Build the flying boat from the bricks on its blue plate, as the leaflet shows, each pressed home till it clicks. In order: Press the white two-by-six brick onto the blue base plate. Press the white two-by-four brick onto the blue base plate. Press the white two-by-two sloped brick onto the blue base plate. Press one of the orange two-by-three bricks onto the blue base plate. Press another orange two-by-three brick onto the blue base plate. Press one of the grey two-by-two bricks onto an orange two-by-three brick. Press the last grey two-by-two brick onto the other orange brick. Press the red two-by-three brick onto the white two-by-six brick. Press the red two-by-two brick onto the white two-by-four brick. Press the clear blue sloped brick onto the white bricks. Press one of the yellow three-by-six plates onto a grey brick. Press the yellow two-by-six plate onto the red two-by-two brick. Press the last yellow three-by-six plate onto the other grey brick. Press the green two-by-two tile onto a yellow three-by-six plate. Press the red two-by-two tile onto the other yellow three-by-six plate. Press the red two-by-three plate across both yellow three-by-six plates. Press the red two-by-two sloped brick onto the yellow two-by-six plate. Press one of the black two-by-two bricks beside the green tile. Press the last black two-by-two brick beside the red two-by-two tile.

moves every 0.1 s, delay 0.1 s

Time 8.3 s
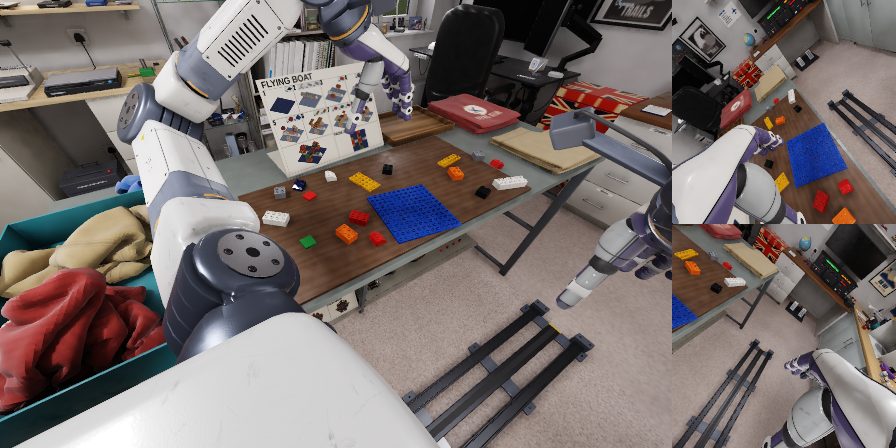C545 R576565293500600500587500550096t515488623i521606624m504606625r487607622l472604602e604520213 L518546360500600500413500450096t515512623i521394624m504394625r487393622l472396602e429545352 E560545

hold
B502500500
B508500500
B516500500
B524500500
B532500500
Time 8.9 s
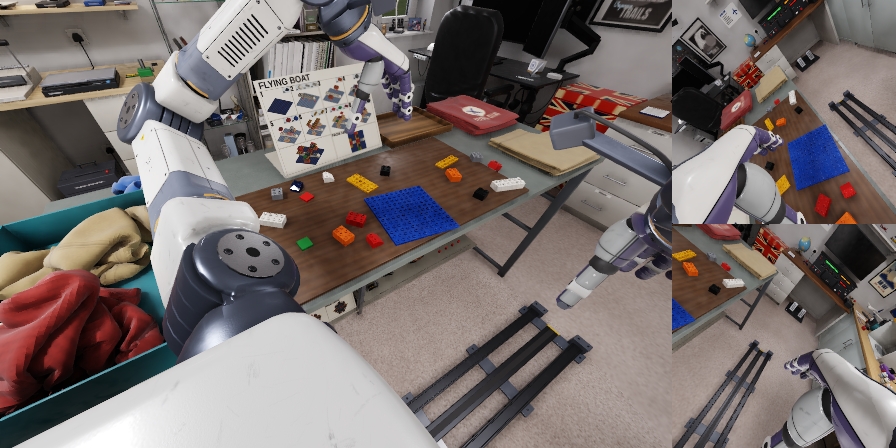C545 R577565293500600500587500550096t515488623i521606624m504606625r487607622l472604602e603520213 L518545360500600500413500450096t515512623i521394624m504394625r487393622l472396602e428545351 E560545

B540500500
B548499500
B554499500
B560500499
B564500499
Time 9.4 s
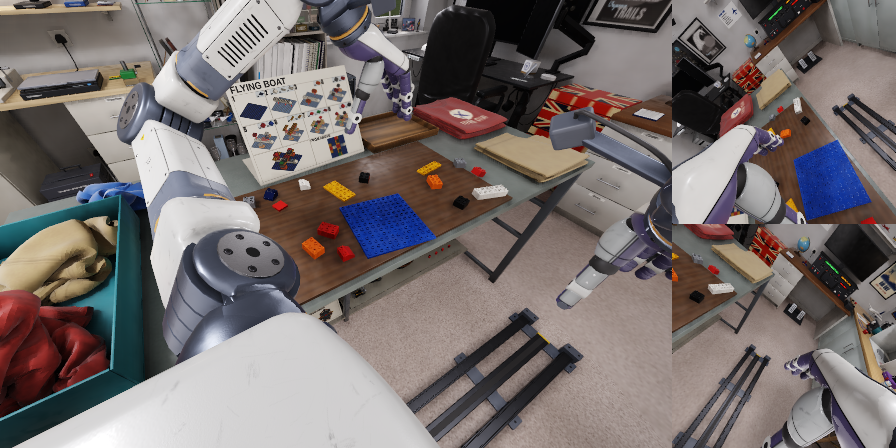C545 R577565293500600500587500550096t515488623i521606624m504606625r487607622l472604602e601520212 L518545360500600500413500450096t515512623i521394624m504394625r487393622l472396602e426545350 E560545

B568499500
B571500500
B574500500
B576499499
B576499500
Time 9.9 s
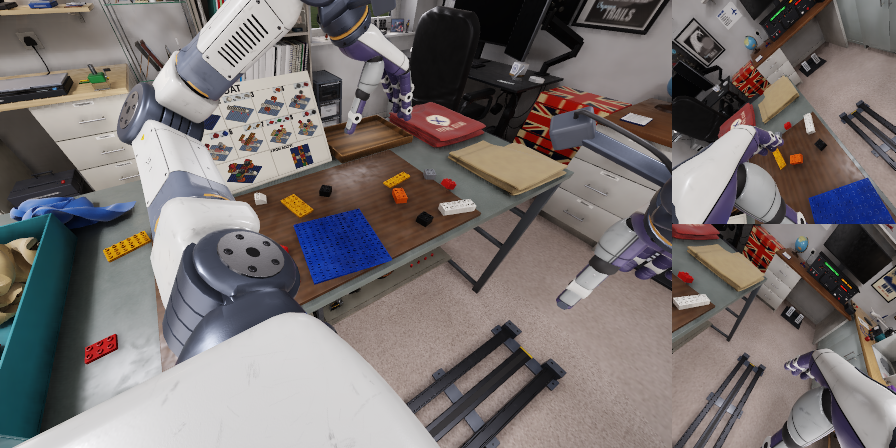C545 R577565293500600500587500550096t515488623i521606624m504606625r487607622l472604602e600520211 L518546360500600500413500450096t515512623i521394624m504394625r487393622l472396602e425545350 E560545

B575500500
B574500500
B572500499
B569500499
B565500500
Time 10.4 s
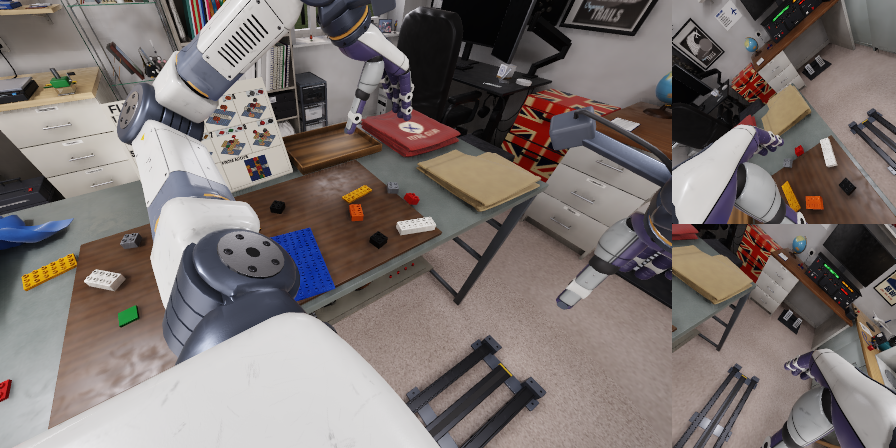C545 R576565293500600500587500550096t515488623i521606624m504606625r487607622l472604602e600520211 L518546360500600500413500450096t515512623i521394624m504394625r487393622l472396602e425545350 E560545

B561500500
B554500500
B548500500
B541500500
B534500500
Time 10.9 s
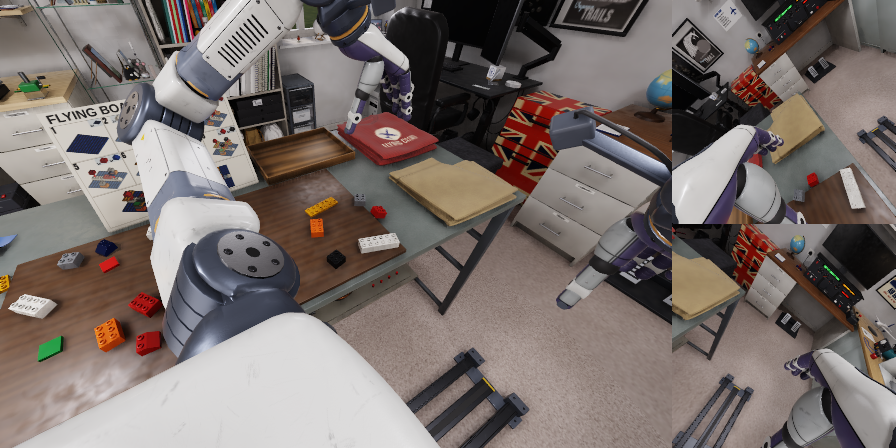C545 R576565293500600500587500550096t515488623i521606624m504606625r487607622l472604602e601520211 L517546360500600500413500450096t515512623i521394624m504394625r487393622l472396602e426545350 E560545

B527500500
B519500500
B510500500
B503500501
B500500506
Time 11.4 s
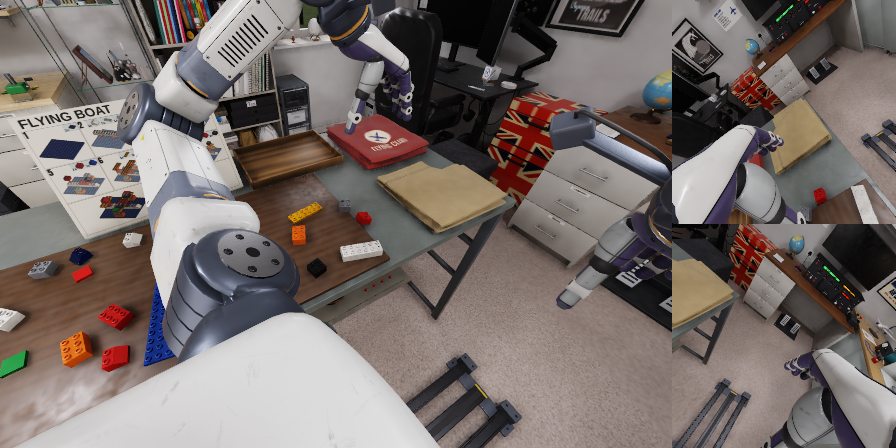C545 R576565293500600500587500550096t515488623i521606624m504606625r487607622l472604602e603520212 L517546360500600500413500450096t515512623i521394624m504394625r487393622l472396602e428545351 E560545

B499500513
B500500521
B500500527
B501500534
B500500541
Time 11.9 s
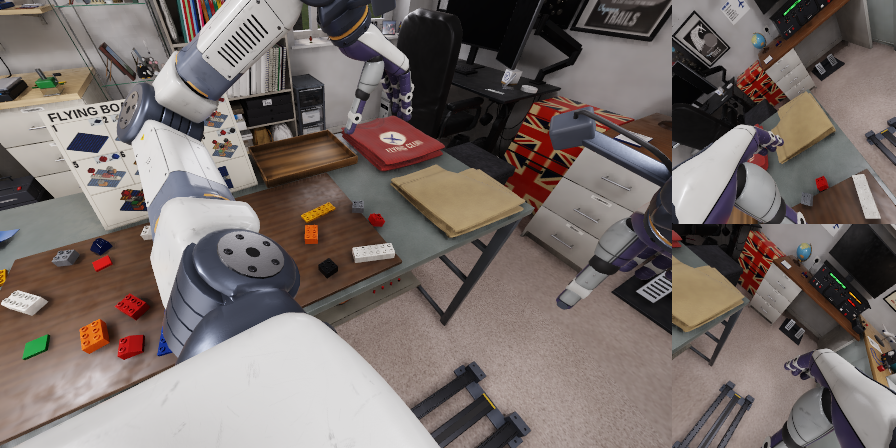C545 R576565293500600500587500550096t515488623i521606624m504606625r487607622l472604602e603520211 L517546360500600500413500450096t515512623i521394624m504394625r487393622l472396602e430545352 E560545

B500500548
B500500554
B500499559
B500500565
B500500570
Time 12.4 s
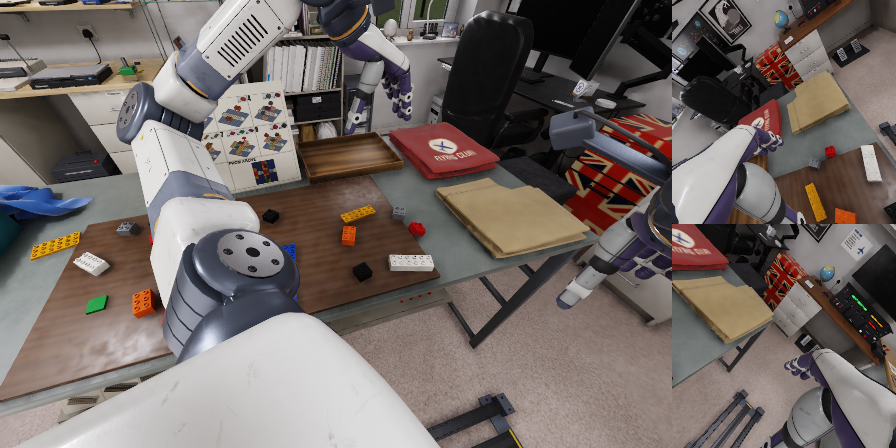C545 R576565293500600500587500550096t515488623i521606624m504606625r487607622l472604602e603520210 L518546360500600500413500450096t515512623i521394624m504394625r487393622l472396602e431545353 E560545

B500500574
B500500578
B500500581
B500500584
B500500587
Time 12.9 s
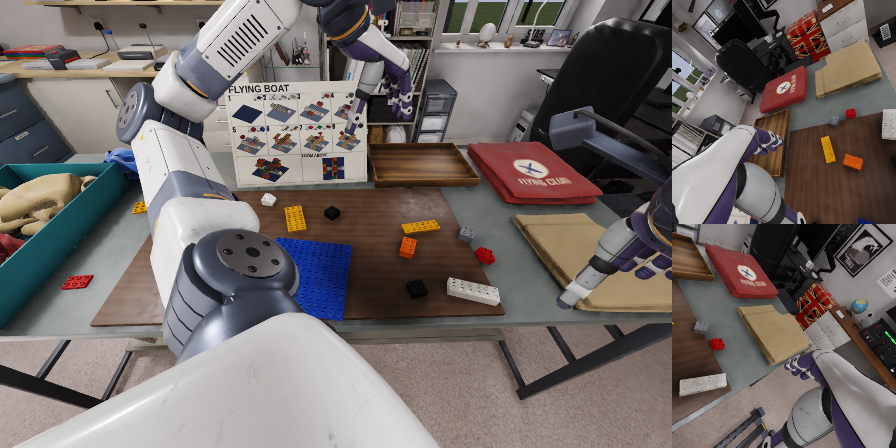C545 R576565293500600500587500550096t515488623i521606624m504606625r487607622l472604602e603520209 L518546360500600500413500450096t515512623i521394624m504394625r487393622l472396602e432545353 E560545

B500500589
B500500590
B500500590
B500500589
B500500588
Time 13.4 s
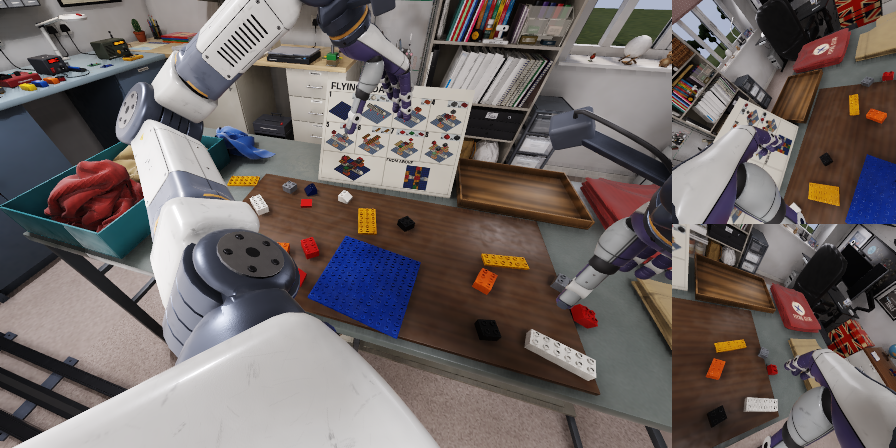C545 R576565293500600499587500550096t515488623i521606624m504606625r487607622l472604602e603520209 L518546360500600500413500450096t515512623i521394624m504394625r487393622l472396602e432545353 E560545

B500500587
B500500588
B500500584
B500500581
B500500577
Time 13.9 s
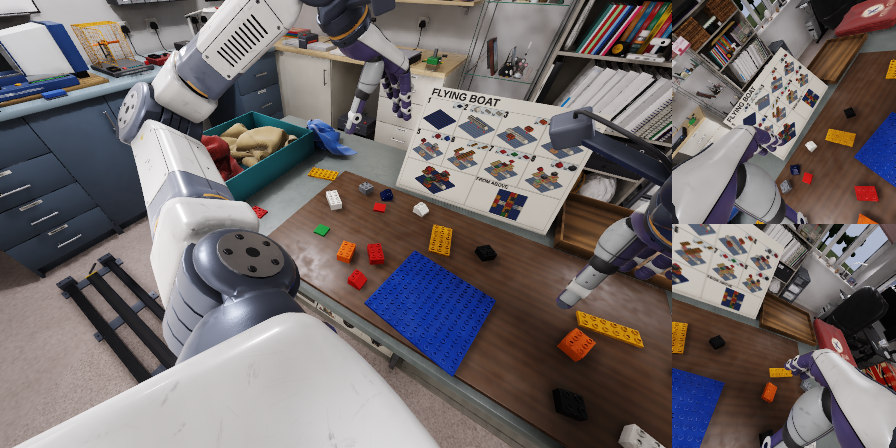C545 R576565293500600499587500550096t515488623i521606624m504606625r487607622l472604602e603520209 L518546360500600500413500450096t515512623i521394624m504394625r487393622l472396602e432545353 E560545

B500500573
B500500569
B500500565
B500500560
B500500553
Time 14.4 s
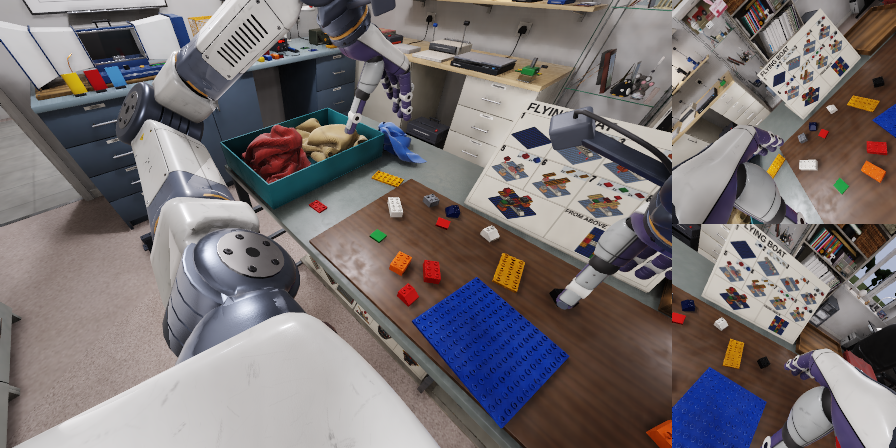C545 R576565293500600500587500550096t515488623i521606624m504606625r487607622l472604602e603520210 L518546360500600500413500450096t515512623i521394624m504394625r487393622l472396602e431545353 E560545

B500500547
B500500541
B500500535
B500500527
B500500520
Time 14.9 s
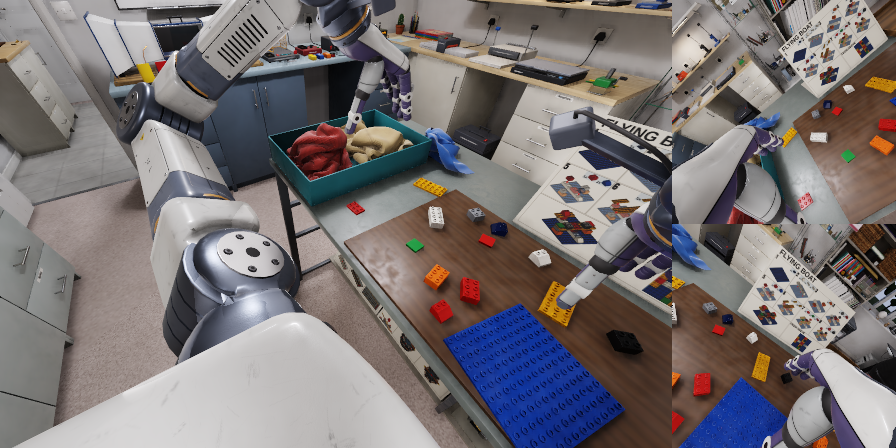C545 R576565293500600500587500550096t515488623i521606624m504606625r487607622l472604602e604520212 L518546360500600500413500450096t515512623i521394624m504394625r487393622l472396602e430545352 E560545

B500500513
hold
hold
hold
E494500
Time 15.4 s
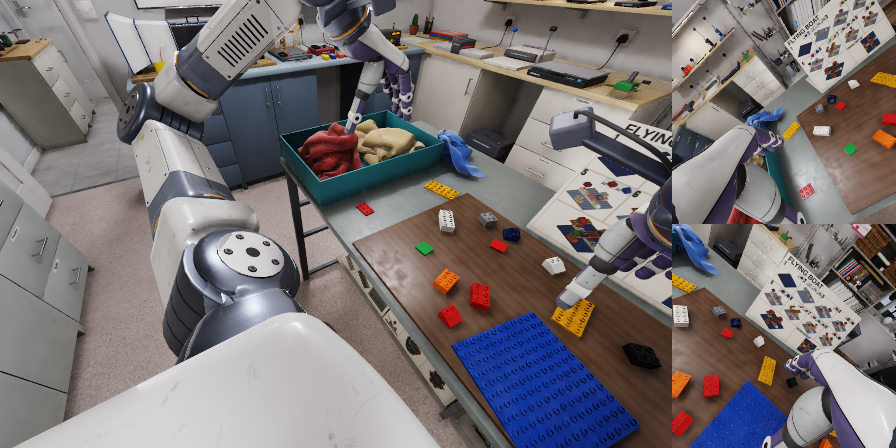C545 R576565293500600500587500550096t515488623i521606624m504606625r487607622l472604602e604520213 L518546360500600500413500450096t515512623i521394624m504394625r487393622l472396602e429545352 E560545

E474499
E443498
E408497
E378497
E358496
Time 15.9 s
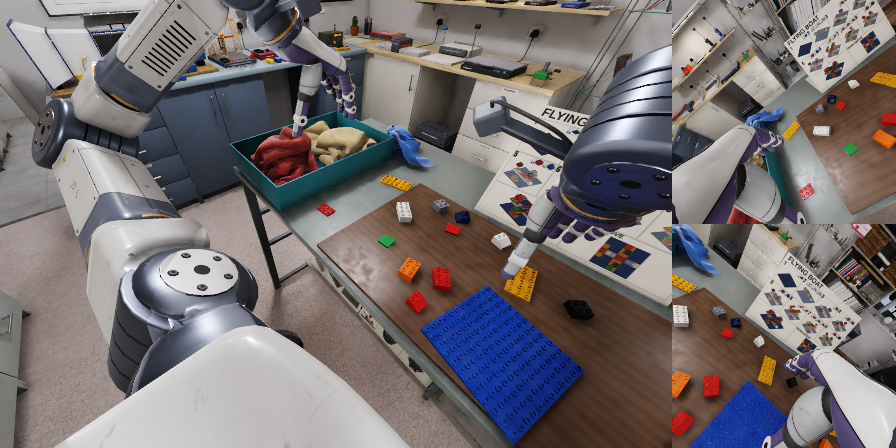C544 R559565310500600500573500569096t515488623i521606624m504606625r487607622l472604602e605520238 L486546361500600500428500431096t515512623i521394624m504394625r487393622l472396602e402545332 E546544

E353496
E362496
E384497
E417498
hold
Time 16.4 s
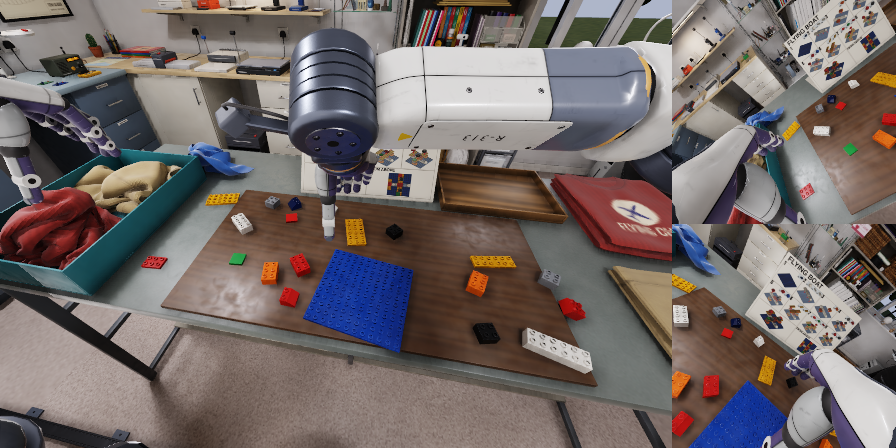C543 R494566330500600500511500599096t515488623i521606624m504606625r487607622l472604602e575520303 L405546322500600500489500401096t515512623i521394624m504394625r487393622l472396602e359545245 E507543

hold
hold
hold
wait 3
R500499500 L500499500
R500495500e500495500 L500495500e500495500
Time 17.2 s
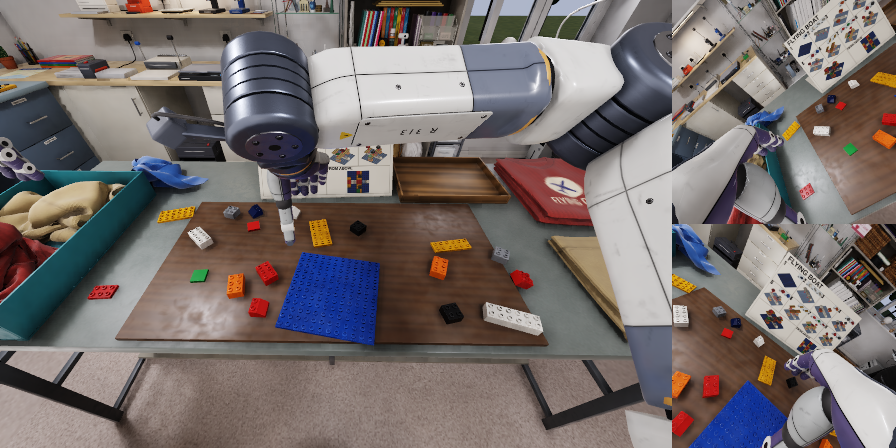C543 R482566328500600500500500600096t515488623i521606624m504606625r487607622l472604602e566520312 L395546310500600500500500400096t515512623i521394624m504394625r487393622l472396602e358545229 E500543

R500489500e500489500 L500489500e500488499
R500482500e500482500 L500482500e500481498
R500478500e500478500 L500477500e500481503
R500473500e500475499 L500473500e499484511
R500473500e500476499 L500473501e499484511
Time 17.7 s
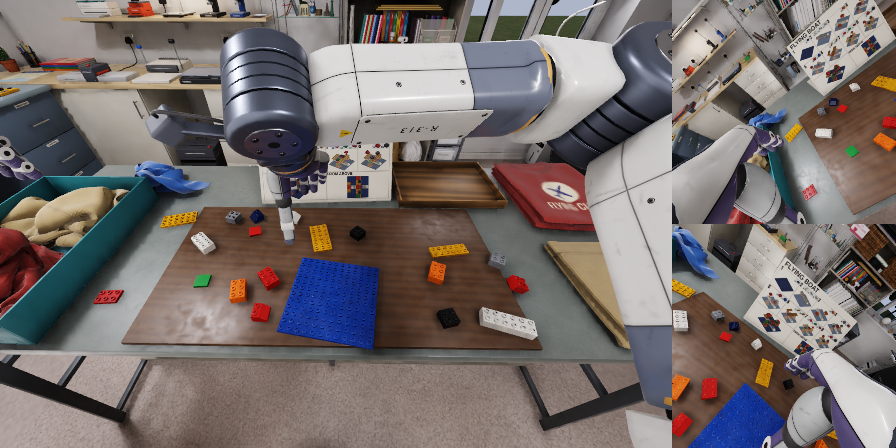C543 R482565328500600500500500600096t515488623i521606624m504606625r487607622l472604602e566520312 L395546310500600500500500400096t515512623i521394624m504394625r487393622l472396602e358546230 E500543

R500476500e500478500 L500476501e499483507
R500479500e500478500 L500479500e500479501
R500478500e500477500 L501478499e500478500
R500477500e500477500 L501478499e500478500
R500477500e500478500 L500477500e500479501
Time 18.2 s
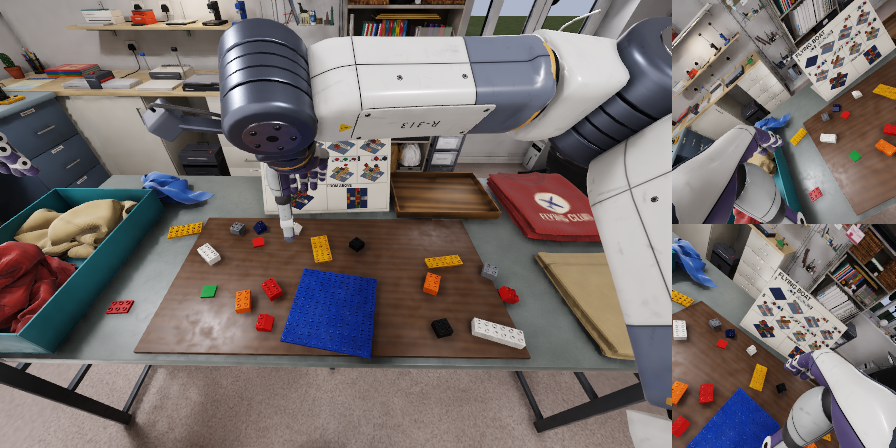C543 R482564328500600500500500600096t515488623i521606624m504606625r487607622l472604602e566519311 L395544310500600500500500400096t515512623i521394624m504394625r487393622l472396602e358548233 E500543

R500479500e500479500 L500479501e500477498
R500479500e500479500 L500479501e500479500
R500479499e500479500 L500479500e500480501
R500479500e500479500 L500478500e500480501
R500480500e500479500 L500479500e500478498
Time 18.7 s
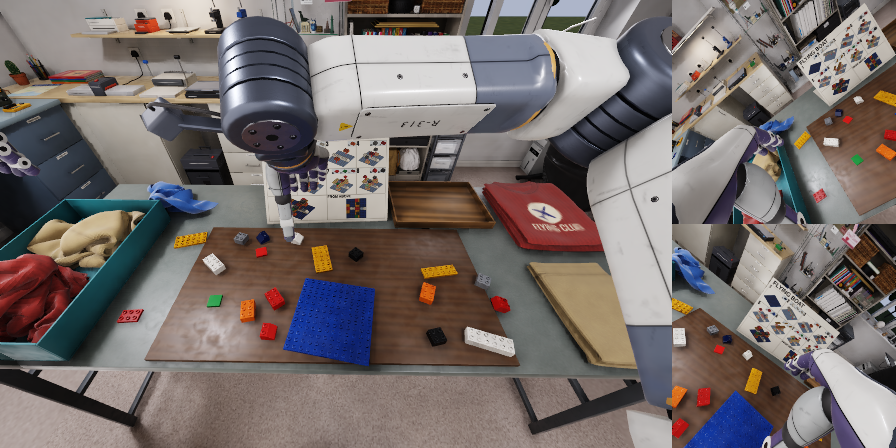C543 R482564328500600500500500600096t515488623i521606624m504606625r487607622l472604602e566519311 L395544310500600500500500400096t515512623i521394624m504394625r487393622l472396602e358548233 E500543

R500480500e500479500 L500479500e500478498
R500480500e500479500 L500480500e500478497
R500480500e500480500 L500481500e500479498
R500481500e500480501 L500481500e500478497
R500484500e500481502 L500484500e501470486
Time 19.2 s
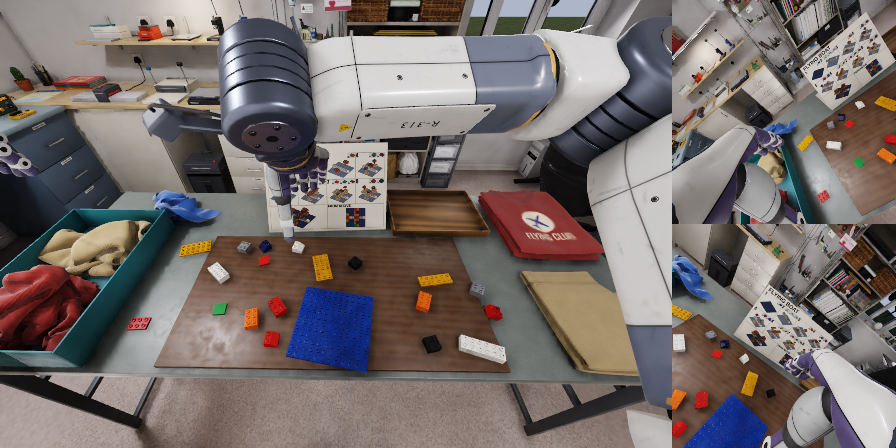C543 R482564328500600500500500600096t515488623i521606624m504606625r487607622l472604602e566519311 L395544310500600500500500400096t515512623i521394624m504394625r487393622l472396602e358547233 E500543

R500491500e500487501 L500490500e501477487
Le501489492
hold
hold
hold
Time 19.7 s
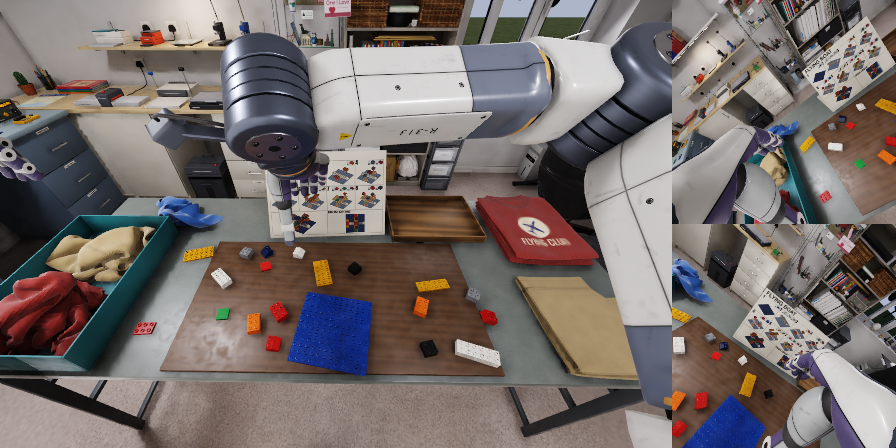C543 R482566328500600500500500600096t515488623i521606624m504606625r487607622l472604602e565520312 L395546310500600500500500400096t515512623i521394624m504394625r487393622l472396602e358545229 E500543

hold
hold
hold
Ri501500500m501500500r500484501l500495502
Ri502500500r500456492l502471507
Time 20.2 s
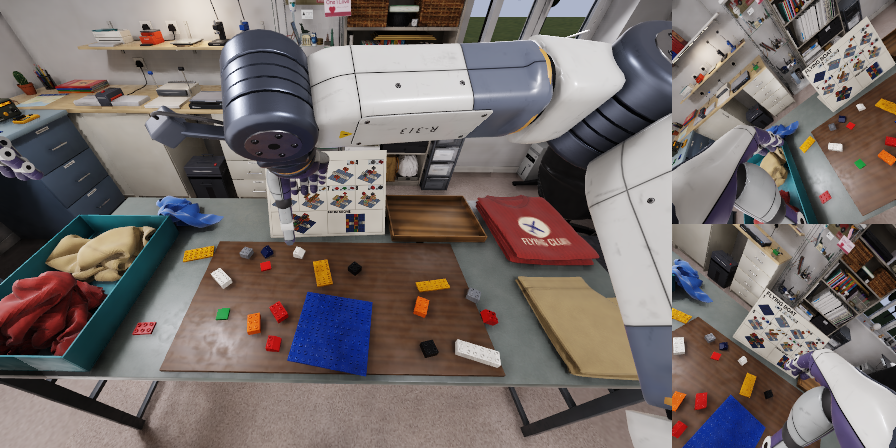C543 R482566328500600500500500600096t515488623i521606624m504606625r487607622l472604602e566520312 L395546310500600500500500400096t515512623i521394624m504394625r487393622l472396602e358545229 E500543

Rm502500500r502438465l506442491
Ri502500500r503452448l507441463
Rr502478457l505466455
Rl501493468
Rr500500495l500501489
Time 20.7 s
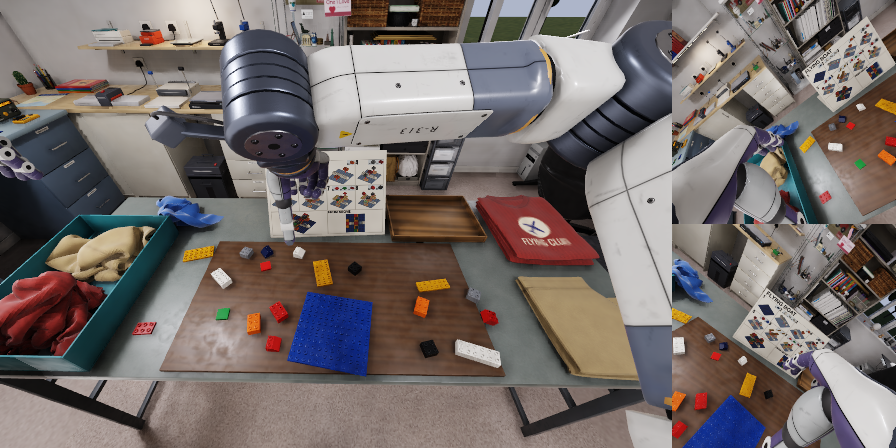C543 R482566328500600500500500600096t515488623i524605624m506606625r490540574l479538574e566520312 L395546310500600500500500400096t515512623i521394624m504394625r487393622l472396602e358545229 E500543

Rr500500498
R500500500499500501500r500500498l501500498
R499503498497501503500r500500498l500501497
R497507495494502507500r500500498l500500498
R495511492490504511500l500500498e509511504
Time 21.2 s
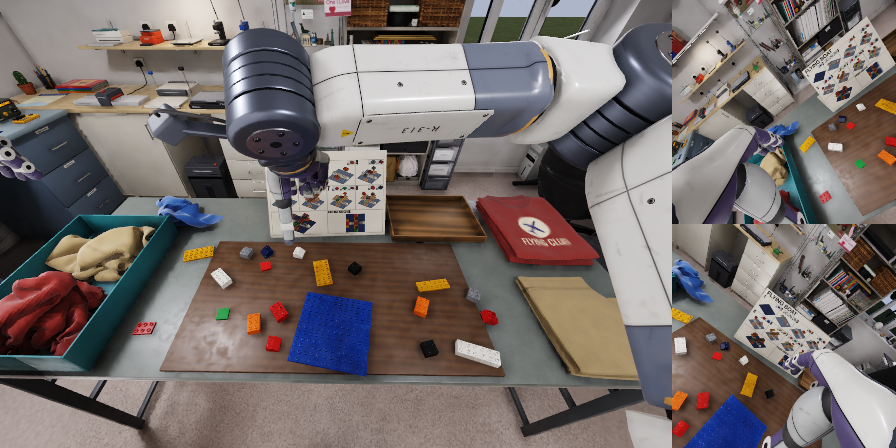C543 R482566328498600498500502600096t515488623i524605624m506606625r490540568l479539561e566521312 L395546310500600500500500400096t515512623i521394624m504394625r487393622l472396602e358545229 E500543

R493514489486506515500e513515504 Le500500500
R491516486481508519500e517520504
R489516482476510523500e521527504
R488513480472513526500e525531504
R488509478467517528500e528536502 Le500499499
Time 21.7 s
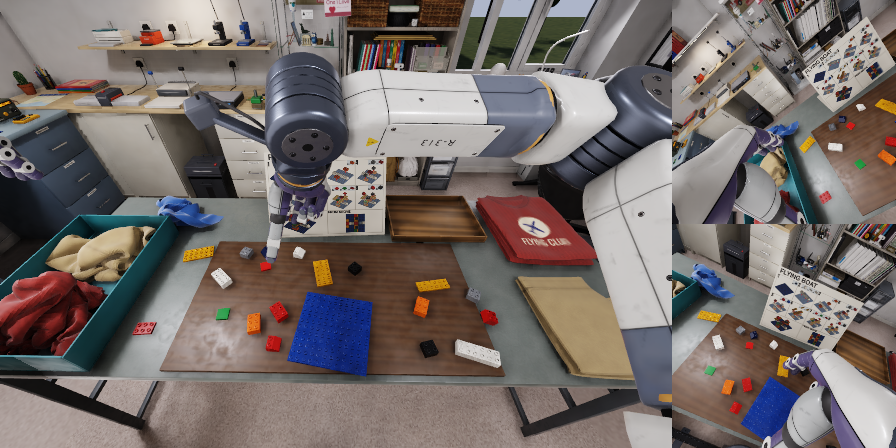C543 R477573321470592474507530595096t515488623i524605624m506606625r490540567l479539559e573530314 L395546310500600500500500400096t515512623i521394624m504394625r487393622l472396602e358545229 E500543

R489503477462521530500e530539499
R490497480457525530500e533544495 Le499504503
R493490485452528531500e535546491
R498485493447530530500e536548486
R505481503441532529500e538548480
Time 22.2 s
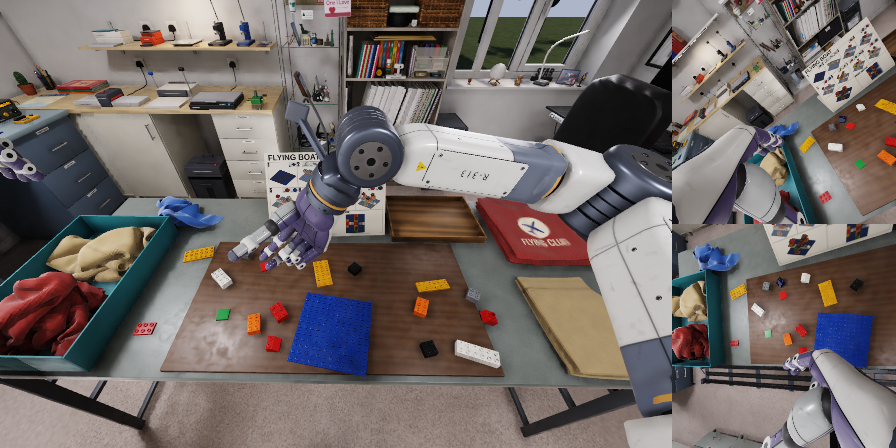C543 R469572310419533452506587550096t515488623i524605624m506606625r490540567l479539559e588550313 L395546310500600500500500400096t515512623i521394624m504394625r487393622l472396602e358545229 E500543

R513480514436534528500e538548475 Le500501501
R522483524433534527500e538546469
R531490535429535527500
R541500544426534526500
R550513548425534526500
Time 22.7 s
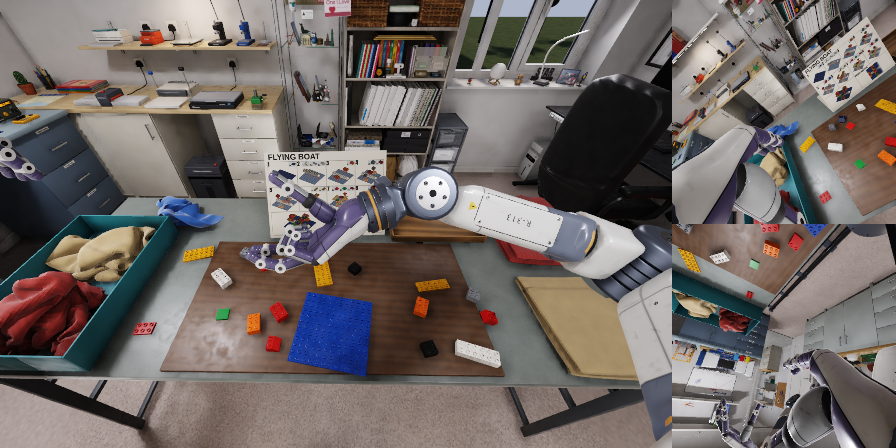C543 R476560320408464516461579453096t515488623i524605624m506606625r490540567l479539559e607572300 L395546310500600500500500400096t515512623i521394624m504394625r487393622l472396602e358545228 E500543

R559526548426534527500
R565539544428534528500
R570552537430535529500
R573561527434536528500e526509450
R575568515437537528500e525499452
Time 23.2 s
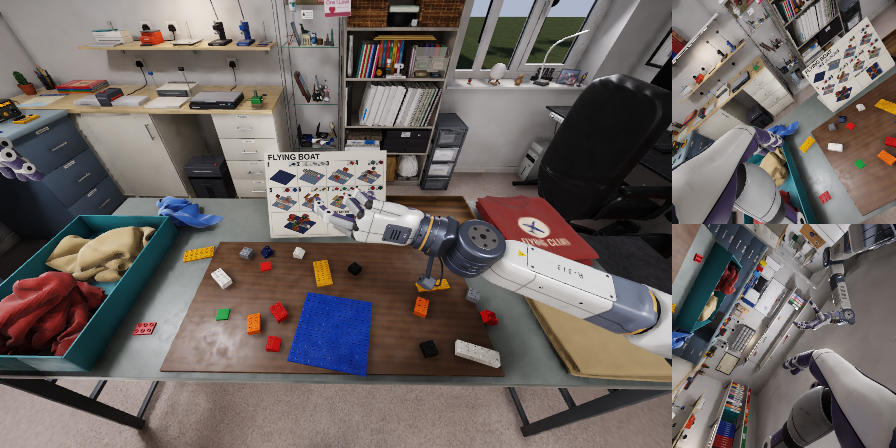C543 R508576345454506589414472457096t515488623i524605624m506606625r490540567l479539559e623584276 L395546310500600500500500400096t515512623i521394624m504394625r487393622l472396602e358545228 E500543

R575570503442538527500e522492455
R572570490448539524500e518489459
R570567479453540521500
R566562470458540518500
R561556464463539514500
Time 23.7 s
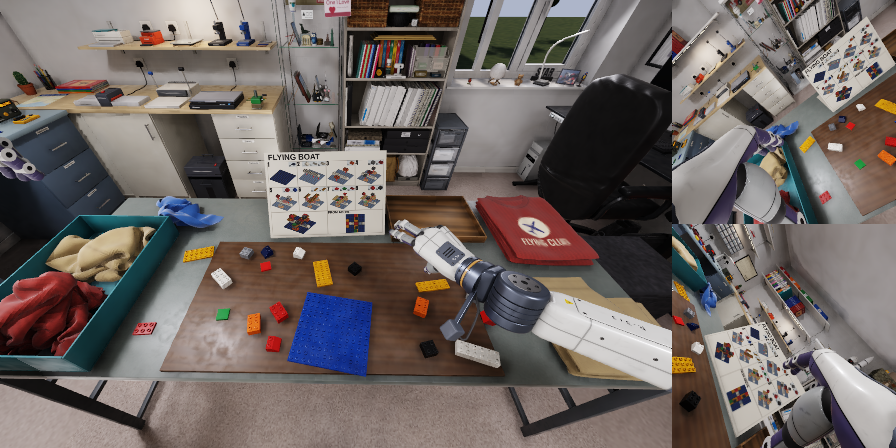C543 R545613344489576564443443559096t515488623i524605624m506606625r490540567l479539559e634580254 L395546310500600500500500400096t515512623i521394624m504394625r487393622l472396602e358545228 E500543

R555548460468537510500
R550539459473534507500
R544531460477530505500
R537524462481527503500
R530518467485522501500
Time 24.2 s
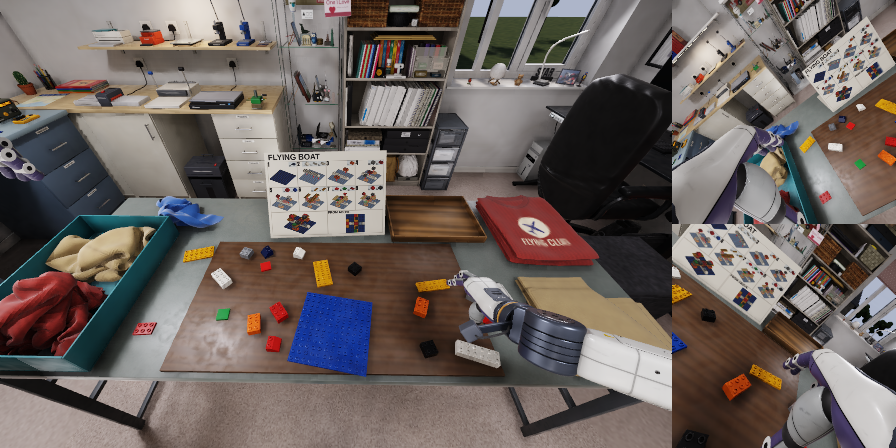C543 R573637323497598519503481598096t515488623i524605624m506606625r490540567l479539559e639569243 L395546310500600500500500400096t515512623i521394624m504394625r487393622l472396602e358545228 E500543

R523513473488518499500
R517509479491513499500
R510505487494508499500
R506502494
hold
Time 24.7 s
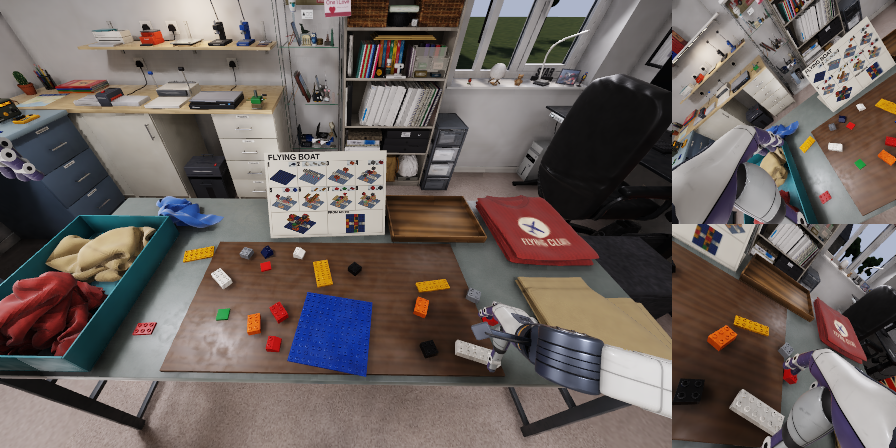C543 R584644310500600501531499595096t515488623i524605624m506606625r490540567l479539559e640564240 L395546310500600500500500400096t515512623i521394624m504394625r487393622l472396602e358545228 E500543

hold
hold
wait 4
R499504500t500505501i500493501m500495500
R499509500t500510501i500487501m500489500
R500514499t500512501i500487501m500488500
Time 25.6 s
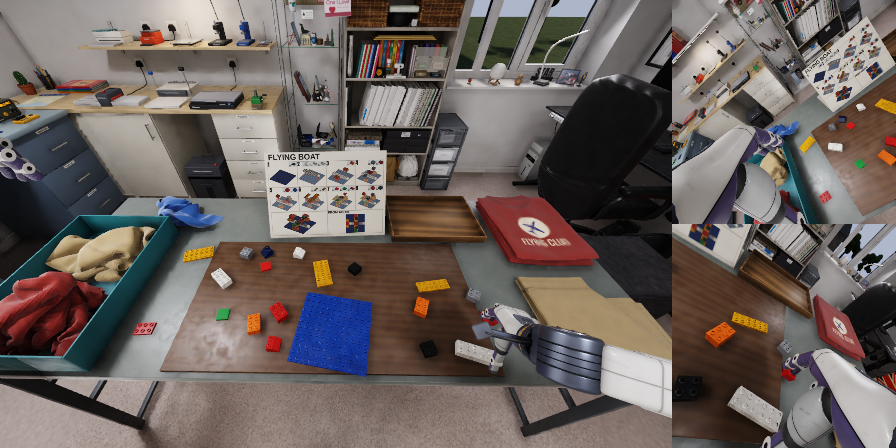C543 R585644310500600500531500595096t515489623i524604625m506605625r490540567l479539559e640564240 L395546310500600500500500400096t515512623i521394624m504394625r487393622l472396602e358545229 E500543

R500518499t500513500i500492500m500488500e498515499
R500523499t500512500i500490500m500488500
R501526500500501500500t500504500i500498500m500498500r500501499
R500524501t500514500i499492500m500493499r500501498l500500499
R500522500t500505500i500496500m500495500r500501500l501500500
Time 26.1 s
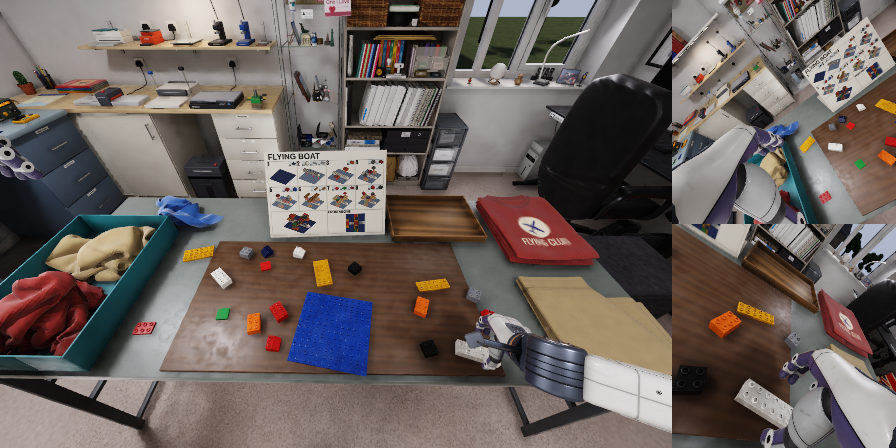C543 R585653309500600500532500595065t515507624i524586626m506587625r490540566l479539559e638571240 L395546310500600500500500400096t515512623i521394624m504394625r487393622l472396602e358545229 E500543

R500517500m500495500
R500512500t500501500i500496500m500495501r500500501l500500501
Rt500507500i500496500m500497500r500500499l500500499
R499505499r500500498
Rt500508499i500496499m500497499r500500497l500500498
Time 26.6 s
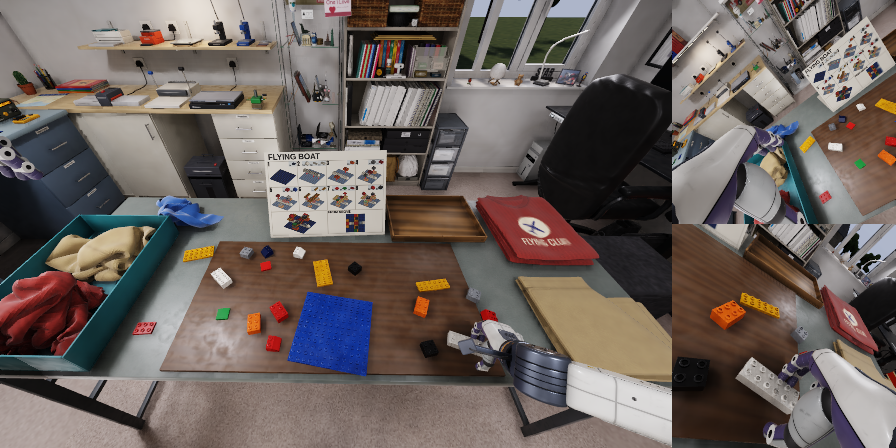C543 R585660310500600500532499595052t515514624i524581626m506581625r490541566l479539559e637576241 L395546310500600500500500400096t515512623i521394624m504394625r487393622l472396602e358545229 E500543

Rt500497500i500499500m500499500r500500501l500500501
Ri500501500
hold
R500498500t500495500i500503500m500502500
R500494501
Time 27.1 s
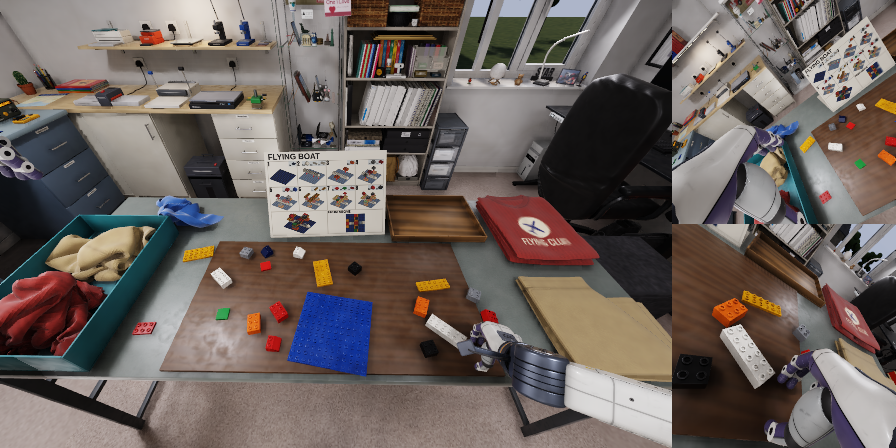C543 R584661310500600500532500595049t515515624i524579625m506580625r490541566l479539560e637577241 L395546310500600500500500400096t515512623i521394624m504394625r487393622l472396602e358545229 E500543

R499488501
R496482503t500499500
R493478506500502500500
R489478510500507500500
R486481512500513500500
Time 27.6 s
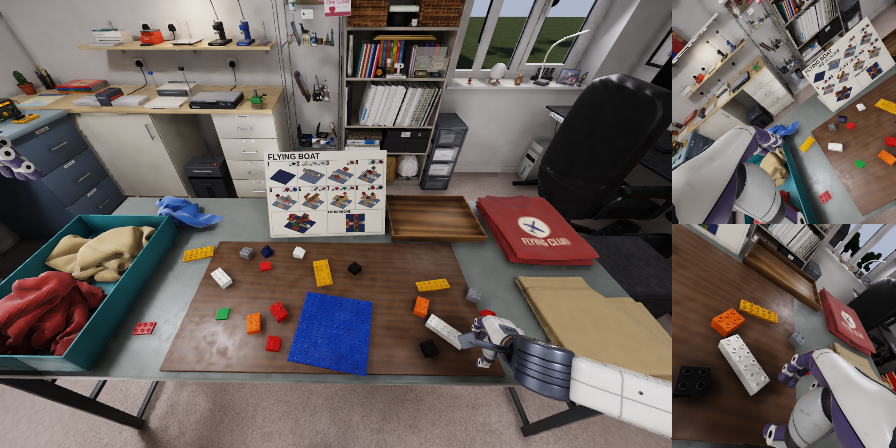C543 R583655311500600500533500594055t515512624i524581625m506581625r490541566l479539560e637575241 L395546310500600500500500400096t515512623i521394624m504394625r487393622l472396602e358545229 E500543

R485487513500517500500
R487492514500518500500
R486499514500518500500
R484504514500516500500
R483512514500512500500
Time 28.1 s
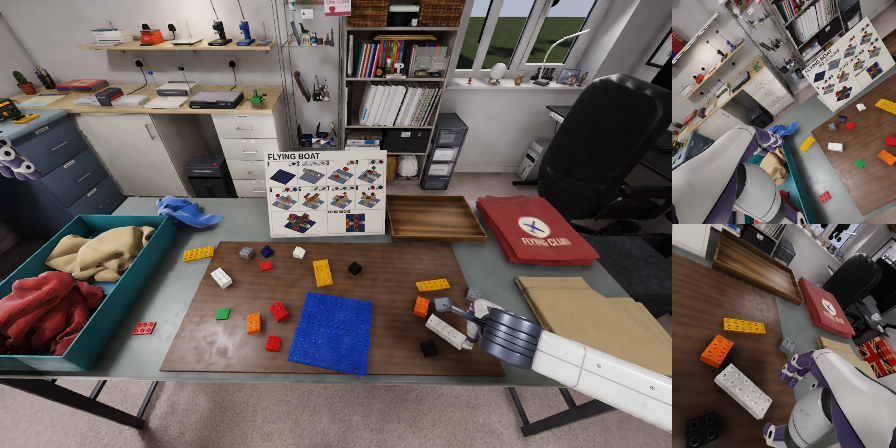C543 R576649317500600500557500582055t515512624i524581625m506581625r490541566l479539560e631591249 L395546310500600500500500400096t515512623i521394624m504394625r487393622l472396602e358545229 E500543

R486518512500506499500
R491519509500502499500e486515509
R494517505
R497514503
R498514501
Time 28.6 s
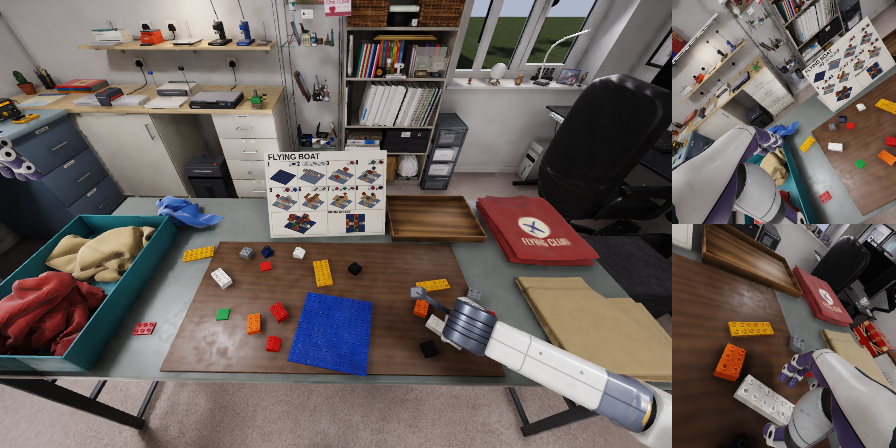C543 R570656323500600500566500575055t515512624i524581625m506581625r490541566l479539560e622603255 L395546310500600500500500400096t515512623i521394624m504394625r487393622l472396602e358545229 E500543

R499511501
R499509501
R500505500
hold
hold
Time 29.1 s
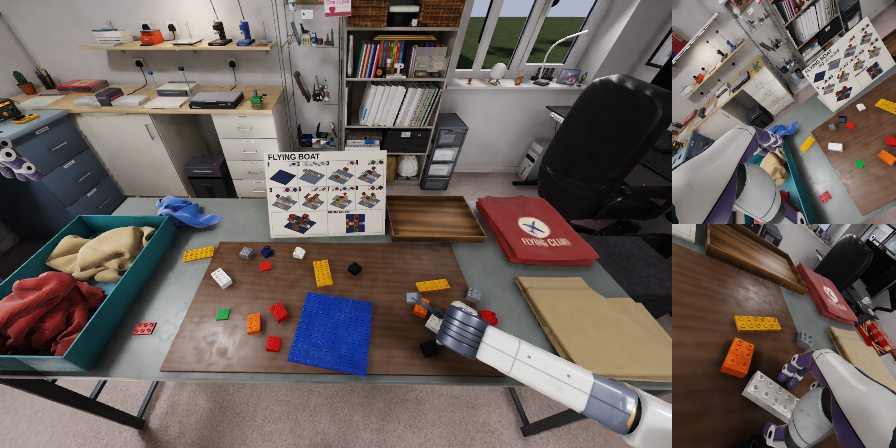C543 R570662323500600500566500575055t515512624i524581625m506581625r490541566l479539560e620605254 L395546310500600500500500400096t515512623i521394624m504394625r487393622l472396602e358545229 E500543

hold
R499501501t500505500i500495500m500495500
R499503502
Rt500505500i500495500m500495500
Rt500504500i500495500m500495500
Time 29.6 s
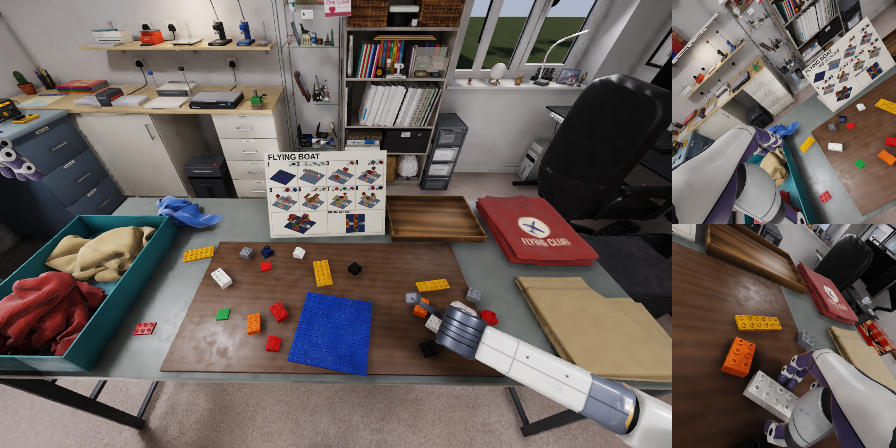C543 R569662323500600500566500575047t515516624i524577625m506577625r490541566l479539560e620606255 L395546310500600500500500400096t515512623i521394624m504394625r487393622l472396602e358545229 E500543

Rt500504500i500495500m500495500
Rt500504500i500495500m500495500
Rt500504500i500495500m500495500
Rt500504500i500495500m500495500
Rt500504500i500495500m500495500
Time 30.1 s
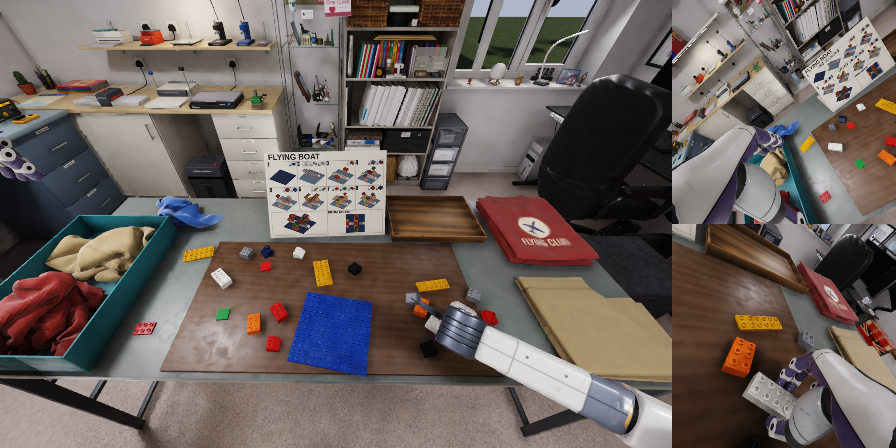C543 R569662324500600500566500575034t515521624i524570625m506570625r490540566l478539560e620606255 L395546310500600500500500400096t515512623i521394624m504394625r487393622l472396602e358545229 E500543

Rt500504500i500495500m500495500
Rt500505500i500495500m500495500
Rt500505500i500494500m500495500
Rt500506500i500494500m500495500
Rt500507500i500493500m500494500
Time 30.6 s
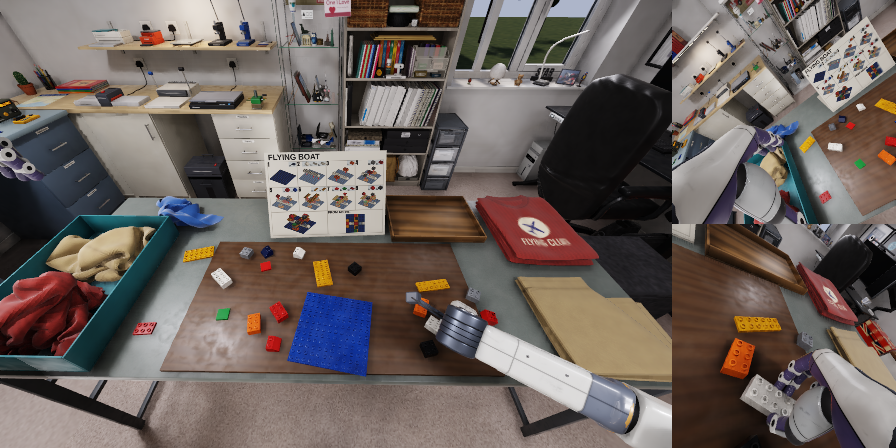C543 R570662324500600501566499575026t515524625i524565626m506565626r490540566l478539560e620606255 L395546310500600500500500400096t515512623i521394624m504394625r487393622l472396602e358545229 E500543

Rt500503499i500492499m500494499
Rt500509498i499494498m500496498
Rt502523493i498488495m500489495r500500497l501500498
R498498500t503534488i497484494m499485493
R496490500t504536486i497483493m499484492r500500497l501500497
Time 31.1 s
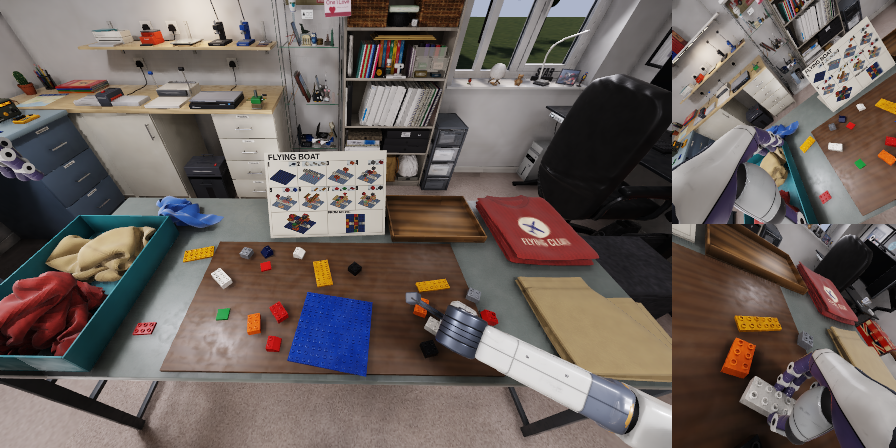C543 R569662324500600500566499575021t515526625i524560625m506562625r490541565l479539559e620606255 L395546310500600500500500400096t515512623i521394624m504394625r487393622l472396602e358545229 E500543

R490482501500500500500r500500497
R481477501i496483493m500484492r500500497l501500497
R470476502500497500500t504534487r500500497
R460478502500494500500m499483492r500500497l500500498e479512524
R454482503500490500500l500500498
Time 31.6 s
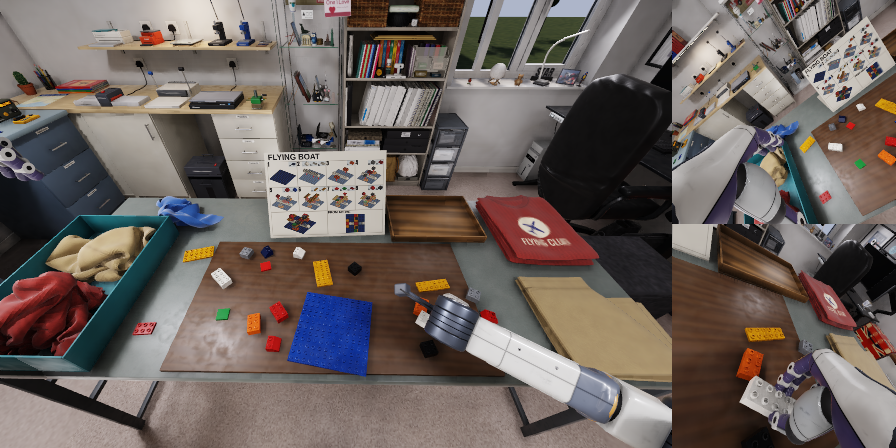C543 R560653324500600500564500577020t514527625i523560626m507562626r490540560l480539555e616608259 L395546310500600500500500400096t515512623i521394624m504394625r487393622l472396602e358545229 E500543

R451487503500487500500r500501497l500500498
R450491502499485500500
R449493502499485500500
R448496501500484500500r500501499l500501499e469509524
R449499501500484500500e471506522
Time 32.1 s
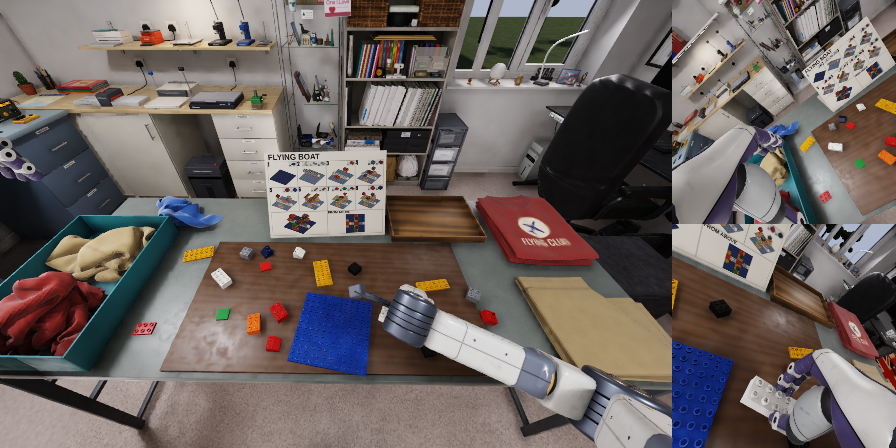C543 R535647325500600499545501589020t514527625i523560626m506562626r490541557l479539553e602615271 L395546310500600500500500400096t515512623i521394624m504394625r487393622l472396602e358545229 E500543

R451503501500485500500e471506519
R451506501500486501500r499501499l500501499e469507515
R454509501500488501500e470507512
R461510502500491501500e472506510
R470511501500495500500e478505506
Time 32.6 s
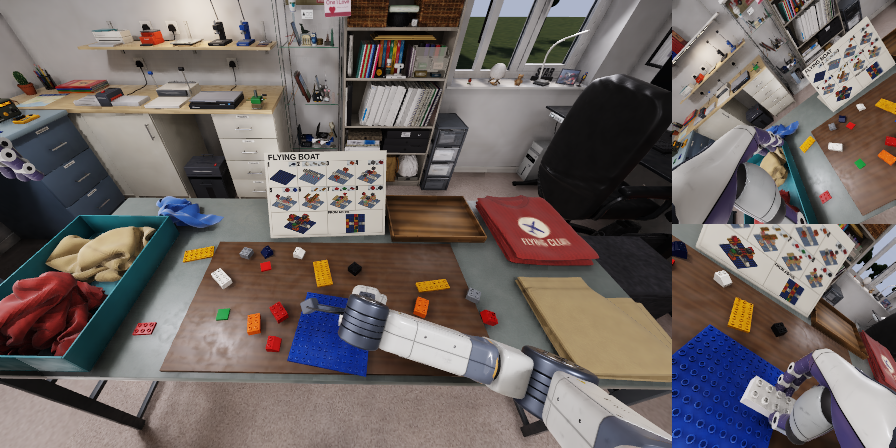C543 R511650325500600499522500598020t514527625i523560626m506562626r490542556l479541551e586619281 L395546310500600500500500400096t515512623i521394624m504394625r487393622l472396602e358545229 E500543

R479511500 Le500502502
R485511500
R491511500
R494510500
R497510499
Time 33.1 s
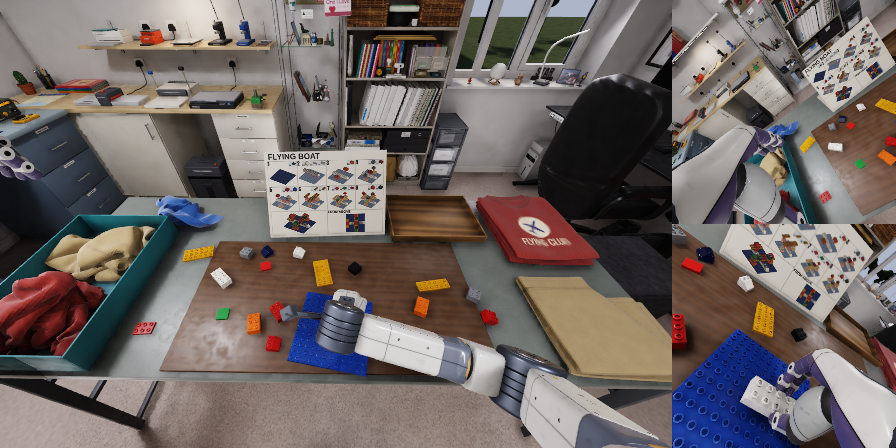C543 R502655326501600499519500598020t514527625i523560626m506562626r490542556l478541551e577621282 L395546310500600500500500400096t515512623i521394624m504394625r487393622l472396602e358545229 E500543

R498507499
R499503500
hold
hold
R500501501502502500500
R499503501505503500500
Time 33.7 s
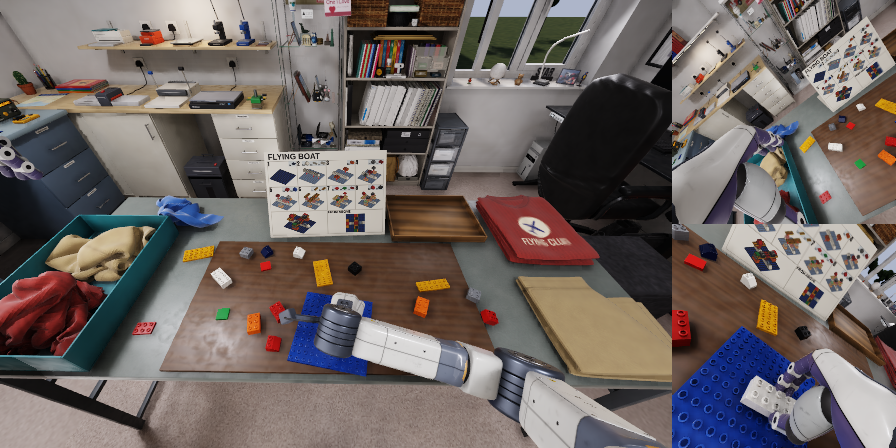C543 R501657326501600499519500598020t514527625i523560626m506562626r490542556l478541551e577622282 L395546310500600500500500400096t515512623i521394624m504394625r487393622l472396602e358545229 E500543

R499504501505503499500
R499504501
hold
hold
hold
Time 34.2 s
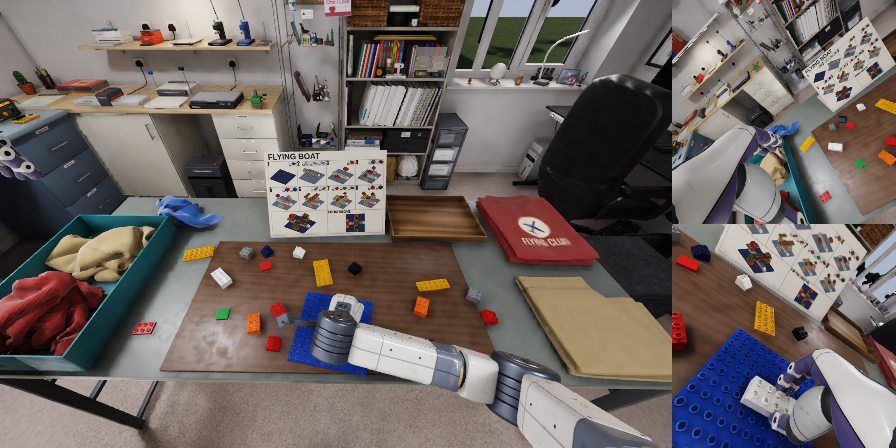C543 R501659326501600505523495597020t514527625i523560626m506562626r490542556l478541551e576623281 L395546310500600500500500400096t515512623i521394624m504394625r487393622l472396602e358545229 E500543

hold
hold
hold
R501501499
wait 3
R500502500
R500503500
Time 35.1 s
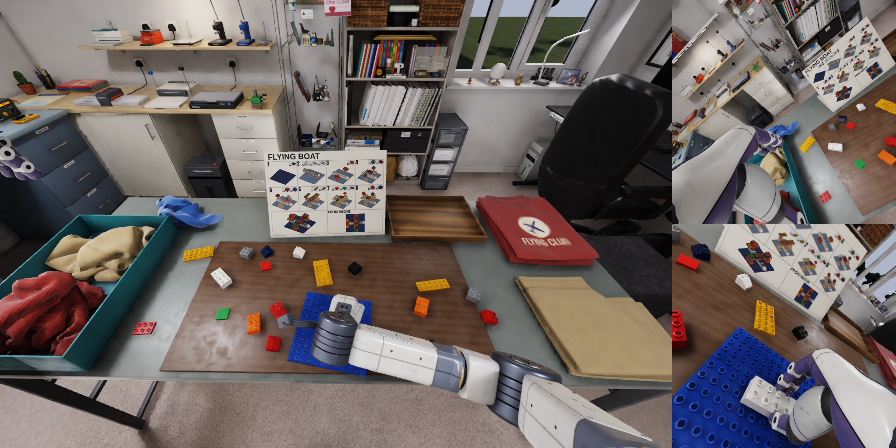C543 R501659326501600505522495597020t514527625i523560626m506562626r490542556l478541551e576623280 L395546310500600500500500400096t515512623i521394624m504394625r487393622l472396602e358545229 E500543

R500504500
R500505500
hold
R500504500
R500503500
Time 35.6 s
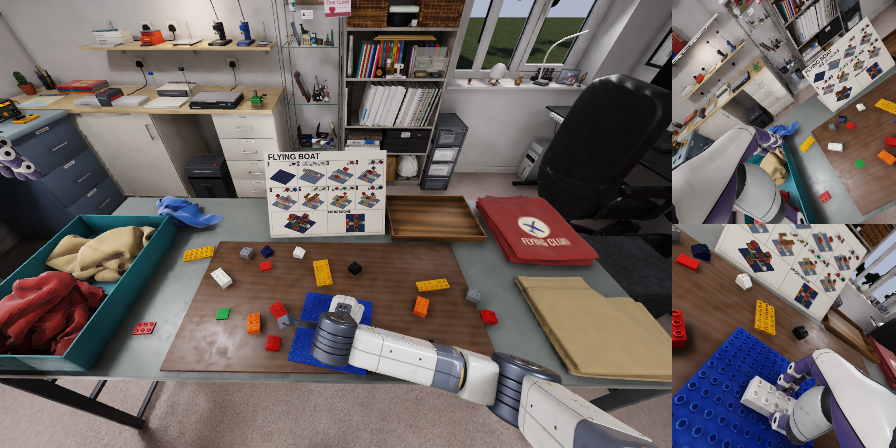C543 R501659327501600505523495597020t514527625i523560626m506562626r490542556l478541551e576623281 L395546310500600500500500400096t515512623i521394624m504394625r487393622l472396602e358545229 E500543

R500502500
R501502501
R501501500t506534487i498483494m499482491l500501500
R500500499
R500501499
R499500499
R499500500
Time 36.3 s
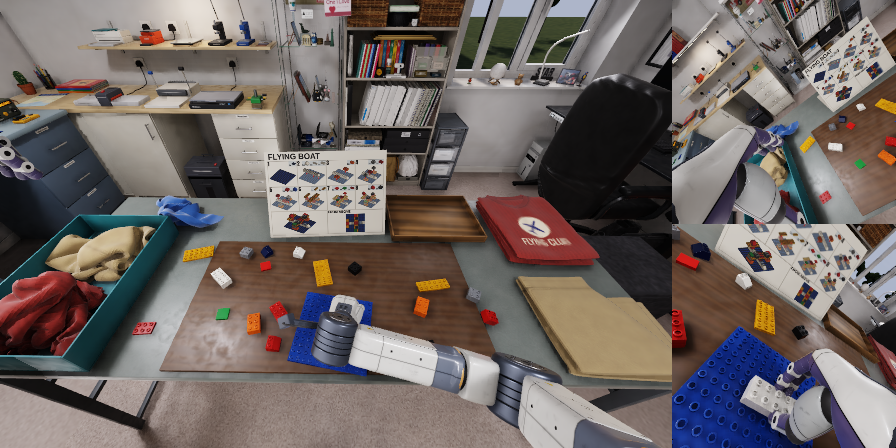C543 R501659326501600505523495597020t515527625i524561626m507562626r490543556l478542551e576623280 L395546310500600500500500400096t515512623i521394624m504394625r487393622l472396602e358545229 E500543

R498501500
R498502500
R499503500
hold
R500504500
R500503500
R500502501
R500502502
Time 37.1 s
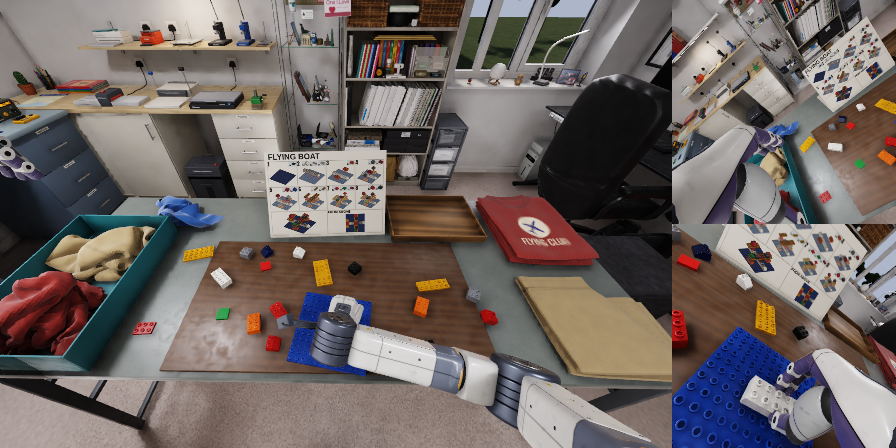C543 R500659326501600505523495597020t515527625i524560626m507562626r490543556l478542551e575623280 L395546310500600500500500400096t515512623i521394624m504394625r487393622l472396602e358545229 E500543

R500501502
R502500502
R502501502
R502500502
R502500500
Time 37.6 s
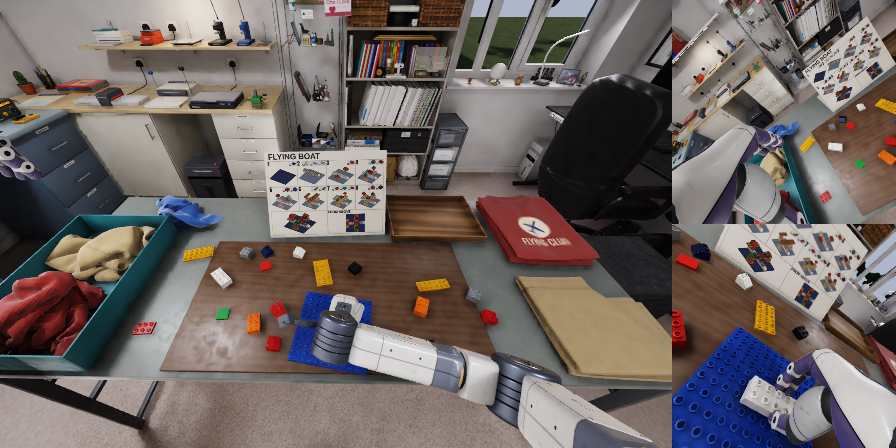C543 R501659327501600505522495597020t515527625i524560626m507562626r490543556l478542551e576623280 L395546310500600500500500400096t515512623i521394624m504394625r487393622l472396602e358545229 E500543

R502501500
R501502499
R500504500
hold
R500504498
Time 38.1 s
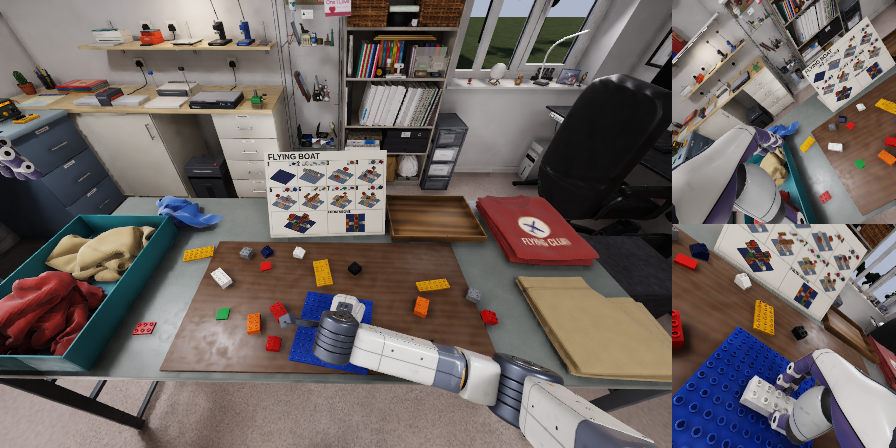C543 R501659327501600505523495597020t515527625i524560626m507562626r490543556l478542551e576623280 L395546310500600500500500400096t515512623i521394624m504394625r487393622l472396602e358545229 E500543

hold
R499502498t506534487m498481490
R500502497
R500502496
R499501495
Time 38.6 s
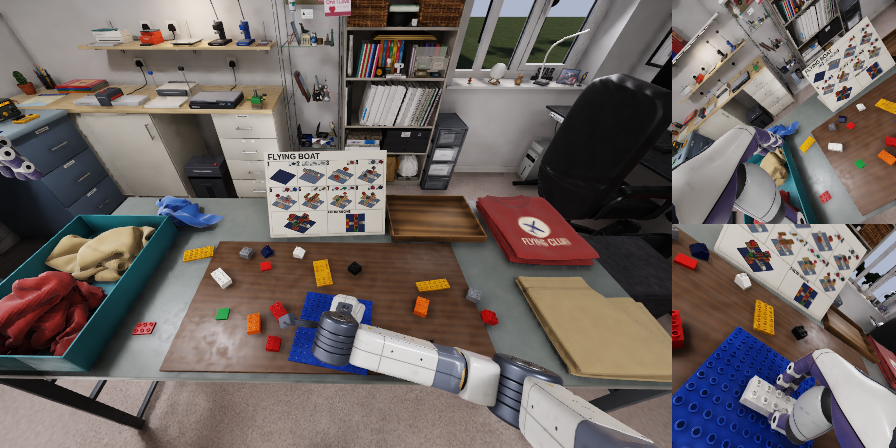C543 R501659326501600505523495597020t515527625i524560626m508562626r490543556l478542551e576623280 L395546310500600500500500400096t515512623i521394624m504394625r487393622l472396602e358545229 E500543

R498501497
hold
R498500500
R498501501
R499502502
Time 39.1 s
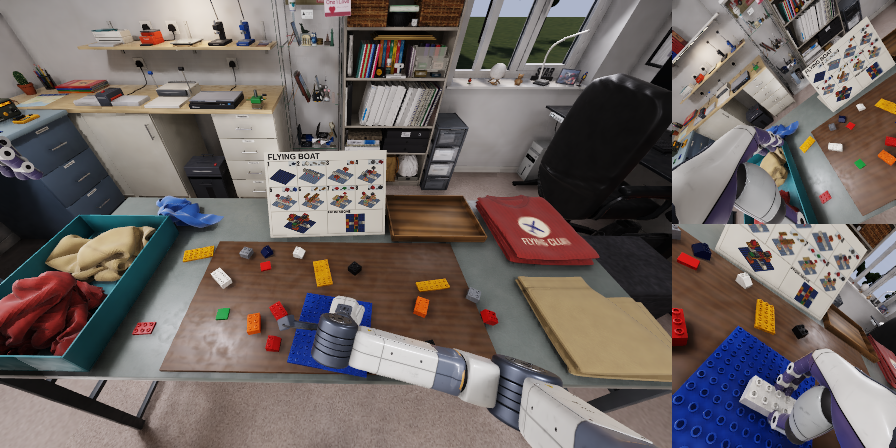C543 R501659325501600505522495597020t515527625i524560626m508562626r490543556l478542551e576623280 L395546310500600500500500400096t515512623i521394624m504394625r487393622l472396602e358545229 E500543

R500503502
hold
R501503501
R501502502
R500501503
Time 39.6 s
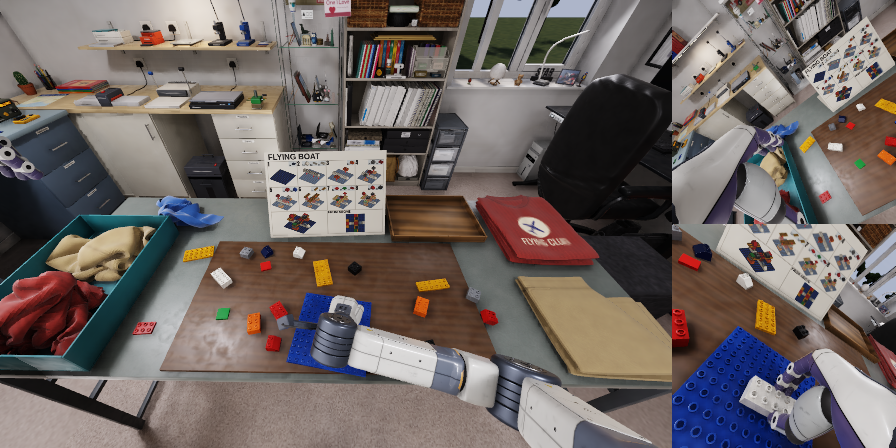C543 R501659326501600505522495597020t515527625i524560626m508562626r490543556l478542551e575624280 L395546310500600500500500400096t515512623i521394624m504394625r487393622l472396602e358545229 E500543

hold
R499500502
hold
R500502501
R500503501
hold
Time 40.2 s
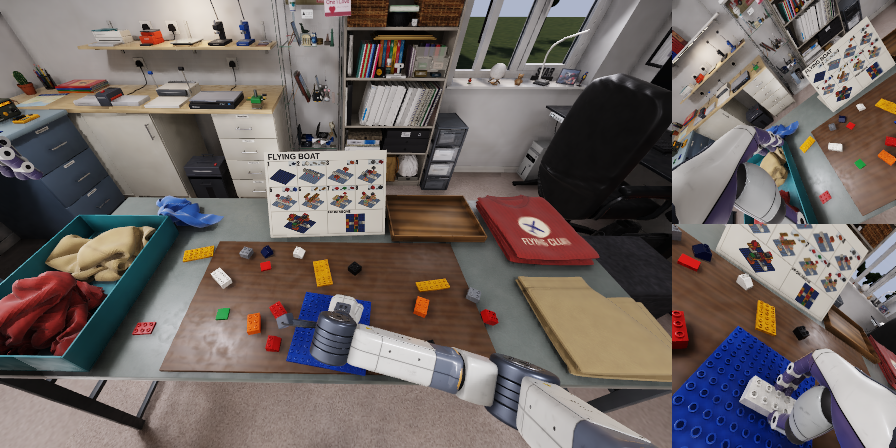C543 R500659326501600505522495597020t515527625i524560626m508562626r490543556l478542551e575623280 L395546310500600500500500400096t515512623i521394624m504394625r487393622l472396602e358545229 E500543

R500504500
R500503500
R501502501
R500502501
R500501501
R502500502
R502501502t506534487m497480489
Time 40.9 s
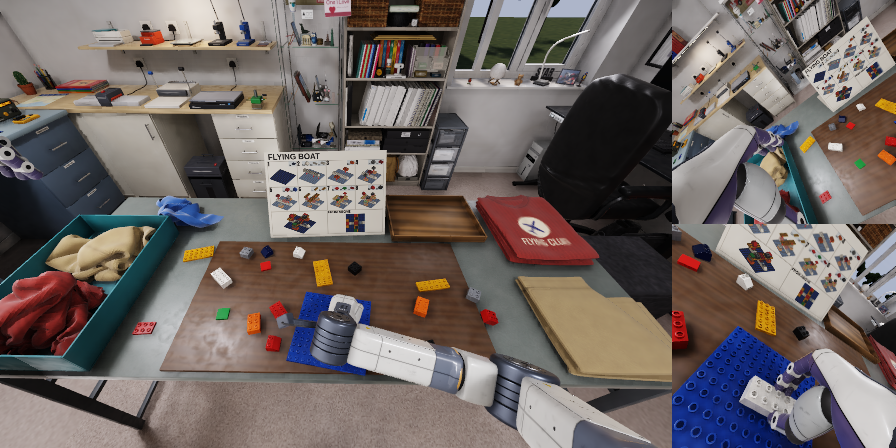C543 R500659327501600505522495597020t515527625i524560626m508562626r490543556l478542551e575623280 L395546310500600500500500400096t515512623i521394624m504394625r487393622l472396602e358545229 E500543

R502500502
hold
R501501500
R501502500
R501504499
hold
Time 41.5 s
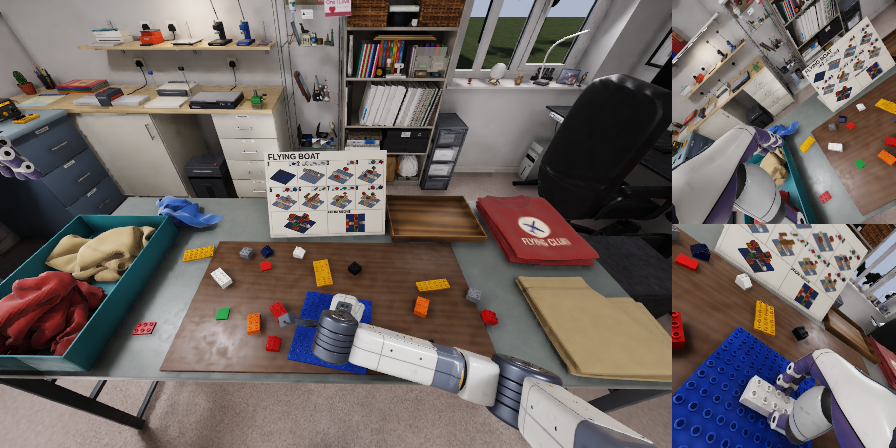C543 R501659327501600505522495597020t516527625i524560626m508562626r490543556l478542551e576623280 L395546310500600500500500400096t515512623i521394624m504394625r487393622l472396602e358545229 E500543

hold
hold
R502502497
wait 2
R501501498
R500501497
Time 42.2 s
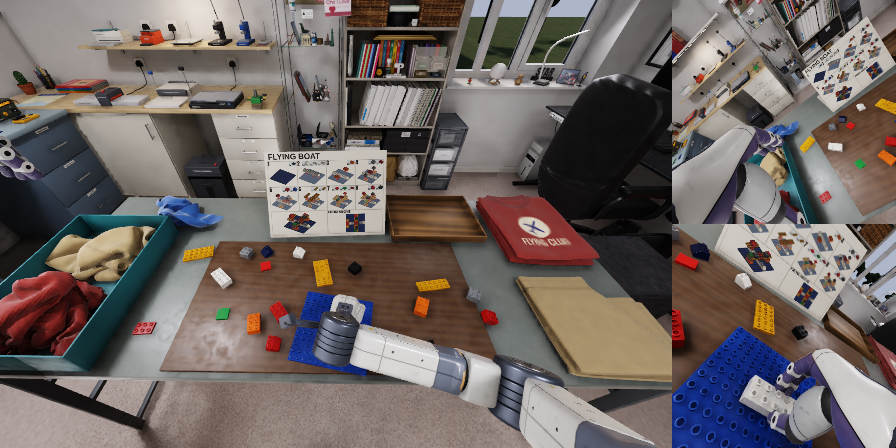C543 R501659326501600505522495597020t516527625i524560626m508562626r490543556l478542551e576623279 L395546310500600500500500400096t515512623i521394624m504394625r487393622l472396602e358545229 E500543

hold
R498500498
R498501499
R498502500
R499503501
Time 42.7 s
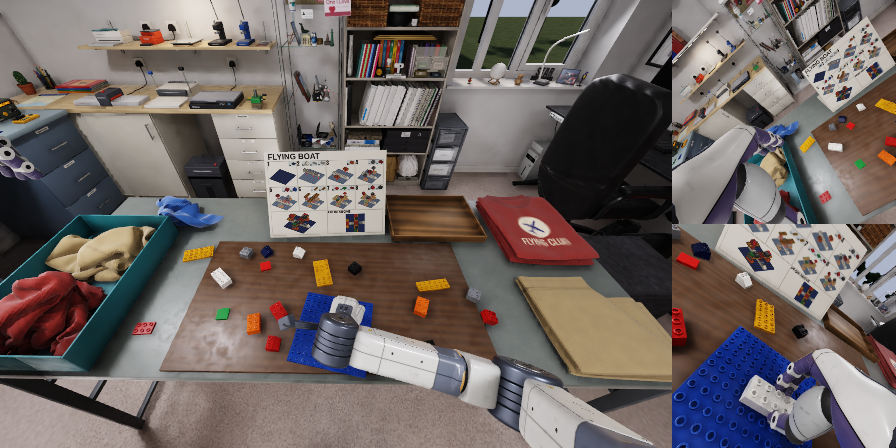C543 R501659325501600505522495597020t516527625i524560626m508562626r490543556l478542551e576624279 L395546310500600500500500400096t515512623i521394624m504394625r487393622l472396602e358545229 E500543

R500503501
R500503502
R498502502i497484494m497481490
R498501502
hold
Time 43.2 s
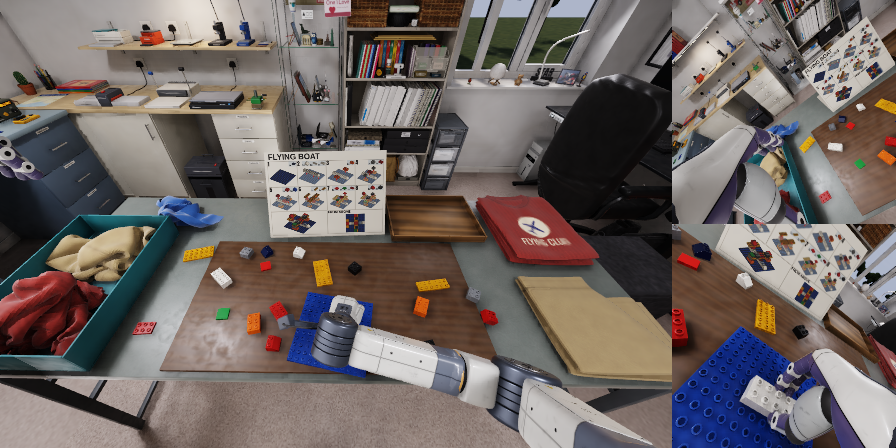C543 R501659326501600505522495597020t515527625i524560626m504562626r490543556l478542551e575624279 L395546310500600500500500400096t515512623i521394624m504394625r487393622l472396602e358545229 E500543

R499500502m502484493
R500500502
R501500502
R501499502t503534488m501484492
R501500501
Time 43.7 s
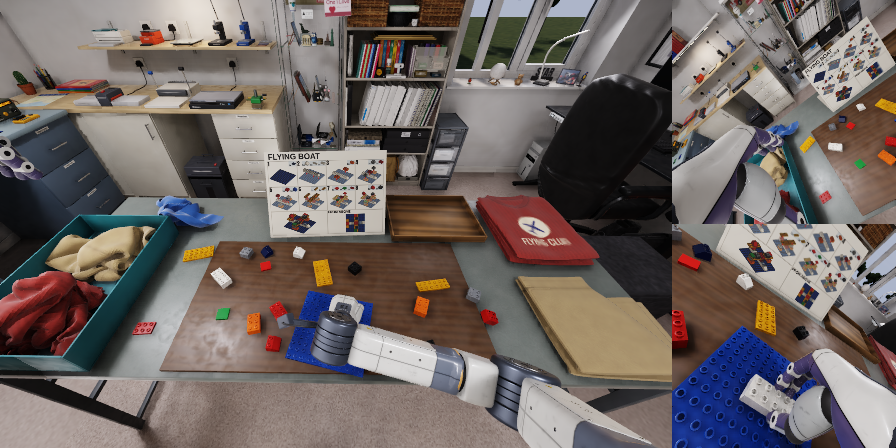C543 R501659326501600504522495597020t517526625i524560626m505561626r490543556l478542551e575624280 L395546310500600500500500400096t515512623i521394624m504394625r487393622l472396602e358545229 E500543

R501502501
R500503500
R500505500
R500505499t501534487m500483491
R501504499
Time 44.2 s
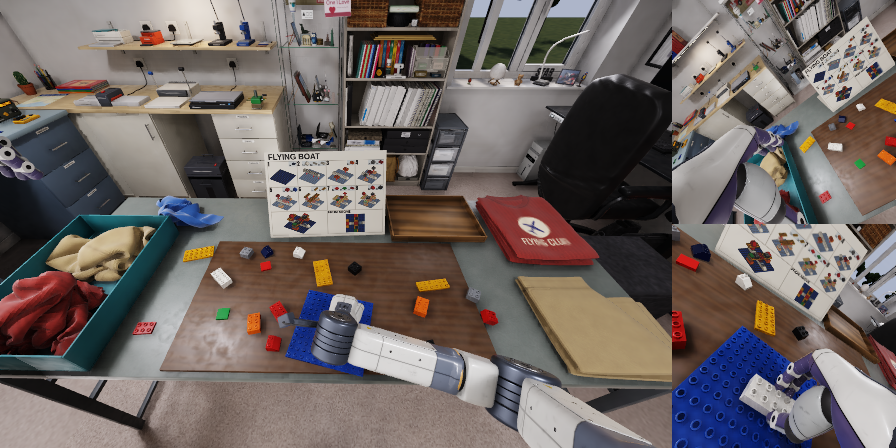C543 R501659327501600505522495597020t517527625i524561626m505561626r490543556l478542551e575624280 L395546310500600500500500400096t515512623i521394624m504394625r487393622l472396602e358545229 E500543

R501502498
R500502498
hold
R501501499
R500501498
hold
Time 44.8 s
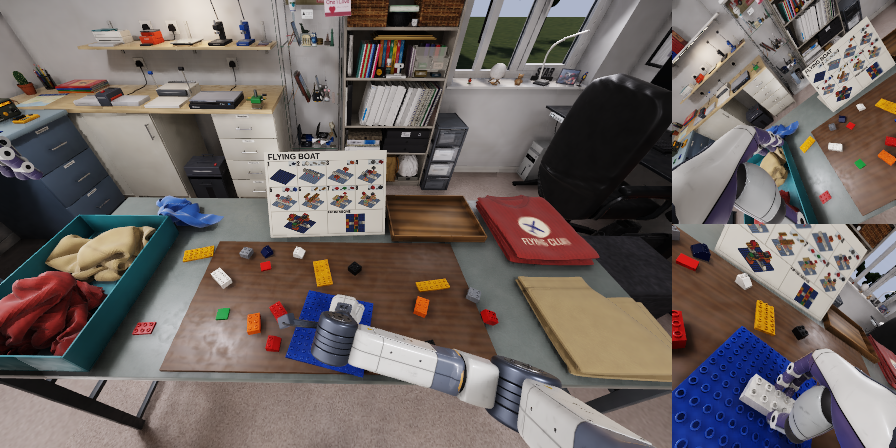C543 R501659326501600505523495597020t517527625i524561626m506562626r490543556l478542551e575624279 L395546310500600500500500400096t515512623i521394624m504394625r487393622l472396602e358545229 E500543

R500500499t500533487
R500501500
R500502501
R500503501
hold
R500503502
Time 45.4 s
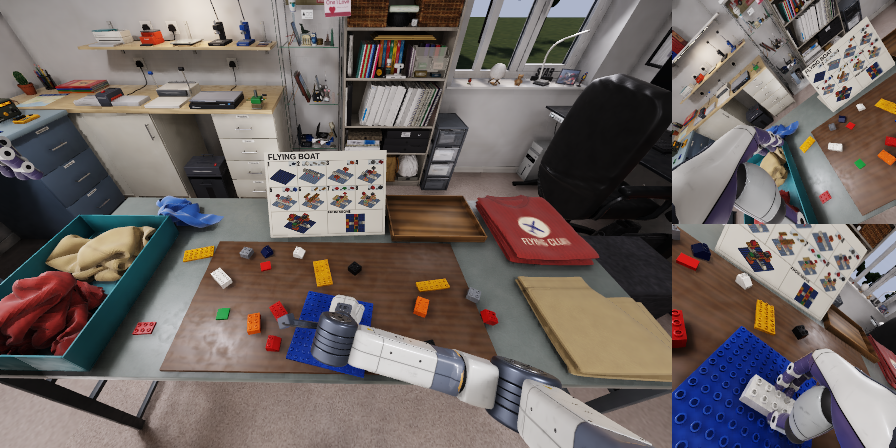C543 R501659326501600505523495597020t516526625i524560626m506561626r490543556l478542551e575624279 L395546310500600500500500400096t515512623i521394624m504394625r487393622l472396602e358545229 E500543

hold
R500501501
R500501501
R500501502
R500500501t499534488
R500501501
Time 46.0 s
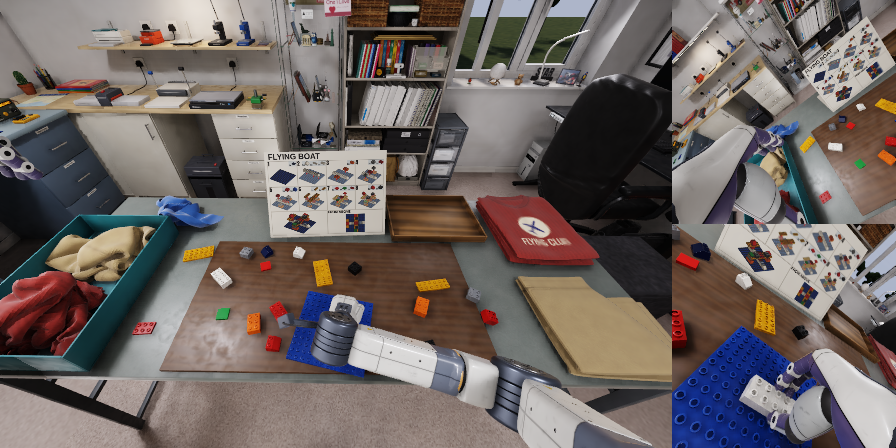C543 R501659326501600504523495597020t516526625i524560626m506561625r490543556l478542551e575624279 L395546310500600500500500400096t515512623i521394624m504394625r487393622l472396602e358545229 E500543

R500502500
R500503500
hold
R501503499
R500503499
R500502499
hold
R500501499
hold
R499501498
R499500499
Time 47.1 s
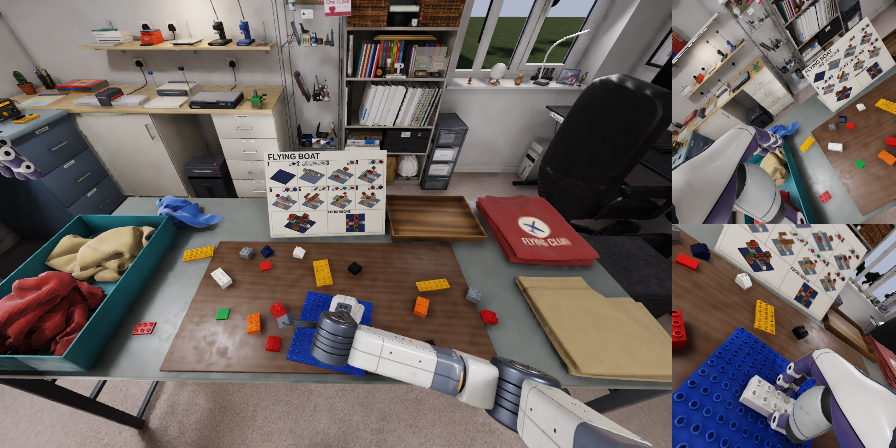C543 R501659326501600505523495597020t515526625i524560626m506562626r490543556l478542551e575624279 L395546310500600500500500400096t515512623i521394624m504394625r487393622l472396602e358545229 E500543

R500500500
R500501501
R500502501
R500503500
R500503501
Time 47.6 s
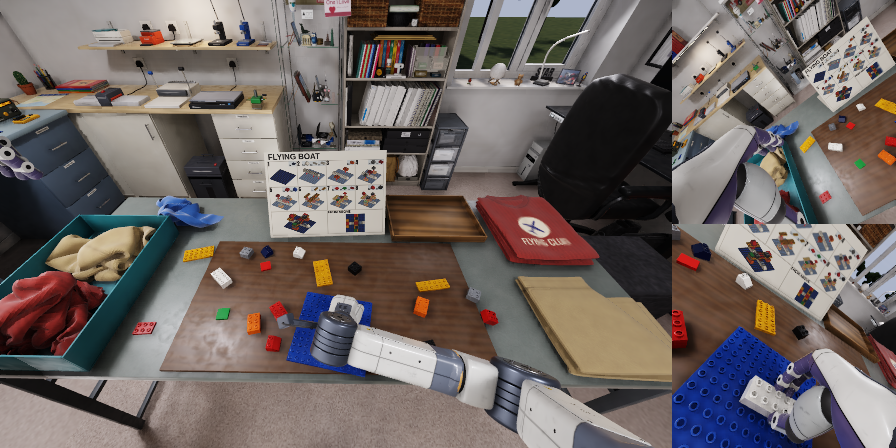C543 R501659326501600505523495597020t514526625i524560626m506562626r490543556l478542551e575624279 L395546310500600500500500400096t515512623i521394624m504394625r487393622l472396602e358545229 E500543

R500504502
R500503501
R500502502
hold
R501501502
R501500501
hold
R501500501
R502499501
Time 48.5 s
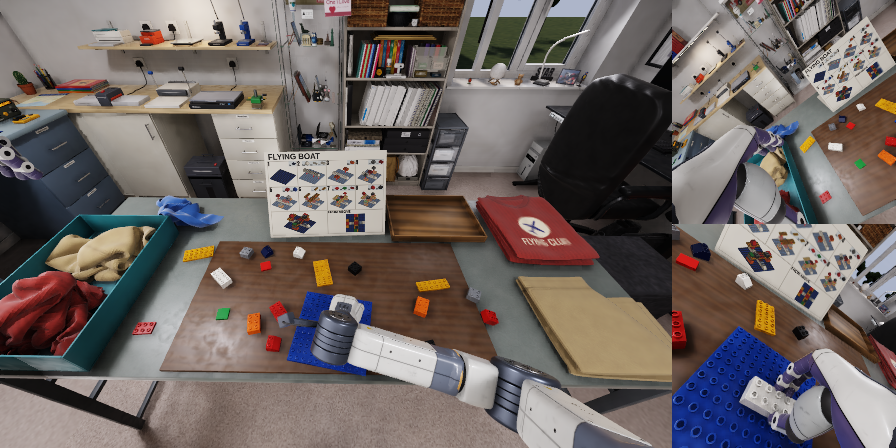C543 R501659326501600504523495597020t514526625i524560626m506562625r490543556l478542551e575624279 L395546310500600500500500400096t515512623i521394624m504394625r487393622l472396602e358545229 E500543

R501501500
R500502500
R500504499
R499505499
hold
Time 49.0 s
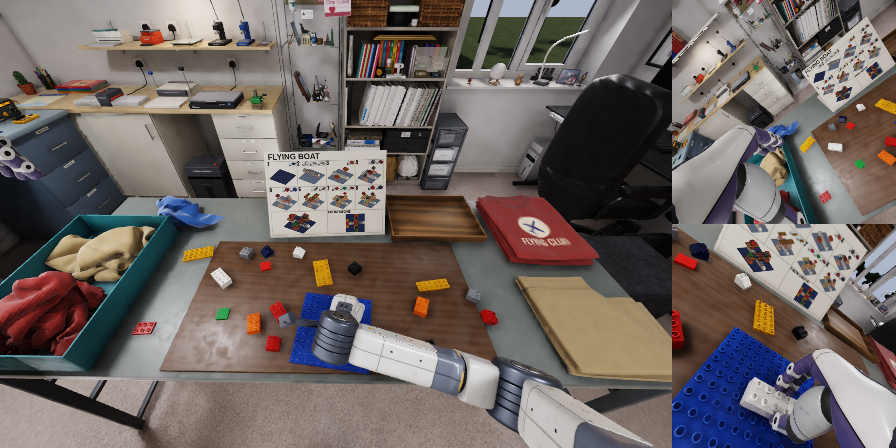C543 R501659327501600505523495597020t513526625i524560626m506562626r490543556l478542551e575624279 L395546310500600500500500400096t515512623i521394624m504394625r487393622l472396602e358545229 E500543

R498504498t504534487
R499502497
hold
R498502497
R499501497
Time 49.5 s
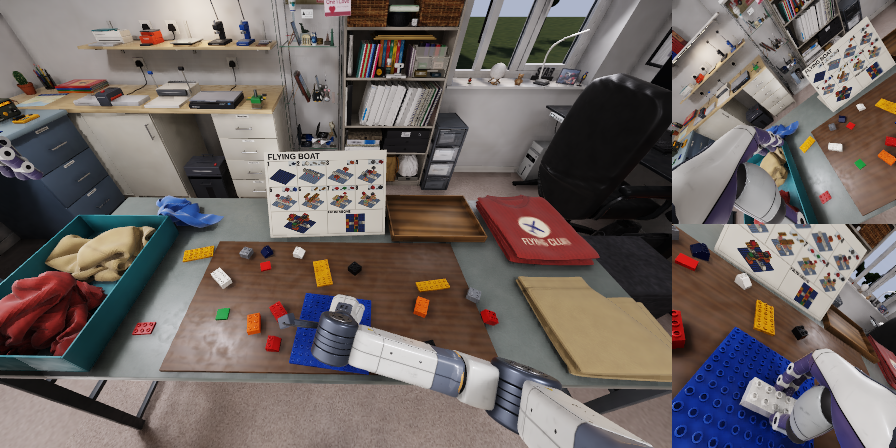C543 R501659326501600505523495597020t513527625i524560626m506562626r490543556l478542551e575624278 L395546310500600500500500400096t515512623i521394624m504394625r487393622l472396602e358545229 E500543

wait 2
R500500499
R500501499
R500502500
R501503501t505533487i497484493
R500503501
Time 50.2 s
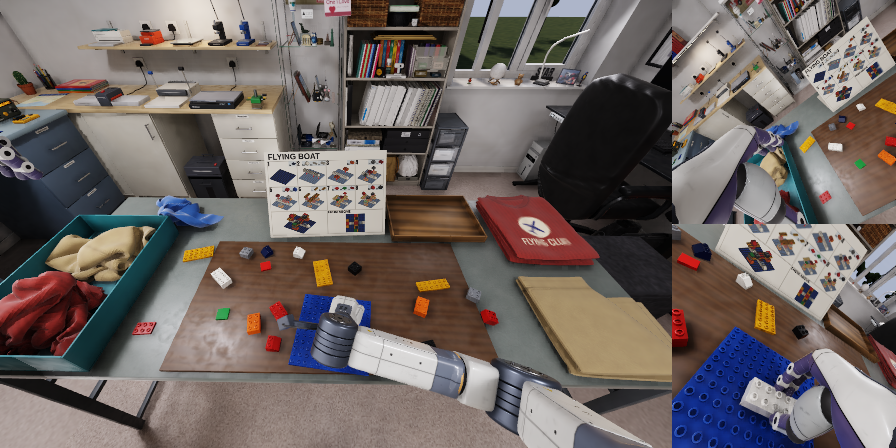C543 R501659326501600505522495597020t513527625i524560626m506562626r490543556l478542551e575624278 L395546310500600500500500400096t515512623i521394624m504394625r487393622l472396602e358545229 E500543

R500504501
R500503501
R500501501
R500502501
R500503500t506534488i497485494m499483492
R500503500
R500504500
hold
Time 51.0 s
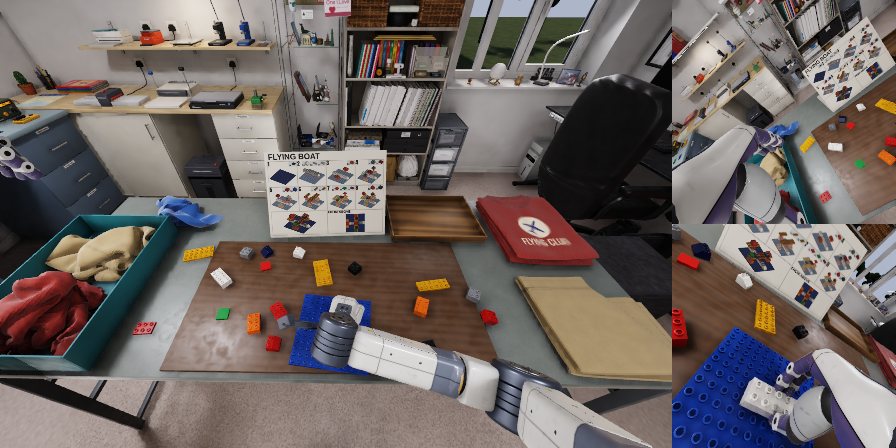C543 R501659326501600505522495597020t513526625i525559625m506562625r490543556l478542551e575625278 L395546310500600500500500400096t515512623i521394624m504394625r487393622l472396602e358545229 E500543

R499503501
R499502501
R499503500
R500503500
hold
Rt507535487
R500504500
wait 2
R500505500
R500508500
R500511500
R500512500
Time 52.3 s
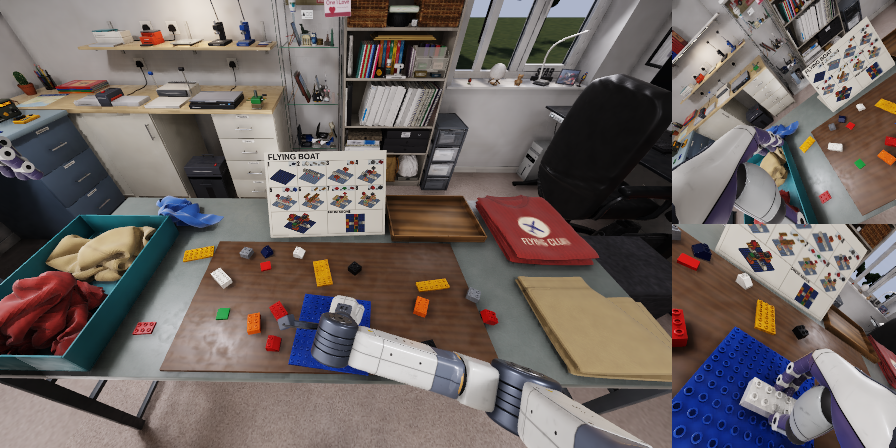C543 R501660326501600505522495597020t513526625i525559625m506562625r490543556l478542551e575625278 L395546311500600500500500400096t515512623i521394624m504394625r487393622l472396602e358545230 E500543

R500513500t505536486i496484494m499484493
R500514500
R500514500
hold
R501515500
hold
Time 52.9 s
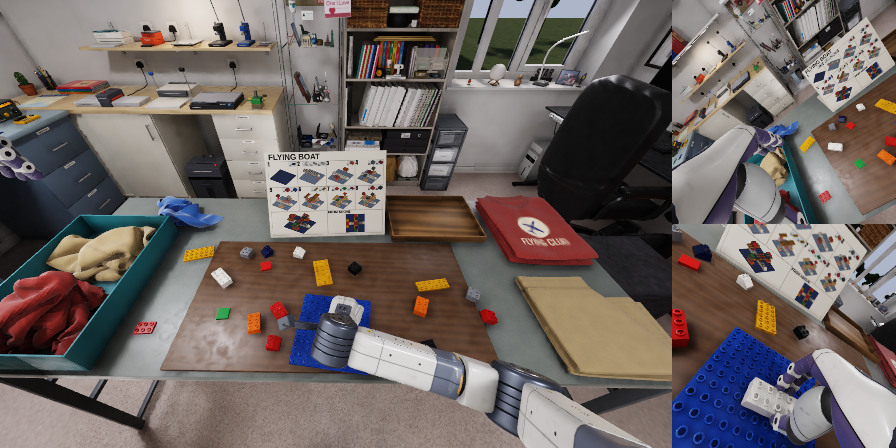C543 R501660327501600506522494597020t512527625i523559626m505562626r490543556l478542551e575625279 L395546311500600500500500400096t515512623i521394624m504394625r487393622l472396602e358545230 E500543

hold
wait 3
R501515500
R501517500
R501518500
R502517501
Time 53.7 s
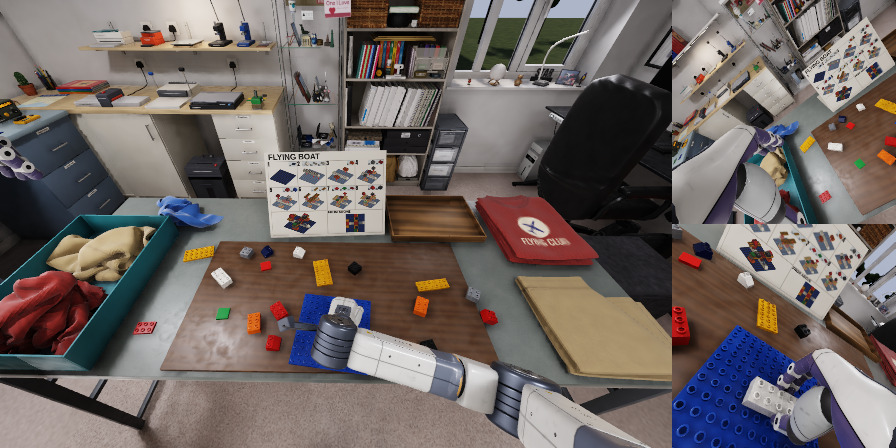C543 R500661327501600506522494597019t511527624i523560626m505562625r490543556l478542551e575625278 L395546311500600500500500400096t515512623i521394624m504394625r487393622l472396602e358545230 E500543

R502517500
R502519500m500484493
hold
R502520500
hold
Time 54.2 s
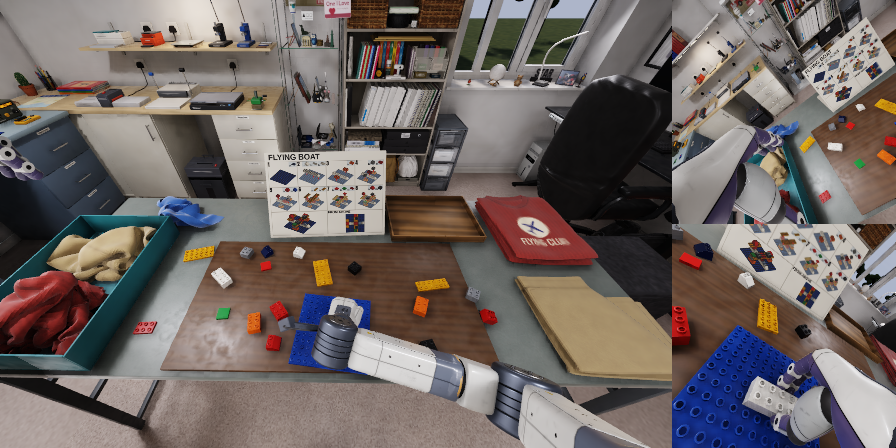C543 R500662327500600506522494597019t511526625i523559625m507561625r490543556l478542551e575625278 L395546311500600500500500400096t515512623i521394624m504394625r487393622l472396602e358545230 E500543

hold
hold
hold
hold
hold
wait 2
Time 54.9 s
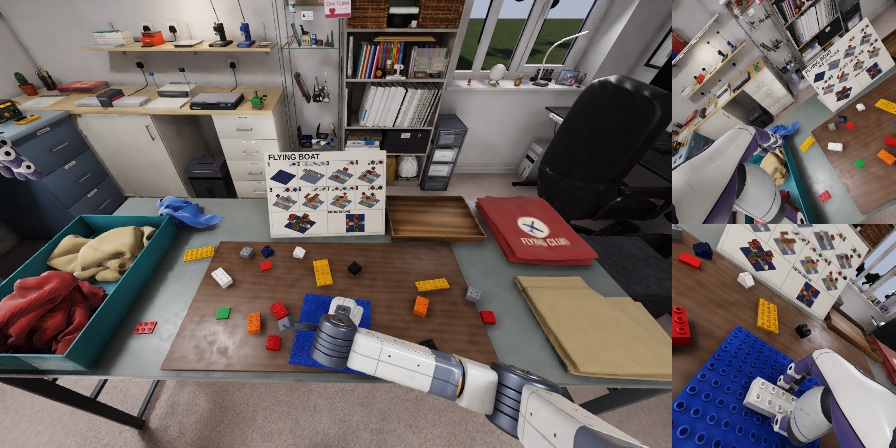C543 R500662327500600506522495597019t510526624i523559625m507561625r490543556l478542551e575625278 L395546311500600500500500400096t515512623i521394624m504394625r487393622l472396602e358545230 E500543

hold
R501509501t504521495i499491497m499491497
R502514500t500502500i500499500m500499500l500500501
R501514500500500499500t500498500i500502500m500501500l500500501
R502512498i500502500m500501500l501500500
R502508498t501498500i500504500m500502500l501500499
R502504499t501496500i500505500m500504500
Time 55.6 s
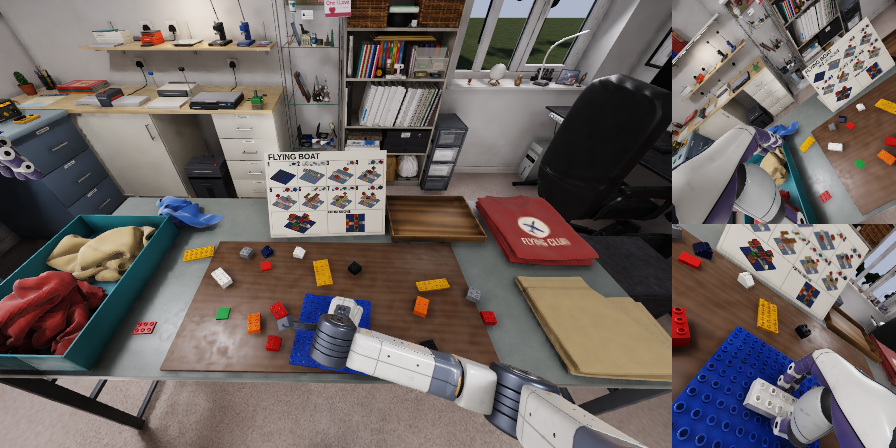C543 R500662327501600505523494597023t510524624i523559625m507563624r490543556l477542552e575625278 L395546311500600500500500400096t515512623i521394624m504394625r487393622l472396602e358545230 E500543

R502498500t503488500i500518501m500514501r500499504l501498503
R502491500t504493500i501516501m500512501r500499505l501498505
R501486499498497500500t505489500i501520500m499515501r500499505l501498506
R500485497497495500500t504500500i501499500m499498500r500499507l501499506
R501489497496493500500t502503500i501490500m500489500
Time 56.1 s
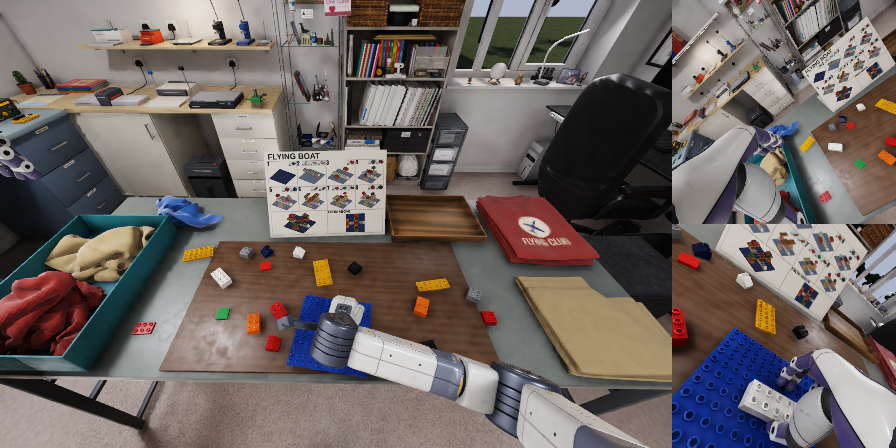C543 R501659325502600504521495598046t513517624i523576625m507577625r490541561l478540556e575625278 L395546310500600500500500400096t515512623i521394624m504394625r487393622l472396602e358545229 E500543

R502494498496494501500t501512499i500496500m500496499r500499503l501500501
R502497499497496501500t501523496i499494499m500494498r500500498l500500498
Rt502533491i498490497m499491496l501500497
Rt503529490i499487497m499488496r500500497
Ri499487497m500487496r500500497l501501497
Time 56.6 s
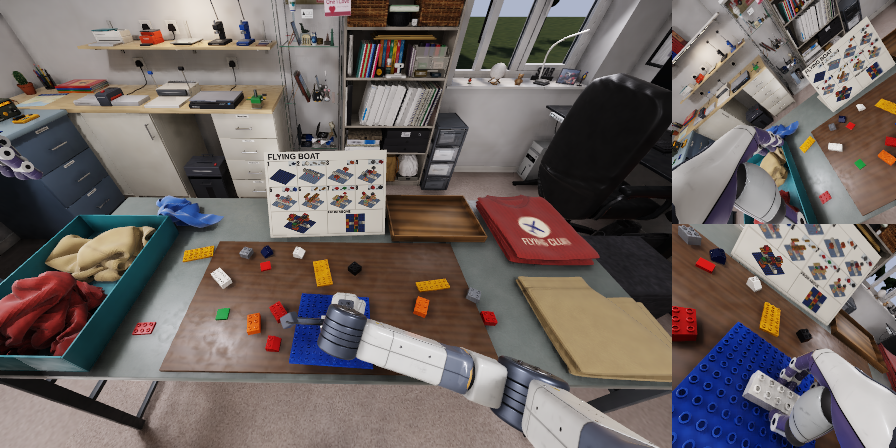C543 R501655324501600499513501599026t516530623i523570625m506571624r490540564l479539558e577624279 L395546310500600500500500400096t515512623i521394624m504394625r487393622l472396602e358545229 E500543

Rt502524491i499486496m500486496
Rt502524491i498485496r500500497l500500498
Rr500501497l500500498
Rl500500498
Rt502525490i499486496r500501497l500501498
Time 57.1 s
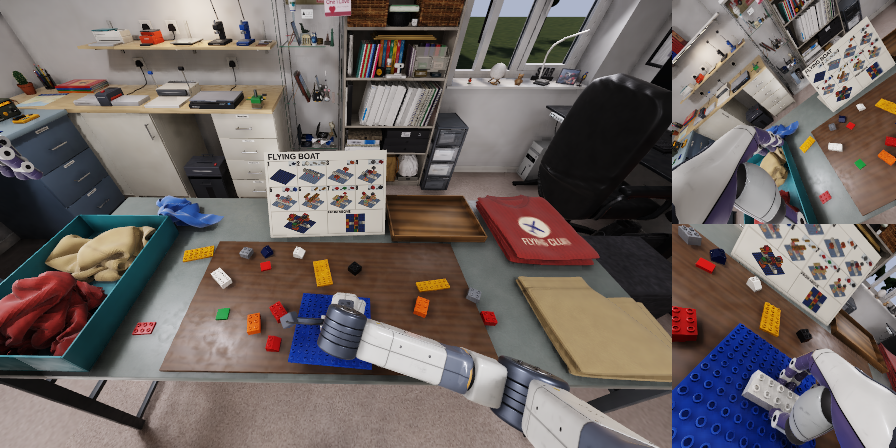C543 R501655324501600499513501599024t516531623i523569625m506570624r490541560l479540554e577624279 L395546310500600500500500400096t515512623i521394624m504394625r487393622l472396602e358545229 E500543

hold
hold
Rr500501499l500501499
hold
R500500499
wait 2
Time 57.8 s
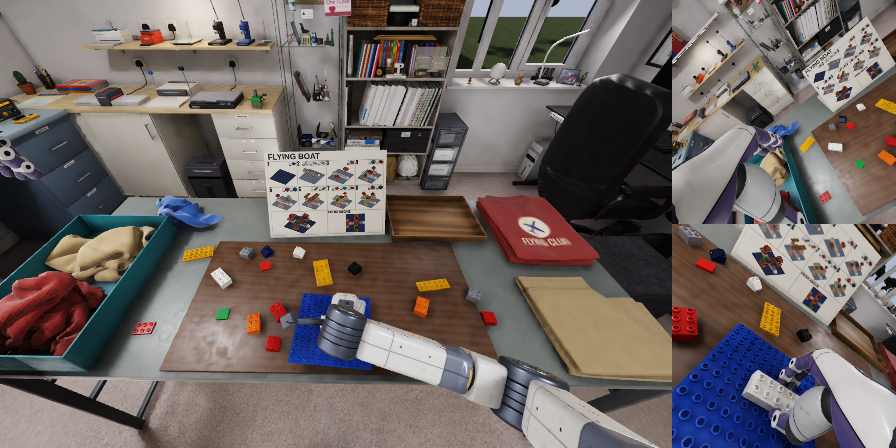C543 R501655324501600499513501599024t516531623i524569625m506570625r490542557l478542551e577624279 L395546310500600500500500400096t515512623i521394624m504394625r487393622l472396602e358545229 E500543

hold
R500502500
R500504500501500500500
R500505500e502499501
R501506500502500500500
R501506500
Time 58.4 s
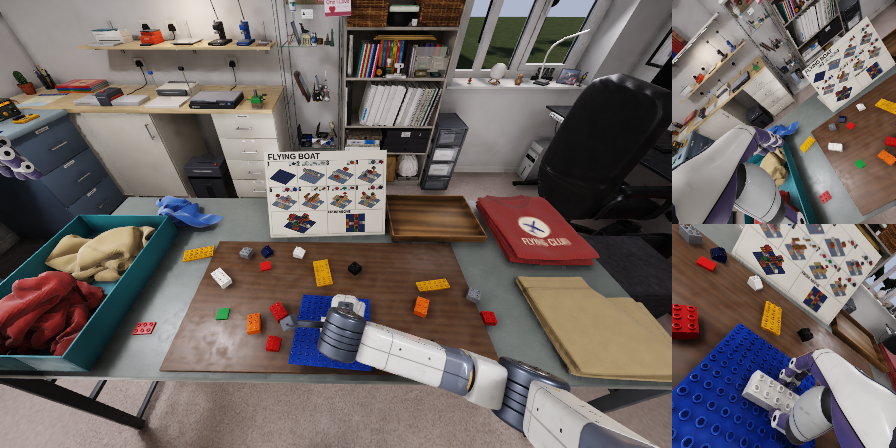C543 R501657324501600500513500599024t516531623i524569625m506570625r490542557l478542551e578624278 L395546310500600500500500400096t515512623i521394624m504394625r487393622l472396602e358545229 E500543

R500506499502500500500
R500505499
R500505499
R500504500
R500504500
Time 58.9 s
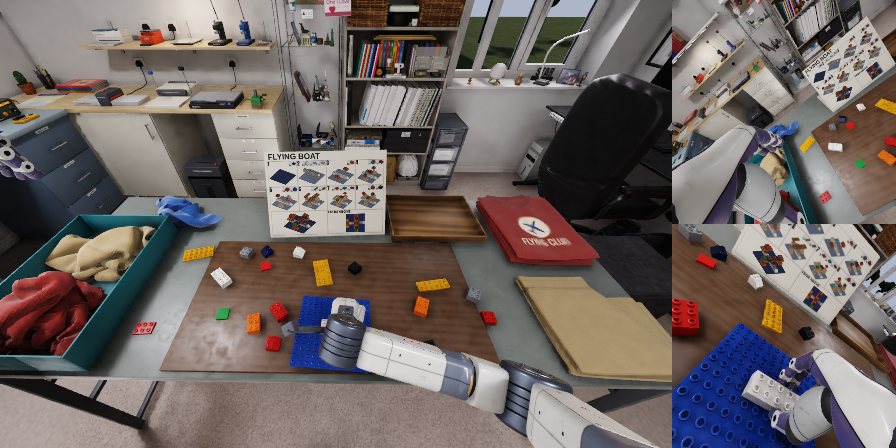C543 R502660324501600503513497599024t516531623i524569625m506570624r490542557l478542551e579624277 L395546310500600500500500400096t515512623i521394624m504394625r487393622l472396602e358545229 E500543

R500503501
R500503501
R500503501
R500503500
R500503500
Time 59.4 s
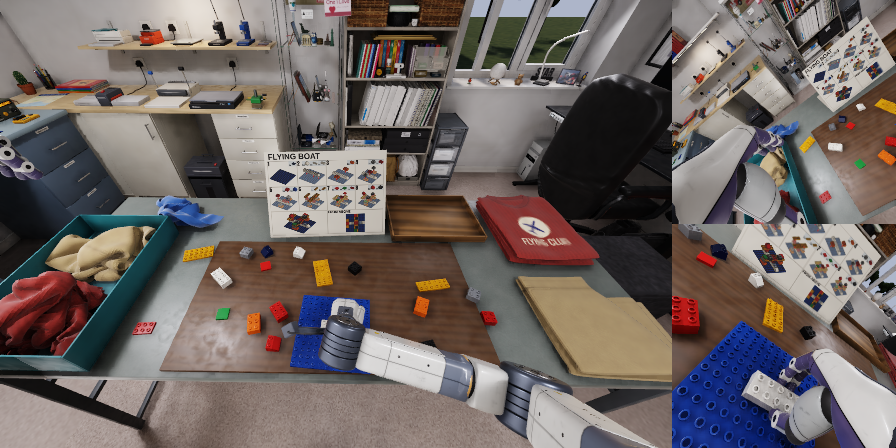C543 R501661324501600503513497599024t516530623i524569625m506569624r490542557l478542551e578624277 L395546310500600500500500400096t515512623i521394624m504394625r487393622l472396602e358545229 E500543

hold
R500500500
hold
hold
R500500500500500500500
hold
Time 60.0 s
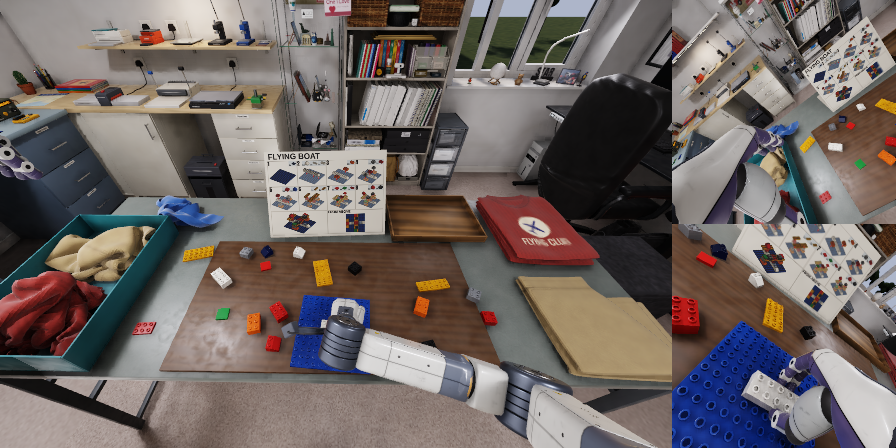C543 R501661324501600503513497599024t516530623i524569625m506569624r490542557l478542551e578624277 L395546310500600500500500400096t515512623i521394624m504394625r487393622l472396602e358545229 E500543

hold
R500500500499500500500t500515496i499493499m500493498
Rt500501500i500499500m500499500
Rt500498500i500502500m500502500
Rt500496500i500504500m500504500
Rt500490500i500508500m500508500r500499502l500499501
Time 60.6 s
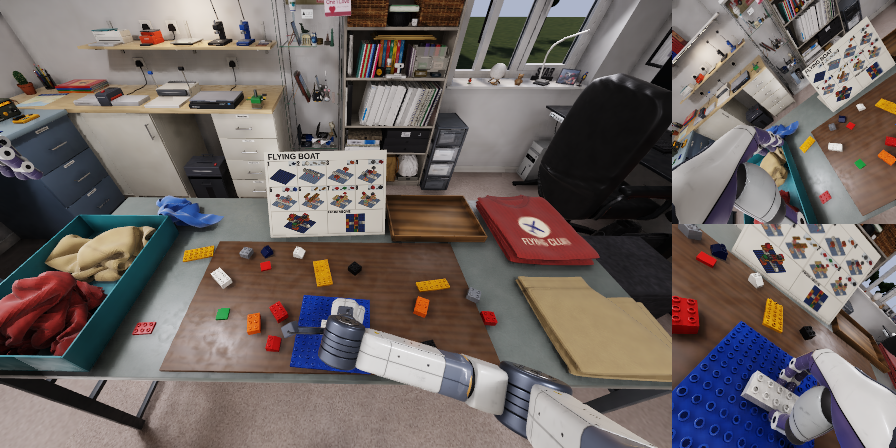C543 R502661324501600503513497599027t516528624i524570625m506571625r490542557l478542551e578624277 L395546310500600500500500400096t515512623i521394624m504394625r487393622l472396602e358545229 E500543

R500501500t500488500i500508500m500508500
Rt500487501i500503501m500502501r500499506l500498505
Rt500493501r500499504l500499504
Rt500499500i500498500
Rt500505500m500499500r500500504l501499504
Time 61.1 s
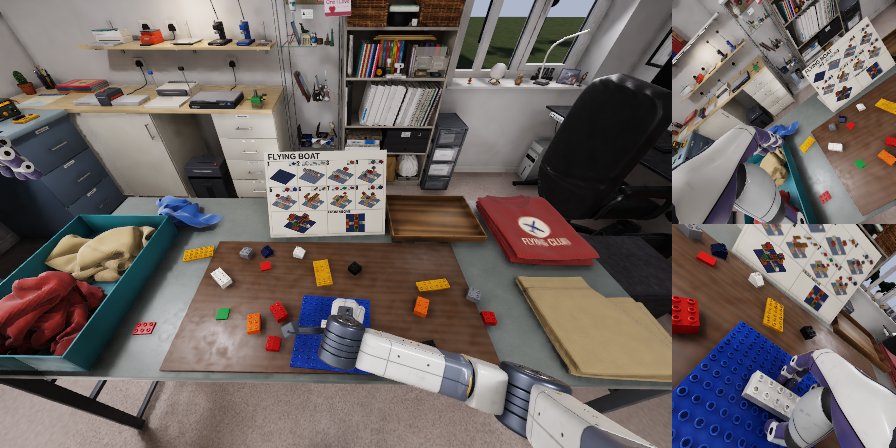C543 R501661324501600503513497599047t515516624i524577626m506577625r490541562l478540555e578624277 L395546310500600500500500400096t515512623i521394624m504394625r487393622l472396602e358545229 E500543

Rt500508499i500498499m500498499r500500502l501500502
Rt500501500i500501500m500499500r500500502l500500502
Ri500501500r500500502l500500501
R500500500
R500496500
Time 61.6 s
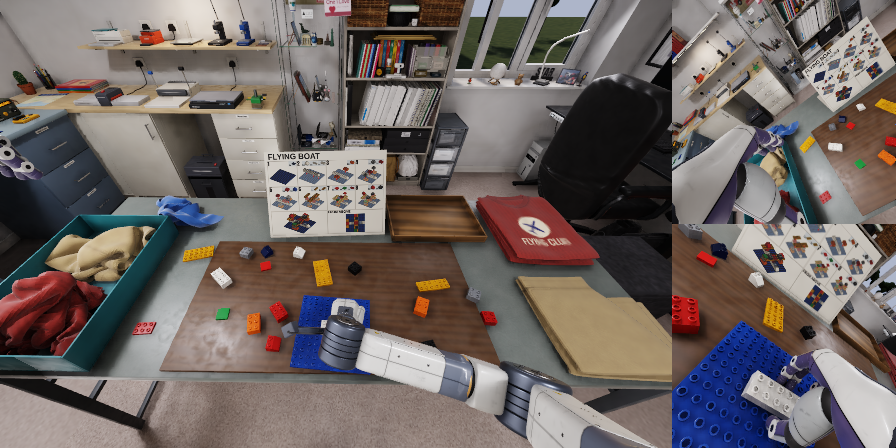C543 R501661324501600503513497599042t515519624i524576625m506576625r490540565l479539559e578624277 L395546310500600500500500400096t515512623i521394624m504394625r487393622l472396602e358545229 E500543

R499492501
R499487501
R499485501499499500500
R499487501498498501500
R499490502498497501500t500504500i500496500m500495500
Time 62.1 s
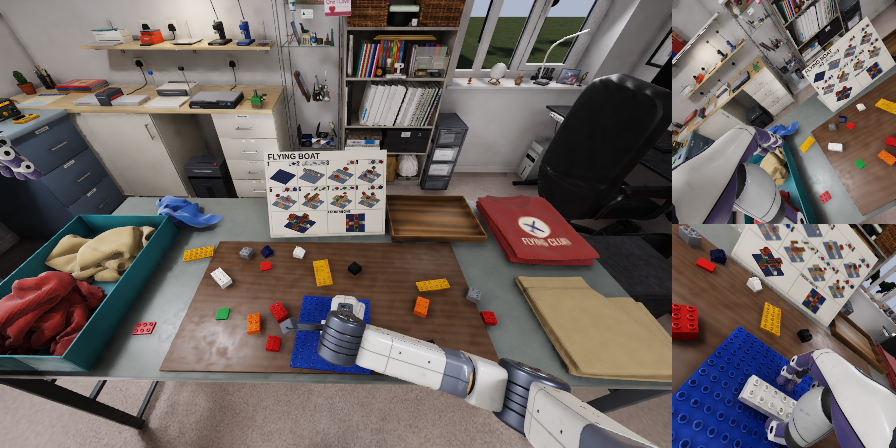C543 R501657324501600502513498599044t515518624i524576625m506576625r490540566l479539559e578624278 L395546310500600500500500400096t515512623i521394624m504394625r487393622l472396602e358545229 E500543

R499496502498497501500t500509500i500490500
Rt500504500m500495500
R500502500500499500500t500503500i500496500m500495500
R500501500t500503500i500498500m500495500
Rt500510500i500489500m500488500
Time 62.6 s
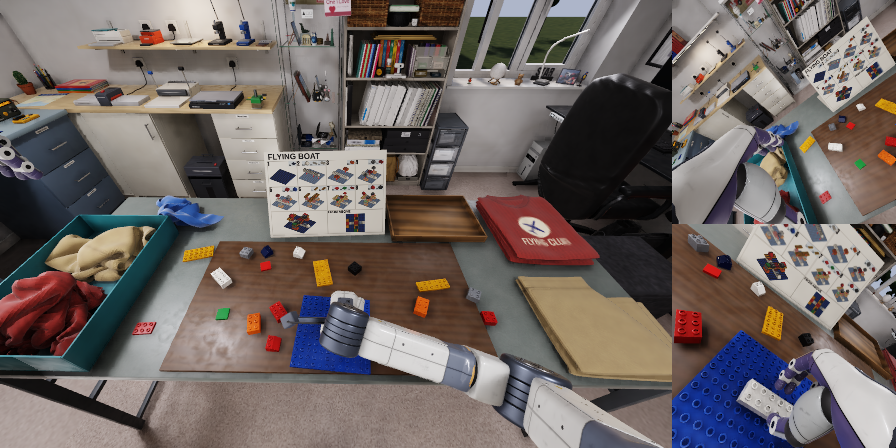C543 R501654325500600500509500600030t515524624i524567625m506570625r490540566l479539559e578623279 L395546310500600500500500400096t515512623i521394624m504394625r487393622l472396602e358545229 E500543

Rt500510500m500489500
Rt500510500i500495500m500495500
Rt500503500i500497500m500496500
Rt500503500
Rt500501499m500498499
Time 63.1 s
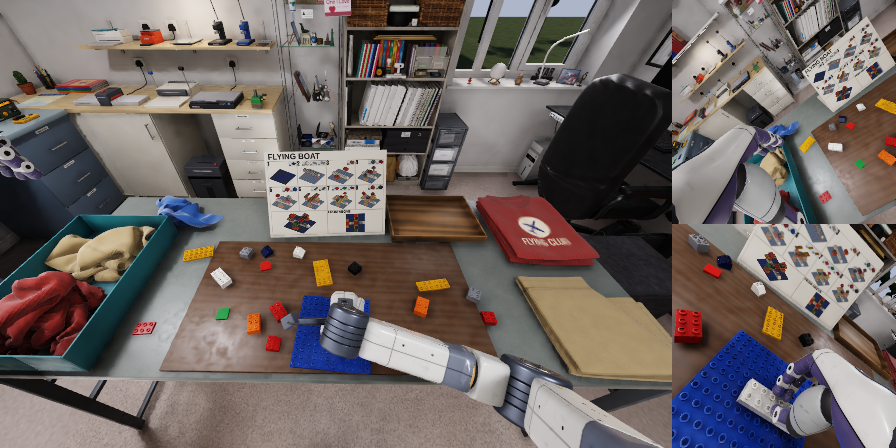C543 R501655325500600500509500600009t515535624i524559625m506559625r490540566l479539559e578623279 L395546310500600500500500400096t515512623i521394624m504394625r487393622l472396602e358545229 E500543

Rt500507498i499495499m500496498r500500498l500500499
Rt500501500i500499500m500499500r500499500l500500501
Rt500504499i499498499m500498499r500500499l500500499
Rt500506498i499497499m500497499r500500497l500500498
Rt500499501i500502500m500501501r500500501l500500501
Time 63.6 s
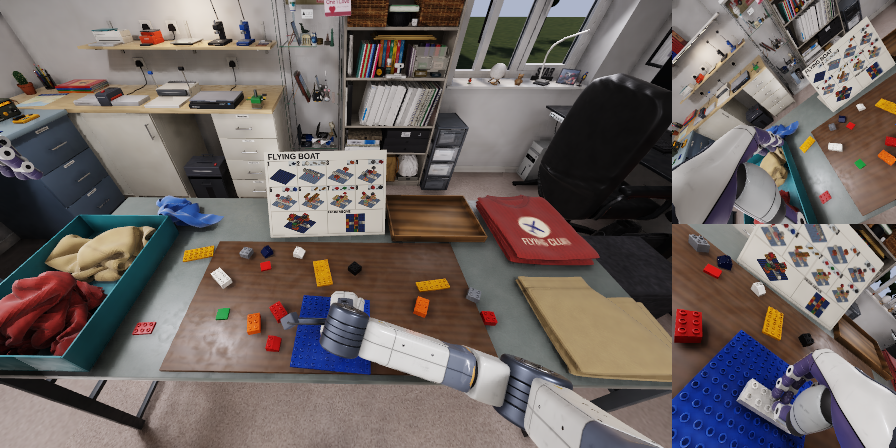C543 R501655325500600500509500600002t515539623i523555625m506555625r490540566l479539559e578623279 L395546310500600500500500400096t515512623i521394624m504394625r487393622l472396602e358545229 E500543

Rl500500501
Rm500503501r500500502
hold
R500502500
R501505500
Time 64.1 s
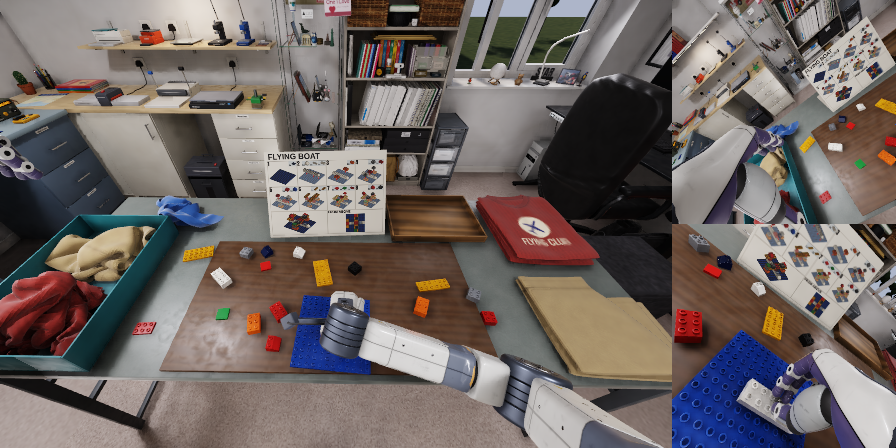C543 R501655325500600500509500600004t515538624i523557625m506556625r490540566l478539559e578623279 L395546310500600500500500400096t515512623i521394624m504394625r487393622l472396602e358545229 E500543

R501508500
R501508500
R501510499499500500500m500501501
R501513499
R501515499
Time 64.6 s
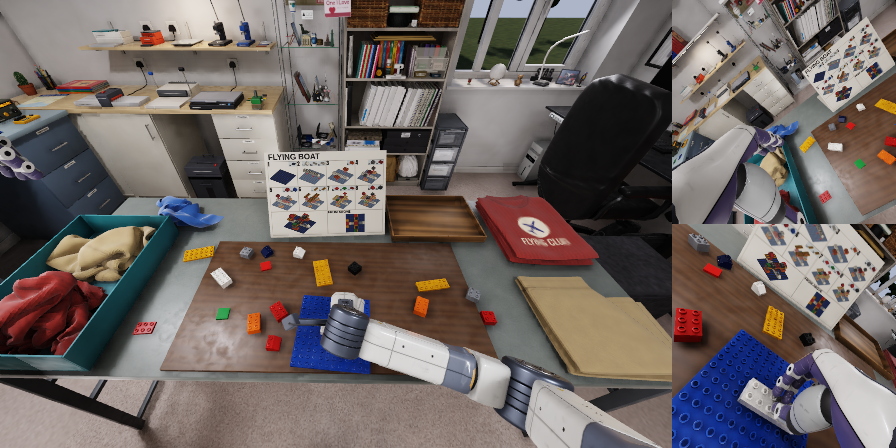C543 R501656326499600501509499600004t515538624i523557625m506555624r490540566l478539559e579623279 L395546311500600500500500400096t515512623i521394624m504394625r487393622l472396602e358545230 E500543

R501516499m500502502
R501517500t500499500m500503502
hold
R501518499m500504503
hold
Rt501504499i500499500m500501501r500500499
Rt502508498i500497499m500499500r500500497l501500497
Rt502509498
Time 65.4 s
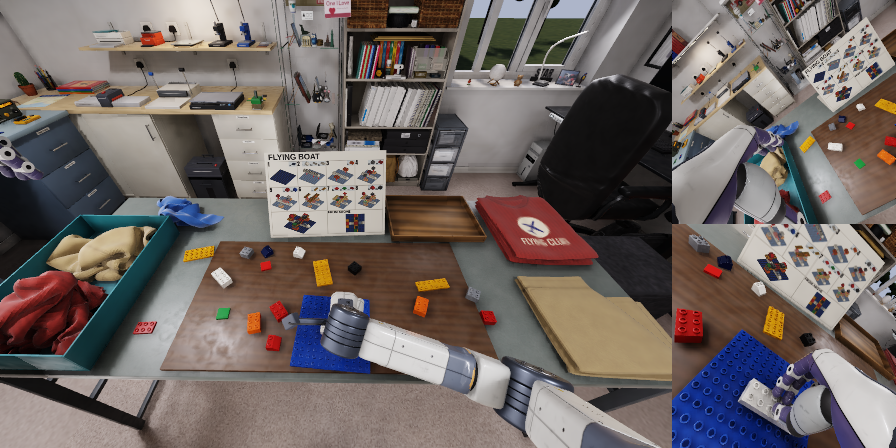C543 R500656326499600501509499600003t514537624i523556625m506554624r490540565l479539559e579623279 L395546311500600500500500400096t515512623i521394624m504394625r487393622l472396602e358545230 E500543

Rm500499500r500500497
R502517500t502508498r500500497l501500497
hold
Rt501506498i499497499r500500497
R500503502499500500500t501505498m500501500r500500497l500501498
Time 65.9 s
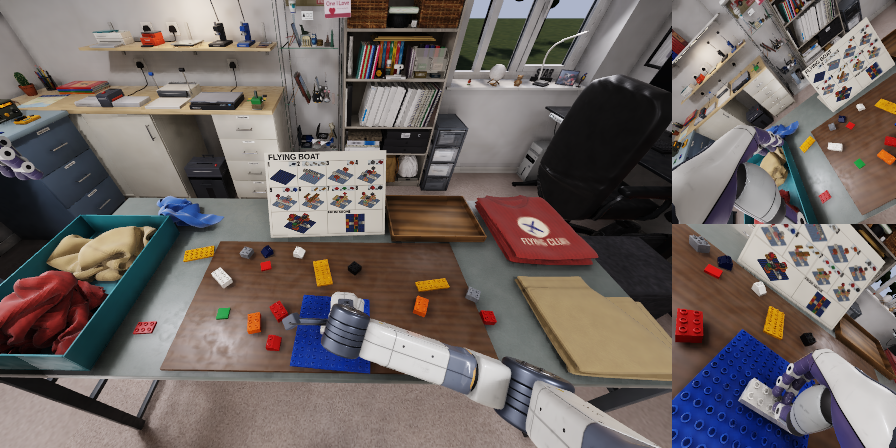C543 R500656326498600501509499600002t514538624i524557625m506553624r490540561l480539554e579623279 L395546311500600500500500400096t515512623i521394624m504394625r487393622l472396602e358545230 E500543

R501506501499500499500t501504499i499498499r500501498
R501506500t501502500
R502501497t501503499i500499500m500501501r499501499l500501499
R500499499500500500500t501504499i500499500m500501501r499501499
Rr499501498
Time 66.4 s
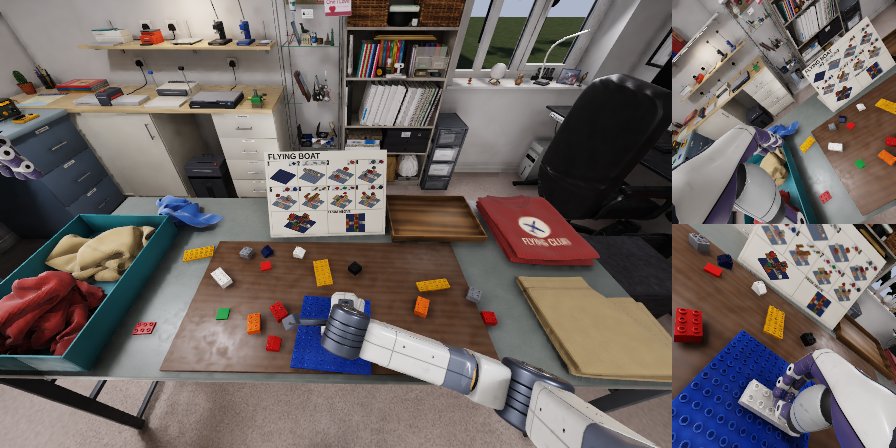C543 R501656325499600500509500600000t516543622i523555624m506553623r490541558l479541552e579623278 L395546310500600500500500400096t515512623i521394624m504394625r487393622l472396602e358545230 E500543

R499501502t500503499m500499500l500501499
Ri500498500r500501499
Rr500501499l500501499
Rt499493502i501502501m501504502r500500501l500499501
R500502500m501505503r500498507l501498506
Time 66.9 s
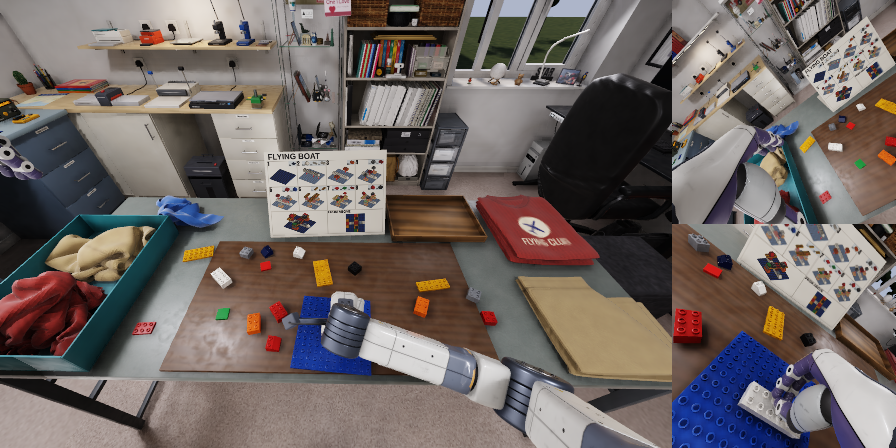C543 R501656326499600500509500600000t516544622i523554625m506553623r490542557l478542551e579623278 L395546310500600500500500400096t515512623i521394624m504394625r487393622l472396602e358545229 E500543

R500505500m501506503
R500508500l500499504
R500511499m501507504r500500502l500500502
R500513499t500496502m501509505r500500502l500500502
R500515498t500495502m501510506r500500502
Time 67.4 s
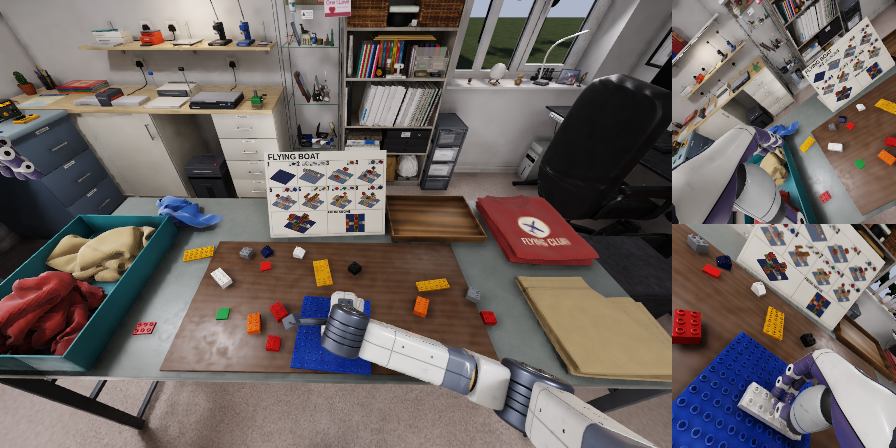C543 R500657326499600501509499600000t515540623i524556625m506551621r490540564l479540557e579624278 L395546310500600500500500400096t515512623i521394624m504394625r487393622l472396602e358545230 E500543

R500517498m501512507r500500502
R500518497t500493502m501512507l500499501
R500519497t500492502m501514508
R500520497t500491502m501515509
Rm502516509
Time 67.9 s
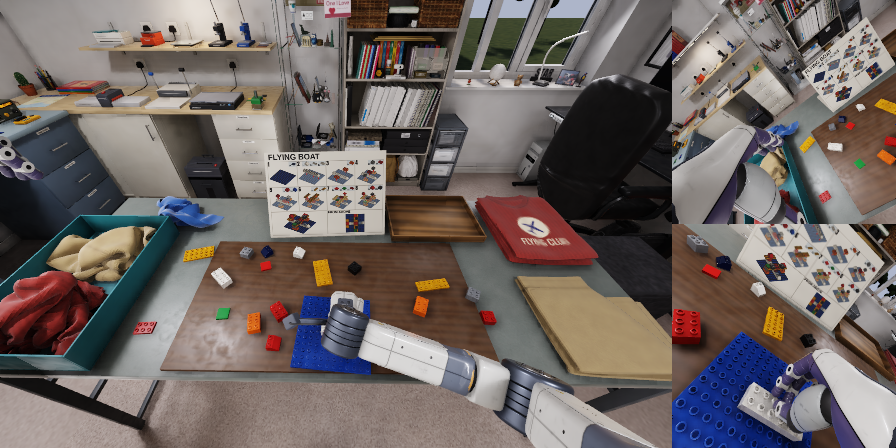C543 R500657328498600502509498600000t515541623i524556625m506551621r490540566l478539560e578624279 L395546311500600500500500400096t515512623i521394624m504394625r487393622l472396602e358545230 E500543

R500521497t501490503m502517510
Rt501490503m502519510
Rt501489503m502521511
Rt501488503m502522511
hold
Rt501487503m502523511
Rt501486503m502524511
hold
R500519496t501482503i500503500m502528510 L499503505
R501513496t501481503m503530510 L500508509
R503504497t501477503i500505500m503534510 L502514514
R507492498t501474503m503535509 L505522520
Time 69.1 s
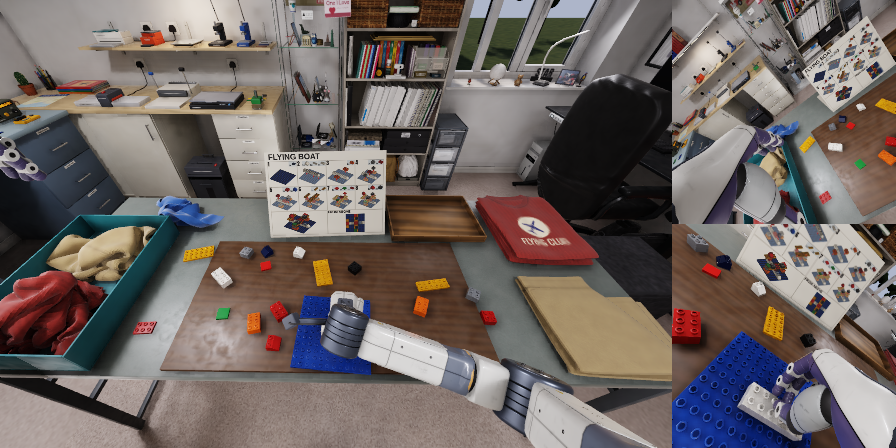C543 R500657327499600502509499600001t515540623i524558625m506554623r490540566l479539560e578624278 L395547312500600500500500400096t515512623i521394624m504394625r487393622l472396602e358545230 E500543

R512479501t500476501i500506500m500510500 L506529524
R520469504t500491500m498487496 L507535526
R529467506t499505499i500506500m498485495e524485506 L508539527
R536473508500498500500t499511499m499490496e532483503 L509540528500502500500
R539480511500496500500t499507499i500505500m500499498e538481498 L509540529500503500500
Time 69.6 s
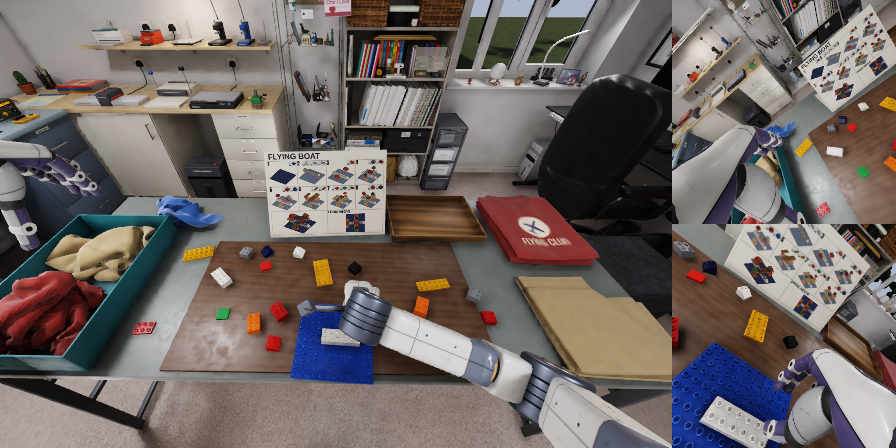C543 R510645327499600500508500600035t516518625i524566625m507570627r490540566l479539560e585621279 L398563324500600500500500400096t515512623i521394624m504394625r487393622l472396602e358549235 E500543

R540486511500491500500t500503499 L509541529501505500500
R537491509500486499500t500498499i500505500m500505500 L508541528501506500500
R533494508500483499500 L509541527500508500500
R528497507500482500500t500495500i500505500m500505500 L509540527500509500500
R525499507499482500500 L509542528500511500500
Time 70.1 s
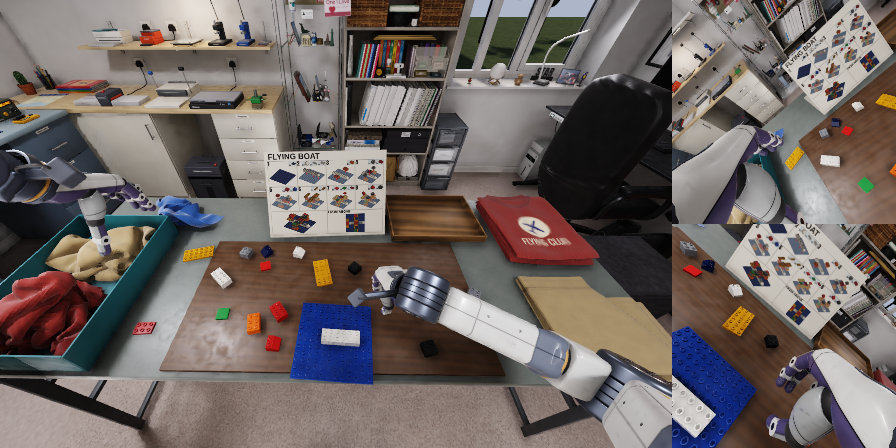C543 R528639332500600500488500599037t515521624i524573625m507573625r490540566l479539560e605610276 L403583338500600499489499401096t515512623i521394624m504394625r487393622l472396602e358559246 E500543

R523500506499482500500t500494500i500505500m500505500 L508543528501513501500
R521500505500483500500t500496500 L508543527501514500500
R521500504500483500500t500495500i500505500m500505500 L507544526500515500500
R520501505500483500500t500496500 L507542524500516500500
R520502506500482500500 L507543522501517500500
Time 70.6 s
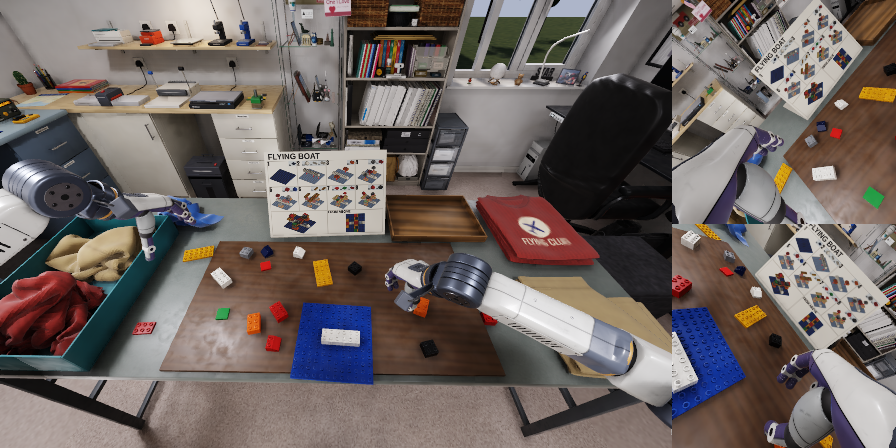C543 R540639335500600499458501591051t515514624i524579625m507580625r490540566l479539560e619598269 L407605351500600499466499406096t515512623i521394624m504394625r487393622l472396602e362573256 E500543

R519502505500482500500 L507544521501517500500
R518502504500482500500 L507545520500517500500
R517503504500483500500 L506544519500516500500
R517504505500483499500 L505544517500515500500
R516505504499483500500 L504539513501511501500
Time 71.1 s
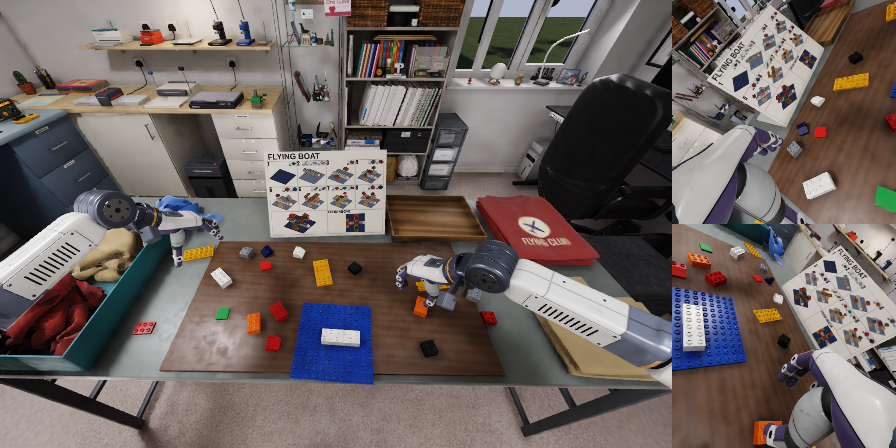C543 R549640337501600500432501574054t515512624i524581625m507581625r490540566l479539560e626589265 L410627361500600499440499420096t515512623i521394624m504394625r487393622l472396602e370586266 E500543

R516505504499483500500 L504534509501507501500
R515506504500483500500 L502525505
R514506504500484500500 L501519503
R513507504500486500500 L500516502
R510508503500488500500 L499515502
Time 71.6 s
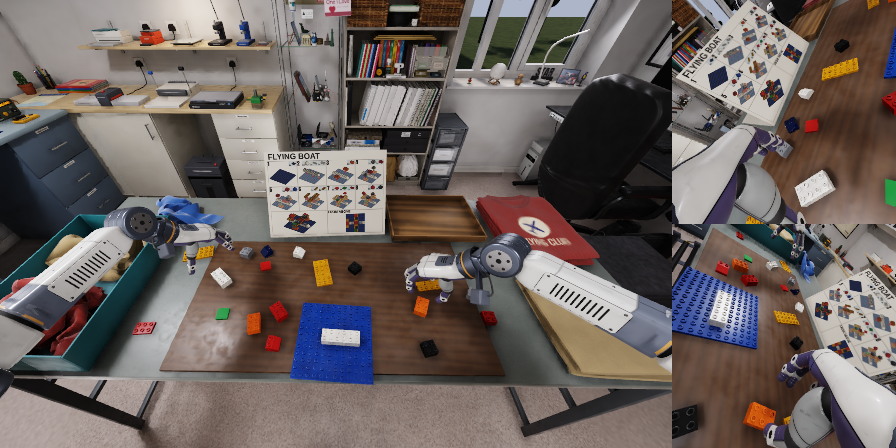C543 R556643339501600499414502551054t515512624i524581625m507581625r490540566l479539560e628586266 L411641365500600500433500425096t515512623i521394624m504394625r487393622l472396602e376593270 E500543

R507508502500491500500 L499511502
R504507501500494500500 L499508501
R502504500 L500504500
hold
hold
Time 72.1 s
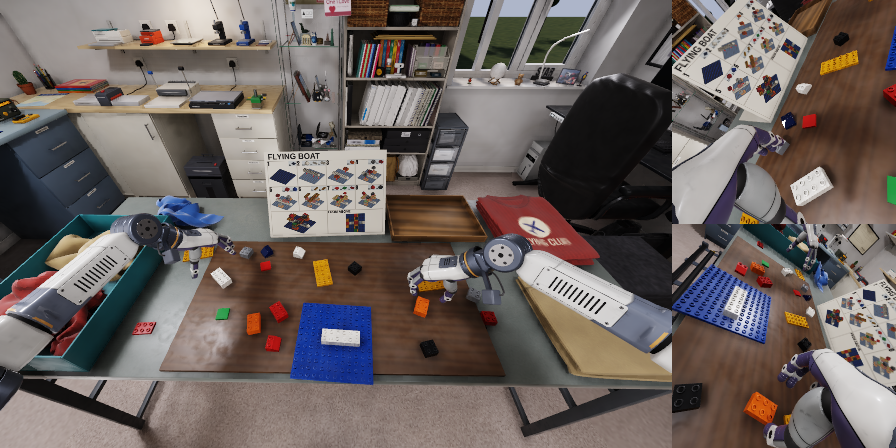C543 R559646340501600500409501541054t515512624i524581625m507581625r490540566l479539560e627587266 L411646366500600500434499425096t515512623i521394624m504394625r487393622l472396602e377595270 E500543

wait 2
Li501500500r500511501l500502501
Li502500500m501500500r500542494l502524507
Lm502500500r502564467l506554496
Li502500500r503552448l507562468
Lr502524456l504538454
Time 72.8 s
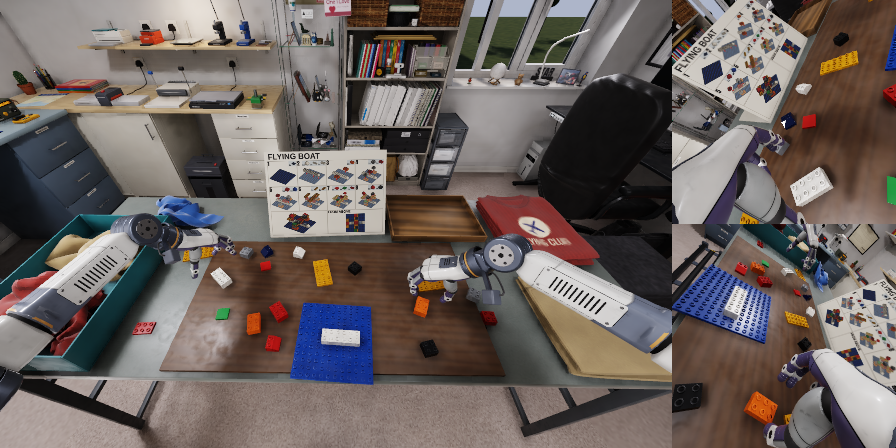C543 R559646340501600500409501541054t515512624i524581625m507581625r490540566l479539560e627587266 L411646366500600500434499425096t515512623i523394624m505394625r488449604l476436606e377595270 E500543

Ll502512463
Lr500500495l500500484
Lt500499500i500501500m500501500r500499495l501500494
L500503500t500495501i500507501m500505500
L500508499t500495501i500508501m500506500
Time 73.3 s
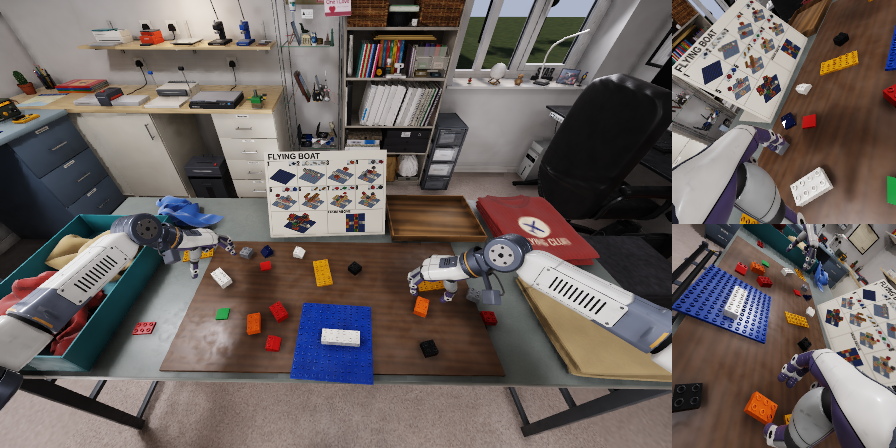C543 R559646340501600500409501541054t515512624i524581625m507581625r490540566l479539560e627587266 L411646366500600500434500425096t515512623i524396625m506394625r490460568l479462560e377595270 E500543

L499515499t500486501i500513501m500512500r500500499
L499520499500500499500t500487500i500506500m500512500
L500522498t500488500i500511500m500512500
L499519498t500489500i500511500m500512500
L499517498t500493500m500505500
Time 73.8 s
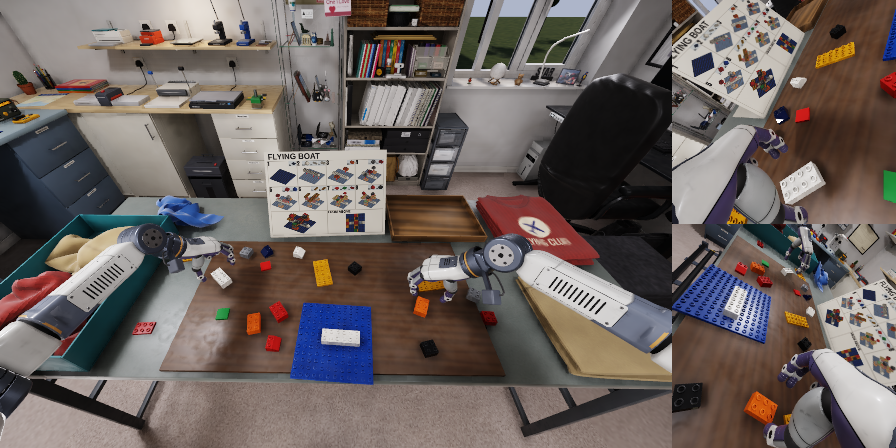C543 R559646340501600500409501541054t515512624i524581625m507581625r490540566l479539560e627587266 L411654365501600500434500425069t515495624i524411626m506411625r490460566l479461559e379598269 E500543

L500516498t500495500i500504500m501505500
L500513499t500497500m500501500
L499510500t500491500i500503500m500505500r500500498l500499499
L499507500t500498500i500502500m500502500r500500499l500499500
L500503499t500493499i500504499m500504499r500500498l500500499
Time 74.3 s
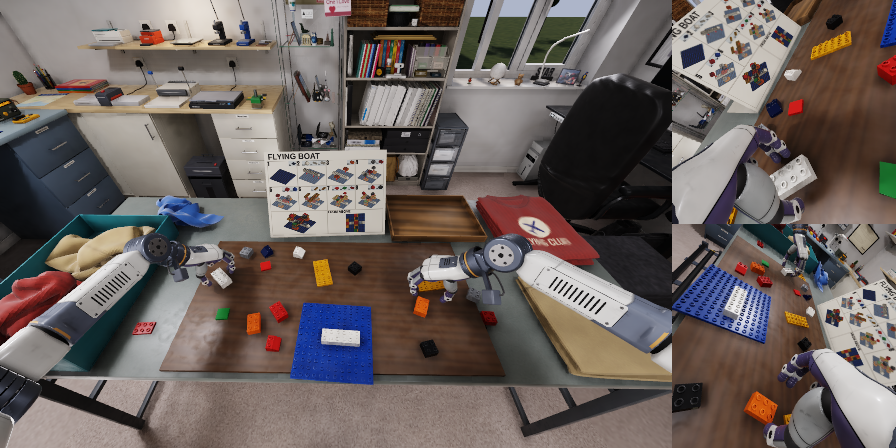C543 R559646340501600500409501541054t515512624i524581625m507581625r490540566l479539560e627587266 L411661365500600500434500425051t515484624i524419626m506418625r490460565l479461559e380600269 E500543

Lt500504500i500499500m500499500r500500501l500500501
Lm500499500
hold
Lt500496500i500505500m500505500
L501499502i500505500m500505500
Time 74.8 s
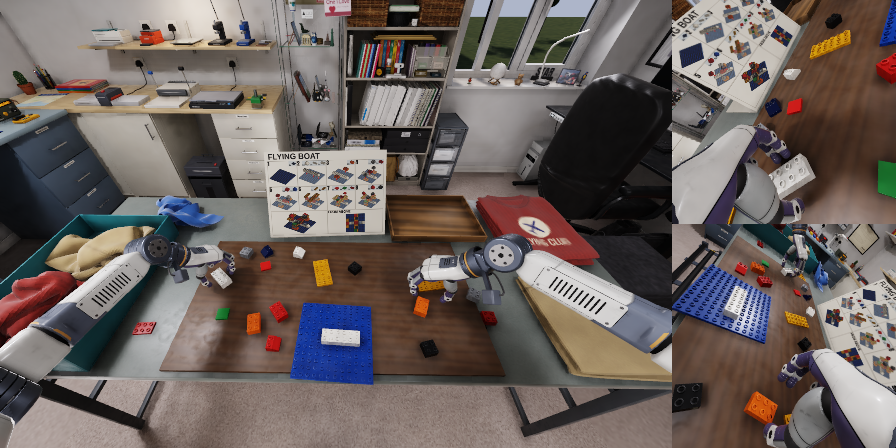C543 R559646340501600500409501541054t515512624i524581625m507581625r490540566l479539560e627587266 L411661364500600500434500425053t515487624i524419626m506419625r490460566l478461560e380601269 E500543

L501499503500501500500i500505500m500505500
Lt500496500i500506500m500505500
L500500501t500496500i500506500m500505500
Li500506500m500505500
Lt500496500i500506500m500505500
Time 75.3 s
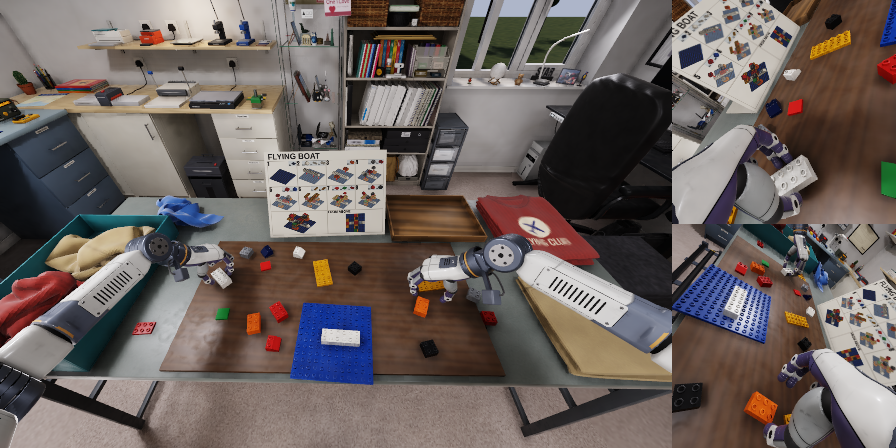C543 R559646340501600500409501541054t515512624i524581625m507581625r490540566l479539560e627587266 L411661365500600500433500426037t515480624i524429626m506427625r490460566l478461560e381601270 E500543

Lt500496500i500506500m500505500
Lt500496500i500506500m500505500
Lt500501500i500501500m500505500
Lm500502500
Lt501486497i499508498m500504498r500500499l501500499
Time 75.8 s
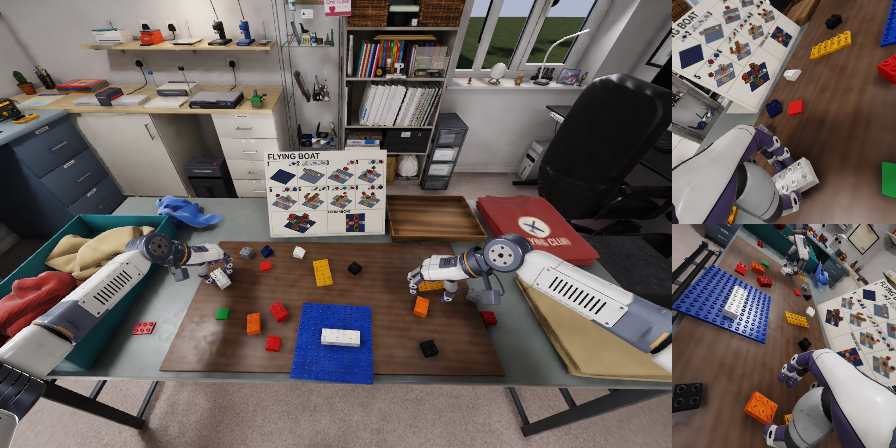C543 R559646340501600500409501541054t515512624i524581625m507581625r490540566l479539560e627587266 L411661365500600500433500426030t515479625i524434626m506434626r490460566l478461560e381601270 E500543

Lt502473493i498514496m500509496r500500497l501500497
Lt503466488i498517494m500513494
Lt503468489r500500497
Li497518494m499514494r500500497l500500498
L501496499t504469489l501500498e496495500
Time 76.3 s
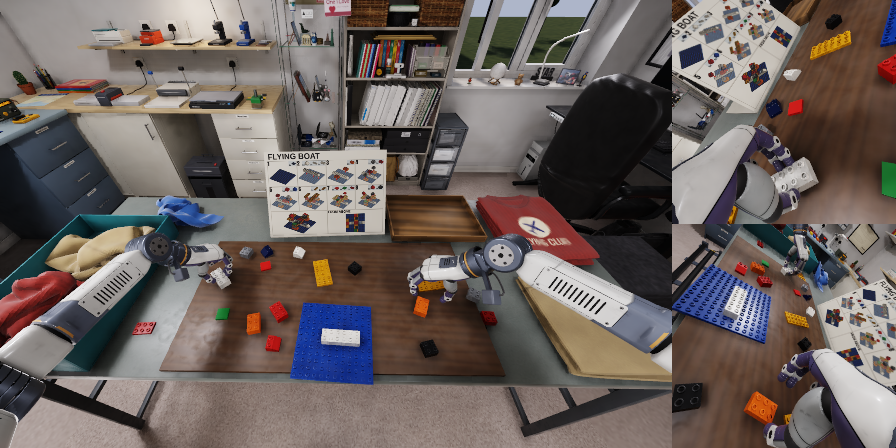C543 R559646340501600500409501541054t515512624i524581625m507581625r490540566l479539560e627587266 L411661365500600500433500426026t514475624i525435626m507434625r490460563l479461557e381601270 E500543

L503489499r500500497l501499498
L509483496r500500497l500499498
L516480490
L525480484500497500500r500499497l500500498
L533481479500494500500
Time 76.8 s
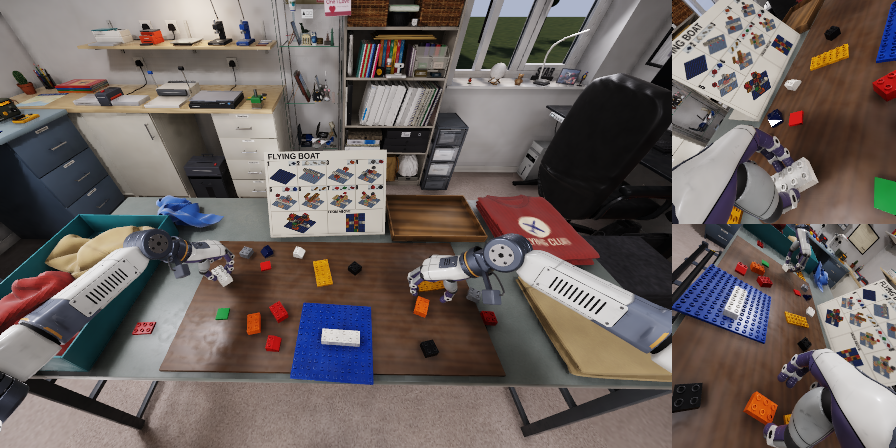C543 R559646340501600500409501541054t515512624i524581625m507581625r490540566l479539560e627587266 L415654363500600500433500426026t515475624i524435626m506434625r490460559l479460553e378598268 E500543

L539485476500491499500l500499498
L540489474500488499500
L541492474500486499500r500499499
L541494474500485500500
L541496474499484500500
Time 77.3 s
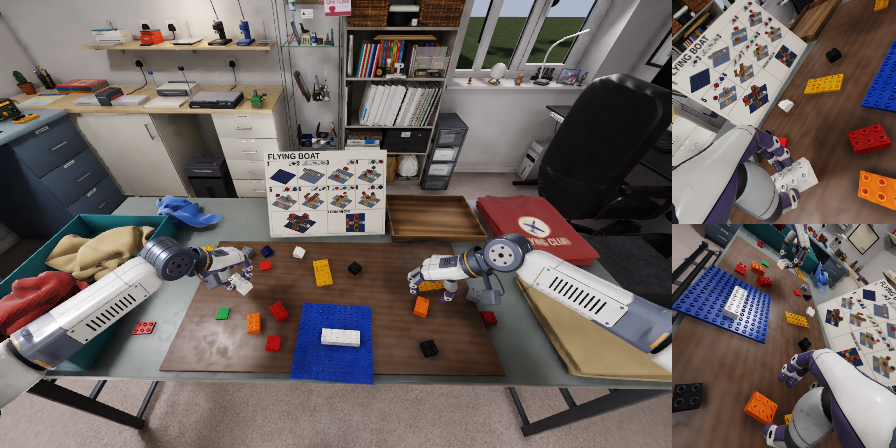C543 R559646340501600500409501541054t515512624i524581625m507581625r490540566l479539560e627587266 L435648350501600501448501414026t515475624i524435626m506434625r490458557l478459551e375598262 E500543

L541497475499483499500t505469489r499499499
L540499475500483499500
L541500474500483500500
L541501474500484500500
L541503475500484500500
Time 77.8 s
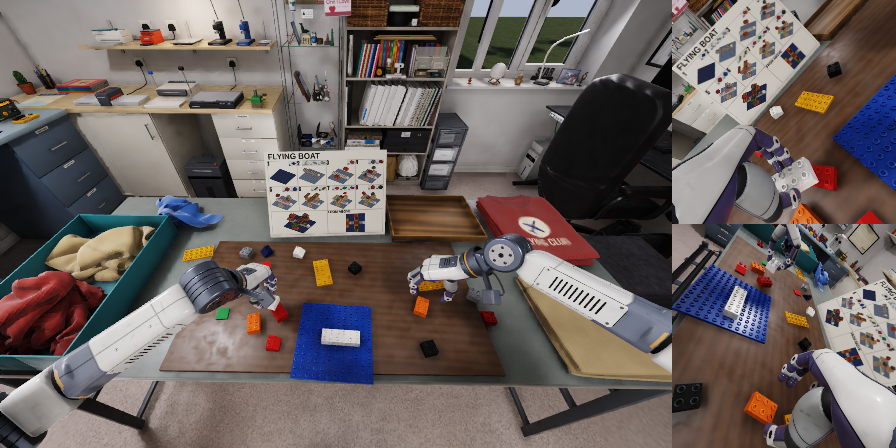C543 R559646340501600500409502541054t515512624i524581625m507581625r490540566l479539560e627587266 L455647337501600501475501403026t516475624i524435626m506434625r490458556l478458551e383609261 E500543

L540506475500486500500
L539509475500488500500
L534510478499491500500
L527511482499494500500
L521511486
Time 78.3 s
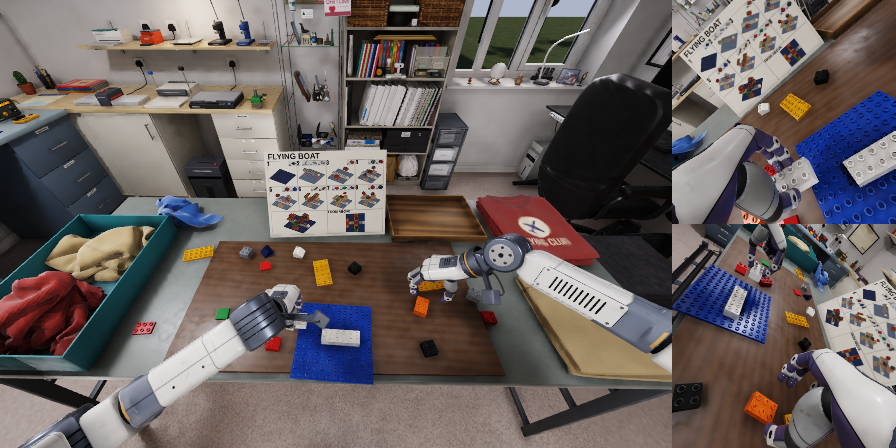C543 R559646340501600500409501541054t515512624i524581625m507581625r490540566l479539560e627587266 L474650325502600501496501400026t516475624i524435626m506434625r490458556l478458551e401624260 E500543

L515510490
L510510493
L507510495
L505510497
L503508499
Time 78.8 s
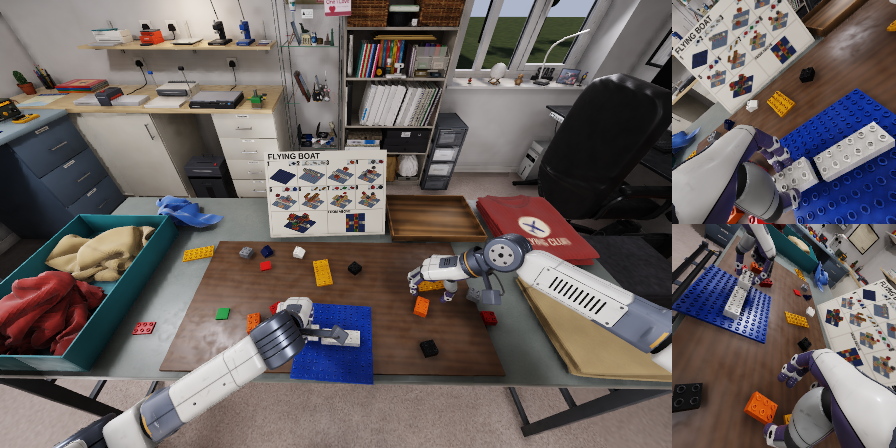C543 R559646340501600500409501541054t515512624i524581625m507581625r490540566l479539560e627587266 L480655321501600500498500400026t516475624i524435626m506434625r490458556l478458551e407628258 E500543

L502506500
hold
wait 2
L501500500500501500500
L502501500500502499500t503469489m499513495r500499500
L502502500500502499500
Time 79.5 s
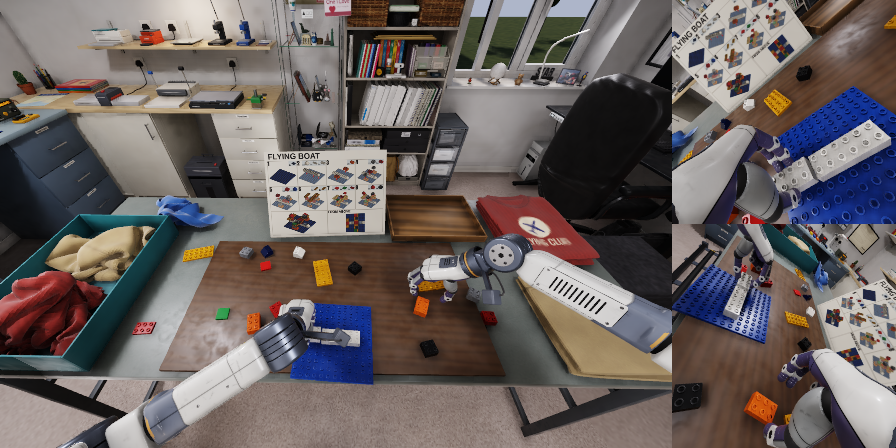C543 R559646340501600500409501541054t515512624i524581625m507581625r490540566l479539560e627587266 L481657321502600500497500400026t516475624i524435626m506434625r490458556l478458551e408629257 E500543

hold
L500501500
hold
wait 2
L500500500500501499500
L500501500
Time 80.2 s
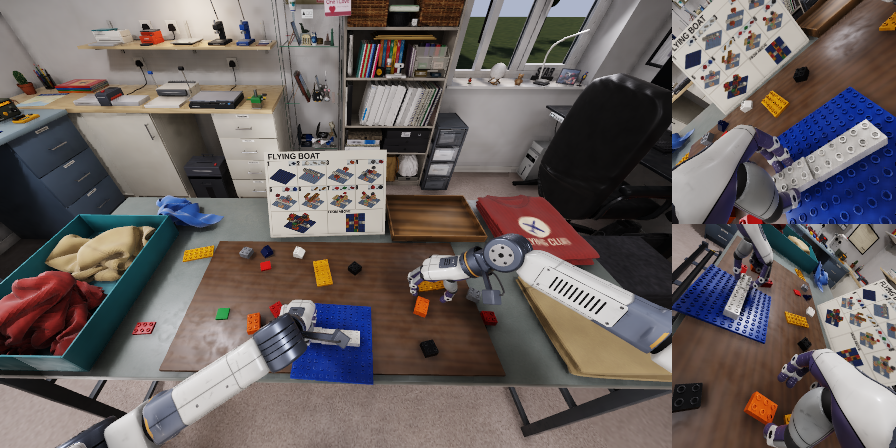C543 R559646340501600500409501541054t515512624i524581625m507581625r490540566l479539560e627587266 L482658321503600500495500400026t515475624i524435626m506434625r490457556l478458551e407628257 E500543

L500502500
L500503500
L500503500
L500504500
L500505500
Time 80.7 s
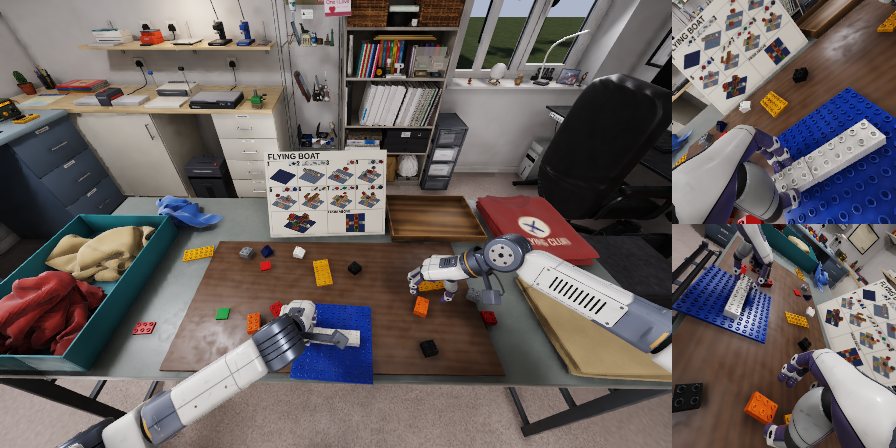C543 R559646340501600500409501541054t515512624i524581625m507581625r490540566l479539560e627587266 L482658321504600501494501400026t515475624i523435626m506434625r490457556l478458551e407628257 E500543

L500506500
L500507501
L500508501
L500509500
L500510500500500501500e498499500
L500511500
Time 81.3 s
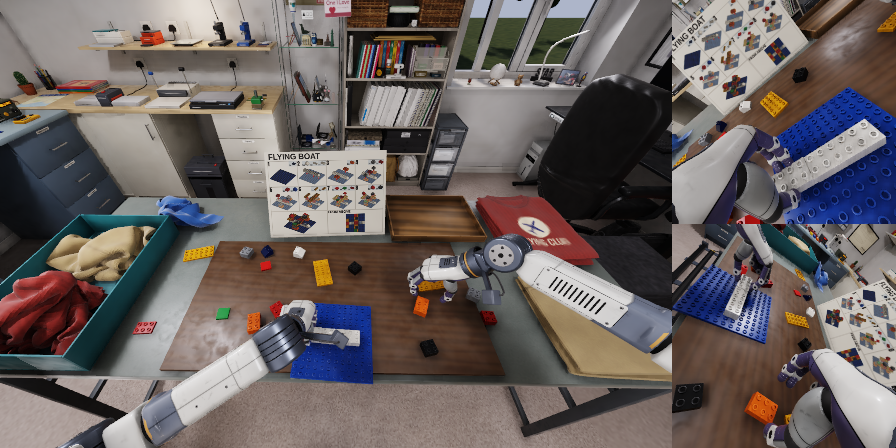C543 R559646340501600500409501541054t515512624i524581625m507581625r490540566l479539560e627587267 L482659322504600501494501400026t515476624i523435626m506435624r490457556l478458551e407628257 E500543

L500512500
L500512499
L500512499
L500501501
hold
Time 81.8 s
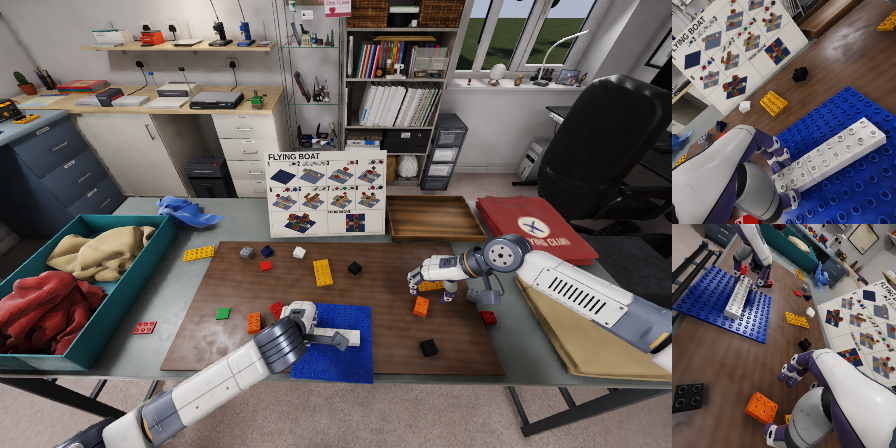C543 R559646340501600500409501541054t515512624i524581625m507581625r490540566l479539560e627587267 L482660322503600502495502400026t515476624i523436626m506435624r490457556l478458551e407628258 E500543

L500502501
hold
hold
Lm500514494
L500500500
hold
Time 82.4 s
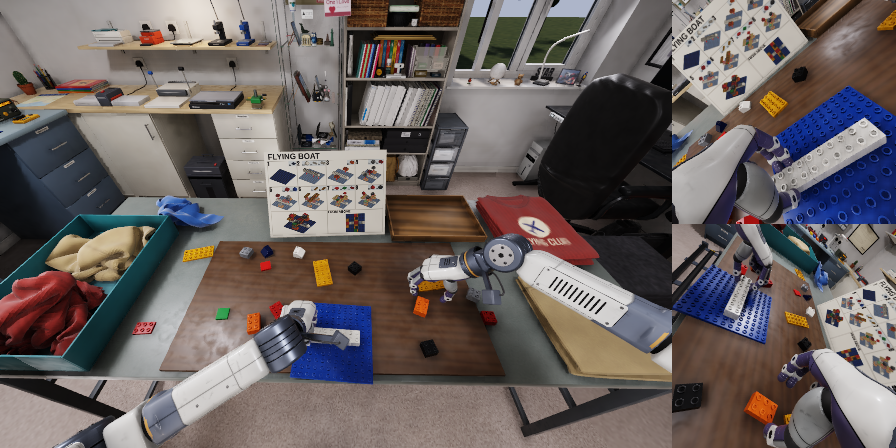C543 R559646340501600500409501541054t515512624i524581625m507581625r490540566l479539560e627587266 L482659321503600501494501400026t515476624i523435626m506435625r490457556l478458551e407628257 E500543

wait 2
Lt502479494i499512497m500509497
Lt500495499i500503499m500502499
Lt500502500i500499500m500499500
Lt500503500i499496500m500497500
Lt500506500i500492500m500494500r500501501l500500501
Lt500510500i500486499m500487500r500502503
Lt500507500i500490499m500491500r500503505l501502505
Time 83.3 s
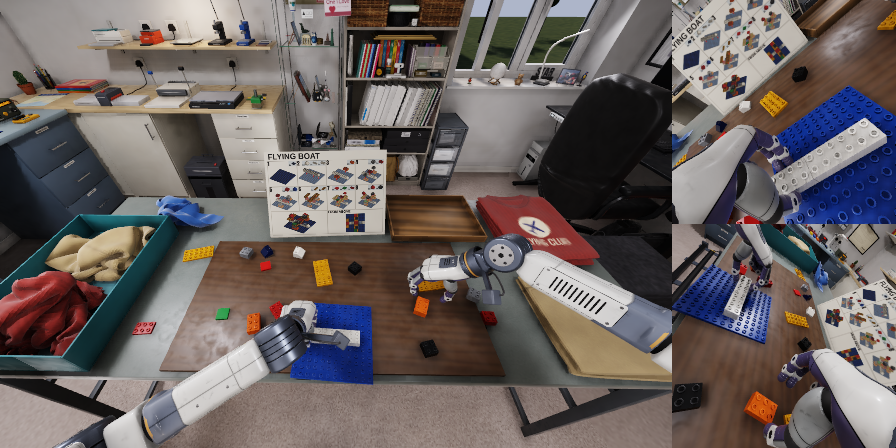C543 R559646340501600500409501541054t515512624i524581625m507581625r490540566l479539560e627587266 L482659321503600501494501400033t515479624i523431626m507431625r490457556l478458551e407628257 E500543

Lt500502500i500495499r500501506l500501503
Lr500501505l501503504
Li500501500r500500504l501502503
L500498501l501501503
L499493502r500500502
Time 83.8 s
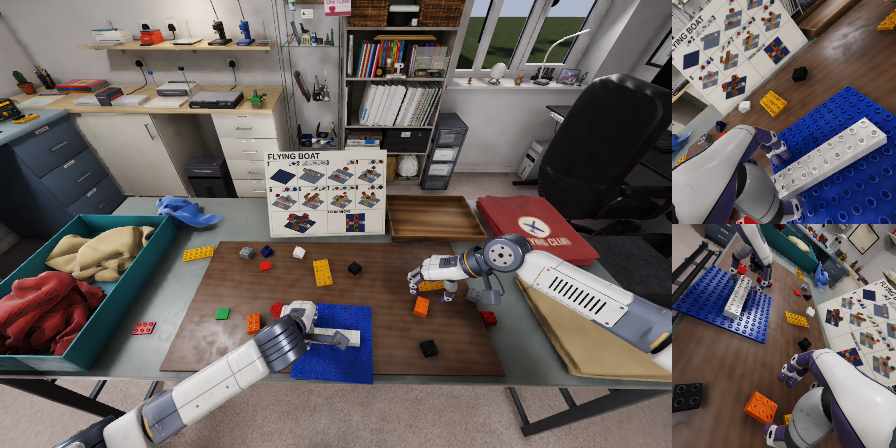C543 R559646340501600500409501541054t515512624i524581625m507581625r490540566l479539560e627587266 L482659321503600501494501400048t515485624i524422625m507422625r490460564l479462557e407628257 E500543

L498486505
L497479514l500499501
L495476524
L493477535500501500500
L490481542500502500500t500501500i500499500m500498500
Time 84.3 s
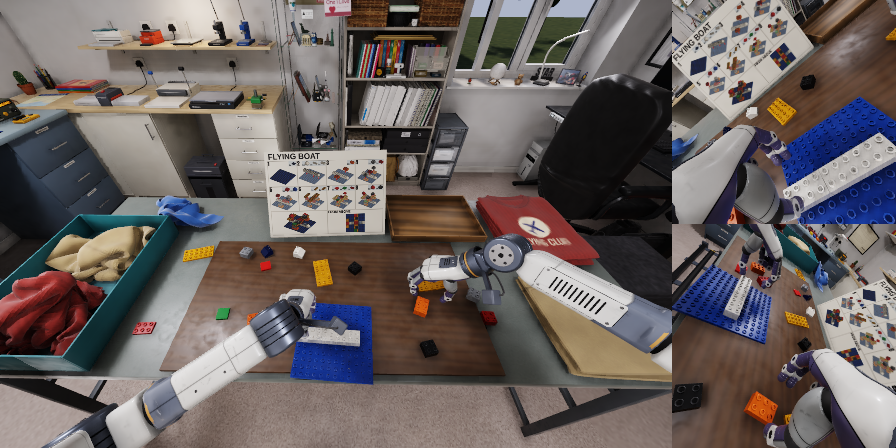C543 R559646340501600500409501541054t515512624i524581625m507581625r490540566l479539560e627587266 L481652327503600501494501400048t515485624i524422625m507422625r490460566l479461559e407627262 E500543

L489486546500504500500
L489491545500505501500t500502500i500498500m500498500e498484527
L490494545500506501500
L490497546500507501500t500502500i500497500m500498500
L491501548500507501500t500502500
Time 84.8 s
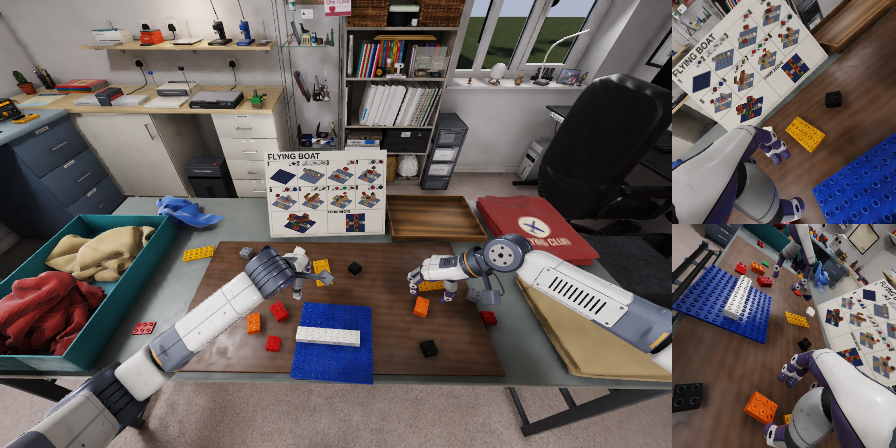C543 R559646340502600500409502541054t515512624i524581625m507581625r490540566l479539560e627587266 L476645348502600500487500401051t515486624i524421625m507420625r490460566l479461559e407620276 E500543

L490503548500507501500
L490506548500506500500
L490509548500506500500
L491514546501504501500
L491517542501503501500
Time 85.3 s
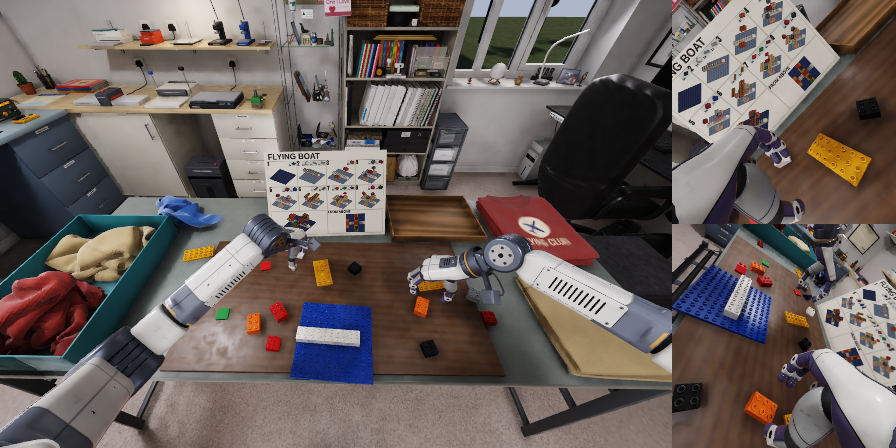C543 R559646340502600500409502541054t515512624i524581625m507581625r490540566l479539560e627587266 L471647373501600499476499403054t515488624i524418625m507418625r490460566l479461559e411613287 E500543

L492519533
L493519525
L496517516
L498515511
L499514507
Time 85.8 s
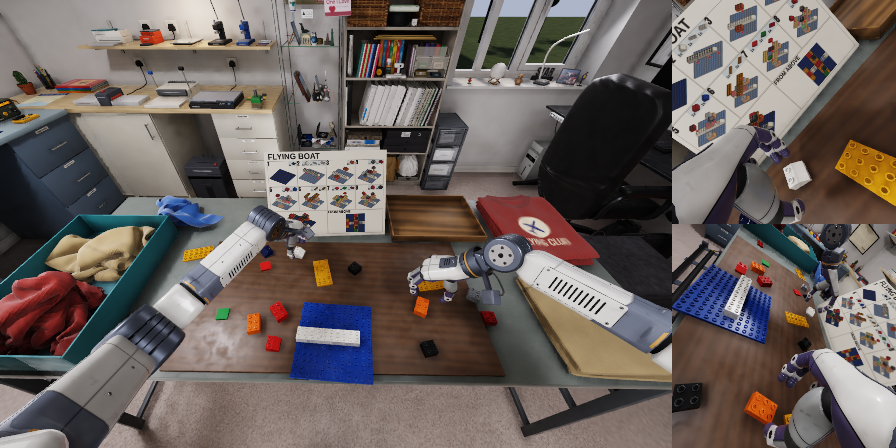C543 R559646340502600500409502541054t515512624i524581625m507581625r490540566l479539560e627587266 L467656388500600499473499404054t515488624i524418625m507418625r490460566l479461559e418609294 E500543

L500513504
L500511502
L499508501
hold
L500501500
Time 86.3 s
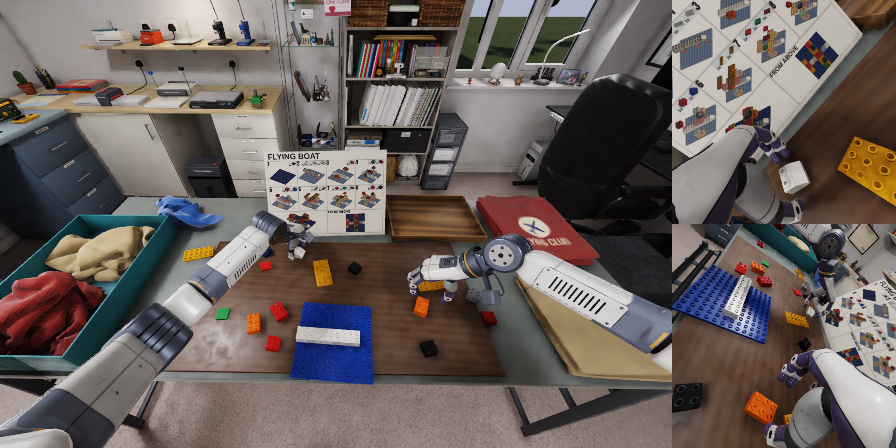C543 R559646340501600500409501541054t515512624i524581625m507581625r490540566l479539560e627587266 L467662391500600500473499404054t515488624i524418625m507418625r490460566l479461559e421610295 E500543

hold
hold
L501499500t500494500i500505500m500505500
L502498500
Li500505500m500505500
Lt500496500i500505500m500505500
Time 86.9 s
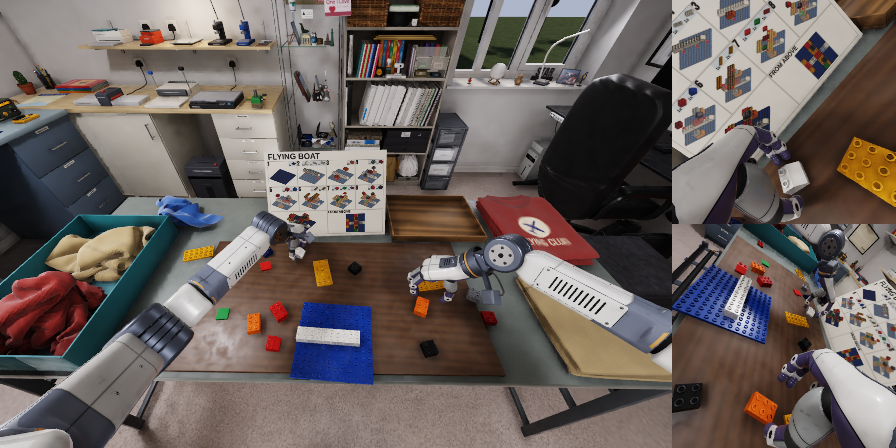C543 R559646340501600500409501541054t515512624i524581625m507581625r490540566l479539560e627587266 L467661391500600500473500404046t515483624i524423625m507423625r490460566l479461559e421610295 E500543

Lt500496500m500505500
Lt500496500i500504500m500505500
Lt500496500i500504500m500505500
Lt500496500i500504500m500505500
Lt500496500i500504500m500505500
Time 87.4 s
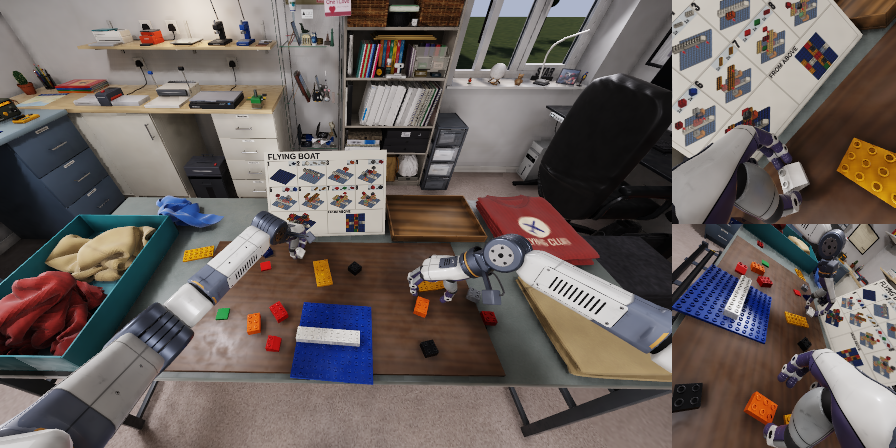C543 R559646340501600500409501541054t515512624i524581625m507581625r490540566l479539560e627587266 L467661391500600500473500404033t515478625i524429625m507430625r490460566l479461559e421610295 E500543

Lt500495500i500504500m500505500
Lt499500500i500504500m500499500
Lt500499500i500499500m500501500
Lt501487497i499504499m499506498r500500499l500500499
Lt502475492i499509497m499512495r500500497l500500497
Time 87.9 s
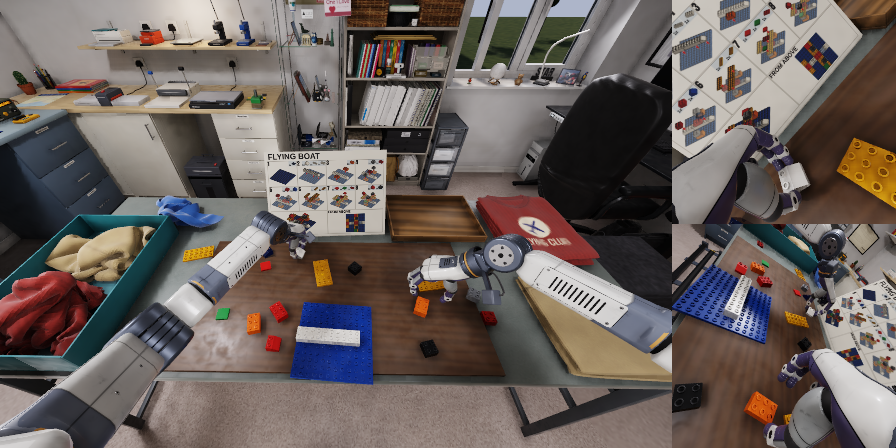C543 R559646340501600500409501541054t515512624i524581625m507581625r490540566l479539560e627587266 L467661391500600500473500404030t515477625i524432625m507432625r490460566l479461559e421610295 E500543

Lt503468488i498515496m499515494
Lt503470489r500500497
Li498516495m500516493r500500497l501499498
L501496499l501499498
L503489497t502471489m499516494r500500497l501499498
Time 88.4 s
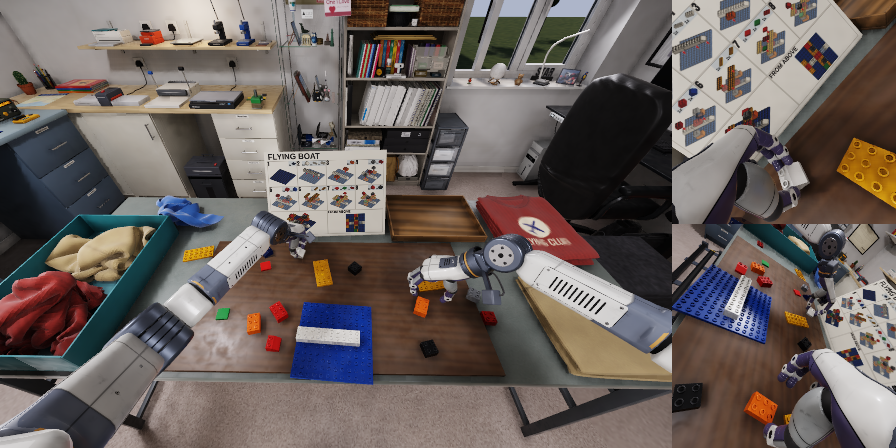C543 R559646340501600500409501541054t515512624i524581625m507581625r490540566l479539560e627587266 L467661391500600500473500404026t516473624i523432625m507433625r490460561l479460555e421610295 E500543

L507482492r500499497l500500498
L514478484
L522478476r500499497l500500498e493503495
L529480469
L531484465
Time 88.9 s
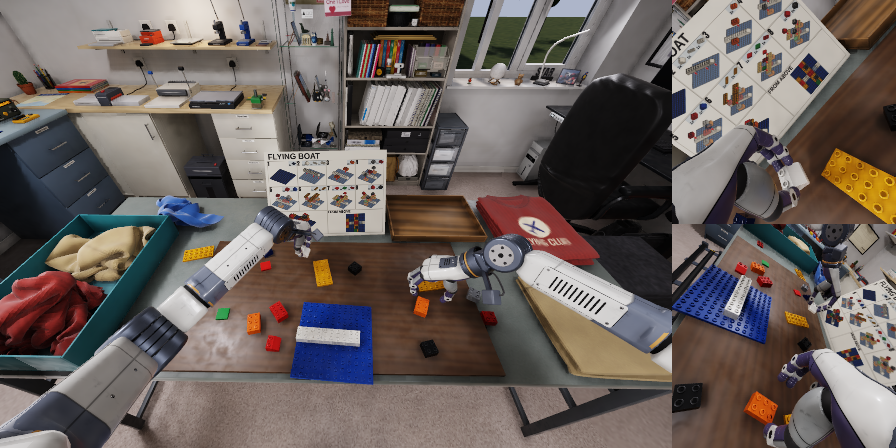C543 R559646340501600500409501541054t515512624i524581625m507581625r490540566l479539560e627586266 L474652383500600500473500404026t515473624i523433625m506433625r490459558l479460552e419610294 E500543

L533488462499499500500r500499499l500499499
L532491462500498500500
L532493461500498500500
L532494460500498500500
L531495460500497500500
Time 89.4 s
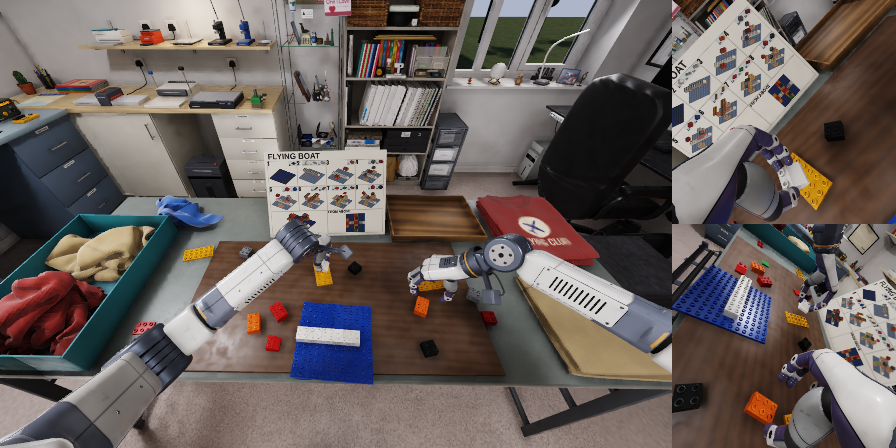C543 R559646340501600500409501541054t515512624i524581625m507581625r490540566l479539560e627587266 L490646364500600501476501403026t515473624i523433625m506433625r490458556l478459551e421616289 E500543

L531496459500497500500
L531497458500497500500
L531499457500497500500e518511490
L529501456500496500500e519511489
L529504455500496500500e520513486
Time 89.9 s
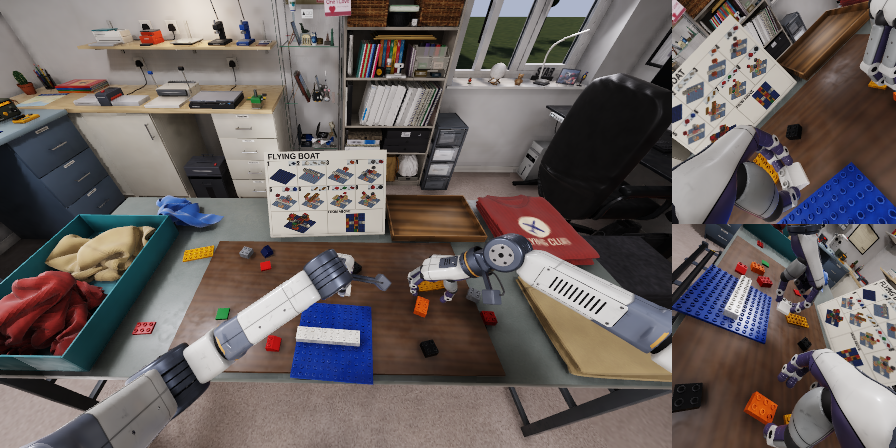C543 R559646340501600500409501541054t515512624i524581625m507581625r490540566l479539560e627587266 L506645343500600501481501402026t515473624i523433625m506433625r490458556l478459551e429623283 E500543

L527508455500496500500e520514483
L523511459500496500500
R500500500 L517513465
L511515473499498500500
L506515481
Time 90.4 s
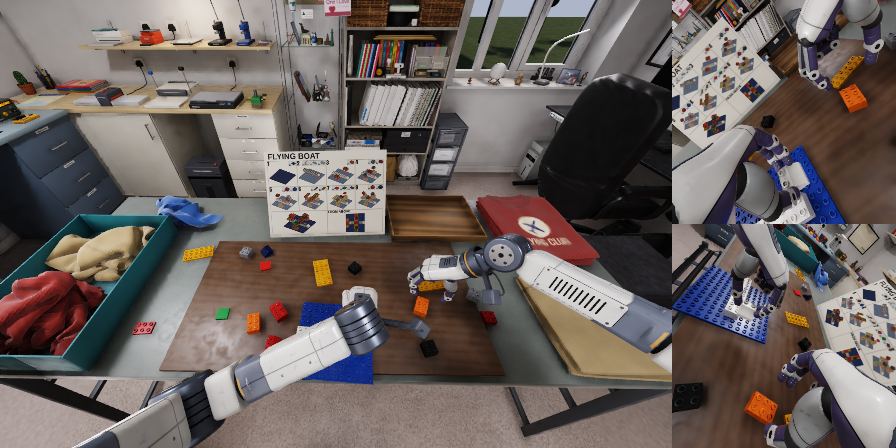C543 R559646340501600500409501541054t515512624i524581625m507581625r490540566l479539560e627587266 L517649323500600502487502401026t515473624i523433625m506433625r490458556l478459551e438629275 E500543

L502514487
L500513492
L500512496
L500511498t501471489m500516493r499499499
L499508500
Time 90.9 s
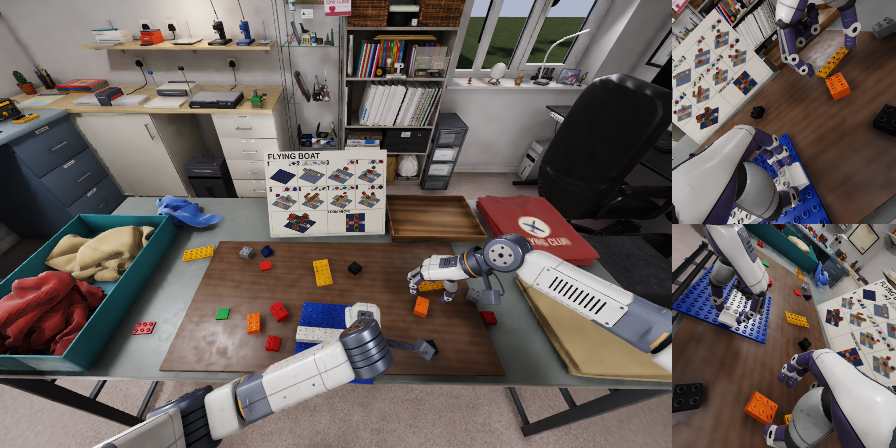C543 R559646340501600500409501541054t515512624i524581625m507581625r490540566l479539560e627587266 L518656317500600501488501401026t515473624i523433625m506433625r490458556l478459551e438632270 E500543

hold
hold
hold
L500500501501500499500
L499501501502499498500
L498502501
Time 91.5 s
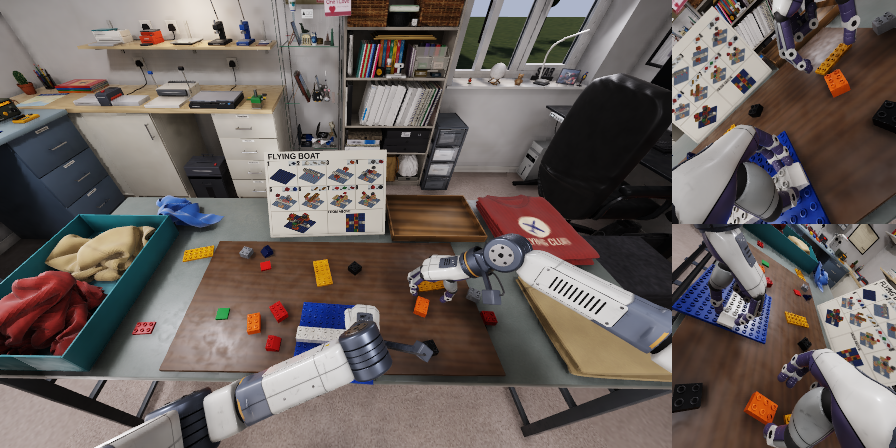C543 R559646340501600500409501541054t515512624i524581625m507581625r490540566l479539560e627587266 L518658318501600502488502401026t515473624i524433625m506433625r489457556l478459551e437632269 E500543

hold
hold
L500501500
hold
hold
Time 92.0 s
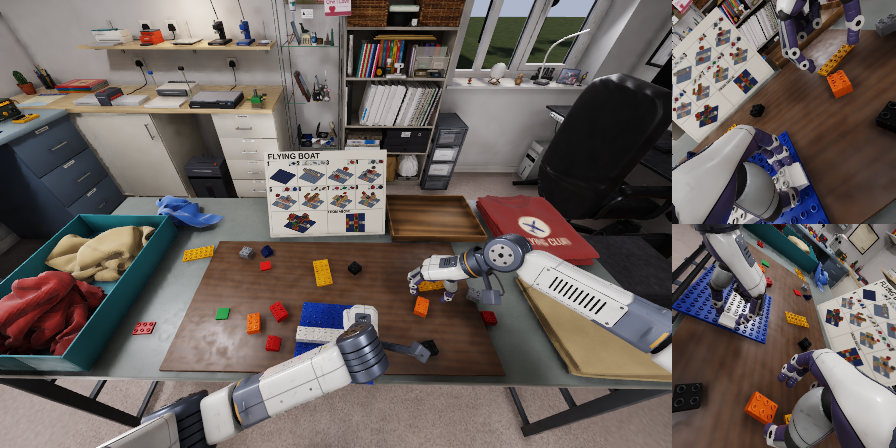C543 R559646340501600500409501541054t515512624i524581625m507581625r490540566l479539560e627587266 L517658318502600503489503401026t515473624i524433625m506433625r489457556l478459551e436632268 E500543

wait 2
L500500500500499500500
L500501500
L500502500
L500503500
L500503500
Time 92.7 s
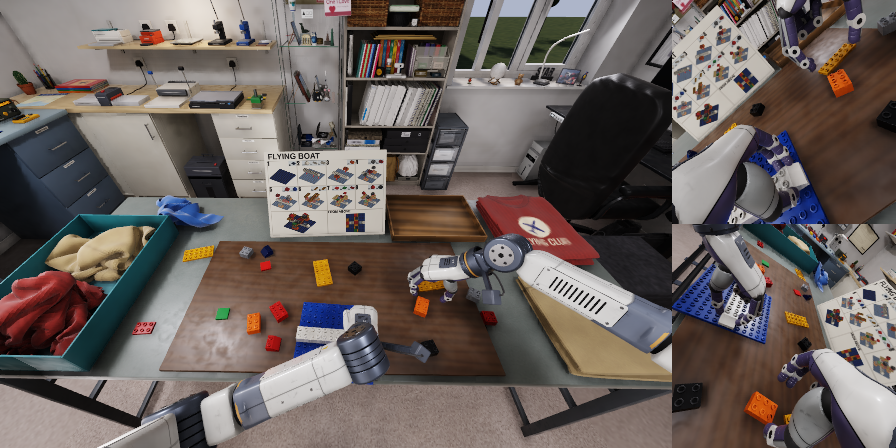C543 R559646340501600500409501541054t515512624i524581625m507581625r490540566l479539560e627587266 L517659318502600503490503401026t514473624i524433625m506433625r489457556l478459551e436632268 E500543

L500504500
L500505500
L500505500500500500500
L500506500
L500507500
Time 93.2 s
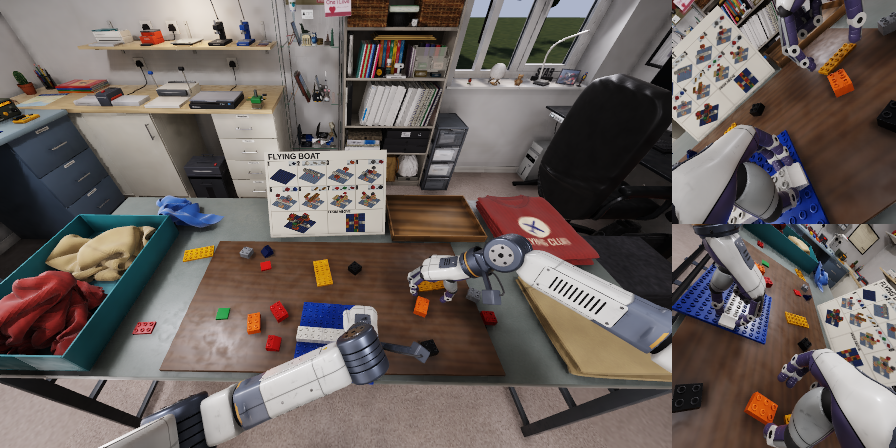C543 R559646340501600500409501541054t515512624i524581625m507581625r490540566l479539560e627587266 L517659318502600503490504401026t514474624i523433625m506433625r489457556l478459551e436632268 E500543

L500508500
L500508500t504470490
L500508500
L500509500e497499501
L500510500
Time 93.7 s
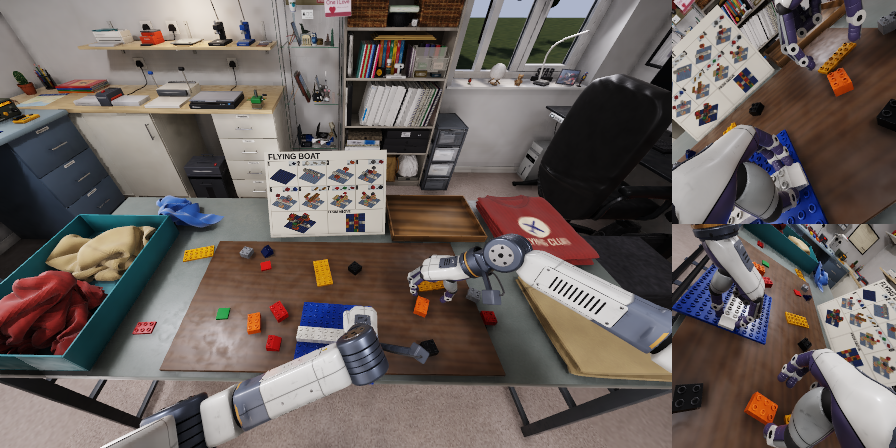C543 R559646340501600500409501541054t515512624i524581625m507581625r490540566l479539560e627587267 L518660319503600504490504401026t514474624i523433625m506434625r489457556l478459551e436633268 E500543

L500500501
L500500500t504469488i498513496m500515494
L501501501500500500500
L500501500
hold
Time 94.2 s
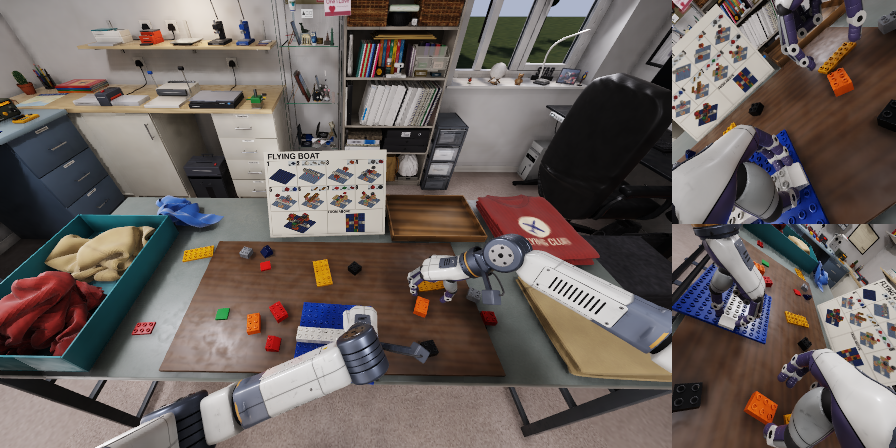C543 R559646340501600500409501541054t515512624i524581625m507581625r490540566l479539560e627587266 L517660318502600503490503401026t515474624i523433625m507433625r489457556l478459551e436632268 E500543

hold
Lt501483495i499508498m499509497
L500501499t500498500i500501500m500501500
Lt500502500i500498500m500498500
Lt500504500i500496500m500496500
Lt500509500i500491500m500491500r500501502l500501502
Lt500510500i500488500m500490500r500501504
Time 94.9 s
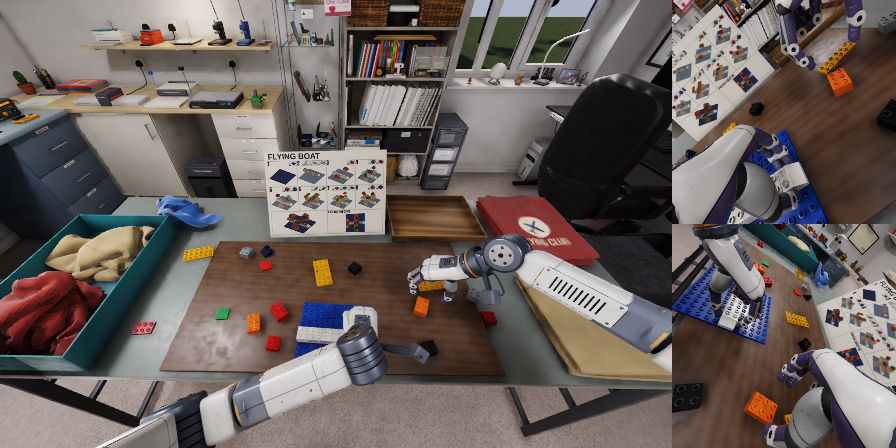C543 R559646340501600500409501541054t515512624i524581625m507581625r490540566l479539560e627587266 L517660318503600503490504401031t515476624i523430625m507430625r489457556l478459551e436632268 E500543

Lt500507500i500494500m500494500l501502505
Lt500502500i500499500r500501506l501501503
R500501500 L499497500r500500504
R500503500 L498490501r500500503l500500502
R499505500 L493482501r500500502
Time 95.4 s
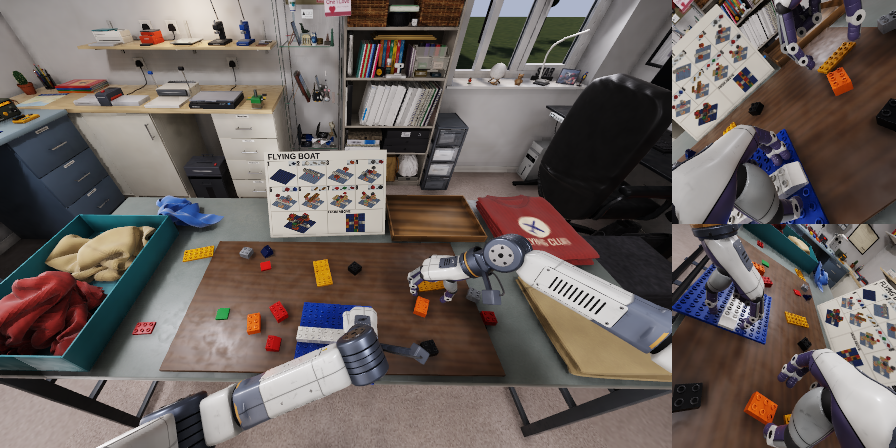C543 R559646340501600500409501541054t515512624i524581625m507581625r490540566l479539560e627587266 L517660318502600503490503401048t515484624i523422625m507422626r490459562l479460556e436632268 E500543

R499507500 L485475502r500500502
R499508501 L475473504500503500500l500500502
R500508501 L468474505500509501500r500500501
R500508501 L465479506500514501500t500501500r500501501
R500508501 L467486505500517501500l501500501
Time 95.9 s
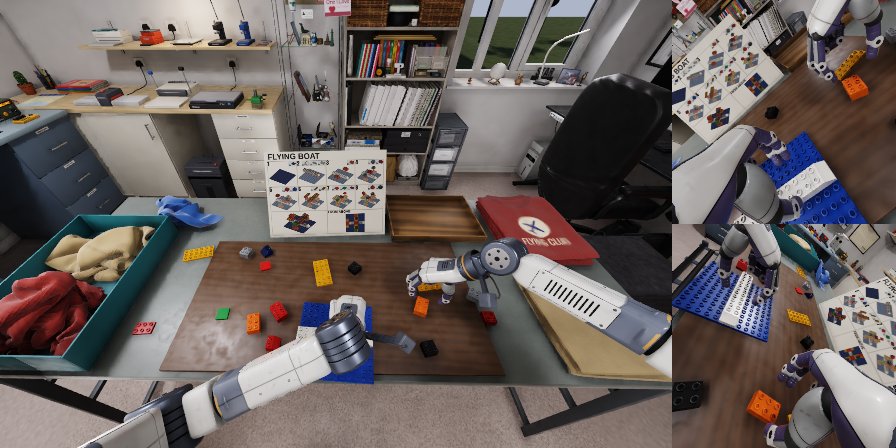C543 R559649340501600500409501541054t515512624i524581625m507581625r490540566l479539560e626588267 L508648319503600503485504401047t515484624i523422625m507422626r490459565l478461558e428630270 E500543

R500508501 L470492504500519501500i500499500m500499500
R500507500500500501500 L473495503500519501500
R499506500 L474496503499519501500t500501500i500498500m500498500
R499505500 L475497503499518501500
R500505501 L475497504500518501500t500502500
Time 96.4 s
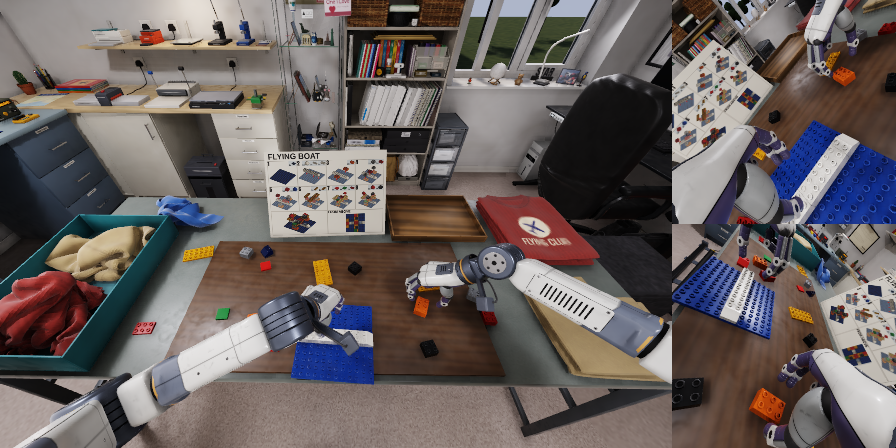C543 R559653340500600499409501541054t515512624i524581625m507581625r490540566l479539560e626590266 L493644321501600503454503411049t515485624i523421625m507421626r490460566l479461559e407622271 E500543

R501506501 L475499503500519500500
R500505500 L475499503499519500500t500502500i500498500m500499500
R500505500 L475501504499518501500
R500504500 L475501505499518501500
R500504501 L475502505500518500500
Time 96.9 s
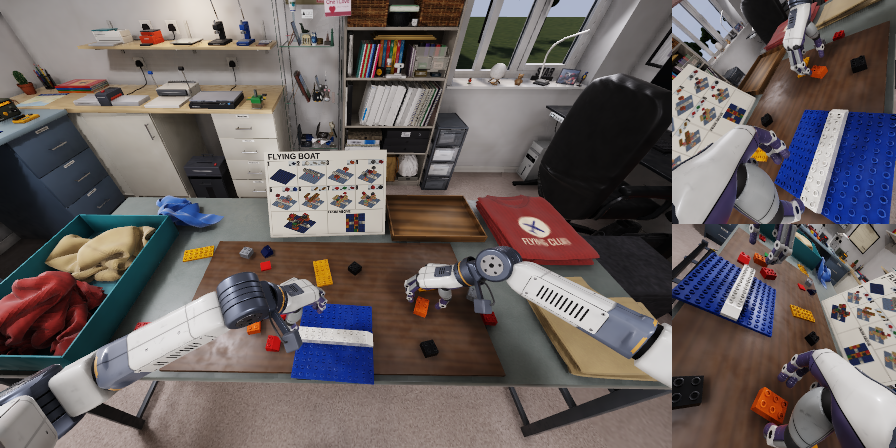C543 R559655340501600500409501541054t515512624i524581625m507581625r490540566l479539560e625591267 L481643323500600502428502430053t514487624i523419625m507419626r490460566l479461559e389610270 E500543

R499503500 L474502504500518500500
R499504500 L473504504499518500500
R500504500 L472505504499519500500
R500504500 L470507505499519500500
R500504500 L466511504500518501500
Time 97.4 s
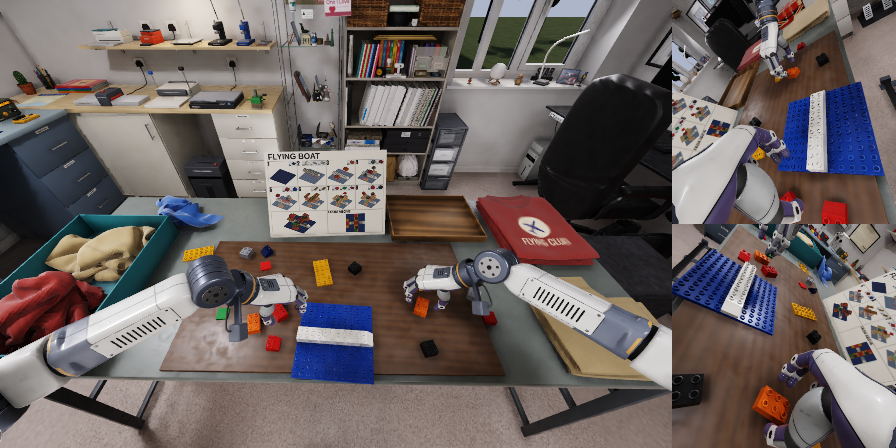C543 R559657341501600500409501541054t515512624i524581625m507581625r490540566l479539560e624592267 L467644325500600501410501457054t514487624i523419625m507419626r490460566l479461559e378598268 E500543

R500504500 L462515504500516501500
R500504500 L462518504499512500500
R500503500 L468520504
R500503501 L476519504
R501503501 L484517503
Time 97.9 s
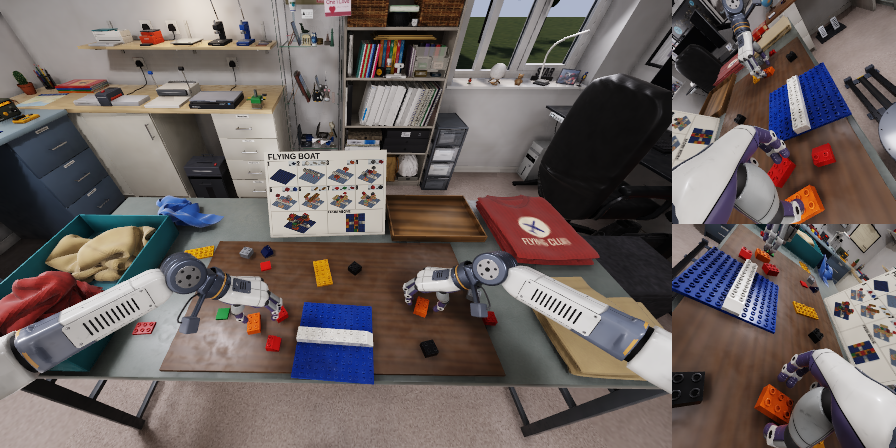C543 R559659341501600499409501541054t515512624i524581625m507581625r490540566l479539560e624593267 L450652327500600500402500479054t514487624i523419625m507419626r490460566l479461559e373593264 E500543

R501504500 L490514502
R500504500 L494515501
R499503500 L497513500
R500502501 L498511501
R500502500 L499507501
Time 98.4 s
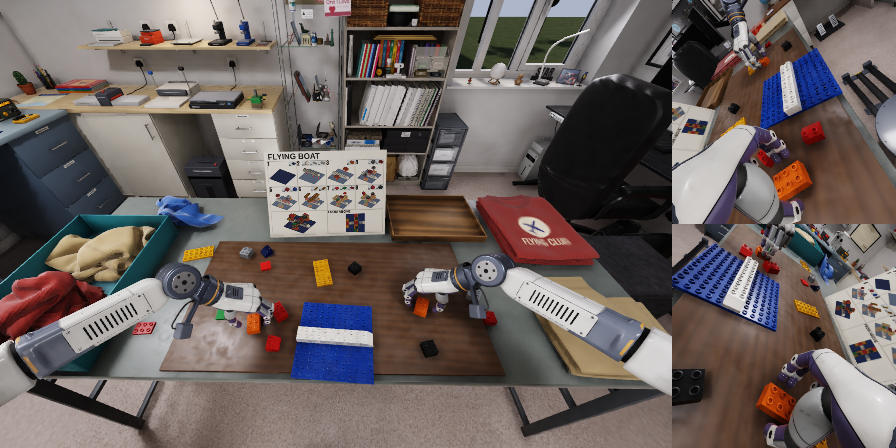C543 R558661341501600500409501541054t515512624i524581625m507581625r490540566l479539560e623593267 L444660328500600500402500479054t514487624i523418625m507419626r490460566l479461559e373594262 E500543

R500501500
hold
hold
Rt500506500i500495500m500495500 L501499501t501494500i500505500m500505500
R500500500500501500500 L502498503
Rt500506500i500495500m500495500 L501498503i500505500m500505500
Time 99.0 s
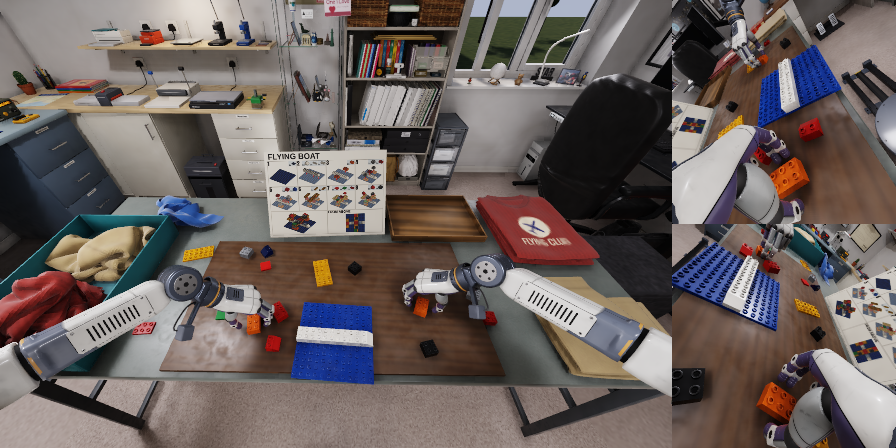C543 R559661341501600500409501541052t515513624i524580625m507580625r490540566l479539560e623594267 L444661328500600500402500479052t515487624i523419625m507420626r490460566l479461559e373595262 E500543

Rt500504500i500495500m500495500 Lt500496500i500505500m500505500
R500500500t500504500i500495500m500495500 L500499500501501500500t500497500m500505500
Ri500496500m500495500 Lt500497500i500504500m500506500
Rt500504500i500496500m500495500 L500500500t500496500i500504500m500506500
Rt500504500i500496500m500495500 Li500504500m500506500
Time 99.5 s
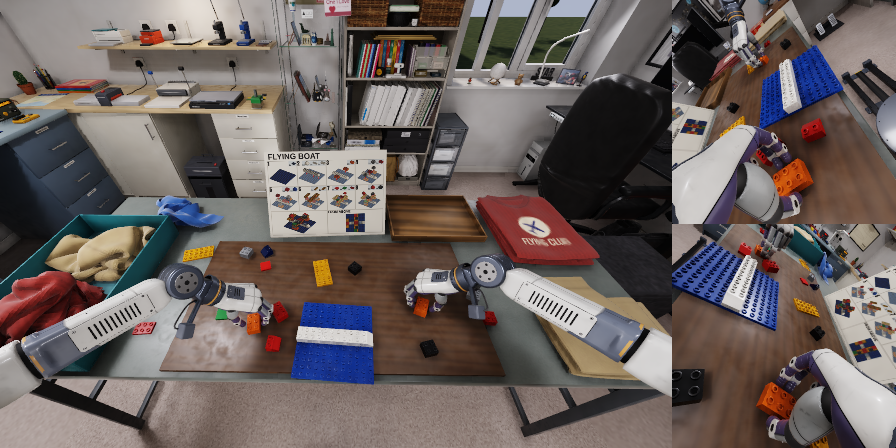C543 R559661341501600500409501542036t515521624i524571625m507571625r490540566l479539560e623594267 L445661329500600501402500479037t515480624i523427625m507429626r490460566l479461559e374595263 E500543

Rt500504500i500496500m500495500 Lt500496500i500504500m500506500
Rt500504500i500496500m500495500 Lt500496500i500504500m500503500
Rt500499500i500495500m500500499 Lt500501500i500504500m500500499
Rt501511498i499496499m499495498r500500499l500501499 Li500504500
Rt502523493i498491497m499490495r500500497l501500498 Lt500493499i500501500m499505499
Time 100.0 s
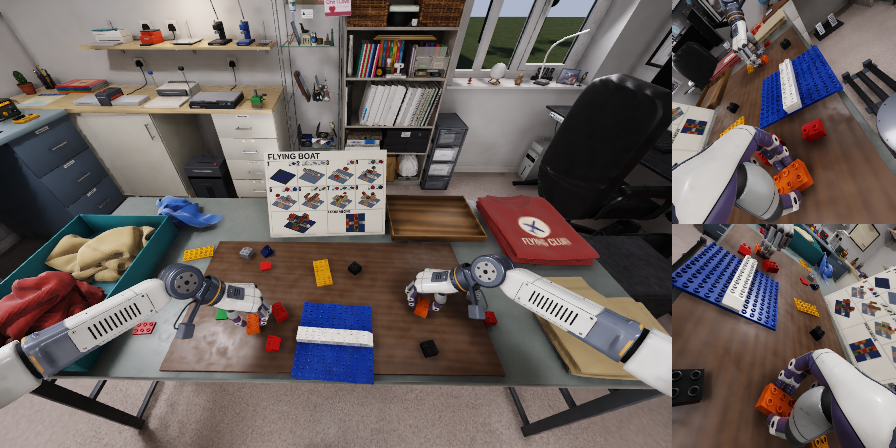C543 R558661341501600500409501542029t515523625i524567625m507567626r490540566l479539560e623594267 L444661329500600501402500479030t515477625i523433625m507433626r490460566l479461559e374595263 E500543

Rt503533488i498488495m499485494l501500497 Lt501480495i499506498m499510497r500500498l500500498
Rt503531489i498486495r500500497l501500497 Lt503469491i499511497m499515495r500500497
Ri498485495m500485494r500500497 Lt503468489i499514496m499516493l501500497
Rr500500497l500500498 Li499514495m499517493r500500497
Rr500500497l500500498 Lr500500497l501499498
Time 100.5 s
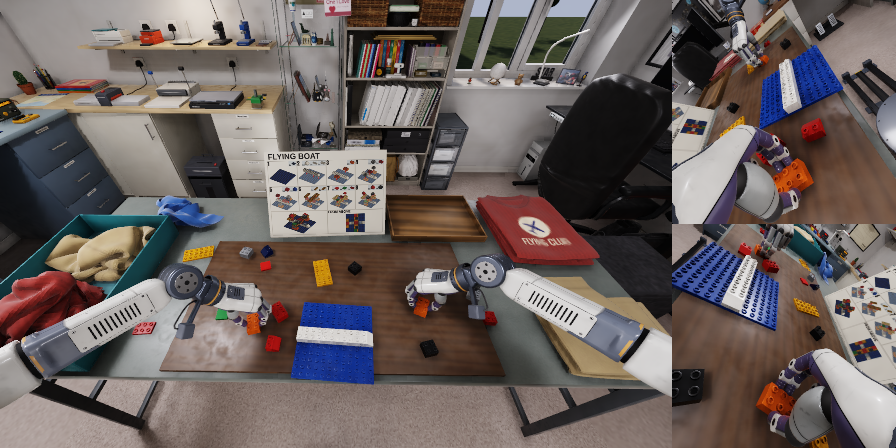C543 R559661341501600500409501542026t515526624i524567625m506566625r490540562l479539556e623594267 L444661329500600501402500479026t516475624i524434625m506435625r490460563l479461557e374595263 E500543

Li498514495l500500498
Ri498485496r500501497l500501498 Lt502469489r500500497l500500498
hold
R499496500 Lr500499497l500499498
R496489500t502530489r500501498l500501498
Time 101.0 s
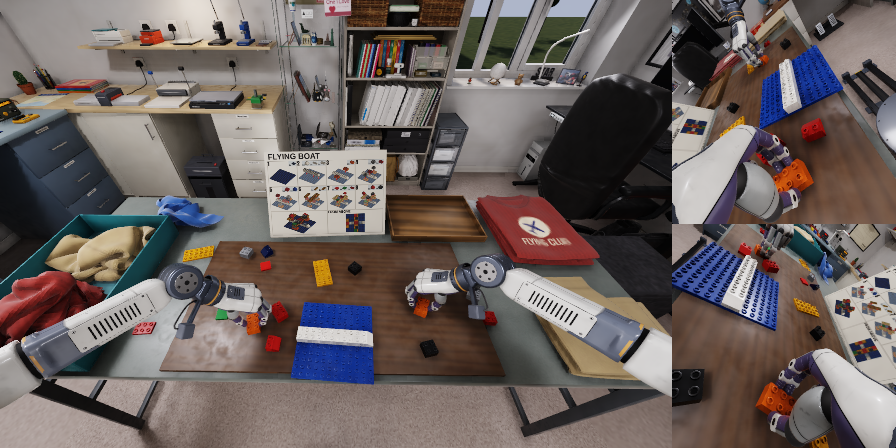C543 R558661341501600500409501542026t515526624i524567625m507566625r490540558l479540553e623594267 L444661329500600501402500479026t516475624i524434625m506435625r490460559l479460554e374595263 E500543

R489483500500502500500
R479480499500506500500 Lr500499498l500499498
R472482498500511500500r500502499l500501499
R469486498500516500500
R469490499500518500500 Lr500498499
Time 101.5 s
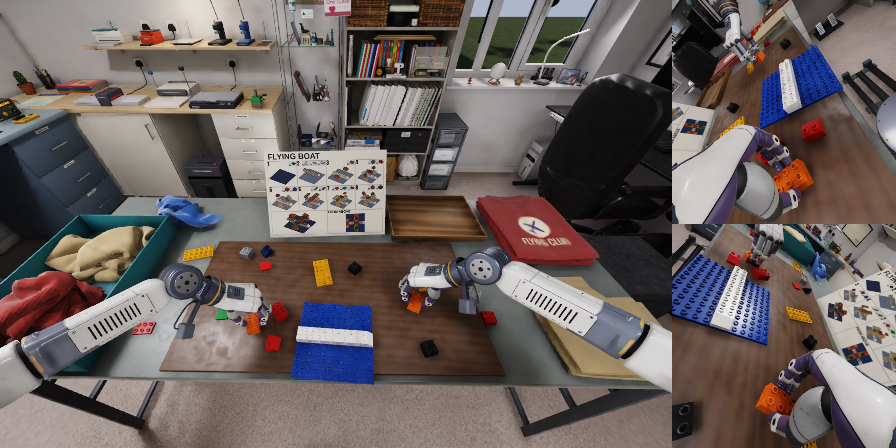C543 R551654340501600499413501549026t515526624i524566625m507566625r490542556l478541551e623592268 L444661329500600501402500479026t516475624i524434625m506435625r490459557l478459551e373595263 E500543

R471493500500519500500
R473495500500519500500
R474496500501519500500
R474497499501519500500
R473498499500520500500
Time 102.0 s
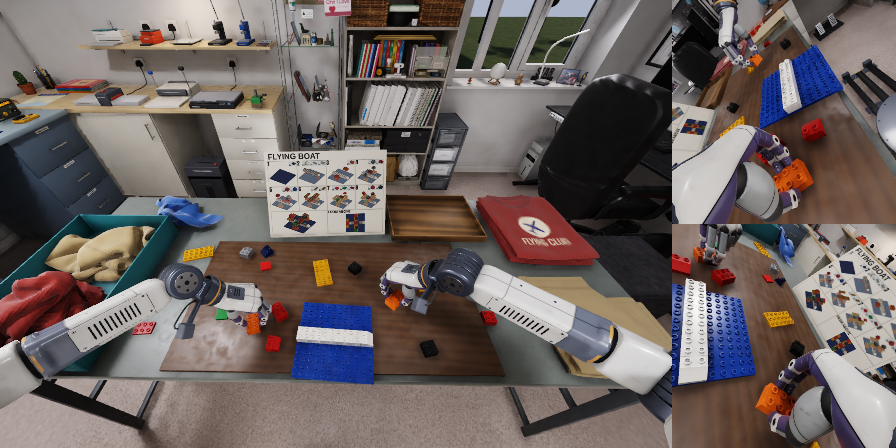C543 R537650340501600500433501574026t515526624i524566625m507566625r490543556l478542550e617599271 L444661329500600501402500479026t516475624i524434625m506435625r490457556l478459551e374595263 E500543

R473499499500520500500
R474499500501519500500
R475500499501519500500e472520510
R474501498500519500500
R472502498500519500500
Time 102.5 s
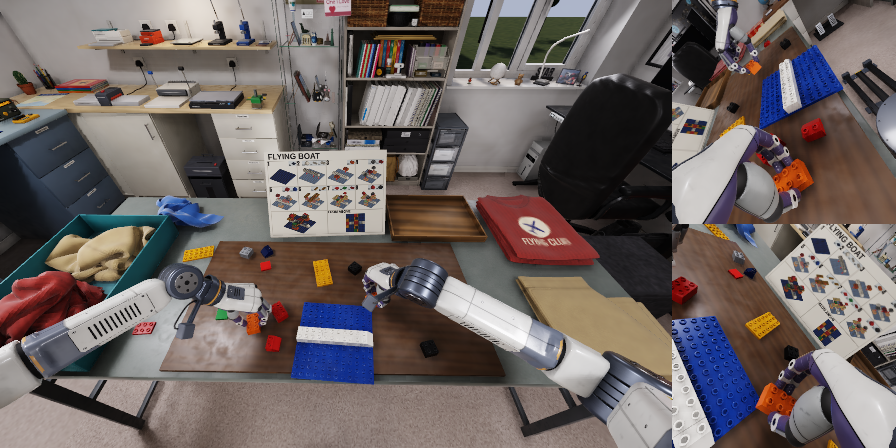C543 R524650340500600500461500592026t515526624i524566625m507566625r490543556l478542550e605610275 L445661329500600501402500479026t516475624i524434625m506435625r490457556l478459551e374595263 E500543

R472503498500519499500
R472504498500519499500
R472506499500518500500
R474508499500515500500
R479509499500510499500
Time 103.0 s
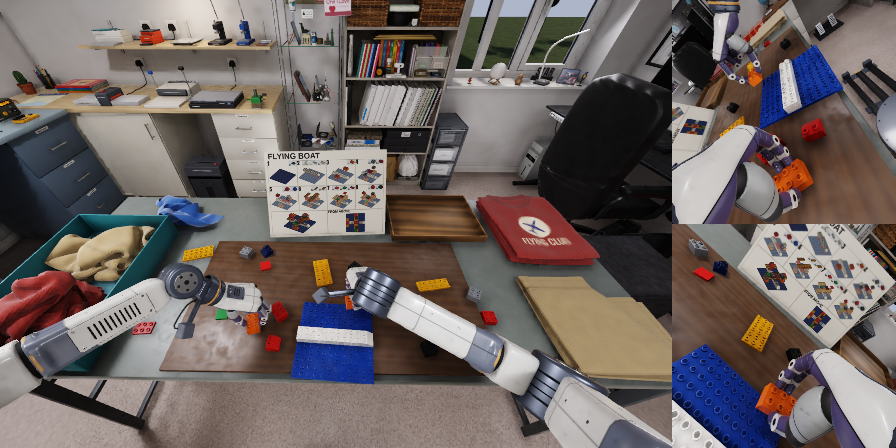C543 R510651339500600500494500600026t515526624i524566625m507566625r490543556l478542550e585620279 L445661329500600501402500479026t516475624i524434625m506435625r490457556l478459551e374595263 E500543

R483509499501506499500
R487510500
R491510500500501500500
R495509500
R498506500
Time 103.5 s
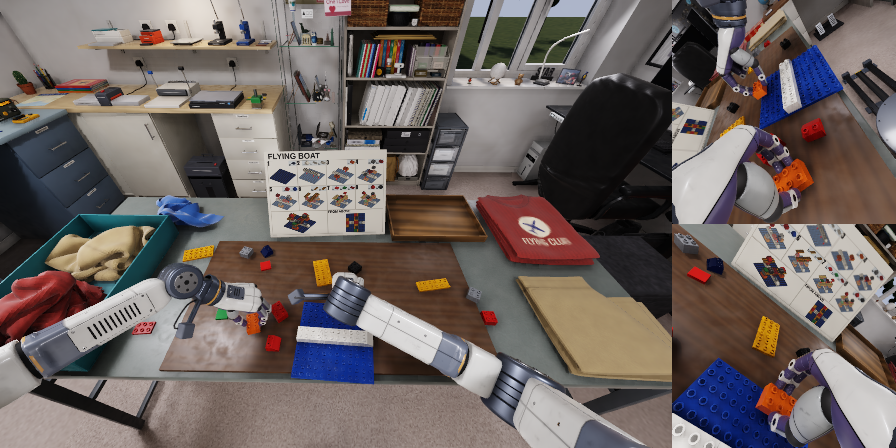C543 R502656339501600500505500600026t515526624i524566625m507566625r490543556l478542550e575624279 L445661329500600501402500479026t516475624i524434625m506435625r490457556l478459551e374595263 E500543

hold
R500501500
hold
hold
R501501501500501501500
R502501501501502502500
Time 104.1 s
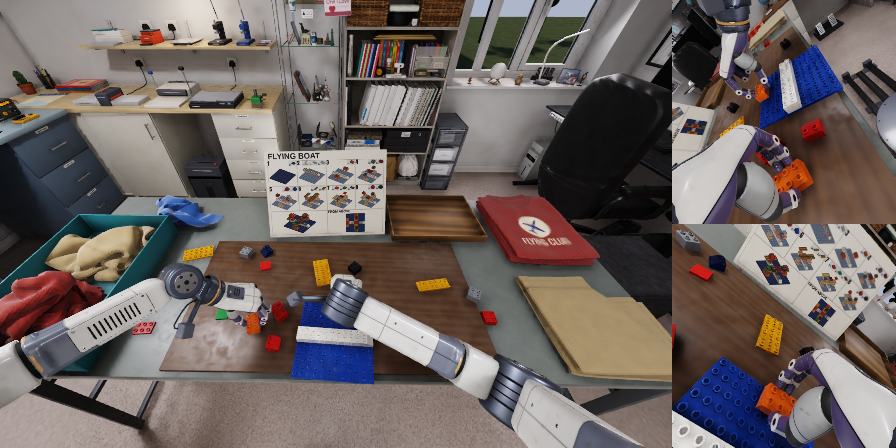C543 R501657339501600500505500600026t515526624i524566625m507566625r490543556l478542550e574624279 L444661329500600501402500479026t516475624i524434625m506435625r490457556l478459551e373595263 E500543

R502502501501502502500
R501501501
Lt501469489i498514496m500517492
hold
Rt504530489
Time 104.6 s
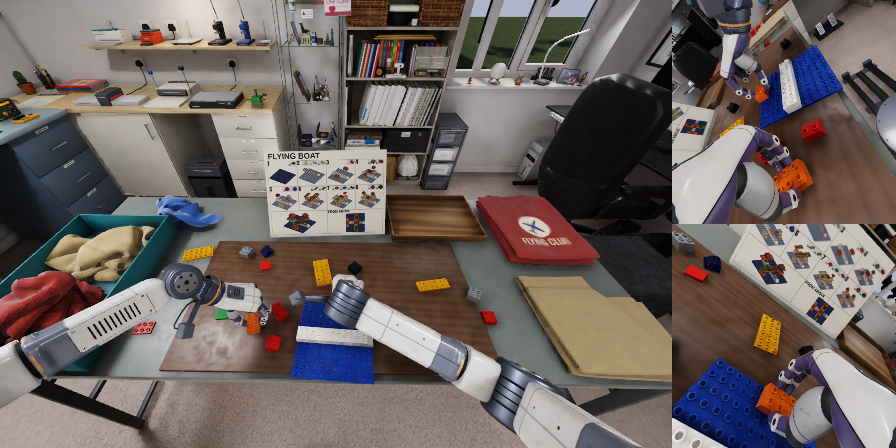C543 R501658340499600501507499600026t515526624i524566625m507566625r490543556l478542550e575625278 L444661329500600501402500479026t515475624i523434625m506435625r490457556l478459551e373595263 E500543

hold
hold
R500501500500501500500
R501501501
R501502500
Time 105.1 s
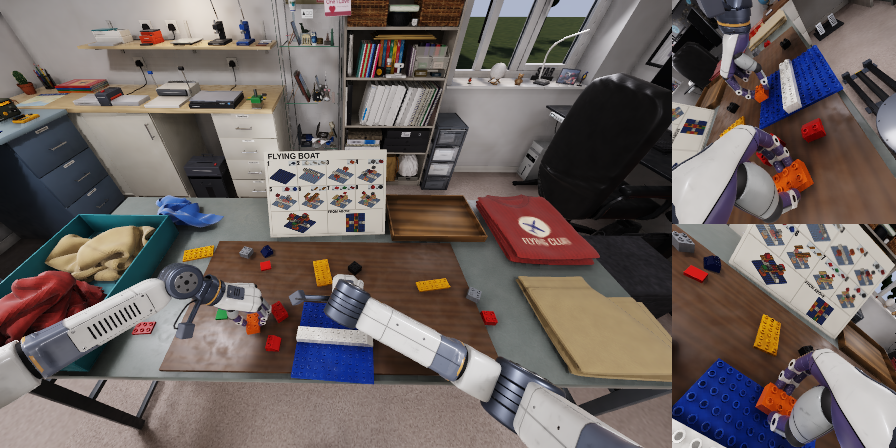C543 R501658340499600501507499600026t515526624i524566625m507566625r490543556l478542550e575625278 L444661329500600501402500479026t515475624i523434625m507435625r490457556l478459551e373595263 E500543

R501502500
R500503500
R500503500
R500504500
R500505500
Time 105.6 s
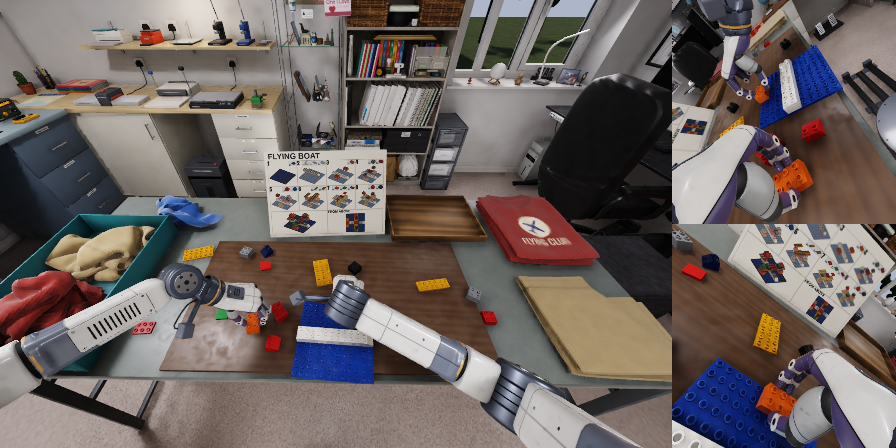C543 R502659340499600501508499600026t515526624i524566625m507566625r490543556l478542550e575625278 L444661329500600501402500479026t515475624i523435625m507435625r490457556l478459551e373595263 E500543

R500506500
R500507500e501498501
R500508500
R501509501
R501510500 Lt503469489i498513496
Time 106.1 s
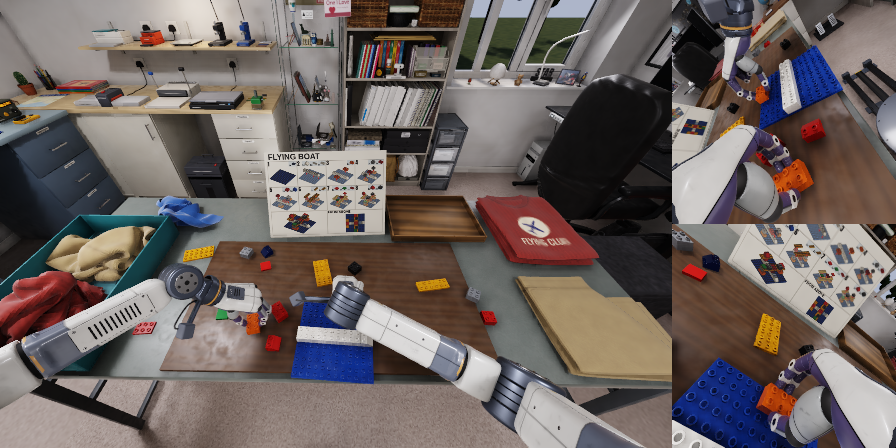C543 R501660340498600502508498600026t515526624i524566625m507566625r490543556l478542550e575624279 L444661329500600501402500479026t515475624i523435625m507435625r490457556l478459551e373595263 E500543

R501511500m498486495
R501511500
R500511500
R501512500
R500501501t504530489m500485494
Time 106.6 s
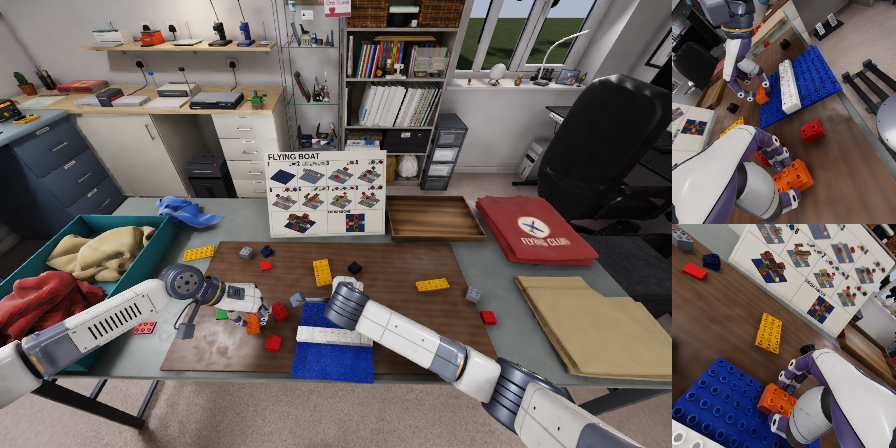C543 R501660341498600502508498600026t514526624i523566625m506566625r490543556l478542550e575625279 L444661329500600501402500479026t515475624i523434625m507435625r490457556l478459551e373595264 E500543

hold
hold
hold
hold
hold
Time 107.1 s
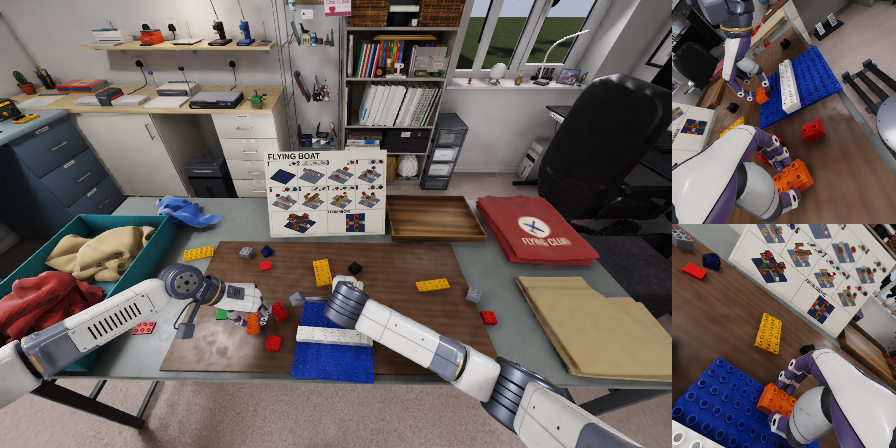C543 R501660340499600501508499600026t515526624i524566625m506566625r490543556l478542550e575625278 L444661329500600501402500479026t515475624i523434625m507435625r490457556l478459551e373595263 E500543

R501501501
R501501503
R500501506
R499501508
R499501510
R499501511
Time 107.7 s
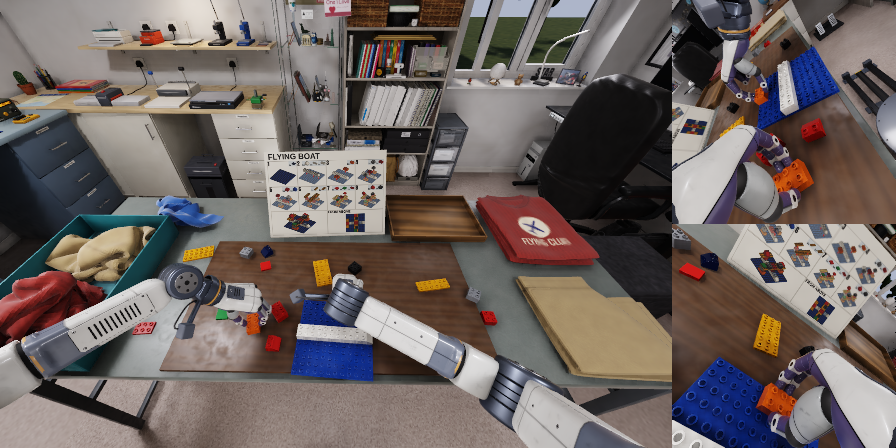C543 R501660342499600501508499600026t515525624i524566625m506566625r490543556l478542550e574624279 L444661329500600501402500479026t515475624i523434625m507435625r490457556l478459551e374595263 E500543

R499501511
R499501509
R500501507
R500501504
R500501503
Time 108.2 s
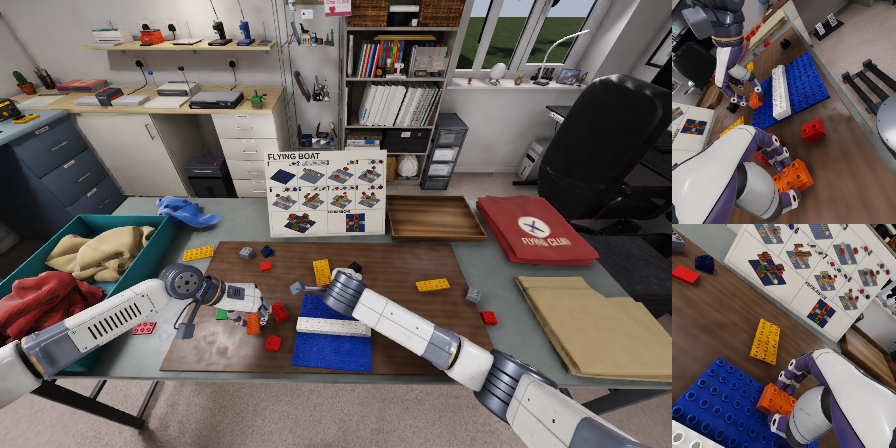C543 R501660346499600501508499600026t515525624i524566625m506566625r490543556l478542550e573623281 L445661329500600501402500479026t515475624i523434625m507435625r490457556l478459551e374595263 E500543

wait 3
Rt502516496i499493498m499492497
Rt501500500i500499500m500499500
Rt500498500i500502500m500502500
Rt500496500i500504500m500504500 Lt503469489m498518491
Rt500491500i500511500m500511500r500499502l500499501
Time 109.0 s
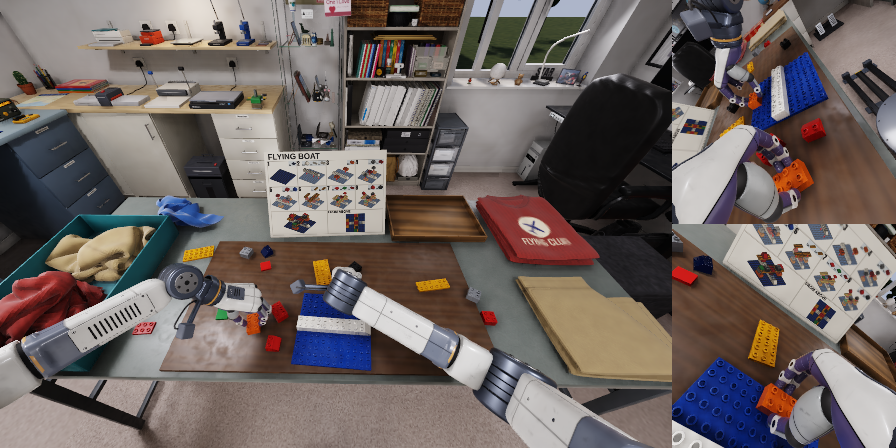C543 R501660347499600501508499600029t515523624i524567625m506567625r490543556l478542550e573623281 L444661329500600501402500479026t515475624i523434625m507435625r490457556l478459551e374595263 E500543

Rt500491500m500510500r500497503l501498505
Rt500495500r500498506l500499504
Ri500502500m500502500r500499504l501498504
Rl500499504
Rr500500502l500499504
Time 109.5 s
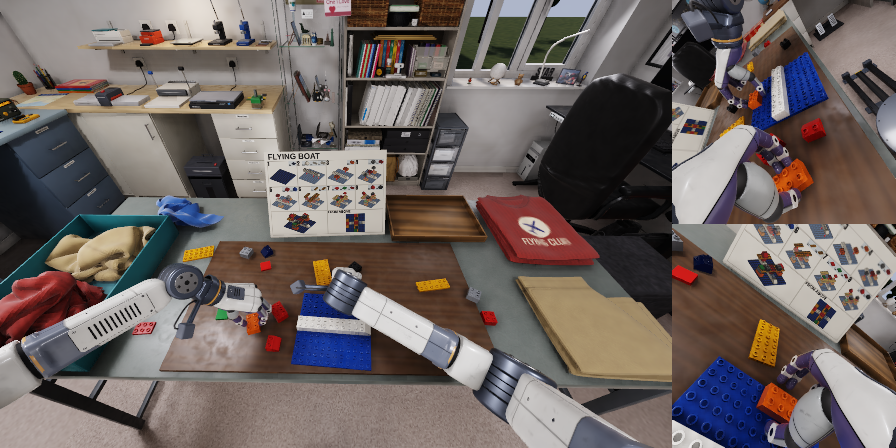C543 R501660347499600501508499600048t514515624i524578625m506578625r490540561l478540555e573623281 L444661329500600501402500479026t516475624i522434625m505436625r490457556l478459551e374595263 E500543

R501496500 L501496499
R503489500r500500502 L503489498
R509481500r500500502l501500501 L508481496
R518475499 L516475493500499500500
R529475500499501500500r500500502e524491502 L524475490500495500500
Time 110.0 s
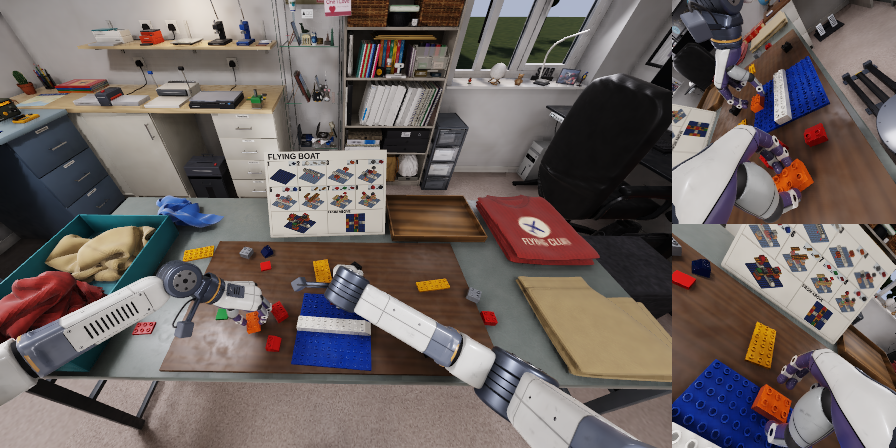C543 R502656347499600501508499600048t514515624i524578625m506578625r490540564l478539559e574623282 L446657328500600501402500479026t516475624i522434625m505436625r490457556l478459551e373594263 E500543

R540477501499503500500e531489499 L530479489500488500500
R547481503500505500500i500501500m500501500e534489495 L532486488500483500500
R549485503500507500500 L530492489500481500500
R551489504499509500500t501499500i500502500m500502500 L527495490500481500500t501469489m500517492
R551493504499511499500i500501500 L525497490500481500500
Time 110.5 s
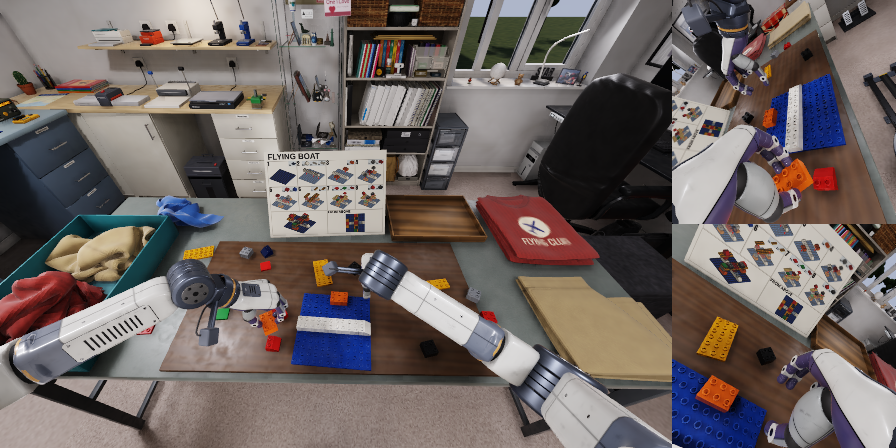C543 R522646348499600501514499599049t514515624i524578625m506579625r490540566l479539559e588618280 L459648323500600501408500460026t516475624i522434625m505436625r490457556l478459551e373595264 E500543

R551496503499511499500t500498500i500502500 L523498491500481500500
R551497502500511500500i500501500m500501500 L523499492500481499500
R551498502500511500500t500498500i500502500m500502500e528489485 L522499492500481500500
R550500502499512500500e526488486 L522500492500481500500
R551502503499512499500m500501500e524488485 L522501492500481500500
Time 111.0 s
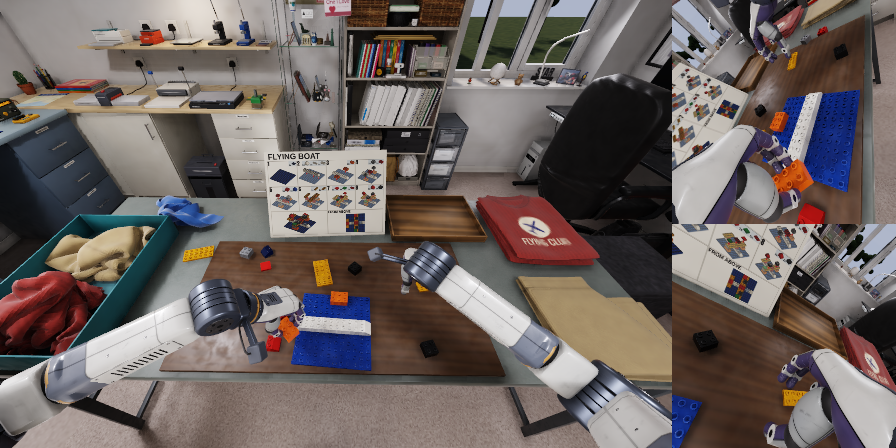C543 R548643349499600500532500595052t515513624i524580625m506581625r490540566l479539559e603614272 L471647319500600501427500432026t516475624i522434625m506436625r490457556l478459551e381605263 E500543

R551504501500511499500e523488483 L521502492500481500500
R551506500500509499500 L521503491500481500500
R551508500500508500500 L521504490500481500500
R551511500500507500500 L522505490500481501500
R549515500500506500500 L523506491500481501500
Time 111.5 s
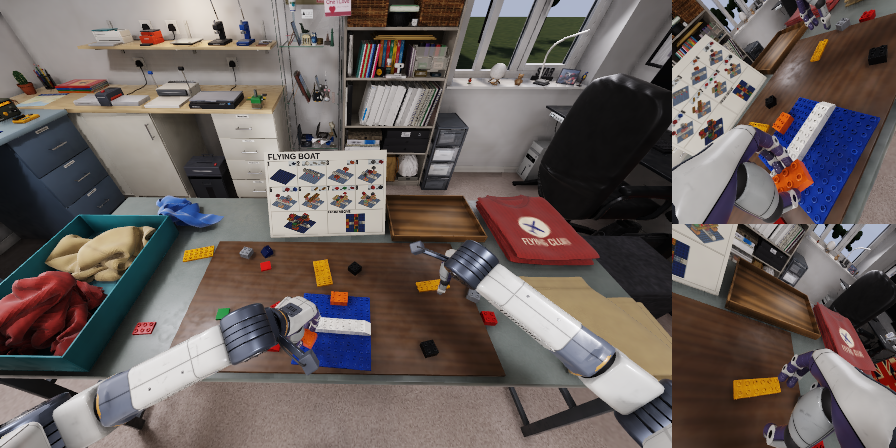C543 R573645350499600500549500587054t515513624i524581625m506582625r490540566l479539559e615608264 L482648314500600501453501412026t516475624i522434625m506436625r490457556l478459551e395619262 E500543

R544518501 L524507491500481501500t500469489
R537519501 L524509490500482500500
R528517501 L522510490501485500500
R519516500 L519510492501490501500e526511497
R512514501 L514511494500495501500
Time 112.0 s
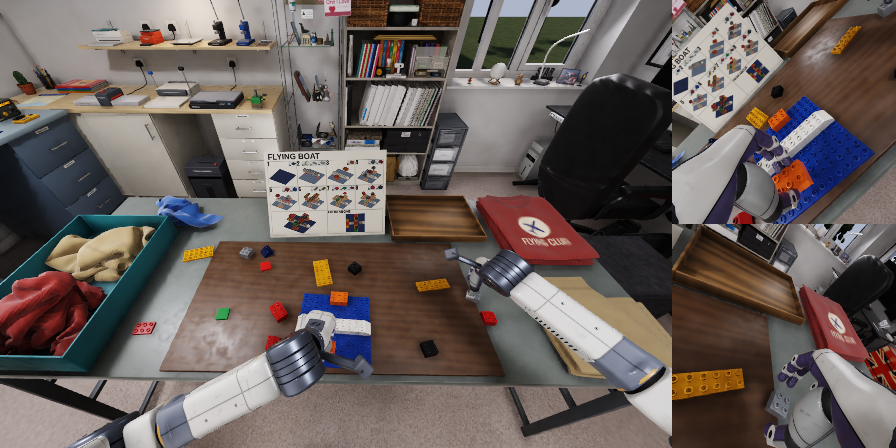C543 R594654350499600500553501585054t515513624i524581625m506582625r490540566l479539559e621603255 L494652310500600501483501401026t515475624i522434625m506435625r490457556l478459551e414631259 E500543

R507514500 L510511497500498500500
R504513501 L506511497
R502510500 L503509499
R501507500 L501507499
hold
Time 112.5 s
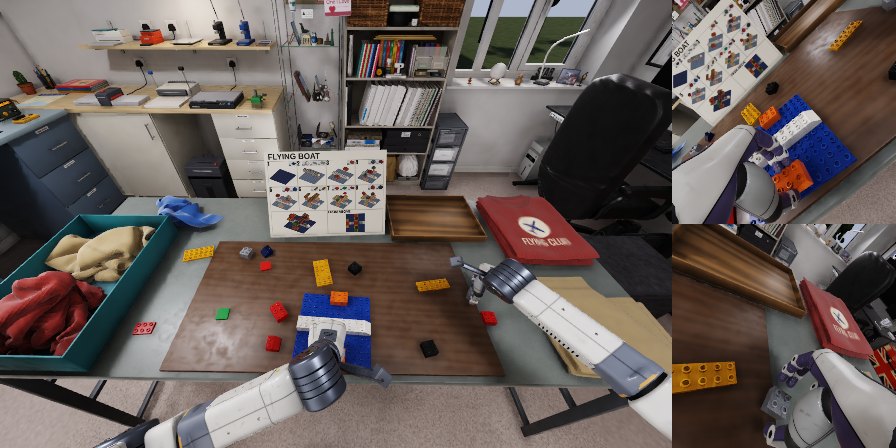C543 R598660350499600500553501585054t515513624i524581625m506582625r490540566l479539559e621604254 L499657308499600501488501401026t514475624i522434625m506435625r490457556l478459551e419633258 E500543

hold
hold
L499500500499499499500
L498501499499499498500
hold
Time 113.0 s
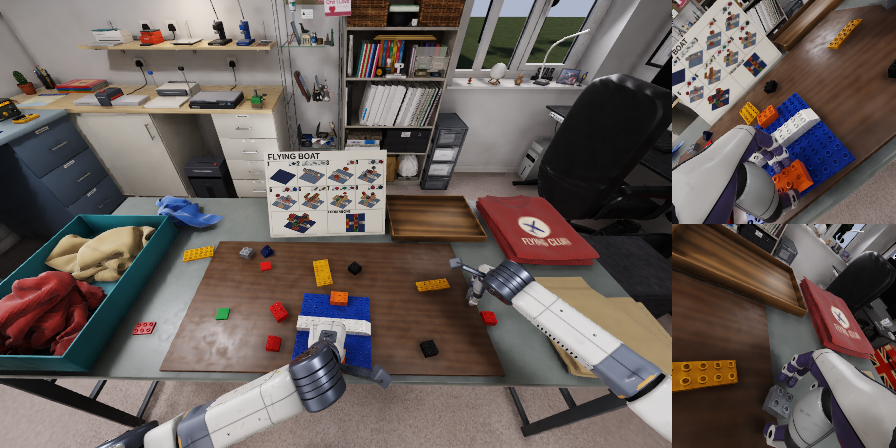C543 R598661350499600500553500585054t515513624i524581625m506582625r490540566l479539559e621604254 L498658307500600500488500401026t514475624i522434625m506435625r490457556l478459551e419633257 E500543

hold
hold
hold
L500500500499500499500
L500501500
L500502500
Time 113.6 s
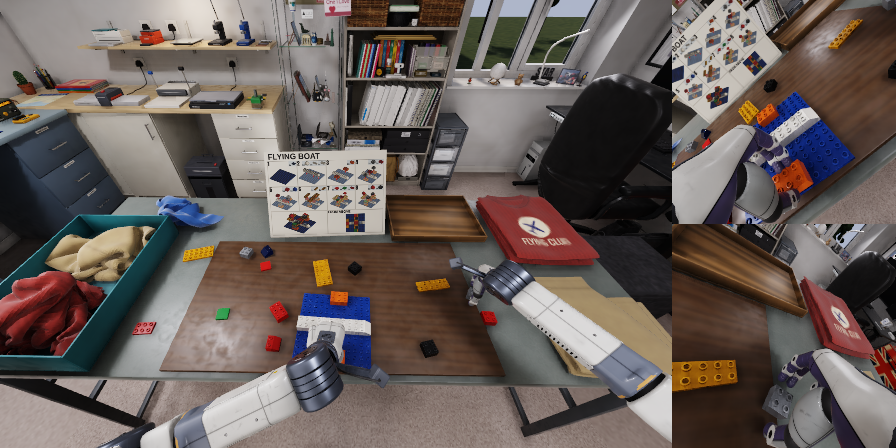C543 R598661350499600500553500585054t515513624i524581625m506582625r490540566l479539559e621604254 L498658307502600499488499401026t514475624i522434625m506435625r490457556l478459551e418633256 E500543

L500503500
L500503500
L500503500
L500504500
L500505500
L500506500500500500500
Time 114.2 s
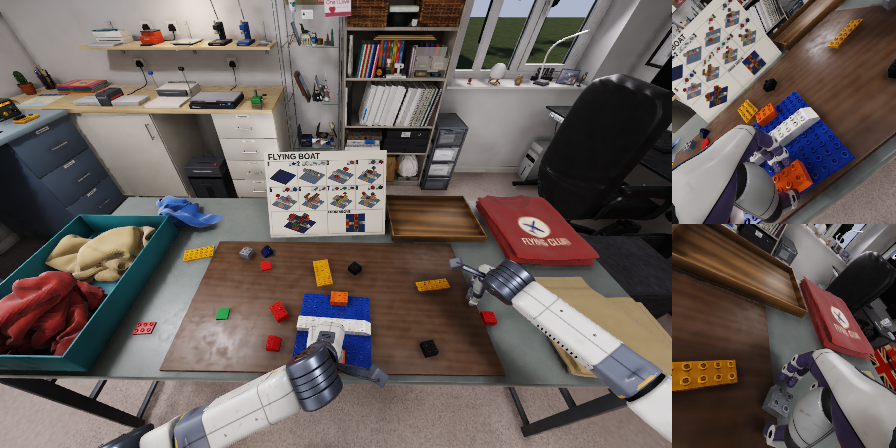C543 R598661350499600500553500585054t515513624i524581625m506582625r490540566l479539559e621604254 L498659307502600499488500401026t514475624i522435625m506435625r490457556l478459551e418633256 E500543

L500507500
L500507500
L500508500
L500510500
L500511500
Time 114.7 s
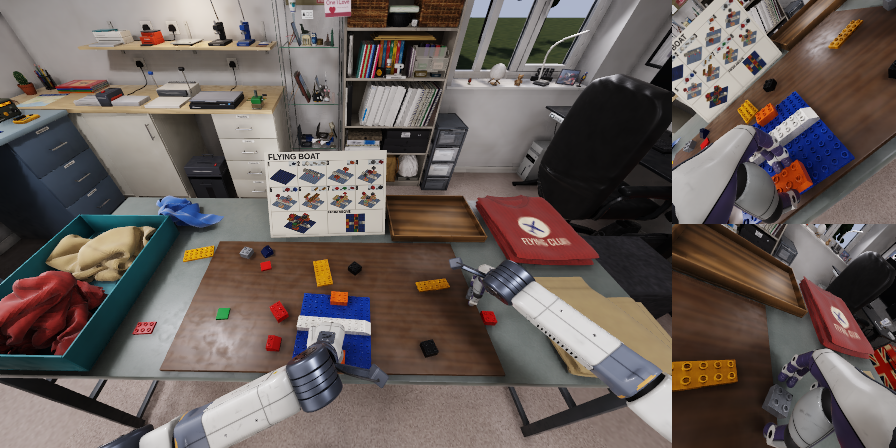C543 R598661350499600500553500585054t515513624i524581625m506582625r490540566l479539559e621604254 L498659308503600500489500401026t514476624i522435625m506436624r490457556l478459551e418633256 E500543

L500510500
L500511500
L500500501t504468489m500515495
L500500500
L501501501500500500500
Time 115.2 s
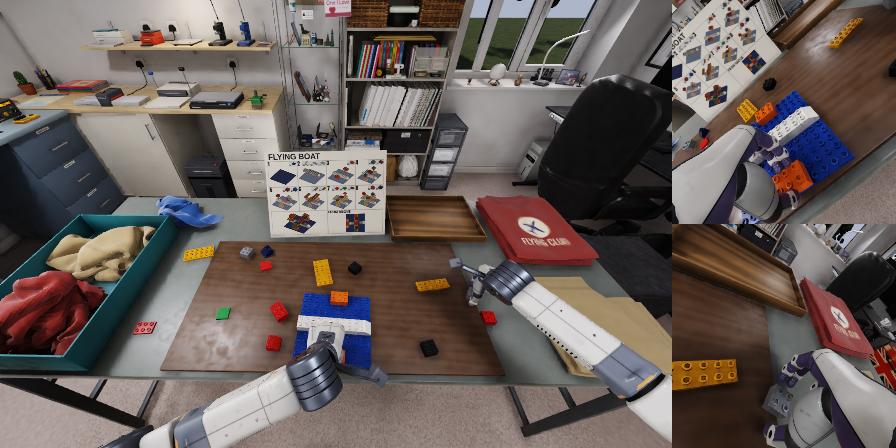C543 R598661350499600500553500585054t515513624i524581625m506582625r490540566l479539559e621604254 L498659308502600499489499401026t515476624i522435625m506436625r490457556l478459551e418633256 E500543

hold
hold
hold
R501502501t500506500i500495500m500495500 L500502499t501479494i500509497m500511496
R502502502500501500500 L499501499t500495499i500502499m500503499
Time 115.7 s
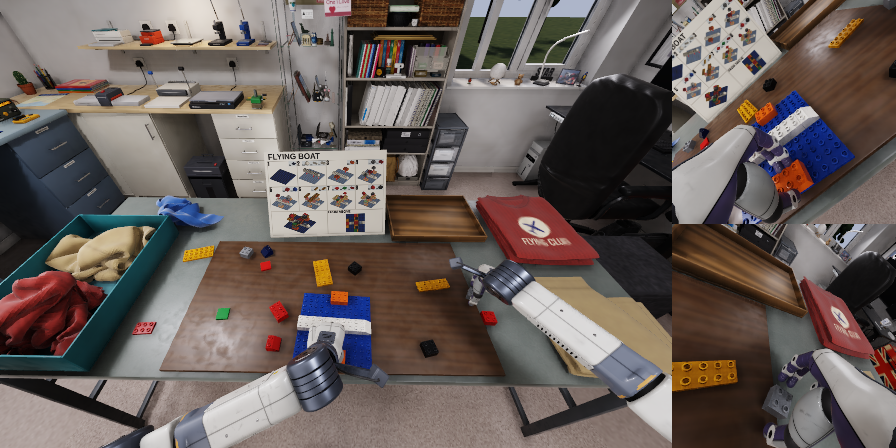C543 R598661350499600500553500585054t515513624i524581625m506581625r490540566l479539559e621604254 L498659308502600500489500401026t515476624i523435625m506436625r490457556l478459551e418633256 E500543

Ri500495500m500495500 Lt500502500i500498500m500499500
Rt500504500i500495500m500495500 Lt500504500i499497500m500497500
Rt500503500i500495500m500495500 Lt500506500i499494500m500492500r500501501l500500501
Rt500503500i500495500m500495500 Lt500509499i500488500m500486499r500502504l500501503
Rt500503500i500495500m500496500 Lt500506500i501491501m500489500l501503504
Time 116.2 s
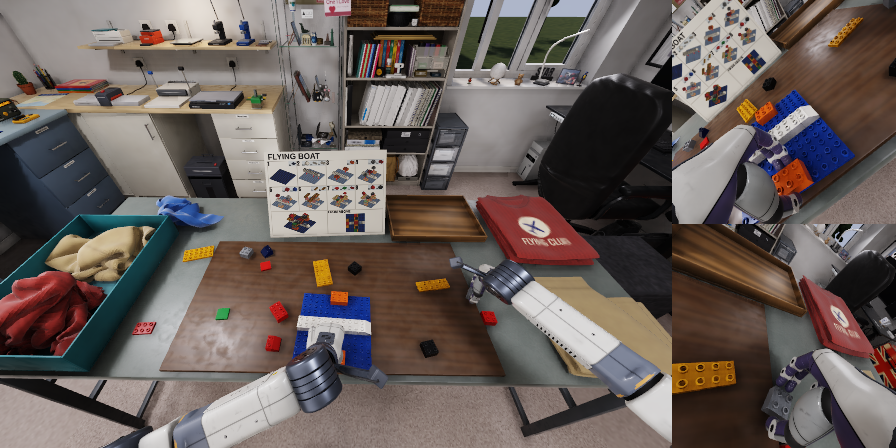C543 R599661351499600500554500584038t515520624i524573625m506573625r490540566l479539559e621605254 L498660307502600499489500401037t515481624i522430625m507429625r490457556l478459551e418633255 E500543

Rt500504500i500495500m500496500 Lt500502500i501495500m500495500r500501506l501502505
Ri500495500m500496500 Ll500501503
Rt500504500i500495500m500496500 Ll500500502
Rt500499500i500499500m500495500 Lt500499500r500500502l500500502
Rt500505499i500497499m500498499 Lr500500502
Rt501517496i499492498m500494498r500500498l500500498 Lr500500502
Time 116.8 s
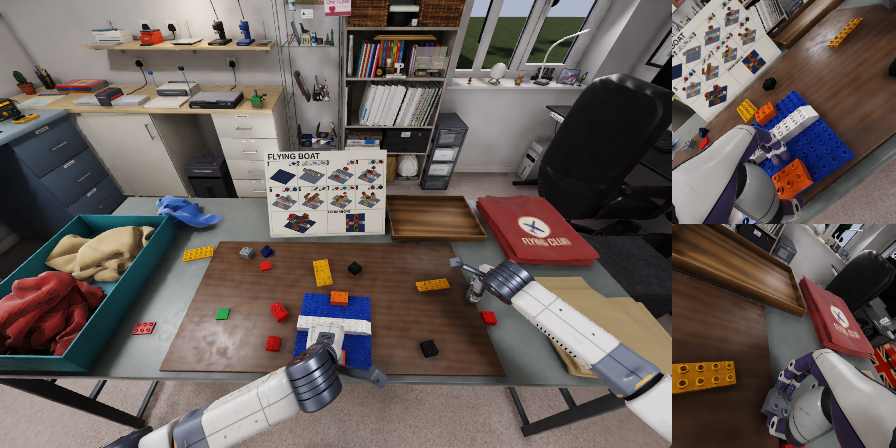C543 R599661351499600500554500584030t515523624i524567626m506567625r490540566l479539559e621605254 L498660307502600500489500401048t515485624i523422625m507422625r490459563l478461557e418633255 E500543

Rt503529491i498487496m499490495r500500497 Lr500500502l500500502
Rt503531489i498485495m499487494l501500497
Rt503530489i498483494m499485494r500500497 Lr500501501
Rr500500497l501500497
R499497500 L500497500
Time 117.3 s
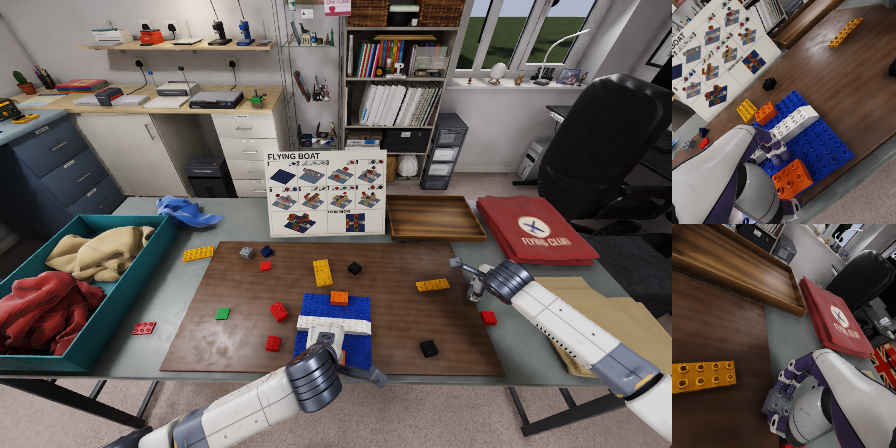C543 R598661351499600500554500584026t515525624i524566625m506566625r491540562l480539557e621605254 L498660307502600500489500401047t515484624i523422625m507422625r490459566l478461560e418633255 E500543

R497491499r499500497l500500498 L498490501
R492483496l500500498 L494482505
R484478492r500501497 L489476511
R475477489500499500500 L483475519
R467480486r500501498l500501499 L476476527
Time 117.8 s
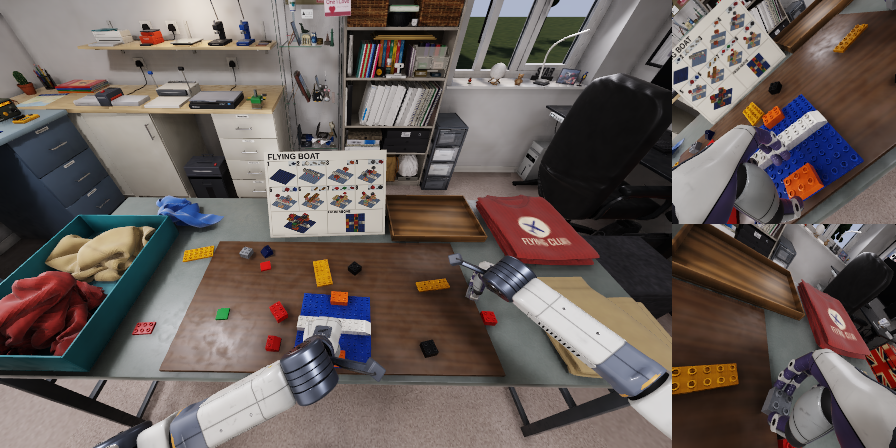C543 R595656349499600500554500584026t515525624i524566625m506566625r490540558l479539553e622604254 L496653309502600500489500401047t515484624i523422625m507422625r490460566l478461560e417632257 E500543

R461484484500497500500 L471479533500501501500i500499500e479485519
R457488483500496500500 L467484535500503501500e474482518
R457491482499495500500r499501499l500501499 L466488537500503500500t500501500m500499500
R457492481499494500500 L466492538500503500500
R458492481500493501500 L467493539500503500500t500502500i500499500m500498500
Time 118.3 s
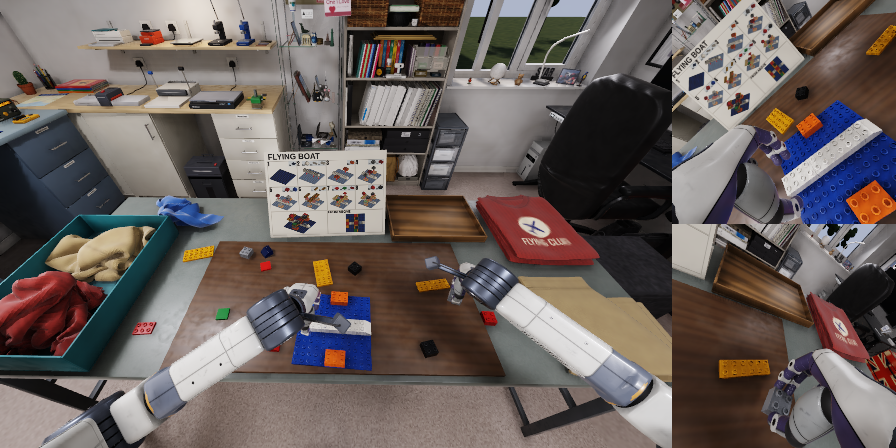C543 R576648341500600500550500587026t515525624i524566625m506566625r490541557l479540552e619607255 L482644325502600499486500401048t515484624i523422625m507422625r490460566l478461560e407625266 E500543

R458494482500493501500r500502499l500501499e488510507 L467496538500504501500
R458497482500493500500 L467498537501504500500t500502500i500498500
R457497483500492500500 L467499536501504500500
R456497481500492500500 L467501536500504500500t500502500i500498500m500499500
R456497481500492501500 L467501537500504501500t500501500
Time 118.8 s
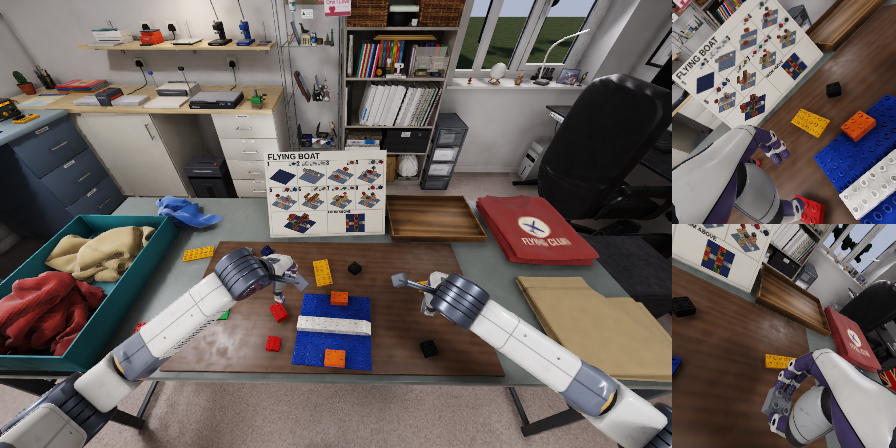C543 R555645332499600501539500592026t515525624i524566625m506566625r490543555l478542551e611613258 L465642344501600499479500402052t515487624i523420625m507420625r490460566l478461560e397617270 E500543

R456499482500492501500 L467503537500504501500
R456501482500492500500e475515511 L467503536501504500500
R455502482500492500500e473514511 L467504536501504500500
R456503483500492500500e472514510 L467506535501503500500
R456503483500492501500e470514508 L468508536501503500500
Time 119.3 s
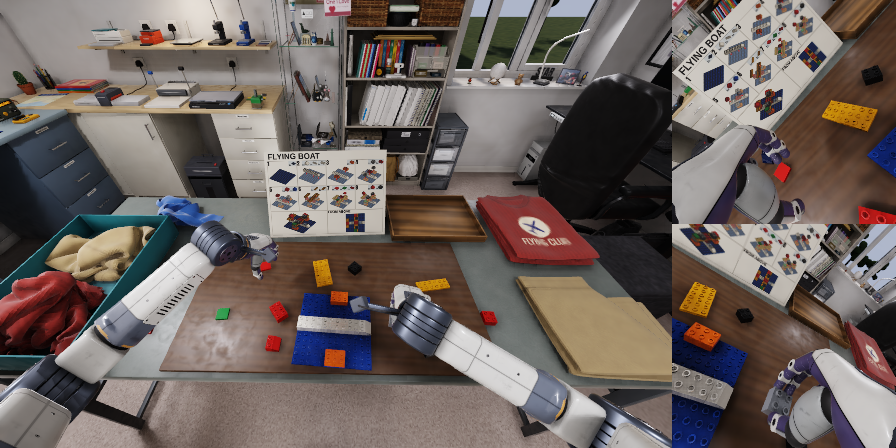C543 R533645322499600501525499597026t515525624i524566625m506566625r490543555l478542551e599621263 L449643362500600499472499404054t515487624i523419625m507419625r490460566l478461560e392610274 E500543

R458504483500493501500e470513507 L469512534
R457504483500493501500e469511506 L470513534500502501500
R457505482500493500500e468511505 L471515533
R462506483500494500500e470510503 L475517530
R468508485500496500500e475508501 L478519525501500500500
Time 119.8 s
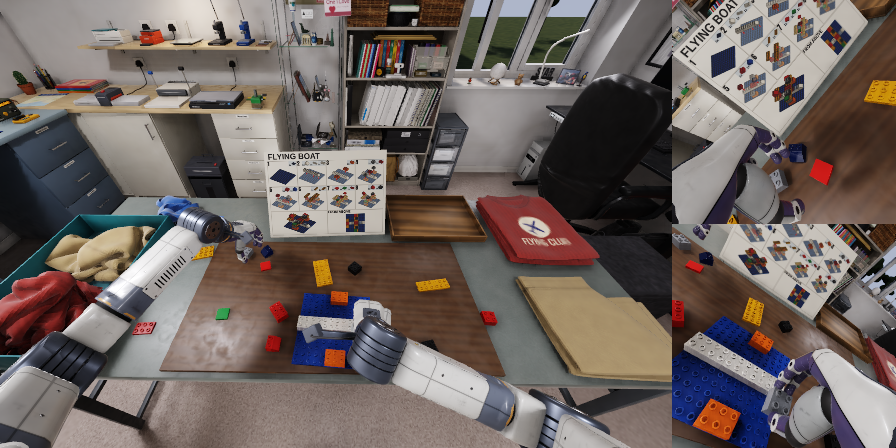C543 R511647314498600501513499599026t515525624i524566625m506566625r490543555l478542551e584628267 L433649380500600499468499405054t515487624i523419625m507419625r490460566l478461560e394606282 E500543

R477507490 L485517519
R483506493500499501500 L489515513
R488506494 L494513509
R490508495 L494512506
R492508496 L497511503
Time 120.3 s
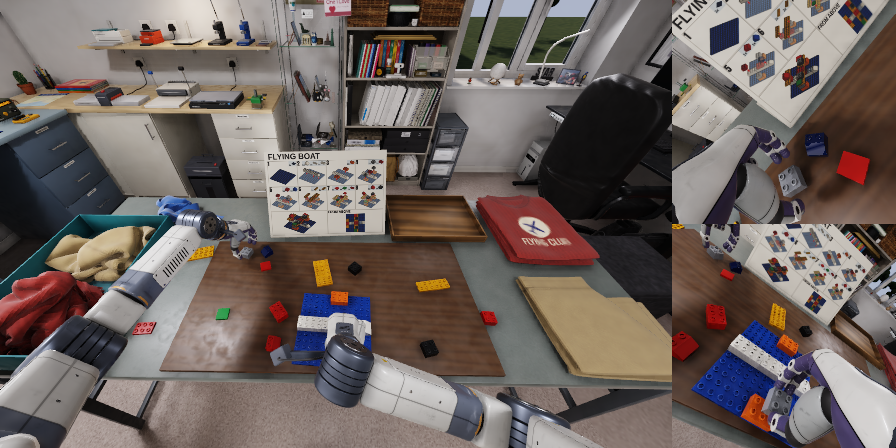C543 R499650308498600501509499600026t515525624i524566625m506566625r490543555l478542551e575631266 L425657389500600500468500405054t515487624i523419625m507419625r490460566l478461560e399605287 E500543

R495507498 L498510501
R498505499 L500507501
R499503500 L500503500
R500501500
hold
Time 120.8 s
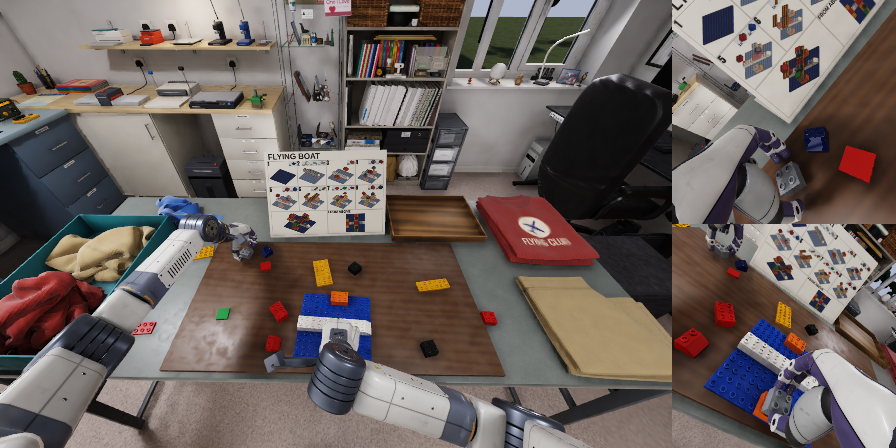C543 R496653307498600501509499600026t515525624i524566625m506566625r490543555l478542551e573632265 L424661390500600500468500405054t515487624i523419625m507419625r490460566l478461560e401605288 E500543

hold
R500500500500500499500
R499500500500501499500t504530489
R499501500499501498500
R499502500
R499502500
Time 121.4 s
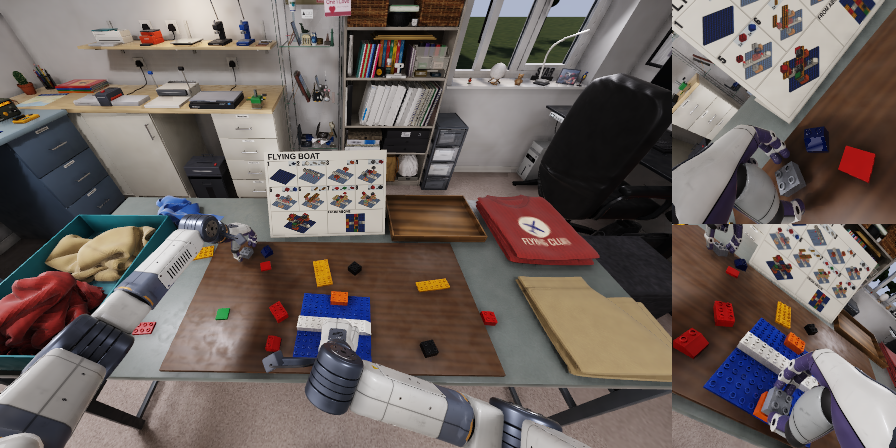C543 R496653307499600501510500600026t515525624i524566625m506566625r490543555l478542551e572632265 L424661390500600500468500405054t515487624i523419625m507419625r490460566l478461560e401605288 E500543

R499503500
R500503500
R500503500
R500504500
R500505500
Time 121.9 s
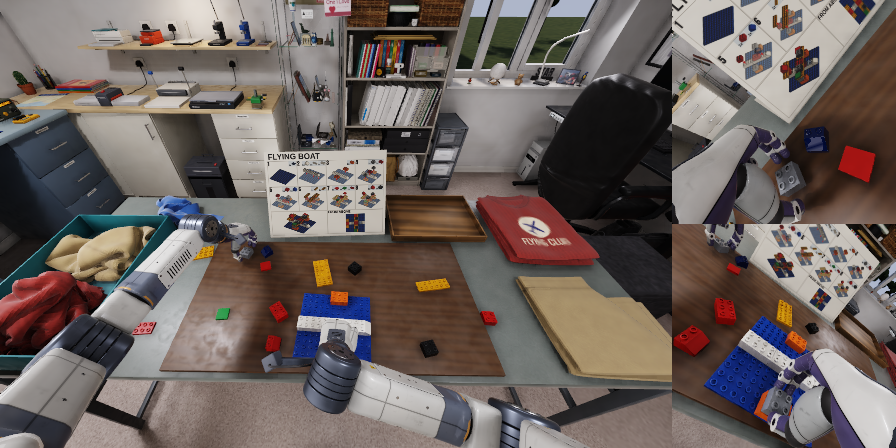C543 R496654307500600500510500600026t515525624i524566625m506566625r490543555l478542551e572632265 L424661390500600500468500405054t515487624i523419625m507419625r490460566l478461560e401605288 E500543

R500506500
R500507500
R500508500
R501508500
R501508500
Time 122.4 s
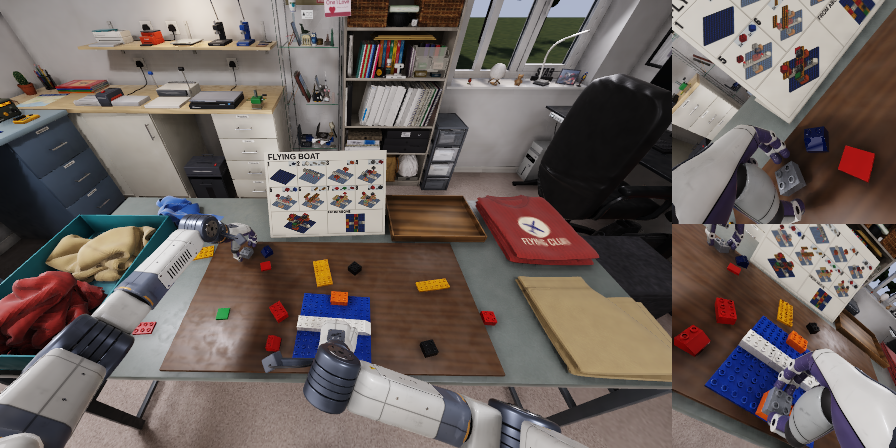C543 R496655308499600501510499600026t515525624i524565625m506566624r490543555l478542551e572632265 L424661390500600500468500405054t515487624i523419625m507419625r490460566l478461560e401605288 E500543

R500508500
R500509500
R500500500
R500500500
R500501500500500500500
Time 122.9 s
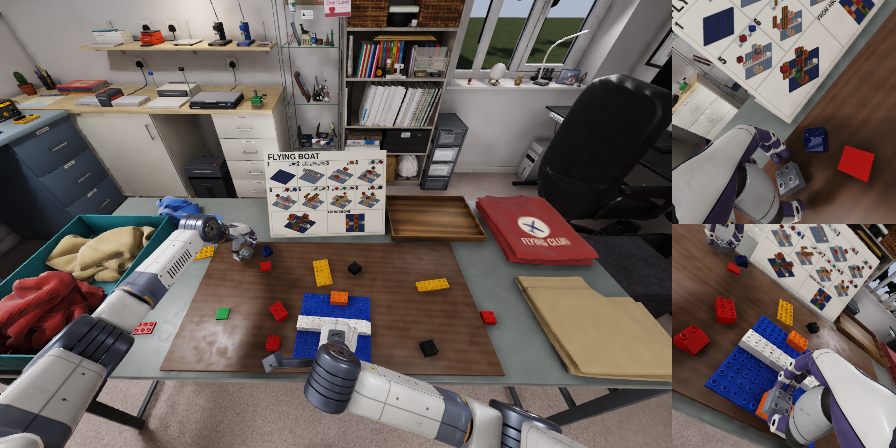C543 R496655308499600500510500600026t515525624i524565625m506566625r490543555l478542551e572632265 L424661390500600500468500405054t515487624i523419625m507419625r490460566l478461560e401606288 E500543

R500501500
hold
hold
R500501499t501516496i498492498m500493498 L499500501t500495500i500505500m500505500
Rt500501500i500500501m500499500 L498499501
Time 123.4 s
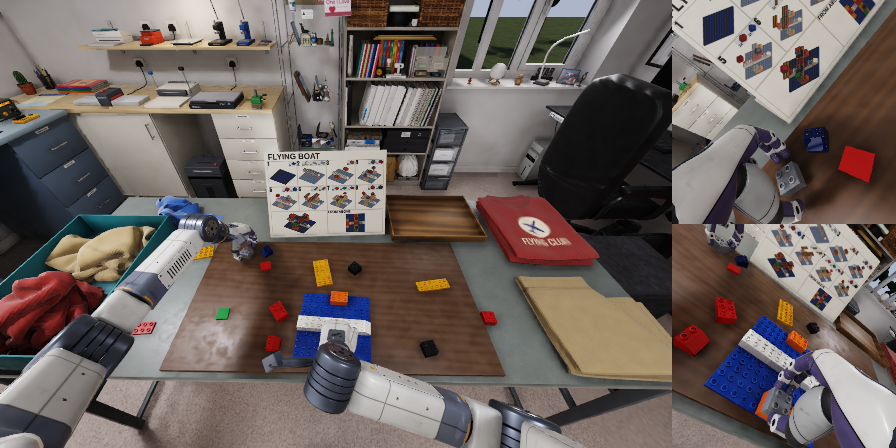C543 R496655308499600501510500600026t515525624i524565625m506566625r490543555l478542551e572632265 L424661390500600500468500405054t515487624i523419625m507419625r490460566l478461560e401605288 E500543

Rt500498500i500502500m500502500 Lt500495500i500505500m500505500
Rt500496500i501504500m500504500 Lt500496500i500504500m500505500
Rt500491500i500511499m500510500r500499502l500499501 Lt500496500i500504500m500505500
R500500500t500491500i500512500m500511500r500496504l501498505 Lt500496500i500504500m500505500
Rt500495500i499507500m500507500r500499505l500499504 Lt500496500i500504500m500505500
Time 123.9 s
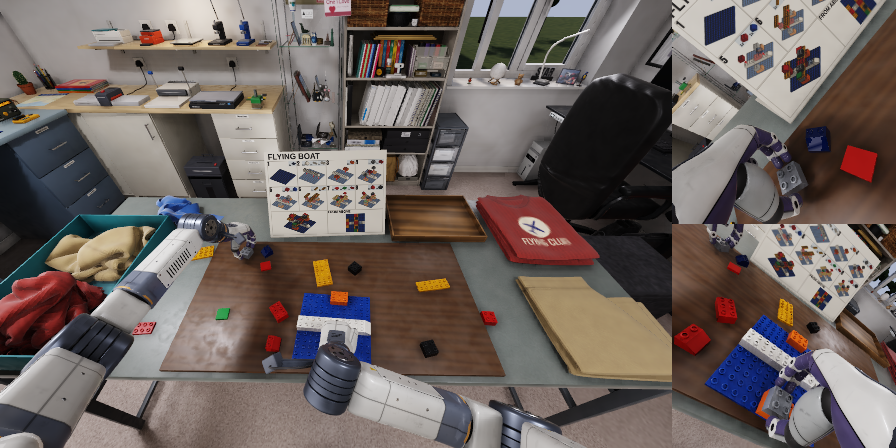C543 R496655307499600500510500600041t515518624i525574625m506573625r490543556l478541551e572632264 L424661390500600500468500405038t515480624i523427625m507428625r490460566l478461560e401605288 E500543

Rt500499500r500499503l501498504 Lt500496500i500504500m500505500
Rr500500506l501499504 Lt500496500i500504500m500505500
Rl501499504 Lt500496500i500504500m500505500
Lt500501500i500504500m499500500
Rr500500502 Lt500501500m500499500
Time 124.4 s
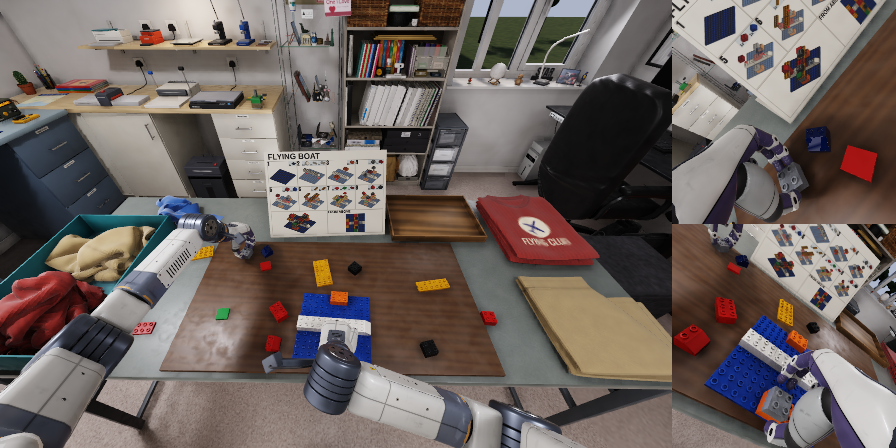C543 R496655307499600500510500600048t515515624i524578625m506578625r490540565l479539558e572632264 L424661390500600500468500405029t515477625i523432625m507433626r490460566l478461560e401605288 E500543

Rl500500501 Lt501488497i500503499m500506498r500500499l501500499
Lt502474493i499508498m500512496r500500497l501500497
Lt503466488i498513496m499516493
Lt503469489r500500497l501500497
Li498515495m499517493r500500497l501500497
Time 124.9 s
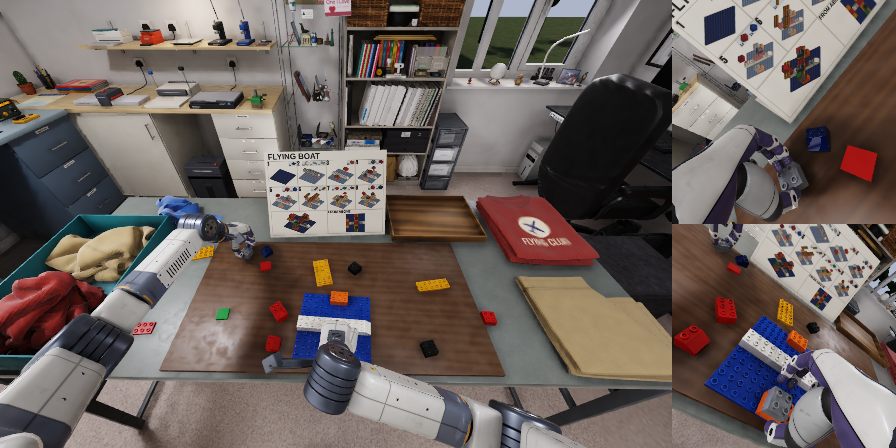C543 R496655307499600500510500600048t515515624i524578625m506578625r490540566l479539560e572632265 L424661390500600500468500405026t516474624i523433625m506434625r490460563l479461557e401605288 E500543

R501497500 L501497500r500500497
R504491501 L502492499t502470489r500500497l500500498
R511485502 L506486497r500500497l500500498
R521481505 L511480493
R532481508 L519478489
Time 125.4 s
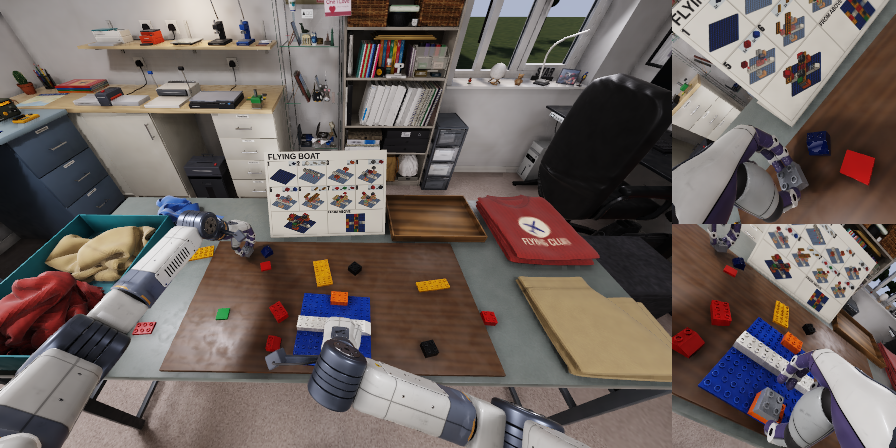C543 R499651308499600500510500600048t515515624i524578625m506578625r490540566l479539560e573632265 L425657390500600500468500405026t516474624i523433625m506434625r491460559l479461553e400605288 E500543

R541484510e535488501 L525479485r500499498l500499499
R546488512e542485498 L530482483500499500500
R548491513e545482495 L532485482500498500500
R547494513t500499500i500501500m500501500e544481491 L533488481500497500500r499499499l500499499
R546496512e543479488 L532489481500497500500
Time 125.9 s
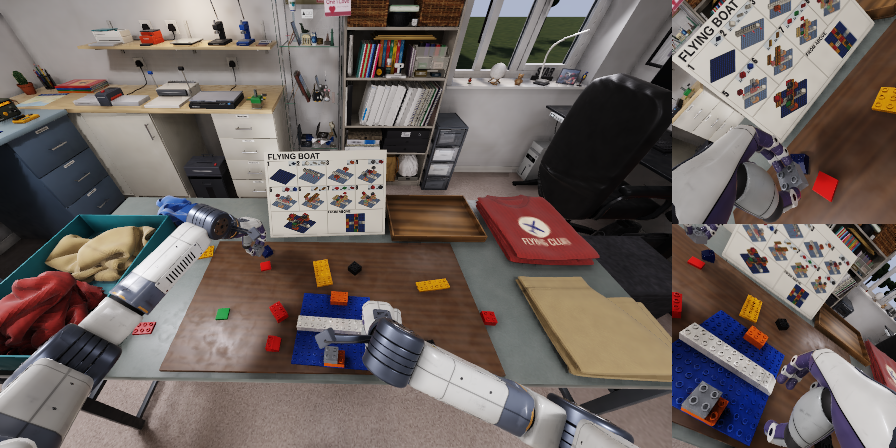C543 R520644313499600500510500600048t515515624i524578625m506578625r490540566l479539560e591626264 L439648382499600501470500405026t516474624i523433625m506434625r491459557l479460552e397606284 E500543

R547496512i500502500m500502500e543475486 L533492481500497500500
R547497512t500499500e543472485 L533495482500497500500r500498499l500499499
R547498513t500498500i500502500 L534496482500497500500
R548499512i500501500m500501500 L535497481499497500500
R548500511500499499500t500498500i500501500m500501500 L535498480500497500500
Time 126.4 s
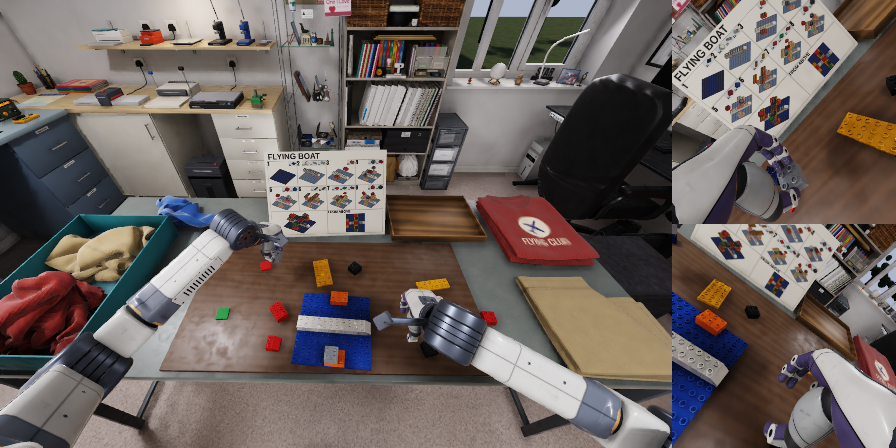C543 R543643320499600500510500600052t515514624i524580625m506580625r490540566l479539560e612613257 L455644372499600501475501403026t516474624i523433625m506434625r490457556l478458551e401610282 E500543

R548501510i500501500m500501500 L535499481500496500500
R547503510 L534500481500496500500
R547505511 L534500480500496499500
R545507511 L534502480500497500500
R545508512 L533503480500497500500
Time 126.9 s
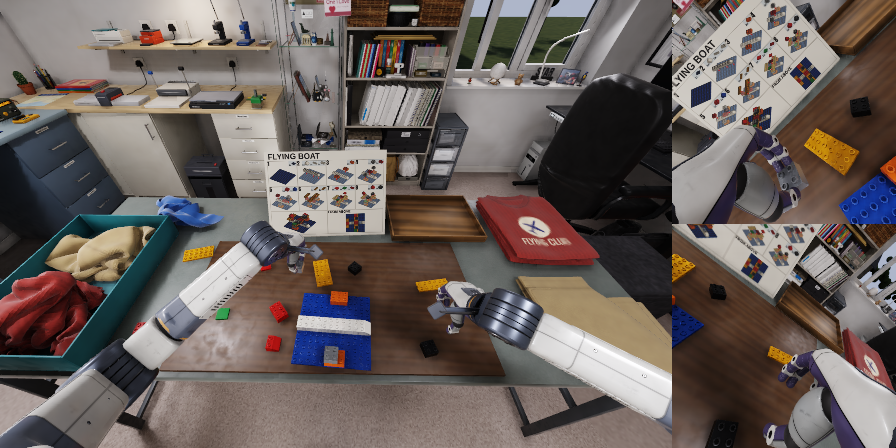C543 R567644325500600500509500600054t515512624i524581625m506581625r490540566l479539560e629595247 L473644362500600501482501402026t516474624i523433625m506434625r490457556l478458550e409616282 E500543

R546510512 L534504480500497500500
R547511512 L534505480500497500500t501470489i499514496
R546513512 L532505482500497500500e521507500
R545516512500500500500 L529507484
R539519510 L523507487500498500500
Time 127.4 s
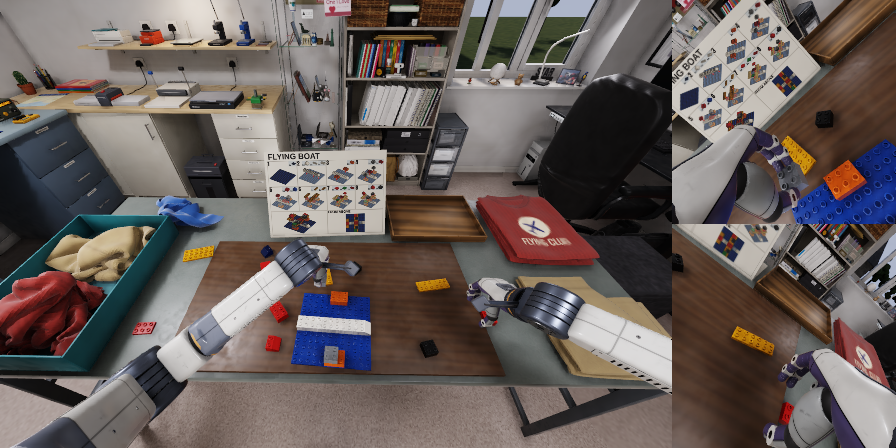C543 R591650331500600500508500600054t515512624i524581625m506581625r490540566l479539560e636580242 L490646353500600502487502401026t515474624i523433625m506434625r490457556l478458550e420622281 E500543

R530520507 L517507490
R521518505 L513506493
R514516503 L510506494
R508514502 L508506495
R505514501 L507506496
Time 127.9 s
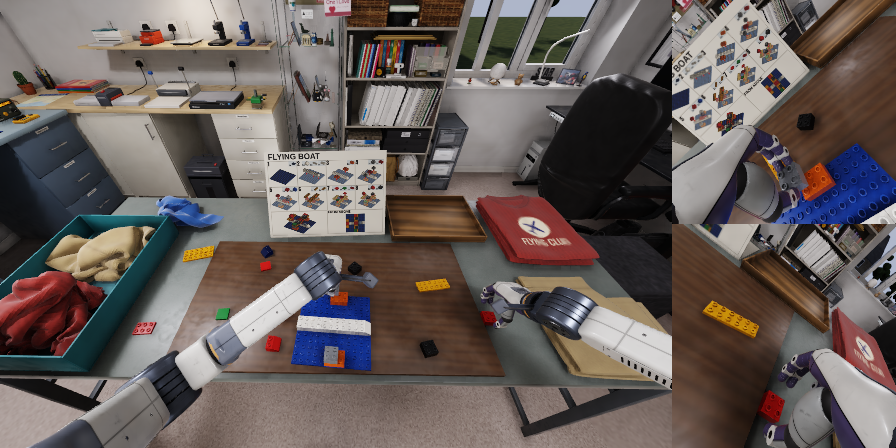C543 R603659334500600500508500600054t515512624i524581625m506581625r490540566l479539560e636579241 L497649348500600502489502401026t515474624i523433625m506434625r490457556l478458550e426624280 E500543

R503512501 L505507497
R501510501 L503507498
R500506500 L501506499
R500503500
hold
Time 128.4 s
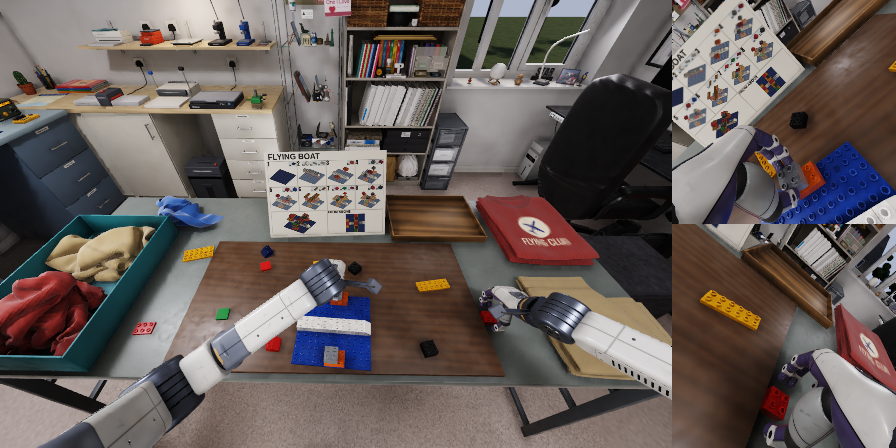C543 R604664335500600500508500600054t515512624i524581625m506581625r490540566l479539560e635582241 L499653347500600502489502401026t515474624i523433625m506434625r490457556l478458550e427625279 E500543

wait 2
L500500500500499500500
L500501500499498500500
L500502500
L500503501
L500503501
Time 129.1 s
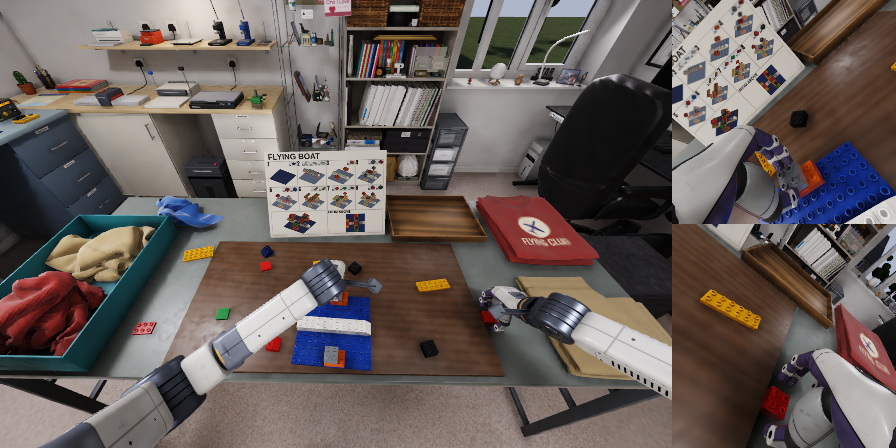C543 R604664335500600500508500600054t515512624i524581625m506581625r490540566l479539560e635582241 L499653347500600501490501400026t515474624i523433625m506434625r490457556l478458550e428625279 E500543

L500503500
L500503499
L500504499
L500505500
L501506500500500500500
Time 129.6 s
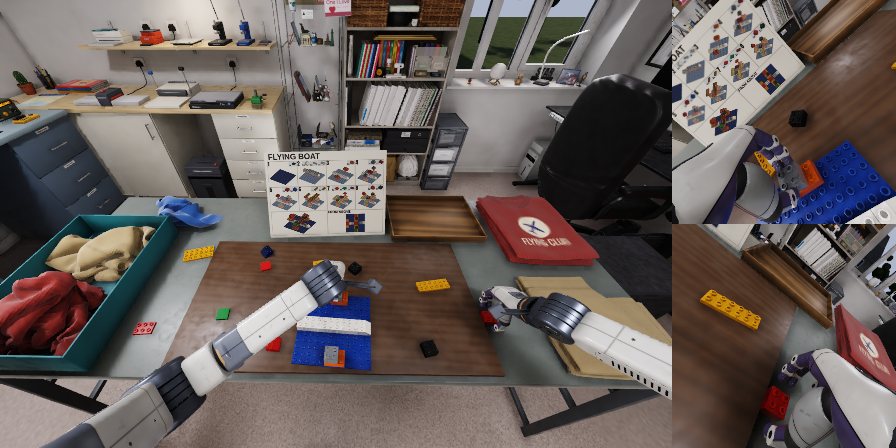C543 R604664335500600500508500600054t515512624i524581625m506581625r490540566l479539560e635583241 L499654347500600501490501400026t515474624i523433625m506434625r490457556l478458550e428626278 E500543

L500507500
L500507500
L500508500
L500508500
L500508500
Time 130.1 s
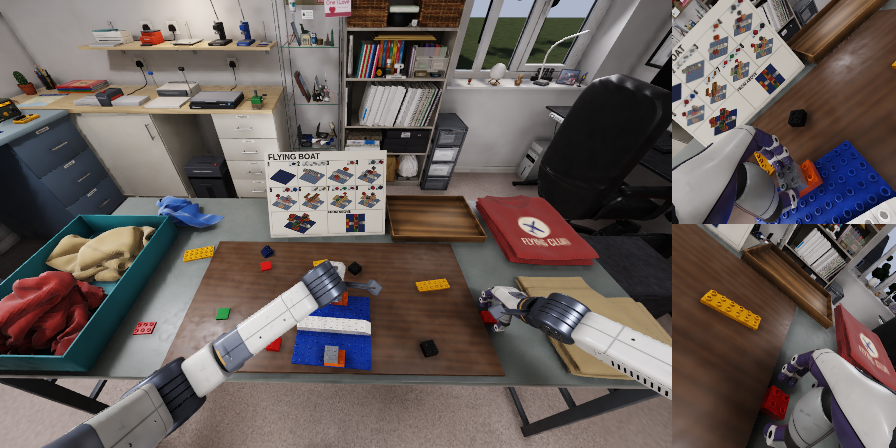C543 R604664335500600500508500600054t515512624i524581625m506581625r490540566l479539560e635583242 L499655348500600501490501400026t514474624i523434625m506434625r490457556l478458550e428626278 E500543

L500509500
L500510500
L500501501500500500500t504469489
L500501501499500500500
hold
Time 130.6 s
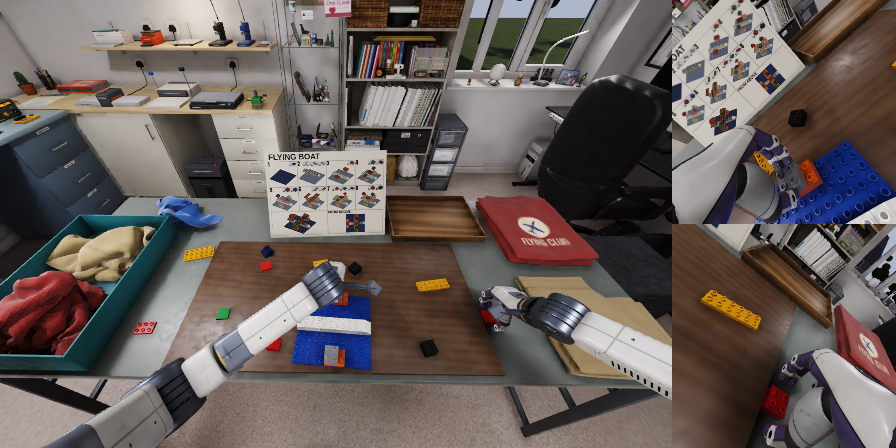C543 R604664335500600500508500600054t515512624i524581625m506581625r490540566l479539560e635583242 L499655348500600502490502400026t514474624i523434625m506434625r490457556l478458550e428626279 E500543

hold
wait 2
L500502499t503475492i499511497m499513495
Lt501490498i500504499m500505498
Lt500501500i500499500m500499500
Lt500503500i500497500m500497500
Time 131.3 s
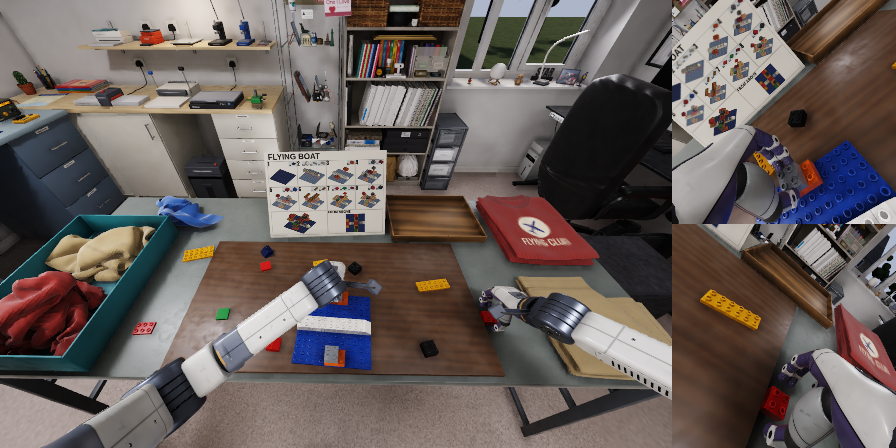C543 R604664335500600500508500600054t515512624i524581625m506581625r490540566l479539560e635582241 L499655347501600501490501400026t515475624i523433625m506434625r490457556l478458550e428626278 E500543

Lt500505500i500495500m500496500
Lt500510500i500489500m500489500r500501502l500501501
Lt500508500m500490500r500502506l500502505
Lt500504500i500495500m500494500r500501505l500502504
Lr500501503l501501506
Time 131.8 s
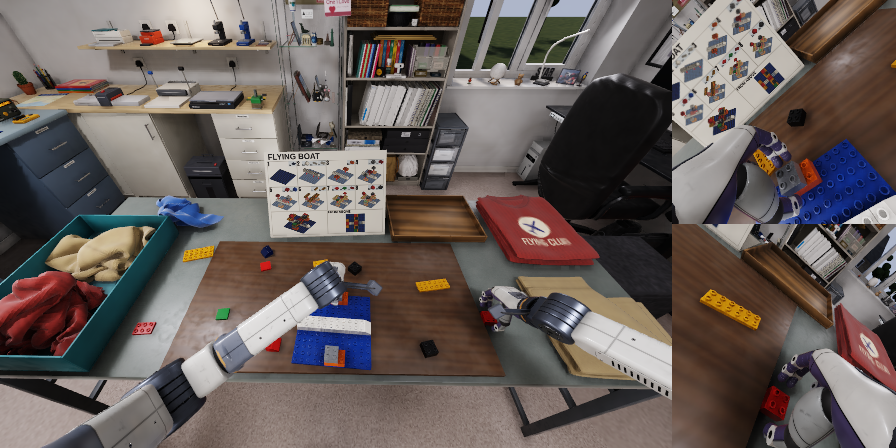C543 R604664335500600500508500600054t515512624i524581625m506581625r490540566l479539560e635582241 L499655347500600501490501400046t515484624i524423625m506423626r490458558l478459552e428626278 E500543

Lr500502503
L500499500r500502504l501500504
L499493500r500501503l500500502
L497486499r500500502
L490479497500502500500r500499501l500500501
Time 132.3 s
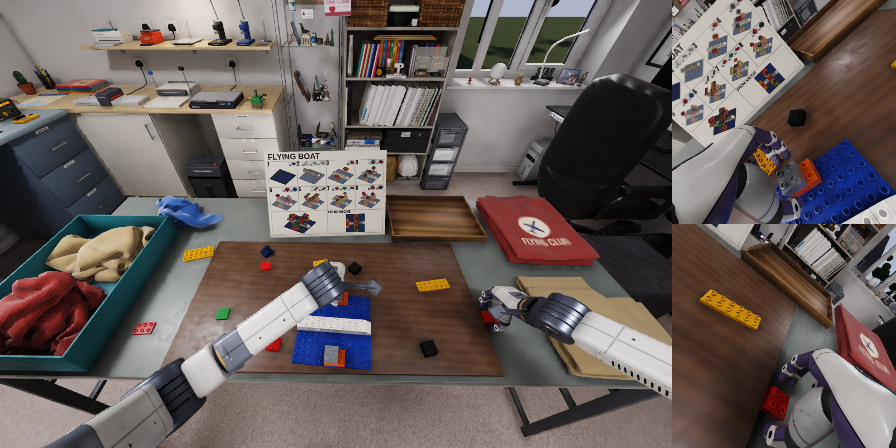C543 R604664335500600500508500600054t515512624i524581625m506581625r490540566l479539560e635582241 L499654347500600501490501400048t515484624i524422625m506422626r490461564l479461559e428626278 E500543

L482475495500505500500r500499501
L476479494500510500500r500499501
L475486494499515501500t500501500i500499500m500499500
L476492494499518501500
L478494495500519500500t500502500i500498500m500498500
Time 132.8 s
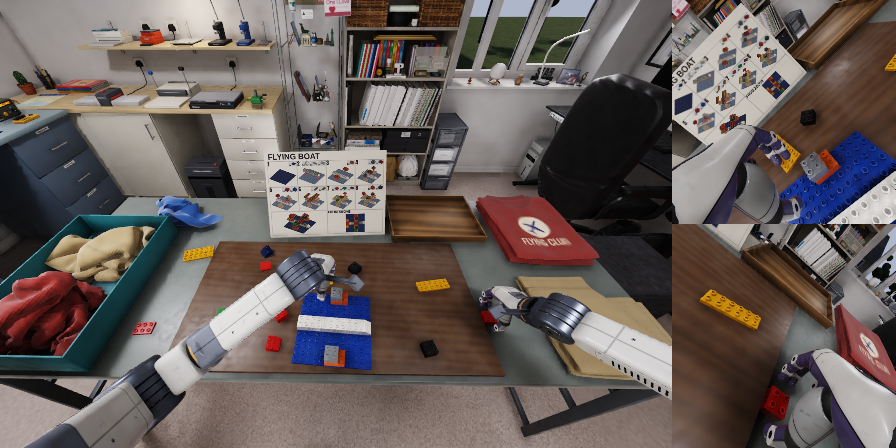C543 R604664335500600500508500600054t515512624i524581625m506581625r490540566l479539560e635582241 L491645345500600501478501402048t515484624i524422625m506422626r490460566l479461560e418623278 E500543

L478497494500518500500
L479499494500518500500t501503500i500498500m500498500
L479502494499518500500
L479503495499519500500
L478505495499519500500
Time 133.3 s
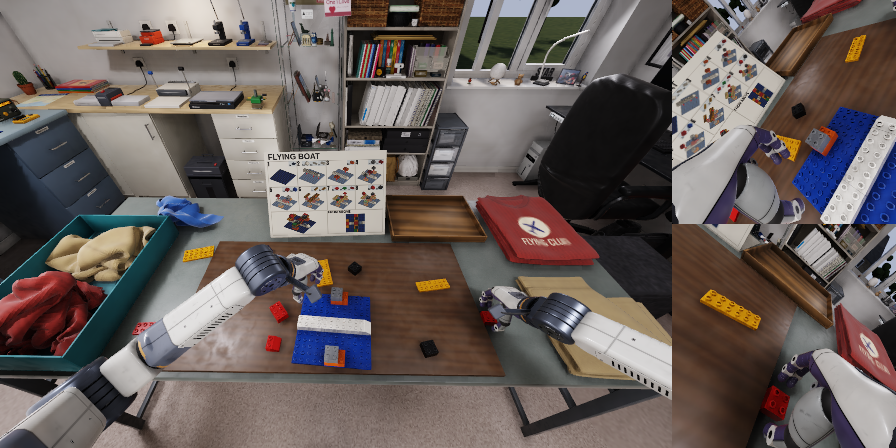C543 R604664335500600500508500600054t515512624i524581625m506581625r490540566l479539560e635582241 L480643342500600501448501415053t515487624i524419625m506419626r490460566l479461560e402617275 E500543

L477506495500518500500
L474510494500518500500
L471515493499517500500
L472520493499511500500
L478522493500505499500
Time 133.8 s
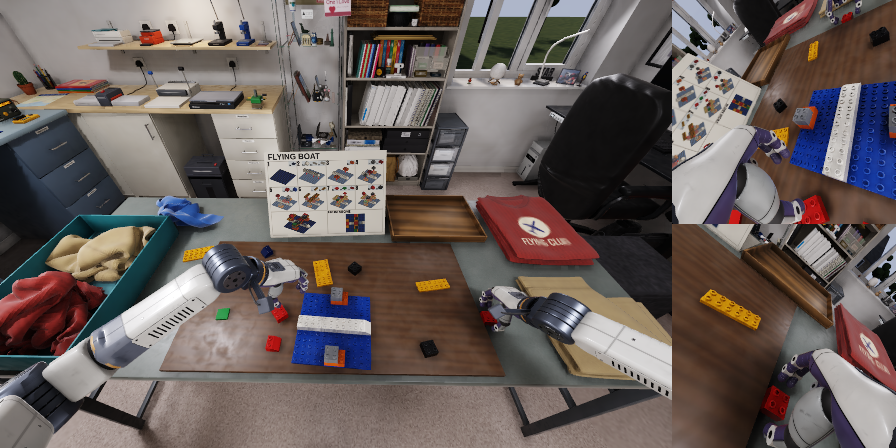C543 R604664335500600500508500600054t515512624i524581625m506581625r490540566l479539560e635582241 L467648339499600500424500435054t515488624i524419625m506419626r490460566l479461560e388609270 E500543

L485522495
L491518497
L495516499
L497515500
L498512500
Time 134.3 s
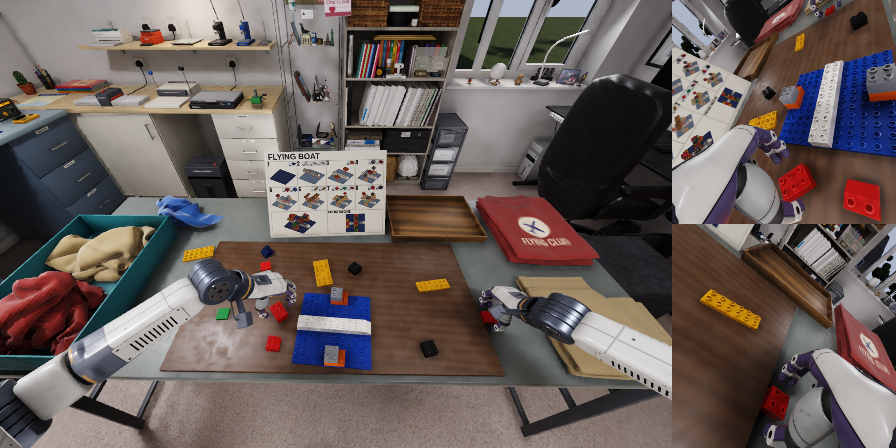C543 R604664335500600500508500600054t515512624i524581625m506581625r490540566l479539560e635582241 L460657337500600501421500439054t515488624i524419625m506419626r490460566l479461560e383608264 E500543

L499509500
L500505500
hold
L500500500
hold
hold
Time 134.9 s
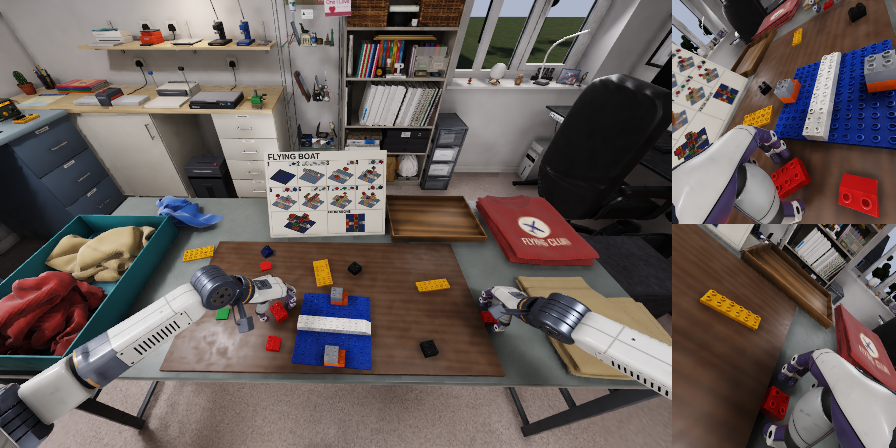C543 R604664335500600500508500600054t515512624i524581625m506581625r490540566l479539560e635582241 L459661337500600500421500439054t515488624i524419625m506419626r490460566l479461560e384609263 E500543

L500499501t500494500i500505500m500505500
hold
Li500505500m500505500
L500500501t500496500i500505500m500505500
Lt500496500i500505500m500505500
Li500505500m500505500
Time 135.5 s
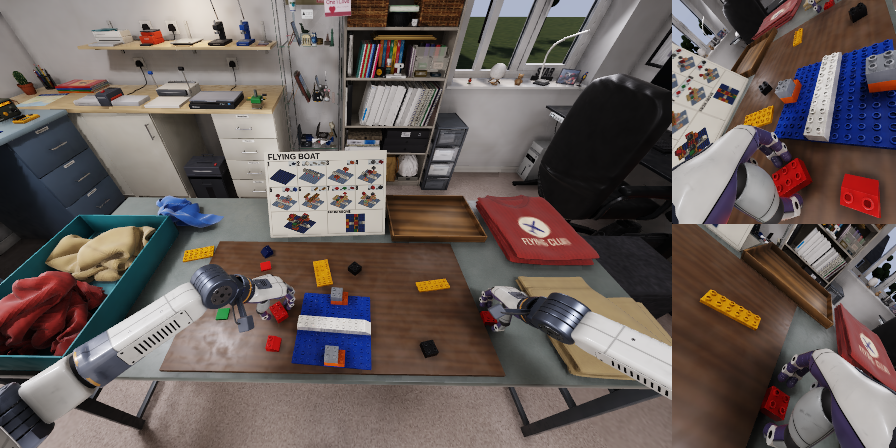C543 R604664335500600500508500600054t515512624i524581625m506581625r490540566l479539560e635582241 L459661337500600500421500439041t516481624i524426625m506426626r490460566l479461560e384609263 E500543

Lt499496500i500505500m500505500
Lt499496500i500505500m500505500
Lt500496500i500505500m500506500
Lt500496500i500505500m500506500
Lt501495499i500502500m500503499
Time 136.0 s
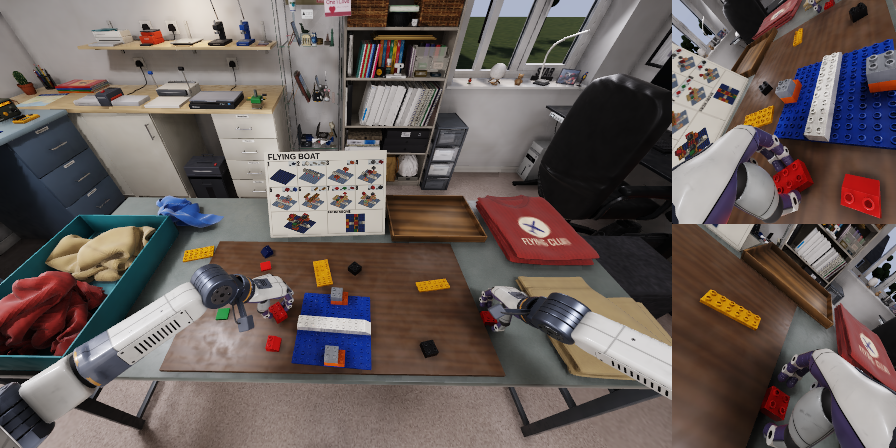C543 R604664335500600500508500600054t515512624i524581625m506581625r490540566l479539560e635582241 L459661337500600500421500439029t515477625i524433625m506433626r490460566l479461560e384609263 E500543

Lt501483496i499506498m500507497r500500498l500500498
Lt503471491i498512496m500512494r500500497
Lt503469489i498514495m499514494l501500497
Lt503468489i498516495m499516493r500500497
Lt503469489r500500497l501499497
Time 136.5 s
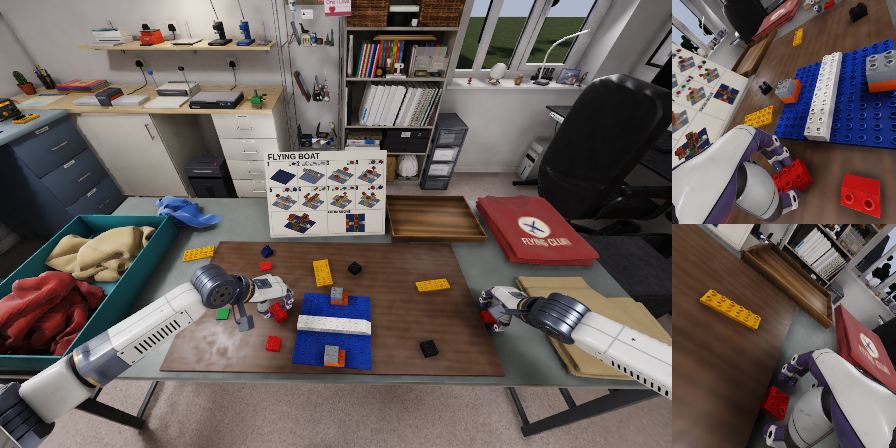C543 R604664335500600500508500600054t515512624i524581625m506581625r490540566l479539560e635582241 L459661337500600500421500439026t515475624i523434625m506434625r490460563l479461557e384609263 E500543

hold
Lr500500497l500500498
Ll500500498
L500496500r500499497l500500498
L501489499
L506481499500499500500t502469489l500499498
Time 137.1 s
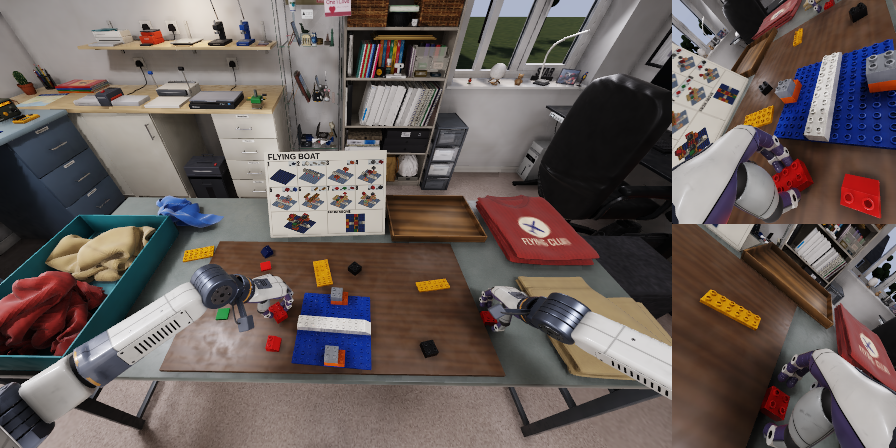C543 R604664335500600500508500600054t515512624i524581625m506581625r490540566l479539560e635582241 L459661337500600500421500439026t515475624i523434625m506434625r491460559l479460553e384609263 E500543

L513474497500496500500r499499498
L520473496500492500500
L524477495500487500500
L526484494499483500500r500498499l500499499
L527489493499481500500
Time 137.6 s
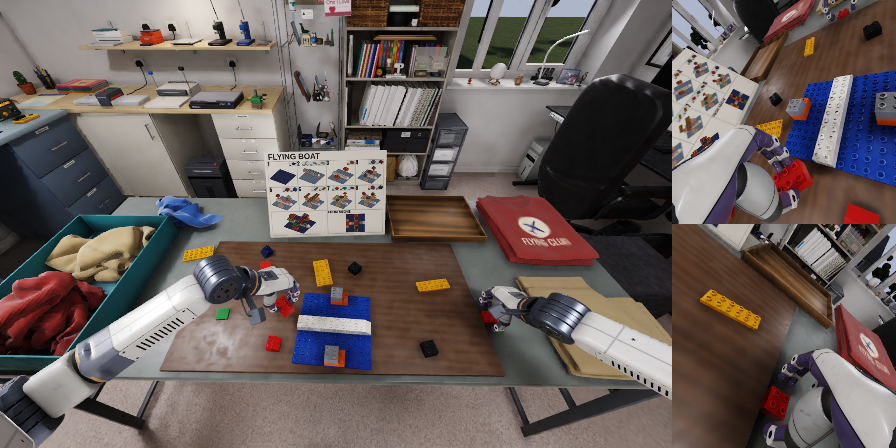C543 R604664335500600500508500600054t515512624i524581625m506581625r490540566l479539560e635582241 L466649336500600500428500431026t515475624i523434625m506434625r490458556l478459551e387610266 E500543

L526492493500481500500
L524495493500482500500e526517505
L523497494500482500500
L524498494500482500500
L525499494500482500500
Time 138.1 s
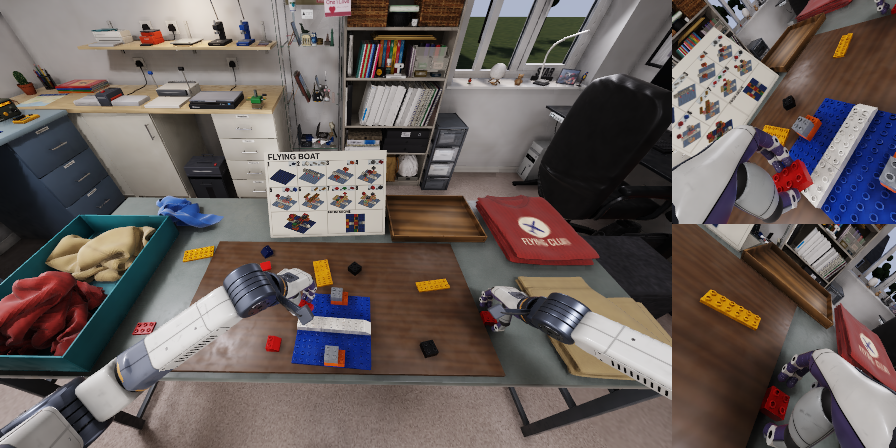C543 R604664335500600500508500600054t515512624i524581625m506581625r490540566l479539560e635583241 L479646332500600500454500411026t515475624i523434625m506434625r490457555l478458551e399619268 E500543

L526501494500481500500
L526503494500482500500
L527506493500484500500
L524507494500488500500
L520508496500493500500
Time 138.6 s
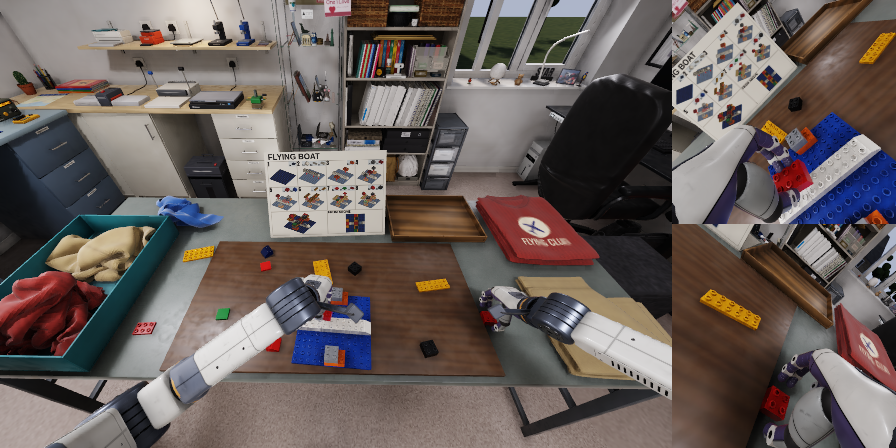C543 R604664335500600500508500600054t515512624i524581625m506581625r490540566l479539560e635583241 L492646329501600500483500401026t515475624i523434625m506434625r490457555l478458551e418628269 E500543

L514508497500497501500
L510510497
L506510498
L504509499
L502506500500500499500
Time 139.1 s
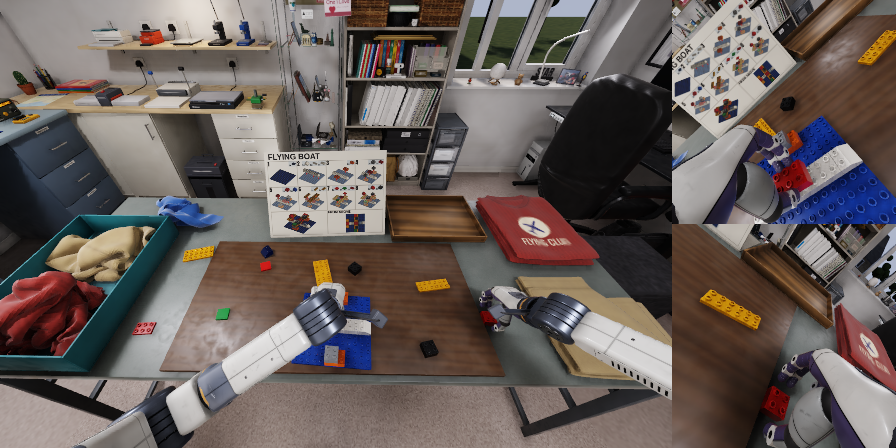C543 R604664335500600500508500600054t515512624i524581625m506581625r490540566l479539560e635583241 L499651328500600500490500400026t515475624i523434625m506434625r490457555l478458551e426631268 E500543

L501504500
hold
hold
hold
L500500500500499500500
L501501499500498500500
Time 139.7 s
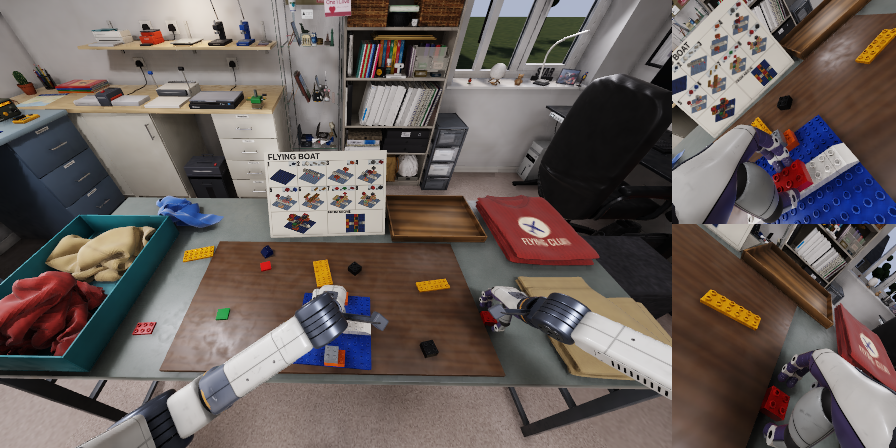C543 R604664335500600500508500600054t515512624i524581625m506581625r490540566l479539560e635583241 L499653327501600500490500400026t515475624i523434625m506434625r490457555l478458551e426631267 E500543

hold
L501501499
L500501500
hold
hold
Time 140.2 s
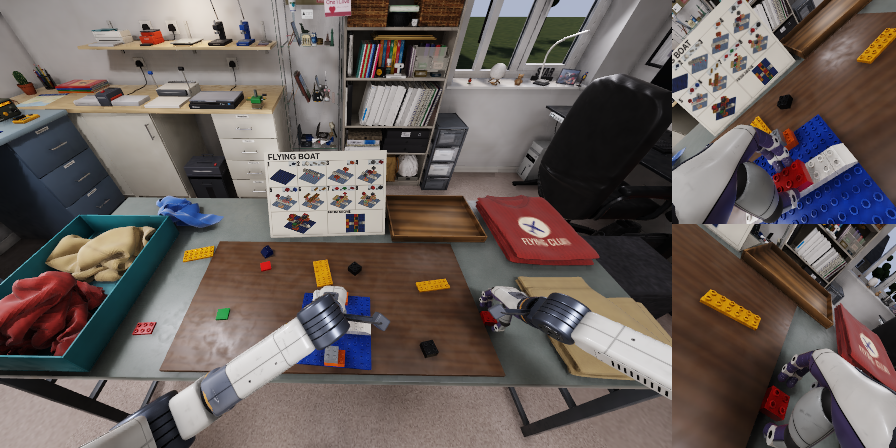C543 R604664335500600500508500600054t515512624i524581625m506581625r490540566l479539560e635583241 L500653327501600500492500400026t515475624i523434625m506434625r490457555l478458551e426631267 E500543

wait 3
L500501501
L500502501
L500503500
L500503500
L500504500
L500505500e498499501
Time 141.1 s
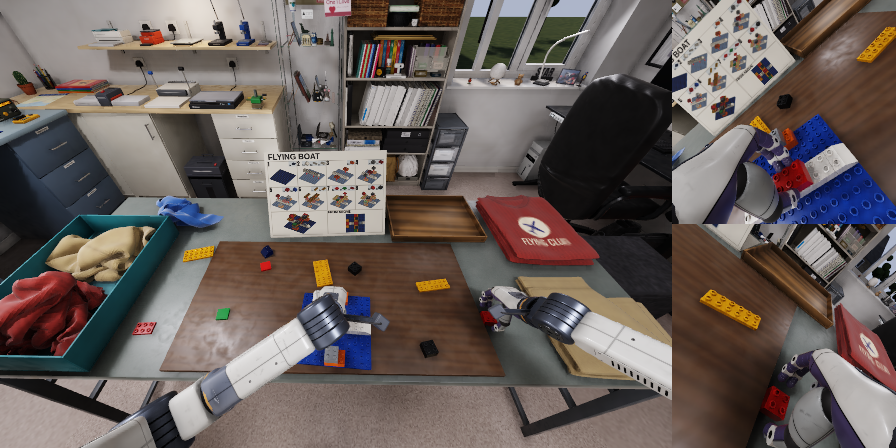C543 R604664335500600500508500600054t515512624i524581625m506581625r490540566l479539560e635583241 L500654327501600500492500400026t515475624i523434625m506434625r490457555l478458551e426631267 E500543

L500507499e498500501
L500508499e499500499
L500508499
L500510499
L500511499
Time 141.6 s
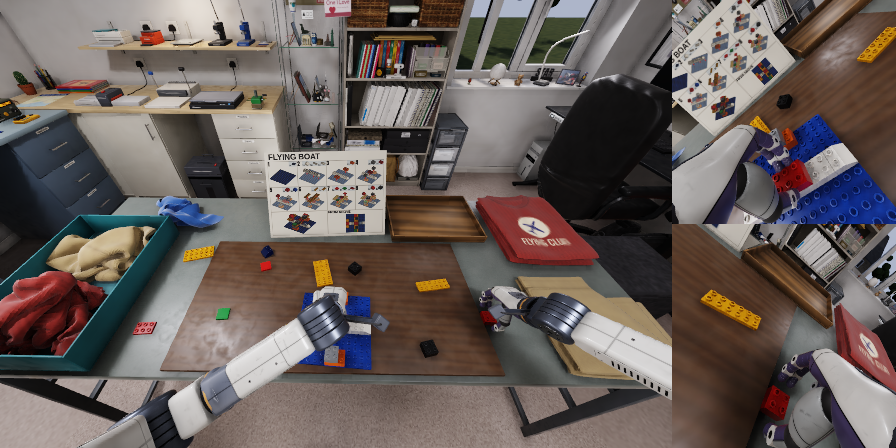C543 R604664335500600500508500600054t515512624i524581625m506581625r490540566l479539560e635583242 L500654328501600501492501400026t514475624i523434625m506434625r490457555l478458551e426631267 E500543

L500511499m499515494
L500510499
L500511499
L500501501500500500500
L500501500499500500500
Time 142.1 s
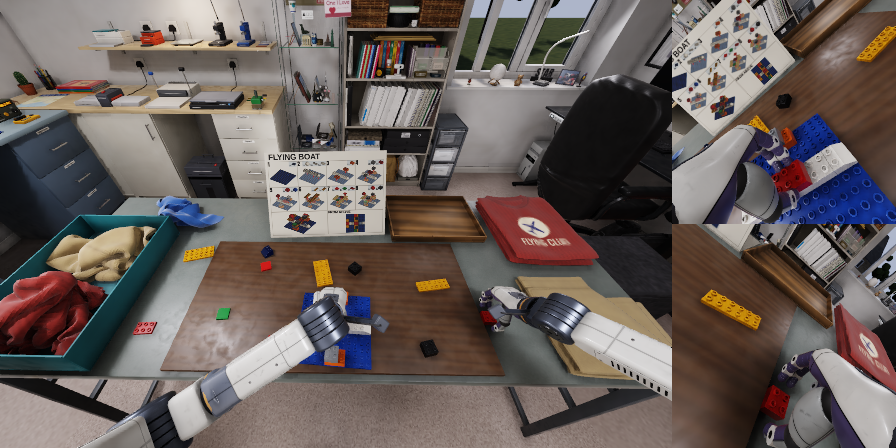C543 R604664335500600500508500600054t515512624i524581625m506581625r490540566l479539560e635583242 L500655328502600501492501400026t514475624i523434625m505434625r490457555l478458551e426631267 E500543

hold
hold
hold
hold
Rt500502500i500499500m500499500 L500502499t504471490i499515495
R500502500t500506500i500495500m500495500 L500501499499500501500t502485496i499507498m500507497
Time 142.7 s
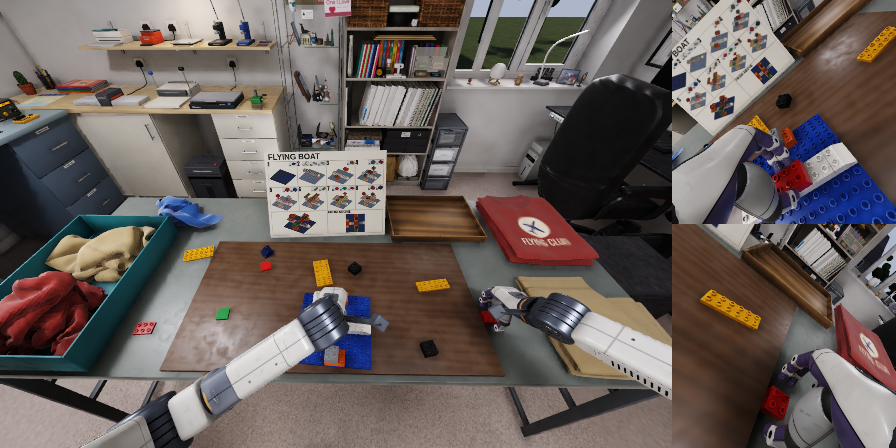C543 R604664335500600500508500600054t515512624i524581625m506581625r490540566l479539560e635583241 L500655328502600500492500400026t514475624i523434625m505434625r490457555l478458551e426631267 E500543

R499503499 Lt500501500i499500500m500499500
Ri500495500m500495500 Lt500502500i499498500m500498500
Rt500504500i500495500m500495500 Lt500504500i500496500m500496500
Ri500495500m500495500 Lt500510500i501489500m500489500r500502502l500501502
Rt500504500i500495500m500495500 Li501488500m500489500r500501504l500501503
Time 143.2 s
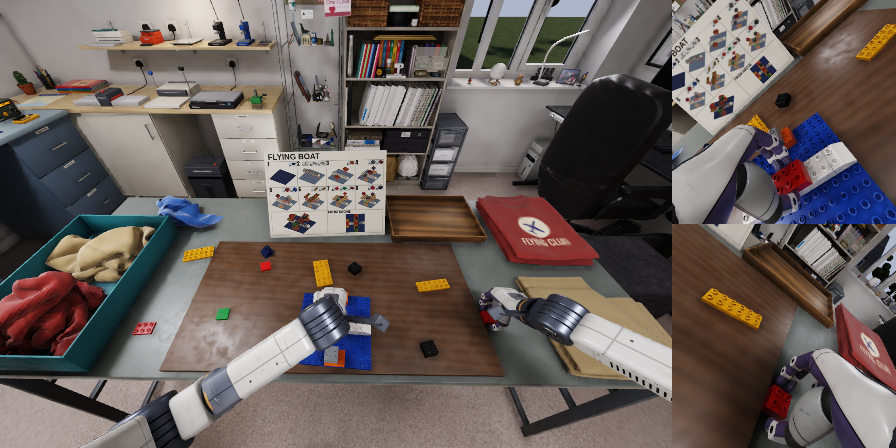C543 R604665334500600500508500600040t515519624i524574625m506574625r490540566l479539560e635583241 L500655327501600499492499400033t514478624i523431625m506431625r490457555l478458551e426631267 E500543

Rt500504500i500495500m500495500 Lt501505500i501493500m501493500r500502507l501502506
Rt500504500i500495500m500495500 Ll500501503
Rt500504500i500495500m500495500 Lt501499500i500501500r500501503
Rt500504500i500495500m500495500 Lt500499500m500501500r500500502l500500502
Rt500504499i500498499m500498499 Lr500500502
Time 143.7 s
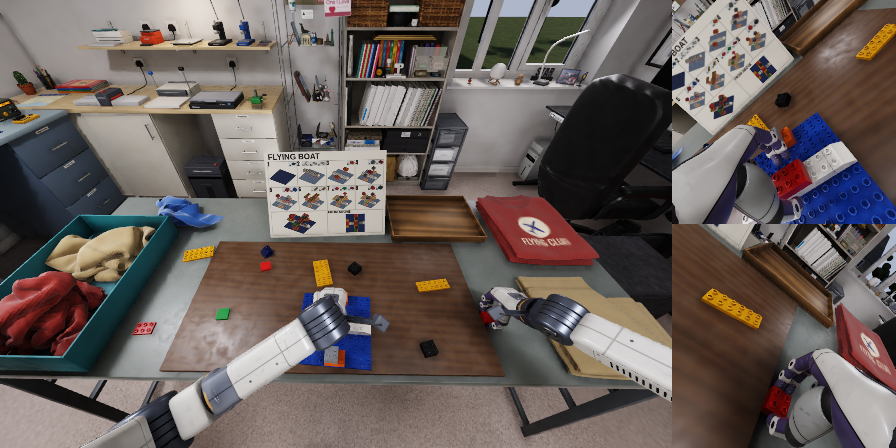C543 R604665334500600500508500600030t515523624i524567626m506567625r490540566l479539560e635583241 L500655327501600499492499400048t515485624i524422625m506422625r490459562l478460555e426631267 E500543

Rt501517496i499493498m500494497r500500498l500501498
Rt502528491i498488496m499489495r500500497l501500497 Lr500500502l500500502
Rt503531489i498486495m499486494l501500497
Ri498484495m499485494r500500497l501500497 Lr500501502l501501502
Rr500500497
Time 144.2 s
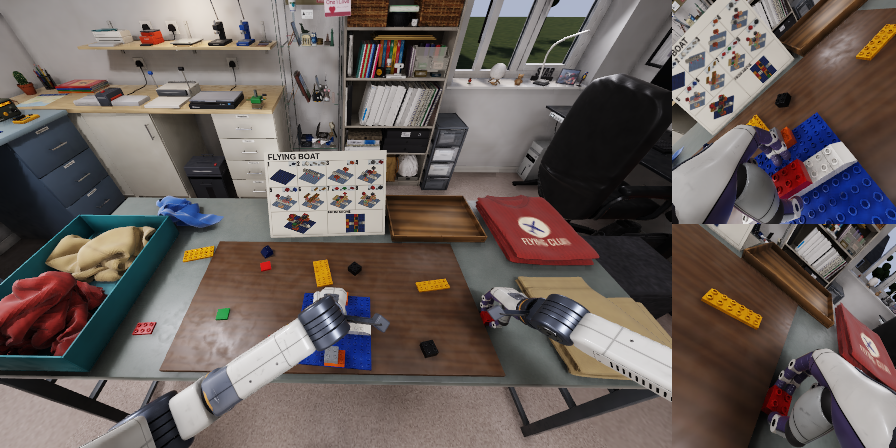C543 R604665334500600500508500600026t515526624i524566625m506566625r490540563l479539557e635583241 L500655327501600499492499400047t515484624i524422625m506422625r490459565l478460559e426631267 E500543

Rl500500498
Rr500500497l500500498
hold
R500496500r500501497l500501498 L499497500
R500489500 L499491500
R498479500 L497483502
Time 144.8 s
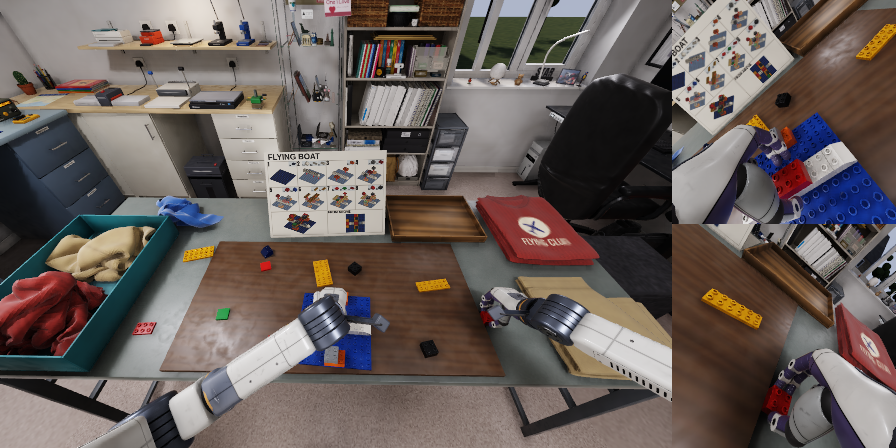C543 R604664334500600500508500600026t515526624i524566625m506566625r490540559l479540553e635583241 L500655327501600499492499400047t515484624i524422625m506422625r490460566l479461560e426631267 E500543

R494470499r500501498l500501499 L494477505
R485465500 L488475510500499500500
R475465500 L482476515500498500500
R464470499r499501499l500501499 L478479519500496500500
R458476497 L476484522500493500500
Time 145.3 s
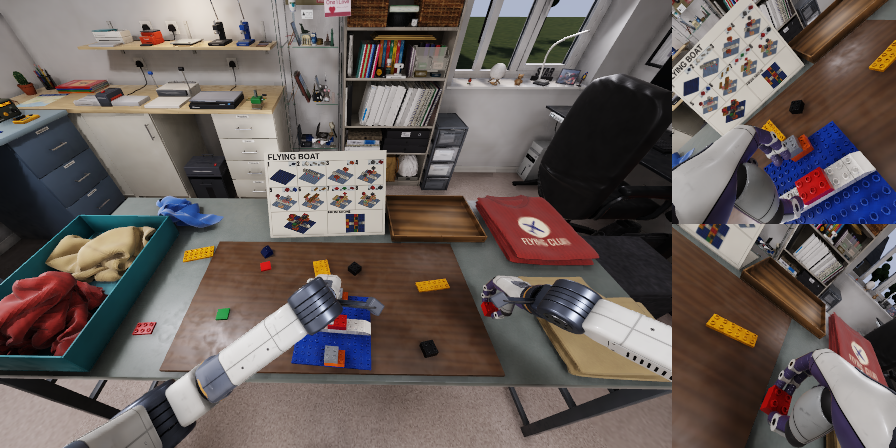C543 R598650334500600500509500600026t515526624i524566625m506566625r490542556l479541551e637576242 L495644331501600500493500400047t515484624i524422625m506422625r490460566l479461560e425629271 E500543

R455482497500499500500 L475488523500489500500t500501500i500499500m500499500
R453487497 L474492524500487500500e495493510
R453490497 L473495525500486501500m500498500
R452492497 L473496526500486501500
R451494497 L474498526500486500500t500501500i500499500
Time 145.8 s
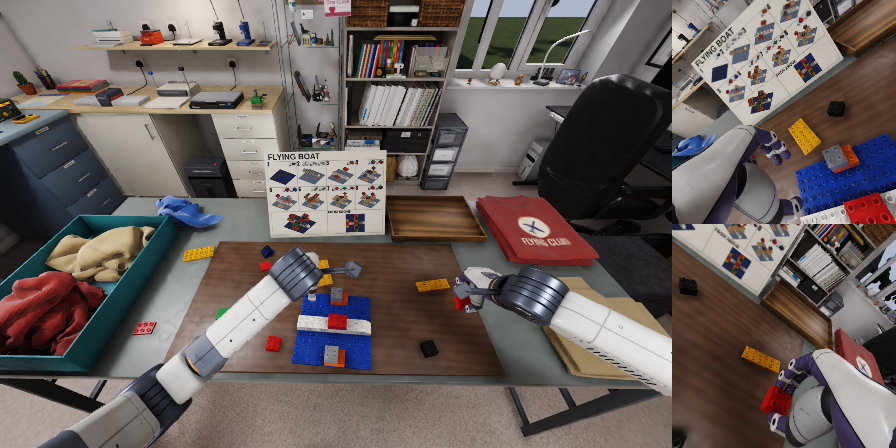C543 R576641333500600500508500600026t515526624i524566625m506566625r490542556l478542551e632589247 L483638343501600500512500401049t515485624i524421625m506421625r490460566l479461560e422626276 E500543

R451495498 L476499526500486500500m500499500
R451496498e470532527 L476500526500486500500t500502500i500498500m500499500
R451497499e467529529 L475501527501486500500
R451497498 L474502529501486501500t500502500m500499500
R452498497 L475504529500486501500i500499500m500499500
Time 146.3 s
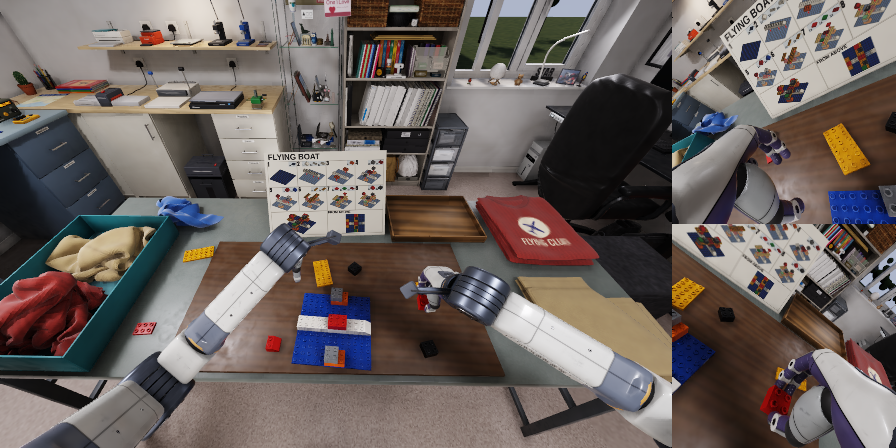C543 R551639331500600500508500600026t515526624i524566625m506566625r490542556l478542551e617606260 L470638356501600500536499407052t515487624i524420625m506420625r490460566l479461560e423623280 E500543

R452499496 L475504529500487500500
R452501497500500501500 L476505529501488500500
R451502498 L477506529501489500500
R450503498e456515522 L478508528501490500500
R450502498500499500500e457511521 L478510527500492501500
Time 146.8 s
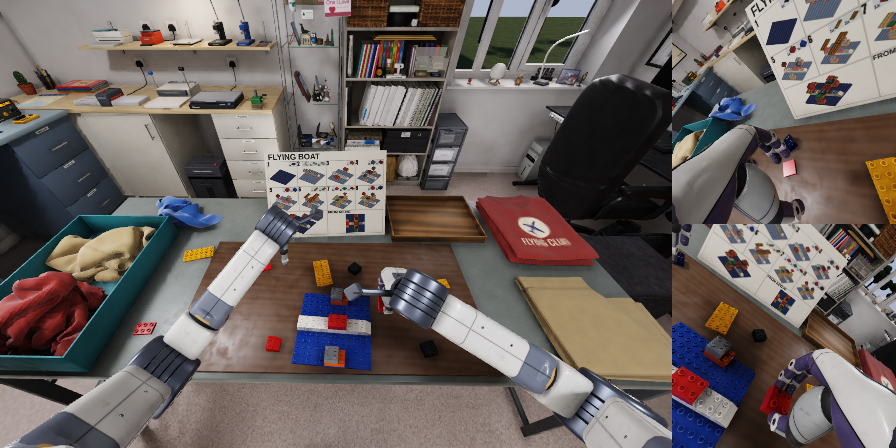C543 R526638330499600500508500600026t515526624i524566625m506566625r490542556l478542551e597618272 L457641371501600500556499417054t515488624i524419625m506419625r490460566l479461560e425620286 E500543

R451502498e456510518 L478512527500494501500
R450503497e455509515 L478514528501496500500
R451505497e456507512 L480518526501498500500
R451507498e456505509 L483520523
R452511499e458504506 L487520518
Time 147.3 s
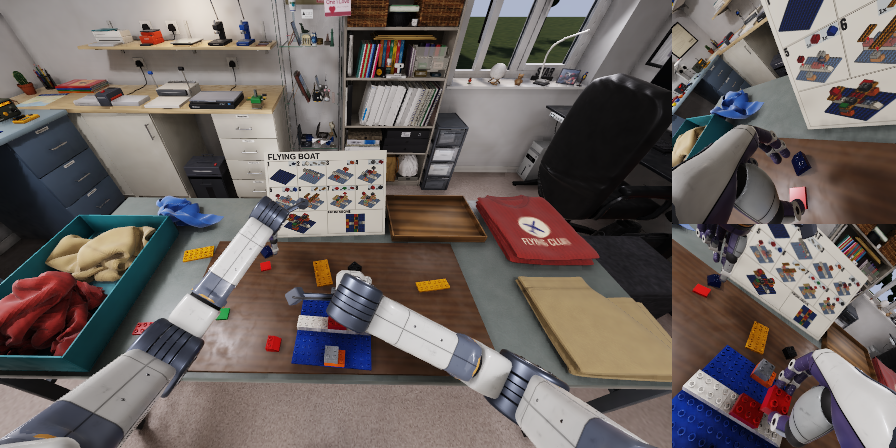C543 R501640329500600500507500600026t515526624i524566625m506566625r490542556l478542551e574623281 L446647385500600500563500423054t515488624i524419625m506419625r490460566l479461560e426615292 E500543

R458514499e464503503 L491518513
R465515499e472502500 L494516508
R475515499e480502498 L497514505
R483514499e488502498 L498511504
R489514499 L499511503
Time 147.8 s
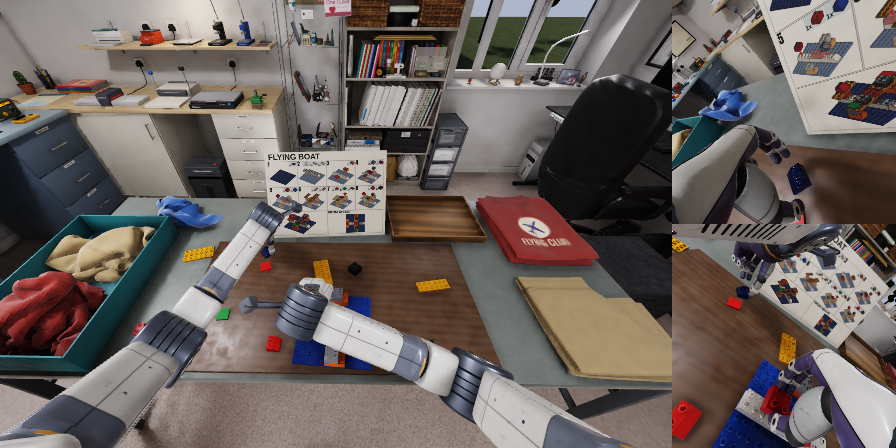C543 R482647328500600500507500600026t515526624i524566625m506566625r490542556l478542551e557625282 L442656391500600500563500423054t515488624i524419625m506419625r490460566l479461560e427613294 E500543

R494513500 L499510502
R497512500 L499510501
R499509500 L499508500
R500506500 L500506499
hold
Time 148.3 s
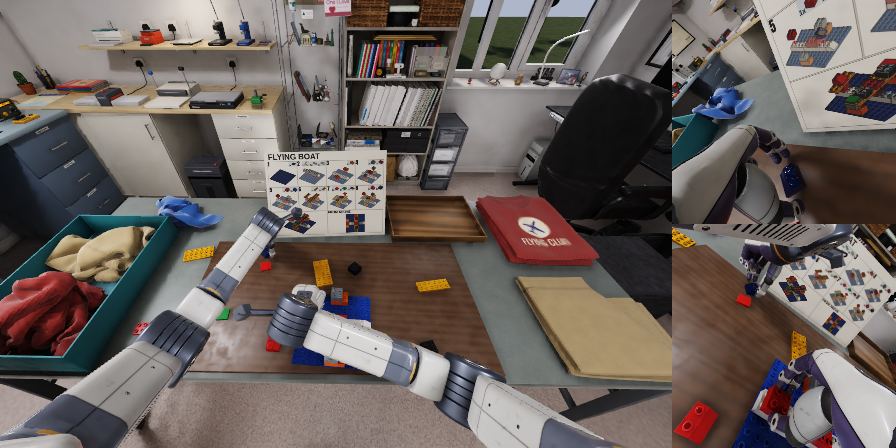C543 R478653328500600500507500600026t515526624i524566625m506566625r490542556l478542551e555626281 L441661392500600500563500423054t515488624i524419625m506419625r490460566l479461560e428613294 E500543

hold
hold
R500500501
R499501502501501500500
hold
R499501501
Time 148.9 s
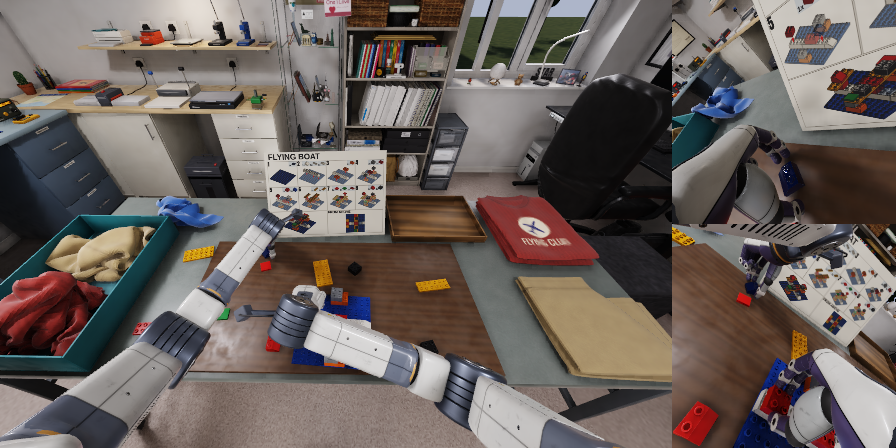C543 R478654329500600501507499600026t515526624i524566625m506566625r490542556l478542551e555626281 L441662392500600500563500423054t515488624i524419625m506419625r490460566l479461560e428614294 E500543

hold
R500501500
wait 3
R500500500499499500500
R500501500
R500502501
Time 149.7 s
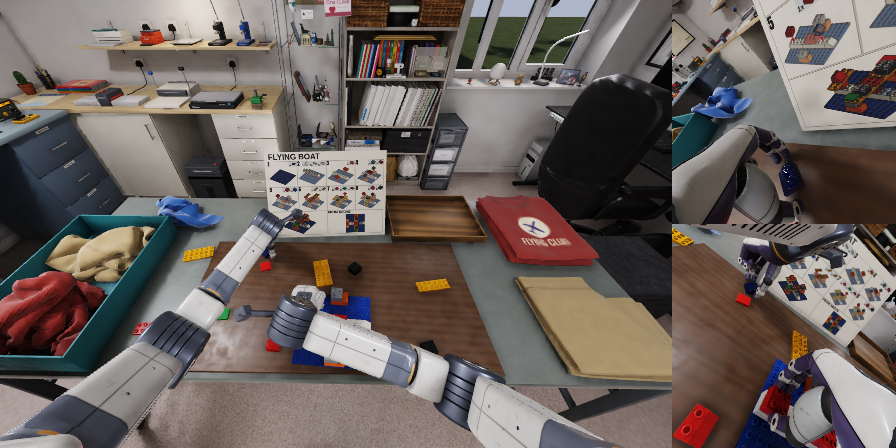C543 R478654329500600501507499600026t515526624i524566625m506566625r490542556l478542551e555626281 L441662392500600500563500423054t515488624i524419625m506419625r490460566l479461560e428614294 E500543

R500503501
R500504500
R500504500
R500504500
R500506500
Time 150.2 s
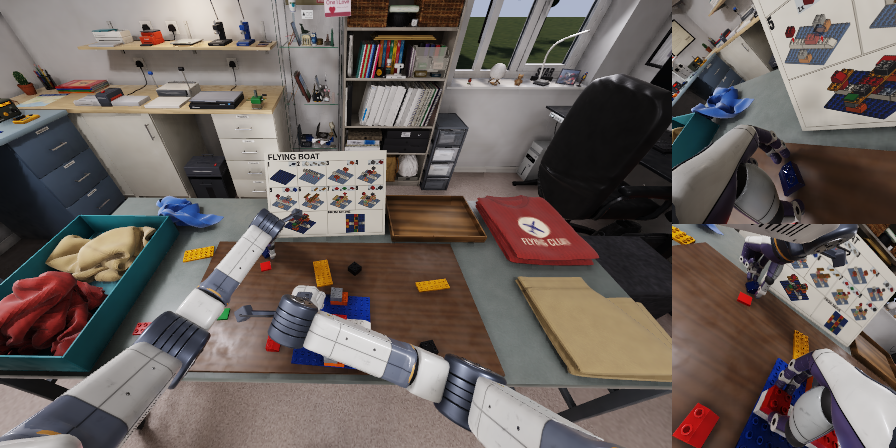C543 R478655329499600501507499600026t515526624i524566625m506566625r490542556l478542551e555626281 L441662392500600501563500423054t515488624i524419625m506419625r490460566l479461560e428614294 E500543

R500507500
R500508500
R500508500
R500508500
R500509500
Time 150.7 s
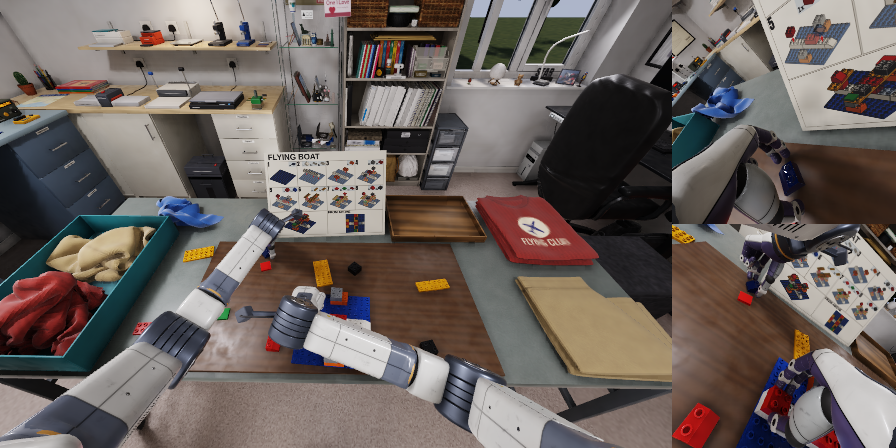C543 R478656330499600501507499600026t515525624i524566625m506566624r490542556l478542551e555626281 L441662392500600501563500423054t515488624i524419625m506419625r490460566l479461560e428614294 E500543

R499501501500500500500
hold
hold
hold
hold
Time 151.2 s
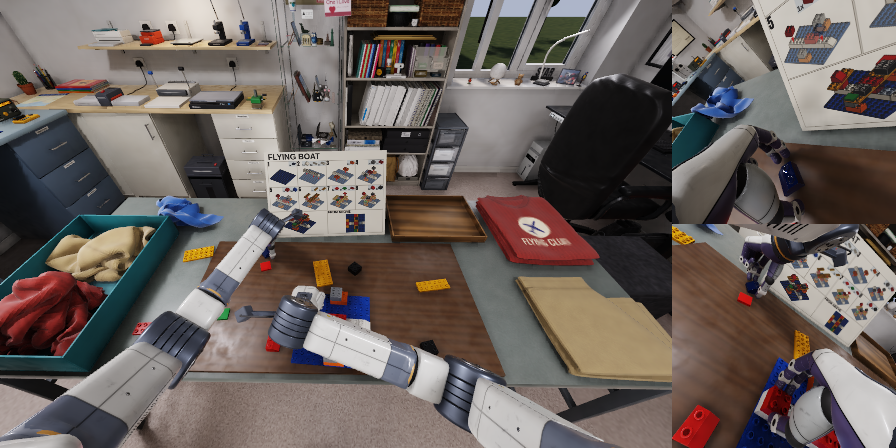C543 R478656329499600501507499600026t515525624i524566625m506566625r490542556l478542551e555626280 L441662392500600500563500423054t515488624i524419625m506419625r490460566l479461560e428614293 E500543

hold
Rt503528491m500487495r500501500 Lt500498500i500501500m500501500
R501501499499500500500t501514497i499493498m500494498 L499501501t500495500i500505500m500505500
Rt500499500i500501500m499500500r500499500 L499501502t500495500
Rt500498500i500502500m500502500r500499500 L500501502500499500500t500495500i500505500m500505500
Rt500496500i500504500m500504500 Lt500496500i500505500m500505500
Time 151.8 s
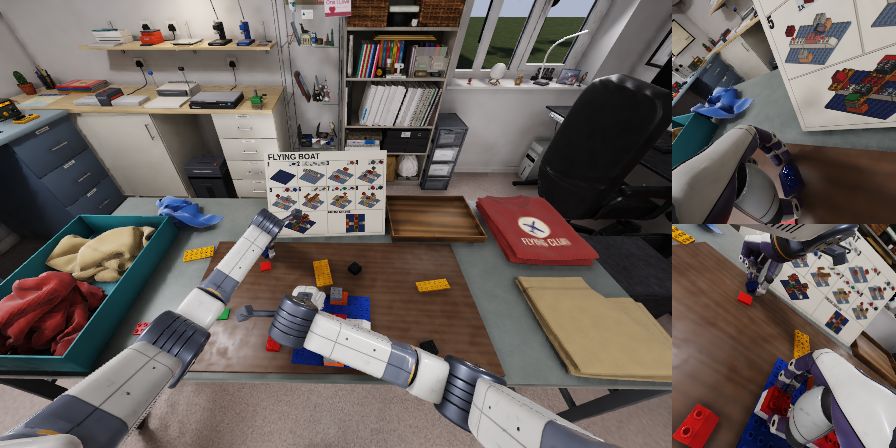C543 R478656329499600500507500600029t515524624i524567625m506567625r490542556l478542551e555626280 L441662392500600500563500423045t515484624i524423625m506423625r490460566l479461560e428613294 E500543

R500500499t500491500i500510500m500510500r500499502l500499502 Lt500496500i500505500m500505500
Ri500510500m500511500r500499503l500499503 Lt500496500i500505500m500505500
Rt500495500i500507500m500507500r500499507l501498506 Lt500496500i500505500m500505500
Rt500499500r500499506l500499504 Lt500496500i500505500m500505500
Lt500496500i500505500m500505500
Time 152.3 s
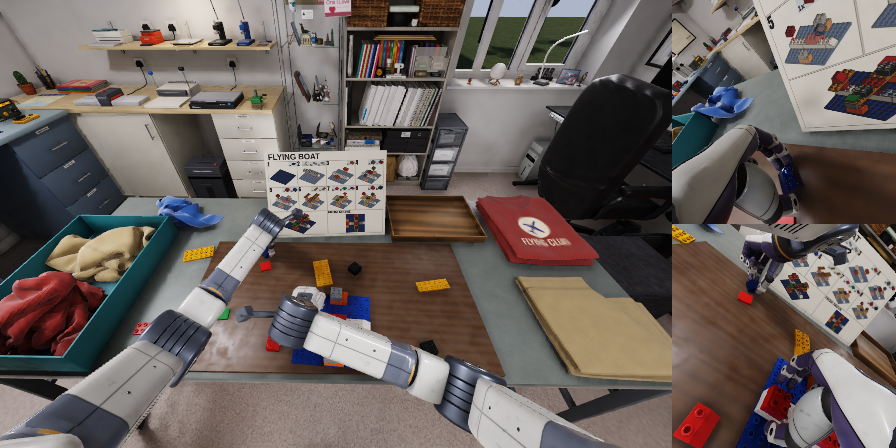C543 R478656329499600500507500600048t515515624i524578625m506578625r490541561l478540555e555626280 L441662392500600501564500423032t515478624i524431625m506431625r490460566l479461560e429613294 E500543

Rr500500502l500500502 Lt500496500i500505500m500505500
Rr500500502 Lt500495499i500502499m500502499r500500499
Rr500500502 Lt501483496i499507498m500507497r500500498l500500498
Rr500500502l501500501 Lt503472491i498512496m499512495r500500497l500500497
Lt503469489i498515495m499514494r500500497
Rl500500501 Lt503469489i498516495m499516494r500500497l501500497
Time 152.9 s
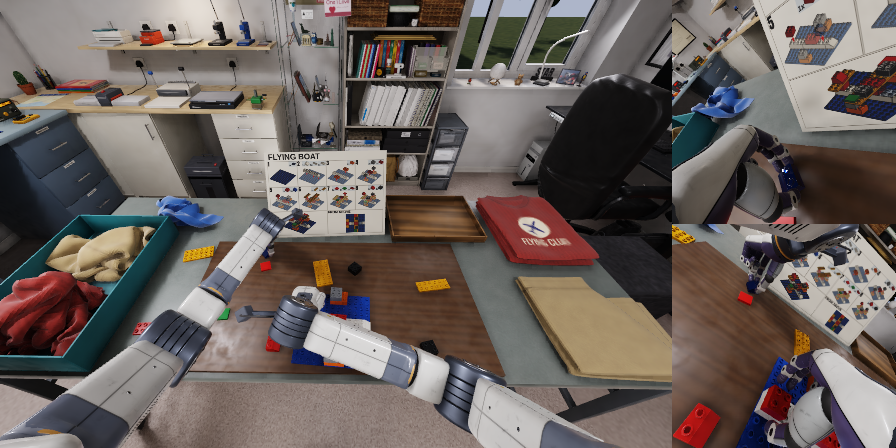C543 R478656329499600500507500600048t515515624i524578625m506578625r490540565l478540558e555626280 L441662392500600501564500423027t515475624i524434625m506433625r490460565l479461558e429613294 E500543

Rl500499501 Lr500500497
Lr500500497l501499498
Lr500500497l500500498
hold
R501496500 L500496499r500499497l500500498
R502489501 L501489499
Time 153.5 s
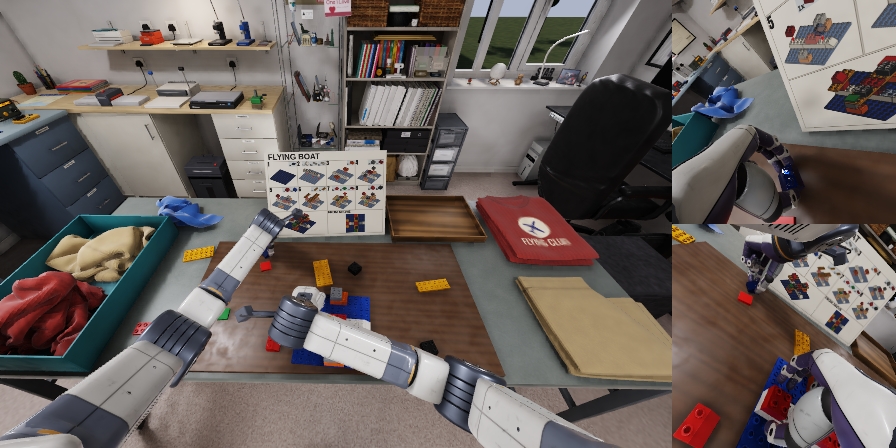C543 R478656329499600500507500600048t515515624i524578625m506578625r490540566l479539559e555626280 L441662392500600501564500423026t515475624i524434625m506434625r490460560l479461554e429613294 E500543

R506481503 L505479496500502500500
R513476505 L510471492500505500500r499499499l500499499
R523475508 L517469486500510500500
R532478511500499500500 L523472482500516500500
R540482514e534492506 L526478481499519500500r500499499l500499499
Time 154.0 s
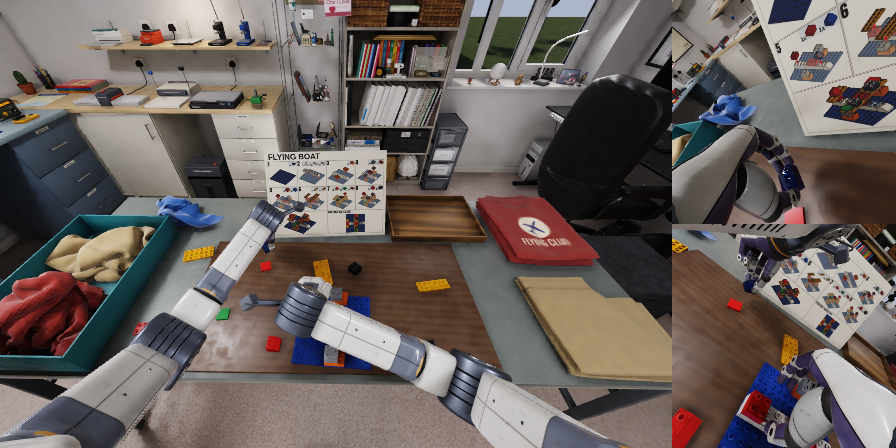C543 R483646331499600500507500600048t515515624i524578625m506578625r490540566l479539559e558625282 L445651389500600501559501419026t515475624i524434625m506434625r490459557l479460552e426614292 E500543

R545486516500498500500 L524483481499521500500
R546490517500497500500 L522488482499521500500
R546494515500496499500 L521491484500521500500r500498499
R545496514500496499500t500499500i500501500m500501500 L520492485500521500500
R546499514500496499500 L520492484500521500500e487499495
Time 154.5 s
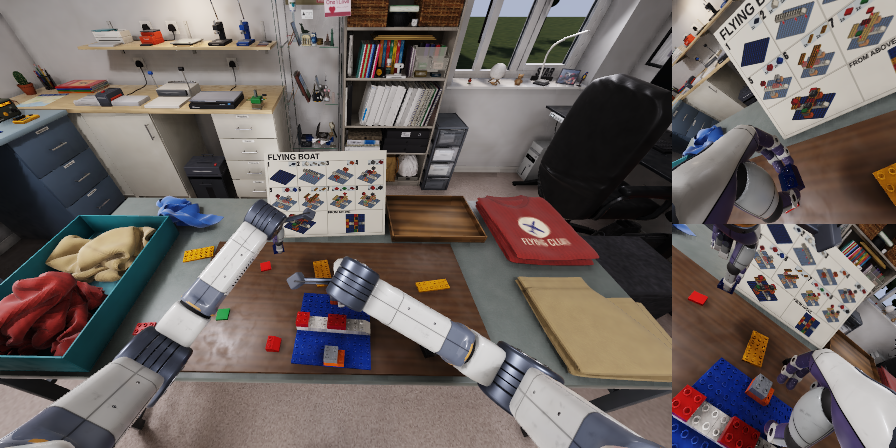C543 R505640339499600501503499600048t515515624i524578625m506578625r490540566l479539559e577621283 L457643380500600500527500404026t515475624i524434625m506434625r490458556l478459551e421617288 E500543

R546501515500496500500 L519492484500521500500
R546502515500495500500e541485489 L519494485499520500500
R546503515500495500500e540483488 L518496485499520500500
R547504516500496500500 L518496486499521499500
R547506516500496500500 L517496486500521499500
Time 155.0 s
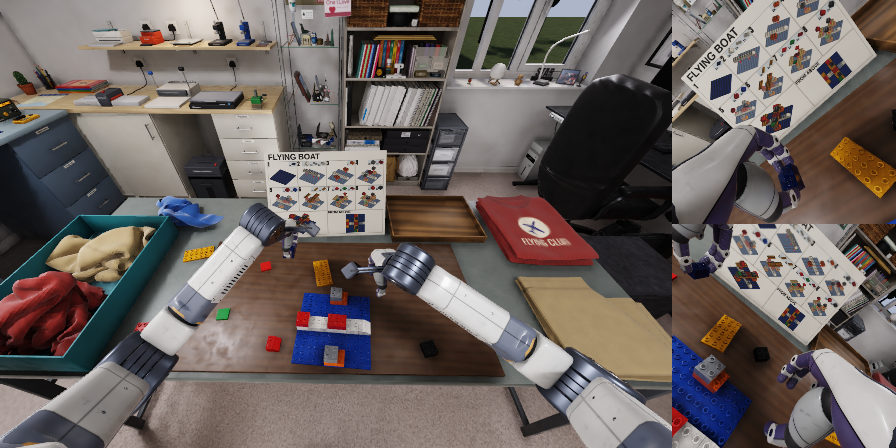C543 R528640346500600500495500600050t515515624i524579625m506579625r490540566l479539559e597614277 L467639372499600500491500400026t515475624i524434625m506434625r490457556l478459551e415616286 E500543

R546508515500496500500 L517496487500521500500
R544510514500496500500 L517497486500521500500
R545512515500497500500 L516498486499521500500
R544515514500497500500 L515498486499520499500
R542518513500498500500 L515497487500521499500
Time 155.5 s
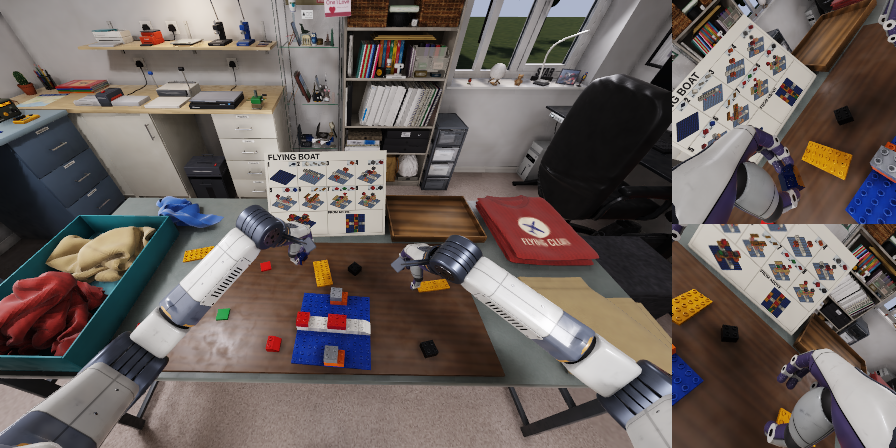C543 R551644354500600500488500599050t515515624i524579625m506579625r490540566l479539559e612607270 L475638365499600500455500410026t515475624i524434625m506434625r490457556l478459551e412615285 E500543

R536519511500498500500 L514497488500521500500
R530519509 L513498488500521500500
R523518507 L513498488499520500500
R515515505 L513499487499520500500
R510513504 L513498487500521500500
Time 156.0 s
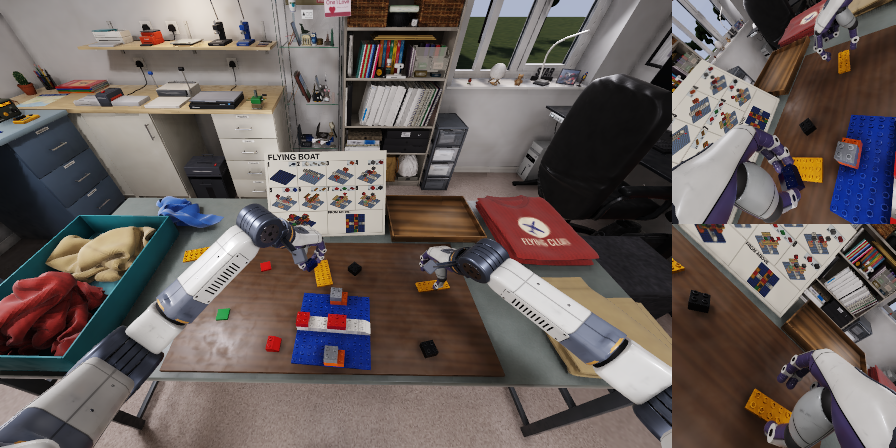C543 R568654359500600500485500599050t515515624i524579625m506579625r490540566l479539559e617603265 L482637358499600500426500432026t515475624i524434625m506434625r490457556l478459551e410613287 E500543

R506513502 L513499487500521499500
R504512501 L512499488499521499500
R502510500 L512500488499520500500
R501507500 L512499488500521500500
R500504500 L511500488500521500500
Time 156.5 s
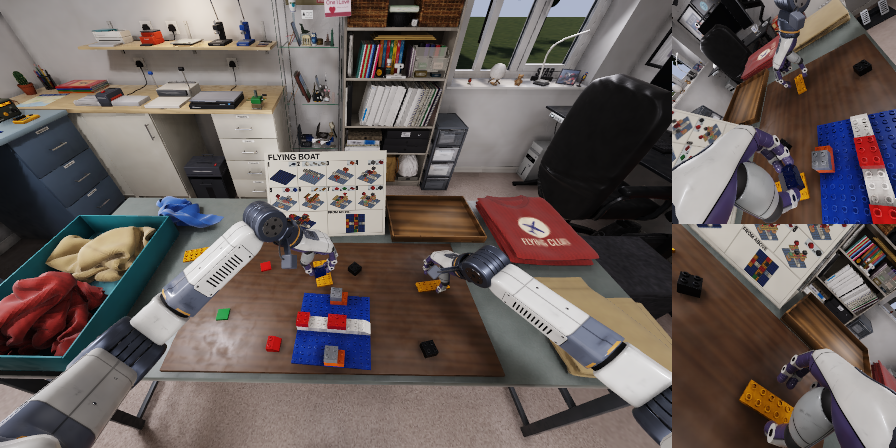C543 R572660360500600500485500599050t515515624i524579625m506579625r490540566l479539559e617604264 L489636352499600500407499463026t515475624i524434625m506434625r490457556l478459551e411611290 E500543

L510500489499520500500
L510501489499520500500
L510502489499520500500
L511502489500521500500
L511501490500521500500
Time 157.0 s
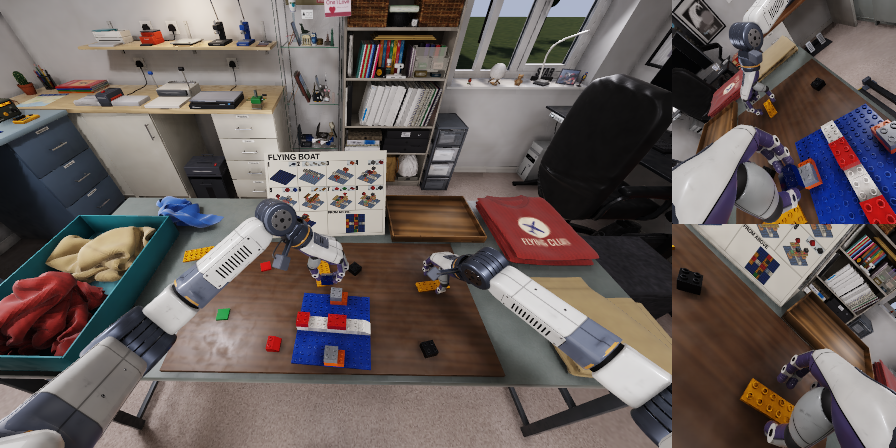C543 R572661360500600500485500599050t515515624i524579625m506579625r490540566l479539559e617605264 L494637346499600500400499499026t515475624i524434625m506434625r490457556l478459551e415609294 E500543

L510501490500521500500
L509500490499521500500
L509501490499521500500
L509501490500520500500
L509502490500520500500
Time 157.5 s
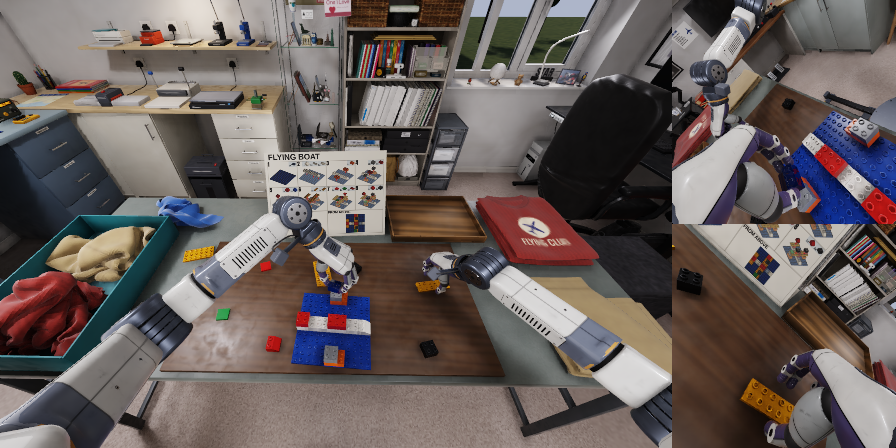C543 R571661360500600500485500599050t515515624i524579625m506579625r490540566l479539559e617605264 L499637341499600499406500535026t515475624i524434625m506434625r490457556l478459551e422606298 E500543

L508502491499521500500
L508502491499521500500
L508502491500521500500e511487512
L508503491500520500500e508484513
L506502492500520500500e508481514
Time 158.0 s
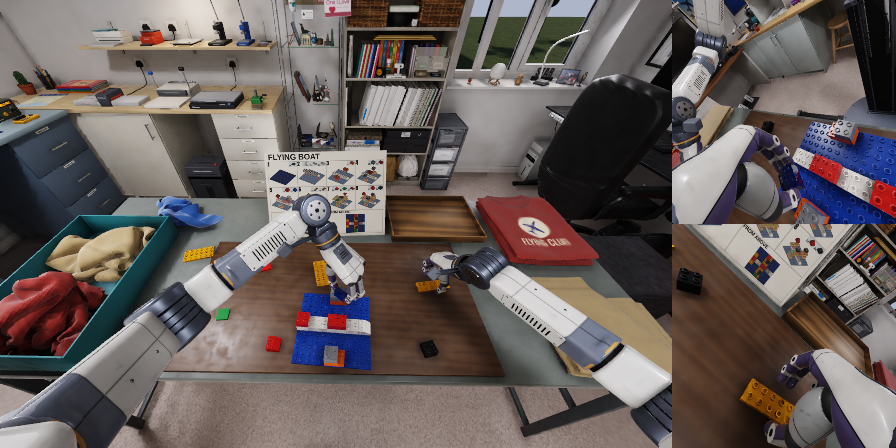C543 R571661360500600500485500599050t515515624i524579625m506579625r490540566l479539559e617605264 L503638336499600499425500566026t515475624i524434625m506434625r490457556l478459551e429603303 E500543

L506503491499521500500e512486511
Re502497501 L506502492499521500500e514486511
L507503492499521500500e514486510
L506503492500520500500e513484510
L505505492500521500500e514484509
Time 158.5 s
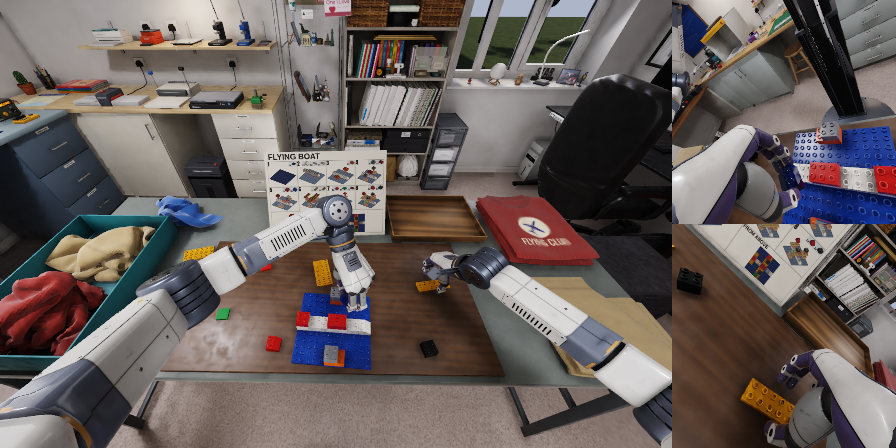C543 R571660360500600500485500599050t515515624i524579625m506579625r490540566l479539559e617604265 L506639332499600499453500588026t515475624i524434625m506434625r490457556l478459551e434595309 E500543

L504506493500521500500e516488507
L505506493499521500500e517487506
L505508492499520500500e517488505
L504510493500520500500
L502514493500518500500
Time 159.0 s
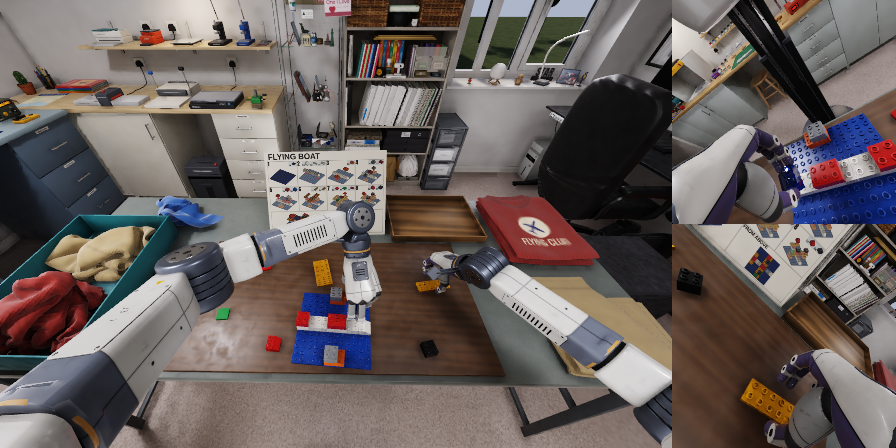C543 R571660360500600500485500599050t515515624i524579625m506579625r490540566l479539559e617604265 L509642328499600499488501599026t515475624i524434625m506434625r490457556l478459551e442588312 E500543

L501516495500514500500
L501518497500508500500
L500516498
L500514499500501500500
L499511500
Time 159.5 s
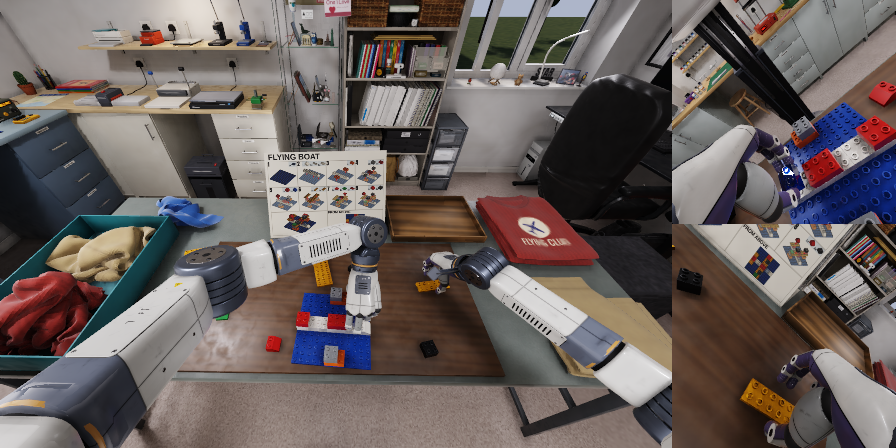C543 R571661360500600500485500599050t515515624i524579625m506579625r490540566l479539559e617604265 L510650326499600499509501600026t515475624i524434625m506434625r490457556l478459551e448590311 E500543

L500507500
hold
hold
hold
L498500501500499500500
L496501502500498500500
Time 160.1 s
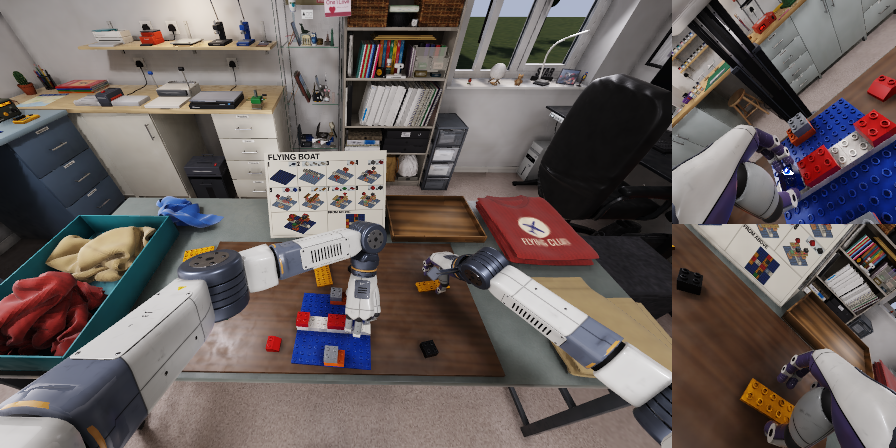C543 R571661360500600500485500599050t515515624i524579625m506579625r490540566l479539559e617604265 L510653326499600499509501600026t515475624i524434625m506434625r490457556l478459551e449591311 E500543

L496502501
L498502500
L500501500
hold
hold
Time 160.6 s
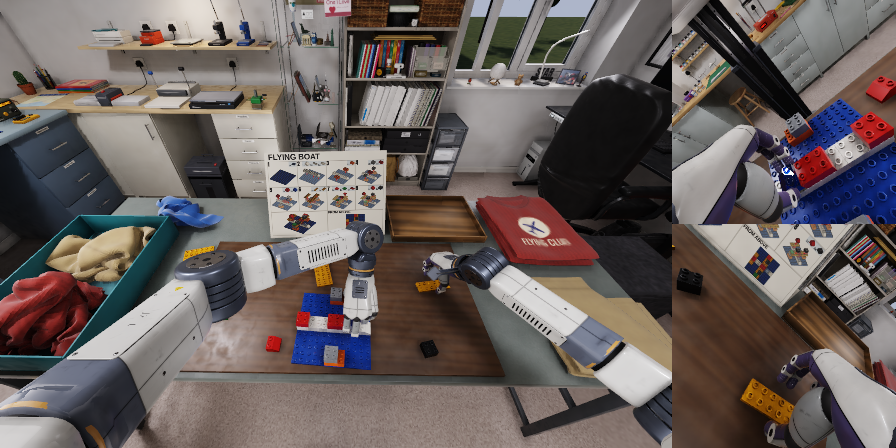C543 R572661360500600500485500599050t515515624i524579625m506579625r490540566l479539559e617604265 L508654326499600499507501600026t515475624i524434625m506434625r490457556l478459551e448592311 E500543

hold
L500500500500500499500
L500501500
L500501499499500499500
L500501499
hold
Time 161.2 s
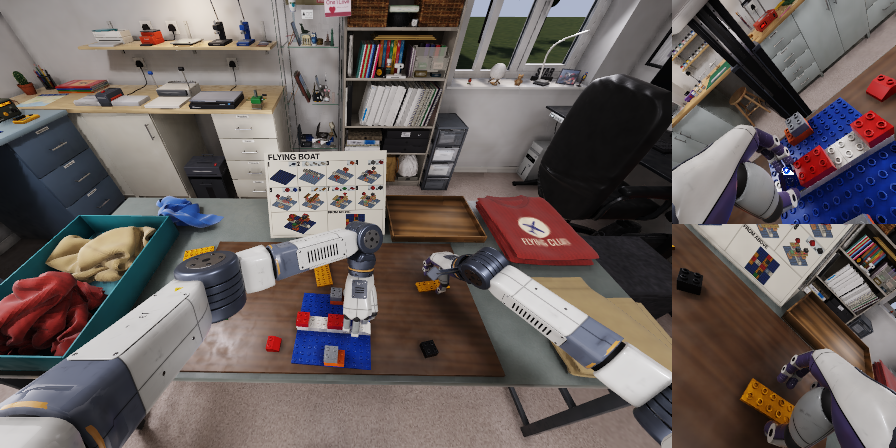C543 R571661360500600500485500599050t515515624i524579625m506579625r490540566l479539559e617604265 L509654326500600499507501600026t515475624i524434625m506434625r490457556l478459551e447592311 E500543

hold
L500501500
L500501500502500500500
L500502500
L500502501
L500503501500499500500
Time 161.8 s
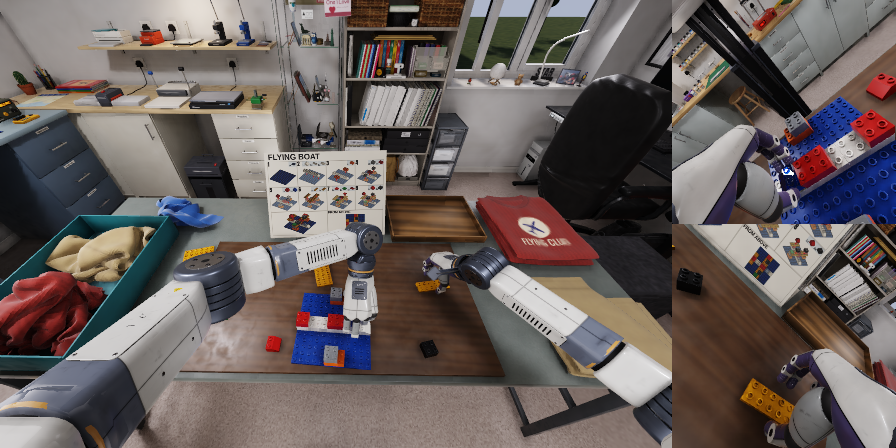C543 R571661360500600500485500599050t515515624i524579625m506579625r490540566l479539559e617604265 L509655326500600500507500600026t515475624i524434625m506434625r490457556l478459551e447592310 E500543

L500504501
L500505501
L500506501
L500507501
L501508501
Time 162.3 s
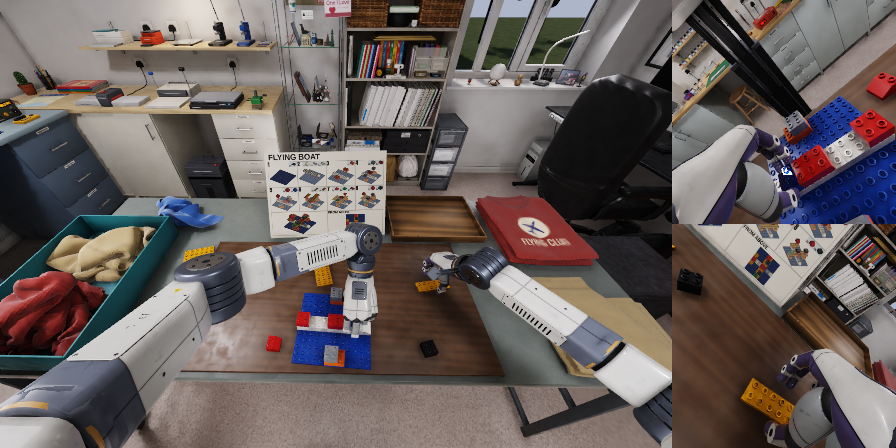C543 R572661360500600500485500599050t515515624i524579625m506579625r490540566l479539559e617604265 L509655327500600500507500600025t515474624i524434625m506434625r490457556l478459551e447592311 E500543

L501507501
L500507500
L500509500
L500501501
hold
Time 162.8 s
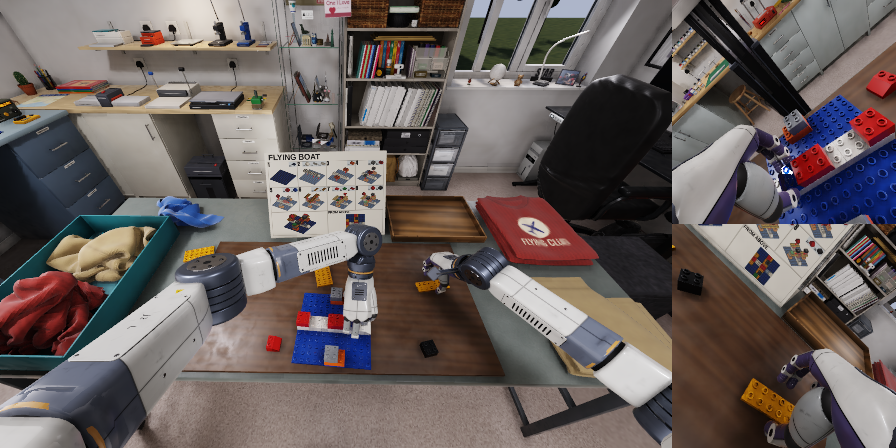C543 R572661360500600500485500599050t515515624i524579625m506579625r490540566l479539559e617604265 L509656327500600500507500600025t515475624i524434625m506434625r490457556l478459551e448593311 E500543

hold
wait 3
Lt503475492i498512496m499512495
L500501500t501490498i499505499m500505498
Lt500501500i500499500m500499500
Lt500503500i500497500m500497500
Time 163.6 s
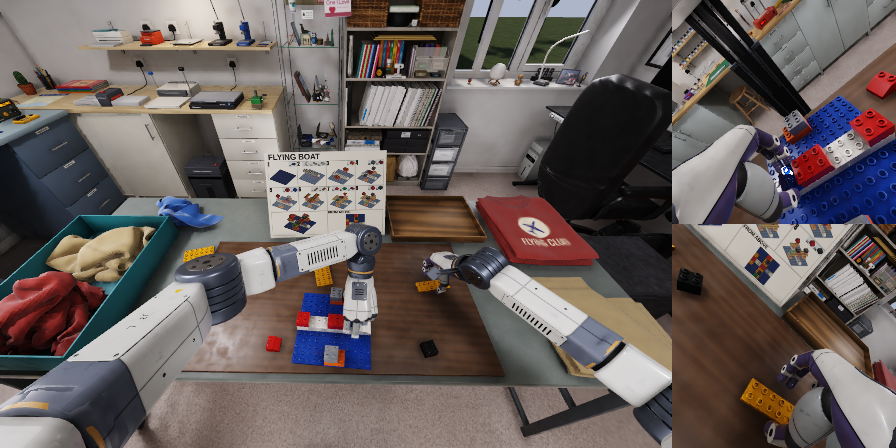C543 R572661360500600500485500599050t515515624i524579625m506579625r490540566l479539559e617604265 L509656326500600500507500600026t515475624i524434625m506434625r490457556l478459551e447593310 E500543

Lt500504500i500495500m500495500
Lt500510500i500488500m500488500r500501502l501502502
Lt500508500i500491500m500491500r500502506l500502505
Lt500505500r500502504l501502505
Lt501500500r500502506l500501503
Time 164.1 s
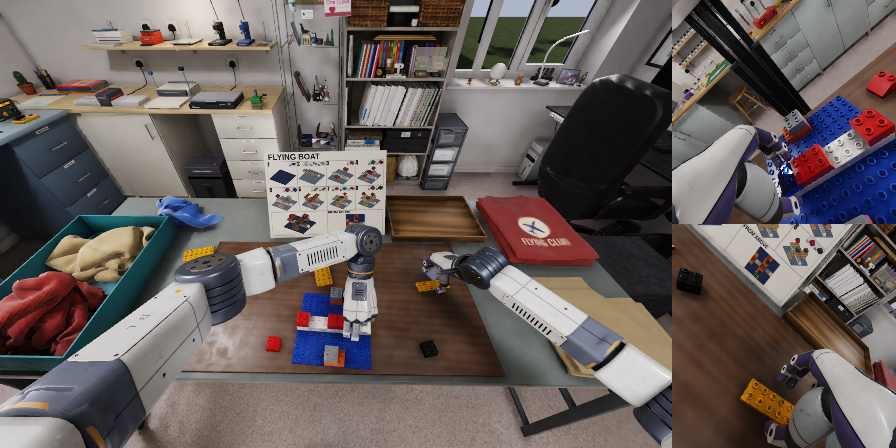C543 R571661360500600500485500599050t515515624i524579625m506579625r490540566l479539559e617604265 L509656326500600500507500600046t515484624i524423625m506423625r490458558l479460553e447593310 E500543

Lt500499500r500501505l500500502
Ll500500502
L500493501
L500485503r500500501l500500502
L497476508500498500500
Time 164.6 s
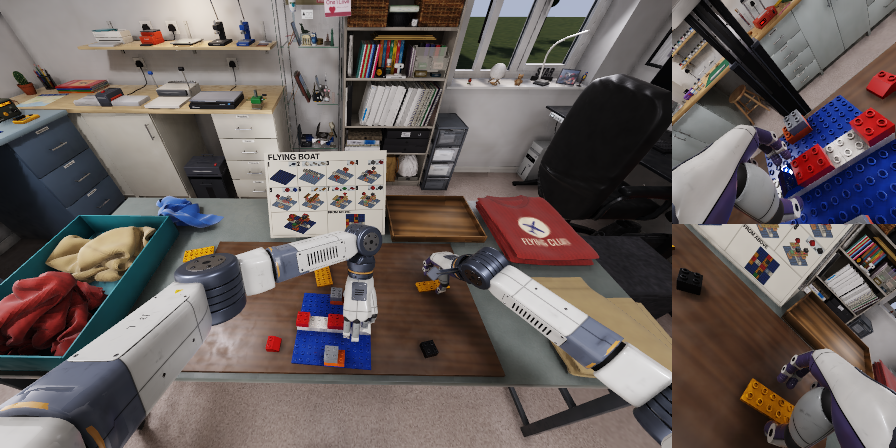C543 R571661360500600500485500599050t515515624i524579625m506579625r490540566l479539559e617604265 L509655326500600500507500600047t515484624i524422625m506422625r490460565l478461558e447592310 E500543

L493472512500496500500e491483508
L491474516500490500500l501500501e487479510
L490482518500484501500e485483507
L492488518499480500500
L493492517500479500500
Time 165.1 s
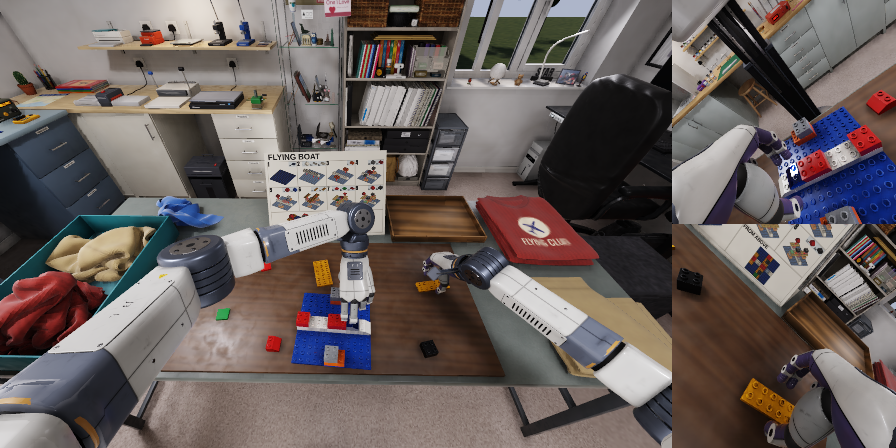C543 R571661360500600500485500599050t515515624i524579625m506579625r490540566l479539559e617604265 L506644333500600501494499600047t515484624i524422625m506422625r490460566l479461559e442585314 E500543

L494495514500479500500
L494496514500479500500t500501500i500499500m500499500
L494497514500480500500
L494498514500480500500t500503500i500497500m500498500
L494499513500479500500m500498500
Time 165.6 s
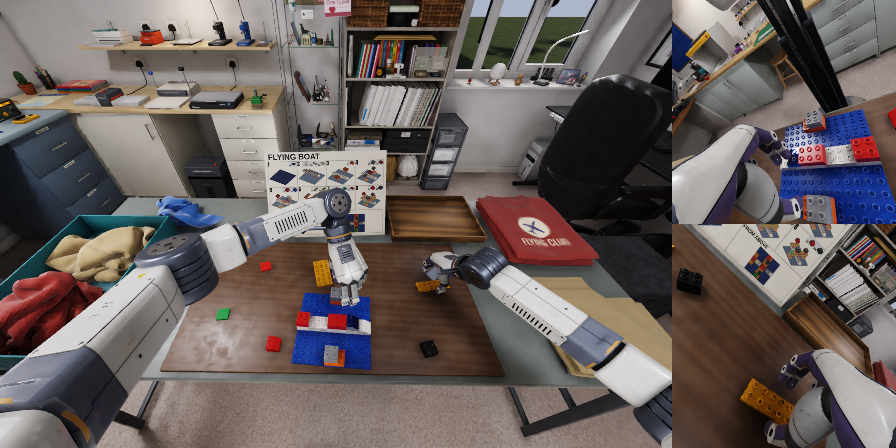C543 R571661360500600500485500599050t515515624i524579625m506579625r490540566l479539559e617604265 L502641340499600500458500591049t515485624i524422625m506421625r490460566l479461560e435585313 E500543

L494499513500479500500t500503500i500497500m500497500e483500498
L494500513500480500500e483499497
L494500514500480499500t500504500i500497500m500496500
L494501513500479499500
L494502513501479500500t500504500i500496500m500496500
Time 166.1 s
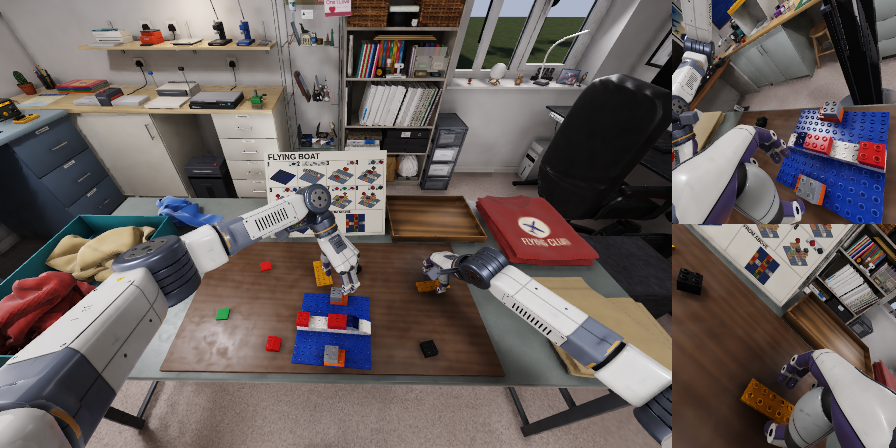C543 R571660360500600500485500599050t515515624i524579625m506579625r490540566l479539559e617604265 L499640347500600499429500570056t515488624i524418625m506418625r490460566l479461560e427585312 E500543

L494502512501480500500
L493502513500480500500t501503500i500496500m500497500
L493502513500479500500i500498500
L494503514500479500500
L493504514500479500500t500501500e487500495
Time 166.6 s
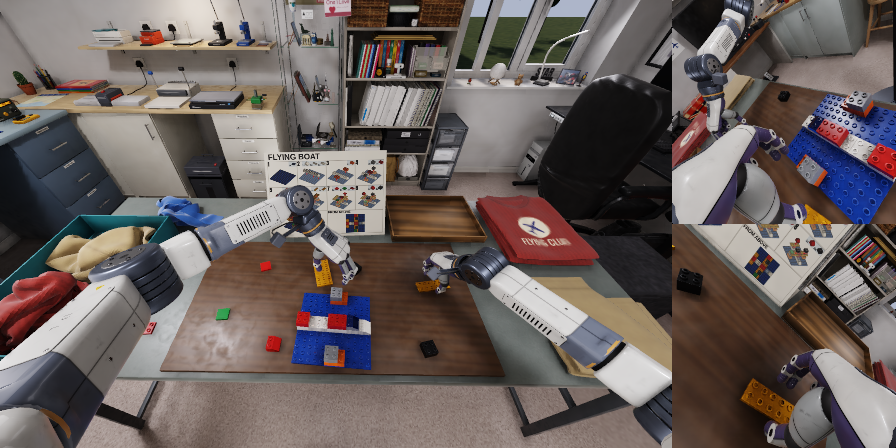C543 R571661360500600500485500599050t515515624i524579625m506579625r490540566l479539559e617604265 L496641354500600499409500540065t515493624i524413625m506413625r490460566l479461560e419587309 E500543

L493506514500480500500e488500495
L493507514501480500500e488501495
L494509514501480500500e490503495
L493510516500479500500
L492513517500480500500
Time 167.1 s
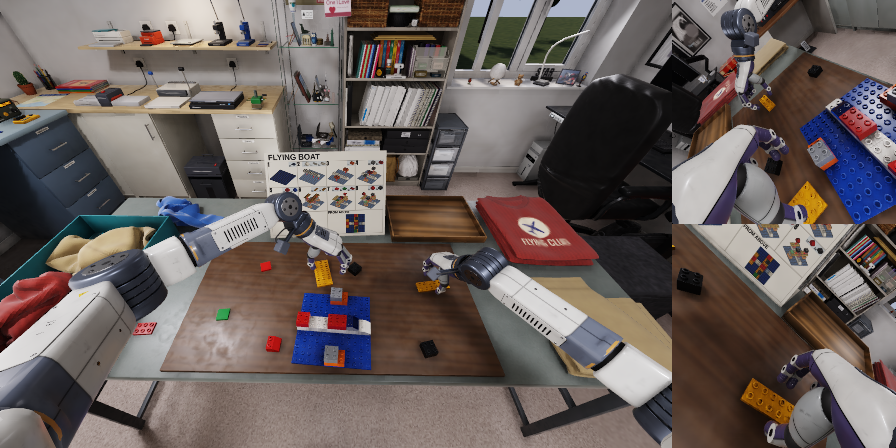C543 R571661360500600500485500599050t515515624i524579625m506579625r490540566l479539559e617604265 L493644361500600500400500505066t515494624i524413625m506413625r490460566l479461560e414588307 E500543

L491518518500484500500
L491522519501488500500
L493522516
L496518511
L498516506500500500500
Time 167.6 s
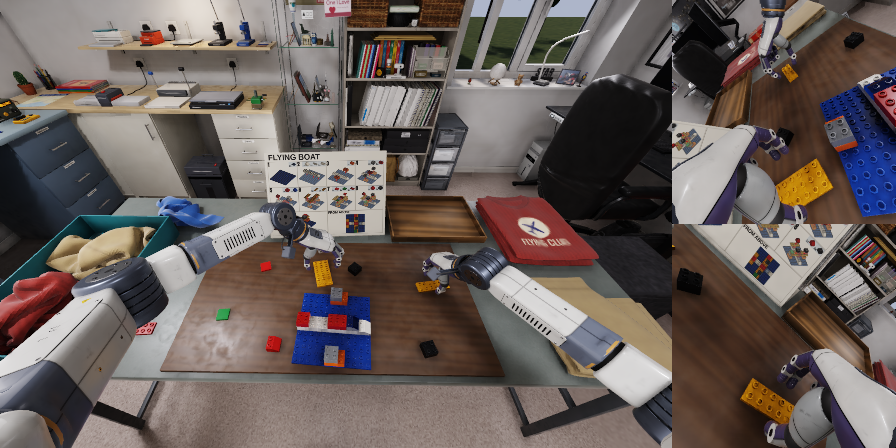C543 R572661360500600500485500599050t515515624i524579625m506579625r490540566l479539559e617604265 L489653370500600499402500480066t515494624i524413625m506413625r490460566l479461560e415591306 E500543

L499514504
L499512502
L499510501
hold
hold
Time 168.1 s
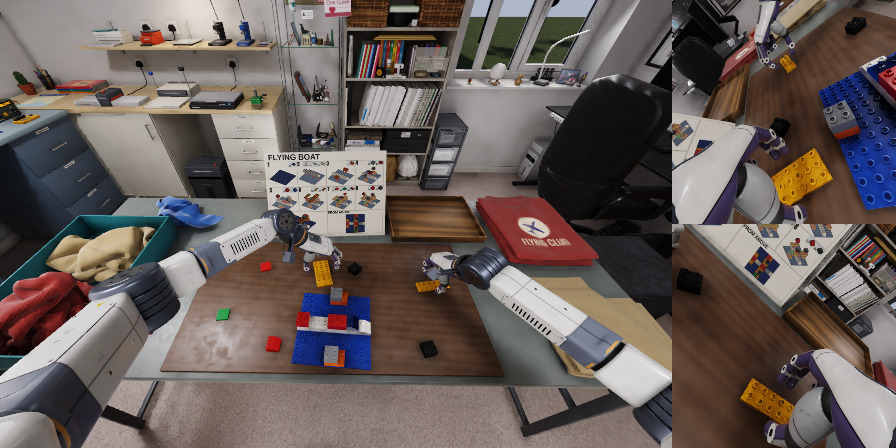C543 R571661360500600500485500599050t515515624i524579625m506579625r490540566l479539559e617604265 L488660372500600499402500480066t515494624i524413625m506413625r490460566l479461560e418594305 E500543

L500500500
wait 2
L500501500t500498500i500502500m500501500
L500503500t500492500i499505500m500504500r500500499l500500499
L501505499501499500500t500497500i500502500m500501500r500500501l499500500
L501504500i500501500m500502500l500500501
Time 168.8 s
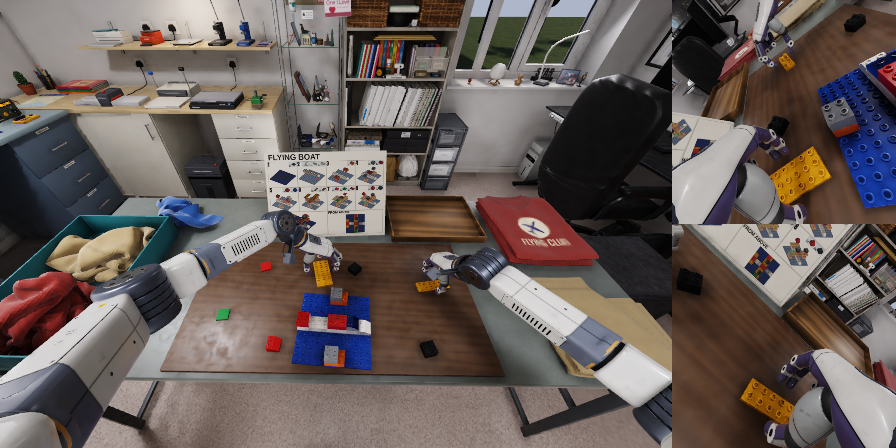C543 R571661360500600500485500599050t515515624i524579625m506579625r490540566l479539559e617604265 L488661372500600499402500480063t515492624i524415625m506414625r490460566l479461559e419595305 E500543

L500503500r500500501l500500501
L500502500
L500502500
L500502500
L501502500
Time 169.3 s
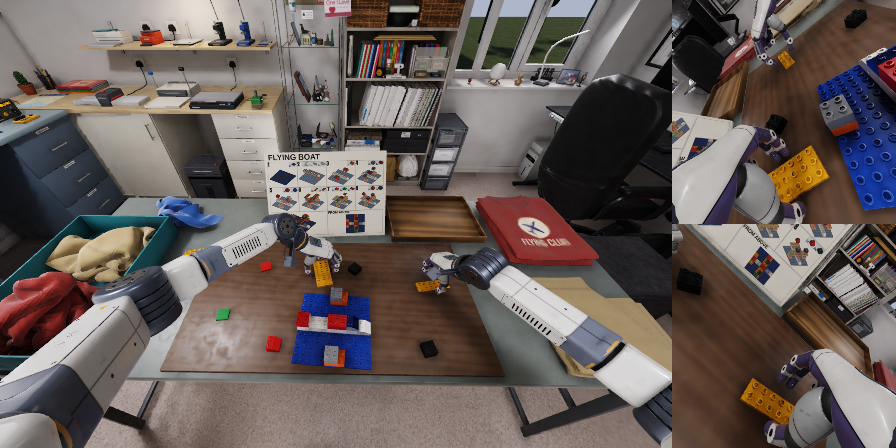C543 R571661360500600500485500599050t515515624i524579625m506579625r490540566l479539559e617604265 L488663371500600500402500479060t515491624i524416625m506416625r490460566l479461560e419596305 E500543

hold
L500502500
L500502500
L500503500
hold
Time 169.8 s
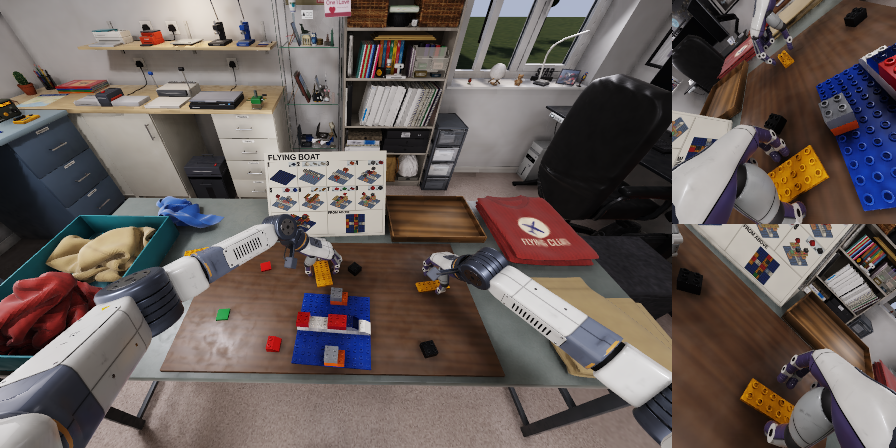C543 R571661360500600500485500599050t515515624i524579625m506579625r490540566l479539559e617604265 L488664372500600500402500479060t515491624i524416625m506416625r490460566l479461560e419596305 E500543

L500500500m500499500
hold
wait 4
Lt500499500i500502500m500501500
Lt500495500i500505500m500505500
Li500505500
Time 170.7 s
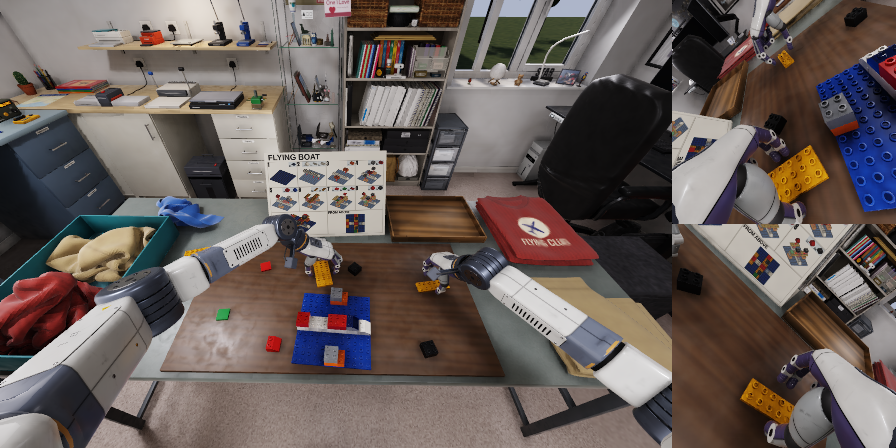C543 R571661360500600500485500599050t515515624i524579625m506579625r490540566l479539559e617604265 L488664372500600500402500479060t515491624i524416625m506416625r490460566l479461560e419596305 E500543

Lt500495500i500505500m500505500
Lt500496500i500505500m500505500
Lt500496500i500505500m500505500
Lt500496500i500505500m500505500
Lt500501500i500501500m500505500
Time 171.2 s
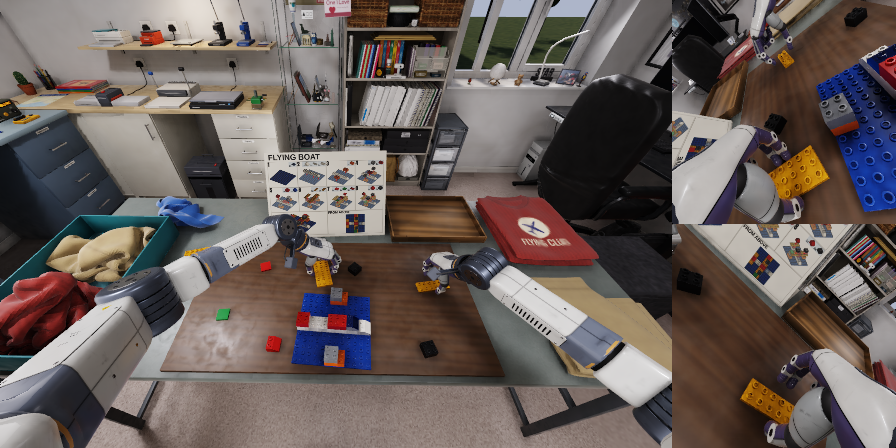C543 R571661360500600500485500599050t515515624i524579625m506579625r490540566l479539559e617604265 L488664372500600500402500479046t515484624i524424625m506423625r490460566l479461560e419596305 E500543

Lt500497500i500501500m500501500
Lt501488498i499504499m500503499r500500497l500500498
L499500499t501479496i499508499m500506498l501500497
L499499499t501483497r500500497
L500497499t500492499i500504499m500504499r500500497l501499497
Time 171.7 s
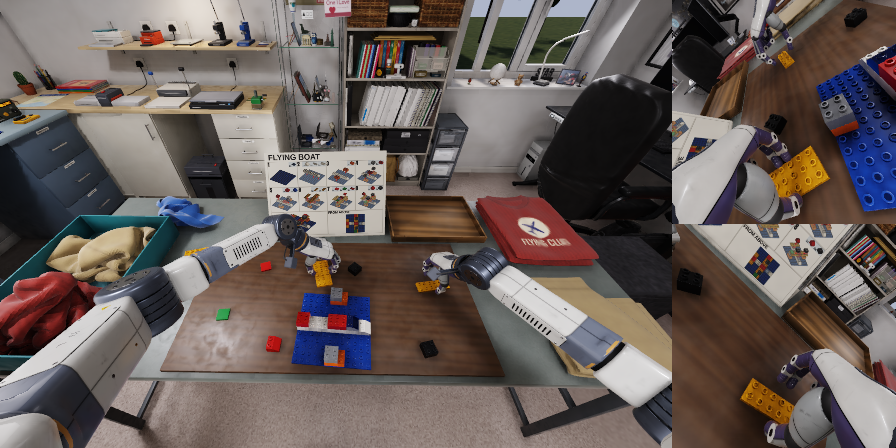C543 R571661360500600500485500599050t515515624i524579625m506579625r490540566l479539559e617604265 L488663371500600500402500479037t515478624i523427625m506427625r490460564l479461558e419596305 E500543

L500495500t500501500i500501500m500500501r500500497
L500491501t500499500m500501500
L500488501t500498500r500499498l500499498
L500489500t501492499i500506499m500506499
Lt501491499i500506499
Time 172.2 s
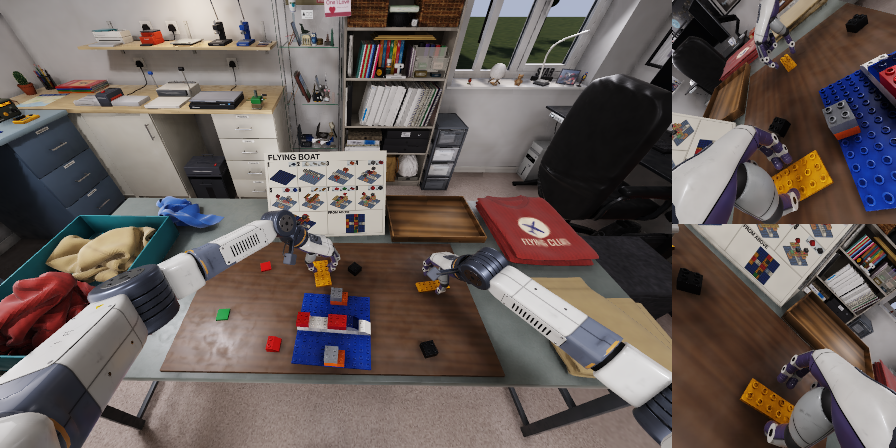C543 R571661360500600500485500599050t515515624i524579625m506579625r490540566l479539559e617604265 L488660371500600500402500479031t515475623i523429625m506429624r490459560l479460554e418595305 E500543

L500501500t500499501i500503501m500503501r500501506l500502505
Lt499501501i500502501m500502501l500502506
Lt499501501i500502501m500503501
Lt499498501i500505500m500504501
Lt500497500i500505500m500504500
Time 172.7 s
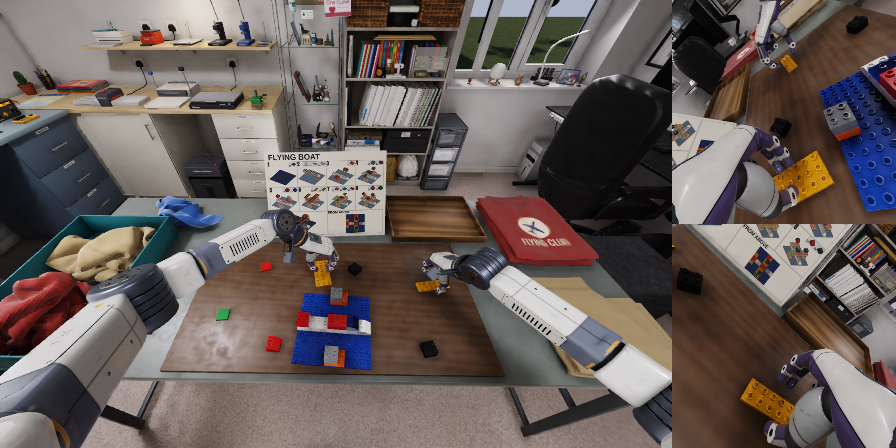C543 R571661360500600500485500599050t515515624i524579625m506579625r490540566l479539559e617604265 L488659371500600500402500479021t515471624i523435625m506435625r491460566l479461560e417594305 E500543

Lt500496500i500505500m500505500
Lt500496500i500505500m500506500
Lt500496500i500505500m500505500
Lt500496500i500506500m500505500
Lt500496500i500506500m500506500
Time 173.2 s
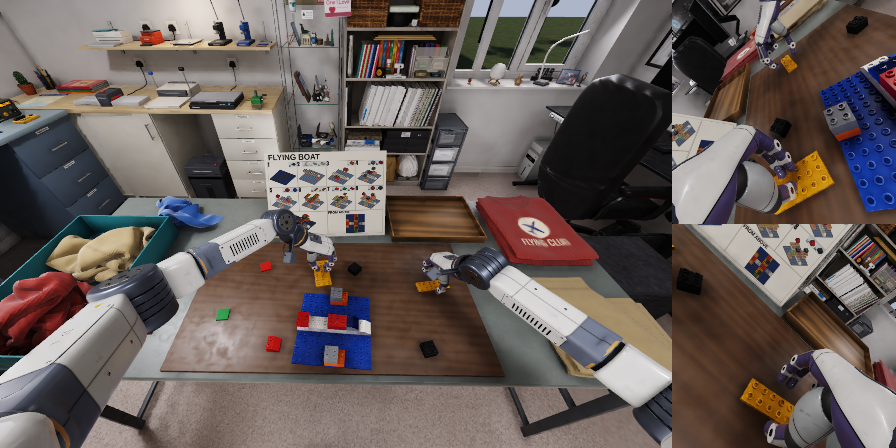C543 R571661360500600500485500599050t515515624i524579625m506579625r490540566l479539559e617604265 L488659371500600500402500479008t515465624i523443626m506442625r491460566l479461560e417594305 E500543

Lt500496500i500506500m500505500
Lt499500500i500501500m500500499
Lt500514500i500482500m500485499
Lt500527500i500470500m500471500
Lt500525500i501471500
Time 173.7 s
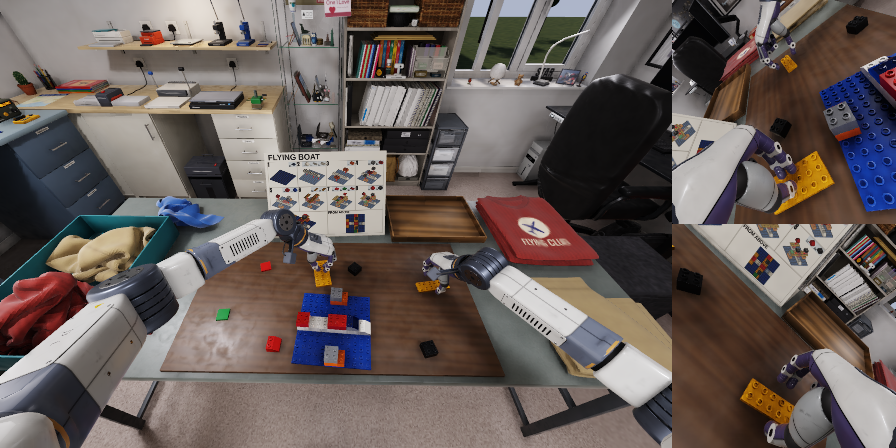C543 R571661360500600500485500599050t515515624i524579625m506579625r490540566l479539559e617604265 L488659371500600500402500479015t515469625i524439626m506439625r491460566l479461560e417594305 E500543

Li500483499m500483500
hold
hold
Lt500501500
hold
hold
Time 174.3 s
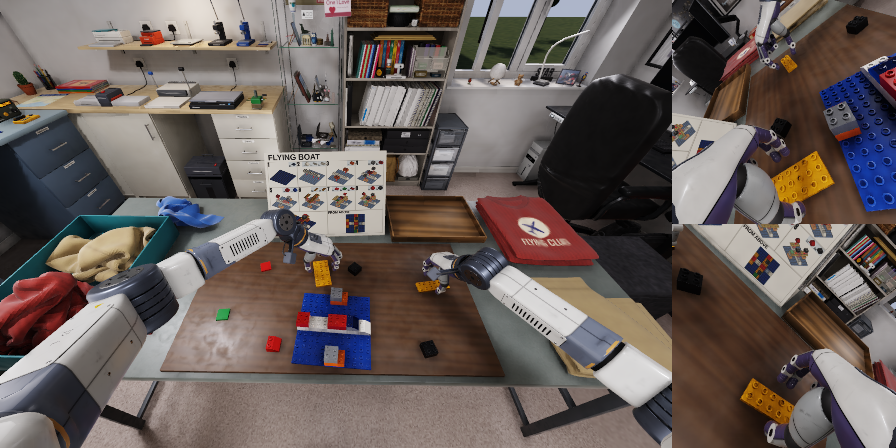C543 R571661360500600500485500599050t515515624i524579625m506579625r490540566l479539559e617604265 L488659371500600500402500479059t515490624i524416625m507416625r491460566l479461560e417594305 E500543

hold
L500502500500502500500
L499505500500504500500
L499507500
L500508500
L500508500
L500507500
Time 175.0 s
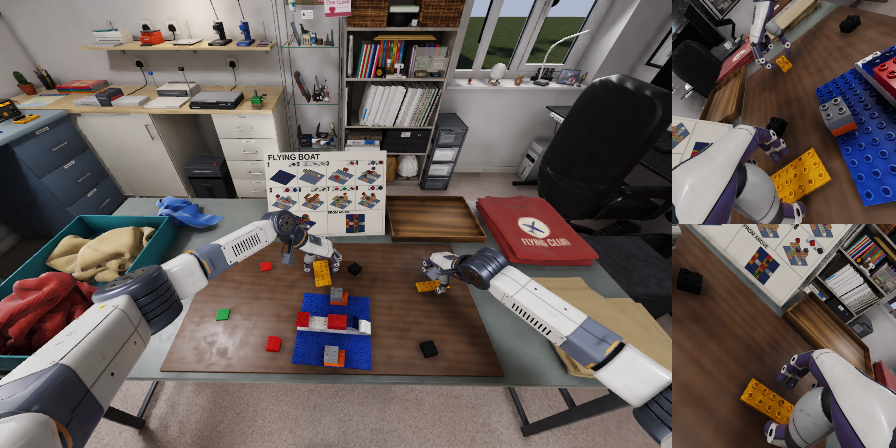C543 R571661360500600500485500599050t515515624i524579625m506579625r490540566l479539559e617604265 L488662371500600500401500483059t515490624i524416625m507416625r491460566l479461560e419595305 E500543

L500504500
L500502500
hold
hold
hold
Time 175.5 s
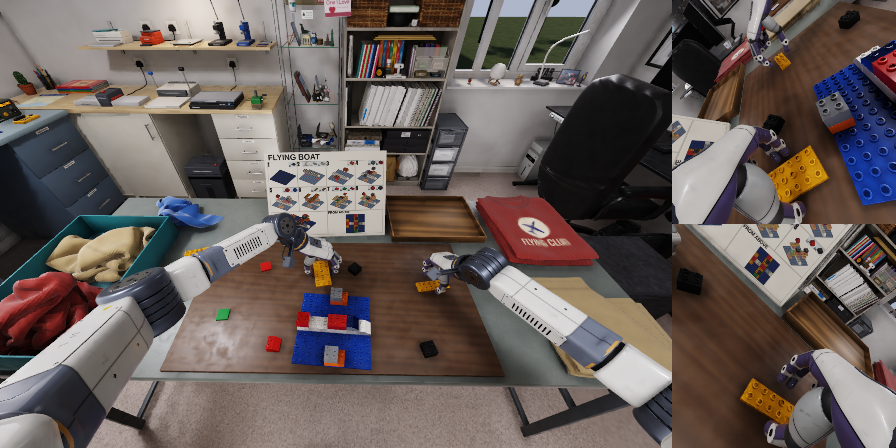C543 R571661360500600500485500599050t515515624i524579625m506579625r490540566l479539559e617604265 L488664371500600500402500483059t515490624i524416625m507416625r491460566l479461560e420596305 E500543

hold
L500501500
L500502500
L500503500
L500504500
Lt500497500i500503500m500502500
L500503500t500495500i500505500m500505500
hold
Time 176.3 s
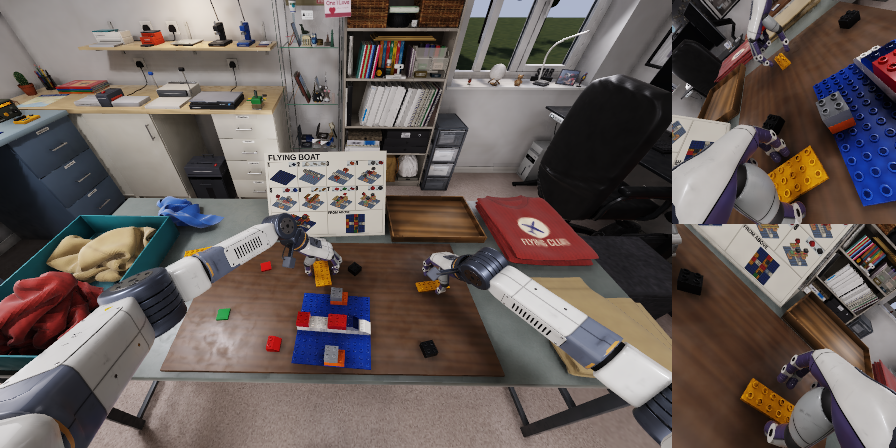C543 R572661360500600500485500599050t515515624i524579625m506579625r490540566l479539559e617604265 L488664372500600501402500483059t515490624i524417625m507417625r491460566l479461560e420597305 E500543

Lt500495500i500505500m500505500
Lt500495500i500505500m500505500
Li500505500m500505500
Lt500495500i500505500m500504500
Li500505500m500504500
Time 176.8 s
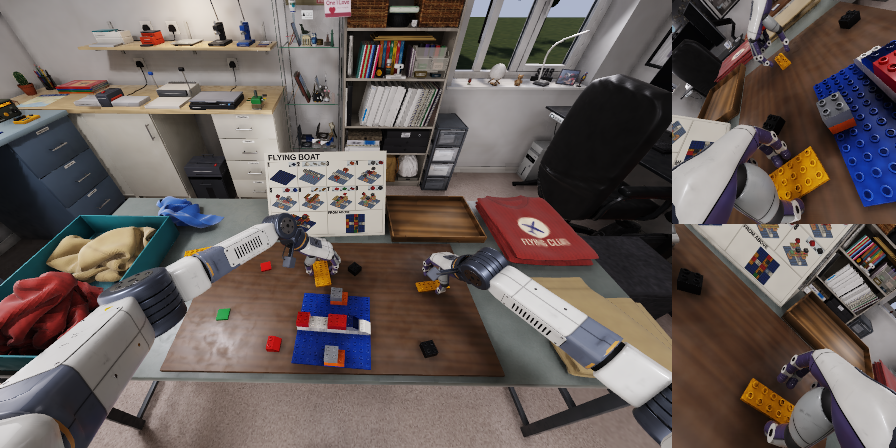C543 R571661360500600500485500599050t515515624i524579625m506579625r490540566l479539559e617604265 L488664372500600500402500483048t515487624i524422625m506425625r491460566l479461560e420597305 E500543

L500500500t500504500i499494500m500490500
Li499492500m500488500
L499499500t501507500i499488500m500487500
L499494499t500509500i500490500m500490500
L499488499t500507500i500494500m500494500
L500483500t500515500i500490500m500486500
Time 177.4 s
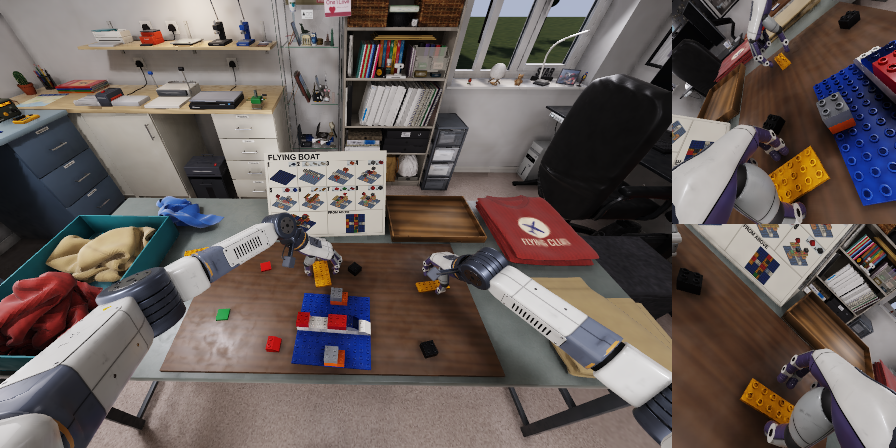C543 R571661360500600500485500599050t515515624i524579625m506579625r490540566l479539559e617604265 L488663371500600500402500483066t515493625i523412626m507412625r491460566l479461560e419596305 E500543

L500485501i500492500m500489500
L500491501i500492500
L500497500i500496500
hold
hold
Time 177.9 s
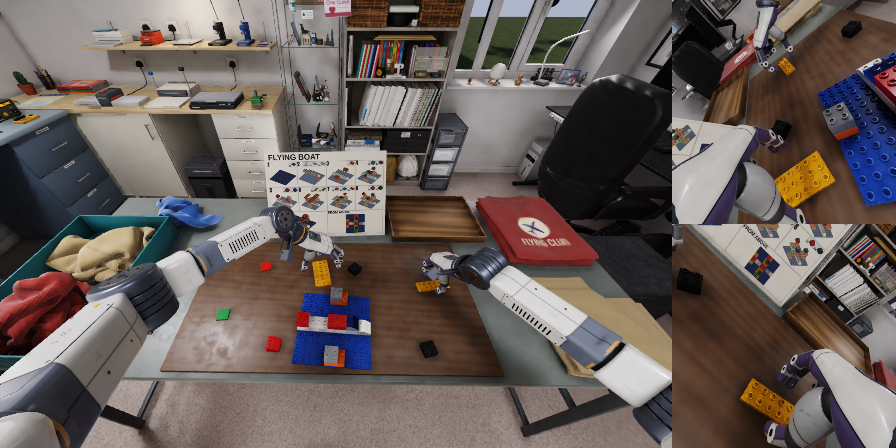C543 R571661360500600500485500599050t515515624i524579625m506579625r490540566l479539559e617604265 L488658371500600500402500483093t515508624i523400626m507399625r491460566l479461560e417594305 E500543

hold
Li500499500m499502500
Lt500501499i497498499m498522496
Lt500503499i494497499m498543482
Lt500504499i493497499m500550460
Lt500504499i495495498m502535456
Lm502515468
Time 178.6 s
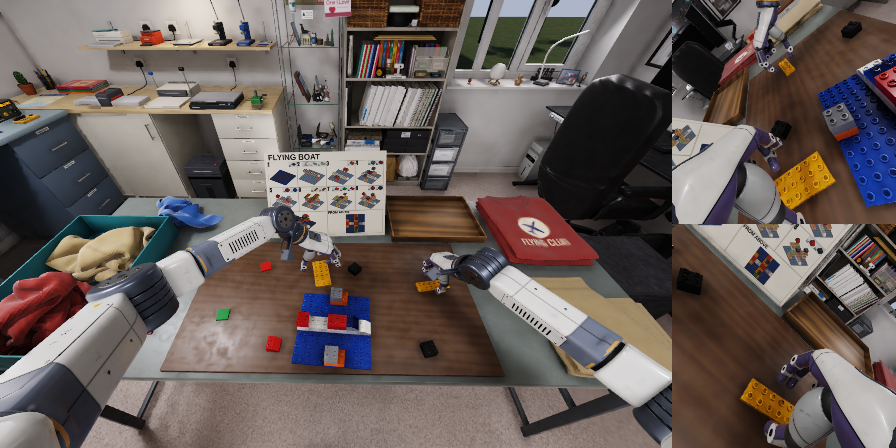C543 R571661360500600500485500599050t515515624i524579625m506579625r490540566l479539559e617604265 L488658371500600500402500483076t515510623i518397625m505442607r491460566l479461560e417594305 E500543

Lm501503486
hold
Lt500496501i499502501
Lt500484501i499512502
Lt500484500
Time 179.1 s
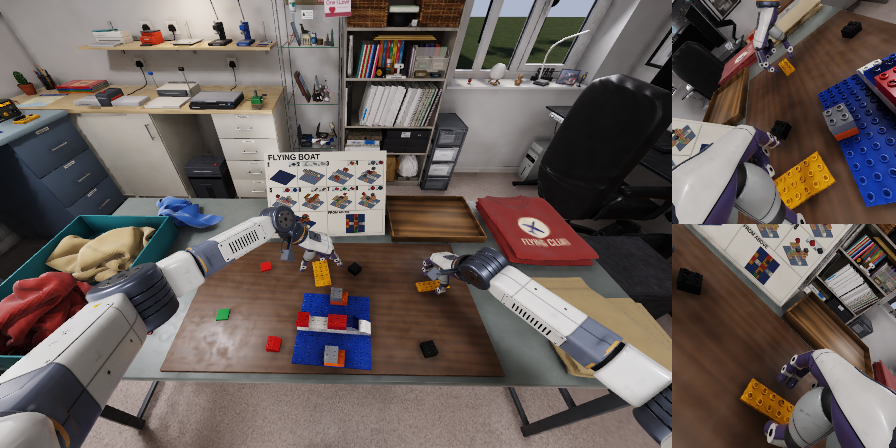C543 R571661360500600500485500599050t515515624i524579625m506579625r490540566l479539559e617604265 L488658371500600500402500483069t515510624i515396624m506456575r491460566l479461560e417594305 E500543

Lt500487496i500513498
Lt500492492i500511492
Li500509491
Lt500497495i500504493
Lt500497498i500501500
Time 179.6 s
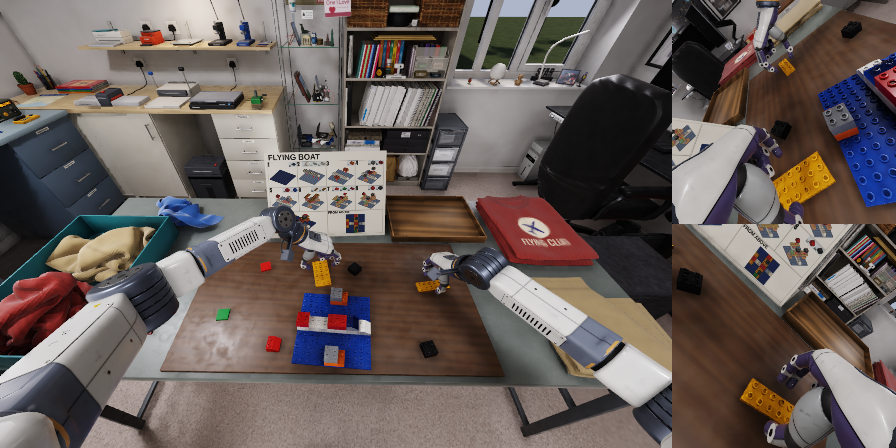C543 R571661360500600500485500599050t515515624i524579625m506579625r490540566l479539559e617604265 L488658371500600500402500483040t515491617i515416618m506456575r491460566l479461560e417594305 E500543

Lt500498497i500499500
Lt500498499i501502500m500500499
Lt500495499i501506498m500500497r499500498l500499498
Lt500493499i501508498r500500497l501500497
Lt500494499m500500497r500500497l501500497
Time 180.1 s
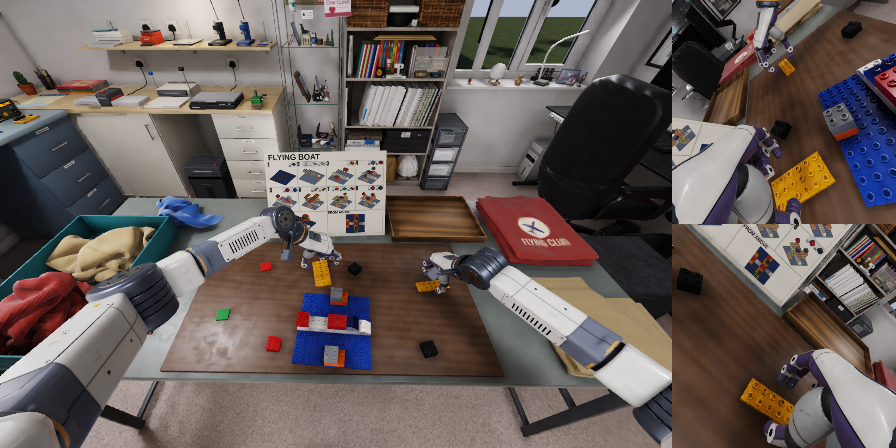C543 R571661360500600500485500599050t515515624i524579625m506579625r490540566l479539559e617604265 L488658371500600500402500483033t515486615i516420616m506456573r490460565l479461559e417594305 E500543

Lt500504499i499495499m500501500r500500499l501500500
L500501500t500509504i499490505m500500503r500500502l500500502
L500503500t500509505
L499506500i500495504
L499509500r500500501l500500501
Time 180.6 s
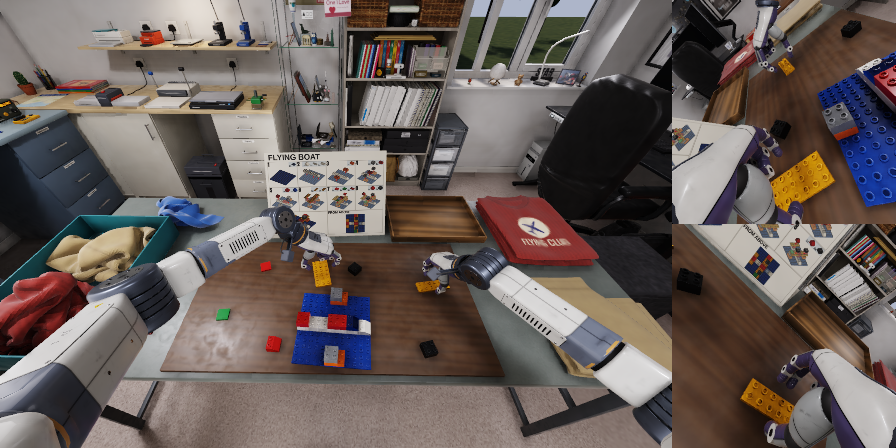C543 R571661360500600500485500599050t515515624i524579625m506579625r490540566l479539559e617604265 L488658371500600500402500483042t515492618i515414620m506456574r490460565l479461559e418594305 E500543

L499511500t500500501
L500512500499500500500t500501501
L500512499
L500511499
L500509500
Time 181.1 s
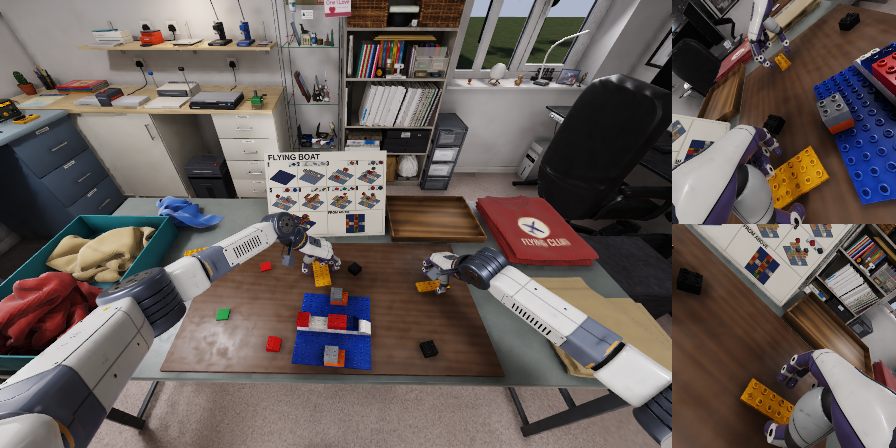C543 R571661360500600500485500599050t515515624i524579625m506579625r490540566l479539559e617604265 L487664371500600499402500483044t515493620i515413620m506456575r490460566l479461560e420597305 E500543

hold
hold
Lt499500500
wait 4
L499502500
Lt498500501i500500501
hold
hold
Lt498500500
Lt498500500
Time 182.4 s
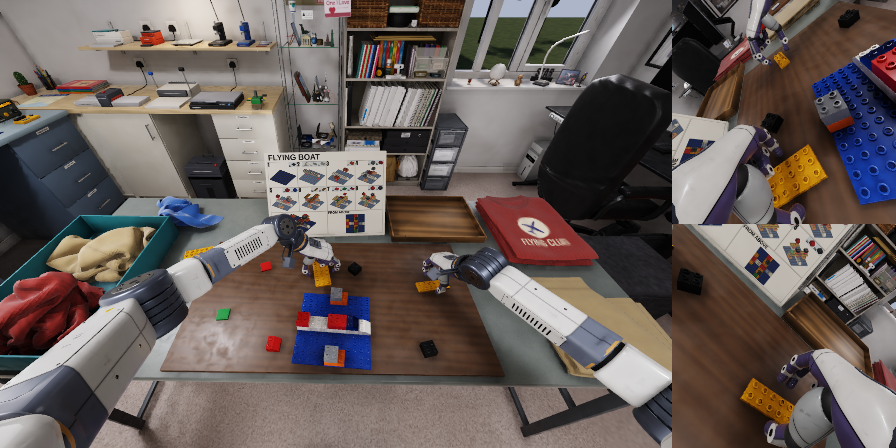C543 R571661360500600500485500599050t515515624i524579625m506579625r490540566l479539559e617604265 L488665371500600500402500482044t515493620i515413621m506456575r490460566l479461560e421597305 E500543

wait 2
L499502500500500500500t500498497i500502498
Lt501496500i501504500m500500499r500500499l500500499
L500503500t501492500i500508500m500500497r500500497l500500497
Lt501493499i501508499l501500497
Li500506499m500500497r500500497
Lm500500497r500500497l501499497
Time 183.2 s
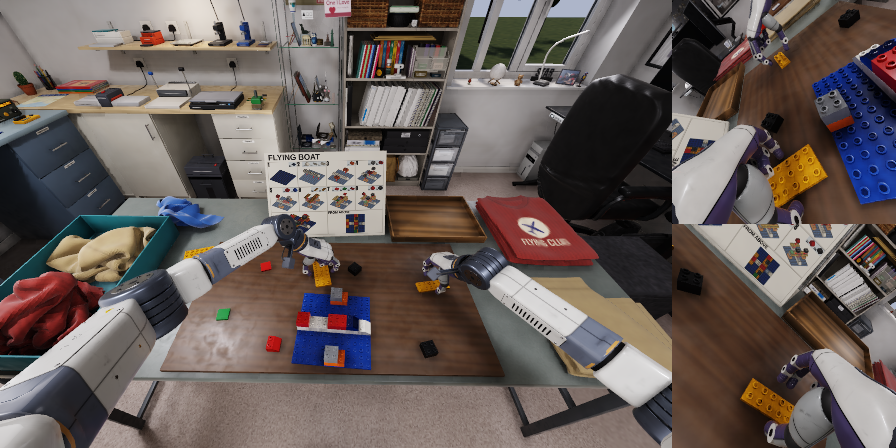C543 R571661360500600500485500599050t515515624i524579625m506579625r490540566l479539559e617604265 L487665371500600500402500482036t515488619i515419620m506456572r490460563l479461557e421597305 E500543

L500501500m500500497
Lm500500497r500500497l500500498
Lt500502500i500499500m500500497r500500497l500500498
Lt500501500i501500500m500500497l500500498
Lt500499500i500501500m500500497r499499498l500499498
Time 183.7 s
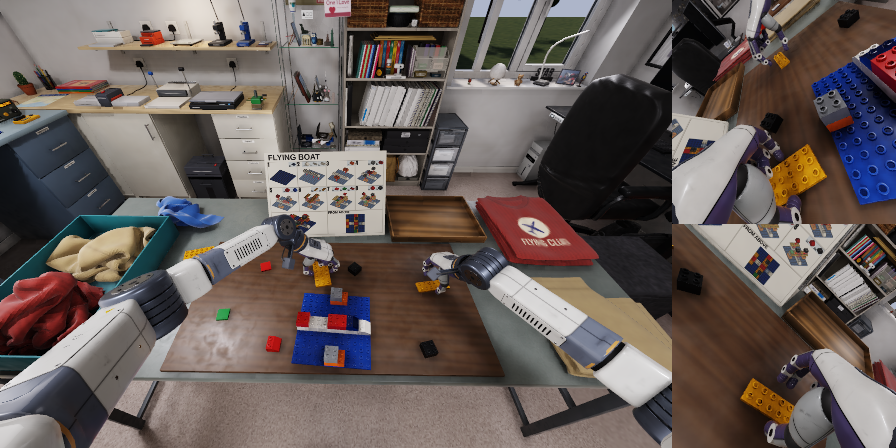C543 R571661360500600500485500599050t515515624i524579625m506579625r490540566l479539559e617604265 L488665371500600500402500482031t515485618i515421619m506456568r491460559l479460554e421598304 E500543

Lt500499500m500500497
Lr500499499l500499499
Lm500499498r500499499l500499499
Lr500499499
Lr500499499l500499499
Lr500499499
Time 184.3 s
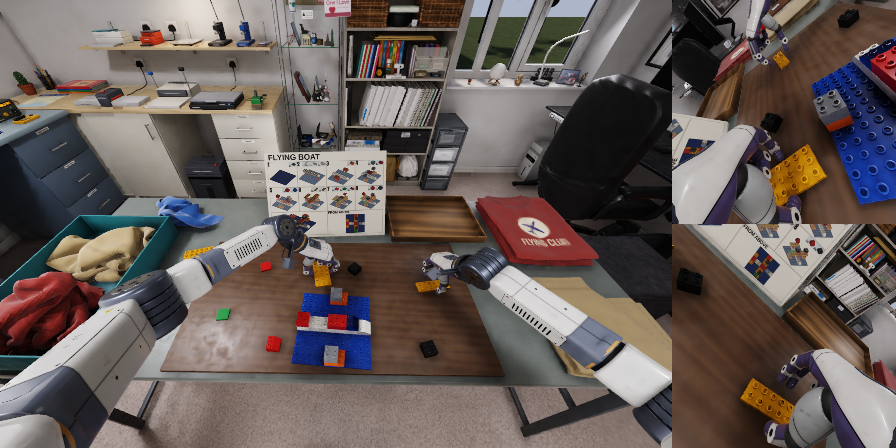C543 R571661360500600500485500599050t515515624i524579625m506579625r490540566l479539559e617604265 L487665371500600500402500482031t515484618i515421619m506455563r490458556l478458551e420598304 E500543

Lr500498499
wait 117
Lt500497499i500504499
Lt501496499i501504499
Li501504499
Lt500502500i500499500
Lt499504501i500497501m500501502r500501502l501501502
L500501500m500501503r500501503
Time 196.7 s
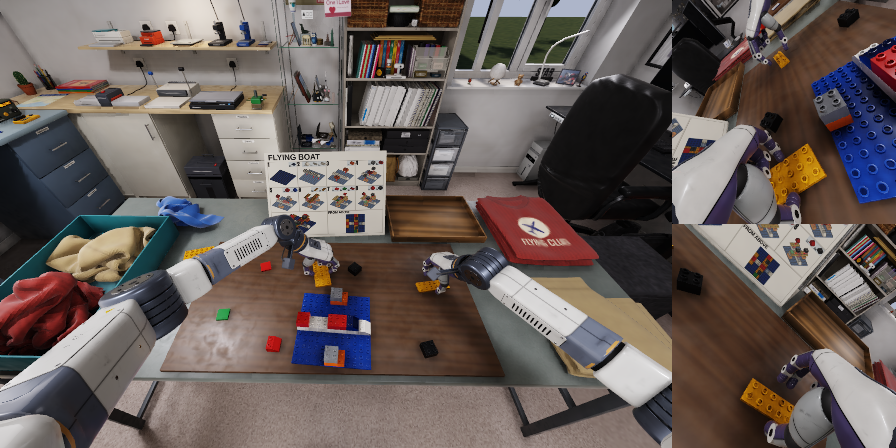C543 R571661360500600500485500599050t515515624i524579625m506579625r490540566l479539559e617604265 L487665371500600499402500482028t516482617i516423618m506455563r490457556l478458551e421598304 E500543

Lt500501500i500498500m500501503l501501503
Lt500499500i500500499l500500501
Lt500498499i500501499
Lt500497499i500502499m500499499r499500499l500500499
Lt500496499i500503500m500499498l500500499
L500500500i500503500r500499498l500499498
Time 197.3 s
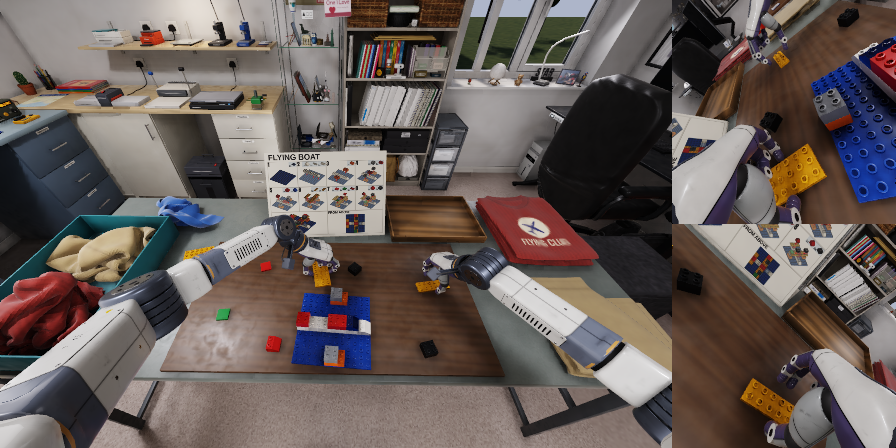C543 R571661360500600500485500599050t515515624i524579625m506579625r490540566l479539559e617604265 L487666371500600499402500482029t515484617i516423618m506456566r490458559l478459553e421598304 E500543

Lt500501500i500498500
L500500500t500503500i500497500m500500501r500500501l500500501
L501499500m500501502r500501502l501501502
Lt500501500i500499500
Lt500499500i500501500
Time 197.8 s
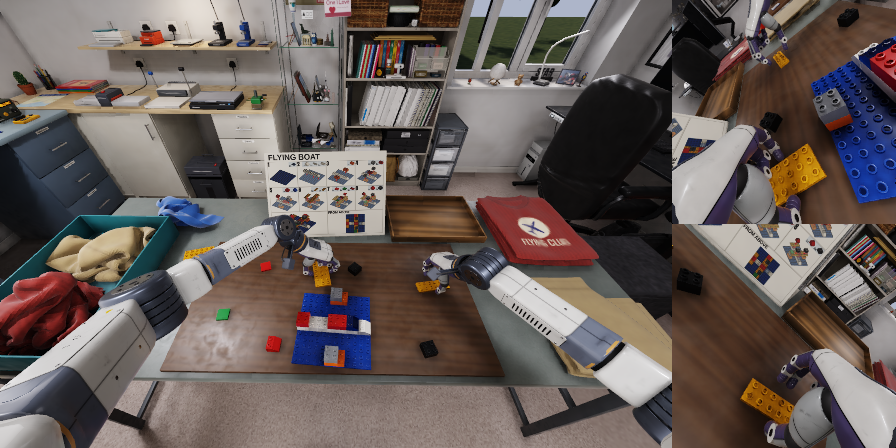C543 R571661360500600500485500599050t515515624i524579625m506579625r490540566l479539559e617604265 L487666371500600499402500482031t515485617i516421618m506456565r490458558l478459553e421598304 E500543

Lt500497499i500503499r500500499
Lt500497499m500499499l500500499
Lt500497499i500503499m500499498r500499498
Lt500497499i500503499m500499498l500499498
Lm500500498r500499498
Lt499499500i500500499
L500498500t500502501i500497501m500500501r500501501l500500501
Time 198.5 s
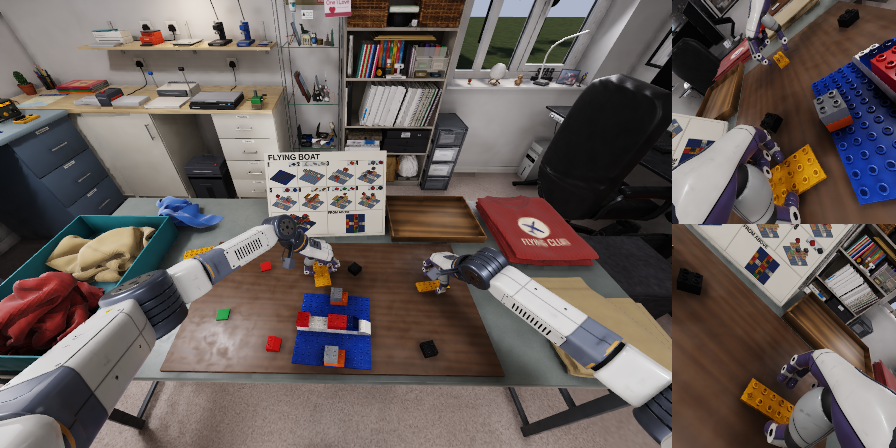C543 R571661360500600500485500599050t515515624i524579625m506579625r490540566l479539559e617604265 L488665371500600499402500482026t515481615i516426616m506455564r490457557l478458552e421598304 E500543

L500496500t499507504i499492505m500500506r500500504l501501504
L500492500t500516509i499484509m500499507r500503507l501502507
L499489500t500513507i499489506m500502508r500502507l500501504
L499487500t502518504i500483503m500501505
L499488500t502512501m500501504l500500502
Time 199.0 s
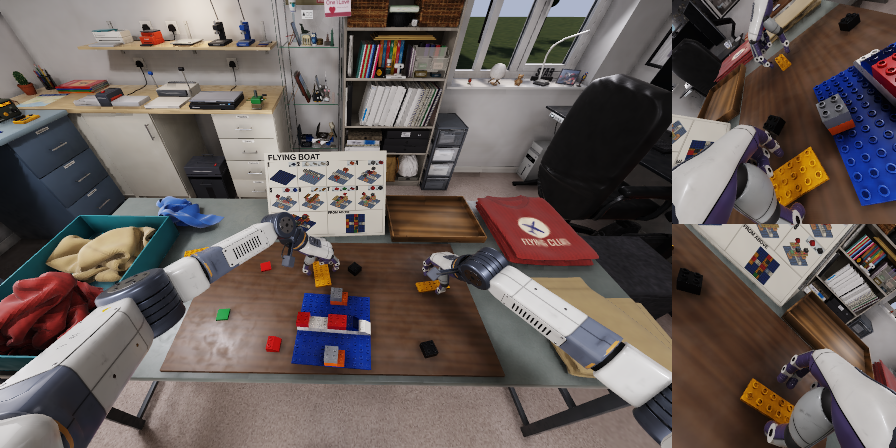C543 R571661360500600500485500599050t515515624i524579625m506579625r490540566l479539559e617604265 L488662371500600500402500483046t514494623i514411624m506455571r490460563l479460557e419597304 E500543

L500493500r500500502l500500502
Lt499504500
Ll500501501
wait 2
Li501500500
Lt500501500i503498500m499499509
Lt500503499i506497500m498493529
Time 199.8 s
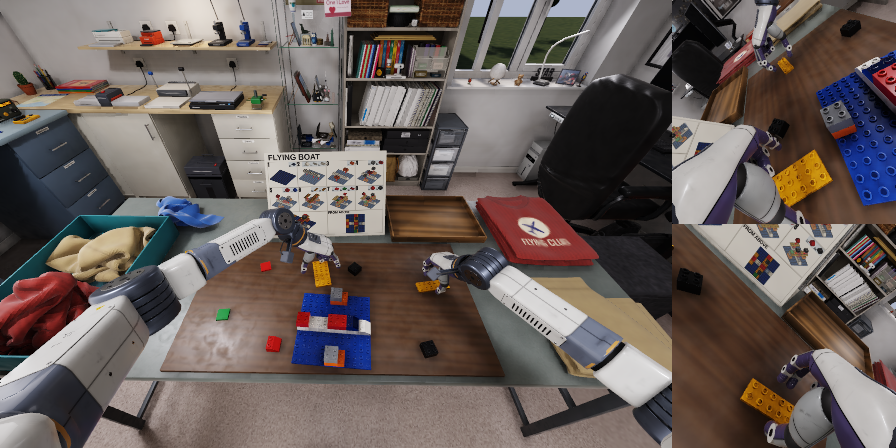C543 R571661360500600500485500599050t515515624i524579625m506579625r490540566l479539559e617604265 L487659371500600499402500482065t515507624i515399625m506456575r490460566l478461559e418595305 E500543

Lt500504499i507496499m499466546
Li506497500m500446540
Lm500450521
Lm502468504
Lm501485499
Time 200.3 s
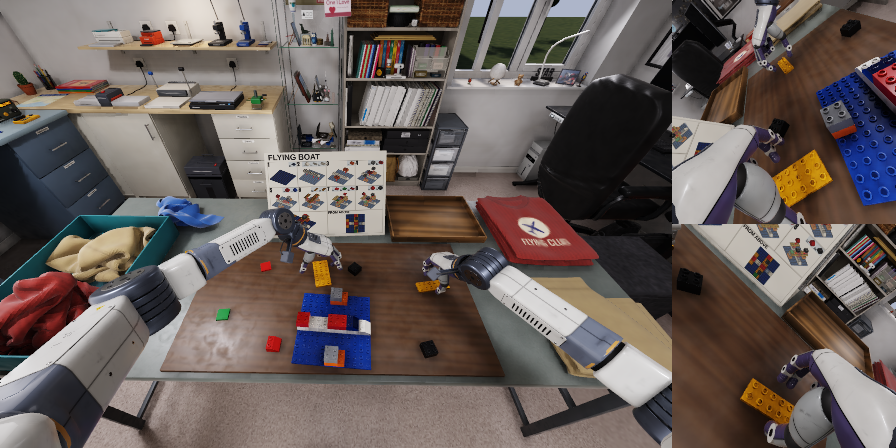C543 R571661360500600500485500599050t515515624i524579625m506579625r490540566l479539559e617604265 L487659371500600499402500482096t515512623i523394624m505408626r490460566l478461559e418595305 E500543

hold
Lt500491501i500508501m501505500
L500502500m500506500
L500504500501500499500t500486501i500514501m500513500
L500506500501500498500t500488500i500512500m500512500
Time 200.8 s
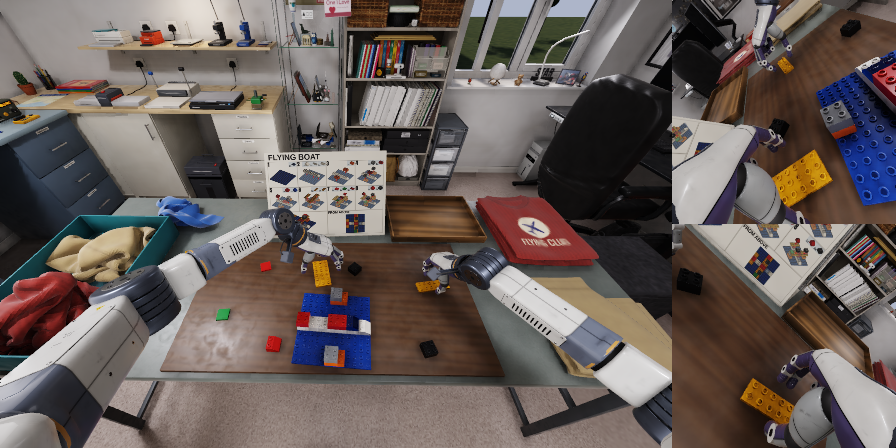C543 R571661360500600500485500599050t515515624i524579625m506579625r490540566l479539559e617604265 L487659371500600500402500482090t515505624i523401625m506399625r490460566l478461559e418595305 E500543

L500505500t500488500i500512500m500512500
L501505500500500499500t500495500i500509500m500511500
L501503500t500495500i500505500m500505500
L500502500500500499500i500503500m500505500
Lt500494500m500501500r500500499
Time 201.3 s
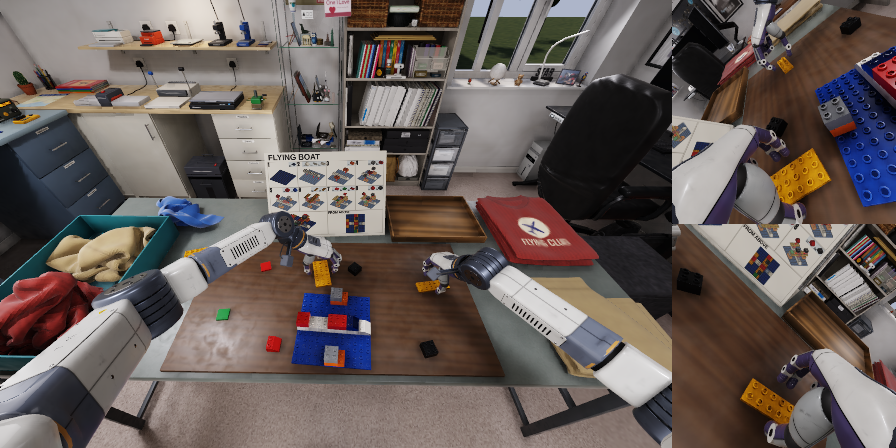C543 R571661360500600500485500599050t515515624i524579625m506579625r490540566l479539559e617604265 L488662371502600500402502483060t515491624i523417626m506416625r490460566l478461559e419597304 E500543

Lt500498500m500502500r499500500
Lt500496500i500503500m500502500r500500499
Lt500501500i501500500m500501500r500500501
L500502500t500496500i500502500m500502500r500500499
L500504500500501500500t500501500i500501500m501500500r500500501
L500505500t500496500i500503500m500502500r500500499
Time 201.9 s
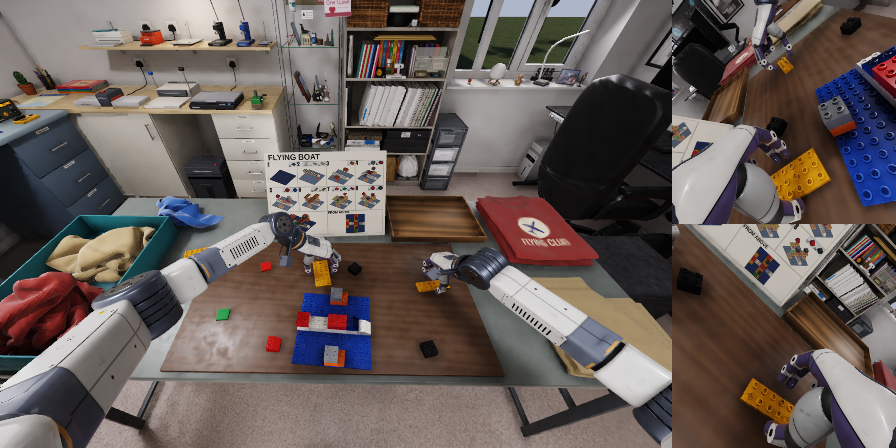C543 R571661360500600500485500599050t515515624i524579625m506579625r490540566l479539559e617604265 L488662371503600500402503482053t515486624i524419625m506419625r490460566l478461559e419597304 E500543

L500505501t500501500i500501500m500501500r500500501
hold
Li500499500
hold
hold
Lt500502500
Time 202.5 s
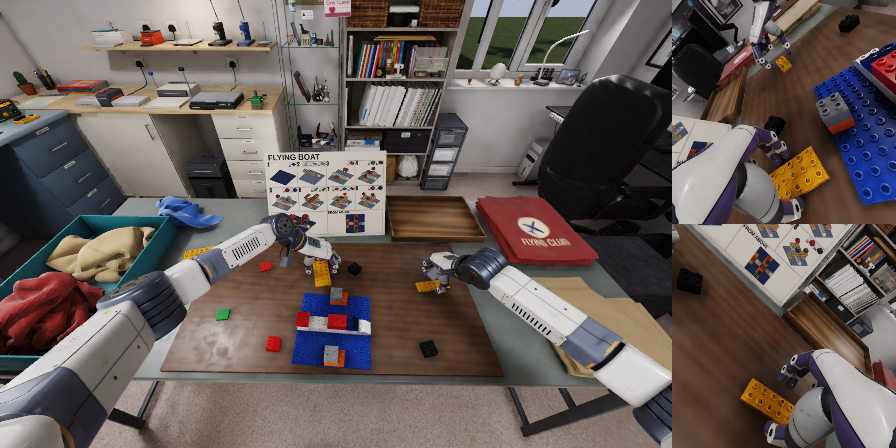C543 R571661360500600500485500599050t515515624i524579625m506579625r490540566l479539559e617604265 L488664371503600500401503483050t515485624i524420625m506420625r490460567l478461559e420598304 E500543

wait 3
Lt500496500i500505500m500505500
Lt500495500
Li500505500m500505500
Li500505500m500505500
L501500500t500499500i500501500m500501500
Lt500495499i500502499m500501499r500500499
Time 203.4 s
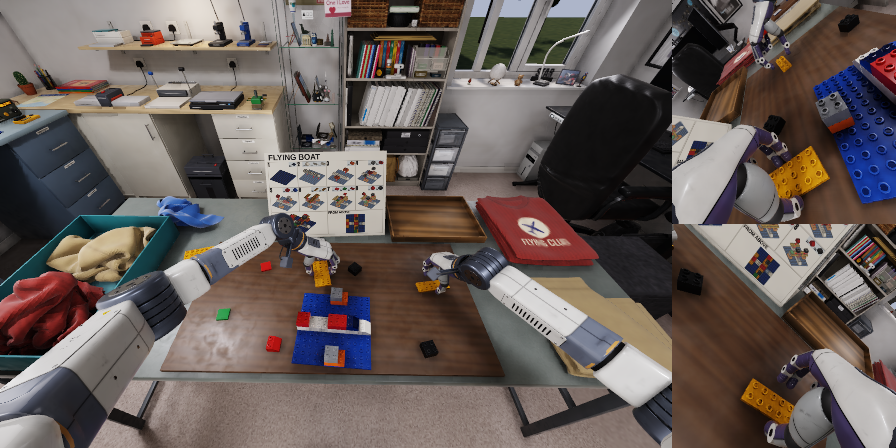C543 R572661360500600500485500599050t515515624i524579625m506579625r490540566l479539559e617604265 L488664372503600500401503483044t515484625i524425626m506425625r490460567l478461559e420598304 E500543

Lt500492499i499502499m500502499r500500497l501499498
hold
Li499504500m500503500r500500497l501500497
Li500504500r500500497l500500498
Lt501493499m500504499r500500497l500500498
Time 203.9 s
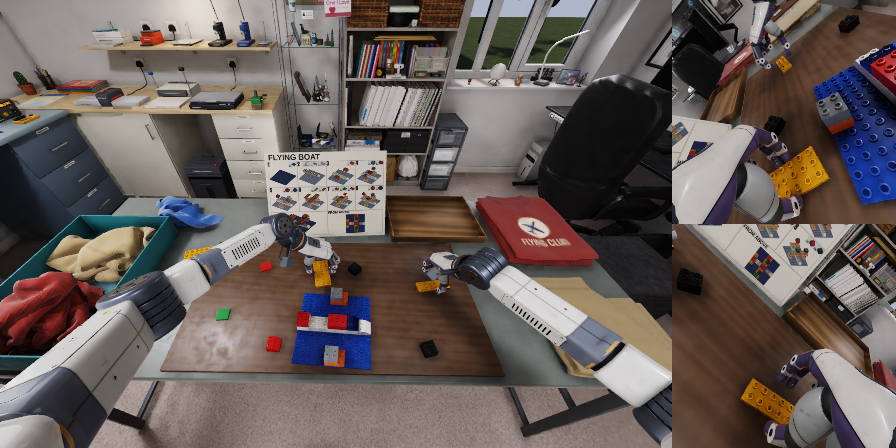C543 R572661360500600500485500599050t515515624i524579625m506579625r490540566l479539559e617604265 L488664371503600500401503483041t515482624i523426625m506426625r490460564l479460557e420598304 E500543

Ll500500498
L500503500r500499498l500499498
L500504500t501493499i500504499
hold
L500505500
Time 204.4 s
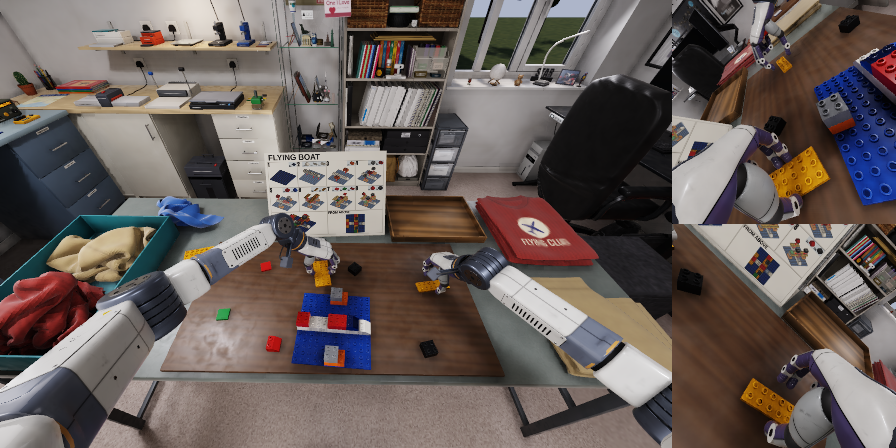C543 R572661360500600500485500599050t515515624i524579625m506579625r490540566l479539559e617604265 L488664372503600501401503483040t515482624i524427625m506427624r490459560l479459554e420598304 E500543

Lm500502500r500499499
hold
L500506500
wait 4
L499504500t500496500i500501500m500501500
L499502500t500499500i500501500m500501500
L500502500t500502500i500498500m500498500
L500502500t500504500i500496500m500496500
Lt500504500i500495500m500495500
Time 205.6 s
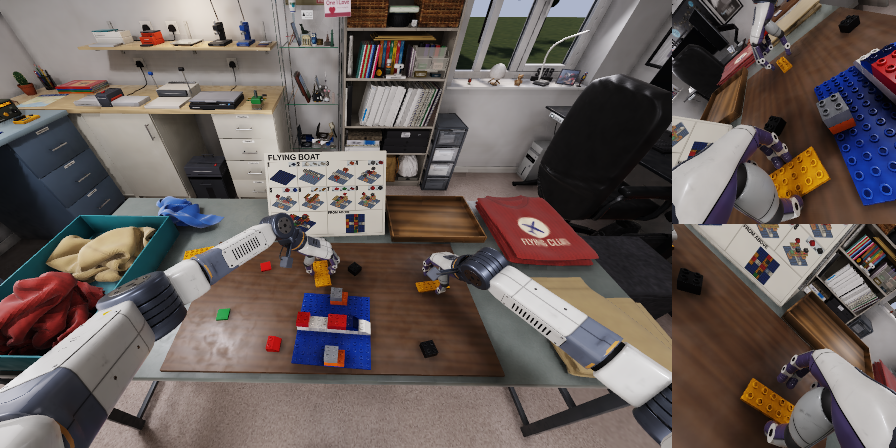C543 R571661360500600500485500599050t515515624i524579625m506579625r490540566l479539559e617604265 L488664372503600501401503483042t515484624i524427625m507427624r490459559l479459554e420598304 E500543

hold
Lt500503500
Lt500504500
hold
hold
Lt501503500
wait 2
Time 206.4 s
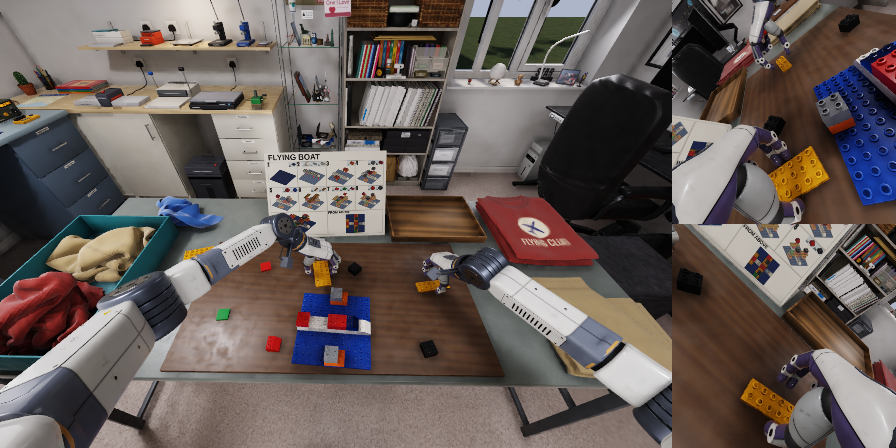C543 R571661360500600500485500599050t515515624i524579625m506579625r490540566l479539559e617604265 L488664371503600500401503483051t515488624i524422625m507422624r490459559l479459554e420598304 E500543

Lt500494501i500505501m500504501r500501507l500502506
hold
Lt500494500i500505500
L500501500t500494500i500507500m500505500
Lt500499500i500502500m500505500
Lt500497500i499502500m500501500
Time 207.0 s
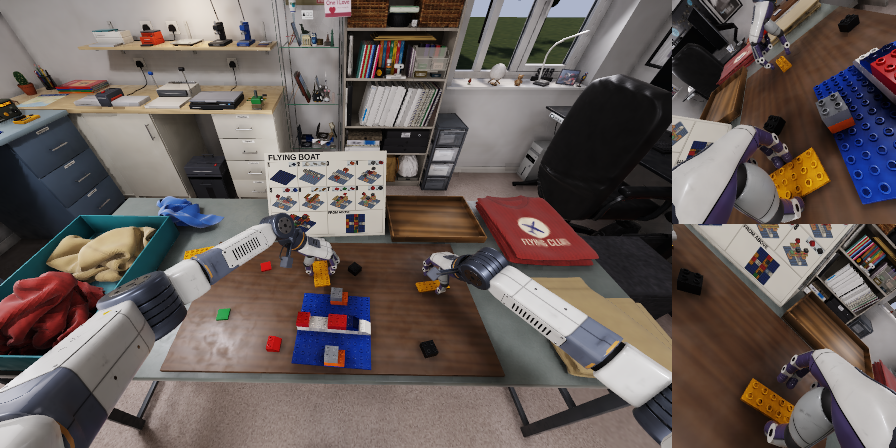C543 R572661360500600500485500599050t515515624i524579625m506579625r490540566l479539559e617604265 L488664372503600500401503483043t515485625i524428626m507427626r490460566l478461560e420598304 E500543

Lt500492499i499503499m499501499r500500498l501499498
Lt500490499i499504499r500500497
L500501500t500490499i500505499m500504499l501500497
Lr500500497l500500497
Lr500500497
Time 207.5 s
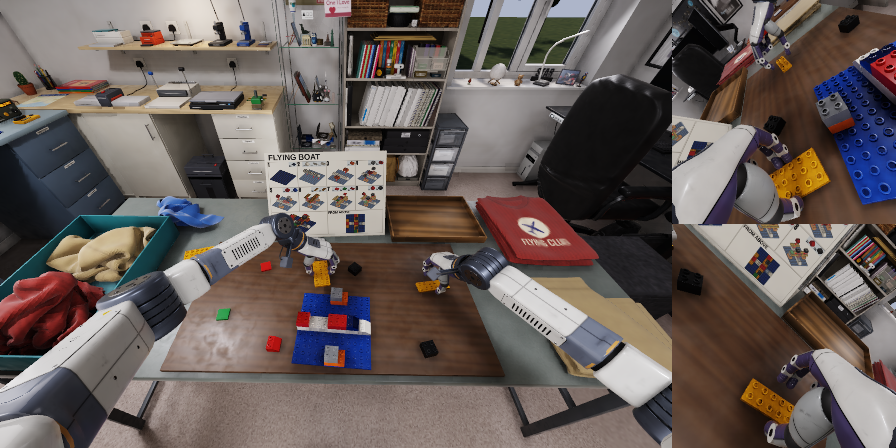C543 R572661360500600500485500599050t515515624i524579625m506579625r490540566l479539559e617604265 L488664371503600500401503483041t515484625i524428626m506428625r490460563l479461557e420598304 E500543

Lt501492499l500500498
Lr500500497l500499498
Lt501493499i499504499m500502499
L500501500500500501500t500498500i500501500m500501500r499500500l501500500
L500501500500500502500t500501500i500499500m500499500r500500502l500501501
L500501500500500502500t500503500i500497500m500497500
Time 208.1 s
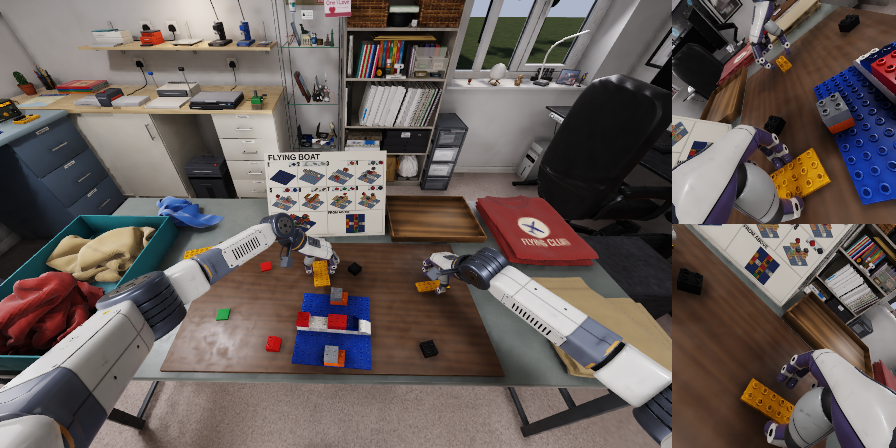C543 R571661360500600500485500599050t515515624i524579625m506579625r490540566l479539559e617604265 L488663371502600501401502483041t515484624i524428626m507428625r490460560l479460554e420598304 E500543

Lt500505500i500495500m500495500l500500501
Lt500505500i500491500m500492500r500500502l500500502
Lt500502500
Lt500498500i500496500m500497500r500500502l500501502
Lr500500502l500500502
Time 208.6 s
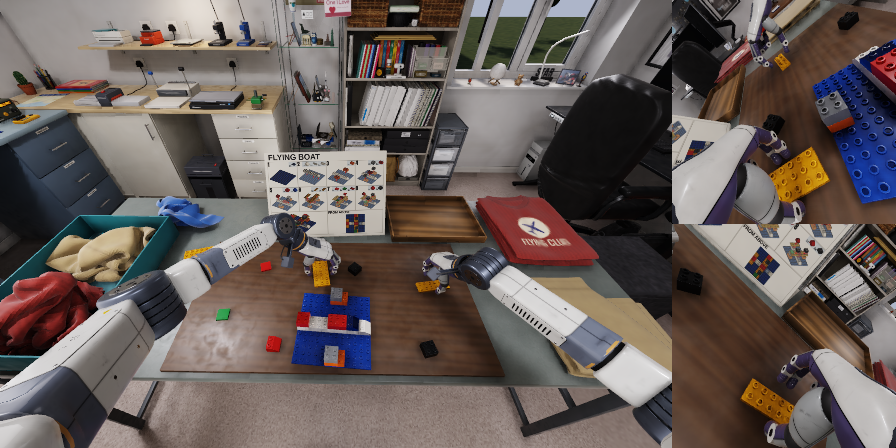C543 R571661360500600500485500599050t515515624i524579625m506579625r490540566l479539559e617604265 L488664371501600500401501483055t515489624i524419626m507419625r491460563l478461557e420598304 E500543

L501501500i500501500
L500502500r500500502l501500502
L500502500
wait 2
Lt500498500i500502500m500501500
L500502500500500501500t500493499i499504499m500503499r499500499l500500499
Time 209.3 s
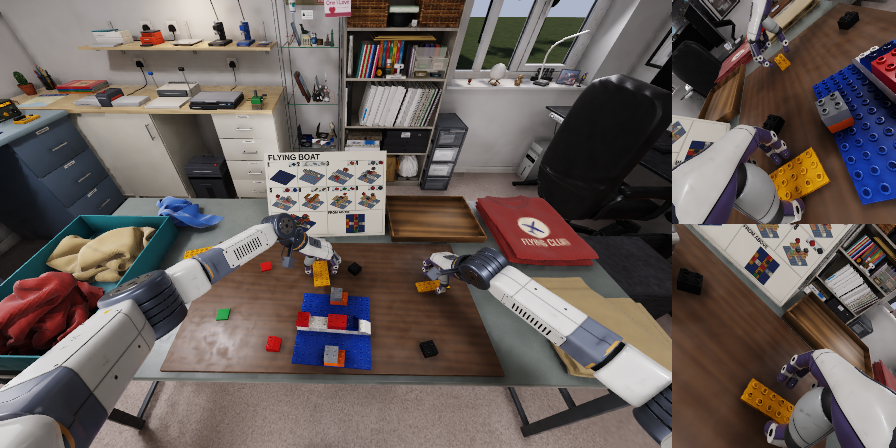C543 R571661360500600500485500599050t515515624i524579625m506579625r490540566l479539559e617604265 L488664371500600500401501483053t515487624i524420626m507420625r491460566l479461559e420598304 E500543

Lt501488499i499506499m499506499r500500497l500500497
Lt501486498i499507499m499506499
Lt500491499i500506500m500505500r500500497l501500497
Lt500496500i500504500m500503500r500500497l501500498
Ll500499498
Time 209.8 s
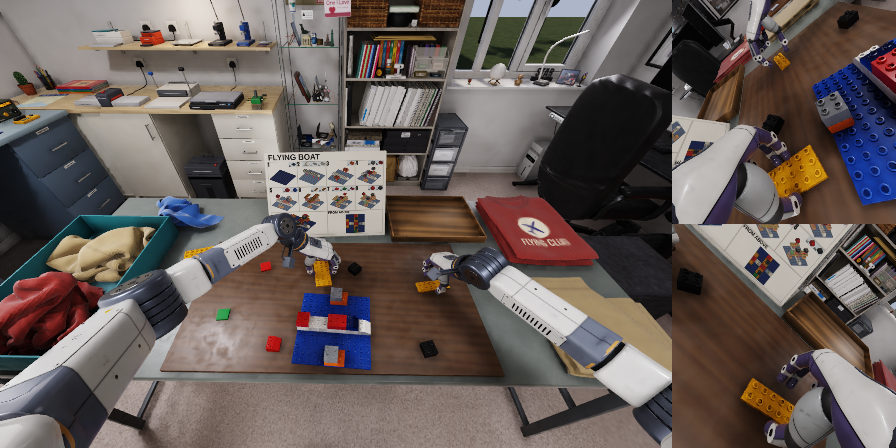C543 R571661360500600500485500599050t515515624i524579625m506579625r490540566l479539559e617604265 L488664371500600501401500483042t515480624i523423625m506423625r490460562l479461556e420598304 E500543

Lr500499498
hold
hold
hold
L499501501
hold
hold
L499501500
hold
Lt500494499i500504500m500504500
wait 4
L499501500
L499500500
hold
hold
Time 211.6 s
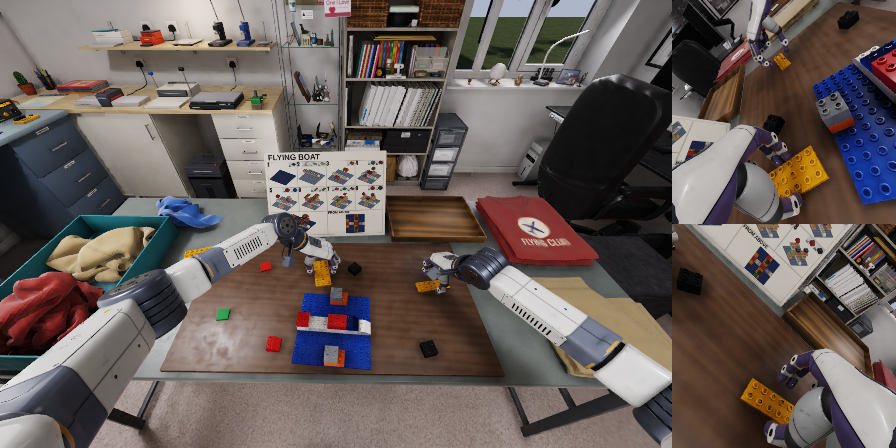C543 R571661360500600500485500599050t515515624i524579625m506579625r490540566l479539559e617604265 L488664371500600501401500483041t515480624i524424626m506424625r490459560l479460554e420597304 E500543

L500500500
L500499500
Lt500494499i499505499m500505499
hold
Lt501495499
Lt501496500i500503500
hold
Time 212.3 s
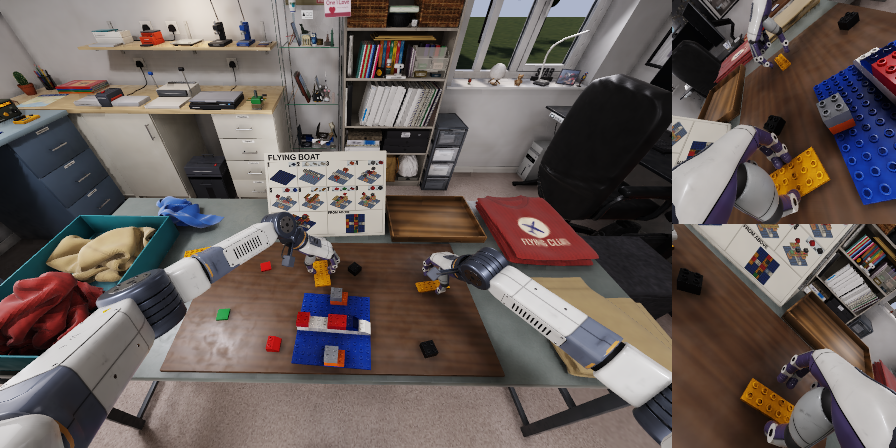C543 R571661360500600500485500599050t515515624i524579625m506579625r490540566l479539559e617604265 L488663372500600501401500483034t515476624i523428625m506427625r490459560l479460554e420597304 E500543

Lm500503500
Lt500495500i500504500
Lm500504499
hold
Lt500494499i500505499m500505499
Lt501493498
L500501500t500496500i500503500m500502500
L500499500t500499500i500499500m500499500
L499497500t500502500i500497500m500497500
L499496500t500505500i500495500m500495500
L500495500t500501500i500499500m500499500
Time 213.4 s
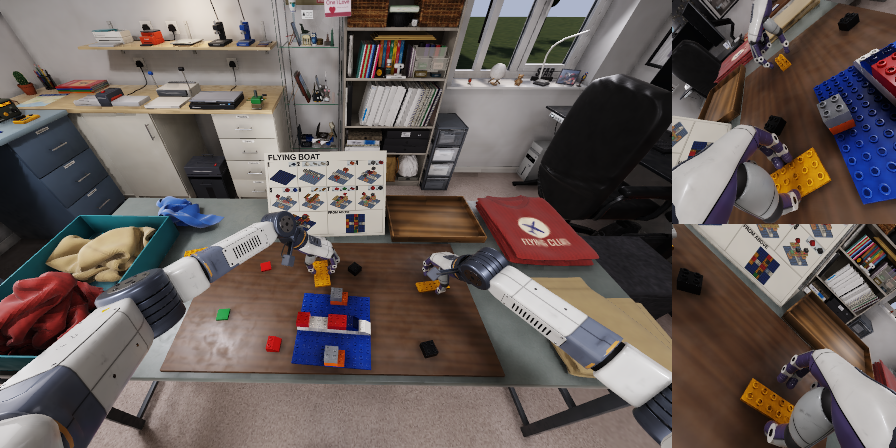C543 R571661360500600500485500599050t515515624i524579625m506579625r490540566l479539559e617604265 L487662371499600500401500483035t515477624i524427626m506427625r490459560l479460554e420597304 E500543

L500495500t500511500i500490500m500490500r500500502l500500502
L500496500i500492500m500493500r500500503l500501502
Lr500500504l500501503
L501499500
Lm500499500l500500502
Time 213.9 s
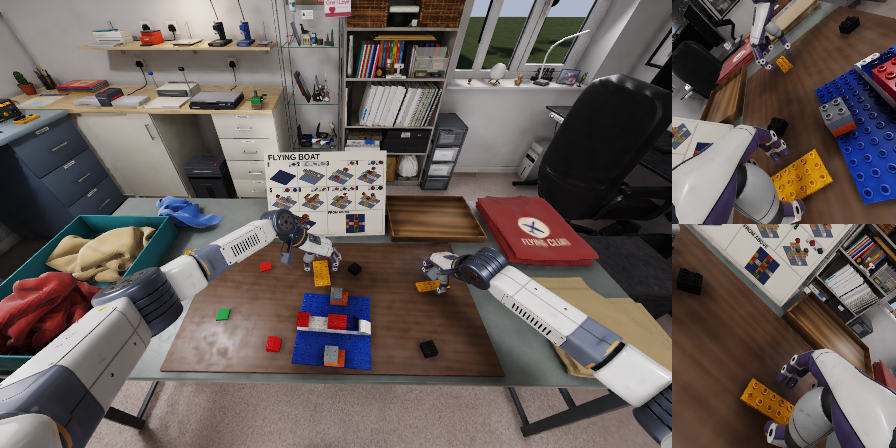C543 R571661360500600500485500599050t515515624i524579625m506579625r490540566l479539559e617604265 L487660371500600501401500483056t515488624i524417626m507418625r491459563l479461557e419596304 E500543

Lr499500502l500500502
hold
Lt500503500i499496500m499505498r500500501
Lt500510501i496489501m498518489
Lt500517500i494484500m499536468
Lt500518499i494485499m500533460r500501501
Lt501514498i495488497m501519463
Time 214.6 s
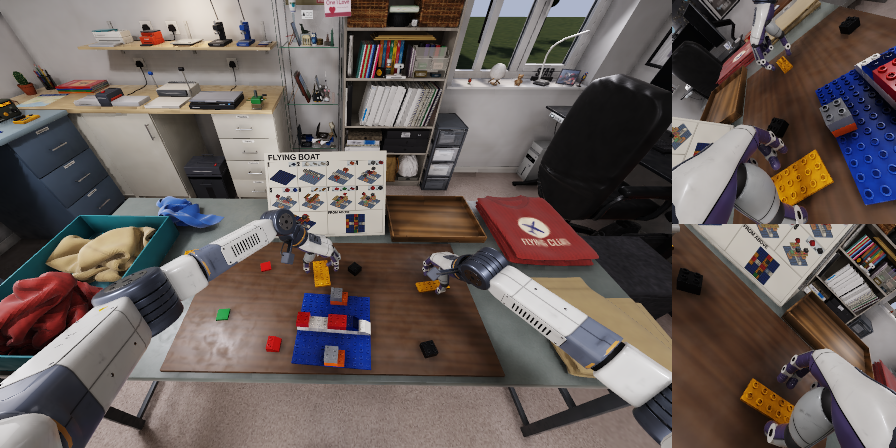C543 R571661360500600500485500599050t515515624i524579625m506579625r490540566l479539559e617604265 L488660371500600501401500483062t515498625i520406627m505438612r490459565l478461559e419596304 E500543

hold
Lt500503499m501501491
hold
hold
Rt500497501i499504501m500496499
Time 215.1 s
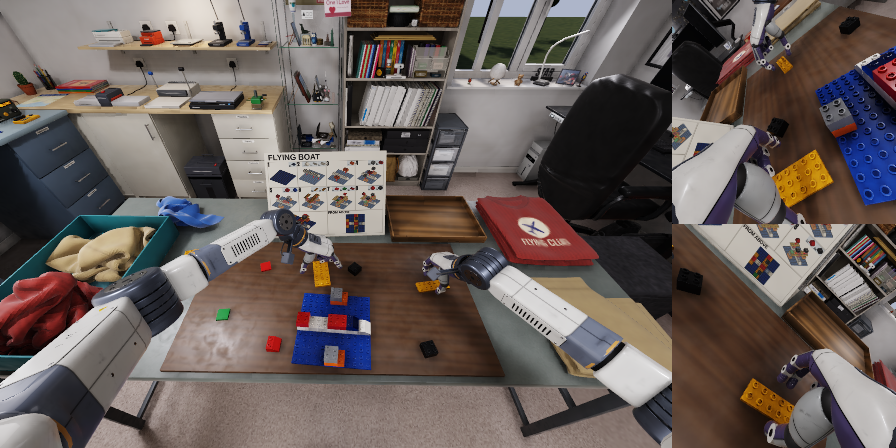C543 R571661360500600500485500599050t515515624i524579625m506579625r490540566l479539559e617604265 L488660371500600501401500483072t515512623i516394624m506457575r490460566l478461559e419596304 E500543

Rt500489502i496513502m499483489
Rt500480500i494518500m499470471
Rt500479498i494520498m500470458
Rt500484497i494514497m501484464
Ri498508498m501494482
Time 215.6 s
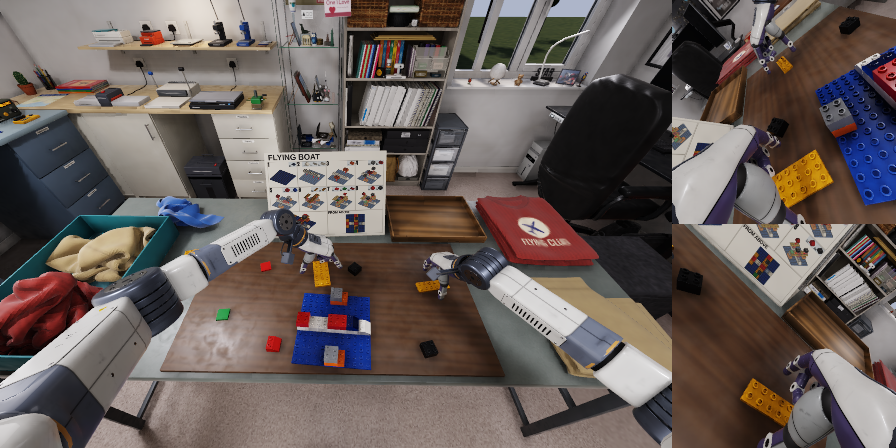C543 R571661360500600500485500599065t515494624i518601625m505546589r490540566l479539559e617604265 L488660371500600501401500483072t515512623i516394624m506457575r490460566l478461559e419596304 E500543

Ri498502499m501498493
Rm500499496
hold
hold
hold
hold
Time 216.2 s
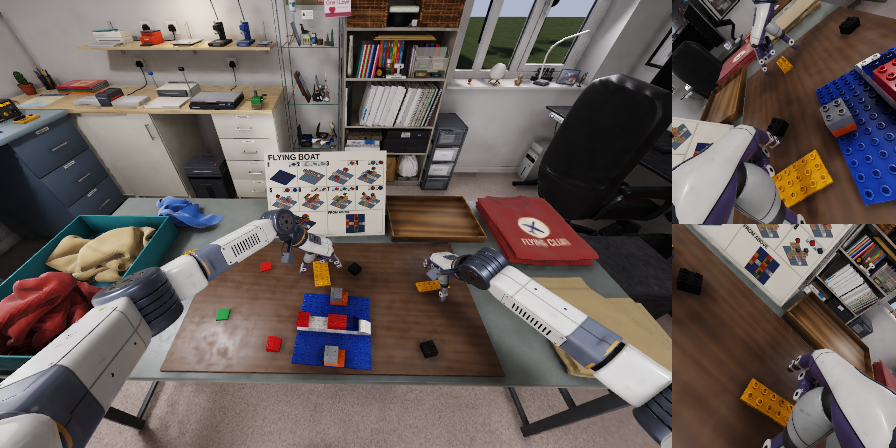C543 R571661360500600500485500599071t515488623i515605624m506543575r490540566l479539559e617604265 L488660371500600501401500483072t515512623i516394624m506457575r490460566l478461559e419596304 E500543

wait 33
R500501500t500508502i500493502
R500502500t500515501i500485501
R500503500t500516499i500484498
R500504500t500512495i500489494
R500504500t501510488i501487482
R500505500t501510484i501489485
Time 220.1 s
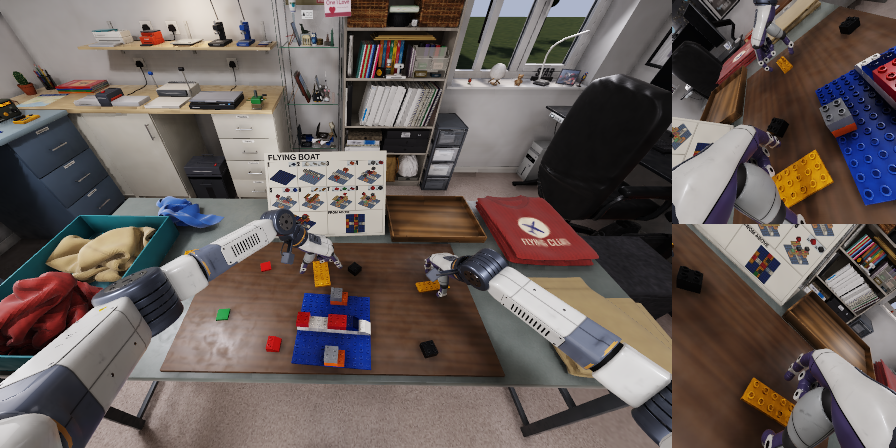C543 R571662360500600500485500599044t515507621i515586621m506543575r490540566l479539559e617604265 L488660371500600501401500483072t515512623i516394624m506457575r490460566l478461559e419596304 E500543

R500504499t500508490i500495493
R500504499t500507496i500497500m500500499r500500499
R500503499t500503497i500499499r501500500
R500503500t500503500i501497498r500500499
R500502500t500507499i501493497m500500497r500500497l501501498
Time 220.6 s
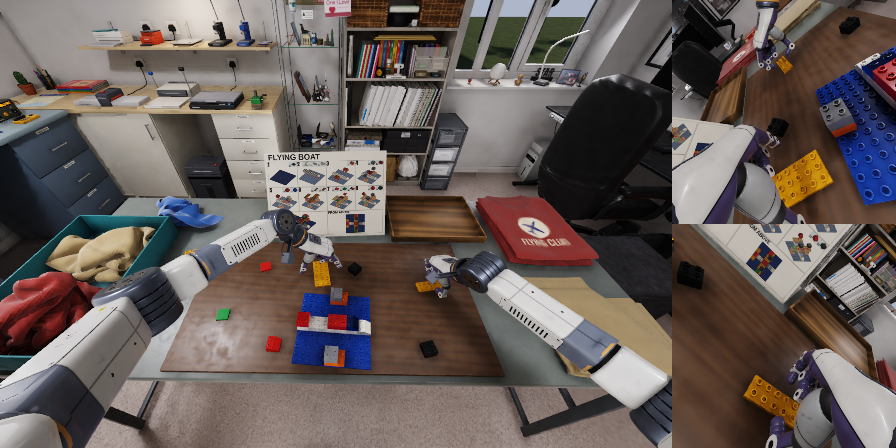C543 R572664360500600500485500599027t516518608i516576609m506543574r490540566l479539559e617605264 L488660371500600501401500483072t515512623i516394624m506457575r490460566l478461559e419596304 E500543

Rt500499499i500501499m500500501r499500500l501500500
Rm500500501r500500501l500500501
hold
hold
R500501500
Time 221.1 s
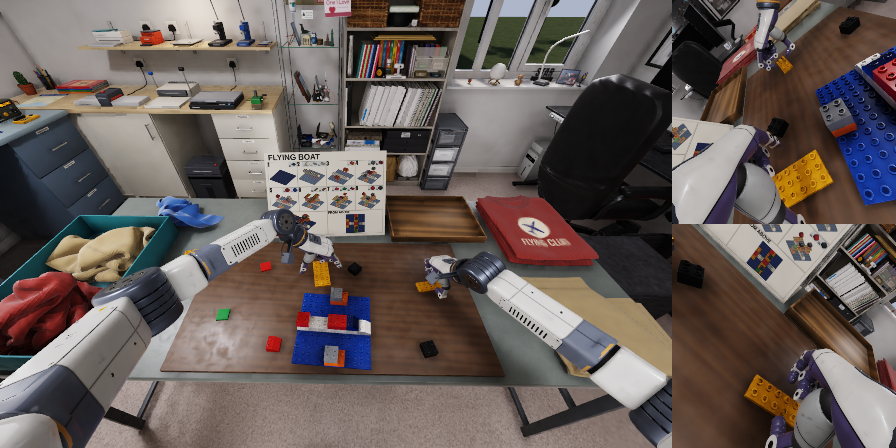C543 R572664360500600500485500599028t516517607i516576607m506543574r490540566l479539560e616605264 L488660371500600501401500483072t515512623i516394624m506457575r490460566l478461559e419596304 E500543

R500504500
R500506500
R500506500
R501505500
R501505500
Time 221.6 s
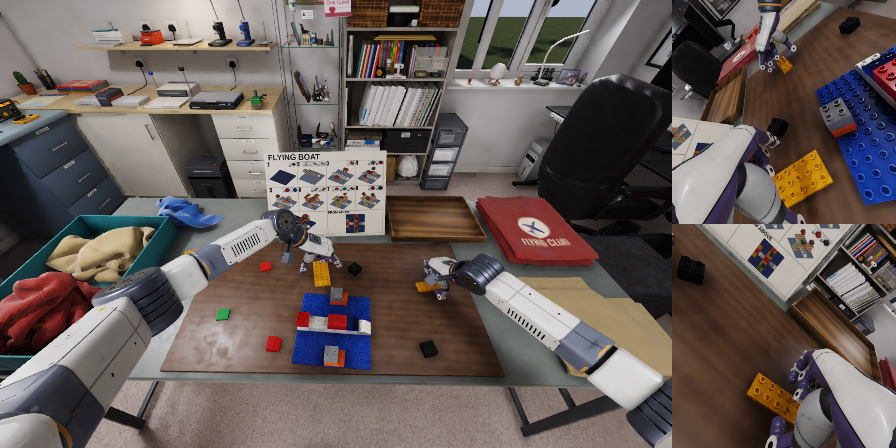C543 R572666360500600500485500599028t516517607i516576607m506543574r490540566l479539560e616606264 L488660371500600501401500483072t515512623i516394624m506457575r490460566l478461559e419596304 E500543

R501504500
R500503500
R500502500
R500502500
R500502500
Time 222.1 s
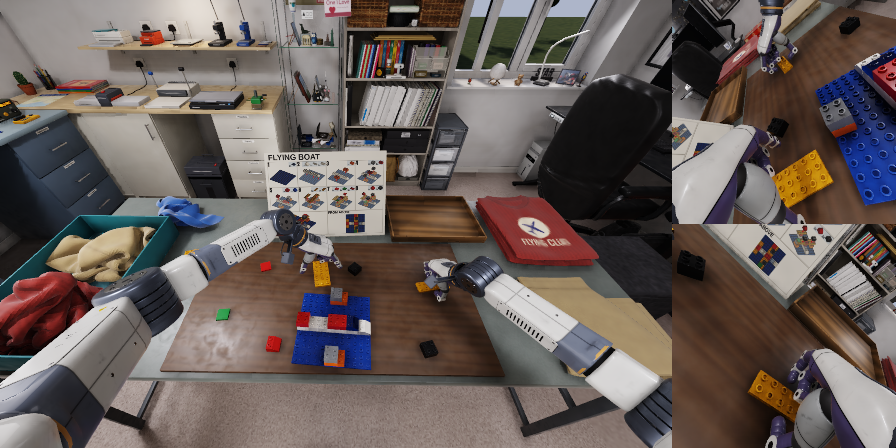C543 R572668360500600500485500599028t516517607i516576607m506543574r490540566l479539560e615607264 L488660371500600501401500483072t515512623i516394624m506457575r490460566l478461559e419596304 E500543

R500502500
R500502500
R500502500
R500500500
hold
Rt500501500i500500501
hold
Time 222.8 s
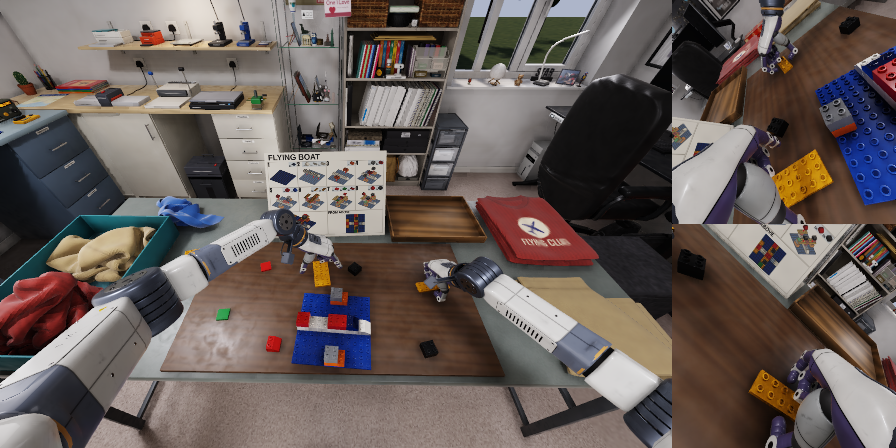C543 R572669360500600500485500599028t516517607i516576607m506543574r490540566l479539560e615607264 L488660371500600501401500483072t515512623i516394624m506457575r490460566l478461559e419596304 E500543

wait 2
Ri500497500
Rt501505500i501495500
Ri501495500
Ri501495500
Ri500495500
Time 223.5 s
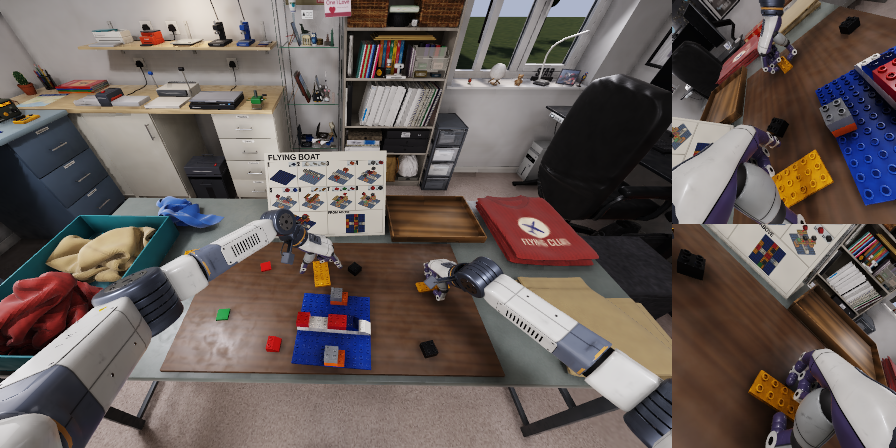C543 R572669360500600500485500599021t517522607i517571608m506543574r490540566l479539560e615607264 L488660371500600501401500483072t515512623i516394624m506457575r490460566l478461559e419596304 E500543

Rt500501500i500495500
Rt499496500i500495500
Rt500498500i500499500
R500501500t500502499i500499499m500500499r500500499l500500499
Rt501506499i501497499m500500497r500500497l501500497
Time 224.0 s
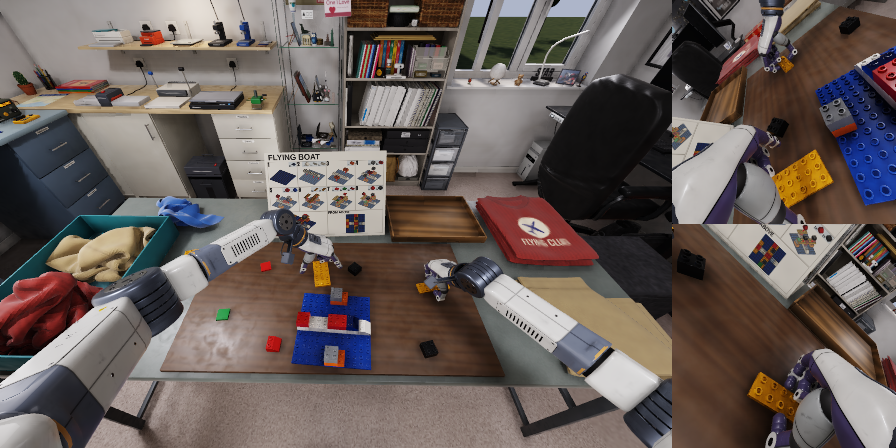C543 R572669360500600500485500599019t516521607i517566608m506543574r490540566l479539560e615607264 L488660371500600501401500483072t515512623i516394624m506457575r490460566l478461559e419596304 E500543

R500501500
R500501500m500500497r500500497
R500502500i500496499m500500497r500500497l500500497
Rt500503499m500500497
Rm500500497r500500497
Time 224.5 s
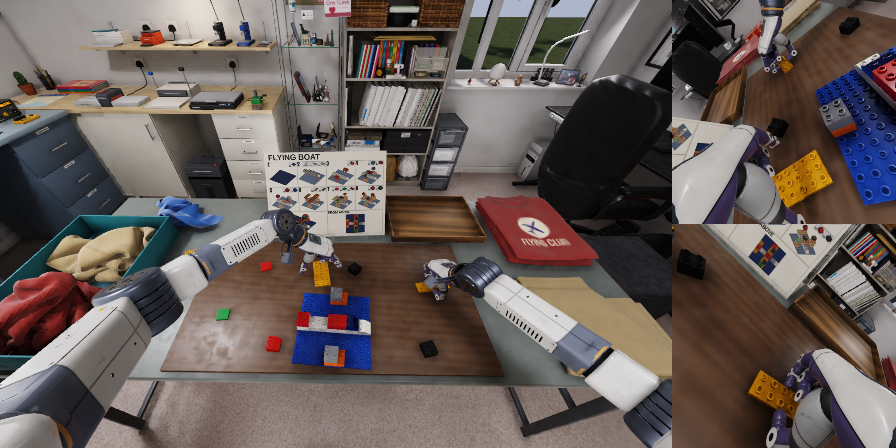C543 R572669360500600500485500599016t517524607i518567608m506543569r490540561l479539556e615607264 L488660371500600501401500483072t515512623i516394624m506457575r490460566l478461559e419596305 E500543

Rm500500497l500501498
hold
R500501500m500501498r500501498
hold
Rm500501498l500501499
Rr499501499
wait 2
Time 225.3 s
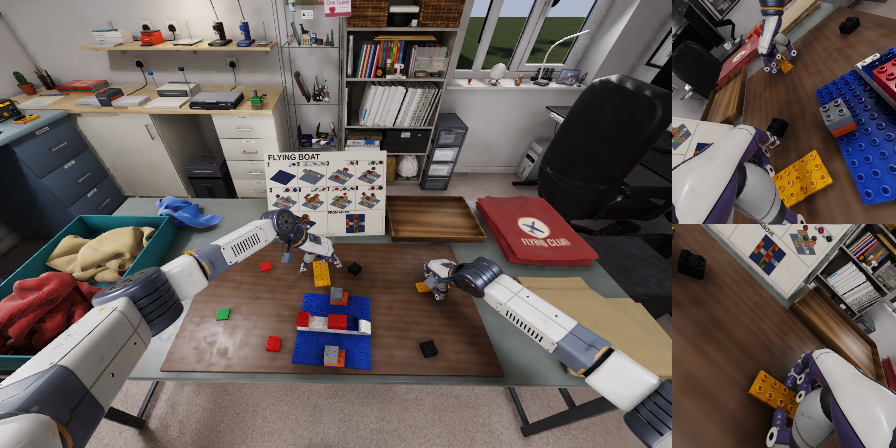C543 R572669360500600500485500599016t517525607i517567608m506545564r490542557l478541552e615607264 L488660371500600501401500483072t515512623i516394624m506457575r490460566l478461559e419596305 E500543

L500502500500501500500t500490502i499507502
L500503500t500484502i499512502
L500504500500502500500t500485499i500513501
L499505501500502500500t500489495i500512496
L499506501t500491488i500510490
L500507500t501491488i500510488
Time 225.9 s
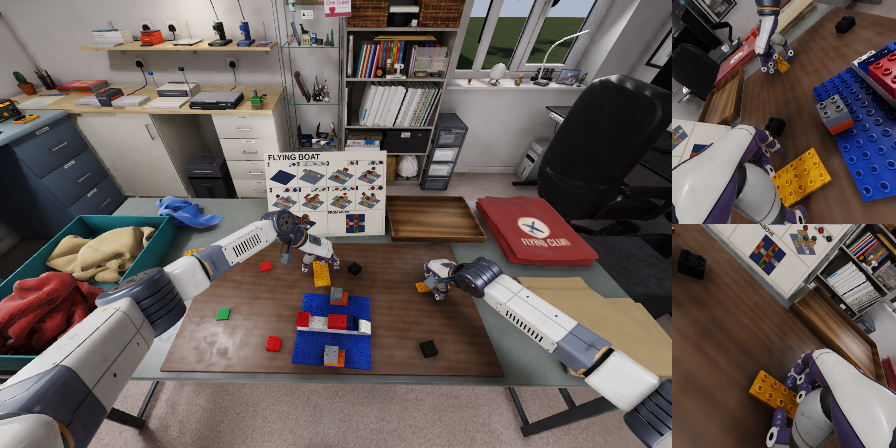C543 R572669360500600500485500599016t517525607i517567608m506545564r490542557l478541552e615607264 L487662372500600501401500486045t515494622i515412623m506457575r490460566l478461559e420597305 E500543

L501506500t501491498i501507498m500500498r500500499
L500506500t500500499i500502495m500500499
L500505501t499498496i500501499
L500504500t500492492i501508496m500500498r500499498l501499498
L500502500t500500496i500500496m500500501r500500501l501500500
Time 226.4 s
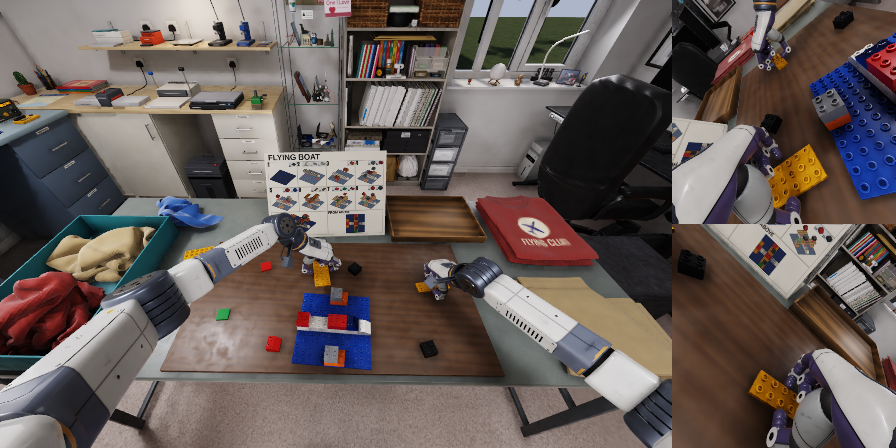C543 R572669360500600500485500599016t517525607i517567608m506545564r490542557l478541552e615607264 L487665372500600500401500486032t515485612i515420614m506457574r490460566l478461559e421598304 E500543

Lt500499501i500503498m500499500r500499500
Lt500496501i501506497m500500498r500500498l500500498
Lt500501501i500499500m500500501r500500501l500500501
Lt500498499i500501499m500500499r500500499l500500499
Lt501504496i500495497m500500502r500500502l500500502
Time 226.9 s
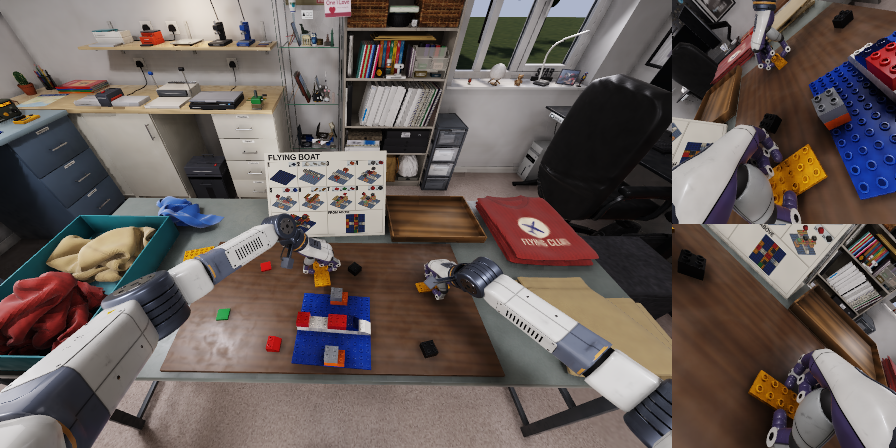C543 R572669360500600500485500599016t517525607i517567608m506545564r490542557l478541552e615607264 L487665371500600501401500486025t515481611i516426611m506457573r490460565l479461558e421598304 E500543

L500501501i500497497
hold
L501501500
L500501500
L500502500
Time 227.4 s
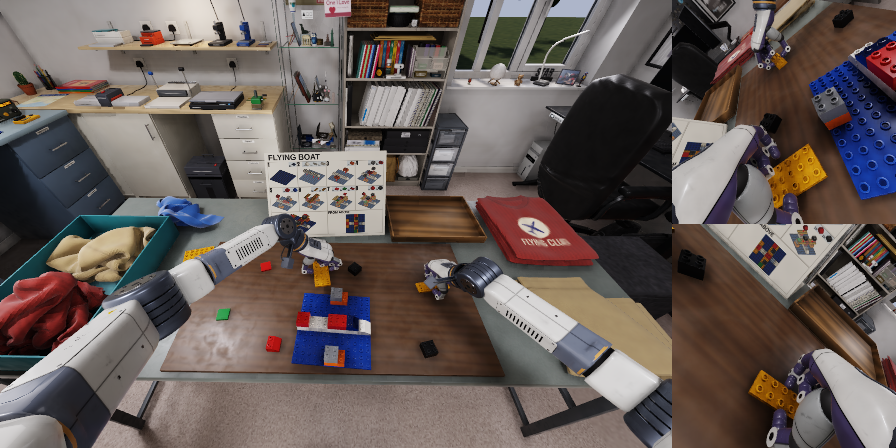C543 R572669360500600500485500599016t517525607i517567608m506545564r490542557l478541552e615607264 L488665371500600501401500486030t516484607i516422608m506457574r490460566l479461560e422598304 E500543

hold
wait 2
L500501500
L499502500
L499503500
L500503501
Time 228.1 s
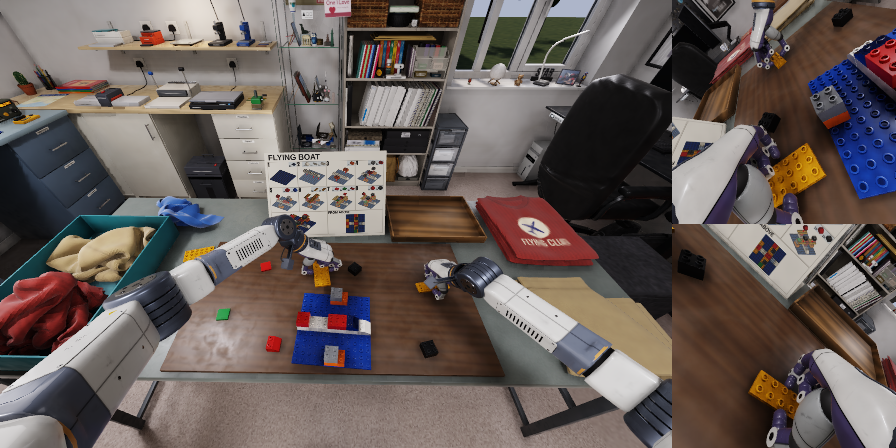C543 R572669360500600500485500599016t517525607i517567608m506545564r490542557l478541552e615607264 L487666371500600501401500486030t516484607i516422608m506457574r490460566l479461560e422599304 E500543

L501503501
L501503501
L500503500
L500502500
L500502500
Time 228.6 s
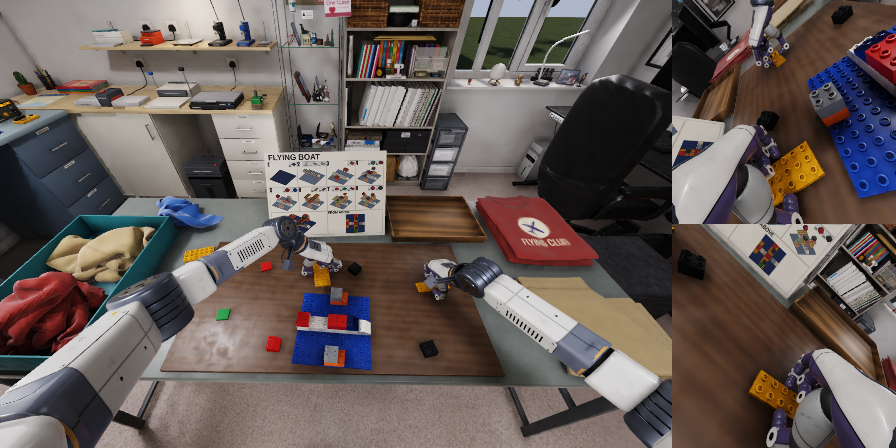C543 R572669360500600500485500599016t517525607i517567608m506545564r490542557l478541552e615607264 L487668372500600501401500486030t516484607i516422608m506457574r490460566l479461560e423599304 E500543

Rt499502499i501495498r500501500 L500502501
L500502500
L500502500
L500502500
L500502500
L500503500t499500500
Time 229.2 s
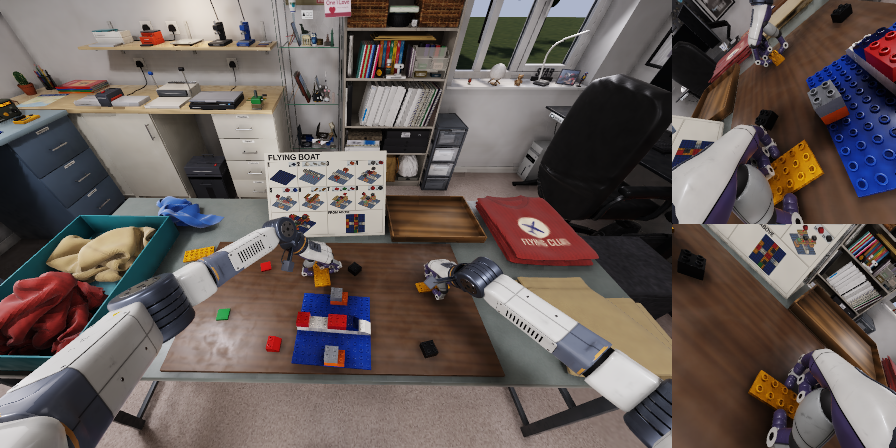C543 R572669360500600500485500599016t517525607i517567608m506545564r490542558l478541552e615607264 L487668372500600501401500486030t516484607i516422607m506457574r490460566l479461560e423599304 E500543

R500500500 L500500500
Lt499501500
hold
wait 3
Lt501495499i501505500
L500501500
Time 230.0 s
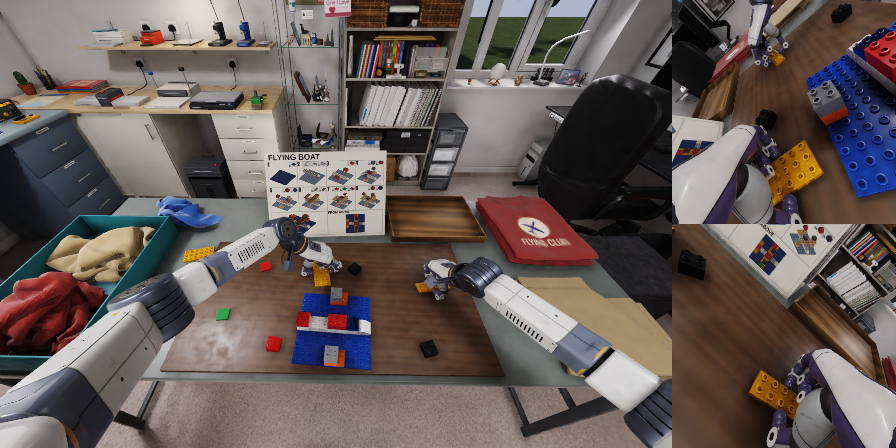C543 R572668360500600500485500599016t517525607i517567608m506545564r490542558l478541552e615607264 L487668371500600501401500486031t516485607i516422607m506457574r490460566l479461560e423599304 E500543

L500502500i501505500
Lt500499500i500501499
Lt500497500i500503499m500500497r500500497l500500498
R500501501
Lt500496499i500505499m500500497r500500497l501500497
Lm500500497r500500497
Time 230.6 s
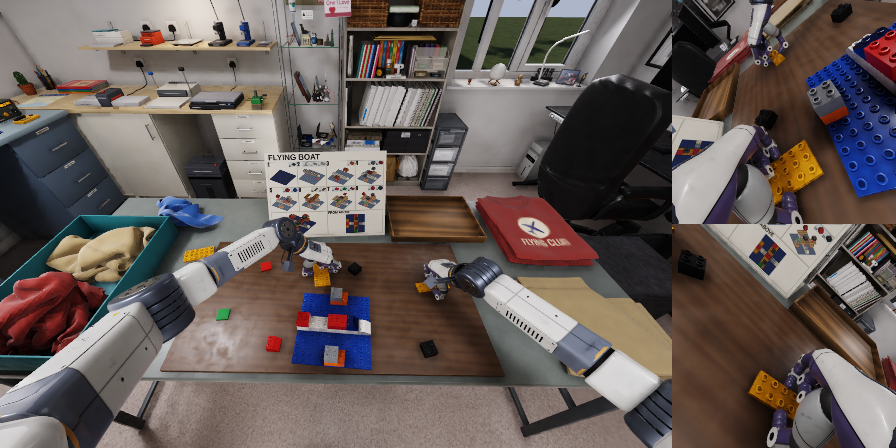C543 R572668360500600500485500599016t517525607i517567608m506545564r490542558l478541552e615607264 L487669372500600501401500486027t516482607i516424607m506457572r490460564l479461558e423599304 E500543

Lm500500497r500500497l501499498
Lt500496499m500500497r500500497l500500498
hold
Li501505499m500500497r500500497l500500498
hold
Lm500500497r500499498l500499498
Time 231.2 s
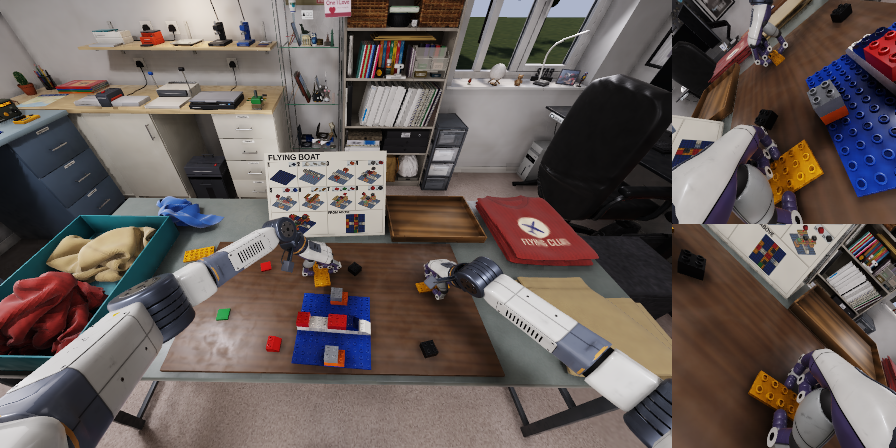C543 R572668360500600500485500599016t516525607i517567608m506545564r490542558l478541552e615607264 L487669372500600501401500486026t516482607i516424607m507456567r491460560l479461554e423599304 E500543

hold
L500500500t500495499m500499498r499499498l500499498
L500499500i500506499
L501497500m500499499r499499499l500499499
L500494500i501506499m500499499r500498499l500499499
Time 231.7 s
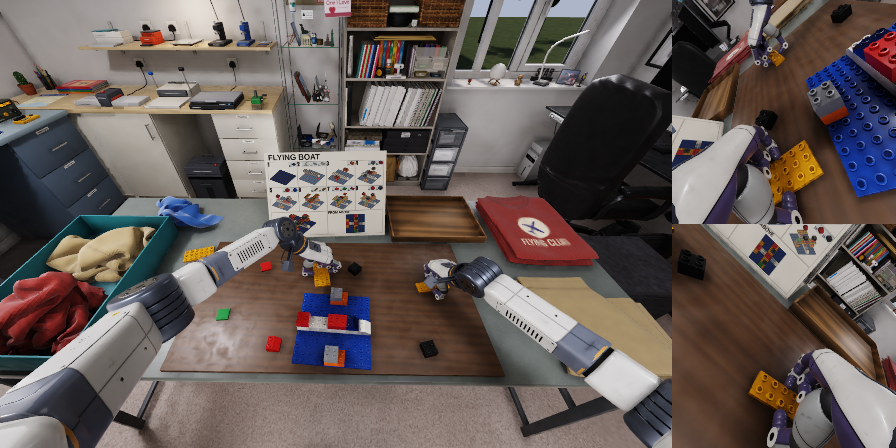C543 R572668360500600500485500599016t516525607i517567608m506545564r490542558l478541552e615607264 L487668371500600500401500486027t516482607i516424607m507456564r490459557l478459551e423599304 E500543

L500492501
L499491501
L500491500
L500494500
hold
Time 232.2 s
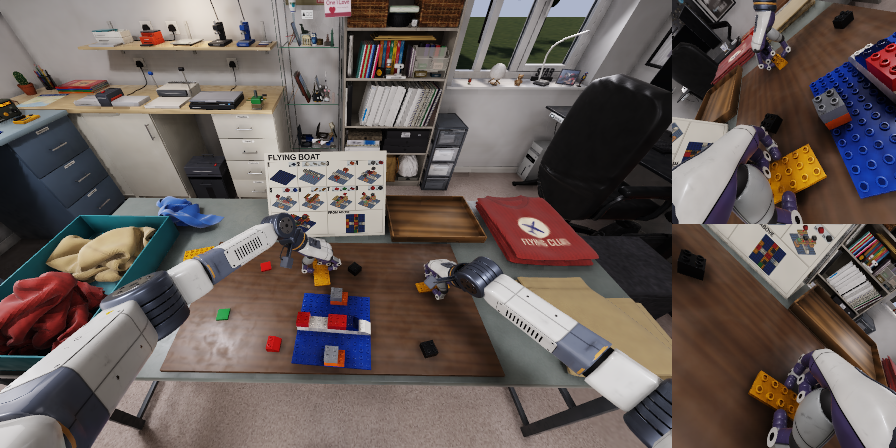C543 R572668360500600500485500599016t516525607i517567608m506545564r490542558l478541552e615607264 L487664371500600501401500486027t516482607i517425608m506455563r490457556l478458551e421598304 E500543

hold
L500495500
L500490500
L501485499499501500500
L502483498498502500500
L502481497498502500500
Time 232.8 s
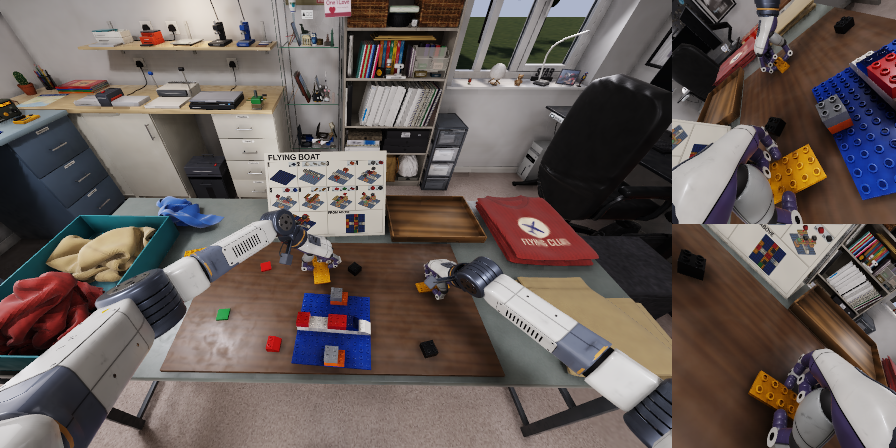C543 R572668360500600500485500599016t516525607i517567608m506545564r490542558l478541552e615607264 L487661371500600500401500486027t516482607i517425608m506455563r490457556l478458551e420597304 E500543

L502483495497502500500
L503485494497503500500
L503487493496504501500
L503489494497503501500
L502492495497503500500
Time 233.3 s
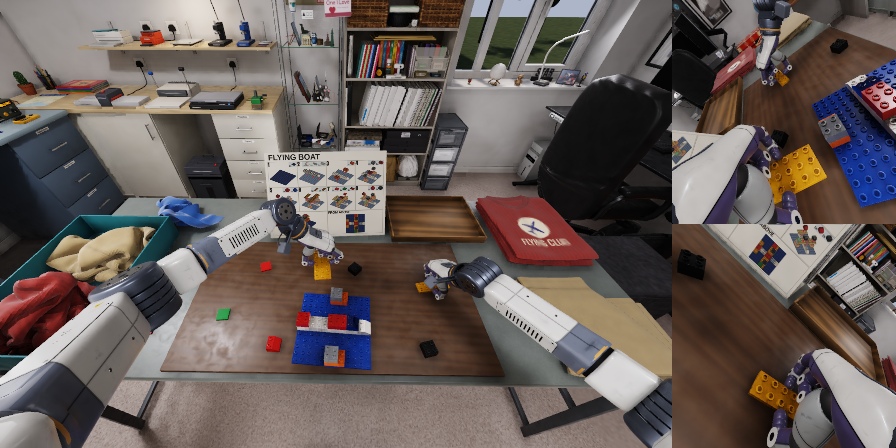C543 R572669360500600500485500599016t516525607i517567608m506545564r490542558l478541552e615607264 L488652368499600496400499491027t516482607i517425608m506455563r490457556l478458551e419594306 E500543

hold
hold
hold
L502497498499501500500
L503494496497502500500
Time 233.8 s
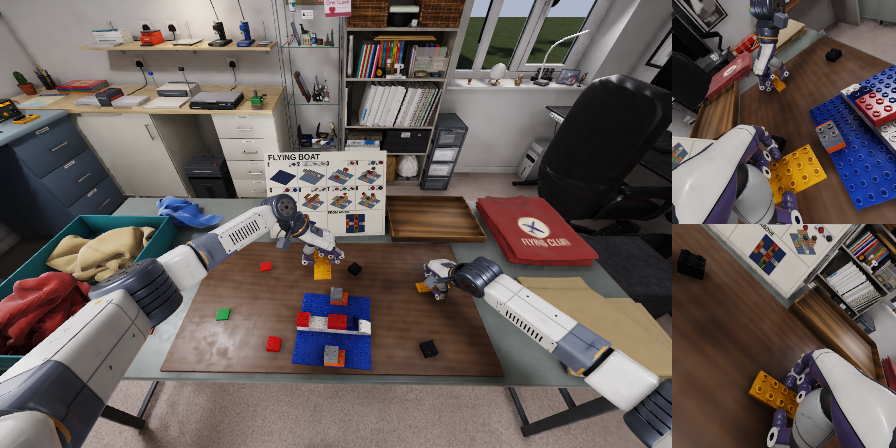C543 R572669360500600500485500599016t516525607i517567608m506545564r490542558l478541552e615607264 L489650367499600493400499494027t516482607i517425608m506455563r490457556l478458551e419593306 E500543

L505492491495504500500
L507494486493506500500
L509497481492507500500
L510499478491507500500e506499502
L510500476493506500500
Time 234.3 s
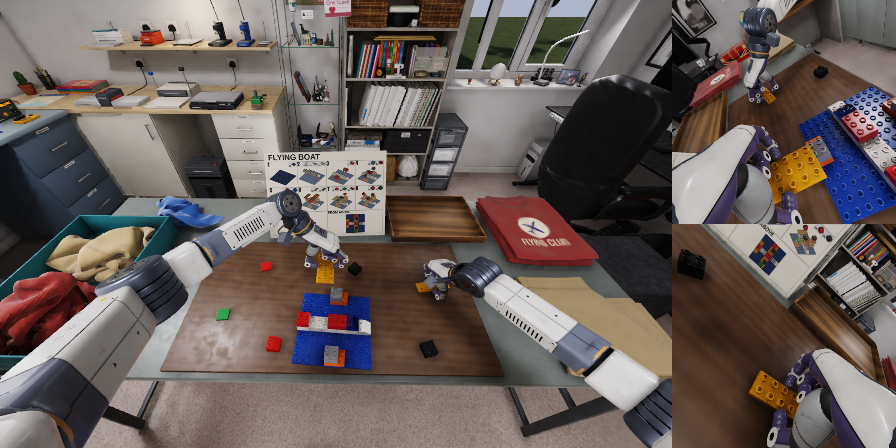C543 R572669360500600500485500599016t516525607i517567608m506545564r490542558l478541552e615607264 L492647360498599483400498503027t516482607i517425608m506455563r490457556l478458551e421592307 E500543

L510500477496504500500
L510502476
L510504476
L510505476
L509506478
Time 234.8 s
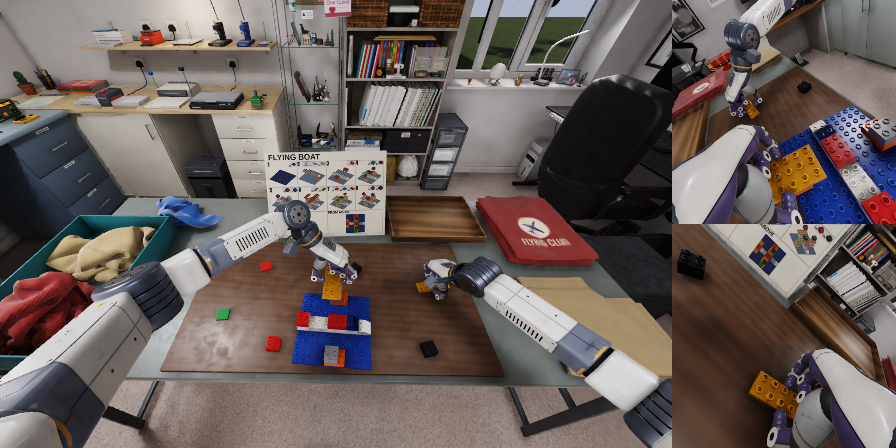C543 R572668360500600500485500599016t516525607i517567608m506545564r490542558l478541552e615607264 L497648348497598478400499508027t516482607i517425608m506455563r490457556l478458551e419594306 E500543

L508506483499500499500
L506506486
L505508490
L504509492
L503510495
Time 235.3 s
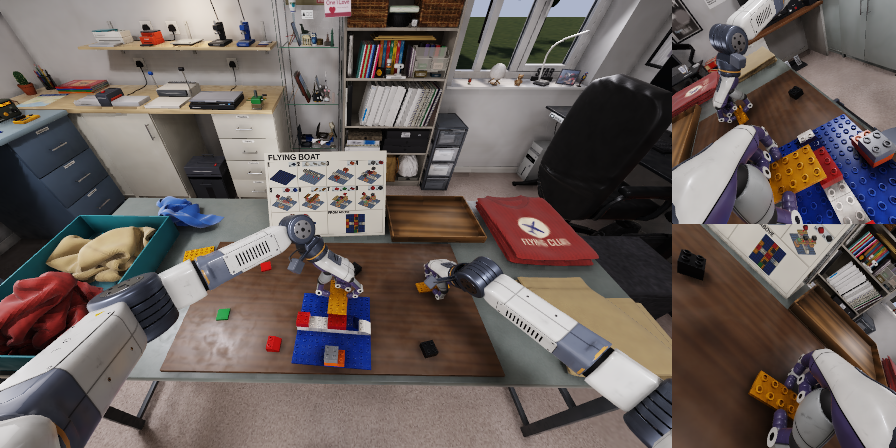C543 R572668360500600500485500599016t516525607i517567608m506545564r490542558l478541552e615607264 L501651340498597477400499508027t516482607i517425608m506455563r490457556l478458551e417598303 E500543

L502508497
hold
hold
hold
L499501501
L498502502501499501500
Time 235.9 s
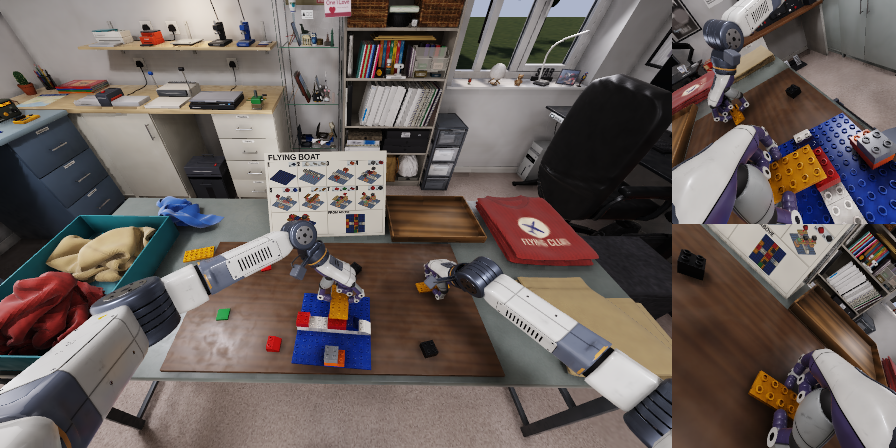C543 R572668360500600500485500599016t516525607i517567608m506545564r490542558l478541552e615607264 L501654339498597477400499508027t516482607i517425608m506455563r490457556l478458551e418599302 E500543

L498503502
L499503501e499497502
hold
hold
hold
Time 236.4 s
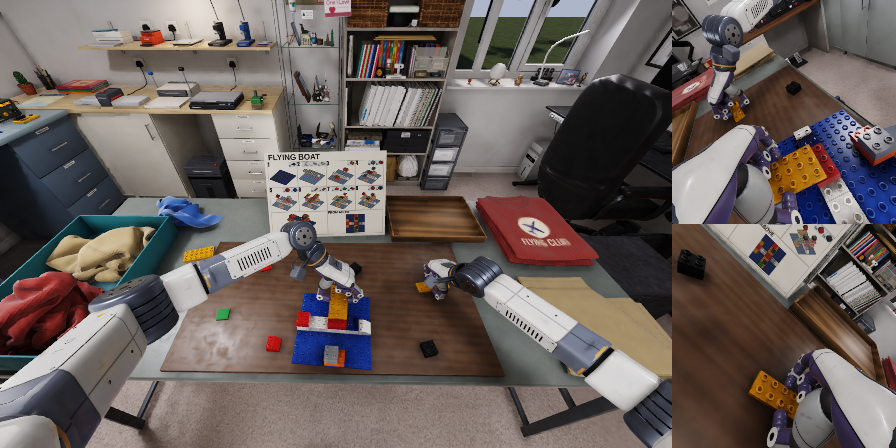C543 R572668360500600500485500599016t516525607i517567608m506545564r490542558l478541552e615607264 L501655339497598478400498507027t516482607i517425608m506455563r490457556l478458551e417599302 E500543

hold
L499500500499501499500
L499501500
hold
L500502500
L500502500
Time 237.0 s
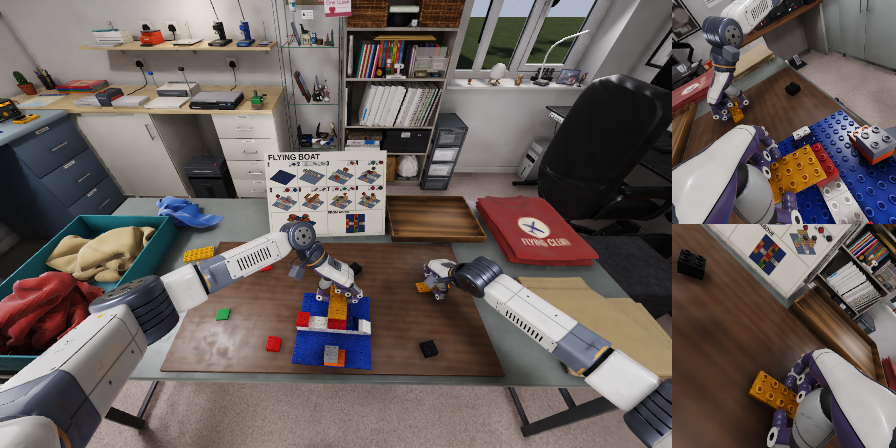C543 R572668360500600500485500599016t516525607i517567608m506545564r490542558l478541552e615607264 L500655339498597477400499508027t516481607i517425608m506455563r490457556l478458551e417599302 E500543

L500503500
L500503500
L500504500
L500500500
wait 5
Lt501491498i501509497m500501501r500500501l501500501
Lt502485496i502515495
L500501500t502482495i502517493
Li503518493
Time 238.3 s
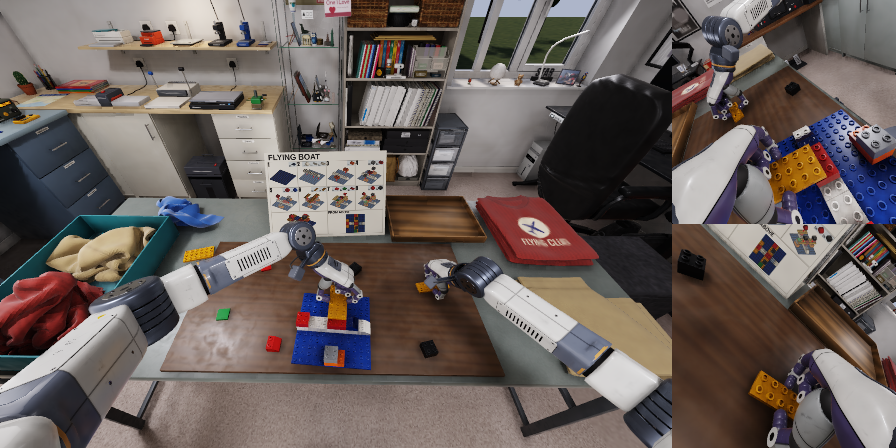C543 R572668360500600500485500599016t516525607i517567608m506545564r490542558l478541552e615607264 L500656339498597477400499508026t516481607i517425608m507455563r490457557l479458551e417599302 E500543

L500502500m500499499r500500499l500500499
L500503500t502482494i503518493
L500504500
hold
L501505500
L501506500
L501507500
hold
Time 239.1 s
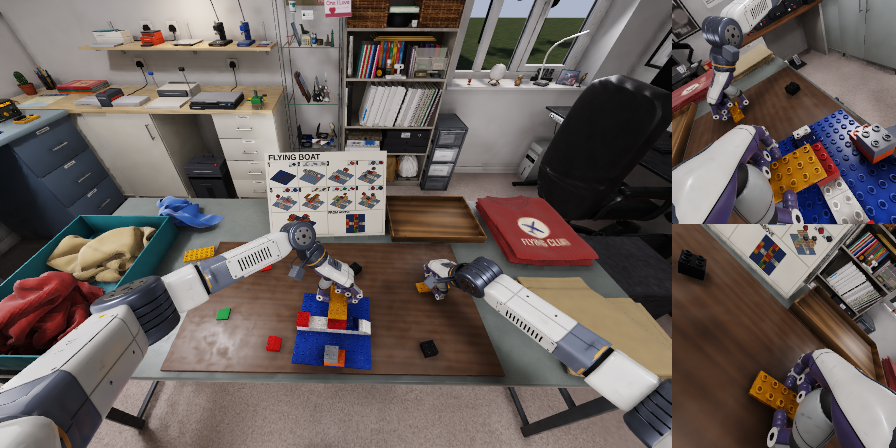C543 R572668360500600500485500599016t516525607i517567608m506545564r490542558l478541552e615607265 L500656340498597478400500508027t517481607i517425608m506455563r490457556l478458551e418599303 E500543

L500508500
L500509500
L500510500
L500511500
hold
L501511500
L500501501
hold
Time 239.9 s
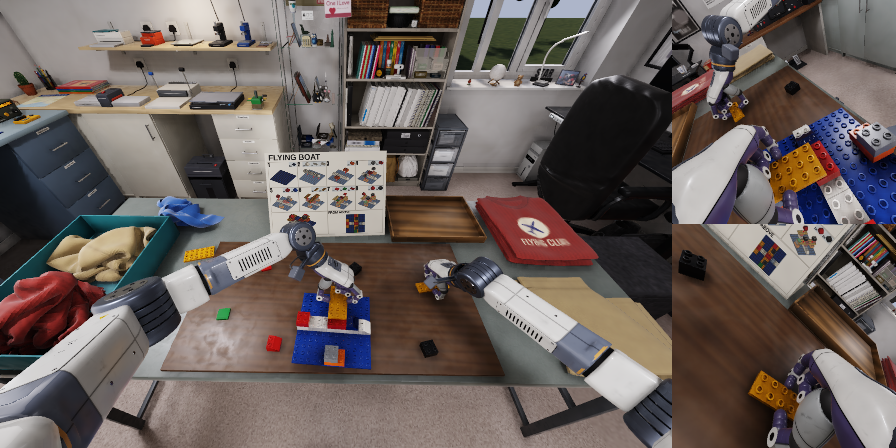C543 R572668360500600500485500599016t516525607i517567608m506545564r490542558l478541552e615607265 L500656340498598478400500508027t518481607i517424607m506455563r490457556l478458551e418599303 E500543

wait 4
L500502500
L500503499
L500505499
L500506499
L501507499
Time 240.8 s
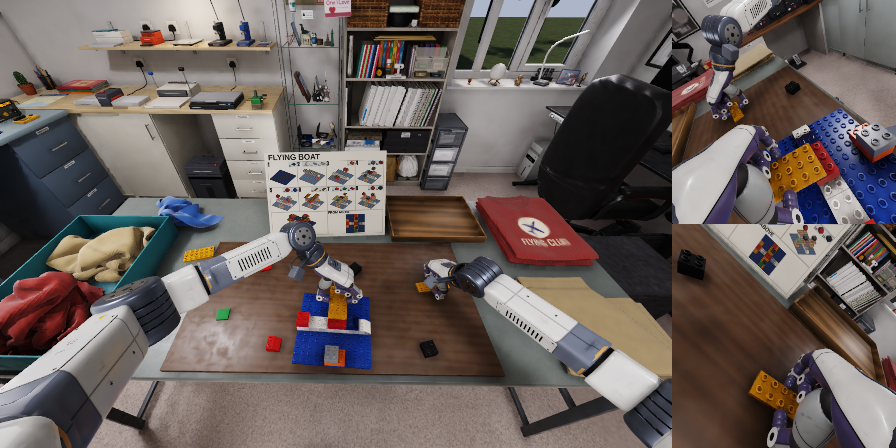C543 R572668360500600500485500599016t516525607i517567608m506545564r490542558l478541552e615607264 L500656340498597478400500508026t517481607i517424608m506455563r490457556l478458551e418599302 E500543

L500508499
L500510499
hold
L500511499
L500512499
L500513498
hold
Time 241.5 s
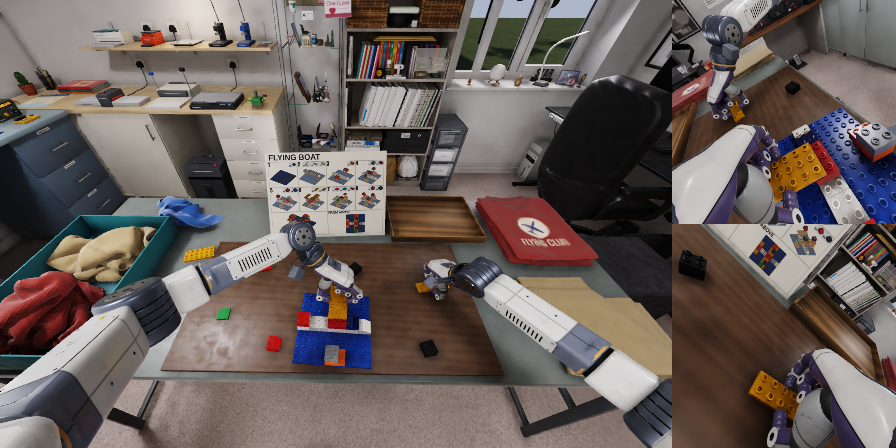C543 R572668360500600500485500599016t516525607i517567608m506545564r490542558l478541552e615607265 L500656340498598478400500508027t518481606i517424607m506455563r490457556l478458551e418600303 E500543

L501513499
L500514499
hold
L500515499
L500516499
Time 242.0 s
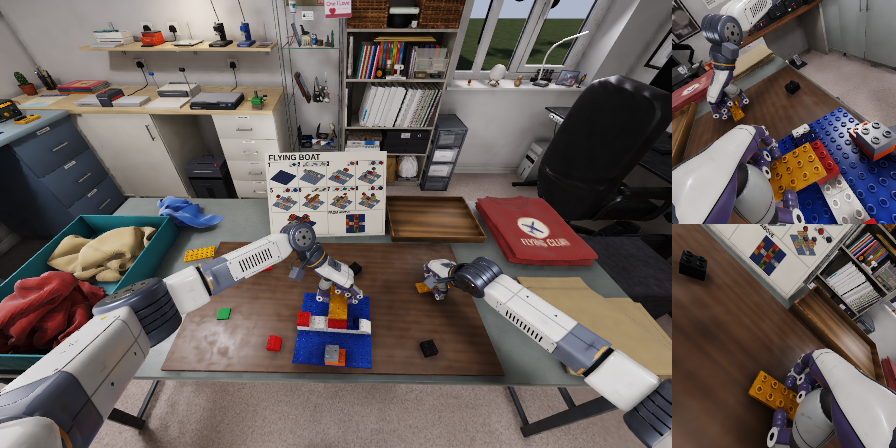C543 R572668360500600500485500599016t516525607i517567608m506545564r490542558l478541552e616607265 L501657341498598478400500508027t518481606i517424607m506455563r490457556l478458551e418600303 E500543

hold
L501501502500500500500
hold
hold
hold
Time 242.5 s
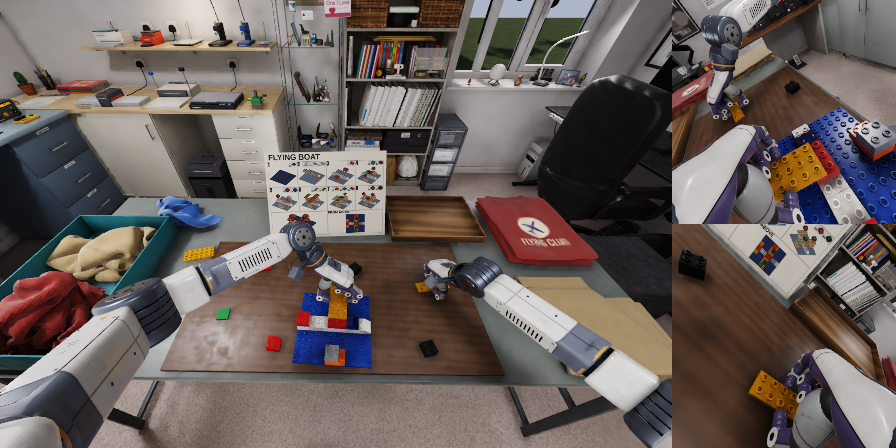C543 R572668360500600500485500599016t516525607i517567608m506545564r490542558l478541552e615607264 L500657340499598479400500508027t518481607i517425607m506455563r490457556l478458551e418600302 E500543

hold
hold
Rt500503498i501494498 Lt500483494i502517494
Rt500505497i501492497r500500499 L500501500t499488497i501512497
Rm500500499l500501499 Lt500496499i501504499
Rr500501499 Lt499501500i500499500
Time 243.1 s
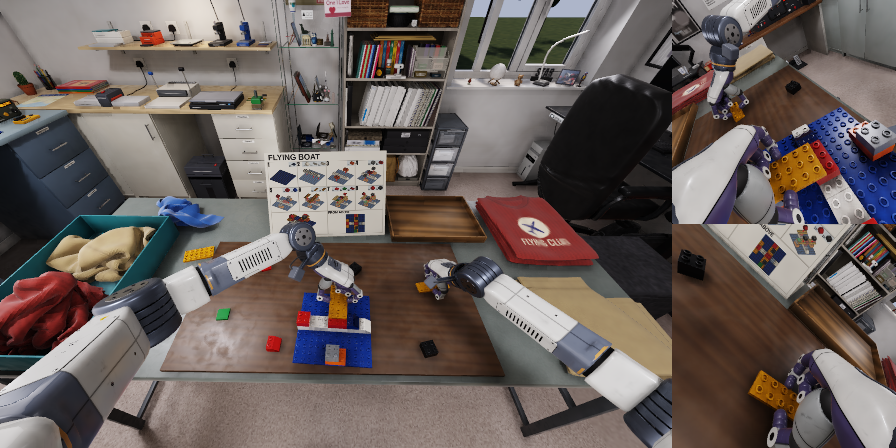C543 R572668360500600500485500599016t516525607i517567608m506545564r490542557l478541552e615607264 L501657340499598478400500508027t518481607i517425607m506455563r490457556l478458551e418600302 E500543

Rr500501499 Lt500503501i500497500
Lt500502501
hold
Lm500501502r500501501l500501501
R500498500 Lt499501499m500501505r500503503
R500496500 Li499500500m500500506r500502506l501502505
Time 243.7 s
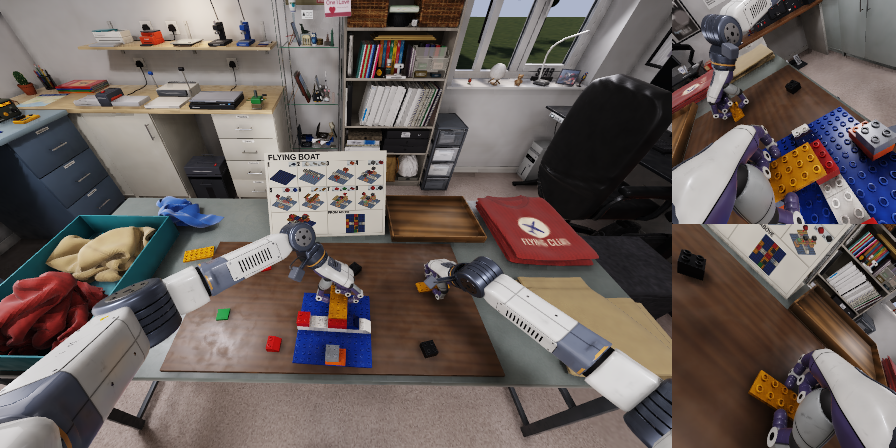C543 R572668360500600500485500599016t516525607i517567608m506545563r490543556l478542551e615607264 L500657340498598478400500508031t518484608i517422607m507455563r490458556l478458551e418600302 E500543

R500493500 L500498500m500500506r500501504l500501504
R501491500 L500495500m500500506r500500503l501502504
R501490500 L500491500t499500500m500501505r500500502l501502503
R500491500 L500490500l501501503
R499494500 L500493501r500500502
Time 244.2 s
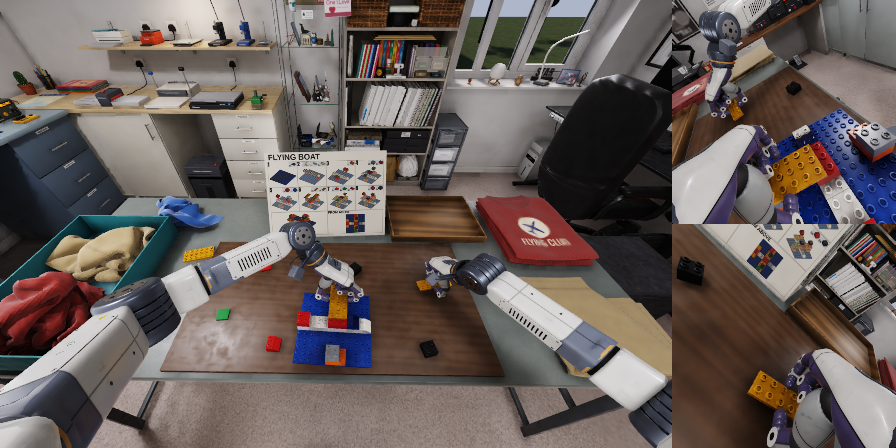C543 R572665360500600500485500599016t517525607i517567608m506545563r490543556l478542551e616605264 L500655340498598478400500508031t517484607i516422607m506456573r490460562l479461556e418599302 E500543

Lr500500502
Lr500500502l500500501
Lr500500502
Ll500499501
R500498500 L498498500
R499493500 L494494502
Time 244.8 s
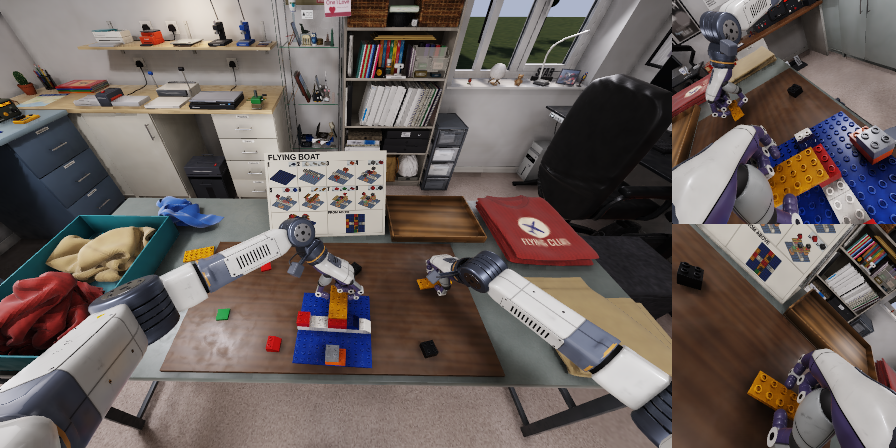C543 R572663360500600500485500599016t517525607i517567608m506545563r490543556l478542551e617605264 L500653340499598478400500508030t516484607i516422607m506456574r490460566l479461559e417599302 E500543

R496486500 L486490505500497501500
R492480498500499500500 L478490509501492502500
R486477496500495500500 L472492511501488502500
R479477493499491500500 L467495514502485503500
R474480492499488500500 L467497515502483503500
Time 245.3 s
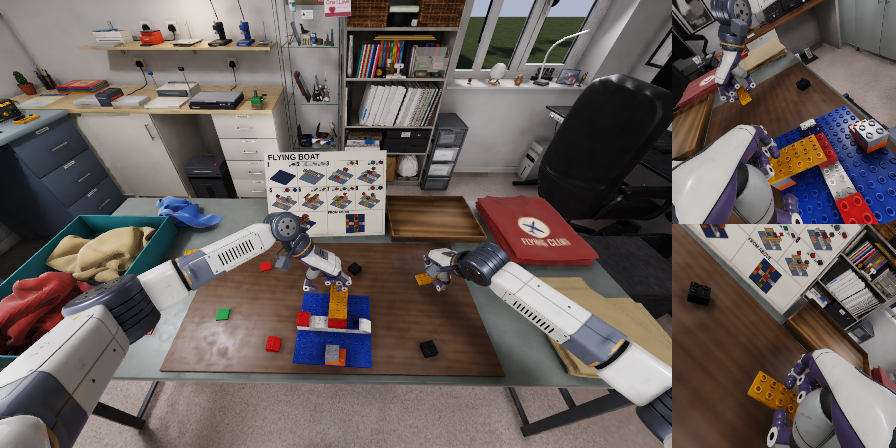C543 R568655359500600500481500598016t517525607i517567608m506545563r490543556l478542551e618603265 L491649344499598479400498496030t516484607i516422607m506456574r490460566l479461559e410596301 E500543

R473484492499487500500 L468498514502482503500e473491489
R473488492499486500500 L469499513502482503500
R474490491499485500500 L468499513502482504500
R475492491499485501500 L469500513503482503500
R475493491499485501500 L469500513503482503500
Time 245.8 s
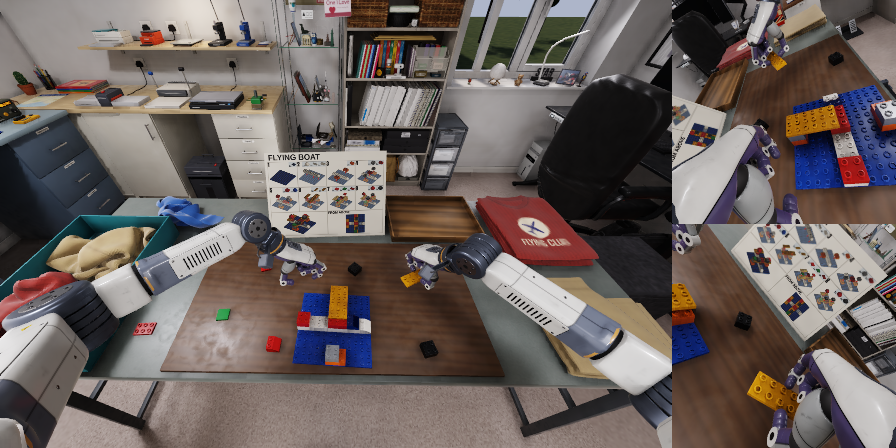C543 R555648354500600499458501591016t517525607i517567608m506545563r490543556l478542551e617602269 L475648351499598482406493465030t516484607i516422607m506456574r490460566l479461559e398593295 E500543

R474494491499485501500 L469501513502482503500
R475494492499485500500 L470501514502482503500
R475496492499485500500 L470501514503482502500
R475495493499485501500 L468501514503482502500
R474496492499485501500 L468501513502482502500
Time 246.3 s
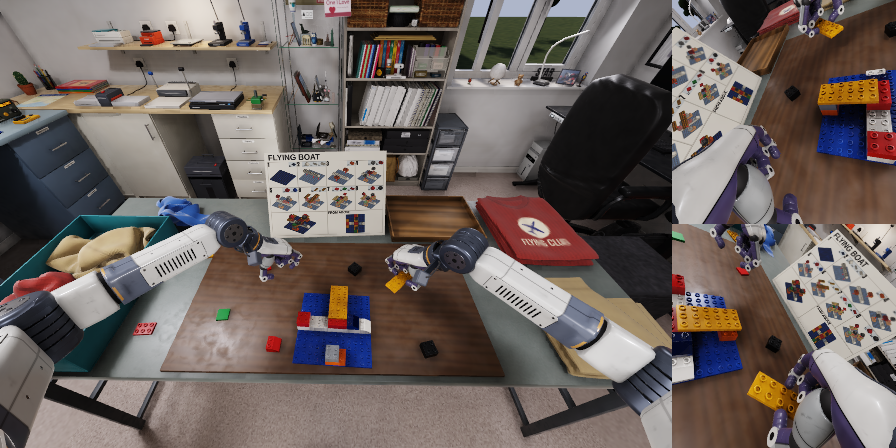C543 R542645350501600497436502577016t517525607i517567608m506545563r490543556l478542551e614601273 L459649358500599487423491437030t516484607i516422607m506456574r490460566l479461559e389591289 E500543

R474497492499485501500 L469501514502482502500
R474498492500486501500 L470502514502482502500
R473499493500486501500 L469503514502482502500e490495493
R473500492499485501500 L468504514502482502500e491495493
R473500491499485501500 L467503514503482502500
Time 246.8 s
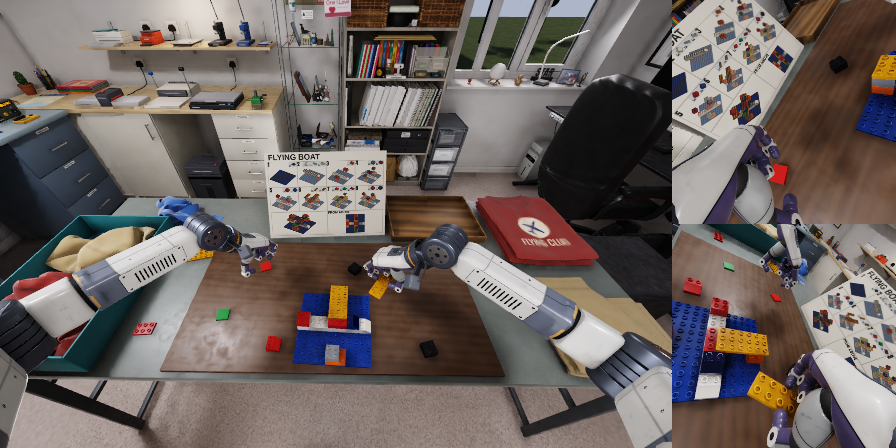C543 R528643346500600497419502558016t517525607i517567608m506545563r490543556l478542551e609603279 L443649365500599490446491416030t516484607i516422607m506456574r490460566l479461559e383589284 E500543

R473500490499485501500 L467503514503482502500
R472500490499485501500 L467503514502482502500
R470500490499485501500 L467503515502482502500
R468501490499486501500 L466505516502482501500
R467502490500486501500 L465505516503482501500
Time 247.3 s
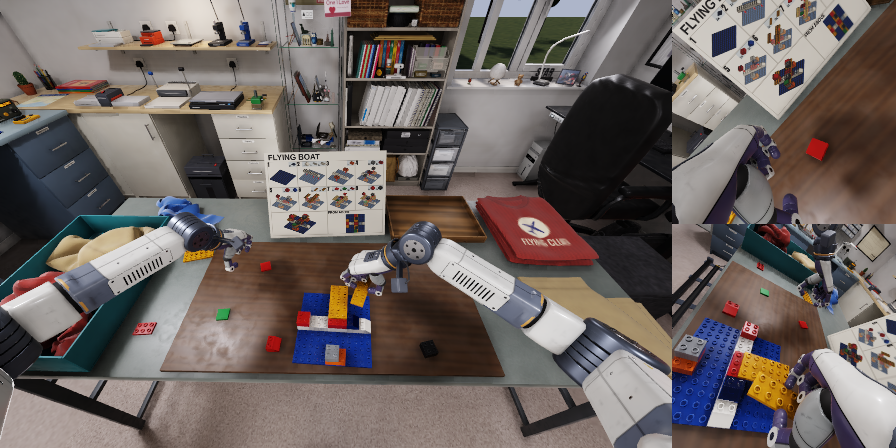C543 R514644341500600495406501534016t517525607i517567608m506545563r490543556l478542551e601605285 L427651373500600494476494403030t516484607i516422607m506456574r490460566l479461559e380588282 E500543

R467503489500487500500 L462506516502481501500
R468504490500488500500 L462507515502482501500
R467504490499489501500 L463508516502483501500
R468505490499490501500 L463509516502484501500
R468506490499492501500 L462509517502485501500e505500506
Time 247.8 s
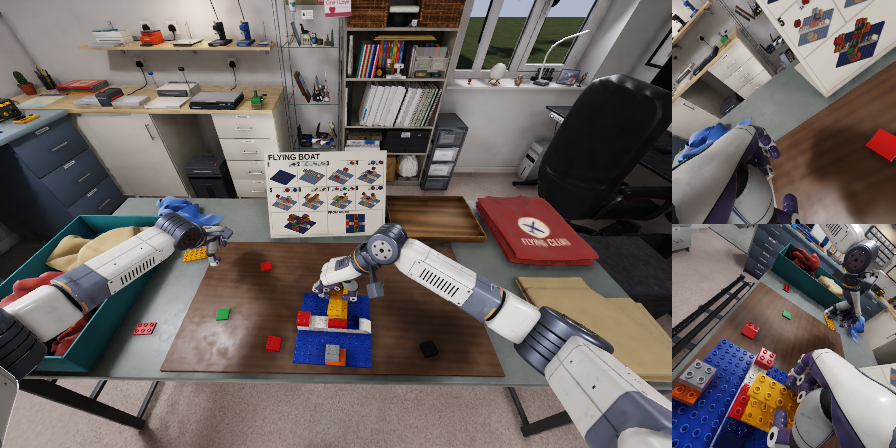C543 R497645336500600494401501514016t517525607i517567608m506545563r490543556l478542551e589607292 L408655381501600497507497400030t516484607i516422607m506456574r490460566l479461559e381590281 E500543

R469508490500495500500 L461509517502487500500
R471508491e480503506 L462509517502489500500
R475508492 L466511515501492500500
R481508494 L470512514501496501500
R486508495500500501500 L476511512
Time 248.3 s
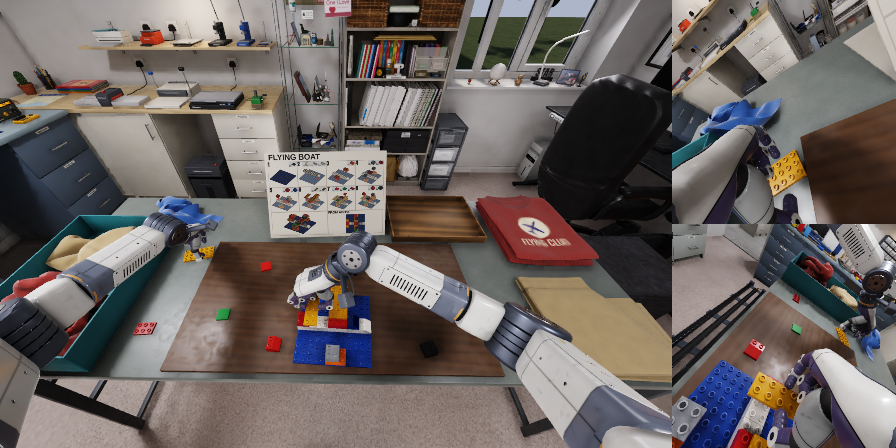C543 R483649331500600494400501507016t517525607i517567608m506545563r490543556l478542551e578609295 L389660389501600499526499403030t516484607i516422607m506456574r490460566l479461559e385590286 E500543

R489507497 L483510509
R491507497 L488510506
R492508497 L490512503
R494508498 L493511502
R497507499 L496510501
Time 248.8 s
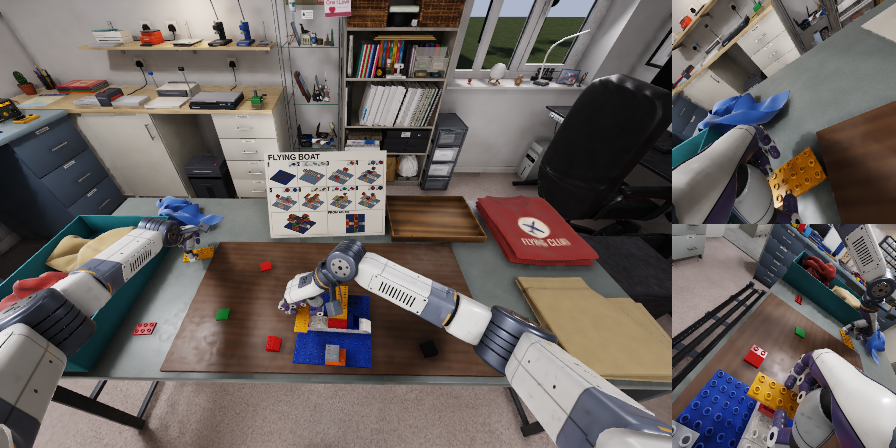C543 R478653329500600494400500507016t517525607i517567608m506545563r490543556l478542551e574611295 L381665393501600500526500403030t516484607i516422607m506456574r490460566l479461559e391592291 E500543

R499505499 L499507501
hold
hold
hold
hold
R501500500 L500501500500499500500
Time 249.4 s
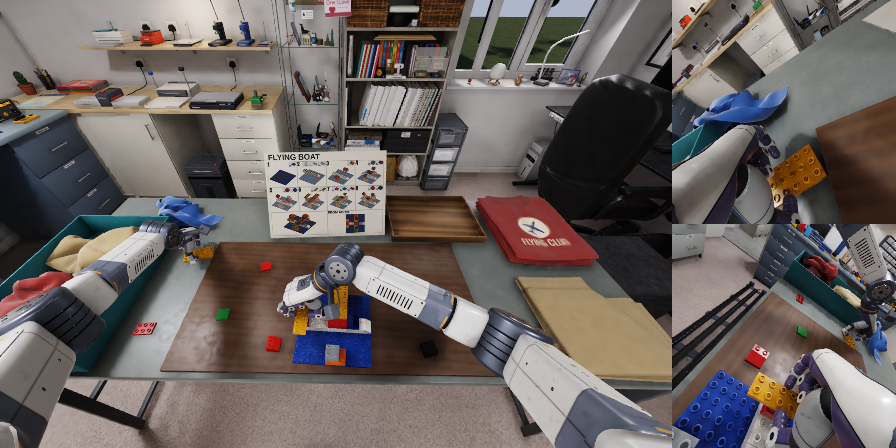C543 R477655329500600494400500507016t517525607i517567608m506545563r490543556l478542551e573612294 L381668393500600500526500403030t516484607i516422607m506456574r490460566l479461559e393593292 E500543

R502501500500499500500 L501503500
L501504500
R502501500 L501504500
R501501500 L500503501
R501501500 L500503501
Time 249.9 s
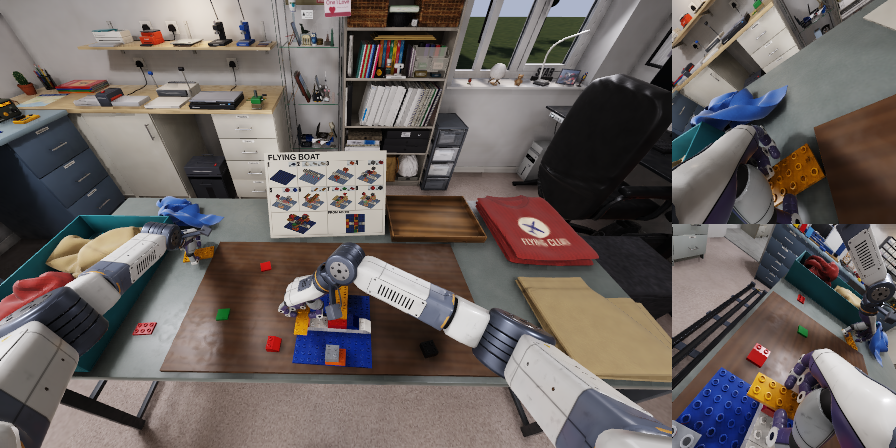C543 R478655329500600494400500506016t517525607i517567608m506545563r490543556l478542551e573612294 L381669393500600500527500404030t516484607i516422607m506456574r490460566l479461559e394593292 E500543

R500501500
hold
hold
hold
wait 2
R499500499
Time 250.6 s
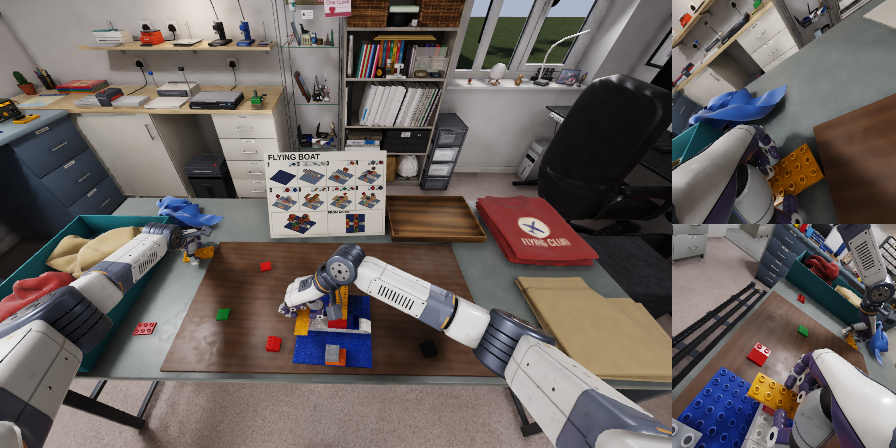C543 R478656329500600494400500506016t517525607i517567608m506545563r490543556l478542551e574612294 L381670394500600500527500404030t516484607i516422607m506456574r490460566l479461559e395594293 E500543

hold
R499501499
R500501500
R500502500
hold
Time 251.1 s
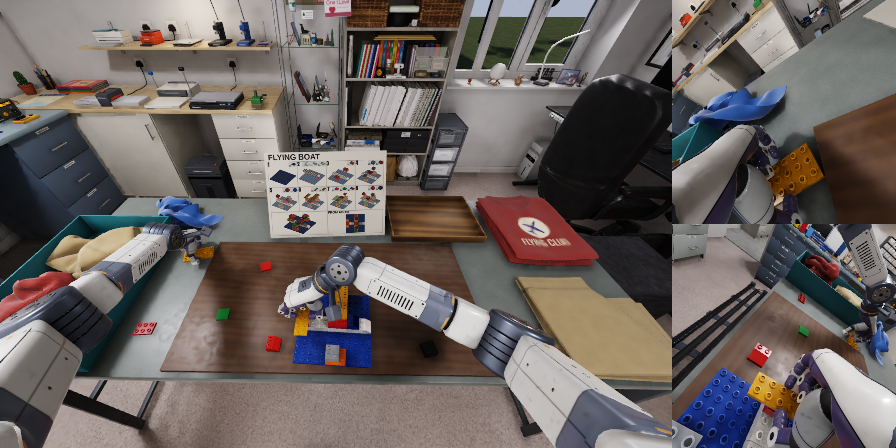C543 R478656329500600494400500506016t517525607i517567608m506545563r490543556l478542551e573612294 L381670394500600500527500404030t516484607i516422607m506456574r490460566l479461559e395594293 E500543

R500502500
R500502500
R500503500
hold
R500503500
R500500500
hold
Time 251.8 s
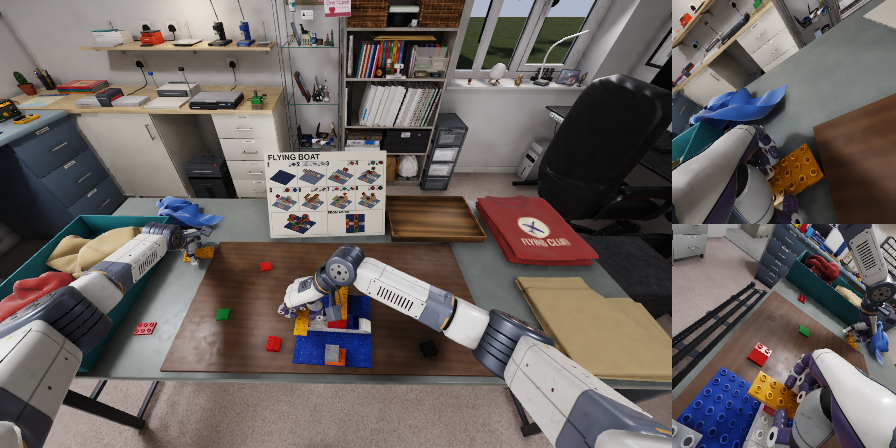C543 R478656329499600494400500506016t517525606i517567608m506545563r490543556l478542551e573612294 L381670394500600500527500404030t516484607i516422607m506456574r490460566l479461559e395594293 E500543

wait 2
Rt499505498i502491496
hold
Rt499509497i502487494
R500501500t500515494i503482490
hold
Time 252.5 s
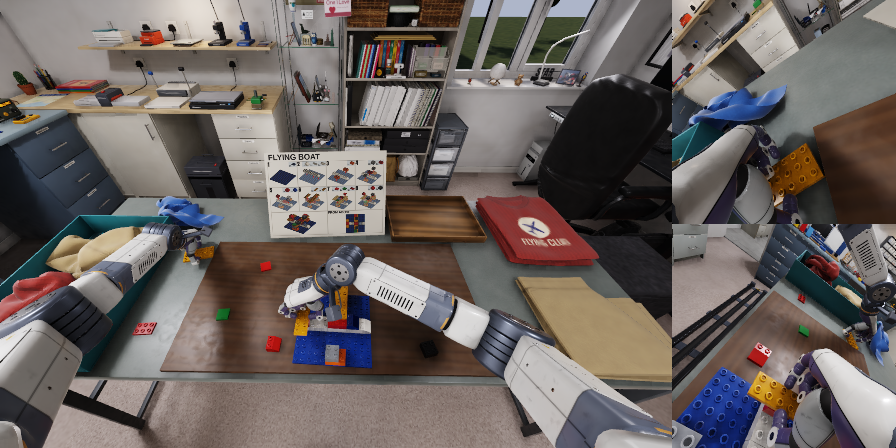C543 R478656329500600494400500506016t516525607i517567608m506545563r490543556l478542551e573612294 L381670394500600500527500404030t516484607i516422607m506456574r490460566l479461559e395594293 E500543

R500502500t500517493i504481490
R500503500
R500504500
R500505500
hold
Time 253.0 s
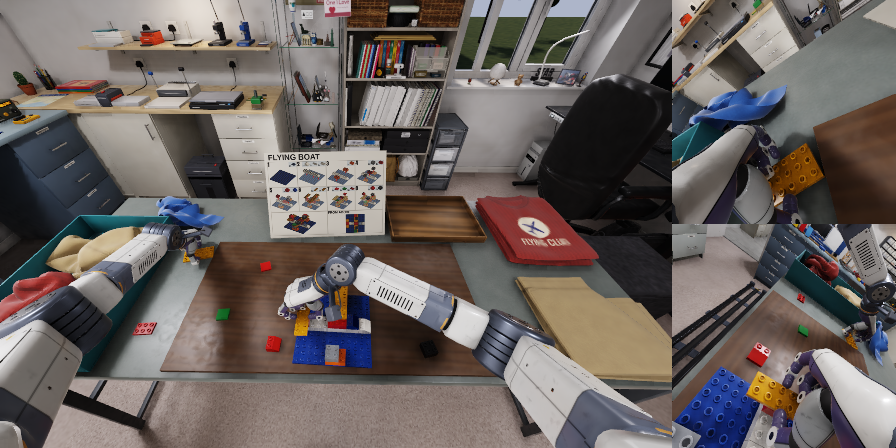C543 R477656329499600494400500507016t517525607i521566608m506545563r490543556l478542551e573612294 L381670394500600500527500404030t516484607i516422607m506456574r490460566l479461559e395594293 E500543

R500506500
R500508499
R500508499
R500508499
R500508500
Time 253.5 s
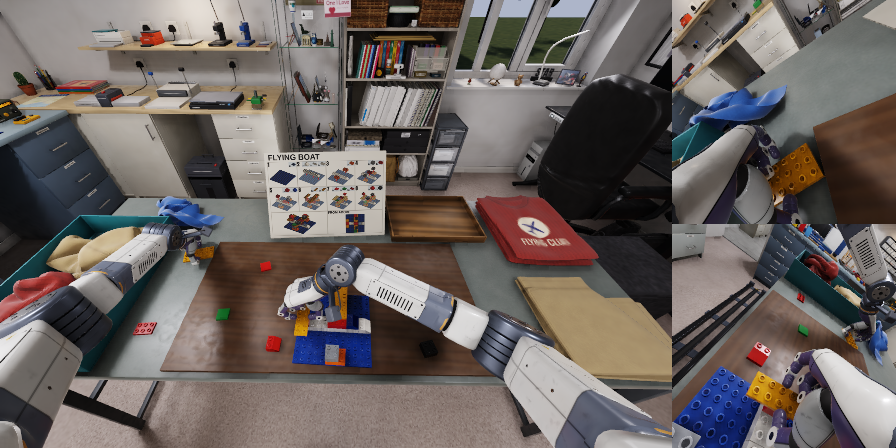C543 R477657329499600494400500507016t517525607i521566607m506545563r490543556l478542551e573613294 L381670394500600500527500404030t516484607i516422607m506456574r490460566l479461559e395594293 E500543

R500509499
R500509499
R500510499t501517492i500482491
R499501501500500500500
R500500500
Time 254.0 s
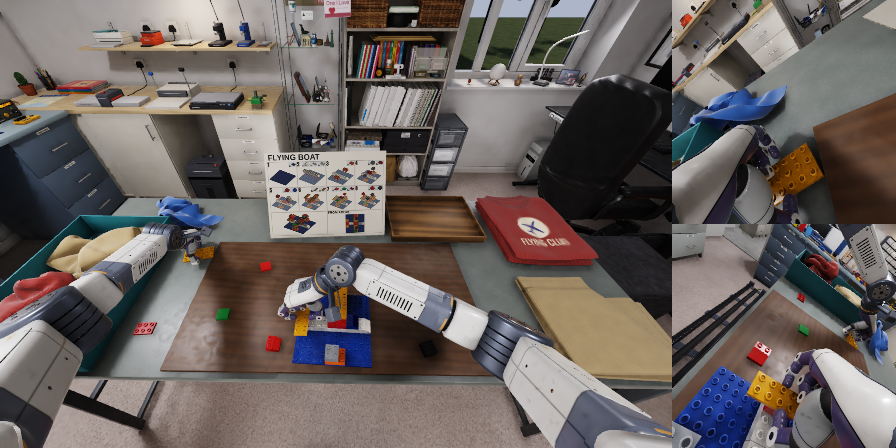C543 R477657329499600494400500507016t517525607i520567608m506545563r490543556l478542551e573613294 L381669394500600500527500404030t516484607i516422607m506456574r490460566l479461559e395594294 E500543

hold
hold
hold
hold
R500500499499499499500t501516494i501483491 L500501500
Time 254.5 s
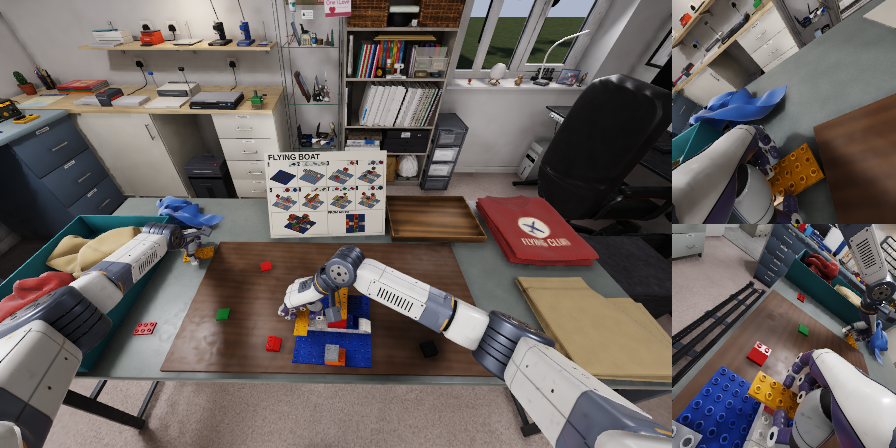C543 R477657329499600494400500507016t517525607i519567608m506545563r490543556l478542551e573613294 L381670394500600500527500404030t516484607i516422607m506456574r490460566l479461559e395594293 E500543

Rt501507498i500492497 L500502499
R500500500500500500500t500499500i501500500
Rt501497500i502502500 L500502500
R500498499t500495500i501505500
R500495499t498493500i498509499m500499504r500499502l500499501 L501501500
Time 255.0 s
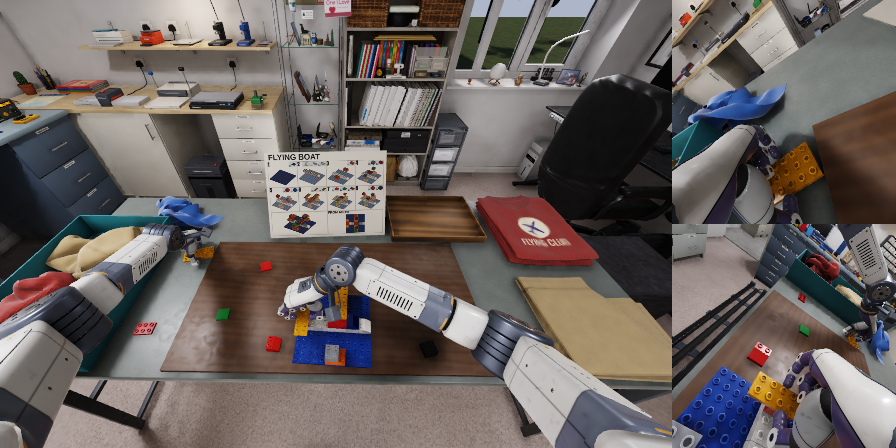C543 R477657329500600494400500507018t516523607i520568608m506545563r490543556l478542551e573613294 L381670393500600500527500404030t516484607i516422607m506456574r490460566l479461559e395594293 E500543

R500490500t500496499m500499507r500498506l501497503 L501501500
R500487500t500499499i498504499m500498507r500499504l500499503
R499490500i499500500m500500506r500497504l501499505
Ri499499500m500500504r500498504
Rm500501503l501499504
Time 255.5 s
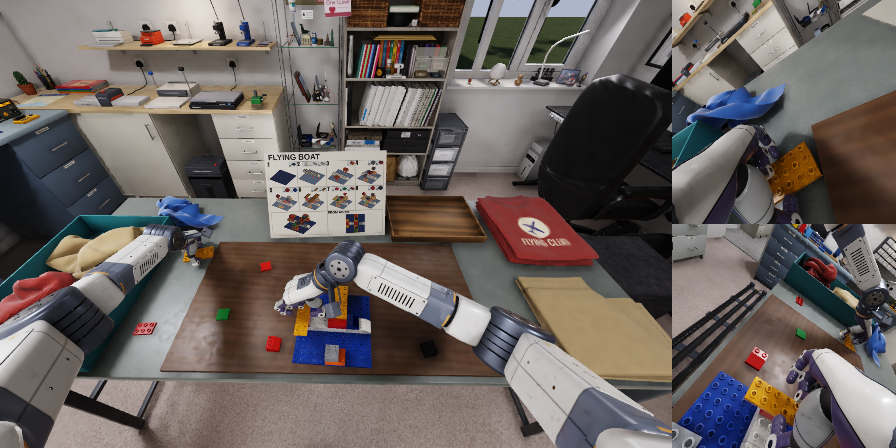C543 R477653329500600494400500507026t516519606i517575607m506543572r490540562l478540556e573611295 L381671393500600500527500404030t516484607i516422607m506456574r490460566l479461559e396594293 E500543

hold
Rr500501501
Rm500500501r500501501l500500501 Lt501496499i501505500
Rr500501501
hold
Lt500499500i500501500
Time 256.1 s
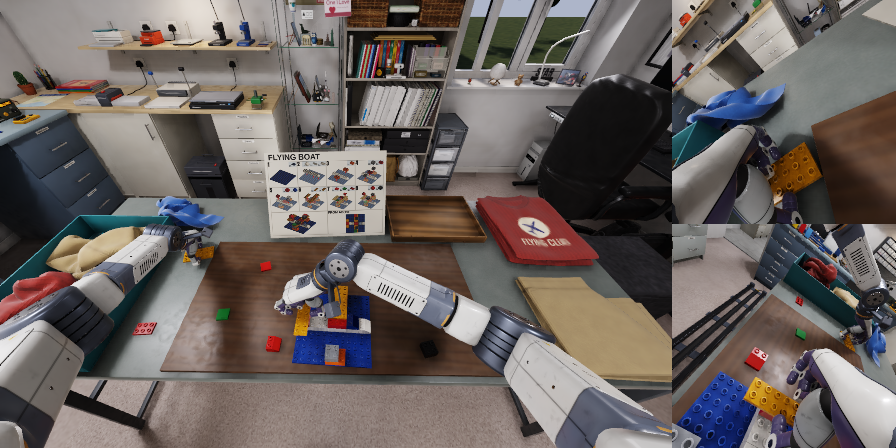C543 R477653329500600494400500507026t516519606i516575607m506544574r490540566l479539559e573611295 L381671393500600500527500404027t517482607i517425607m506456574r490460566l479461559e396594293 E500543

Lt500497499i500503499m500500499r500500499l500500499
Lt500496499i500504499m500500497r500500497l500500497
Lt500495499
Li501505499m500500497r500500497
Lt500494499i501506499m500500497r500500497l501500498
Lm500500497l501499498
Lm500500497r500500497l501499498
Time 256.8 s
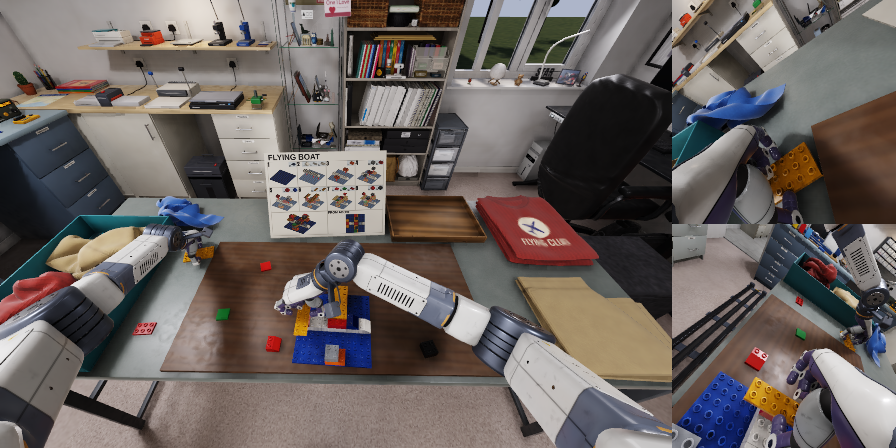C543 R477653329500600494400500507026t516519606i516575607m506544574r490540566l479539559e573611295 L381671393500600500527500404026t517482607i516425607m507456570r490460562l479461556e396594293 E500543

R501499500 Li501506498m500500497r500500497l500500498
R503494500 L500500500
R507488499 Lm500500497r499499498l500500498
R516485497 L500499500
R526485495500502500500 L500498500
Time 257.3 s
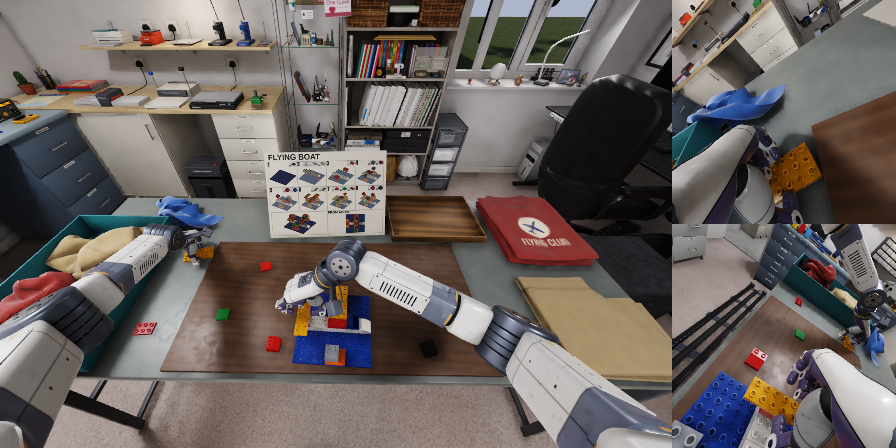C543 R479650328500600494400500507026t516519606i516575607m506544574r490540566l479539559e575611295 L382671393500600500527500404026t517482607i517425607m507456565r490460558l479460553e396594293 E500543

R535487493500506499500 L500497500m500499498r500499499l500499499
R540489492500511499500 L500496500
R542494492500515499500 L500496499
R540497492501517499500 L499496500r500499499l500499499
R537499493501518499500 L499497500
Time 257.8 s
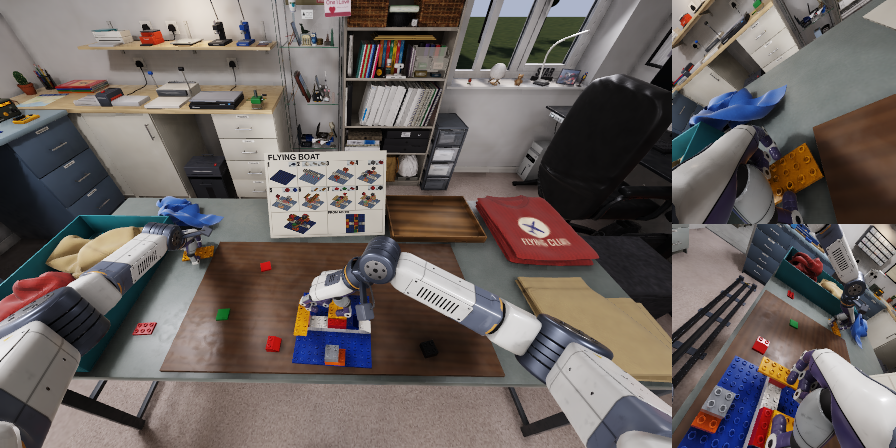C543 R496644325500600494402501520026t516519606i516575607m506544574r490540566l479539559e591609288 L381669393500600500527500404027t517482607i517425607m507455563r490458557l478459552e394593292 E500543

R535498493500518499500 L500497500
R534499494500518499500 L501497500
R532500493501517498500 L501497500
R532501493501518498500 L501497500
R531502493501518499500 L500497500
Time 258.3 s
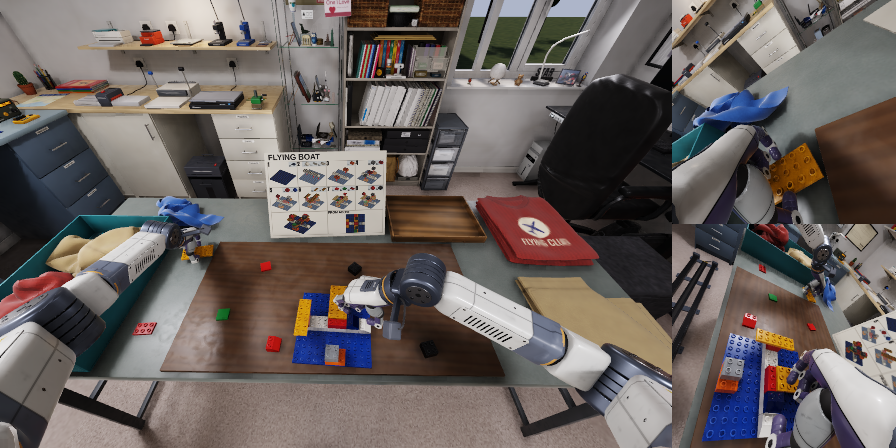C543 R514644322500600496413502550026t516519606i516575607m506544574r490540566l479539559e607608275 L381668393500600500527500404027t517482607i517425607m507455562r490458556l478458551e393593292 E500543

R531503493500518499500 L500498500
R531504493500517499500 L500498501
R531504494501517499500 L500498500
R530504494501518499500 L499498500
R529504493501518499500 L499497500
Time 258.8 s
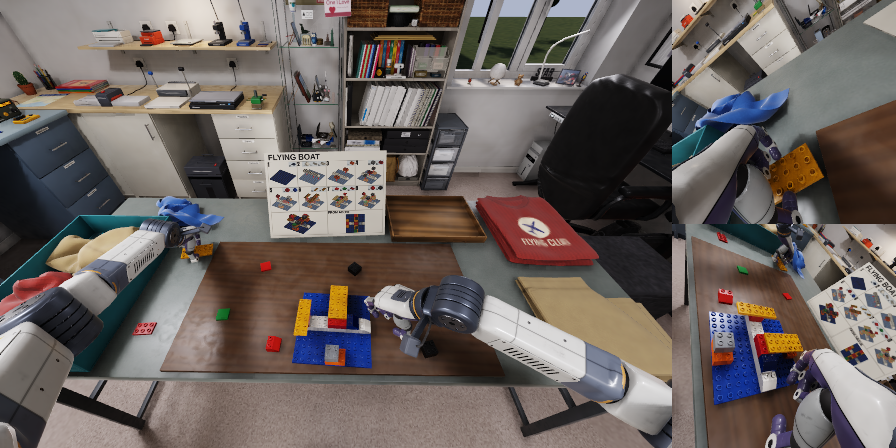C543 R529645318500600497433502574026t516519606i516575607m506544574r490540566l479539559e618605262 L382666393500600500527500404027t517482607i517425607m507455562r490458556l478458551e393593292 E500543

R528504492501518500500 L500497500
R530506493501518500500 L500497500
R530507493501518499500 L500498500
R529508494501516499500 L500498500
R526509494500514499500 L501498500
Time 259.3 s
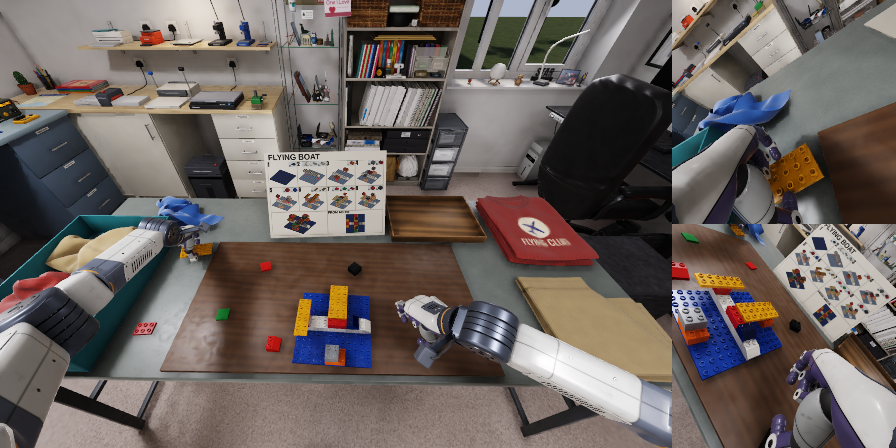C543 R544647315500600499460501591026t516519606i516575607m506544574r490540566l479539559e626600249 L381665393500600500527500404027t517482607i517425607m507455562r490458556l478458551e392592291 E500543

R522509496500511500500 L500497500
R516508496500509500500 L500497500
R512508497 L500497500
R510509497500503499500 L500498500
R507509499 L500498500
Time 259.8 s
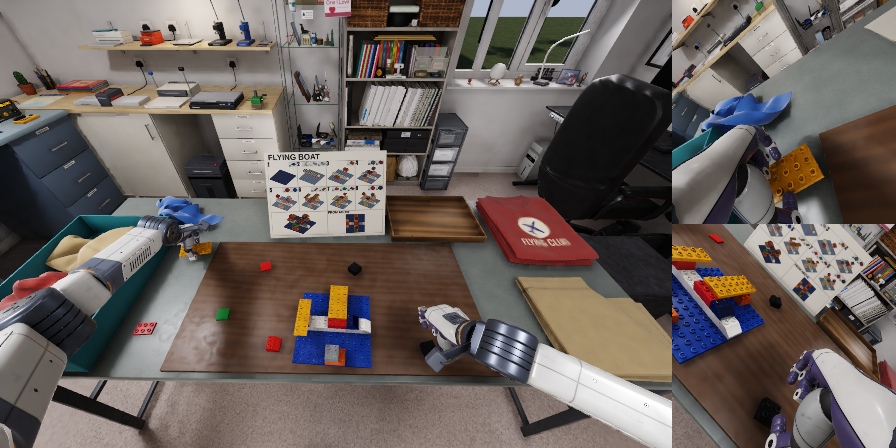C543 R554651313500600499477501597026t516519606i516575607m506544574r490540566l479539559e629595242 L381664393500600500527500404027t517482607i517425607m507455562r490458556l478458551e391592291 E500543

R504507500500501500500 L500498500
R501505500
hold
hold
hold
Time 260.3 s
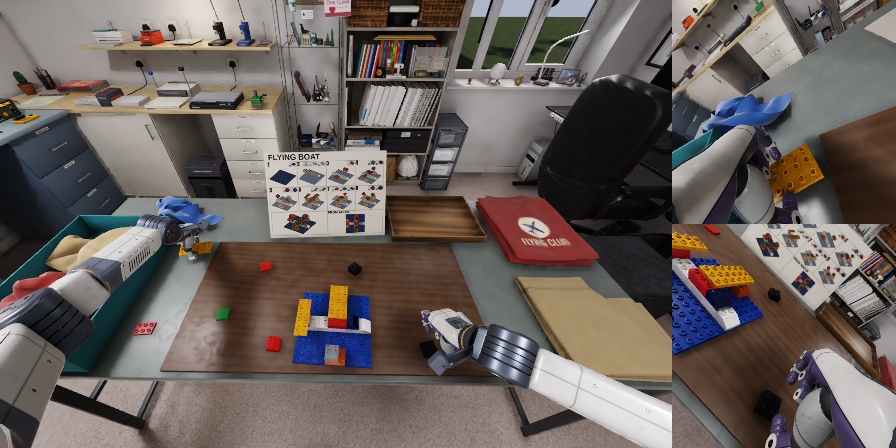C543 R556655312500600499478501598026t516519606i516575607m506544574r490540566l479539559e630595241 L381663393500600500527500404027t517482607i517425607m507455562r490458556l478458551e391591291 E500543

L501494498500501500500
L504488497
L510481493500504500500
L517479489499508500500
L523479484499513500500
L528481482499517499500
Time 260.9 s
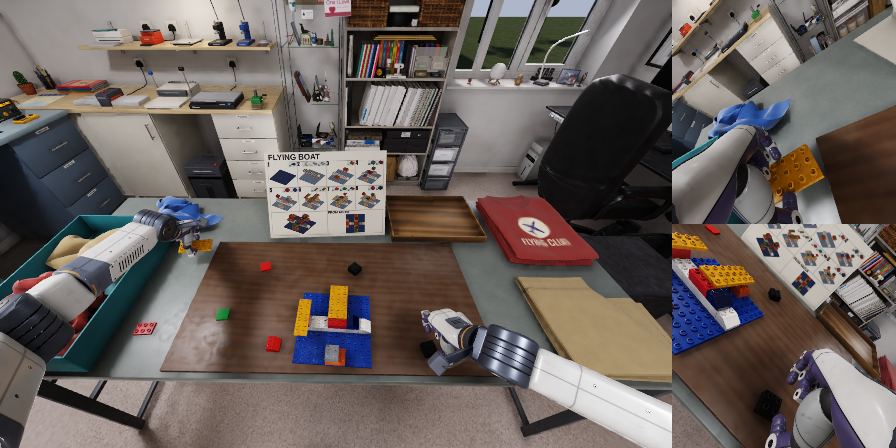C543 R556655312500600499478501598026t516519606i516575607m506544574r490540566l479539559e630595241 L385657391500600500521500402027t517482607i517425607m507455562r490458556l478458551e385589287 E500543

L529485481499518499500
L529487480499519499500
L529491480499519499500e488492489
L529492482499519499500
L530492482499519499500
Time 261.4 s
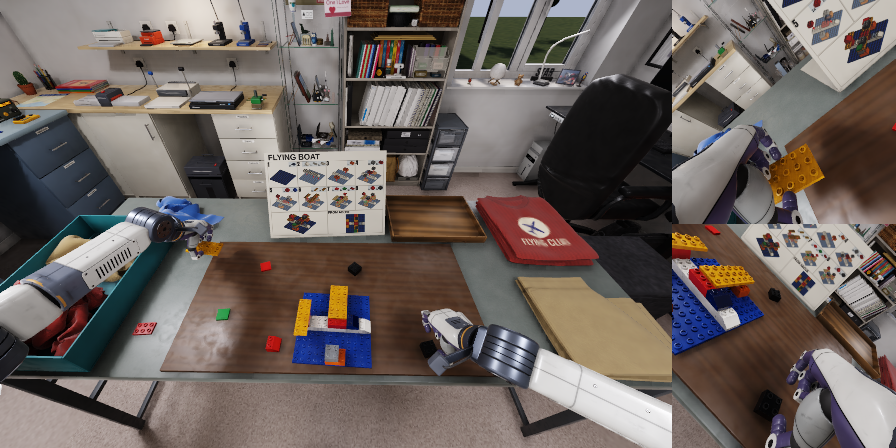C543 R556655312500600499478501598026t516519606i516575607m506544574r490540566l479539559e630595241 L399649381500600498491498400027t517482607i517425607m507455562r490458556l478458551e377586279 E500543

L529493482499518499500
L529494482499518499500
L528494482499519499500
L529495481498519499500
L530495480498519499500
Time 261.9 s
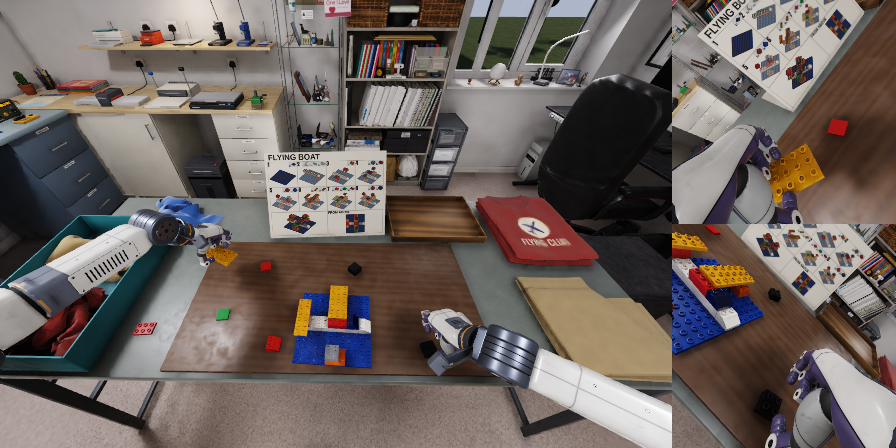C543 R556655312500600499478501598026t516519606i516575607m506544574r490540566l479539559e630595241 L414646372500600497459498409027t517482607i517425607m507455562r490458556l478458551e375585276 E500543

L530496480499518499500
L530497480499518499500
L529497480499518499500
L529497480499519499500
L530496481499519498500
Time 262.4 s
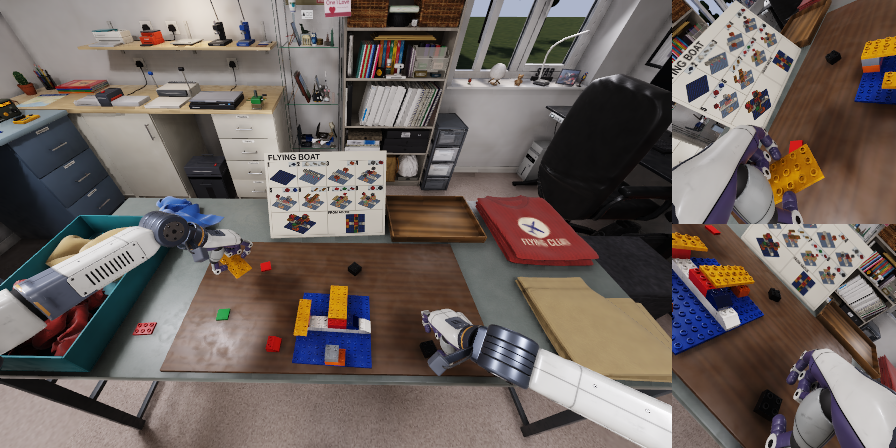C543 R556655312500600499478501598026t516519606i516575607m506544574r490540566l479539559e630595241 L429644362500600495432497427027t517482607i517425607m507455562r490458556l478458551e375585275 E500543

L531497481498518498500
L532497480498518499500e505501507
L532498479499518499500
L534498478499519499500
L535499477499519498500
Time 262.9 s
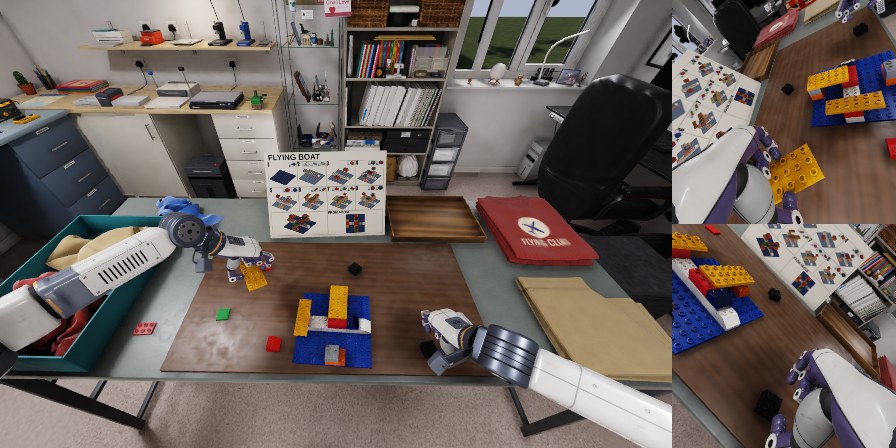C543 R556655312500600499478501598026t516519606i516575607m506544574r490540566l479539559e630595241 L445642351500600494412497452027t517482607i517425607m507455562r490458556l478458551e377586278 E500543

L534499477499518498500
L534500475499517499500
L534501476499516499500
L535501477499515499500
L536502476499514498500
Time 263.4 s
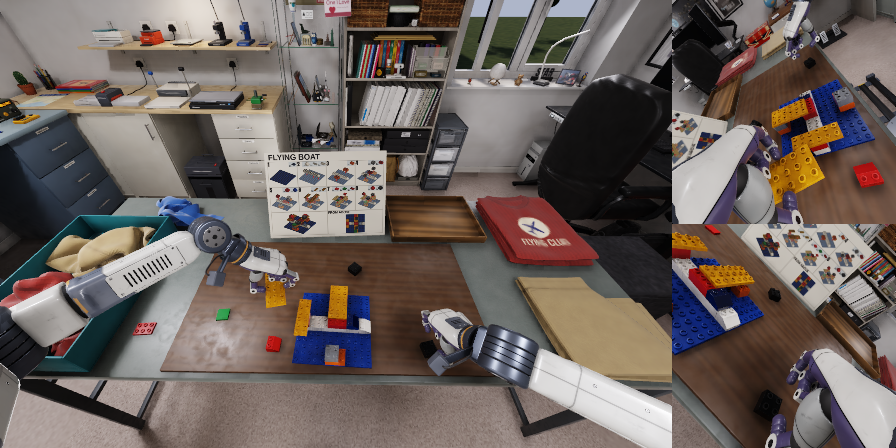C543 R556655312500600499478501598026t516519606i516575607m506544574r490540566l479539559e630595241 L462642339500600493402498481027t517482607i517425607m507455562r490458556l478458551e382590282 E500543

L536503477499513499500e515507512
L535505476499511499500e515507512
L535505476499509499500
L535506476499506499500
L534507477
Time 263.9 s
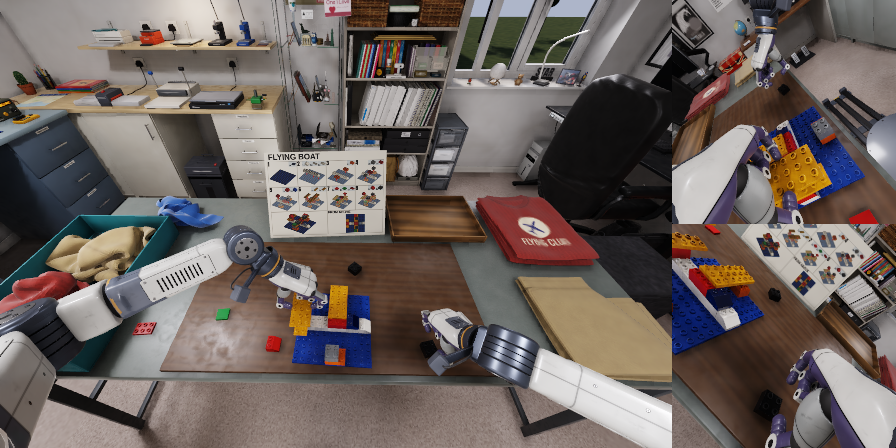C543 R556654312500600499478501598026t516519606i516575607m506544574r490540566l479539559e630595241 L480644327500600491400500503027t517482607i517425607m507455562r490458556l478458551e390594288 E500543

L531509479
L527510482
L521509486
L516509489
L512508493t499496499i500504499m500500501
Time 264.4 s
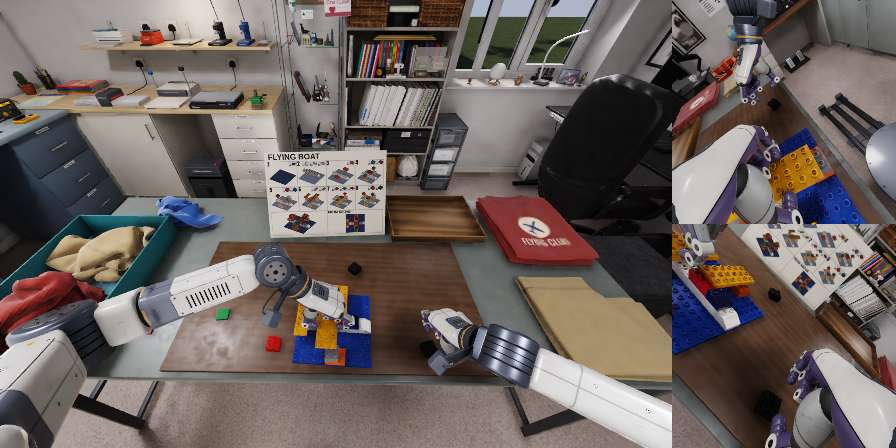C543 R556654312500600499478501598026t516519606i516575607m506544574r490540566l479539559e630595241 L495648317500600490400500505026t516482607i517425607m507455562r490458556l478458551e397599291 E500543

L509509495m500500502r500500501l501501501
L506509497
L503508498t501496499m500500502r500500502l500501502
hold
hold
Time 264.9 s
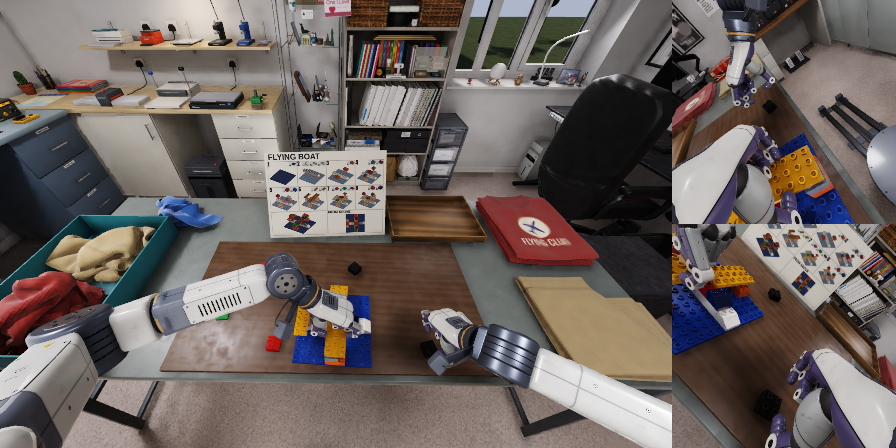C543 R556654312500600499478501598026t516519606i516575607m506544574r490540566l479539559e630595241 L499652315500600490400501505026t516482607i516425607m507455564r490458557l479459552e400602291 E500543

hold
L500502501497500501500
L500504501494500503500
L500505501494500503500
L500504501496500502500
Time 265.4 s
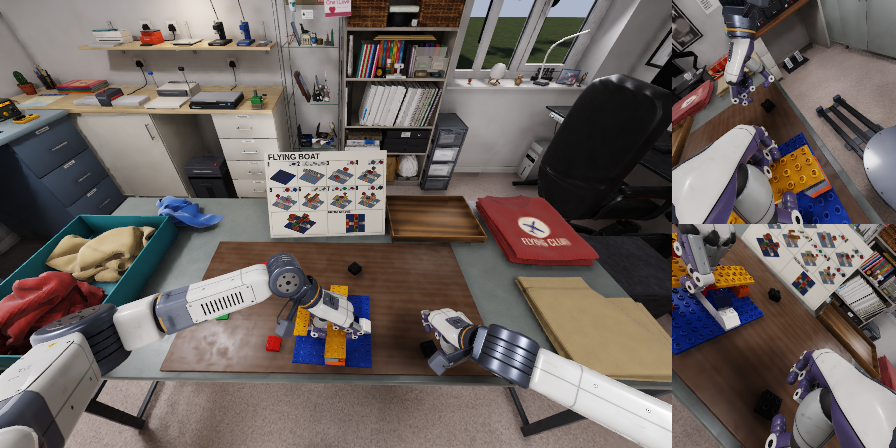C543 R556654312500600499478501598026t516519606i516575607m506544574r490540566l479539559e630595241 L499653315499599487400499505027t516482607i516425607m507455565r490458558l478459553e402602292 E500543

L500503500
Lm500501501r500500501
hold
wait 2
L500500500500499500500
L500501500
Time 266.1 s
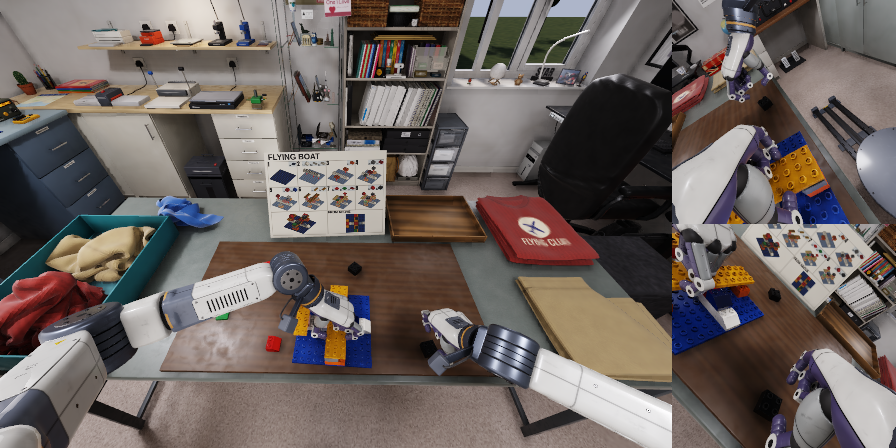C543 R556654312500600499478501598026t516519606i516575607m506544574r490540566l479539559e630595241 L499654315497599483400498505026t516482607i516425607m507456566r490458559l478459553e403603292 E500543

hold
L500501501
L500500501
L500500501
hold
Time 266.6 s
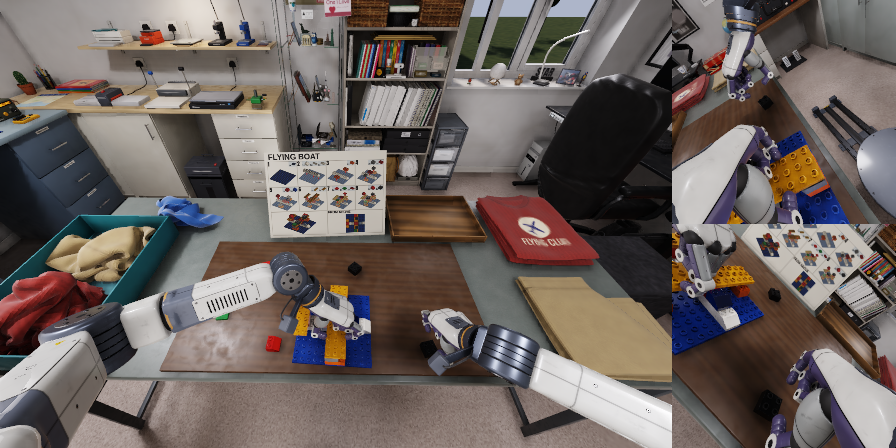C543 R556654312500600499478501598026t516519606i516575607m506544574r490540566l479539559e630595241 L499655315497598483400498504026t516482607i516425607m507456566r490458559l478459553e403603292 E500543

L500501500
L500502500
hold
L500502500
L500503500
hold
L500500500
hold
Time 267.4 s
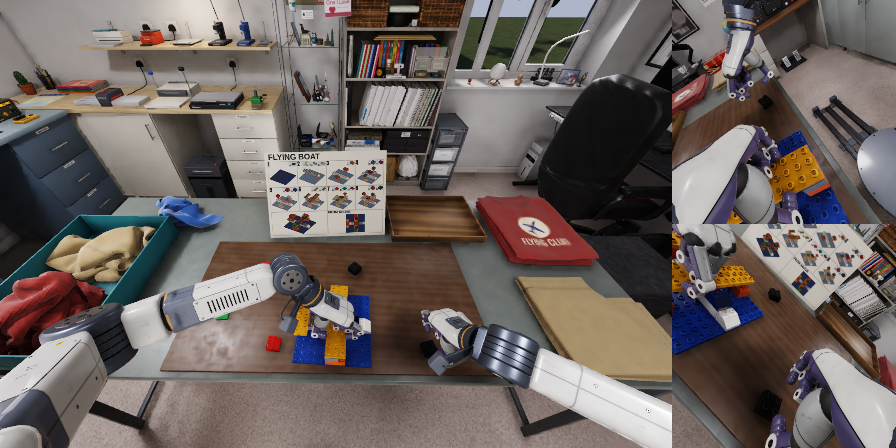C543 R556654312500600499478501598026t516519606i516575607m506544574r490540566l479539559e630595241 L499655315497599483400498504026t516482607i516425607m507456566r490458559l478459553e403603292 E500543

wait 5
Lm500500502r500501501l501500501
Lr500501502l501501502
L500501500m500500503
Lr500500502l500501502
L500502500
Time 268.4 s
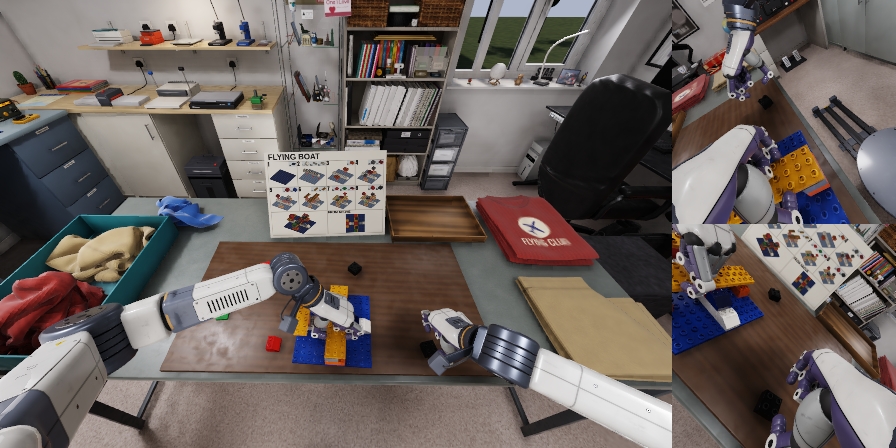C543 R556654312500600499478501598026t516519606i516575607m506544574r490540566l479539559e630595241 L499655315497599483400498504026t516482607i516425607m507456569r490459561l479460555e403603292 E500543

L500503501
L500504500
L500505500
L500506500
L499507500
L499508500
L499509500
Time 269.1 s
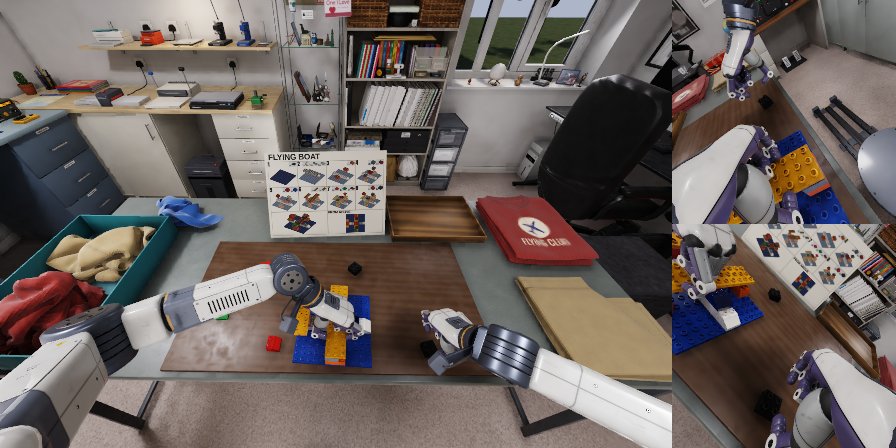C543 R556654312500600499478501598026t516519606i516575607m506544574r490540566l479539559e630595241 L499656316497599483400498504026t517482606i516425606m507456569r490459562l479461556e403603292 E500543

L499509500
L499509500
L499509500
L499509501
L499510501
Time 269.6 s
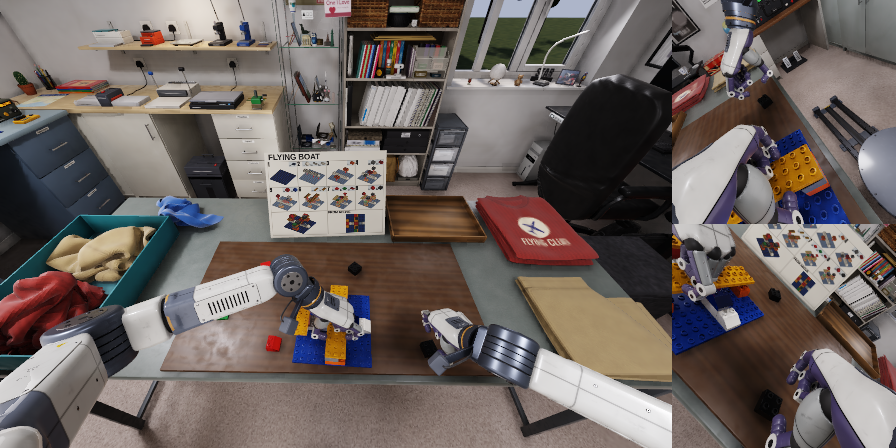C543 R556654313500600499478501598026t516519606i516575607m506544574r490540566l479539559e630595241 L499657316498599484400499504027t517482607i517425605m507456569r490459562l479461556e403604292 E500543

L499510500
L499511500
L498511500
L498512500
hold
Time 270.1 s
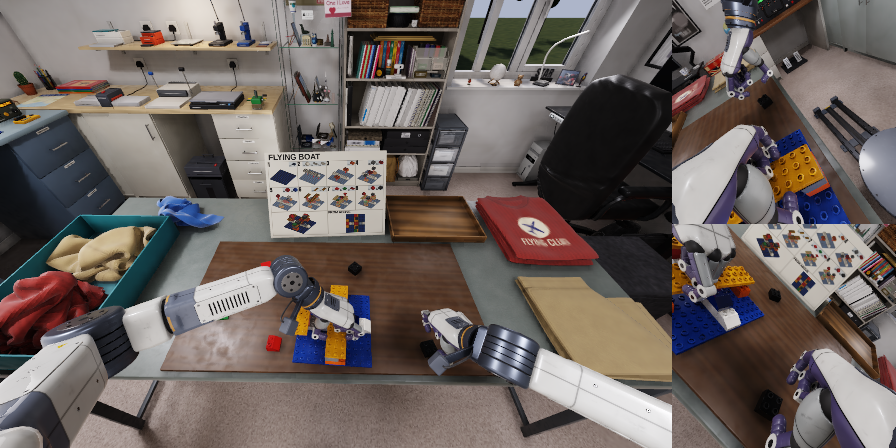C543 R556654313500600499478501598026t516519606i516575607m506544574r490540566l479539559e630595242 L499657316499599484400499504027t517482607i517425604m507456569r490459562l479461556e404604292 E500543

L498513500
L498513500
hold
L498513500
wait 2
L498510500
L498508500
L498506500
L498504500t500496499i500503502m500500501
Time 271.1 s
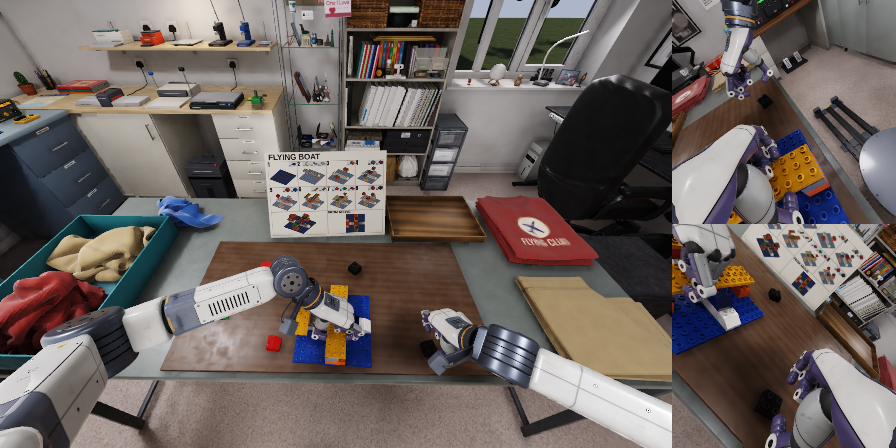C543 R556654313500600499478501598026t516519606i516575607m506544574r490540566l479539559e630595241 L499657316499599484400499504027t517483607i517425604m507456569r490459562l479461556e404604292 E500543

Lt500499500i500501501m500500501
Lt499501500i500500499m500500499
Lt499502500i500499500m500500499
L499504500
L499502500t501501500
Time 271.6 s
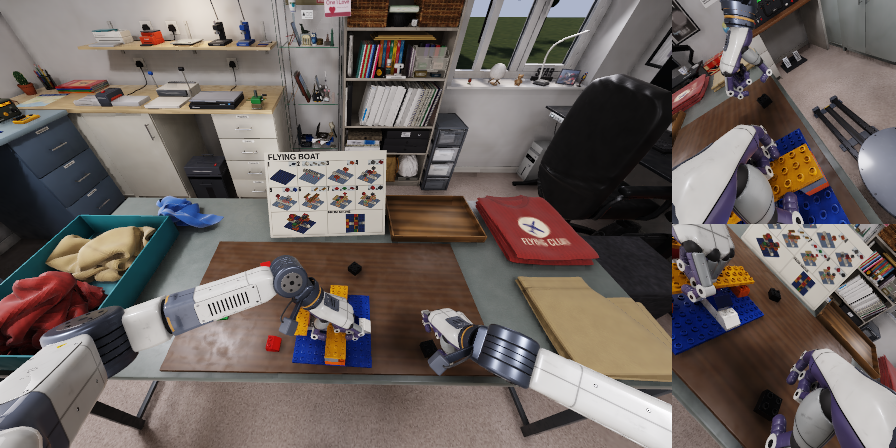C543 R556654312500600499478501598026t516519606i516575607m506544574r490540566l479539559e630595241 L499657315498599483400499504028t517483607i517425603m507456569r490459562l479461556e403604291 E500543

Lt501501500
Li500499502
hold
Li500499503
Li499499503
hold
L499503500i499498502
hold
L499502501
L499500501i499497502
L499497501
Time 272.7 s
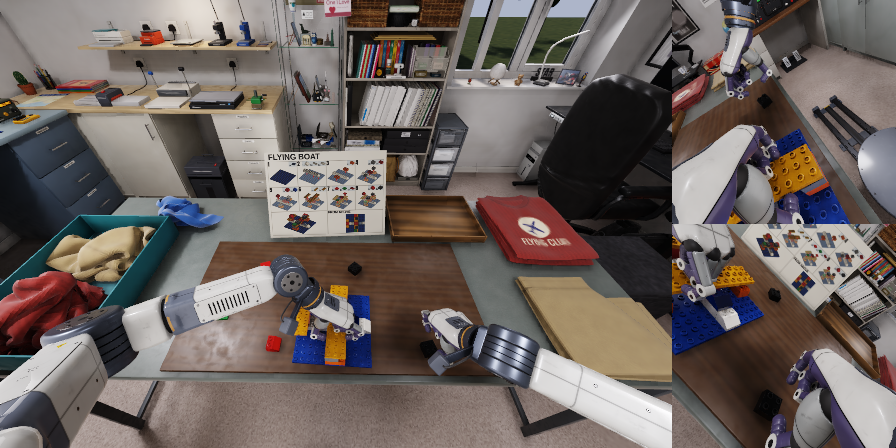C543 R556654312500600499478501598026t516519606i516575607m506544574r490540566l479539559e630595241 L499657315498599483400498504029t517485607i517425605m507456569r490459562l479461556e403604291 E500543

L499494501
L500491501
L501489500501500500500
L500491499504500499500t499495499i500499501m500500505r500501504l500500504
L498494499507500499500i500500501
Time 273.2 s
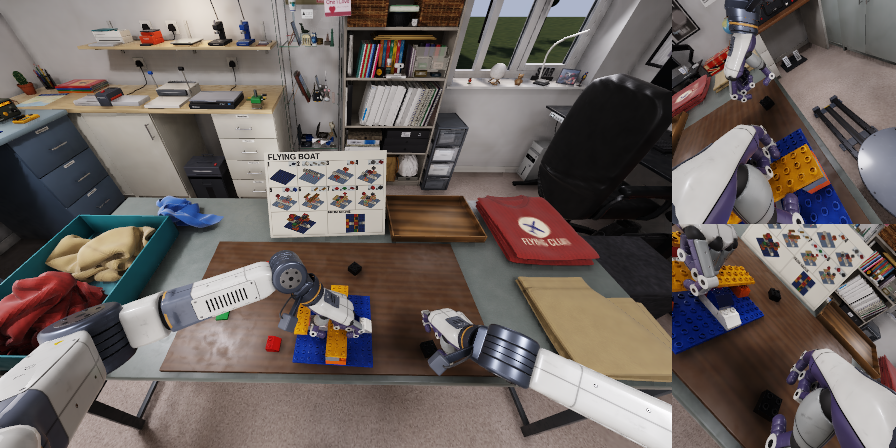C543 R556654312500600499478501598026t516519606i516575607m506544574r490540566l479539559e630595241 L499653315497599484400498504031t517485607i516422606m507456569r490459562l479461556e403603292 E500543

L496497500508500499500t500488500
L496499501509500499500t501489500
L497501501508500499500
L498502500506500499500
Lt500498500
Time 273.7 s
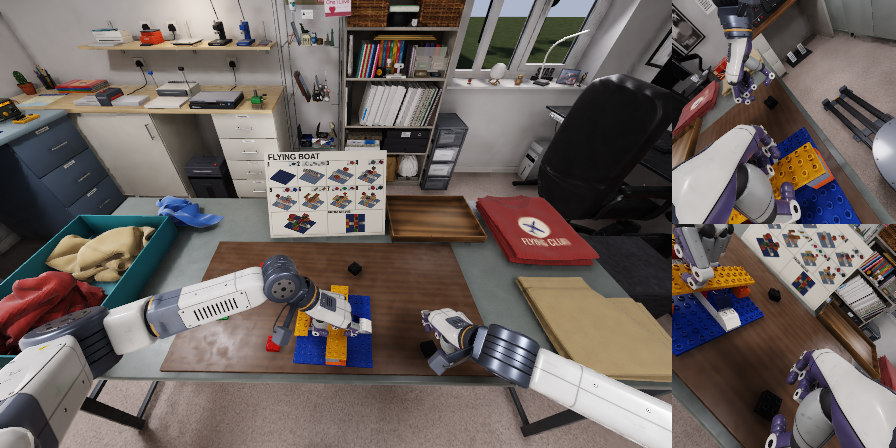C543 R556654312500600499478501598026t516519606i516575607m506544574r490540566l479539559e630595241 L497652316499600498400499504017t517471607i516422607m507456574r490460566l478461560e399602290 E500543

hold
Lt500496500
Lt500496500
Lt500496500
Lt500497500
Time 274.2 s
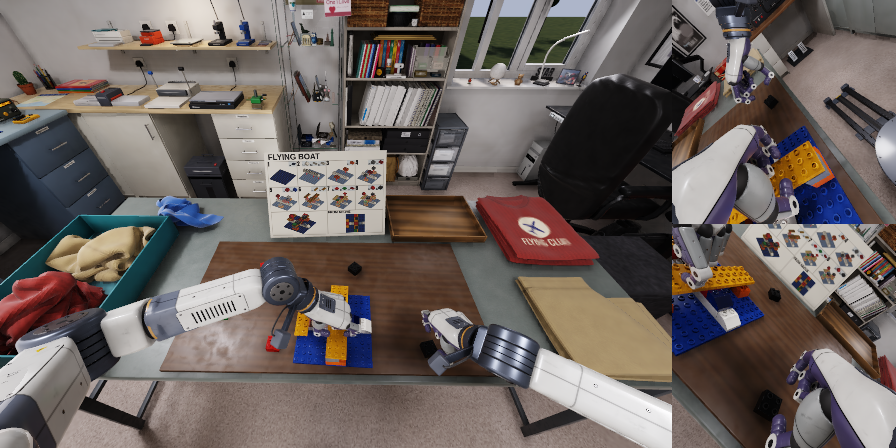C543 R556654312500600499478501598026t516519606i516575607m506544574r490540566l479539559e630595241 L497652316499600499400499504013t517467607i516422607m507456574r490460566l478461560e398602289 E500543

Lt500499500
Lt500505499i501505499m500500499r500500499l501500499
Lt500504500i501506500m499500500r499500500l501500500
Lt500498500i501512500
Li501511501m500500501r500500501
Li501512501
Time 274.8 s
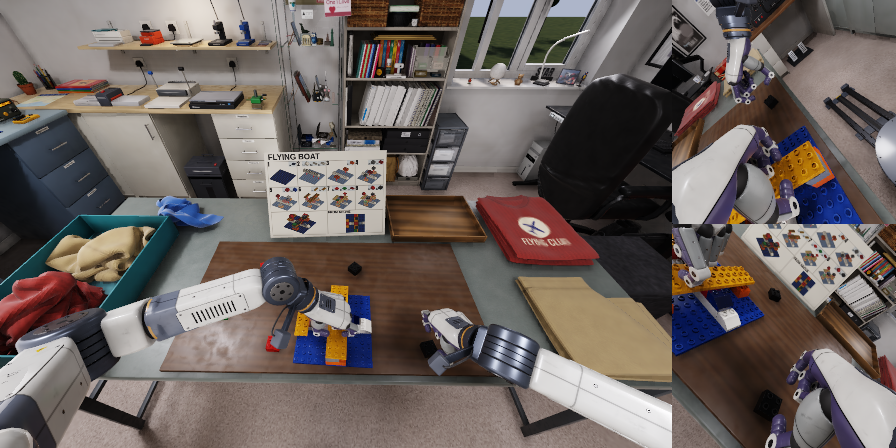C543 R556654312500600499478501598026t516519606i516575607m506544574r490540566l479539559e630595241 L497652316499600499400499504011t517468607i517428607m506456574r490460566l479461560e398602289 E500543

Lt500502499i500502499
Lt501497496i501507496m500500498r500500498l500500498
Lt500502500i501504500m499500500r500500499l500501500
Lt500500501i500504501m500500501r500500501
Lt500502501i500499501m500500501r500500501l500500501
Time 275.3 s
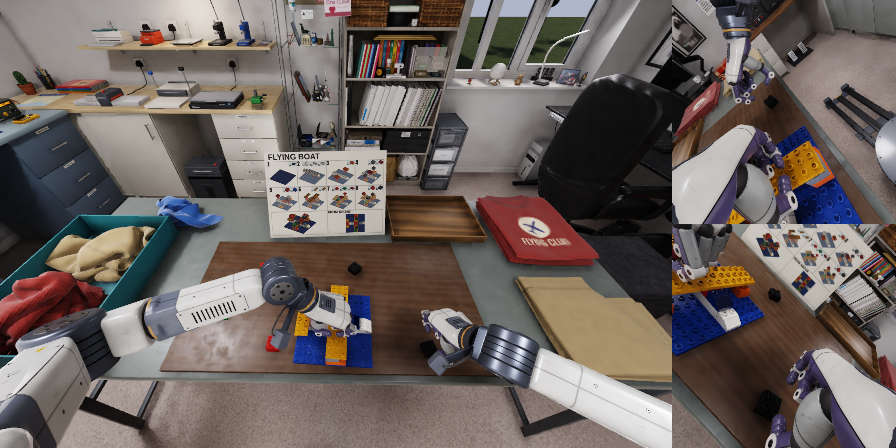C543 R556654312500600499478501598026t516519606i516575607m506544574r490540566l479539559e630595241 L497652316499600499400499504000t518464604i518440606m506457573r490460565l479461559e398602289 E500543

Lt501493497i501506497m500500498r500500499l500499498
Lt500500499i500502499m500499500r500500499l500499500
L501501500t500496498i501506498m500500498r500500498l500500498
L502503500t499503502i499499502m500500501r500500501l500500501
L502504500t500498500i500502500m500500499r500500499l500500499
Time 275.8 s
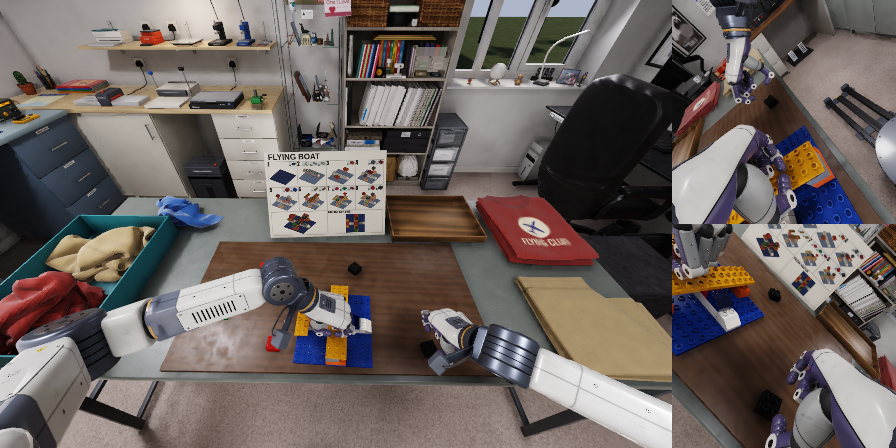C543 R556654312500600499478501598026t516519606i516575607m506544574r490540566l479539559e630595241 L497653316499600499400499504000t518462604i519445606m506456573r490460565l479461558e398602289 E500543

L502503500t499502502i499497502m500500502r500500501l500500501
L501503500t500501501r500500501
L500503499
L500503499
L500503500
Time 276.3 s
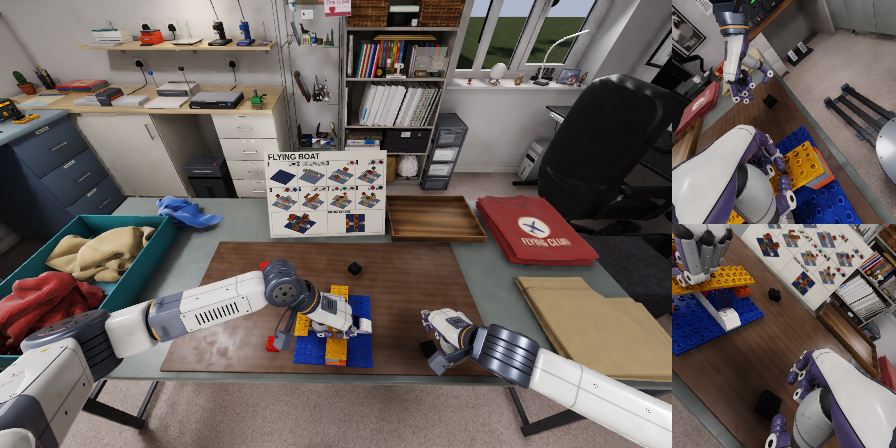C543 R556654312500600499478501598026t516519606i516575607m506544574r490540566l479539559e630595241 L498654316499600500400499504000t517463606i518443608m506457574r490460566l478461559e399603289 E500543

L500504500
L500505500t500501501
L499506500
L499507499t500501502
L499509499
L499509499t500501503i500498502
L499510499
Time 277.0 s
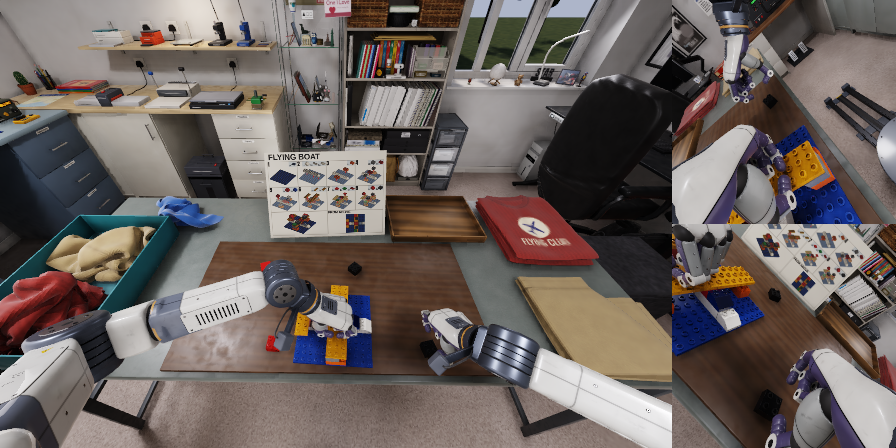C543 R556654312500600499478501598026t516519606i516575607m506544574r490540566l479539559e630595241 L498655317500600500400500504000t517464605i519443607m506457574r490460566l478461559e399603289 E500543

L499511499t500502502
L499512499t500499500i500500501m500500499r500500499
L499512499t500497499i500502500m500500497r500500497l501500497
L498512499
L497513499t500497500m500500497r500500497
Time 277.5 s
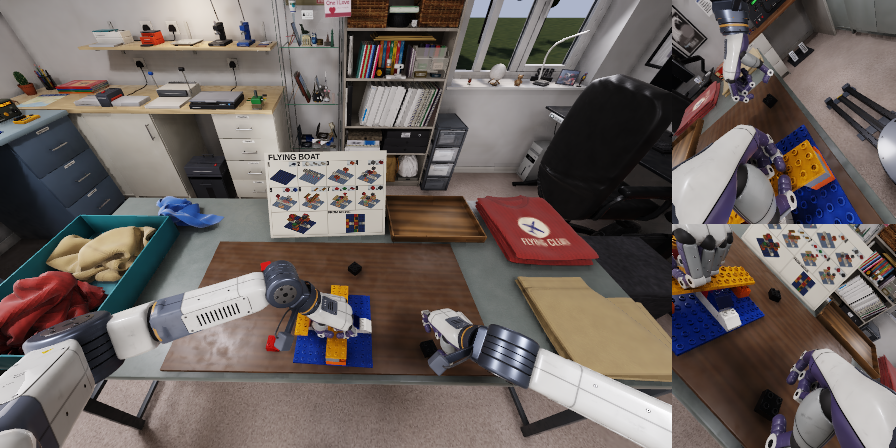C543 R556654313500600499478501598026t516519606i516575607m506544574r490540566l479539559e630595241 L499655317500600500400500504000t518463604i519444605m506456573r490460565l479461559e400604289 E500543

L497513499m500500497r500500497l501500498
L496514499m500500497l500500498
Lt500501502m500500497r500500497l500500498
L496514499m500500497r500500497l500500498
L496515499
L496516499m500500497r500499498l500499498
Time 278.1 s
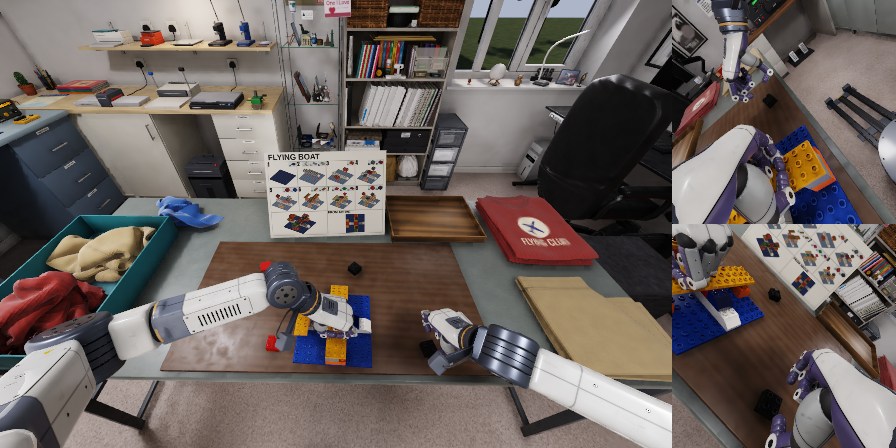C543 R556654313500600499478501598026t516519606i516575607m506544574r490540566l479539559e630595241 L499656317501600500400501504000t518460602i520446602m506456567r490460559l479461554e400604289 E500543

L496517499m500500497
L500501501500500500500t500500502i499500504r500499498
Lm500499498r499499499l500499499
Lr499499499
L499503501t500498500i500500501l500499499
Lr500499499
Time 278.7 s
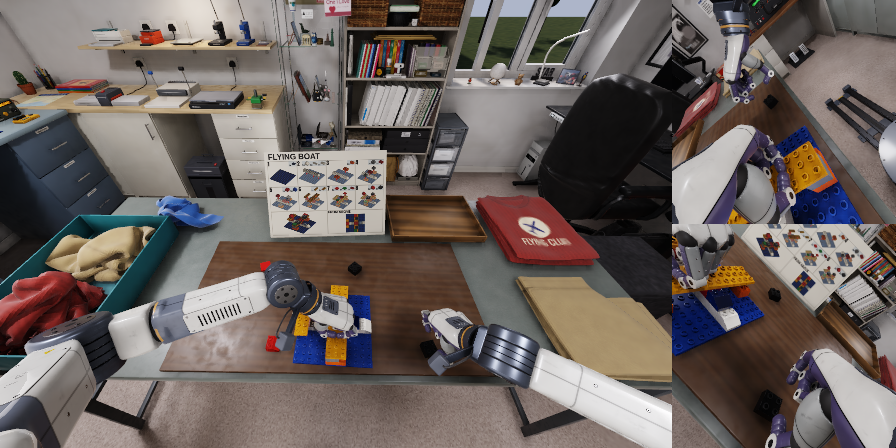C543 R556654312500600499478501598026t516519606i516575607m506544574r490540566l479539559e630595241 L499655317501600499400501504000t518460603i519447604m506456563r490459557l478459552e400604289 E500543

Lr500498499
L499502501t499500501i499499502
L499499500t499501502i499498503m500500501r500500501l500500501
L499495500t499502502i499497503m500500503r500501502l501501502
L499491501t500502501m500501504r500501504l501501503
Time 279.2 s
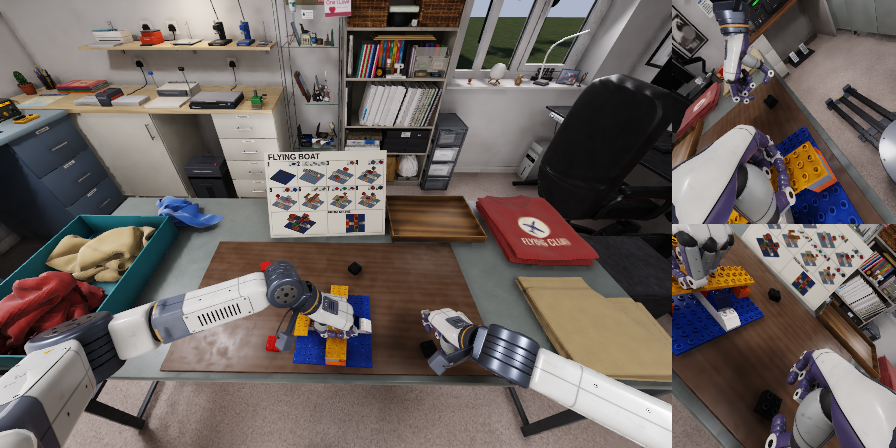C543 R556654312500600499478501598026t516519606i516575607m506544574r490540566l479539559e630595241 L499655317501600500400501504000t518460604i519446605m506455563r490457556l478458551e400604289 E500543

L499487501t500503501i500497501m500501510r500502509l501502507
L495486501
L501505499i500499500
Ll500500502
L503508499
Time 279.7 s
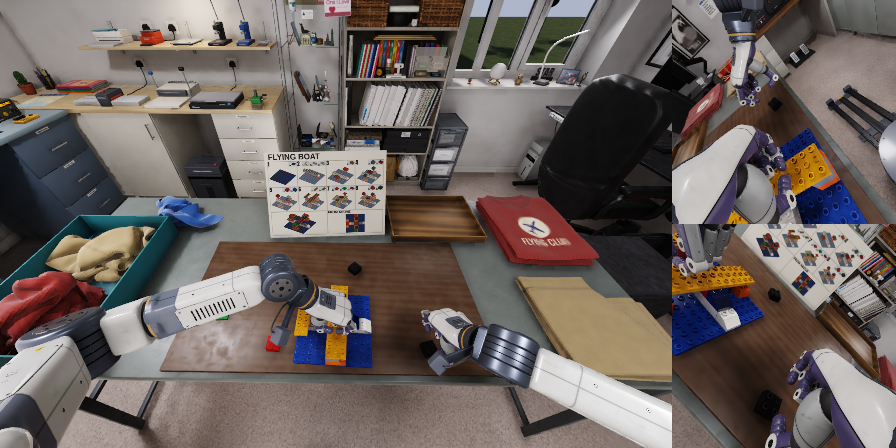C543 R556654312500600499478501598026t516519606i516575607m506544574r490540566l479539559e630595241 L498651317501600500400501504000t518463606i519442608m507457573r490460566l479461559e399602289 E500543

hold
hold
L500497500t500502500i500498500
L499493500
L495489502
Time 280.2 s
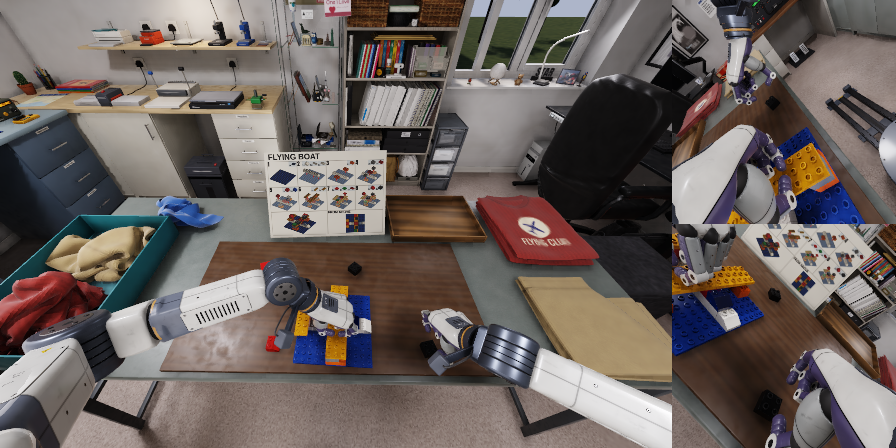C543 R556654312500600499478501598026t516519606i516575607m506544574r490540566l479539559e630595241 L499653317501600500400501504000t518464606i519442608m507456574r490460566l479461560e400603289 E500543

L489487503
L478487506500499500500
L468490508t500502500i499498500
L458493510500498500500
L454495511500498500500t500505501i499496500
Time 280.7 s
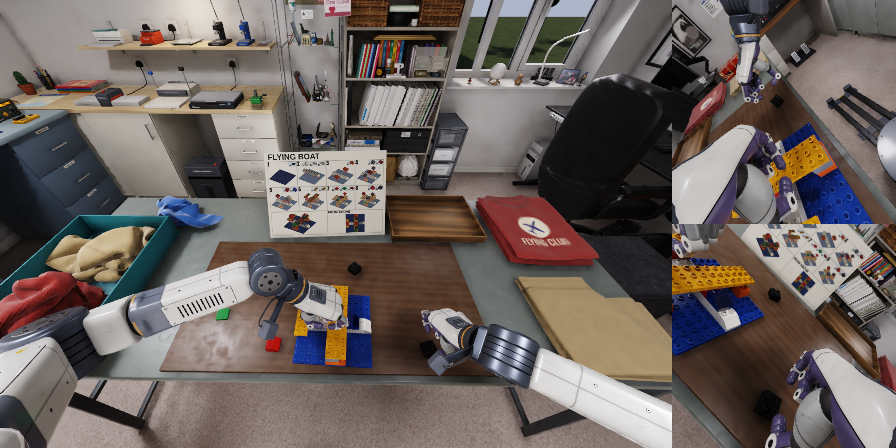C543 R556654312500600499478501598026t516519606i516575607m506544574r490540566l479539559e630595241 L491647319501600500400501503003t518466606i518440608m507456574r490460566l479461560e393599287 E500543

L452497512500497500500t500504500
L452499512500497500500t500505500i500495500
L452503511499497501500i500496500
L451505511t499505500i499494500
L450507511500498501500i499496500
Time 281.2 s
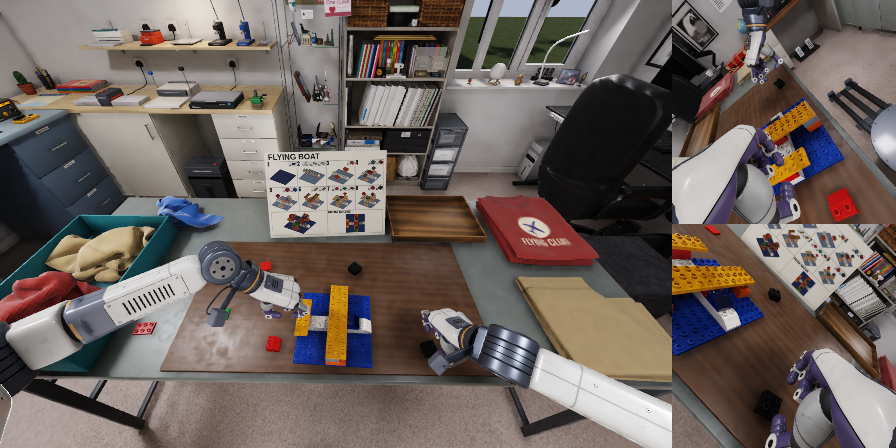C543 R556654312500600499478501598026t516519606i516575607m506544574r490540566l479539559e630595241 L467646325501600500400501498012t518472606i518434608m507456574r490460566l479461560e379592277 E500543

L450508512500498500500t499506500i499495500
L450511512500498500500e486488484
L450513513500498500500t500505500i500495500
L452515512500498501500t500504500i500496500
L455517511500498501500
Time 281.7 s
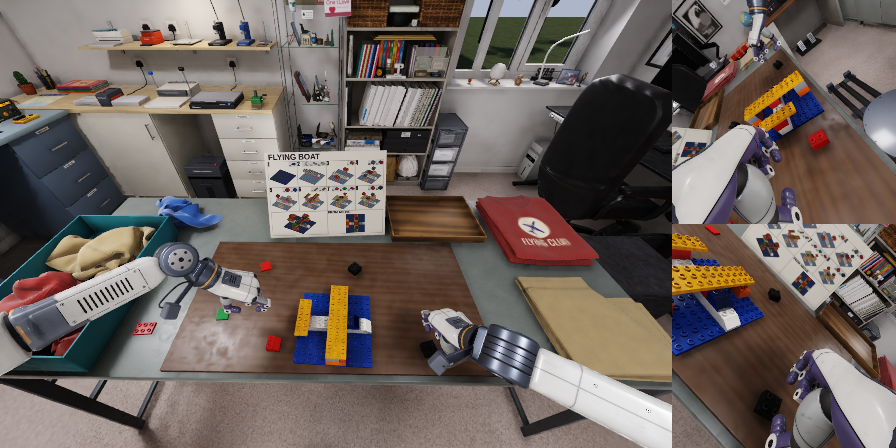C543 R556654312500600499478501598026t516519606i516575607m506544574r490540566l479539559e630595241 L442651331501600500400501495022t517479606i517427608m507456574r490460566l479461560e371586268 E500543

L462517510t499502500i499498500
L470516509
L479515506
L485514504
L490513503
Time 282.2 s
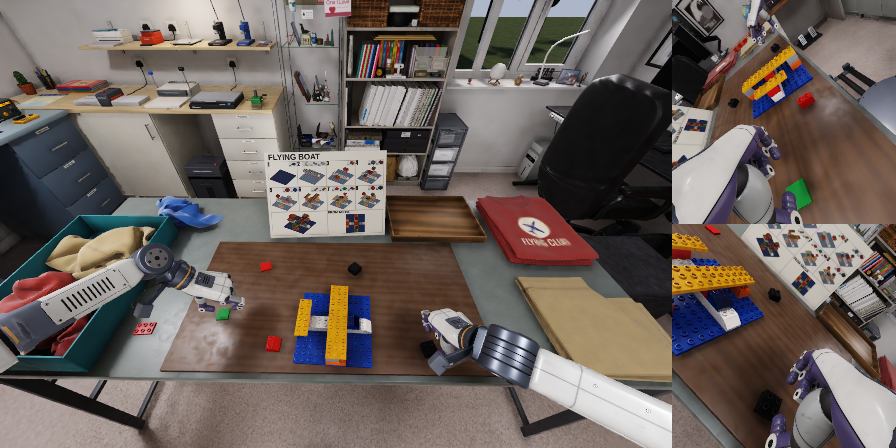C543 R556654312500600499478501598026t516519606i516575607m506544574r490540566l479539559e630595241 L424659335500600500400500493027t516482606i516424608m507456574r490460566l479461560e371587266 E500543

L492512502
L495511501
L498508501
L500505500
hold
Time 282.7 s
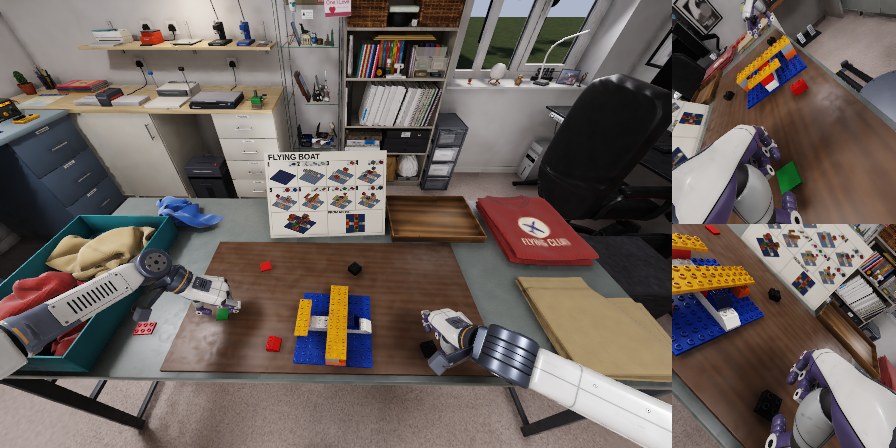C543 R556654312500600499478501598026t516519606i516575607m506544574r490540566l479539559e630595241 L420664336500600500400500493027t516482606i516424608m507456574r490460566l479461560e372589266 E500543

hold
hold
L500502501t500498500i500502500
L501504502500499500500i500503499
L502505501i500502500
L501505501i500502500
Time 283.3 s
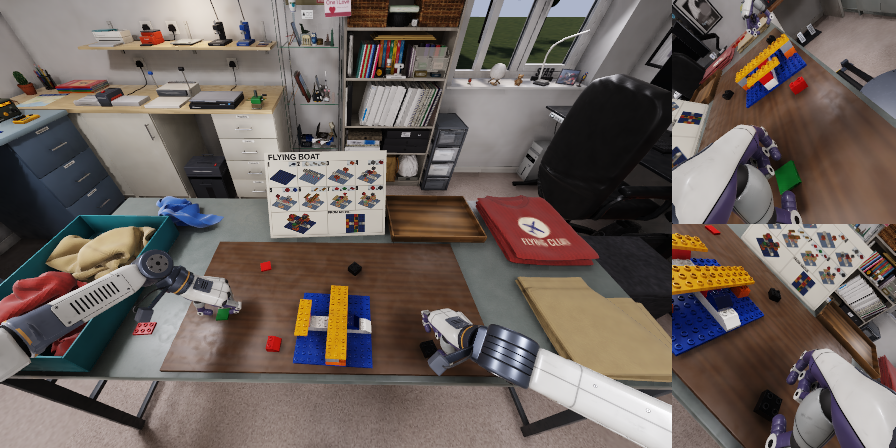C543 R556654312500600499478501598026t516519606i516575607m506544574r490540566l479539559e630595241 L421666337500600500400500493025t516481606i516425608m507456574r490460566l479461560e372590266 E500543

L500505500t501500500i500500501
L500504500
Li500499500
hold
hold
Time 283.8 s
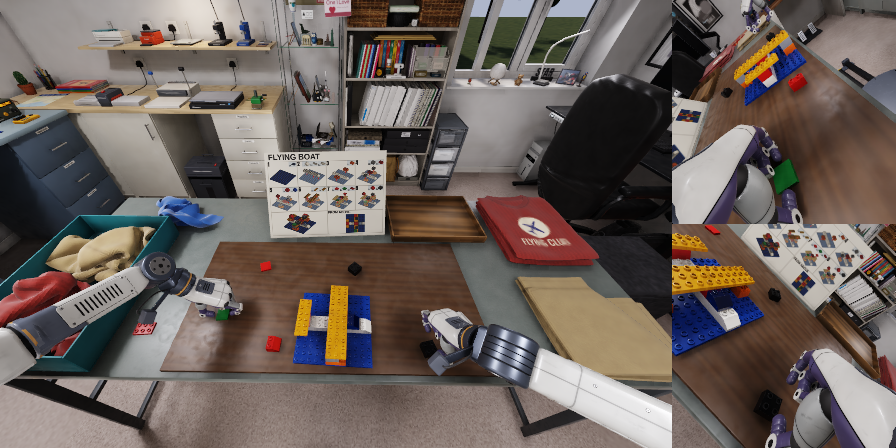C543 R556655312500600499478501598026t516519606i516575607m506544574r490540566l479539559e630595241 L421668337500600500400500492024t517480606i516426608m507456574r490460566l479461560e373591267 E500543

L500501500
Lt500496500i500505500
hold
Li500505500
Lt501497500i501505500
Li501505500
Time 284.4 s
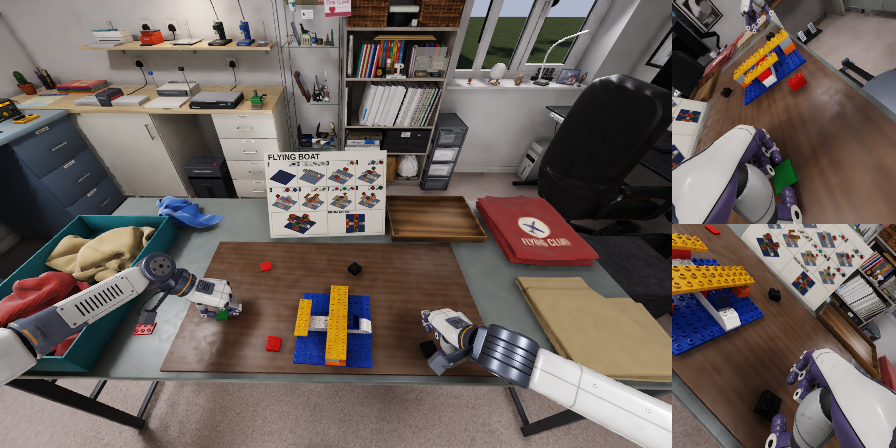C543 R556655312500600499478501598026t516519606i516575607m506544574r490540566l479539559e630595241 L421668337500600500400500492018t517477606i517431608m507456574r490460566l479461560e373591267 E500543

Lt501498500i501505500
Lt499500500i500502499
Lt499498499i500503498m500500498r500500498l500500498
Lt500496499i501505498m500500497r500500497
Lt500495498l500500497
Li501506498m500500497r500500497
Lt500495498i501507498m500500497r500499498l500499498
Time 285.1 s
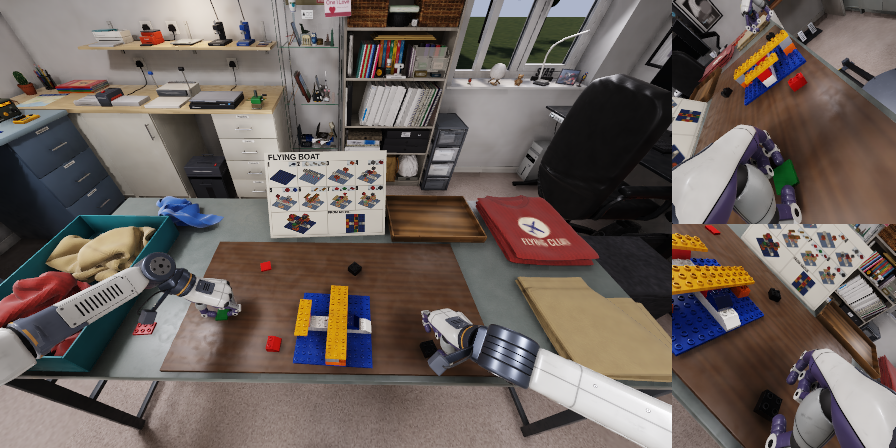C543 R556655312500600499478501598026t516519606i516575607m506544574r490540566l479539559e630595241 L421668337500600500400500492016t517475607i518433608m507456571r490460563l479461557e373591267 E500543

Lt500494498i501508497r500499498l500499498
hold
L500500500t500493497i501509496m500500498r500499498l500500498
L500497500
L500494500t501492497i502510496m500499498r500499498l500499498
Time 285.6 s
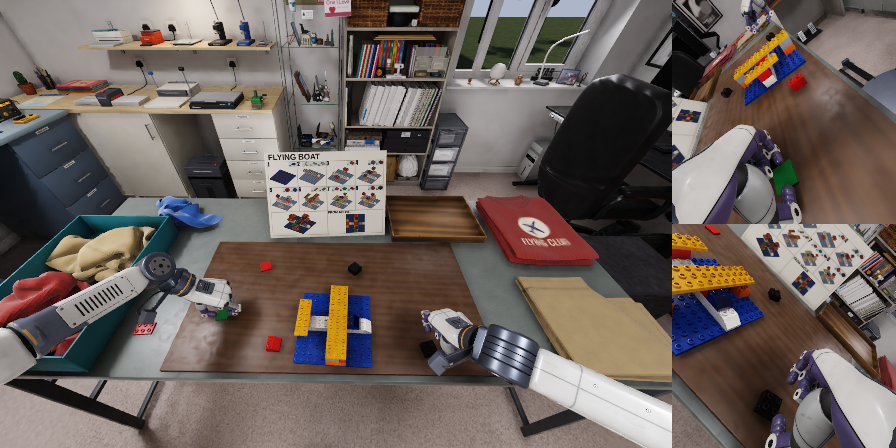C543 R556655312500600499478501598026t516519606i516575607m506544574r490540566l479539559e630595241 L421668337500600500400500492016t517475607i517433608m507456568r490458560l478460554e373591267 E500543

L500491500t501491496m500499498r500500498
L500490500t500490496i502511495m500499498
L499490501i502512495m500500498r500499498l500500499
L499492501t500489495m500500498
L500496500
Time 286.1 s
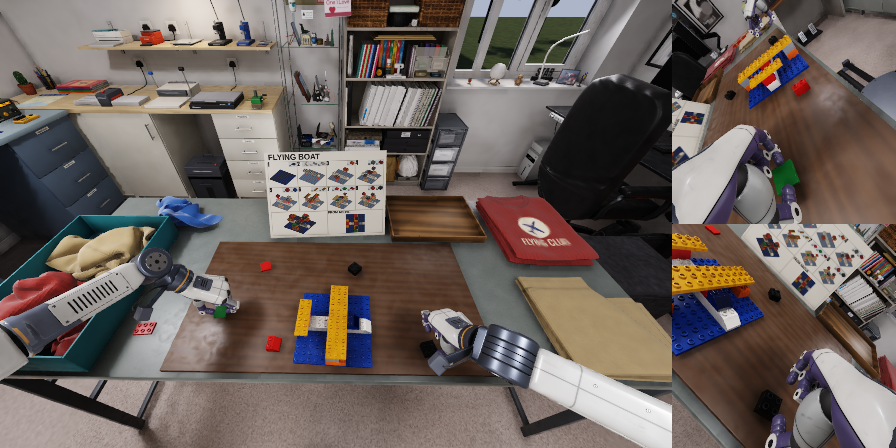C543 R556654312500600499478501598026t516519606i516575607m506544574r490540566l479539559e630595241 L421663337500600500400500492016t517475607i518433608m507455565r490458558l478459552e372589266 E500543

hold
hold
Li501513494m500500499r500500499l500499499
L500499500
L501493500e497494501
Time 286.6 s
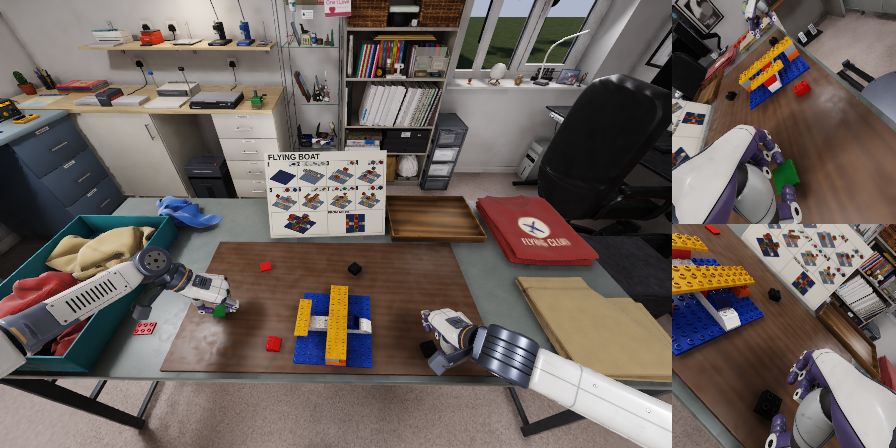C543 R556654312500600499478501598026t516519606i516575607m506544574r490540566l479539559e630595241 L421663337500600500400500492016t518475607i517433609m507455563r490457557l478458551e371589266 E500543

L503486499
L508478496
L515474493
L524473490500501500500
L532475488499502500500
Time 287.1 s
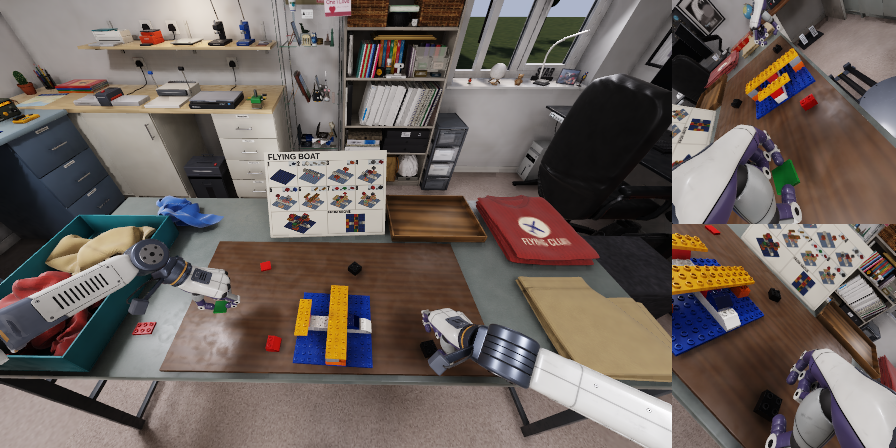C543 R556654312500600499478501598026t516519606i516575607m506544574r490540566l479539559e630595241 L425653335500600500400500492016t518475607i517433609m507455563r490457556l478458551e369584265 E500543

L539479486499503499500
L543484485
L544488484500502500500
L544491483499502500500e507504512
L544493483499503499500
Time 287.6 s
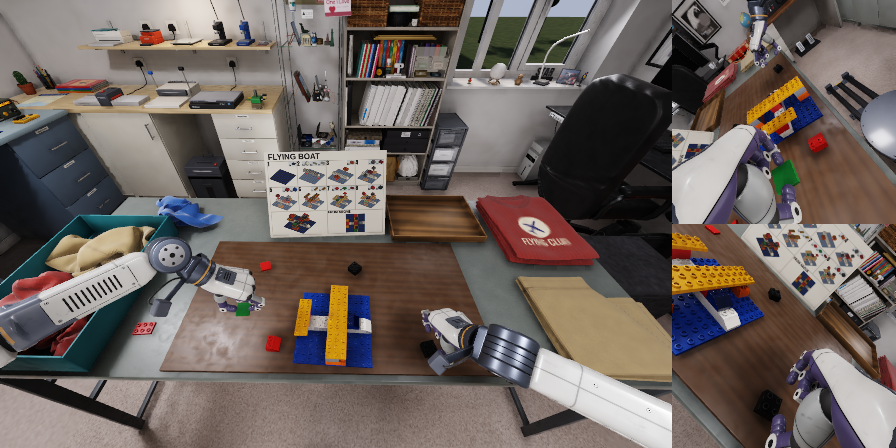C543 R556654312500600499478501598026t516519606i516575607m506544574r490540566l479539559e630595241 L445644327500600500400500496016t518475607i517433609m507455563r490457556l478458551e370584267 E500543

L545494483
L544497484500502499500
L545499484500502500500
L543501484500503500500
L543502484
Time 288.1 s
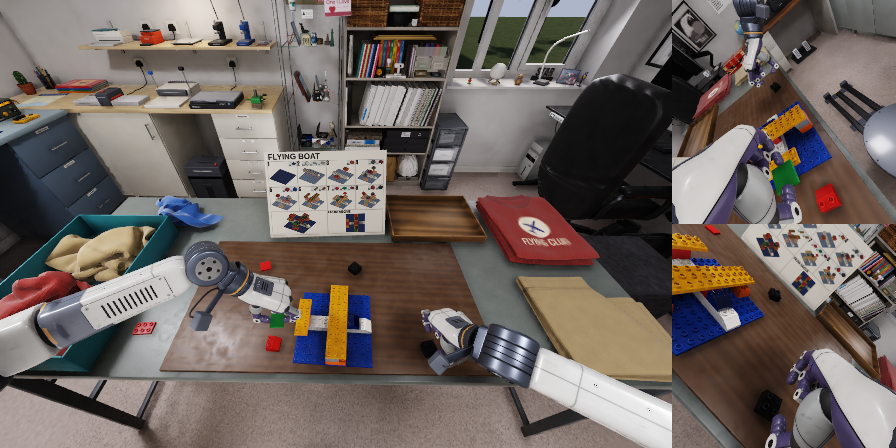C543 R556654312500600499478501598026t516519606i516575607m506544574r490540566l479539559e630595241 L468642319500600499400500500016t518475607i517433609m507455563r490457556l478458551e376589275 E500543

L541505484499502500500
L542507483
L538509485500501499500
L533510488
L526510490500501500500
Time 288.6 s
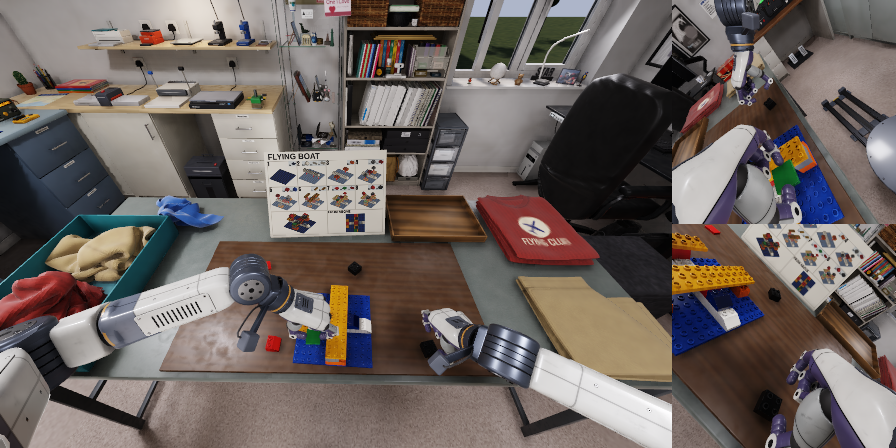C543 R556654312500600499478501598026t516519606i516575607m506544574r490540566l479539559e630595241 L488645311501600498400501503016t518475607i517433609m507455563r490457556l478458551e388598283 E500543

L519509493e514507507
L513510495
L509510497
L506510497
L503508499
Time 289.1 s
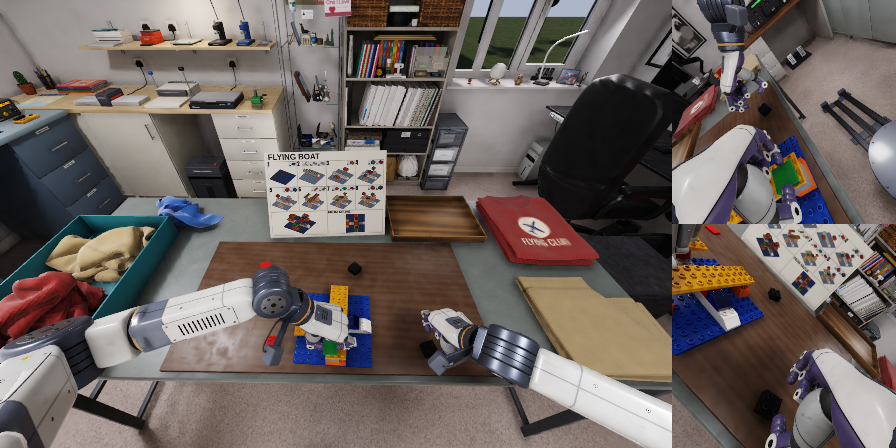C543 R556654312500600499478501598026t516519606i516575607m506544574r490540566l479539559e630595241 L496651308500600498400500504016t518475607i517433609m507455563r490457556l478458551e395602286 E500543

L501505500
hold
hold
hold
L501500500499501500500
L501501501497503501500
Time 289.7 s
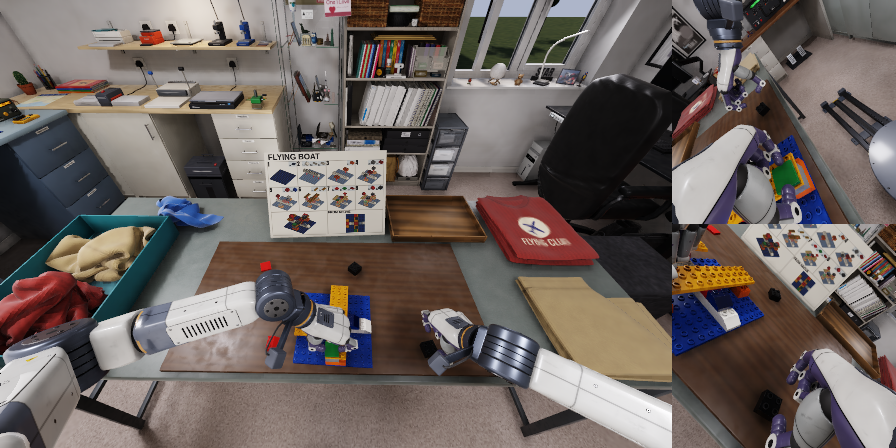C543 R556654312500600499478501598026t516519606i516575607m506544574r490540566l479539559e630595241 L497653308500600498400500504016t518475607i517433609m507455563r490457556l478458551e396604285 E500543

L501502501497503501500
L501502501498502501500
hold
hold
hold
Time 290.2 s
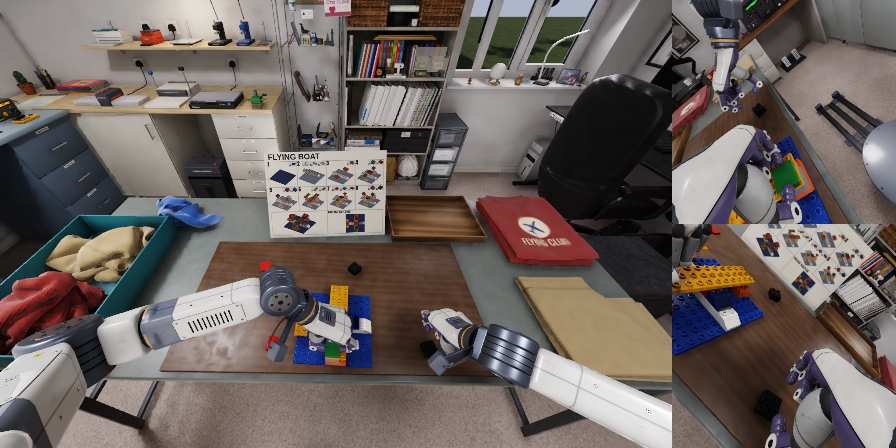C543 R556654312500600499478501598026t516519606i516575607m506544574r490540566l479539559e630595241 L497653308499600494400499507016t518475607i517433609m507455563r490457556l478458551e397603287 E500543

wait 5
Lt499489496
L500501500
hold
L500502500
hold
L499502500
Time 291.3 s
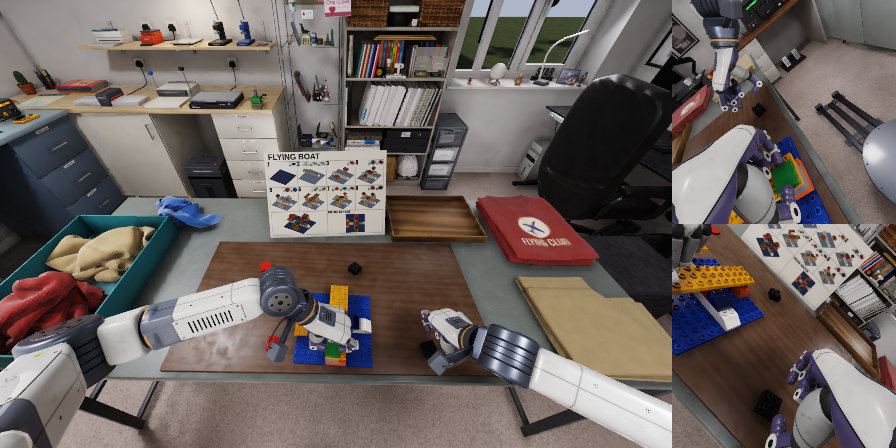C543 R556654312500600499478501598026t516519606i516575607m506544574r490540566l479539559e630595241 L497653308499600494400499507016t517475607i517433609m507455563r490457556l478458551e397604287 E500543

L499503500
hold
L499504500
L500500500
hold
L500500500
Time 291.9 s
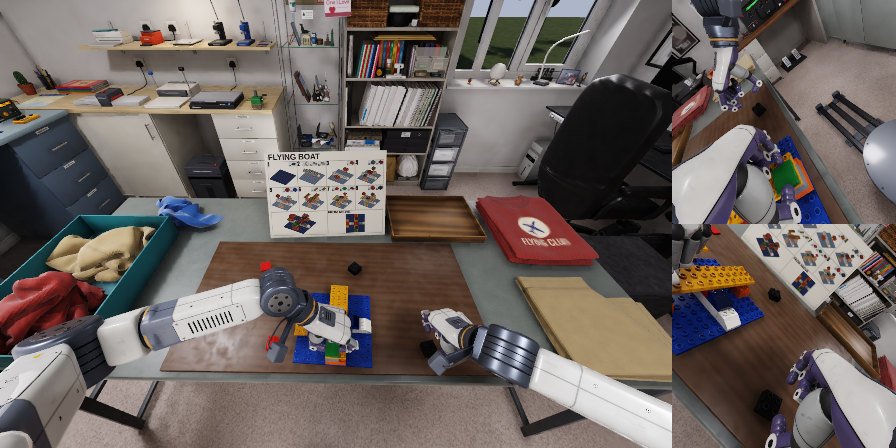C543 R556654312500600499478501598026t516519606i516575607m506544574r490540566l479539559e630595241 L497654308499600494400499507016t517475607i517433609m507455563r490457556l478458551e397604287 E500543

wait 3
Lt500486494i503515492
Lt500483492i503518490
Li504518490
L500501500
hold
L500502500
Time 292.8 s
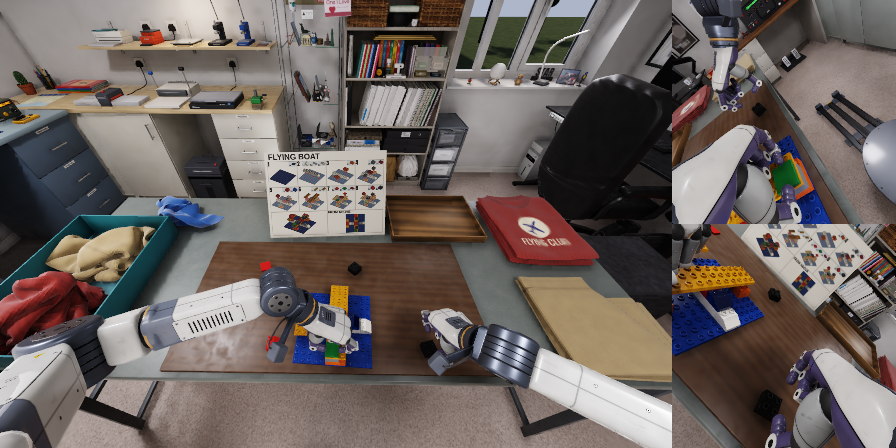C543 R556654312500600499478501598026t516519606i516575607m506544574r490540566l479539559e630595241 L497654308499600494400499507016t518475607i519434609m507455563r490457556l478458551e397604287 E500543

L500503500
L499505500
L499506500
hold
L499507500
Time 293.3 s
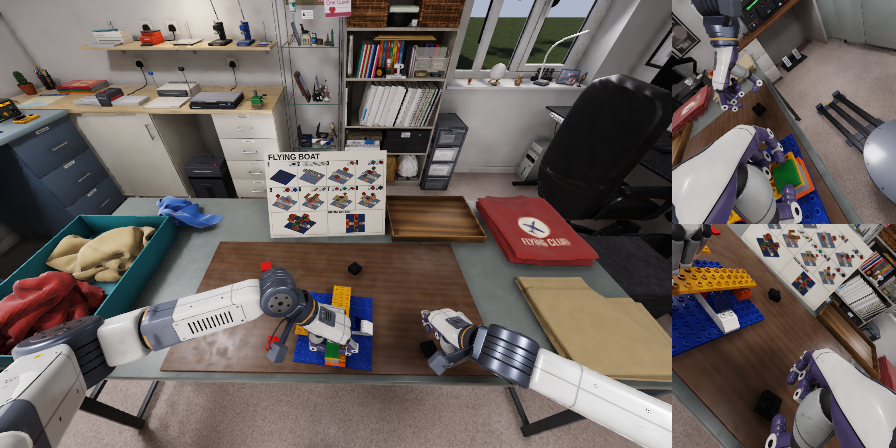C543 R556654312500600499478501598026t516519606i516575607m506544574r490540566l479539559e630595241 L497654308499600495400500507016t518475607i521434608m507455563r490457556l478458551e397604287 E500543

L499507500
L499507500
L500508500
L500509500t500483492i500517492
L500500501500500500500
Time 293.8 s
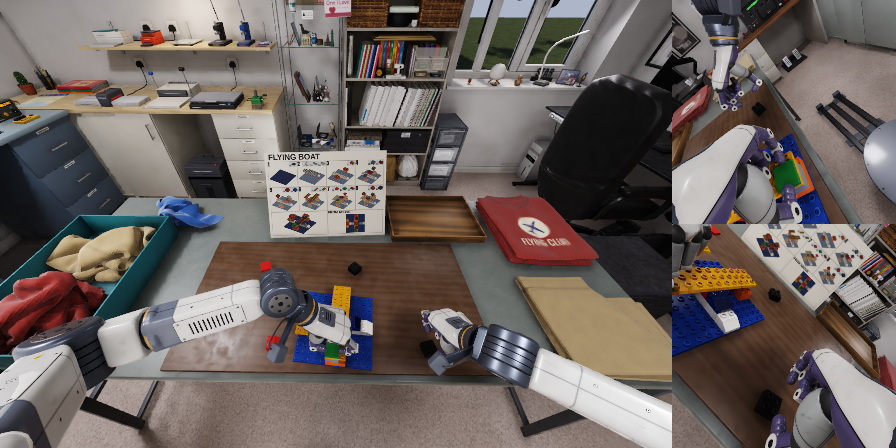C543 R556654313500600499478501598026t516519606i516575607m506544574r490540566l479539559e630595241 L497655309499600495400500507016t518475607i521434608m507455563r490457556l478458551e398604287 E500543

hold
hold
L500501500t502483492i502518491
hold
hold
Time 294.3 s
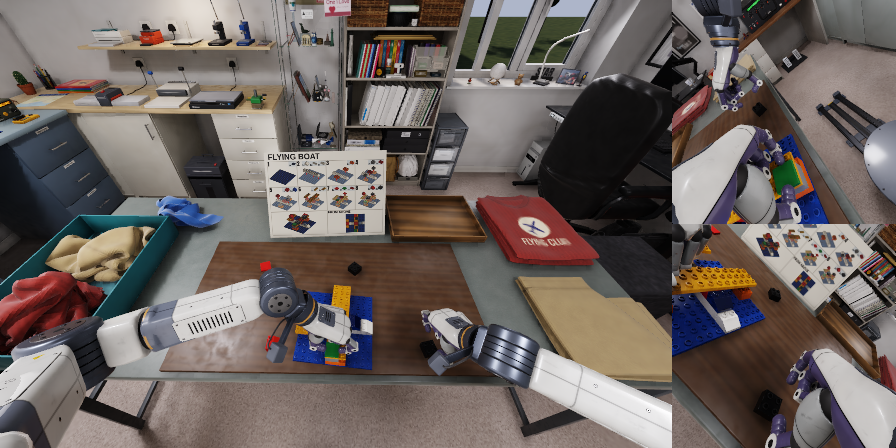C543 R556654312500600499478501598026t516519606i516575607m506544574r490540566l479539559e630595241 L497654308500600494400500507016t517475608i519434608m507455563r490457556l478458551e397604286 E500543

hold
L500501499499501501500t500485494i499516491
L499500499t500493497i499507497
L499499500t501501500i501500500
L499497500t501503500i502498500
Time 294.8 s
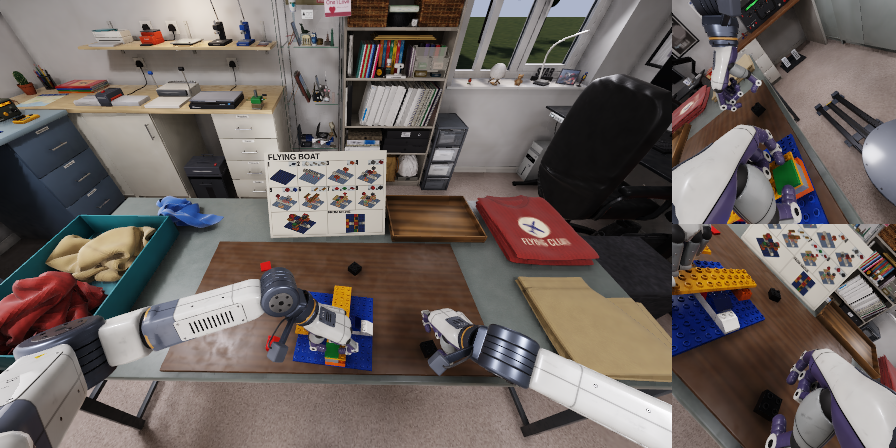C543 R556654312500600499478501598026t516519606i516575607m506544574r490540566l479539559e630595241 L497654308499600494400499507016t517475608i519434608m507455563r490457556l478458551e398604287 E500543

L499495499501499500500t500505500i501495500
L499494499502499500500t499498499i497500499m500501512r500503510l501503509
L499495498503500500500t499495498i497504498m500501511l501503508
L500497498504500500500t499490497i498509497m500500507r500501506l501502505
L500499499503500500500t500490499i499505500m499500503r500500502l500500502
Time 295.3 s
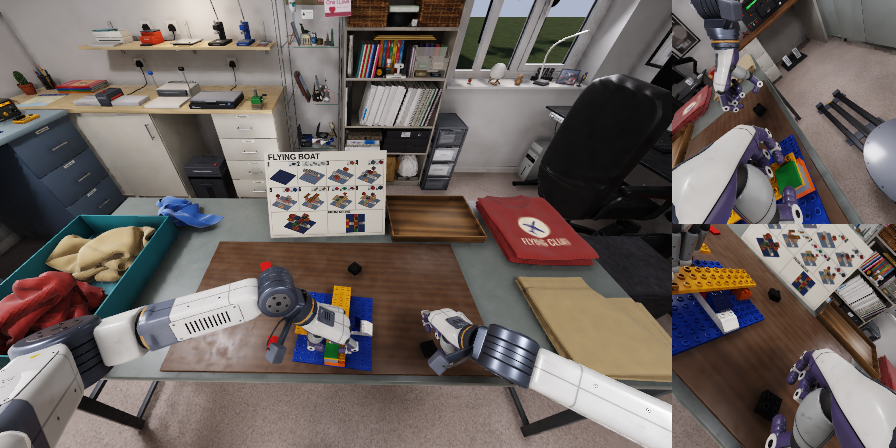C543 R556654312500600499478501598026t516519606i516575607m506544574r490540566l479539559e630595241 L496652308499600496400499507016t518475607i518433608m507457571r490460564l479461557e397603287 E500543

L500500499502500500500t500491500i500504501
Li500503502m500500502
Lt500499500i500501500
Lt501500498i502507497m500500499r500500499l500500499
Lt500501501i500502500m500499500r500500501l501500500
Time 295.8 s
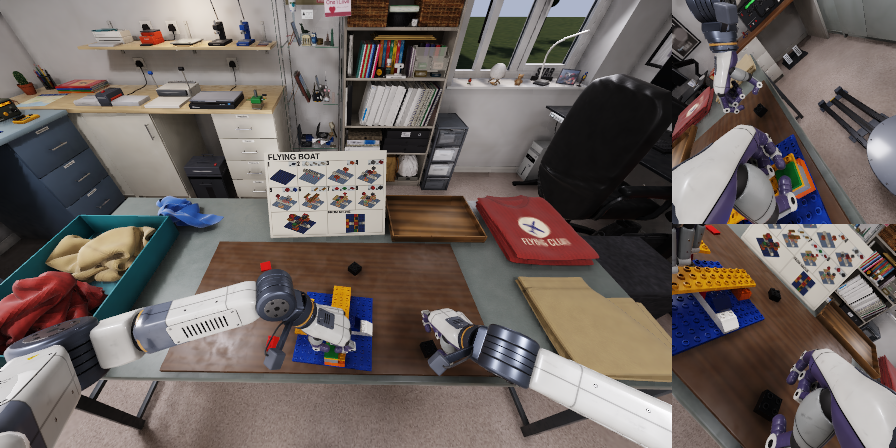C543 R556654312500600499478501598026t516519606i516575607m506544574r490540566l479539559e630595241 L496652307499600499400499507001t517464606i518440608m506457574r490460566l479461559e396603286 E500543

Lt500499499i500504499m500500499r500499500
Lt501492497i501507497m500500497r500499498l500500498
Lt500499500i500501500m500500501r499500500l500500501
L500501501i500497502r500500501l500500501
L500502501i499495503m500500502
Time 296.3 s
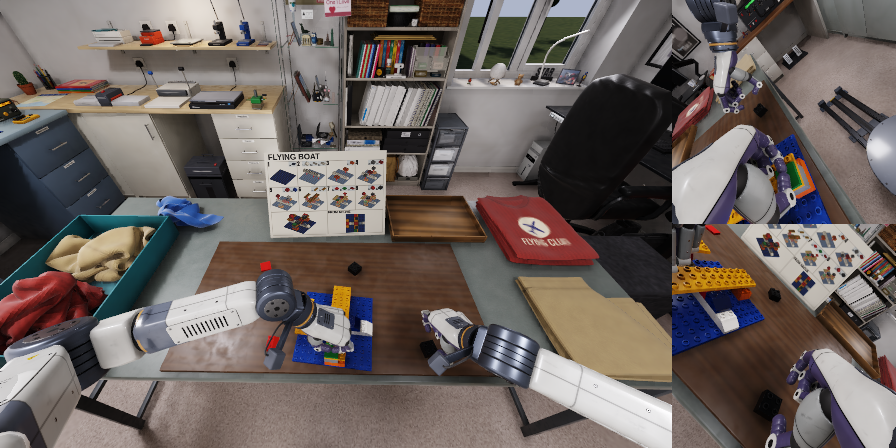C543 R556654312500600499478501598026t516519606i516575607m506544574r490540566l479539559e630595241 L496652307499600499400499507000t518461604i519447605m506457572r490459564l479461558e396603286 E500543

L500503502
L500503501
L501503501
L501503500
L501503500
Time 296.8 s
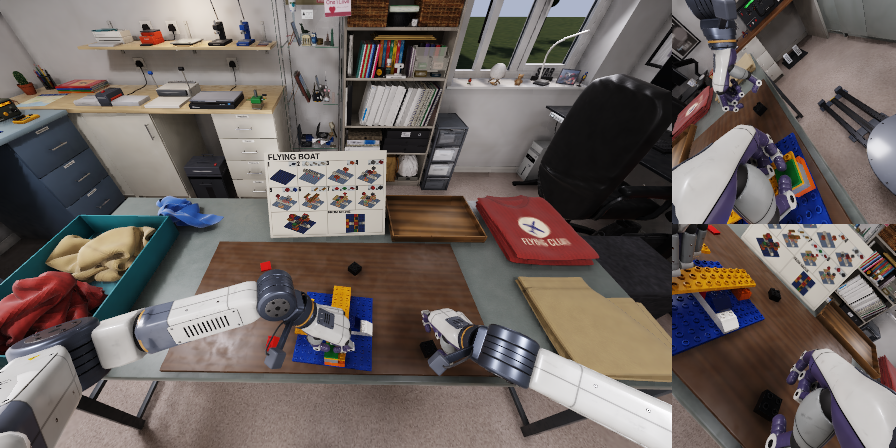C543 R556654312500600499478501598026t516519606i516575607m506544574r490540566l479539559e630595241 L496653308499600499400499507000t518464606i519442608m506457574r490459566l479461560e396604286 E500543

L500503500
L500504499
L499505499
L499505499
L499506500
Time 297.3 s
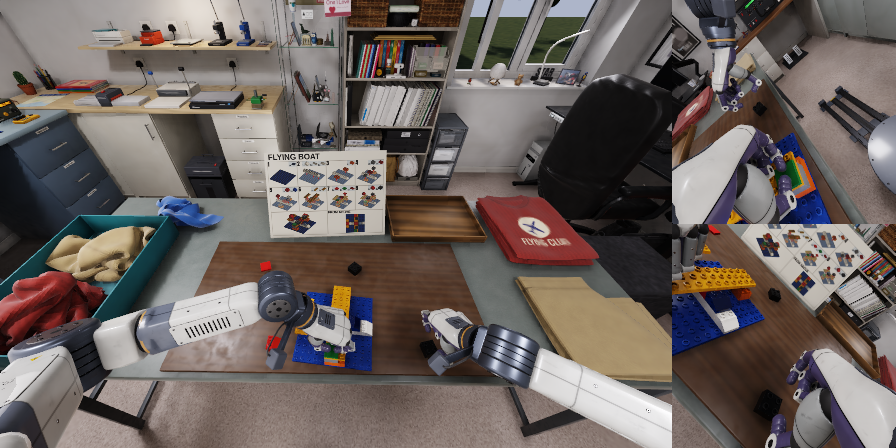C543 R556654312500600499478501598026t516519606i516575607m506544574r490540566l479539559e630595241 L497654308499600499400499507000t518464606i519443607m506457574r490459566l479461560e396604286 E500543

L499507500t500500501i499498502
L499507499
L498508499
L498509500i499497503
L498510500
L500500501500500500500t500501502i499497504
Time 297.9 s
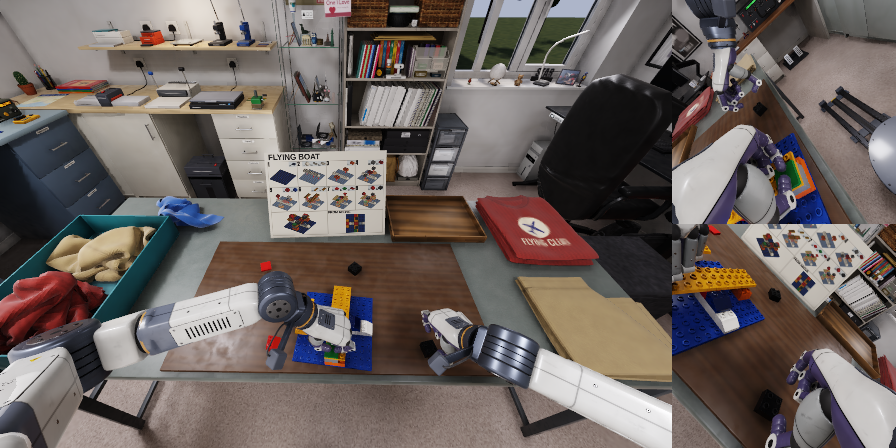C543 R556654312500600499478501598026t516519606i516575607m506544574r490540566l479539559e630595241 L497654308500600499400500507000t517463605i519443606m506457574r490459566l479461560e397604286 E500543

L499500500i498496504
Li499496504
L499502500500500501500
Lt500500499
Lt500500499i499497502
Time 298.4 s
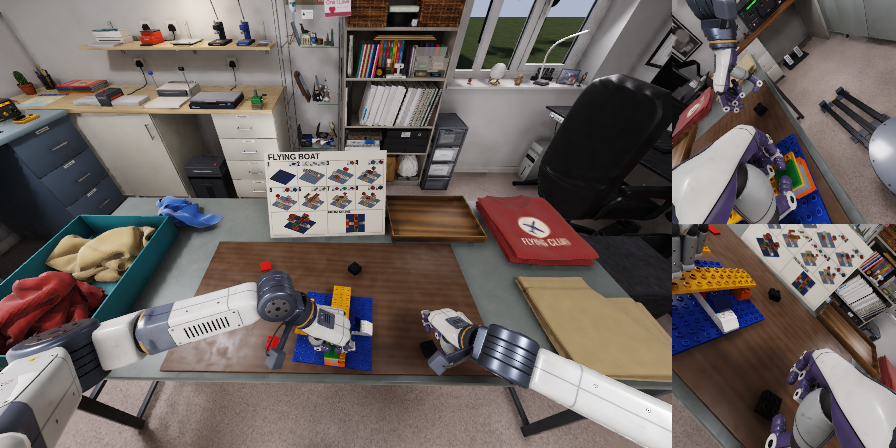C543 R556654312500600499478501598026t516519606i516575607m506544574r490540566l479539559e630595241 L497654308500600499400500507000t517464607i518442609m506457574r490459566l479461560e396604286 E500543

hold
L499501500
L499497500t500501500i499496501
L499493500t500502500i499495501
L500488500i499497500
L498486502i500501498
L496485506
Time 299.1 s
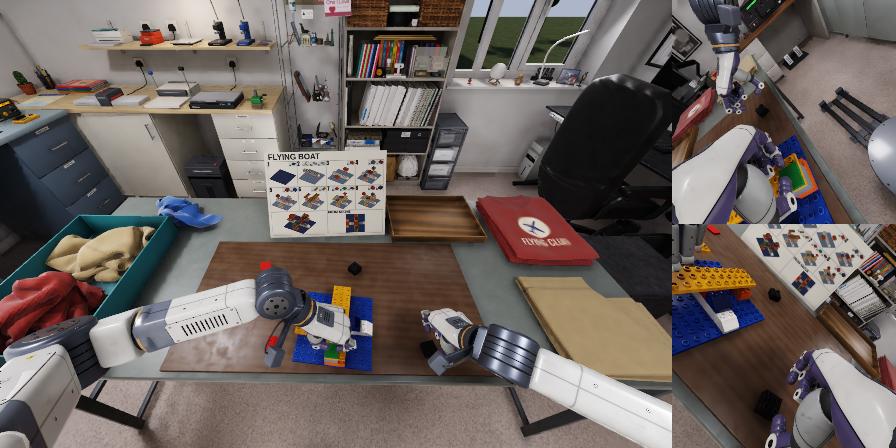C543 R556654312500600499478501598026t516519606i516575607m506544574r490540566l479539559e630595241 L496650308499600499400499507004t517466606i517437610m506457574r490459566l479461560e396603286 E500543

L490486514500499500500i500502499
L484488523500497500500t500501500
L477492531500495501500
L472496536500493500500t500502500i500499499
L469499538500492500500t500503500i500497499
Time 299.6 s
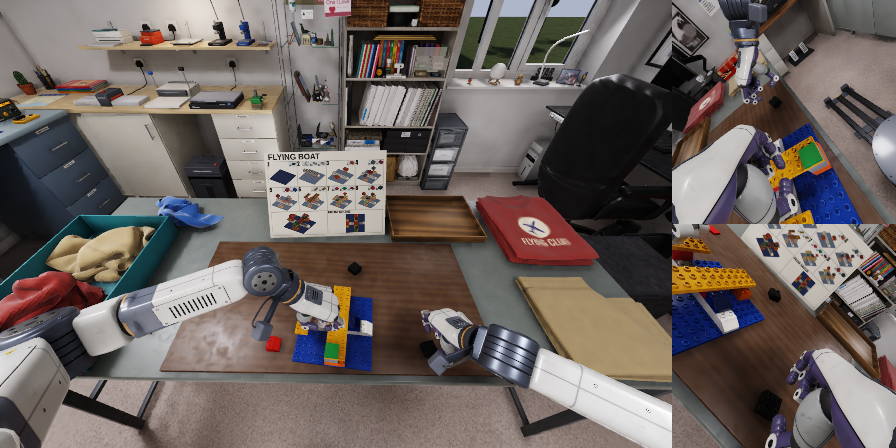C543 R556654312500600499478501598026t516519606i516575607m506544574r490540566l479539559e630595241 L489645318499600499400499502004t517467606i518439608m506457574r490459566l479461560e393598287 E500543

L469500538500492500500t500501500i500499500
L470501539500493500500t500504500i499496500
L471504540500493500500t500502500i499499500
L470506540500492500500t500506501i499495500
L470508538501492500500t500503500i500499500
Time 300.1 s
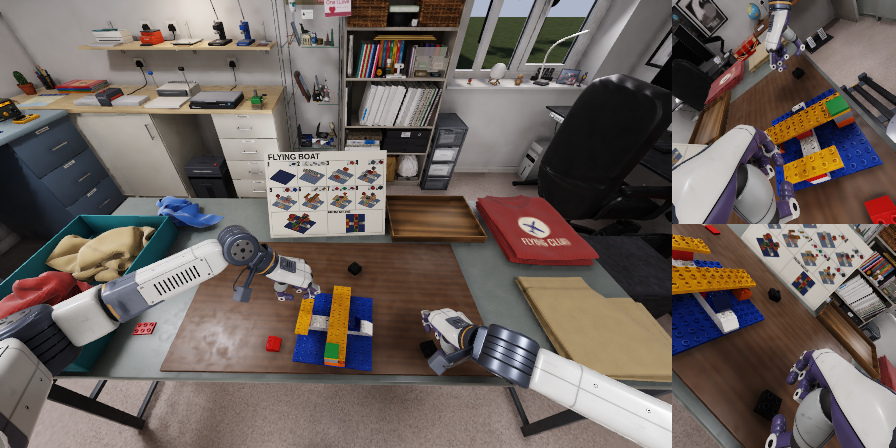C543 R556654312500600499478501598026t516519606i516575607m506544574r490540566l479539559e630595241 L474645338499600499401499489010t517471606i518436608m506457574r490459566l479461560e388594286 E500543

L469508537501493500500t499506500i499494500
L468508538501493501500t500502500i500498500
L469509539500493501500t499506500i499493500
L470512538500493500500t500502500i500498500e507498509
L471514536500494500500t499506500i499494500
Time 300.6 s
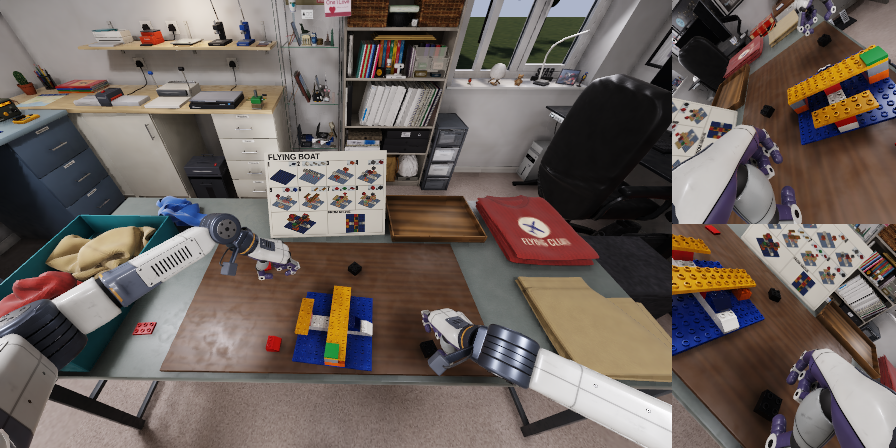C543 R556654312500600499478501598026t516519606i516575607m506544574r490540566l479539559e630595241 L458650357499600499403499476020t517478606i517429608m506457574r490459566l479461560e389594287 E500543

L472516536501495500500t500503500i500499500
L475518531501497500500t500504500i500496500
L478518525i500498500
L483516519501499501500
L488514514
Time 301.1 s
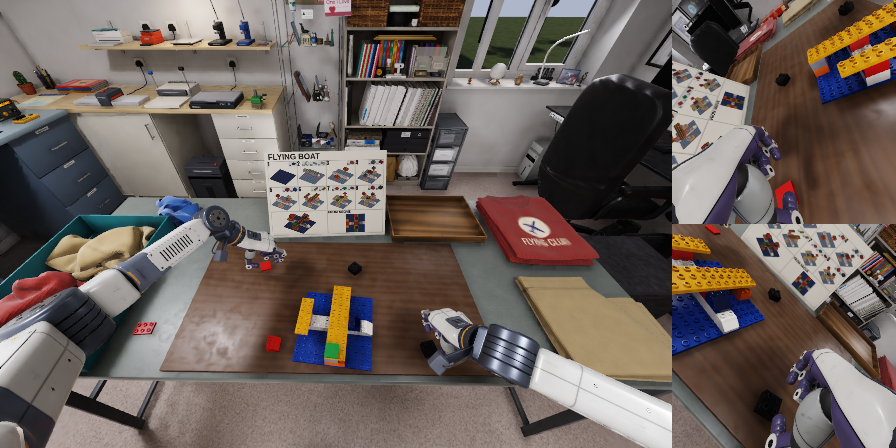C543 R556654312500600499478501598026t516519606i516575607m506544574r490540566l479539559e630595241 L445658373500600499405500470027t517482607i516424608m506457574r490459566l479461560e396595293 E500543

L492512510
L494511507500500500500
L496510505
L499510503
L500507501
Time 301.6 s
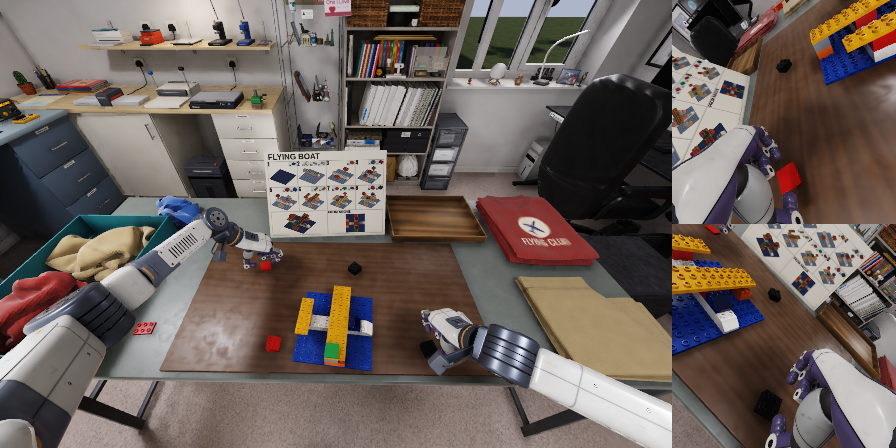C543 R556654312500600499478501598026t516519606i516575607m506544574r490540566l479539559e630595241 L442664377500600499405499470027t517483607i516424608m506457574r490459566l479461560e402596296 E500543

hold
hold
L500500500t500499500i500501500
L500502501i500502500
L500503502t500496500i501504499m500500498r500500498l500500498
L501504502t500499500i500501500m500500501r500501500l500500499
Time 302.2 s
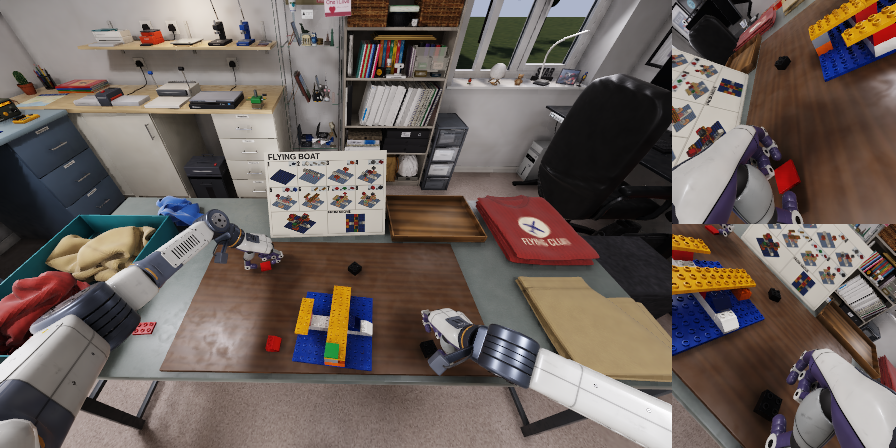C543 R556654312500600499478501598026t516519606i516575607m506544574r490540566l479539559e630595241 L442666377499600500405499470026t517482606i516425608m506457574r490459566l479461560e403597297 E500543

L501504502t500499500m500500501l500500501
L500504501r500500501l500500501
L500503501
hold
hold
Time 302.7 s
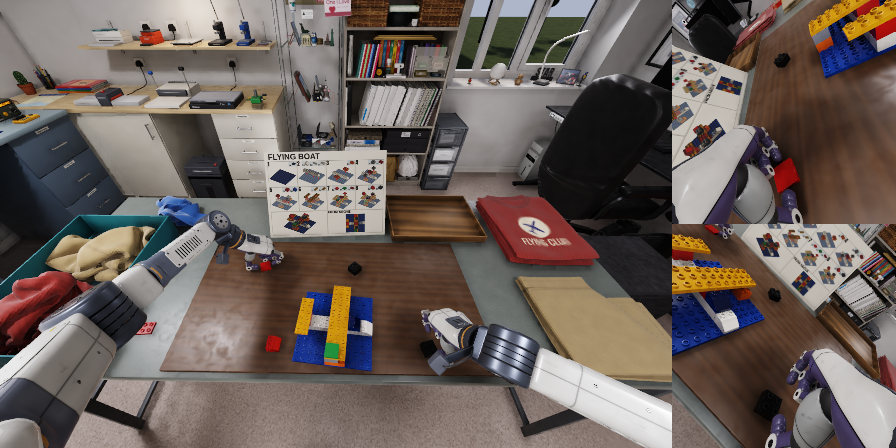C543 R556654312500600499478501598026t516519606i516575607m506544574r490540566l479539559e630595241 L442667378499600500405499470024t516480606i516426608m506457574r490460566l479461560e405597298 E500543

hold
Lt501496500i501505500
hold
Lt500495500i500505500
Lt500497500i500505500
Li500505500
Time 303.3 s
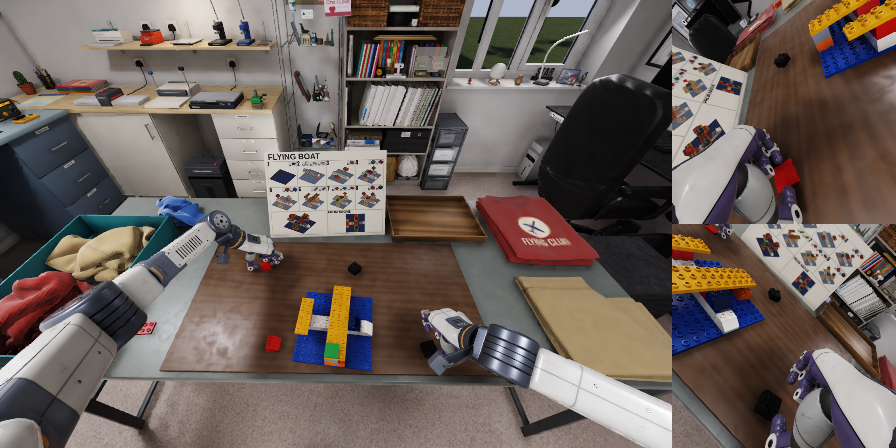C543 R556654312500600499478501598026t516519606i516575607m506544574r490540566l479539559e630595241 L442667378499600500405499470017t517476607i517431608m506457574r490460566l479461560e405597298 E500543

Lt500498500i500505500
Lt500500499i500502499m500500499
Lt500495498i501506497m500500497r500500497l500500498
Lt501490496i502509495
Li502510495m500500497l501500497
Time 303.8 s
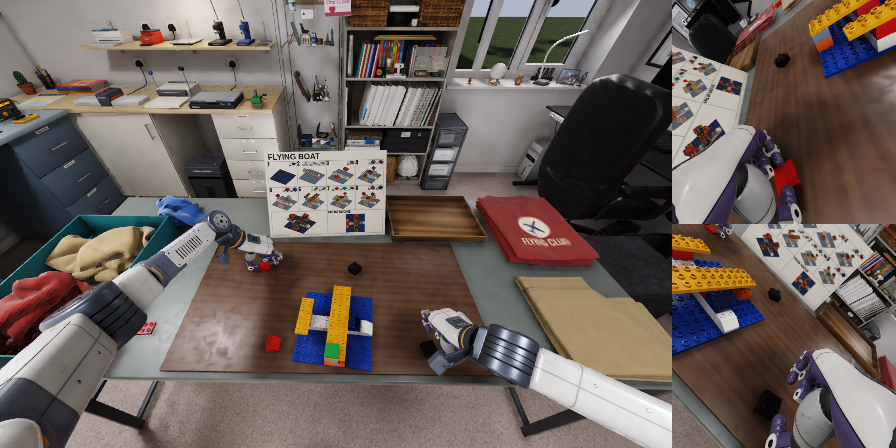C543 R556654312500600499478501598026t516519606i516575607m506544574r490540566l479539559e630595241 L442667378499600500405499470016t517476607i517434608m506457573r490460565l479461559e405597298 E500543

Lt501488496i502512495m500500497r500500497
Lm500500497l501499497
Lm500500497r500500497
Lm500500497r499500497l500500498
Lt501488495m500500497l500500498
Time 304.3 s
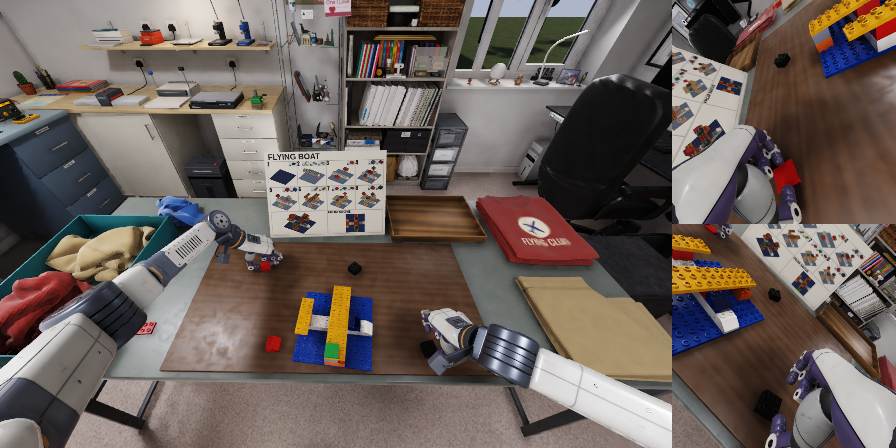C543 R556654312500600499478501598026t516519606i516575607m506544574r490540566l479539559e630595241 L442667378499600500405499470015t517475607i517433608m506457568r491460560l479460555e405597298 E500543

Lm500500497r500499497l500500498
L500498500
L500496500m500499498r500499498l500499498
L500492501
L500490501
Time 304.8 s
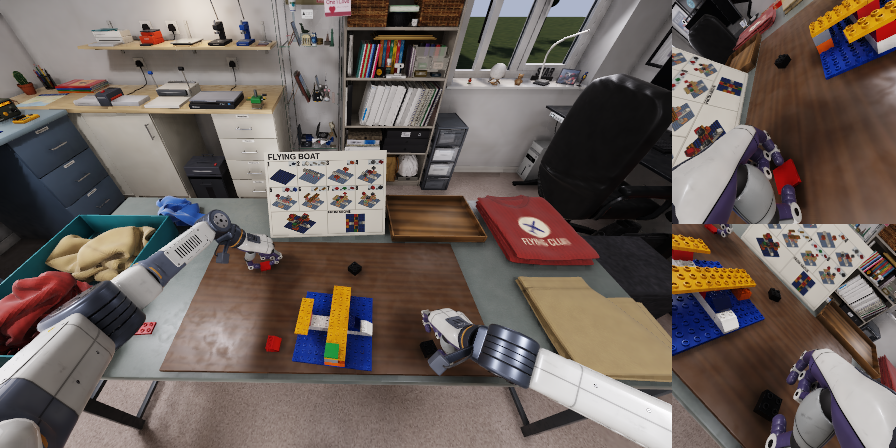C543 R556654312500600499478501598026t516519606i516575607m506544574r490540566l479539559e630595241 L442666378499600500405499470016t517475607i517433608m506456564r490459557l479459552e405597298 E500543

L501487500m500499499r500499499l500499499
L503484498
L508480495500501500500
L515477492500503500500e489491498
L523476487500505500500
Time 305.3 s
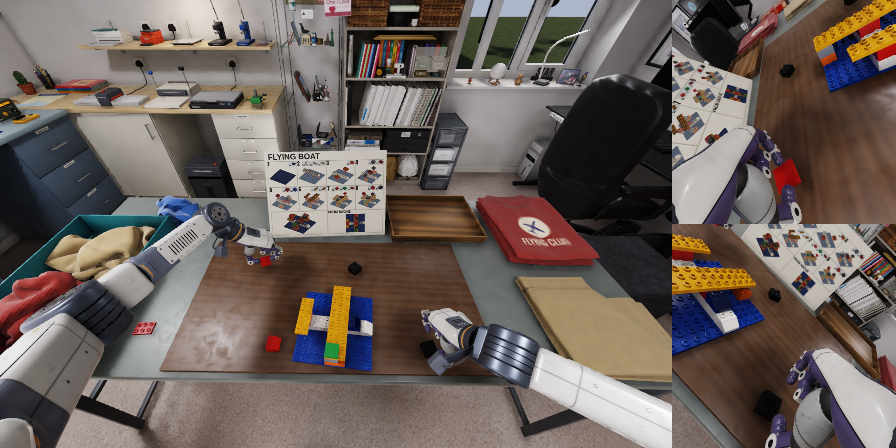C543 R556654312500600499478501598026t516519606i516575607m506544574r490540566l479539559e630595241 L444658377499600500404499471016t517475607i517433608m506455563r490458556l478458551e401595297 E500543

L530478484500507500500
L534483482499509500500
L537485482499509500500
L539487482499509500500
L538490482500509500500
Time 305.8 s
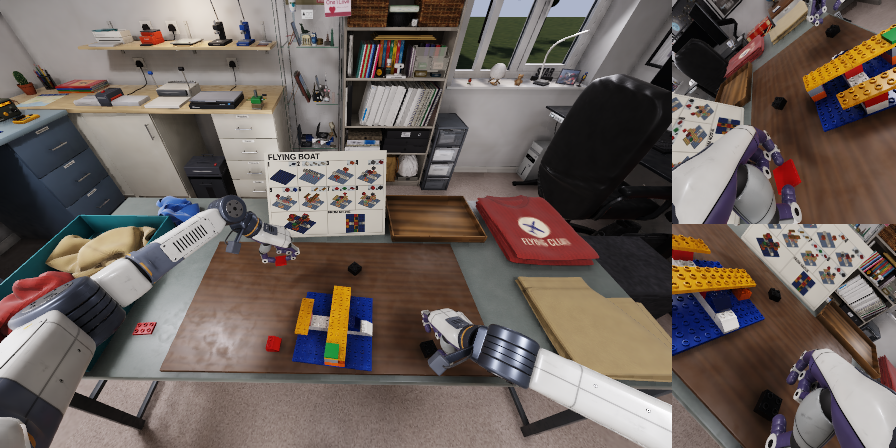C543 R556654312500600499478501598026t516519606i516575607m506544574r490540566l479539559e630595241 L460649369499600499401499484016t517475607i517433608m506455563r490458556l478458551e399593297 E500543

L537492481500510500500
L538494480499510500500e511499507
L539495480499509500500
L539496481499508499500
L538499480500508499500
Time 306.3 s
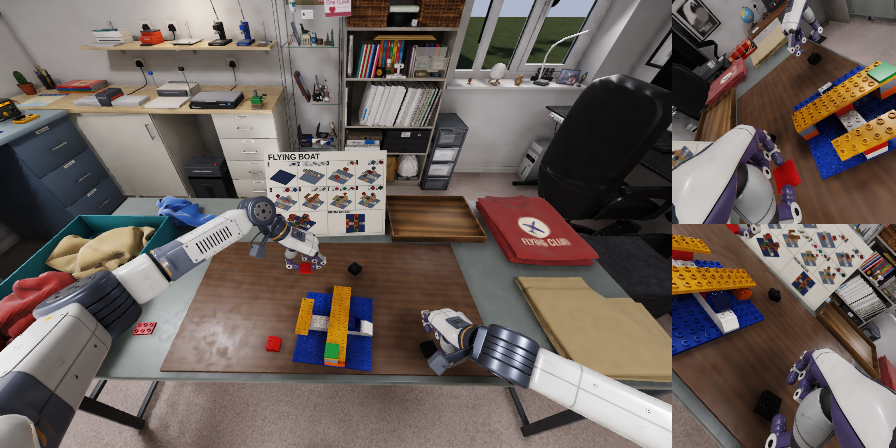C543 R556654312500600499478501598026t516519606i516575607m506544574r490540566l479539559e630595241 L480645359498600499400498500016t517475607i517433608m506455563r490458556l478458551e404593300 E500543

L537501480500508500500
L534504482500506500500
L530506485500504500500
L523508488
L516508492
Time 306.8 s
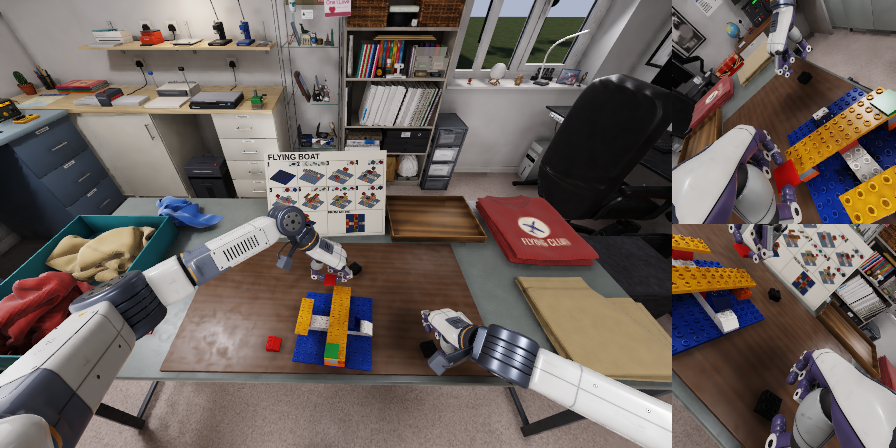C543 R556654312500600499478501598026t516519606i516575607m506544574r490540566l479539559e630595241 L497647350498600499401498510016t517475607i517433608m506455563r490458556l478458551e412596302 E500543

L511509495
L509510496
L506510497
L503508498
L500505500
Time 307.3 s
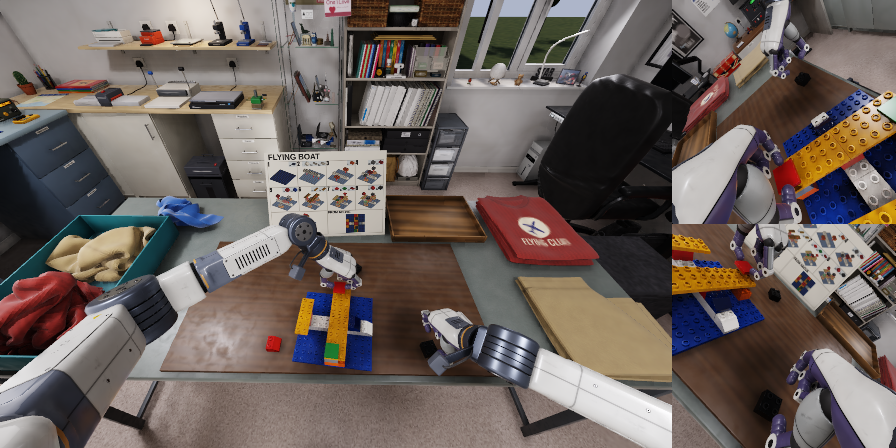C543 R556654312500600499478501598026t516519606i516575607m506544574r490540566l479539559e630595241 L502651348498600499401499510016t517475607i517433608m506455563r490458556l478458551e416598302 E500543

hold
hold
hold
L500501500499501501500
L499502500
L499502500499501501500
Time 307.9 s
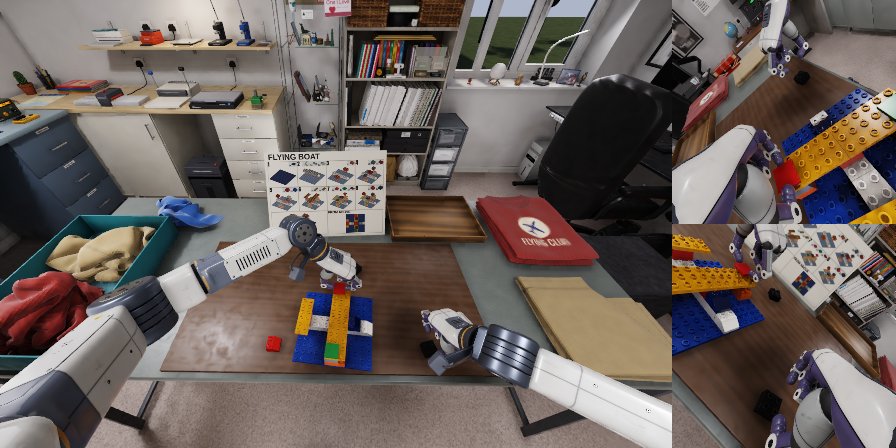C543 R556654312500600499478501598026t516519606i516575607m506544574r490540566l479539559e630595241 L502652348498600499401498511016t517475607i517433608m506455563r490458556l478458551e417599302 E500543

L499502500
L500501500500500501500
hold
hold
hold
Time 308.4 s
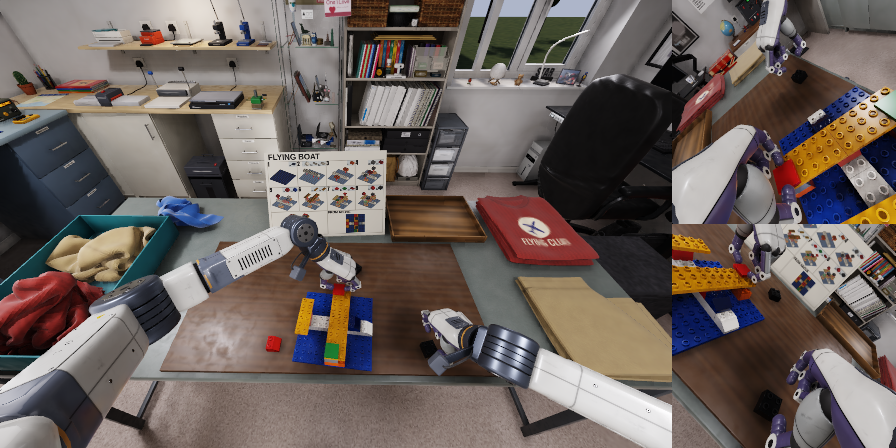C543 R556654312500600499478501598026t516519606i516575607m506544574r490540566l479539559e630595241 L501653348497600498401497511016t517475607i517433608m506455563r490458556l478458551e418599302 E500543

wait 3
L501501500
hold
L500502500
hold
L500502500
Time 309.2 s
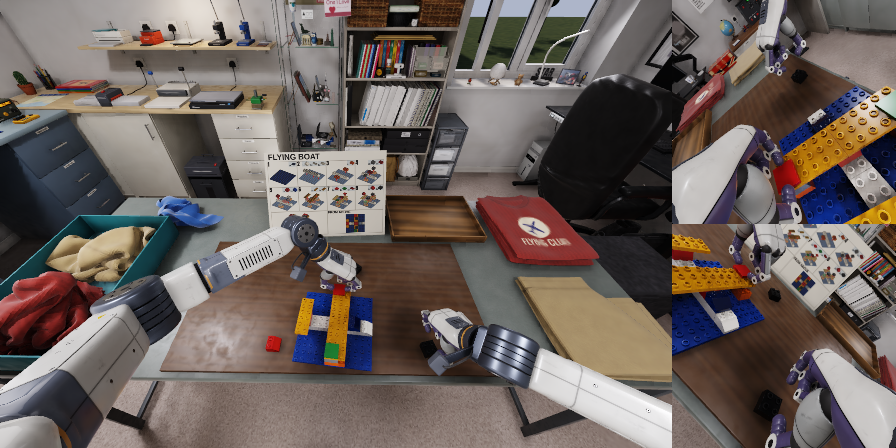C543 R556654312500600499478501598026t516519606i516575607m506544574r490540566l479539559e630595241 L501654348497600498401497511016t517475607i517433608m506455563r490458556l478458551e418599302 E500543

hold
L500502499
hold
L500503499t499489495r499499500
hold
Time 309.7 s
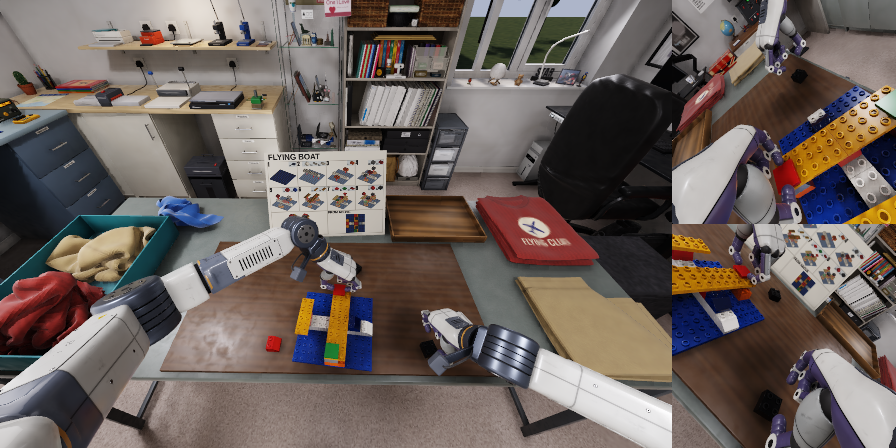C543 R556654312500600499478501598026t516519606i516575607m506544574r490540566l479539559e630595241 L501654348497600498401497511016t517475607i517433608m506455563r490458556l478458551e418599302 E500543

L500500500
hold
L500500500
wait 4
Lt500484493i503517491
L500501500t501483492i504518490
Lt501482492i504519490
L500502500
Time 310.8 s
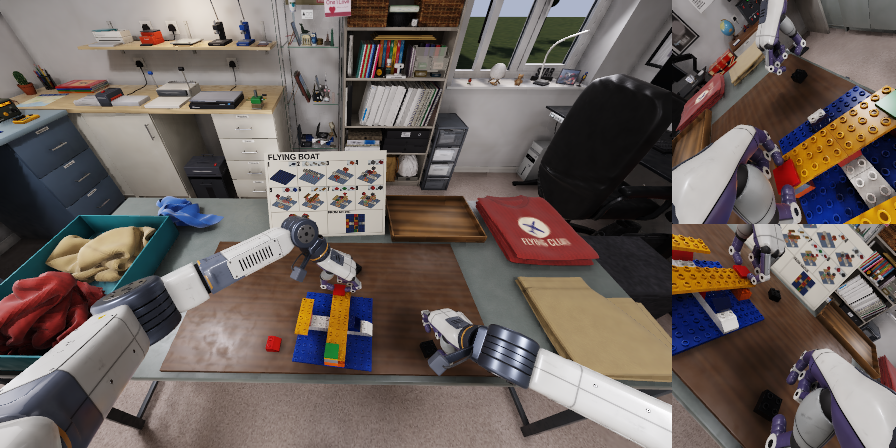C543 R556654312500600499478501598026t516519606i516575607m506544574r490540566l479539559e630595241 L501654348497600498401497511016t518475607i519433608m506455563r490457556l478458551e418599302 E500543

hold
L500503500
L500504500
L500505500
L500506500
L500507500
L500508500
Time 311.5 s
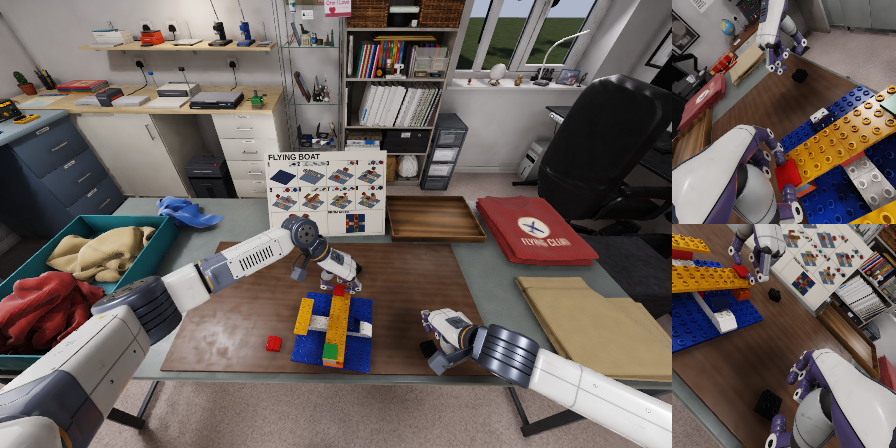C543 R556654313500600499478501598026t516519606i516575607m506544574r490540566l479539559e630595241 L502654348497600498401497511016t519475607i521434608m506455563r490457556l478458551e418599303 E500543

L500508500
L500508500
L500509500
L499510500
L499511500i500517492
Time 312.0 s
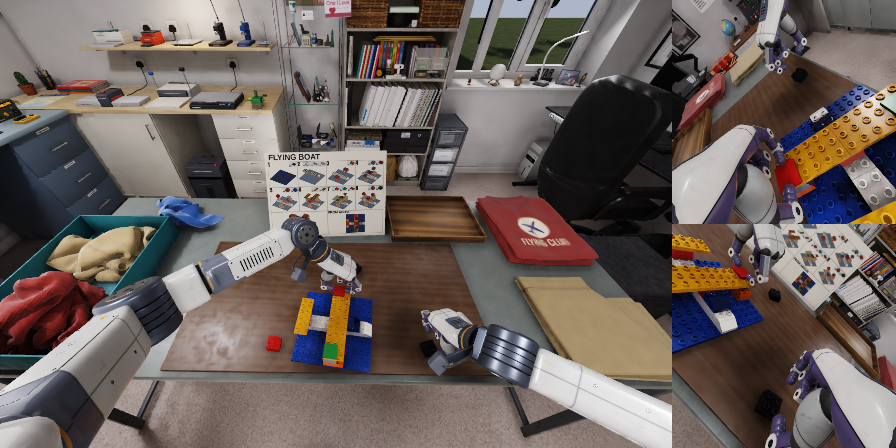C543 R556654313500600499478501598026t516519606i516575607m506544574r490540566l479539559e630595241 L502655349497600498401497511016t519475607i521434608m506455563r490457556l478458551e418600303 E500543

L499512500
L499513500
hold
L500501502500500500500
L500501501499500501500
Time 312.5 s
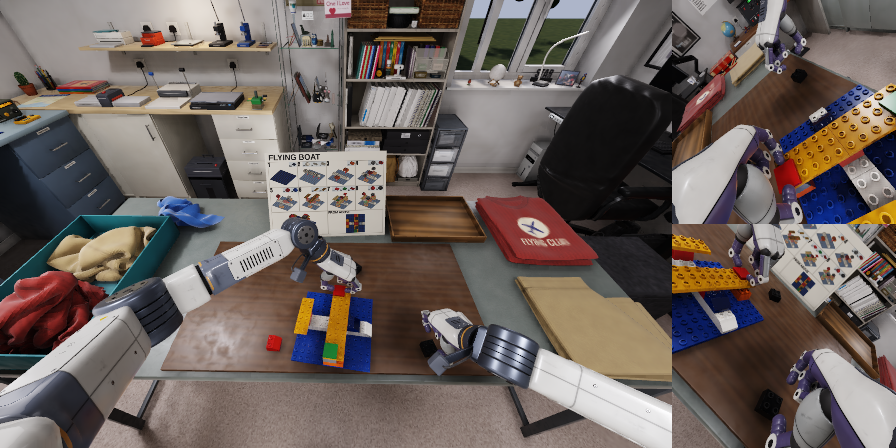C543 R556654313500600499478501598026t516519606i516575607m506544574r490540566l479539559e630595242 L502655349498600499401498511016t518475607i520434607m506455563r490457556l478458551e419600303 E500543

Lt501482492i502518491
hold
hold
hold
L500502500
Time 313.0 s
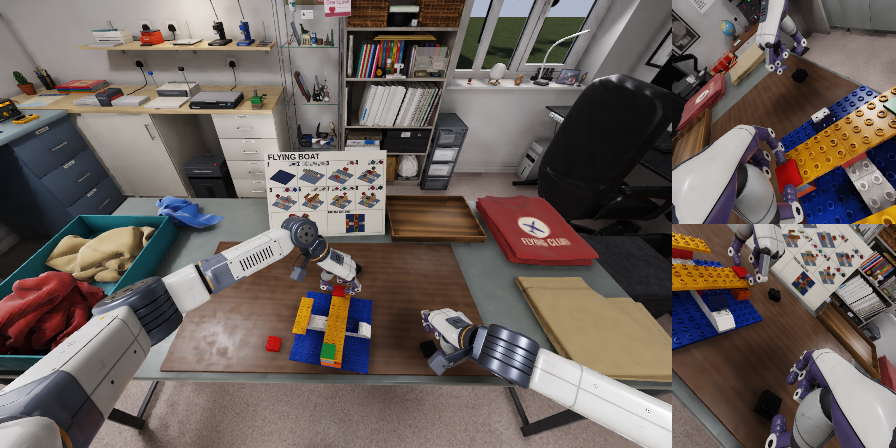C543 R556654312500600499478501598026t516519606i516575607m506544574r490540566l479539559e630595241 L502654348497600498401497511016t519475608i522434608m506455563r490457556l478458551e418600302 E500543

Lt500485494i499515493
L500502499t500495498i499505498
Lt500501500i500499500
L500501499t500504500i501497500
L500499499t500506501i501495500
L499497499t499505499i499492500m500501505r500500503l500502504
L499495500501500499500t499494499i495502500m500502511r500502510l501503509
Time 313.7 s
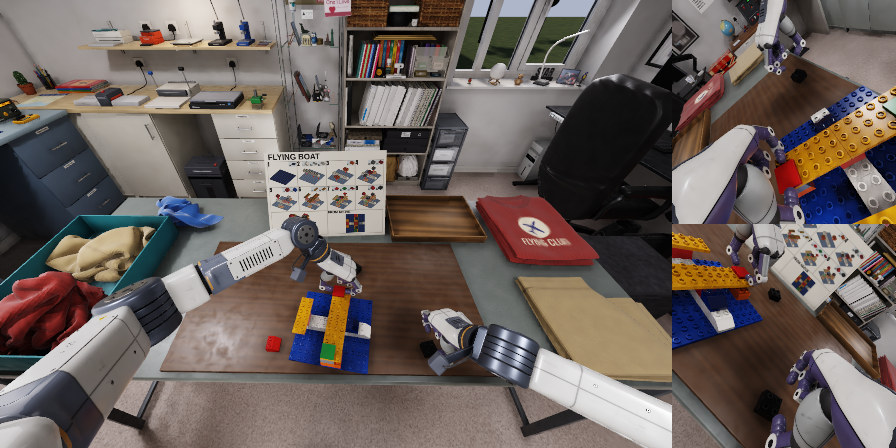C543 R556654312500600499478501598026t516519606i516575607m506544574r490540566l479539559e630595241 L501654347497600498401497511022t519480608i522431608m506455563r490457556l478458551e418600302 E500543

L498495499
L498497499501500498500t500489499i498511500
L499499499501500498500t499489499
hold
L500500500i501504500
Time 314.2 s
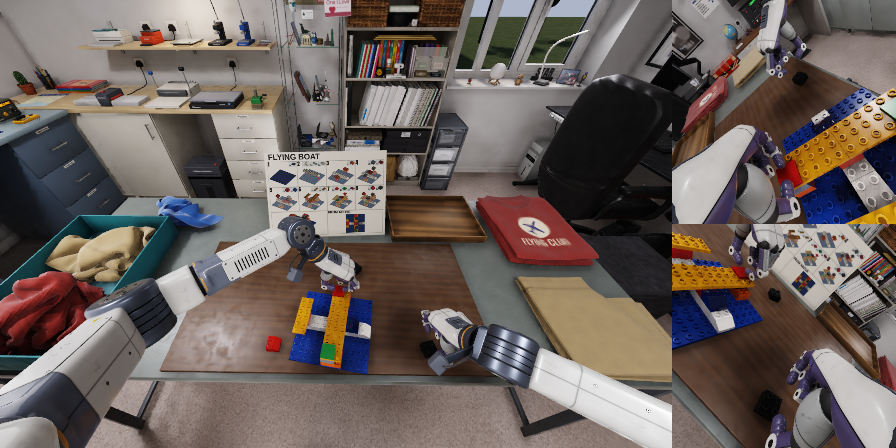C543 R556654312500600499478501598026t516519606i516575607m506544574r490540566l479539559e630595241 L501653347499600499401499511005t517468607i518439608m506457574r490459566l479461560e416600301 E500543

L499500500t500506499i500503499
Lt501500497i501509496m500500498r500500498l500499498
Lt501500500i500501500m500500501r500501500l500499500
Lt500498501m500500501
Lt500498502l500500501
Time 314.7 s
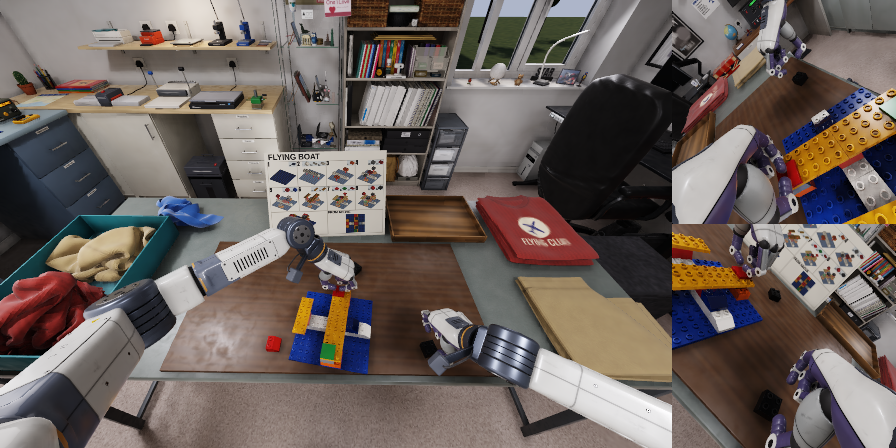C543 R556654312500600499478501598026t516519606i516575607m506544574r490540566l479539559e630595241 L501653347499600499401500511000t518466605i519444607m506457574r490460565l479460559e416600301 E500543

Lt500498499i500503499m500500499
Lt500498500i499500500m500499500
L501501500i500499500
L501503500m500500501
hold
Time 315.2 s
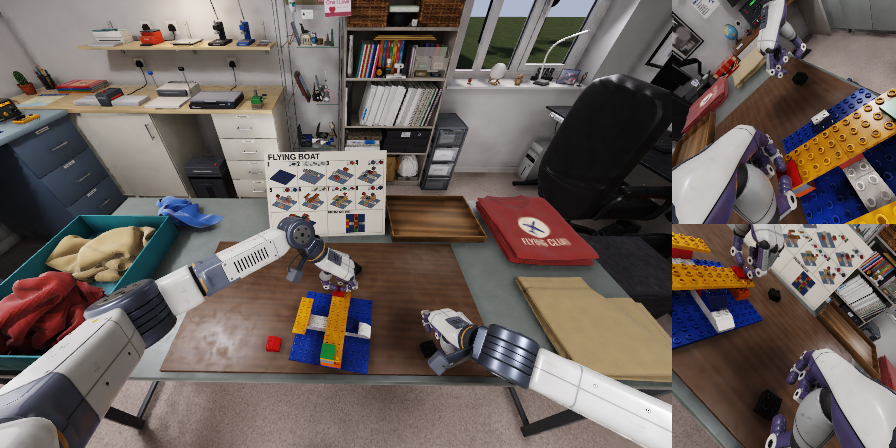C543 R556654312500600499478501598026t516519606i516575607m506544574r490540566l479539559e630595241 L501653347499600499401500511000t518464606i519442608m507456574r490460566l478461560e416600301 E500543

L500503500
L500503500
L500503500
L499503500
L499504500
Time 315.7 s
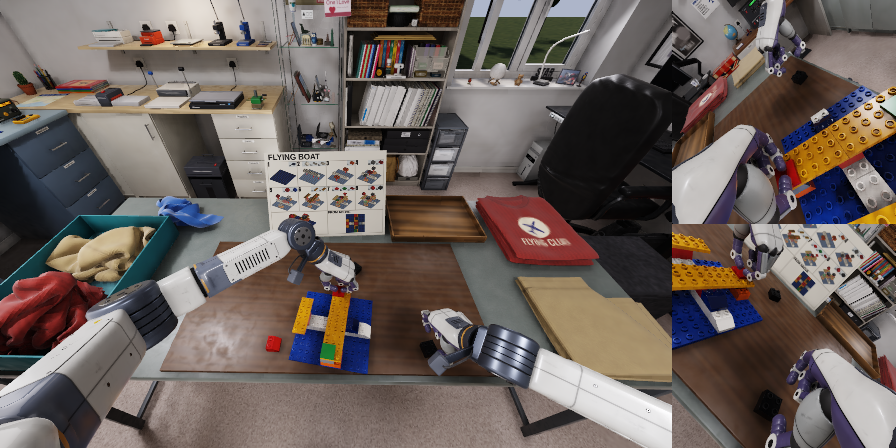C543 R556654312500600499478501598026t516519606i516575607m506544574r490540566l479539559e630595241 L501654347500600500401500511000t518464606i519442607m507457575r490460566l478461560e416600301 E500543

L499505500i499500501
L499505500
L499506500i499500502
L499507500
L499508500i499499502
L498509500
L498510500500500501500t500501501i499498503
L498511500i499497503
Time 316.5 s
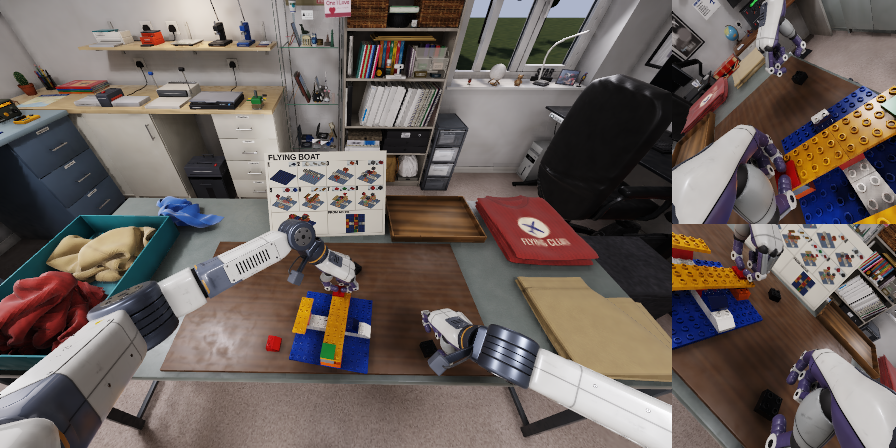C543 R556654313500600499478501598026t516519606i516575607m506544574r490540566l479539559e630595241 L501654348500600500401500511000t518463606i519444607m507457575r490460566l478461560e417601301 E500543

L498512500
L500501501500500500500
Lt500501502i499496504
hold
Li499497503
hold
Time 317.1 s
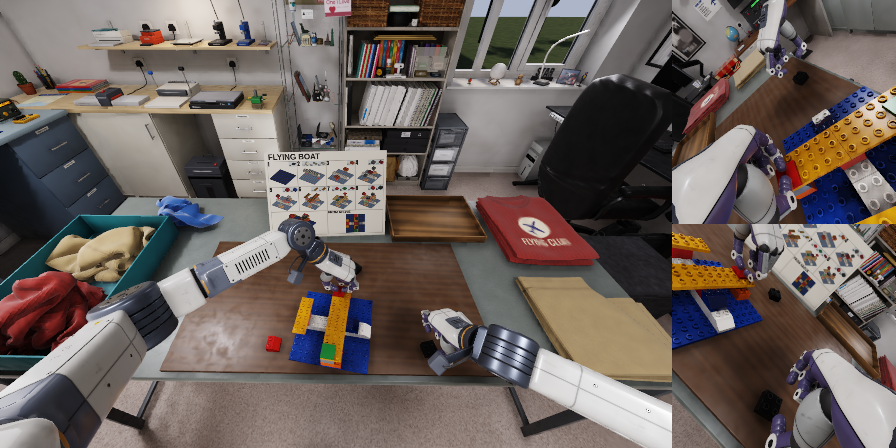C543 R556654312500600499478501598026t516519606i516575607m506544574r490540566l479539559e630595241 L502654347501600500401501511000t518464607i518443608m507457575r490460566l478461560e416601301 E500543

hold
L500500500t499502500i498494502
L500496500t500505499i498490501
L500491500i498490501
L499488500i499495499
L495486500i500502498
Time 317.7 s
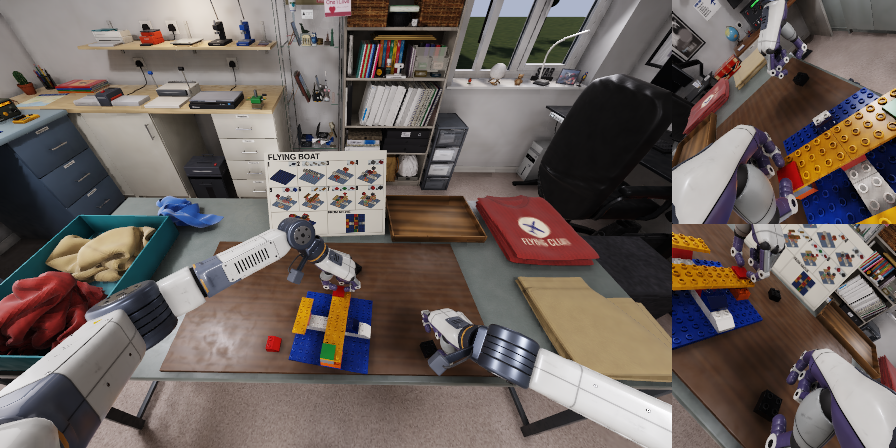C543 R556654312500600499478501598026t516519606i516575607m506544574r490540566l479539559e630595241 L502652347501600500401501511008t517468606i517434610m507457575r490460566l478461560e416600301 E500543

L491486499500498500500i501504498
L481487497500494500500
L472489495500489500500
L465492495499485500500i500501500
L463495494499483500500
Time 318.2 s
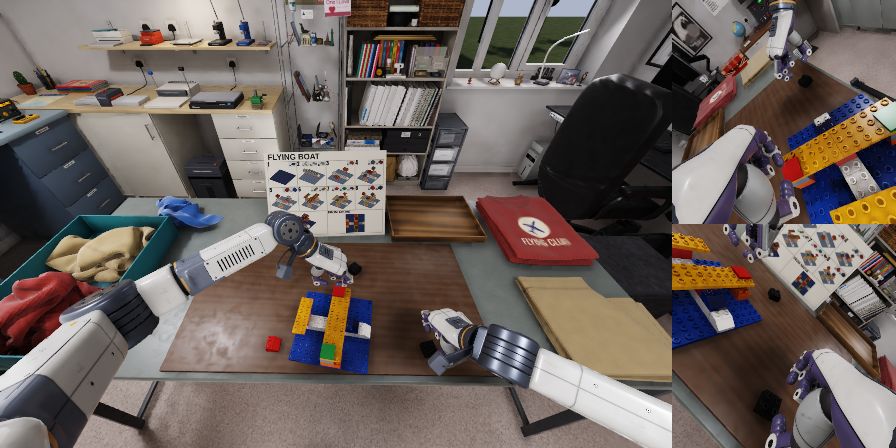C543 R556654312500600499478501598026t516519606i516575607m506544574r490540566l479539559e630595241 L494646346500600500400500503008t518469606i518436608m507457575r490460566l478461560e407598298 E500543

L463497495500482500500
L464498495500481500500t500501500i500499500
L465499495500481500500e468492477
L464500495499481500500t500502500i500498500
L464501496500482500500
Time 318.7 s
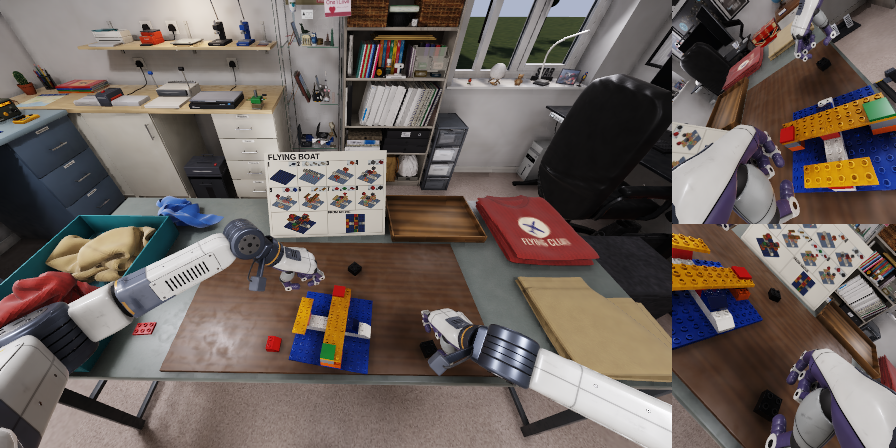C543 R556654312500600499478501598026t516519606i516575607m506544574r490540566l479539559e630595241 L476644344501600500404500472009t518470606i518436608m507457575r490460566l478461560e390596287 E500543

L466502496500482500500t500503500i500497500
L466501496500482500500
L466501495499482500500t499503500i499497500
L465502495500482501500
L465503494500482501500t499503501i499498500
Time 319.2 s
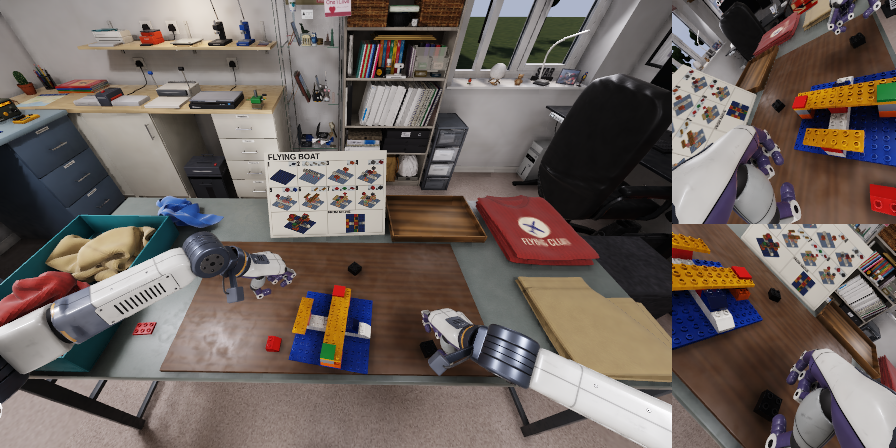C543 R556654312500600499478501598026t516519606i516575607m506544574r490540566l479539559e630595241 L458644341501600500418500443014t517473606i518433608m507457575r490460566l478461560e377592274 E500543

L464503494500481500500
L463503494500481500500t500503500i500498500
L463504494500481500500
L463504495500482500500t500502500i500497500
L462504495500482500500
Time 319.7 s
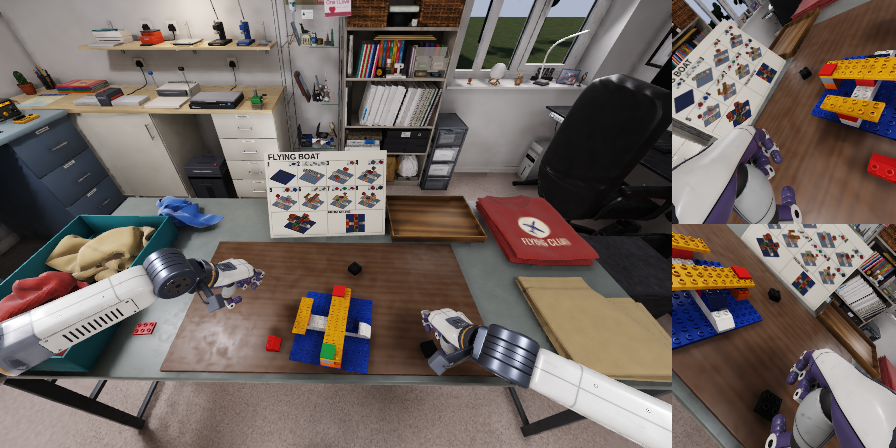C543 R556654312500600499478501598026t516519606i516575607m506544574r490540566l479539559e630595241 L440646338501600500441500419019t517477606i517430608m507457575r490460566l478461560e368586261 E500543

L461503495499482501500t500503500i500497500
L460504494499482501500
L458506494500481500500t499503500i499498500
L456508493500481500500
L456508492500482500500t499502500i499498500
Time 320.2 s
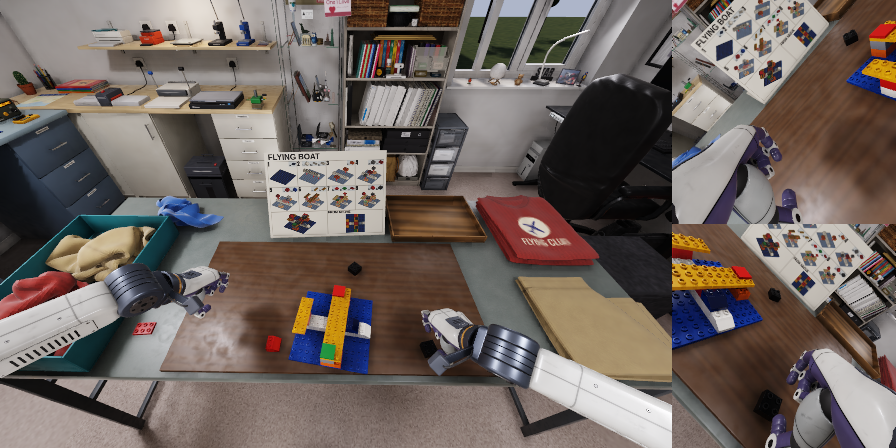C543 R556654312500600499478501598026t516519606i516575607m506544574r490540566l479539559e630595241 L420648336500600499470500405024t517480606i517426608m507457575r490460566l478461560e362578250 E500543

L454509492500483501500t500502500
L454509492500484501500
L452511493500486500500
L452512493500488500500
L452514493500492500500
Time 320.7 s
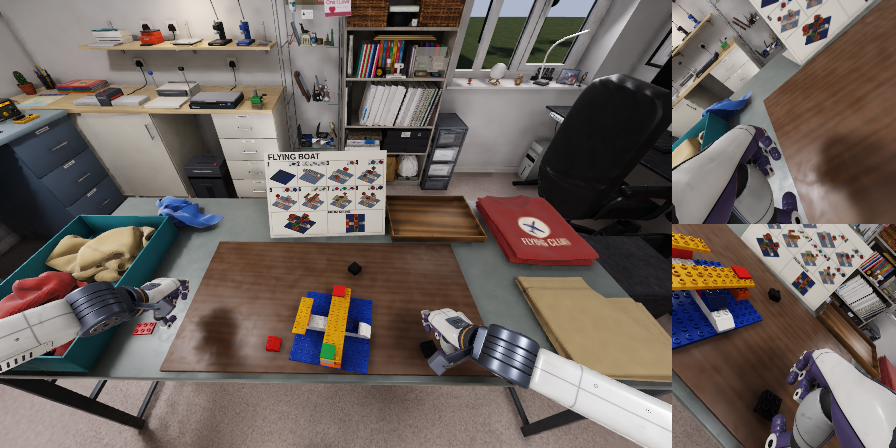C543 R556654312500600499478501598026t516519606i516575607m506544574r490540566l479539559e630595241 L397652332501600500499500400027t516483607i516424608m507457575r490460566l478461560e359568242 E500543

L456515493
L460516494500499501500
L467515496
L476514497
L484513498
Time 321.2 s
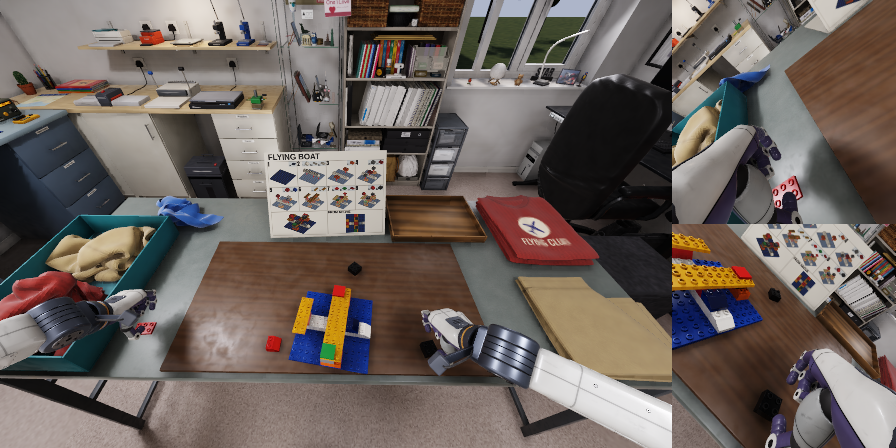C543 R556654312500600499478501598026t516519606i516575607m506544574r490540566l479539559e630595241 L376660329500600500506500400027t516483607i516424608m507457575r490460566l478461560e358564240 E500543

L489513499
L492513499
L495512499
L497509499
L499505500
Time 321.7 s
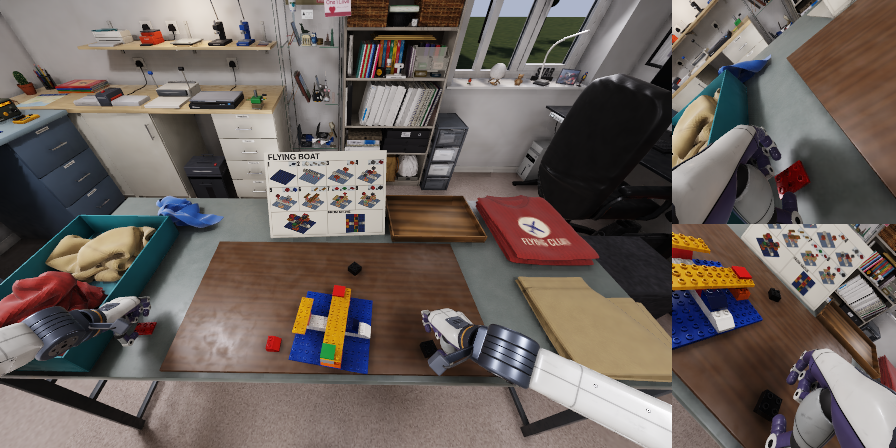C543 R556654312500600499478501598026t516519606i516575607m506544574r490540566l479539559e630595241 L370666328500600500506500400027t516483607i516424608m507457575r490460566l478461560e359567240 E500543

hold
hold
hold
L501502501t500498499i500502499
L501504501t500496499i501504498m500500498r500499499l500500499
L501505501500499500500t500499500i500501500m499500500r500499500l501500500
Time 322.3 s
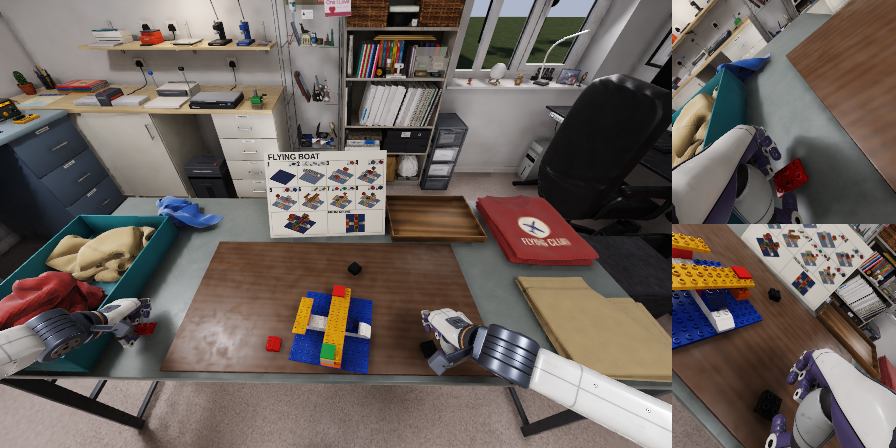C543 R556654312500600499478501598026t516519606i516575607m506544574r490540566l479539559e630595241 L370668328500600500506500400027t516482607i516425608m507457575r490460566l478461560e359568241 E500543

L500505501t500497500i500503500m500500499r500499499l501500499
L500505500t500501501i500499501m500500501r500500501l500500501
L500504500
L500503499t500501500
hold
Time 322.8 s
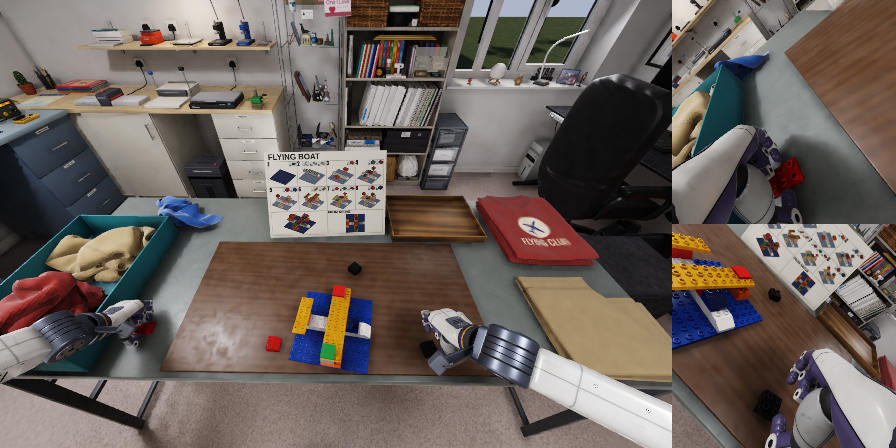C543 R556654312500600499478501598026t516519606i516575607m506544574r490540566l479539559e630595241 L370670328500600500507500400024t516480607i517427608m506457574r490460566l479461560e359570241 E500543

hold
hold
Lt501496500i501505500
hold
Li500505500
Lt500497500i500505500
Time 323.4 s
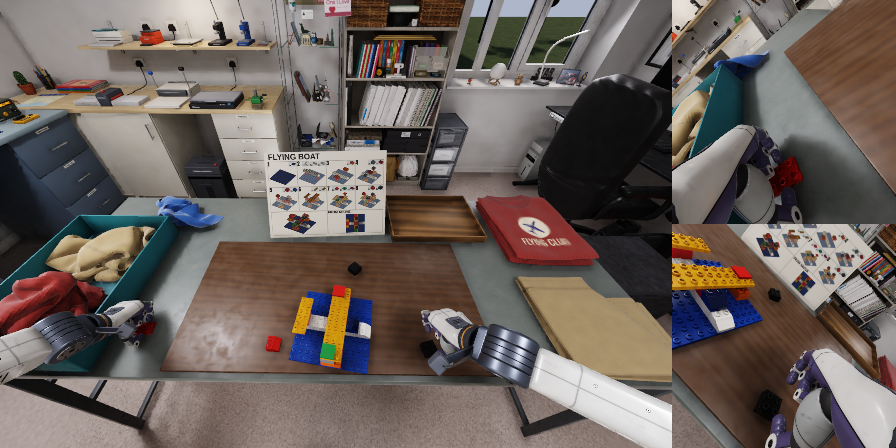C543 R556654312500600499478501598026t516519606i516575607m506544574r490540566l479539559e630595241 L370671328500600500507500400019t517477606i518431608m506457574r490460566l478461560e359571241 E500543

Li500505500
Lt500498500i500505500
Lt500500499i500502499l501500499
Lt500495498i501505497m500500497r500500498l501500498
Lt501490496i502509495r500500497l501500497
Li502510495m500500497
Lt501489496i502512495m500500497r500500497l500500497
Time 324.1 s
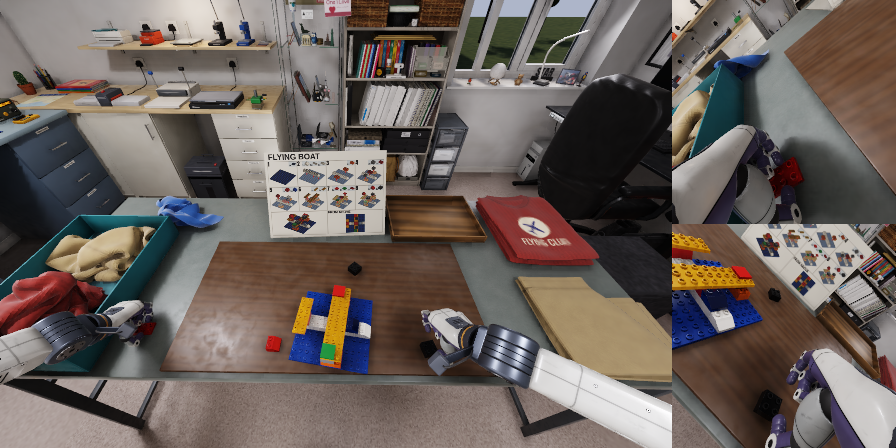C543 R556654312500600499478501598026t516519606i516575607m506544574r490540566l479539559e630595241 L370670328500600500507500400016t517475607i517433608m506457572r490460564l479460558e359571241 E500543

Lm500500497r500500497
Lm500500497l500500498
Lm500500497r500500497l500499498
hold
L500500501m500500497r500499497l500499498
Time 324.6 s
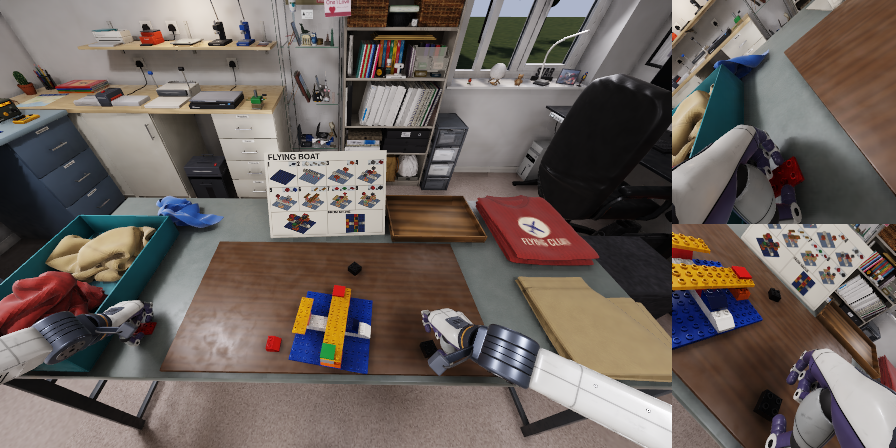C543 R556654312500600499478501598026t516519606i516575607m506544574r490540566l479539559e630595241 L370670328500600500507500400015t517475607i517433608m506457567r490460560l479460554e359570241 E500543

L500498501
L500495500m500500497r500499498l500499498
L499492500
L499489499
L501487500m500499499r500499499l500500499
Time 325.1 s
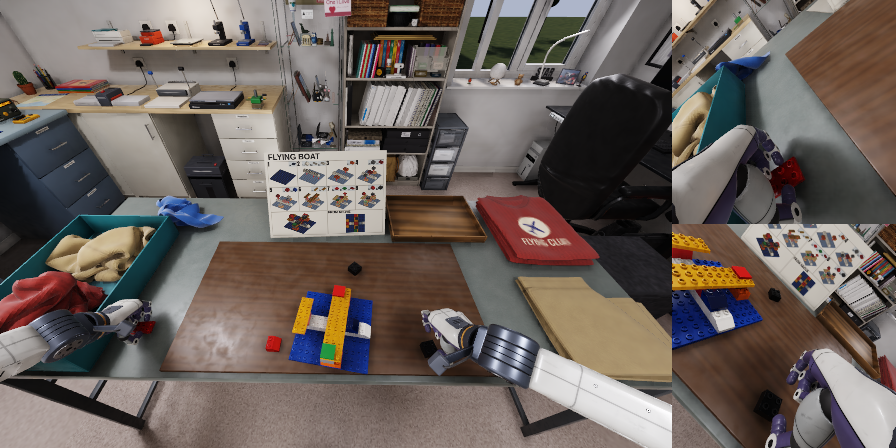C543 R556654312500600499478501598026t516519606i516575607m506544574r490540566l479539559e630595241 L370668328500600500507500400015t517475607i517433608m506457564r490459557l478458552e359569241 E500543

L505484501
L514480501
L523477501500501500500
L533477500500502500500
L539479499500503500500
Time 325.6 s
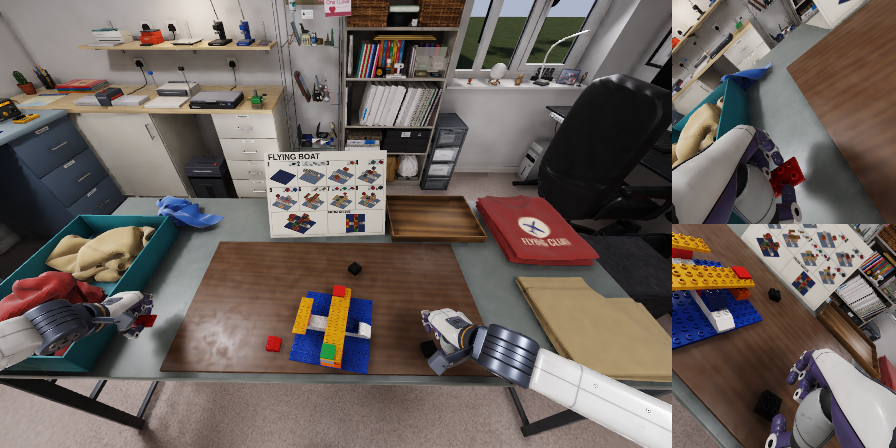C543 R556654312500600499478501598026t516519606i516575607m506544574r490540566l479539559e630595241 L377659328500600500506500400016t517475607i517433608m506456563r490458556l478458551e358563240 E500543

L544482499500503499500
L545486499500503499500
L545488500
L544490501499503500500
L545491501499503500500e504519511
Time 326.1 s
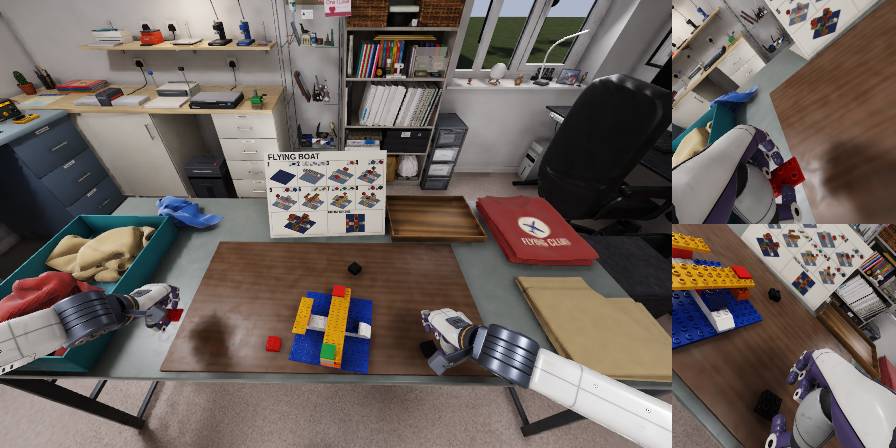C543 R556654312500600499478501598026t516519606i516575607m506544574r490540566l479539559e630595241 L398651328500600500502500400016t518475607i517433608m506456563r490458556l478458551e358564240 E500543

L545491501500503500500
L545492500500503500500
L545494498500503500500
L545495499500503500500
L546495499500503500500
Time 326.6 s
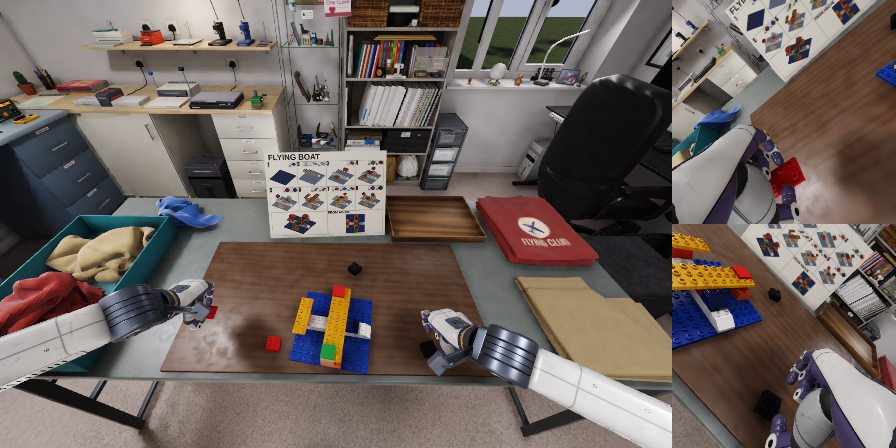C543 R556655312500600499478501598026t516519606i516575607m506544574r490540566l479539559e630595241 L421647328500600500496500400016t518475607i517433608m506456563r490458556l478458551e361577246 E500543

L548496499500503500500
L548495499500503500500e520532524
L547497500500503500500e522531526
L546497501500503500500
L546499500500503500500
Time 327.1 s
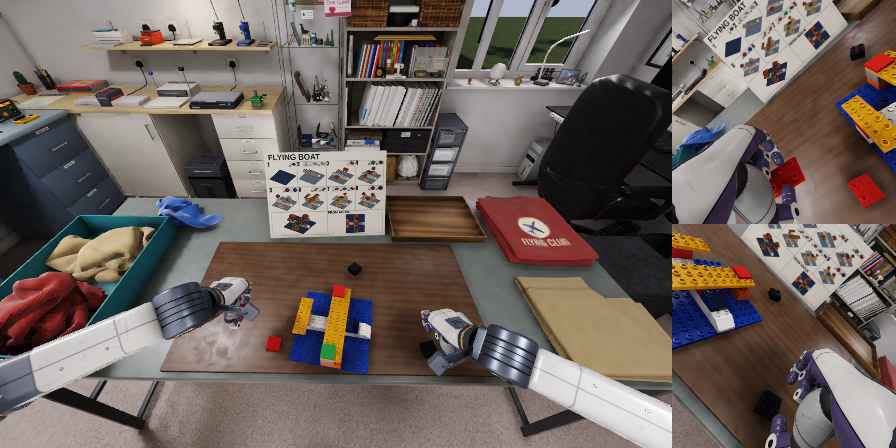C543 R556655312500600499478501598026t516519606i516575607m506544574r490540566l479539559e630595241 L445645328500600500491500400016t518475607i517433608m506456563r490458556l478458551e370593257 E500543

L547499500500503500500
L546501500500503500500
L546501500
L546502500500502500500
L547502499500502500500e538519523
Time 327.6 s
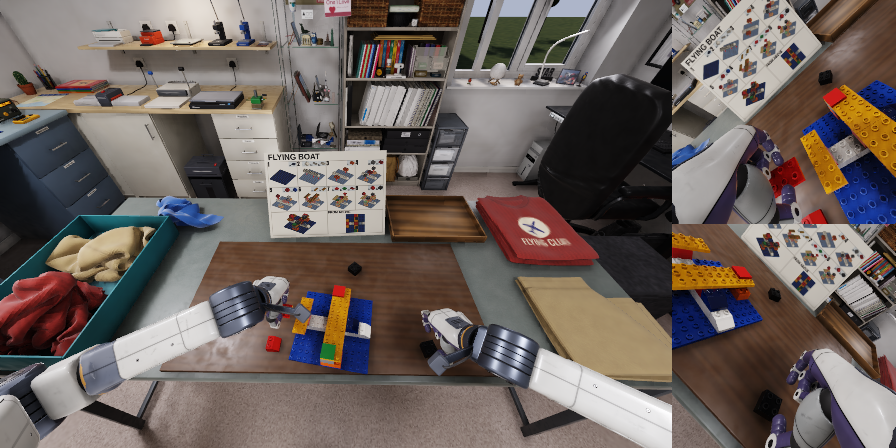C543 R556654312500600499478501598026t516519606i516575607m506544574r490540566l479539559e630595241 L468645328500600500487500401016t518475607i517433608m506456563r490458556l478458551e387608270 E500543

L547504499500502500500
L545504499
L540506498500501500500
L533507498
L524508499
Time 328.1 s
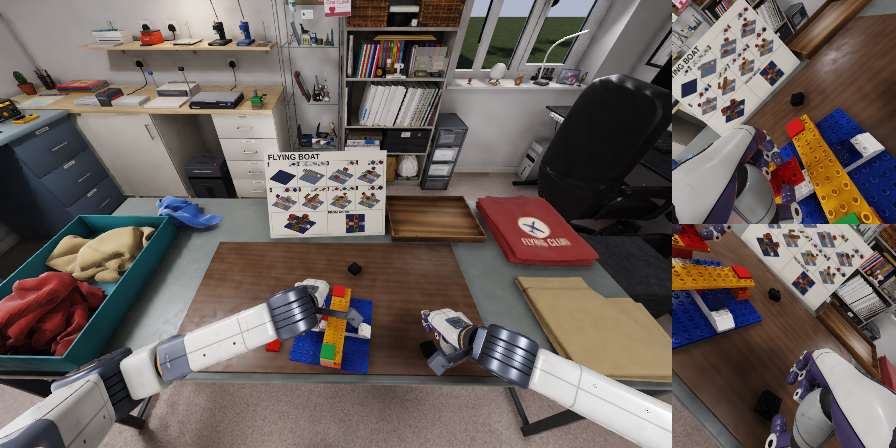C543 R556655312500600499478501598026t516519606i516575607m506544574r490540566l479539559e629595241 L490647327500600500484500401016t518475607i517433608m506456563r490458556l478458551e407617279 E500543

L518507500
L513507501
L511508501
L507509501500500499500e504501501
L504508500
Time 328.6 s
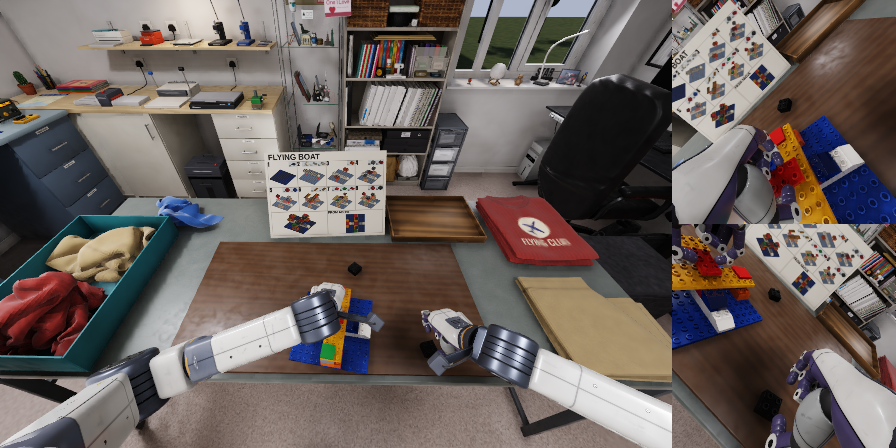C543 R556655312500600499478501598026t516519606i516575607m506544574r490540566l479539559e630595241 L499651327500600500484500401016t518475607i517433608m506456563r490458556l478458551e415620281 E500543

hold
L500502500t499489495m500499500r500499499
hold
hold
hold
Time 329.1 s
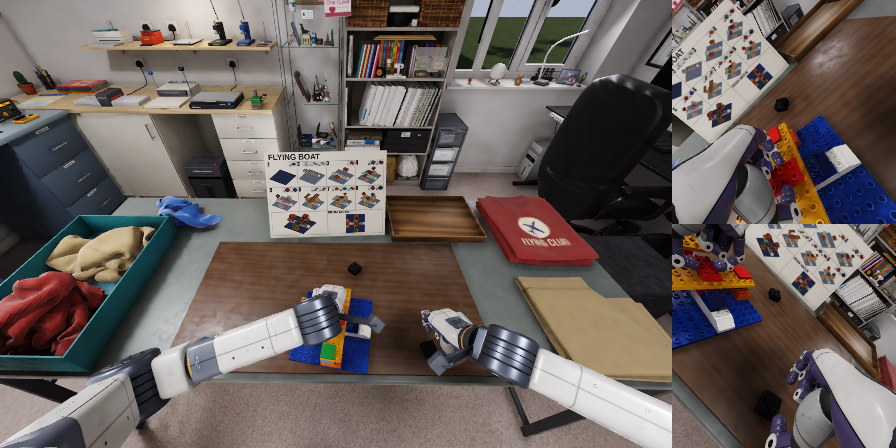C543 R556655312500600499478501598026t516519606i516575607m506544574r490540566l479539559e630595241 L499653327501600500484500401016t517475607i517433608m506455563r490457556l478458551e416620281 E500543

L501500499499500496500
L502500499498500492500
L502501499497500492500
L501501500498500494500
hold
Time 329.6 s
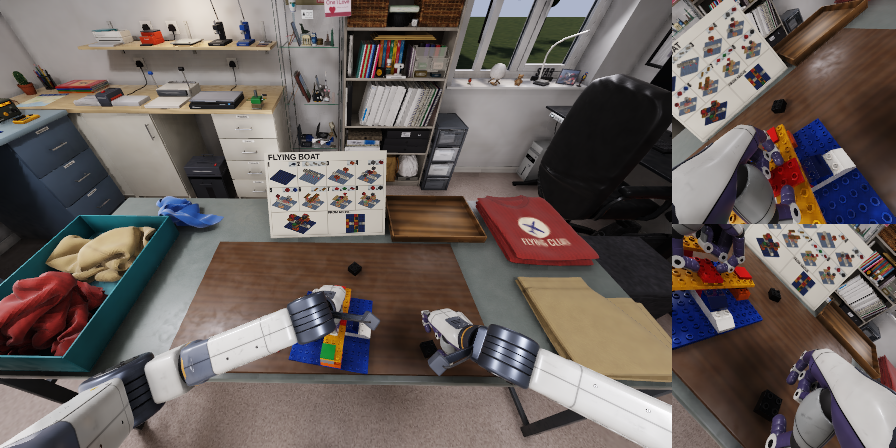C543 R556654312500600499478501598026t516519606i516575607m506544574r490540566l479539559e630595241 L500653327509600497484498401016t516475607i517433608m506455563r490457556l478458551e414621279 E500543

L500500500
hold
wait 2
L500500500500499500500
L500500500500498500500
hold
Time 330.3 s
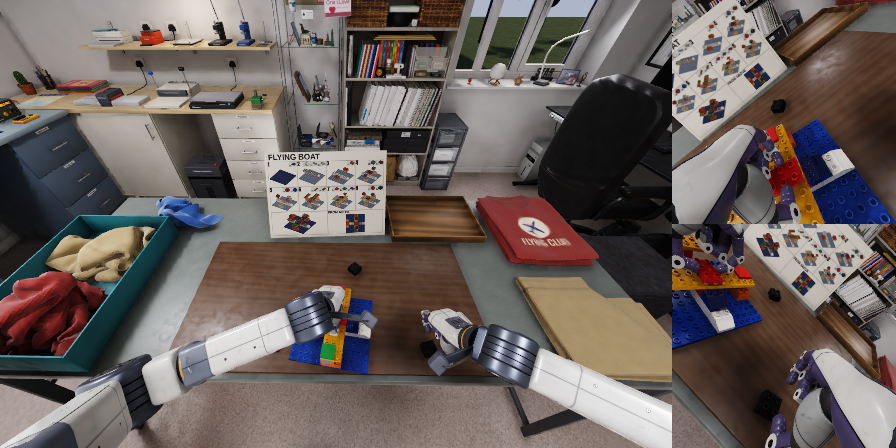C543 R556655312500600499478501598026t516519606i516575607m506544574r490540566l479539559e630595241 L500653327511599497485498401016t516475607i517433608m506455563r490457556l478458551e413621278 E500543

L499501499
hold
L500501500
L501501500
L501502500
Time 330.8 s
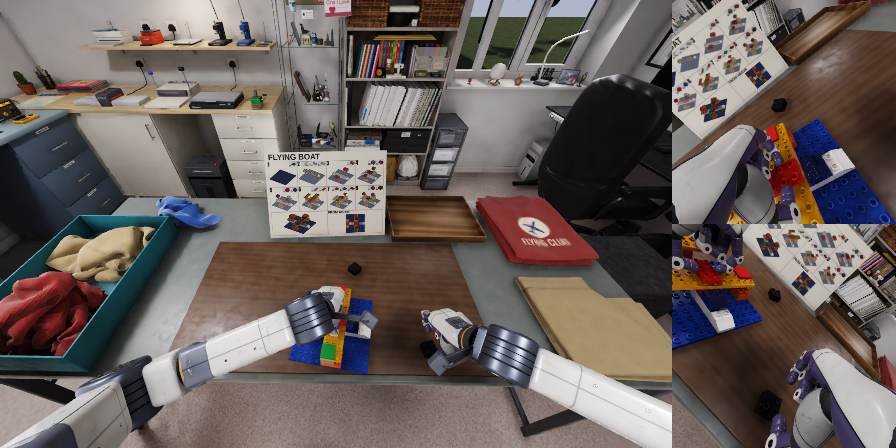C543 R556655312500600499478501598026t516519606i516575607m506544574r490540566l479539559e630595241 L500653327511599497486498401016t516475607i517433608m506455563r490457556l478458551e413621278 E500543

L500502500
L500502500
hold
L500503500
L500504500
L500500500
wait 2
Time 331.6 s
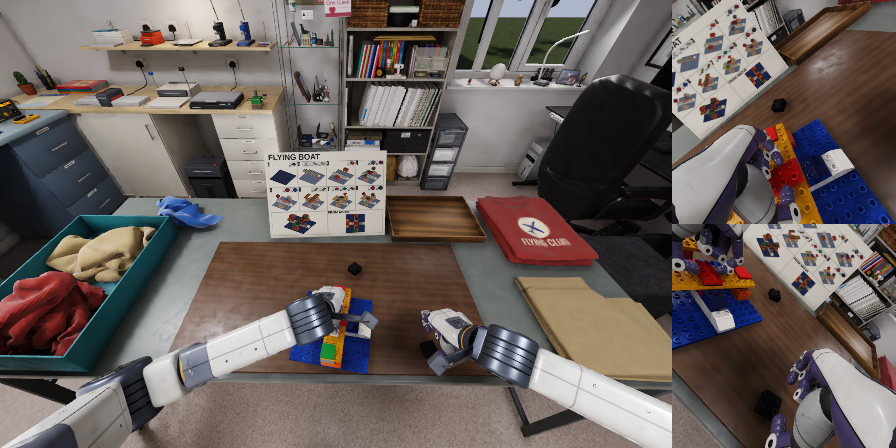C543 R556655312500600499478501598026t516519606i516575607m506544574r490540566l479539559e630595241 L500654327511599497486498401016t516475607i517433608m506455563r490457556l478458551e413622278 E500543

hold
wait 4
L499500500
hold
hold
L500501501
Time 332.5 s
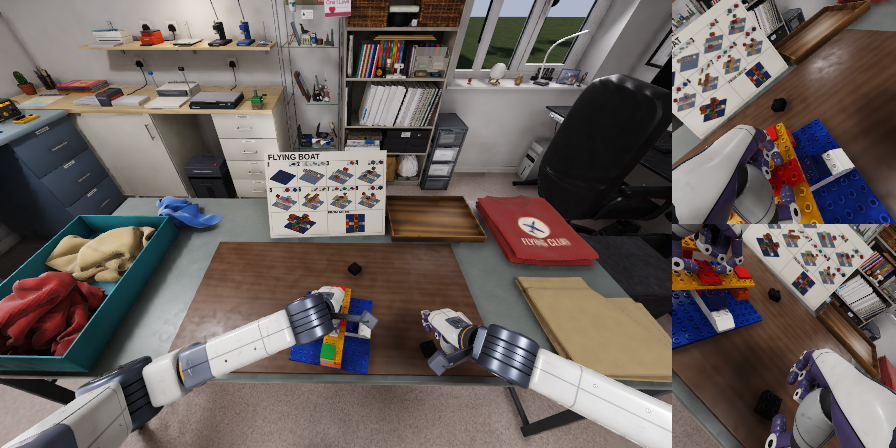C543 R556655312500600499478501598026t516519606i516575607m506544574r490540566l479539559e630595241 L500654327511599497486498401016t516475607i517433608m506455563r490457556l478458551e413622277 E500543

hold
L500502500
L500502500
L500503500
hold
L500500500t501489495i502512495
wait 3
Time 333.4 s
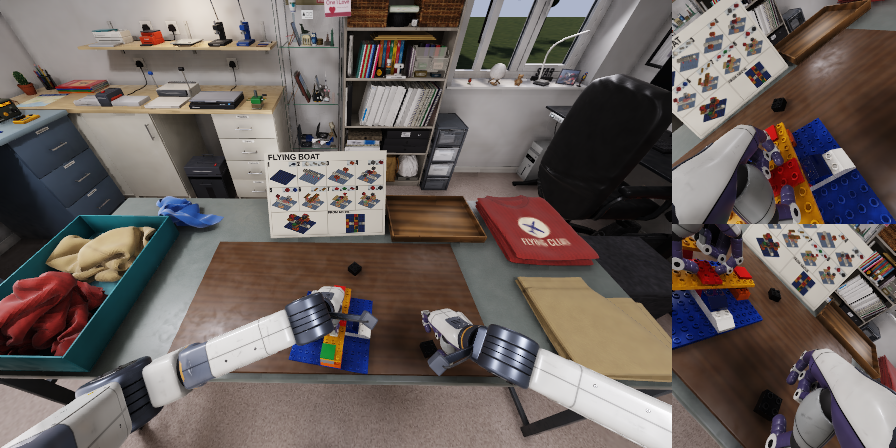C543 R556655312500600499478501598026t516519606i516575607m506544574r490540566l479539559e630595241 L500654327511599497486498401016t516475607i517433608m506455563r490457556l478458551e413622277 E500543

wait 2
Lt501489496
Lt501495498i501506498
L500499500t500501500i500499500
L500498500t500503500i500498500
L500496500t499505500i499495500
L500495500501499502500i499493500m500501503r500501502l500501502
L499494500501499504500t501495499i500504499m500502512r500503510l501502509
L499496500502500506500t501494499i501506499
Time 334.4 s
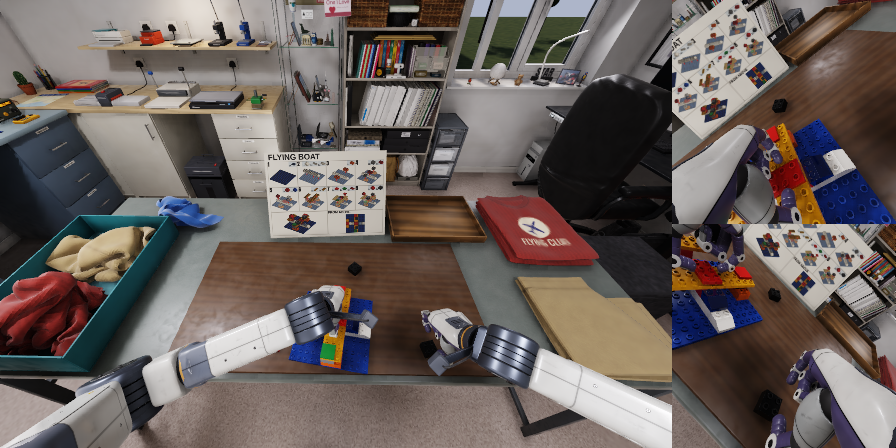C543 R556655312500600499478501598026t516519606i516575607m506544574r490540566l479539559e630595241 L500652327510599497486499401023t516479607i517429608m506455563r490457556l478459551e414621278 E500543

L498497500502500507500t501489499i501511499l501501506
L498499500502500506500t501490500i501505500
L499500499501500504500i501505500
Lt500495500i500505500
L500500500t500505499i500503499m500500499
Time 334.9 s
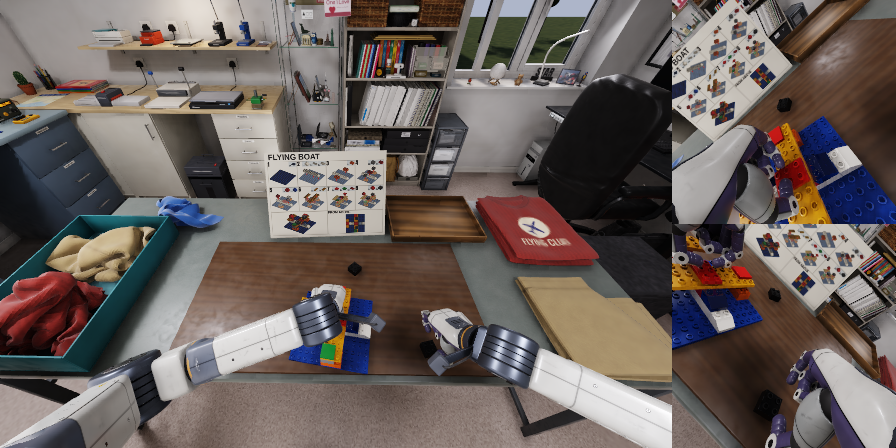C543 R556655312500600499478501598026t516519606i516575607m506544574r490540566l479539559e630595241 L499651327501600500486500401004t517466607i518438608m506457575r490460566l479461559e416621280 E500543

Lt500500497i501508497m500500497r500499498l500500498
Lt500499500i500501500m500499500r500500501l500501500
Lt500498501m500500501r500500501l500500501
Lt500499501i499498501l500500501
Lt501496498i501505498m500500499r500499499l500499499
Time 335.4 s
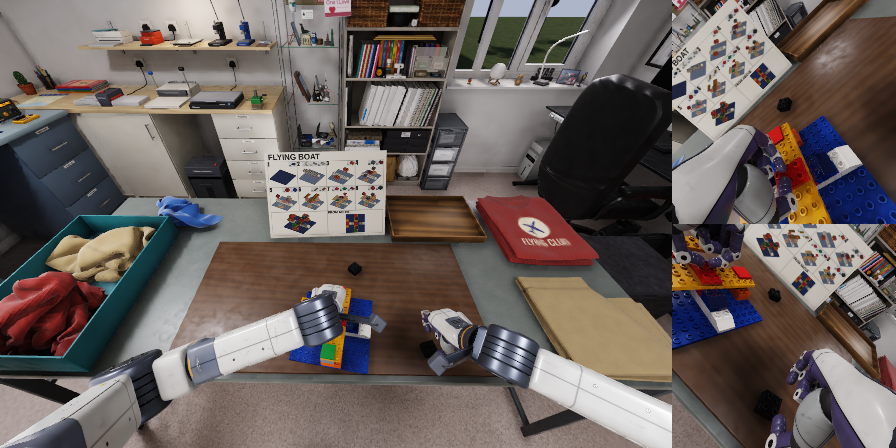C543 R556655312500600499478501598026t516519606i516575607m506544574r490540566l479539559e630595241 L499651327500600500486500401001t517465606i519443607m506456574r490460566l479461559e416621280 E500543

L500501500t500499499i500501499m499500500r500499500l500500499
L500502500t501496498i501504498m500500498r500500498l500500498
L500503500t500501502i500497502m500500501r500500501l500500501
L500503500
L500503499i499497502r500500501
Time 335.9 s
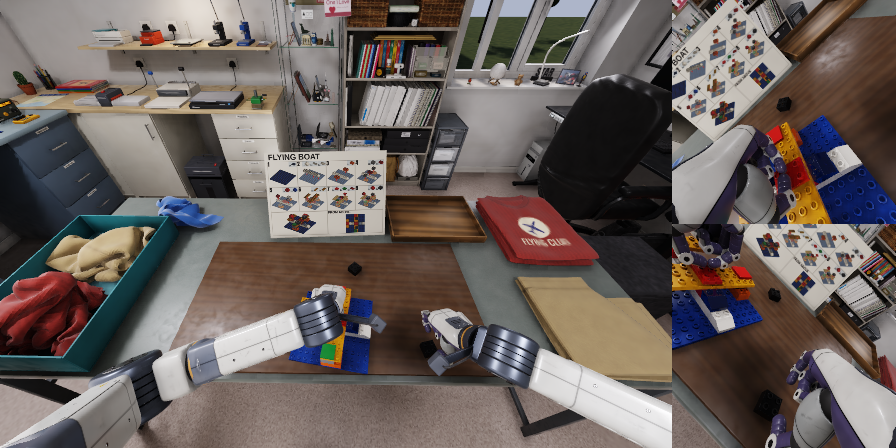C543 R556655312500600499478501598026t516519606i516575607m506544574r490540566l479539559e630595241 L499652327500600500486500401000t518462605i519445606m506457573r490460565l479461558e416621280 E500543

L500503499
L500504499
L500506499
L499507499i500499501
L499508499
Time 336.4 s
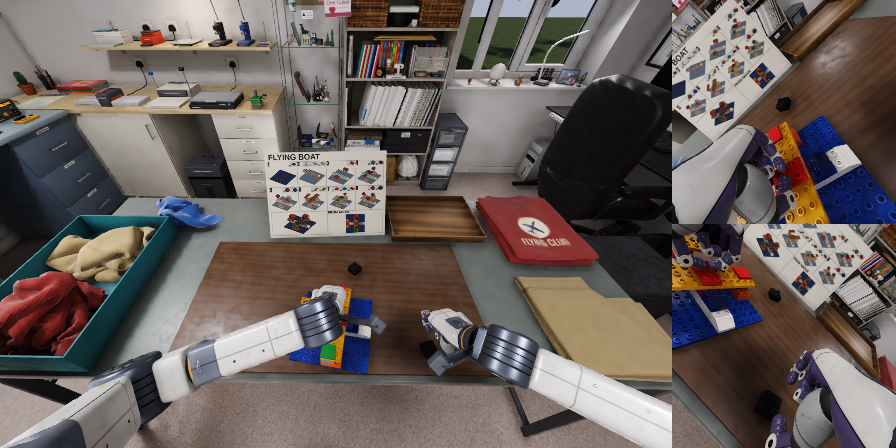C543 R556655312500600499478501598026t516519606i516575607m506544574r490540566l479539559e630595241 L499652327501600501486501401000t518463606i519443607m506457574r490460566l478461560e416621280 E500543

L499509500t500501501
Li499498502
L499509500
L499509500
L499510499
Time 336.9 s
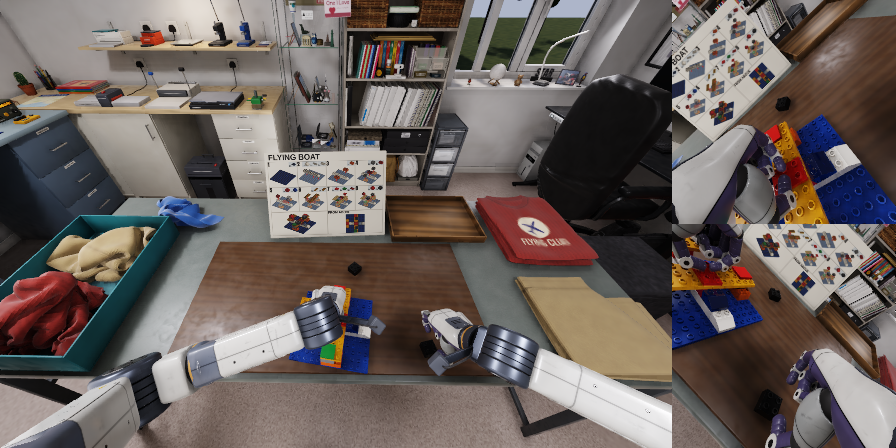C543 R556655313500600499478501598026t516519606i516575607m506544574r490540566l479539559e630595241 L499653327501600501486501401000t518463605i519443607m506457574r490460566l478461560e416622280 E500543

L499510499t500501502
L499511499
L499512499t500499500i500501500m500500499r500500499l500500499
Lt500497500i500503500m500500497r500500497l501500497
L499513500t500497500
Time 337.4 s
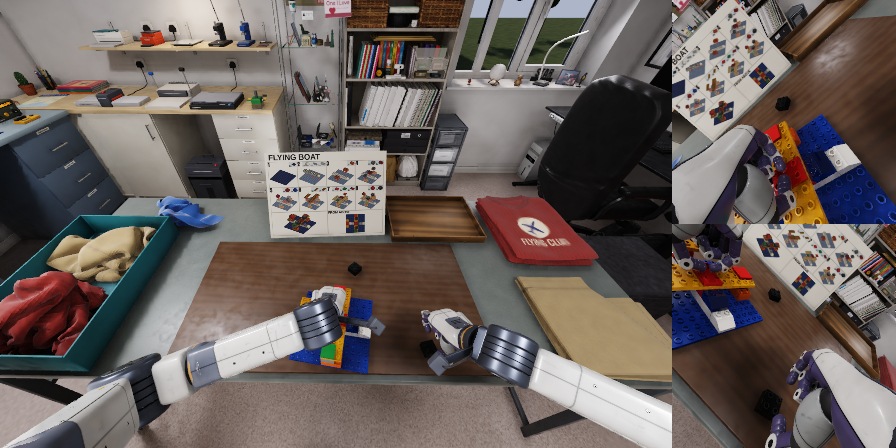C543 R556654313500600499478501598026t516519606i516575607m506544574r490540566l479539559e630595241 L499654327501600501486501401000t517463605i519443606m506457574r490460566l478461560e416622280 E500543

L499513499t501497500i501503500m500500497r500500497
L499514498i500502501m500500497r500500497l501500498
L499515497t501500501m500500497l500500498
L499515497t500501502i499500502m500500497r500500497l500500498
L499516497m500500497r500500497l500500498
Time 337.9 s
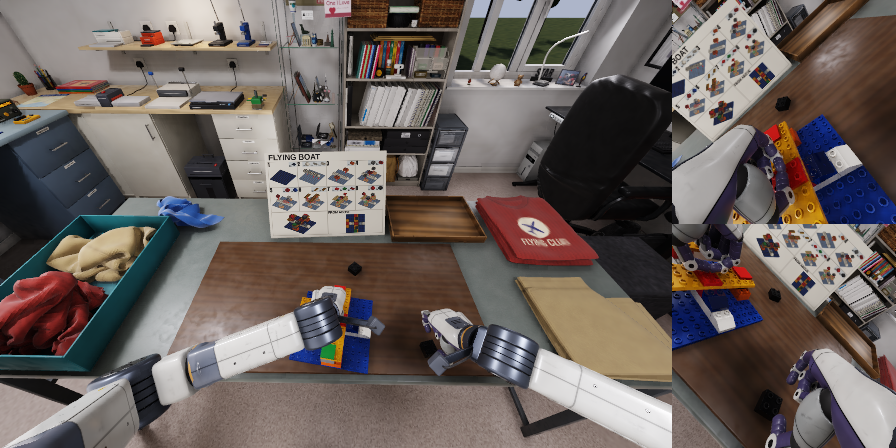C543 R556654313500600499478501598026t516519606i516575607m506544574r490540566l479539559e630595241 L499654328502600502487502401000t518459602i519446603m507456569r490460561l479461556e416622279 E500543

L500501501500500500500t500502503m500500497l500499498
Lm500500497r500499498l500499498
Lm500499498
Lt500499501i500500501m500499498l500499499
Li500500501r499499499l500499499
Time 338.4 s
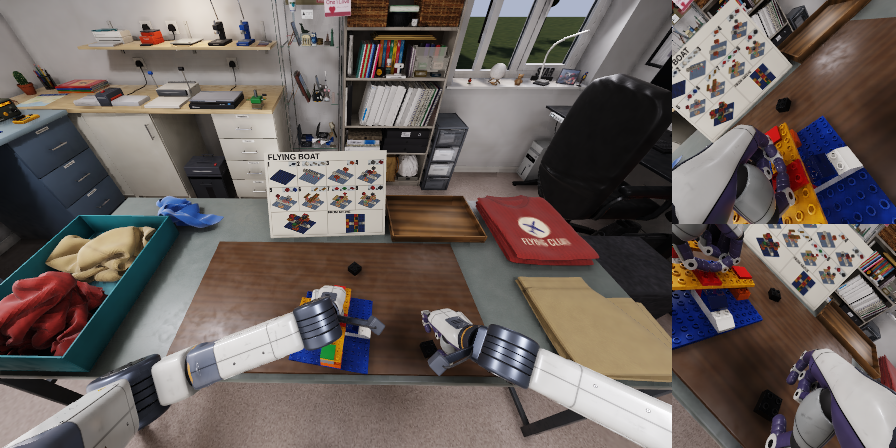C543 R556654312500600499478501598026t516519606i516575607m506544574r490540566l479539559e630595241 L499654328502600502487502401000t518460604i519446605m507456565r491459558l479460553e416622278 E500543

hold
L500501501t500500501
L500498501t500503501i499498501m500501504r500500502l501500501
L500494500t500508503i499493502m500500506r500501504l500501504
L500490500t500509502i499492502m500501510r500501508l501502507
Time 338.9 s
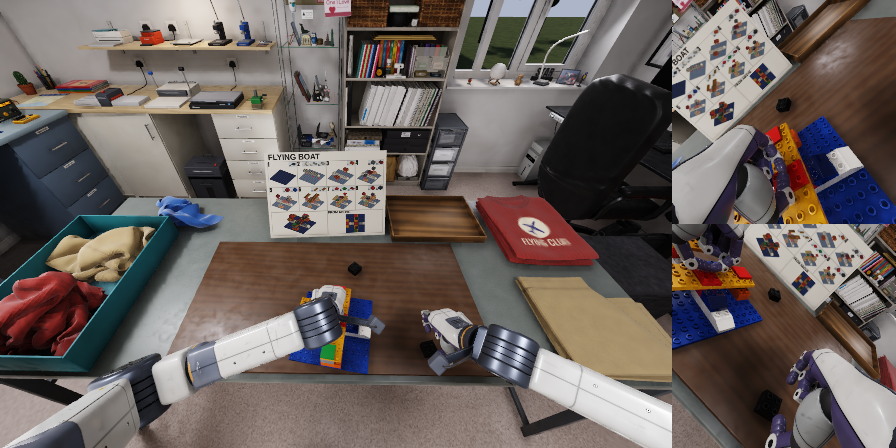C543 R556654312500600499478501598026t516519606i516575607m506544574r490540566l479539559e630595241 L499653328502600502487502401000t518460605i519445606m507456566r490458558l479459552e416622279 E500543

L498487499t500507501i499494501
L494486498m500501504l500501504
L487486496t500503500i500498500m500500501r500500502
L476488493499498500500i500498500
L465492490499497501500t499505500i499495500e470492490
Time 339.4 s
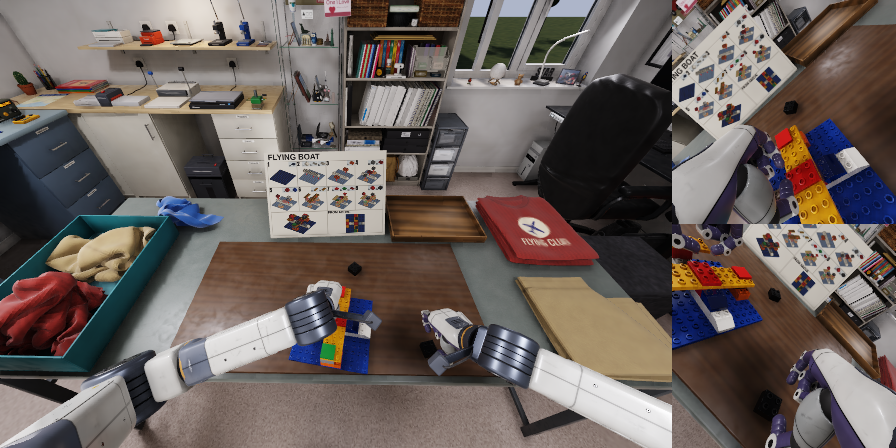C543 R556654312500600499478501598026t516519606i516575607m506544574r490540566l479539559e630595241 L496647327502600502487502401008t518469606i518437608m507457574r490459566l479461559e414621280 E500543

L457496488499496501500e462490484
L454500487499497501500t499506500i499494500e458488479
L452504487499496501500e457486474
L456507488499497501500t500507501i499494500
L462509489499497501500t500505500
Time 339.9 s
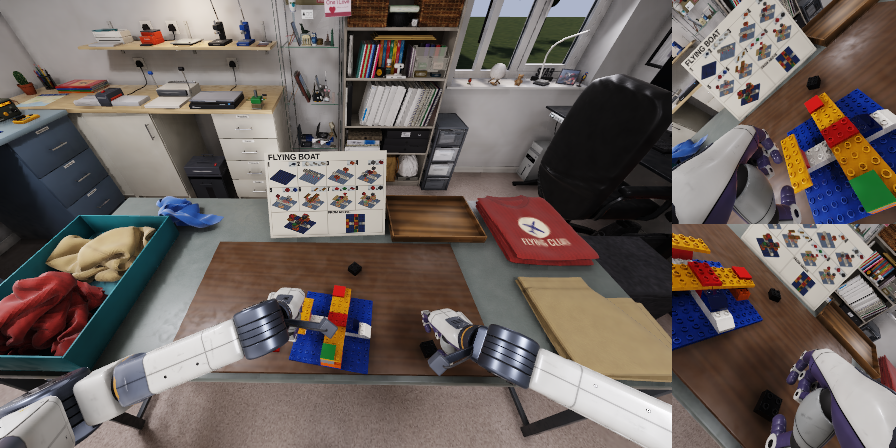C543 R556654312500600499478501598026t516519606i516575607m506544574r490540566l479539559e630595241 L474646320500600501493501400018t517476606i517430608m507457574r490459566l479461560e396616271 E500543

L470511491t499505500i499495500
L479510494
L484510496t500502500i500498500
L489510497
L492511497
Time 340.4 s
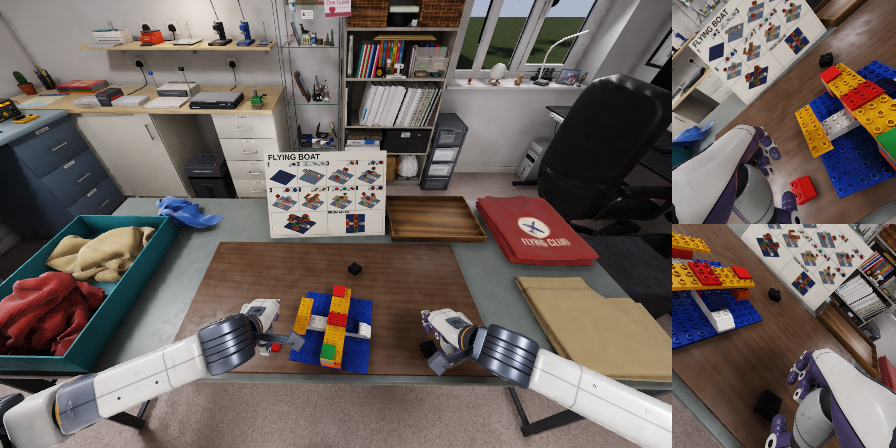C543 R556655312500600499478501598026t516519606i516575607m506544574r490540566l479539559e630595241 L461651317500600500495500400027t516482607i516424608m507457574r490459566l479461560e383609260 E500543

L494510497
L497507498
L499503500
hold
hold
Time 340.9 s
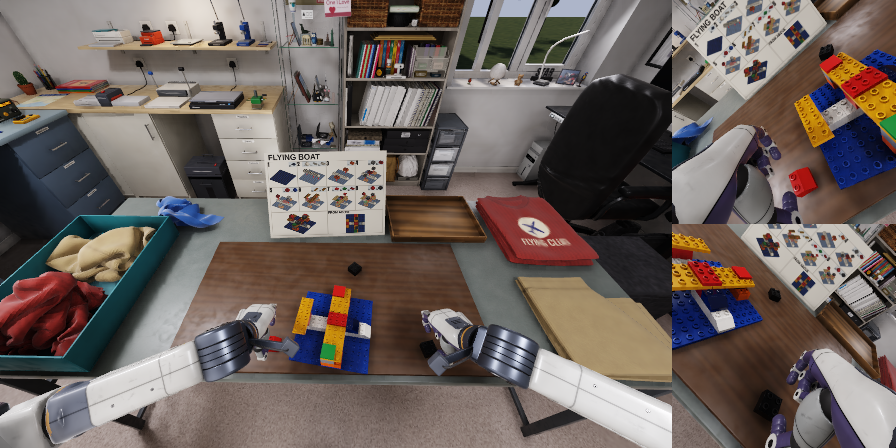C543 R556655312500600499478501598026t516519606i516575607m506544574r490540566l479539559e630595241 L459654316500600500495500400027t517482607i516424608m507457574r490459566l479461560e381608257 E500543

L500500500
Lt500501503i500498504m499500503
Lt502507511i501490513m499498517
Lt501517516i503479516m498479540
Lt497525513i504475511m499455546
Lt499522506i506483504m501445533
Lt499513501i505493500m502456512
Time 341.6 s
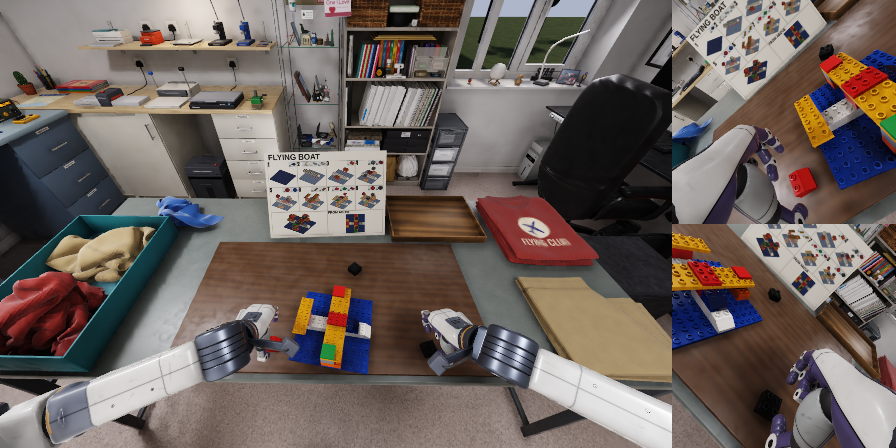C543 R556655312500600499478501598026t516519606i516575607m506544574r490540566l479539559e630595241 L459654316500600500495500400064t517499623i519402625m504439614r490459566l479461560e381608257 E500543

Lt500505499i503499500m501476501
hold
hold
hold
Rt501499502i500502504m500500502
Rt502493511i500510513m499502517
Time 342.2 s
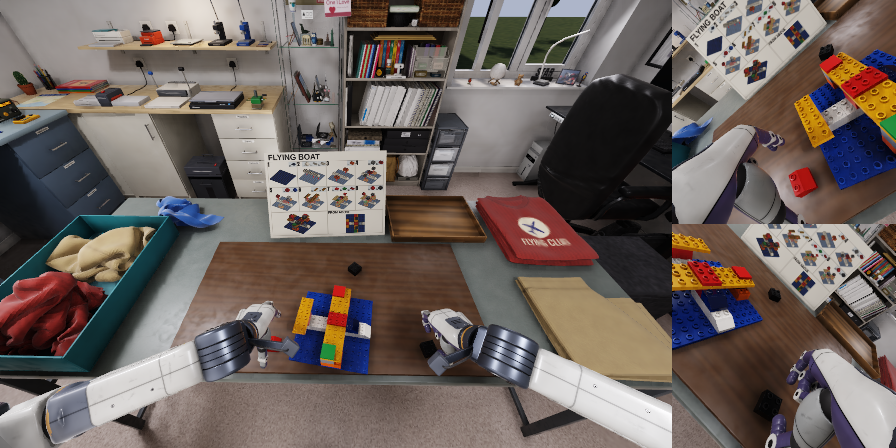C543 R556655312500600499478501598026t516519606i516575608m506544574r490540566l479539559e630595241 L459654316500600500495500400096t516512623i523395624m506394626r490459566l479461560e381608257 E500543

Rt501482517i503522517m499522541
Rt497474514i503526511m500544545
Rt500477506i506518503m501554532
Rt499486500i503507500m501543511
Rt499494499i504503500m501524501
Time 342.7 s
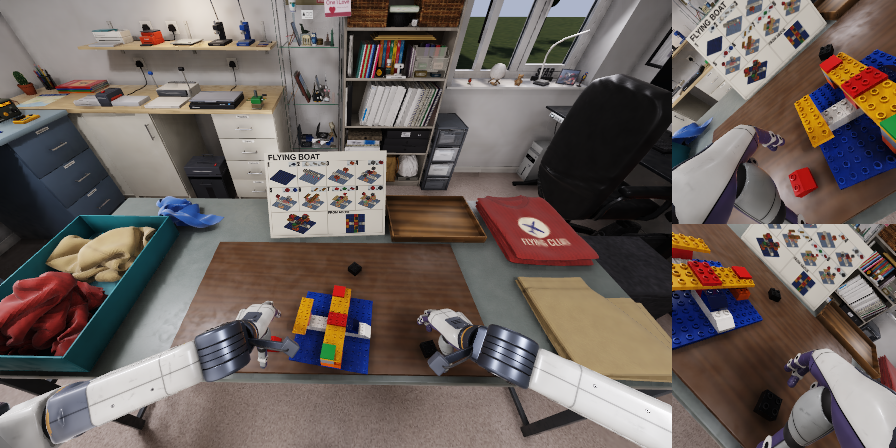C543 R556655312500600499478501598091t516491624i521604624m506590626r490540566l479539559e630595241 L459654316500600500495500400096t516512623i523395624m506394626r490459566l479461560e381608257 E500543

hold
Rt499499500
Rt500506501i501497501m500496500 Lt499494501i500503501m500503500
R500503500t500509501i500488501m500487500 L500503500t499490502i500512501m500512500
R500507500t500514501m500487500 L499507500t500488501
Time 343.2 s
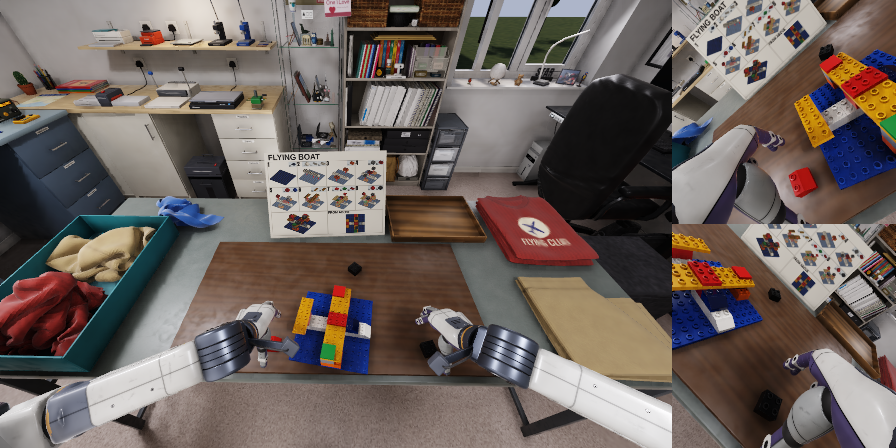C543 R556655312500600499478501598096t515490623i524604625m506604625r490540566l479539559e630595241 L459654316500600500495500400096t515509624i523396625m506395626r490459566l479461560e381608257 E500543

R499510500t500512501i500488500m500487500 L499511500t500487501i501511500m500511500
R499511501501501500500i500489500m500487501 L498512500t500489500i501509500m500511500
R500512501t500503499i500488500m500489500 L499512500t500489500i500511500m500511500
R501511500t500501498i500495500m500495500 L500512500t500499500i500499500m501500500
R500509500t500507499i500496500m500498500 L500510500t500489499i499504499m500504499r500500498l500500499
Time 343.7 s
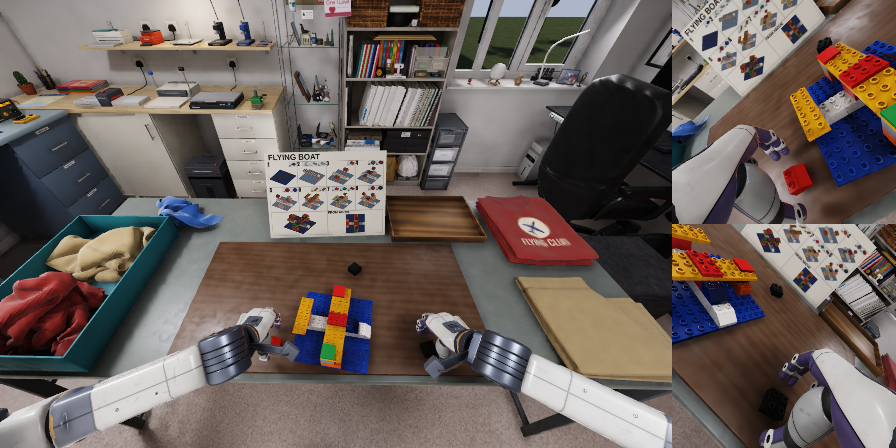C543 R556660313500600500479500598064t515504625i524584625m506583625r490540566l479539559e628598240 L458660316500600500495500400061t515491625i524416626m506414626r490459566l479461560e381609256 E500543

R500506500t500503500i500498500m500497500 L501507500500500499500t500498500i500503500m500504500r500501500l501500500
R500504501t500501500m500499500 L500504500t500498500i500503500m500505500
Rt500503500m500498500 Lt500496500i500503500m500503500r500500501
Rt501514499i500494500m500495499r500500498l500500498 Lt501485498i500507499m500506499r500499498l500500498
Rt500504500i501500500m500501500r500500501l501500500 Lt500499500i500501500m500502500r500499500l499500500
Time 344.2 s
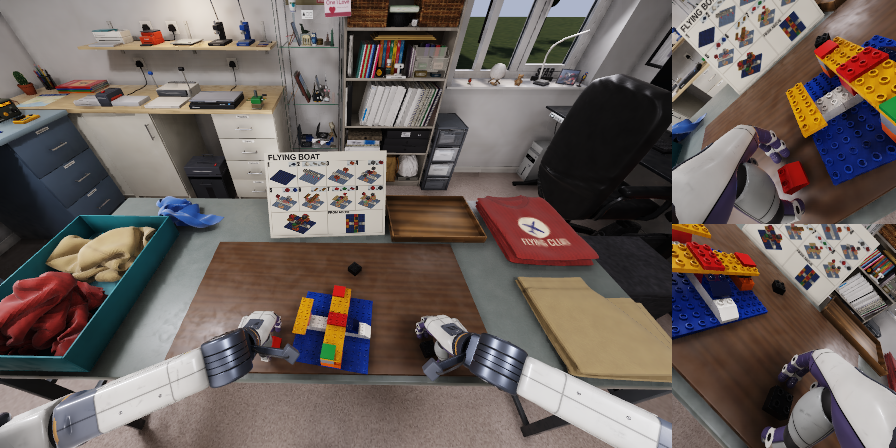C543 R556662313500600500479500598057t515509625i524581625m506580625r490540566l479539559e627599239 L459662316500600500495500400053t515486625i523418626m506418625r490460566l479461559e382610255 E500543

Ri500501500m500502500r500500501l500500501 Lt500505500m500499500l500500501
Rl500500501 Lr500500501l500500501
Li500499500
Rt500505500i500495500m500495500 Lt500496500i500505500m500505500
Rm500495500 Lm500505500
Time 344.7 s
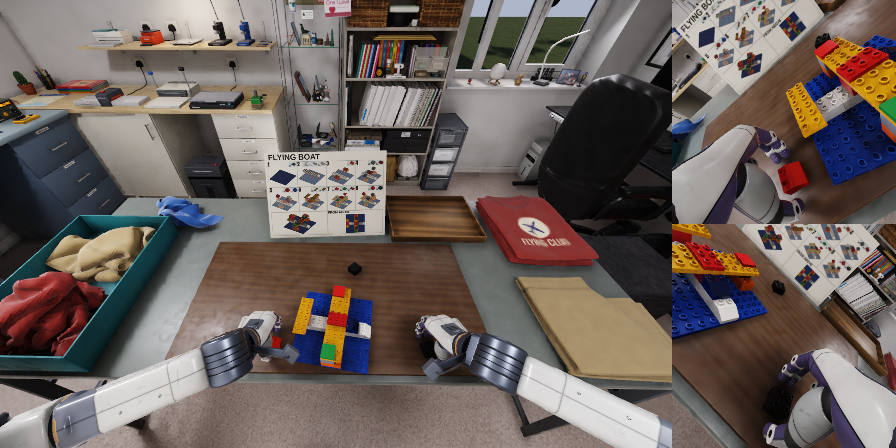C543 R556662313500600500479500598054t515512625i524581625m506581625r490540566l479539560e627599239 L459662316500600500495500400054t515487624i524419626m506418625r490459566l479461559e382610255 E500543

Rt500506500i500495500m500495500 L500499499t500495500i500505500m500505500
R500499501t500505500i500495500m500495500 Lt500496500i500506500m500505500
Rt500504500i500495500m500495500 Lt500496500i500506500m500505500
Rt500504500i500495500m500495500 Lt500496500i500506500m500505500
Rt500505500i500495500m500495500 Lt500496500i500506500m500505500
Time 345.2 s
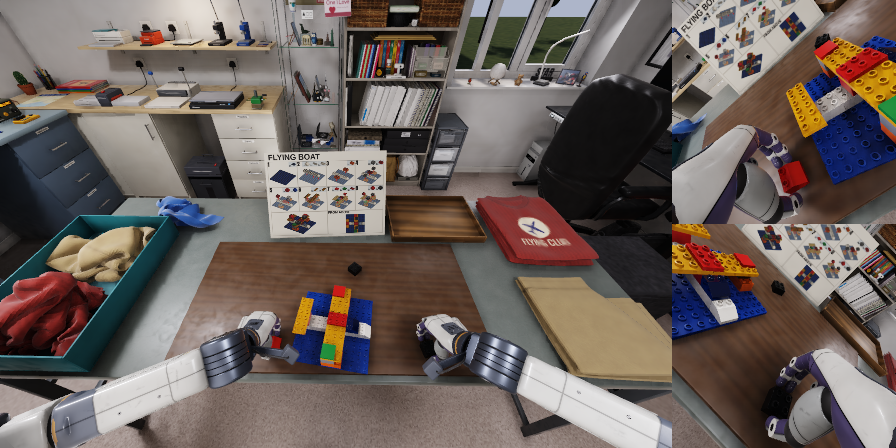C543 R556662313500600500479500598037t515520625i524572626m506572625r490540566l479539560e627599240 L459662316500600500495500400037t515480624i524428626m506427625r490459566l479461559e381610255 E500543

Rt500505500i500494500m500495500 Lt500496500i500506500m500505500
Rt500505500i500494500m500495500 Lt500496500i500506500m500505500
Rt499500500i500499500m500495500 Lt500499500m500505500
Rt500510498i499496499m500497499r500500499 Li500502500m501500500
Rt502523493i499490497m500492496r500500497l500500497 Lt501488497i499506498m500504498r500500499l500500499
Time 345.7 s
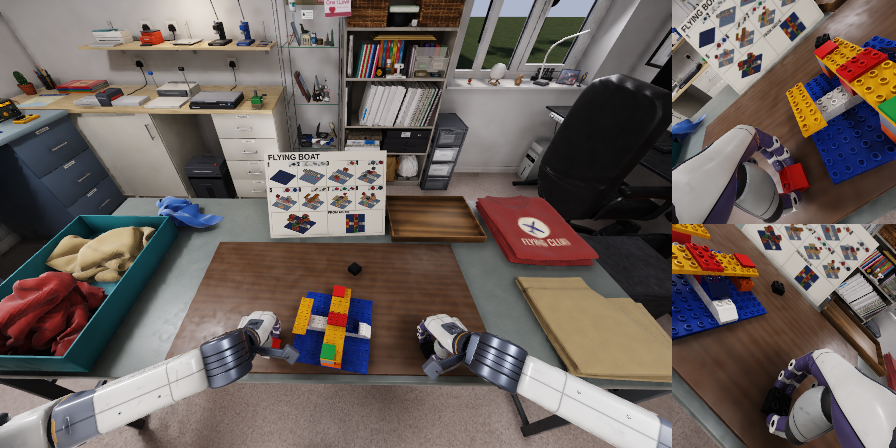C543 R556662313500600500479500598030t515523625i524567626m506567626r490540566l479539560e627599240 L459662316500600500495500400029t515478625i524434626m506433626r490459566l479461559e381610255 E500543

Rt503534488i498485495m499487494l501500497 Lt502476493i499511496m500508496r500500497l500500497
Rt503531488r500500497 Lt503467488i498516494m499514494l501500497
Rt503531488i498483494m499485494r500500497l501501498 Lt503469489r500500497
Rl501500498 Li497517494r500500497l501499498
Rr500500497l500500498 Ll500500498
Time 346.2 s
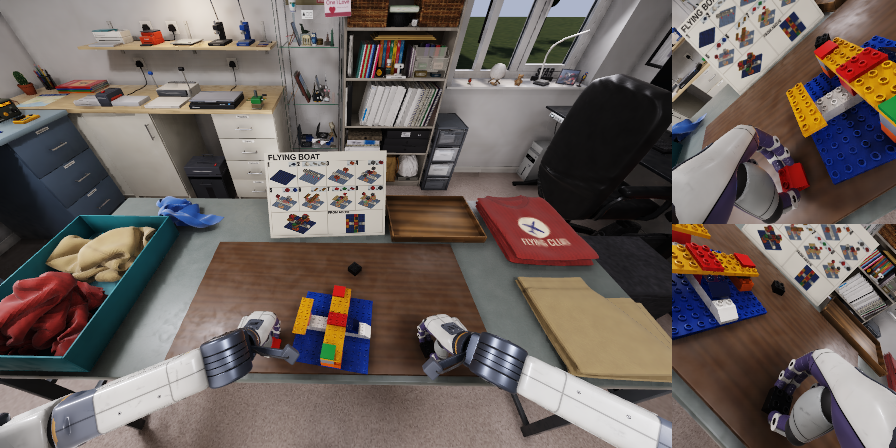C543 R556662313500600500479500598026t515526624i524567625m506567625r490540562l479540556e627599240 L459662316500600500495500400026t515475624i524435625m506434625r490459562l479461556e381610255 E500543

Rr500500497l500500498 Lr500500497l500500498
Ll500500498
Rr500501497l500501498 Lr500499497l500499498
R500495500
R498488500500499500500
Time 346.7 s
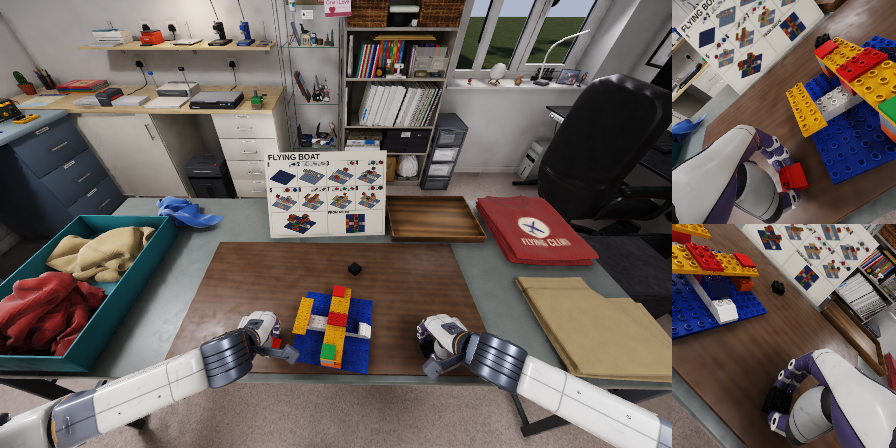C543 R556662313500600500479500598026t515526624i524567625m506567625r490541558l479540553e627599240 L459662316500600500495500400026t515475624i523435625m506434625r490459558l479460553e381610255 E500543

R493479500500498500500t504531489r500501499l500501499 Lr500499498l500499498
R486473500500496500500
R480472501500491500500
R474475501500485500500r499501499l500501499
R472480501500482500500
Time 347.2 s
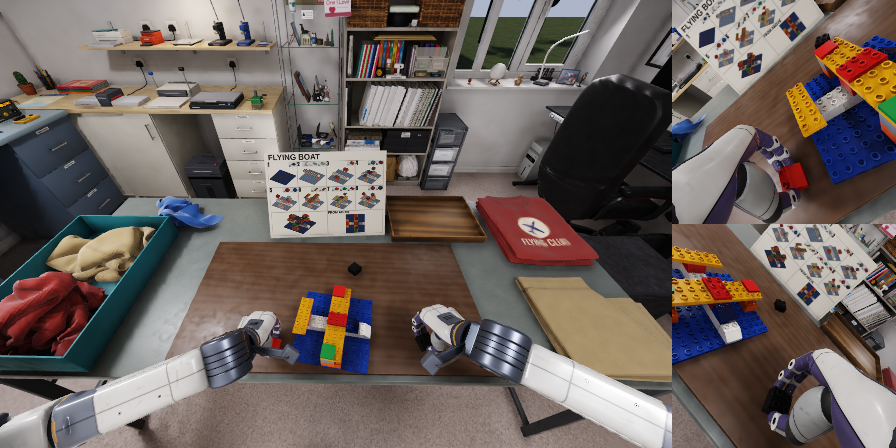C543 R550650313500600500470500595026t515526624i524566625m506567625r490542557l478542552e628598243 L459662316500600500495500400026t515475624i523435625m506434625r490458556l478459551e381610255 E500543

R474485501500482500500
R475489501499482501500
R476491501499482501500
R476492501500481501500
R476493500500481501500
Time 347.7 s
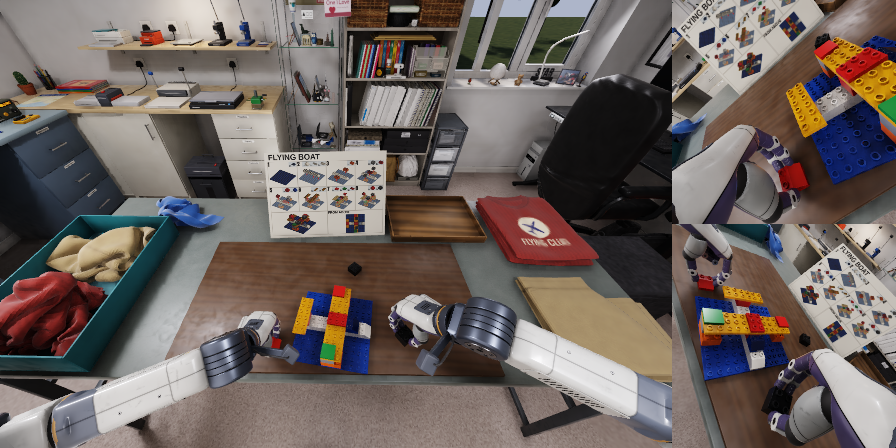C543 R537644314500600500441500581026t515526624i524566625m506567625r490542556l478542551e624600253 L459662316500600500495500400026t515475624i523435625m506434625r490458556l478459551e381610255 E500543

R476494500500482501500
R475495500500482501500
R476496501500482500500
R477497501500481500500
R476497501500482501500
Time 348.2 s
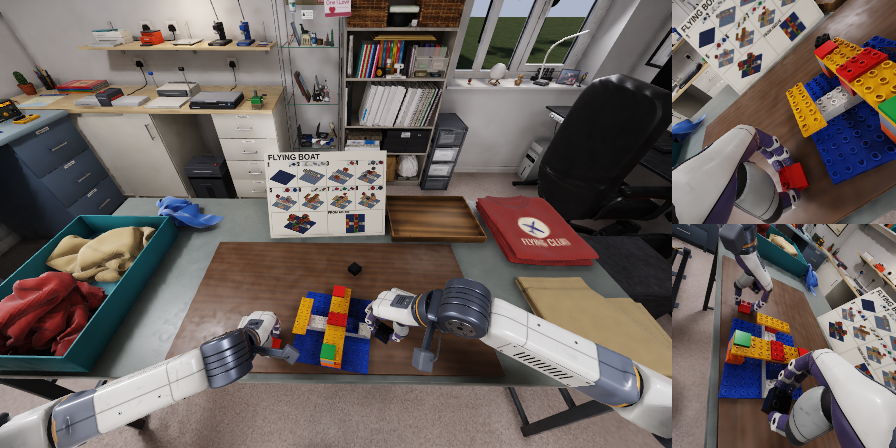C543 R525641314499600500419500558026t515526624i524566625m506567625r490542556l478542551e619603263 L459662316500600500495500400026t515475624i523435625m506434625r490458556l478459551e381610255 E500543

R475498501500482501500
R473500501500482501500
R471501501500482501500
R469503501500483501500
R470504501500486500500
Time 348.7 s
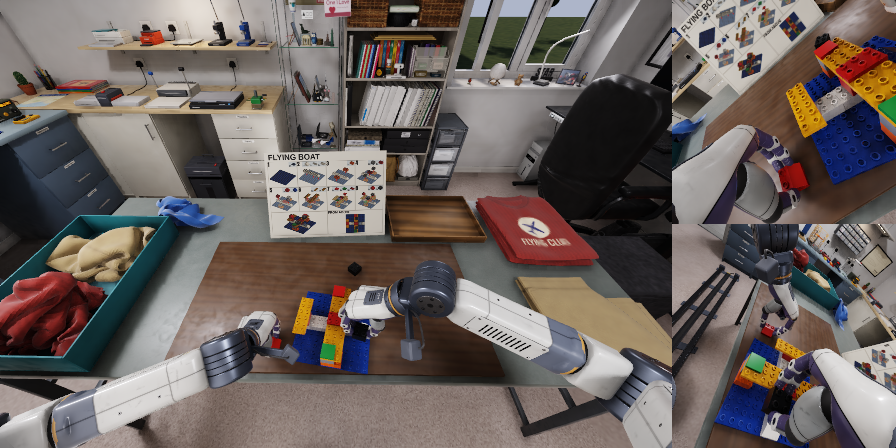C543 R511641314498600499404499529026t515526624i524566625m506567625r490542556l478542551e610606274 L459662316500600500495500400026t515475624i523435625m506434625r490458556l478459551e381610255 E500543

R475505501500491500500
R481506501501495500500
R487508501
R489509500
R493509500
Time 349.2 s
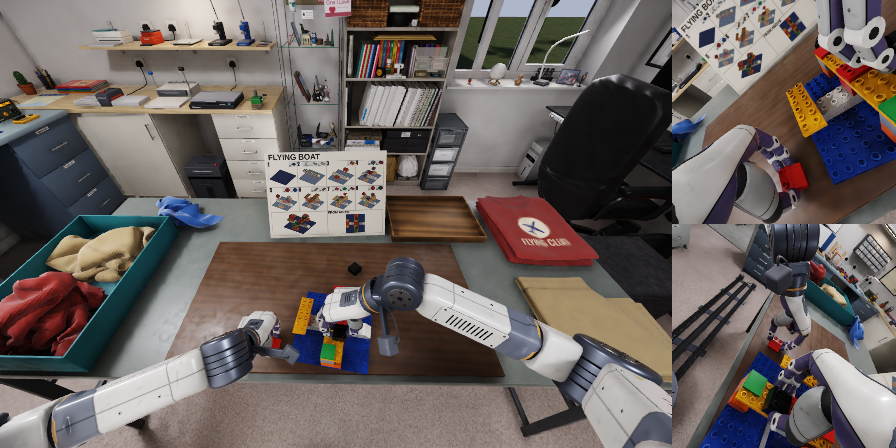C543 R501644315499600500402499518026t515526624i524566625m506567625r490542556l478542551e600609281 L459662316500600500495500400026t515475624i523435625m506434625r490458556l478459551e381610255 E500543

R496508500
R499505500t505531488r500501500
hold
hold
R501501499
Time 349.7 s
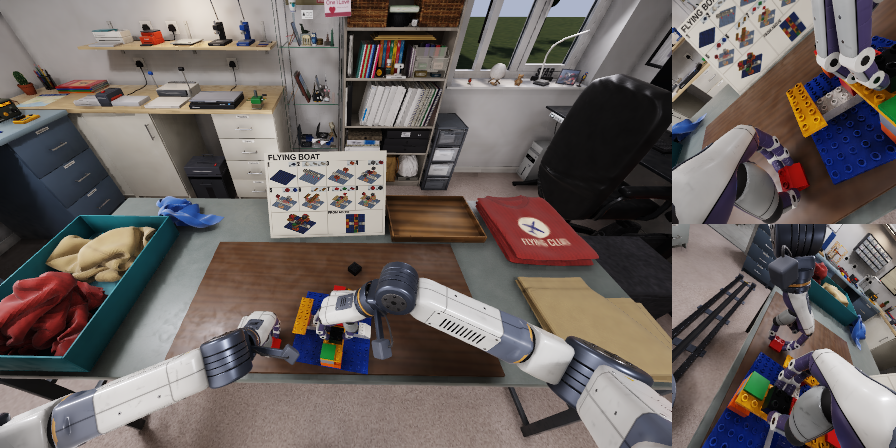C543 R499647315498600500402498518026t516526624i524566625m506567625r490543556l478542551e598611281 L459662316500600500495500400026t515475624i523435625m506434625r490458556l478459551e381610255 E500543

R502501499500499500500
R502502499
R501502500500499499500
hold
hold
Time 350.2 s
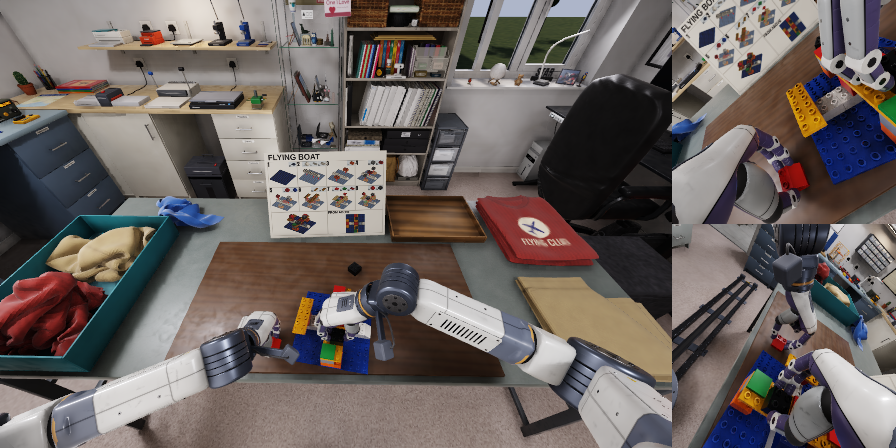C543 R500648314499600500401499517026t516526624i524567625m506567625r490543556l478542551e599611281 L459662316500600500495500400026t515475624i523435625m506434625r490458556l478459551e381610255 E500543

hold
hold
R500500500499499500500
R500501500
R500502500500499500500
R500503500
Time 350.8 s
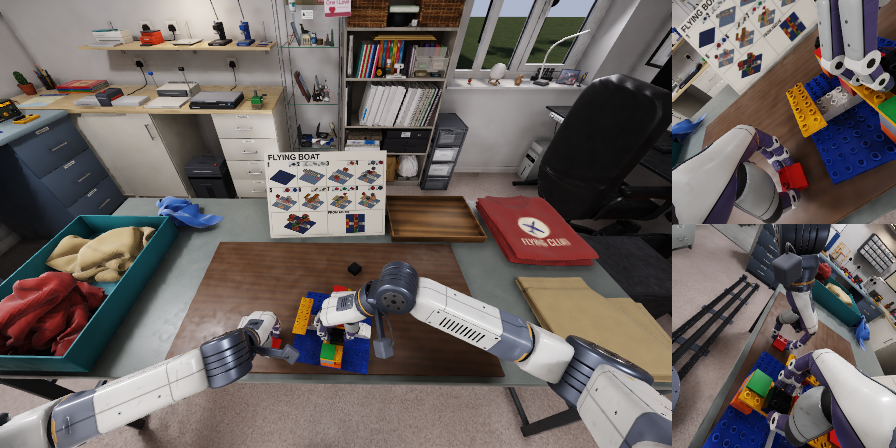C543 R500648314499600499401499516026t516526624i524567625m506567625r490543556l478542551e598611281 L459662316500600500495500400026t515475624i523435625m506434625r490458556l478459551e381610255 E500543

R500503500
R500503500
R500504500
R500505500
R500505500
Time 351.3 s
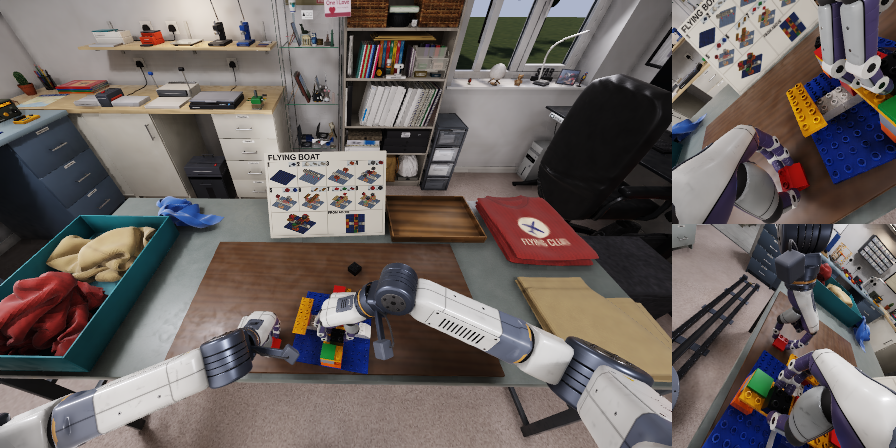C543 R499649315499600500401499515026t516526624i524566625m506566625r490543556l478542551e598611281 L459662316500600500495500400026t515475624i523435625m506434625r490458556l478459551e381610255 E500543

R500506500
R500507500t503531489i497483495
R500508500
R500508500
R500509500 L500500501
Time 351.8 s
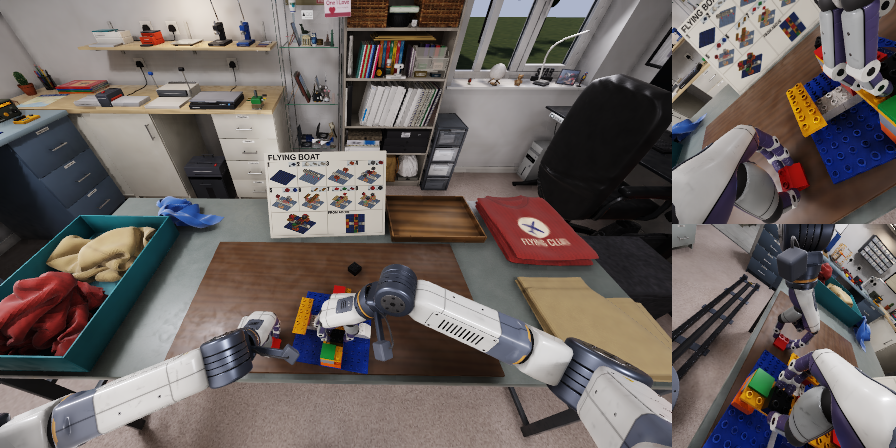C543 R499650315499600500401499515026t516526624i523566625m506566624r490543556l478542551e598611281 L458662316500600500495500400026t515475624i523435625m506434625r490458556l478459551e381610255 E500543

R500510500
R500500500
Rt503532488i498484495
hold
hold
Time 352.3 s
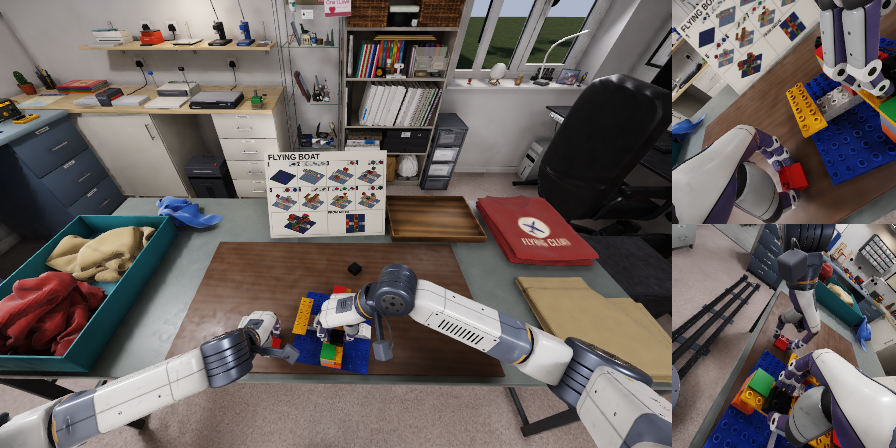C543 R499649314499600499401499515026t516526624i523566625m506566625r490543556l478542551e598611281 L459662316500600500495500400026t515475624i523435625m506434625r490458556l478459551e382610255 E500543

L500500499
hold
Rt501517496i499492498m500493498
Rt500501500i500500501m500499500
R500500500t500498500i500502500m500502500
Rt500496500i500504500m500504500
R500498500t500490499i500510499m500511500r500499502l500499501
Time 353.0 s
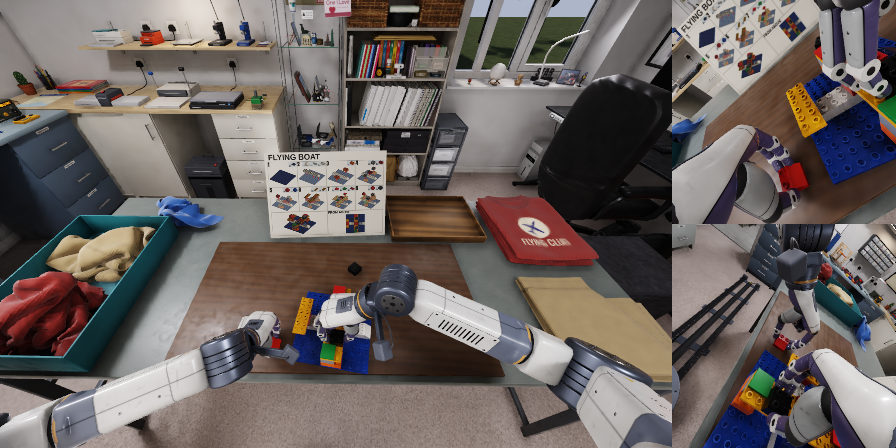C543 R499649314499600500401499515029t515524625i523568626m506568625r490543556l478542551e598611281 L459662316500600500495500400026t515475624i523435625m506434625r490458556l478459551e381610255 E500543

R500495500t500489499i500511499m500511500r500500504l501498505
R501490502t500494500i500507500m500506500r500498506l500499503
R501486505t500499500i500502500r500499503l501498505
R503483513r500497504l500500503
R505483523r500498503l500500502
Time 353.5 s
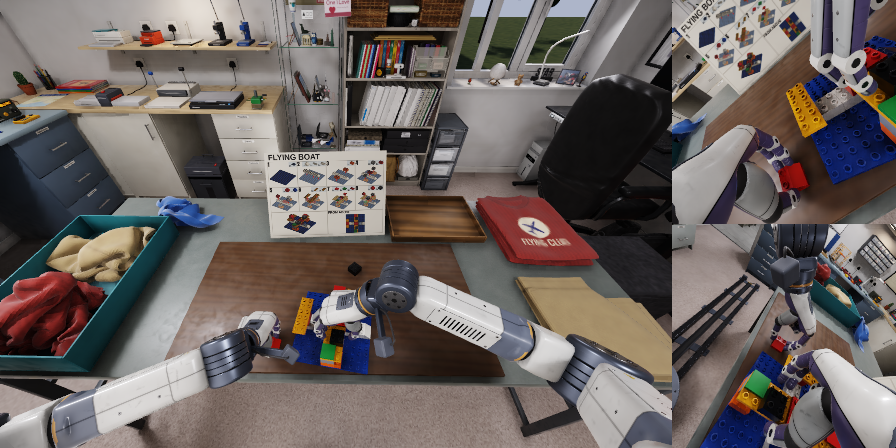C543 R500646315499600500401499515050t515514624i523579625m506578625r490541561l478540555e598610282 L459662316500600500495500400026t515475624i523435625m506434625r490458556l478459551e381610255 E500543

R508486535500504500500m500501500r500499503l500500502
R510491543500509500500r500500502
R511495546500513500500i501500500 L500497500
R510499545500516500500r500501501l500500501 L501491500
R510503544500519500500t500499500i500501500 L502483501
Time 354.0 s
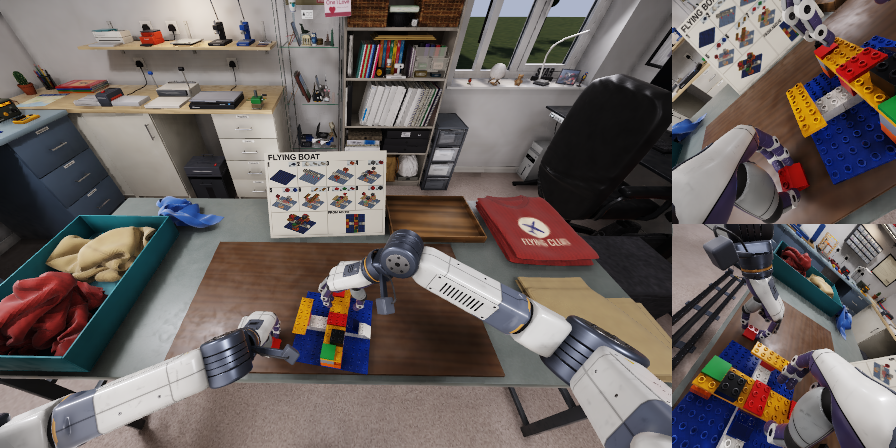C543 R504640332499600499403499525049t515515624i523578625m506579625r490539565l478540558e597606288 L459662316500600500495500400026t515475624i523435625m506434625r490458556l478459551e381610255 E500543

R510506542500519499500i500501500l501499501 L504475503500501500500
R511509542501519499500m500501500 L508470507
R510512543501519499500 L513467512500502500500
R509517542501518500500i500501500 L518471516500502500500
R509521543501517500500 L523475521500502500500
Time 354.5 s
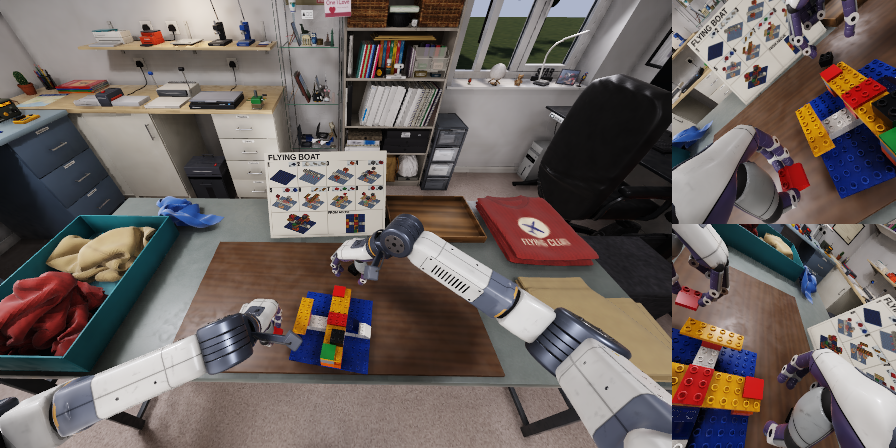C543 R509643354500600499416500555050t515514624i524579625m506579625r490540566l479539560e593606291 L462650318500600500494500400026t515475624i523435625m506434625r490458556l478459551e383609260 E500543

R508523538501513500500t500499500m500501500 L525485522500502500500e525506530
R507524532501508500500 L526492521500502500500
R506523523i500501500 L521500517
R505520515501501499500 L516503512500501500500
R503516508t500499500m500501500 L511506508501501500500
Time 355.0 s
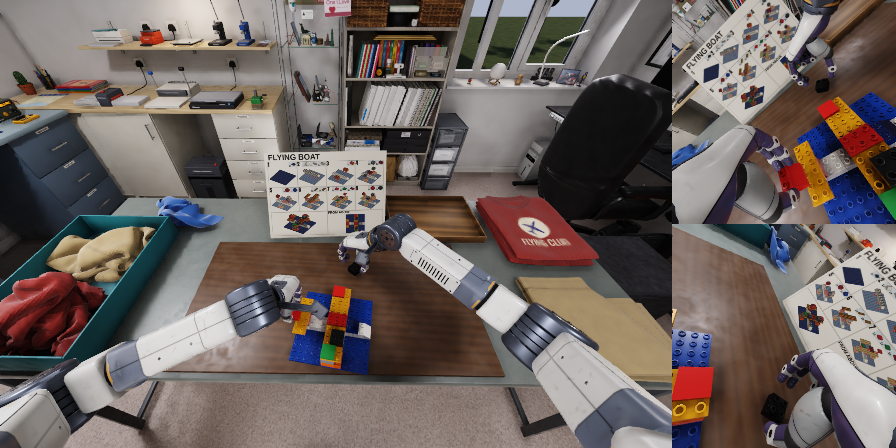C543 R513654371500600499428500570052t515514624i524580625m506580625r490540566l479539560e585607294 L473643328500600500490500400026t515475624i523435625m506434625r490458556l478459551e395613273 E500543

R501514504 L509508506
R500513502500500500500i500501500 L506510504500501500500
R499511501 L503509502500501500500
R500507500 L501506501
hold
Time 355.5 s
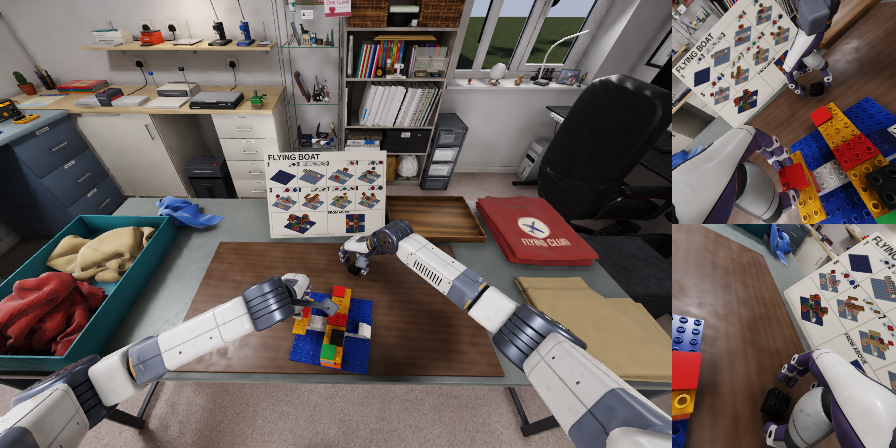C543 R513662374500600500429500570054t515513624i524581625m506581625r490540566l479539560e582609294 L477647331500600500489500401026t515475624i523435625m506434625r490458556l478459551e399615275 E500543

hold
hold
L499501499500501500500
L499502498
L499502498
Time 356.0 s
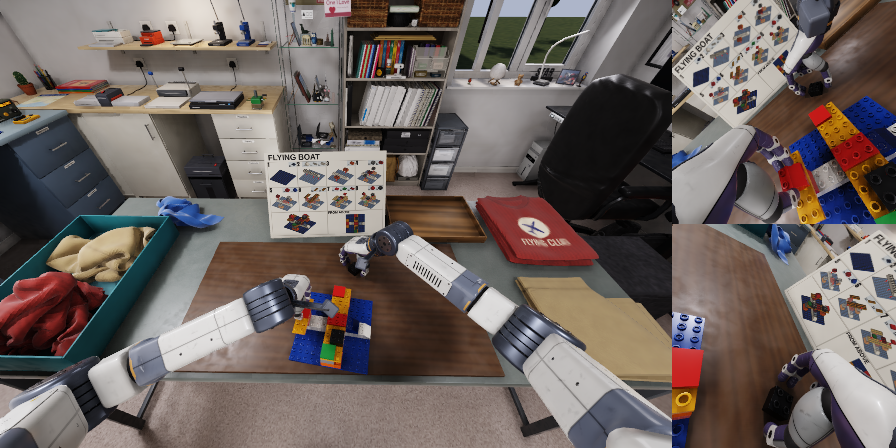C543 R513662374500600500429500570054t515513624i524581625m506581625r490540566l479539560e582609294 L477647331500600500488500401026t515475624i523435625m506434625r490458556l478459551e398615274 E500543

L499501499
L499501499
hold
Lt504470490m499514495r499499499l500499500
hold
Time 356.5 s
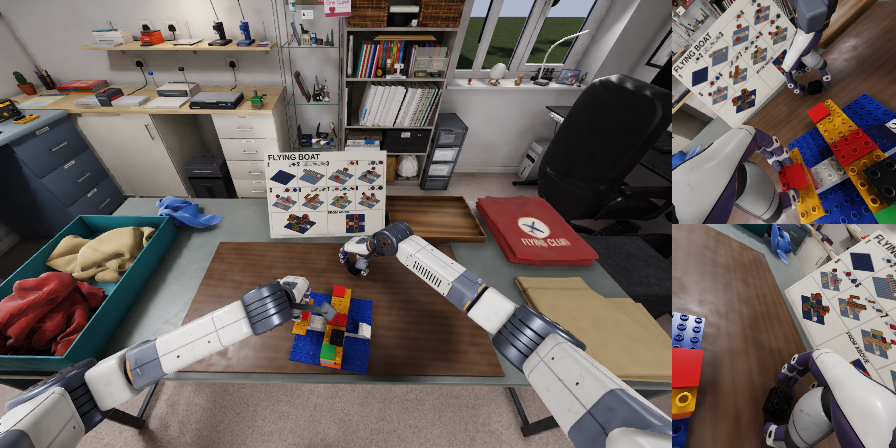C543 R513662374500600500429500570054t515513624i524581625m506581625r490540566l479539560e582609294 L477648331500600500488500401026t515475624i523435625m506434625r490458556l478459551e398615274 E500543

hold
hold
L501500500
L501501500499501499500
L501502500
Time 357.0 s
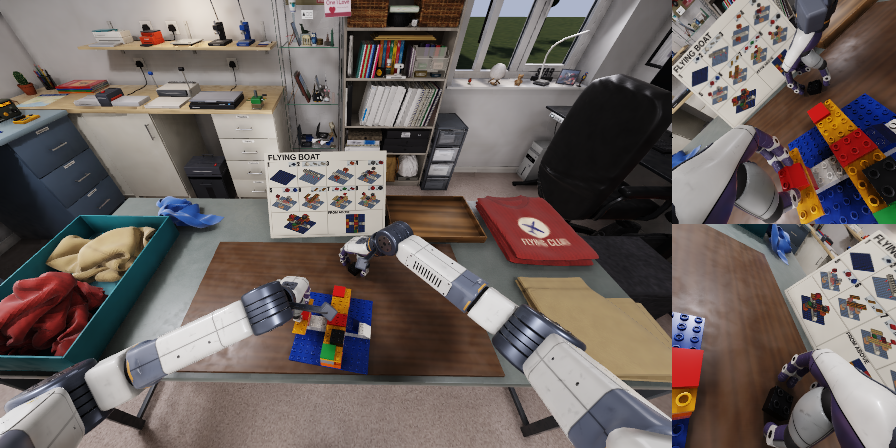C543 R513662374500600500429500570054t515513624i524581625m506581625r490540566l479539560e582609294 L477648330500600500488500401026t516475624i523435625m505434625r489457556l478458551e398615274 E500543

L500503500500500500500
L500503500
L499504500
L499505500
L499506500
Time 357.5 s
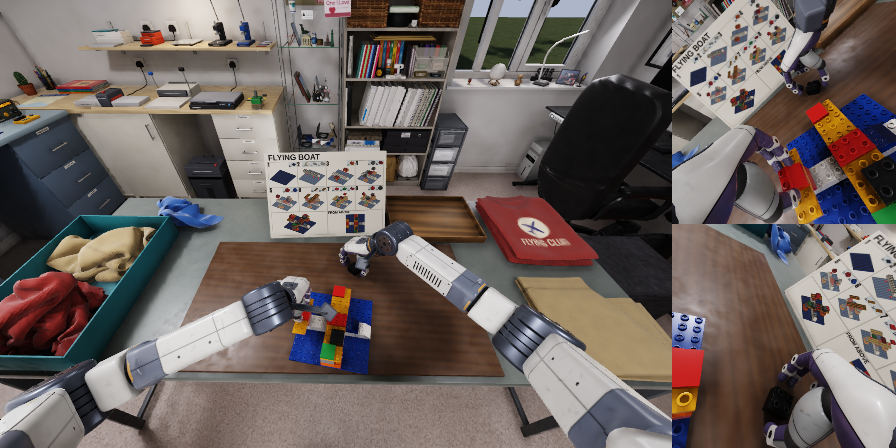C543 R513662374500600500429500570054t515513624i524581625m506581625r490540566l479539560e582609294 L477649331501600500487500401026t516475624i523435625m505435625r489457556l478458551e398615274 E500543

L500507500
L500508500
L500509500
L499510500
L500501501
Lt503469489
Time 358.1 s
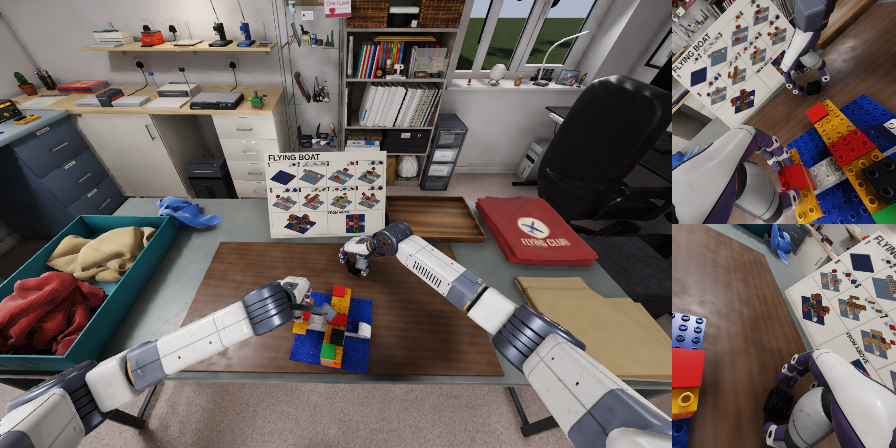C543 R513662374500600500429500570054t515513624i524581625m506581625r490540566l479539560e582609295 L477649331501600501487501401026t516476624i523435625m505435624r489457556l478458551e398615274 E500543

hold
hold
hold
hold
L499501499
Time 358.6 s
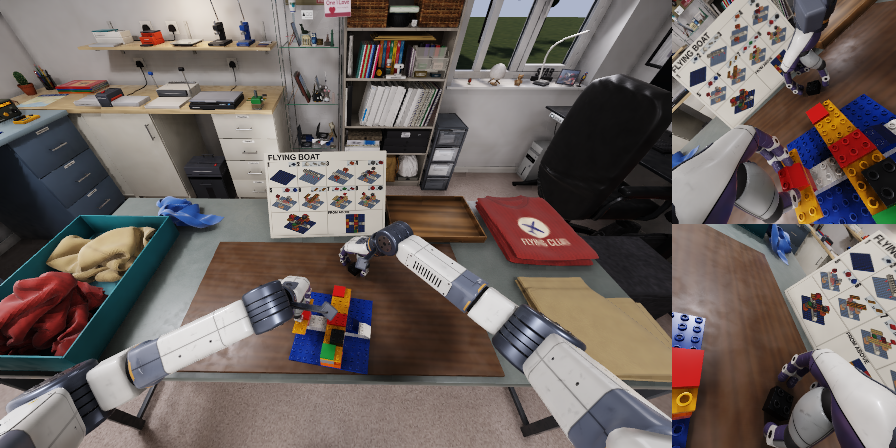C543 R513662374500600500429500570054t515513624i524581625m506581625r490540566l479539560e582609294 L477649331501600500487500401026t516475624i523435625m505435625r489457556l478458551e398615274 E500543

hold
L498500499
L498500500500502500500
L498500500
L499500500500502500500
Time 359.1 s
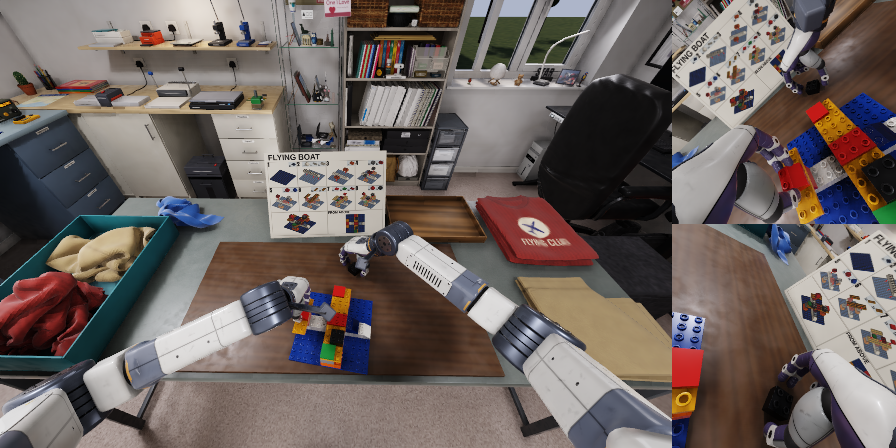C543 R513662374500600500429500570054t515513624i524581625m506581625r490540566l479539560e582609294 L477649331501600500486500401026t516475624i523435625m505435625r489457556l478458551e397615273 E500543

L499500500
L500501500500501500500
hold
L500502500
hold
L500503500
hold
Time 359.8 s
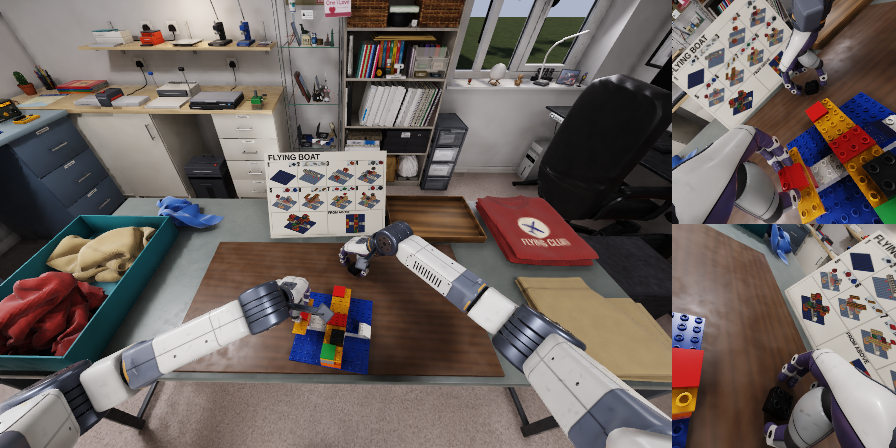C543 R513662374500600500429500570054t515513624i524581625m506581625r490540566l479539560e582609294 L477649331501600500484500401026t516475624i523435625m505435625r489457556l478458551e396614273 E500543

L500500500
hold
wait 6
L501501500
hold
L501501501
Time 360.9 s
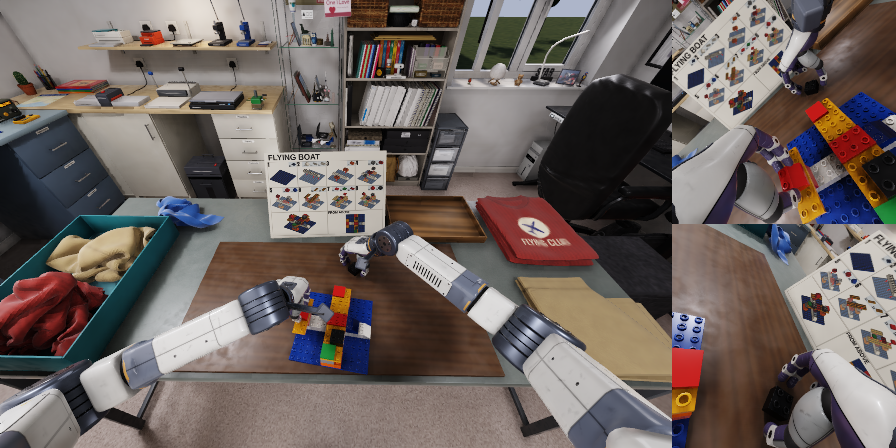C543 R513662374500600500429500570054t515513624i524581625m506581625r490540566l479539560e582609294 L477649331501600500484500401026t516475624i523435625m505435625r489457556l478458551e397614273 E500543

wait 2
L500502501
hold
L500502500
L500502500
L500503500
L500504500
hold
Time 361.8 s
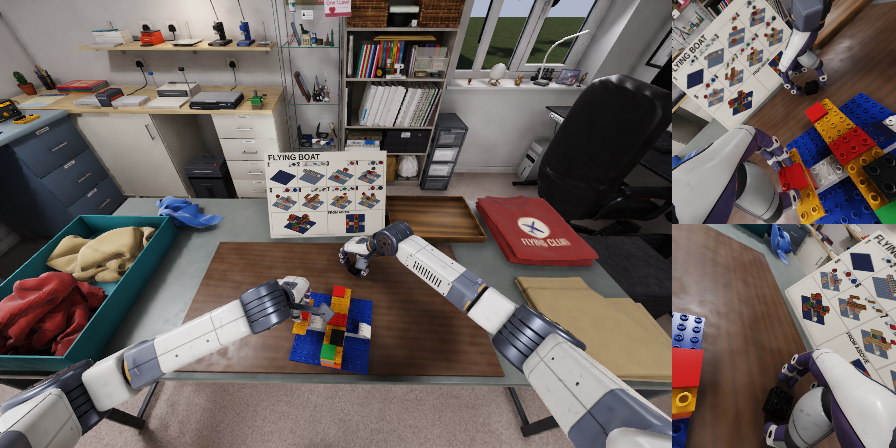C543 R513662374500600500429500570054t515513624i524581625m506581625r490540566l479539560e582609294 L477649331501600500484500401026t516475624i523435625m505435625r489457556l478458551e397615273 E500543

L500500500
hold
hold
hold
hold
hold
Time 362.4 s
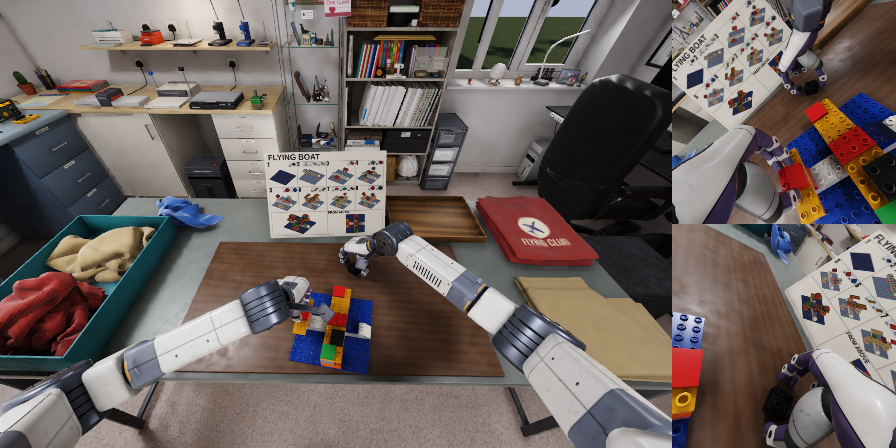C543 R513662374500600500429500570054t515513624i524581625m506581625r490540566l479539560e582609294 L477649331501600500484500401026t516475624i523435625m505435625r489457556l478458551e397615273 E500543

hold
L500501500
L500503500
L500504500
L500505500
L500506500
L500507500
L500507500
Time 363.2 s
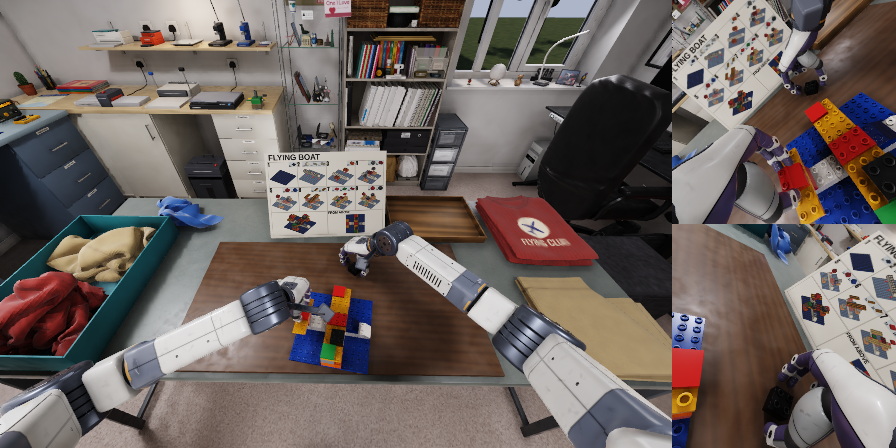C543 R513662374500600500429500570054t515513624i524581625m506581625r490540566l479539560e582609294 L477649331501600500484500401026t515475624i523435625m505435625r489457556l478458551e397615273 E500543

L500507500
L500507500
L500508500
L500509500
L500510500
L500511500
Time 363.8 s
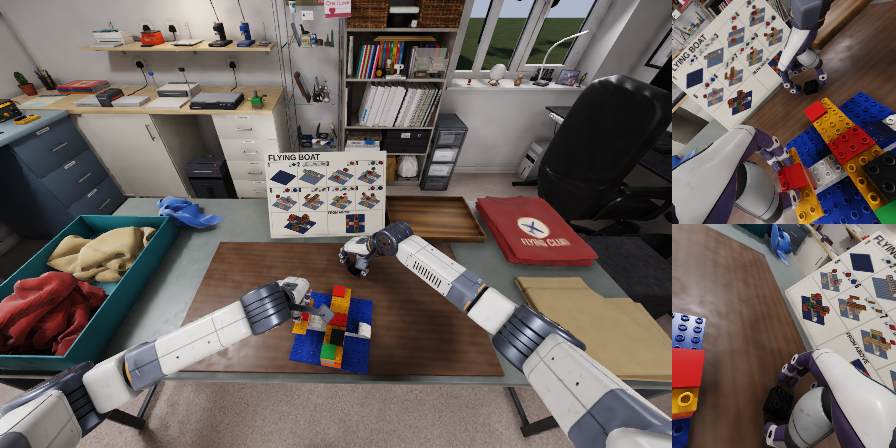C543 R513662374500600500429500570054t515513624i524581625m506581625r490540566l479539560e582609295 L477650332501600501484501401026t515476624i523435625m505435624r489457556l478458551e397615273 E500543

L500501501500500500500
hold
hold
hold
hold
hold
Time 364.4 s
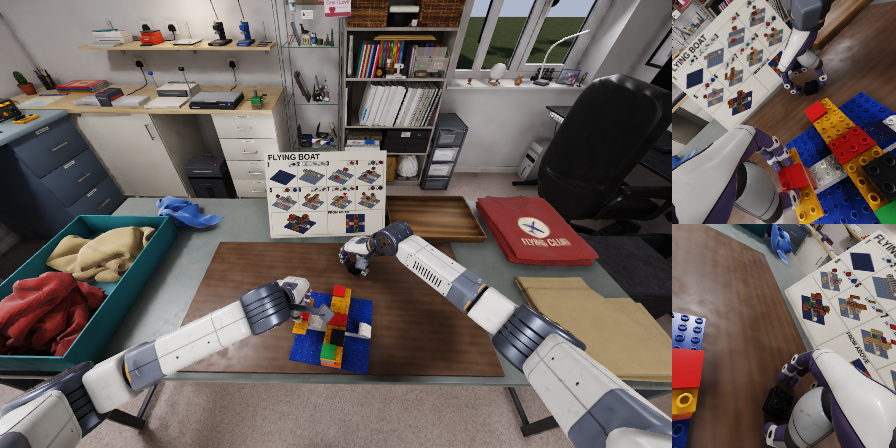C543 R513662374500600500429500570054t515513624i524581625m506581625r490540566l479539560e582609294 L477650331501600501484501401026t515475624i523435625m505435625r489457556l478458551e397615273 E500543

Rt500505500i500495500m500496500 L499501499499500500500
R501501501m500495500 L499500499t502476493i499512496m500510496
Ri500495500 Lt500492498i500504499m500504499
Rt500504500i500495500m500495500 Lt500501500i500499500m500499500
Ri500495500m500495500 Lt500503500i500497500m500497500
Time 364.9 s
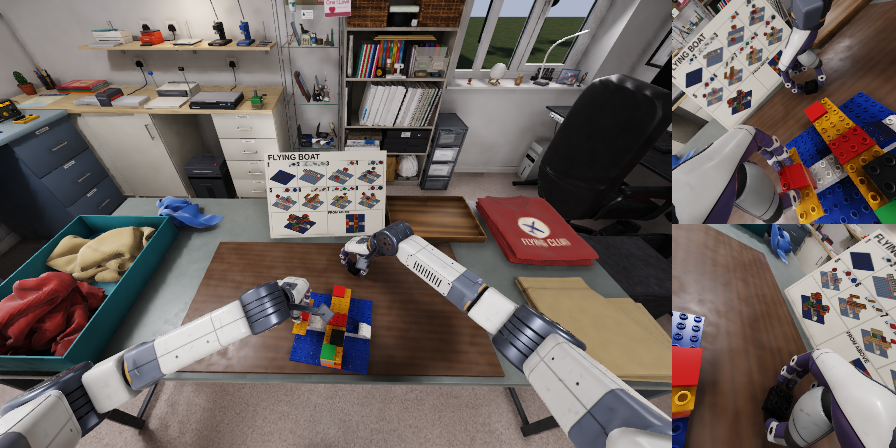C543 R514662374500600500429500570044t515517624i524576625m506576625r490540566l479539560e582609294 L477650331501600500484500401027t516476624i523434625m505434625r489457556l478458551e397615273 E500543

Rt500503500i500495500 Lt500505500i499495500m500495500
Rt500503500i500495500m500495500 L500500500t500510500i500488500m500488500r500502504l500502503
Rt500503500i500495500m500496500 Lt500507500i500490500m500490500r500501504l501503505
Rt500503500i500495500m500496500 Lt500503500i501494500m501494500r500502507l501503505
Rt499503500i500495500m500495500 Ll501501504
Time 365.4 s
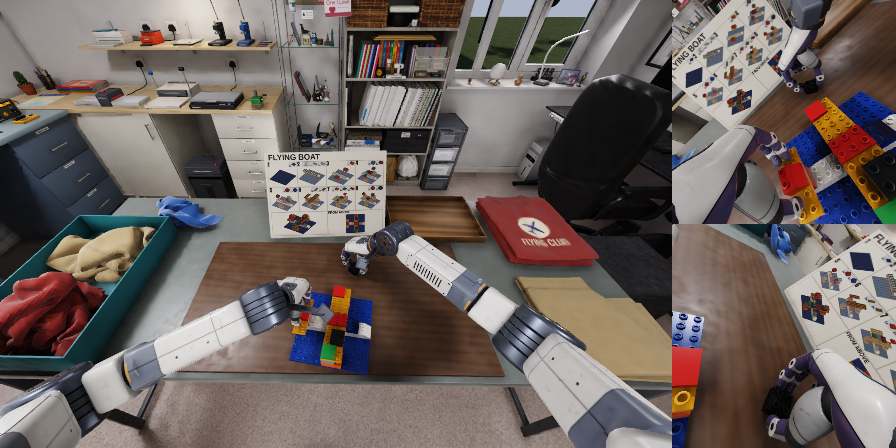C543 R514662374500600500429500570032t516522624i524568625m506569625r490540566l479539560e582609294 L477650331501600500484500401048t515485624i523422625m505422625r490459559l478460554e397615273 E500543

Rt499504500i500495500 Lr500500504l500500504
Rt500499500i499500500m500498500 Lr500500502
Rt501511498i499495498m500496498r500500499l500500499 Lr500500502
Rt502523494i498490497m500491496r500500497l500500497
Rt503532489i498485495m500487494 Lr500500502
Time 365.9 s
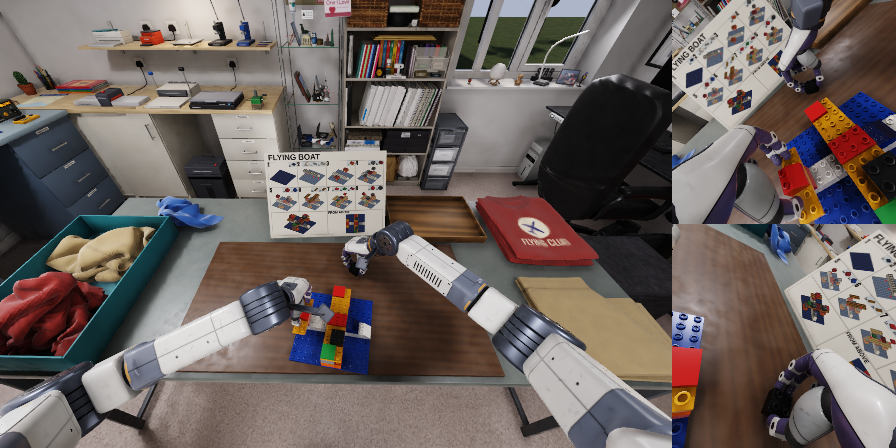C543 R514662374500600500429500570028t515523624i523565625m506566625r490540565l479539559e582609294 L477650331501600500484500401048t515485624i524422625m506422625r490460565l478461559e397615273 E500543

Rt503530490r500500497
Rt503530490i498483495m499486495r500500497l501501497
L500498500
Rr500500497 L500493500
R500497500m500486494r500501497l500500498 L499488499
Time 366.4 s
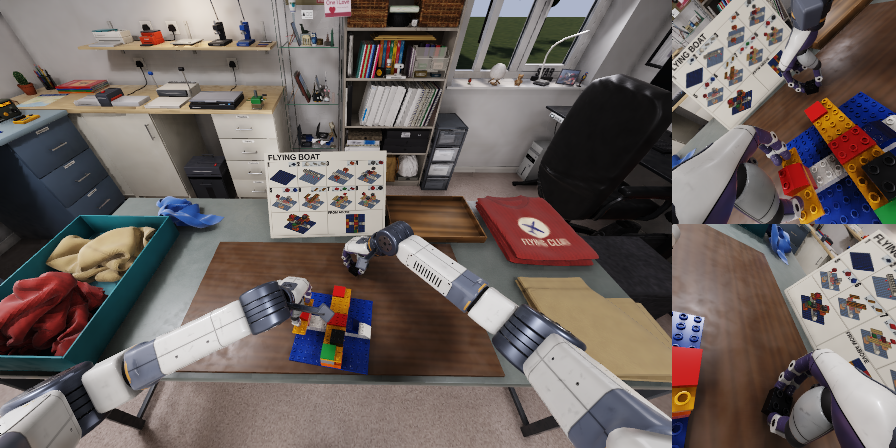C543 R514662374500600500429500570026t515524624i523565626m505565625r490540561l479540555e582609294 L477649331501600500484500401048t515485624i524422625m506422625r490460566l478461559e397615273 E500543

R500491500 L498484498
R500482499r500501497l500500498 L492480496500501501500
R499474496500499500500 L483476494
R497468490500496500500 L473474489t500503500i500497500m500497500
R495466483500492500500r500501499l500501499 L464477485500501500500
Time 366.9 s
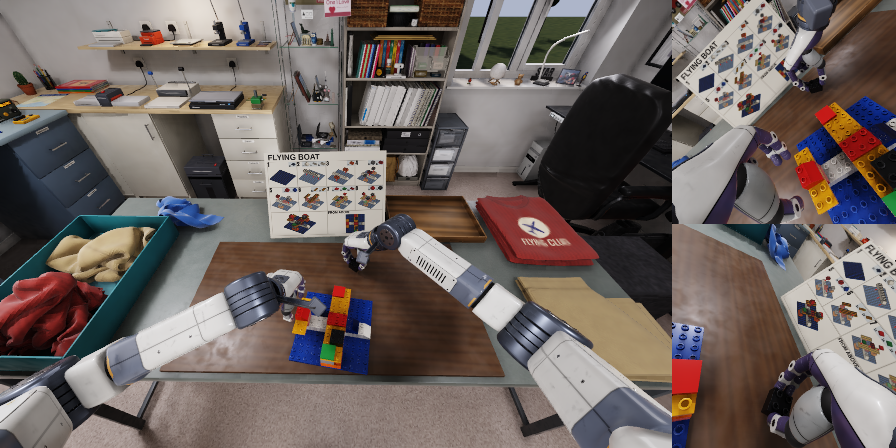C543 R513654373500600500428500569026t515524624i523565626m506565625r490541557l479540552e583607294 L472639329500600500483500401048t515485624i524422625m506422625r490460566l478461559e394612274 E500543

R492468476499487500500 L458480481t500509500i500491500m500491500
R491473471499484500500 L455485480e456465470
R490480469499482500500 L457489481t500510500i500490500m500490500e458461468
R491487468499481500500 L462492484t500508500i500492500m500492500
R492493468499481500500 L471494487500501501500t500509500i500491500m500491500
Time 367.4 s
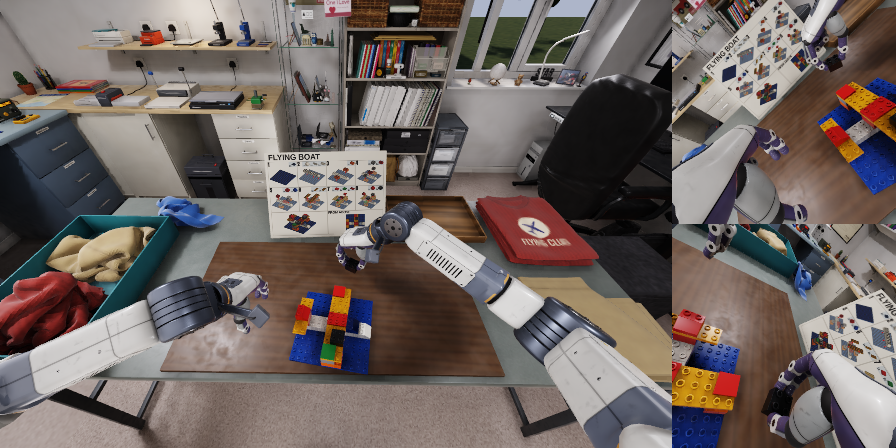C543 R509641360500600500413500550026t515524624i523565626m506565625r490542556l478541551e590604295 L452631320500600500483500402070t515495624i524411626m506411625r490460566l478461559e374597261 E500543

R492498467499481501500 L478495490t500509500i500491500m500491500
R492503467499483501500 L483497493t500509500i500491500m500491500
R492506469499486500500 L486498495t500509499i500491499m500490500
R492508473499489500500 L487498495t500507499
R493509480 L490498496
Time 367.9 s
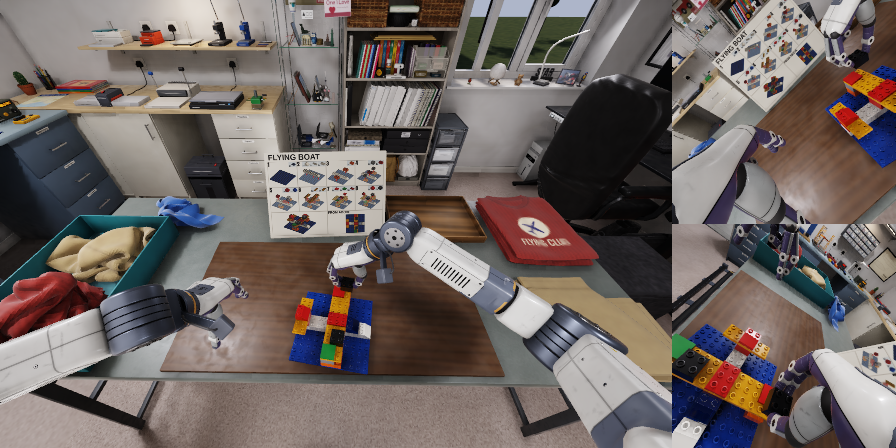C543 R505641344500600499403500522026t515524624i523565626m506565625r490542556l478541551e592605292 L441629316499600501482500402096t515510624i524396625m507396625r490460566l478461559e364584251 E500543

R495509486500498500500 L493499498
R496511490500499500500
R497512493 L499500500
R498510497
R499507499
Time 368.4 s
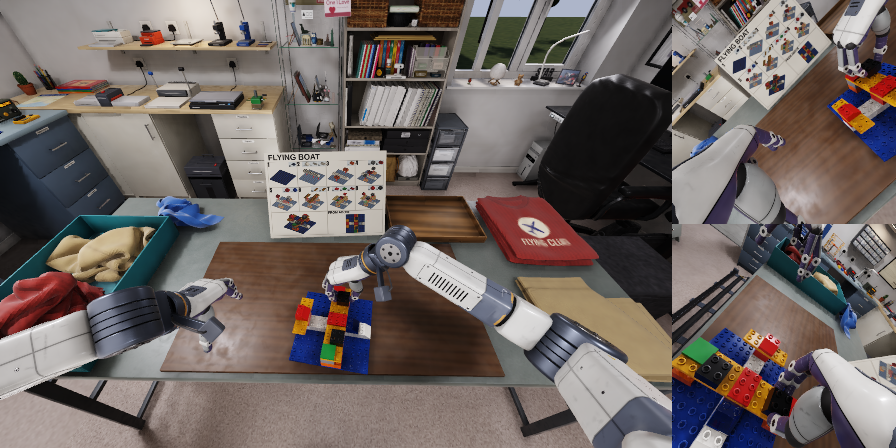C543 R503646338500600499402500519026t515524624i523565626m506565625r490542556l478541551e593608289 L439628315499600500482500402096t515512623i524396625m507394625r490460566l478461559e362579248 E500543

hold
hold
hold
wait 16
Rt502531489i499485494r499501499l500501500
hold
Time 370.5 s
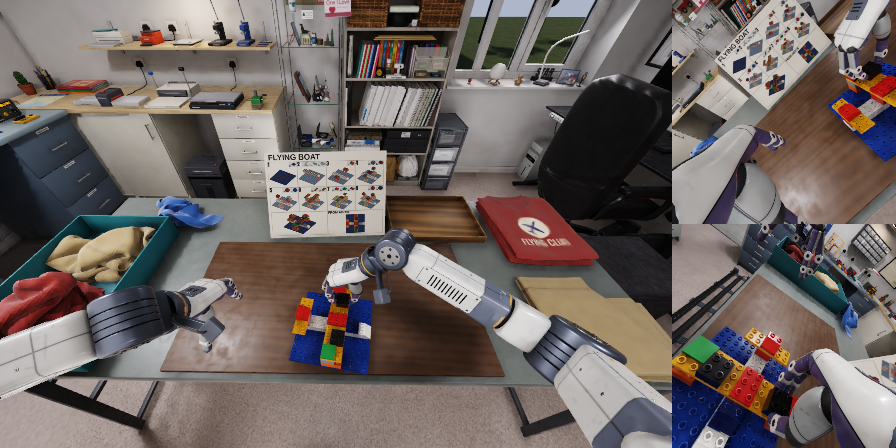C543 R503647337500600499402500519026t515524624i523565626m506565625r490542556l478541551e592608289 L439628315499600500482500402096t515512623i524396625m507394625r490460566l478461559e362579248 E500543

hold
hold
hold
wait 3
Rt504531489i498486496
hold
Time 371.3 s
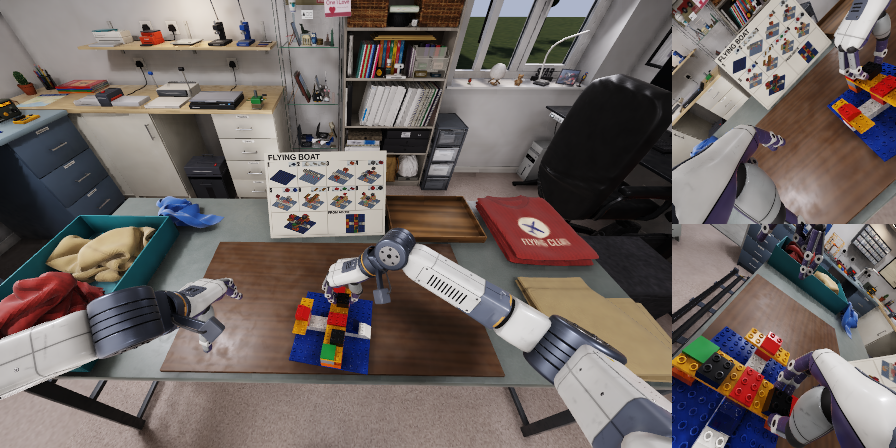C543 R503647337500600499402500519026t514524624i524564625m506565625r490543556l478542551e592608289 L439628315499600500482500402096t515512623i524396625m507394625r490460566l478461559e362579248 E500543

hold
hold
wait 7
Rt505531489i497485495
hold
hold
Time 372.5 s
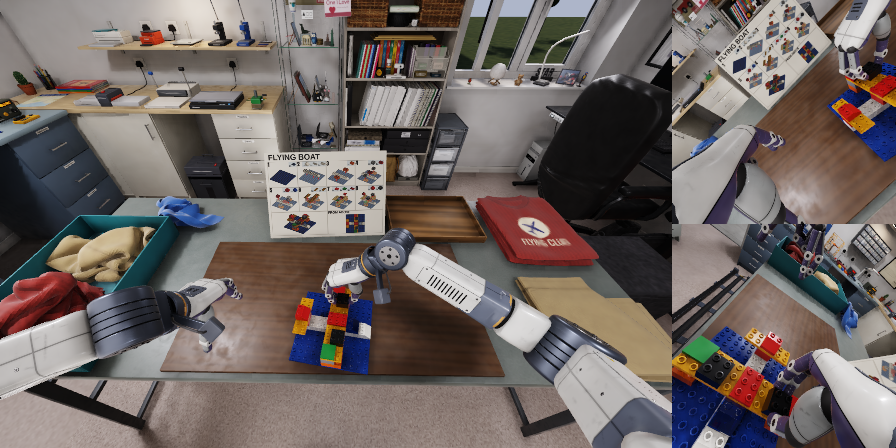C543 R503647337500600499402500519026t516524624i524565625m506565625r490543556l478542551e592608289 L439628315499600500482500402096t515512623i524396625m507394625r490460566l478461559e362579248 E500543

hold
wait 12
Rt502531489
hold
hold
hold
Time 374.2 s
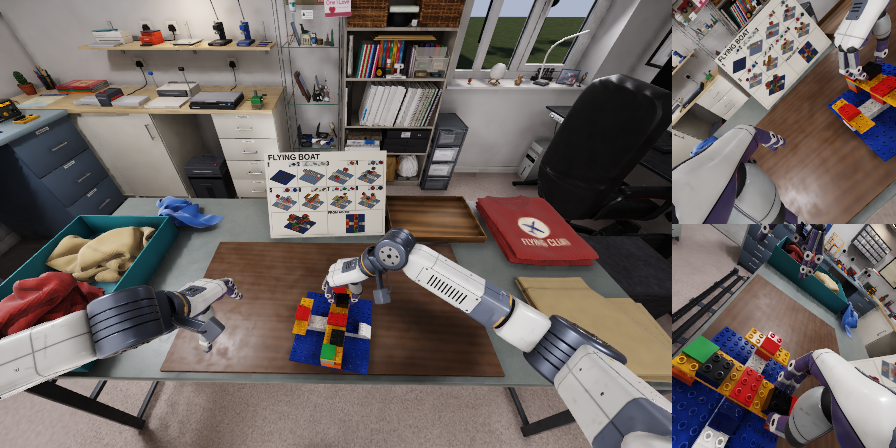C543 R503647337500600499402500519026t516524624i524565625m506565625r490543556l478542551e592608289 L439628315499600500482500402096t515512623i524396625m507394625r490460566l478461559e362579248 E500543

R500501500500502500500
R500502500500503500500
hold
R500501500500501500500
hold
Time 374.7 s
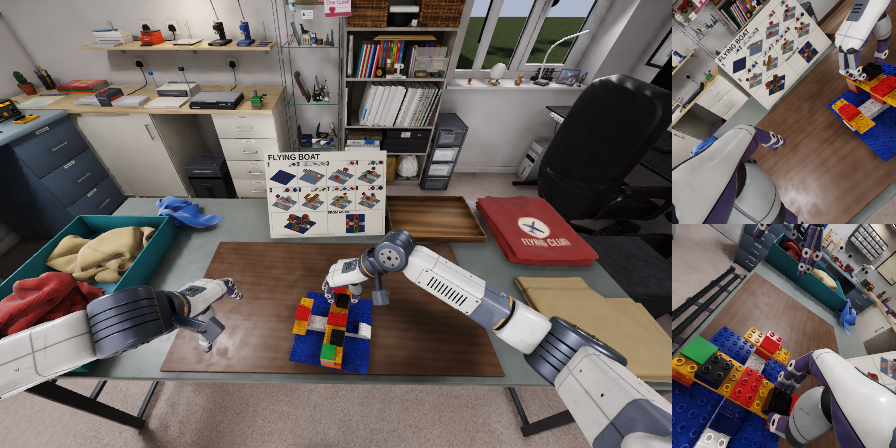C543 R503648337500600499402500521026t516524624i524565625m506565625r490543556l478542551e593609288 L439628315499600500482500402096t515512623i524396625m507394625r490460566l478461559e362579248 E500543

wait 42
R500500500500499500500
R501500501500498500500
hold
R500501501500499500500
hold
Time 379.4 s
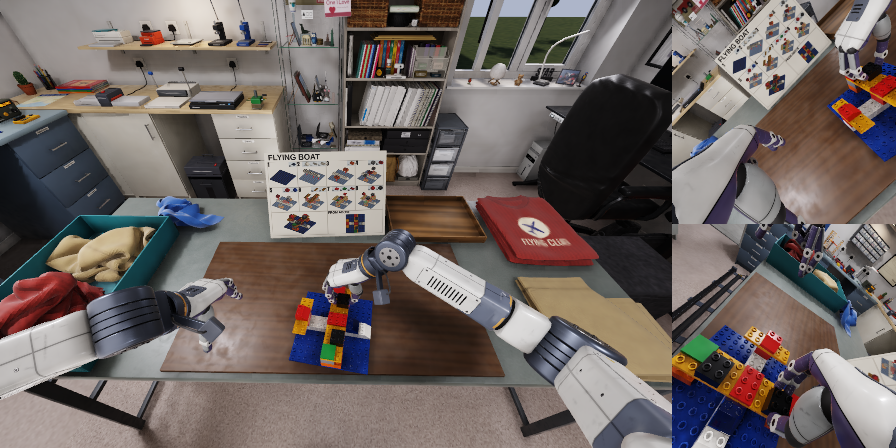C543 R503648338500600499402500520026t516524624i524565625m506565625r490543556l478542551e592609288 L439628315499600500482500402096t515512623i524396625m507394625r490460566l478461559e362579248 E500543

hold
R500501500
hold
R500502500
R500502500
R500502500
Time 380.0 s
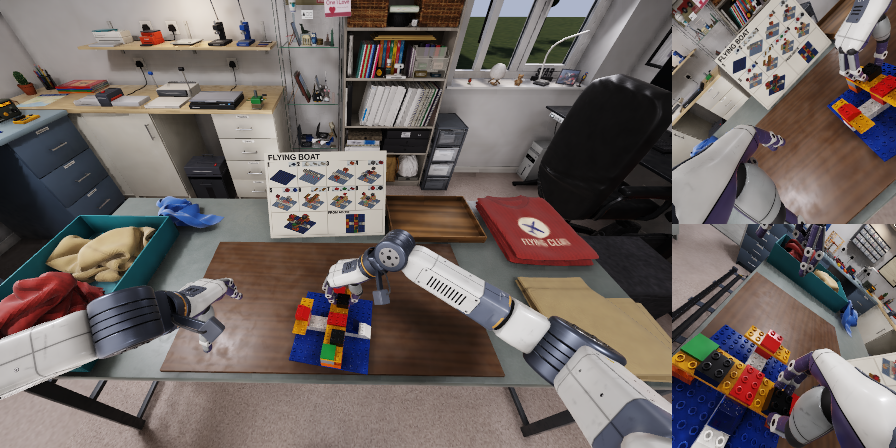C543 R503649338500600499402500520026t516524624i524565625m506565625r490543556l478542551e592609288 L439628315499600500482500402096t515512623i524396625m507394625r490460566l478461559e362579248 E500543

R500503500
hold
R500503500
R500500500
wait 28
Rt504531489m499487495
hold
hold
hold
hold
hold
hold
hold
hold
hold
hold
hold
hold
hold
hold
hold
hold
hold
hold
hold
hold
hold
hold
hold
hold
hold
hold
R500501500
R500502500
R500503500
R500504500
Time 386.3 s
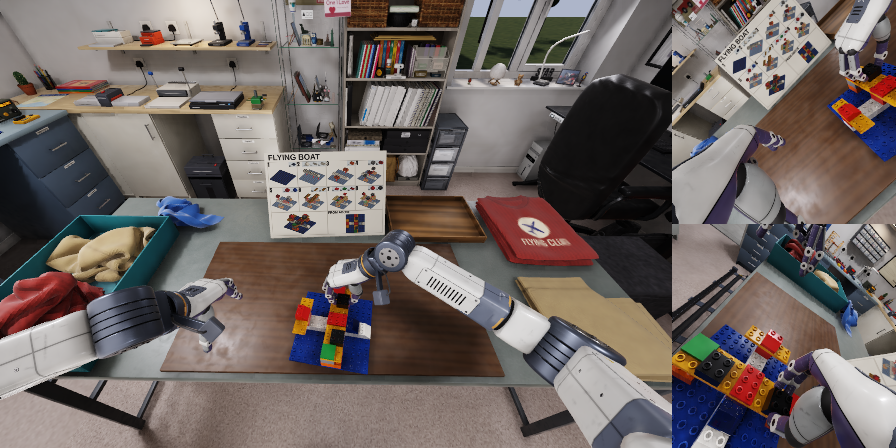C543 R503649338500600499402500519026t516524624i524565625m506565625r490543556l478542551e592609288 L439628315499600500482500402096t515512623i524396625m507394625r490460566l478461559e362579248 E500543

R500505500
R500506501
R501507501
R501508501
R501509500
R501509500
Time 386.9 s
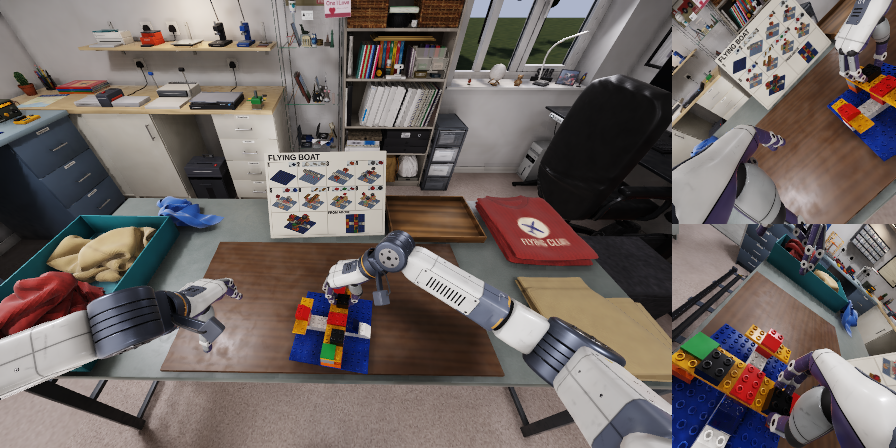C543 R503650338500600499402500519026t516525624i524565625m506565625r490543556l478542551e592609289 L439628315499600501482500402096t515512623i524396625m507394625r490460566l478461559e362579249 E500543

R501508500
R501509500
R501510500
R501511500
R500501501500500500500
Rt502530489m500486494
R500502501499500500500
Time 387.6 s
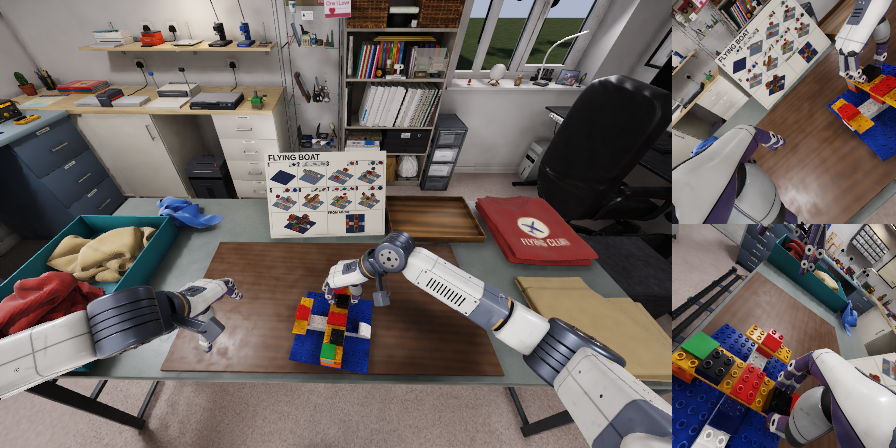C543 R503650338500600500402500519026t516524624i524565625m506565625r490543556l478542551e592609288 L439628315499600501482500402096t515512623i524396625m507394625r490460566l478461559e362579248 E500543

hold
hold
hold
hold
hold
hold
hold
hold
hold
hold
hold
hold
hold
hold
Rt503530490
hold
hold
hold
hold
hold
hold
hold
hold
hold
hold
hold
hold
hold
hold
hold
Rt504530490m498486494
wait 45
R501501500500500499500t502517496i499491498m500492497
R501500500t500502500i500499500m500499500
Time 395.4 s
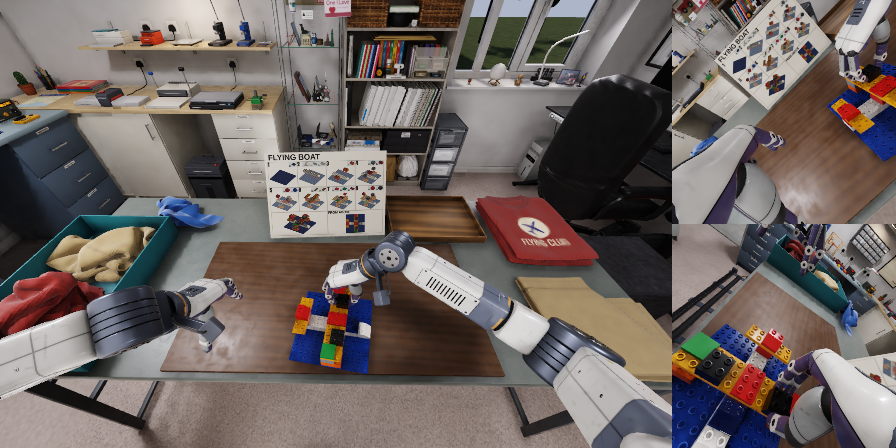C543 R503650338499600499402500519026t516524624i524565625m506565625r490543556l478542551e592609288 L439628315499600500482500402096t515512623i524396625m507394625r490460566l478461559e362579248 E500543

Rt500498500i500502500m500502500
R501500500t500497500i500504500m500504500
R501496500t500492500i500511500m500509500r500499502l500499501
R501491500t500491500i500513499m500512500r500499504l501498503
R502485500t500495500i500509500m500508500l501497504
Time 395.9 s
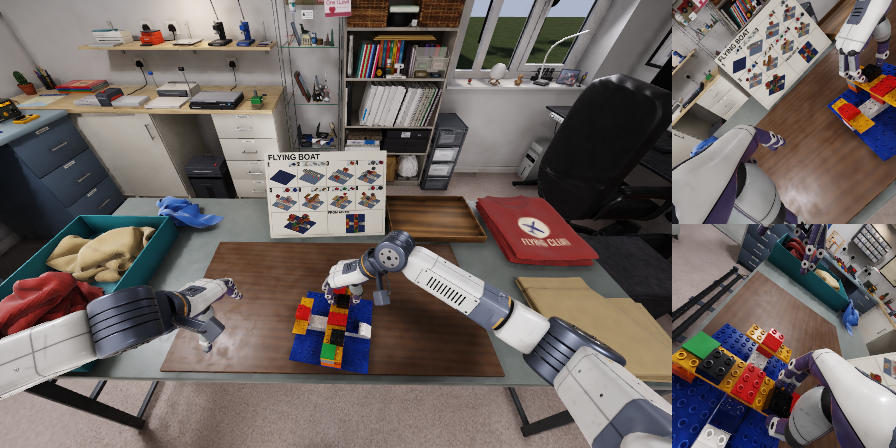C543 R503649338500600499402501519035t516520624i524570626m506570625r490543556l478542551e592609288 L439628315499600500482500402096t515512623i524396625m507394625r490460566l478461559e362579248 E500543

R505483499i500503500r500499506l501499505
R513478498500502500500
R522476496500503500500t499499500i499500500m501501500r500500503l500500502
R533475494500503500500r500500502l500500502
R541478492500503500500t500495500i500505500m500506500r500500502
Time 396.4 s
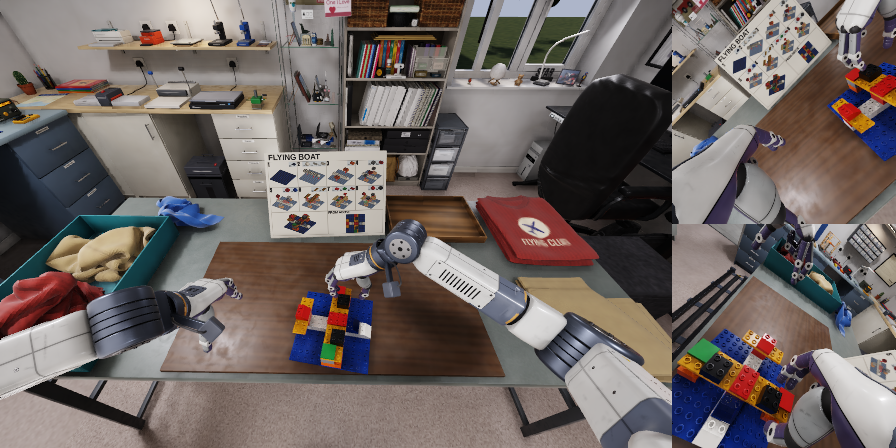C543 R508640337500600499402500521049t515515624i524579626m506578625r490541563l479540557e597605288 L439629315500600500482500402096t515512623i524396625m507394625r490460566l478461559e362579248 E500543

R547482492500503499500t500495500i500506500m500506500l500500502
R549486491500503499500t500495500
R549489491t500492500i500507500m500507500r500499501
R548491492500501500500t500495500i500505500m500505500
R543494493t500490500i500510500m500510500
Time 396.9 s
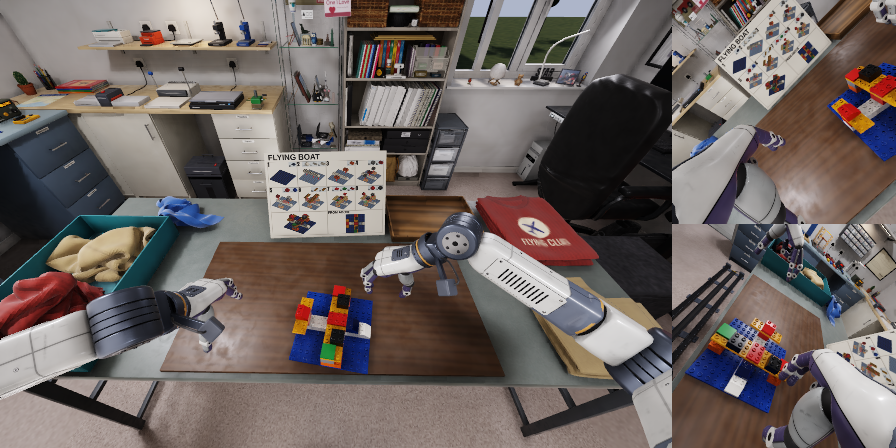C543 R531631333501600500403501526063t515508624i524585626m506586625r490541565l478539559e615597277 L439628315500600500482500402096t515512623i524396625m507394625r490460566l478461559e362579248 E500543

R534496494t500495500i500505500m500505500
R526497495t500489500i500510500m500510500
R520498496t500494500i500506500m500506500
R516499497t500490498i500508499m500511500
R514499498t500494499i500506499m500507500
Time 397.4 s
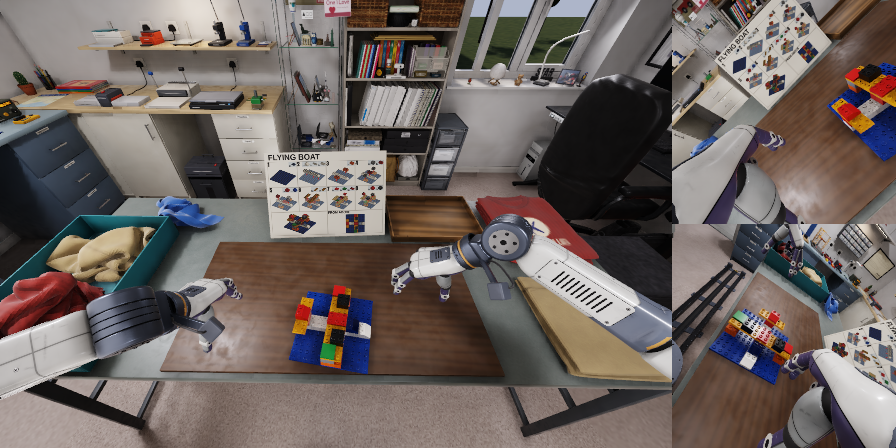C543 R548628330501600500404500526089t515495625i524599626m506598625r490540566l478539559e625590267 L439628315499600500482500402096t515512623i524396625m507394625r490460566l478461559e362579248 E500543

R512499498t500494499i500506499m500506500
R509499498
R505500499
hold
hold
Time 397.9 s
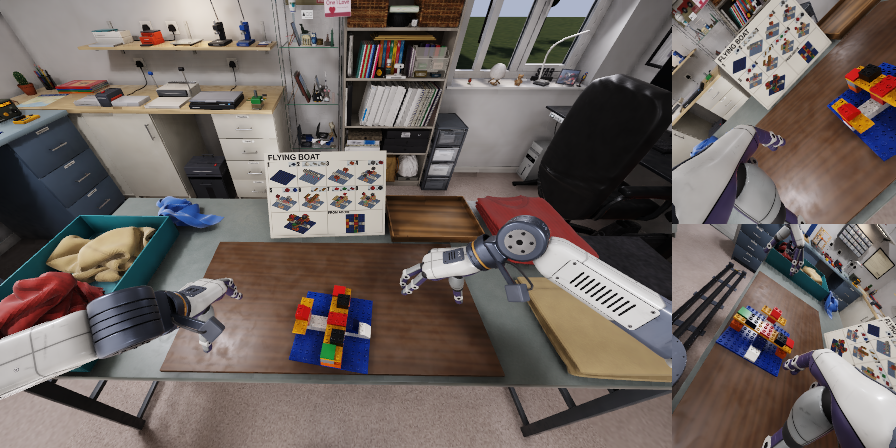C543 R553628329501600500404501526096t515488623i524604625m507606625r490540566l478539559e628587263 L439628315499600500482500402096t515512623i524396625m507394625r490460566l478461559e362579248 E500543

hold
hold
hold
hold
hold
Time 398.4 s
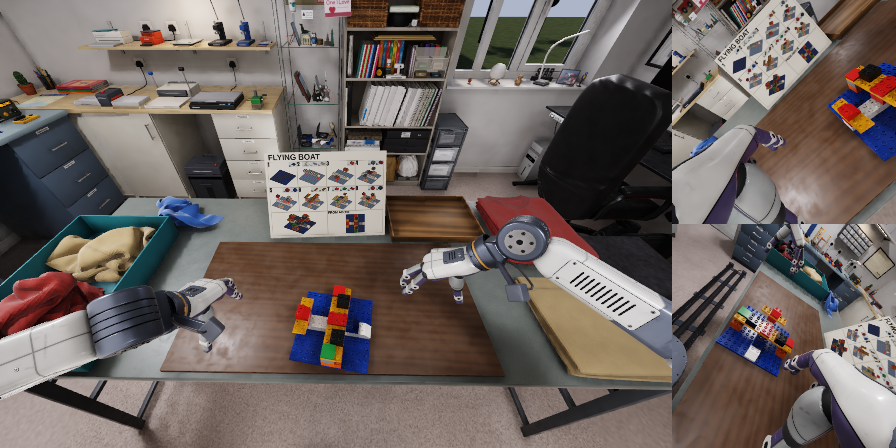C543 R553628329501600500404501526096t515488623i524604625m507606625r490540566l478539559e628588263 L439628315499600500482500402096t515512623i524396625m507394625r490460566l478461559e362579248 E500543

hold
hold
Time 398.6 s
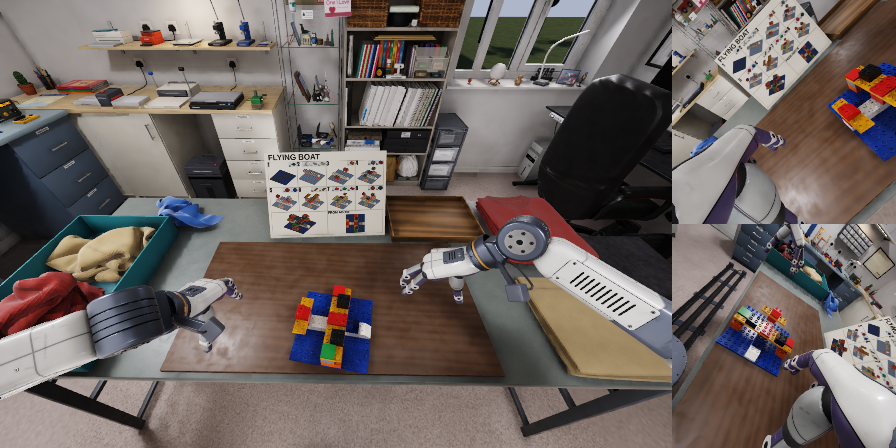C543 R553628329501600500404501526096t515488623i524604625m507606625r490540566l478539559e628588263 L439628315499600500482500402096t515512623i524396625m507394625r490460566l478461559e362579248 E500543

hold
hold
hold
hold
hold
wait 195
done
